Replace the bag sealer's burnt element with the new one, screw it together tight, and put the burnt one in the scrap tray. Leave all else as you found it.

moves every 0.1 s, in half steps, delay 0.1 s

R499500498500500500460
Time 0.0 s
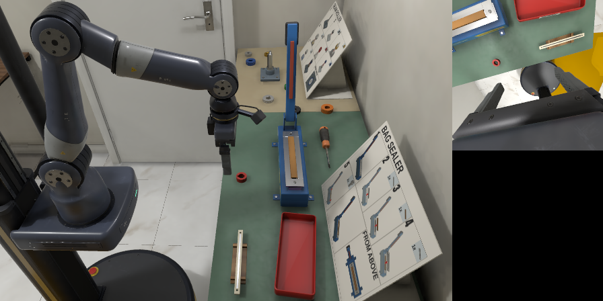C541 R490664430500600500493500400110e413571427

R497498499500496500500
R497498499500492500500
R496498501500484500500
R497498502500478500500
R497496502500472500500
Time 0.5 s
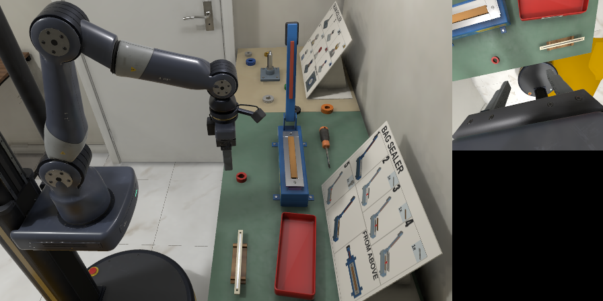C541 R490664430500600500504500400070e413571427

R495496503500468500500
R492496503500466500500
R494496502500464500500
R495496503500464500500
R495496503500464500500
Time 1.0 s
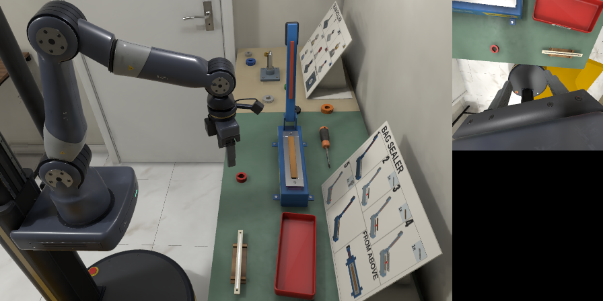C541 R489663431500600499536499407070e411570427

R494496502500464500500
R494496502500464500500
R494496502500466500500
R492496503500466500500
R492496503500464500500
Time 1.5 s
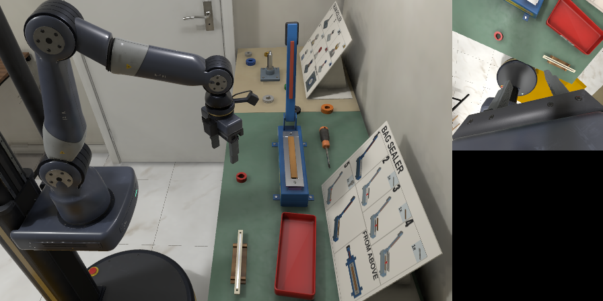C541 R488662432500600499563499422070e410570427

R494496502500464500500
R494496502500466500500
R495496503500466500500
R495496503500464500500
R494496502500464500500
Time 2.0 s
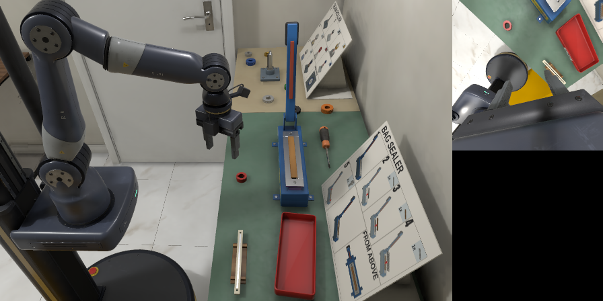C541 R486661433500600499587499451070e408569428

R494496502500464500500
R494496502500466500500
R495496503500468500500
R495496503502470499500
R496498501502476499500
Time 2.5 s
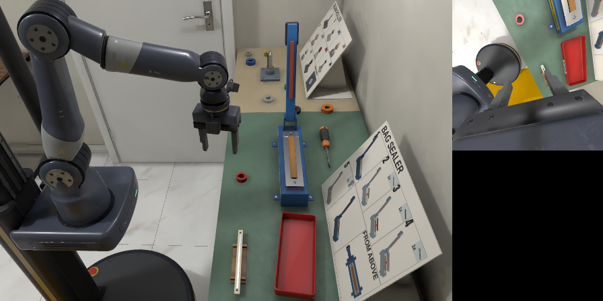C541 R485660434501600500598499481070e407569428

R497498499500484500500
R497498499501490502500
hold
R499500498500500500500
hold
hold
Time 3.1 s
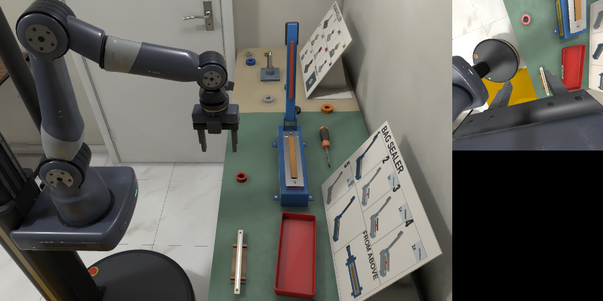C541 R485660434500600500599500489070e407569428

B500502500
B501507500
B503515500
B505523500
B506530500
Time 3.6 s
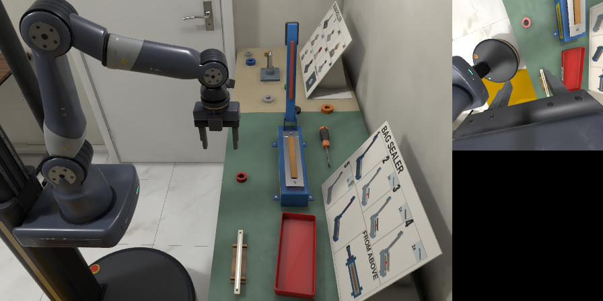C541 R486660438500600500599500489070e407569431

B507535500
B508542500
B509548500
B510553500
B511557500
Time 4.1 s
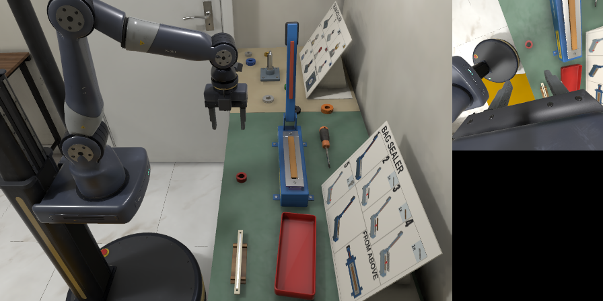C541 R492660460500600500599500489070e413569451

B512562500
B513566501
B513567501
B514569500
B514569500
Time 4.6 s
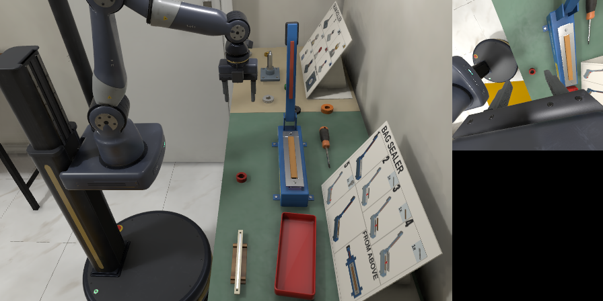C541 R501660495500600500599500489070e422569485

B514570500
B513569500
B513568500
B513564500
B512561500
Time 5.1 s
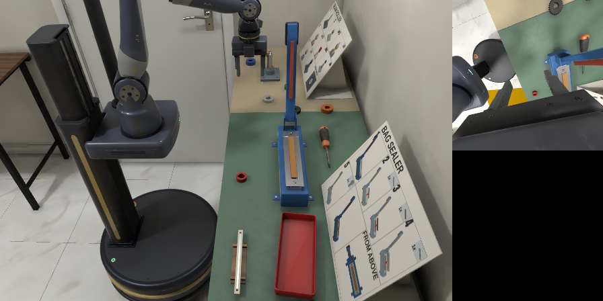C541 R512660536500600500599500489070e434569529

B511558500
B510554501
B509549501
B508542500
B507536500
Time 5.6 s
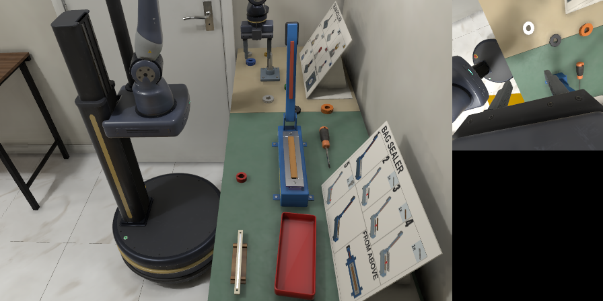C541 R519660562500600500599500490070e440569553

B506529500
B505522500
B503514500
B501508500
hold
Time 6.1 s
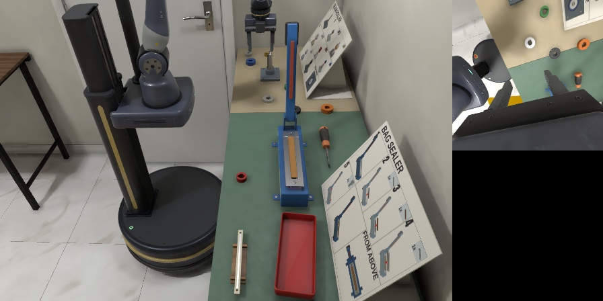C541 R522660574500600500599500490070e444569567

hold
hold
hold
R506510501
R512522504
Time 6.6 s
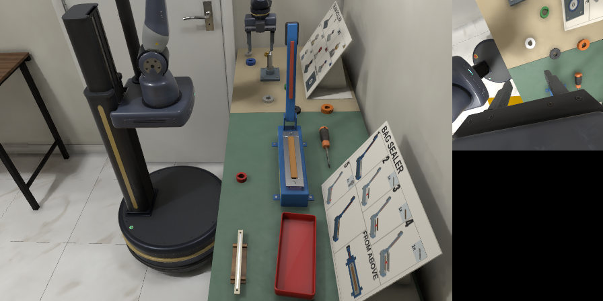C541 R523661574500600500599500490070e445569568

R522534507
R529546512
R538556514
R542562513
R547560510
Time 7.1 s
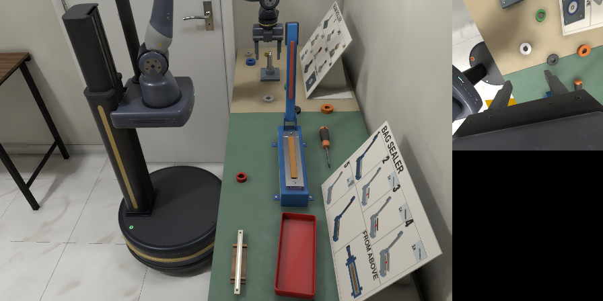C541 R530673577500600500599500490070e455572569

R554552506499500498500
R563542497497498499500
R569536489496498501500
R571532485496500501500
R570530483494500499500
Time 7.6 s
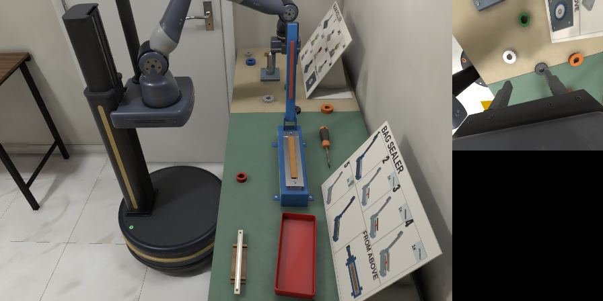C541 R547686577499600498600501490070e474583571

R570528479492500498500
R564526470488500500500
R560524456483500499500
R555522445478500500500
R548518445477500501500
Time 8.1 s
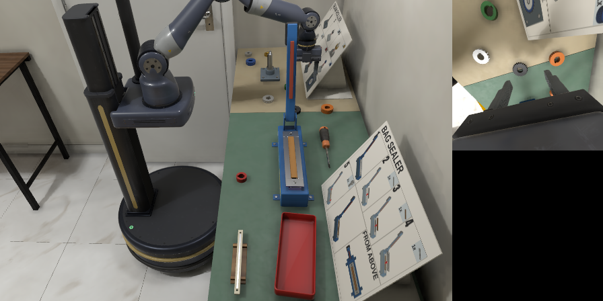C541 R566693569498599486600500490070e489597571

R539514451479500501500
R530508461484500501500
R520506472488500500500
R508502487494500499500
hold
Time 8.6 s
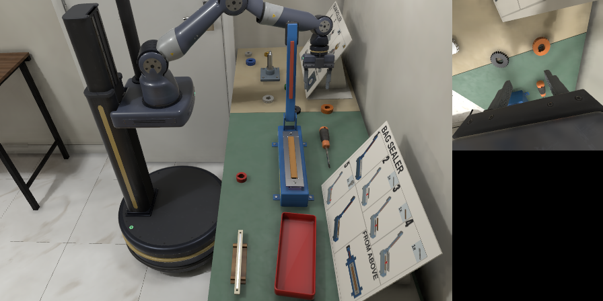C541 R575697558497596471600500490070e498609571

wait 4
R497498499
hold
hold
R498500489496500501500
R499504479491500501500
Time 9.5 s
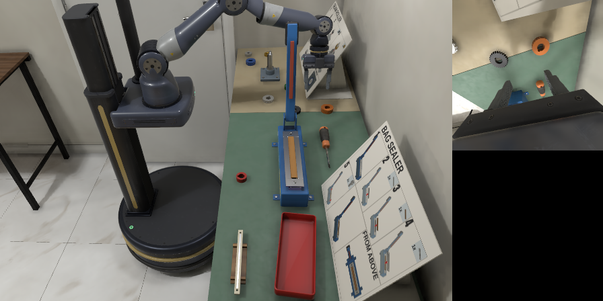C541 R575697558497596471600500490070e498608571

R500508467484500501500
R499508455478500503500
R500510445473500503500
R501514440471500502500
R500514438471500502500
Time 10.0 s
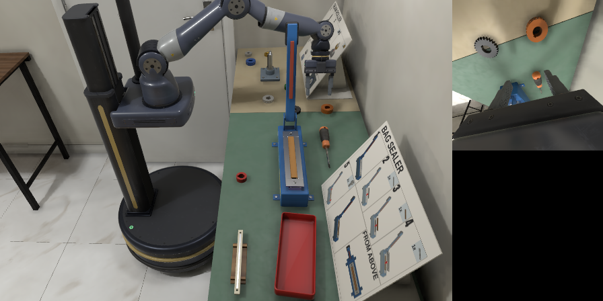C541 R575699548495589455600500490070e501612570

R498514439471500502500
R500510445472500501500
R501508454475500502500
R500506464482500502500
R498504475488500500500
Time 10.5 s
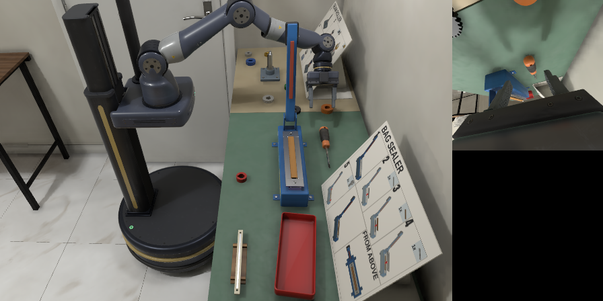C541 R576703533494575434600500490070e504620569

R498500487493500500500
hold
hold
hold
R498504497497500499486
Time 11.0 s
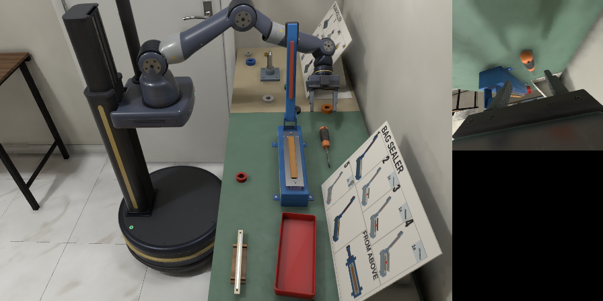C541 R576703530493571430600500490070e505622569

R498510489496500501500
R498516482491500501500
R499520477487500502500
R499526472484500501500
R499528469484500501500
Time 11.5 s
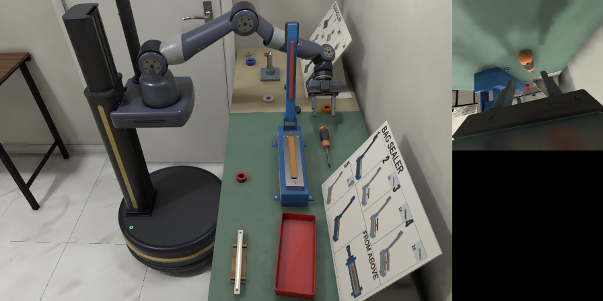C541 R576707526492565424600500490056e507626568

R501528468482500502500
R499528469482500502500
R498530471484500501500
R496530472484500501500
R496530476487500502500
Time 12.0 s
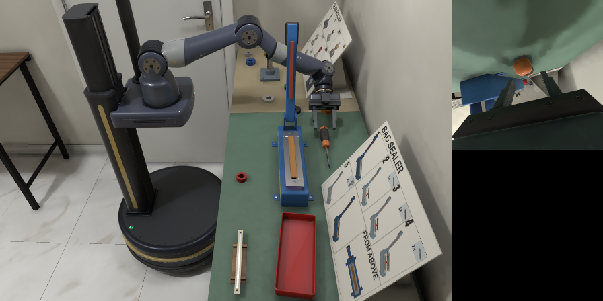C541 R577716517491552415599500490056e510638567

R499528484491500501500
R498520489494500499500
R497512492
R498506497498500501500
R499502498
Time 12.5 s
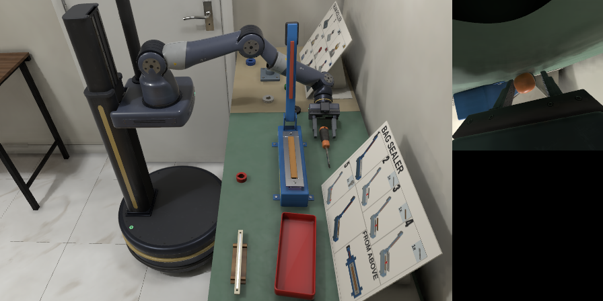C541 R576722514491546412599500489056e512647566

hold
hold
R497498499499500498460
R497498499499500498460
R500498500500500500460
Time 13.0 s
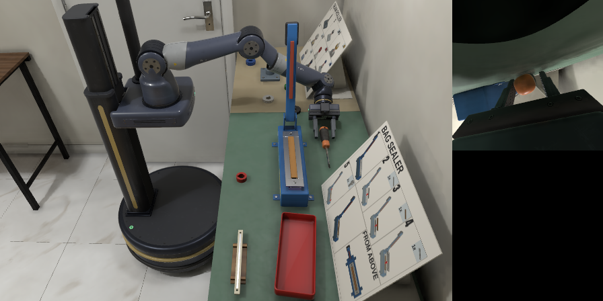C541 R576722514491545411599500489042e512647566

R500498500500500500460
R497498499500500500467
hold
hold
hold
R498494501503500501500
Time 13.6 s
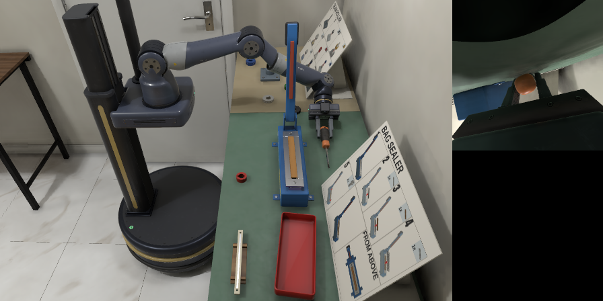C541 R576722514491545411599500489033e512647566

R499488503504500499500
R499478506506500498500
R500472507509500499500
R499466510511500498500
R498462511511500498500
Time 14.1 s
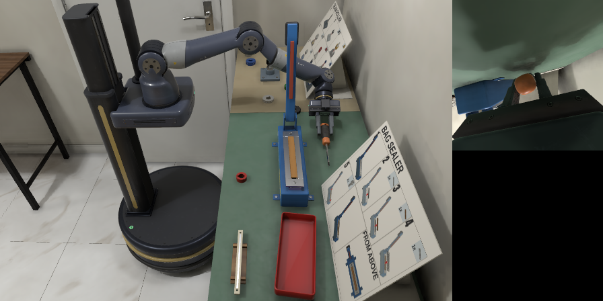C541 R577717516491551414599500490033e511640566

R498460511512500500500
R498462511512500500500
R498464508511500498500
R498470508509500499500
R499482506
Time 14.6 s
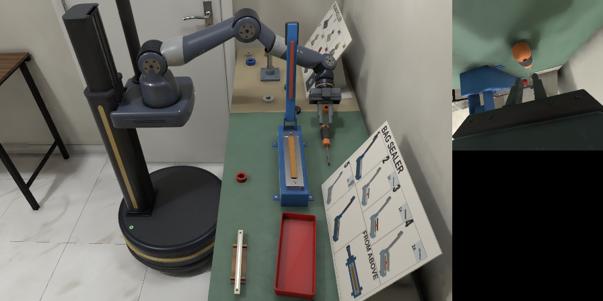C541 R577708518492559419599500490018e508630566

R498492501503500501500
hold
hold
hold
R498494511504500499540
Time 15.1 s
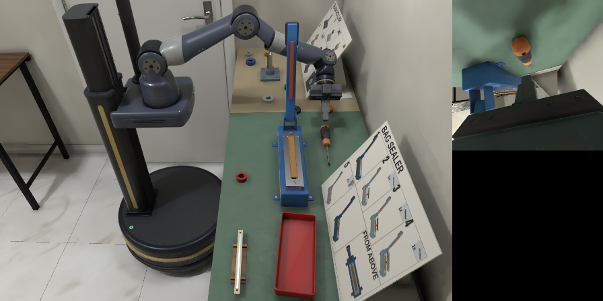C541 R576706519492561421599500490000e508628566

R496488527509500499540
R497478543513500498540
R497474554518500498540
R495476563524500496540
R493480566528500496532
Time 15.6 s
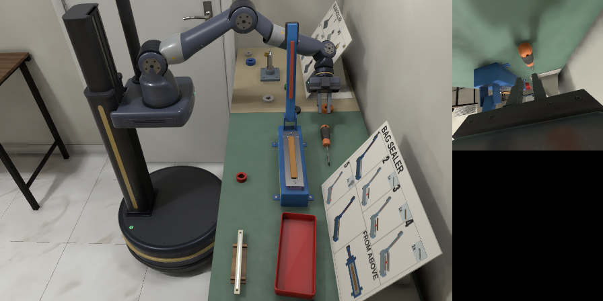C541 R576702528493568427600500490026e506623568

R495484565533500495500
R494490561536500496500
R494490561536500496500
R493490559534500497500
R493488562534500497500
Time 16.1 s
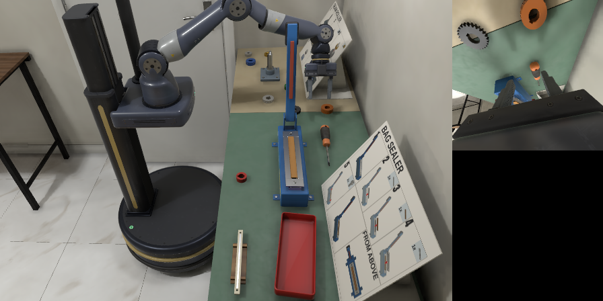C541 R575699547496588453600499490058e500611570

R490488561536500496500
R471484562534500497500
R451478560529500498500
R442476561527500497500
R438476559527500497500
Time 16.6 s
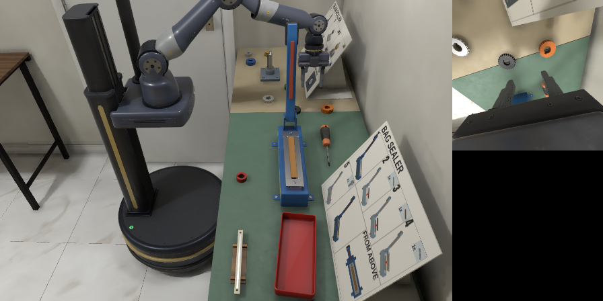C541 R567694565499598482600499490058e490598571

R432474546521500499500
R426472534516500499500
R422470520512500500500
R419470512507500500500
R420470509506500501500
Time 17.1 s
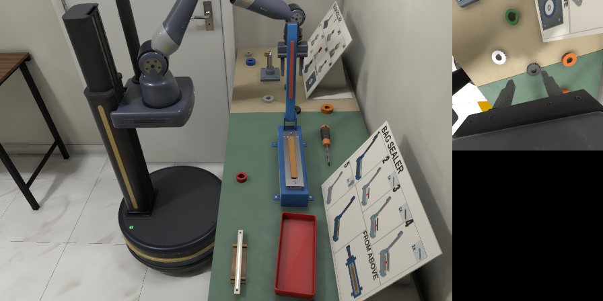C541 R548687575501600497600499490058e474583571

R417470509
R416472500503500501500
R416474492
R426476489
R437480491
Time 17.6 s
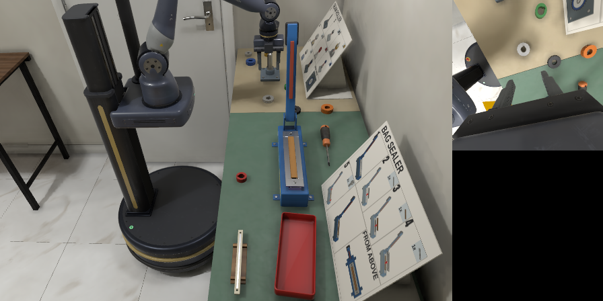C541 R526680575501600500600499490058e454572569

R452486493
R468492495
R483496496
hold
hold
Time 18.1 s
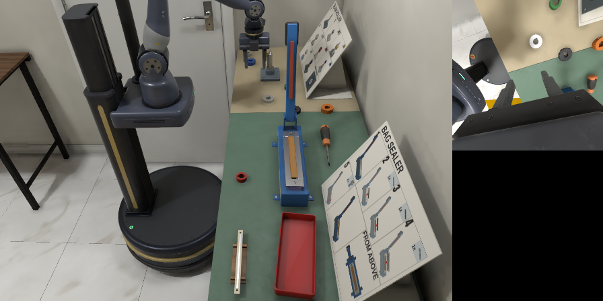C541 R516677574501600500600499490058e447570568

hold
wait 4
B500498500
B500491500
B501481500
B501470500
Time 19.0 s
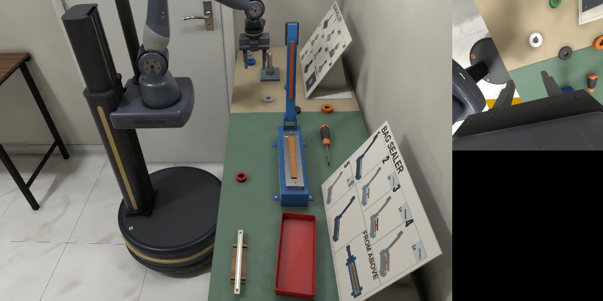C541 R516677571500600500600500490058e447570564

B501461500
B501454500
B502446500
B502441500
B502436500
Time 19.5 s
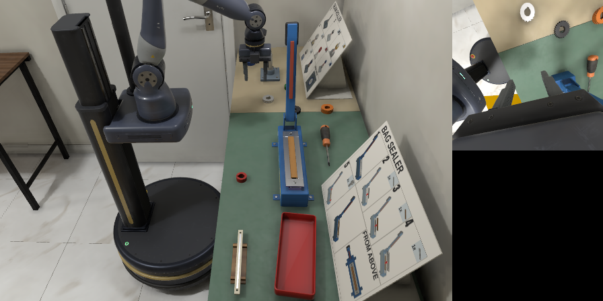C541 R515677544500600500600500490058e446570538

B502435500
B502434500
B502433500
B502436500
B502439500
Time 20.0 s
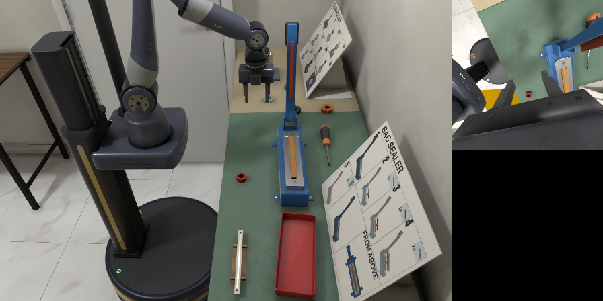C541 R514677511500600500600500490058e445570509

B502444500
B502451501
B501458501
B501467500
B501476499
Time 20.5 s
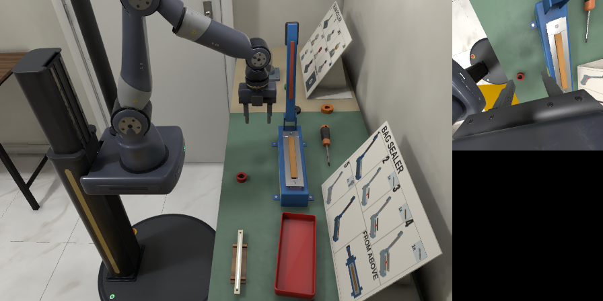C541 R513677483500600500600500490058e444570479

B501487500
hold
hold
hold
hold
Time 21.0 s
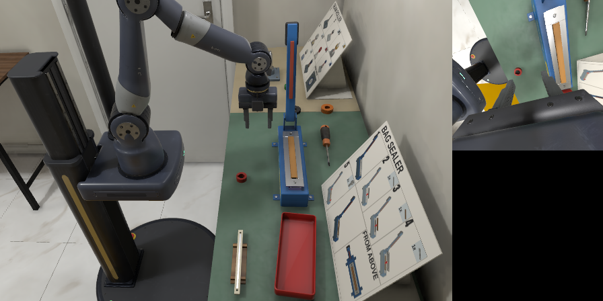C541 R513677479500600500600500490058e444570473

R507506500
R518514502
R529524505
R537532505
R547538506
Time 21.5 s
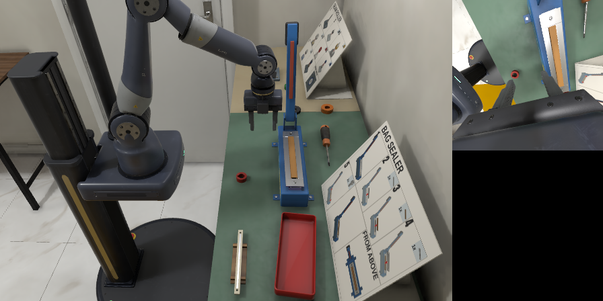C541 R518681480500600500600500490058e449571473

R552542507
R553546508500502500500
R553548508
R553546508
R554542510502500499500
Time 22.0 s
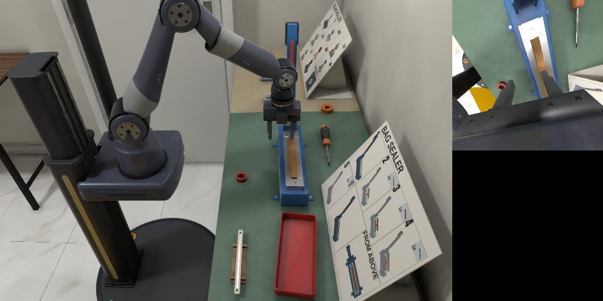C541 R533694482500600500599500489058e466580475

R553530523504500499500
R553518537506500498500
R548508540508500497500
R538506537508500497500
R529504529506500498500
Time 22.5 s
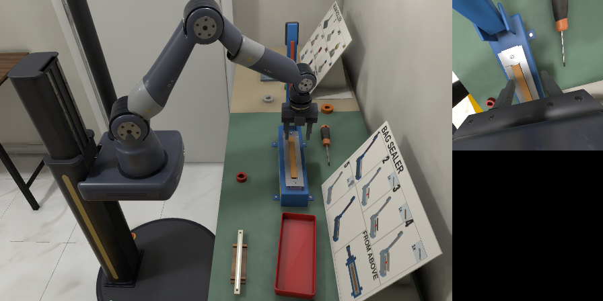C541 R547700490500600504599500489058e479590478

R520502520
R510500508
R501500502502500499500
hold
hold
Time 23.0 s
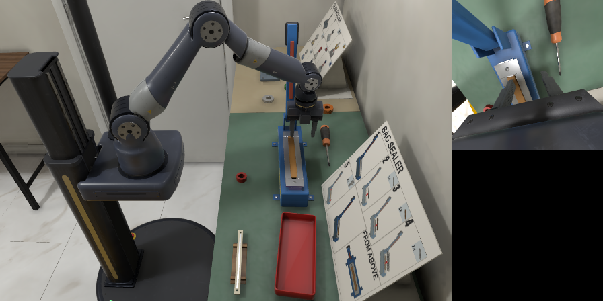C541 R551701494501600507599500489058e482593480

hold
hold
R496496498
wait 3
R509500503
R524500511503500501500
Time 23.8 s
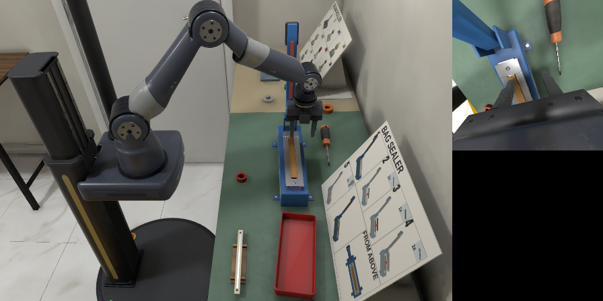C541 R551701494501600507599500489058e483594480

R540500517504500499500
R551500519506502498500
R559504528506502498500
R562510533506500498500
R556516538
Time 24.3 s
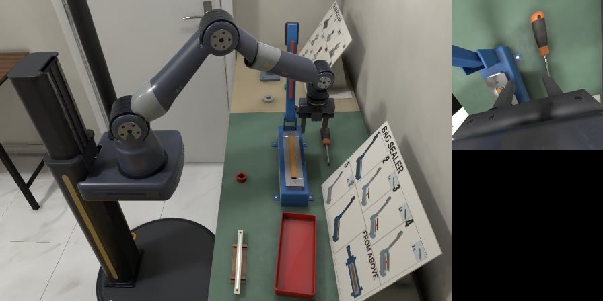C541 R563702499501599511599500488058e489601482

R545518535
R532514527
R521510517
R510504508
R501500502
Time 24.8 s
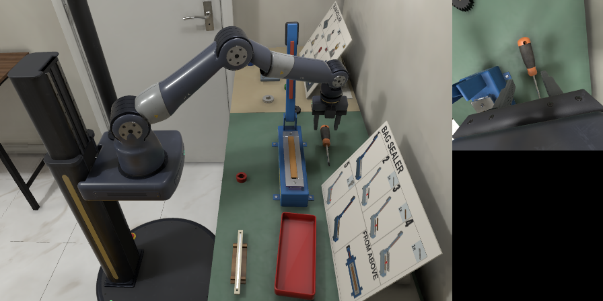C541 R574706508501599512599500489058e497614486

hold
hold
R498504501
R501510504
R501518509497502499500
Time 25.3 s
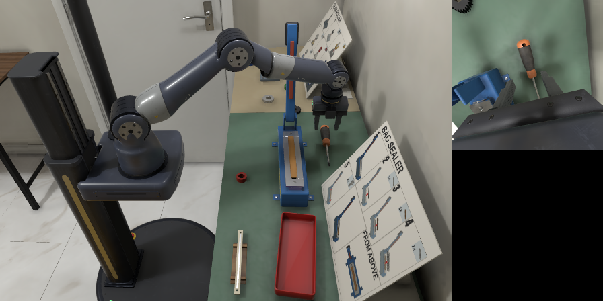C541 R575708509501599512599500489058e497616486

R503524512
R504530517497500499500
R504534517496500501500
R504534517
R503534515498502501500
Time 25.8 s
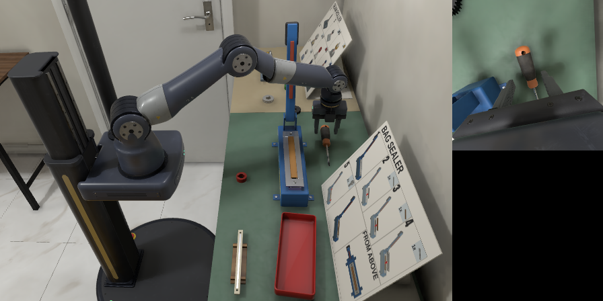C541 R576715513501600509599500488058e499621489

R501532509
R501528504
R501520502
R501514502
hold
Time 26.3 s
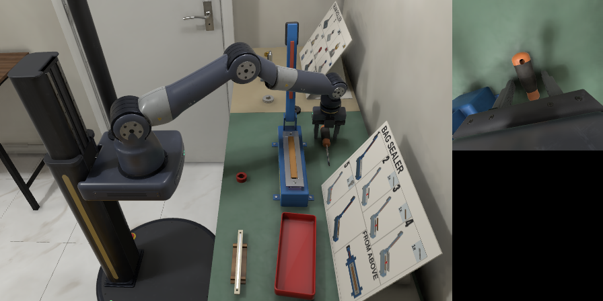C541 R577723515501600508599500487058e502628491

hold
hold
R496498498500500500460
R496498498500500500460
R499498498502500499460
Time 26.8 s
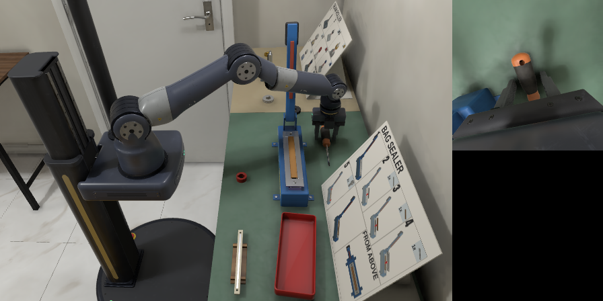C541 R577724515501600508599500487048e502629492

R499498498502500499460
R499498498500500500466
hold
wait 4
R497496499
R497492499
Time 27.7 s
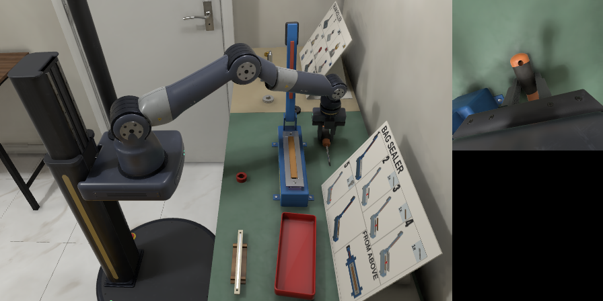C541 R577724515501600509599500487032e502629491

R499488498
R498484497
R498482497
R498480497
R498480497
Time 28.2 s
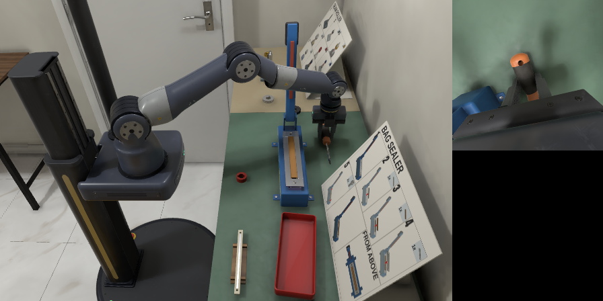C541 R577721515501600509599500487032e501627491

R498482497
R497488499
R497492499
R499494498
hold
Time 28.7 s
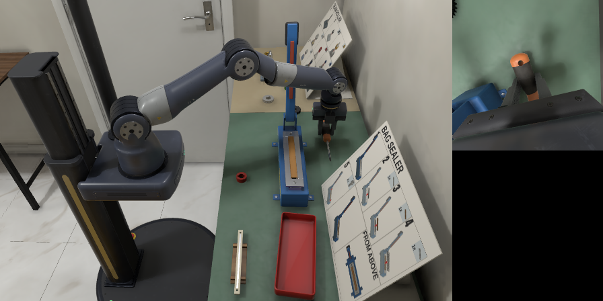C541 R577718515501600509599500487032e501625491

hold
hold
R495486492
R491472487500502500500
R489454479
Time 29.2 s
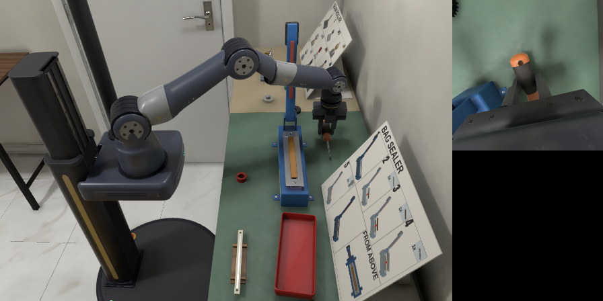C541 R576715513501600509599500487032e500622490

R485444474500504500500
R480436465
R473434455
R461442444498498501500
R452456438496496501500
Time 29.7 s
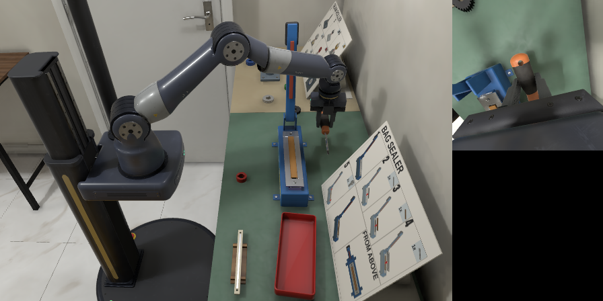C541 R571700505502600509599500485032e495610486

R449462436496494501500
R445466438498490501500
R431480459497484502500
R416492481496476501500
R411496496494472499500
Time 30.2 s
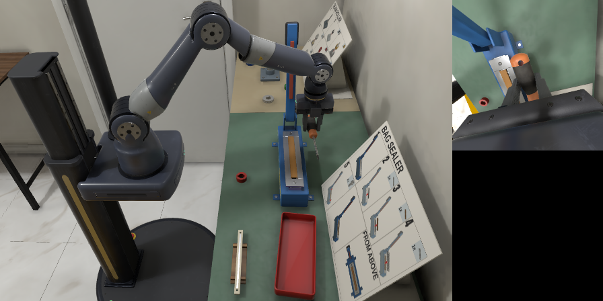C541 R553693491500600506600500499032e480591478

R412496500496470501500
R416500510497468502500
R418502517498466501500
R422502522500464500500
R421502525500464500500
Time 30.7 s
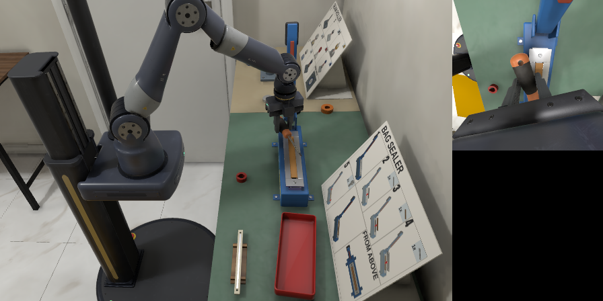C541 R532693493499600503597500526032e469582479

R424504530501464502500
R430504536501464502500
R437506546501466502500
R441506555501466502500
R441508560501464502500
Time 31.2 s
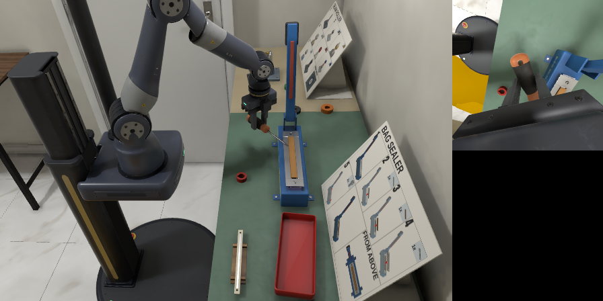C541 R513695504498600503582500557032e459576483

R441510560503464501500
R446512557503466501500
R453514557501464502500
R471520555501464502500
R484524553502466503500
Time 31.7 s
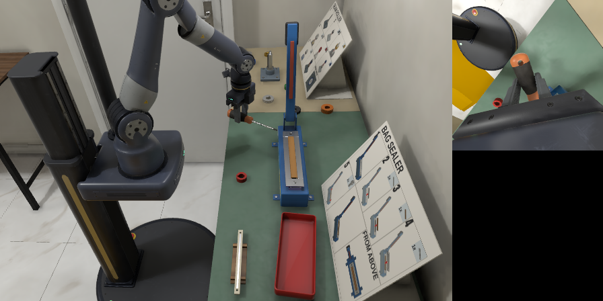C541 R499700522495600503555500584032e454576492

R491526551502466503500
R491526551502464503500
R492526550504464502500
R494528547503466501500
R507538536501470502500
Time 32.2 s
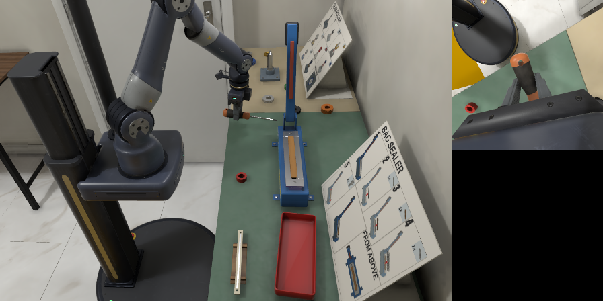C541 R497707535492600502527500596032e459581501

R518544524500474500500
R519536514502480499500
R513524508502486499500
R507510503500492500500
hold
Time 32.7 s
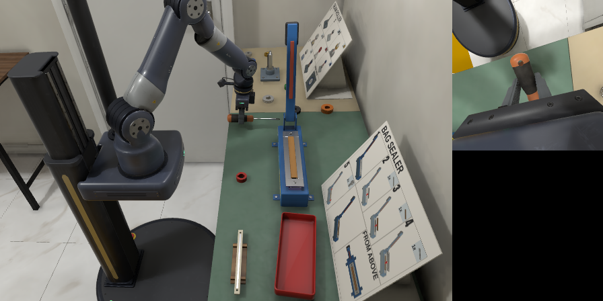C541 R500716541491600501508500600032e466589508

R499498498
hold
hold
R499502498
R499506498
R499510498
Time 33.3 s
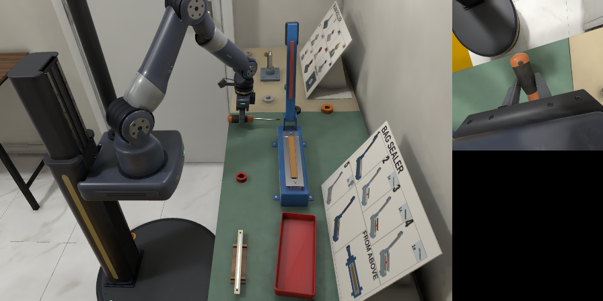C541 R500717541491600500507500600032e466590509

R499512498
R499516498
R499518498
R499518498
R499514498
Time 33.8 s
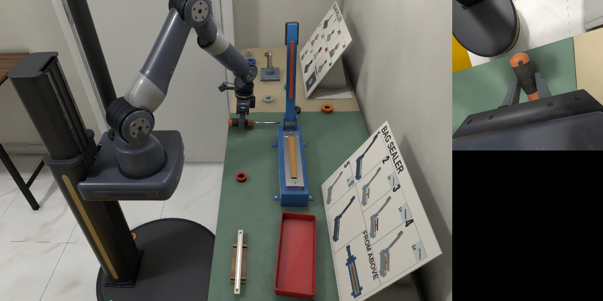C541 R500721541491600500507500600032e468592511

R500510500502500499500
R500506500
hold
R499500498
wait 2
R499498498500500500525
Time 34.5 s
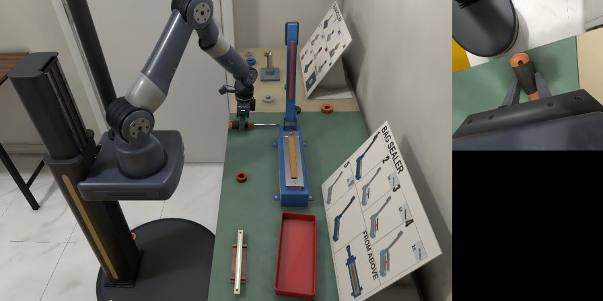C541 R500724541491600501507500600032e470594512

hold
hold
R499500498
hold
hold
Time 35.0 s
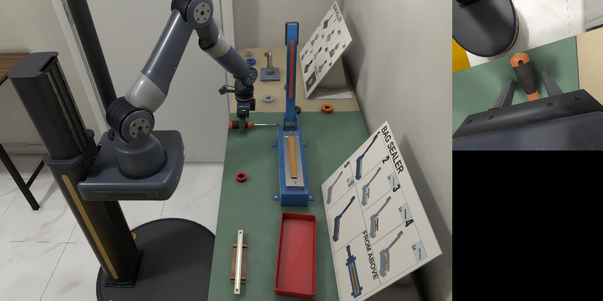C541 R500724541491600501507500600057e470594512

hold
hold
R499498498499500496500
R501496497499500491500
R499494498498500487500
R499494498500500481500
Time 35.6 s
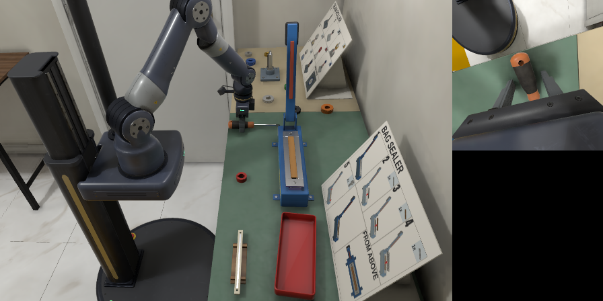C541 R501724541496600500507500600057e469593512

R501492497499500477500
R501492497498500475500
R499492498497500473500
R501494497497500473500
R502494499497500473500
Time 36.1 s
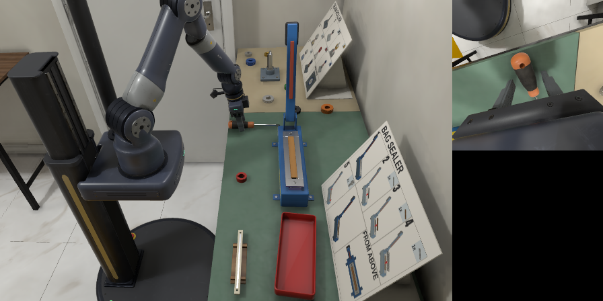C541 R501722541518598498507500600057e462590513

R502496499499500472500
R501496497499500472500
R501496497500500474500
R502496499500500474500
R502496499497502473500
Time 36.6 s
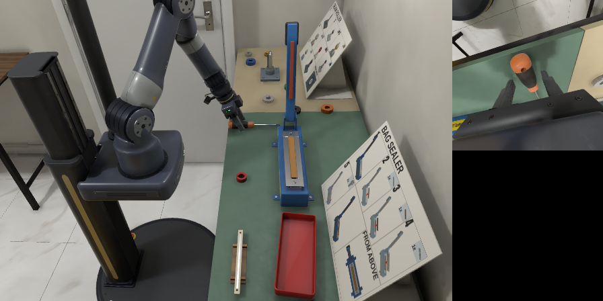C541 R501721540542591497507500600057e457589517

R502496499497502473500
R502496499499500472500
R503496498499500472500
R504496499499500472500
R503498498499500472500
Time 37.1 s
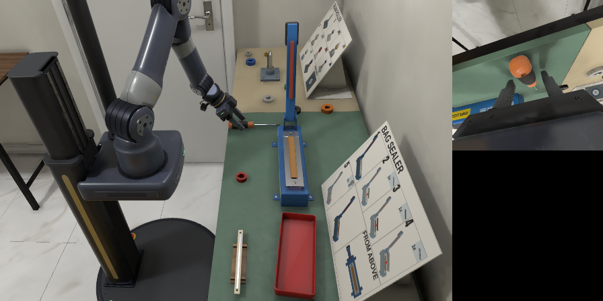C541 R502720541563577495507500600057e453592524

R503498498499500472500
R503498498499500472500
R502496499498500475500
R502496499499500477500
R502496499499500479500
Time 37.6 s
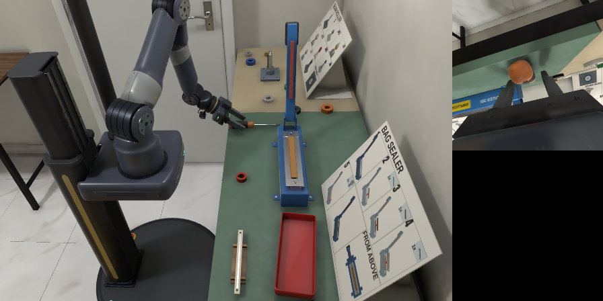C541 R503720541580559494507500600057e451600534

R501498497499500484500
R501500497500500488500
hold
hold
hold
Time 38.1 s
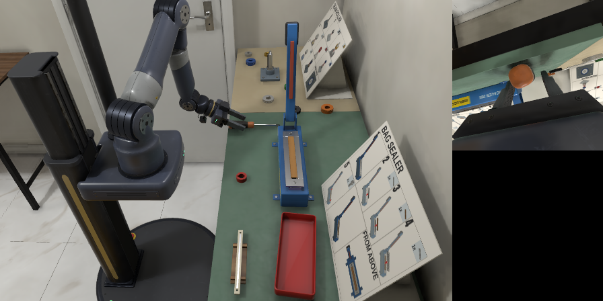C541 R503720540586550494507500600057e450606539

hold
hold
R501500497
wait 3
R502498499499500496500
R502500499499500491500
R502500499500500488500
R502500499499500484500
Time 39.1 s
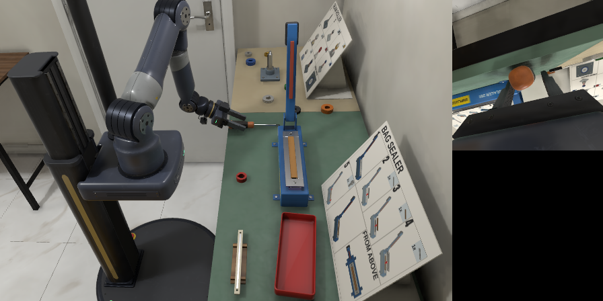C541 R504720541589545494507500600057e450609541

R502502499499498479500
R502502499497498478500
R502502499499500477500
R502502499499500477500
R502502499498498475500
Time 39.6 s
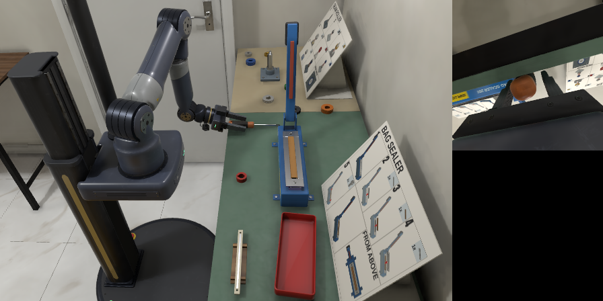C541 R504721541596526494506500600057e449621548

R502500499498498475500
R500500500499500479500
R500500500500500481500
R502500499500500486500
R501500497499500491500
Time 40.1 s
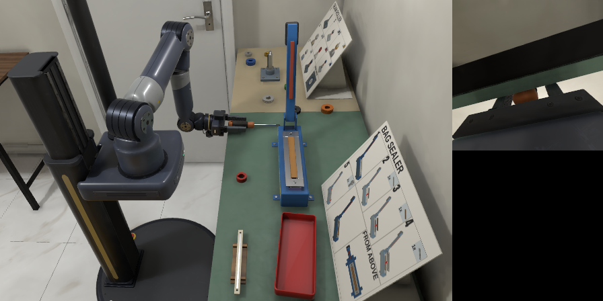C541 R505721541600508494506500600057e449633553

R499500498499500496500
hold
hold
R501498497
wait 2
R499500498500498500488
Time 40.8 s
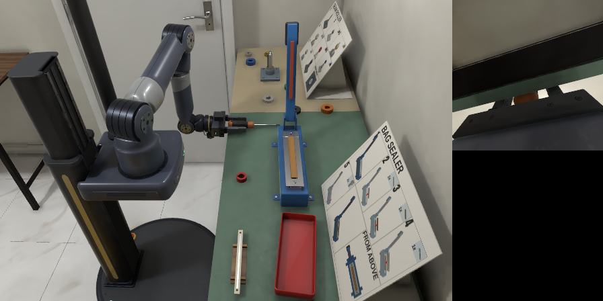C541 R505721541600506494506500600057e449634553

R500500500500496500460
R500500500500498500460
R499500498500500500460
R499498498500500500460
hold
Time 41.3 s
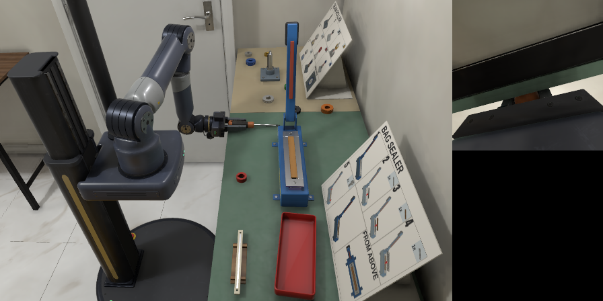C541 R505721541600506496504500600033e450634553

hold
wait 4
R499496498
R501494497
R501490497
R499486498
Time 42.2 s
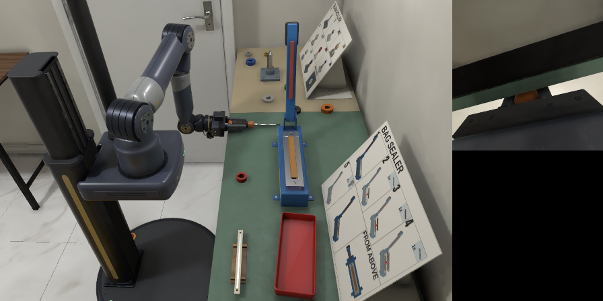C541 R505720541600506496504500600033e450633552

R499484498
R499484498
R500488500
R500492500501500497500
hold
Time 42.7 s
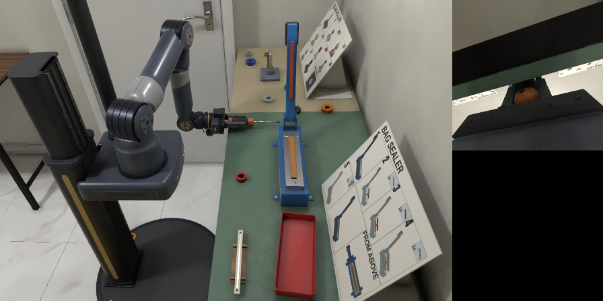C541 R505717541600506496504500600033e449630552

hold
R497484495500504500500
R493470490500510500500
R489456483500516500500
R486448475502522499500
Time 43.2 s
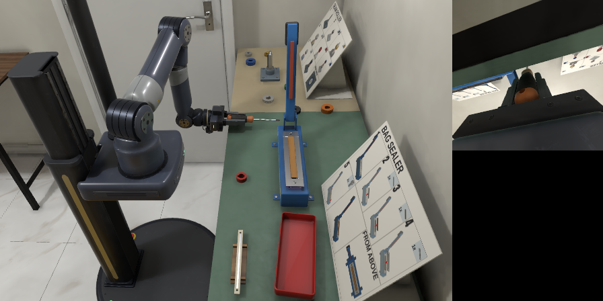C541 R504712540599505491509500600033e448626551

R489452464504528499500
R493462457507534500500
R496466453507536500500
R494466454506534498500
R493464452506536498500
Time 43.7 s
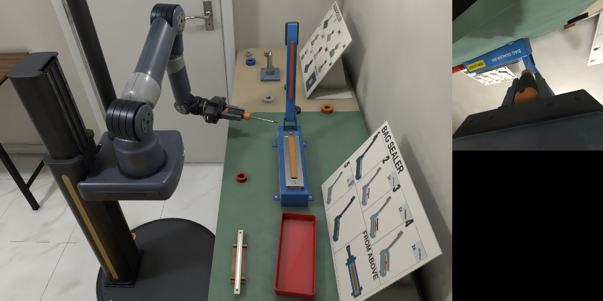C541 R501700528592507460540495591033e445612545

R493464452507536500500
R501466450510534501500
R509466449511534502500
R514466445511534502500
R513468446509534503500
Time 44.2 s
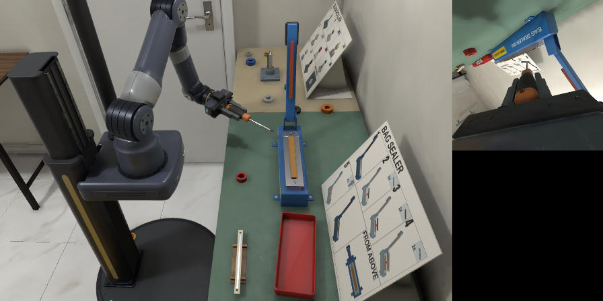C541 R502692516576512436565489575033e449603538

R513468446509534503500
R513468446511532502500
R513468446511532502500
R511468447511534502500
R511468447514534503500
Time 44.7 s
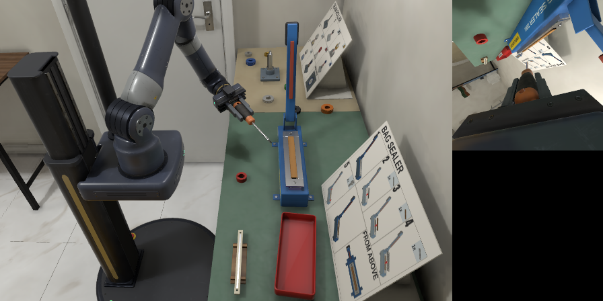C541 R506683500548523415588485546033e456592521

R512470449517530504500
R514468448518530502500
R514468448517530501500
R512470449516530502500
R513472451517530504500
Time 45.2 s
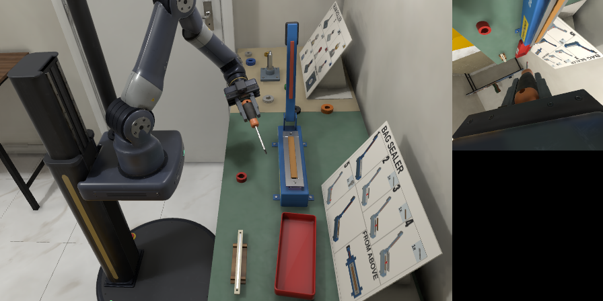C541 R510675487524537410597482518033e459585509

R516472451518530502500
R518472450519530500500
R517478453519528500500
R520482454521526499500
R521484455521526496500
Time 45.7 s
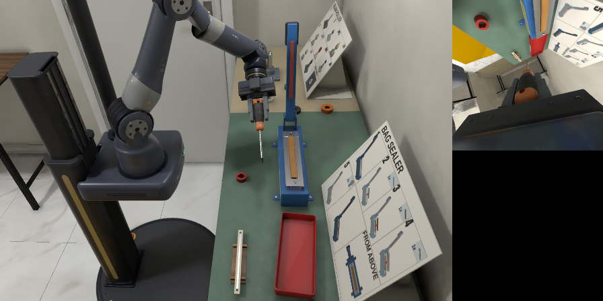C541 R514669474498554416598484487033e460580495

R522486457523526495500
R522484457524526496500
R522484457524526496500
R523486459523524495500
R524490460523524492500
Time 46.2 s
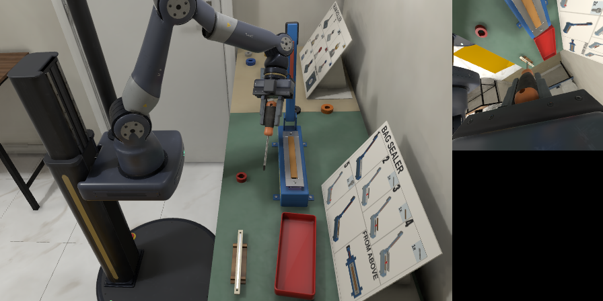C541 R522665462480573435590487458033e463578482

R525494465525522491500
R525496465524522489500
R525496465524522489500
R525498465526522488500
R526498466525520486500
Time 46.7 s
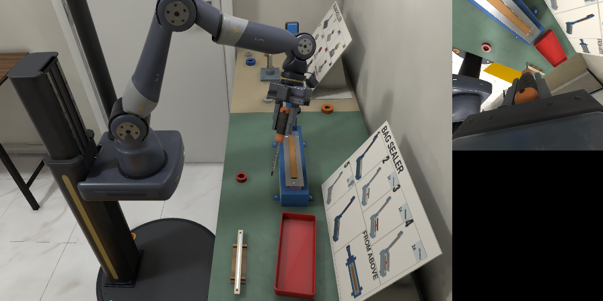C541 R529664452476588459577491437033e465579473

R524498468523520485500
R520504475522520483500
R516510480523518480500
R513514484522518479500
R513514484522518479500
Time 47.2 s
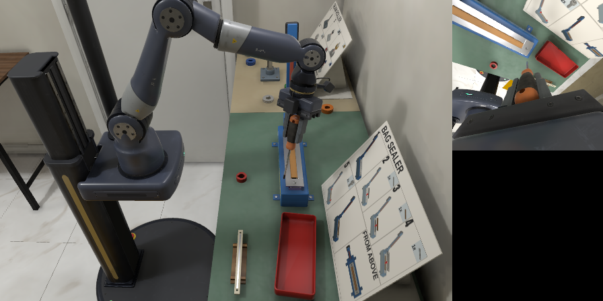C541 R534666446485597481564495424033e465579466

R515512486520514480500
R510508486518512484500
R508506490513510487500
R505504492509508492500
hold
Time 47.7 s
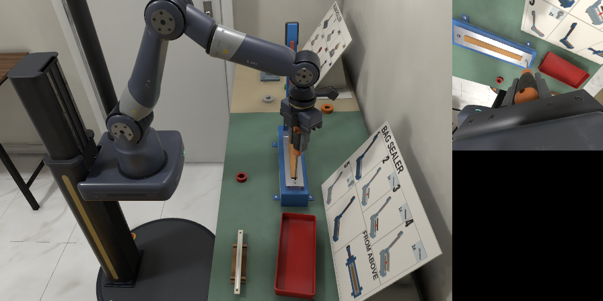C541 R538669443499600498554499416033e462578461

hold
hold
hold
R498498501
R497498502
hold
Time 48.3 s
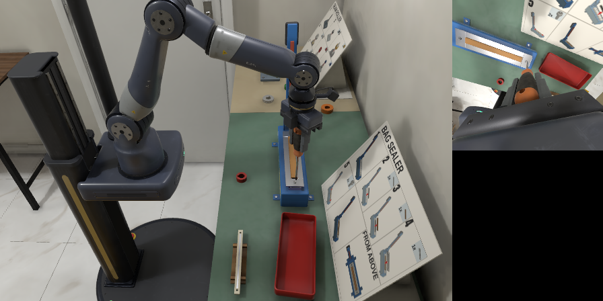C541 R538669443500600499553500415033e462578460

hold
hold
R498498501502518499500
R498498501502538499500
R497498499500558500500
R499498498500574500500
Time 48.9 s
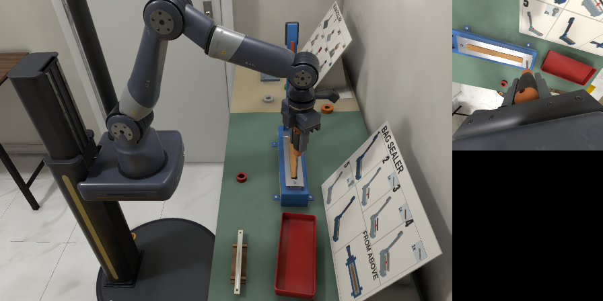C541 R538669443500600500535500406033e462578460

R500498500500580500500
R497498499500582500500
R497498499500582500500
R497498499500582500500
R498498501500582500500
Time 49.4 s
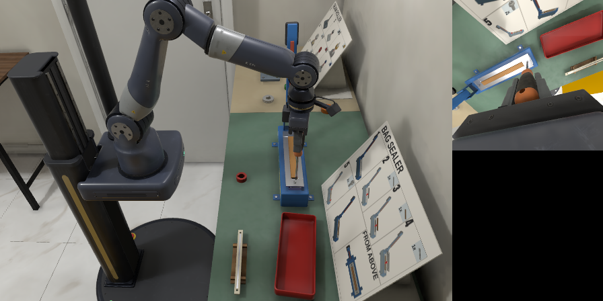C541 R538669443500600500460500408033e462578460

R498498501500578500500
R497498499500564500500
R499498498500546500500
R499498498500524500500
R498500501500508500500
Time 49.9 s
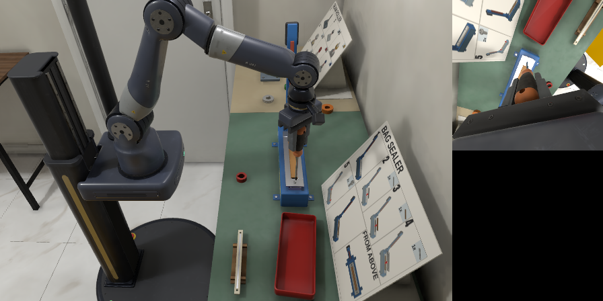C541 R537669443499600500417500444033e462578460

hold
hold
R499498498499518498500
R499496498499538498500
R497496499500558500500
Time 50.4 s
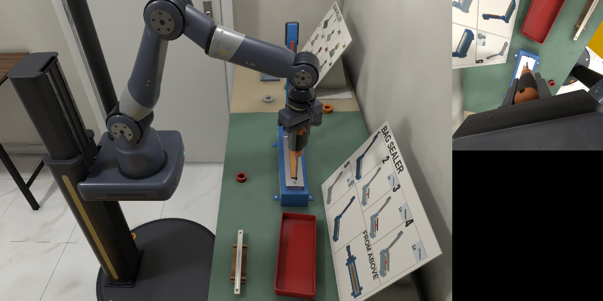C541 R538669443500600500410500456033e461578461

R497498499500574500500
R499500498500580500500
R500498500500582500500
R500498500500582500500
R497498499499582498500
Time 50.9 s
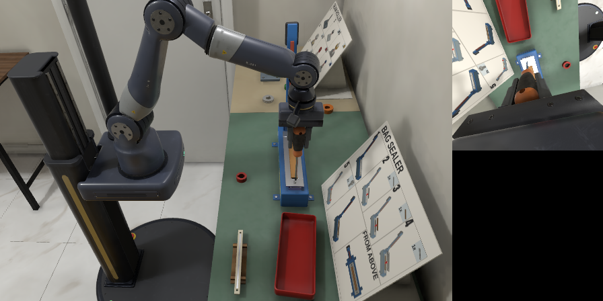C541 R538669443499600500403499525033e462578460

R497500499499582498500
R498498501502580499500
R498498501502566499500
R497498499500546500500
R497498499500524500500
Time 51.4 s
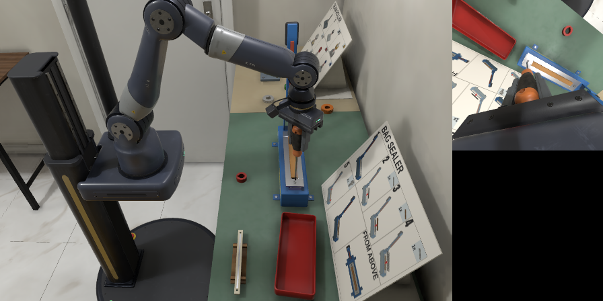C541 R538669444500600500442500581033e461578460

hold
hold
R499500498
R498502501
R498504501
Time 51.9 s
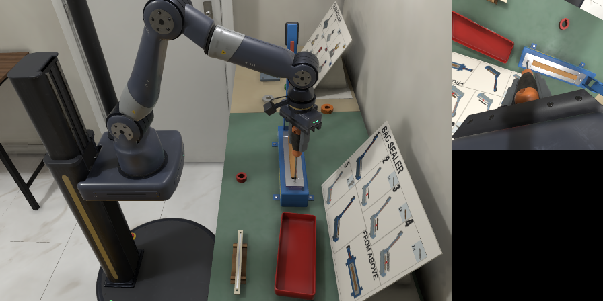C541 R538669443500600500447500585033e461578460

R498506501
R498506501
R497506502
hold
R497502499
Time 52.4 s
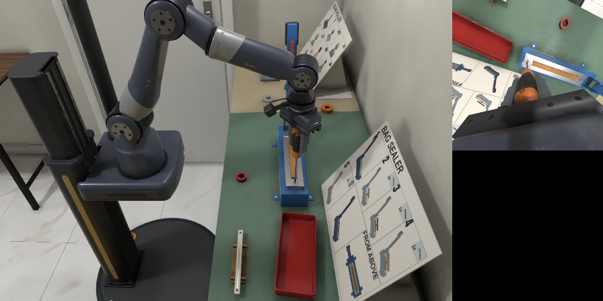C541 R538671444500600500447500585033e462578460

hold
hold
hold
R498500501
hold
R497502499
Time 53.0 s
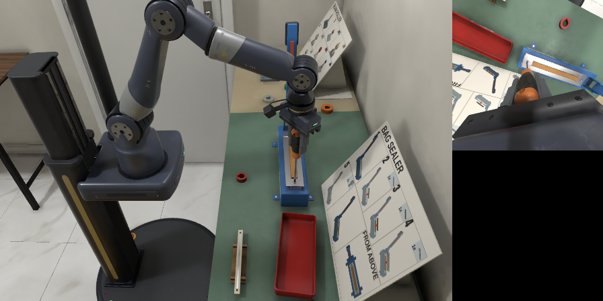C541 R538672444500600500447500585033e462578461

R497504499
R497504499
R497506499498500501500
R499508498
R499510498
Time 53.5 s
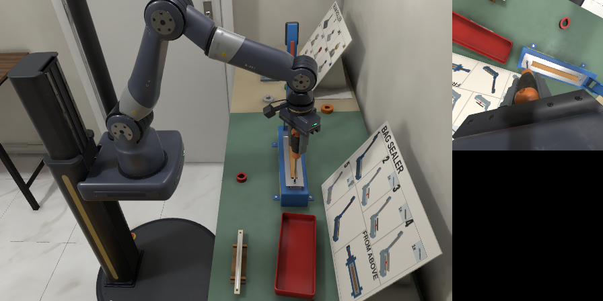C541 R538672444500600500447500585033e462578461

hold
R496512498
hold
hold
R499512498
hold
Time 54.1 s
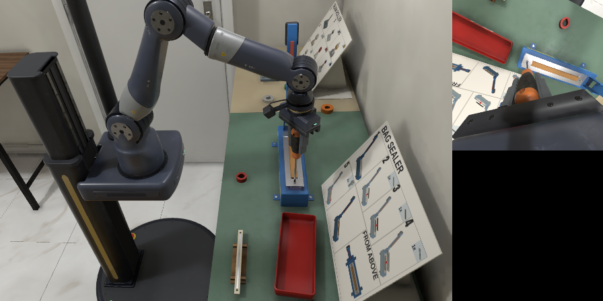C541 R537672444500600501447500585033e462578460

hold
R496512498498496501500
R496512498498490501500
R496512498498482501500
R499512498498476501500
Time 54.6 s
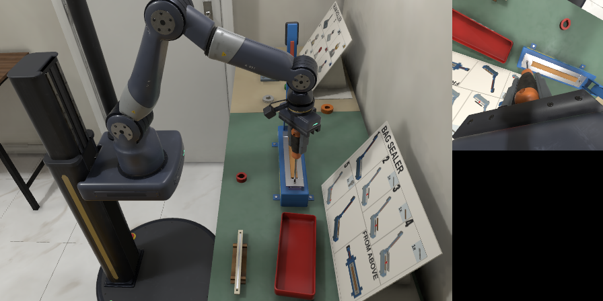C541 R537672444500600501444500583033e462578461

R499512498498472501500
R499512498498468501500
R498512497498466501500
R498512497498464501500
R499512498498466501500
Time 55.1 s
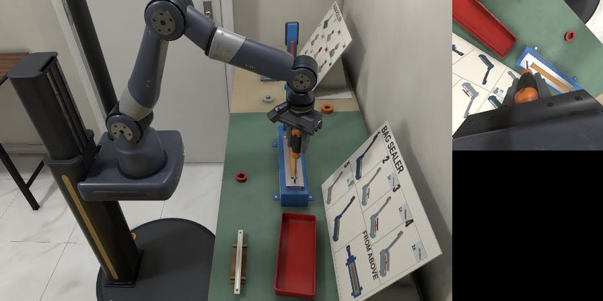C541 R537672444500600501422500562033e462578460

R499512498498466501500
R499512498500466500500
R499512498499466498500
R499512498499466498500
R499512498500466500500
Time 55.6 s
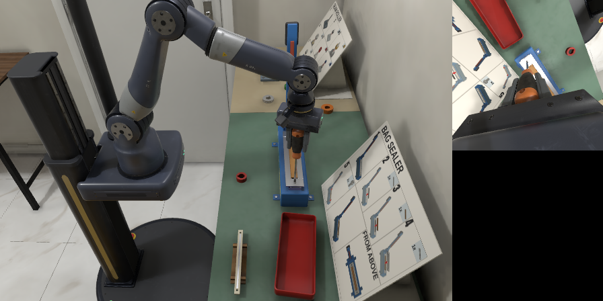C541 R537672444500600501407499537033e462578460

R499510498500466500500
R499510498498466501500
R499510498497466499500
R499510498499466498500
R499510498499466498500
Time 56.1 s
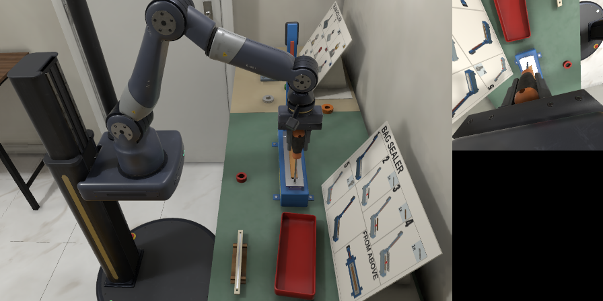C541 R537672444499600500400499506033e463578461

R499510498500466500500
R500510500500466500500
R500510500500466500500
R500510500499464498500
R500510500499466498500
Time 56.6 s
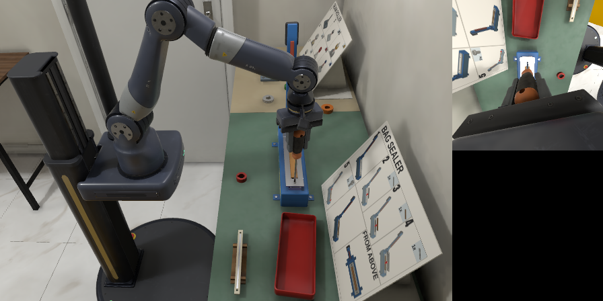C541 R537672444499600500403499475033e463578460

R500510500500470500500
R502510499500474500500
R499510498499478498500
R499510498501484497500
hold
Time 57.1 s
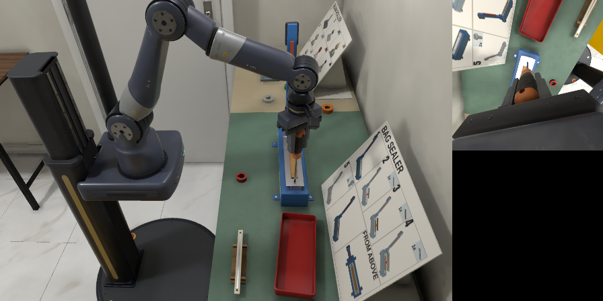C541 R537672444499600500413499450033e463578461

hold
hold
R500510500500482500500
R500510500500462500500
R500510500499442498500
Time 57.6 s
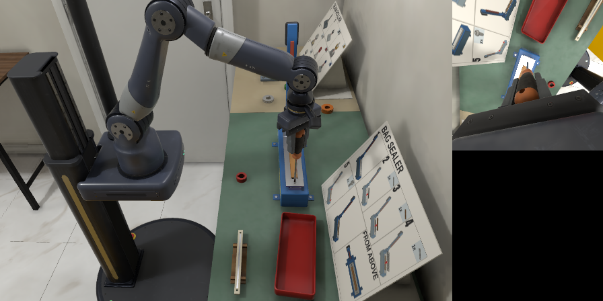C541 R537672444499600500420499440033e463578461

R500510500499428498500
R502510499502422499500
R502510499502420499500
R500510500502418499500
R501510502501418497500
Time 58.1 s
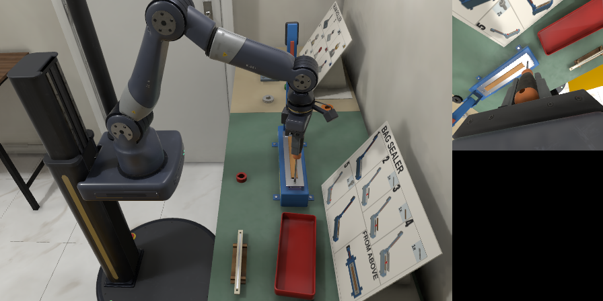C541 R537672444499600500476499403033e463578461

R501510502502418499500
R501510502502418499500
R499510503502420499500
R498510501502422499500
R498510501502436499500
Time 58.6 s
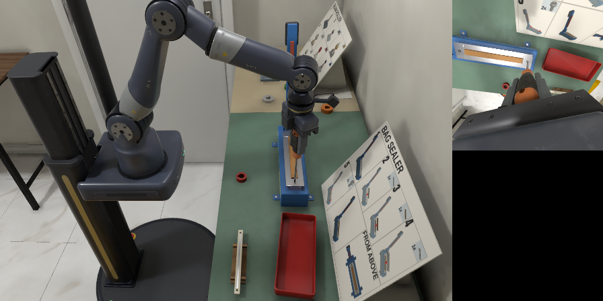C541 R537672444500600499550499413033e462578461

R500510500503454501500
R501510502503474501500
R499510503502490499500
hold
hold
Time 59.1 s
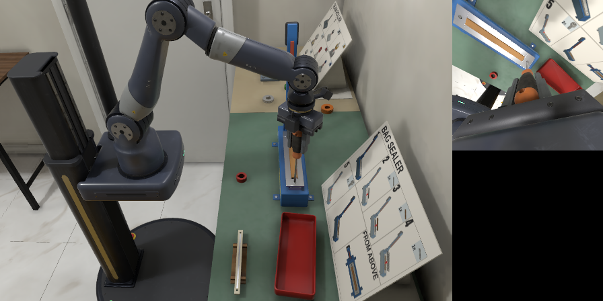C541 R538672444500600499573499431033e463578461

R500510500503484501500
R500510500503464501500
R498510501503442501500
R498512501502426499500
R498512501502422499500
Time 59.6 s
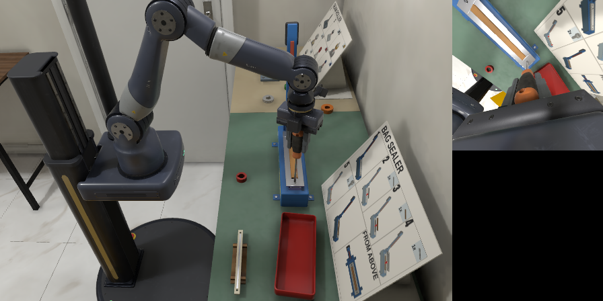C541 R538672444500600499588500452033e463578461

R498512501503420501500
R498512501503418501500
R498512501501418502500
R499512503501418502500
R498512501501420502500
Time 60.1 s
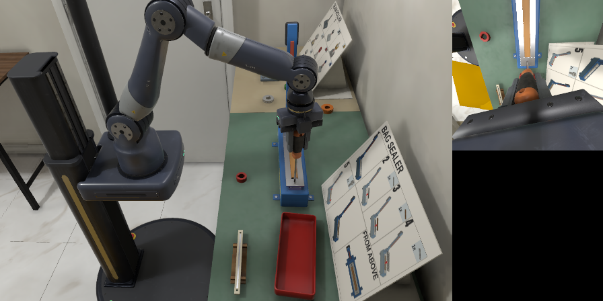C541 R538672444500600499594500533033e463578461

R498512501503420501500
R498512501503420501500
R498512501503434501500
R498512501502454499500
R497512499502476499500
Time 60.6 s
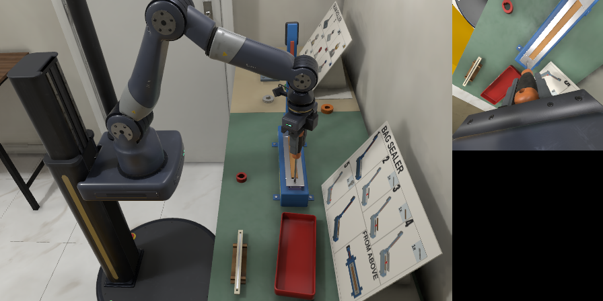C541 R538672444500600500553500585033e462578461

hold
R498512501501498502500
hold
hold
R497508499
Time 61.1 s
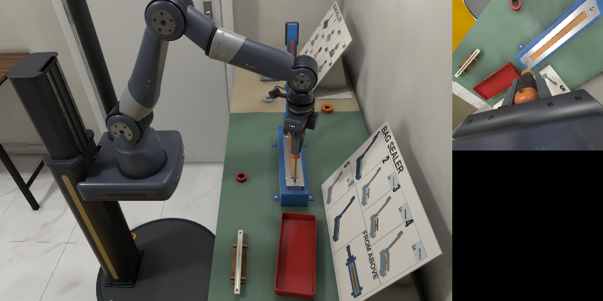C541 R538672444500600500547500588033e462578461

R497506499
R498500501
R498494501
R498488501
R497484499
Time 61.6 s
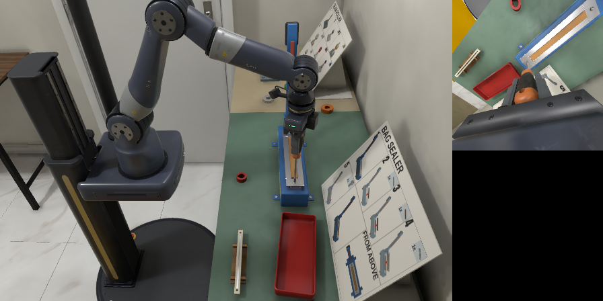C541 R538672444500600500547500588033e462578461

R497486499
R499490498
hold
hold
hold
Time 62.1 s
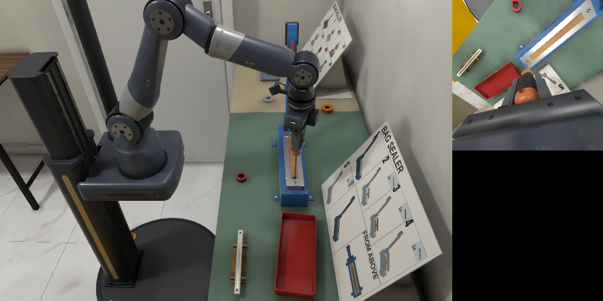C541 R538669444499600500547500588033e462578461

R497498499500520500500
R497498499499542498500
R498498501499564498500
R498498501500582500500
R500500500500588500500
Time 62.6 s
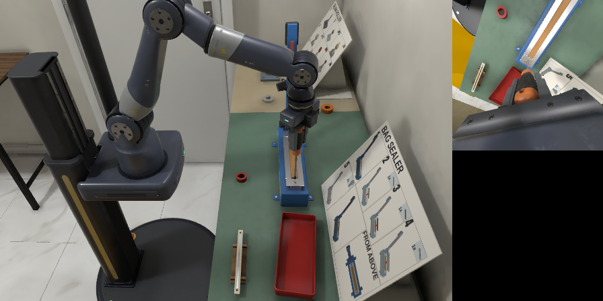C541 R538669444500600500576500565033e461577461

R499500498500592500500
R497498499500592500500
R497498499500592500500
R498498501500592500500
R498498501500592500500
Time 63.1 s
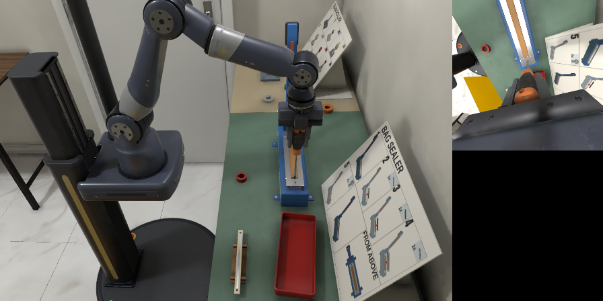C541 R538669444500600500597500475033e461578461

R497498499500590500500
R499500498500586500500
R499500498500572500500
R498498501500552500500
R497498499500528500500
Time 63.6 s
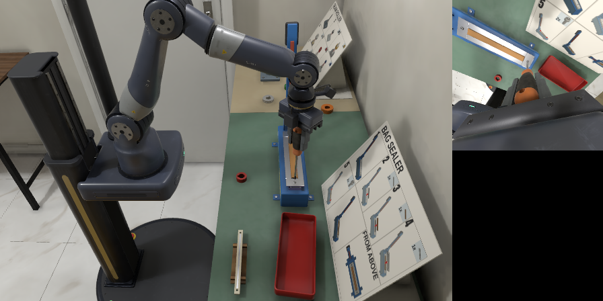C541 R538669444500600500556500417033e462578461

hold
R499498498499502498500
R498498501
hold
R497498499502502499500
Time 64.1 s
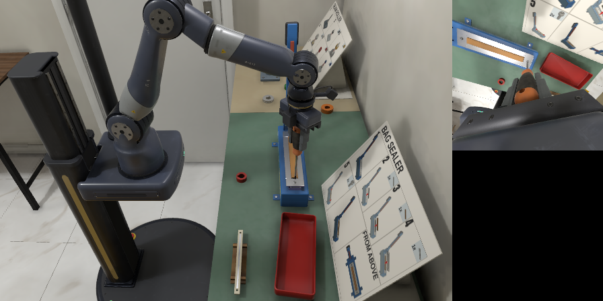C541 R538669444500600499553499415033e461577461

R499498498502520499500
R499500498500544500500
R498500501500568500500
R498498501500588500500
R497498499500598500500
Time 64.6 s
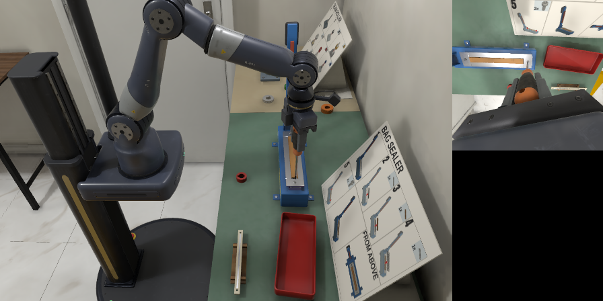C541 R538669444500600500516500401033e461577461

R497498499500598500500
R499498498500598500500
R499498498502596499500
R499498498502598499500
R497498499500598500500
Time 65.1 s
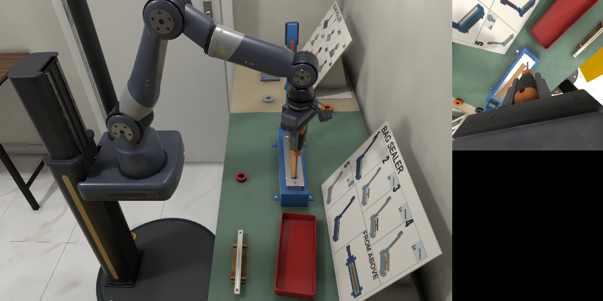C541 R537669444500600500430500429033e461577461

R498498501500598500500
R498498501500598500500
R497498499500596500500
R497500499500594500500
R499500498500576500500
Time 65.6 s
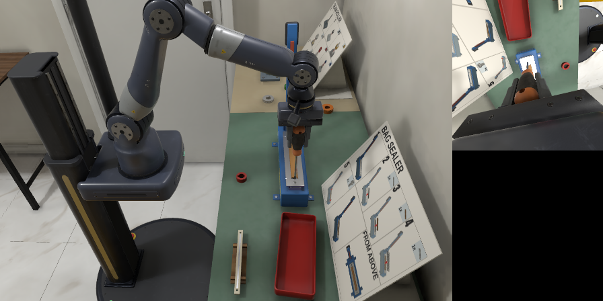C541 R537669444500600500401500514033e461577461

R500498500500556500500
R498498501500530500500
hold
R499498498
hold
hold
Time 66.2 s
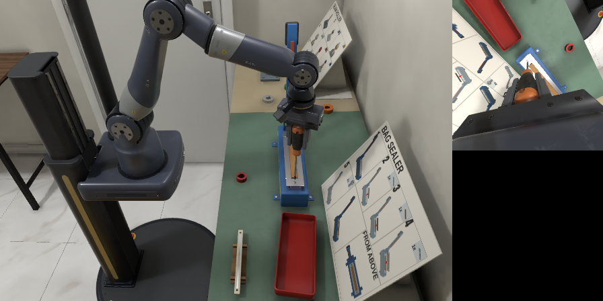C541 R537669444499600500412499547033e462578461

R497500499
R498502501
R498506501
R497508499
R497510499
R497510499
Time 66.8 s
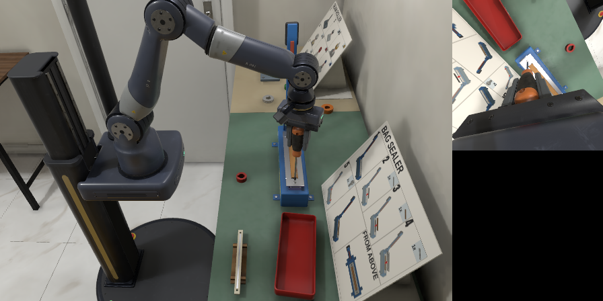C541 R537670444499600500412499547033e462578461

R497510499
R497508499
R497510499
hold
hold
R498510501500484500500
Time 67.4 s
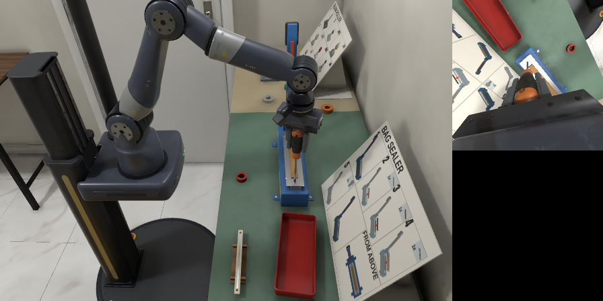C541 R537672444500600500412500547033e462578461

R498510501500464500500
R498510501500442500500
R499510498500424500500
R499510498501418502500
R499510498501416502500
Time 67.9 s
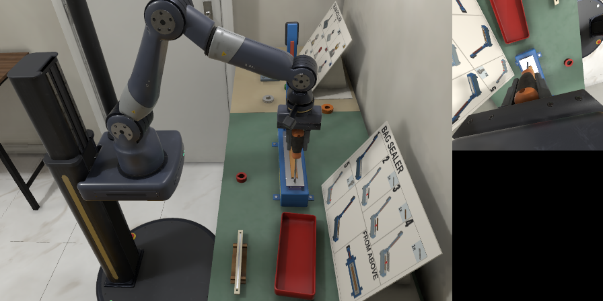C541 R537672444500600499400500508033e462578461

R498510501500416500500
R498510501502416499500
R500510500502418499500
R500510500502418499500
R500510500500416500500
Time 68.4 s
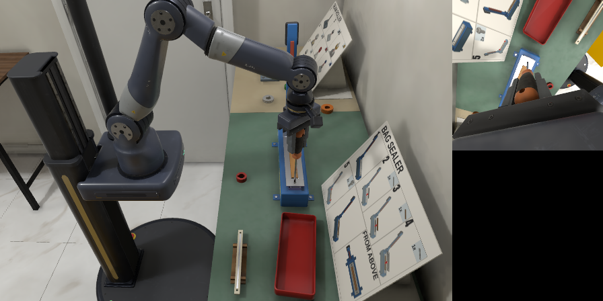C541 R537672444500600499429499430033e462578461

R498510501502414499500
R500510500502416499500
R500510500503418501500
R501510502501416502500
R499510503502416499500
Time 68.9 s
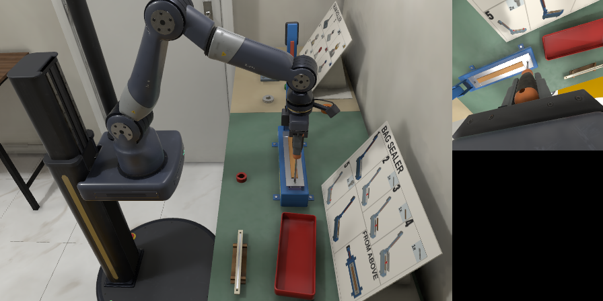C541 R537672444500600499491499400033e462578461

R498510501502416499500
R498510501503416501500
R498510501503416501500
R498510501503416501500
R498510501503416501500
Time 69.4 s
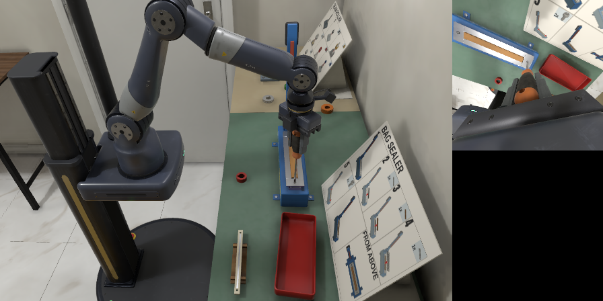C541 R537672444500600499564499423033e462578461

R498510501501416502500
R499512503500416500500
R497512502503416501500
R498512501503418501500
R498512501503416501500
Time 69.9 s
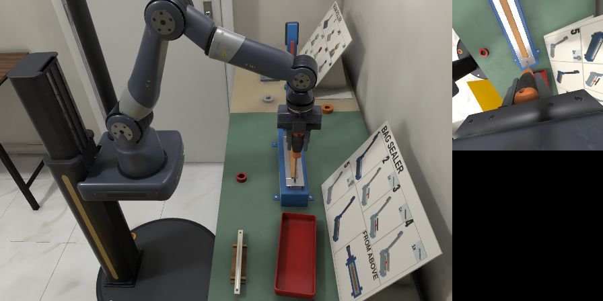C541 R538672444500600499600500500033e462578461

R498512501501416502500
R497512502501416502500
R497512502501416502500
R497512499503418501500
R497512499503436501500
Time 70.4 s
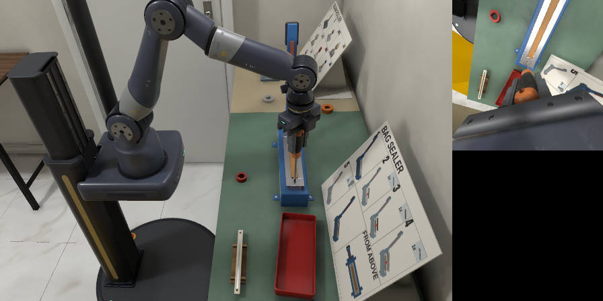C541 R538672444500600499576500565033e462578461

R498512501501452502500
R498512501501474502500
hold
hold
hold
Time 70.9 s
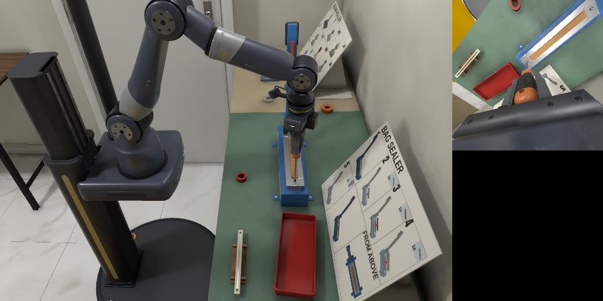C541 R538672444500600500548500588033e462578461

R497504502
R497498502
R498490501
R498484501
R497486499
R497494499500502500500
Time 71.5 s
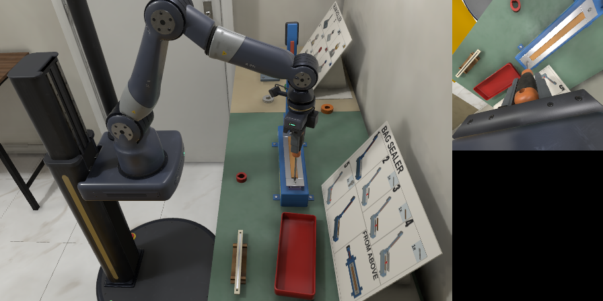C541 R538670444500600501548500588033e462578461

R499498498499520498500
R500498500499542498500
R497498499500564500500
R497498499500584500500
R497500499500592500500
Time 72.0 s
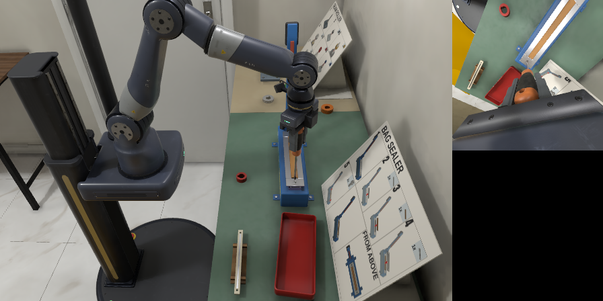C541 R538669444500600500577500563033e461577461

R498500501500594500500
R498498501500594500500
R498498501500596500500
R499498498500594500500
R499500498500594500500
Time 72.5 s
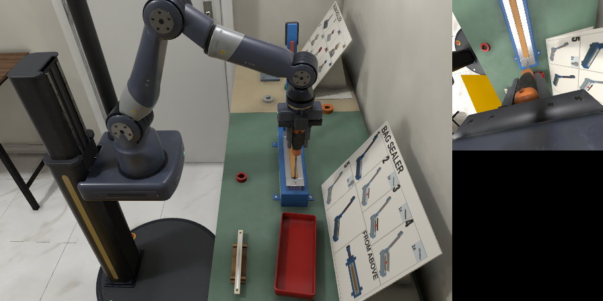C541 R538669444500600500599500488033e461577461

R499500498500596500500
R497498499500596500500
R497498499500594500500
R497498499500596500500
R499498498500596500500
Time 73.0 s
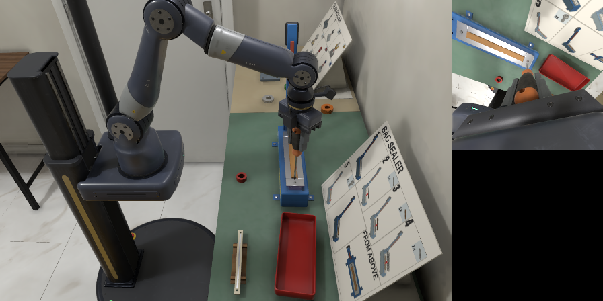C541 R537670444500600500552500415033e461577461

R500498500502594499500
R498498501502596499500
R497498499500596500500
R497498499500596500500
R500500500500596500500
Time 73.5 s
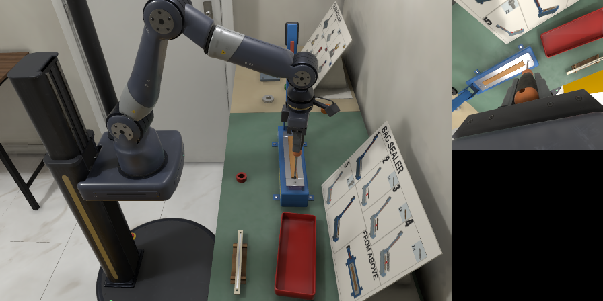C541 R537669444500600500456500410033e461577461

R498500501500596500500
R497498499500594500500
R497498499500594500500
R499498498500594500500
R499498498500596500500
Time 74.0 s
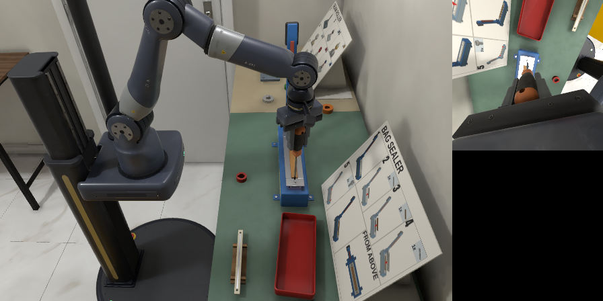C541 R537670444500600500402500479033e461578461

R497498499500592500500
R497498499499574498500
R498498501499554498500
R498498501500530500500
hold
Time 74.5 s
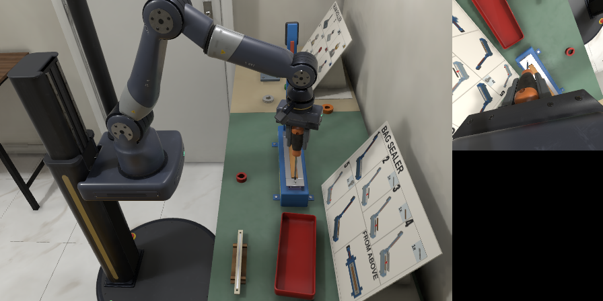C541 R537669444500600500411500546033e461577461

hold
R499500498
R499504498
R497508499
R497510499
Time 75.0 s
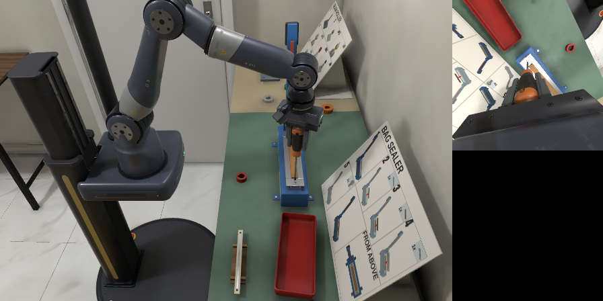C541 R537670444500600500412500547033e462578461

R497508499
R500508500
R498508501
R498510501
hold
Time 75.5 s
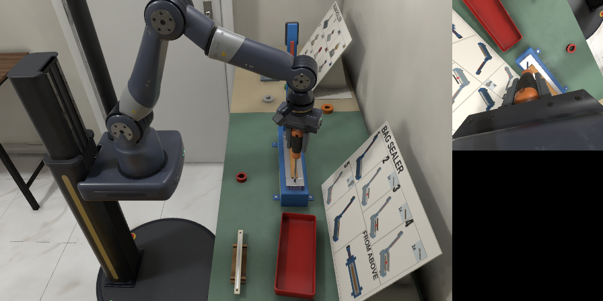C541 R537672444500600500412500547033e462578461

hold
R500512500501482502500
R500512500501462502500
R497510499500442500500
R497510499502426499500
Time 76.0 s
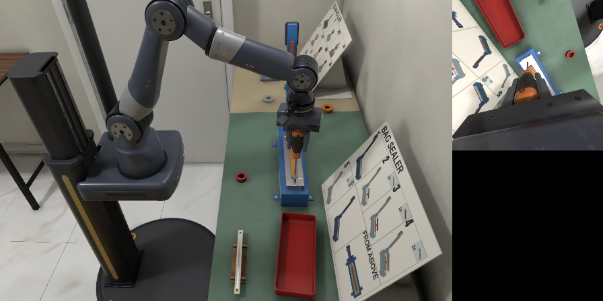C541 R537672444499600500404500529033e463578461

R498510501500418500500
R500510500501416502500
R500510500501416502500
R500510500502416499500
R498510501502416499500
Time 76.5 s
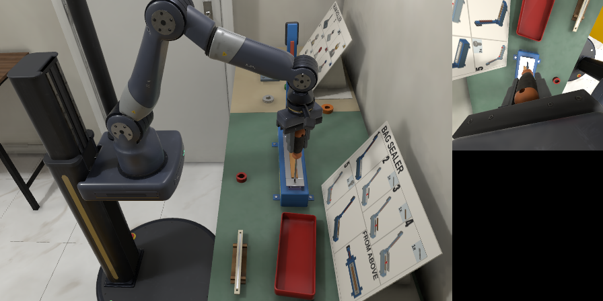C541 R537672444500600499411499455033e462578461

R498512501502416499500
R498512501500416500500
R500512500501418502500
R500512500501416502500
R498512501503416501500
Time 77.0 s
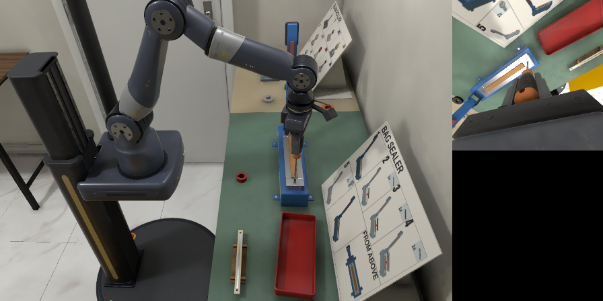C541 R537672444500600499469499405033e462578461

R498512501502416499500
R498512501503416501500
R498512501501418502500
R498512501501416502500
R498512501503414501500
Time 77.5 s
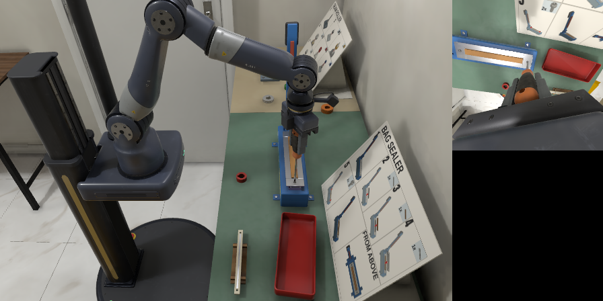C541 R537672444500600499544499410033e462578461

R498512501503416501500
R498512501501418502500
R498512501501416502500
R498512501503416501500
R498512501503416501500
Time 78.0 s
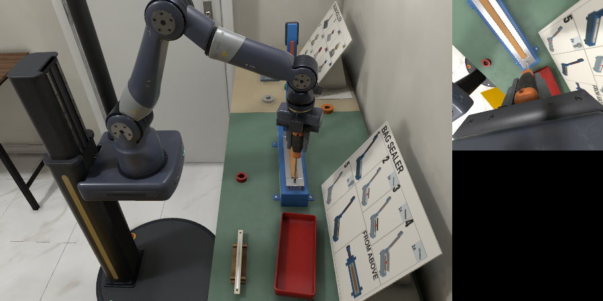C541 R538672444500600500597500477033e462578461

R498512501500418500500
R497512502500416500500
R498512501501416502500
R498512501501416502500
R497512499501418502500
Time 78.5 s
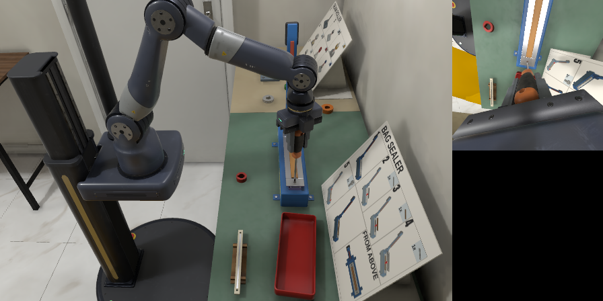C541 R538672444500600499589500545033e462578461

R497512499503420501500
R497512499501432502500
R498512501500452500500
R498512501500474500500
hold
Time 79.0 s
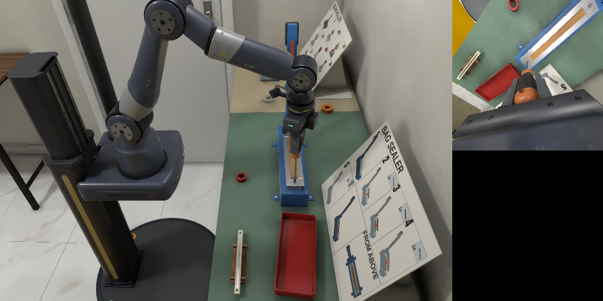C541 R538672444500600500549500587033e462578461

hold
R497504499501498502500
R497496499
R498488501
R498482501
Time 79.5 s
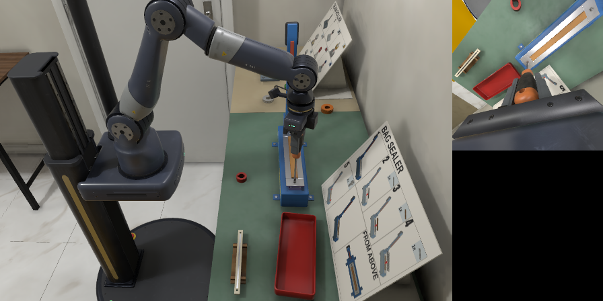C541 R538671444500600500547500588033e462578461

R497486499
R497494499500504500500
R500498500500520500500
R500500500500542500500
R497498499499566498500
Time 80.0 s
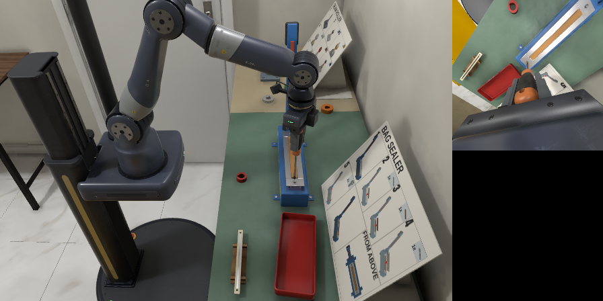C541 R538669444499600500561500580033e462578461

R497498499499586498500
R497498499500592500500
R499500498500594500500
R499500498500594500500
R497498499500596500500
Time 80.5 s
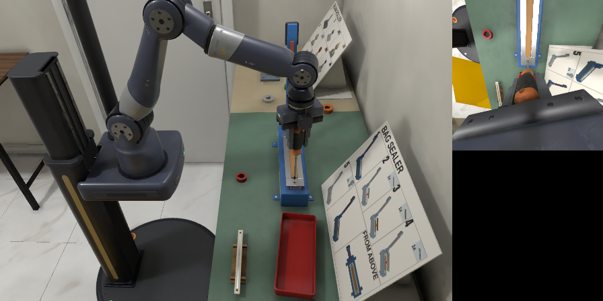C541 R538669444500600500600500506033e461577461

R497498499500594500500
R498498501500594500500
R500500500500596500500
R500500500500596500500
R499498498500596500500
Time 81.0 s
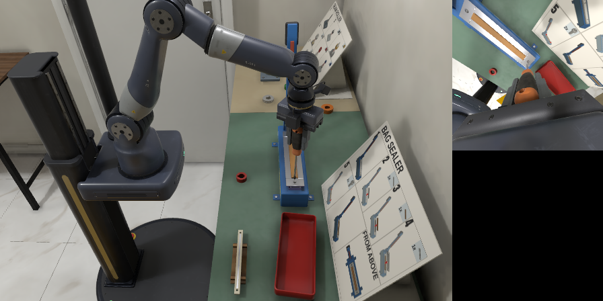C541 R538669444500600500572500431033e461578461

R497498499499594498500
R497498499499594498500
R498498501500594500500
R499498498502596499500
R499500498502596499500
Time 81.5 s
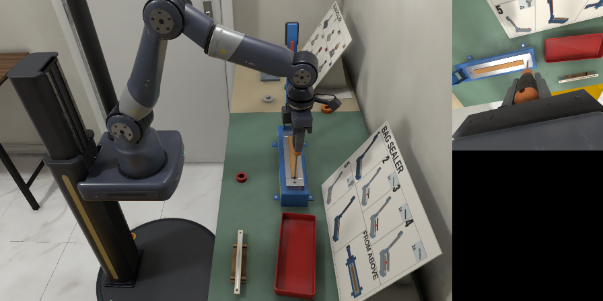C541 R537669444500600500491500400033e461577461

R497498499500596500500
R498498501500594500500
R498498501500594500500
R497498499500596500500
R497498499500596500500
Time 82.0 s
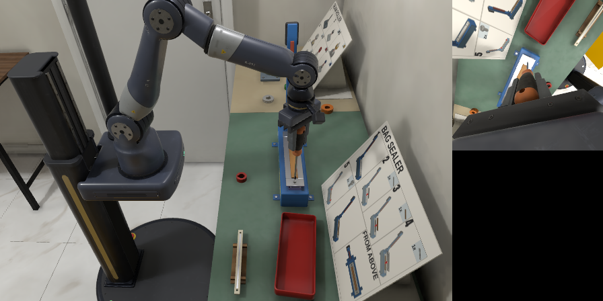C541 R537669444500600500411500454033e461577461

R497498499500594500500
R500500500500596500500
R500500500500590500500
R497498499500574500500
R497498499499554498500
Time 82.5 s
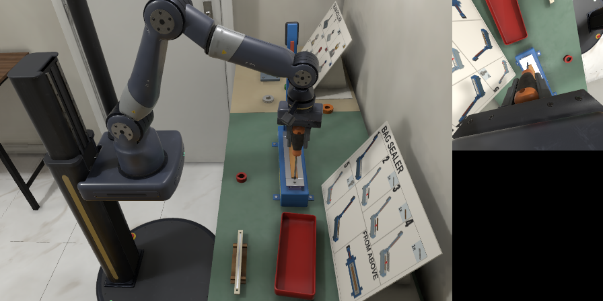C541 R537669444499600500406499535033e461578461

R499498498499530498500
hold
hold
hold
R498500501
R498504501
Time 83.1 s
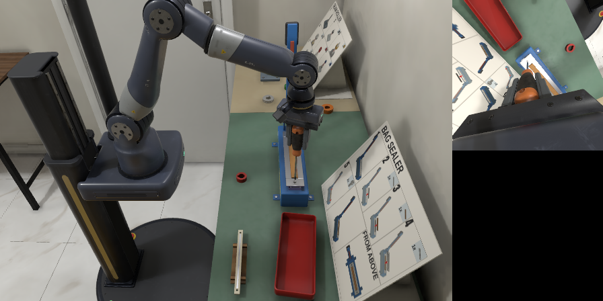C541 R537669444500600500412500547033e461577461

R497506499
R497508499
R497510499
R499510498
R500506500
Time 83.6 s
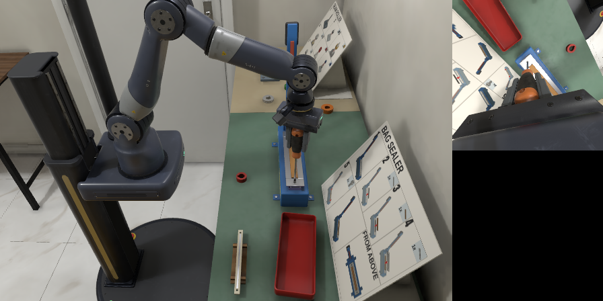C541 R537672444500600500412500547033e462578461

R500508500
hold
hold
R497508499502482499500
R497508499502462499500
R498508501500442500500
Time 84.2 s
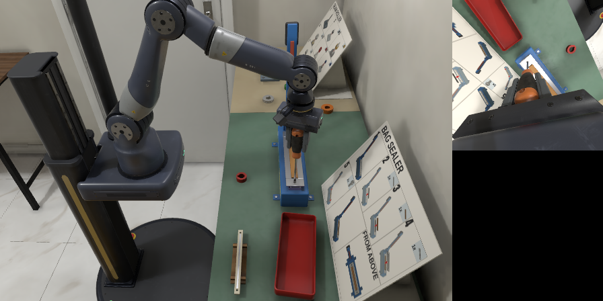C541 R537672444500600500409500542033e462578461

R500508500501426502500
R500508500501418502500
R500508500502418499500
R498508501502416499500
R498508501500416500500
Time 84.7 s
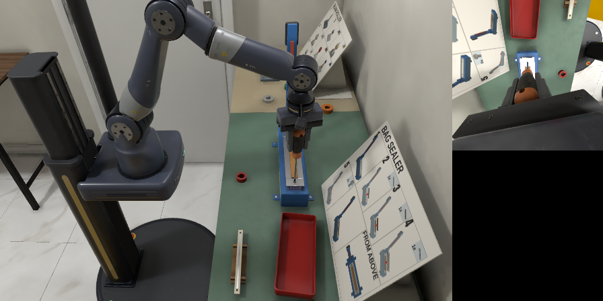C541 R537672444500600500405500470033e462578461

R498508501500416500500
R500508500503416501500
R500508500503416501500
R498508501502416499500
R498508501500418500500
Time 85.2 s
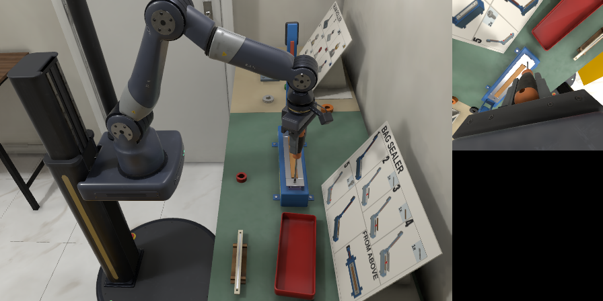C541 R537672444500600500455499411033e462578461

R498510501500418500500
R498510501503416501500
R498510501503416501500
R499510503501416502500
R499510503500416500500
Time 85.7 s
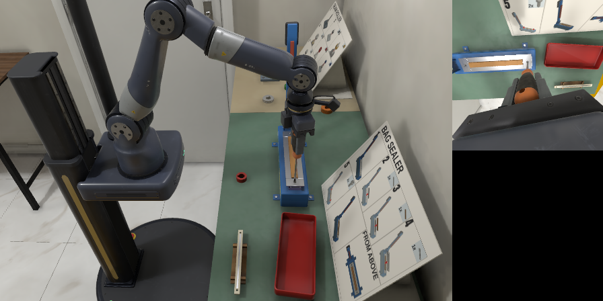C541 R537672444500600499523499403033e462578461

R498510501503414501500
R498510501503416501500
R498510501503418501500
R498510501503418501500
R498510501503416501500
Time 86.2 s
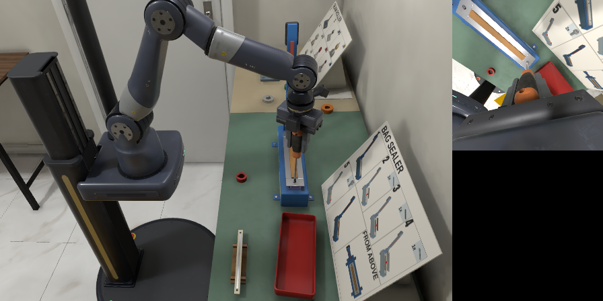C541 R538671444500600499585499447033e462578461

R498510501500416500500
R498510501500416500500
R498510501501416502500
R498510501501416502500
R498510501503416501500
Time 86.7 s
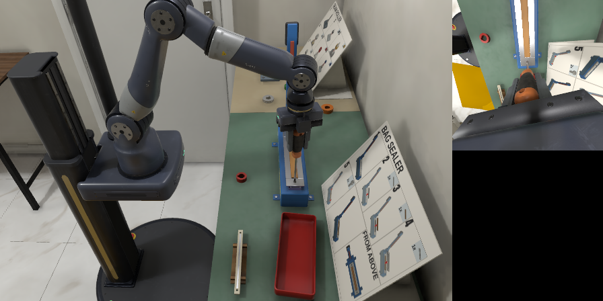C541 R538671444500600499595500530033e462578461

R498510501503416501500
R498510501501420502500
R498510501500434500500
R498510501502450499500
R497510499502474499500
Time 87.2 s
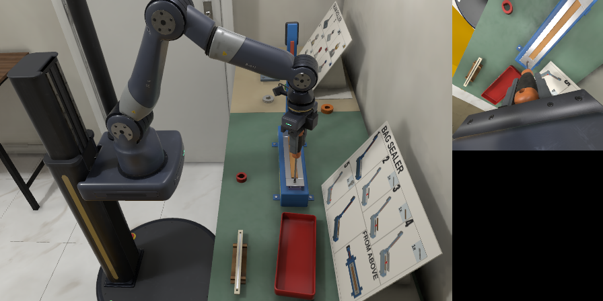C541 R538671444500600499554500584033e462578461

hold
R498510501501498502500
hold
hold
hold
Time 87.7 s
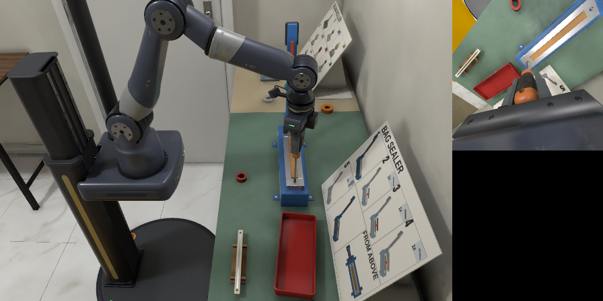C541 R538671444500600500547500588033e462578461

R498502501
R497494499
R497486499
R497482499
R497488499
R498496501500504500500
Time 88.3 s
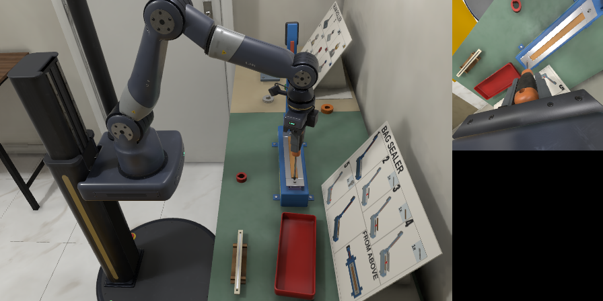C541 R537669444500600500547500588033e461577461

R500498500500520500500
R499498498499540498500
R499498498499566498500
R497498499500586500500
R498498501500592500500
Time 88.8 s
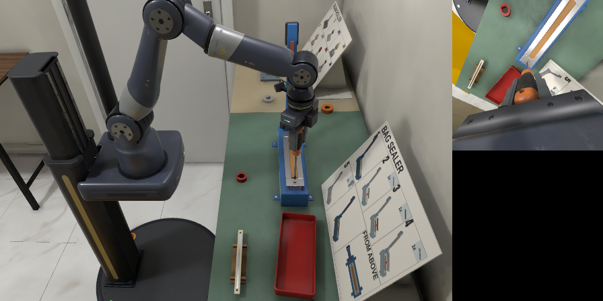C541 R538669444500600500572500569033e461577461

R498498501500594500500
R497498499500594500500
R499500498500596500500
R499500498500594500500
R498498501500594500500
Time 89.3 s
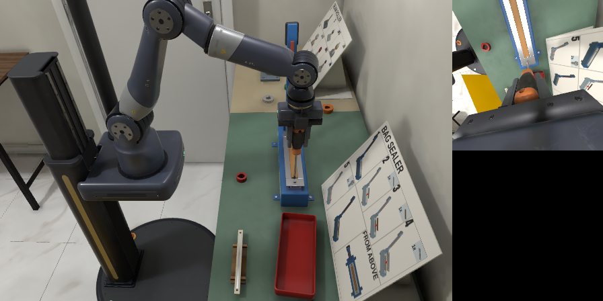C541 R538669444500600500598500478033e461577461

R498498501500594500500
R497498499500596500500
R499498498500596500500
R499498498500596500500
R498500501500594500500
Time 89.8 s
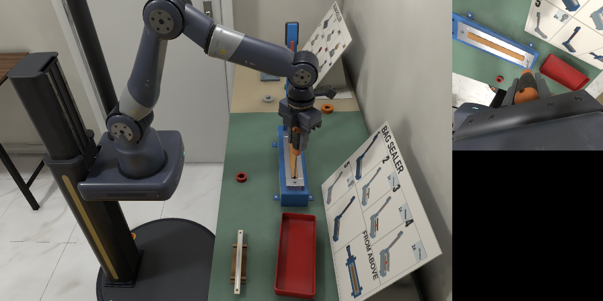C541 R537669444500600500551500414033e461577461

R498498501499594498500
R497498499499594498500
R497498499500596500500
R499498498502594499500
R500498500500596500500
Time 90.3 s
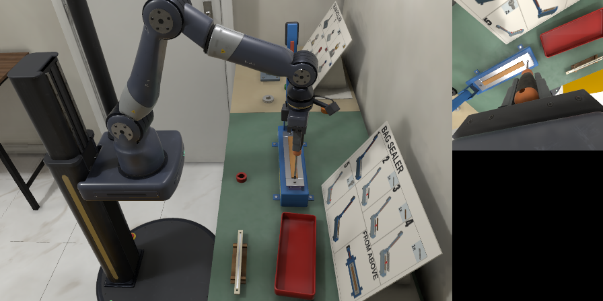C541 R537669444500600500464499407033e461577461

R497498499500596500500
R498500501500596500500
R497498499500596500500
R497498499500596500500
R499498498499594498500
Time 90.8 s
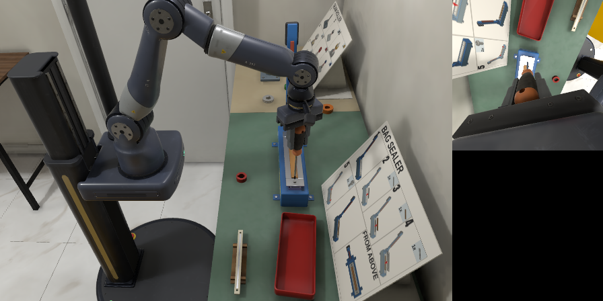C541 R537669444499600500404499471033e461577461

R499498498499592498500
R498498501500576500500
R498500501500552500500
R499500498500528500500
hold
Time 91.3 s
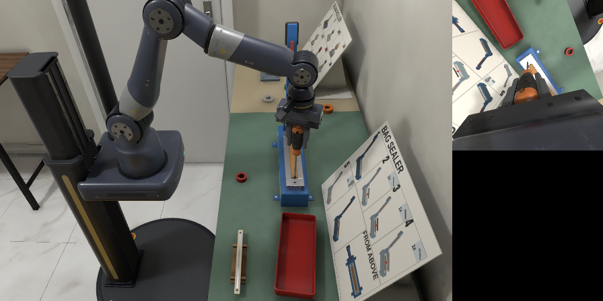C541 R537669444500600500410500543033e461577461

R497498499502502499500
R498498501
hold
hold
R497500499
R497502499
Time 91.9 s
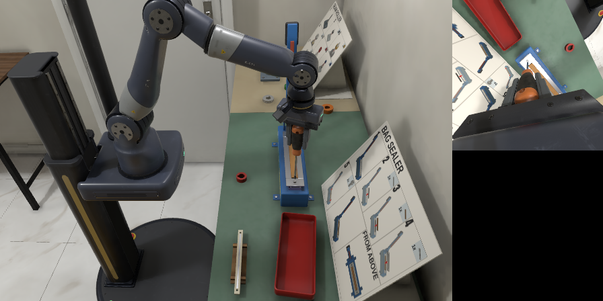C541 R537669444500600500412500547033e461577461

R497506499
R499510498
R499510498
R497508499
R498506501
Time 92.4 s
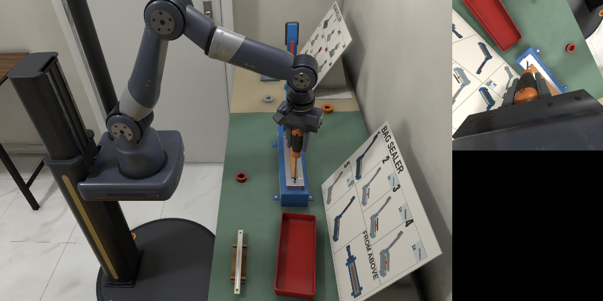C541 R537671444500600500412500547033e462578461

R498506501
hold
R498506501500500500500
hold
hold
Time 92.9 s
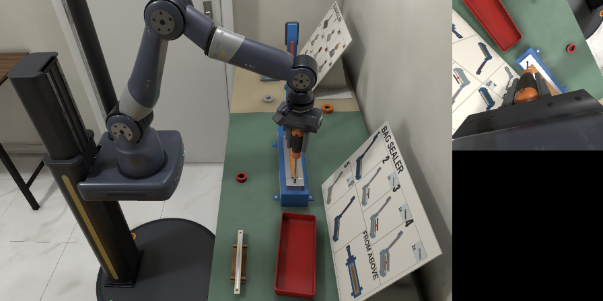C541 R537671444500600500412500547033e462578461

R500506500500482500500
R500506500500462500500
R499506498500442500500
R499506498502426499500
R499506498502418499500
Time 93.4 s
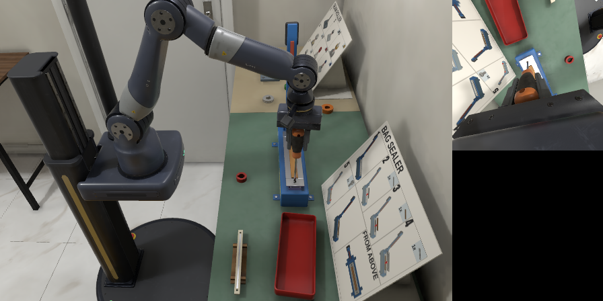C541 R537671444500600500400500508033e462578461

R498508501500416500500
R498508501500416500500
R500508500500416500500
R500508500500416500500
R500506500500416500500
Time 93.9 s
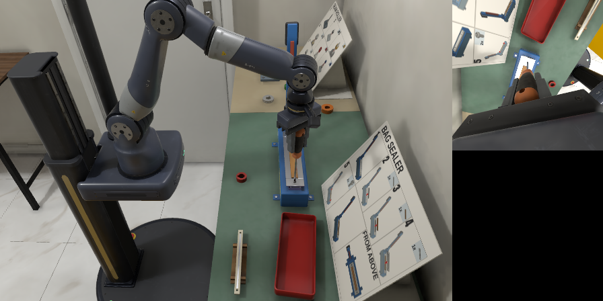C541 R537671444500600499419499441033e462578461

R500506500502418499500
R500508500502416499500
R500508500502416499500
R498506501500416500500
R498508501500418500500
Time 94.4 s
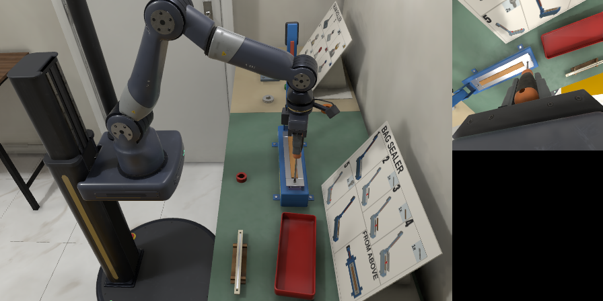C541 R537671444500600499485499401033e462578461

R498508501502416499500
R500508500503416501500
R501508502501418502500
R499508503500416500500
R498508501502416499500
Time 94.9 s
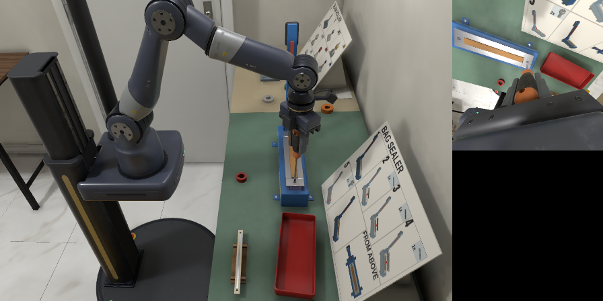C541 R538671444500600499559499419033e462578461

R498508501503418501500
R500508500503416501500
R498508501503416501500
R498508501502416499500
R498508501502416499500
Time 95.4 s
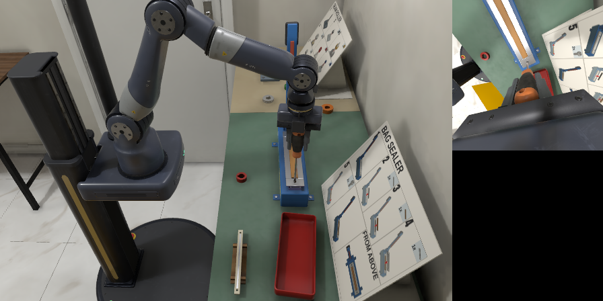C541 R538671444500600499600500491033e462578461

R498508501501416502500
R498508501501416502500
R498508501502416499500
R498508501502416499500
R498508501501420502500
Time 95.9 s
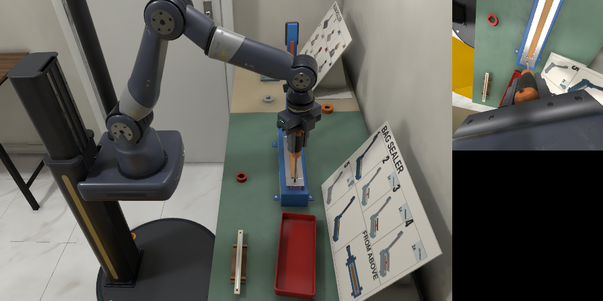C541 R538671444501600500581500558033e462578461

R498508501501434502500
R498508501503452501500
R498508501502474499500
hold
R498508501
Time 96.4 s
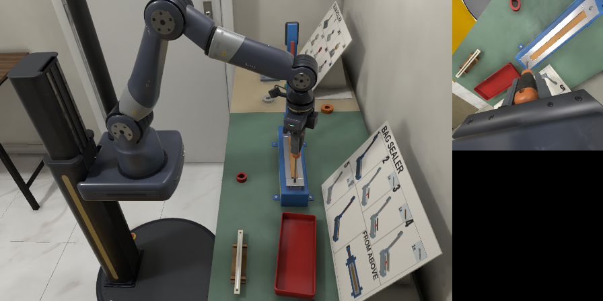C541 R538671444500600500548500588033e462578461

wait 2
R498502501
R498494501
R498486501
R498482501
R497488499
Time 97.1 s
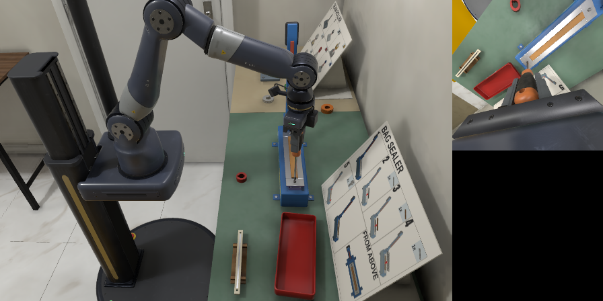C541 R538670444500600500548500588033e461578461

R499496498500502500500
R499498498500520500500
R497500499500542500500
R497498499500566500500
R497498499500584500500
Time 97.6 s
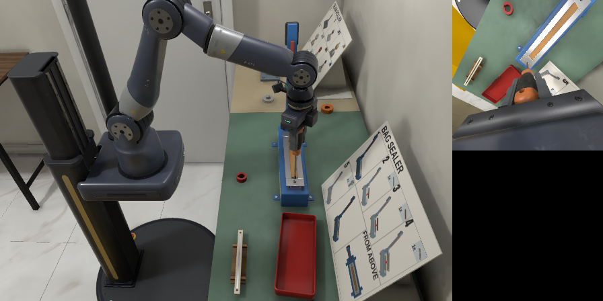C541 R538669444500600500566500575033e461577461

R500498500500592500500
R500500500500594500500
R497500499500596500500
R497498499500596500500
R497498499500594500500
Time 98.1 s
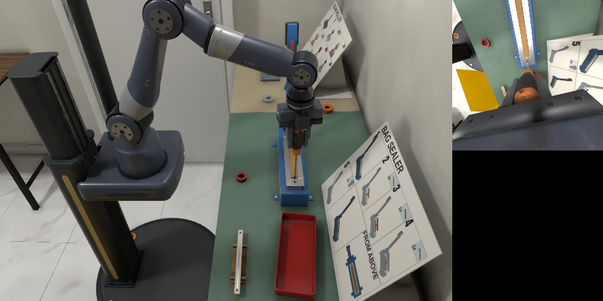C541 R538669444500600500600500497033e461577461

R498498501500596500500
R500498500500594500500
R499498498500596500500
R497500499502596499500
R497500499502594499500
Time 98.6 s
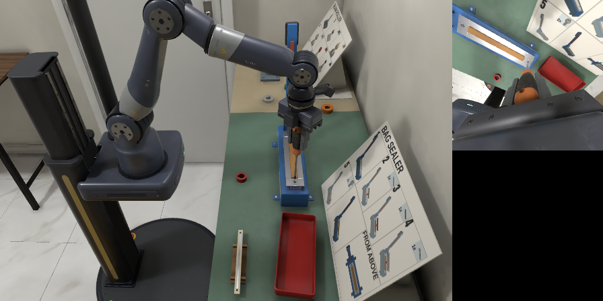C541 R537669444500600500559500419033e461577461

R499498498500594500500
R499498498500594500500
R498498501500596500500
R498498501500596500500
R498498501500596500500
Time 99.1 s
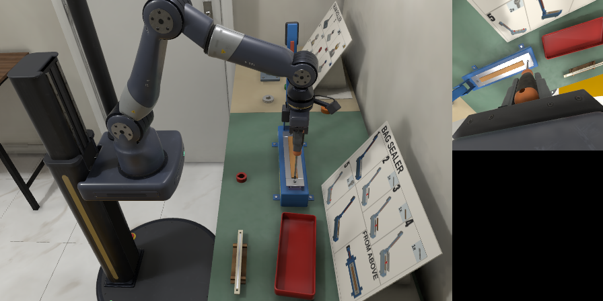C541 R537669444500600500473500404033e461577461

R499500498500594500500
R499498498500594500500
R497498499500594500500
R497498499499594498500
R500498500499594498500
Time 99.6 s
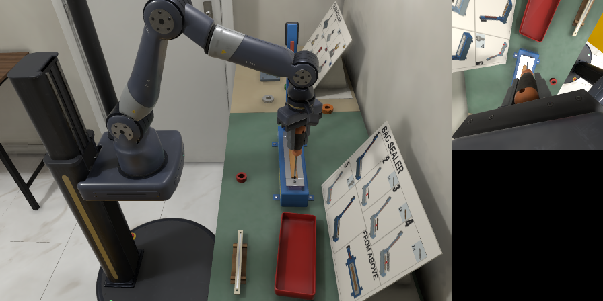C541 R537669444500600500404499471033e461577461

R500498500502594499500
R497498499502592499500
R497498499500576500500
R498498501500554500500
R498498501500528500500
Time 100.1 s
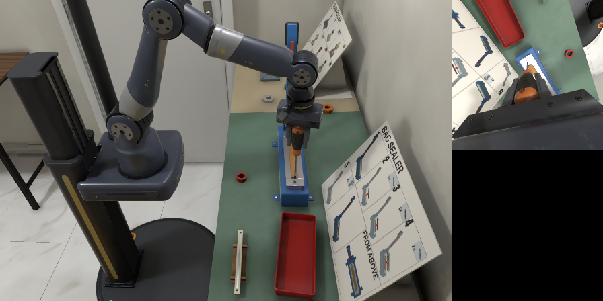C541 R537669444500600500408500539033e461577461

R497498499500510500500
hold
hold
R499502498
R499504498
R497506499
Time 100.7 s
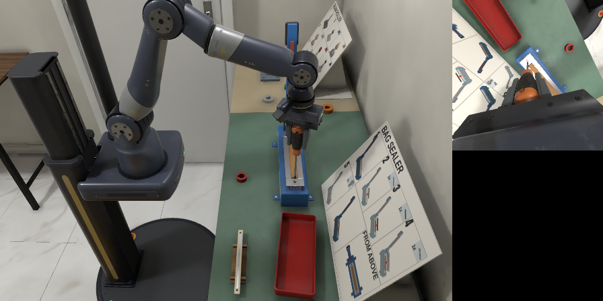C541 R537669444500600500412500547033e461577461

R498508501
R498510501
R497508499
R498508501
R498508501
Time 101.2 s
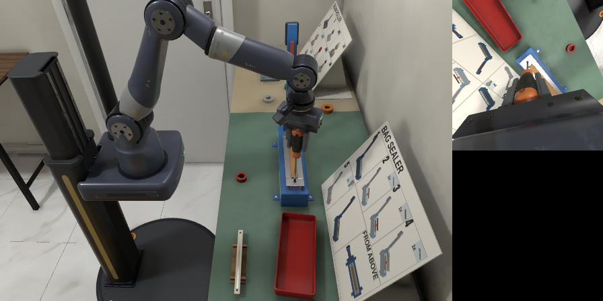C541 R537671444500600500412500547033e462578461

hold
hold
R498508501500484500500
R500508500500462500500
R499508498503442501500
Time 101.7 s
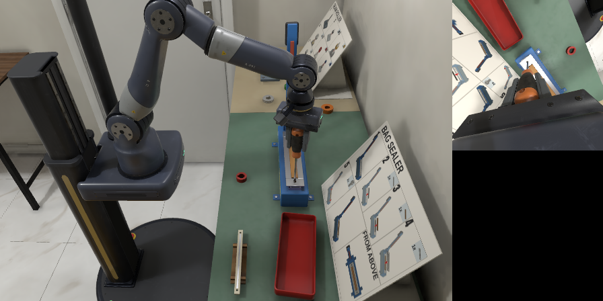C541 R537671444500600499408500539033e462578461

R499508498503426501500
R498508501500418500500
R498508501500416500500
R498508501502414499500
R499508498503416501500
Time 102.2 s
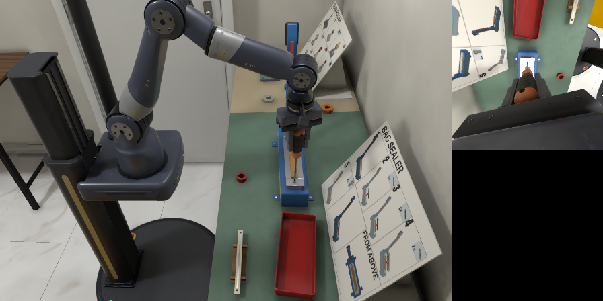C541 R537671444500600499405500470033e462578461

R500508500501416502500
R498508501500416500500
R498508501502418499500
R498508501502416499500
R500508500501416502500
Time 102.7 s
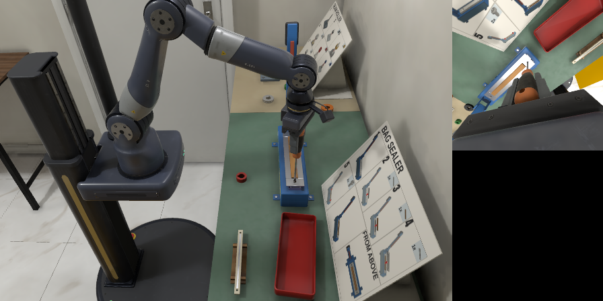C541 R537671444500600499454499411033e462578461

R500508500501416502500
R498508501503416501500
R498508501502416499500
R498508501502416499500
R500508500503416501500
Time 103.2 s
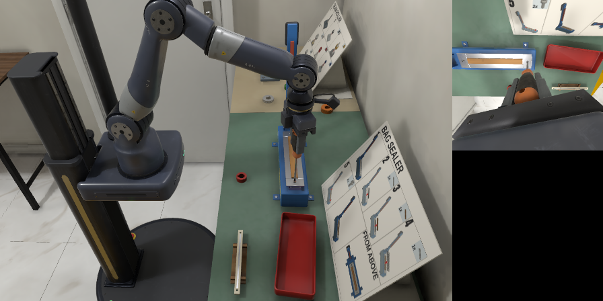C541 R537671444500600499530499405033e462578461

R500508500503416501500
R498508501502416499500
R498508501502416499500
R498508501500416500500
R499508503501416502500
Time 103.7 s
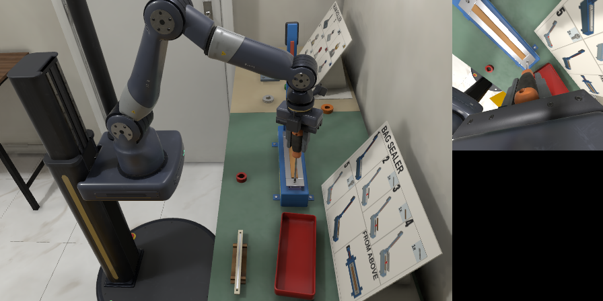C541 R538671444500600499589499454033e462578461

R498508501501416502500
R498508501503416501500
R498508501503416501500
R498508501503416501500
R498508501503416501500
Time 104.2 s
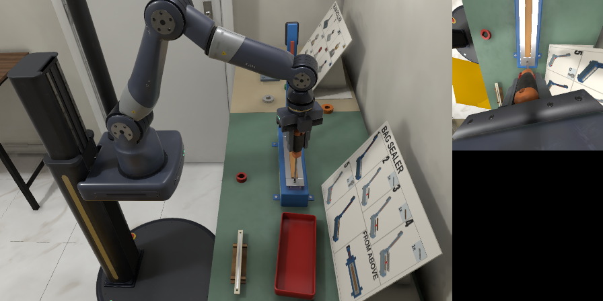C541 R538671444500600499593500538033e462578461

R498508501502416499500
R498508501500420500500
R498508501501434502500
R497508499503452501500
R497508499502472499500
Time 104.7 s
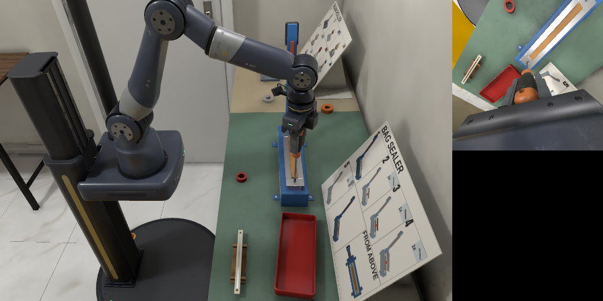C541 R538671444500600500554500584033e462578461

hold
hold
R498508501501500502500
hold
hold
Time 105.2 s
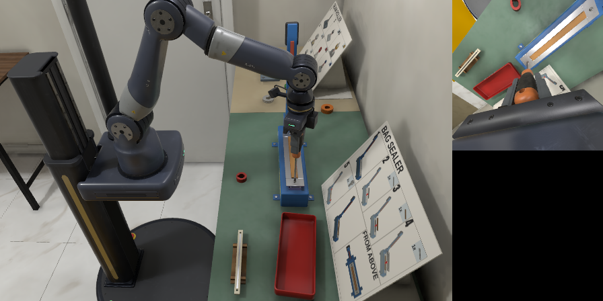C541 R538671444500600500547500588033e462578461

R497502499
R497494499
R497486499
R498482501
R498488501
R497496499500504500500
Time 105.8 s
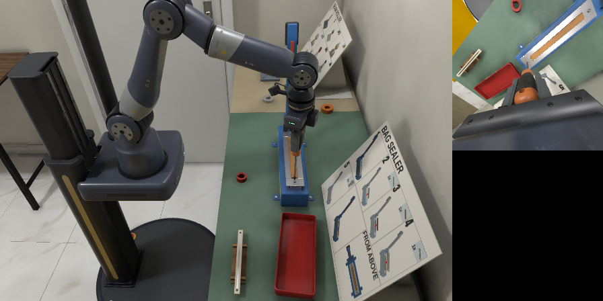C541 R538669444500600500547500588033e461577461

R499498498500520500500
R499498498500540500500
R498498501500566500500
R497500499499586498500
R499498498499592498500
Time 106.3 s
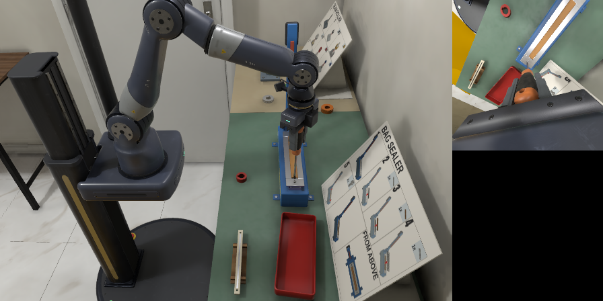C541 R538669444500600500572500569033e461577461

R500498500500594500500
R498500501500594500500
R497500499500594500500
R497498499500594500500
R499498498500594500500
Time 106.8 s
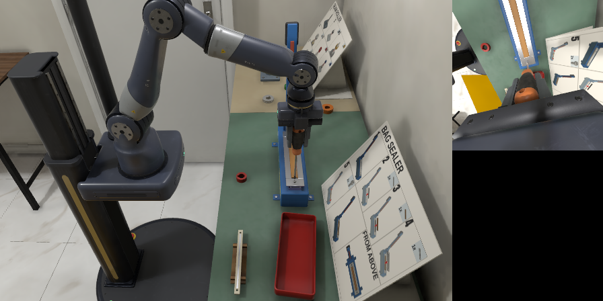C541 R537669444500600500598500479033e461577461

R500498500500596500500
R497498499500594500500
R497498499500594500500
R500498500500594500500
R500500500502594499500
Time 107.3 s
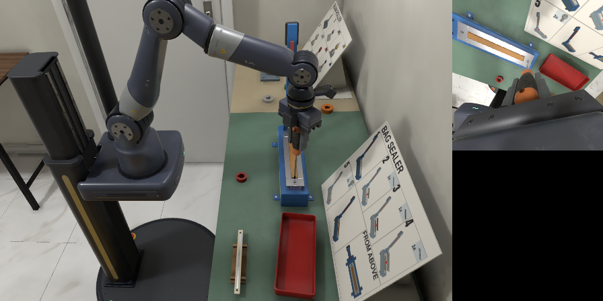C541 R537669444500600500543500410033e461577461

R497500499500594500500
R497498499500596500500
R500498500500594500500
R499498498500594500500
R497498499499596498500
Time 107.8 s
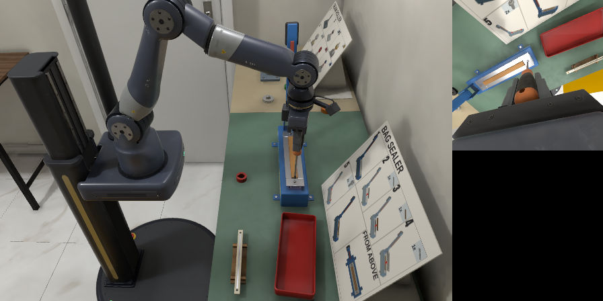C541 R537669444500600500464500407033e461577461

R497498499499596498500
R498498501500596500500
R498498501500594500500
R498498501500594500500
R499498498500594500500
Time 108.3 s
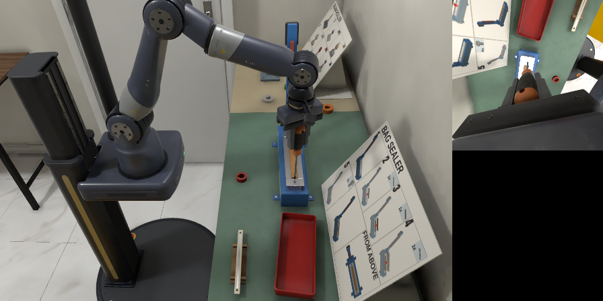C541 R537669444500600500404499471033e461577461

R499500498500592500500
R497500499499576498500
R498498501499554498500
R498498501500528500500
hold
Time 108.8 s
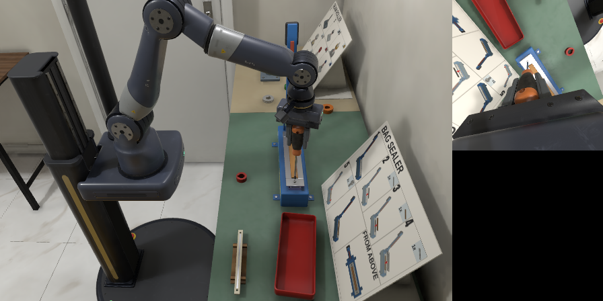C541 R537669444500600500410500544033e461577461

R499498498
hold
hold
R497500499
R497502499
R497506499
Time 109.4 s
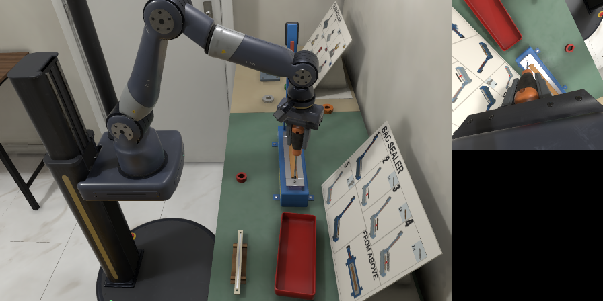C541 R537669444499600500412500547033e461577461

R497508499
R497510499
R497510499
R498508501502502499500
R498506501
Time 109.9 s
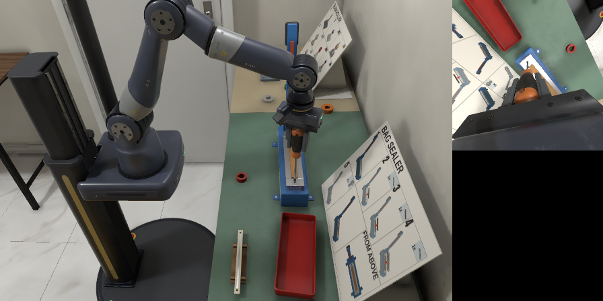C541 R537671444500600500412500547033e462578461

R498508501
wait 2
R500508500501482502500
R500508500501462502500
R498508501500440500500
R498508501502424499500
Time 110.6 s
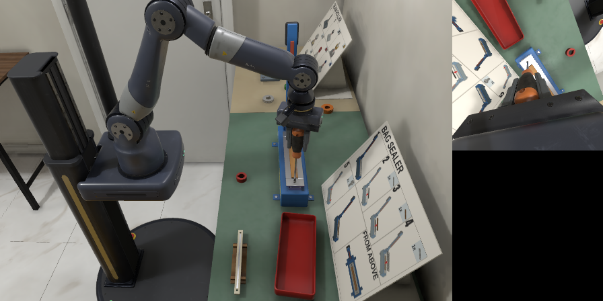C541 R537671444499600500405500530033e462578461

R498508501502418499500
R498508501502418499500
R498508501500416500500
R500508500501416502500
R500508500501416502500
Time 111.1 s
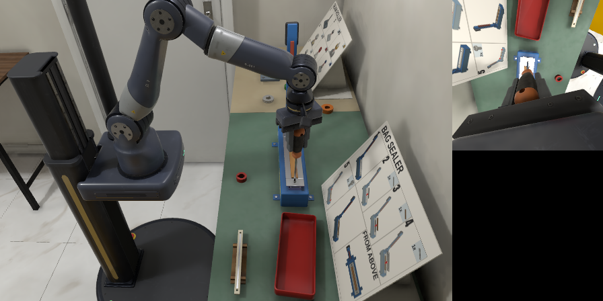C541 R537671444500600499407500462033e462578461

R497508499503416501500
R498508501502416499500
R498508501500418500500
R498508501500414500500
R498508501501416502500
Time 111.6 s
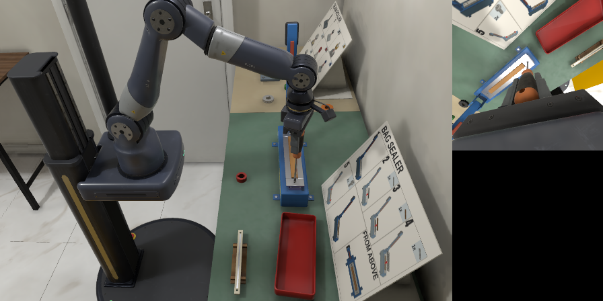C541 R537671444500600499461499408033e462578461

R498508501501416502500
R498508501501416502500
R498508501503416501500
R498508501503416501500
R498508501501416502500
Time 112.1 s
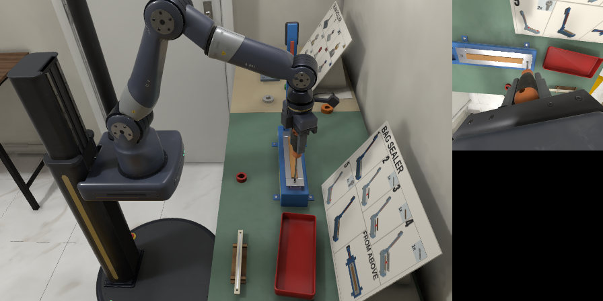C541 R537671444500600499538499407033e462578461

R498508501501416502500
R498508501503416501500
R498508501502416499500
R498508501500416500500
R498508501501416502500
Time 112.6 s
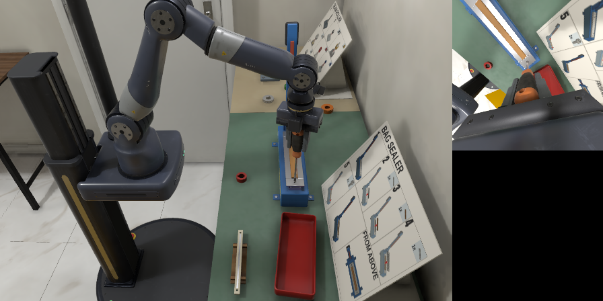C541 R538671444500600500592499462033e462578461

R498508501501416502500
R498508501502418499500
R498508501500416500500
R498508501501416502500
R498508501501414502500
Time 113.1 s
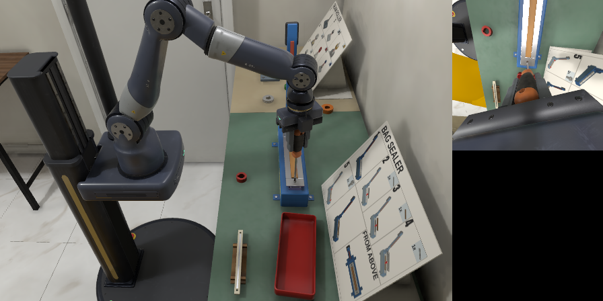C541 R538671444500600500593500537033e462578461

R497508499503420501500
R497508499502434499500
R498508501500452500500
R498508501500474500500
hold
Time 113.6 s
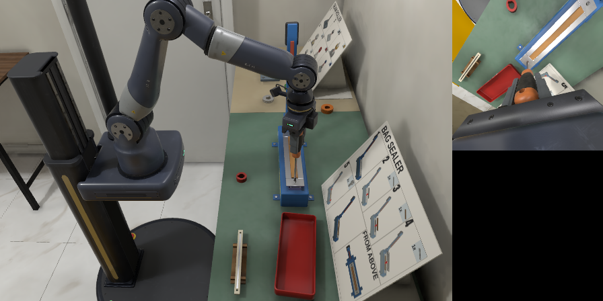C541 R538671444500600500551500586033e462578461

hold
hold
R498502501
R498494501
R498488501
R499484498
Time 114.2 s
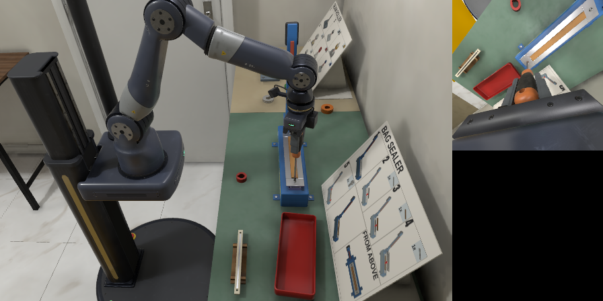C541 R538671444500600500547500588033e462578461

R499488498
R497494499500504500500
R498498501500520500500
R498498501500540500500
R497498499500566500500
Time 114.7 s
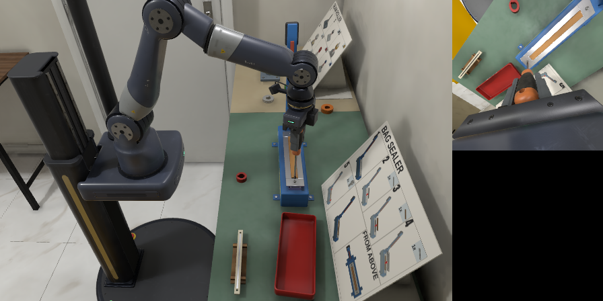C541 R538669444500600500557500582033e461577461

R499498498500586500500
R499500498500592500500
R500500500500594500500
R498498501500594500500
R497498499500594500500
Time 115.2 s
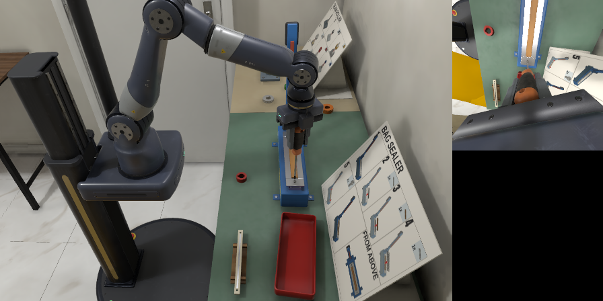C541 R538669444500600500599500515033e461577461

R497498499500596500500
R499500498500596500500
R500498500500596500500
R497498499500596500500
R497498499500594500500
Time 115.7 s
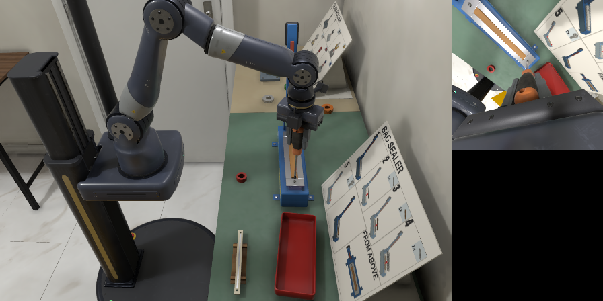C541 R538669444500600500579500438033e461577461

R497498499500594500500
R498498501500594500500
R498498501500596500500
R500498500500596500500
R499498498500594500500
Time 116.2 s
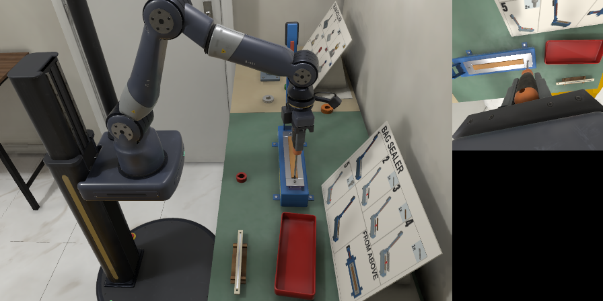C541 R537669444500600500499500400033e461577461

R497498499499594498500
R497498499499594498500
R497500499502594499500
R499500498502594499500
R499498498500594500500
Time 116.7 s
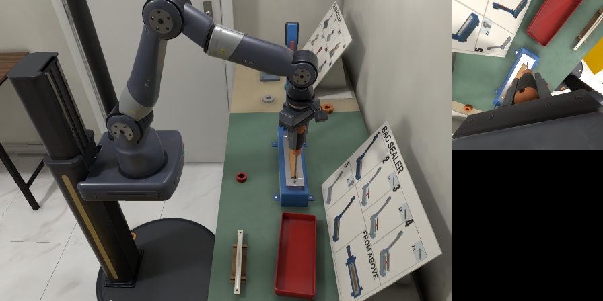C541 R537669444500600500416500446033e461577461

R498498501500594500500
R498498501500596500500
R497498499500592500500
R499498498500576500500
R499498498500554500500
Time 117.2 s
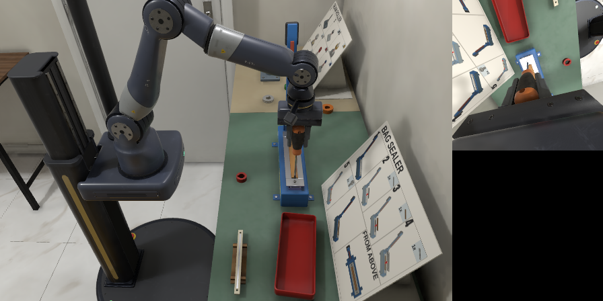C541 R537669444500600500403500523033e461577461

R498498501500528500500
hold
hold
R499500498
hold
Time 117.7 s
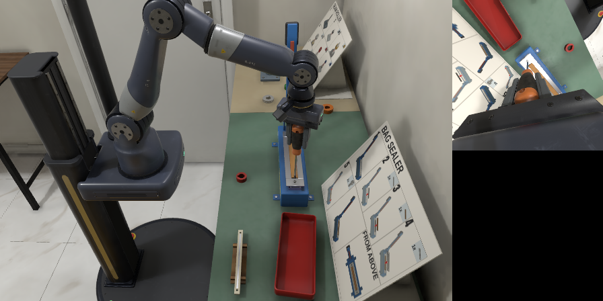C541 R537669444500600500412500547033e461577461

R499500498
R497502499
R497506499
R497508499
R497510499
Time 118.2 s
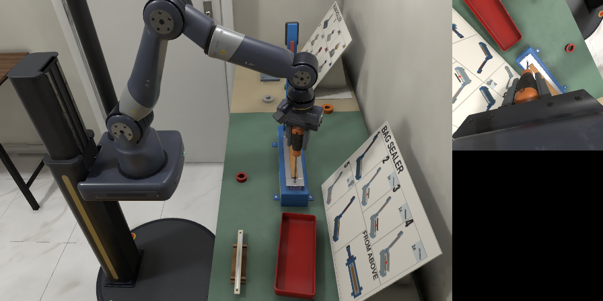C541 R537670444500600500412500547033e462578461

R498510501
R498508501
hold
hold
R498510501500484500500
R498510501500464500500
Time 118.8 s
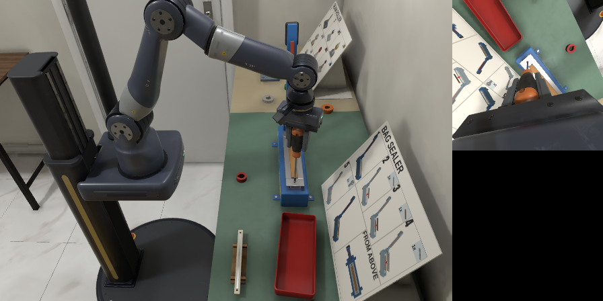C541 R537671444500600500412500547033e462578461

R498510501500442500500
R498510501503424501500
R500510500503418501500
R500510500501416502500
R498510501500416500500
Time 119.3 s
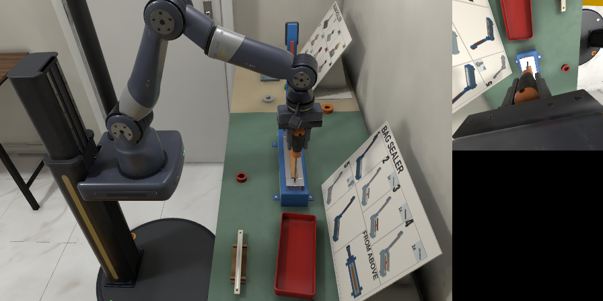C541 R537671444500600500401499485033e462578461

R498510501502416499500
R498510501502414499500
R498510501503416501500
R498508501502416499500
R498508501502416499500
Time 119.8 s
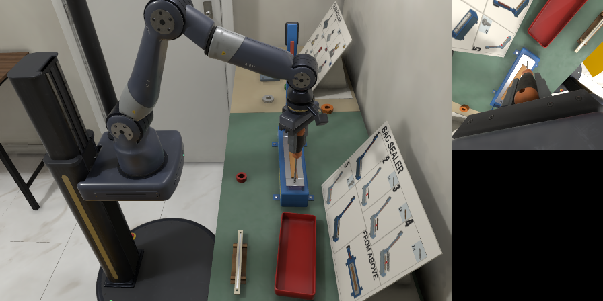C541 R537671444500600499435499424033e462578461

R500506500500414500500
R500506500500410500500
R500506500500408500500
R498506501500410500500
R498504501502410499500
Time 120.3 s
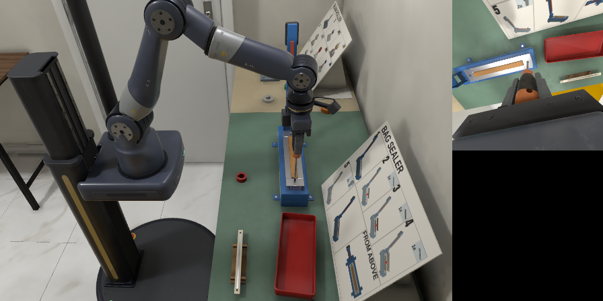C541 R537671444500600499513499401032e462578461

R498504501503410501500
R500504500501410502500
R501504502500410500500
R497502502501408502500
R497502502501406502500
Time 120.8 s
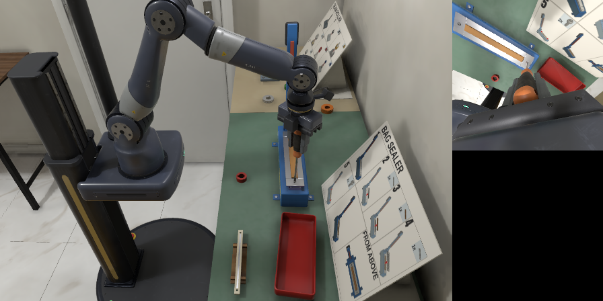C541 R538672444501600499578499437029e462578461

R499502503503402501500
R499502503503400501500
R497502502500400500500
R501502504502394499500
R499502506503392501500
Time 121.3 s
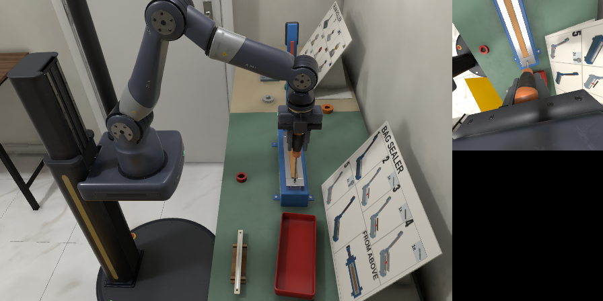C541 R538672443500600499600500497032e462578461

R499502503503392501500
R498502501501396502500
R497502502500400500500
R498502504503412501500
R498502501503432501500
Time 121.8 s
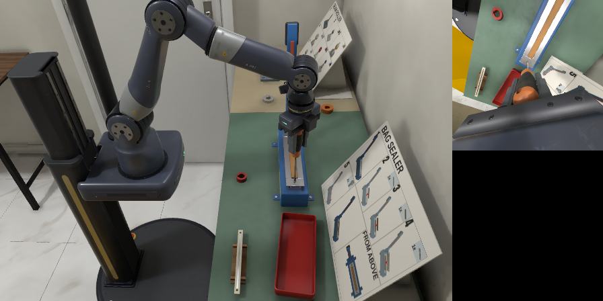C541 R538672444500600499572500569034e462578461

R498502501500456500500
R497502499500476500500
hold
hold
R500502500500500500500
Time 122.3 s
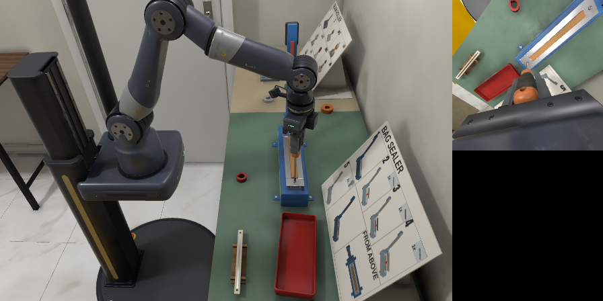C541 R537672444500600500549500587032e462578461

R500500500500504500500
R500498500500504500500
R497494499
R497488499
R497482499
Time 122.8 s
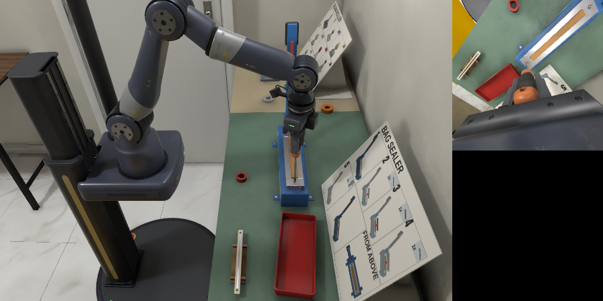C541 R538672444500600500551500586031e462578461

R499476498
R499480498
R499486498
hold
hold
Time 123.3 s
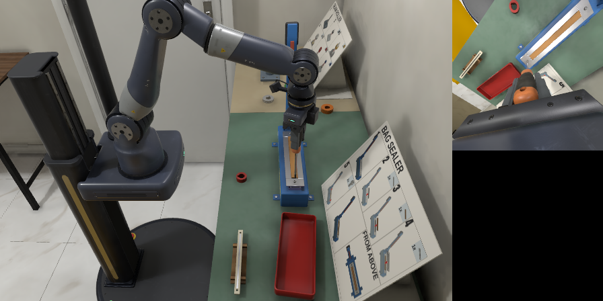C541 R538667444500600500551500586031e461577461

hold
R498498508500506500500
R498494516500512500500
R501492523500518500500
R502490532500522500500
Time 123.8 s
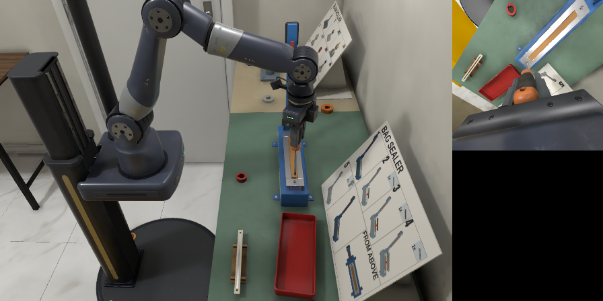C541 R538667446500600500556500583031e460577462

R503488541500528500500
R502486544500532500500
R502490547500532500500
R502494547502532499500
R503498548502534499500
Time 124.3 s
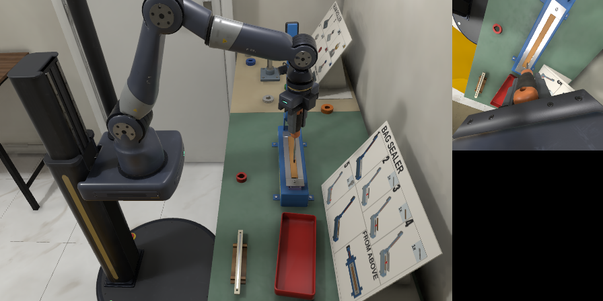C541 R539664458500600500577500564031e460576466

R503500548500534500500
R504502550500534500500
R503502548500532500500
R503502548500532500500
R503500548502534499500
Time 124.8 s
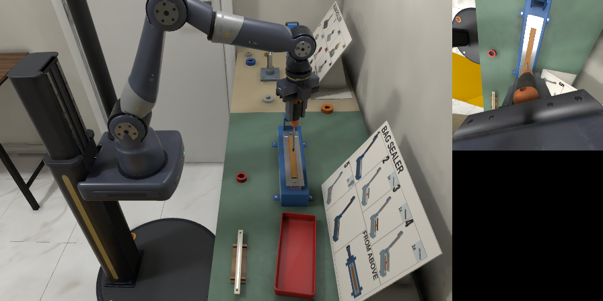C541 R540665473500600500594500533031e461577471

R503500548502534499500
R501502549500534500500
R503502548500532500500
R504502550500532500500
R504500550500534500500
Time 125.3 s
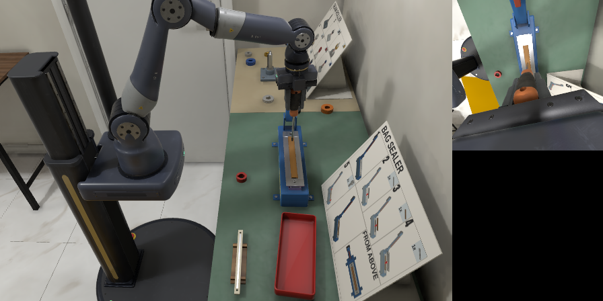C541 R541666485500600500600500505031e462577475

R501500549502534499500
R501506545502532499500
R502512539501532502500
R501514535501530502500
R501512531502526499500
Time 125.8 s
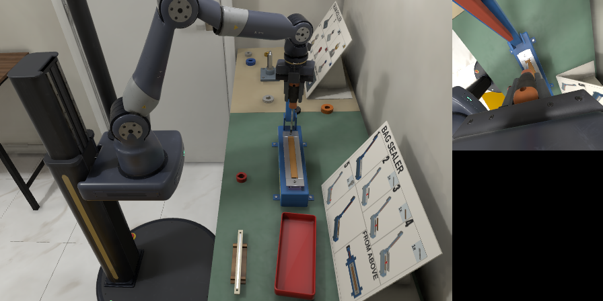C541 R542668499500600500596500471031e465580481

R500508522502520499500
R500504514500514500500
R500500507
hold
hold
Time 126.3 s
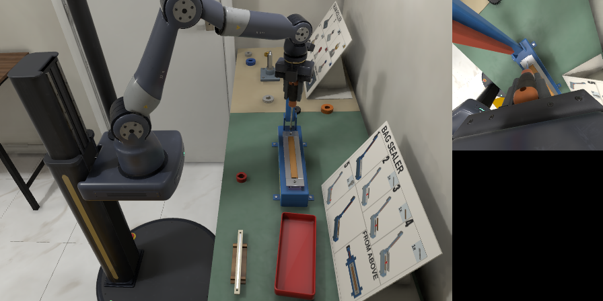C541 R543670503500600500592500461031e466581483

hold
hold
hold
R498498497
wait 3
R499498498500518500500
R499498498500538500500
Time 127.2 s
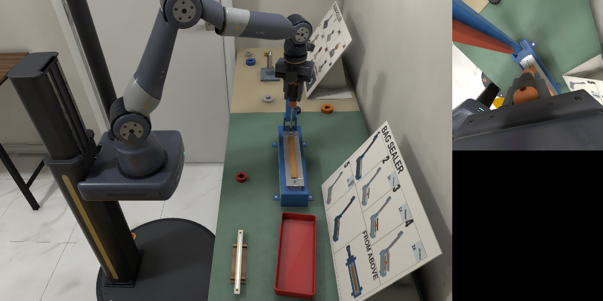C541 R543670502500600500591500459031e466581483

R498498497500558500500
R498498497500574500500
R498498497500582500500
R499498498500584500500
R497498499500582500500
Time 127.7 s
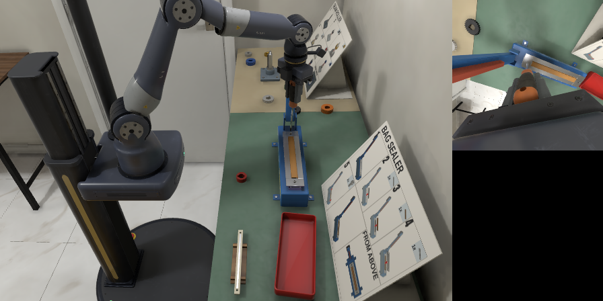C541 R543670502500600500542500409031e466581483

R497498499500582500500
R496498498500582500500
R498498497500578500500
R498498497500564500500
R499498498500546500500
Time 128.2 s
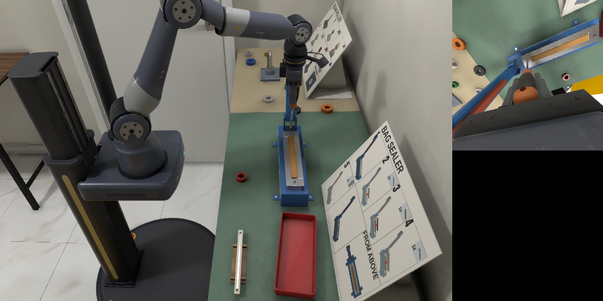C541 R542670502499600500471500404031e466581483

R497498499499524498500
hold
hold
hold
hold
R499502498
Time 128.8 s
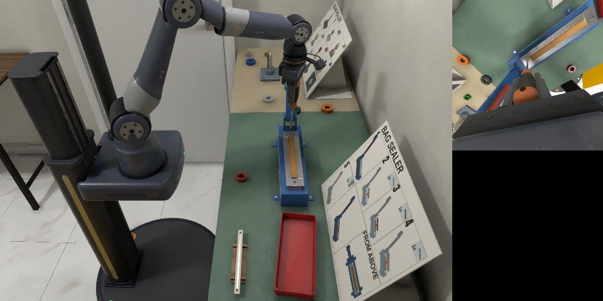C541 R542670502500600499461499408031e466580483

R499506498
R499508498
R499508498
R497508499
R497508499
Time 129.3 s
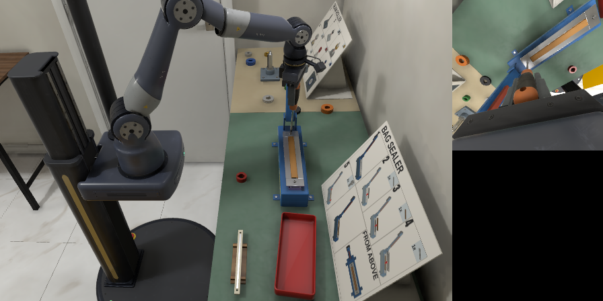C541 R542672502500600499461499408031e467581483

R499508498
R499508498
R499510498
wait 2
R499510498500488500500
R499510498500476500500
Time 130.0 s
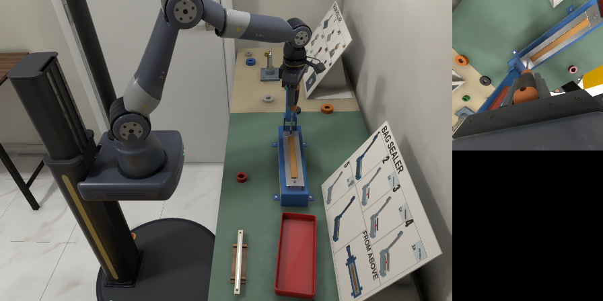C541 R542672502500600499462499408031e467581483

R499510498500462500500
R499510498500450500500
R499510498500446500500
R499508498500446500500
R499508498500444500500
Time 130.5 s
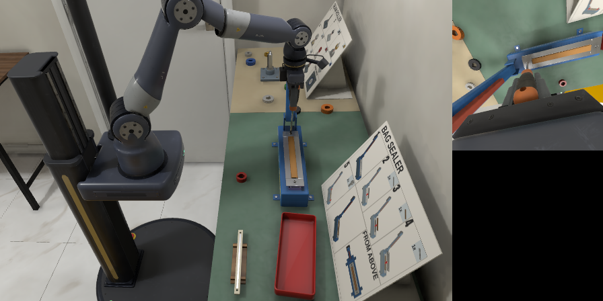C541 R542673502500600500507500400031e467581483

R499508498500442500500
R500508500500444500500
R500508500500444500500
R500508500500444500500
R499508498500446500500
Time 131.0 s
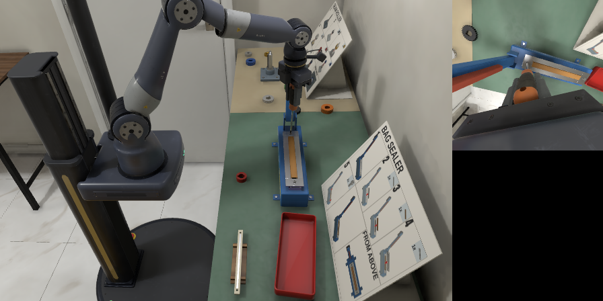C541 R543673502500600500552500415031e467581483

R499508498500444500500
R499508498500444500500
R499508498500444500500
R499508498500444500500
R499508498500444500500
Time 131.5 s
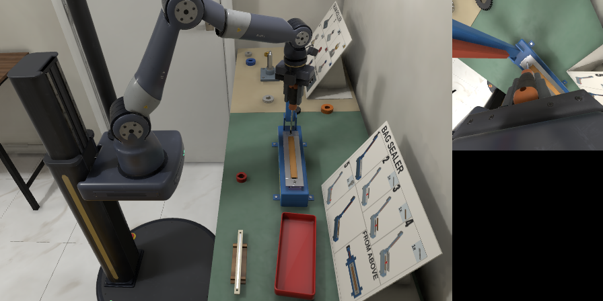C541 R543673502500600500590500457031e467581483

R497508499500446500500
R497508499500444500500
R497508499500442500500
R499508498500446500500
R499508498500444500500
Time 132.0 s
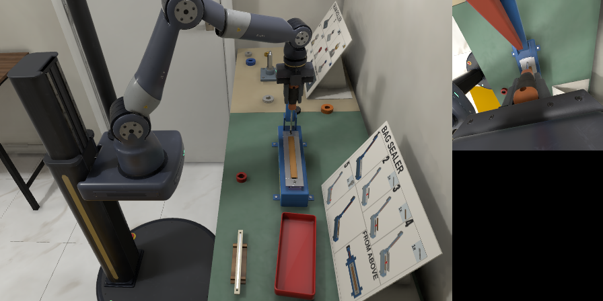C541 R543673503500600500600500503031e467581483

R499508498500444500500
R499508498500444500500
R499508498499446498500
R497508499499444498500
R499508498500444500500
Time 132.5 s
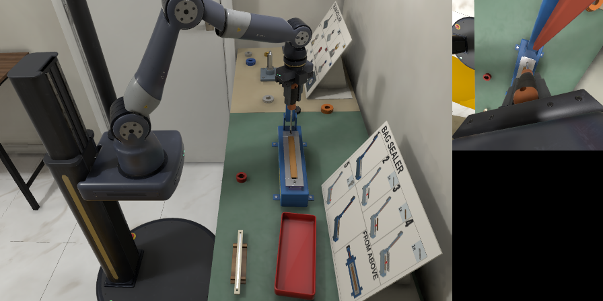C541 R543673503500600500583500556031e467581483

R499508498500444500500
R499508498502444499500
R496508498502446499500
R499508498500456500500
R499508498500468500500
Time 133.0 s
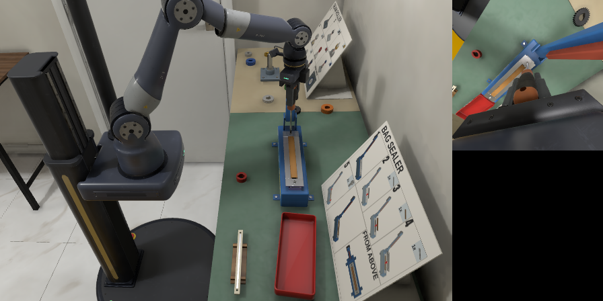C541 R542673503500600500550500587031e467581483

R499508498500482500500
hold
hold
R499502498
R499496498
R499488498
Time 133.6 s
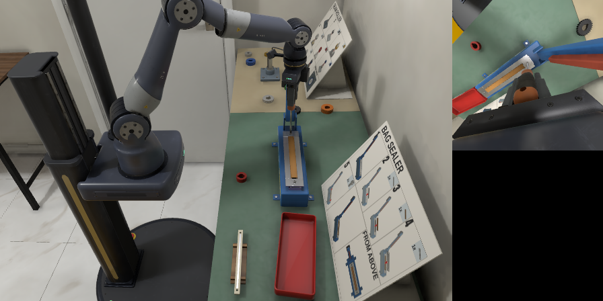C541 R542673503499600500539500592031e467581483

R497482499
hold
R499494498500502500500
R499498498500520500500
R499498498500540500500
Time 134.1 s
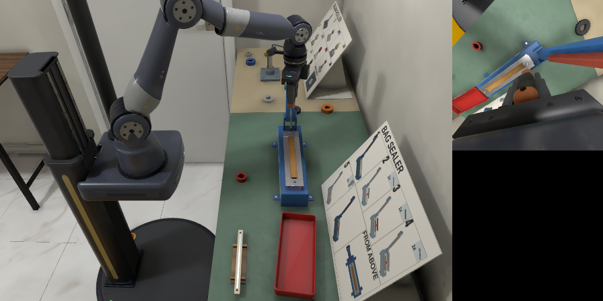C541 R542670503499600500545500589031e466581483

R499498498500564500500
R499498498499582498500
R499498498499590498500
R499498498500590500500
R501498497500590500500
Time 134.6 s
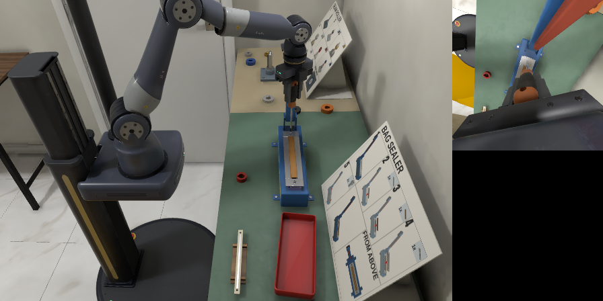C541 R543670503500600500590500543031e466581483

R501498497500592500500
R499498498502592499500
R498498497502592499500
R498498497500592500500
R499498498500592500500
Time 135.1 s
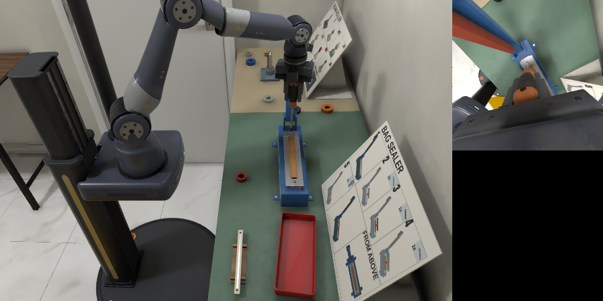C541 R543670502500600500587500451031e466581483

R499498498500592500500
R498498497500590500500
R498498497500590500500
R498498497500590500500
R496498498500592500500
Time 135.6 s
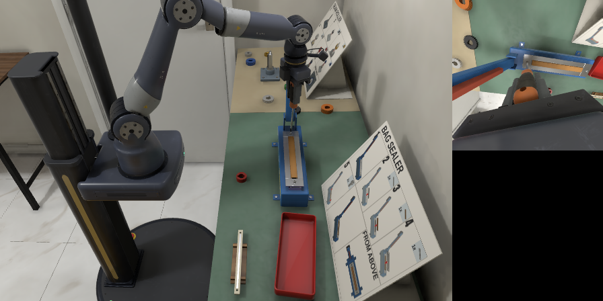C541 R543670502500600500518500402031e466581483

R497498499500588500500
R497498499502572499500
R499498498502552499500
R498498497500528500500
hold
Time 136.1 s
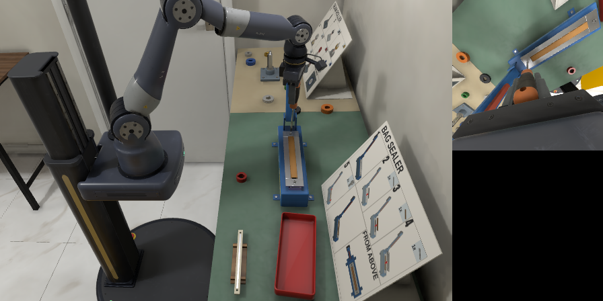C541 R543670502500600500461500408031e466581483

hold
R497500499500500500500
R497502499
R497506499
R499508498
R499510498
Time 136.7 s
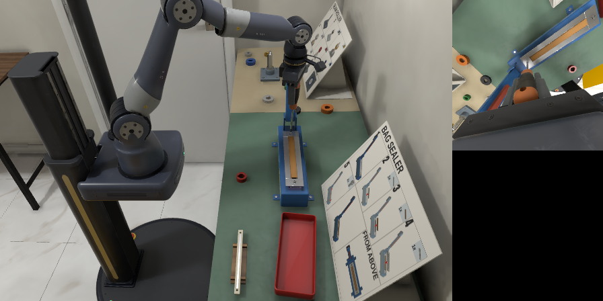C541 R542672502500600500461500408031e467581483

R499508498
R497506499
R497506499
hold
R499508498
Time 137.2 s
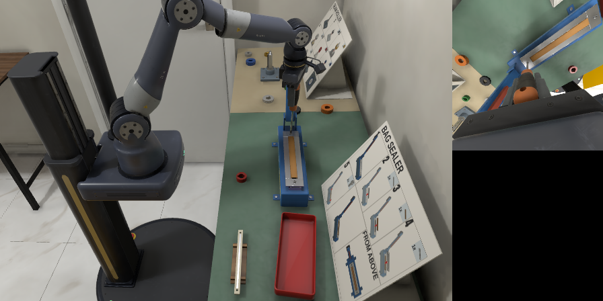C541 R542673502500600500461500408031e467581483

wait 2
R497508499500484500500
R497508499500462500500
R499508498500440500500
R499508498500426500500
R499508498500418500500
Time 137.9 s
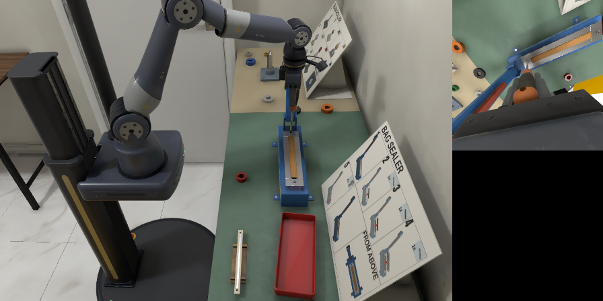C541 R542673502500600500493500400031e467581483

R499508498500416500500
R499508498500416500500
R500508500500416500500
R500508500500416500500
R500508500500416500500
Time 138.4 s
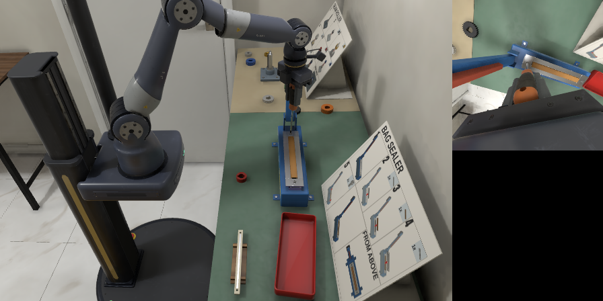C541 R543673502500600500559500419031e467581483

R497508499500416500500
R497508499500416500500
R497508499500416500500
R497508499500416500500
R497508499500416500500
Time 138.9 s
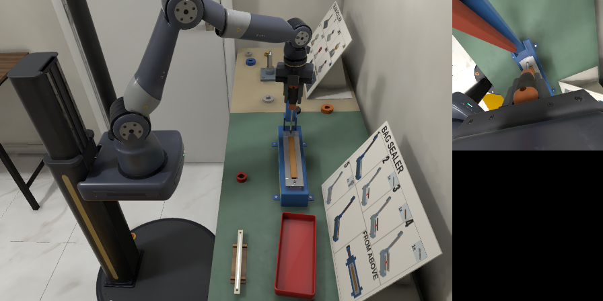C541 R543673503500600500599500484031e467581483

R497508499500416500500
R497508499500414500500
R499508498500416500500
R498508497500418500500
R498508497500420500500
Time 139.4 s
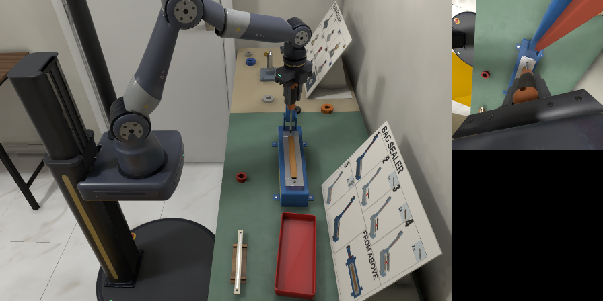C541 R543673503500600500580500560031e467581483

R498508497500434500500
R499508498500452500500
R499508498500472500500
hold
hold
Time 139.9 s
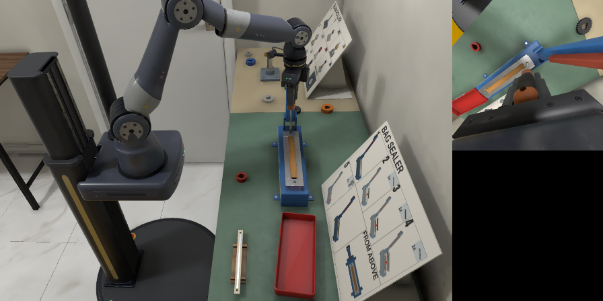C541 R542672503500600500540500592031e467581483

R499502498
R499494498
R499488498
R498484497
R498488497
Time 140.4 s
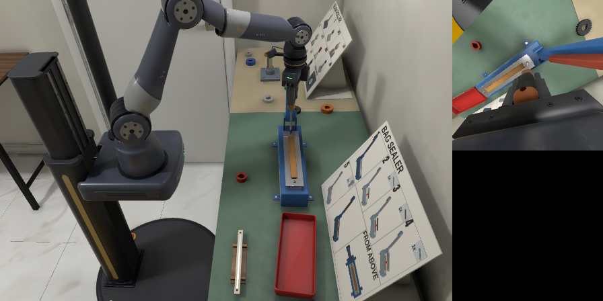C541 R543672503500600500539500592031e466581483

R499494498500504500500
R497498499500520500500
R497498499500540500500
R500496500502562499500
R502498499500582500500
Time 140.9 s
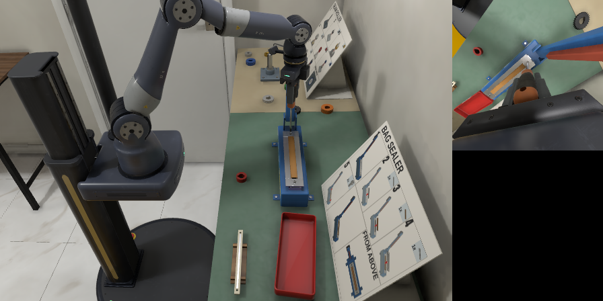C541 R542670503499600500553500585031e466581483

R499498498500590500500
R499498498499592498500
R499498498500590500500
R499498498500592500500
R499498496500590500500
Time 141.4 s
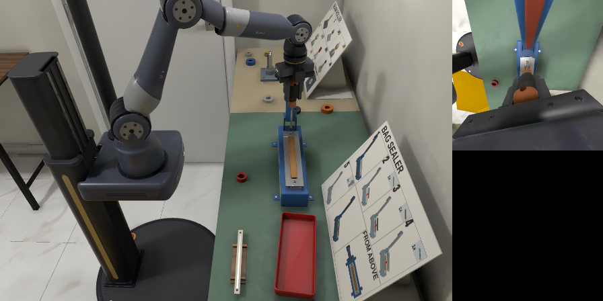C541 R543670503500600500600500509031e466581483

R498498497500590500500
R499500498500592500500
R499500498500592500500
R499498498500594500500
R498498497500590500500
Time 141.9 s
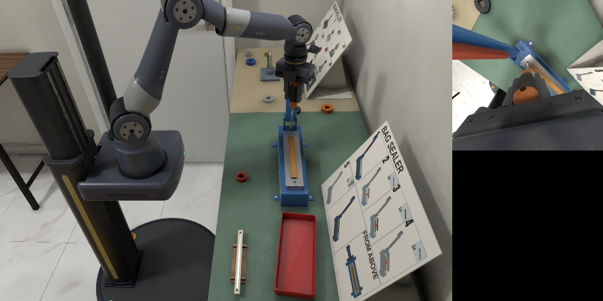C541 R543670502500600500577500436031e466581483

R498498497500590500500
R496498498502592499500
R496498498502590499500
R496498498500588500500
R499498498500572500500
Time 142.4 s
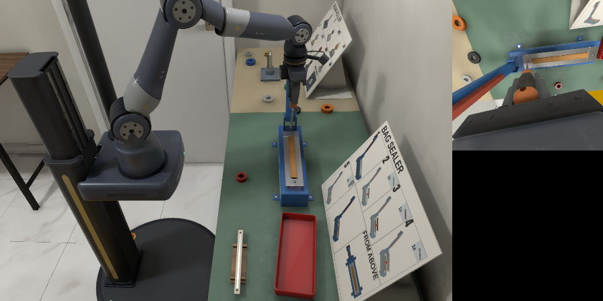C541 R543670502500600500501500400031e466581483

R499498498500552500500
R496498498500526500500
R496498498500510500500
hold
hold
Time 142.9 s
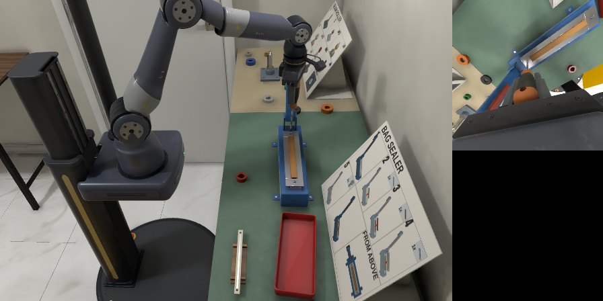C541 R542670502500600500461500408031e466581483

R499500498
R499502498
R499506498
R497508499
R497508499
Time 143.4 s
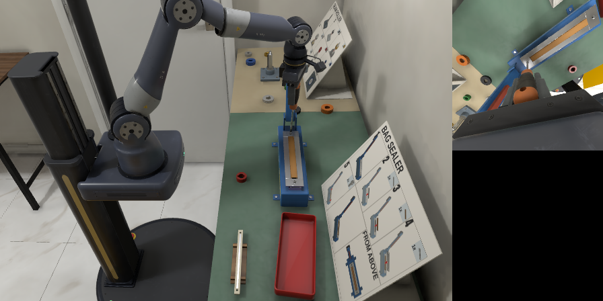C541 R542672502500600500461500408031e466581483

R497508499
R499506498
R499506498
hold
hold
R499508498500482500500
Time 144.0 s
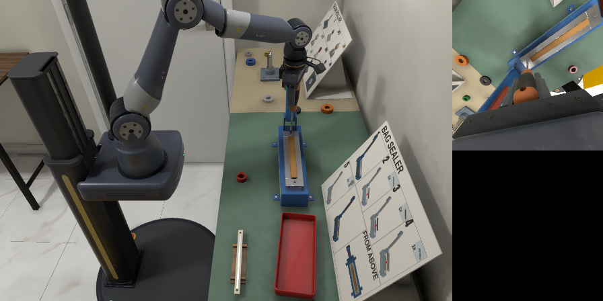C541 R542672502500600500461500408031e467581483

R499508498500462500500
R499508498500442500500
R499508498500426500500
R499508498500418500500
R500508500500418500500
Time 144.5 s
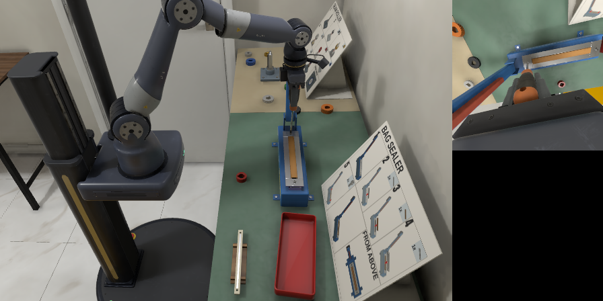C541 R543672502500600500508500400031e467581483

R500508500500416500500
R500508500500414500500
R497508499500416500500
R497508499500416500500
R497508499500416500500
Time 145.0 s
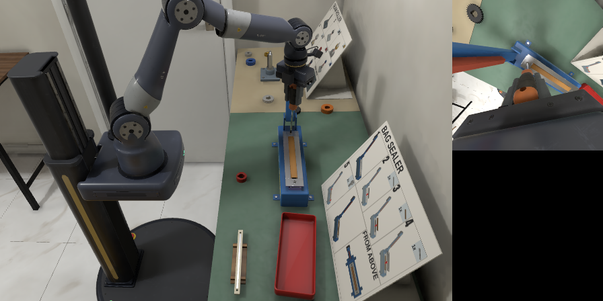C541 R543672502500600500576500435031e467581483

R497508499500416500500
R497508499500418500500
R497508499500416500500
R499508498500416500500
R499508498500416500500
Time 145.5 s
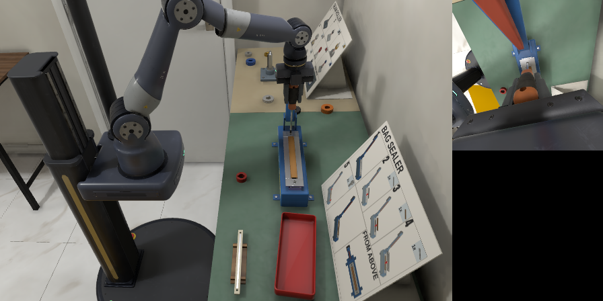C541 R543672503500600500600500508031e467581483

R497508499500416500500
R497508499500416500500
R497508499500416500500
R499508498500420500500
R498508497502434499500
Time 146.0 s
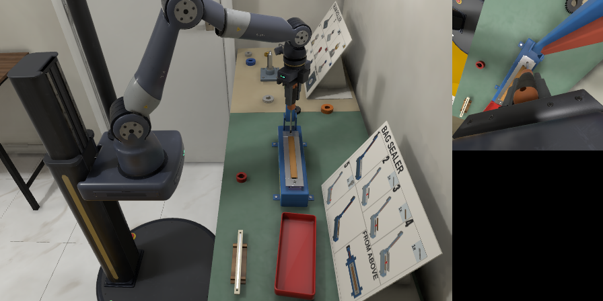C541 R542672503500600500560500580031e467581483

R498508497502450499500
R499508498500472500500
hold
hold
hold
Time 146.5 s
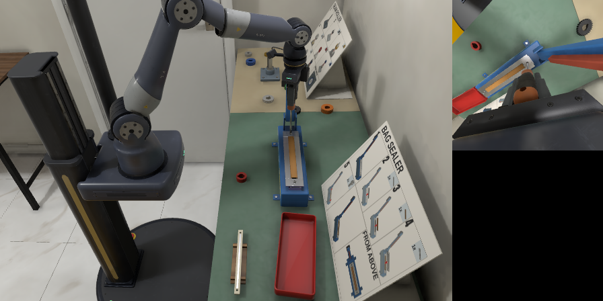C541 R542672503500600500539500592031e467581483

R499502498
R499494498
R499488498
R498484497
R498488497
R499494498502504499500
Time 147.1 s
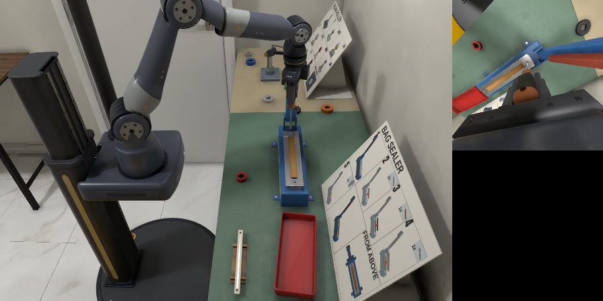C541 R542670503500600500539500592031e466581483

R499498498502520499500
R499498498500540500500
R497498499500564500500
R498498501500582500500
R499498498500588500500
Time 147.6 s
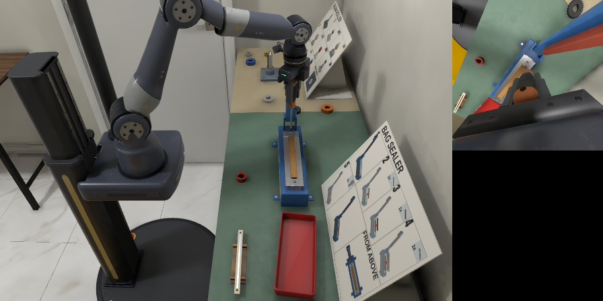C541 R543670503500600500571500571031e466581483

R501498497500590500500
R501498497500590500500
R499498498500592500500
R498498497500592500500
R498498497500590500500
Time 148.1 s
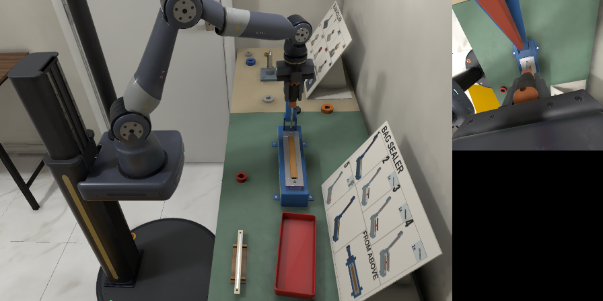C541 R543670503500600500600500492031e466581483

R498498497500592500500
R499498498500592500500
R499498498500592500500
R498498497500592500500
R498498497500592500500
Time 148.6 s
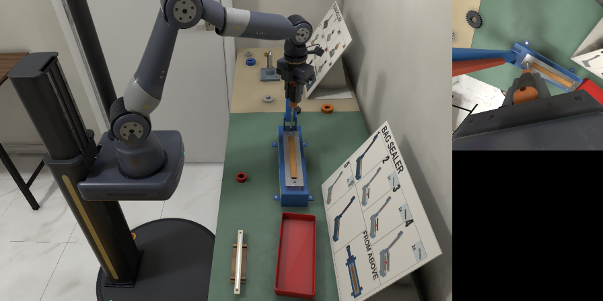C541 R543670502500600500558500419031e466581483

R496498498502592499500
R497498499502594499500
R496498498500590500500
R498498497500572500500
R499498498500552500500
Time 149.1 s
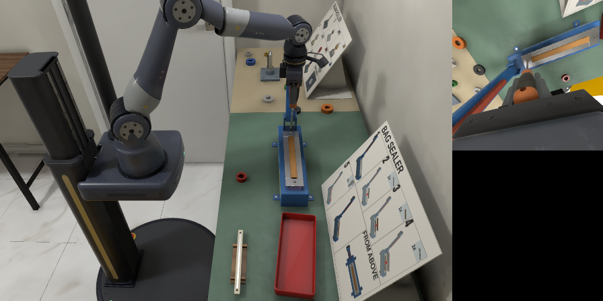C541 R542670502500600500472500404031e466581483

R499498498500528500500
hold
hold
R497500499
R497502499
R497506499
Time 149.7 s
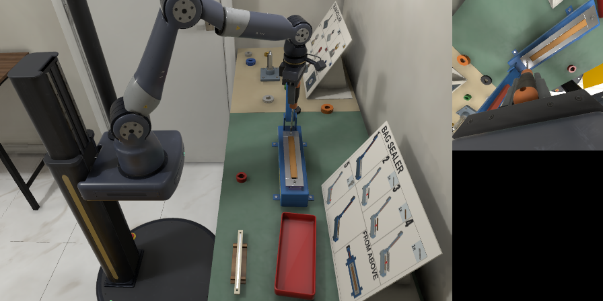C541 R542670502500600500461500408031e466581483

R499508498
R499508498
R499508498
R499506498
R497506499
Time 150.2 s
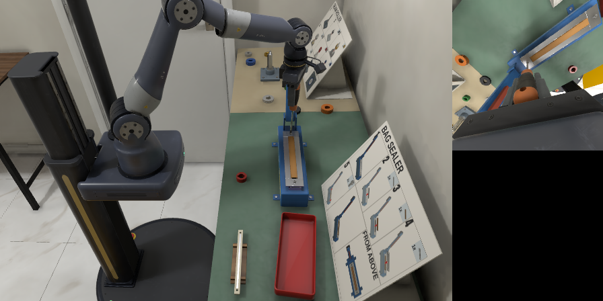C541 R542672502500600500461500408031e467581483

hold
hold
hold
R499506498500482500500
R499508498500462500500
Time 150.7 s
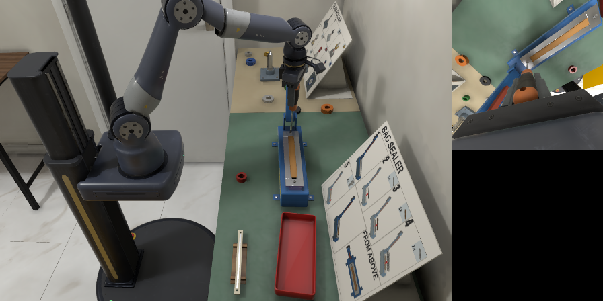C541 R542672502500600500462500407031e467581483

R499508498500442500500
R499508498500426500500
R499508498500418500500
R500508500500416500500
R500508500500416500500
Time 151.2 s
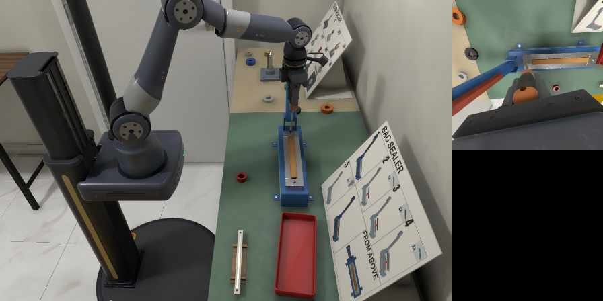C541 R543672502500600500532500405031e467581483

R500508500500416500500
R499508498500418500500
R499508498500416500500
R497508499500416500500
R497508499500416500500
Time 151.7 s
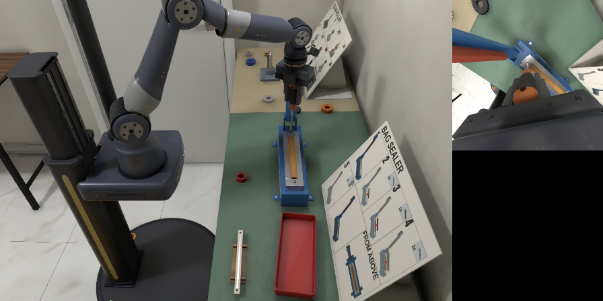C541 R543672503500600500589500455031e467581483

R497508499500416500500
R497506499500416500500
R499508498500416500500
R499508498500416500500
R499508498500418500500
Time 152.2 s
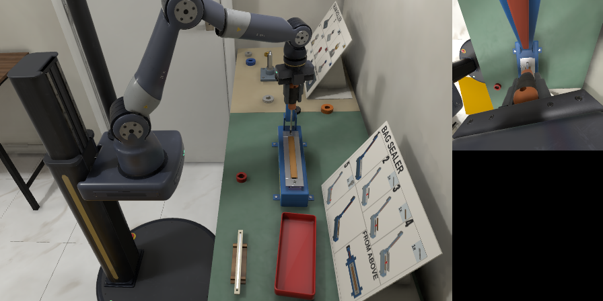C541 R543672503500600500595500531031e467581483

R497508499502416499500
R496508498502414499500
R496508498500420500500
R499508498500436500500
R499508498500452500500
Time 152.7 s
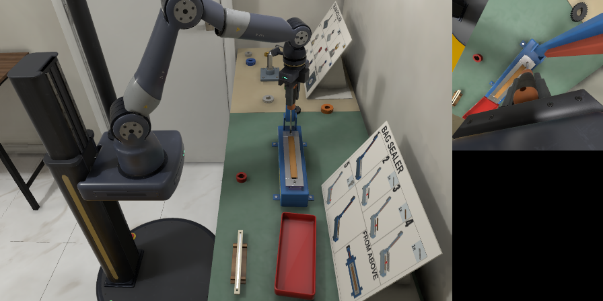C541 R542672503500600500550500586031e467581483

R499508498500472500500
hold
hold
R499500498
R499494498
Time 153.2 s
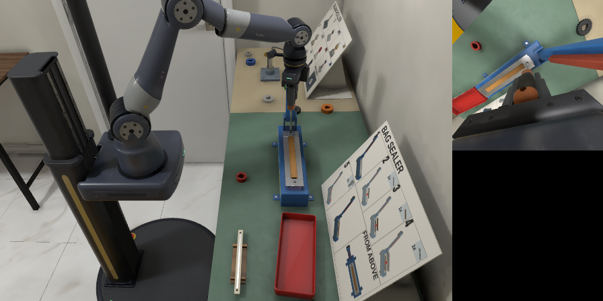C541 R542672503500600500540500592031e467581483

R499488498
R498482497
hold
R499494498500502500500
R500498500500520500500
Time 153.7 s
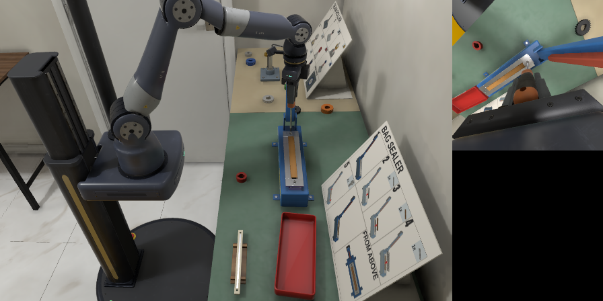C541 R542670503500600500540500592031e466581483

R498498501500540500500
R499498498502564499500
R499498498501582497500
R499498498500590500500
R499498498500590500500
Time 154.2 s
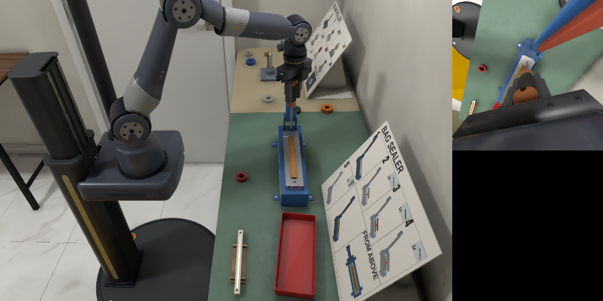C541 R543670503500600500586500550031e466581483

R501498497500590500500
R499498498500592500500
R499500498500590500500
R498498497500590500500
R498498497500592500500
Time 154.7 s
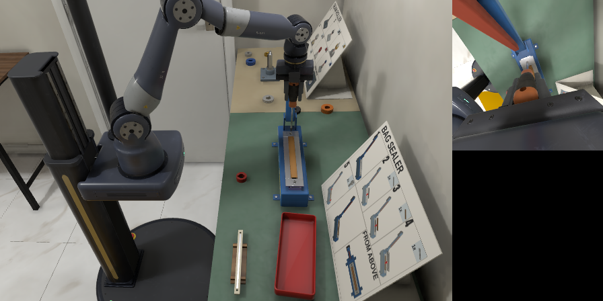C541 R543670503500600500594500467031e466581483

R498498497500592500500
R499498498500590500500
R498498497500592500500
R498498497502592499500
R498498497502590499500
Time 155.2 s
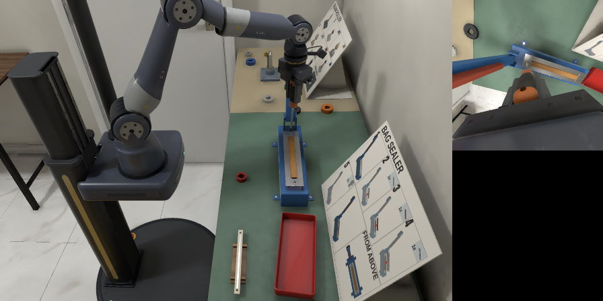C541 R543670502500600499543499410031e466581483

R497498499500592500500
R497498499500590500500
R496498498500572500500
R496498498500552500500
R499498498500528500500
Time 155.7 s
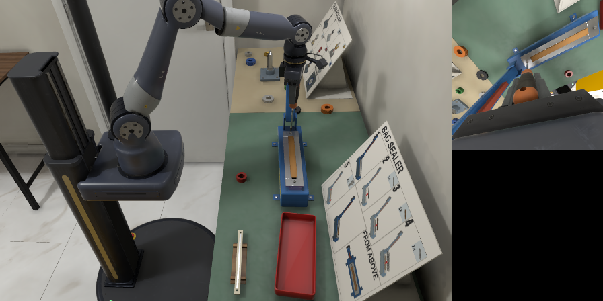C541 R542670502500600500468500405031e466581483

R499498498
hold
hold
R497500499
R497502499
R499506498
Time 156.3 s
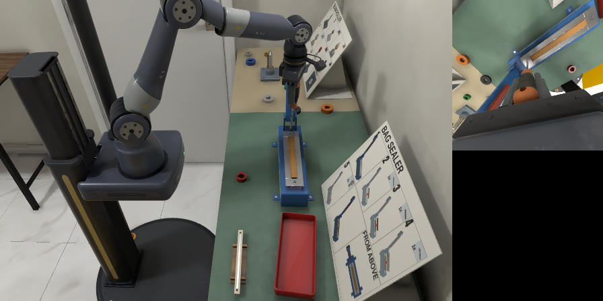C541 R542670502500600500461499408031e466581483

R499508498500502500500
R499508498
R497508499
R497508499
hold
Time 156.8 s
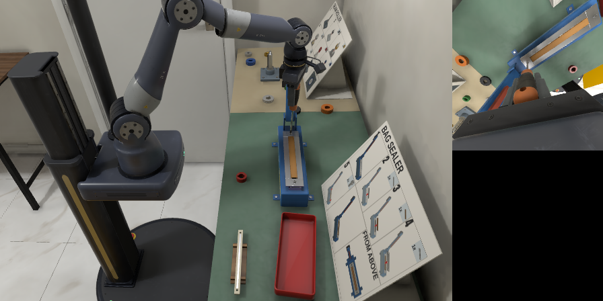C541 R542672502500600500460499408031e467581483

R499506498
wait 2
R499506498502482499500
R499506498502462499500
R499506498500442500500
R500506500500426500500
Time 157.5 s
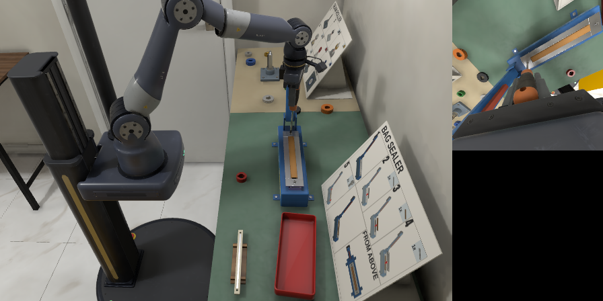C541 R542672502500600500473500404031e467581483

R500506500500416500500
R498506501500416500500
R497506499500416500500
R497508499500416500500
R497508499500416500500
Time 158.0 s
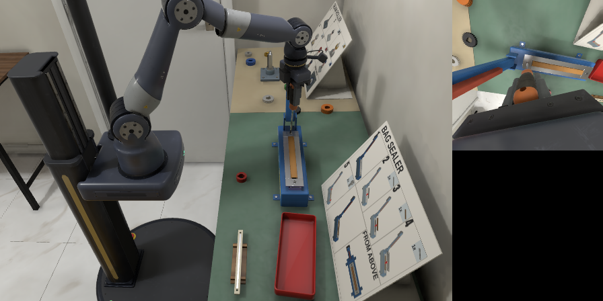C541 R543672502500600500546500411031e467581483

R499508498500416500500
R499508498500418500500
R497508499500418500500
R497508499500416500500
R497508499500414500500
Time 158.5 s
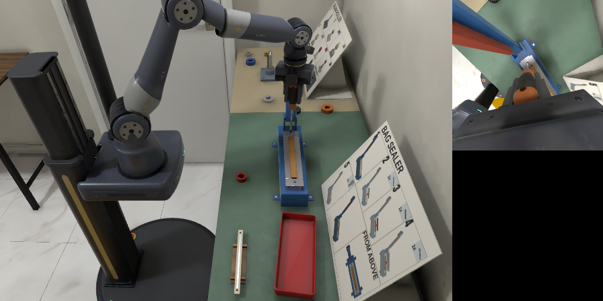C541 R543672503500600500595500469031e467581483

R497508499500416500500
R497508499500416500500
R499508498500416500500
R499508498500416500500
R497508499500416500500
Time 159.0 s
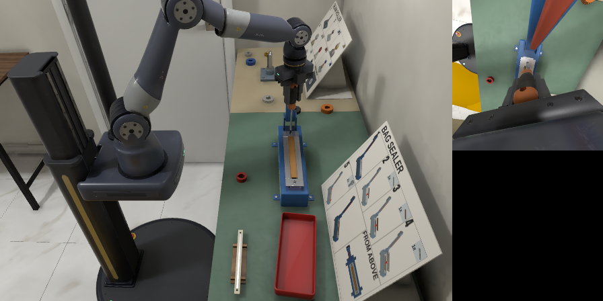C541 R543672503500600500589500546031e467581483

R497508499500420500500
R499508498500434500500
R499508498502452499500
R499508498502474499500
hold
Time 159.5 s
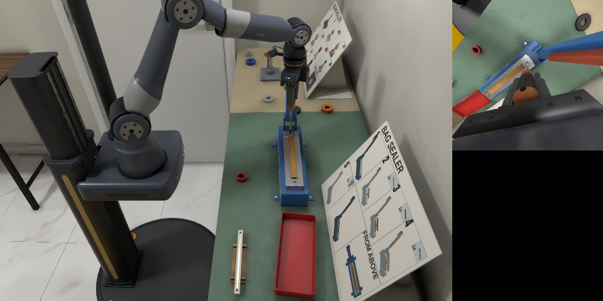C541 R542672503500600500543500590031e467581483

hold
R499502498
R499494498
R499488498
R499484498
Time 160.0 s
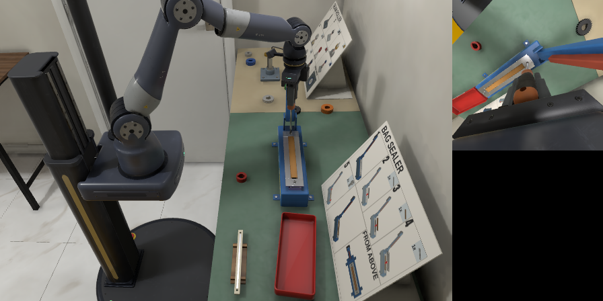C541 R542672503500600500540500592031e466581483

R497488499
R497494499500502500500
R499498498500518500500
R499498498500540500500
R499498498500564500500
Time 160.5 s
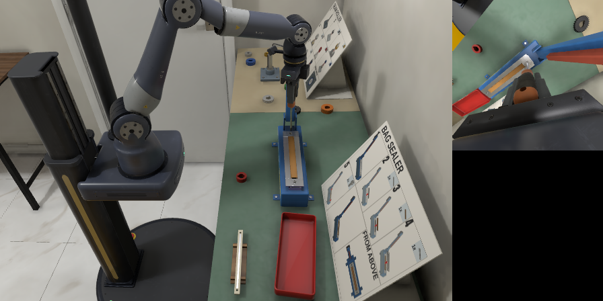C541 R542670503500600500553500585031e466580483

R499498498500582500500
R501498497500590500500
R501498497500592500500
R499498498500590500500
R499498498500590500500
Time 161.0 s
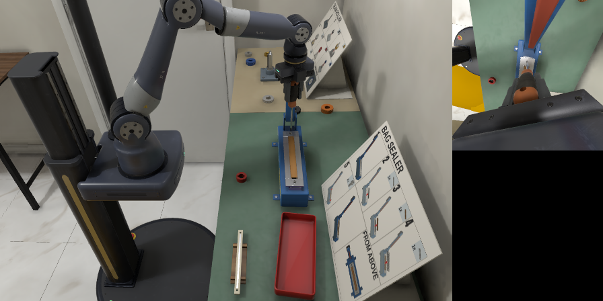C541 R543670503500600500598500518031e466581483

R499498498500592500500
R498498497500592500500
R498498497500592500500
R499498498500592500500
R499498498500590500500
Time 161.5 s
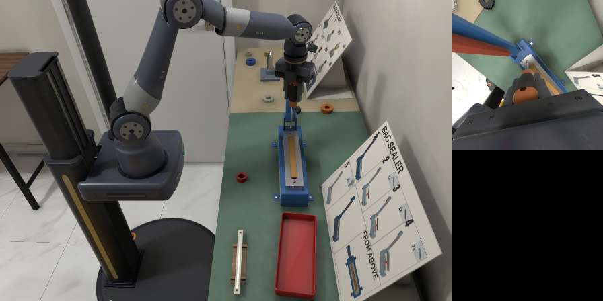C541 R543670502500600500582500443031e466581483

R499498498500592500500
R498498497502592499500
R498498497502592499500
R496498498500592500500
R496498498500588500500
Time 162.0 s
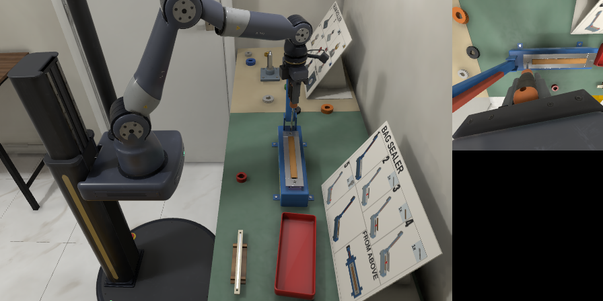C541 R543670502500600500510500400031e466581483

R496498498500572500500
R498498497500552500500
R499498498500528500500
hold
R497498499
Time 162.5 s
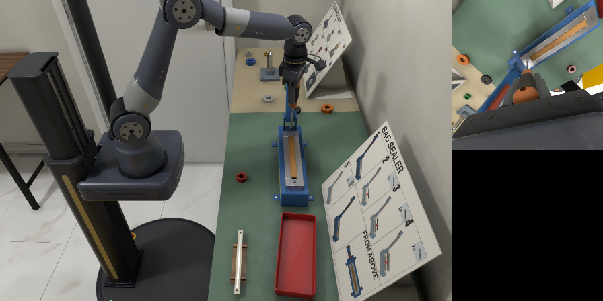C541 R542670502500600500461500408031e466581483

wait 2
R499500498
R499502498
R499506498
R497508499
R497508499
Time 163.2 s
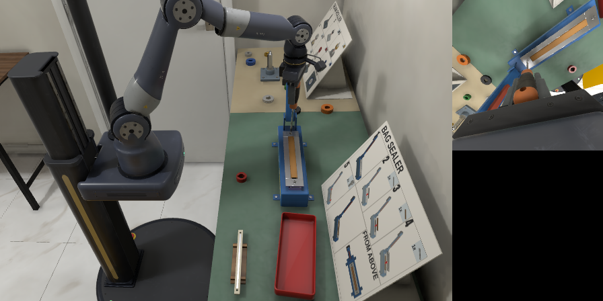C541 R543671502500600500461500408031e466581483

R499508498
R499508498
hold
R499508498
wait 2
R499508498500484500500
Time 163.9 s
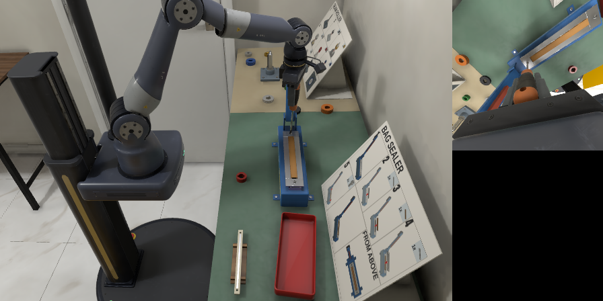C541 R542672502500600500461500408031e467581483

R499506498500464500500
R499506498500442500500
R499506498500424500500
R499506498500418500500
R499506498500418500500
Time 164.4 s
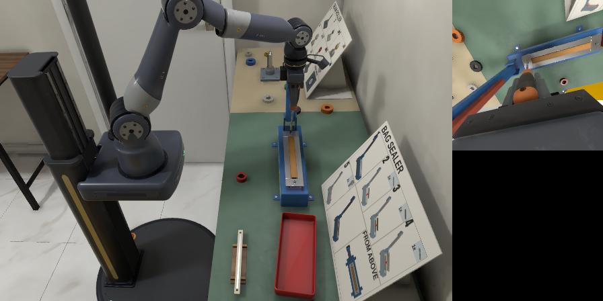C541 R543672502500600500509500400031e467581483

R497508499500416500500
R497508499499416498500
R499508498500416500500
R499508498500416500500
R499508498500416500500
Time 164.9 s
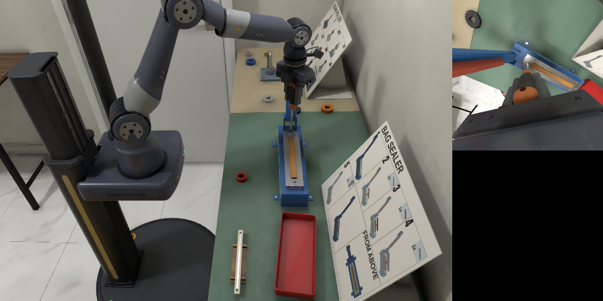C541 R543672502500600500571500430031e467581483

R498508501499416498500
R498508501500418500500
R499508498500416500500
R499508498500414500500
R497508499500416500500
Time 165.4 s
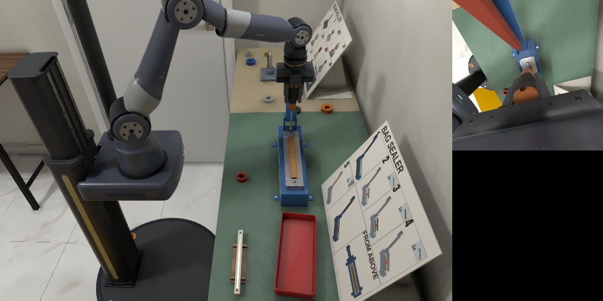C541 R543672503500600500600500509031e467581483

R497508499500418500500
R496508498502418499500
R496508498502416499500
R497508499500420500500
R499508498500434500500
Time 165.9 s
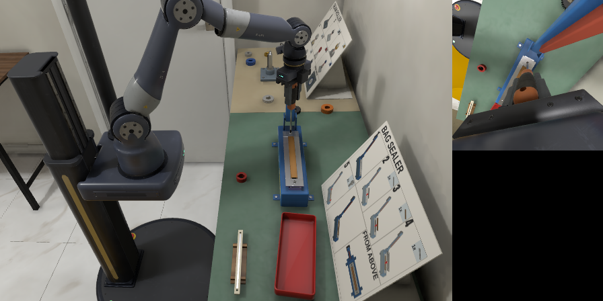C541 R542672503500600500570500571031e467581483

R499508498500452500500
R499508498500474500500
hold
hold
R499500498
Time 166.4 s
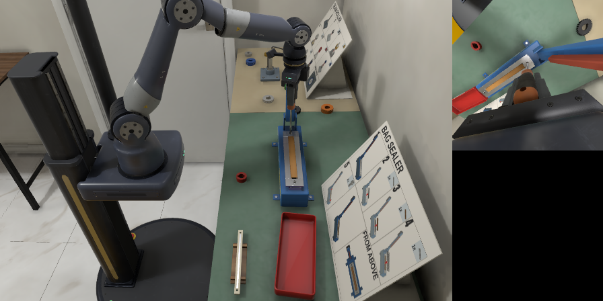C541 R542672503500600500540500592031e467581483

R499494498
R499488498
R498482497
hold
R499494498502504499500
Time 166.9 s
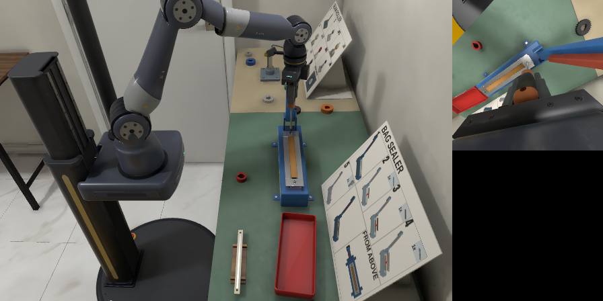C541 R542670503500600500539500592031e466581483

R500498500502520499500
R499498498500538500500
R499498498500562500500
R499498498500582500500
R499498498500590500500
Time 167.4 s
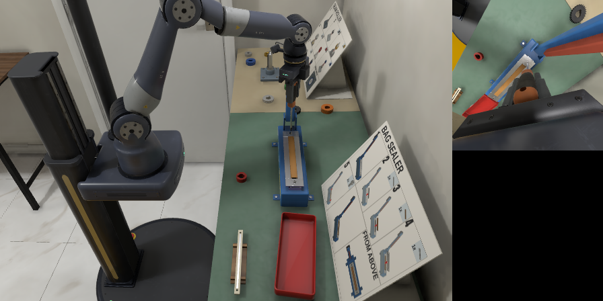C541 R543670503500600500564500577031e466580483

R499498498500592500500
R499498498500594500500
R499500498500590500500
R499500498500590500500
R498498497500592500500
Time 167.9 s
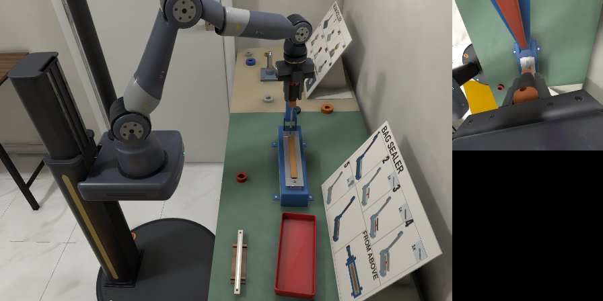C541 R543670503500600500600500493031e466581483

R498496497500592500500
R499498498500592500500
R499498498500590500500
R498498497500590500500
R498498497502590499500
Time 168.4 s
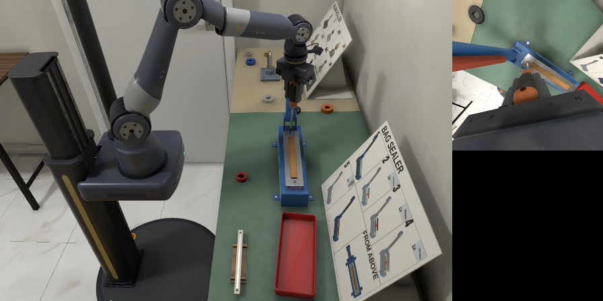C541 R543670502500600500558500419031e466581483

R498498497502592499500
R498498497500592500500
R497498499500586500500
R497498499500572500500
R499498498500552500500
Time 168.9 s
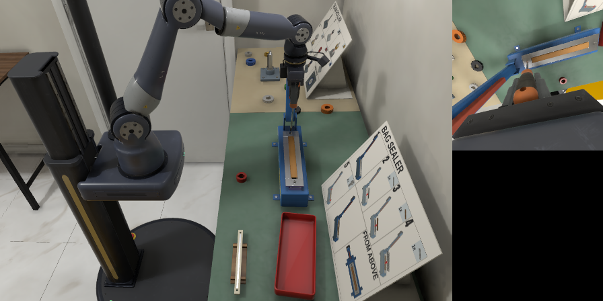C541 R543670502500600500485500401031e466581483

R498498497500530500500
hold
hold
hold
R499500498
R499502498
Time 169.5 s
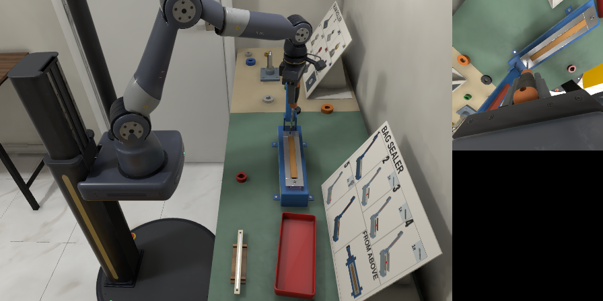C541 R542670502500600500461500408031e466581483

R497506499
R497508499
R497508499
R499508498
R499506498
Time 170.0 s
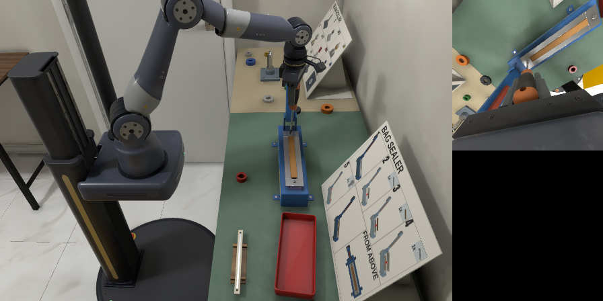C541 R542672502500600500461500408031e467581483

R499506498
hold
hold
R499506498500484500500
R499506498500462500500
R499506498500442500500
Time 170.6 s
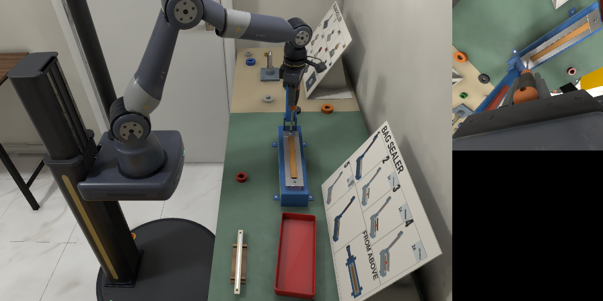C541 R543672502500600500474500404031e467581483

R499506498500426500500
R499506498500418500500
R497506499500416500500
R498506501500416500500
R498506501500416500500
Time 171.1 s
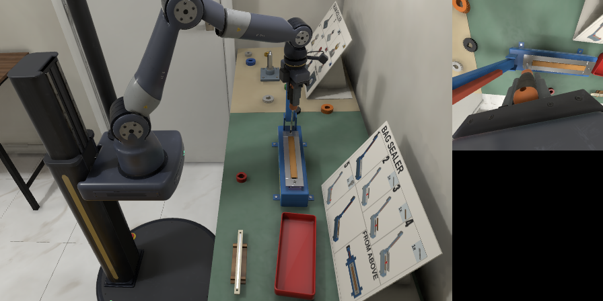C541 R543672502500600500539500408031e467581483

R499508498500416500500
R499508498500416500500
R499508498500418500500
R497508499500416500500
R497508499500416500500
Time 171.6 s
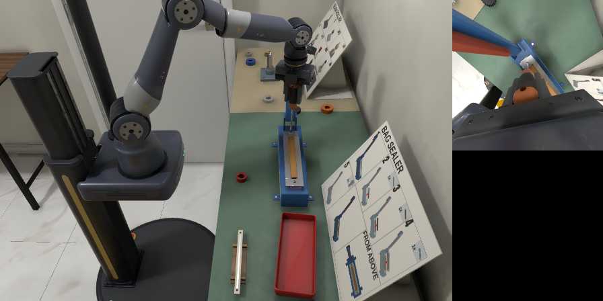C541 R543672503500600500593500462031e467581483

R497508499500416500500
R497508499500416500500
R497508499500416500500
R497508499500416500500
R498508497500416500500
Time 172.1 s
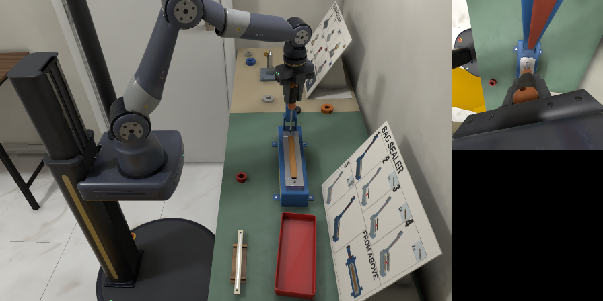C541 R543672503500600500589500546031e467581483

R498508497502416499500
R498508497502420499500
R499508498500434500500
R499508498500452500500
R499508498500472500500
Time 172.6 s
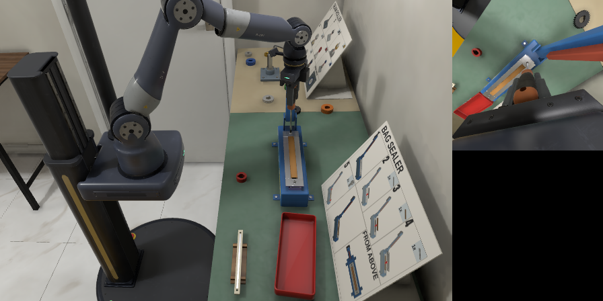C541 R542672503500600500546500589031e467581483

hold
hold
R499500498
R499494498
R499488498
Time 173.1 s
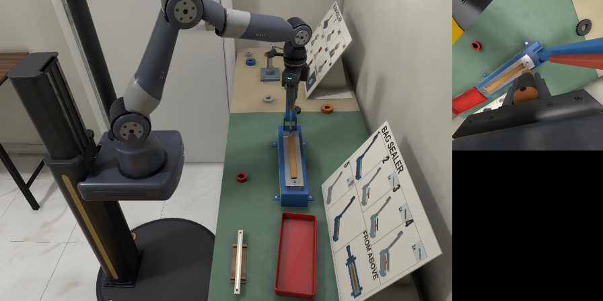C541 R542672503499600500539500592031e467581483

R497484499
R496488498
R499494498500504500500
R499498498500520500500
R499498498500540500500
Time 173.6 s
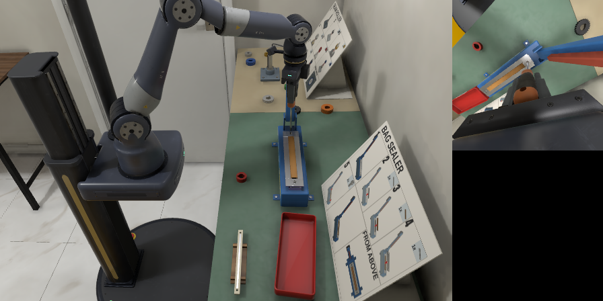C541 R542670503499600500542500591031e466581483

R499498498499564498500
R499498498499580498500
R499498498500588500500
R499498498500590500500
R499498498500592500500
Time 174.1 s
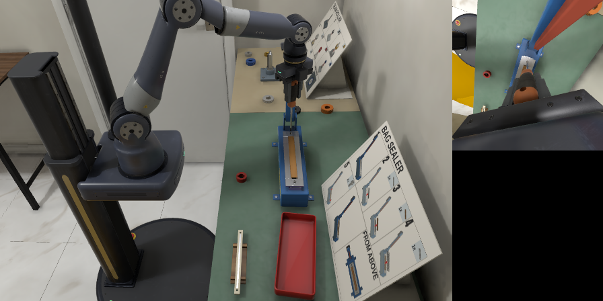C541 R543670503500600500593500536031e466581483

R499498498502592499500
R499498498502592499500
R499498498500592500500
R499498498500590500500
R498498497500592500500
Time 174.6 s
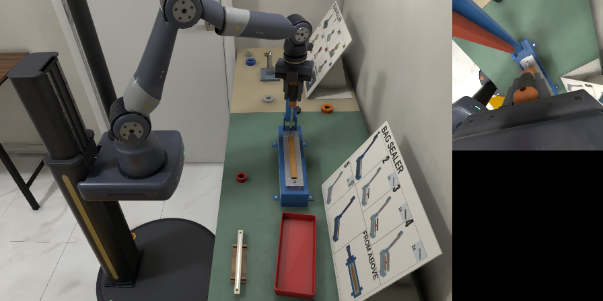C541 R543670503500600500587500451031e466581483

R498498497500592500500
R498498497500592500500
R499498498500592500500
R498498497500592500500
R498498497500592500500
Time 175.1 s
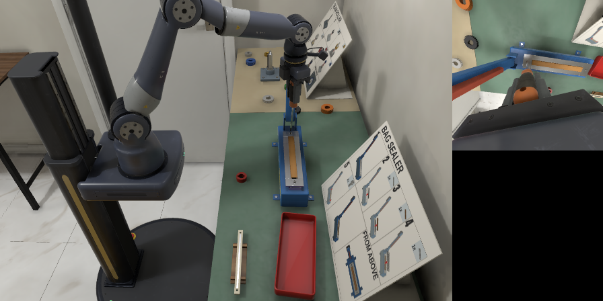C541 R543670502500600499518499402031e466581483

R498498497502588499500
R497498499502572499500
R497498499500552500500
R497498499500528500500
R499498498500510500500
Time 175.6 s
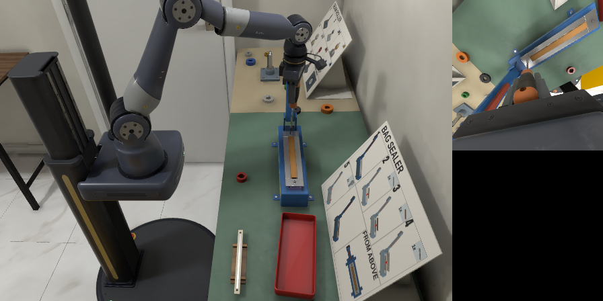C541 R542670502500600500462500407031e466580483

R498498497
hold
hold
R497500499
R497502499
R499506498
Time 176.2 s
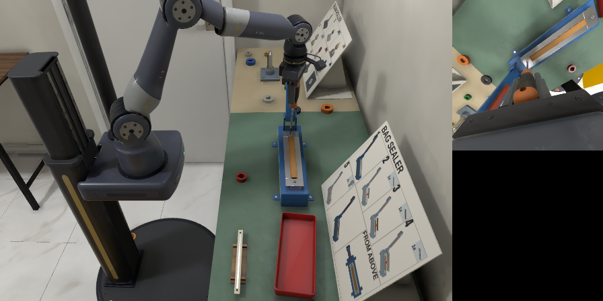C541 R542670502500600500460500408031e466580483

R499508498
R497508499
R497508499
R499506498
R499506498
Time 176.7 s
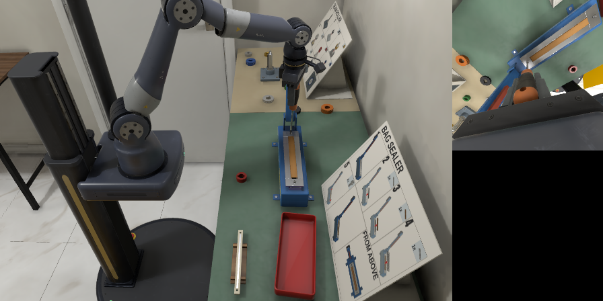C541 R542672502500600500460500408031e467581483

hold
hold
R499506498500482500500
R499506498500462500500
R499506498500442500500
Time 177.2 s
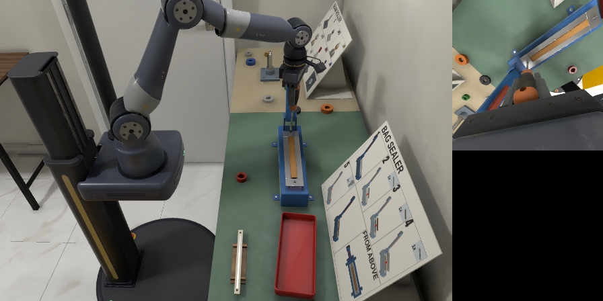C541 R542672502500600500465500406031e467581483

R499506498500426500500
R499508498500418500500
R500508500500416500500
R498508501500416500500
R497508499500418500500
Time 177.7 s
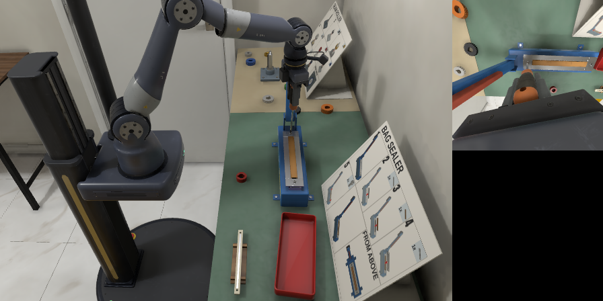C541 R543672502500600500532500405031e467581483

R497508499500418500500
R499508498500416500500
R499508498500416500500
R497508499500414500500
R497508499500416500500
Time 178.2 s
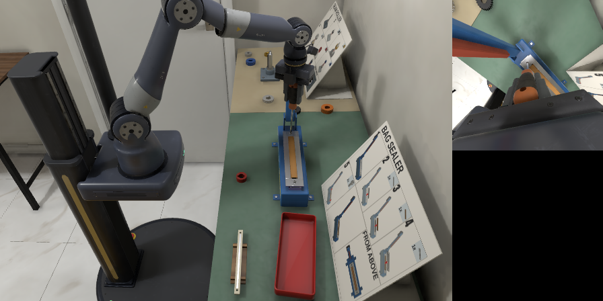C541 R543672503500600500593500462031e467581483

R497508499500416500500
R499508498500416500500
R499508498500418500500
R497508499500416500500
R497508499500414500500
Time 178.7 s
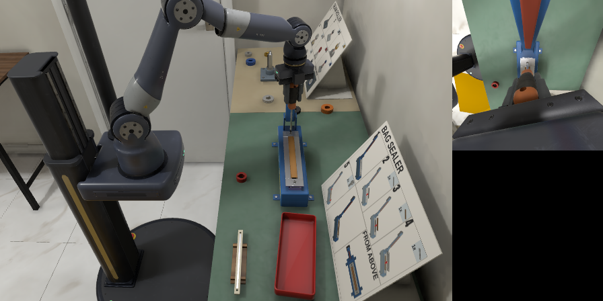C541 R543672503500600500592500539031e467581483

R497508499500416500500
R498508497500420500500
R498508497500436500500
R498508497500452500500
R499508498500474500500
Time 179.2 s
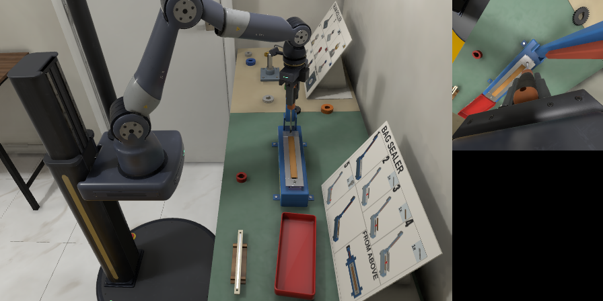C541 R542672503500600500550500587031e467581483

R499508498500490500500
hold
hold
R499500498
R499494498
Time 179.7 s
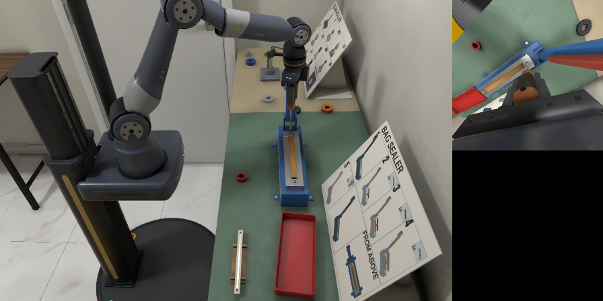C541 R542672503500600500539500592031e467581483

R499488498
R499484498
R497488499
R497494499500504500500
R499498498500520500500
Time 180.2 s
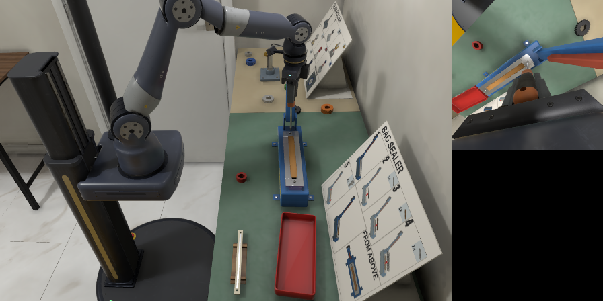C541 R542670503500600500540500592031e466580483

R501498497500540500500
R501498497502564499500
R499498498502582499500
R499498498500590500500
R499498498500590500500
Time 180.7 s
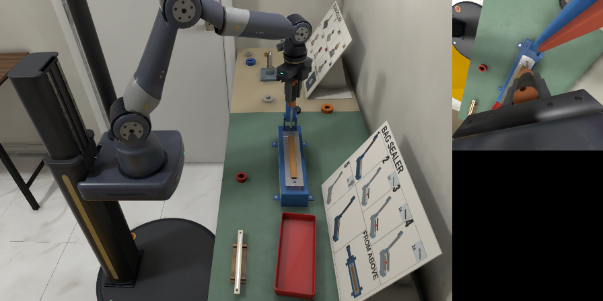C541 R543670503500600500587500550031e466581483

R499498498500590500500
R498498497500592500500
R498498497500592500500
R499498498500590500500
R499498498500592500500
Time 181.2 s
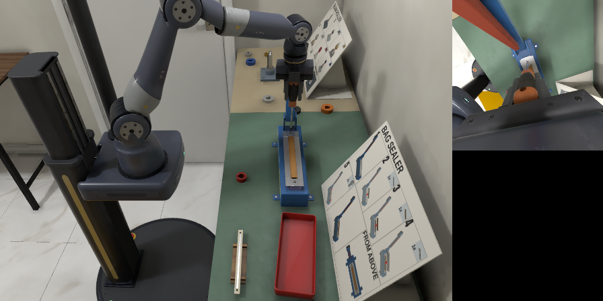C541 R543670503500600500597500475031e466581483

R498498497500592500500
R498498497500592500500
R499498498500592500500
R499498498500590500500
R498498497502590499500
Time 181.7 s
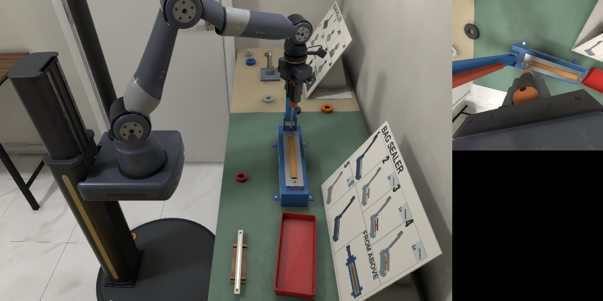C541 R543670502500600499542500409031e466581483

R498498497502590499500
R496498498500588500500
R497498499500572500500
R497498499500552500500
R497498499500526500500
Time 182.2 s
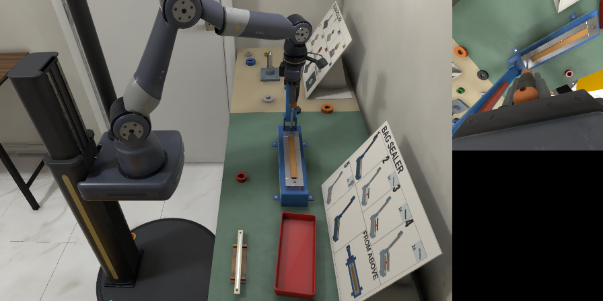C541 R542670502500600500468500405031e466580483

R499498498500508500500
hold
hold
R497500499
R497504499
R496506498
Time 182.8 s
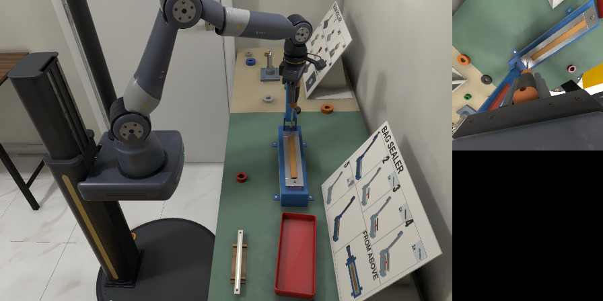C541 R542670502500600500461500408031e466581483

R498508497
R499508498
R497508499
R497506499
R499506498
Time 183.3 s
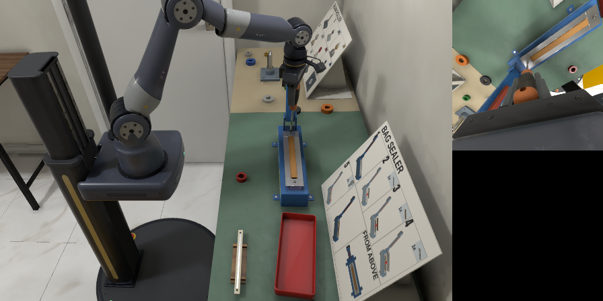C541 R542672502500600500461500408031e467581483

hold
hold
hold
R499508498500484500500
R499508498500464500500
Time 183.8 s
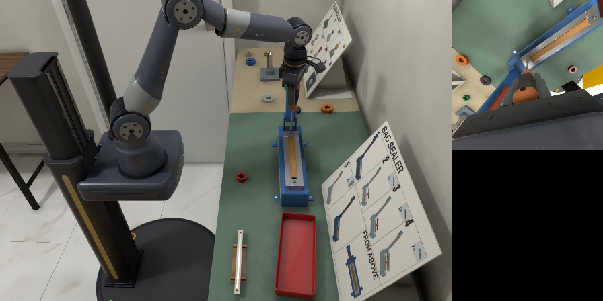C541 R542672502500600500462500407031e467581483

R499508498500442500500
R499508498500424500500
R499508498500418500500
R499508498500416500500
R497506499500418500500
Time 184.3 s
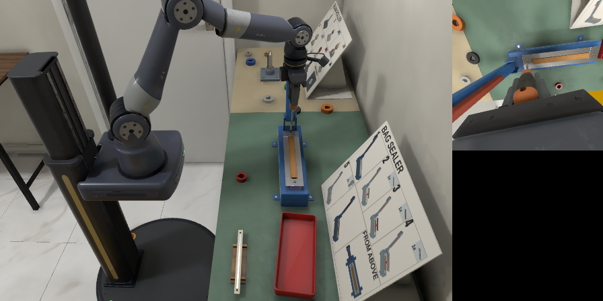C541 R543672502500600500517500401031e467581483

R498506501499416498500
R498506501500416500500
R499506498500416500500
R499508498500418500500
R499508498500416500500
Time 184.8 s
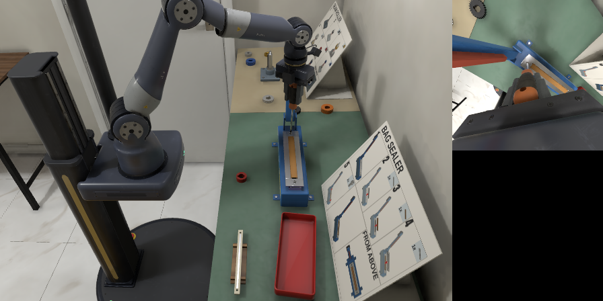C541 R543672503500600500581500442031e467581483

R499508498500416500500
R497508499500416500500
R497508499499416498500
R497508499500416500500
R499508498500416500500
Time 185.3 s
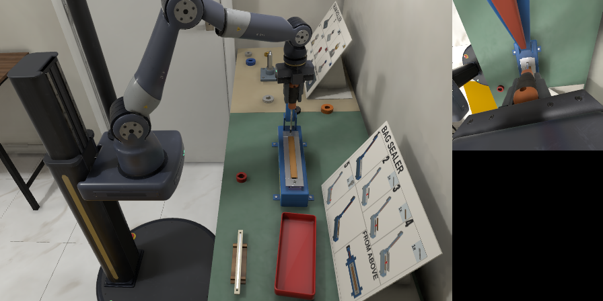C541 R543672503500600500599500516031e467581483

R498508497500416500500
R498508497502416499500
R498508497502420499500
R497508499500434500500
R497508499499452498500
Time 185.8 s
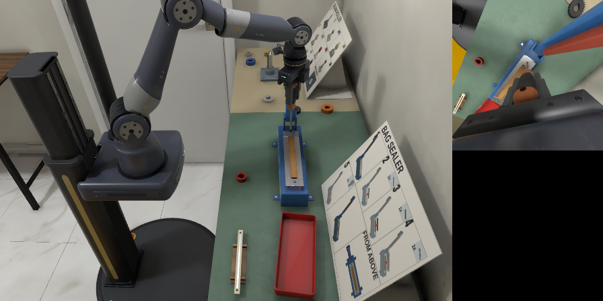C541 R542672503500600501554500584031e467581483

R499508498500474500500
hold
R499508498500498500500
hold
R499506498
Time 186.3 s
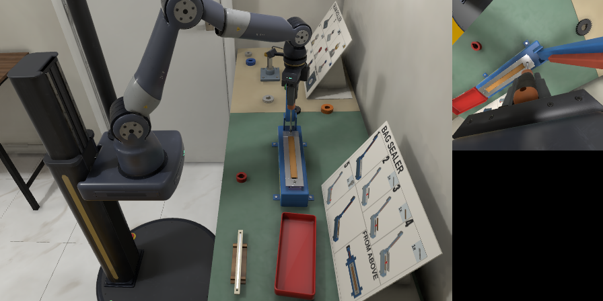C541 R542672503500600500540500592031e467581483

R499500498
R499494498
R499488498
R499484498
R498488497
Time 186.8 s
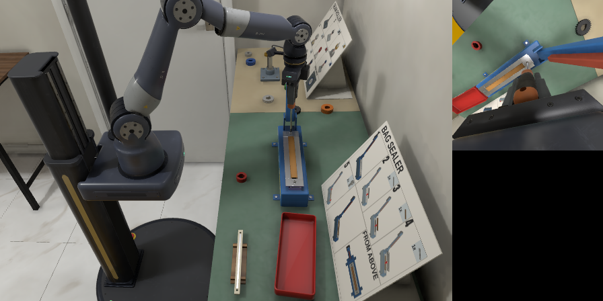C541 R542670503500600500539500592031e466581483

R499494498500502500500
R499496498500520500500
R497498499500540500500
R497498499500562500500
R500498500500582500500
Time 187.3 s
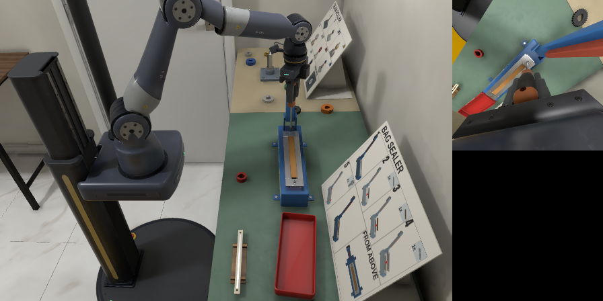C541 R542669503500600500564500577031e466580483

R500498500500590500500
R499498498500590500500
R499498498500592500500
R501498497499592498500
R499500496499590498500
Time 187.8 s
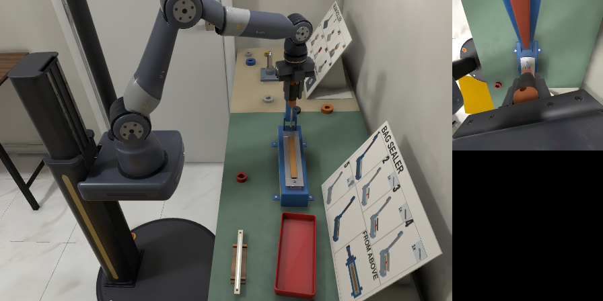C541 R543669503500600500600500501031e466581483

R498498497500592500500
R498498497502592499500
R499498498502592499500
R499498498500590500500
R498498497500590500500
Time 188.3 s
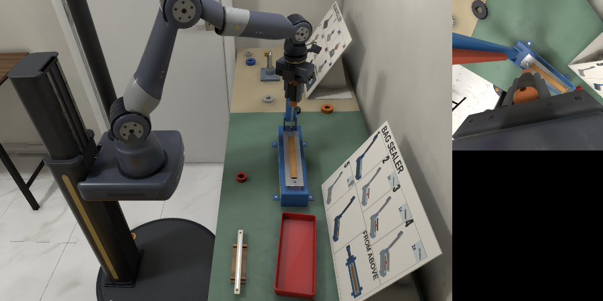C541 R543669502500600500565500424031e466581483

R498498497500592500500
R498498497500592500500
R497498499500592500500
R496498498500590500500
R496498498502572499500
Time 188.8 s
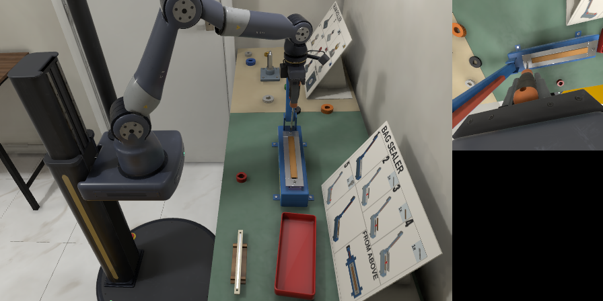C541 R543670502500600499493499400031e466581483

R498498497502552499500
R499498498500526500500
R497498499500508500500
R497498499
hold
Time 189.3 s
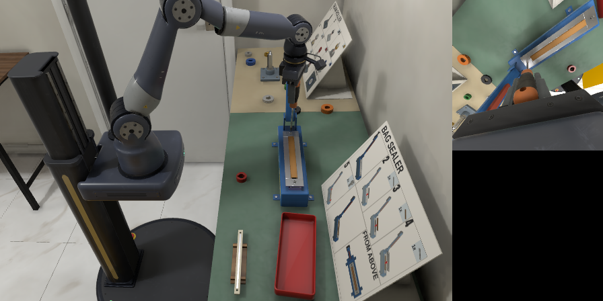C541 R542669502500600500461500408031e466580483

R499498498500500500500
R499500498
R499504498
R497506499
R497508499
R496508498
R498508497
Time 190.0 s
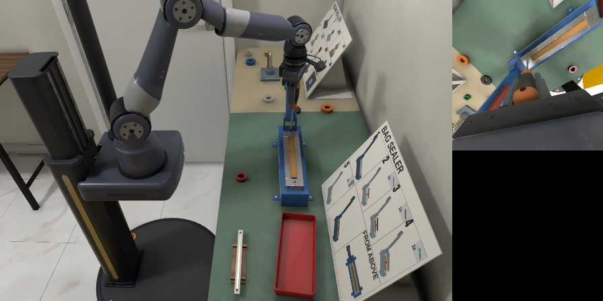C541 R542671502500600500461500408031e466581483

R499506498
R499506498
hold
hold
R499506498500484500500
R499506498500462500500
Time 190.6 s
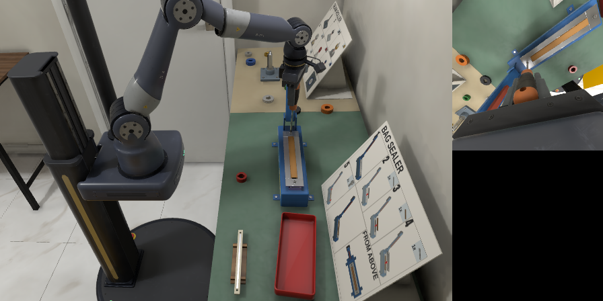C541 R542672502500600500462500407031e467581483

R499508498500440500500
R499508498500426500500
R500508500500418500500
R500508500500418500500
R498508501499418498500
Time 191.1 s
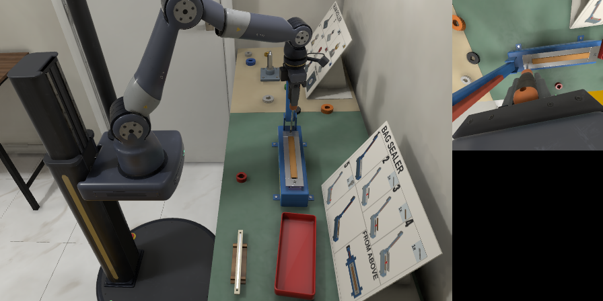C541 R543672502500600500524500403031e467581483

R497508499499416498500
R499506498500416500500
R499506498500416500500
R497506499500416500500
R497506499500416500500
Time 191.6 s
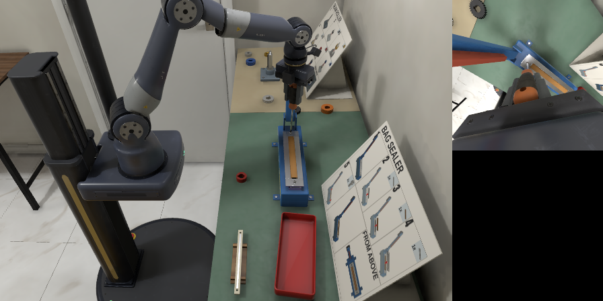C541 R543672502500600500581500442031e467581483

R498506501500416500500
R498506501500416500500
R497506499500416500500
R497506499500416500500
R497506499500418500500
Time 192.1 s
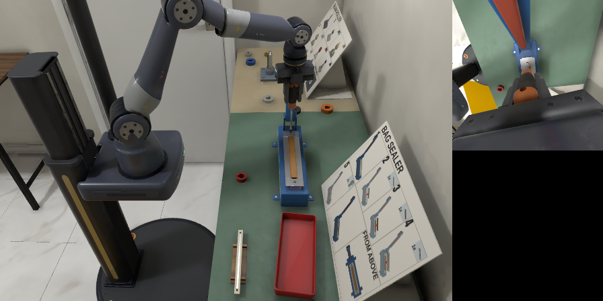C541 R543672503500600500599500516031e467581483

R497508499500416500500
R497506499500416500500
R498506497500418500500
R498506497501432502500
R498508497500452500500
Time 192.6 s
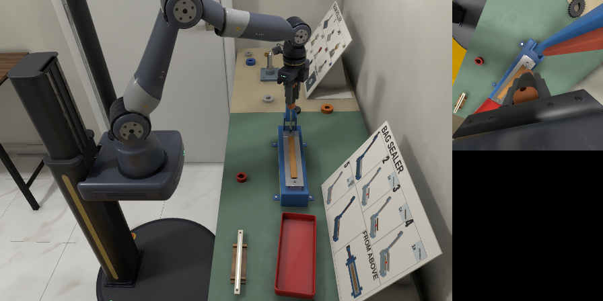C541 R542672503500600500554500584031e467581483

R497508499500474500500
hold
R499508498
hold
R499506498
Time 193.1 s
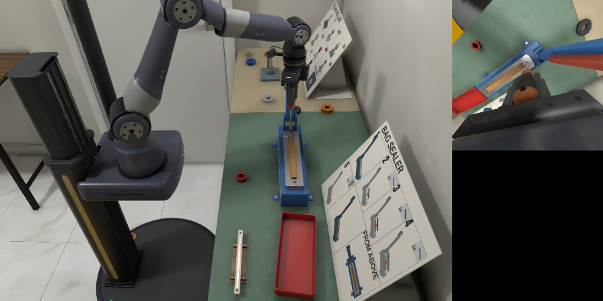C541 R542672503500600500540500592031e466581483

R499500498
R499494498
R498488497
R496484498
R497488499
R500494500500502500500
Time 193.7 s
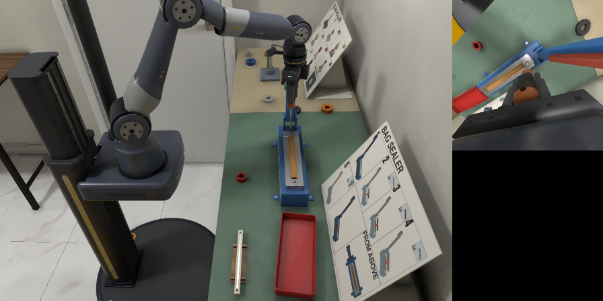C541 R542670503500600500539500592031e466580483

R499498498500520500500
R499498498502540499500
R499498498502564499500
R499498498500582500500
R499498498500590500500
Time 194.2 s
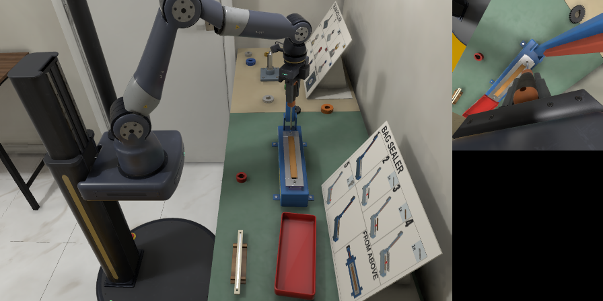C541 R542669503500600501571500571031e466580483

R499498498500590500500
R501498497500590500500
R501498497500592500500
R499498498500592500500
R499498498500592500500
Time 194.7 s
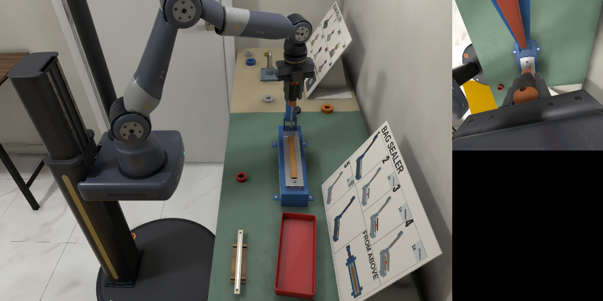C541 R543669503500600500600500501031e466581483

R498498497500590500500
R498498497500590500500
R498498497500590500500
R499498498500592500500
R499498498500592500500
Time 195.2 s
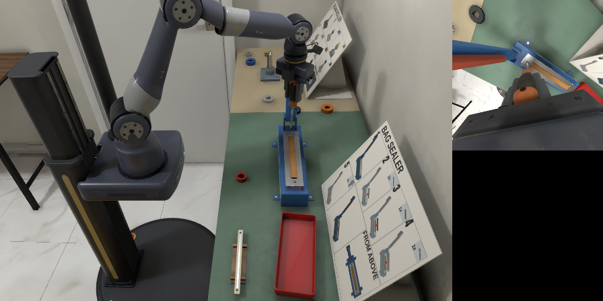C541 R543669502500600500565500424031e466581483

R498498497500592500500
R496498498502592499500
R496498498502588499500
R497498499500572500500
R499498498500550500500
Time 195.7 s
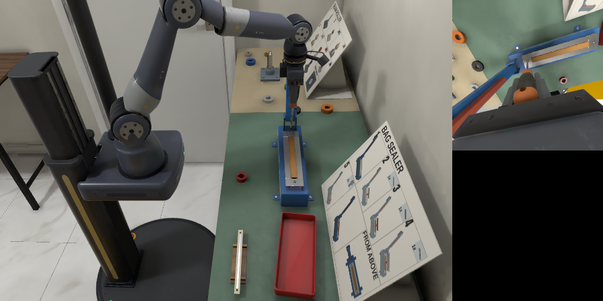C541 R542669502500600500484500401031e466580483

R499498498500528500500
hold
hold
R497500499
R497502499
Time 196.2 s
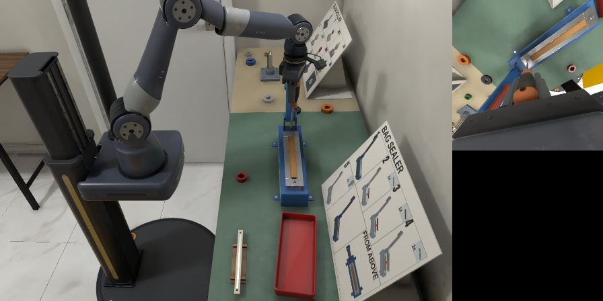C541 R542669502500600500461500408031e466581483

R498506497
R498508497
R499508498
R497506499
R497506499
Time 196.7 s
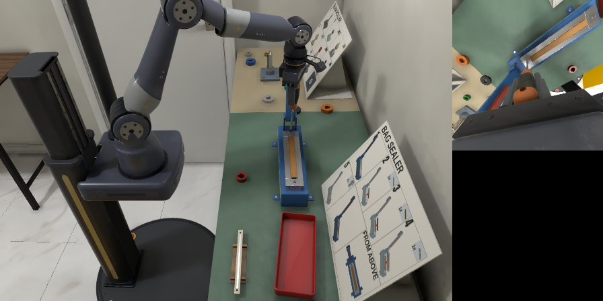C541 R542671502500600500461500408031e467581483

hold
hold
R499504498500486500500
R499506498500470500500
R499506498500452500500
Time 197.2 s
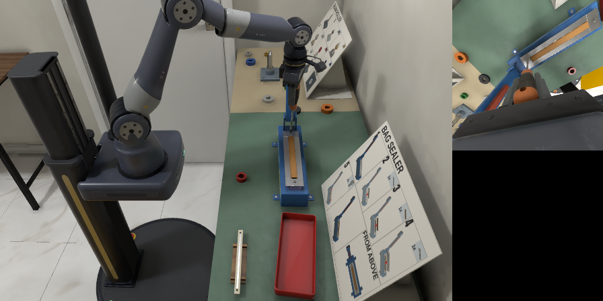C541 R542672502500600500468500405031e467581483

R499506498500436500500
R499506498500430500500
R499506498500434500500
R499506498500446500500
R497506499500460500500
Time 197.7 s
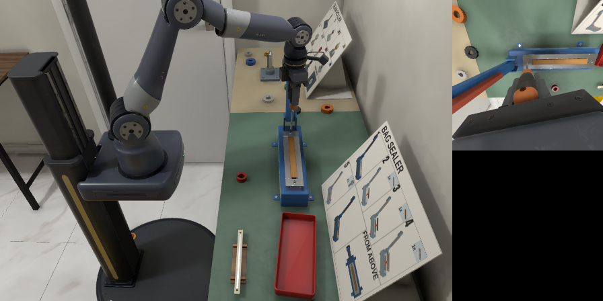C541 R543672502500600500524500403031e467581483

R497506499500478500500
hold
R499506498500498500500
hold
R499506498500498500500
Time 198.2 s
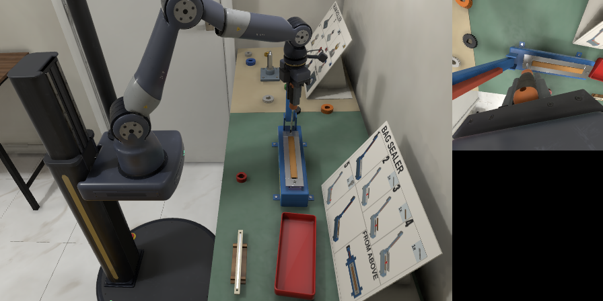C541 R543672502500600500537500407031e467581483

R499506498500486500500
R499506498500470500500
R497506499500452500500
R497506499500438500500
R497506499500430500500
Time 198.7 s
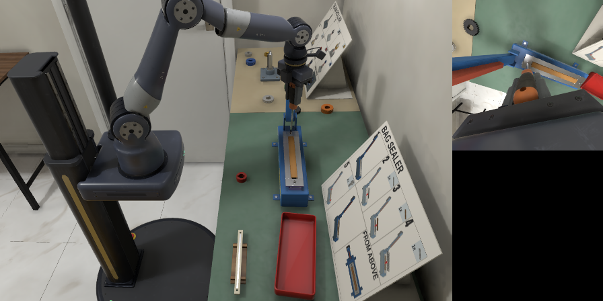C541 R543672502500600500561500421031e467581483

R499506498500432500500
R499506498500446500500
R499506498500460500500
R497506499500478500500
hold
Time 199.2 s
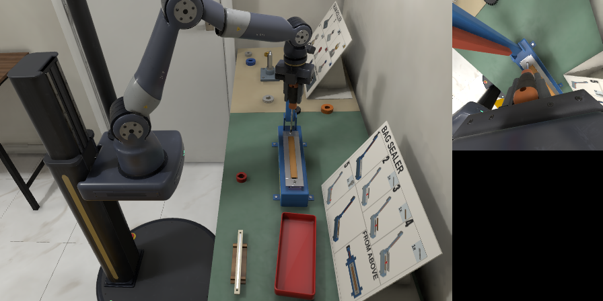C541 R543672503500600500592500460031e467581483

hold
R499506498
R499506498500498500500
R499506498500484500500
R499506498500470500500
R499506498500452500500
R499506498500438500500
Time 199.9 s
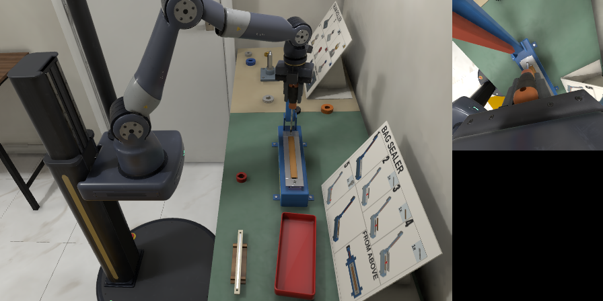C541 R543672503500600500597500475031e467581483

R499506498500432500500
R496506498500432500500
R496506498500444500500
R497506499500460500500
R499506498500478500500
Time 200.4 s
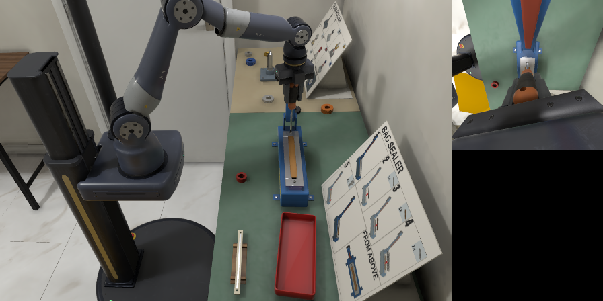C541 R543672503500600500596500528031e467581483

R499506498500492500500
hold
hold
R499506498500486500500
R498506497500468500500
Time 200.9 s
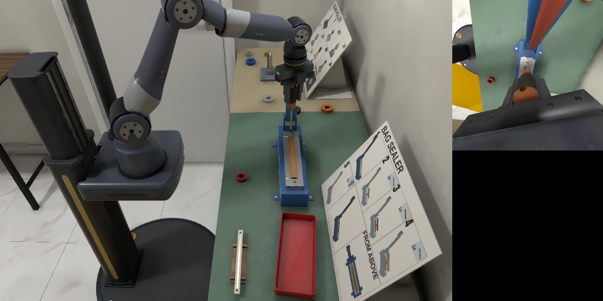C541 R543672503500600500593500537031e467581483

R496504498500450500500
R496504498500438500500
R499504498500432500500
R499504498500434500500
R498504497500446500500
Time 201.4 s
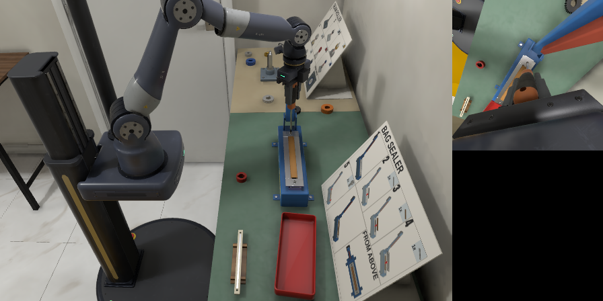C541 R542672503500600500566500575031e467581483

R498504497500460500500
R498506497500478500500
R499506498500492500500
hold
hold
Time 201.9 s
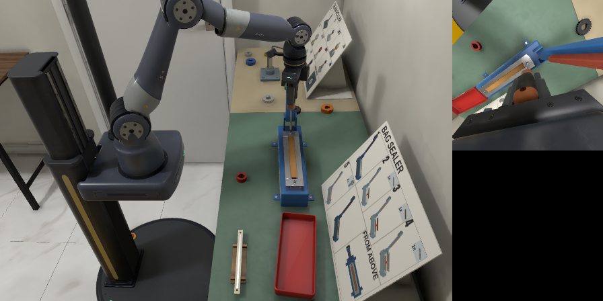C541 R542672503500600500540500592031e467581483

R497502499
R497500499
R499496498
R499490498
R498484497
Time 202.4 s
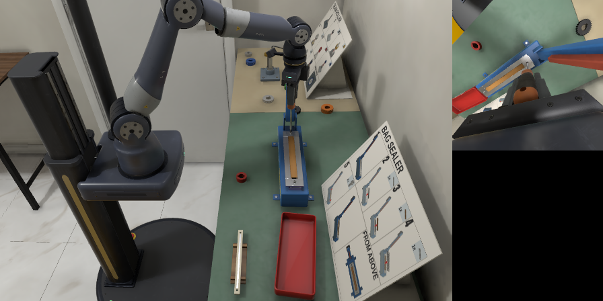C541 R542671503500600500539500592031e466581483

R498482497
R499482498
R500482500
R497482499
R496486498
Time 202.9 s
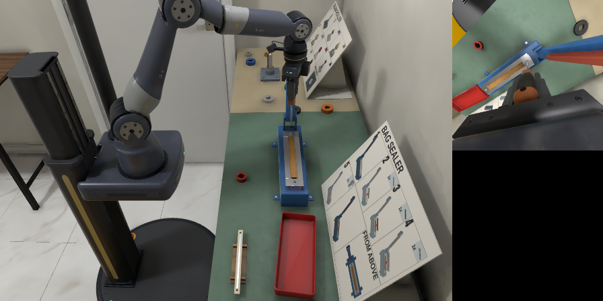C541 R542667503500600500539500592031e465580483

R497490499
R499492498
hold
hold
hold
R484496498
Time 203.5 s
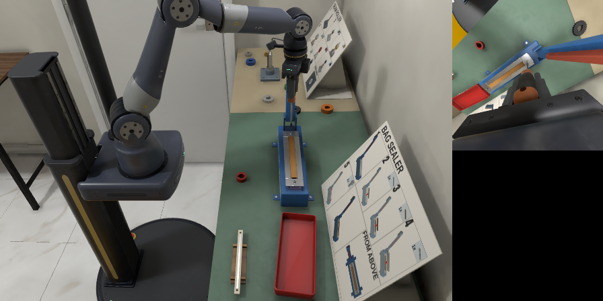C541 R542665503500600500539500592031e465580483

R470490498501500497500
R455484496499500496500
R441482498497500495500
R432490509495498489500
R428502521493498485500
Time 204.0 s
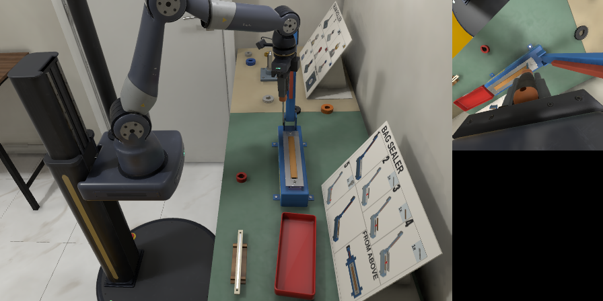C541 R533663503503600499540500592031e455575481

R425512527494498483500
R425518532491496479500
R430522531491496479500
R435526533492496477500
R454534532490494473500
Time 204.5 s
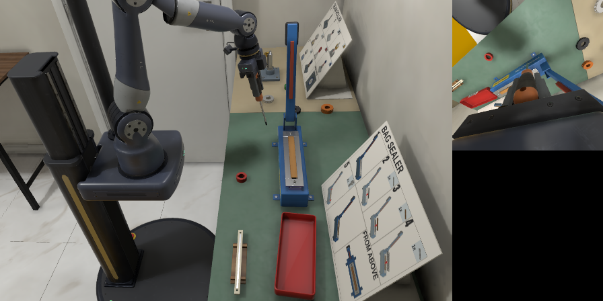C541 R512667511523597491536500593031e434568480

R468542535490492470500
R476546537491492468500
R476546537490492466500
R475544535489494469500
R475544535491494468500
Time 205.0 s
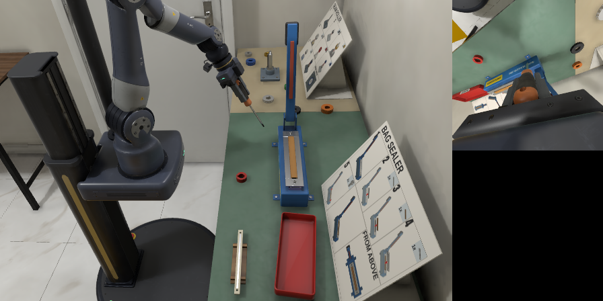C541 R504678520548586485530500595031e433568486

R481544534491492468500
R489542531493492467500
R496540527493492467500
R499540524494492466500
R501540523494492466500
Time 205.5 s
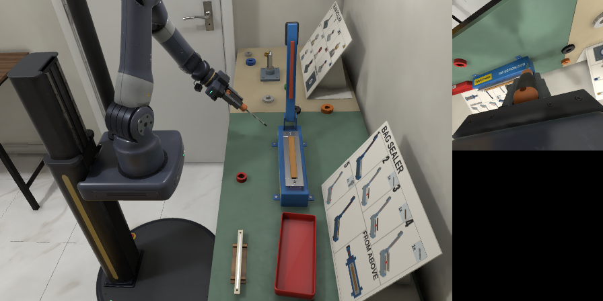C541 R500690530573566482523500597031e438576507

R501540523494492466500
R500536522495492470500
R500530519495492474500
R499522513497494481500
R498516508498496487500
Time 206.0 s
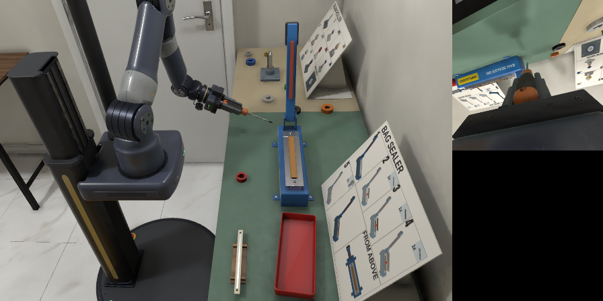C541 R500701537591539486515500599031e442596534

R499506503500498493500
hold
hold
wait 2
R501500497
R502500499499500498500
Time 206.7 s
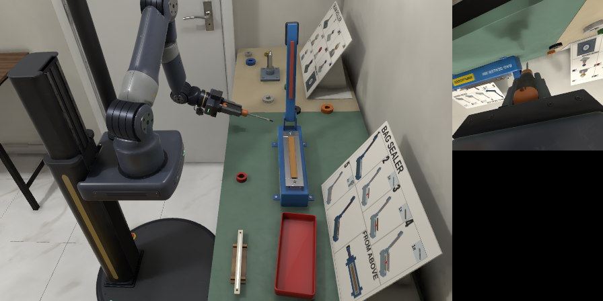C541 R500702538593535487514499599031e442598536

R502500499
hold
hold
R502504499499500496500
R504512502499498491500
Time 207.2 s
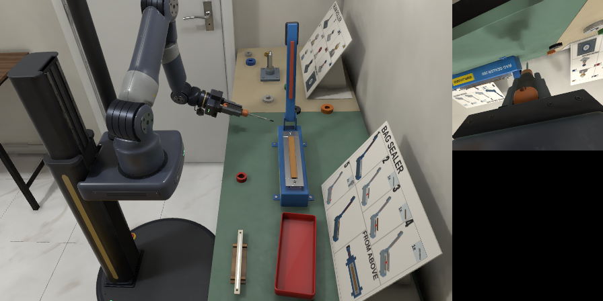C541 R501703538593534487514500599031e442599536

R504522507498494487500
R508528509498492482500
R511534510497492478500
R511536510498492475500
R509536506497494478500
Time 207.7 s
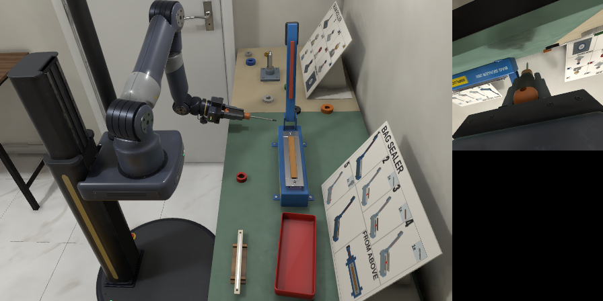C541 R503709540598520491509500600031e445613545

R509534503499496484500
R507526500501498490500
R506518498
R503510498499500498500
R501504497
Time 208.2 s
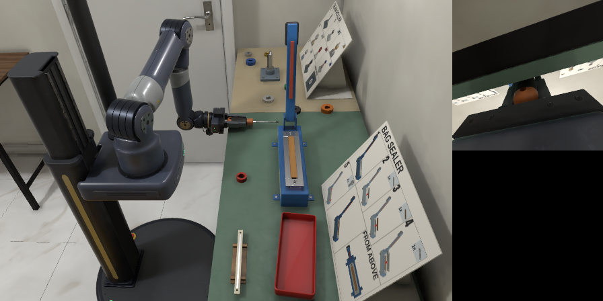C541 R505718541600507495505500600031e449629552

R499502498
R499504498
R499506498
R499506498
R501506497
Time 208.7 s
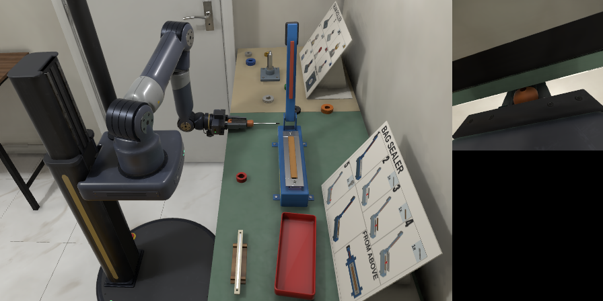C541 R505719541600507494505500600031e449631552

R501506497
hold
R500502500
hold
hold
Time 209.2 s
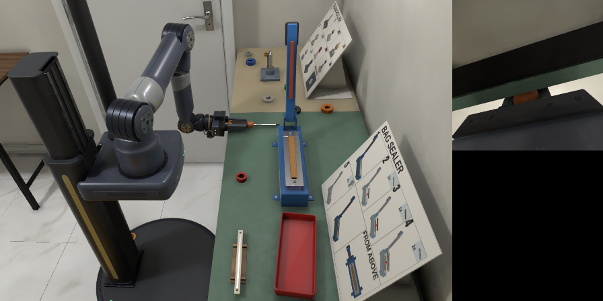C541 R505721541600507494506500600031e450633553

R499500498502500499525
hold
hold
hold
hold
hold
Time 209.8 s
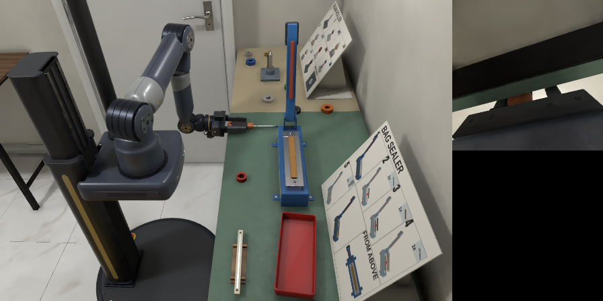C541 R505721541600506494506500600056e450633553

hold
hold
R499488498501500504518
R498472497500502507500
R495456496501506509500
R492446495502508513500
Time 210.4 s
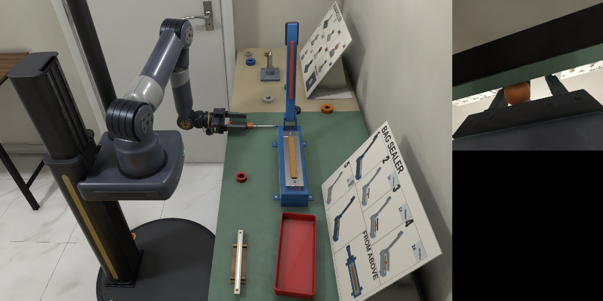C541 R505715541599511492508500600074e448625550

R494444487503512519500
R499446477505516523500
R503454467507520522500
R504462462508522523500
R503466460507524526500
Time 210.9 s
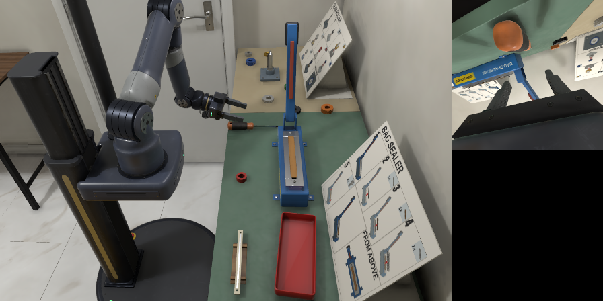C541 R504702534592532478523498597074e445600536

R501466461507524526500
R499464462507522526500
R501466461509522525500
R503468460510524522500
R507472460510524522500
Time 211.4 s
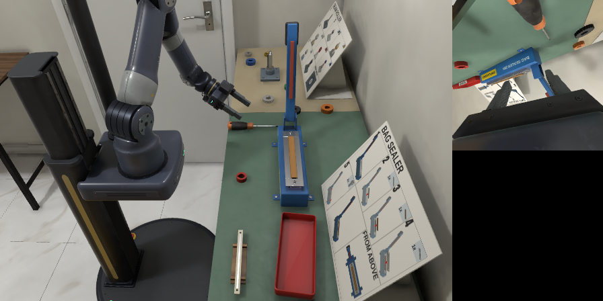C541 R505694525577553465542498591074e444585521

R511480455513526520500
R516486447516526518500
R517488446517526515500
R517488446517526515500
R518488448517526515500
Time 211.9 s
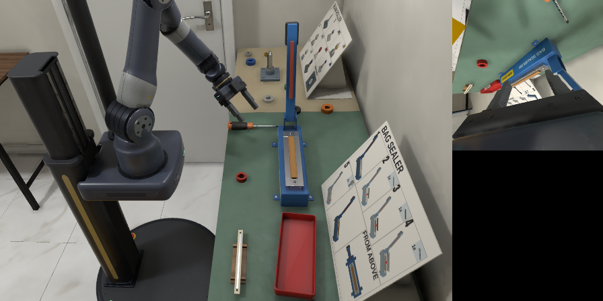C541 R508689512557570457563496577074e445577504

R516488447515526516500
R517488449515526516500
R518486448518528517500
R517488449517526515500
R517488449515526516500
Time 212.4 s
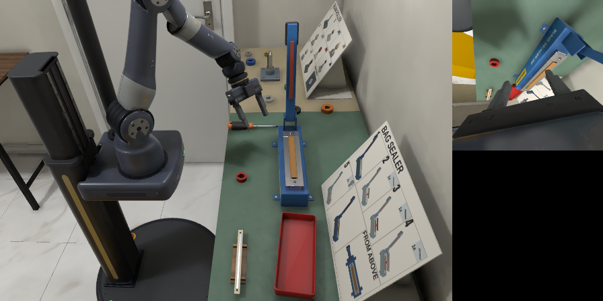C541 R514686498533585458581496558074e447573492

R519490449517526515500
R524494449519526511500
R528500448520528509500
R532508450519528507500
R537510450520528506500
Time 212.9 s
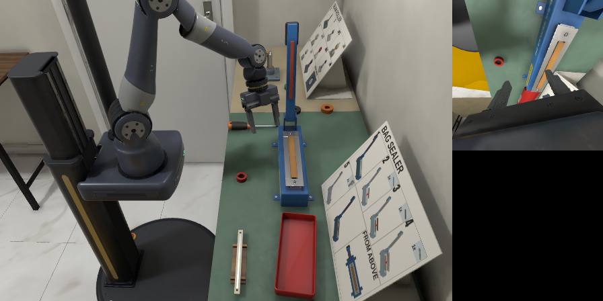C541 R520685484513594468594498535074e452573483

R537508450521526503500
R537508450521526503500
R537508450521528503500
R537508450520528506500
R536512453520526506500
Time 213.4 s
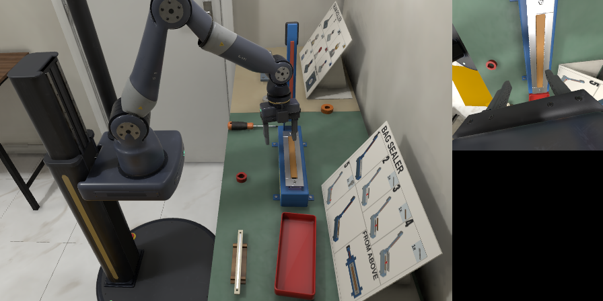C541 R531688470503599486600498509074e462577475

R533528467517522501500
R529544479513516498500
R521542489509510499500
R513530491506508498500
R507512496
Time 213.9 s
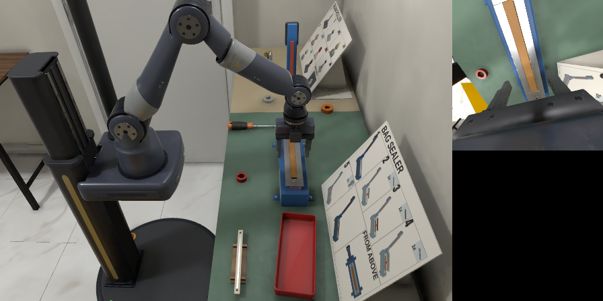C541 R539698463500600500600500492074e474585467

R499504498
R498500501500500500500
hold
hold
R497502499
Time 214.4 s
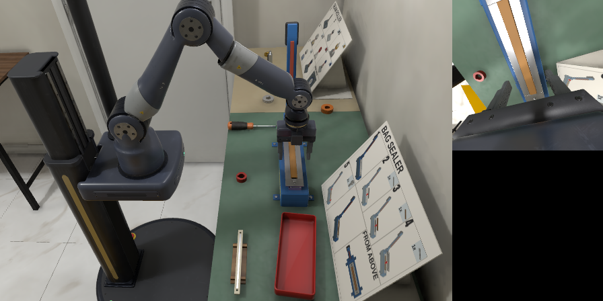C541 R540698463500600500600500492074e474586467

R496506498
R496512498
R499516498
R500520500
R497522499
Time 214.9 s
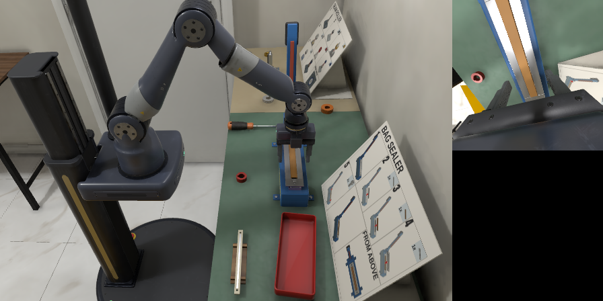C541 R540702463500600500600500492074e475586467

R497520499
R499518498
R499514498
R497508499
hold
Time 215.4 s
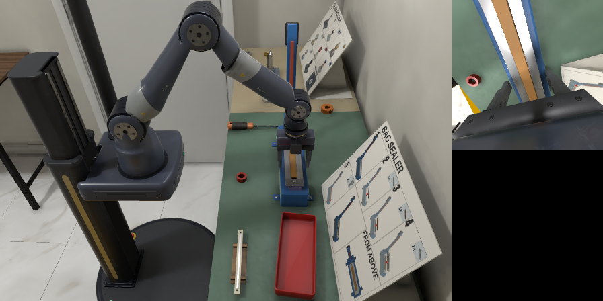C541 R539707463500600500600500492074e479589467

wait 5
R497500499
hold
hold
R498498501
R498498501500500500492
hold
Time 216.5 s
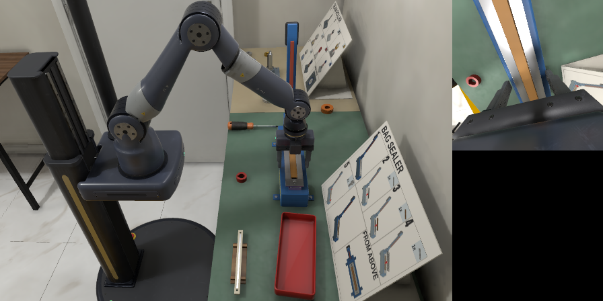C541 R539707463500600500600500492073e478589467

R499498498500500500492
hold
R497498499500500500492
hold
R497500499500500500492
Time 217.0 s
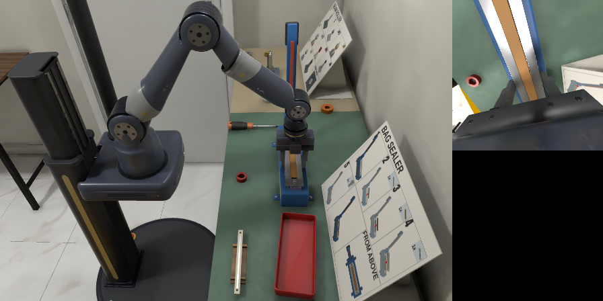C541 R539707463500600500600500492054e478589467

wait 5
R499498498
hold
R499496498
R499494498
R500492500
R498492501
R497492499
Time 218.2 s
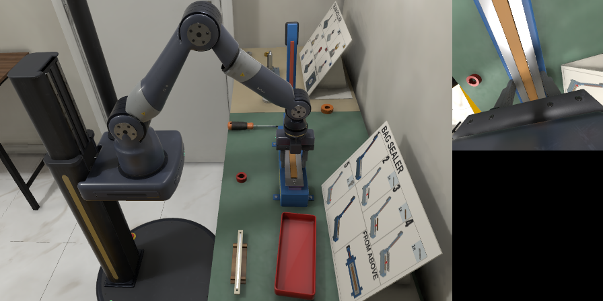C541 R539706463500600499600500492054e478589467

R497492499
hold
R499494498
hold
R497494499
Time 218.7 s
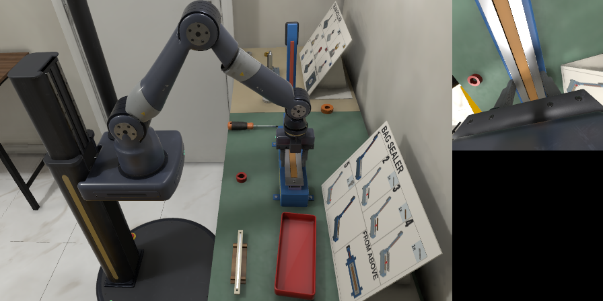C541 R539706463500600500600500492054e478588467

hold
hold
R497496499
R497494499
R499488498
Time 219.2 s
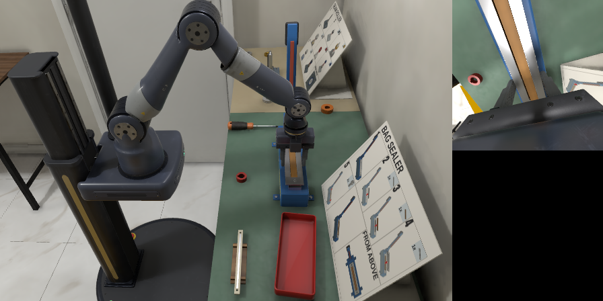C541 R539705463500600499600500492054e478588467

R499486498
R499484498
R500480500
R500480500502500499500
R497484499
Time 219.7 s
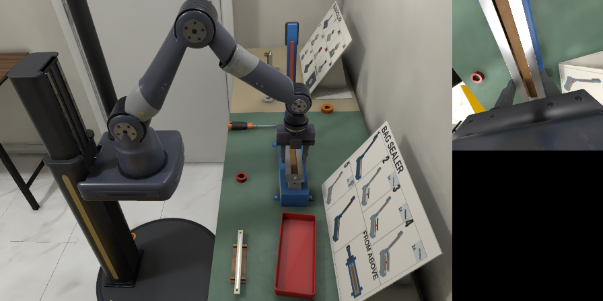C541 R539701463500600500600500492054e476587467

R497488499
R497492499
R500494500
hold
hold
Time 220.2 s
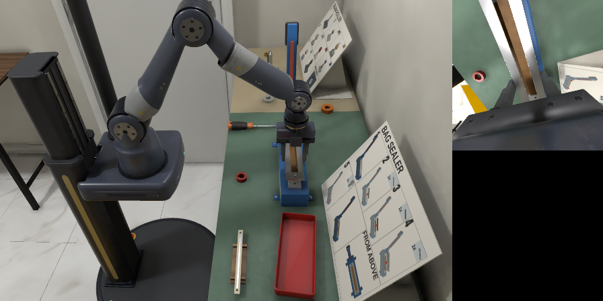C541 R539700463500600500600500492054e475586467

hold
R490496499
R483496499
R475494497
R466494499
R458494498
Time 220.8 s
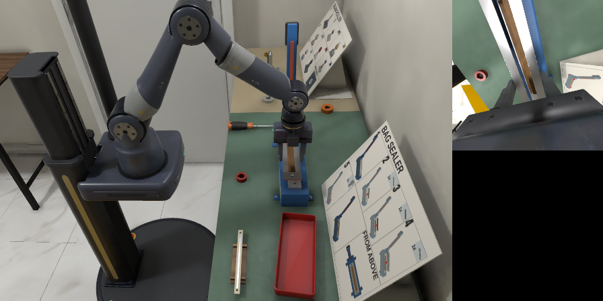C541 R536699463500600500600500492054e473584467

R454494499
R453500497
R455506496
R455508496
R455510496
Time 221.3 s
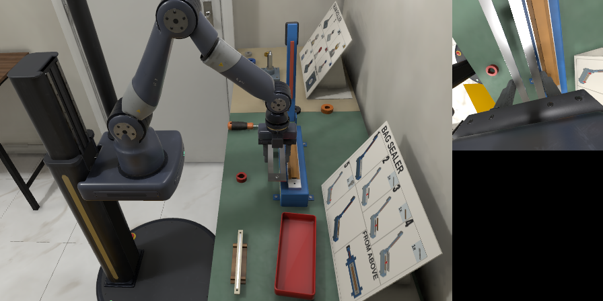C541 R525700462500600500600500492054e466580467

R456510495
R455510496
R455512496
R456514495
R458520494
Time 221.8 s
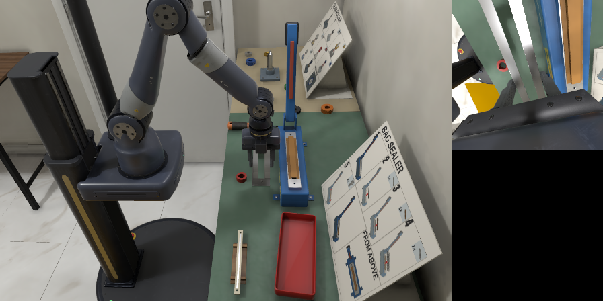C541 R513703461500600500600500492054e461577466

R461524495
R463526495
R463526495
R463526495
R466526496
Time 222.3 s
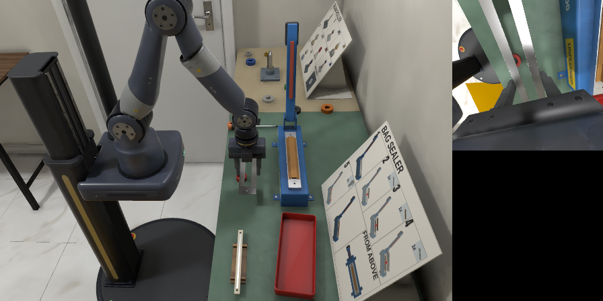C541 R502710460500600500600500492054e462577465

R475526497
R486528500
R493524500
R496516501
hold
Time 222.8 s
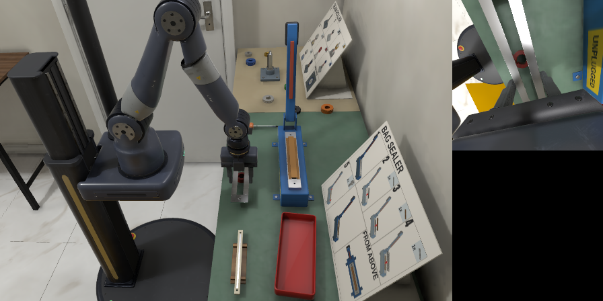C541 R497719459500600500600500492054e467581464

R498502501
R500502500
R500502500
R499502498
R499504498
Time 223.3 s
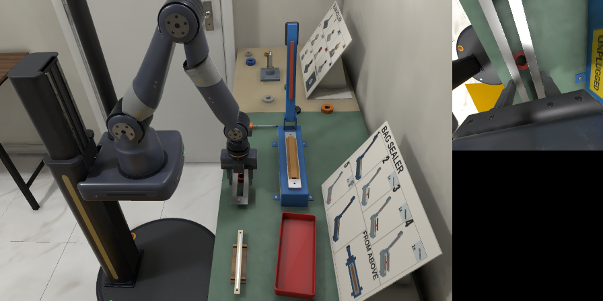C541 R497720460500600500600500492054e468581463

R500504500
R500504500
R500504500
hold
R497500499
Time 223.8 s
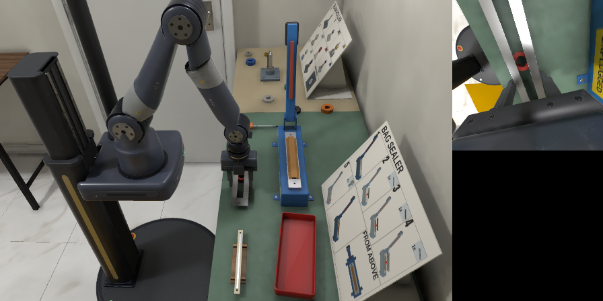C541 R497722459500600500600500492054e470583463

R497500499
hold
hold
R500502500500500500516
hold
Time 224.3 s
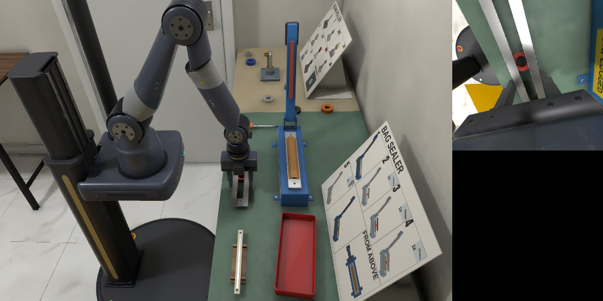C541 R497722459500600500600500492054e470583463

hold
hold
R497498499
hold
hold
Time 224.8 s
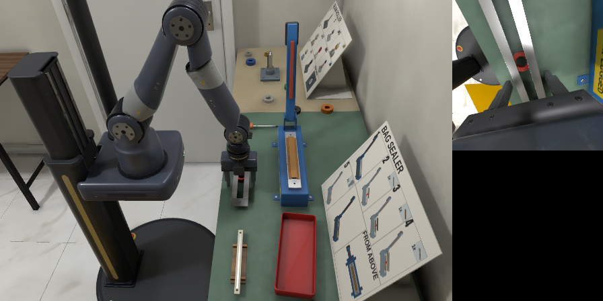C541 R497722460500600500600500492070e470583463

hold
R500496500
R500490500
R500484500
R497480499
R497476499
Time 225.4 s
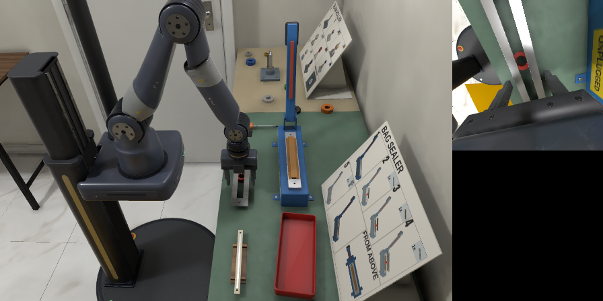C541 R497720460500600500600500492070e469582463

R498474501
R500474500
R499476498
R499484498
R500488500500500500492
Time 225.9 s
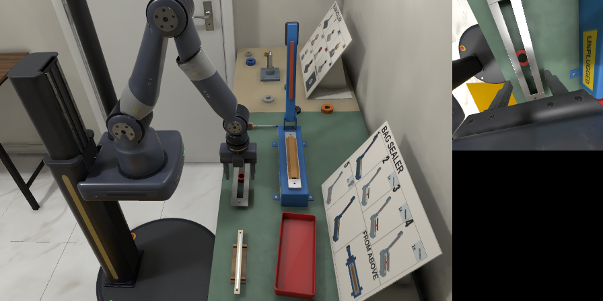C541 R497713460500600500600500492070e462578464

R507486503
R514480503
R522470505500500500492
R532460508
R540452510500500500496
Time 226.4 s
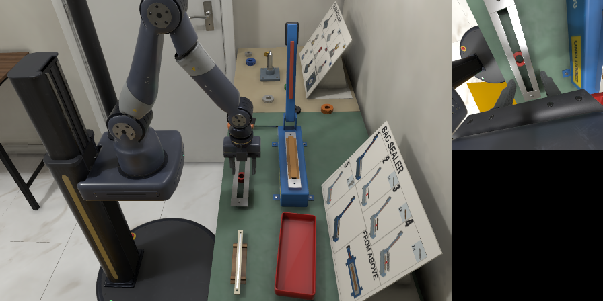C541 R502706461500600500600500492054e458575466

R545452511
R555460512
R560474511
R559482510
R553484508
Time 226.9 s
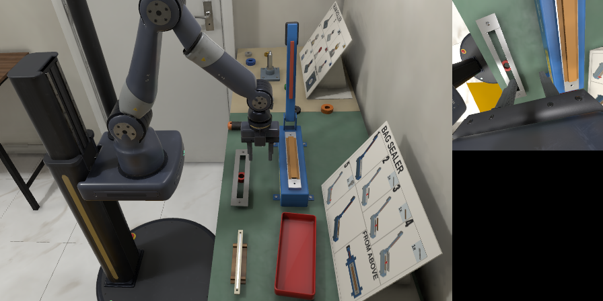C541 R515697464500600500600500492050e458575468

R538488507
R527492504
hold
R503500501
hold
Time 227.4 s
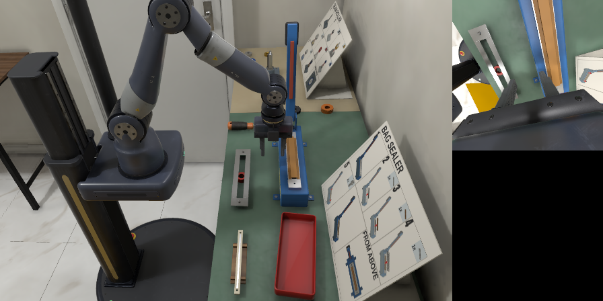C541 R523695465500600500600500492050e462577468

hold
R507500500500500500492
R520504501
R535508503500500500492
R545512504500500500492
R548512504
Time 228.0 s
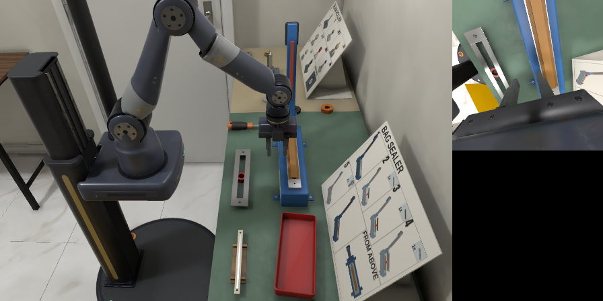C541 R528696466500600500600500492038e466580469

R545510504
R537506502
R524504501
R513502501
hold
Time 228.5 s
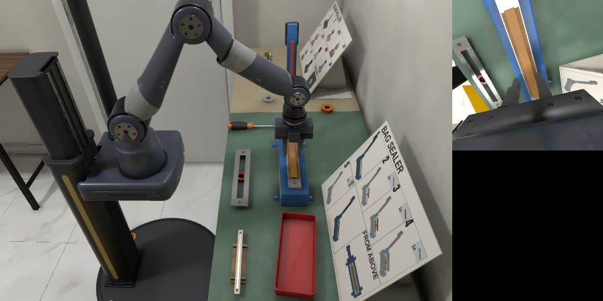C541 R539699467500600500600500492034e475586469

R499498498
hold
hold
R497502499
R497504499
R499508498
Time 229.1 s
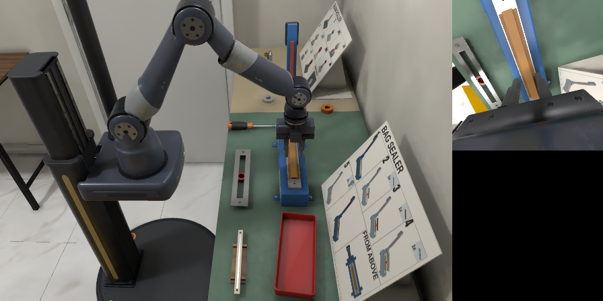C541 R539699467500600500600500492034e475586469

R500512500
R500516500
R497518499
R497516499
R499512498
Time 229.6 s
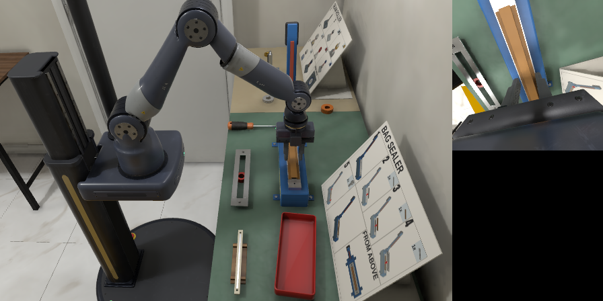C541 R539704467500600500600500492034e477588469

R499510498
R499508498
hold
hold
hold
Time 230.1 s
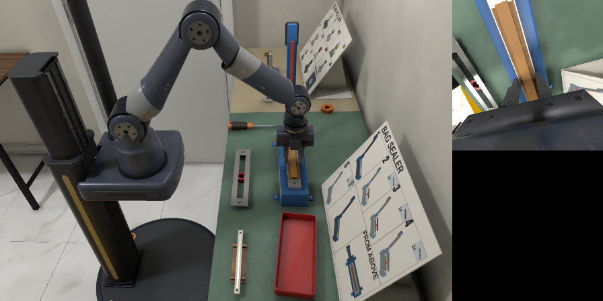C541 R540706467500600500600500492034e478589469

R497498499500500500497
hold
R498498501500500500497
hold
R499498498500500500497
hold
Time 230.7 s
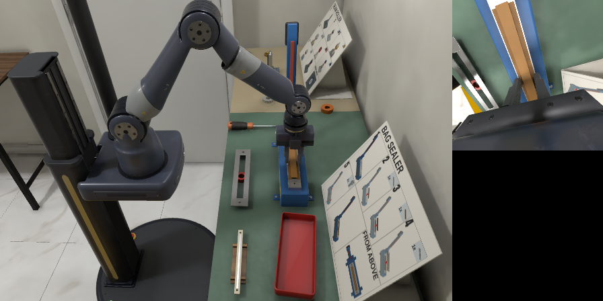C541 R540706467500600500600500492026e478589469

R499500498502500499497
hold
R497498499500500500497
hold
R497498499500500500497
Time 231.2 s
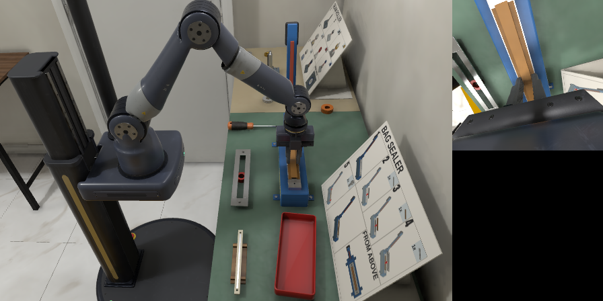C541 R540706467500600500600500492020e478589469

hold
R499500498500500500497
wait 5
R498498501
R498496501
R497494499
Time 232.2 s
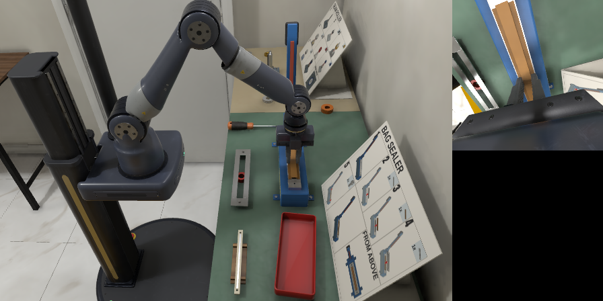C541 R540706467500600500600500492018e478589469

R499492498
R499490498
R499488498
R499488498
R500488500
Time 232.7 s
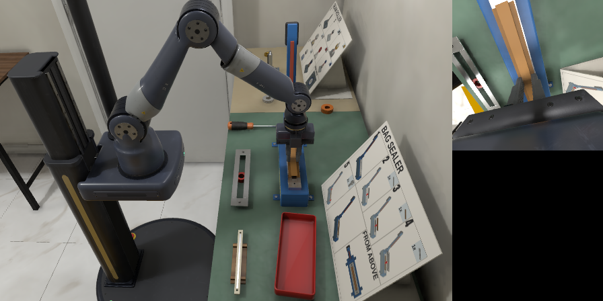C541 R540704467500600500600500492018e477588469

R498490501
R497490499
R497492499
hold
hold
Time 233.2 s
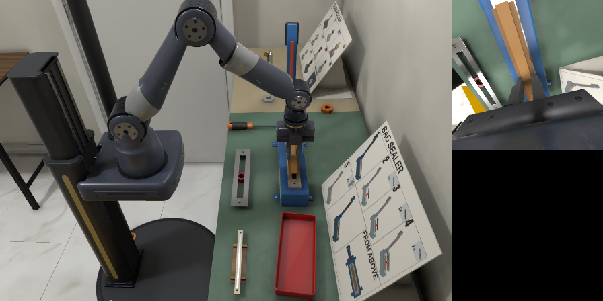C541 R540701467500600500600500492018e476587469

hold
R488496500
R479494501
R468490506
R459488507
R449492509
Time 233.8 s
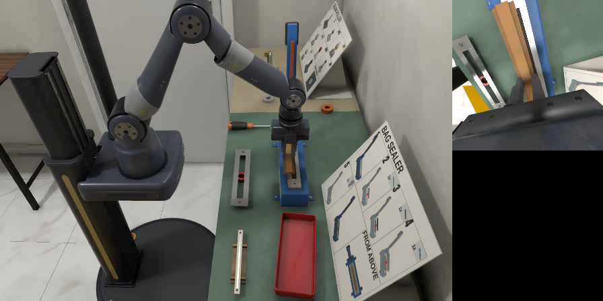C541 R535700468500600500600500492018e473585469

R443502511
R441510512
R441516512
R452528510
R468542506
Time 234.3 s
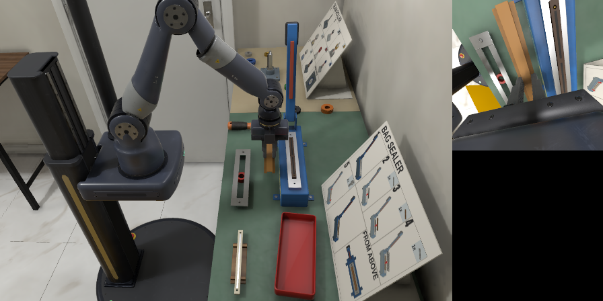C541 R520703471500600500600500492018e465579471

R479552504
R485556503
R491552501
R494546499
R499534498
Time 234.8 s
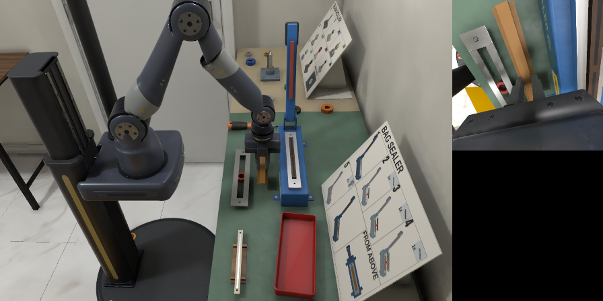C541 R515717472500600500600500492018e472584471

R499522498
R499510498
R498504501
R498502501
R500502500
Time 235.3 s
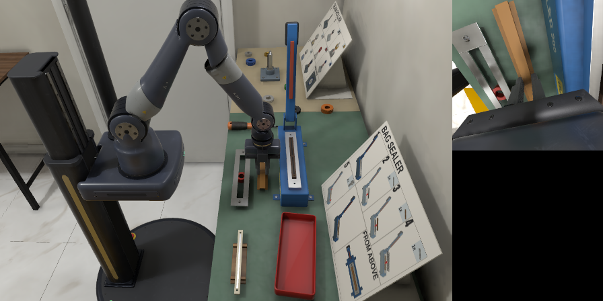C541 R515722472500600500600500492018e477588472

R499504498
R499506498
R497506499
R497504499
R497504499
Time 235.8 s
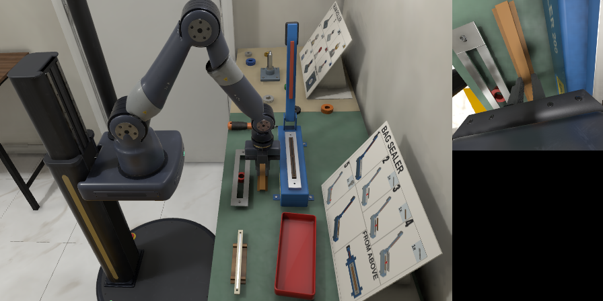C541 R515723472500600500600500492018e478589471

R500504500
R500502500
R499502498
hold
hold
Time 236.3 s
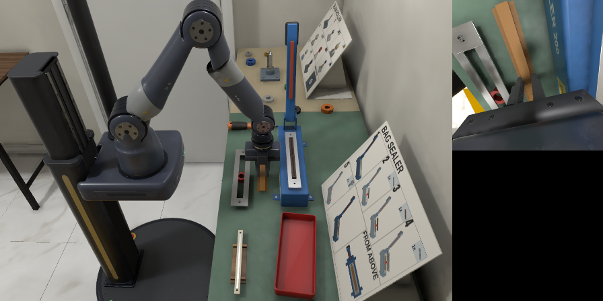C541 R515724472500600500600500492018e479589471

hold
R499500498500500500512
hold
hold
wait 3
R498488501
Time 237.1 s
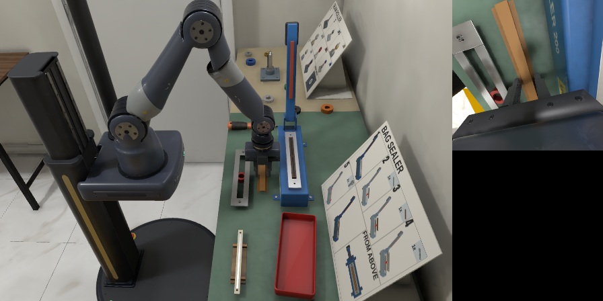C541 R515724472500600500600500492030e479589471

R498474501
R497460499
R499450498
R501438497
R503432498
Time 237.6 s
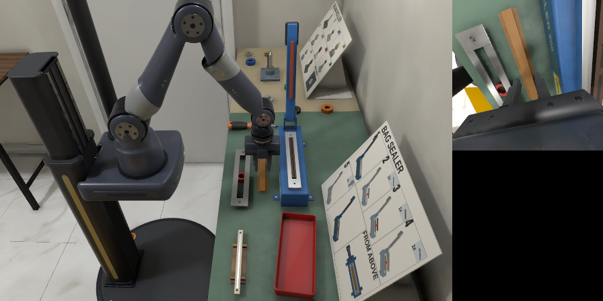C541 R515716472500600500600500492030e473584471

R509432496
R519438492
R531456489
R540474488
R536484489
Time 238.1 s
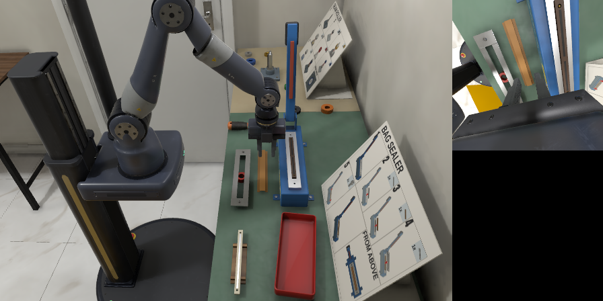C541 R521699470500600500600500492030e464579470

R523488492
R511494495
R503498498
hold
hold
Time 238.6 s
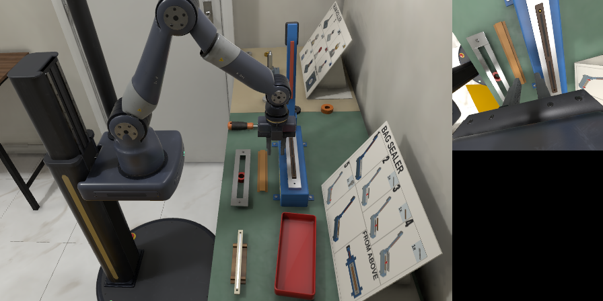C541 R526698469500600500600500492030e466579470

R524504496
R552508492
R562512488
R556512490
R532508494
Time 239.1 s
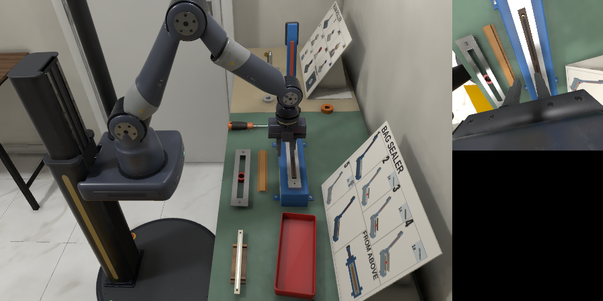C541 R535699468500600500600500492030e472584469

R509502496
hold
hold
R498500501
R498504501
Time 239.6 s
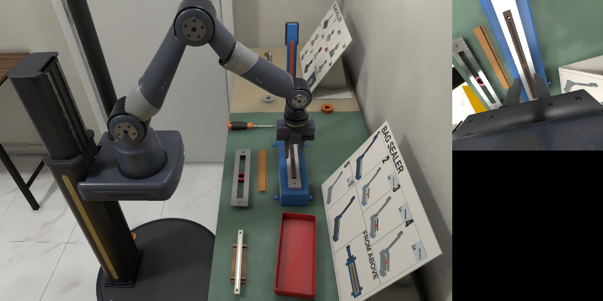C541 R540700467500600500600500492030e475586469

R498508501
R498510501
R498512504
R498514504
R499514503
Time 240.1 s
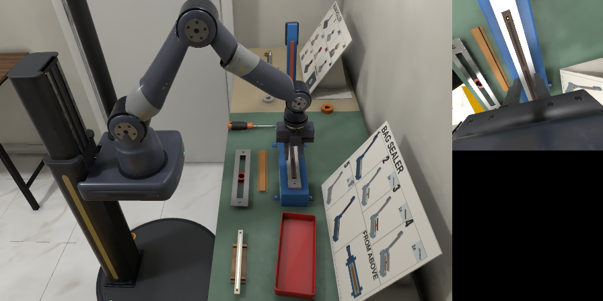C541 R539704468500600500600500492030e477588469

R500512500
R498510501
R498506501
hold
hold
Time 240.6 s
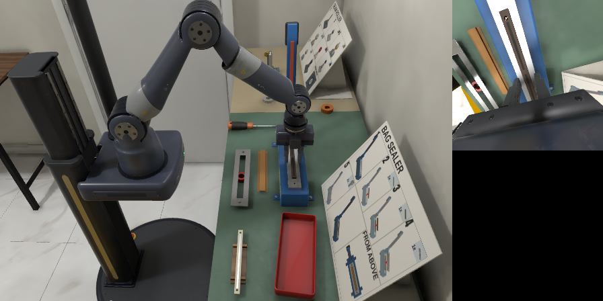C541 R540706468500600500600500492030e478589469

hold
R497498499500500500495
hold
R499498498500500500495
R499498498500500500495
hold
R497500499499500498495
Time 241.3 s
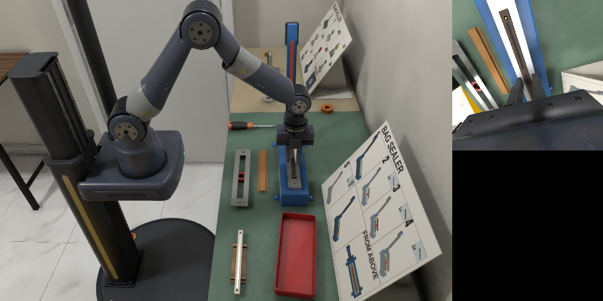C541 R540706468500600500600500492020e478589469

hold
R500498500502500499495
hold
R497500499500500500500
R497500499500500500496
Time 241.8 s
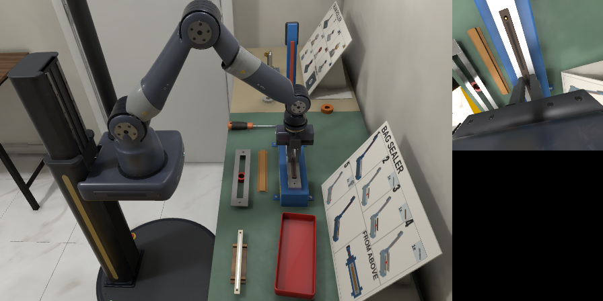C541 R540706468500600500600500492013e478589469

hold
hold
R499498498500500500505
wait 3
R497496499
R497494499
R498494501
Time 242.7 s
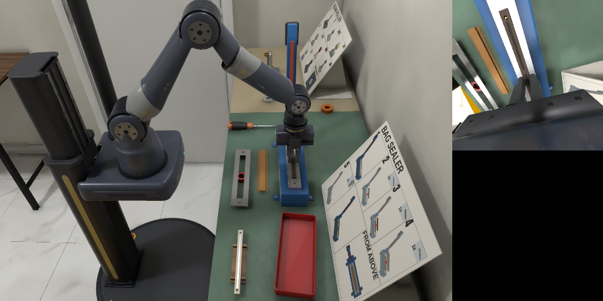C541 R540706468500600500600500492013e478589469

R498494501
R499492498
R499492498
R497492499
R497492499
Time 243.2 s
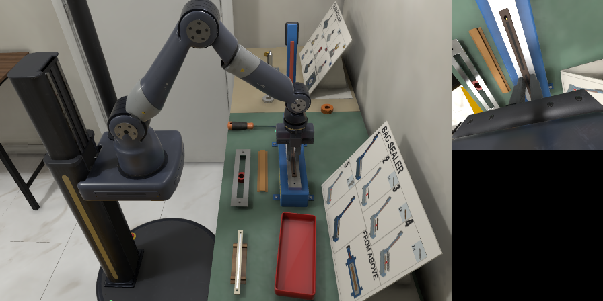C541 R540704468500600500600500492013e477588469

R499492498
hold
R498496501
hold
hold
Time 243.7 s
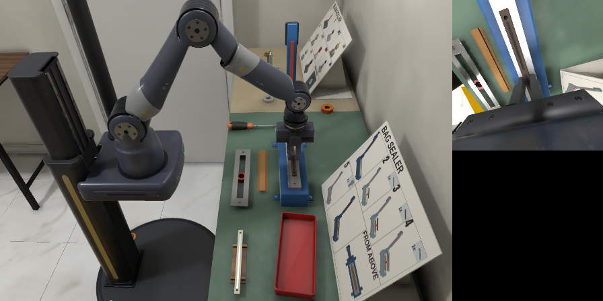C541 R540703468500600500600500492013e477587469

R499498498
hold
R498498497
R498492489
R496484479
R494474466
R493470452
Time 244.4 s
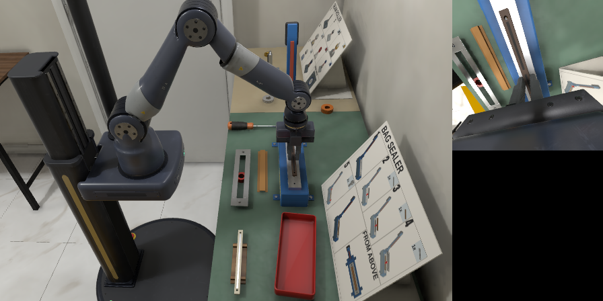C541 R540702466500600500600500492013e476587468

R492480436500502500500
R490492423500504500500
R491498420500504500500
R491500417500504500500
R490500418
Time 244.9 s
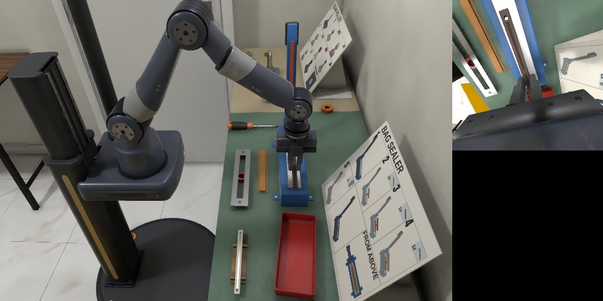C541 R538698446500600500599500489013e473585458

R490500418498504501500
R491498420
R492498422500504500500
R491498420499504498500
R491498420499504498500
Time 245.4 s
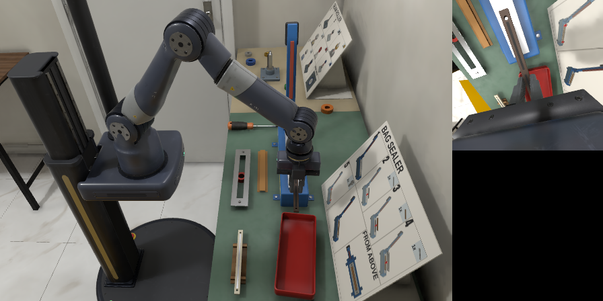C541 R535698424500600501599500486013e473588447

R491498420500504500500
R492500422500504500500
R492504422
R490512423498504501500
R491524427
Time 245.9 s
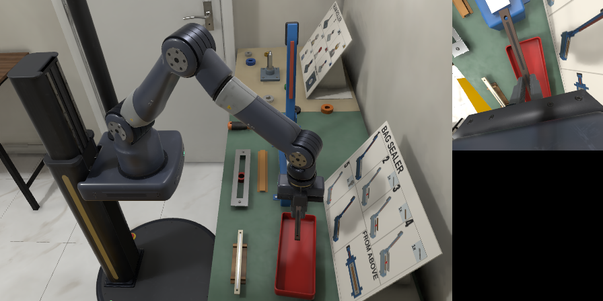C541 R534698404500600500599500483013e473592439

R491534432
R492542455
R495548477
R497542492
R498528497
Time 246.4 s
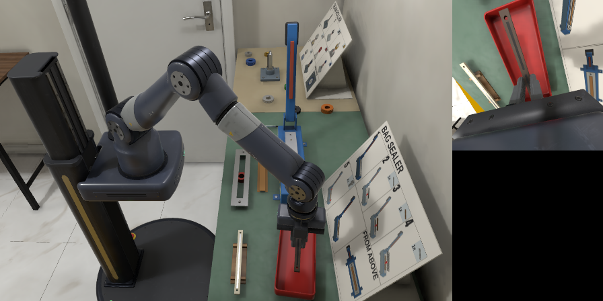C541 R532710389499600500598501481013e477601428

R497514499
hold
hold
R498498501
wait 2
R498504501
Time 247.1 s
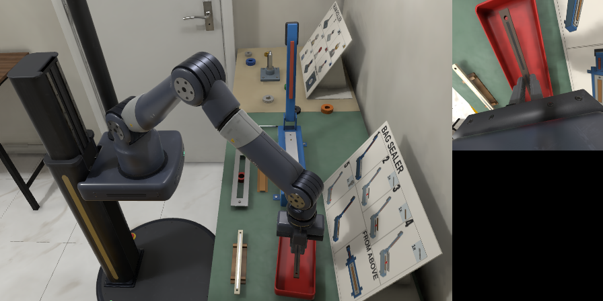C541 R532713389500600500598500481013e477602428

R497510499
R497518499
R498522501
R498524501
R498524501
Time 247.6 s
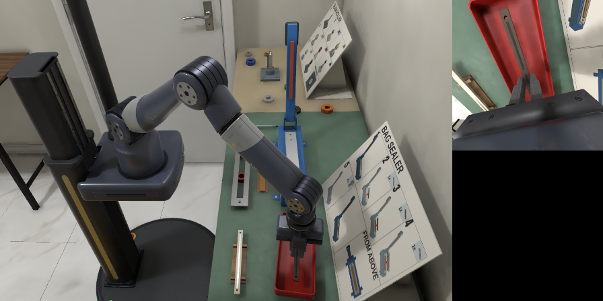C541 R532718388500600500598500481013e479605427

R498520501
R498512501
R498506501
hold
R497502499
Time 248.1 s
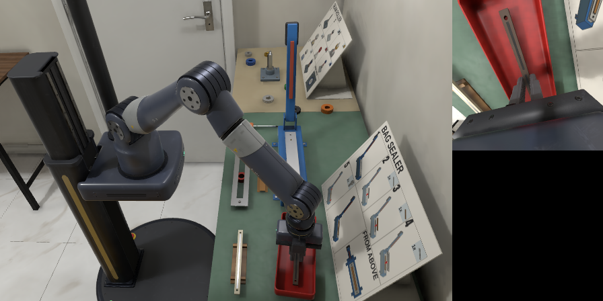C541 R532722389500600500598500481013e480607426

R497502499
R498504501
R498506501
R498506501
R500504500
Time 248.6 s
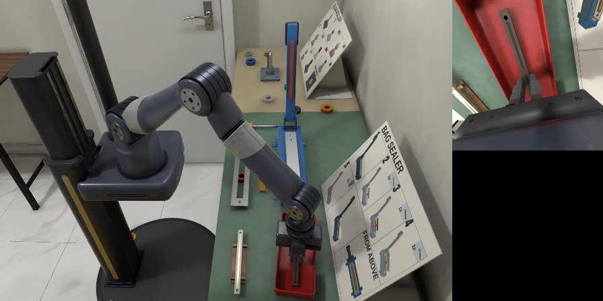C541 R532723388500600500598500481013e480608426

R500502500
R498502501
hold
hold
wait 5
R498500501502500499517
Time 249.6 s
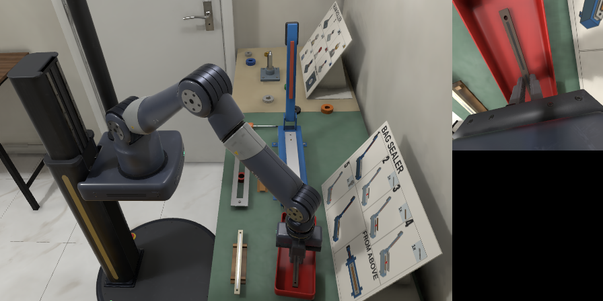C541 R532724388500600500598500482013e480608425

hold
hold
R498498501
hold
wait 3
R498486501
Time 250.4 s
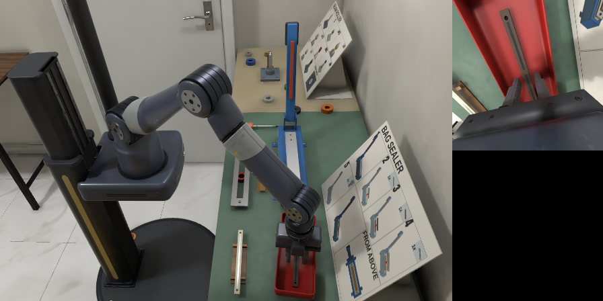C541 R532724389500600501598500482030e480608425

R498474501
R498458501
R494450499
R476452496
R453464497
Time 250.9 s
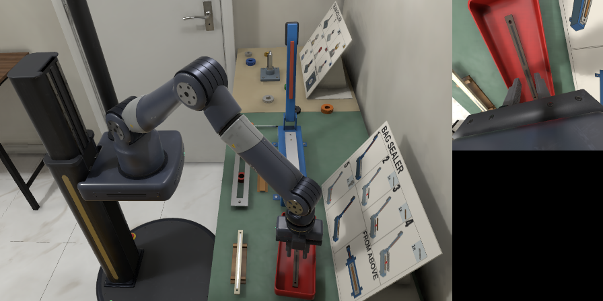C541 R531716388500600500598500482030e478604427

R436476494500496500500
R428488492500494500500
R424496492500492500500
R424498492500490500500
R424498492498492501500
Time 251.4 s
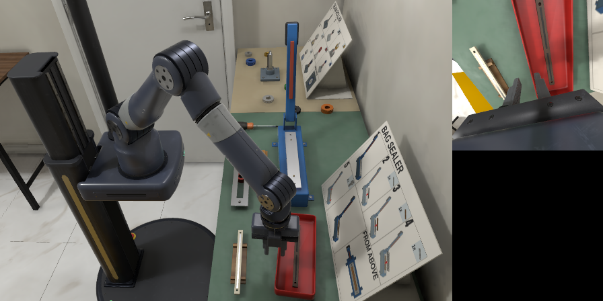C541 R513711386501600500599499486030e465593427

R425500491498492501500
R435508495
R444518498
R458518498
R473510499
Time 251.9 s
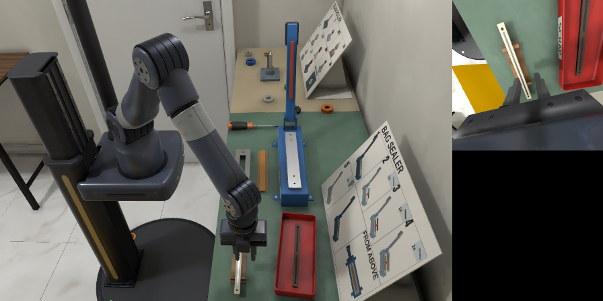C541 R496713385500600500600500491030e459589425

R486504500
hold
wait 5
R500500500
hold
hold
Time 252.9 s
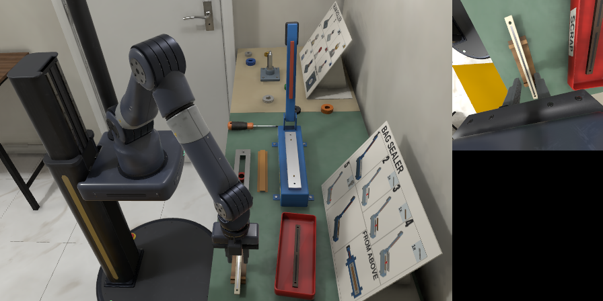C541 R493714384500600500600500491030e458589424

hold
R500502500
R500504500
R498510501
R498514501
R498518501
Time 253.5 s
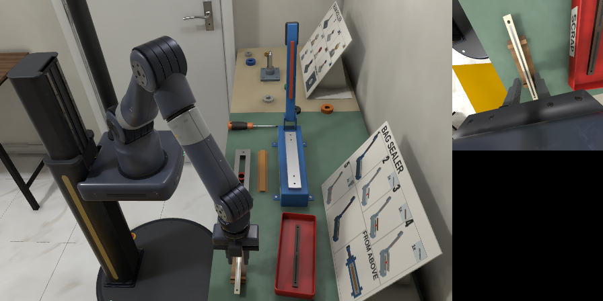C541 R493716384500600500600500491030e459590423

R498518501500498500500
R498518501
R498514501
R498510501
R500508500
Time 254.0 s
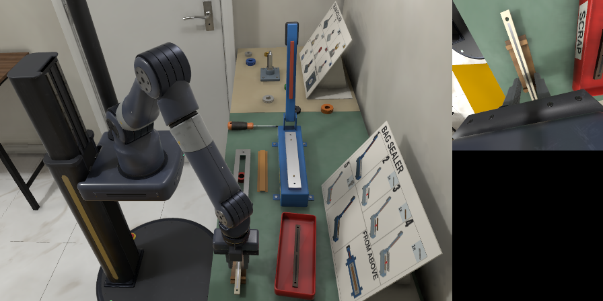C541 R493721384500600500600500492030e460593422

hold
hold
hold
R498498501500500500495
hold
R498498501500500500495
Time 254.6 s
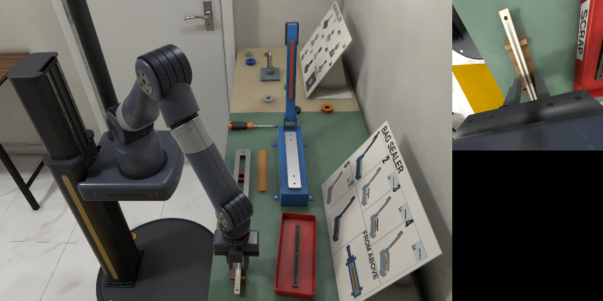C541 R493722384500600500600500492025e461593421

hold
R500500500500500500495
hold
R500500500500500500495
R498498501
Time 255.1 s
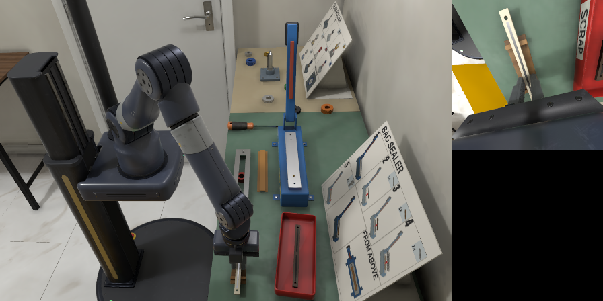C541 R493722384500600500600500492015e461593421

hold
R498498501500500500496
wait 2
R500500500499500498505
hold
R498498501500500500500
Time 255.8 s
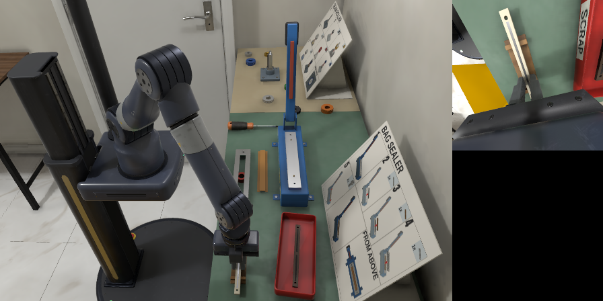C541 R493722384500600500600500492013e461593421

hold
hold
R500486500
R500472500
R503456505
R510446512
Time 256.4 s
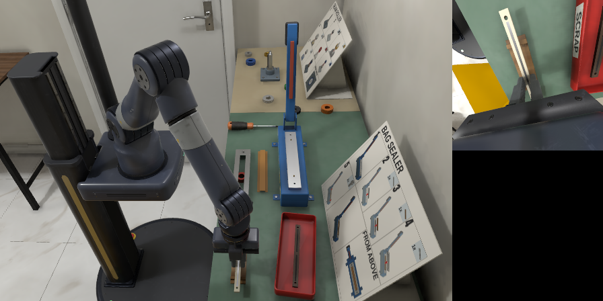C541 R493717384500600500600500492013e459592422

R526438521
R537436531
R542452547
R544470560
R547480565
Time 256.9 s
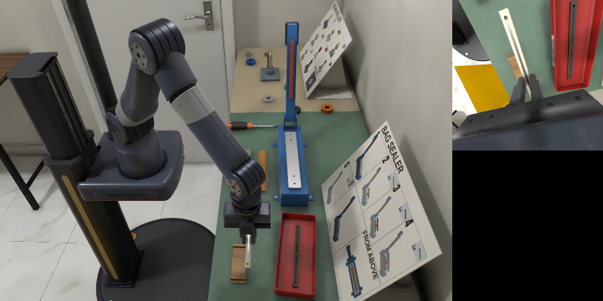C541 R502703393500600500600500492013e457584433

R547482565
R548484567
R545484566
R546482568
R547484569
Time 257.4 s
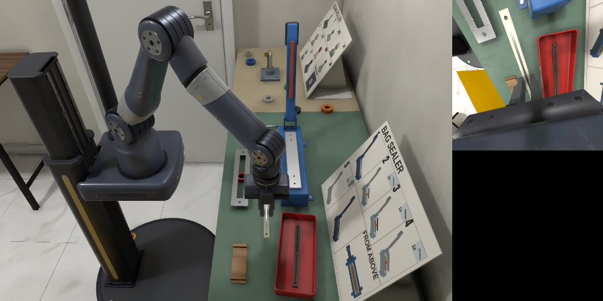C541 R515698411500600500600500492013e461582443

R543492570
R539498575
R533500576
R532500575
R533502576
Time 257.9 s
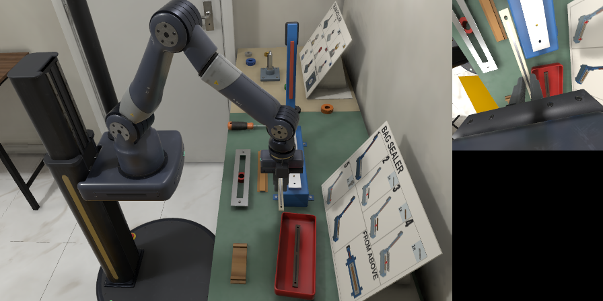C541 R526697432500600499600500492013e466582452

R531502577
R530502576
R530502576
R529506577
R526510576
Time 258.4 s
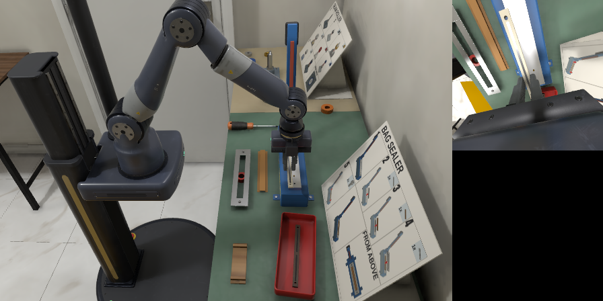C541 R535698453500600499600500492013e471583462

R522512567
R517514558
R510518537
R502522518
R498514504
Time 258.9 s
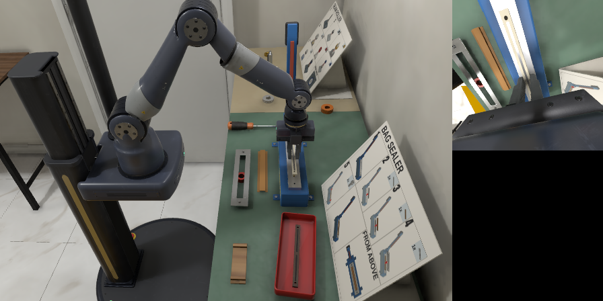C541 R540703468500600500600500492013e476587469

hold
hold
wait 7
R497500499
R497502499
R499504498
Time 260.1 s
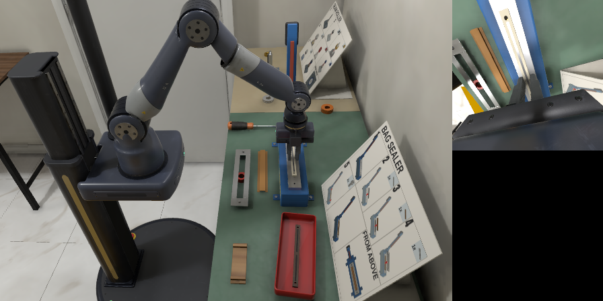C541 R540704468500600500600500492013e477588469

R499504498
R497504499
R497504499
hold
R499502498
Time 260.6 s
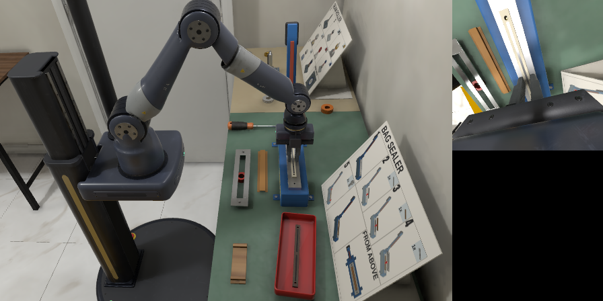C541 R540705468500600500600500492013e478588469

R499504498
hold
R498500501
R498502501
hold
hold
R499504498
hold
R499506498
R499508498
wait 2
R497504499
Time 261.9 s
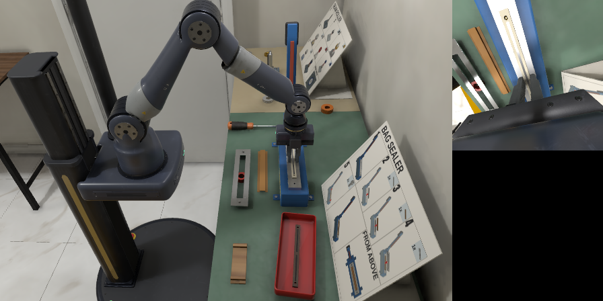C541 R540706468500600500600500492013e478589469

R497500499500500500517
hold
R499498498
hold
hold
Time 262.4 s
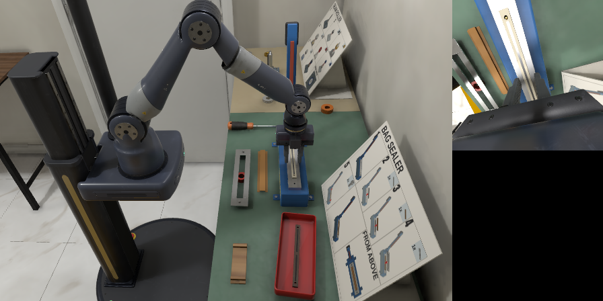C541 R540706468500600500600500492030e478589469

hold
R497490499
R497480499
R494472499
R489468498
R469474501
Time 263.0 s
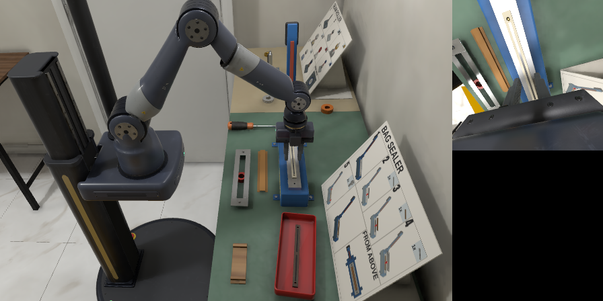C541 R539702468500600500600500492030e475586469

R452486503
R448490505
R454492503
R466494503
R477494501
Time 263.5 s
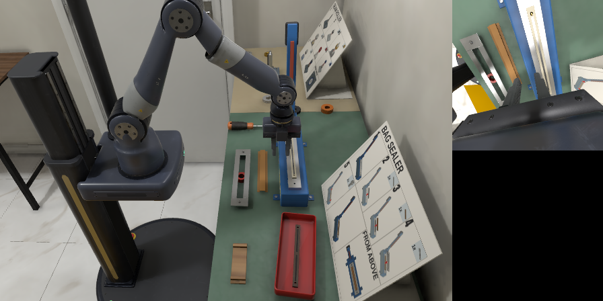C541 R528698469500600500600500492030e467580470

R487496499
hold
R498500501
hold
hold
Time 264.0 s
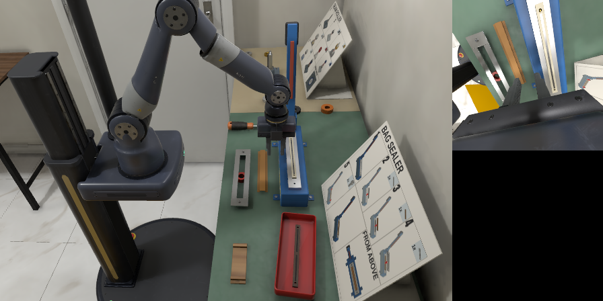C541 R526698469500600500600500492030e466579470

hold
R491502501
R481506503
R468510506
R463516510
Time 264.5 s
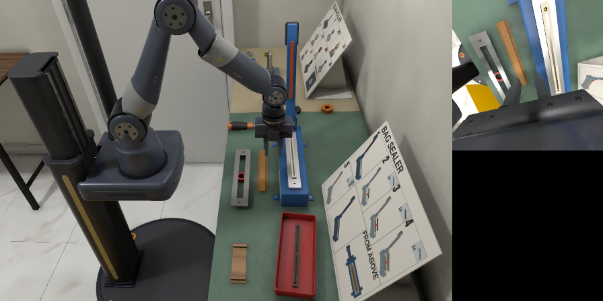C541 R522699470500600500600500492030e464578470

R463532510
R471546507
R482554505
R489556502
R496554501
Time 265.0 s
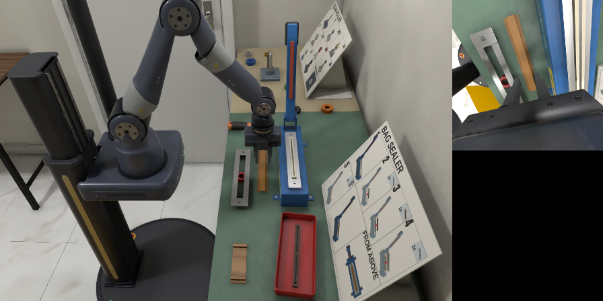C541 R516710472500600500600500492030e467580471

R499548498
R499534498
R499522498
R497512499
hold
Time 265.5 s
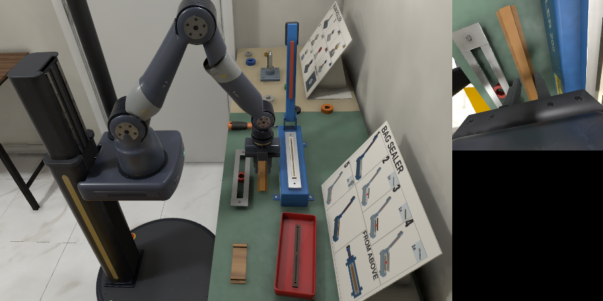C541 R515721472500600500600500492030e476587471

hold
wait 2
R499502498
R500504500
R500506500
R497508499
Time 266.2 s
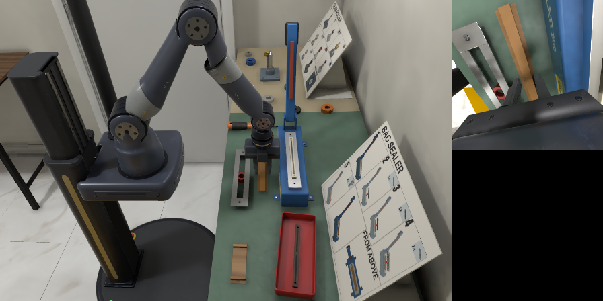C541 R516722472500600500600500492030e477588471

R497508499
R499508498
R500506500
R500506500
hold
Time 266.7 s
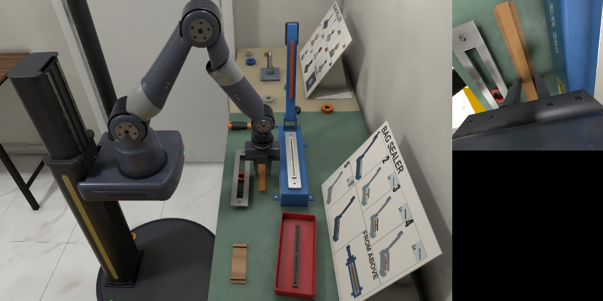C541 R515724472500600500600500492030e478589471

R497500499
hold
hold
hold
R499500498500500500497
hold
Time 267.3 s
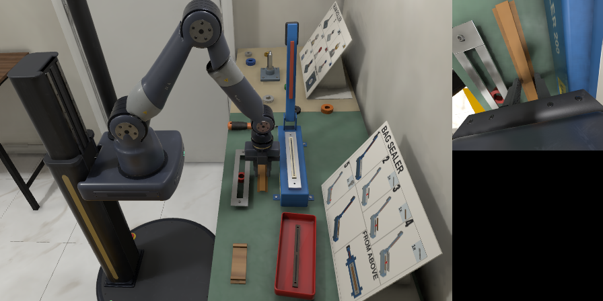C541 R515724472500600500600500492030e479589472

R500500500500500500497
hold
R497498499502500499497
hold
R499498498500500500497
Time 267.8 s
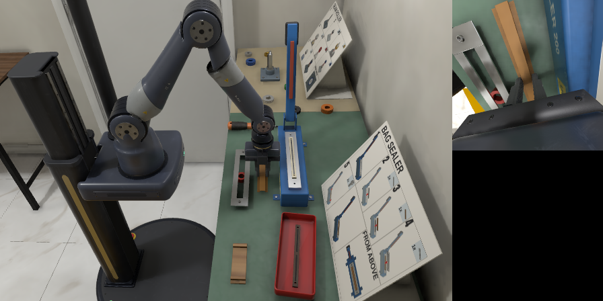C541 R515724472500600500600500492021e479589471

hold
R500500500500500500497
hold
hold
R497500499
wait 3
R499490498
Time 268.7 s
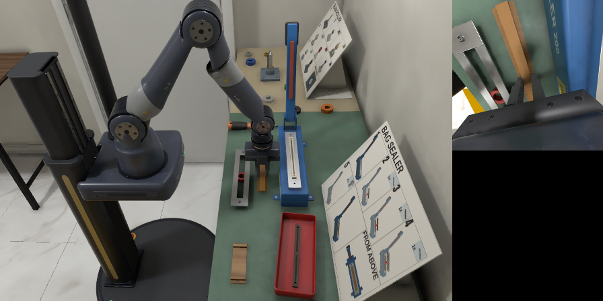C541 R515724472500600500600500492018e479589471

R499480498
R499466498
R497456499
R498446501
R500442500
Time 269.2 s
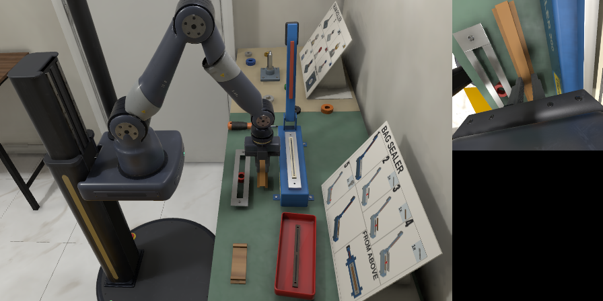C541 R515718472500600500600500492018e474585471

R508440497
R516444495
R529452493
R539464491
R549476487
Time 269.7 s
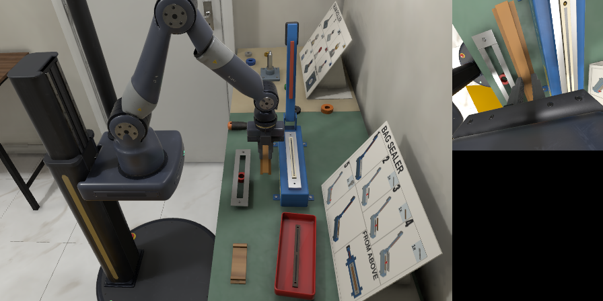C541 R519703471500600500600500492018e465579471

R553484487
R556492487
R556500487
R550508489
R541512493
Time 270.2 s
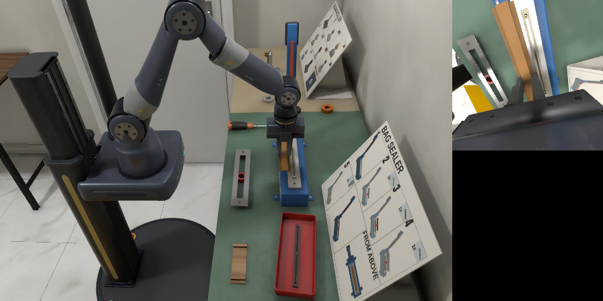C541 R534699468500600500600500492018e471583469

R521514496
R505516497
R499510498
hold
hold
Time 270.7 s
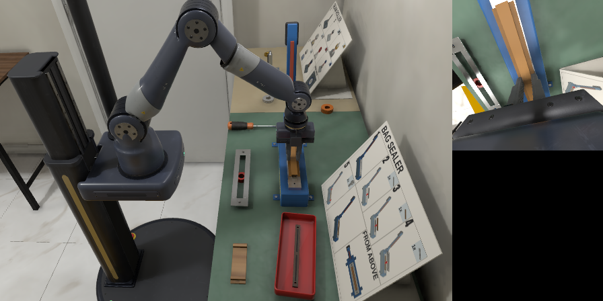C541 R540703467500600500600500492018e477587469

R497500499
hold
R499502498
R499502498
R498504497
R496504498
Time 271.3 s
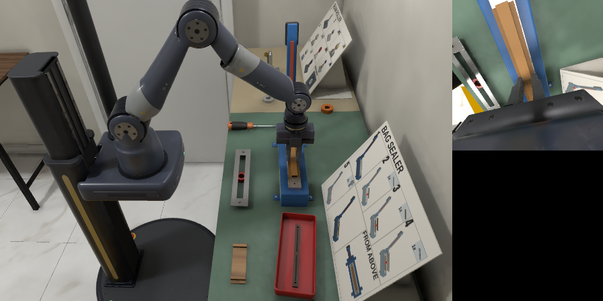C541 R540704467500600500600500492018e477588469

R497504499
R497504499
R499504498
R499504498
hold
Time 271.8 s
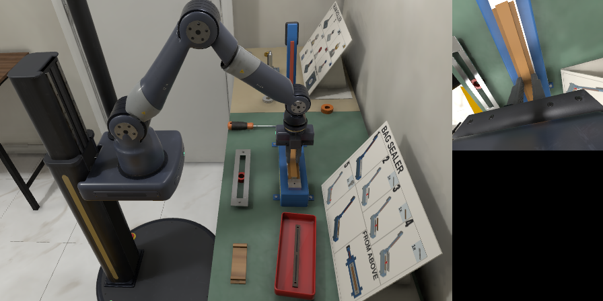C541 R539705467500600500600500492018e478588469

R497502499
R497502499
hold
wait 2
R497498499500500500514
hold
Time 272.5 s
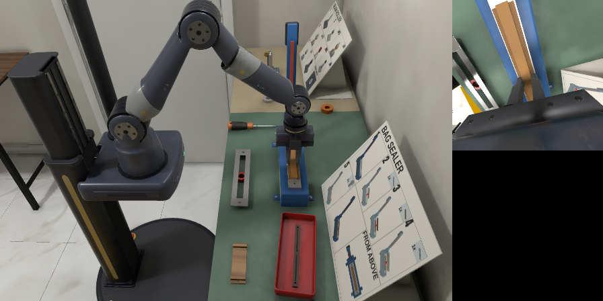C541 R539706467500600500600500492020e478588469

hold
hold
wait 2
R500488500
R500476500
R497470499
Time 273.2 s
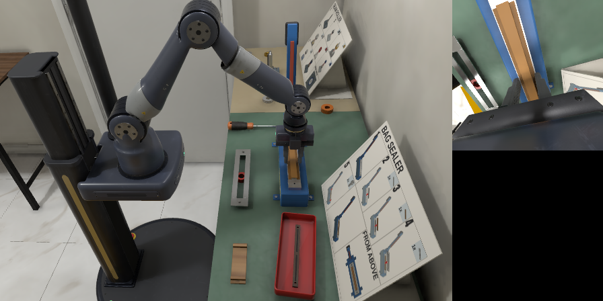C541 R539705467500600500600500492032e477588469

R497472499500500500538
R489480498
R477490498
R463490495
R452490496
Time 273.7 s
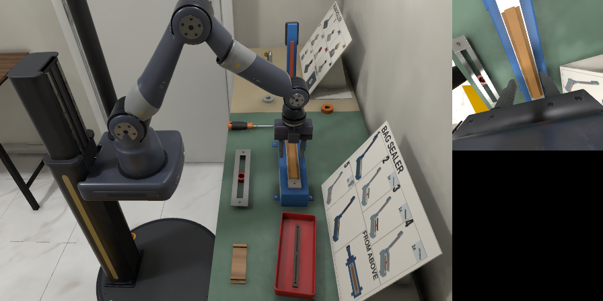C541 R536699467500600500600500492061e472583469

R439488494
R434490493
R432500491
R435514488
R435522485
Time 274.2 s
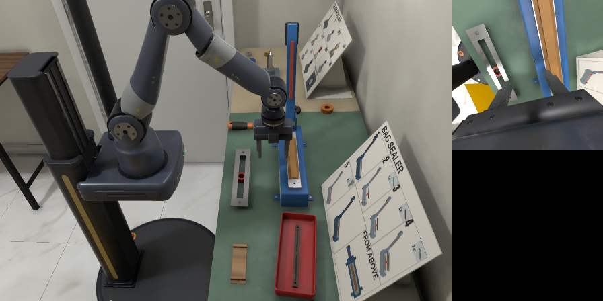C541 R521697465500600500600500492070e463578468

R432524484
R435524485
R438526485
R445536488
R456546491
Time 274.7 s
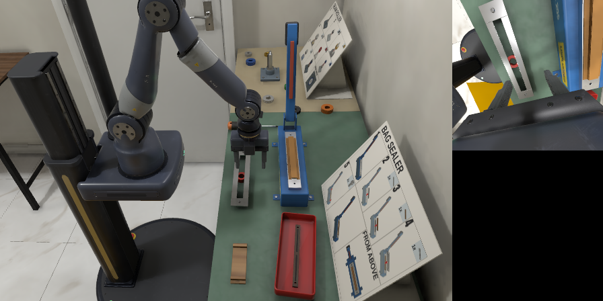C541 R504704461500600500600500492070e457575466

R471550492
R482548495
R492536498
R497526499
R500514500
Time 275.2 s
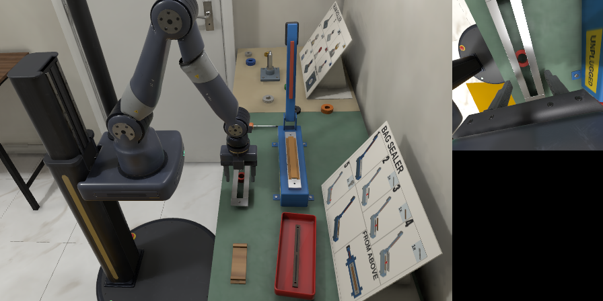C541 R497717459500600500600500492070e465579464

R500508500
R500504500
R500506500
R499508498
R499508498
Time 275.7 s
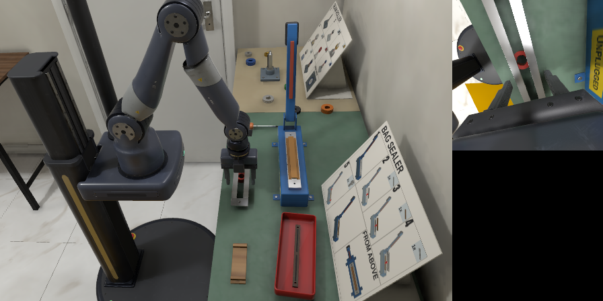C541 R497720460500600500600500492070e468581463

R497508499
R498508501
R500506500
hold
hold
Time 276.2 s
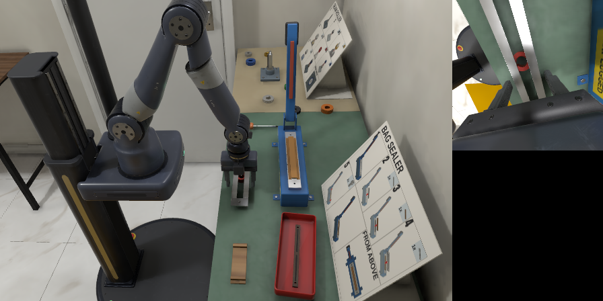C541 R497722460500600500600500492070e470583463

hold
R498500501500500500492
hold
R499500498
R499500498500500500492
hold
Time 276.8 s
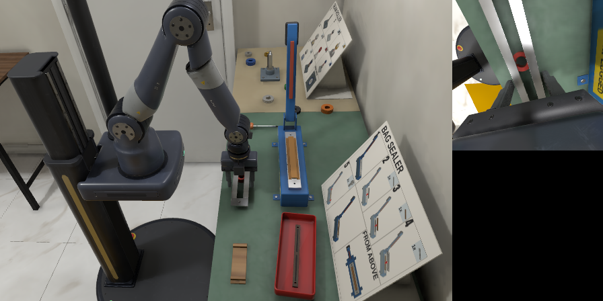C541 R497722459500600500600500492058e471583463

R500498500500500500492
hold
hold
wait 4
R497492499
R497486499
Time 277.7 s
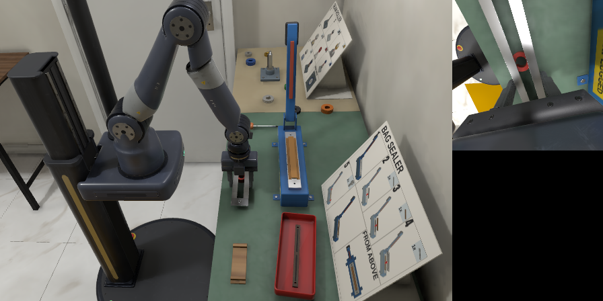C541 R497722460500600500600500492054e471583463

R500476500
R500468500
R503462501
R506458501
R511456502
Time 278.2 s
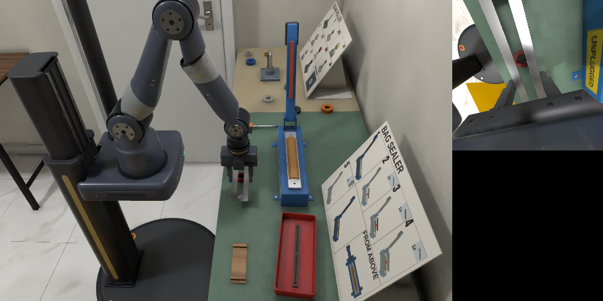C541 R497714460500600500600500492054e462578465

R516460502
R520466501
R524470501
R530474502
R534478501
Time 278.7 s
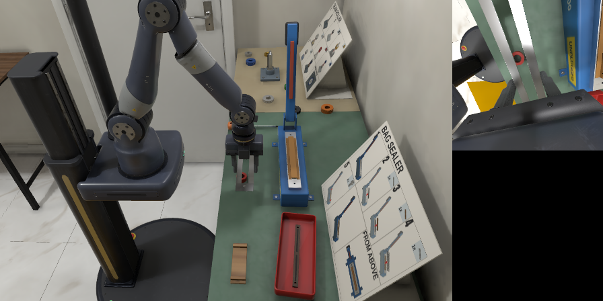C541 R503705460500600500600500492054e457575466

R535480503
R535480503
R537482505502500499500
R538484504
R540490503
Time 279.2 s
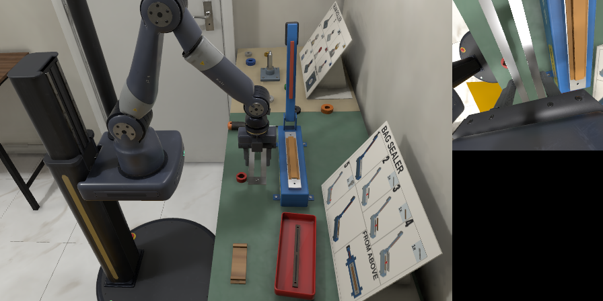C541 R512700461500600500600500492054e459576466

R538494504
R538496504
R540496503
R540496503
R540496503
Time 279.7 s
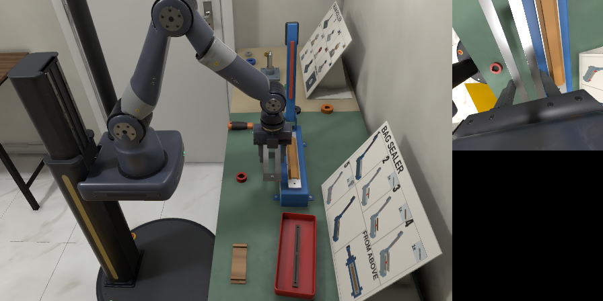C541 R523699462500600500600500492054e465579467

R540496503
R540498503
R539504501
R536510500
R527516501
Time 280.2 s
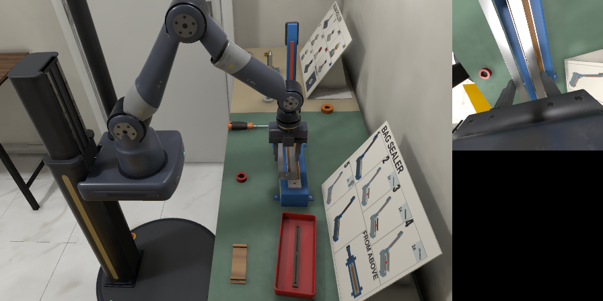C541 R536700463500600500600500492054e474585467

R516518502
R507516500
R502510499
R499504498
hold
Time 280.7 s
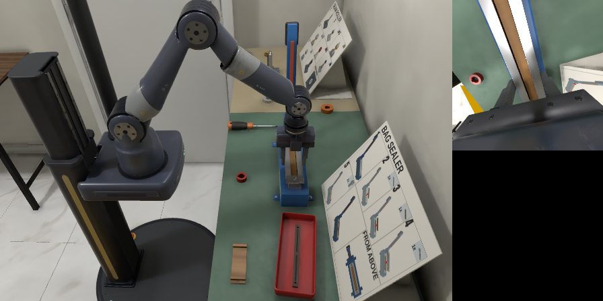C541 R539704463500600500600500492054e477588467

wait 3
R497498499
R497500499
hold
R498500501
R498502501
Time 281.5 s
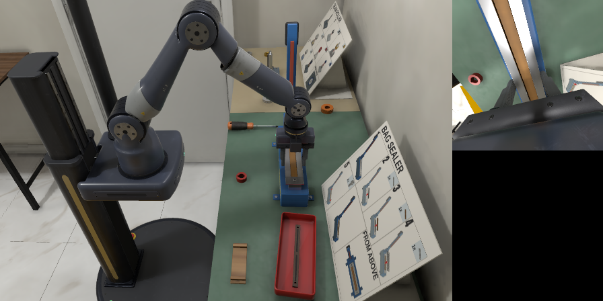C541 R539705463500600500600500492054e477588467

hold
hold
R497498499
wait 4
R497498499
R497500499
R499502498
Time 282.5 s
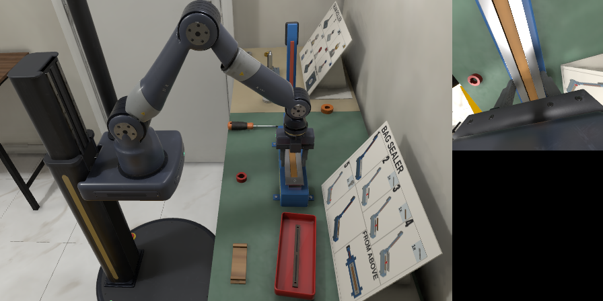C541 R539706463500600500600500492054e478588467

hold
R499500498
R498500501
R498500501
R497500499
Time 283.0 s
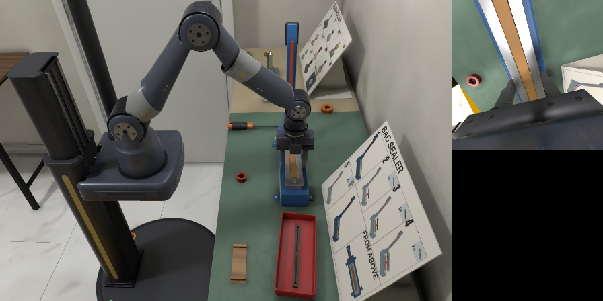C541 R539707463500600500600500492054e478589467

R497500499
R499500498
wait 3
R497500499
R497502499
hold
hold
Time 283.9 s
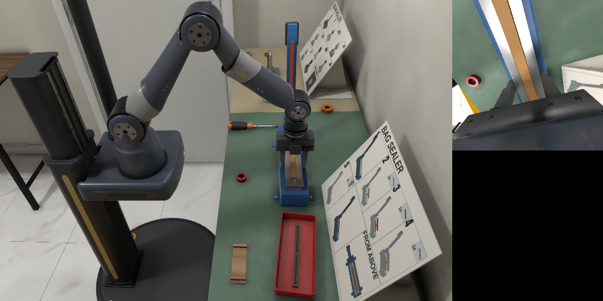C541 R539707463500600500600500492054e479589467

R497500499
R497500499500500500516
hold
hold
hold
hold
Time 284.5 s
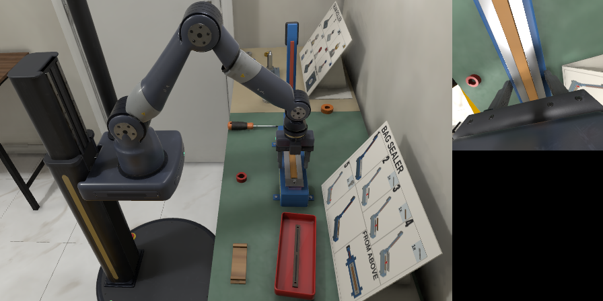C541 R539708463500600500600500492070e479589467

hold
R500492500
R499486498
R499478498
R497474499
R497472499
R500472500
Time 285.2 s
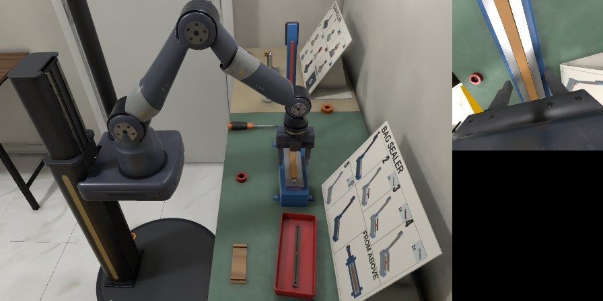C541 R539703463500600500600500492070e476587467

R500476500
R498484501
R497492499
R499496498
hold
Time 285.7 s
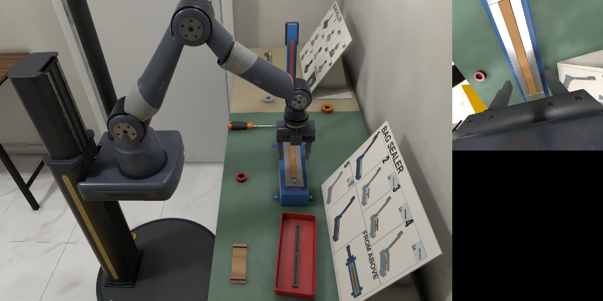C541 R539699463500600500600500492070e474585467

hold
R492488503497498499488
R484476505494494499500
R478460510493490500500
R473452513488488500500
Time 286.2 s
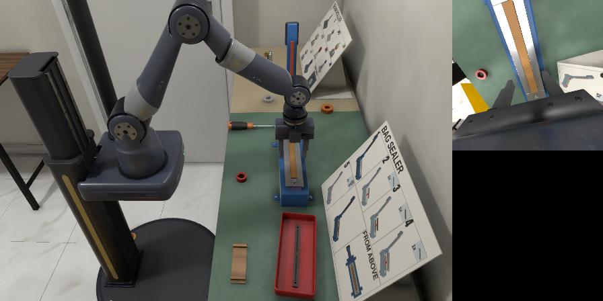C541 R538696464500600498600500494058e472584468

R467460526484482498500
R463478538482476498500
R463490546481474496500
R463492546480472494500
R463490546480474494500
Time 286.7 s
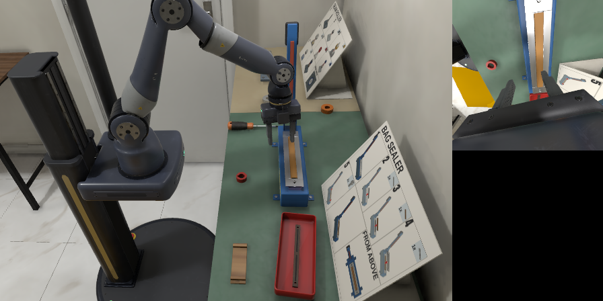C541 R529688472504599483599498513058e461577475

R462490548481474496500
R462490548479474497500
R461490547478474495500
R465494545481474493500
R468498547483474492500
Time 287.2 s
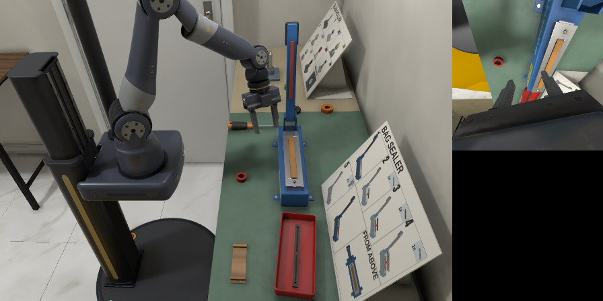C541 R519685485515593466593499538058e452573483

R476504547482474488500
R481508548483474485500
R481510548484474487500
R481512548484474487500
R483512547485476484500
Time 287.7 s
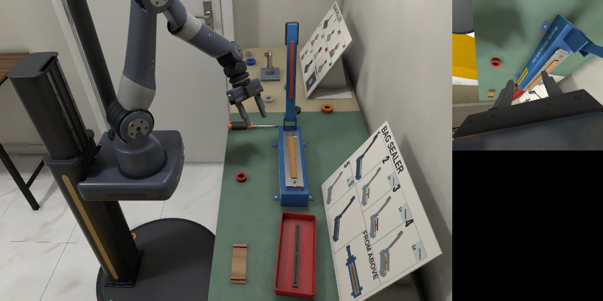C541 R512687500538582457578497562058e447574494

R483510547485476484500
R481512548485474484500
R483512547485474484500
R483510547485474484500
R481510548486474485500
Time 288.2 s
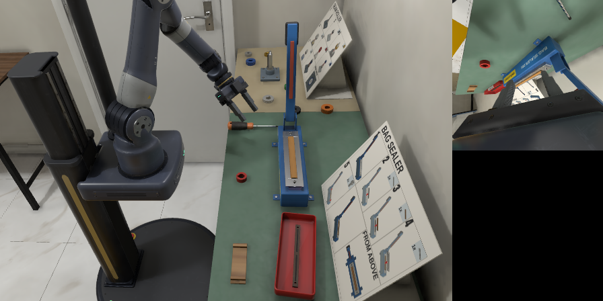C541 R508690514560568457561497580058e445578507

R483512547485476484500
R487516542485476481500
R492522536489476479500
R498528530492478477500
R500530529494478476500
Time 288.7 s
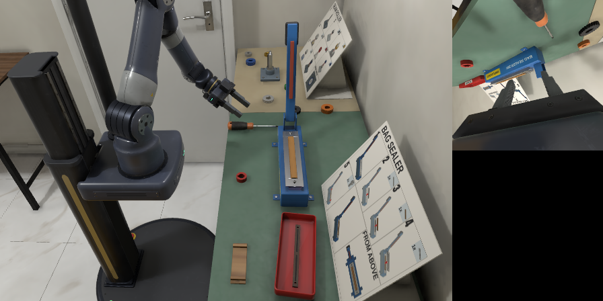C541 R504695526580550466540499592058e444587523

R500530529494478476500
R498530530493478474500
R498532530493478474500
R498532530493478474500
R497530528494480476500
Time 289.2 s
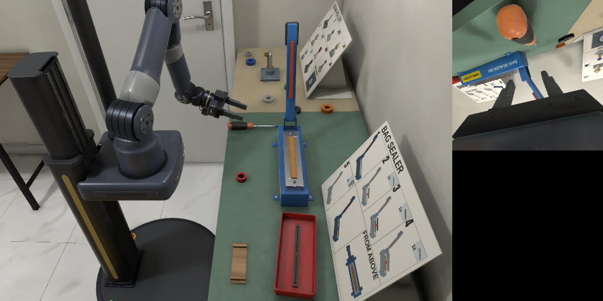C541 R504704535595527481520498598058e446606541

R500534522495482477500
R503536512496486479500
R506530506498490482500
R503522501498492487500
R502514499
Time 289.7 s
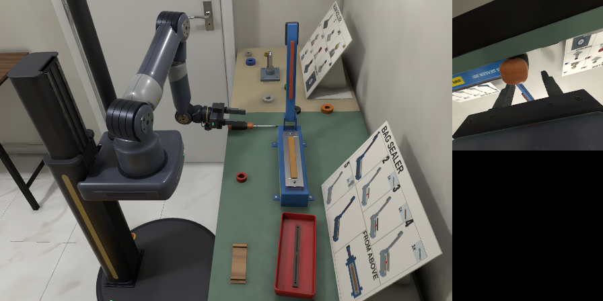C541 R504712540600507493507500600058e449625550

R502510499
R501510497
R499514498
R499518498
R499520498
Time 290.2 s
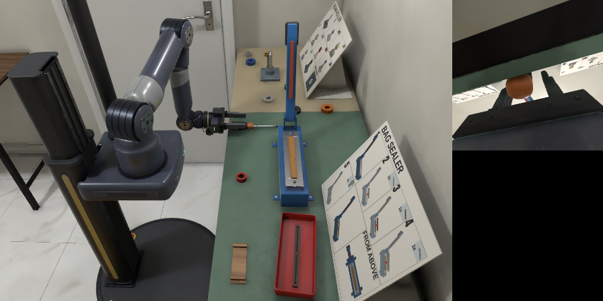C541 R505716540600505495505500600058e449629551

R501518497
R501514497
R501510497
R499506498
R499504498
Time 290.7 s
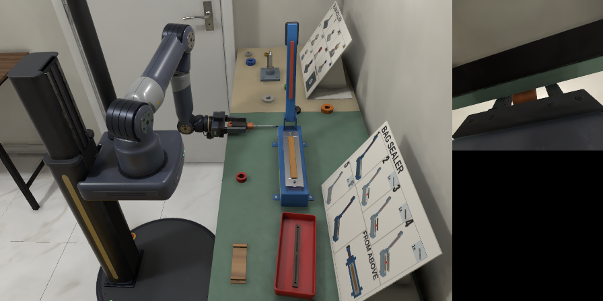C541 R505720540600505495505500600058e450633553

hold
hold
hold
R499498496500500500490
R498498494500498500460
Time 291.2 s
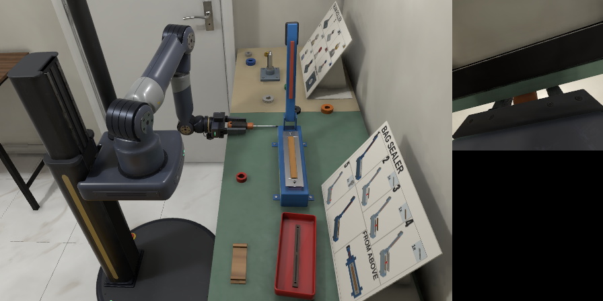C541 R505721539600505495505500600056e450634553

R499500496501498502460
R501500497501500502460
R499498498500500500466
hold
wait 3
R502496499
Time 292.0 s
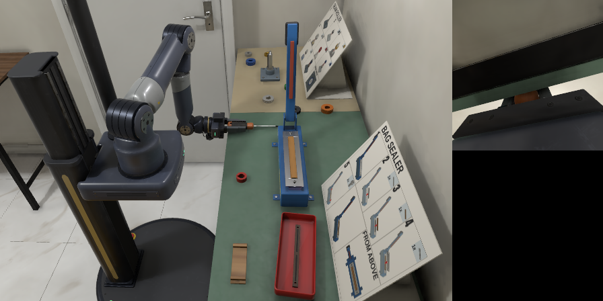C541 R504721539600506495505500600033e450634553

R502492499
R499488498
R499484498
R500482500
R501484497
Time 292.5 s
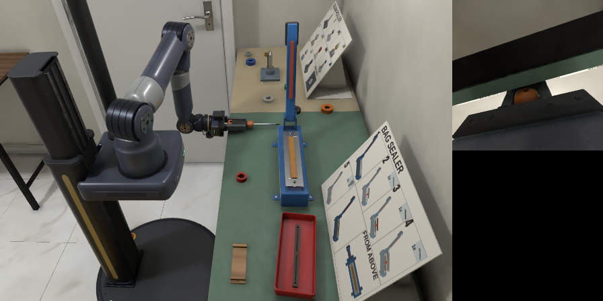C541 R505718539600506496504500600033e450630552

R501488497
R499490498
R499494498
hold
hold
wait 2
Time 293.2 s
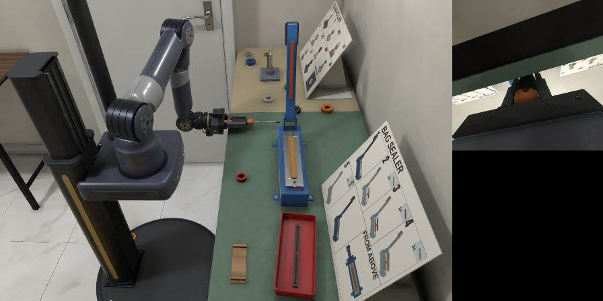C541 R505716539600506495505500600033e450629551

R502500499
hold
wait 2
R496492498499502503500
R494486499500504507500
R493478497503504512500
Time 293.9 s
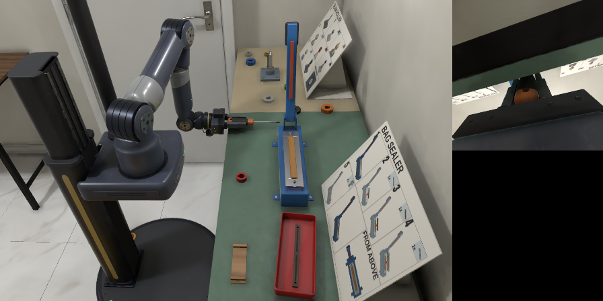C541 R505716539600507495505500600033e450628551

R491472494503506515500
R490466495501506521500
R490464495503506522500
R490464495503506519500
R489470498502506518500
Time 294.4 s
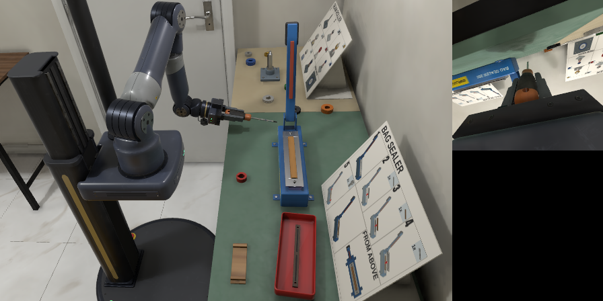C541 R502708538597523490510500599033e445610544

R491476497502506513500
R495482496501504509500
hold
R499496498
hold
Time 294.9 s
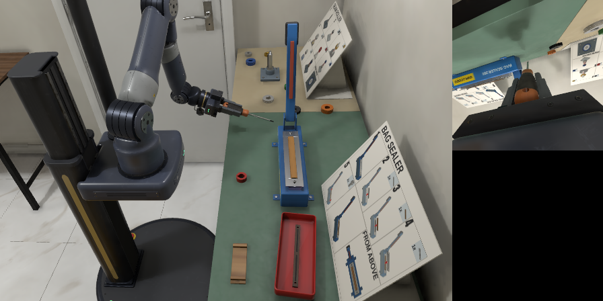C541 R500703538593534487514500599033e442599536

hold
R501494494501502504500
R501486490502504511500
R499478484505506518500
R500472481505506523500
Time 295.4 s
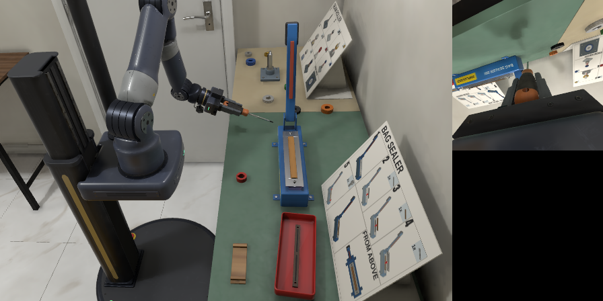C541 R500701536591539485516500599033e442595533

R501466476506508527500
R499460472508512531500
R500458474509512532500
R500456474507510533500
R501458473508512531500
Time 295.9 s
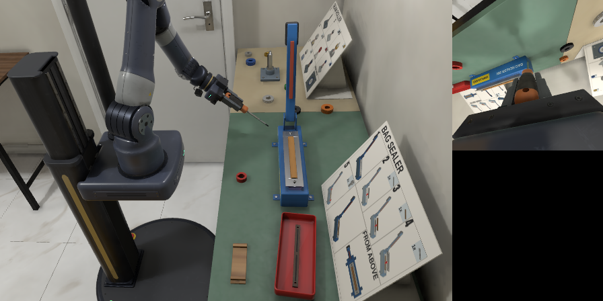C541 R500691530574564481525499597033e439578511

R504460473510514530500
R512460471511516528500
R517460467512518526500
R519462466514520525500
R518462465514522525500
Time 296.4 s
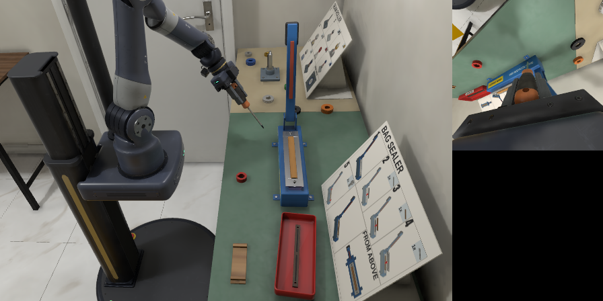C541 R503680522551584480540498592033e435570491

R518462465511522524500
R519460466511522524500
R519460466514522525500
R520462468513522523500
R526470471511524517500
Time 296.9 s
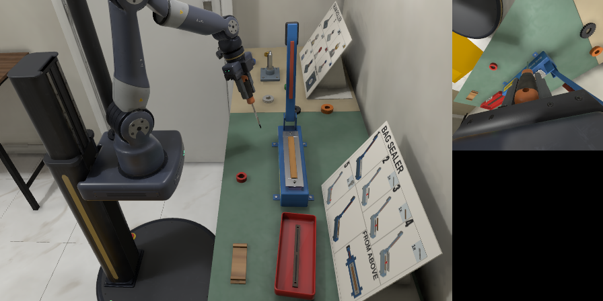C541 R509670513526595483559498581033e435568483

R534482478509528511500
R537488480510532508500
R537490480512534507500
R537488480512534507500
R537486480509532506500
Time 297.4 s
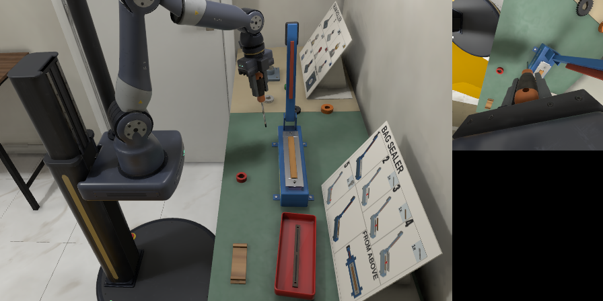C541 R518665508512599488580498561033e442570482

R537488480509532506500
R538488482510532505500
R538488482512534507500
R537490483509534506500
R538500489507534503500
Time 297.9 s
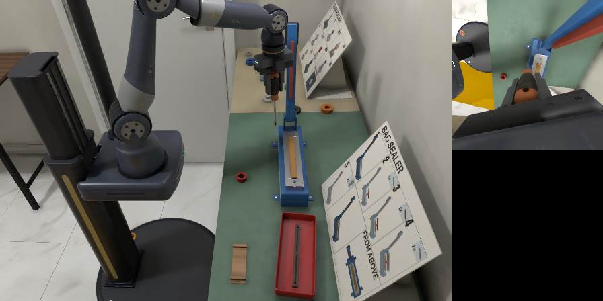C541 R530662503502600496596500529033e453574481

R538508497504534499500
R539510498504534499500
R539510498503534501500
R532512498503534501500
R522512497502536499500
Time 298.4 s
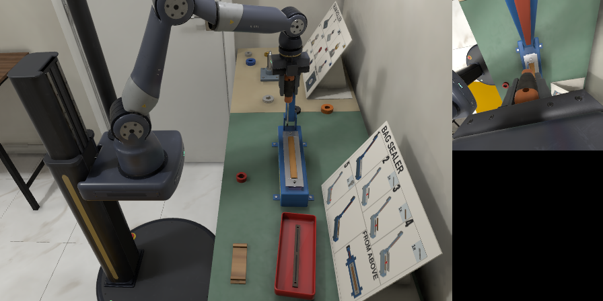C541 R541665502500600499600500497033e463579482

R509510499502534499500
R502510499502534499500
R497510499500530500500
R497508499500526500500
R497504499500520500500
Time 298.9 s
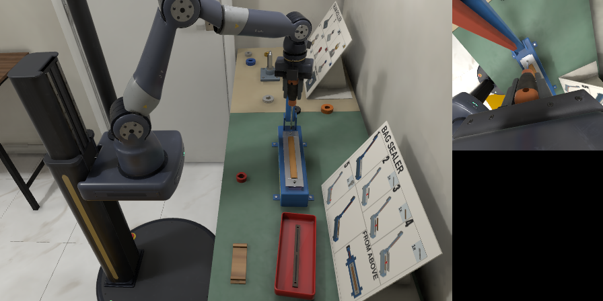C541 R542668502500600500595500469033e465580483

R499502498500514500500
R499500498500508500500
hold
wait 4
R496496498
hold
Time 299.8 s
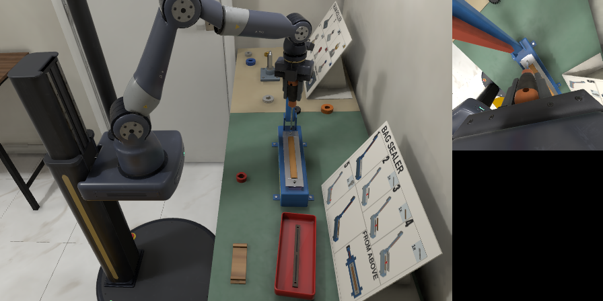C541 R542669502500600500592500461033e465580483

R497498499
hold
hold
R498498497500484500500
R498498497500462500500
R498498497500442500500
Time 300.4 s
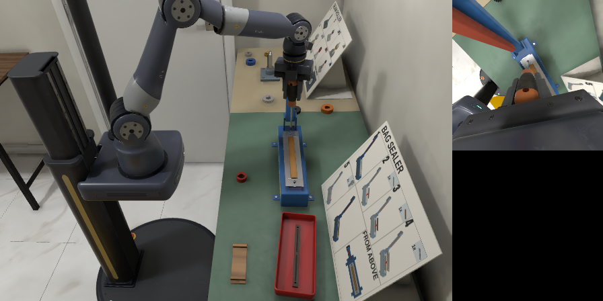C541 R542669502500600500596500474033e465580483

R499498498500426500500
R499498498502418499500
R499498498502418499500
R499498496500420500500
R501498497500418500500
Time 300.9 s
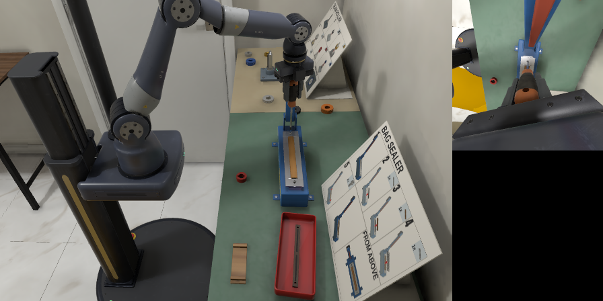C541 R542669502500600500592500539033e465580482

R499498498500418500500
R499498498500420500500
R499498498500434500500
R499498498500454500500
R499498498502476499500
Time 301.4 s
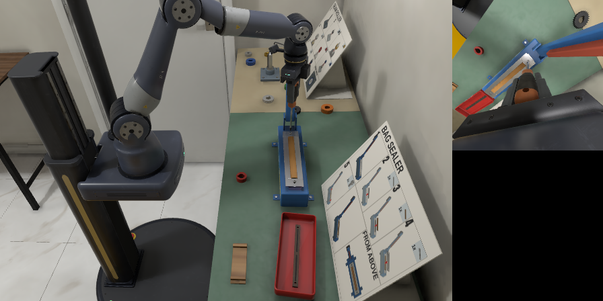C541 R543669502500600500546500589033e466580483

hold
hold
R497498499500500500500
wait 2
R499500498
R499504498
R499506498
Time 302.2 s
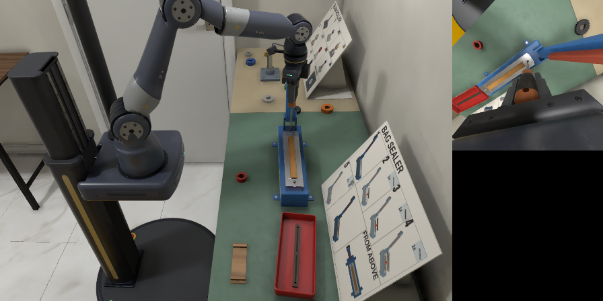C541 R543669502500600501540500592033e466580482

R498506497
R498506497
R497506499
R497506499
R497506499
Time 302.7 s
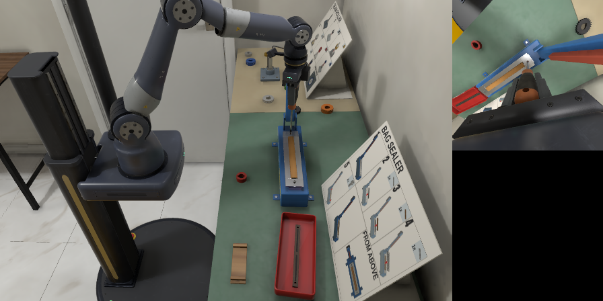C541 R543671502500600501540499592033e466581482

R499508498
hold
hold
R496508498500512500500
R496508498500524500500
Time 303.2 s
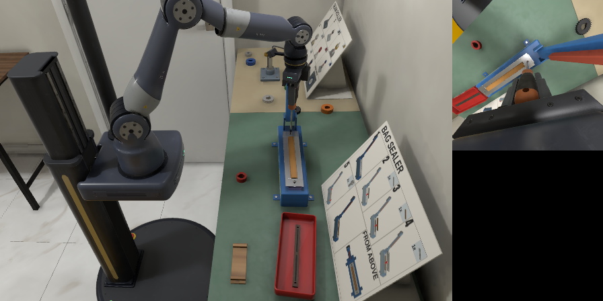C541 R543671502500600501541499591033e467581483

R496508498498538501500
R497508499498550501500
R497508499498556501500
R496508498500556500500
R496508498500554500500
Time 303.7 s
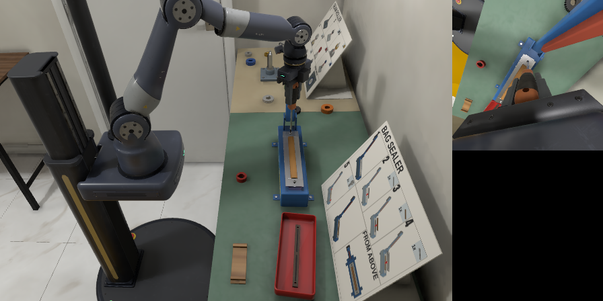C541 R542671502500600500578500563033e466581483

R496508498500556500500
R497508499500556500500
R496508501500556500500
R497508499498556501500
R497508499501556502500
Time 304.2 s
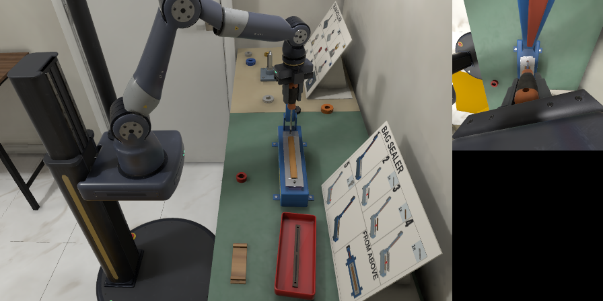C541 R542671502501600500598499521033e466580483

R497508499501556502500
R497508499501554502500
R497508499501554502500
R497508499500556500500
R498508501500556500500
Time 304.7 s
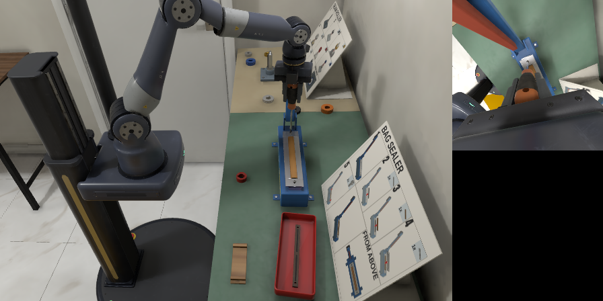C541 R542671502501600500595499469033e466580483

R498508501501556502500
R498508501501556502500
R498508501500554500500
R498508501500556500500
R497508499503556501500
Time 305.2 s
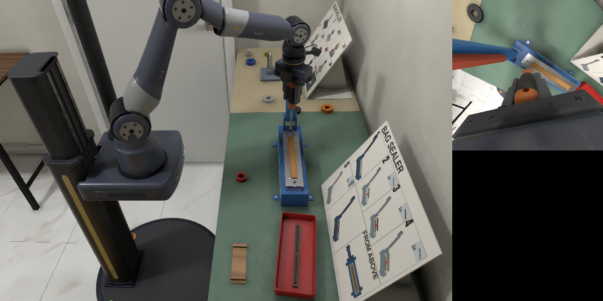C541 R542671503500600499567499426033e466581483

R497508499503556501500
R498508501502556499500
R500506500500556500500
R500506500501556502500
R500506500503554501500
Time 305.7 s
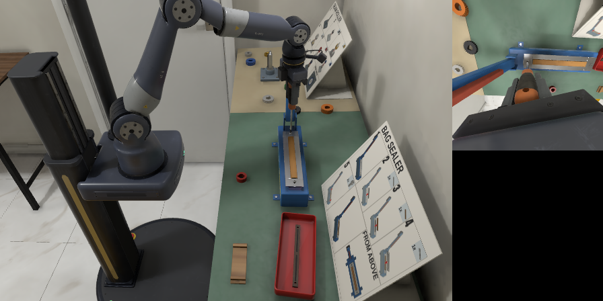C541 R542671503500600499521499402033e466581483

R499506498502554499500
R499506498502556499500
R500506500502554499500
R500506500500546500500
R500506500500532500500
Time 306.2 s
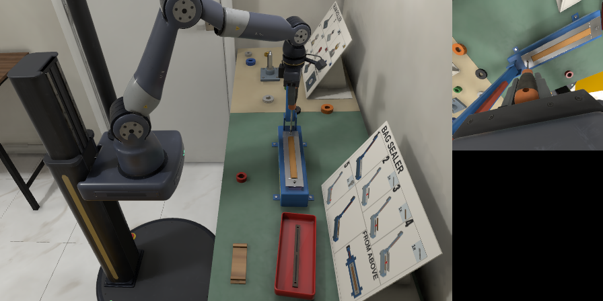C541 R542671503500600499471499404033e466581483

R499506498502516499500
R499506498502506499500
hold
hold
R497500499
R499494498
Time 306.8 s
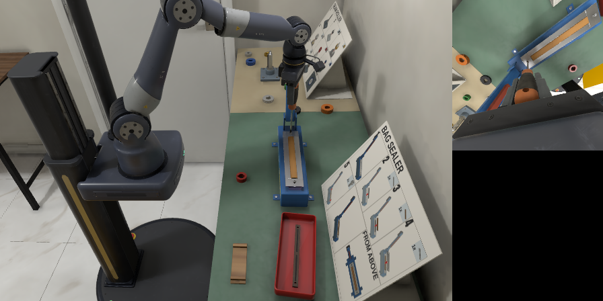C541 R542671503500600499460499408033e466581483

R499488498
R499484498
R497488499
R499494498500496500500
R499498498500480500500
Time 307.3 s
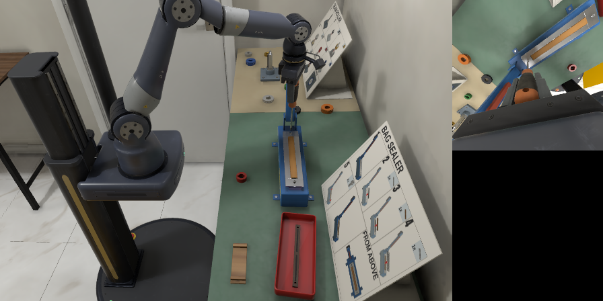C541 R542669503500600500460500408033e465580483

R499498498500460500500
R496498498500438500500
R496498498500418500500
R496498498500412500500
R496498498500408500500
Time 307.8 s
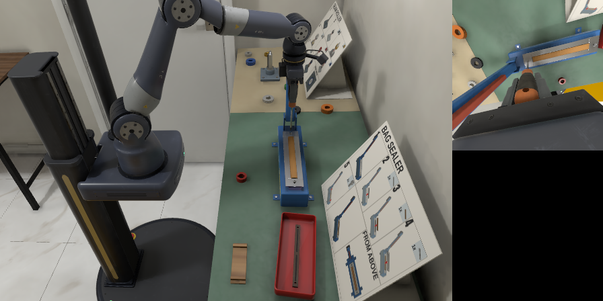C541 R542669503500600500514500401033e465580483

R498498497500408500500
R498498497500408500500
R498498497500408500500
R498498497500410500500
R498498497500410500500
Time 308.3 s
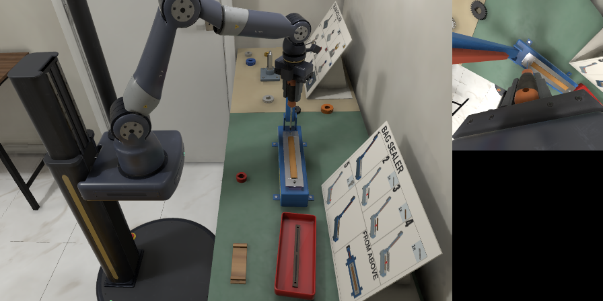C541 R542669502500600500585500447033e465580483

R498498497500408500500
R499498496500408500500
R501500497500410500500
R501500497502410499500
R501498497502408499500
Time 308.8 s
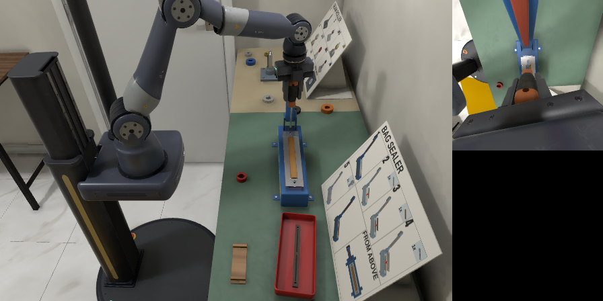C541 R542669502500600500595500531033e465580482

R499496498500410500500
R499498498500412500500
R499498498500428500500
R499498498500450500500
R499498498500472500500
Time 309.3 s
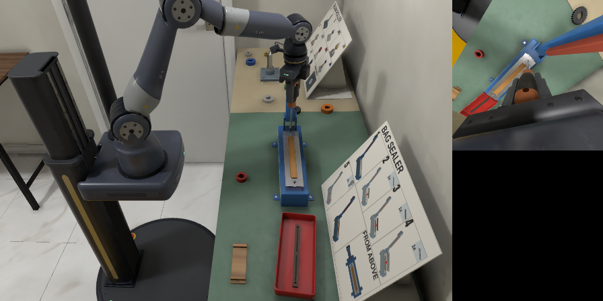C541 R542669502500600500547500588033e466580483

R499498498
hold
hold
R497500499
R497502499
R499504498
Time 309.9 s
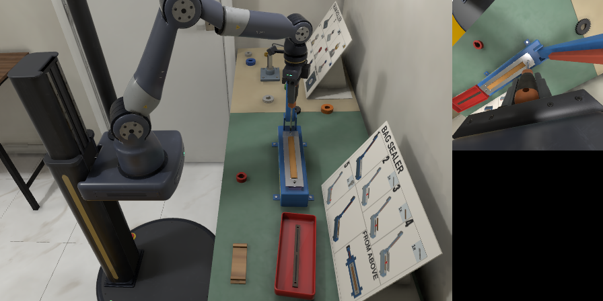C541 R543669502500600500539500592033e466580483

R499504498
R499506498
R499506498
R499506498
R499506498
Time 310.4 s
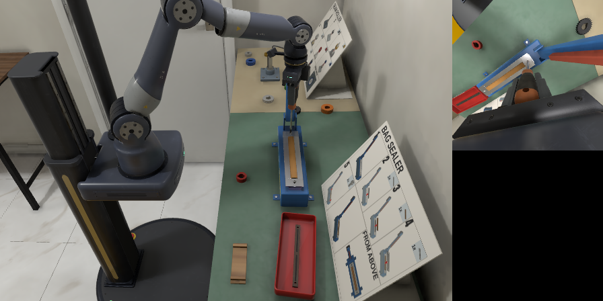C541 R543671502500600500540500592033e467581483

R497506499
hold
hold
R498508497
hold
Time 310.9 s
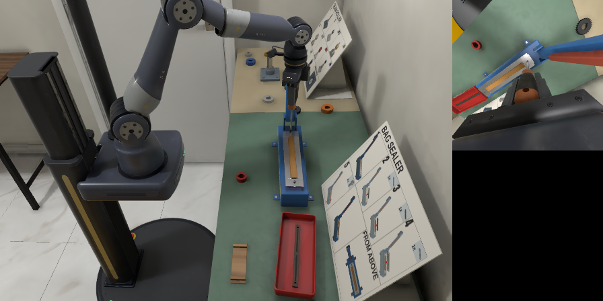C541 R543671502500600500540500592033e467581483

hold
R496508498500518500500
R496508498500538500500
R496508498500558500500
R497506499498574501500
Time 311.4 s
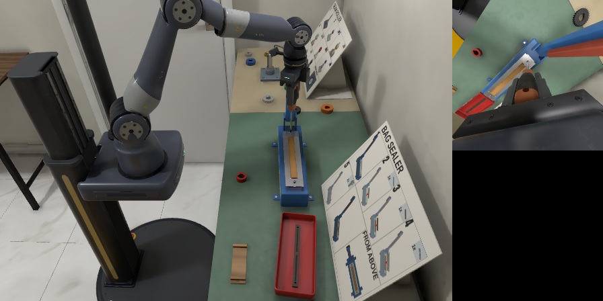C541 R543671502500600501556499583033e466581483

R497506499498582501500
R496506498500582500500
R496506498500584500500
R497506499500582500500
R496506501500584500500
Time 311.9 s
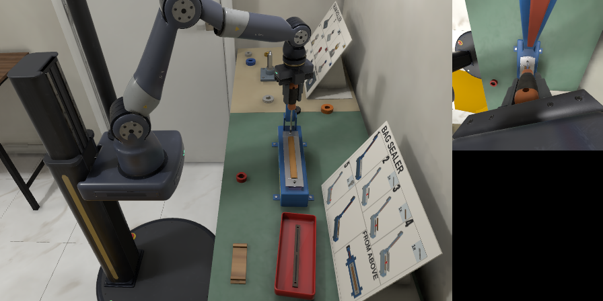C541 R542671502500600500598499521033e466581483

R496506501500584500500
R498506501501584502500
R498506501501582502500
R498506501501584502500
R498506501500584500500
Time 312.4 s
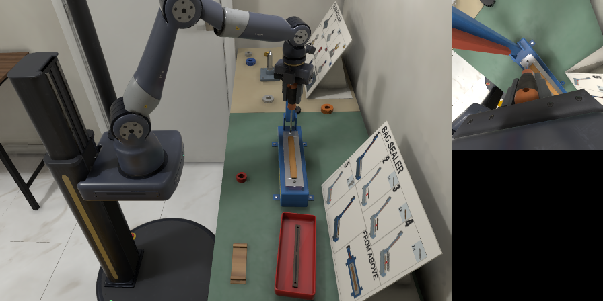C541 R542671502500600500584499445033e466581483

R498506501500582500500
R498506501502584499500
R498506501502584499500
R500506500502584499500
R500506500503582501500
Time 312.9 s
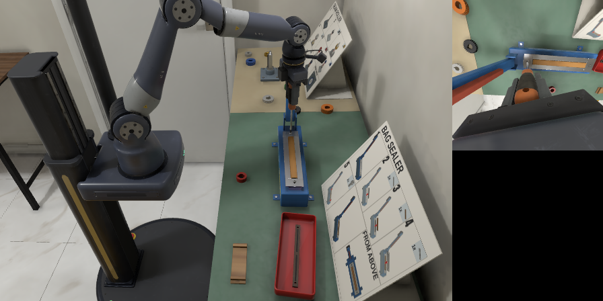C541 R542671503500600499521499402033e466581483

R500506500503582501500
R500506500502566499500
R500506500500546500500
R500506500500526500500
R499506498502510499500
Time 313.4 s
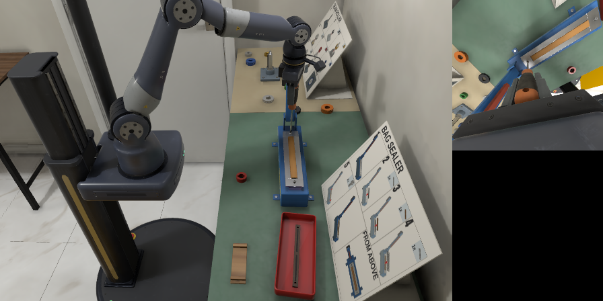C541 R542671503499600499463499407033e466581483

hold
hold
R500494500
R499482498
R497468495500494500500
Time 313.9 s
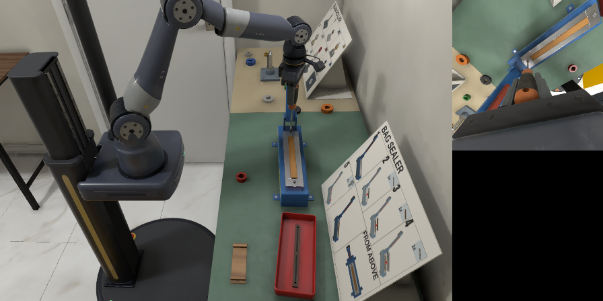C541 R542671503500600500461500408033e466581483

R496466486500488500500
R496476476500480500500
R495488470500470500500
R495492467500466500500
R495494467500468500500
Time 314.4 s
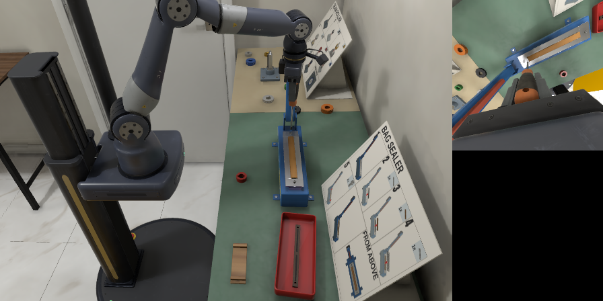C541 R541665498500600500479500402033e464579481

R494494466500466500500
R494494466500466500500
R494496458500466500500
R494498451500468500500
R494500447500468500500
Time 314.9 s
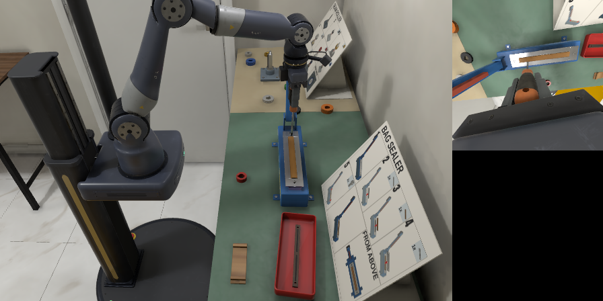C541 R541664488500600500511500401033e462577477

R494500447499466498500
R494500447499466498500
R494500447500468500500
R494500447500468500500
R492500448498466501500
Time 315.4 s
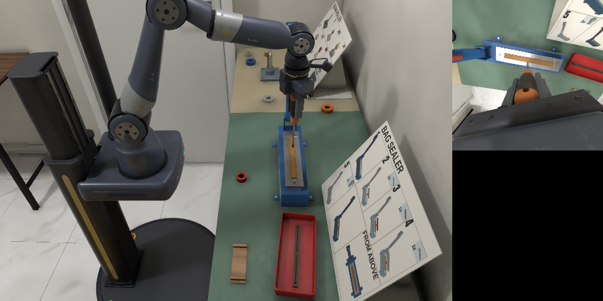C541 R539665472500600500544500410033e460576471

R492500448498466501500
R494500447500466500500
R494498447500466500500
R494498447500468500500
R494500447500468500500
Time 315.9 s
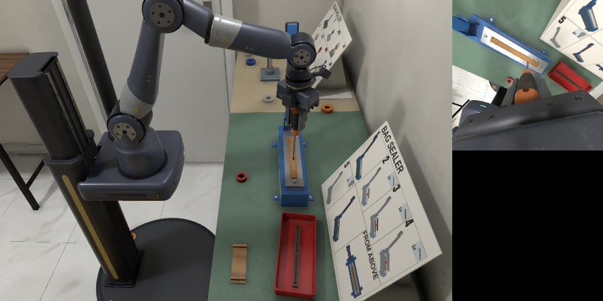C541 R538665459500600500569500427033e459576467

R493502449499466498500
R494508454499470498500
R493512457500476500500
R496514464500480500500
R496512476500486500500
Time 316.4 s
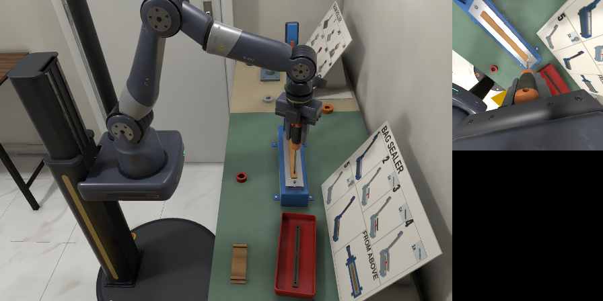C541 R537667446500600500586500449033e460576462

R497508488
hold
hold
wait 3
R498500501
hold
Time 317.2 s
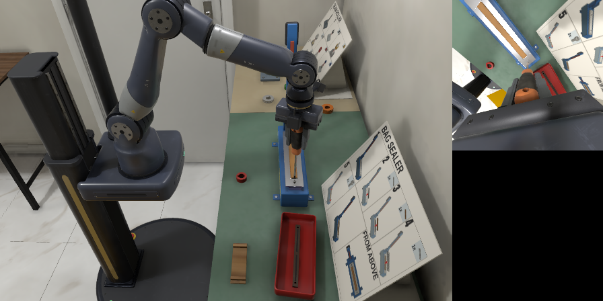C541 R537669443500600500588500452033e461577461

R500498500500498500500
hold
hold
R497498499500484500500
R499498498500464500500
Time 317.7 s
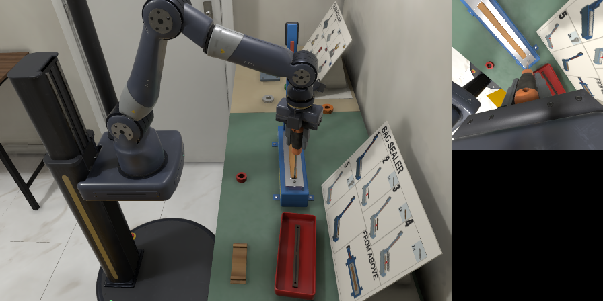C541 R537669444500600500589500454033e461577461

R499498498500442500500
R499500498500426500500
R499498498500420500500
R499498498500420500500
R500498500502418499500
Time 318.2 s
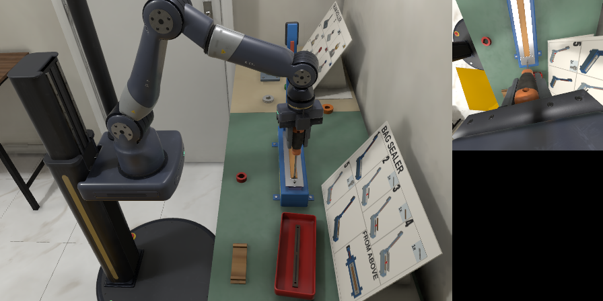C541 R537669443500600500597500524033e461577461

R500498500502418499500
R502498499499418498500
R502498499499422498500
R500498500500434500500
R497498499500454500500
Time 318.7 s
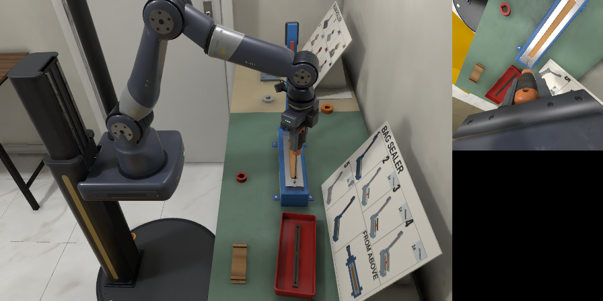C541 R538669444500600500561500579033e461577461

R497498499500476500500
hold
hold
R497500499
R497502499
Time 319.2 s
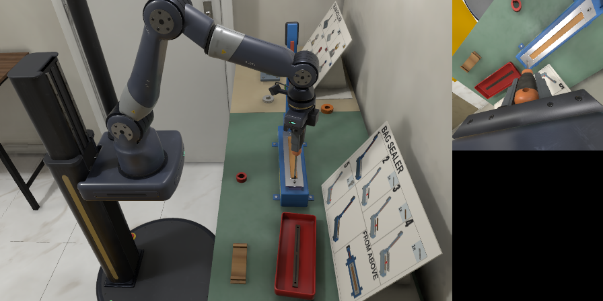C541 R538669444500600500548500588033e461577461

R500504500
R500506500
R497506499
R497508499
R499508498
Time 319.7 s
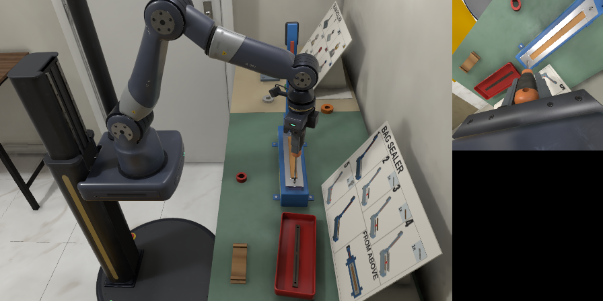C541 R538671444500600500548500588033e462578461

R499506498
R497506499
R498508501
hold
hold
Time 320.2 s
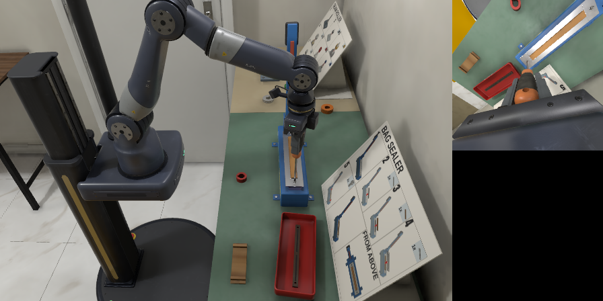C541 R538671444500600500548500588033e462578460

hold
R497506499500514500500
R497506499500530500500
R497506499500548500500
R497506499500562500500
R497506499500568500500
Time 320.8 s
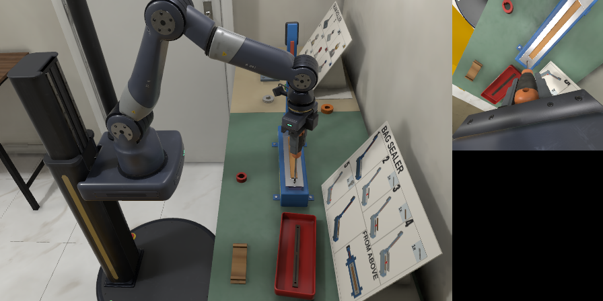C541 R538671444500600500565500576033e462578460

R497506499500570500500
R497506499500570500500
R496506501500570500500
R496506501500570500500
R497506499500570500500
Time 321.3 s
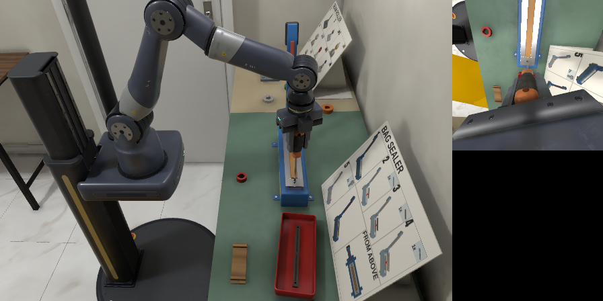C541 R537671443500600500599500515033e462578461

R497506499501570502500
R497506499501570502500
R497506502500568500500
R497506502500570500500
R497506502500572500500
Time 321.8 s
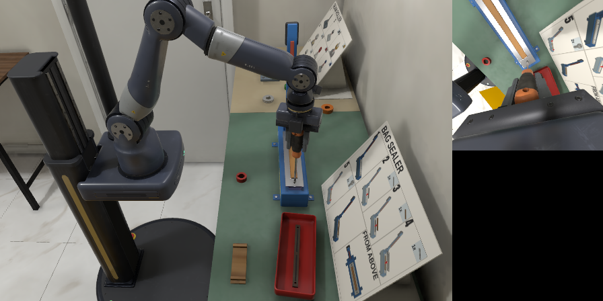C541 R537671443500600499587499452033e462578461

R498506501503570501500
R498506501503570501500
R498506501501570502500
R499506503500570500500
R498506501500568500500
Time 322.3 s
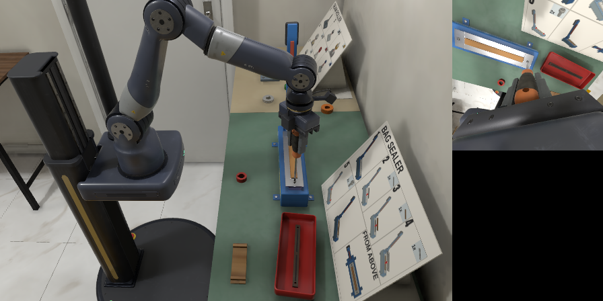C541 R537671444500600499545499411033e462578461

R498506501502570499500
R498506501502570499500
R501506502502570499500
R501506502501570502500
R501506502502570499500
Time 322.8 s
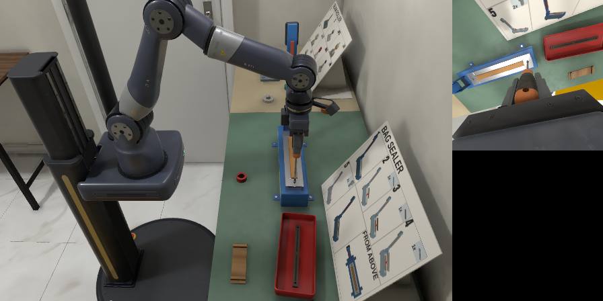C541 R537671444500600499482499402033e462578461

R498506501502568499500
R500506500502570499500
R500506500502570499500
R500506500502570499500
R500506500502570499500
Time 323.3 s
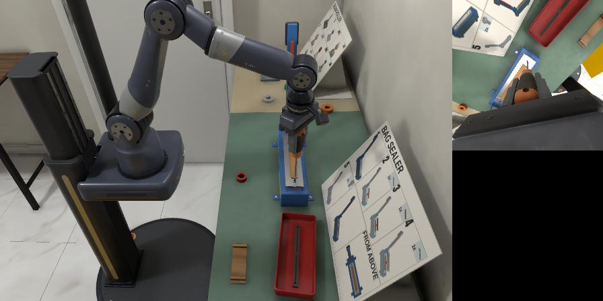C541 R537671444500600499422500438033e462578461

R500506500500570500500
R500506500500568500500
R500506500502568499500
R499506498502570499500
R500506500500570500500
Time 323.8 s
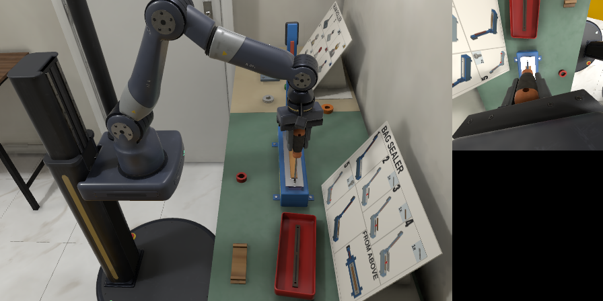C541 R537671444500600500400500492033e462578461

R502506499500568500500
R499506498500556500500
R499506498502540499500
R499506498502522499500
hold
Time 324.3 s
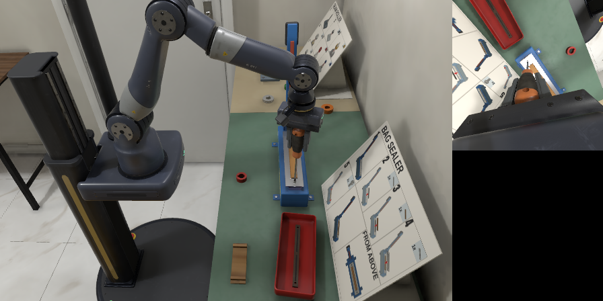C541 R538671444500600500410500544033e463578461

hold
R498500501
R498494501
R498488501
R500484500
R499490498
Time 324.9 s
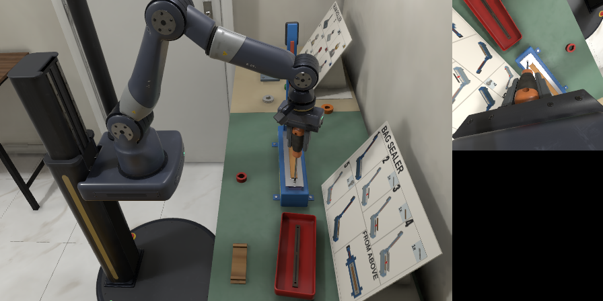C541 R538670444500600500412499547033e462578461

R499496498500498500500
R497498499500480500500
R497498499499458498500
R497498499499434498500
R498498501500414500500
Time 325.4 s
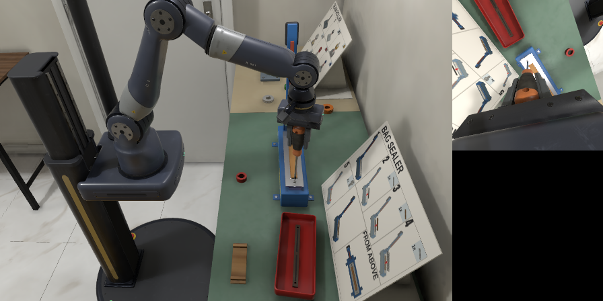C541 R538669444500600500405500533033e462578461

R497498502500408500500
R496498501500406500500
R496498501500404500500
R496500501500404500500
R497500499500406500500
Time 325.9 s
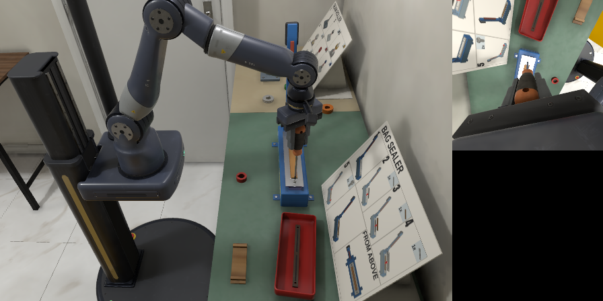C541 R537669444500600500419500441033e461577461

R497498499500408500500
R496498498500406500500
R496498498500404500500
R496498498500404500500
R497498499500406500500
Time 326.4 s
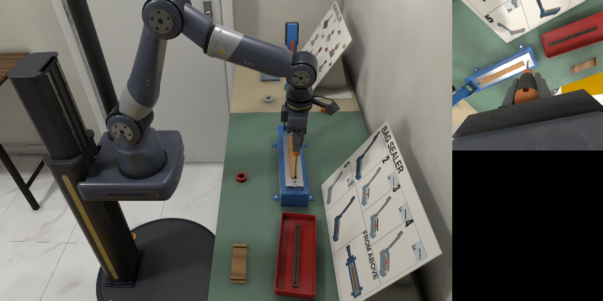C541 R537669444500600500486500401033e461577461

R499500498500406500500
R499500498500406500500
R498498497499404498500
R499498498499406498500
R499498498500406500500
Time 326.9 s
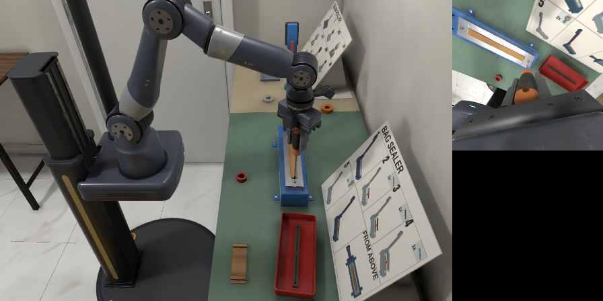C541 R537669443500600500576500435033e461577461

R499498498500404500500
R499498498500404500500
R499498498500404500500
R500498500500406500500
R500498500499406498500
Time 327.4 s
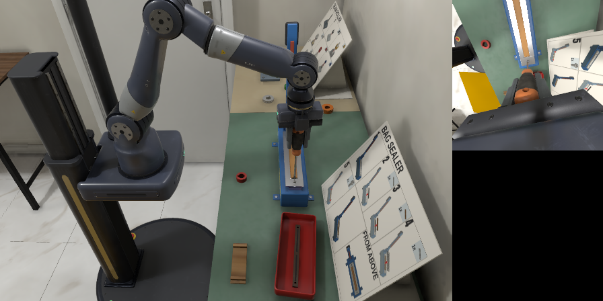C541 R537669443500600500598500520033e461577461

R500498500499406498500
R499498498500408500500
R499498498500424500500
R500498500500446500500
R500498500500472500500
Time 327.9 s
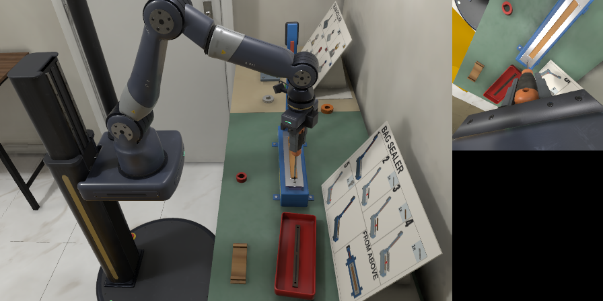C541 R538669443500600500558500581033e461577461

R500500500500490500500
R497498499
R497498499
hold
hold
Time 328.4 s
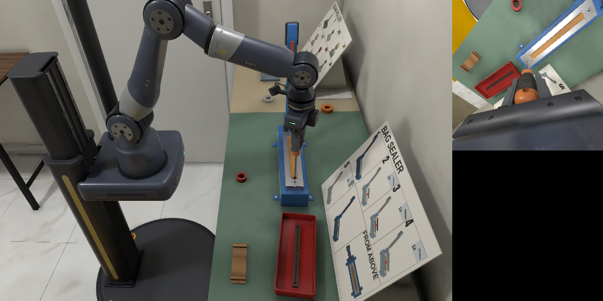C541 R538669444500600500547500588033e461578461

hold
R497502499
R499504498
R500506500
R498506501
R497508499
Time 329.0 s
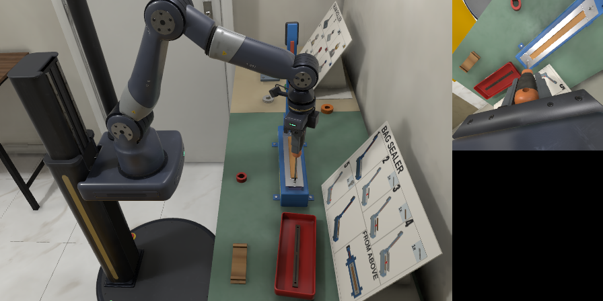C541 R538671444500600500547500588033e462578461

R497508499
R499506498
R499508498
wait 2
R497508499500518500500
R497508499500538500500
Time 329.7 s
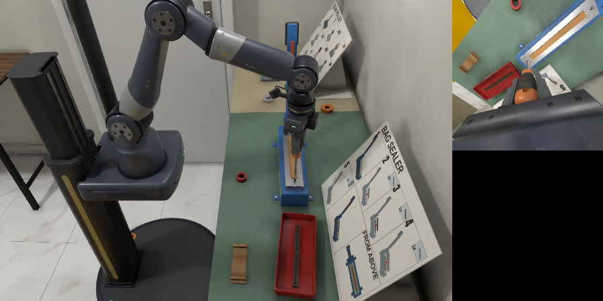C541 R538671444500600500547500588033e463578460

R497508499500558500500
R497508499500574500500
R497508499500580500500
R497508499500584500500
R497508499500584500500
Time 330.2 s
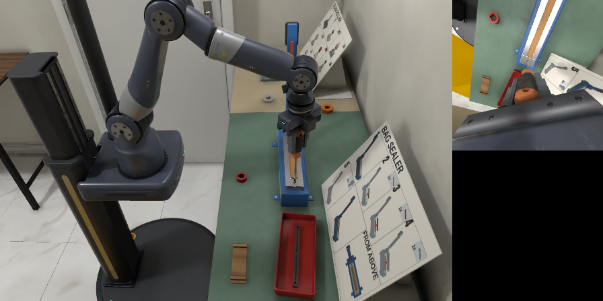C541 R538671443500600500587500549033e462578460

R496508501500582500500
R497508502500584500500
R498508501501584502500
R498508501501582502500
R497508502500582500500
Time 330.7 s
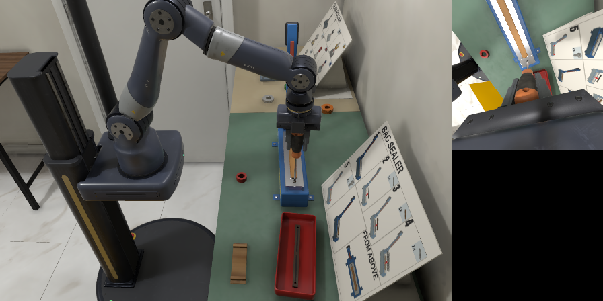C541 R537671443500600500594500465033e462578460

R497508502500582500500
R498508501501584502500
R498508501501584502500
R497508502500582500500
R498508504500584500500
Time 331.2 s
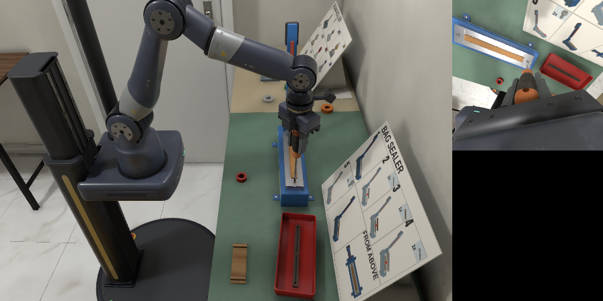C541 R537671444500600500549500413033e462578461

R499508503501584502500
R498508501503584501500
R498508501502584499500
R499508503502582499500
R501508502501584502500
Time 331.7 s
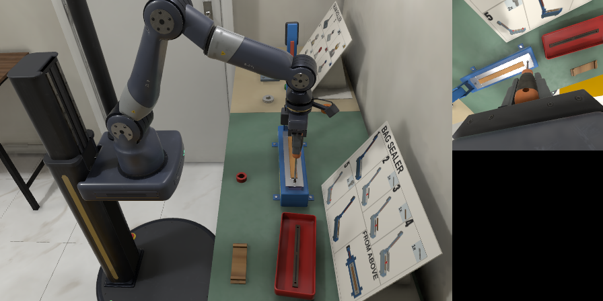C541 R537671444500600499473499404033e462578461

R501508502503584501500
R500508500502584499500
R500508500502584499500
R500508500502584499500
R500508500502584499500
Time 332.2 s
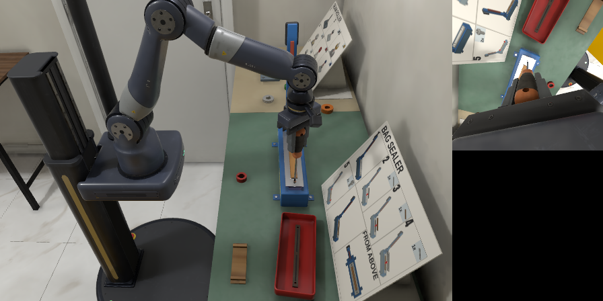C541 R537671444500600499413499451033e462578461

R500508500502584499500
R500508500500582500500
R500508500500582500500
R499508498502568499500
R499508498502546499500
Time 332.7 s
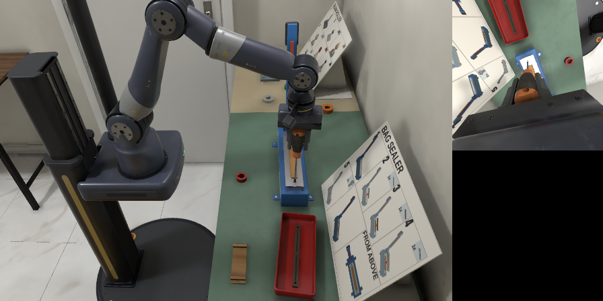C541 R538672444499600499404500527033e463578461

R500508500500524500500
R500508500
hold
R499508498502502499500
hold
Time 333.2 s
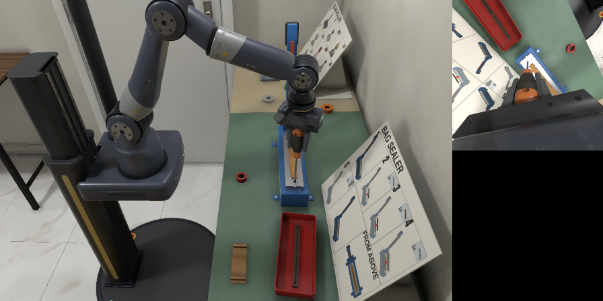C541 R538672444499600500412500547033e463578461

hold
R498500501
R498494501
R500488500
R500484500
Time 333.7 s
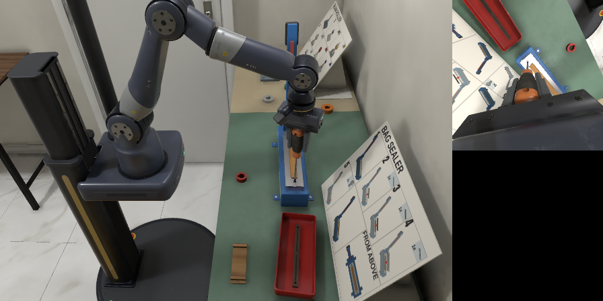C541 R538671444500600500412500547033e462578461

R497490499
R497496499500496500500
R497498499500480500500
R497498499500458500500
R498498501500434500500
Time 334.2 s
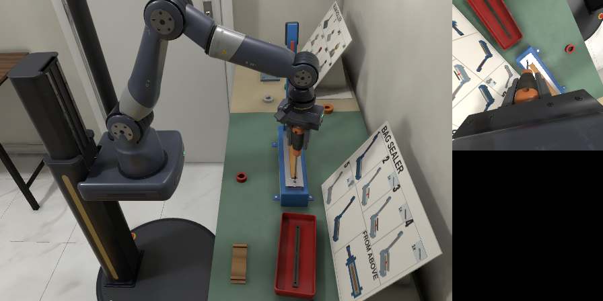C541 R538669444500600500407500537033e462578461

R498498501500416500500
R497498499500406500500
R497498499500404500500
R496498501500404500500
R496498501500404500500
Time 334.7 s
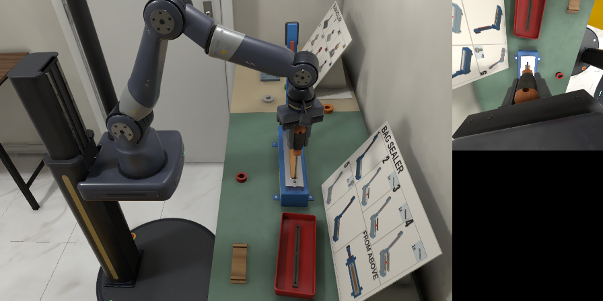C541 R537669444499600500406499466033e462578461

R497498499500404500500
R497500499500404500500
R496500498500404500500
R496498498500406500500
R496498498500406500500
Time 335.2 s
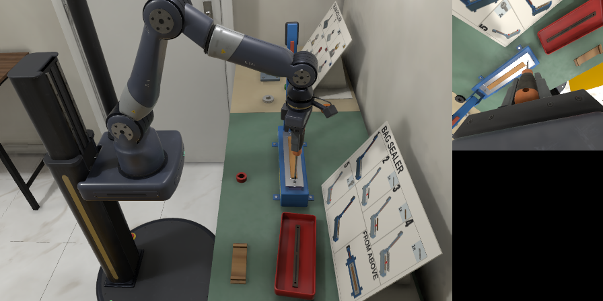C541 R537669444500600499478499403033e461577461

R497498499500406500500
R497498499500406500500
R498498497500404500500
R498500497500404500500
R499500498500404500500
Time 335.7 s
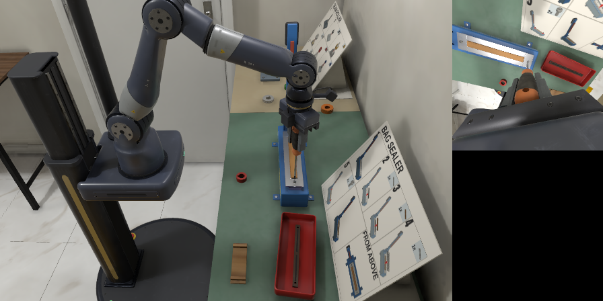C541 R537669444500600500555500417033e461577461

R499498498500404500500
R499498498500406500500
R499498498500406500500
R500498500500404500500
R502498499500406500500
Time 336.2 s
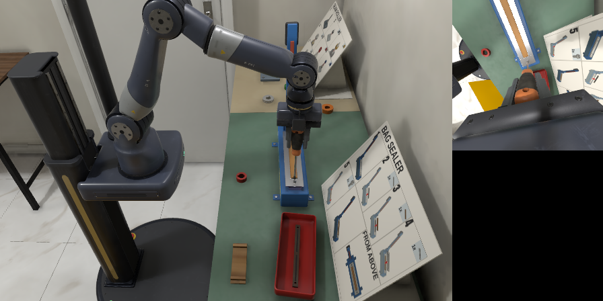C541 R537669443500600500600500492033e461577461

R502498499500404500500
R499498498500404500500
R500498500500408500500
R500498500502424499500
R500498500502446499500
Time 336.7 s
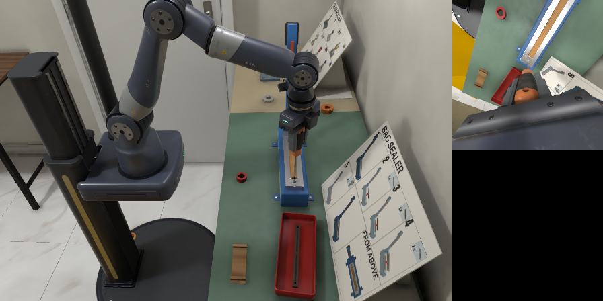C541 R538669443500600500568500573033e462578461

R499498498499472498500
R499498498499492498500
hold
hold
R498500501
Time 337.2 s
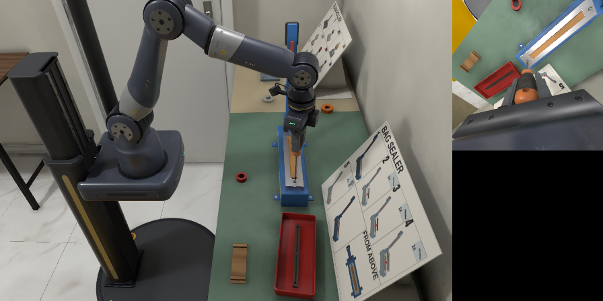C541 R538669443500600500547500588033e461578461

R498502501
R497504499
R497506499
R497508499
R497508499
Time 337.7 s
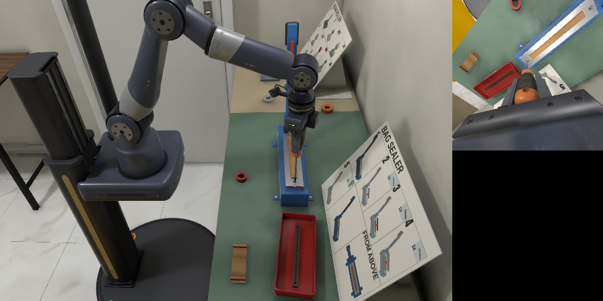C541 R538671444500600500548500588033e462578460

R497506499
R500506500
R500506500
R500508500
hold
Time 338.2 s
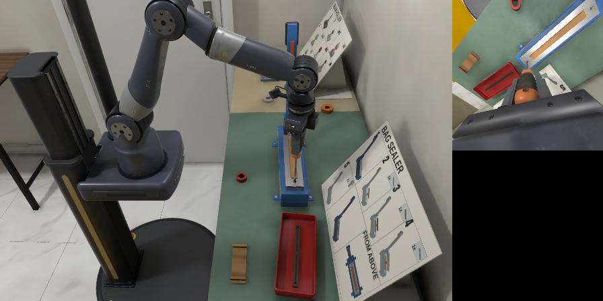C541 R538672444500600500548500588033e462578460

hold
hold
R499508498500516500500
R497508499500536500500
R497508499500558500500
R497508499500574500500
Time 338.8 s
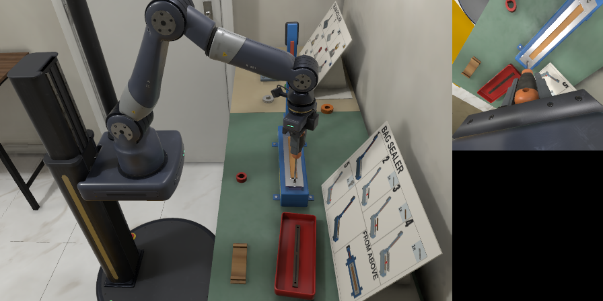C541 R538672443500600500563500578033e462578460

R497508499500582500500
R496508501500586500500
R496508501500584500500
R497508499500582500500
R497508499501582502500
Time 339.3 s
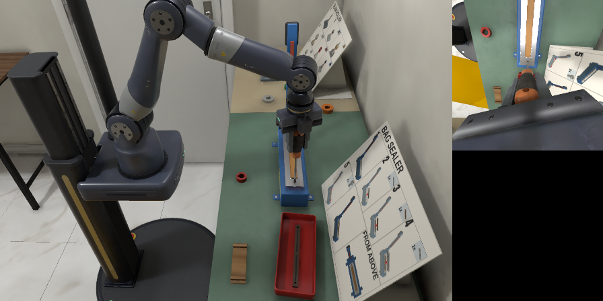C541 R537672443501600500598499519033e462578460

R497508499501584502500
R497508502500584500500
R497508502500584500500
R497508502500584500500
R498508501501582502500
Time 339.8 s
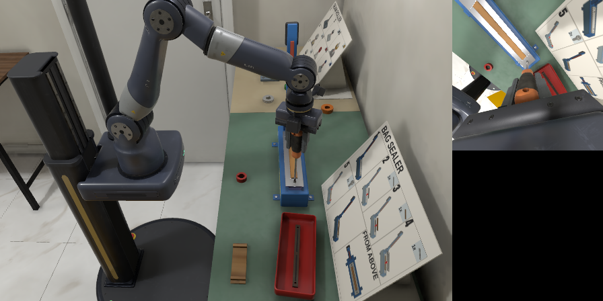C541 R537672443501600499583499444033e462578461

R498508501501584502500
R498508501503584501500
R498508501502584499500
R499508503500584500500
R499508503500584500500
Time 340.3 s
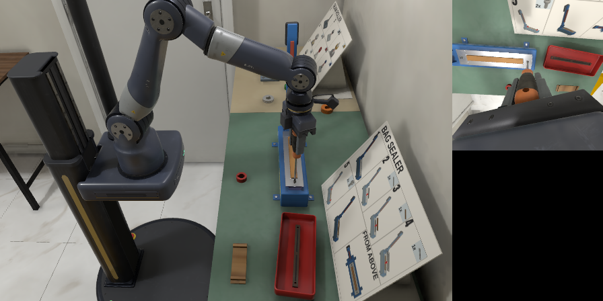C541 R537672444500600500519500402033e462578461

R501508502502582499500
R500508500502584499500
R500508500502584499500
R500508500502584499500
R500508500502584499500
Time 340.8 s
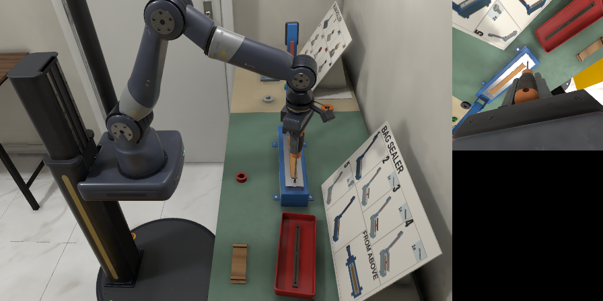C541 R537672444500600499445499417033e462578461

R503508501500584500500
R503508501500582500500
R500508500502582499500
R499508498502584499500
R500508500502584499500
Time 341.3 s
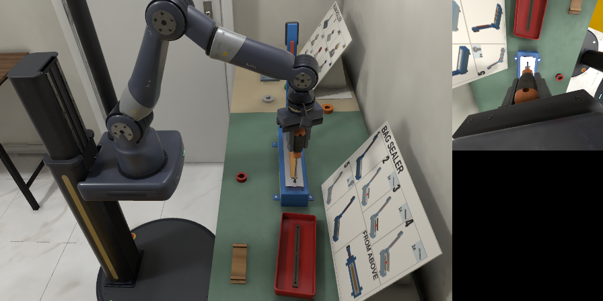C541 R537672444499600499402499480033e463578461

R500508500500580500500
R500508500500566500500
R499508498502548499500
R499508498502526499500
hold
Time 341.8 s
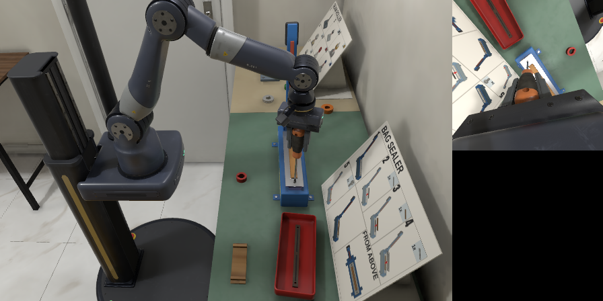C541 R538672444499600500410500544033e463578461

hold
R498502501
R498496501
R498488501
R499482498
R499488498
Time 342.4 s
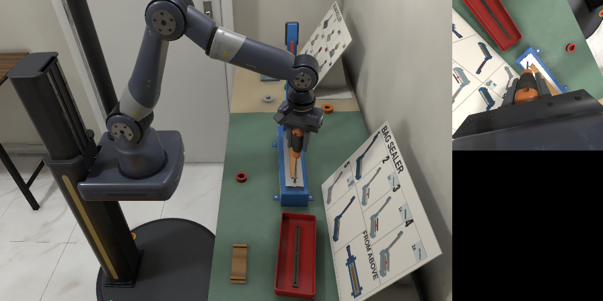C541 R538670444500600500412500547033e462578461

R499496498500496500500
R498498501500480500500
R498498501500460500500
R497498499500434500500
R497498499500414500500
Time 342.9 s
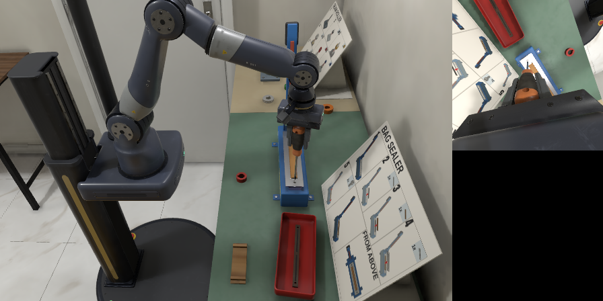C541 R538669444499600500406499533033e462578461

R496498501500406500500
R496498501500404500500
R497498499500406500500
R497498499500406500500
R497500499500406500500
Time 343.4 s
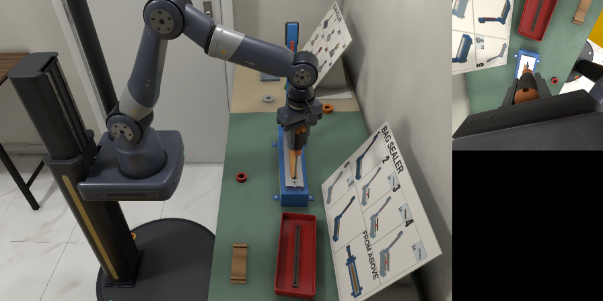C541 R537669444499600500414499449033e461577461

R497500499500404500500
R497498499500404500500
R496498498500406500500
R496498498500404500500
R496498498500404500500
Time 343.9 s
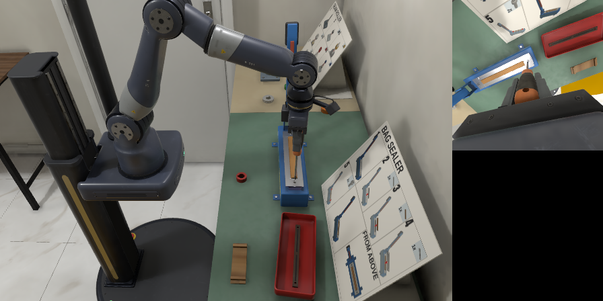C541 R537669444500600499495499400033e461577461

R497498499500404500500
R499498498500406500500
R499500498500406500500
R498500497500404500500
R498498497500406500500
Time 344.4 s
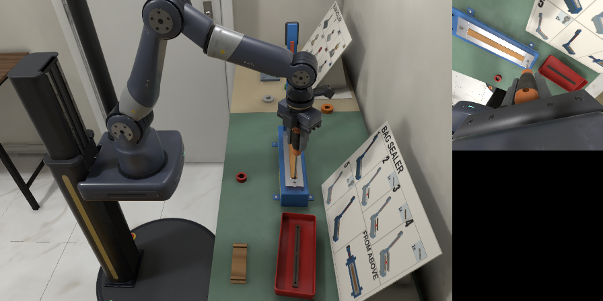C541 R537669444500600500570500428033e461577461

R499498498500406500500
R500498500500406500500
R500498500500404500500
R499498498500406500500
R499498498500406500500
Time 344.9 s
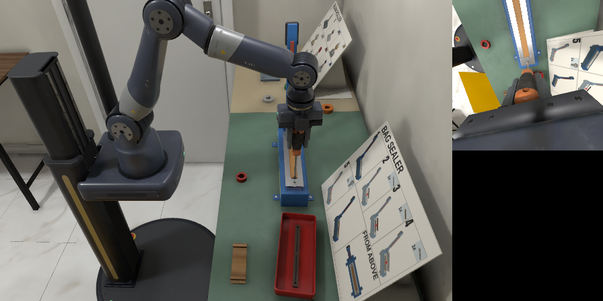C541 R537669443500600500599500511033e461577461

R502498499500406500500
R503498501500410500500
R500500500500424500500
R497500499502446499500
R497498499502470499500
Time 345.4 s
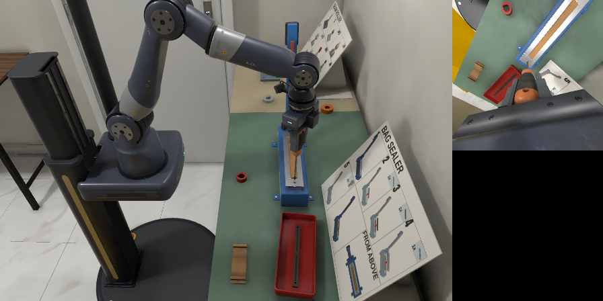C541 R538669444499600500559500581033e462578461

hold
R500498500
hold
hold
R497500499
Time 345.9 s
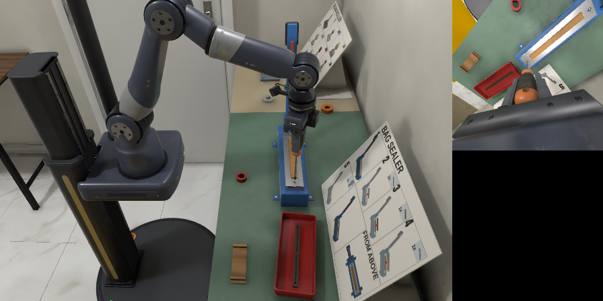C541 R538669444500600501547500588033e462578460

hold
R497502499
R498506501
R498508501
R497508499
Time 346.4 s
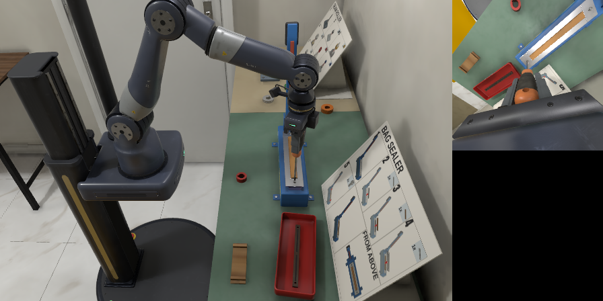C541 R538671444500600501547500588033e462578460

R499508498
R499506498
R497506499
R498508501
hold
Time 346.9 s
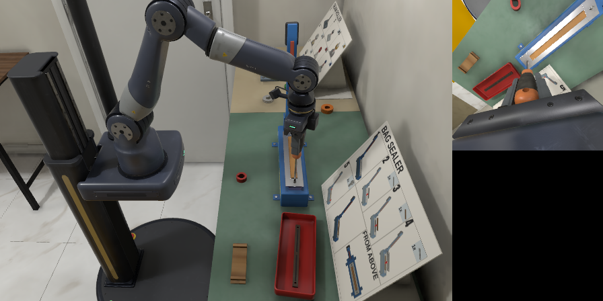C541 R538672443500600501547499588033e463578460

hold
hold
R497508499500516500500
R497508499500538500500
R497508499500558500500
R496508498500574500500
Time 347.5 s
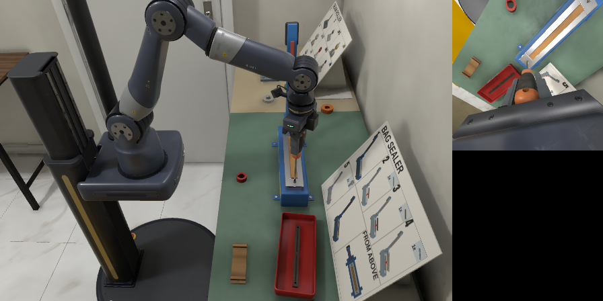C541 R538672444500600500563500577033e463578460

R496508498500582500500
R496508501500584500500
R496508501500582500500
R496508501501582502500
R498508501501584502500
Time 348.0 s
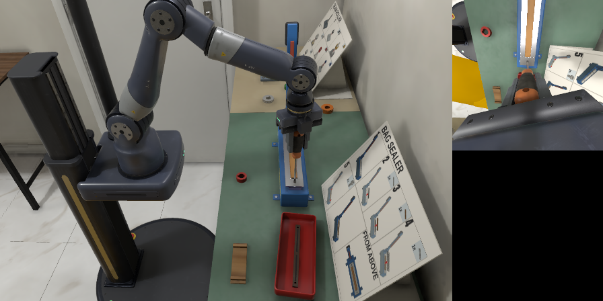C541 R537672443501600500598499520033e462578460

R497508502501584502500
R497508502501584502500
R497508502501582502500
R497508502501584502500
R497508502500584500500
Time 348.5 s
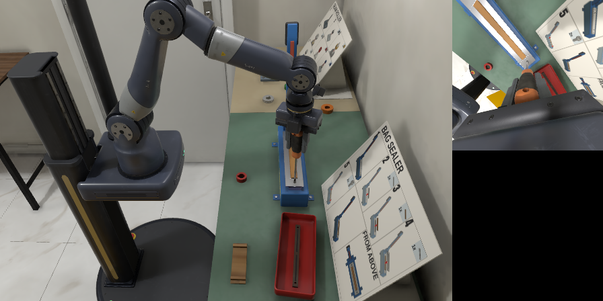C541 R537672443500600499579499438033e462578461

R498508501503584501500
R498508501503584501500
R498508501503584501500
R499508503500584500500
R499508503500584500500
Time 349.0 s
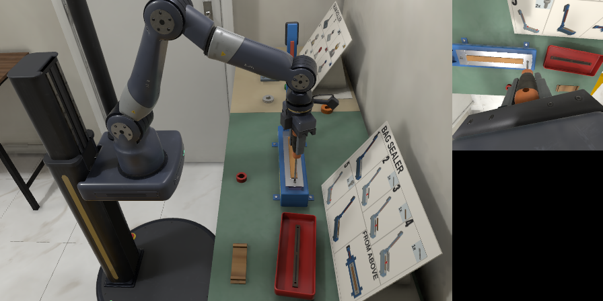C541 R537672444500600500519499402033e462578461

R499508503502584499500
R500508500502582499500
R500508500503582501500
R501508502502584499500
R501508502502584499500
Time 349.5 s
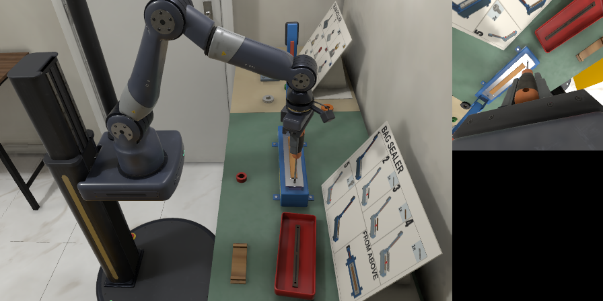C541 R537672444500600499445499417033e462578461

R501508502502584499500
R502508499502582499500
R502508499502582499500
R502508499502584499500
R500508500502584499500
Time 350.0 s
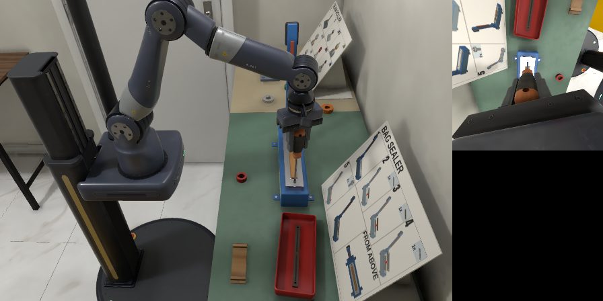C541 R537672444499600500402499480033e463578461

R499506498502582499500
R499508498500566500500
R500508500500548500500
R500508500500526500500
hold
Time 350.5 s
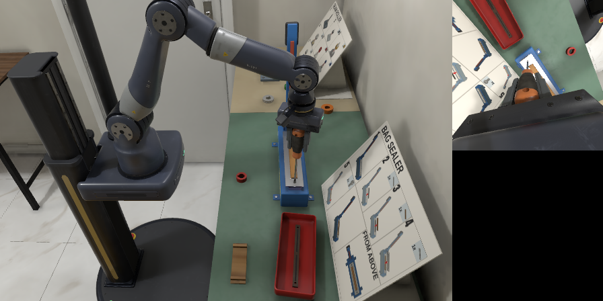C541 R538672444499600500410499544033e463578461

hold
R497500499
R497494499
R497488499
R499484498
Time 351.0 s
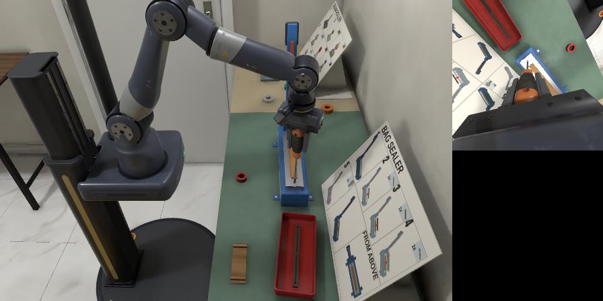C541 R538671444499600500412499547033e462578461

R500488500
R500494500499496498500
R498498501499480498500
R497500499500460500500
R497498499500434500500
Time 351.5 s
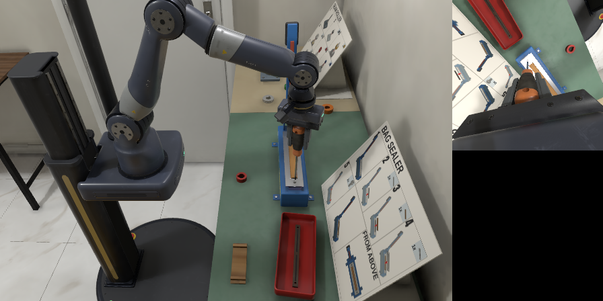C541 R538670444500600500409500541033e462578461

R497498499500416500500
R497498502500408500500
R496500501500404500500
R496498501500406500500
R497498499501406502500
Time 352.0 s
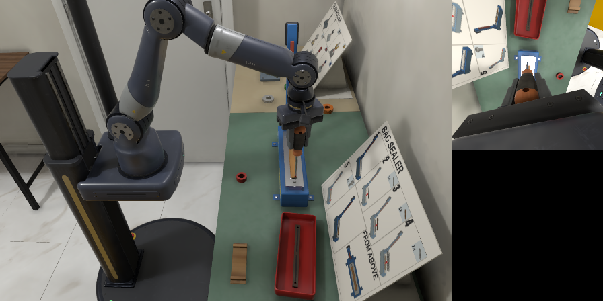C541 R537670444500600500406500466033e461577461

R497498499501406502500
R496500498500404500500
R496498498500404500500
R497498499500406500500
R497498499500404500500
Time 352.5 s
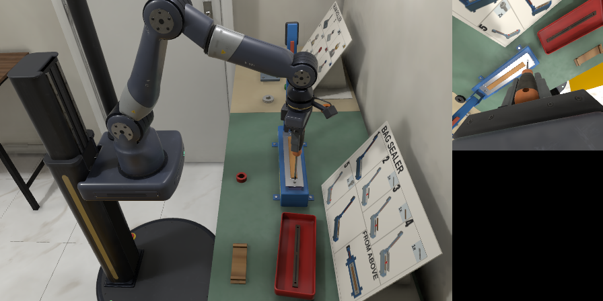C541 R537669444500600500469500405033e461577461

R496498498500404500500
R498500497500406500500
R498500497500404500500
R499498498500404500500
R497498499500404500500
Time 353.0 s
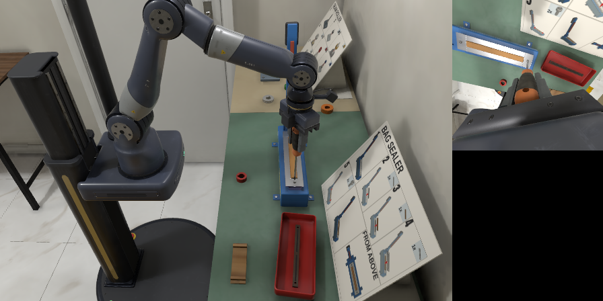C541 R537670444500600500555500417033e461577461

R499498498500404500500
R499498498500406500500
R499498498500406500500
R501498497502404499500
R501498497502406499500
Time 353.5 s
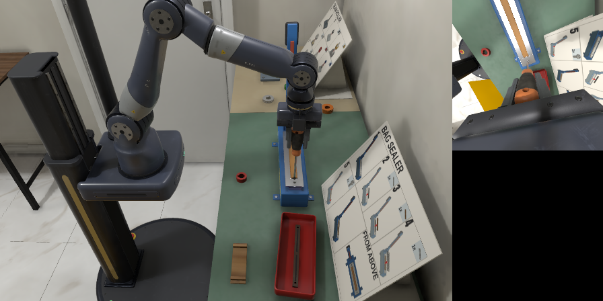C541 R537670443500600500600500493033e461577461

R500498500500406500500
R500498500499406498500
R500500500500406500500
R500498500500424500500
R500498500500448500500
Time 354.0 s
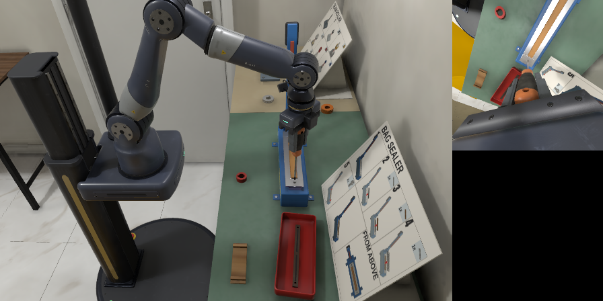C541 R538670443500600500568500573033e462578460

R500498500500472500500
R497498499500490500500
R497498499
hold
hold
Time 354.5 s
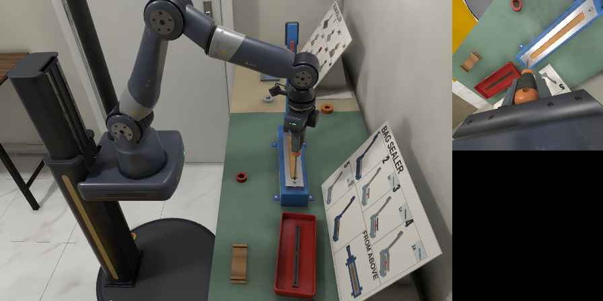C541 R538670443500600500547500588033e462578461

R498500501
R498502501
R497504499
R497506499
R497508499
R499508498
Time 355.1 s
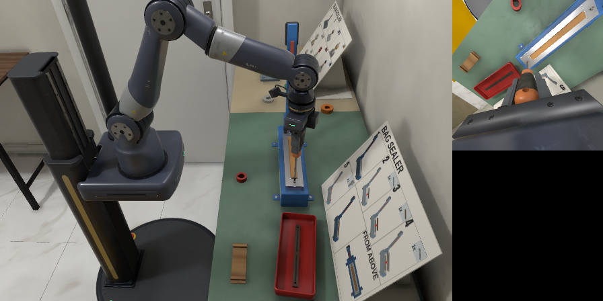C541 R538671444500600500547500588033e462578460

R499508498
R497508499
R497508499
hold
hold
R497508499500518500500
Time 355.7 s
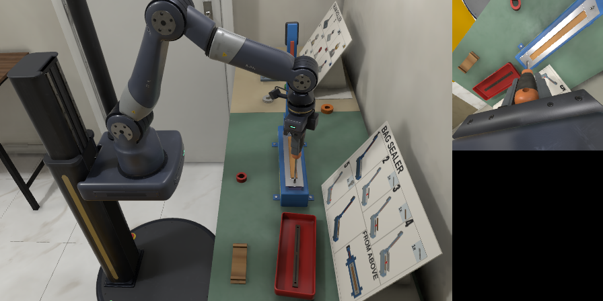C541 R538672444500600500547500588033e463578460

R497508499500538500500
R497508499500558500500
R497508499500574500500
R496508501500582500500
R496508501500584500500
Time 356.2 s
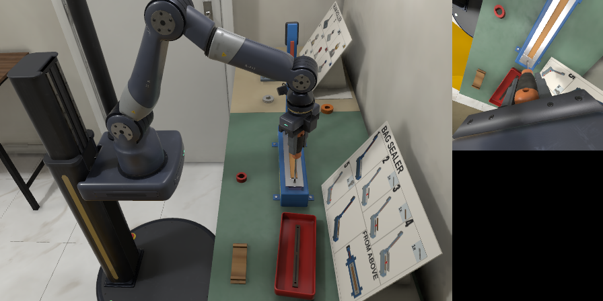C541 R538672443501600500578499562033e462578460

R496508501501584502500
R497508499501584502500
R496508501501584502500
R497508502501584502500
R497508502501582502500
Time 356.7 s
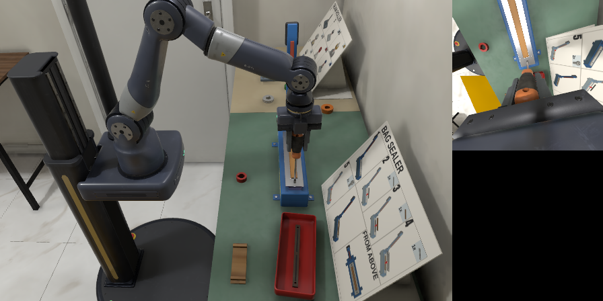C541 R537672443501600500598499480033e462578460

R497508502501584502500
R497508502501584502500
R498508504501584502500
R498508504501584502500
R498508501501582502500
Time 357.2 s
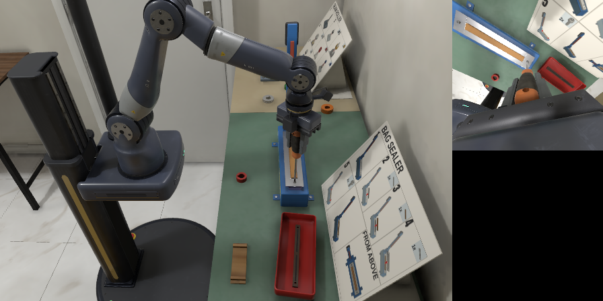C541 R537672443501600499562499421033e462578461

R498508501503584501500
R498508501502584499500
R499508503500584500500
R499508503500582500500
R501508502502584499500
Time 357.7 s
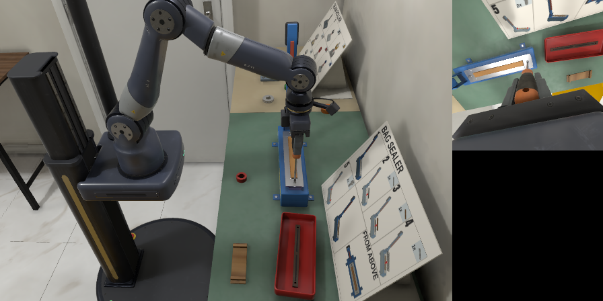C541 R537672444500600499488499401033e462578461

R500508500502584499500
R501508502502584499500
R501508502502584499500
R500508500502582499500
R500508500502584499500
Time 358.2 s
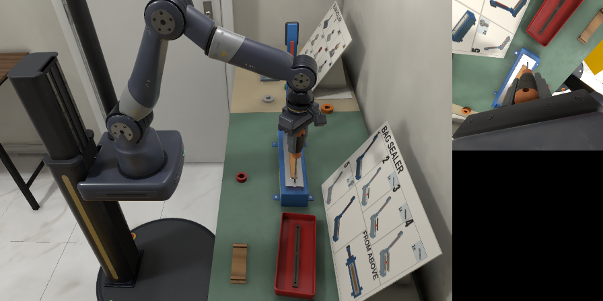C541 R537672444500600499417499444033e462578461

R502508499502584499500
R502508499502584499500
R502508499502584499500
R502508499500580500500
R500508500500566500500
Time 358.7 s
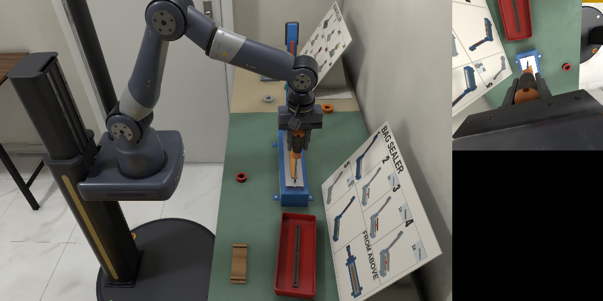C541 R537672444499600500401499512033e463578461

R499508498499548498500
R499508498501526497500
hold
R500508500500502500500
hold
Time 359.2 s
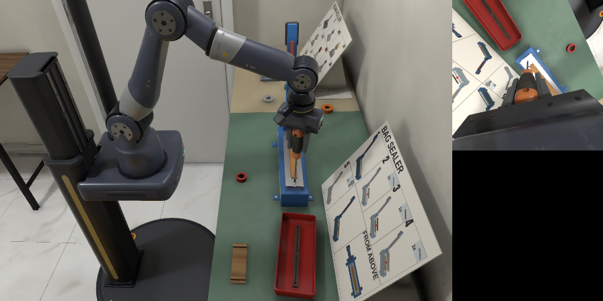C541 R538672444500600500412500547033e463578461

hold
R499500498
R499494498
R498488501
R498484501
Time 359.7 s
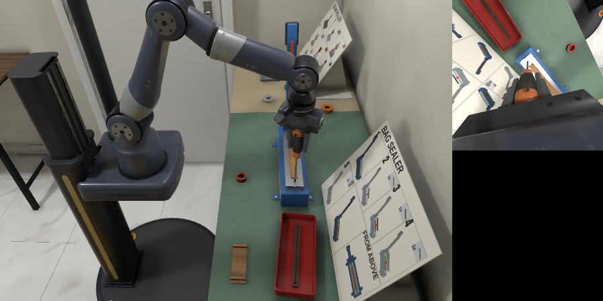C541 R538671444499600500412499547033e462578461

R497488499
R499494498500496500500
R499498498500480500500
R498500501500460500500
R498500501500434500500
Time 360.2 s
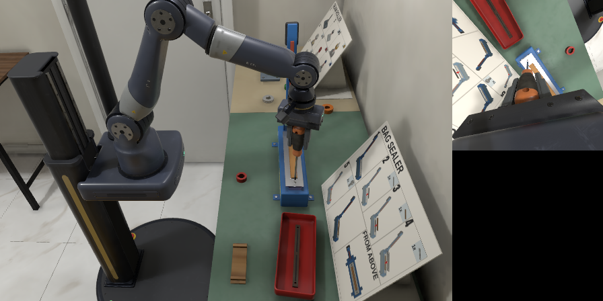C541 R538670444499600500406499533033e462578461

R498498501500414500500
R497498499502406499500
R496498501502406499500
R496498501500406500500
R496498501500406500500
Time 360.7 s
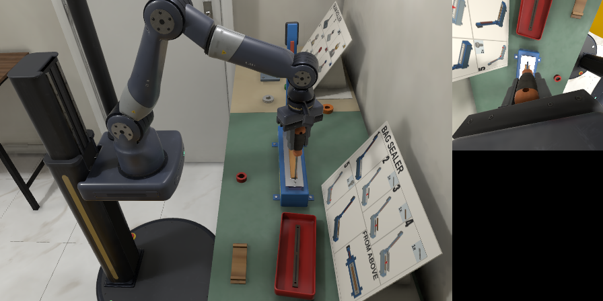C541 R537670444500600500414500449033e461578461

R497498499500406500500
R496500498500404500500
R496500498500404500500
R496498498500406500500
R497498499500406500500
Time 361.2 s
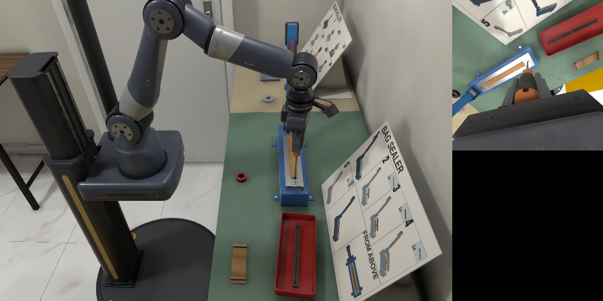C541 R537670444500600500477500403033e461577461

R497498499500404500500
R498498497500404500500
R498498497500404500500
R499500498500404500500
R499500498499406498500
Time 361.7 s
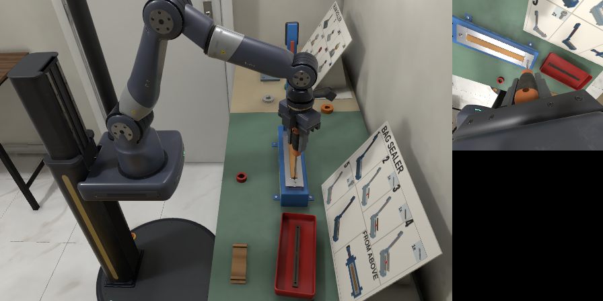C541 R537670444500600500570500428033e461577461

R499498498499404498500
R499498498500404500500
R499498498500406500500
R499498498500406500500
R499498498500404500500
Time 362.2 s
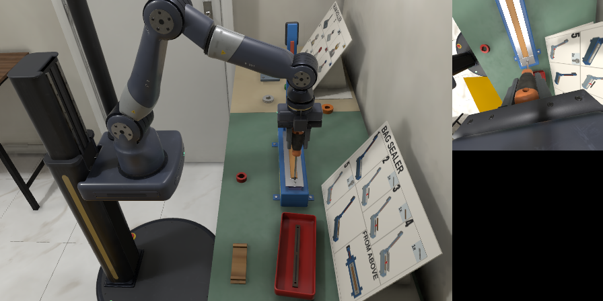C541 R537670443500600500600500501033e461577461

R500498500500406500500
R500498500500404500500
R500498500500408500500
R500498500500424500500
R500498500500446500500
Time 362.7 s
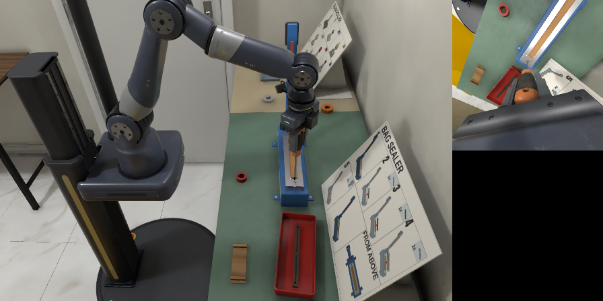C541 R538670444500600500558500581033e462578461

R499498498500472500500
hold
hold
R498498501502500499500
hold
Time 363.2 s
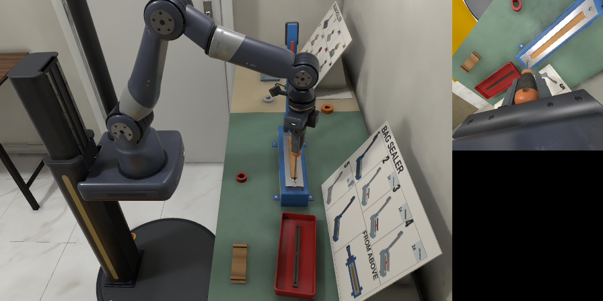C541 R538670443500600500548500588033e462578461

R499498498500500500500
hold
R497500499
R498502501
R498504501
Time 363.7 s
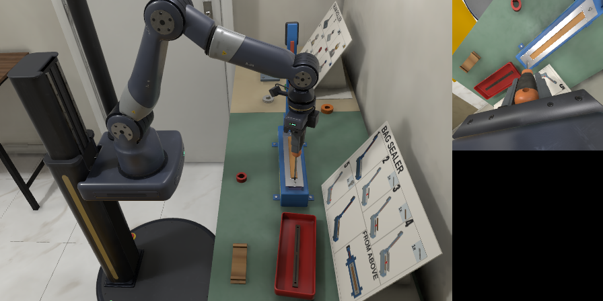C541 R538670443500600500547500588033e462578460

R497506499
R497506499
R498508501
R498508501
R499508498
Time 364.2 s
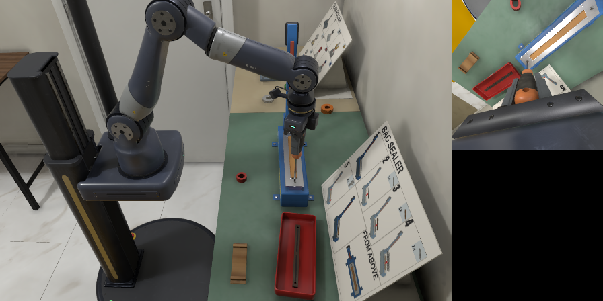C541 R538672444500600500547500588033e462578460

R499506498
R499508498
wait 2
R497508499500518500500
R497508499500538500500
R497508499500558500500
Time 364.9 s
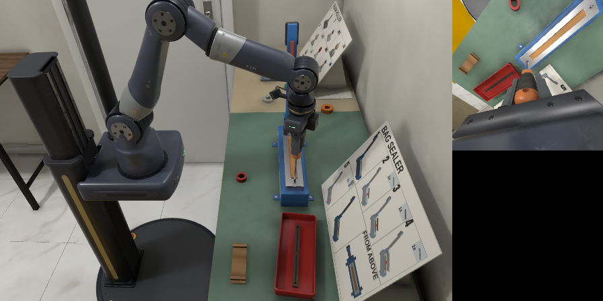C541 R538672444500600500555500583033e463578460

R497508499500574500500
R496508501500582500500
R496508501500584500500
R497508499500584500500
R497508499501582502500
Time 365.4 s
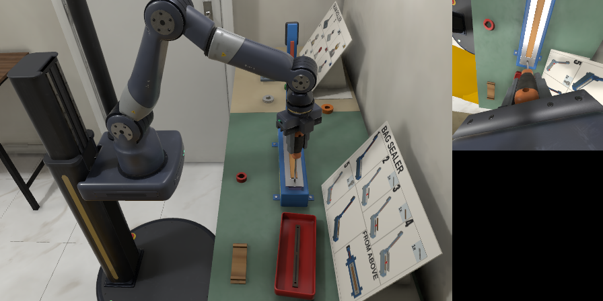C541 R538672443501600500594499534033e462578460

R497508499501582502500
R497508502500584500500
R497508502500584500500
R497508502501584502500
R498508501501584502500
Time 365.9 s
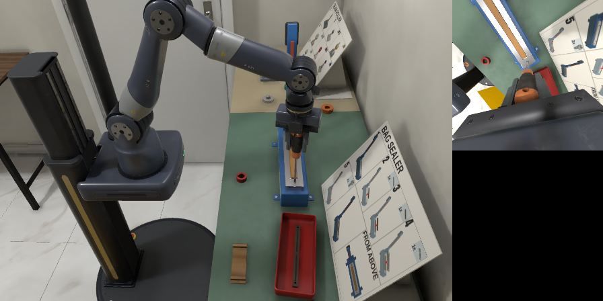C541 R537672443501600499591499458033e462578461

R498508501501584502500
R498508501502584499500
R498508501502584499500
R498508501502584499500
R499508503501584502500
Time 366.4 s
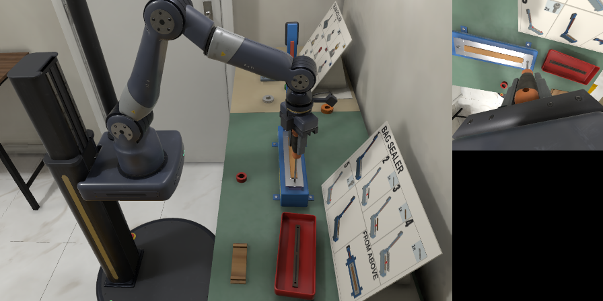C541 R537672444500600499527499404033e462578461

R499508503501582502500
R499508503502584499500
R498508501502584499500
R501508502502584499500
R501508502502584499500
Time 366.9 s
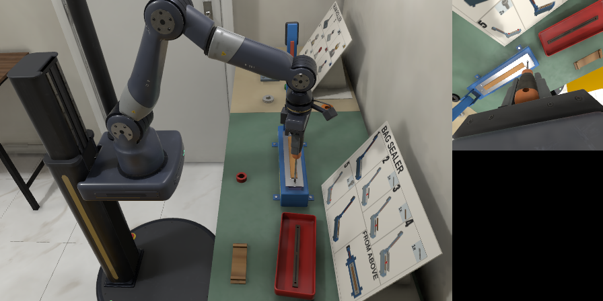C541 R537672444500600499458499409033e462578461

R500508500502582499500
R500508500502582499500
R502508499502582499500
R502508499502584499500
R502508499502584499500
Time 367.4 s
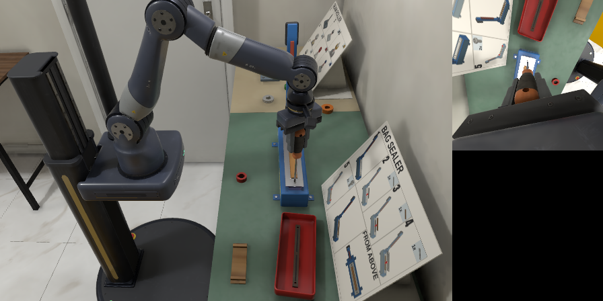C541 R537672444499600499404499472033e463578461

R500508500502584499500
R500508500502582499500
R500508500502566499500
R499508498502548499500
R499508498502526499500
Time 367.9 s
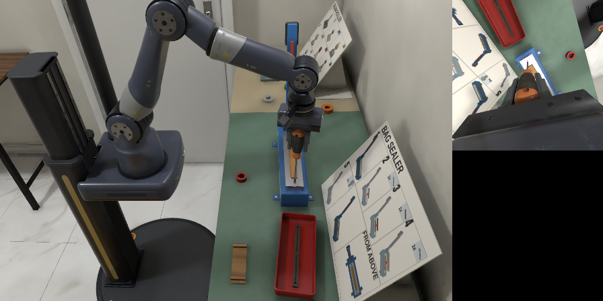C541 R538672444499600500409499540033e463578461

hold
R500508500500502500500
hold
hold
R499500498
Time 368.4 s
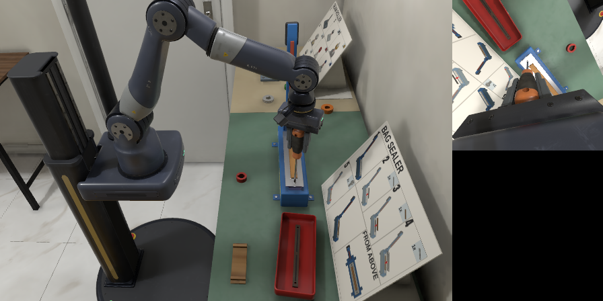C541 R538672444499600500412499547033e463578461

R499494498
R500488500
R500484500
hold
R497494499500496500500
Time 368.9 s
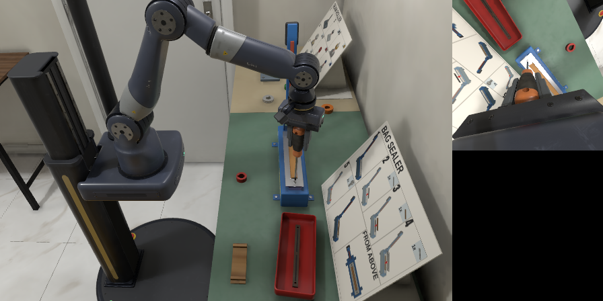C541 R538670444499600500412499547033e462578461

R497498499500480500500
R497498499499460498500
R497498499500434500500
R497498502500414500500
R497500502500406500500
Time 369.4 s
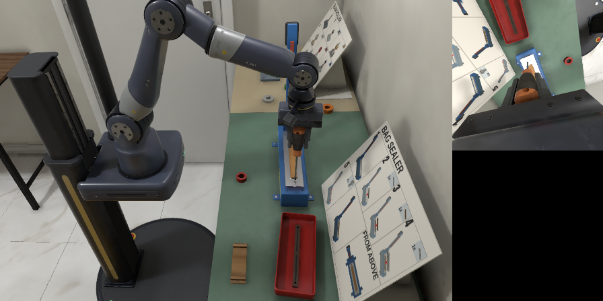C541 R538670444499600500400499510033e462578461

R496498501500406500500
R496498498500406500500
R496498498500406500500
R497498499501404502500
R497498499501406502500
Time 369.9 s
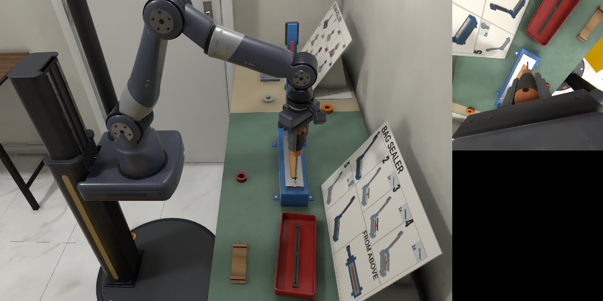C541 R537670444500600500437500422033e461577461

R497500499500406500500
R496500498500404500500
R496498498500404500500
R496498498500404500500
R497498499500406500500
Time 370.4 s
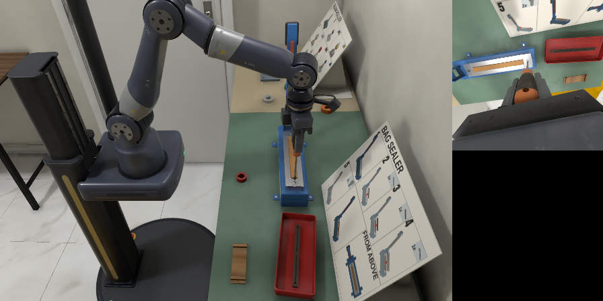C541 R537670444500600500513500401033e461577461

R499498498500404500500
R499498498500406500500
R499500498500404500500
R499500498500404500500
R499498498500404500500
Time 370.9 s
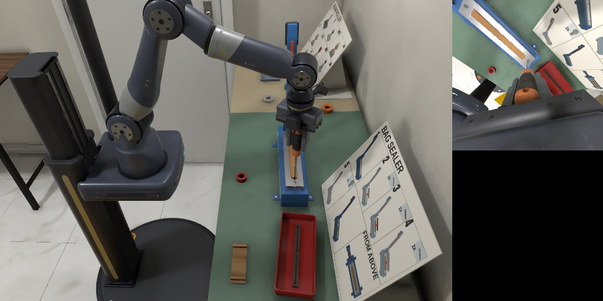C541 R537670443500600500591500458033e461578461

R499498498500406500500
R499498498502404499500
R501498497502404499500
R501498497500406500500
R500498500500404500500
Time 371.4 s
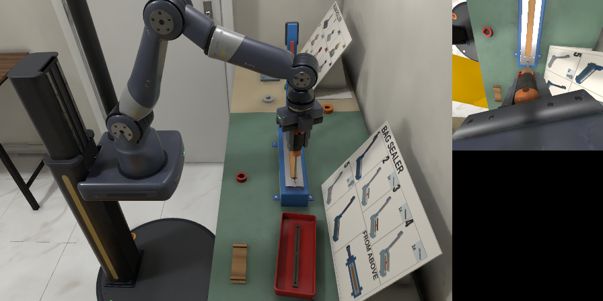C541 R538670443500600500593500537033e462578460

R500498500500408500500
R500498500499424498500
R500498500499446498500
R498498501500472500500
hold
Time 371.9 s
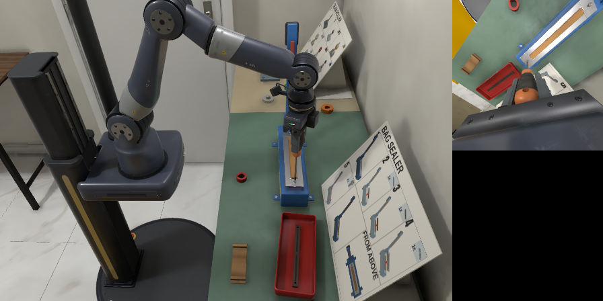C541 R538670443500600500548500588033e462578461

R497498499500498500500
hold
hold
R500500500
R500502500
R497506499
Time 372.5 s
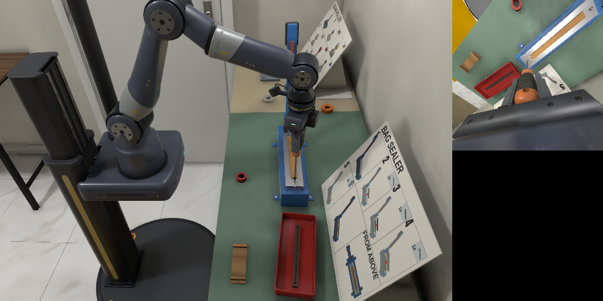C541 R538670443500600500547500588033e462578461

R497508499
R497508499
R497508499
R497508499
R499508498
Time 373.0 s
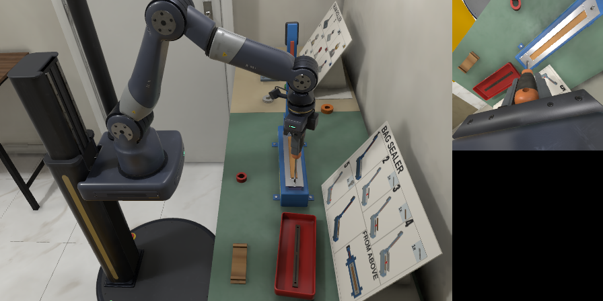C541 R538672444500600500547500588033e462578460

R499510498
R497512499
R497512499500500500500
hold
hold
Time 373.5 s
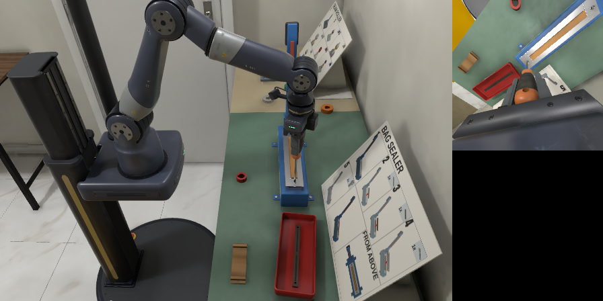C541 R538672444500600500547499588033e463578460

R497512499500514500500
R497512499500532500500
R497512499500548500500
R497512499499562503500
R497512499499568503500
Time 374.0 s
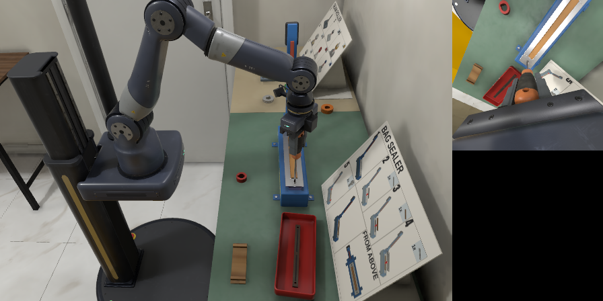C541 R538672443501600500570499572033e462578460

R497512499500570500500
R496512501500570500500
R498510501501570502500
R498512501501570502500
R497512502500566500500
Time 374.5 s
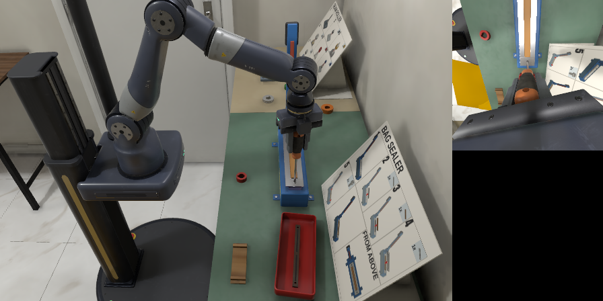C541 R538672443500600500599500514033e462578460

R497512502500554500500
R498512501501538502500
R497512499501522502500
hold
hold
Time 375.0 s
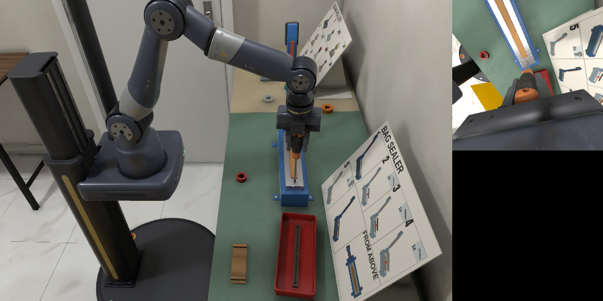C541 R537672443501600500597499477033e462578460

R498512501
R498512501501502502500
R498512501501514502500
R498512501500528500500
R498512501500534500500
R498512501501532502500
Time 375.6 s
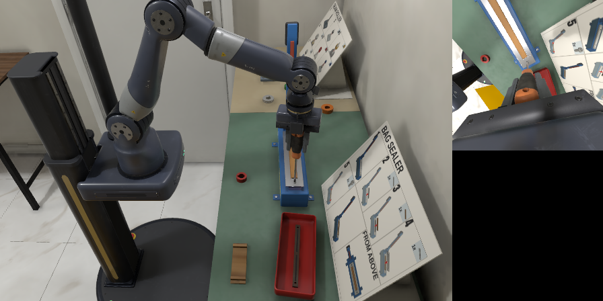C541 R537672443501600499593499464033e462578460

R498512501501520502500
hold
hold
R498512501500516500500
R498512501500530500500
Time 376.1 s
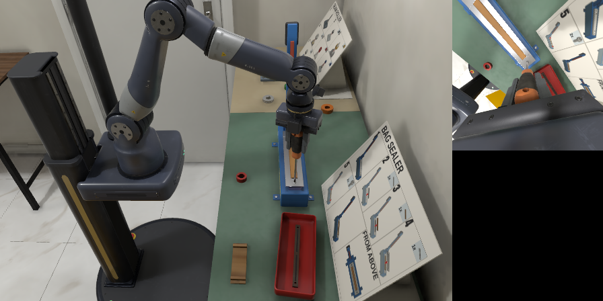C541 R537672443500600499588499453033e462578461

R498512501503534501500
R497512499503532501500
R498512501500520500500
R498512501500508500500
hold
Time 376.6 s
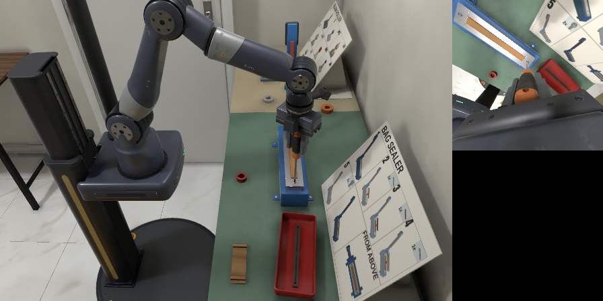C541 R537672443501600499573499432033e462578461

hold
R498512501501514502500
R497512502501528502500
R497512502500534500500
R497512502500532500500
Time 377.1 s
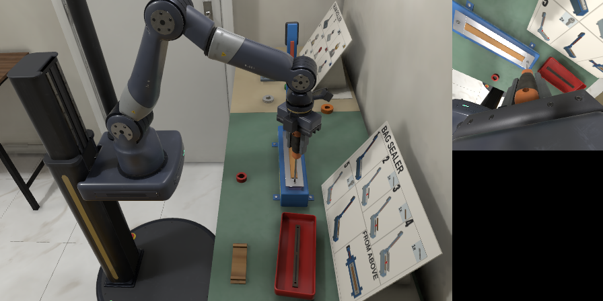C541 R537672444501600499563499422033e462578461

R498512501503520501500
R497512499503508501500
R498512501
hold
R498512501501502502500
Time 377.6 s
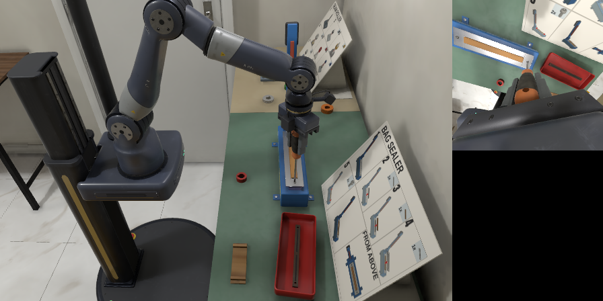C541 R537672444501600499553499415033e462578461

R498512501501514502500
R498512501501528502500
R498512501501534502500
R498512501503532501500
R498512501502520499500
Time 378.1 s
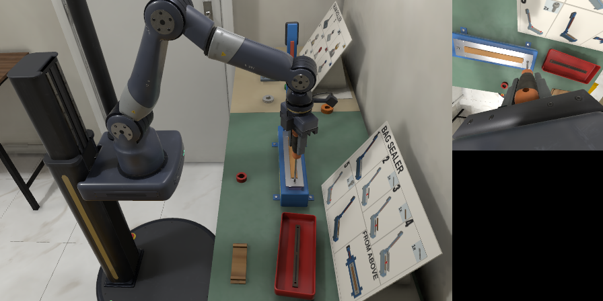C541 R537672444500600499537499407033e462578461

hold
hold
R498512501501516502500
R499512503501530502500
R498512501501534502500
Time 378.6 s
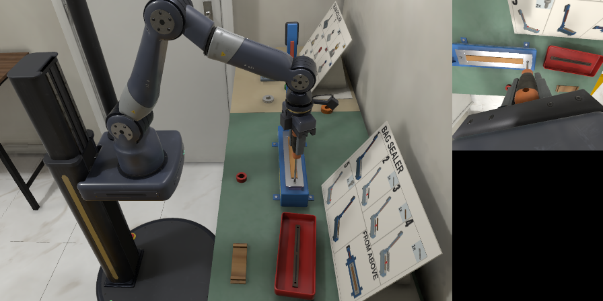C541 R537672444500600499524499403033e462578461

R498512501502532499500
R498512501502520499500
hold
hold
R498512501503516501500
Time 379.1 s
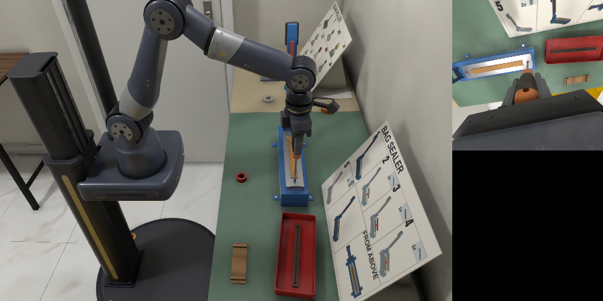C541 R537672444500600499503499400033e462578461

R498512501503530501500
R498512501503534501500
R498512501500532500500
R498512501500520500500
hold
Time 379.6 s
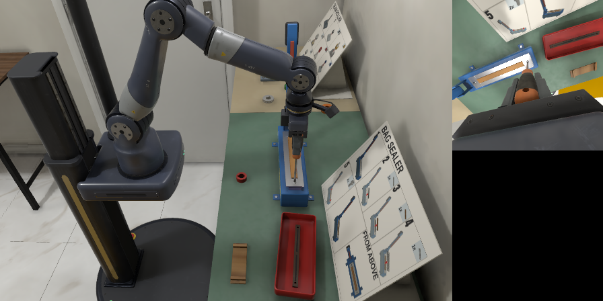C541 R537672444500600499480499402033e462578461

hold
R500512500503516501500
R500510500503530501500
R499510503500534500500
R499510503500532500500
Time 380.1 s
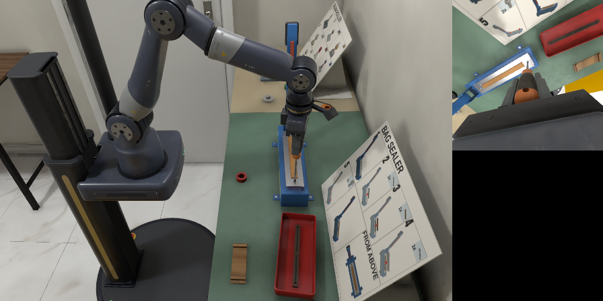C541 R537672444500600499467499406033e462578461

R498510501502520499500
R500510500503508501500
hold
hold
R498510501502514499500
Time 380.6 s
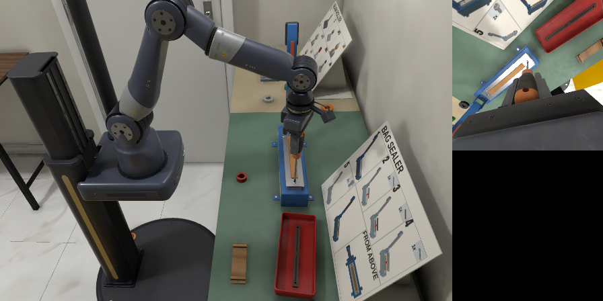C541 R537672444500600499453499412033e462578461

R498510501502530499500
R500510500502536499500
R500510500502532499500
R500510500502520499500
hold
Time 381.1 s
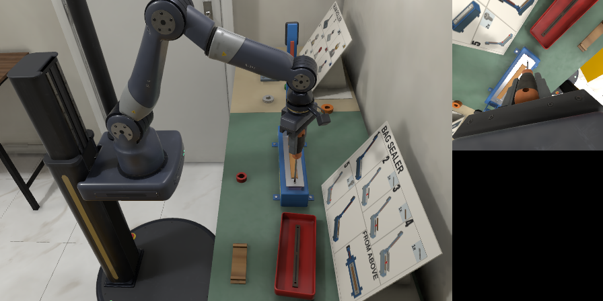C541 R537672444500600499433499426033e462578461

hold
R501510502500514500500
R501510502500528500500
R500510500502534499500
R500510500502534499500
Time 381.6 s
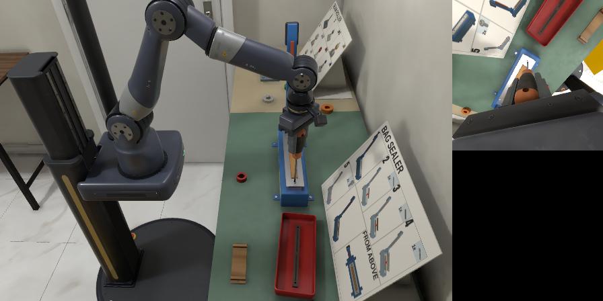C541 R537672444499600499422499437033e463578461

R500510500502520499500
R500510500502506499500
hold
hold
R500510500502516499500
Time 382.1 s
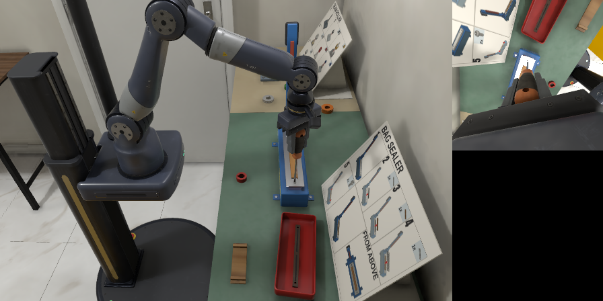C541 R537672444500600499415499447033e463578461

R500510500502530499500
R500510500502534499500
R500510500500532500500
R500510500500520500500
hold
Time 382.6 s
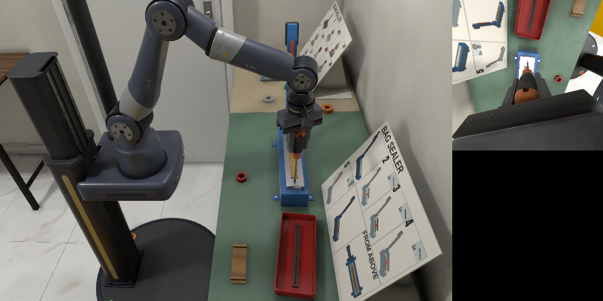C541 R537672444499600499405499469033e463578461

hold
R500510500502516499500
R500512500502530499500
R500510500502534499500
R500510500500532500500
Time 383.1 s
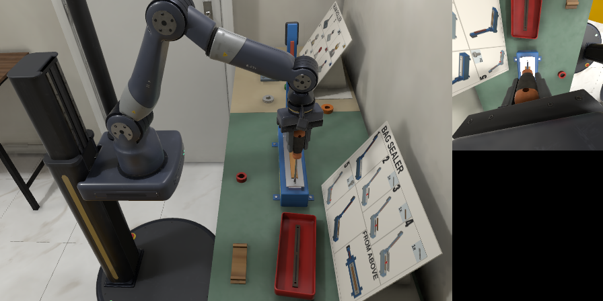C541 R537672444499600500401499488033e463578461

R498510501500520500500
R498510501
R498510501502502499500
hold
R500510500502502499500
R500510500502514499500
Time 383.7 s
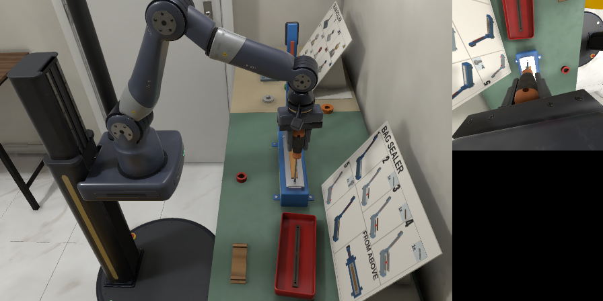C541 R537672444499600500400499497033e463578461

R500510500502528499500
R500510500500534500500
R500510500500532500500
R500510500502522499500
hold
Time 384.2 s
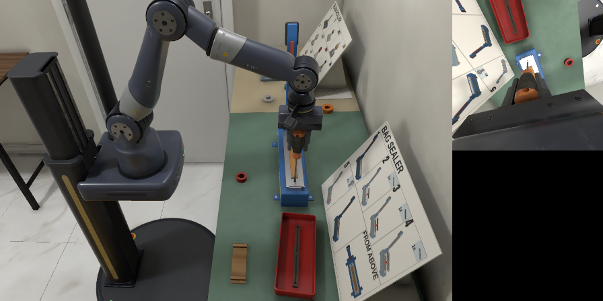C541 R538672444499600500402499521033e463578461

hold
R500510500500514500500
R500510500500528500500
R500510500501534497500
R499510498501534497500
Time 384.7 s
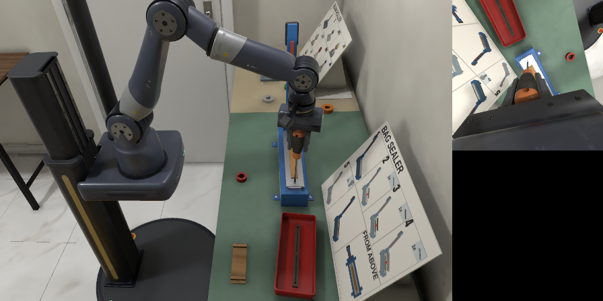C541 R538672444499600500405499533033e463579461

R500510500502522499500
hold
hold
R500510500500510500500
R500510500500520500500
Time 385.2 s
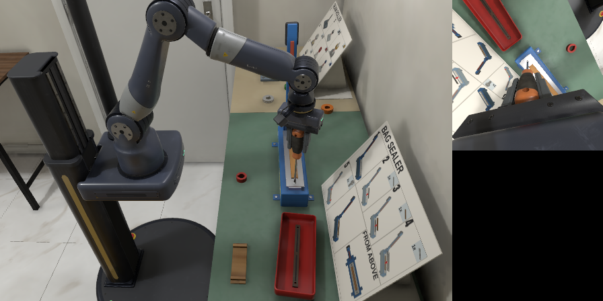C541 R538672444499600500412499547033e463578461

R499510498502524499500
R499510498501522497500
R500510500499514498500
R500510500
hold
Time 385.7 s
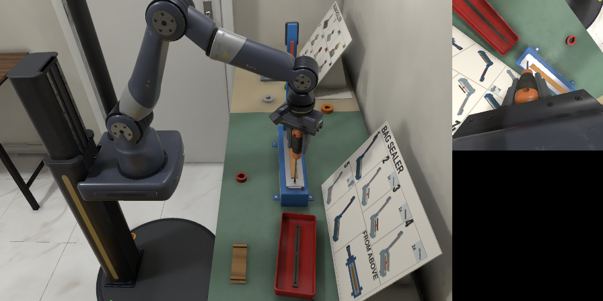C541 R538672444499600500421500561033e463578461

hold
R499510498502510499500
R499510498502520499500
R500510500500524500500
R500510500500522500500
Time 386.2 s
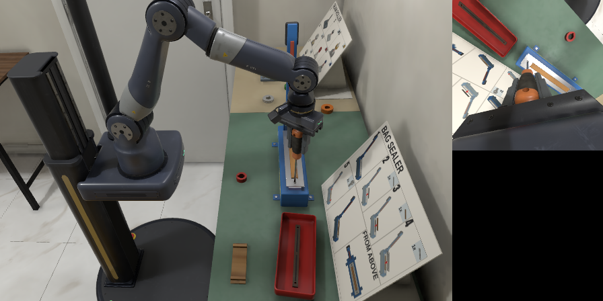C541 R538672444500600500427500569033e463578460

R499510498500514500500
hold
hold
R500510500499512498500
R500510500499520498500
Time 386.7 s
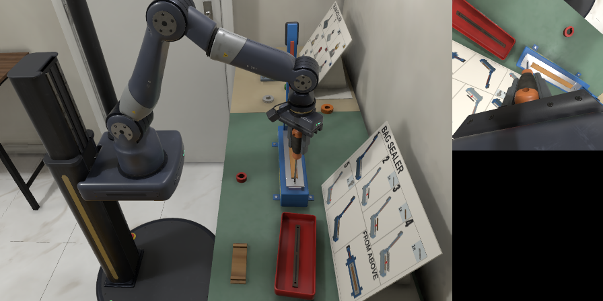C541 R538672444499600500434499575033e463578460

R499510498500522500500
R499510498500522500500
R499510498500516500500
hold
hold
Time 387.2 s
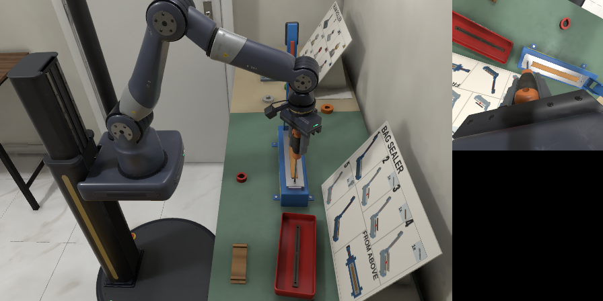C541 R538672444499600500447499585033e463578460

R499510498499510498500
R499510498499520498500
R499510498500524500500
R499510498500522500500
R500510500500514500500
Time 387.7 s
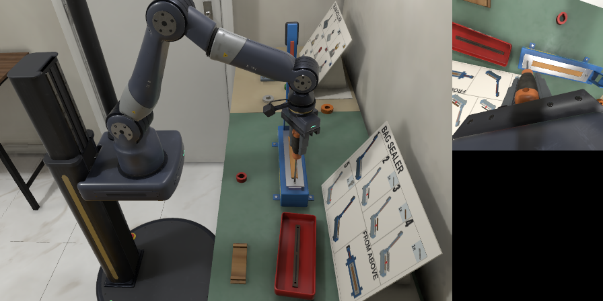C541 R538672444500600500459499591033e463578460

hold
hold
hold
R499510498499512498500
R499510498499522498500
R499510498500524500500
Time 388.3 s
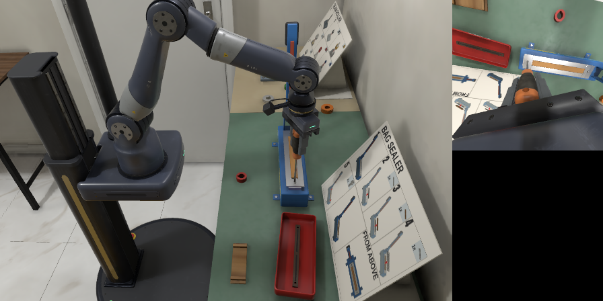C541 R538672444500600500465500594033e463578460

R499510498500522500500
R499510498500514500500
hold
hold
R497508499499500498500
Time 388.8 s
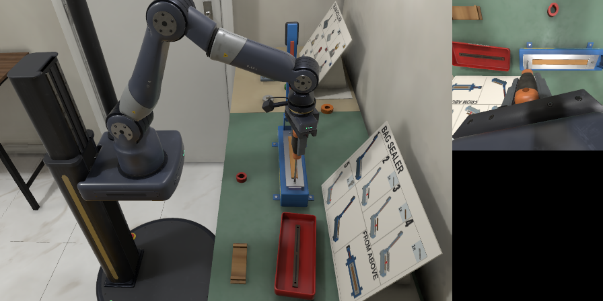C541 R538672444499600501479499598033e463579460

R499506498499498498500
R499504498
hold
hold
R500494500
R500484500
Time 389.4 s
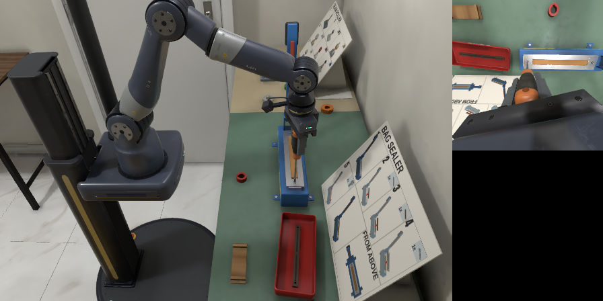C541 R538672444500600501478499598033e463578460

R499482498
R497492499500496500500
R497498499500480500500
R498498501500460500500
R498498501500436500500
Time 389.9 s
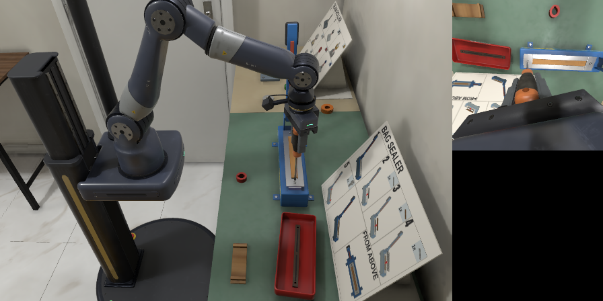C541 R538670444500600500472500596033e462578461

R498498501500418500500
R498500501500410500500
R498500501500408500500
R498498501500410500500
R497498502500408500500
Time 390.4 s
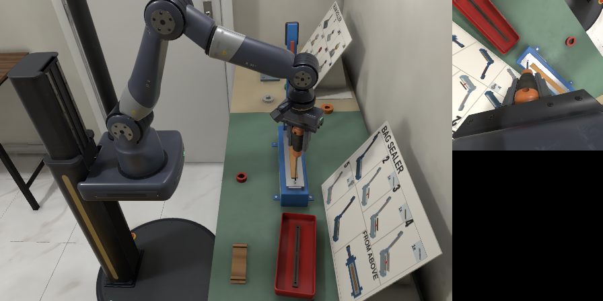C541 R538670444500600500414500551033e462578461

R497498502500410500500
R497498499500408500500
R497498499500408500500
R497498499500410500500
R496498501500410500500
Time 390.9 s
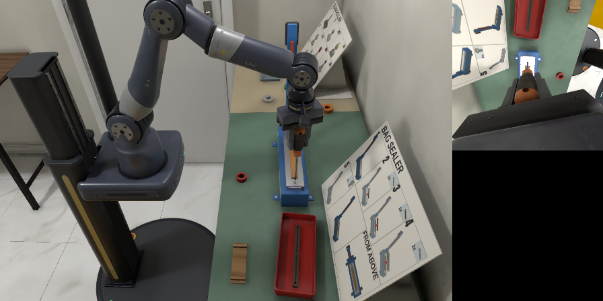C541 R537670444500600500409500459033e462578461

R494500499500408500500
R496500498500408500500
R497498499500408500500
R497498499500408500500
R497498499500412500500
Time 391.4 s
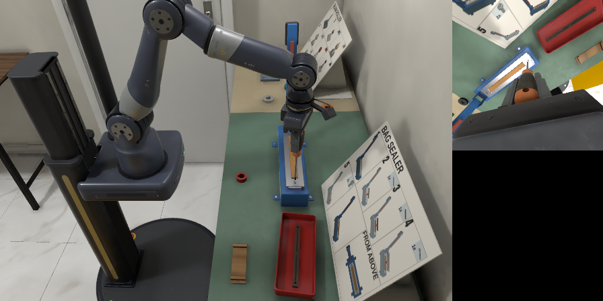C541 R537670444500600500464500407033e461577461

R496498498500428500500
R497500499500450500500
R497500499500472500500
hold
hold
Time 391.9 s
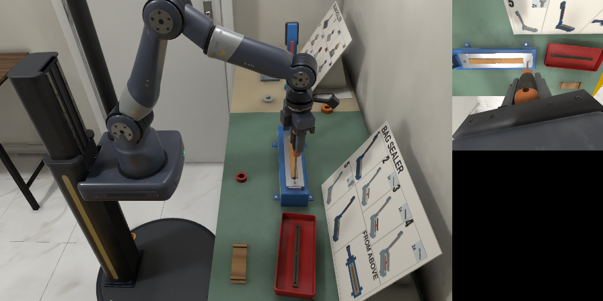C541 R537670444500600500521500402033e461577461

hold
R500502500
R500504500
R499506498
R497508499
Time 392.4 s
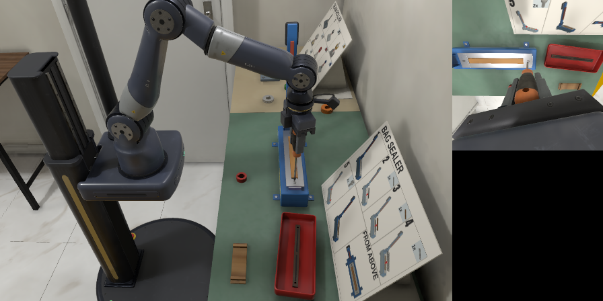C541 R537671444500600500522500402033e462578461

R499510498
R498510501
R498512501
R498512501
R498514501
hold
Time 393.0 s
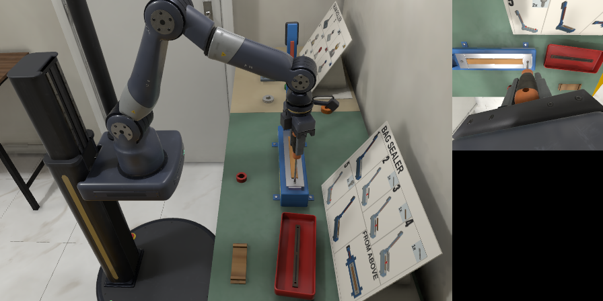C541 R537672444500600499522499402033e462578461

hold
R498514501500508500500
R498514501500518500500
R498514501501524502500
R498514501503524501500
R498514501503516501500
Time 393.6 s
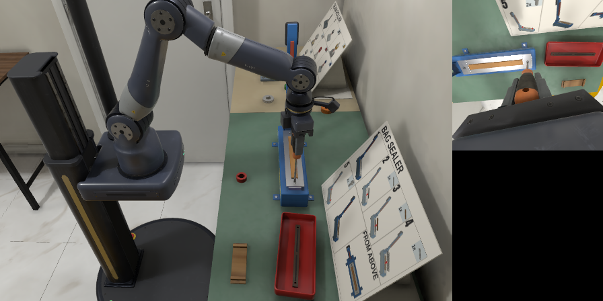C541 R537672444500600499508499400033e462578461

hold
hold
R498514501503510501500
R498514501503520501500
R498514501500524500500
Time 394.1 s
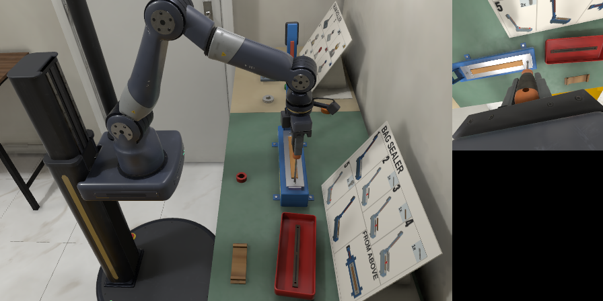C541 R537672444500600499499499400033e462578461

R498514501500524500500
R498514501503516501500
hold
hold
R498514501501510502500
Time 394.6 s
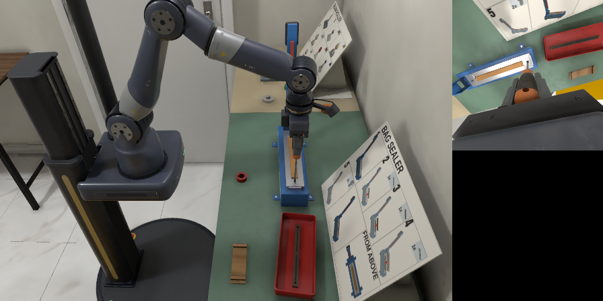C541 R537672444500600499488499401033e462578461

R498514501503520501500
R498514501502524499500
R498514501502524499500
R498514501501516502500
hold
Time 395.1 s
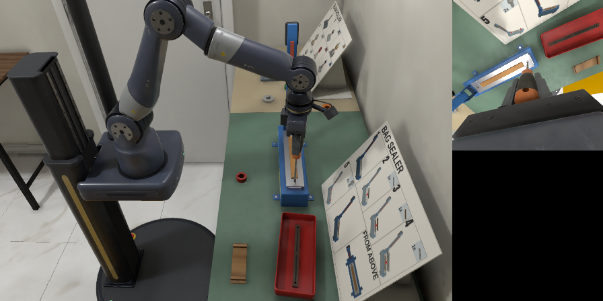C541 R537672444500600499472499404033e462578461

R498514501
hold
R498514501503504501500
R498514501503512501500
R498514501503520501500
R498514501502524499500
R498514501502526499500
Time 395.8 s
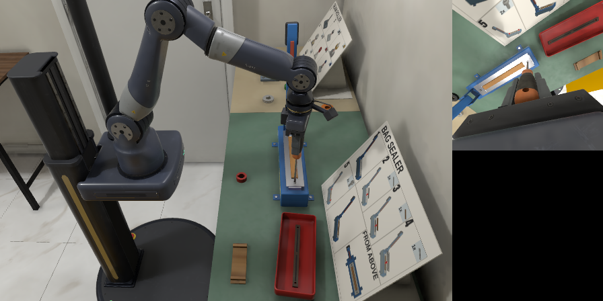C541 R537672444500600499463499407033e462578461

R498514501503518501500
hold
hold
R498514501503512501500
R498514501503522501500
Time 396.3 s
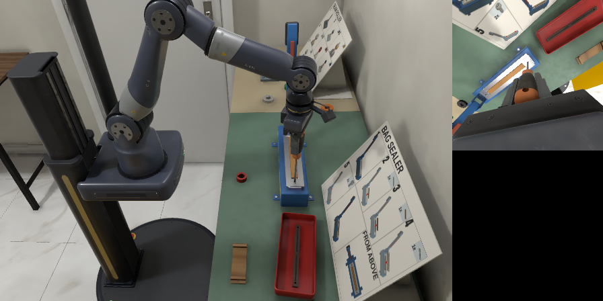C541 R537672444500600499455499411033e462578461

R498514501503526501500
R498514501503524501500
R498514501503516501500
hold
hold
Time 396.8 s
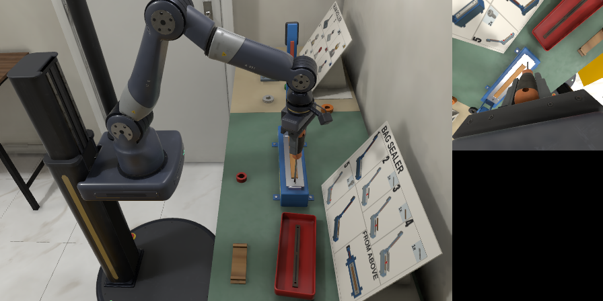C541 R537672444500600499441499419033e462578461

R498514501503520501500
R499514503503532501500
R499514503503524501500
hold
hold
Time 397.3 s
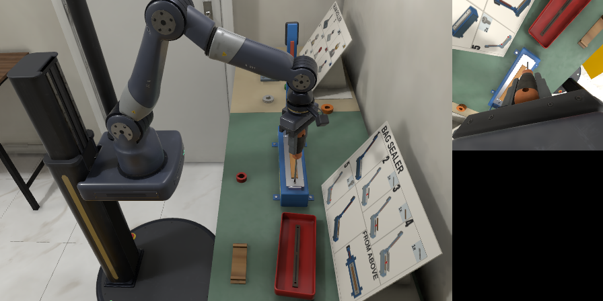C541 R537672444500600499430499428033e463578461

R498514501503518501500
R498514501503530501500
R498514501502524499500
hold
R498514501503506501500
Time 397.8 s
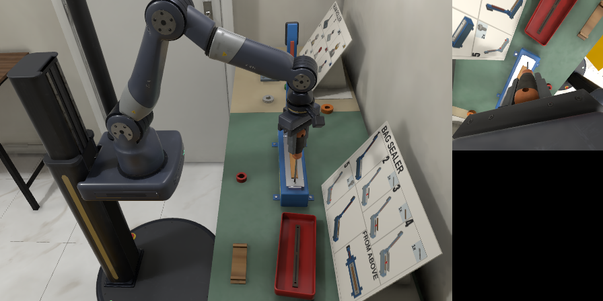C541 R537672444500600499421499439033e462578461

hold
hold
R498514501503518501500
R498514501503532501500
R498514501503524501500
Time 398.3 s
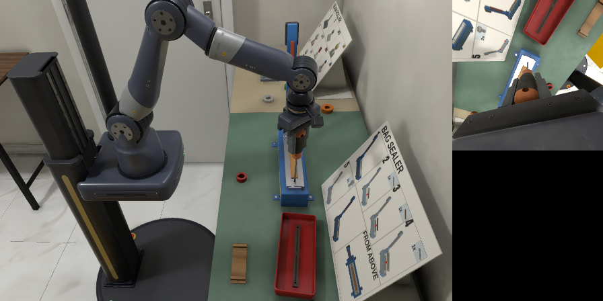C541 R537672444500600499417499445033e463578461

R498514501503512501500
hold
hold
R498514501502520499500
R498514501502532499500
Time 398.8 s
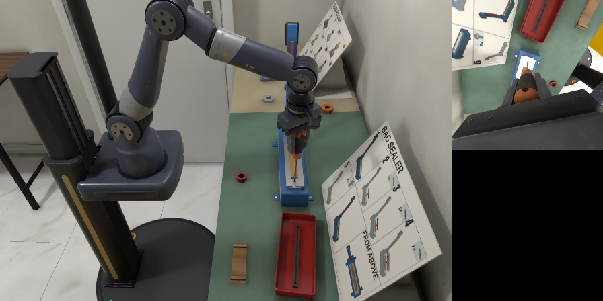C541 R537672444500600499413499450033e463578461

R498514501503524501500
R498514501503512501500
hold
hold
R498514501503514501500
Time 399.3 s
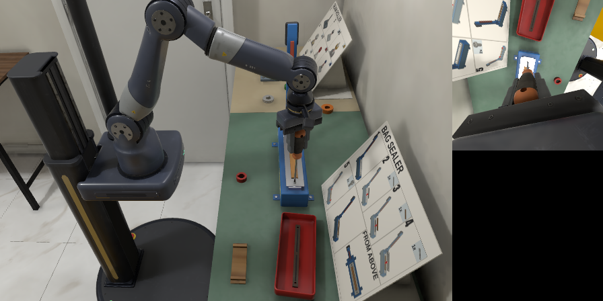C541 R537672444500600499407500463032e462578461

R498514501503524501500
R498514501503520501500
hold
hold
R498512501503516501500
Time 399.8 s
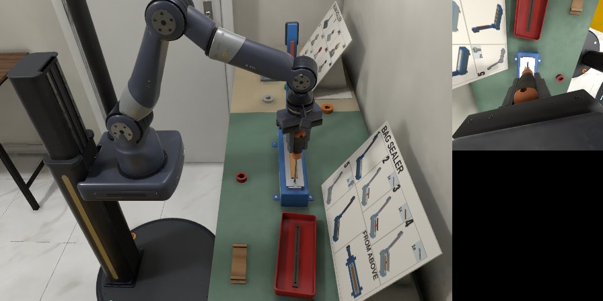C541 R537673444500600499404500473031e463578461

R498512501503526501500
R498512501503520501500
hold
hold
R499512503502516499500
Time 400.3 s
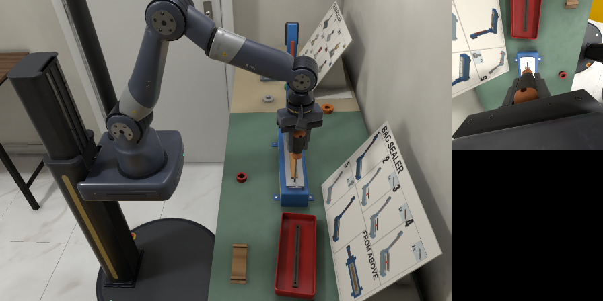C541 R537673444500600499401500483031e463578461

R501512502502526499500
R500512500503520501500
hold
hold
hold
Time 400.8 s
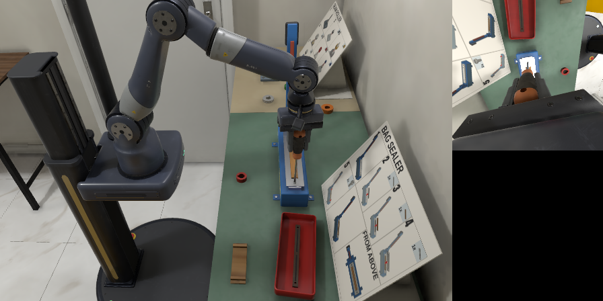C541 R538673444499600499400499494031e463578461

R498508501502500499500
R498504501502498499500
R498498501
R498494501
R498484501
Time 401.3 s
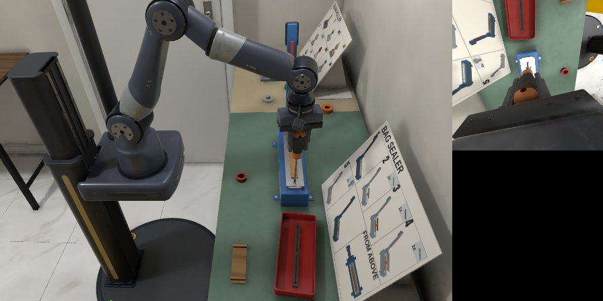C541 R537672444500600499400500493031e462578461

R498476501
R498478501
R497484499
R499488498
hold
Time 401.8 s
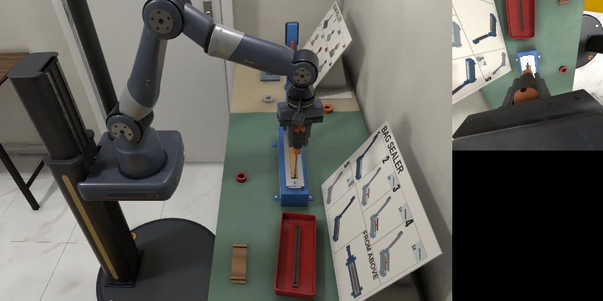C541 R537668444500600500400500493031e461577461

hold
hold
hold
R498498501500494500500
R498498504500488500500
R499498506500482500500
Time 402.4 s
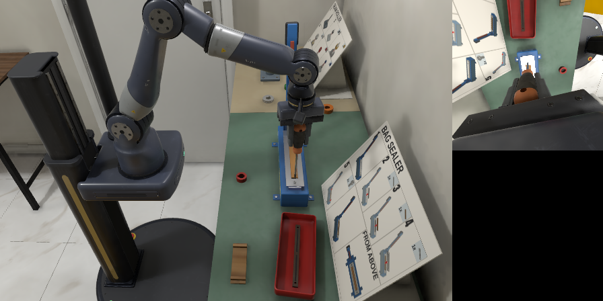C541 R538668444500600500401500490031e461577461

R499498506500476500500
R500496507500470500500
R498496508500468500500
R498496508500466500500
R498496508500466500500
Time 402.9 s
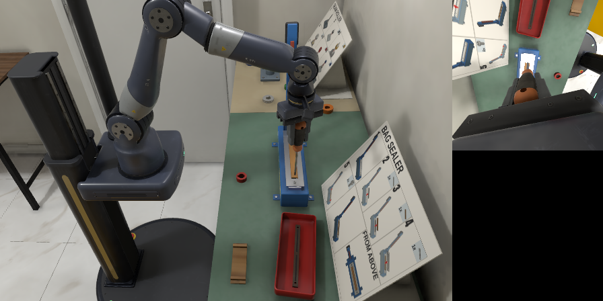C541 R538667446500600500407500464031e461577462

R499496510500466500500
R497496509500466500500
R498496508500466500500
R498496508500466500500
R498496508500466500500
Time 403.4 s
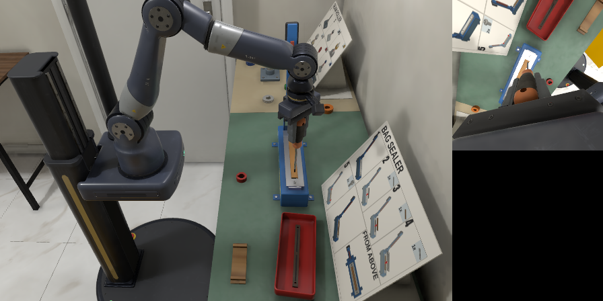C541 R538666449500600499423499436031e460577463

R498496508502466499500
R499496510502466499500
R499496513500466500500
R500496522500466500500
R501498531500466500500
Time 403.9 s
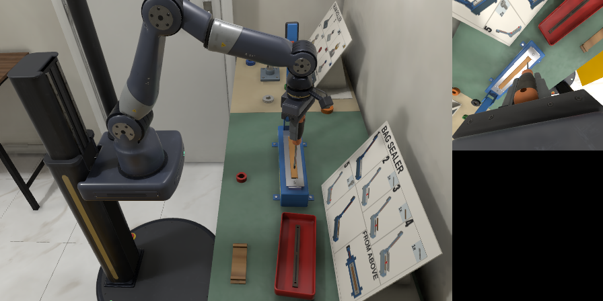C541 R538666452500600500448500415031e460576464

R501498535500466500500
R502498537500466500500
R502498537500466500500
R501498535500466500500
R500498533500466500500
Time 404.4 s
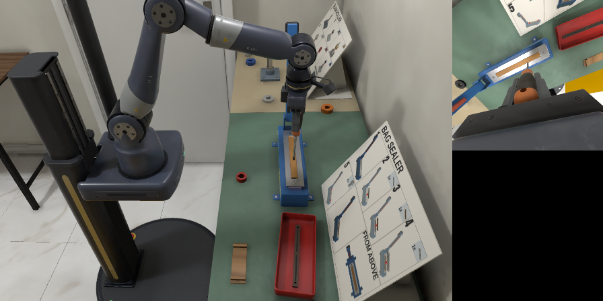C541 R539666462500600499478499402031e460576467

R501498535502466499500
R501498538502466499500
R500498536500468500500
R501498535500466500500
R501498535500466500500
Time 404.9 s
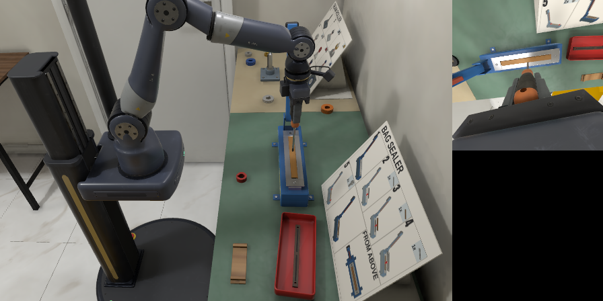C541 R539666472500600500511500401031e460576471

R501498535500466500500
R501500535500466500500
R501500535500466500500
R501498535502466499500
R501498535502466499500
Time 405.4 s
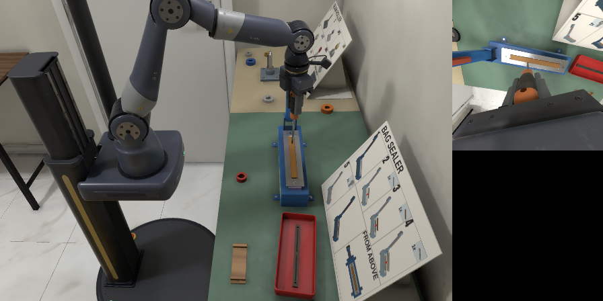C541 R540666482500600499543499410031e461577474

R500500533500466500500
R501500535500466500500
R503498534500466500500
R500500533500466500500
R500504533500466500500
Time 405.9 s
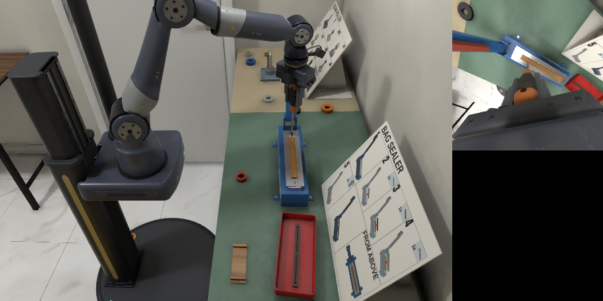C541 R541666493500600500572500430031e463578479

R501506531500466500500
R502508529500466500500
R500508526502470499500
R501506523502474499500
R499504517500480500500
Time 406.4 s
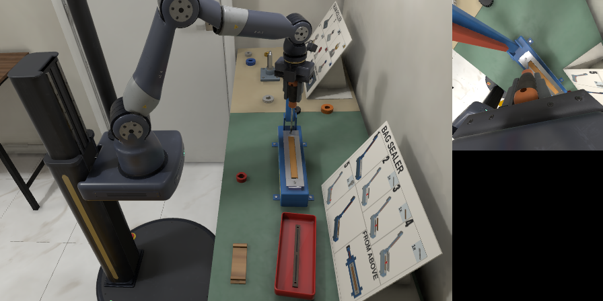C541 R542668500500600500588500453031e465579482

R498502511500486500500
R498500504
hold
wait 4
R498498497
hold
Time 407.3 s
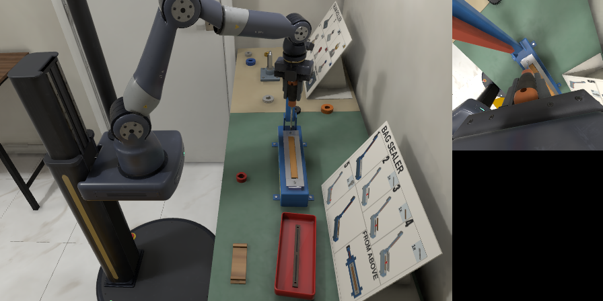C541 R542669502500600500592500460031e465580483

hold
hold
R499498498500482500500
R499498498500462500500
R499498498500442500500
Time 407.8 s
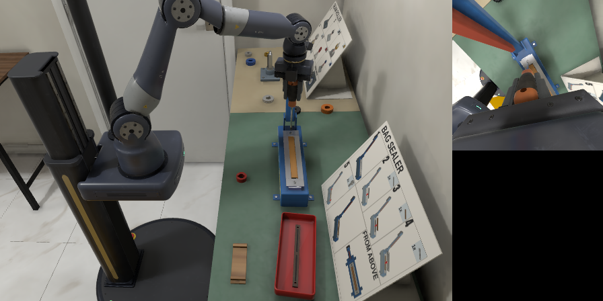C541 R542669502500600500595500469031e465580483

R499498498500426500500
R498498497500420500500
R498498497500418500500
R499498498500418500500
R499498498500418500500
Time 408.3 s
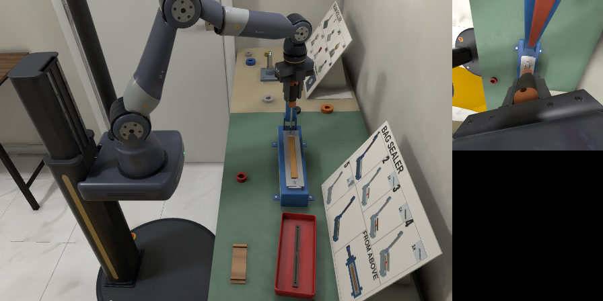C541 R542669502500600500592500539031e465580483

R499498498500416500500
R499496498502420499500
R499498498502436499500
R499498498500454500500
R497498499500474500500
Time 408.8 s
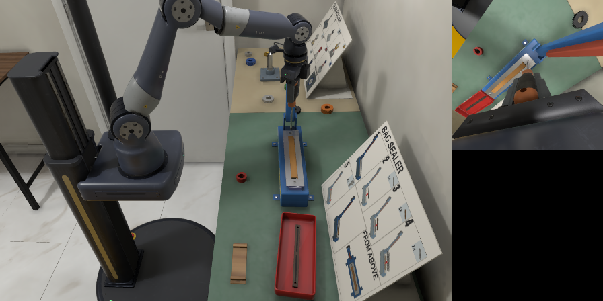C541 R543669502500600500546500589031e466580482

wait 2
R499498498
hold
R499500498
R499502498
R497504499
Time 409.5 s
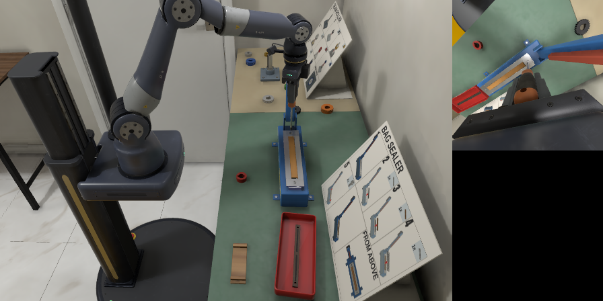C541 R543669502500600500540500592031e466580483

R497506499
R499508498
R499508498
R498508497
R499506498
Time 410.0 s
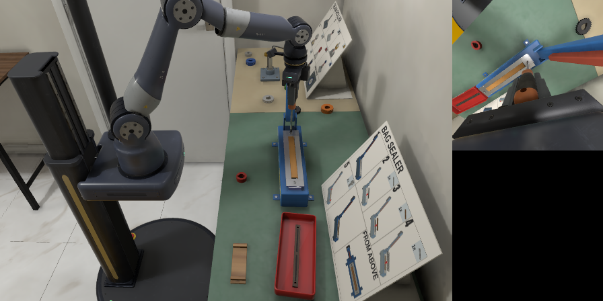C541 R543671502500600500540500592031e466581483

R499508498
hold
hold
R499510498499514498500
R499510498499530498500
R499508498500548500500
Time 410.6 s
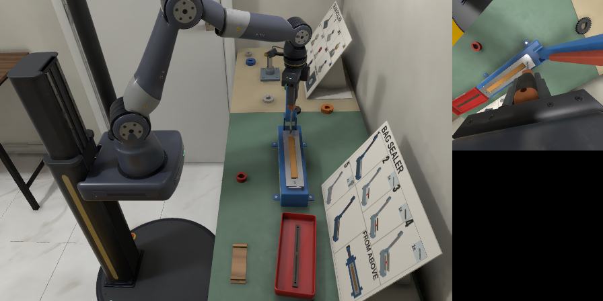C541 R542671502500600500544500590031e467581483

R498508497500562500500
R496508498500568500500
R497508499500570500500
R497508499500570500500
R497508499500570500500
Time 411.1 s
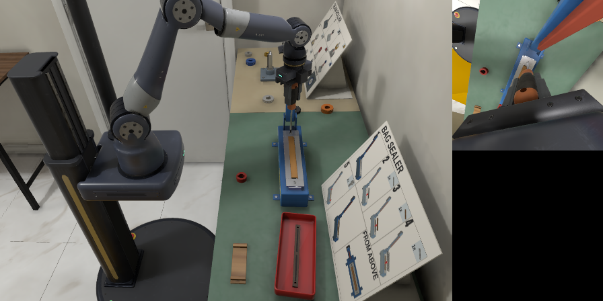C541 R542672502500600500588500548031e466581483

R499508498500572500500
R499508498500570500500
R499508498500570500500
R499508498500570500500
R499508498500570500500
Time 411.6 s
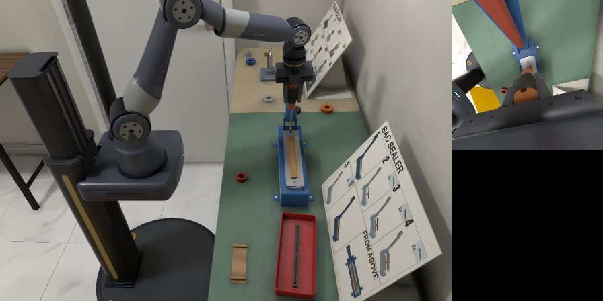C541 R542672502501600500600500491031e466581483

R500508500500570500500
R500508500500570500500
R500508500500570500500
R499508498500570500500
R499508498500570500500
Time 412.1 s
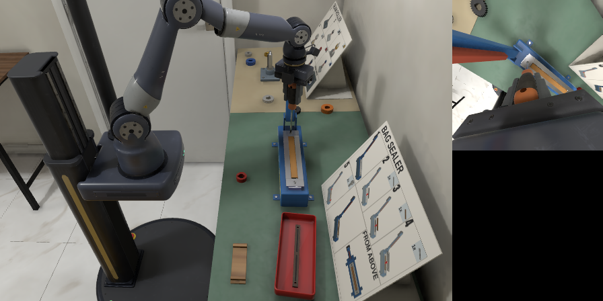C541 R542672502500600500569500427031e466581483

R499508498500570500500
R497508499500572500500
R497508499500570500500
R499508498500570500500
R500506500503570501500
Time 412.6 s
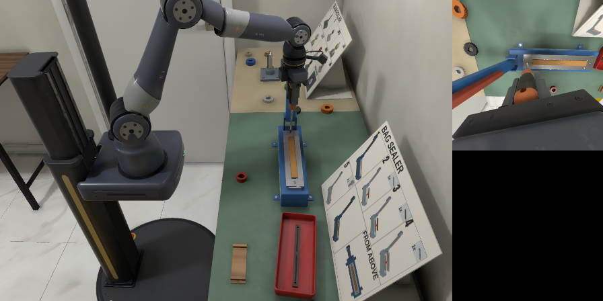C541 R542672502500600499511499401031e466581483

R499506498502568499500
R497508499502556499500
R500508500500540500500
R500508500500522500500
hold
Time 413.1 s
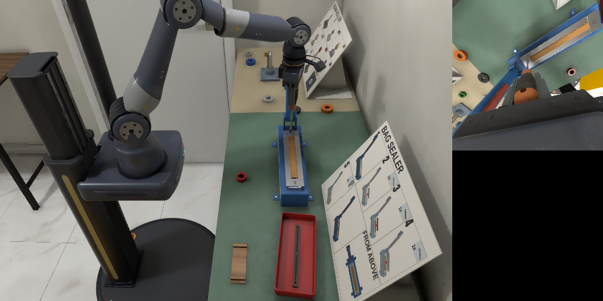C541 R542672503500600499464499407031e467581483

hold
R499508498502502499500
hold
R499506498
R499500498
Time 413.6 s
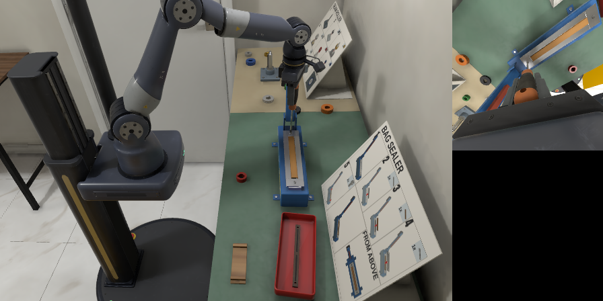C541 R542672502500600499461499408031e466581483

R499494498
R499488498
R497482499
hold
R497490499500496500500
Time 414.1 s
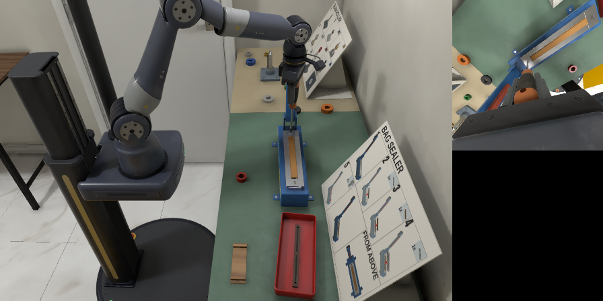C541 R542669503501600500461500408031e465580483

R499500498500480500500
R499500498500460500500
R496498498500438500500
R496498498500420500500
R497498499500412500500
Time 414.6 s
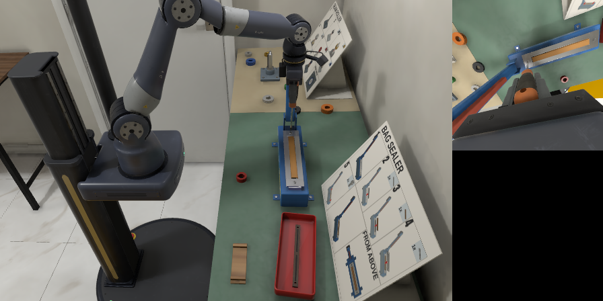C541 R542669503500600500505500400031e465580483

R499498498500408500500
R499498498500408500500
R498498497500408500500
R498498497500408500500
R498498497500410500500
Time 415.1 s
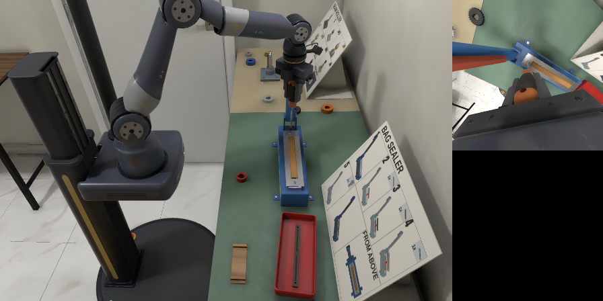C541 R542669502500600500580500440031e465580483

R498498497500410500500
R499498498500408500500
R499498498499408498500
R497498499499410498500
R497498499500408500500
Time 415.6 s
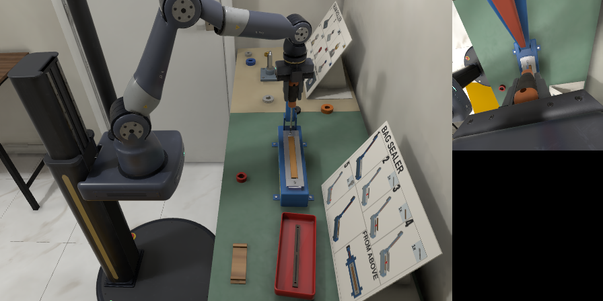C541 R542669502500600500599500514031e466580483

R499500498500408500500
R499500496500410500500
R498498497500412500500
R499496498500426500500
R499496498500448500500
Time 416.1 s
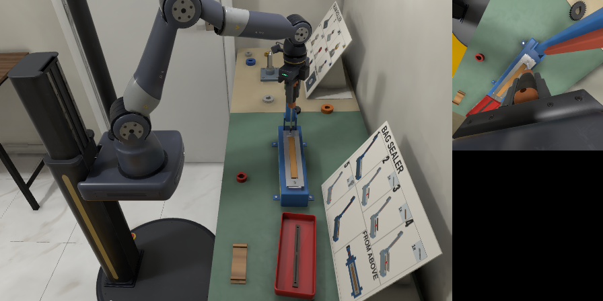C541 R542670502500600500555500583031e466580483

R499498498500472500500
hold
hold
R499500498
R499502498
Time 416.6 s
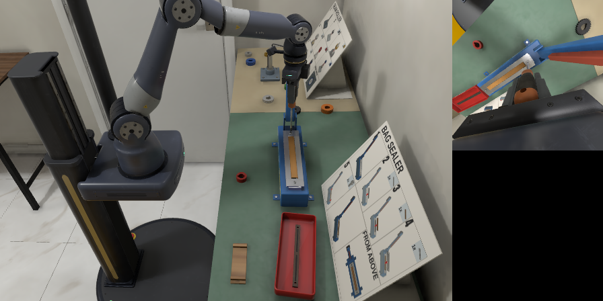C541 R543670502500600500539500592031e466580483

R497504499
R497504499
R497506499
R498508497
R498508497
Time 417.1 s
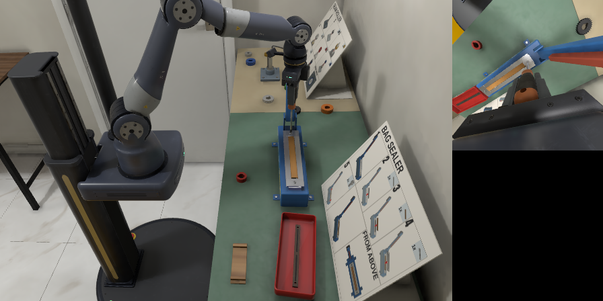C541 R542671503500600500540500592031e466581483

R498508497500500500500
R498510497
hold
hold
R498508497498518501500
R498508497498538501500
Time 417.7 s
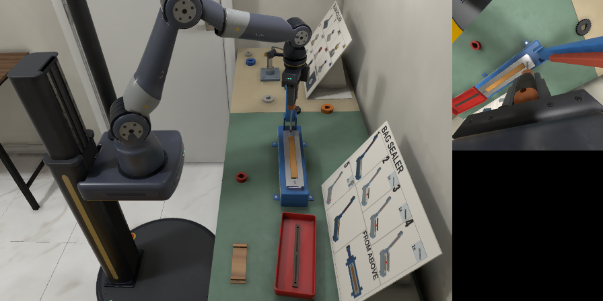C541 R542672502500600501539499592031e466581483

R498510497498558501500
R498510497498576501500
R496510498498582501500
R497510499498584501500
R497508499498584501500
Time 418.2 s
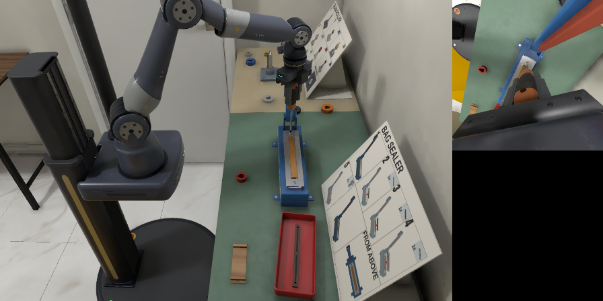C541 R542672502500600501582499557031e466581483

R497510499498582501500
R496510498500584500500
R498510497500586500500
R499508498501586502500
R499508498499584503500
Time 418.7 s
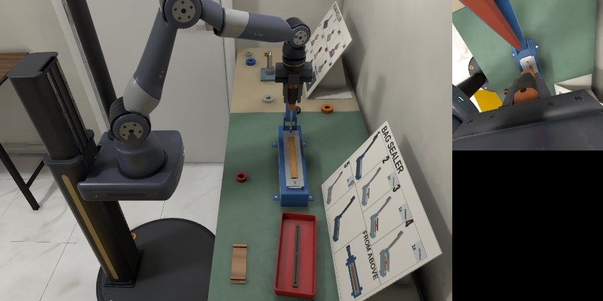C541 R542672502501600500597499474031e466581483

R498508501498584501500
R497508499500586500500
R497508499500584500500
R499510498501584502500
R500508500501584502500
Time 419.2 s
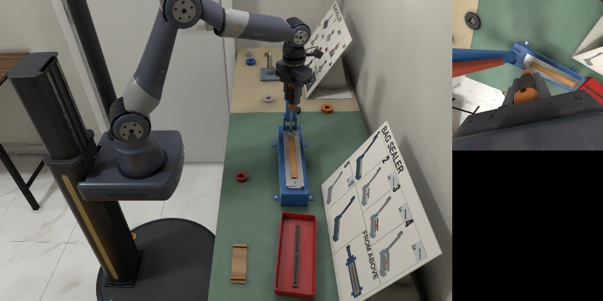C541 R542672502501600500557499418031e466581483

R500508500500586500500
R500508500500586500500
R499508498502582499500
R499510498502566499500
R499510498500548500500
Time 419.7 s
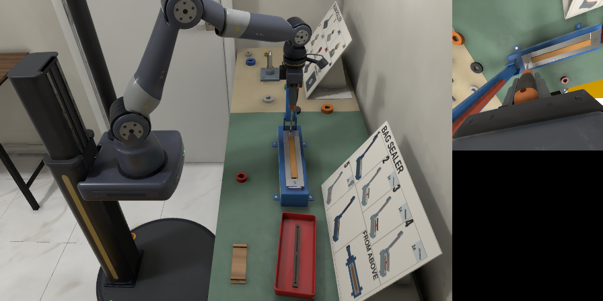C541 R542672502500600499483499402031e467581483

R500510500500526500500
R500510500500510500500
hold
R499510498502502499500
hold
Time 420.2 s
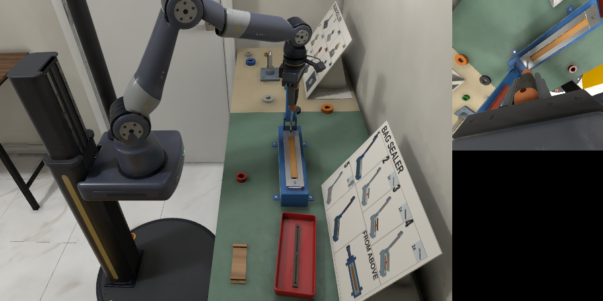C541 R542672503500600499461499408031e467581483

hold
R500502500
R499494498
R499488498
R497482499
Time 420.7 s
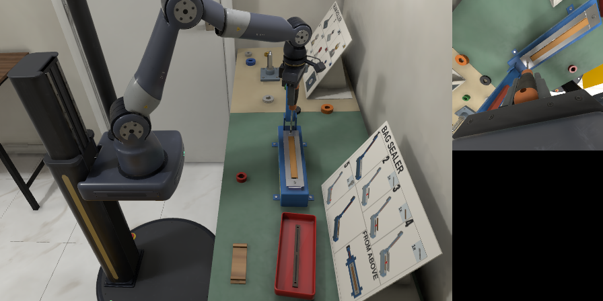C541 R542672502500600499461499408031e467581483

R497484499
R499494498500496500500
R499498498500480500500
R497500499500460500500
R497498499500436500500
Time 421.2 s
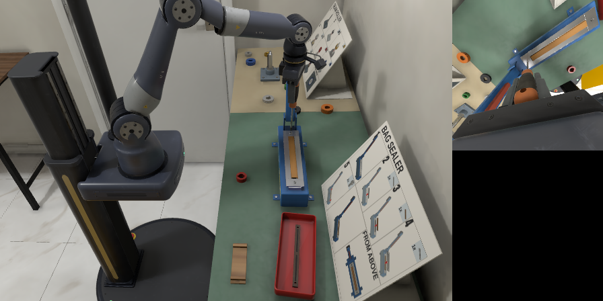C541 R542670502500600500471500404031e466580483

R499498498500420500500
R498498497500412500500
R496498498500410500500
R496498498500410500500
R497498499500408500500
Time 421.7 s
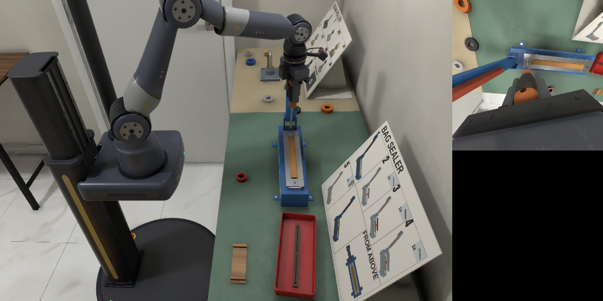C541 R542670502500600500539500408031e466580483

R499498498500408500500
R498498497500408500500
R498500497500408500500
R499498498500408500500
R499498498500408500500
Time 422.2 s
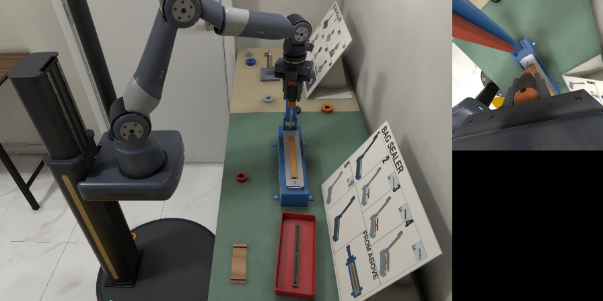C541 R542670502500600500596500471031e466580483

R498498497502408499500
R498498497502408499500
R499498498500408500500
R499498498500410500500
R499498498500412500500
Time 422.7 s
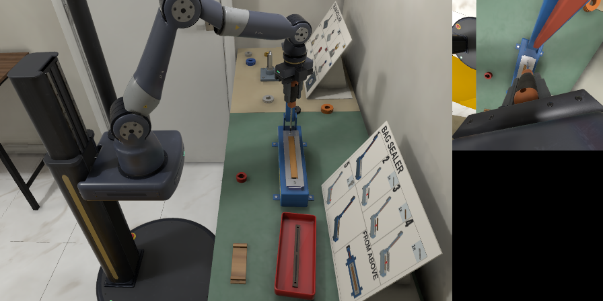C541 R542670502500600500584500555031e466580483

R499498498500428500500
R499500498500450500500
R499498498502474499500
R499498498502490499500
hold
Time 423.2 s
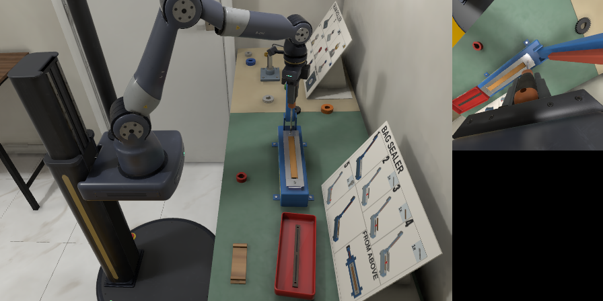C541 R543670502500600500540500592031e466580483

hold
R497500499
hold
R496502498
R498506497
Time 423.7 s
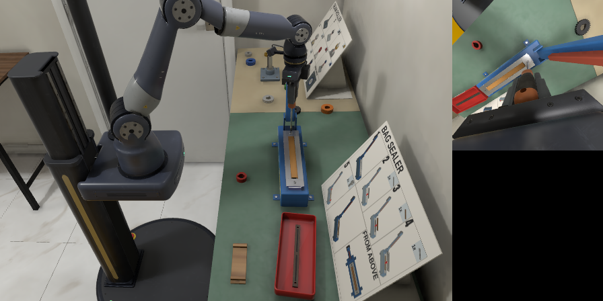C541 R542670502500600501539499592031e466580483

R499508498
R497508499
R497506499
R498506497
R499508498
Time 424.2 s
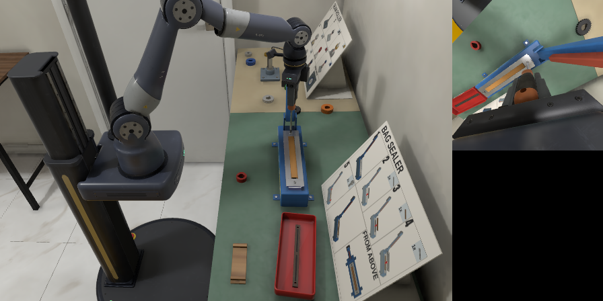C541 R542672502500600501539499592031e466581483

R499510498
hold
hold
hold
R498510497498518501500
R498510497498538501500
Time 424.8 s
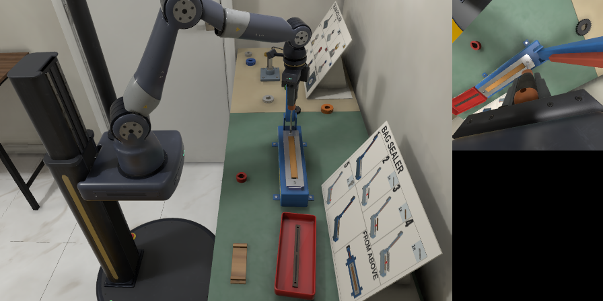C541 R542672502500600501539499592031e466581483

R498510497498560501500
R498510497498576501500
R496510498498582501500
R496510498498582501500
R497508499498584501500
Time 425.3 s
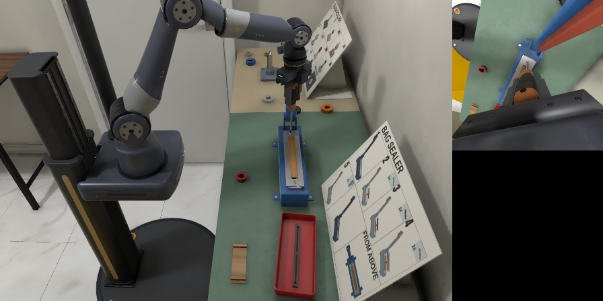C541 R542672502500600501582499557031e466581483

R497508499498584501500
R497508499498586501500
R496510498500586500500
R498508497501586502500
R499508498501584502500
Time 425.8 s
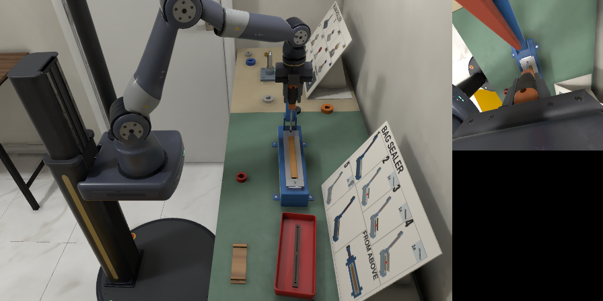C541 R542672502501600500598499482031e466581483

R497508499501584502500
R497508499500586500500
R497508499501584502500
R499508498501582502500
R499508498501584502500
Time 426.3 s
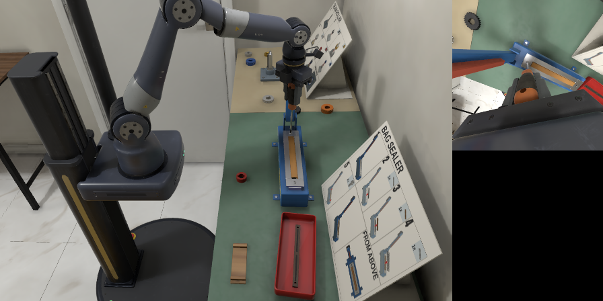C541 R542672502501600500556499417031e466581483

R498508501500586500500
R498508501500584500500
R499508498500580500500
R499508498503566501500
R499508498503548501500
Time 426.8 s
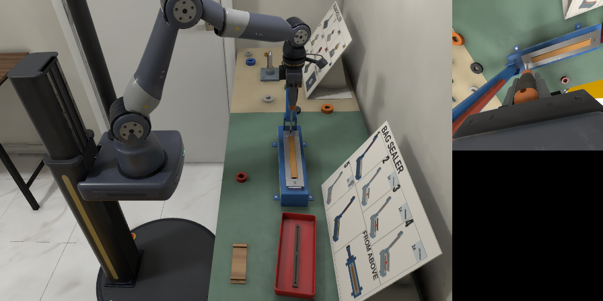C541 R542672503500600499482499402031e466581483

R500508500500526500500
hold
R499508498502502499500
hold
hold
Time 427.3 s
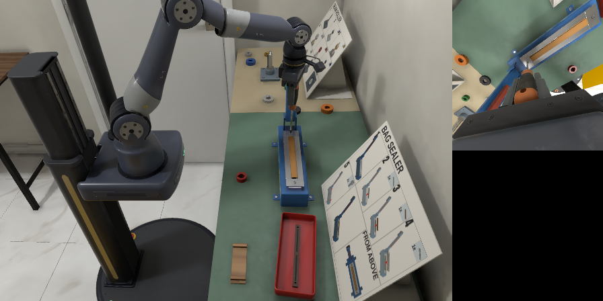C541 R542672502500600499461499408031e466581483

R500502500
R499496498
R497488499
R497482499
hold
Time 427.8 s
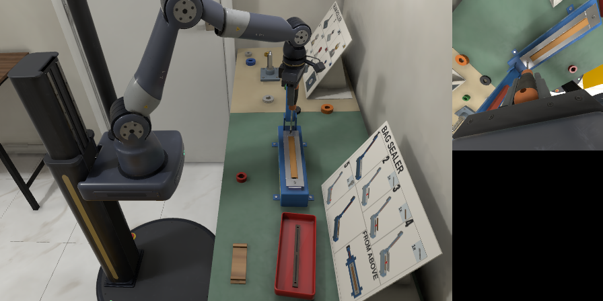C541 R542671502500600500461500408031e466581483

R499494498500498500500
R499498498500482500500
R499498498500460500500
R497500499500436500500
R496500498500418500500
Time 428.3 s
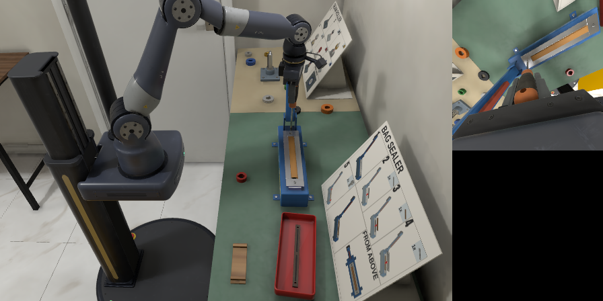C541 R542670503500600500481500402031e466580483

R496498498500410500500
R498498497500410500500
R499498498500408500500
R499498498500408500500
R499498498500410500500
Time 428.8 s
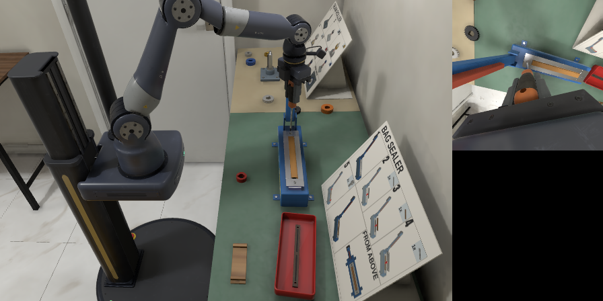C541 R542670502500600500555500416032e466580483

R498498497500408500500
R498498497500408500500
R498498497500408500500
R499498498499408498500
R499498498499408498500
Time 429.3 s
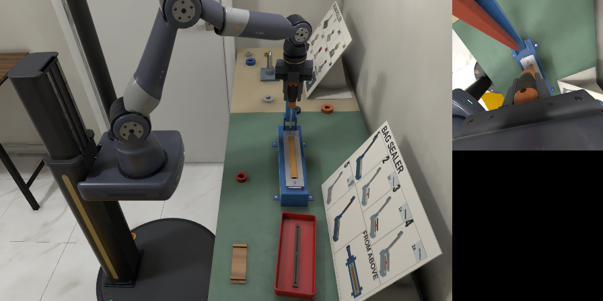C541 R542670502500600500599500488032e466580483

R497498499500410500500
R499498498500408500500
R499498498500410500500
R499498498500412500500
R499498498500428500500
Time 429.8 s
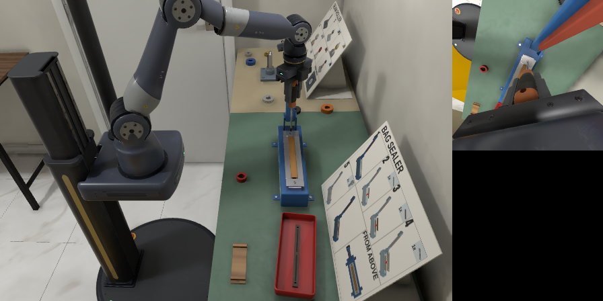C541 R542670502500600500573500568032e466580483

R499498498500446500500
R499498498502472499500
hold
hold
hold
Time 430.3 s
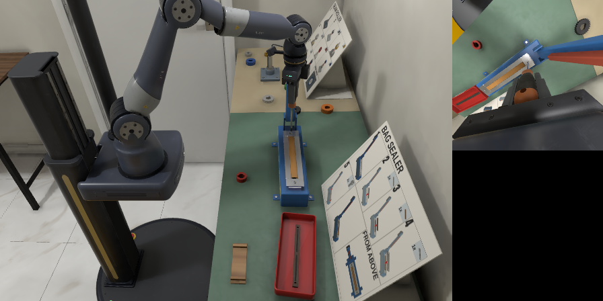C541 R543670502501600500539499592031e466580483

R496500498
R496502498
R499504498
R499504498
R499506498
R497508499
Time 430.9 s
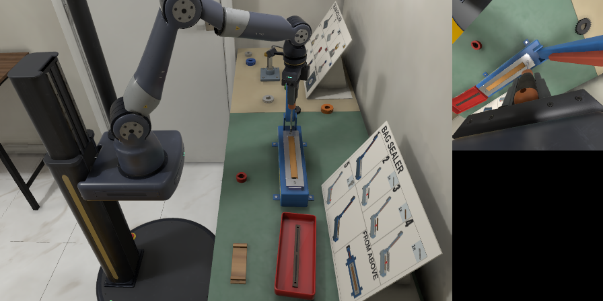C541 R543671502500600500540499592031e466580483

R499508498
R499506498498500501500
R499508498
hold
R498510497
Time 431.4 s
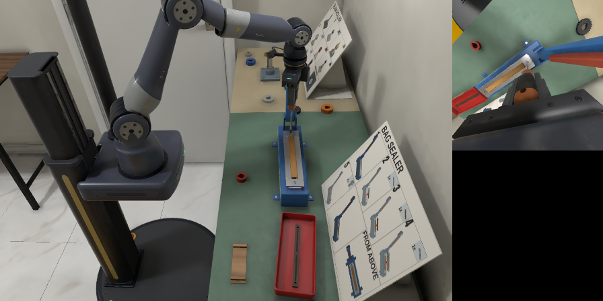C541 R543672503500600500540500592031e467581483

hold
hold
R498510497500516500500
R496510498500538500500
R497510499498558501500
R497510499498574501500
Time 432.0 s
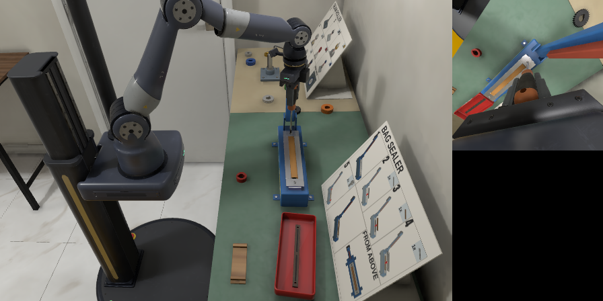C541 R542672502500600501556499583031e466581483

R496510498498582501500
R496510498500584500500
R496510498500584500500
R499510498499584503500
R499510498499582503500
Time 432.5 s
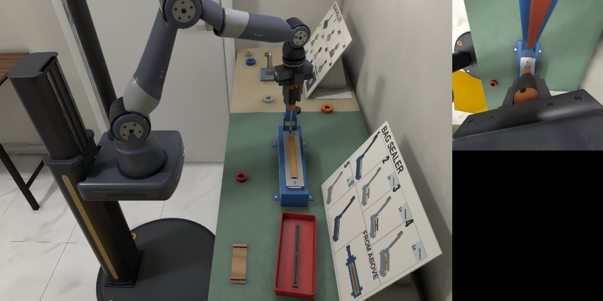C541 R542672502501600500598499520031e466581483

R497510499500584500500
R497510499500584500500
R497510499501584502500
R497510499501584502500
R497510499500584500500
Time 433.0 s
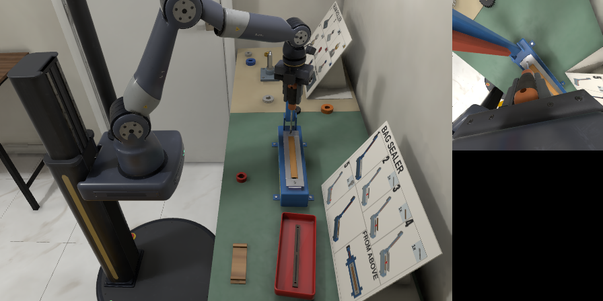C541 R542672502501600500584499446031e466581483

R497510499501584502500
R499510498501584502500
R499510498501584502500
R500510500500584500500
R500510500500584500500
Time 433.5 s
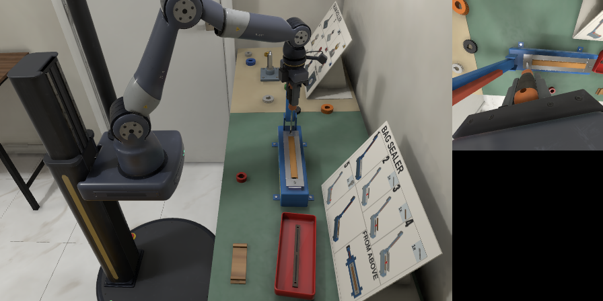C541 R542672502500600500521500402031e466581483

R500510500500582500500
R499510498502566499500
R499508498502546499500
R499508498502528499500
hold
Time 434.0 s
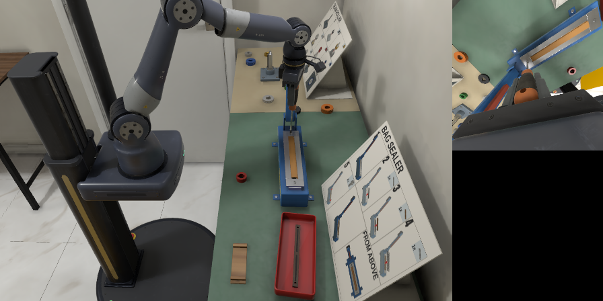C541 R542672502500600499463499407031e467581483

hold
R500502500
R500496500
R500488500
R499482498
hold
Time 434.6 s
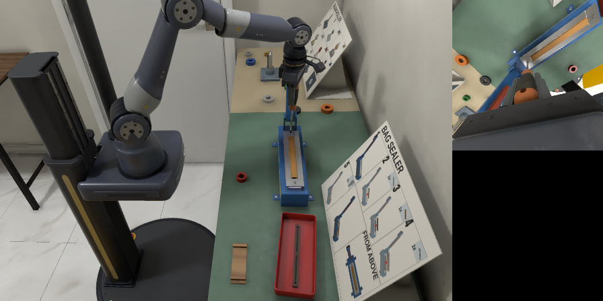C541 R542672503500600499461499408031e466581483

R496494498500496500500
R497498499500480500500
R497498499500460500500
R497498499500438500500
R499498498500418500500
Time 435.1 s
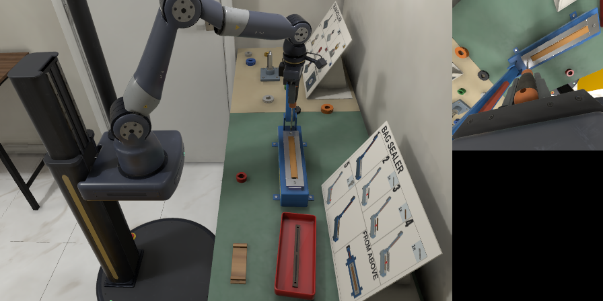C541 R542670503500600500475500403031e466580483

R499498498500410500500
R498500497500410500500
R496500498500410500500
R496498498500410500500
R498496497500408500500
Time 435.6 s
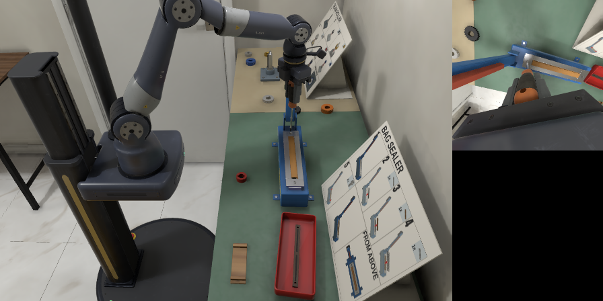C541 R542670502500600500554500416031e466580483

R498498497500408500500
R499498498500408500500
R499498498500408500500
R499498498500410500500
R499498498500410500500
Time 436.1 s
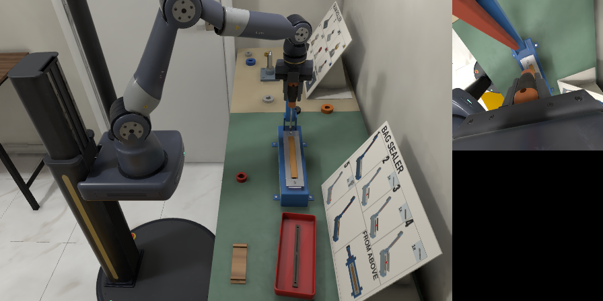C541 R542670502500600500599500488031e466580483

R499498498502410499500
R499498498502408499500
R498498497499408498500
R499498498499412498500
R499498498500428500500
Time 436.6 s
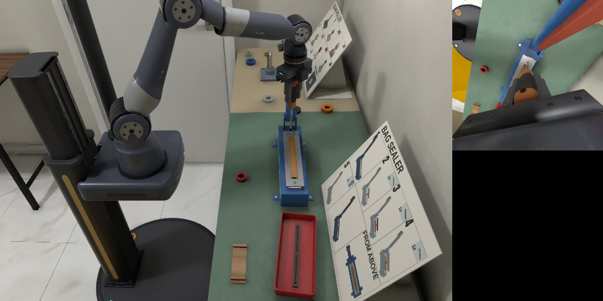C541 R542670502500600500573500568031e466580483

R499498498500448500500
R499498498500472500500
hold
R499498498500498500500
hold
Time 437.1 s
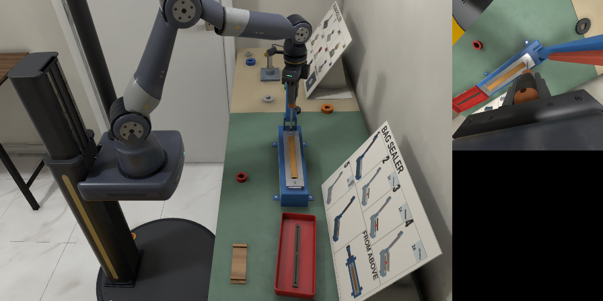C541 R543670502500600500540500592031e466580483

hold
R497500499
R497502499
R496504498
R498506497
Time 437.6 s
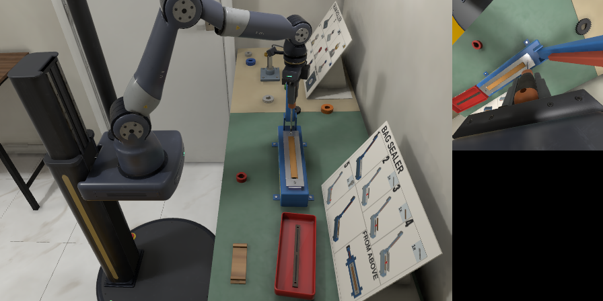C541 R543670503500600500539500592031e466581483

R499506498
R497506499
R497508499
R497512499
R499514498
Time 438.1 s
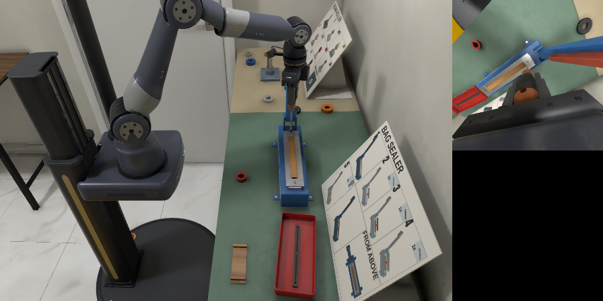C541 R543671502500600499539500592031e466581483

R499516498
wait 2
R497516499501518502500
R497516499501538502500
R497516499502558499500
R497516499502576499500
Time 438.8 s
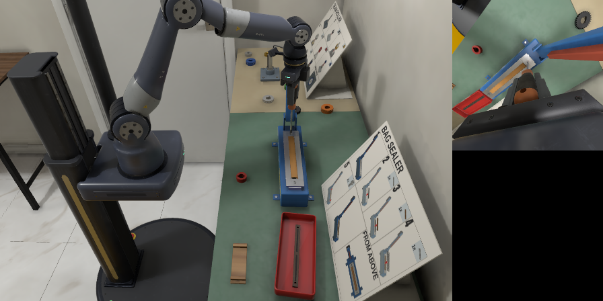C541 R543671502500600500551500586031e467581483

R497516499501582502500
R497516499501582502500
R497516499502584499500
R497516499502584499500
R500516500501584502500
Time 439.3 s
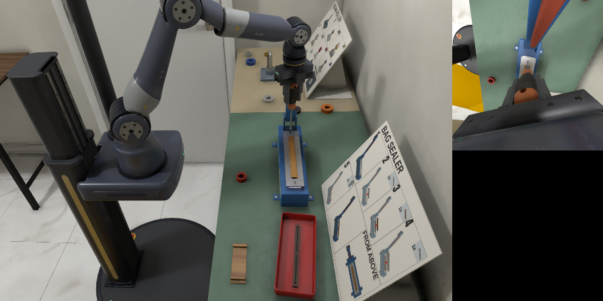C541 R542671502501600500596500528031e466581483

R500516500501586502500
R498516501500586500500
R498516501502584499500
R500516500502584499500
R500516500500584500500
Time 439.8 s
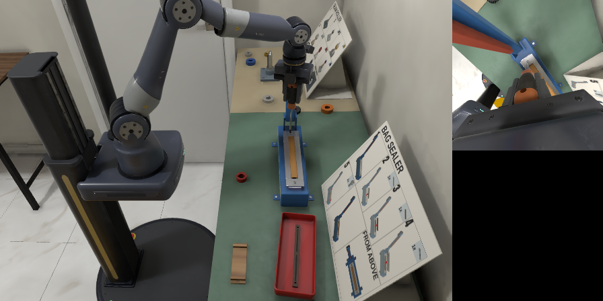C541 R542671502500600500584500445031e466581483

R500516500500584500500
R499514498500584500500
R499514498502582499500
R499514498500584500500
R500514500500584500500
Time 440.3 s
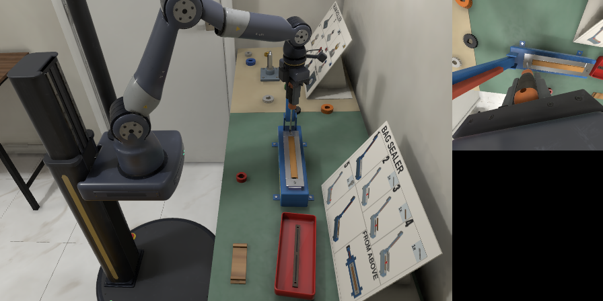C541 R542671502500600500528500404031e466581483

R500510500500582500500
R499510498500566500500
R499510498502548499500
R499510498502526499500
hold
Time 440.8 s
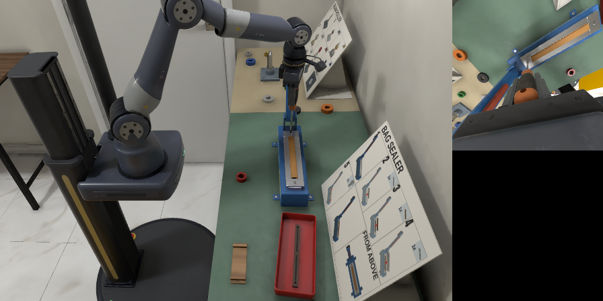C541 R542672502500600499464499407031e467581483

R500510500500502500500
hold
hold
R497504499
R497496499
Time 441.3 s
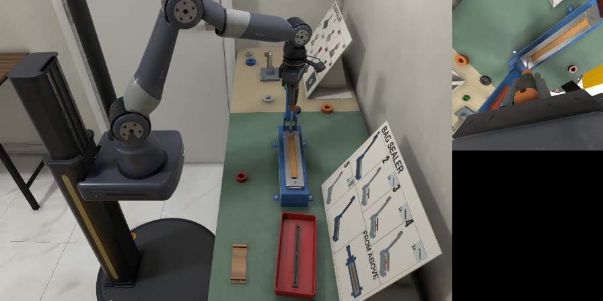C541 R542672503500600499461499408031e467581483

R497490499
R499484498
R498488497
R498494497500498500500
R497498499500482500500
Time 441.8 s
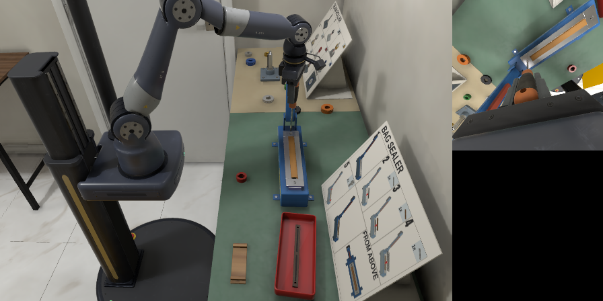C541 R542670502500600499461499408031e466580483

R497498499500460500500
R497498499500436500500
R499498498500418500500
R499498498500410500500
R498498497500410500500
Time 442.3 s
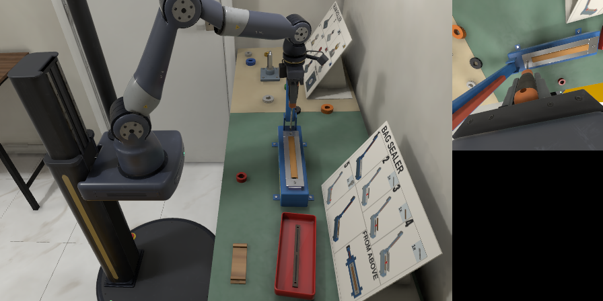C541 R542670503500600499506499400031e466580483

R498498497500410500500
R499498498500410500500
R499500498500410500500
R497500499500408500500
R496498498500408500500
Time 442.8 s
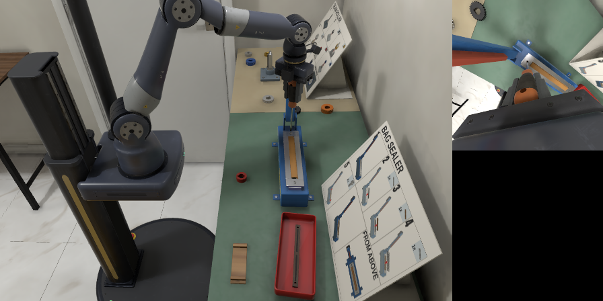C541 R542670502500600500580499440031e466580483

R498498497500408500500
R498498497500410500500
R499498498500410500500
R499498498500408500500
R499498498500410500500
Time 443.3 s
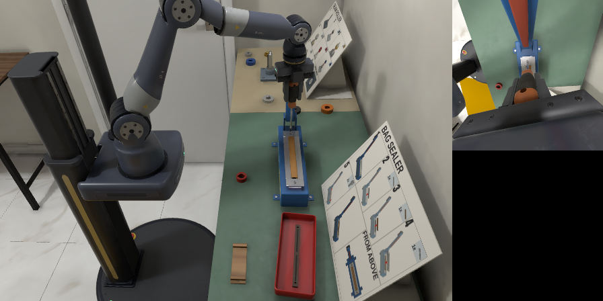C541 R542670502500600500597500523031e466580483

R499498498500410500500
R499498498500412500500
R499498498500428500500
R499496498500450500500
R499498498500472500500
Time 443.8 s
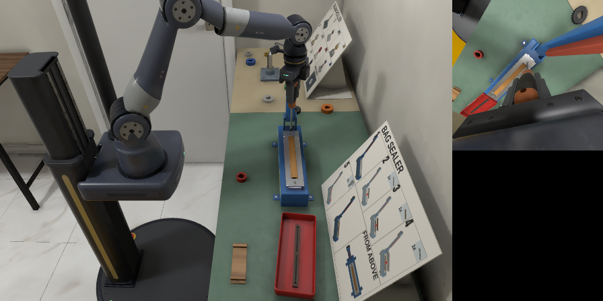C541 R543670502500600500551500586031e466580483

hold
R497498499502498499500
hold
hold
R499500498
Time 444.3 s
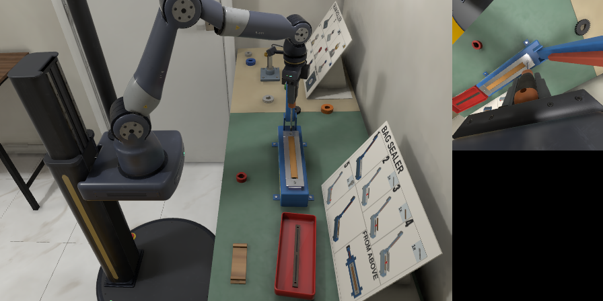C541 R542670503500600500539500592031e466580483

R499502498
R497504499
R497506499
R497506499
R499508498
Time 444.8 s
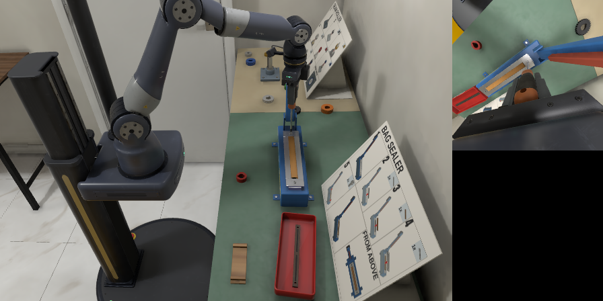C541 R543671503500600500539500592031e466581483

R499508498
R499508498
hold
R499510498
hold
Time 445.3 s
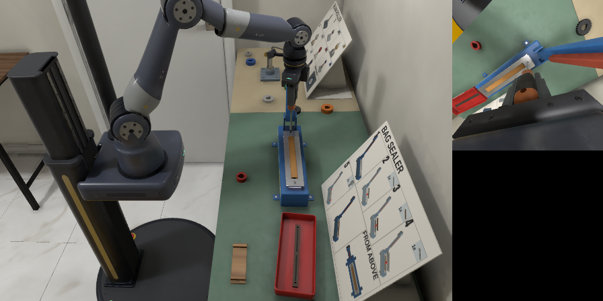C541 R542672503500600500539500592031e467581483

hold
R499510498500514500500
R499510498500532500500
R499510498500550500500
R499510498500562500500
R499510498500568500500
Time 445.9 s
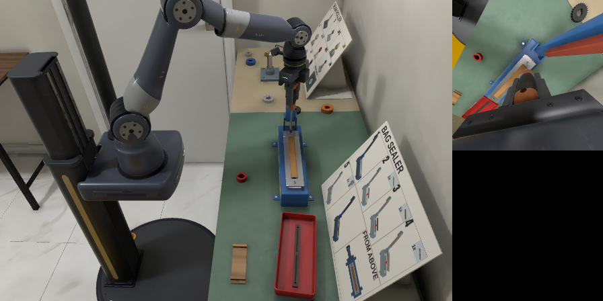C541 R542672503500600501563500578031e467581483

R498510497500570500500
R498510497500570500500
R499510498498570501500
R499508498498568501500
R498508497500568500500
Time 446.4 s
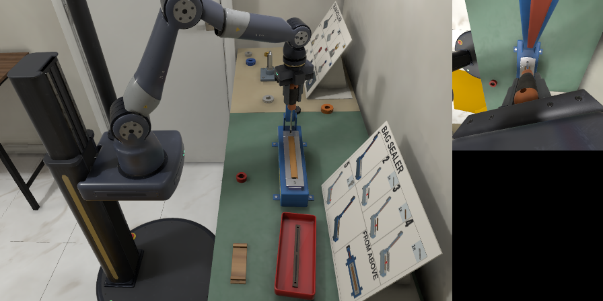C541 R543672503500600500599500517031e467581483

R498508497500570500500
R499508498498570501500
R499508498498570501500
R497508499500568500500
R496508498500570500500
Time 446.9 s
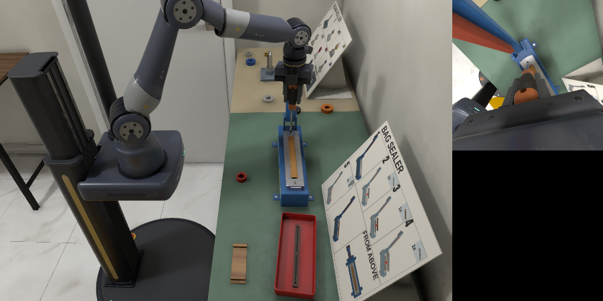C541 R542672502500600500591500460031e467581483

R497508499500570500500
R497508499501570502500
R499508498501572502500
R497508499501570502500
R497508499501570502500
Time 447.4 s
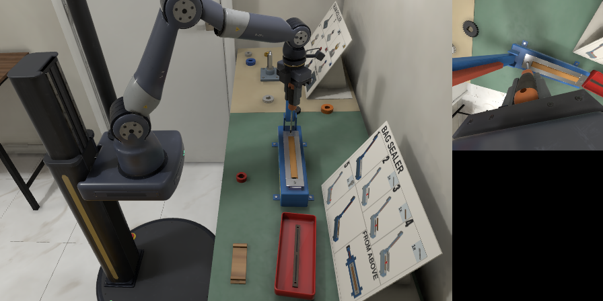C541 R542672502501600500548500412031e466581483

R497508499501570502500
R497508499501570502500
R497508499501568502500
R497508499501566502500
R497508499501556502500
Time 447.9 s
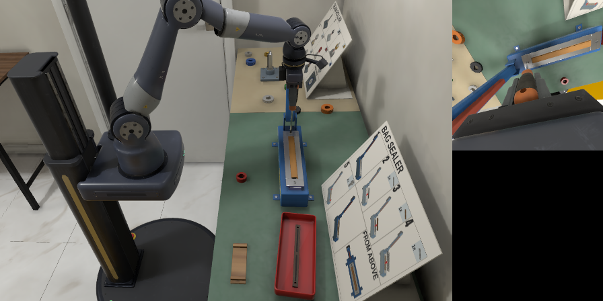C541 R542672502500600500479500402031e466581483

R498508501501542502500
R498508501501522502500
hold
R497508499
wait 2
R497502499
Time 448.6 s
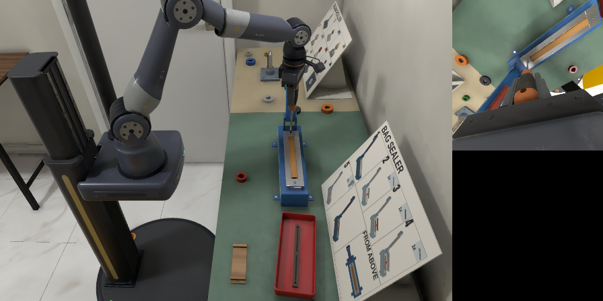C541 R542672502500600499461499408031e467581483

R497494499
R497488499
R497482499
hold
R498496497500498500500
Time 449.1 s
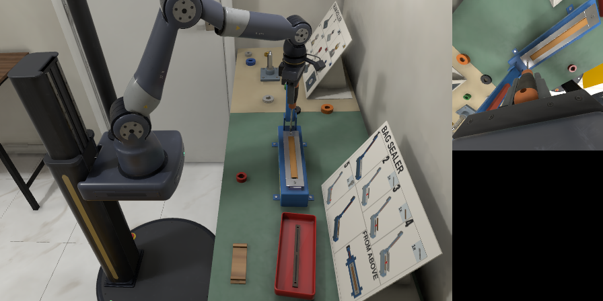C541 R542670503500600500461500408031e466581483

R499498498499482498500
R499498498500460500500
R497498499500436500500
R498498497500418500500
R496496498500410500500
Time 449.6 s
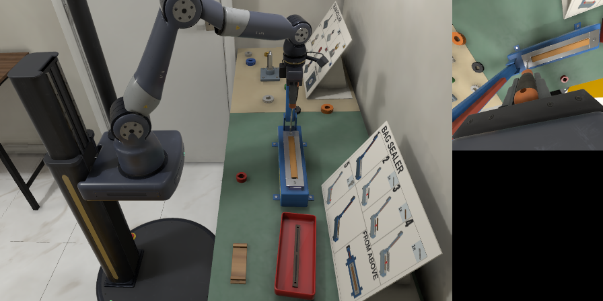C541 R542670502500600500506500400031e466580483

R499498498500410500500
R499498498500408500500
R499498498500410500500
R498498497502408499500
R498498497500408500500
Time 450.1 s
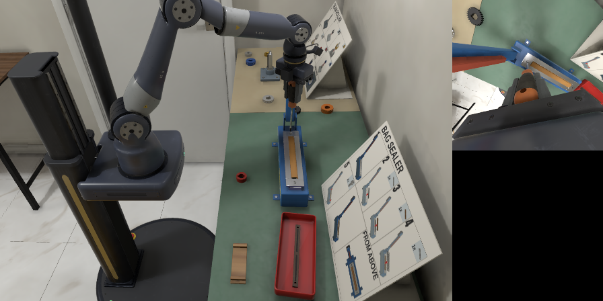C541 R542670502500600500574500433031e466580483

R499498498500408500500
R498500501500406500500
R499500498500408500500
R498498497500408500500
R499498498500410500500
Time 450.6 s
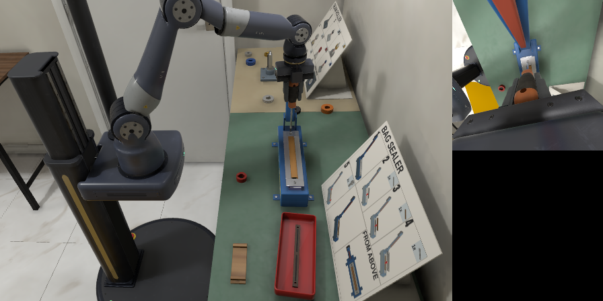C541 R542670502500600500597500523031e466581483

R499498498500408500500
R499498498500408500500
R499498498502414499500
R499498498502428499500
R497498499500448500500
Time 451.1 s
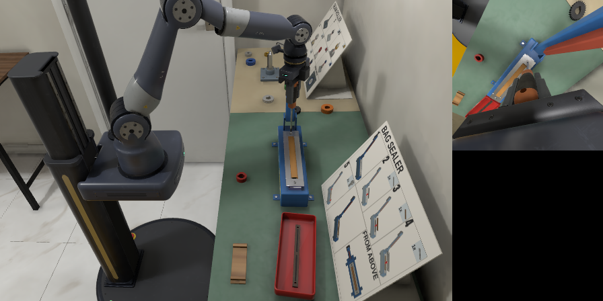C541 R543670502500600500556500583031e466581483

R497498499500470500500
hold
hold
hold
R499500498
R499504498
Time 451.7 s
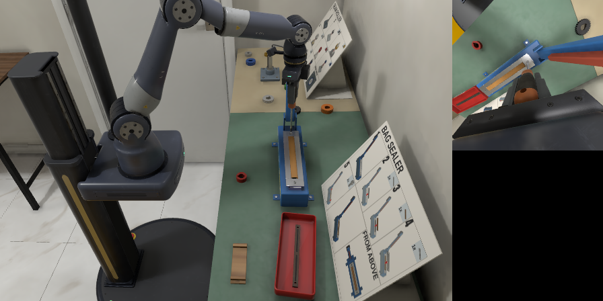C541 R543670503500600500540500592031e466581483

R499506498
R496508498
R496508498
R499508498
R499508498
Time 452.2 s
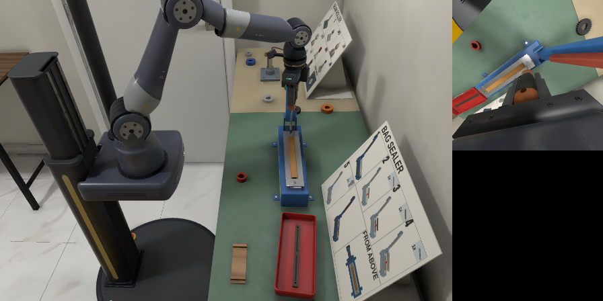C541 R542672503500600501540499592031e466581483

R499510498
hold
R499510498
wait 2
R499510498500518500500
R499510498500538500500
R499510498500558500500
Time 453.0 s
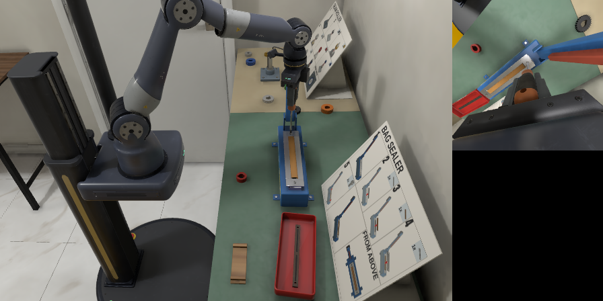C541 R542672503500600501548500588031e467581483

R499510498500574500500
R499510498500582500500
R499510498500584500500
R497510499500586500500
R497510499498584501500
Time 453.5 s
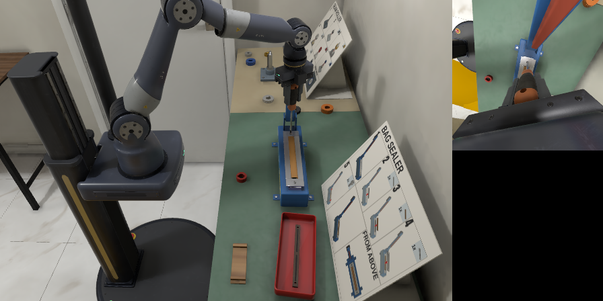C541 R543672502500600501593500536031e467581483

R497510499498584501500
R499510498500584500500
R496510498500584500500
R497510499500584500500
R497510499501584502500
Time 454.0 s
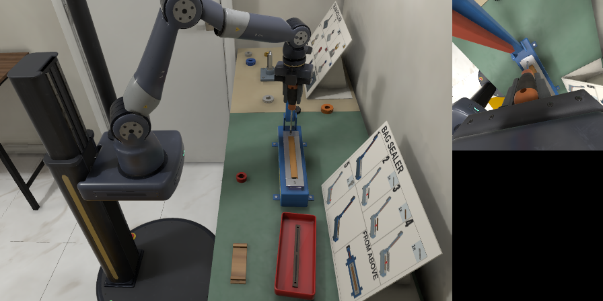C541 R542672502501600500591499459031e466581483

R499510498501584502500
R499510498501584502500
R497510499501584502500
R497510499500584500500
R497510499500586500500
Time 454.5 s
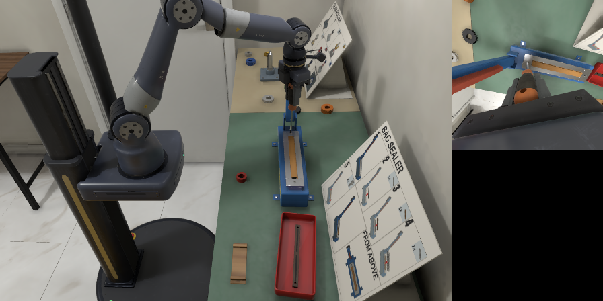C541 R542672502501600500528499404031e466581483

R499510498501584502500
R499510498501580502500
R497510499500568500500
R497510499500548500500
R499510498501526502500
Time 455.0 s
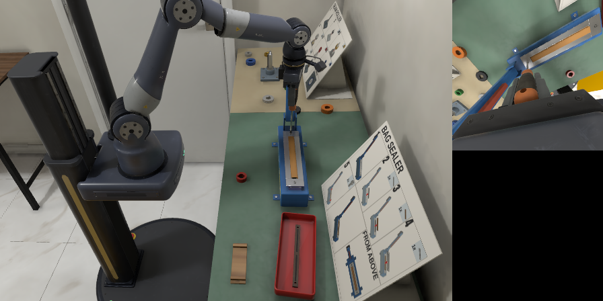C541 R542672502501600499468499405031e466581483

R499510498501510502500
hold
hold
R497502499
R497496499
R497488499
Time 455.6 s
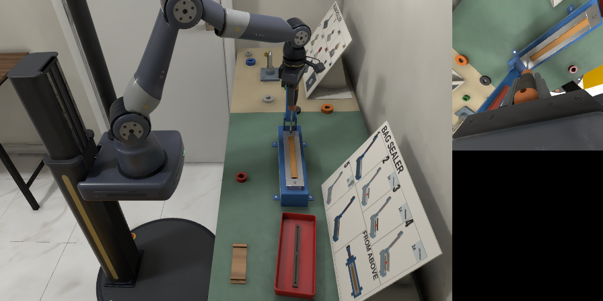C541 R542672502500600499461500408031e466581483

R497482499
R497482499
R499494498500498500500
R499498498500480500500
R499498498500460500500
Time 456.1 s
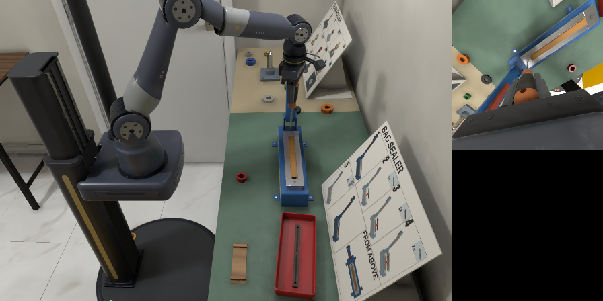C541 R542670503500600500461500408031e466580483

R499498498500438500500
R499498498500418500500
R496498498502410499500
R496498498502408499500
R498498497500410500500
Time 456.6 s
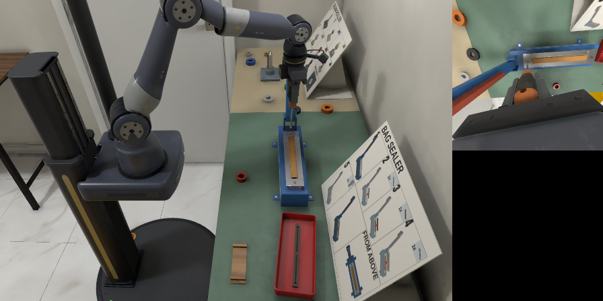C541 R542670502500600500523500403031e466580483

R499500498500410500500
R499500498500408500500
R499498498500408500500
R499498498500408500500
R499498498500408500500
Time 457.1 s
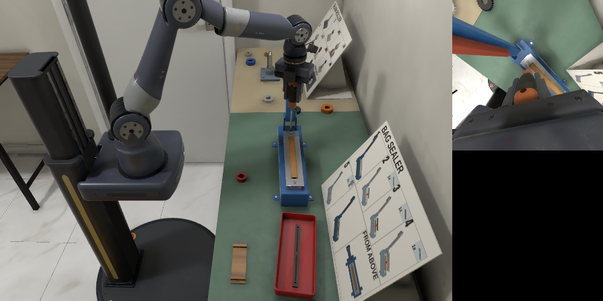C541 R542670502500600500589500454031e466581483

R498498497499408498500
R498498497499408498500
R497498499500410500500
R497498499500408500500
R499498498500408500500
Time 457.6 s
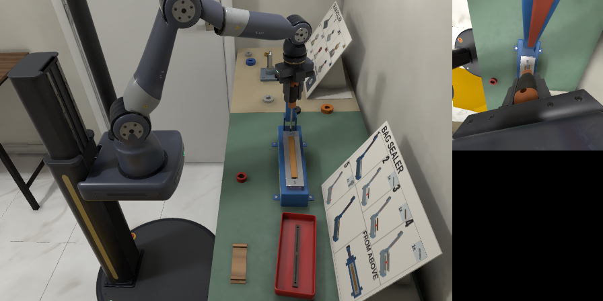C541 R542670502500600500592500539031e466580483

R499498498500410500500
R499498498500428500500
R499498498502450499500
R499498498502472499500
hold
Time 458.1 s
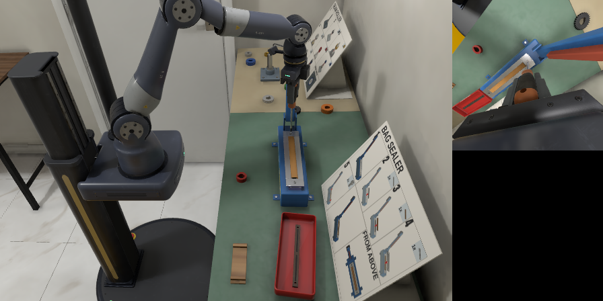C541 R543670503500600500544500590031e466580483

hold
R497500499
hold
R497502499
R497504499
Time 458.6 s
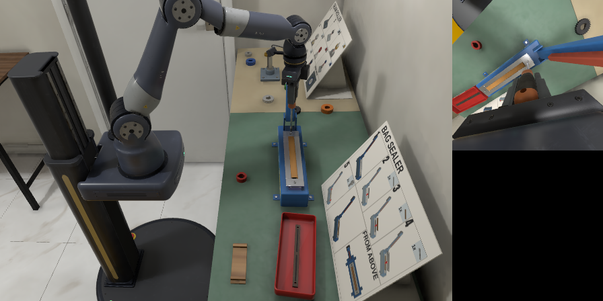C541 R543670503501600500540499592031e466580483

R496506498
R496506498
R499506498
R500506500
R499506498
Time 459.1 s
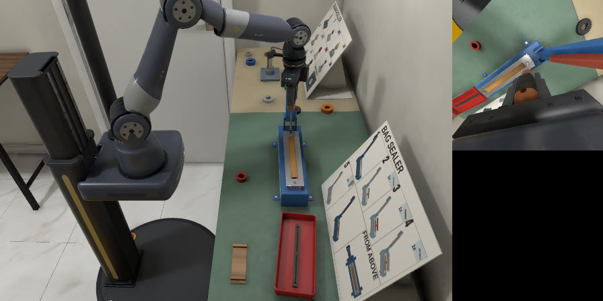C541 R542672503500600500540499592031e466581483

R499508498
R499508498500500500500
R499510498
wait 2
R499510498500518500500
R499510498500538500500
R499510498500558500500
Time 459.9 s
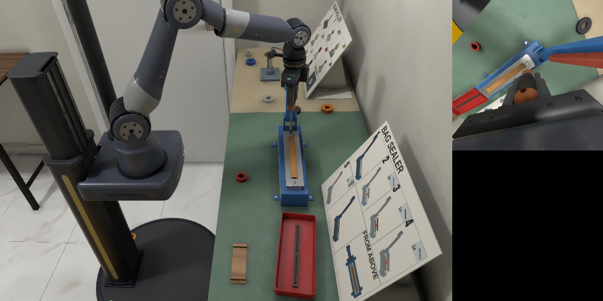C541 R542672503500600500544499590031e466581483

R499510498500574500500
R499510498500582500500
R498510497500584500500
R498510497500584500500
R498510497499584503500
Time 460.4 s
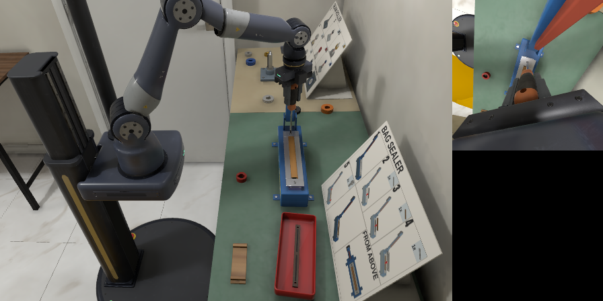C541 R542672503501600500590499543031e466581483

R499510498499586503500
R497510499498586501500
R497510499500584500500
R496510498500582500500
R499510498501586502500
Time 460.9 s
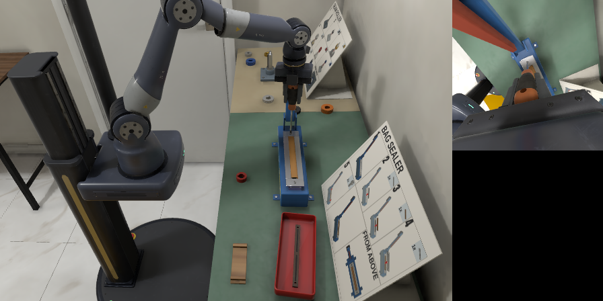C541 R542672502501600500591499459031e466581483

R499510498501584502500
R497510499500584500500
R497510499500584500500
R497510499501584502500
R499510498501584502500
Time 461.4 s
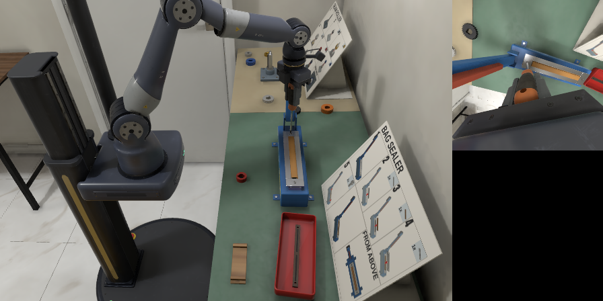C541 R542672502501600499543499410031e466581483

R497510499501586502500
R497510499500582500500
R497510499500568500500
R499510498501548502500
R499510498501528502500
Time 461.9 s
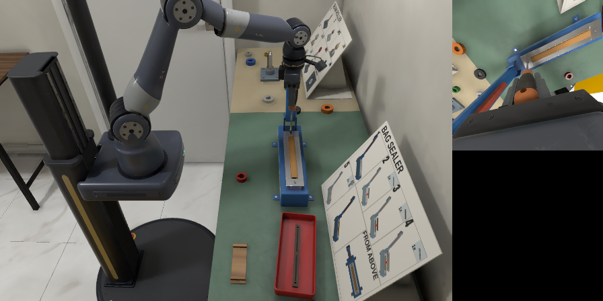C541 R542672502500600499472499404031e466581483

hold
hold
R497502499
R497496499
R497488499
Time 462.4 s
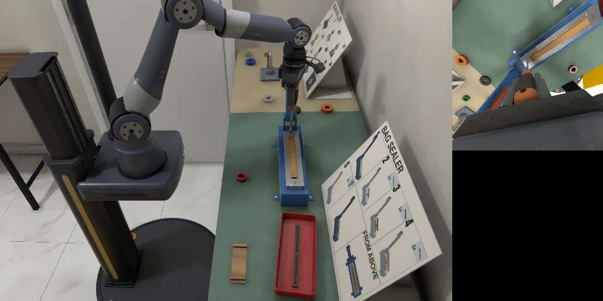C541 R542672502500600499461499408031e467581483

R497482499
hold
R498494497500496500500
R499498498500480500500
R499498498500460500500
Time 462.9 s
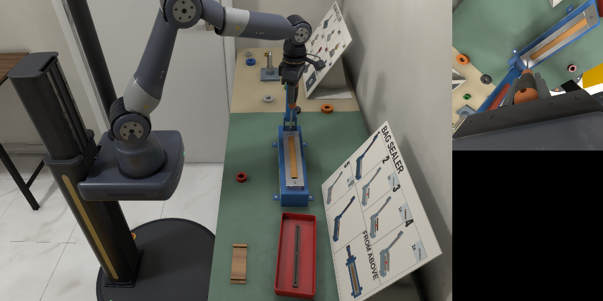C541 R542670503500600499462499408031e466581483

R499498498502438499500
R498498497502420499500
R496498498500410500500
R497498499500408500500
R499500498500406500500
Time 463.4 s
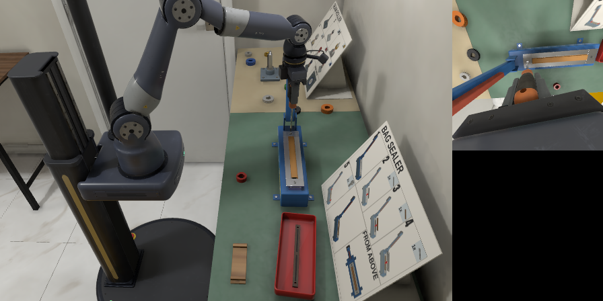C541 R542670502500600500522500402031e466580483

R498500497500408500500
R498498497500410500500
R497496499500410500500
R499498498500410500500
R499498498500408500500
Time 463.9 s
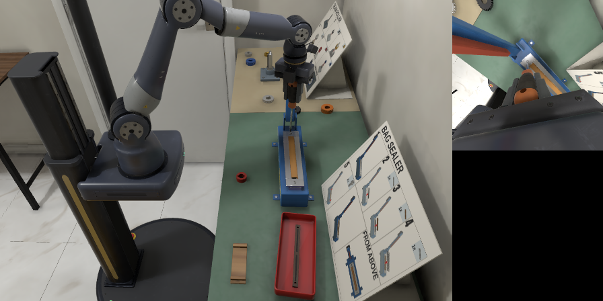C541 R542670502500600500589500454031e466581483

R499498498500408500500
R499498498502408499500
R499498498502410499500
R499498498499408498500
R497498499499408498500
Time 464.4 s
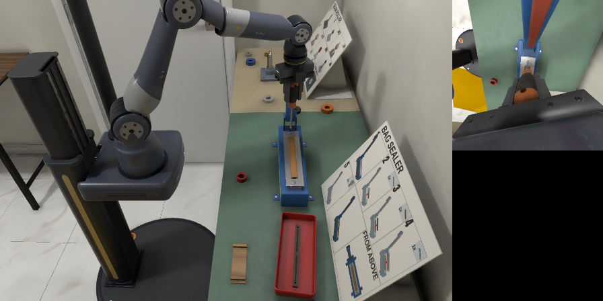C541 R543670502500600500588500547031e466581483

R497498499500412500500
R499498498500428500500
R499498498500450500500
R498498497500472500500
hold
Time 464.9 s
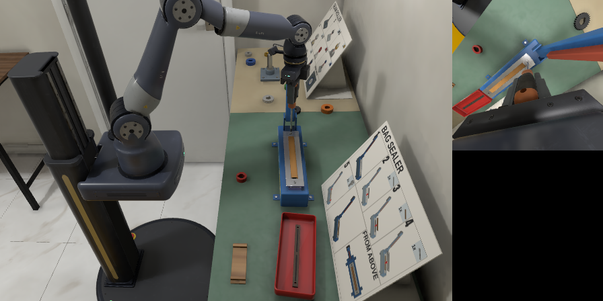C541 R543670503500600500541500591031e466581483

hold
hold
R497500499
hold
R498502501
R498504501
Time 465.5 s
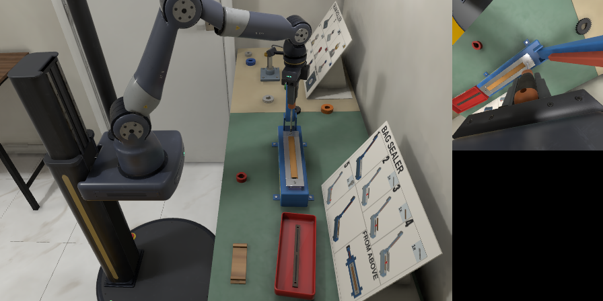C541 R542670503500600500540500592031e466581483

R497506499
R499506498
R499506498
R499506498
R499506498500498500500
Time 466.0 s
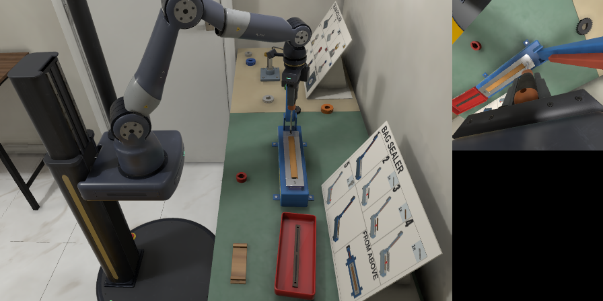C541 R542672503500600500540500592031e467581483

R499510498
hold
R499510498
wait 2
R498510497502514499500
R498510497502530499500
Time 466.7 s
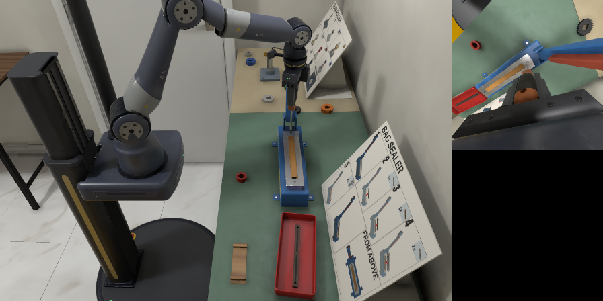C541 R543672503500600500540500592031e467581483

R498510497500546500500
R499510498498558501500
R499510498500564500500
R498510497500566500500
R496510498500566500500
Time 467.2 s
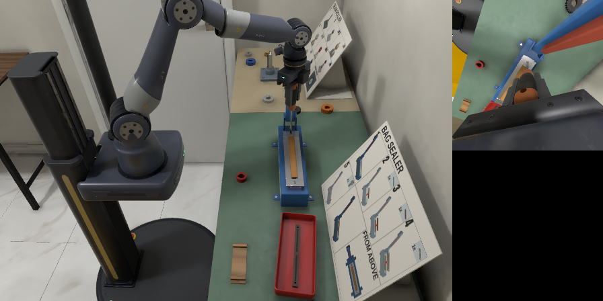C541 R543672503500600500574500567031e467581483

R497510499498564501500
R497510499498564501500
R496510498500564500500
R496510498500566500500
R499510498501566502500
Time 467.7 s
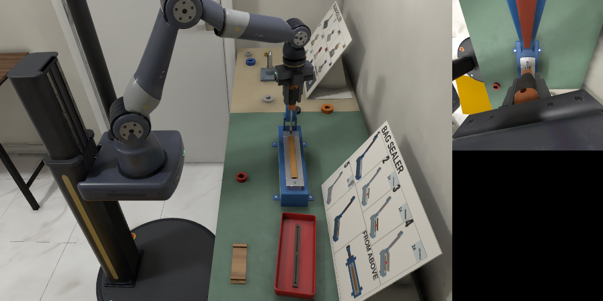C541 R542672502501600500600499507031e466581483

R499510498499566503500
R497510499499566503500
R496510498500566500500
R496510498500566500500
R497510499501566502500
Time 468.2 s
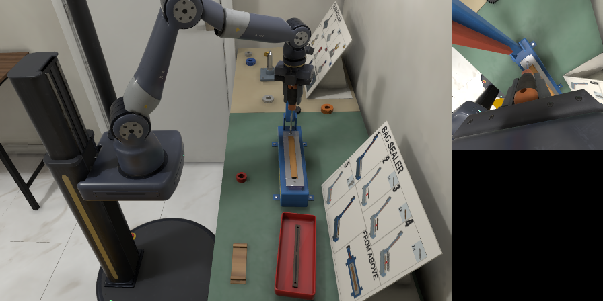C541 R542672502501600500586499449031e466581483

R499510498501568502500
R499508498501572502500
R499508498501576502500
R497508499500580500500
R497508499500580500500
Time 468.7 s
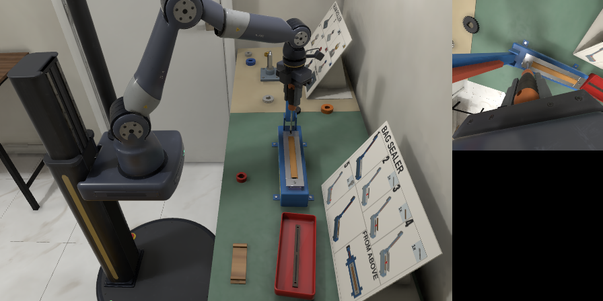C541 R542673502500600500553500415033e467581483

R499508498502578499500
R499508498503582501500
R499508498501580502500
R499508498501576502500
R500508500500562500500
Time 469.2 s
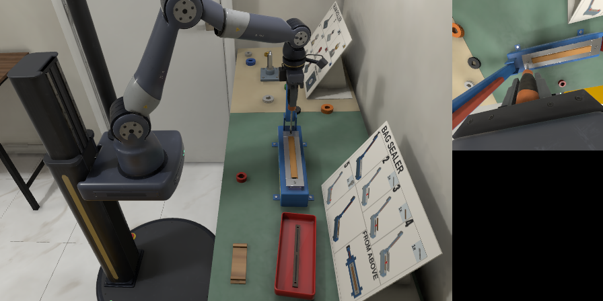C541 R542673502500600499487499401031e467581483

R499508498500546500500
R499508498500528500500
hold
hold
R499506498500502500500
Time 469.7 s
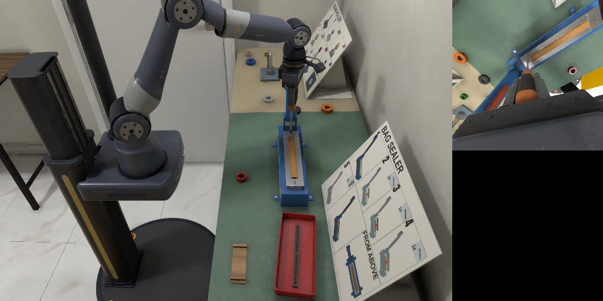C541 R542673503500600499464499407029e467581483

R499504498500498500500
R499500498
R499494498
R499486498
R499478498
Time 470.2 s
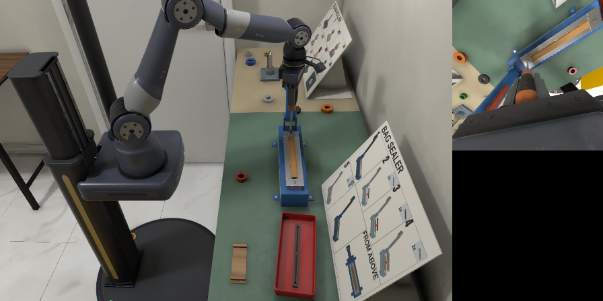C541 R542673503500600499465499407029e467581483

R498468497502500499500
R496476498
hold
hold
R497498499
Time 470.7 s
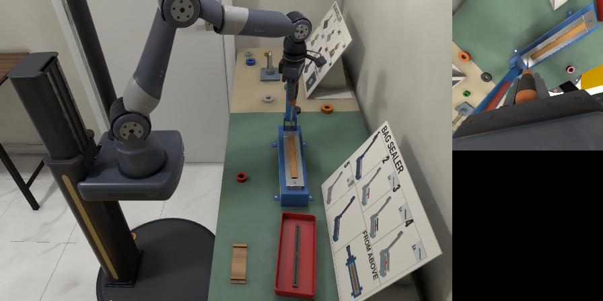C541 R542668502500600500464500407029e465580483

hold
hold
hold
R499498491500494500500
R498498482500488500500
R495494470500482500500
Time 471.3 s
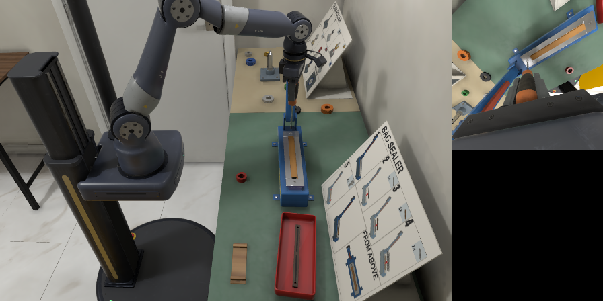C541 R542668501500600500469500405029e465580482

R493492464500478500500
R493492457500472500500
R494494451500468500500
R495496448500468500500
R494498451500468500500
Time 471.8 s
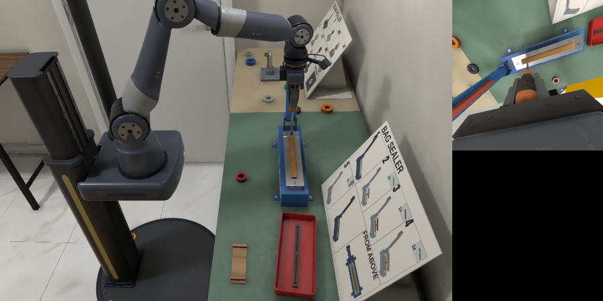C541 R541666490500600500492500400029e463578478

R493498452500466500500
R494498451499466498500
R494498451499468498500
R493500452498468501500
R494500454498466501500
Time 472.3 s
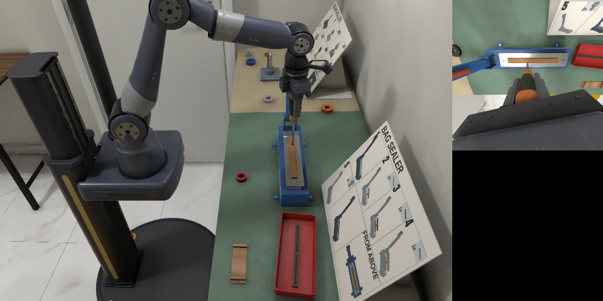C541 R540666477500600500523500403029e461577473

R496500453500466500500
R494498451500468500500
R494498451500466500500
R494498451500466500500
R493500452500468500500
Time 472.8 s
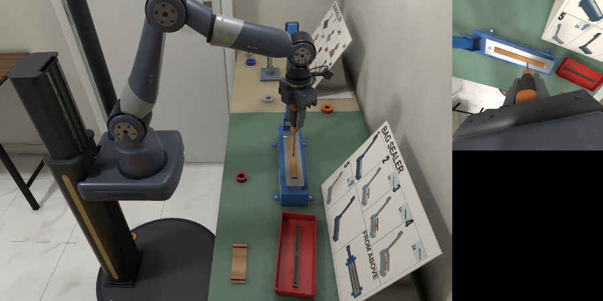C541 R539667464500600500553500415029e461576469

R493500452500466500500
R493500452499466498500
R494502451499466498500
R496504453500468500500
R496510457498472501500
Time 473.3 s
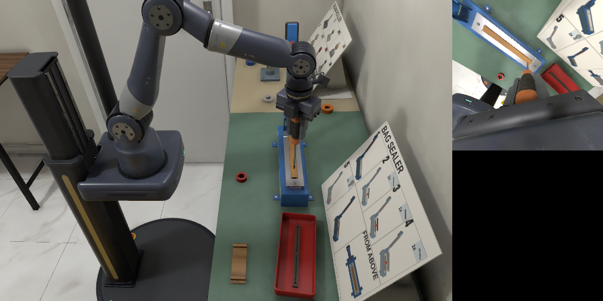C541 R538667451501600500577500437029e460576464

R496514464498474501500
R496512472500480500500
R497508481500486500500
hold
hold
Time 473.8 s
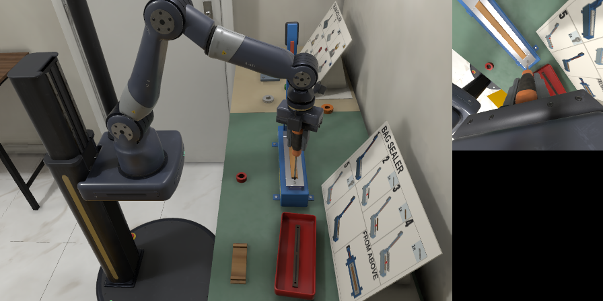C541 R537670444500600500588500453029e462578461

hold
R499498498
hold
R497500499502504499500
R498500501502510499500
R498500501500518500500
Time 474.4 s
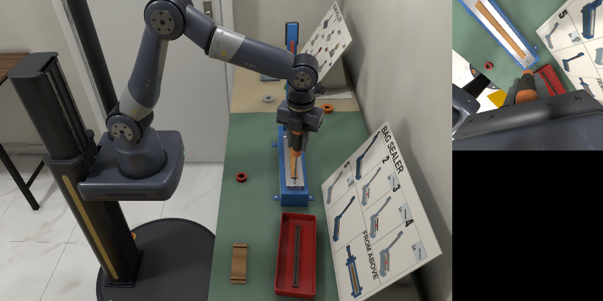C541 R538671443500600500588500452029e462578461

R500502500500522500500
R498504501500526500500
R497506499500532500500
R497508499500534500500
R499510498500532500500
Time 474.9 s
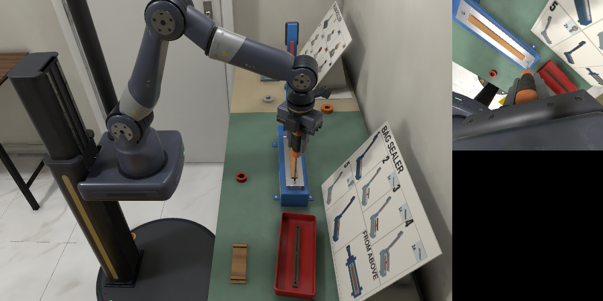C541 R537672444500600500572500431029e462578460

R500508500500528500500
R498510501500524500500
R498512501500518500500
R498512501500514500500
hold
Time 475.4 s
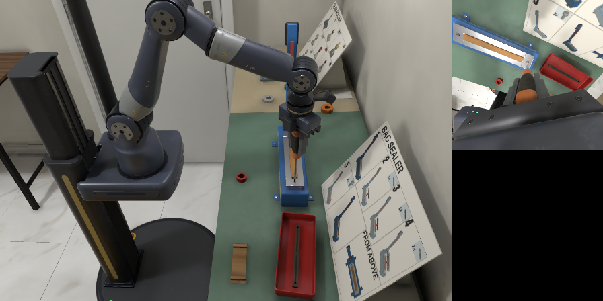C541 R537672444500600500555500417029e463578460

hold
R499512498502508499500
R498512497502518499500
R499512498500522500500
R499512498500522500500
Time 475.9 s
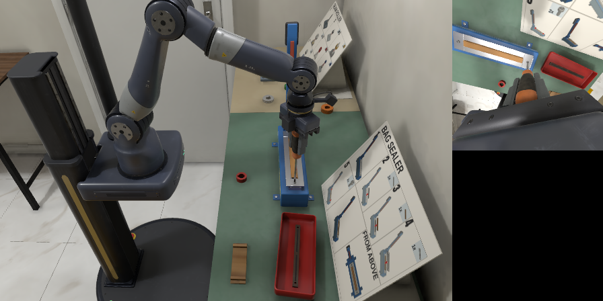C541 R537673443500600500544500410029e463578460

R499512498500512500500
hold
hold
R498510501498510501500
R498510501498520501500
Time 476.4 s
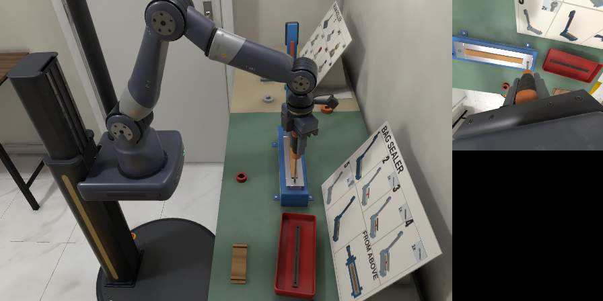C541 R537673443500600500537500407029e463578460

R499512498500522500500
R499512498500520500500
R499512498500514500500
hold
hold
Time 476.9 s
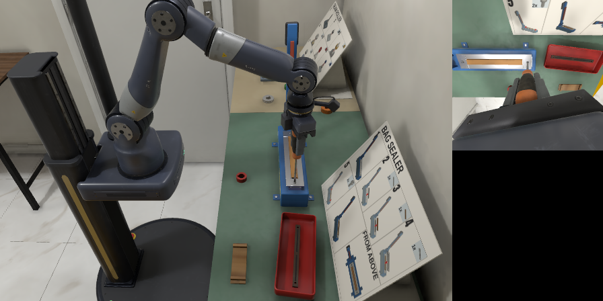C541 R537673443500600500521500402029e463578460

R499510498500512500500
R499510498500522500500
R497510499500528500500
R497510499500530500500
R497510499500522500500
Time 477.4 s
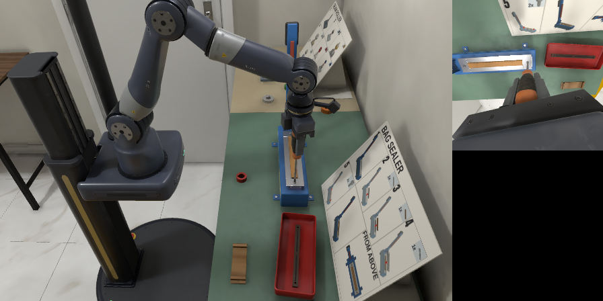C541 R537673443500600500513500401029e462578460

hold
hold
R499508498501502502500
R499506498499498503500
R497502499498498501500
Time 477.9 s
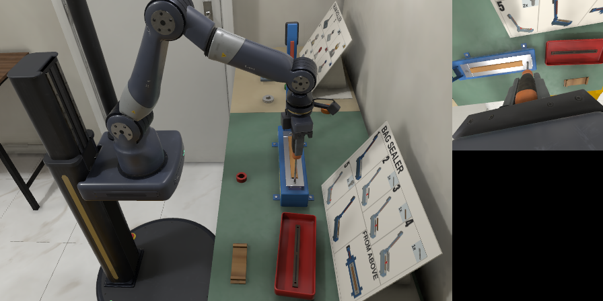C541 R537673443501600500506500400029e462578460

R497496499
R497488499
R499478498
R497470499
R497474499
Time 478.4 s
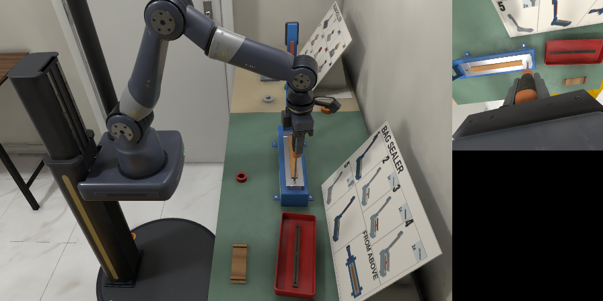C541 R537670443500600499507499400029e461577461

R497484499
hold
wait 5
R498500501
hold
R500498500
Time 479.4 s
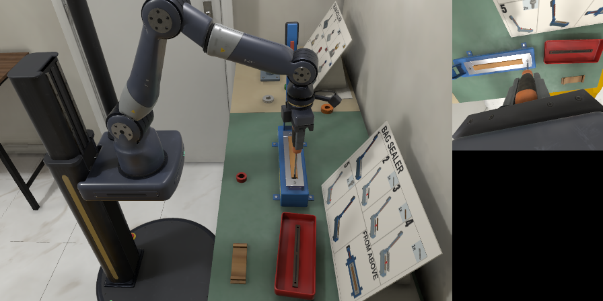C541 R537667444500600499507499400029e461577461

hold
R497496502500496500500
R492494510500492500500
R488488518500486500500
R486482526500478500500
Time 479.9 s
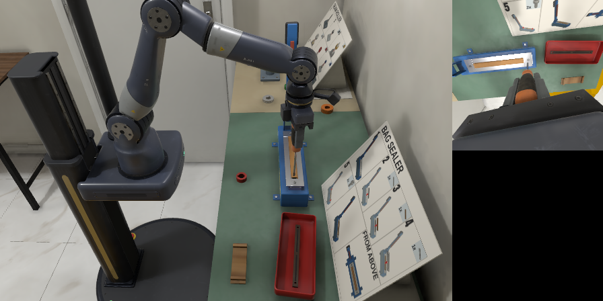C541 R537667445500600499512499401029e460577461

R481480529499474503500
R478484529496472505500
R480490525489472509500
R483496518484474515500
R484500513482474516500
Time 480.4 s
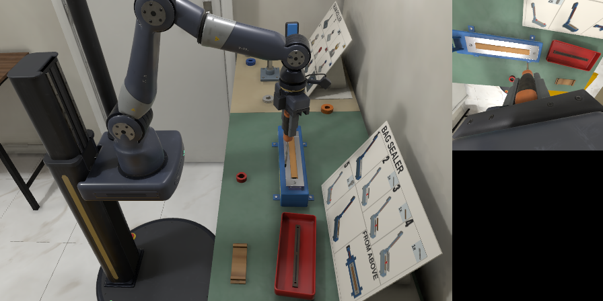C541 R532663452495600493536495407029e456574465

R483500511482476516500
R482500512480476518500
R484500513479474516500
R486500511481476515500
R483500511480476518500
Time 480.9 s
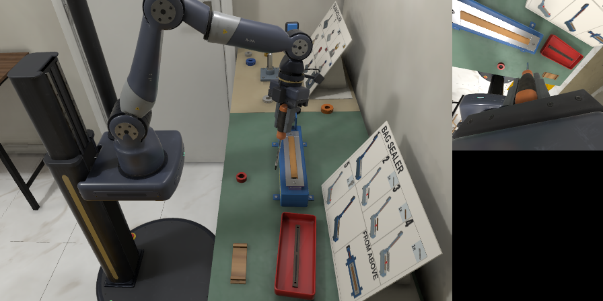C541 R528663456484595472559487420029e459576470

R483500511480476518500
R483498511480476518500
R485498510482476516500
R486500511480474518500
R486498511479476516500
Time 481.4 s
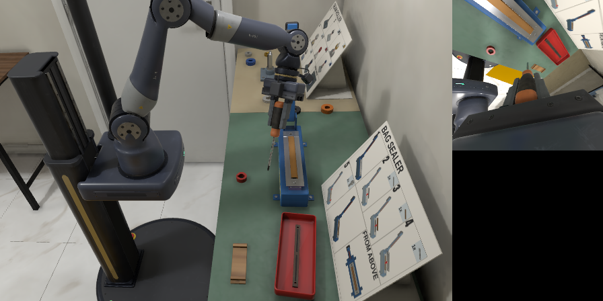C541 R524663459478584451578485439029e461577476

R486498511481476515500
R484500515481476515500
R484506523479476511500
R479510530478474507500
R475514535477474505500
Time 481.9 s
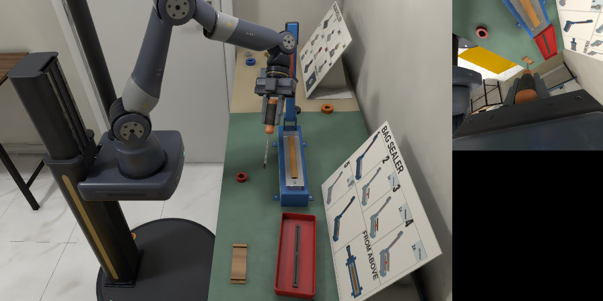C541 R520664464482570431591486462029e462578483

R474514536478474503500
R473516539478474503500
R474516541478474503500
R477516541478474503500
R478520543479472501500
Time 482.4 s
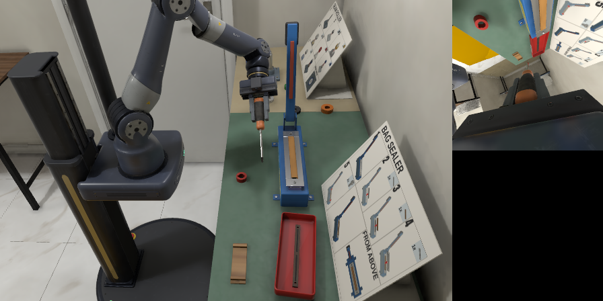C541 R513669477503550414598483493029e460580496

R481524544481472500500
R485526546482472498500
R486528548482470498500
R485528546483468496500
R485528546484470498500
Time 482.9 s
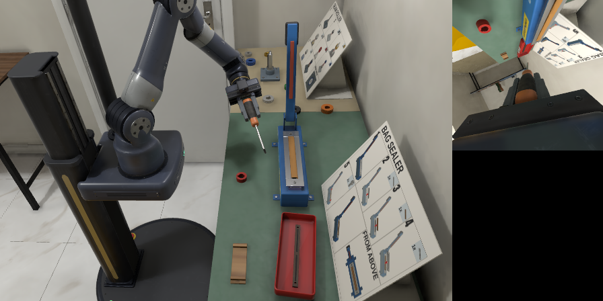C541 R509677490529534411595483524029e458586510

R486528548484470498500
R486528548483470496500
R484528549485468495500
R486528548488468496500
R487528549489468498500
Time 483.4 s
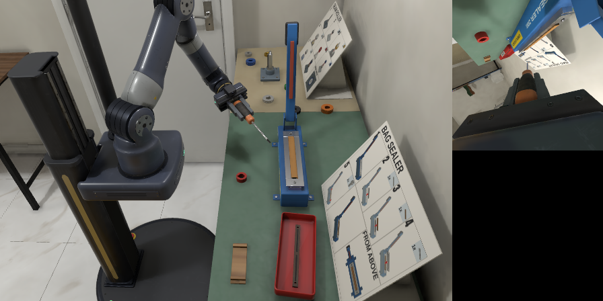C541 R505684503553521418585485551029e456592523

R487528549489466498500
R485528550489466498500
R485526550491468497500
R488528551491468497500
R491530549491466497500
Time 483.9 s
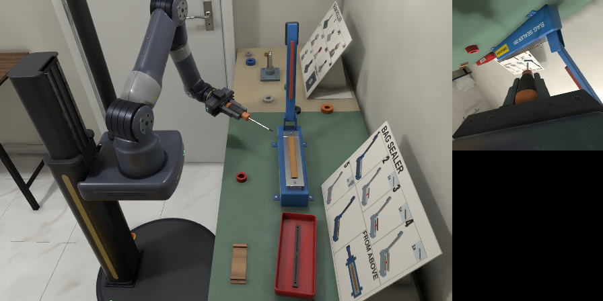C541 R501692517577512437564490576029e449602536

R494530547492464498500
R501530542493466500500
R507532541493466500500
R508534542493464500500
R507536543493464500500
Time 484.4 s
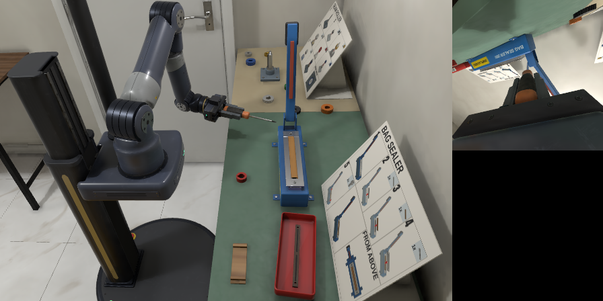C541 R502701530593507464536496593029e445611545

R507538541493466500500
R510544534496468501500
R514552525498472501500
R514550515501482502500
R510538505501492502500
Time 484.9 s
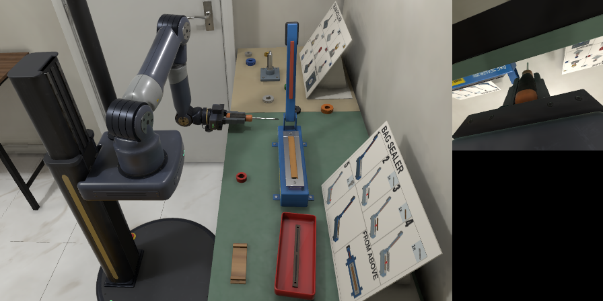C541 R504713540600506493507500600029e448624550

R504524499
R501512497
R499504498
R499502498
R499504498
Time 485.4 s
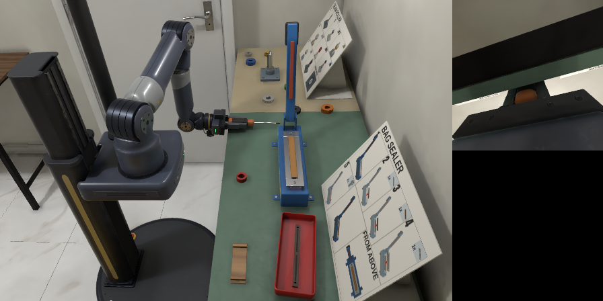C541 R505719540600507495505500600029e450631552

R501506497
R501508497
R499506498
R499504498
R499502498
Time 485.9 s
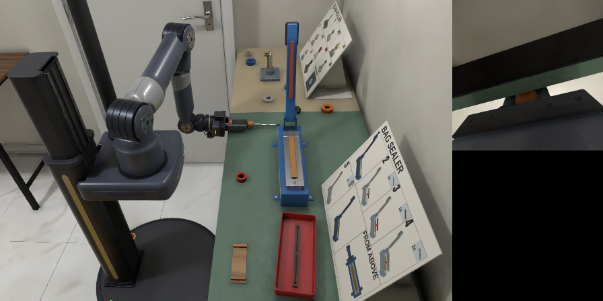C541 R505720540600507495505500600029e450632552

hold
hold
R501500497499500498514
R501500497499500498507
hold
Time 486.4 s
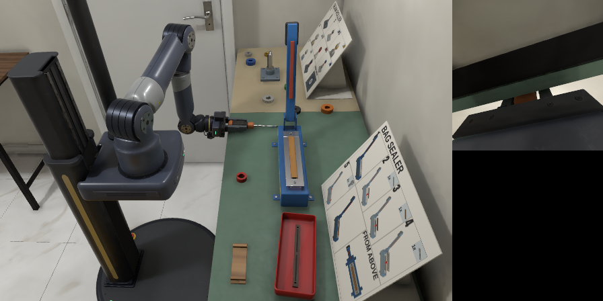C541 R505721540600506494505500600038e450633552

hold
R500498500500500500510
hold
R499500498
hold
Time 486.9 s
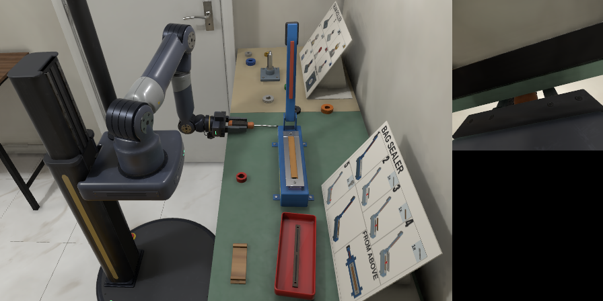C541 R505721540600506494505500600046e450633552

R499498498500500500512
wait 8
R501498497
hold
hold
hold
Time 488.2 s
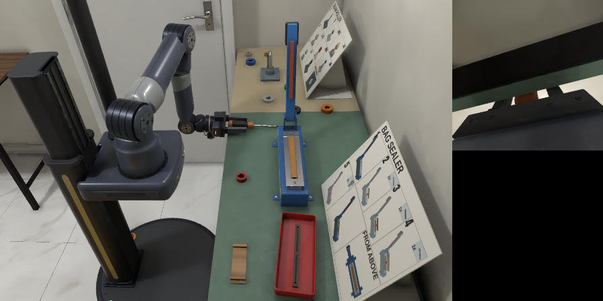C541 R505721540600506494506501600058e450633552

R499500498502500503500
R499498498501500509500
R499498498502500513500
R497498499502500518500
R497498499503500522500
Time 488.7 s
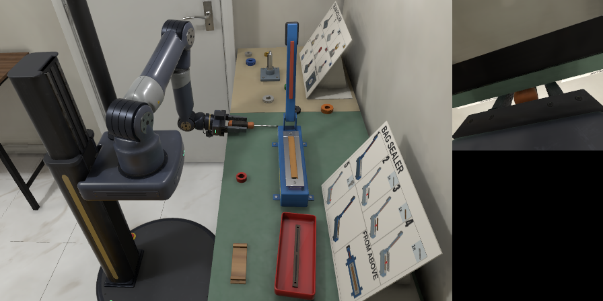C541 R505721540599514495506500600058e450630551

R496498498502502525500
R496496498500502526500
R496496498500500526500
R496498498503500527500
R496498498503502527500
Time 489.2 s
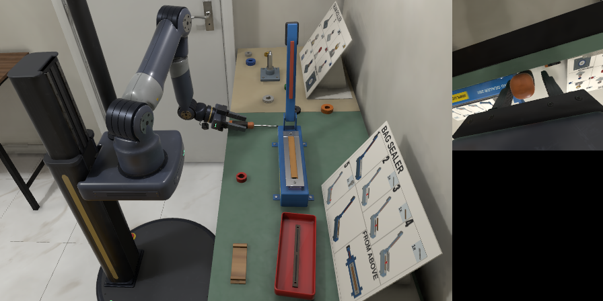C541 R504720540593537494506500600058e450616545

R496496498502502525500
R496498498502500525500
R496500498502500525500
R496500498503500527500
R496500498503500527500
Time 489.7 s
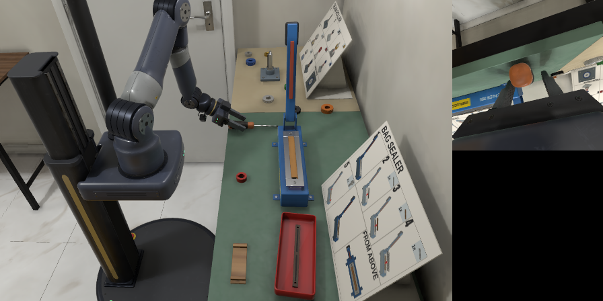C541 R503720540581558494507500600058e451603536

R497500499502500525500
R496500498500502526500
R496500498501500528500
R497500499503500527500
R496500498502500525500
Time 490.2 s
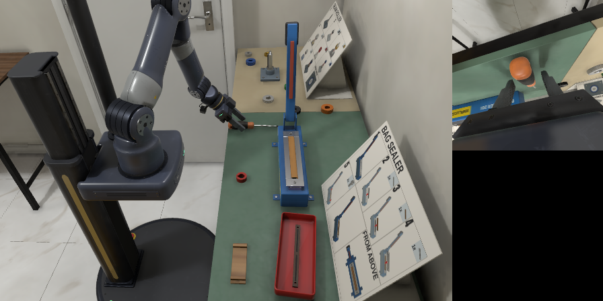C541 R502720540564577495507500600058e453594526

R496500498502500525500
R497502499502500525500
R499502498502500525500
R498502497502500525500
R497502499503500527500
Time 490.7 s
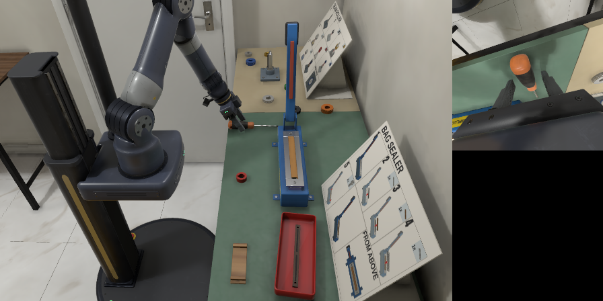C541 R502721540544590496507500600058e456590519

R497502499503500527500
R496502498502500525500
R496502498500500526500
R497502499501500528500
R497502499503500527500
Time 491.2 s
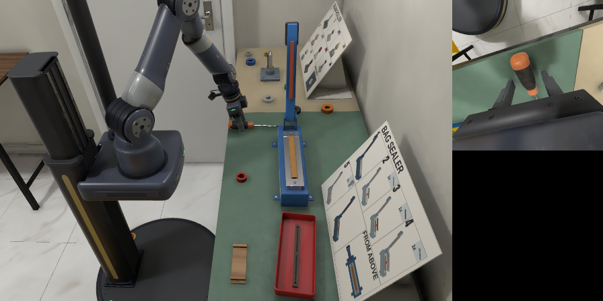C541 R501722540518598498508500600058e462589513

R496504498503498527500
R499506498502498525500
R499504498503500522500
R497502499503500519500
R499502498503500515500
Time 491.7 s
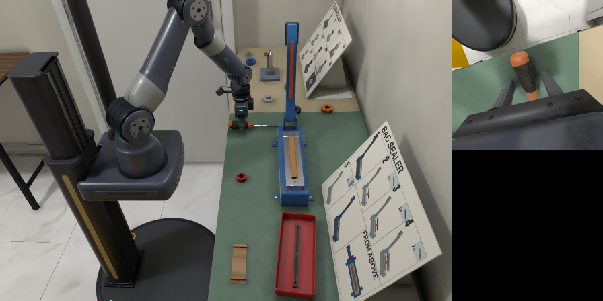C541 R501723540498600500507500600058e467592511

R499502498500500512500
R499500498
hold
hold
R499498498500500500460
R499498498500500500460
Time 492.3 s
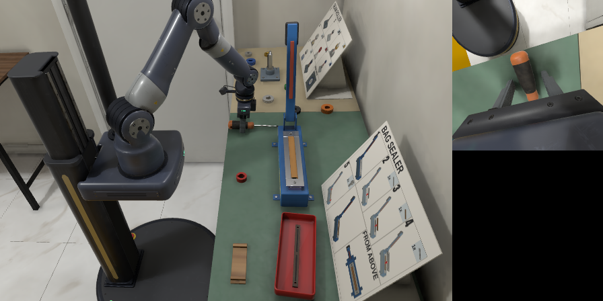C541 R501724540491600501507500600058e470594511

R499500498502500499460
R499500498502500499460
R499498498500500500464
hold
hold
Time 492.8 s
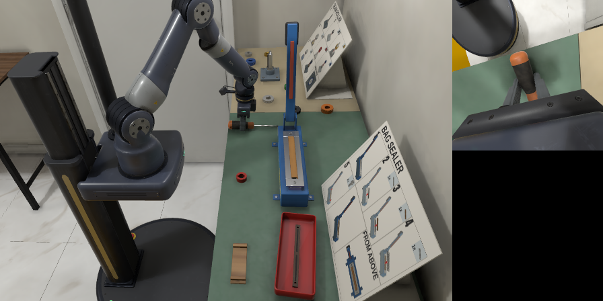C541 R501724540491600501507500600029e470594511

hold
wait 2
R499488498
R499476498
R496462498500504500500
R491452494500508500500
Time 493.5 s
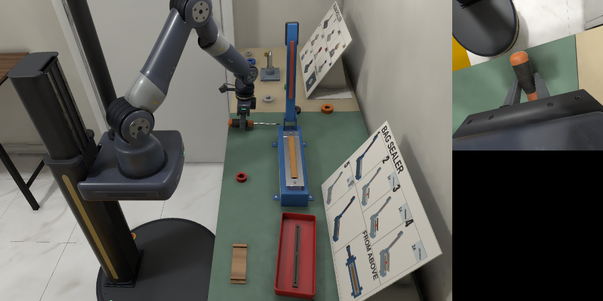C541 R501720540491600501508500600029e469593510

R482444488500516500500
R475442480500524500500
R483450473499528498500
R493464464499530498500
R502472458499530498500
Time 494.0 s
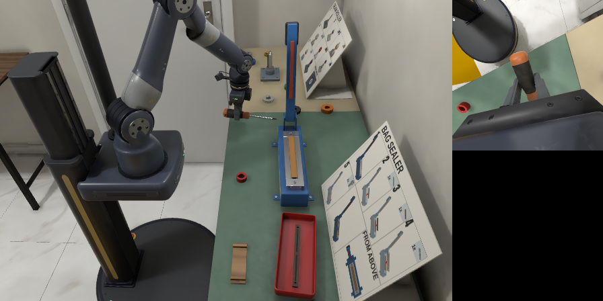C541 R497707535492600502527500596029e460583503

R506474453499530498500
R507474452499530498500
R506474453499528498500
R506474453498530497500
R510476453498530497500
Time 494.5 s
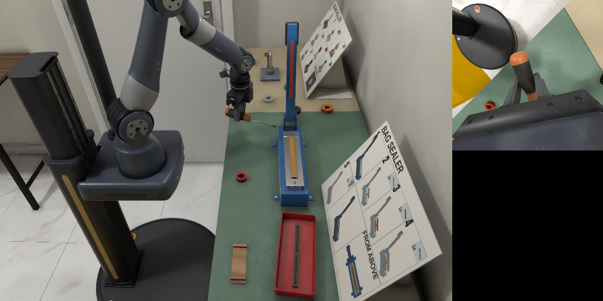C541 R499700523495600504554500584029e455577493

R526482452499528498500
R538488449498528501500
R547490448497530499500
R548490450499530498500
R547490451499528498500
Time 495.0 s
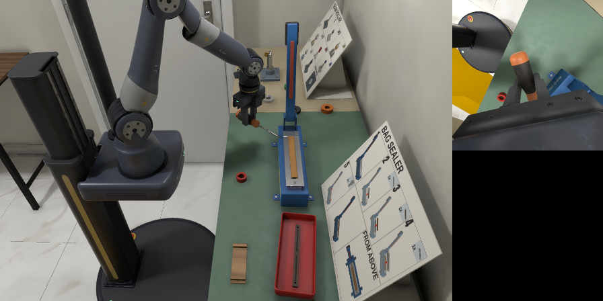C541 R509696508497600504577500564029e457576485

R546490449499528498500
R547490451499530498500
R549492454499530498500
R553494463497528499500
R558494472499528498500
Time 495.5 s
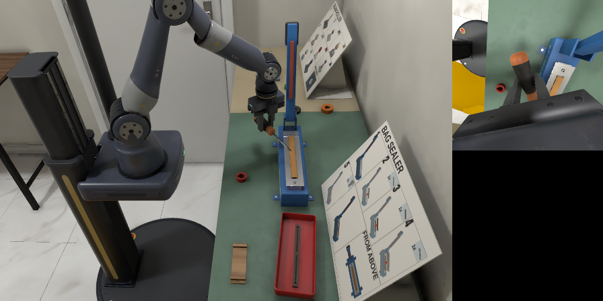C541 R522694497498600504591500542029e461577481

R561496477500530500500
R562496479500530500500
R563496480499530498500
R562496481499530498500
R562498488502526499500
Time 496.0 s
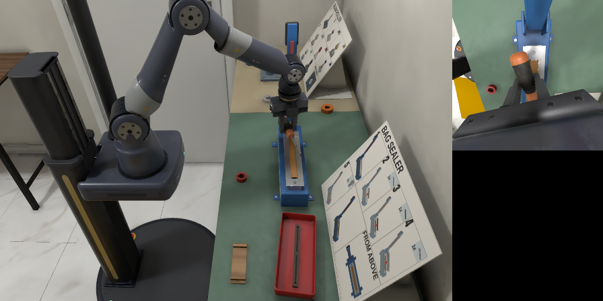C541 R539693491499600503599500515029e471583479

R565498498503524501500
R566498502503522501500
R566498507503520498500
R560504516503518498500
R552510526503514498500
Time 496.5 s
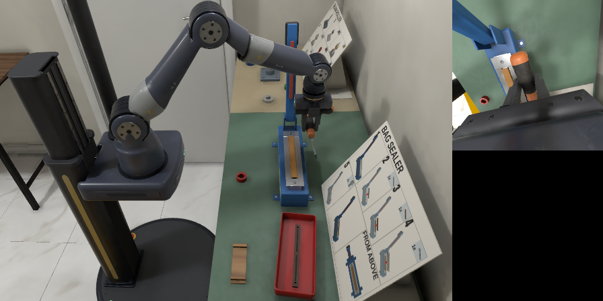C541 R558693491500600506600500493029e482593478

R546518537503510498500
R540524543502506499500
R536526548502504499500
R533526548502504499500
R530534542502502499500
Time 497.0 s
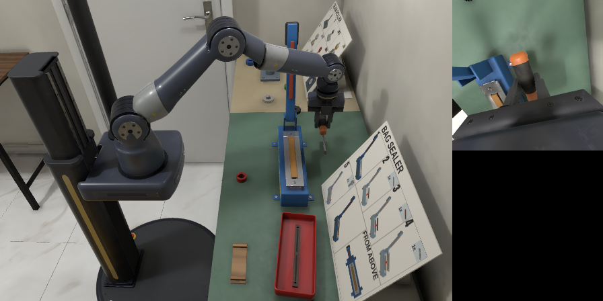C541 R570699503501600508599500485029e492605483

R524544537502498499500
R518552531502496499500
R515554526500496500500
R509554518500496500500
R504548509
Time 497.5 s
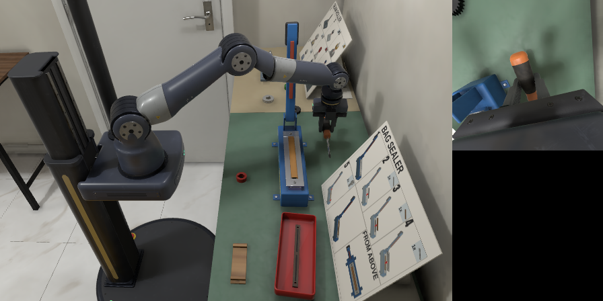C541 R576715512500600508599501488029e500622490

R499536503
R497522499
R499510498
hold
hold
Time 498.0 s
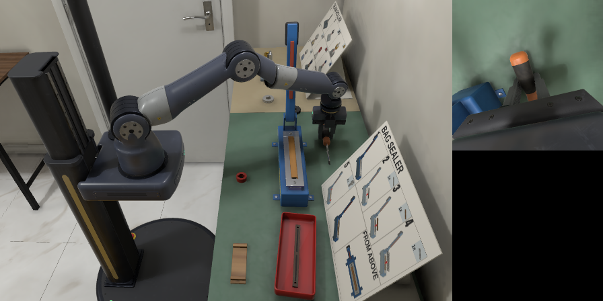C541 R576721513501600509599500488029e501626490

hold
hold
hold
R496496498
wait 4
R497500499
R497502499
R497504499
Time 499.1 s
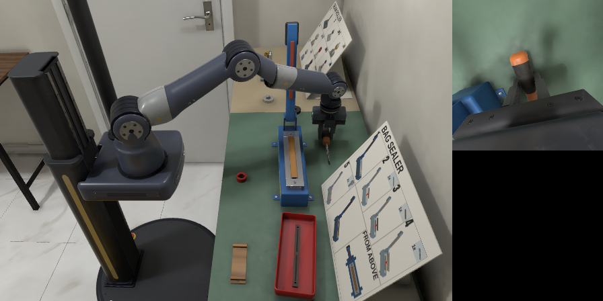C541 R576721513501600509599500488029e501626490

R499506498
R499506498
R499504498
R499502498
R499502498
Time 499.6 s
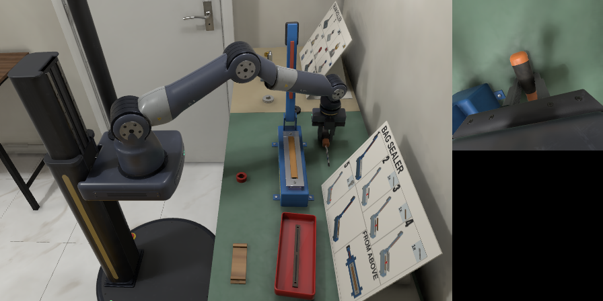C541 R576723513501600509599500488029e502627490

hold
R497500499
hold
hold
R499498498500500500514
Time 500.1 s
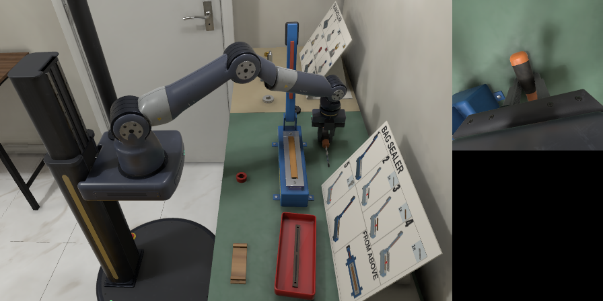C541 R576724513501600509599500488029e502627490

R499498498500500500507
hold
hold
R499498498502500499510
hold
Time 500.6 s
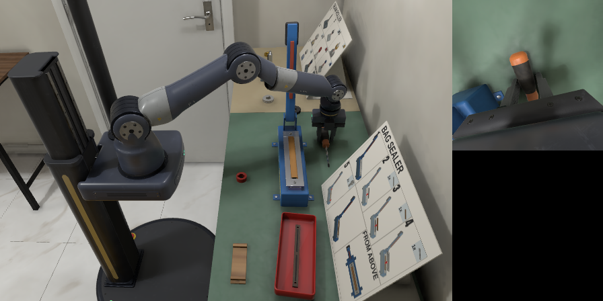C541 R576724513501600509599500488037e502627490

hold
hold
R496498498500500500512
hold
hold
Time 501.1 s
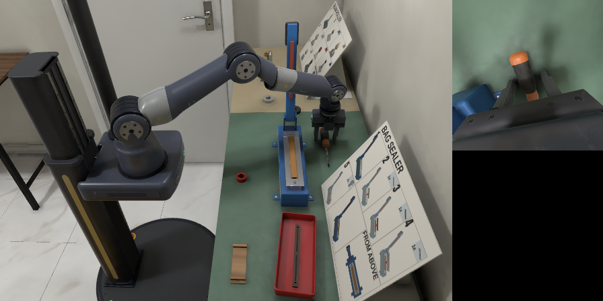C541 R576724513501600509599500488058e502627490

hold
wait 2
R499484498
R499468498
R497452495
R493440490
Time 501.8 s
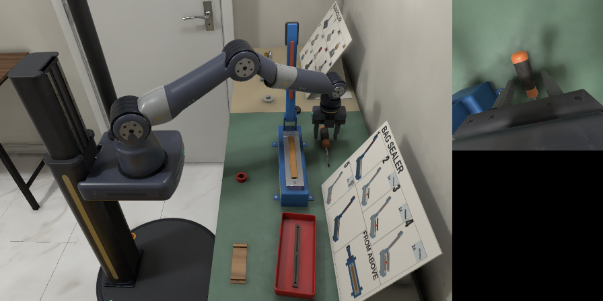C541 R576718513501600509599500488058e500624490

R489428476500502500500
R483424463500504500500
R472430454
R462442449498500501500
R453450442497498499500
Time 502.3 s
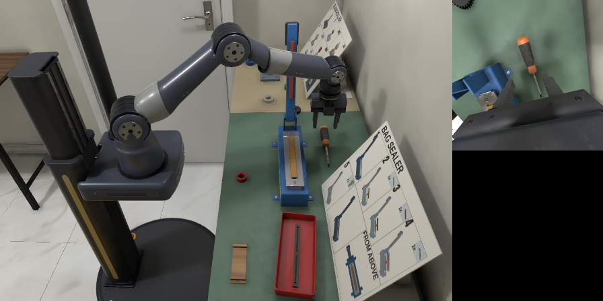C541 R571701504501600509599500486058e495611485

R450454442497496499500
R443456442498496501500
R439462447497498502500
R433466455
R427468464496498501500
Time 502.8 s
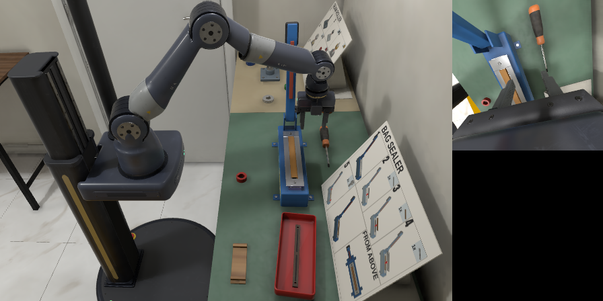C541 R555689488501600506599499489058e479590477

R425468465
R423468466497500502500
R421470470497500502500
R420472476496500501500
R418474480
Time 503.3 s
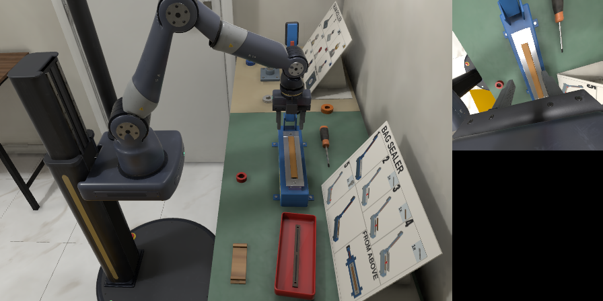C541 R536682481501600503599499489058e465579474

R418476484498500501500
R415474486497500502500
R416474488
R424478490
R436482489498500501500
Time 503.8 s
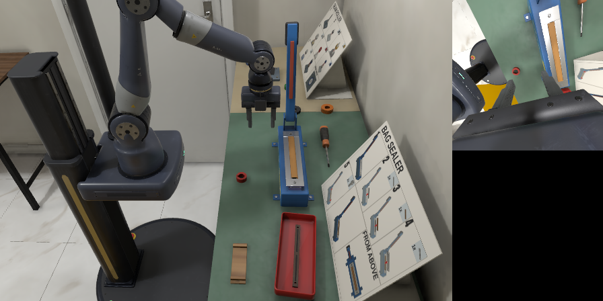C541 R513675477501600501599499489058e444570472

R450486489
R465492494
R482496498
hold
hold
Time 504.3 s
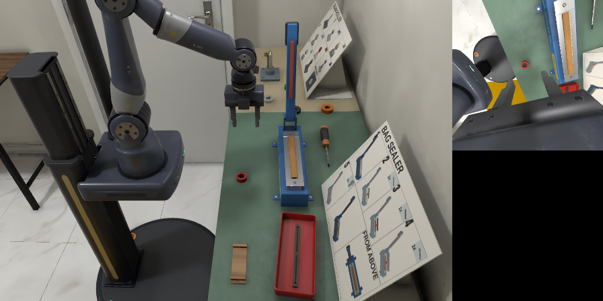C541 R503672475501600500599499489058e433567471

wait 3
R500500500
hold
R502500499
hold
hold
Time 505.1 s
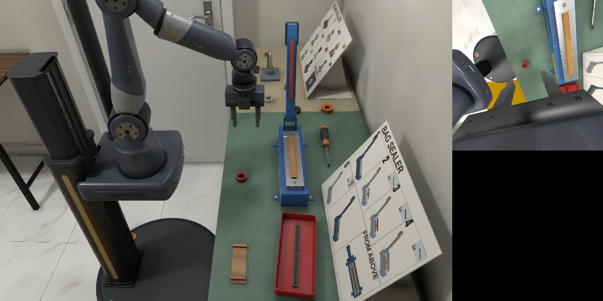C541 R504673475500600500599500489058e433567471

hold
hold
hold
hold
hold
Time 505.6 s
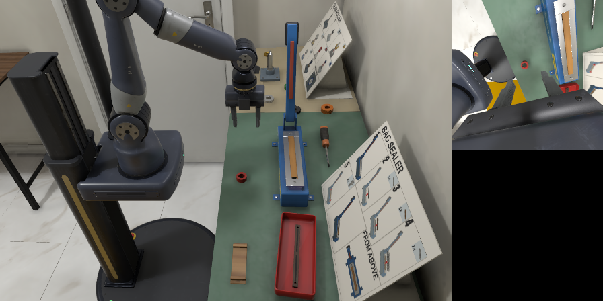C541 R504673475500600500599500489058e433567471

hold
hold
hold
hold
hold
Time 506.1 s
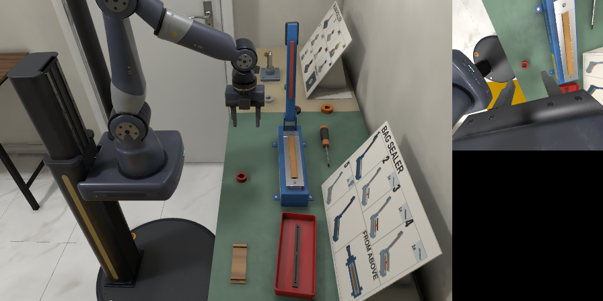C541 R504673475500600500599500489058e433567471

done
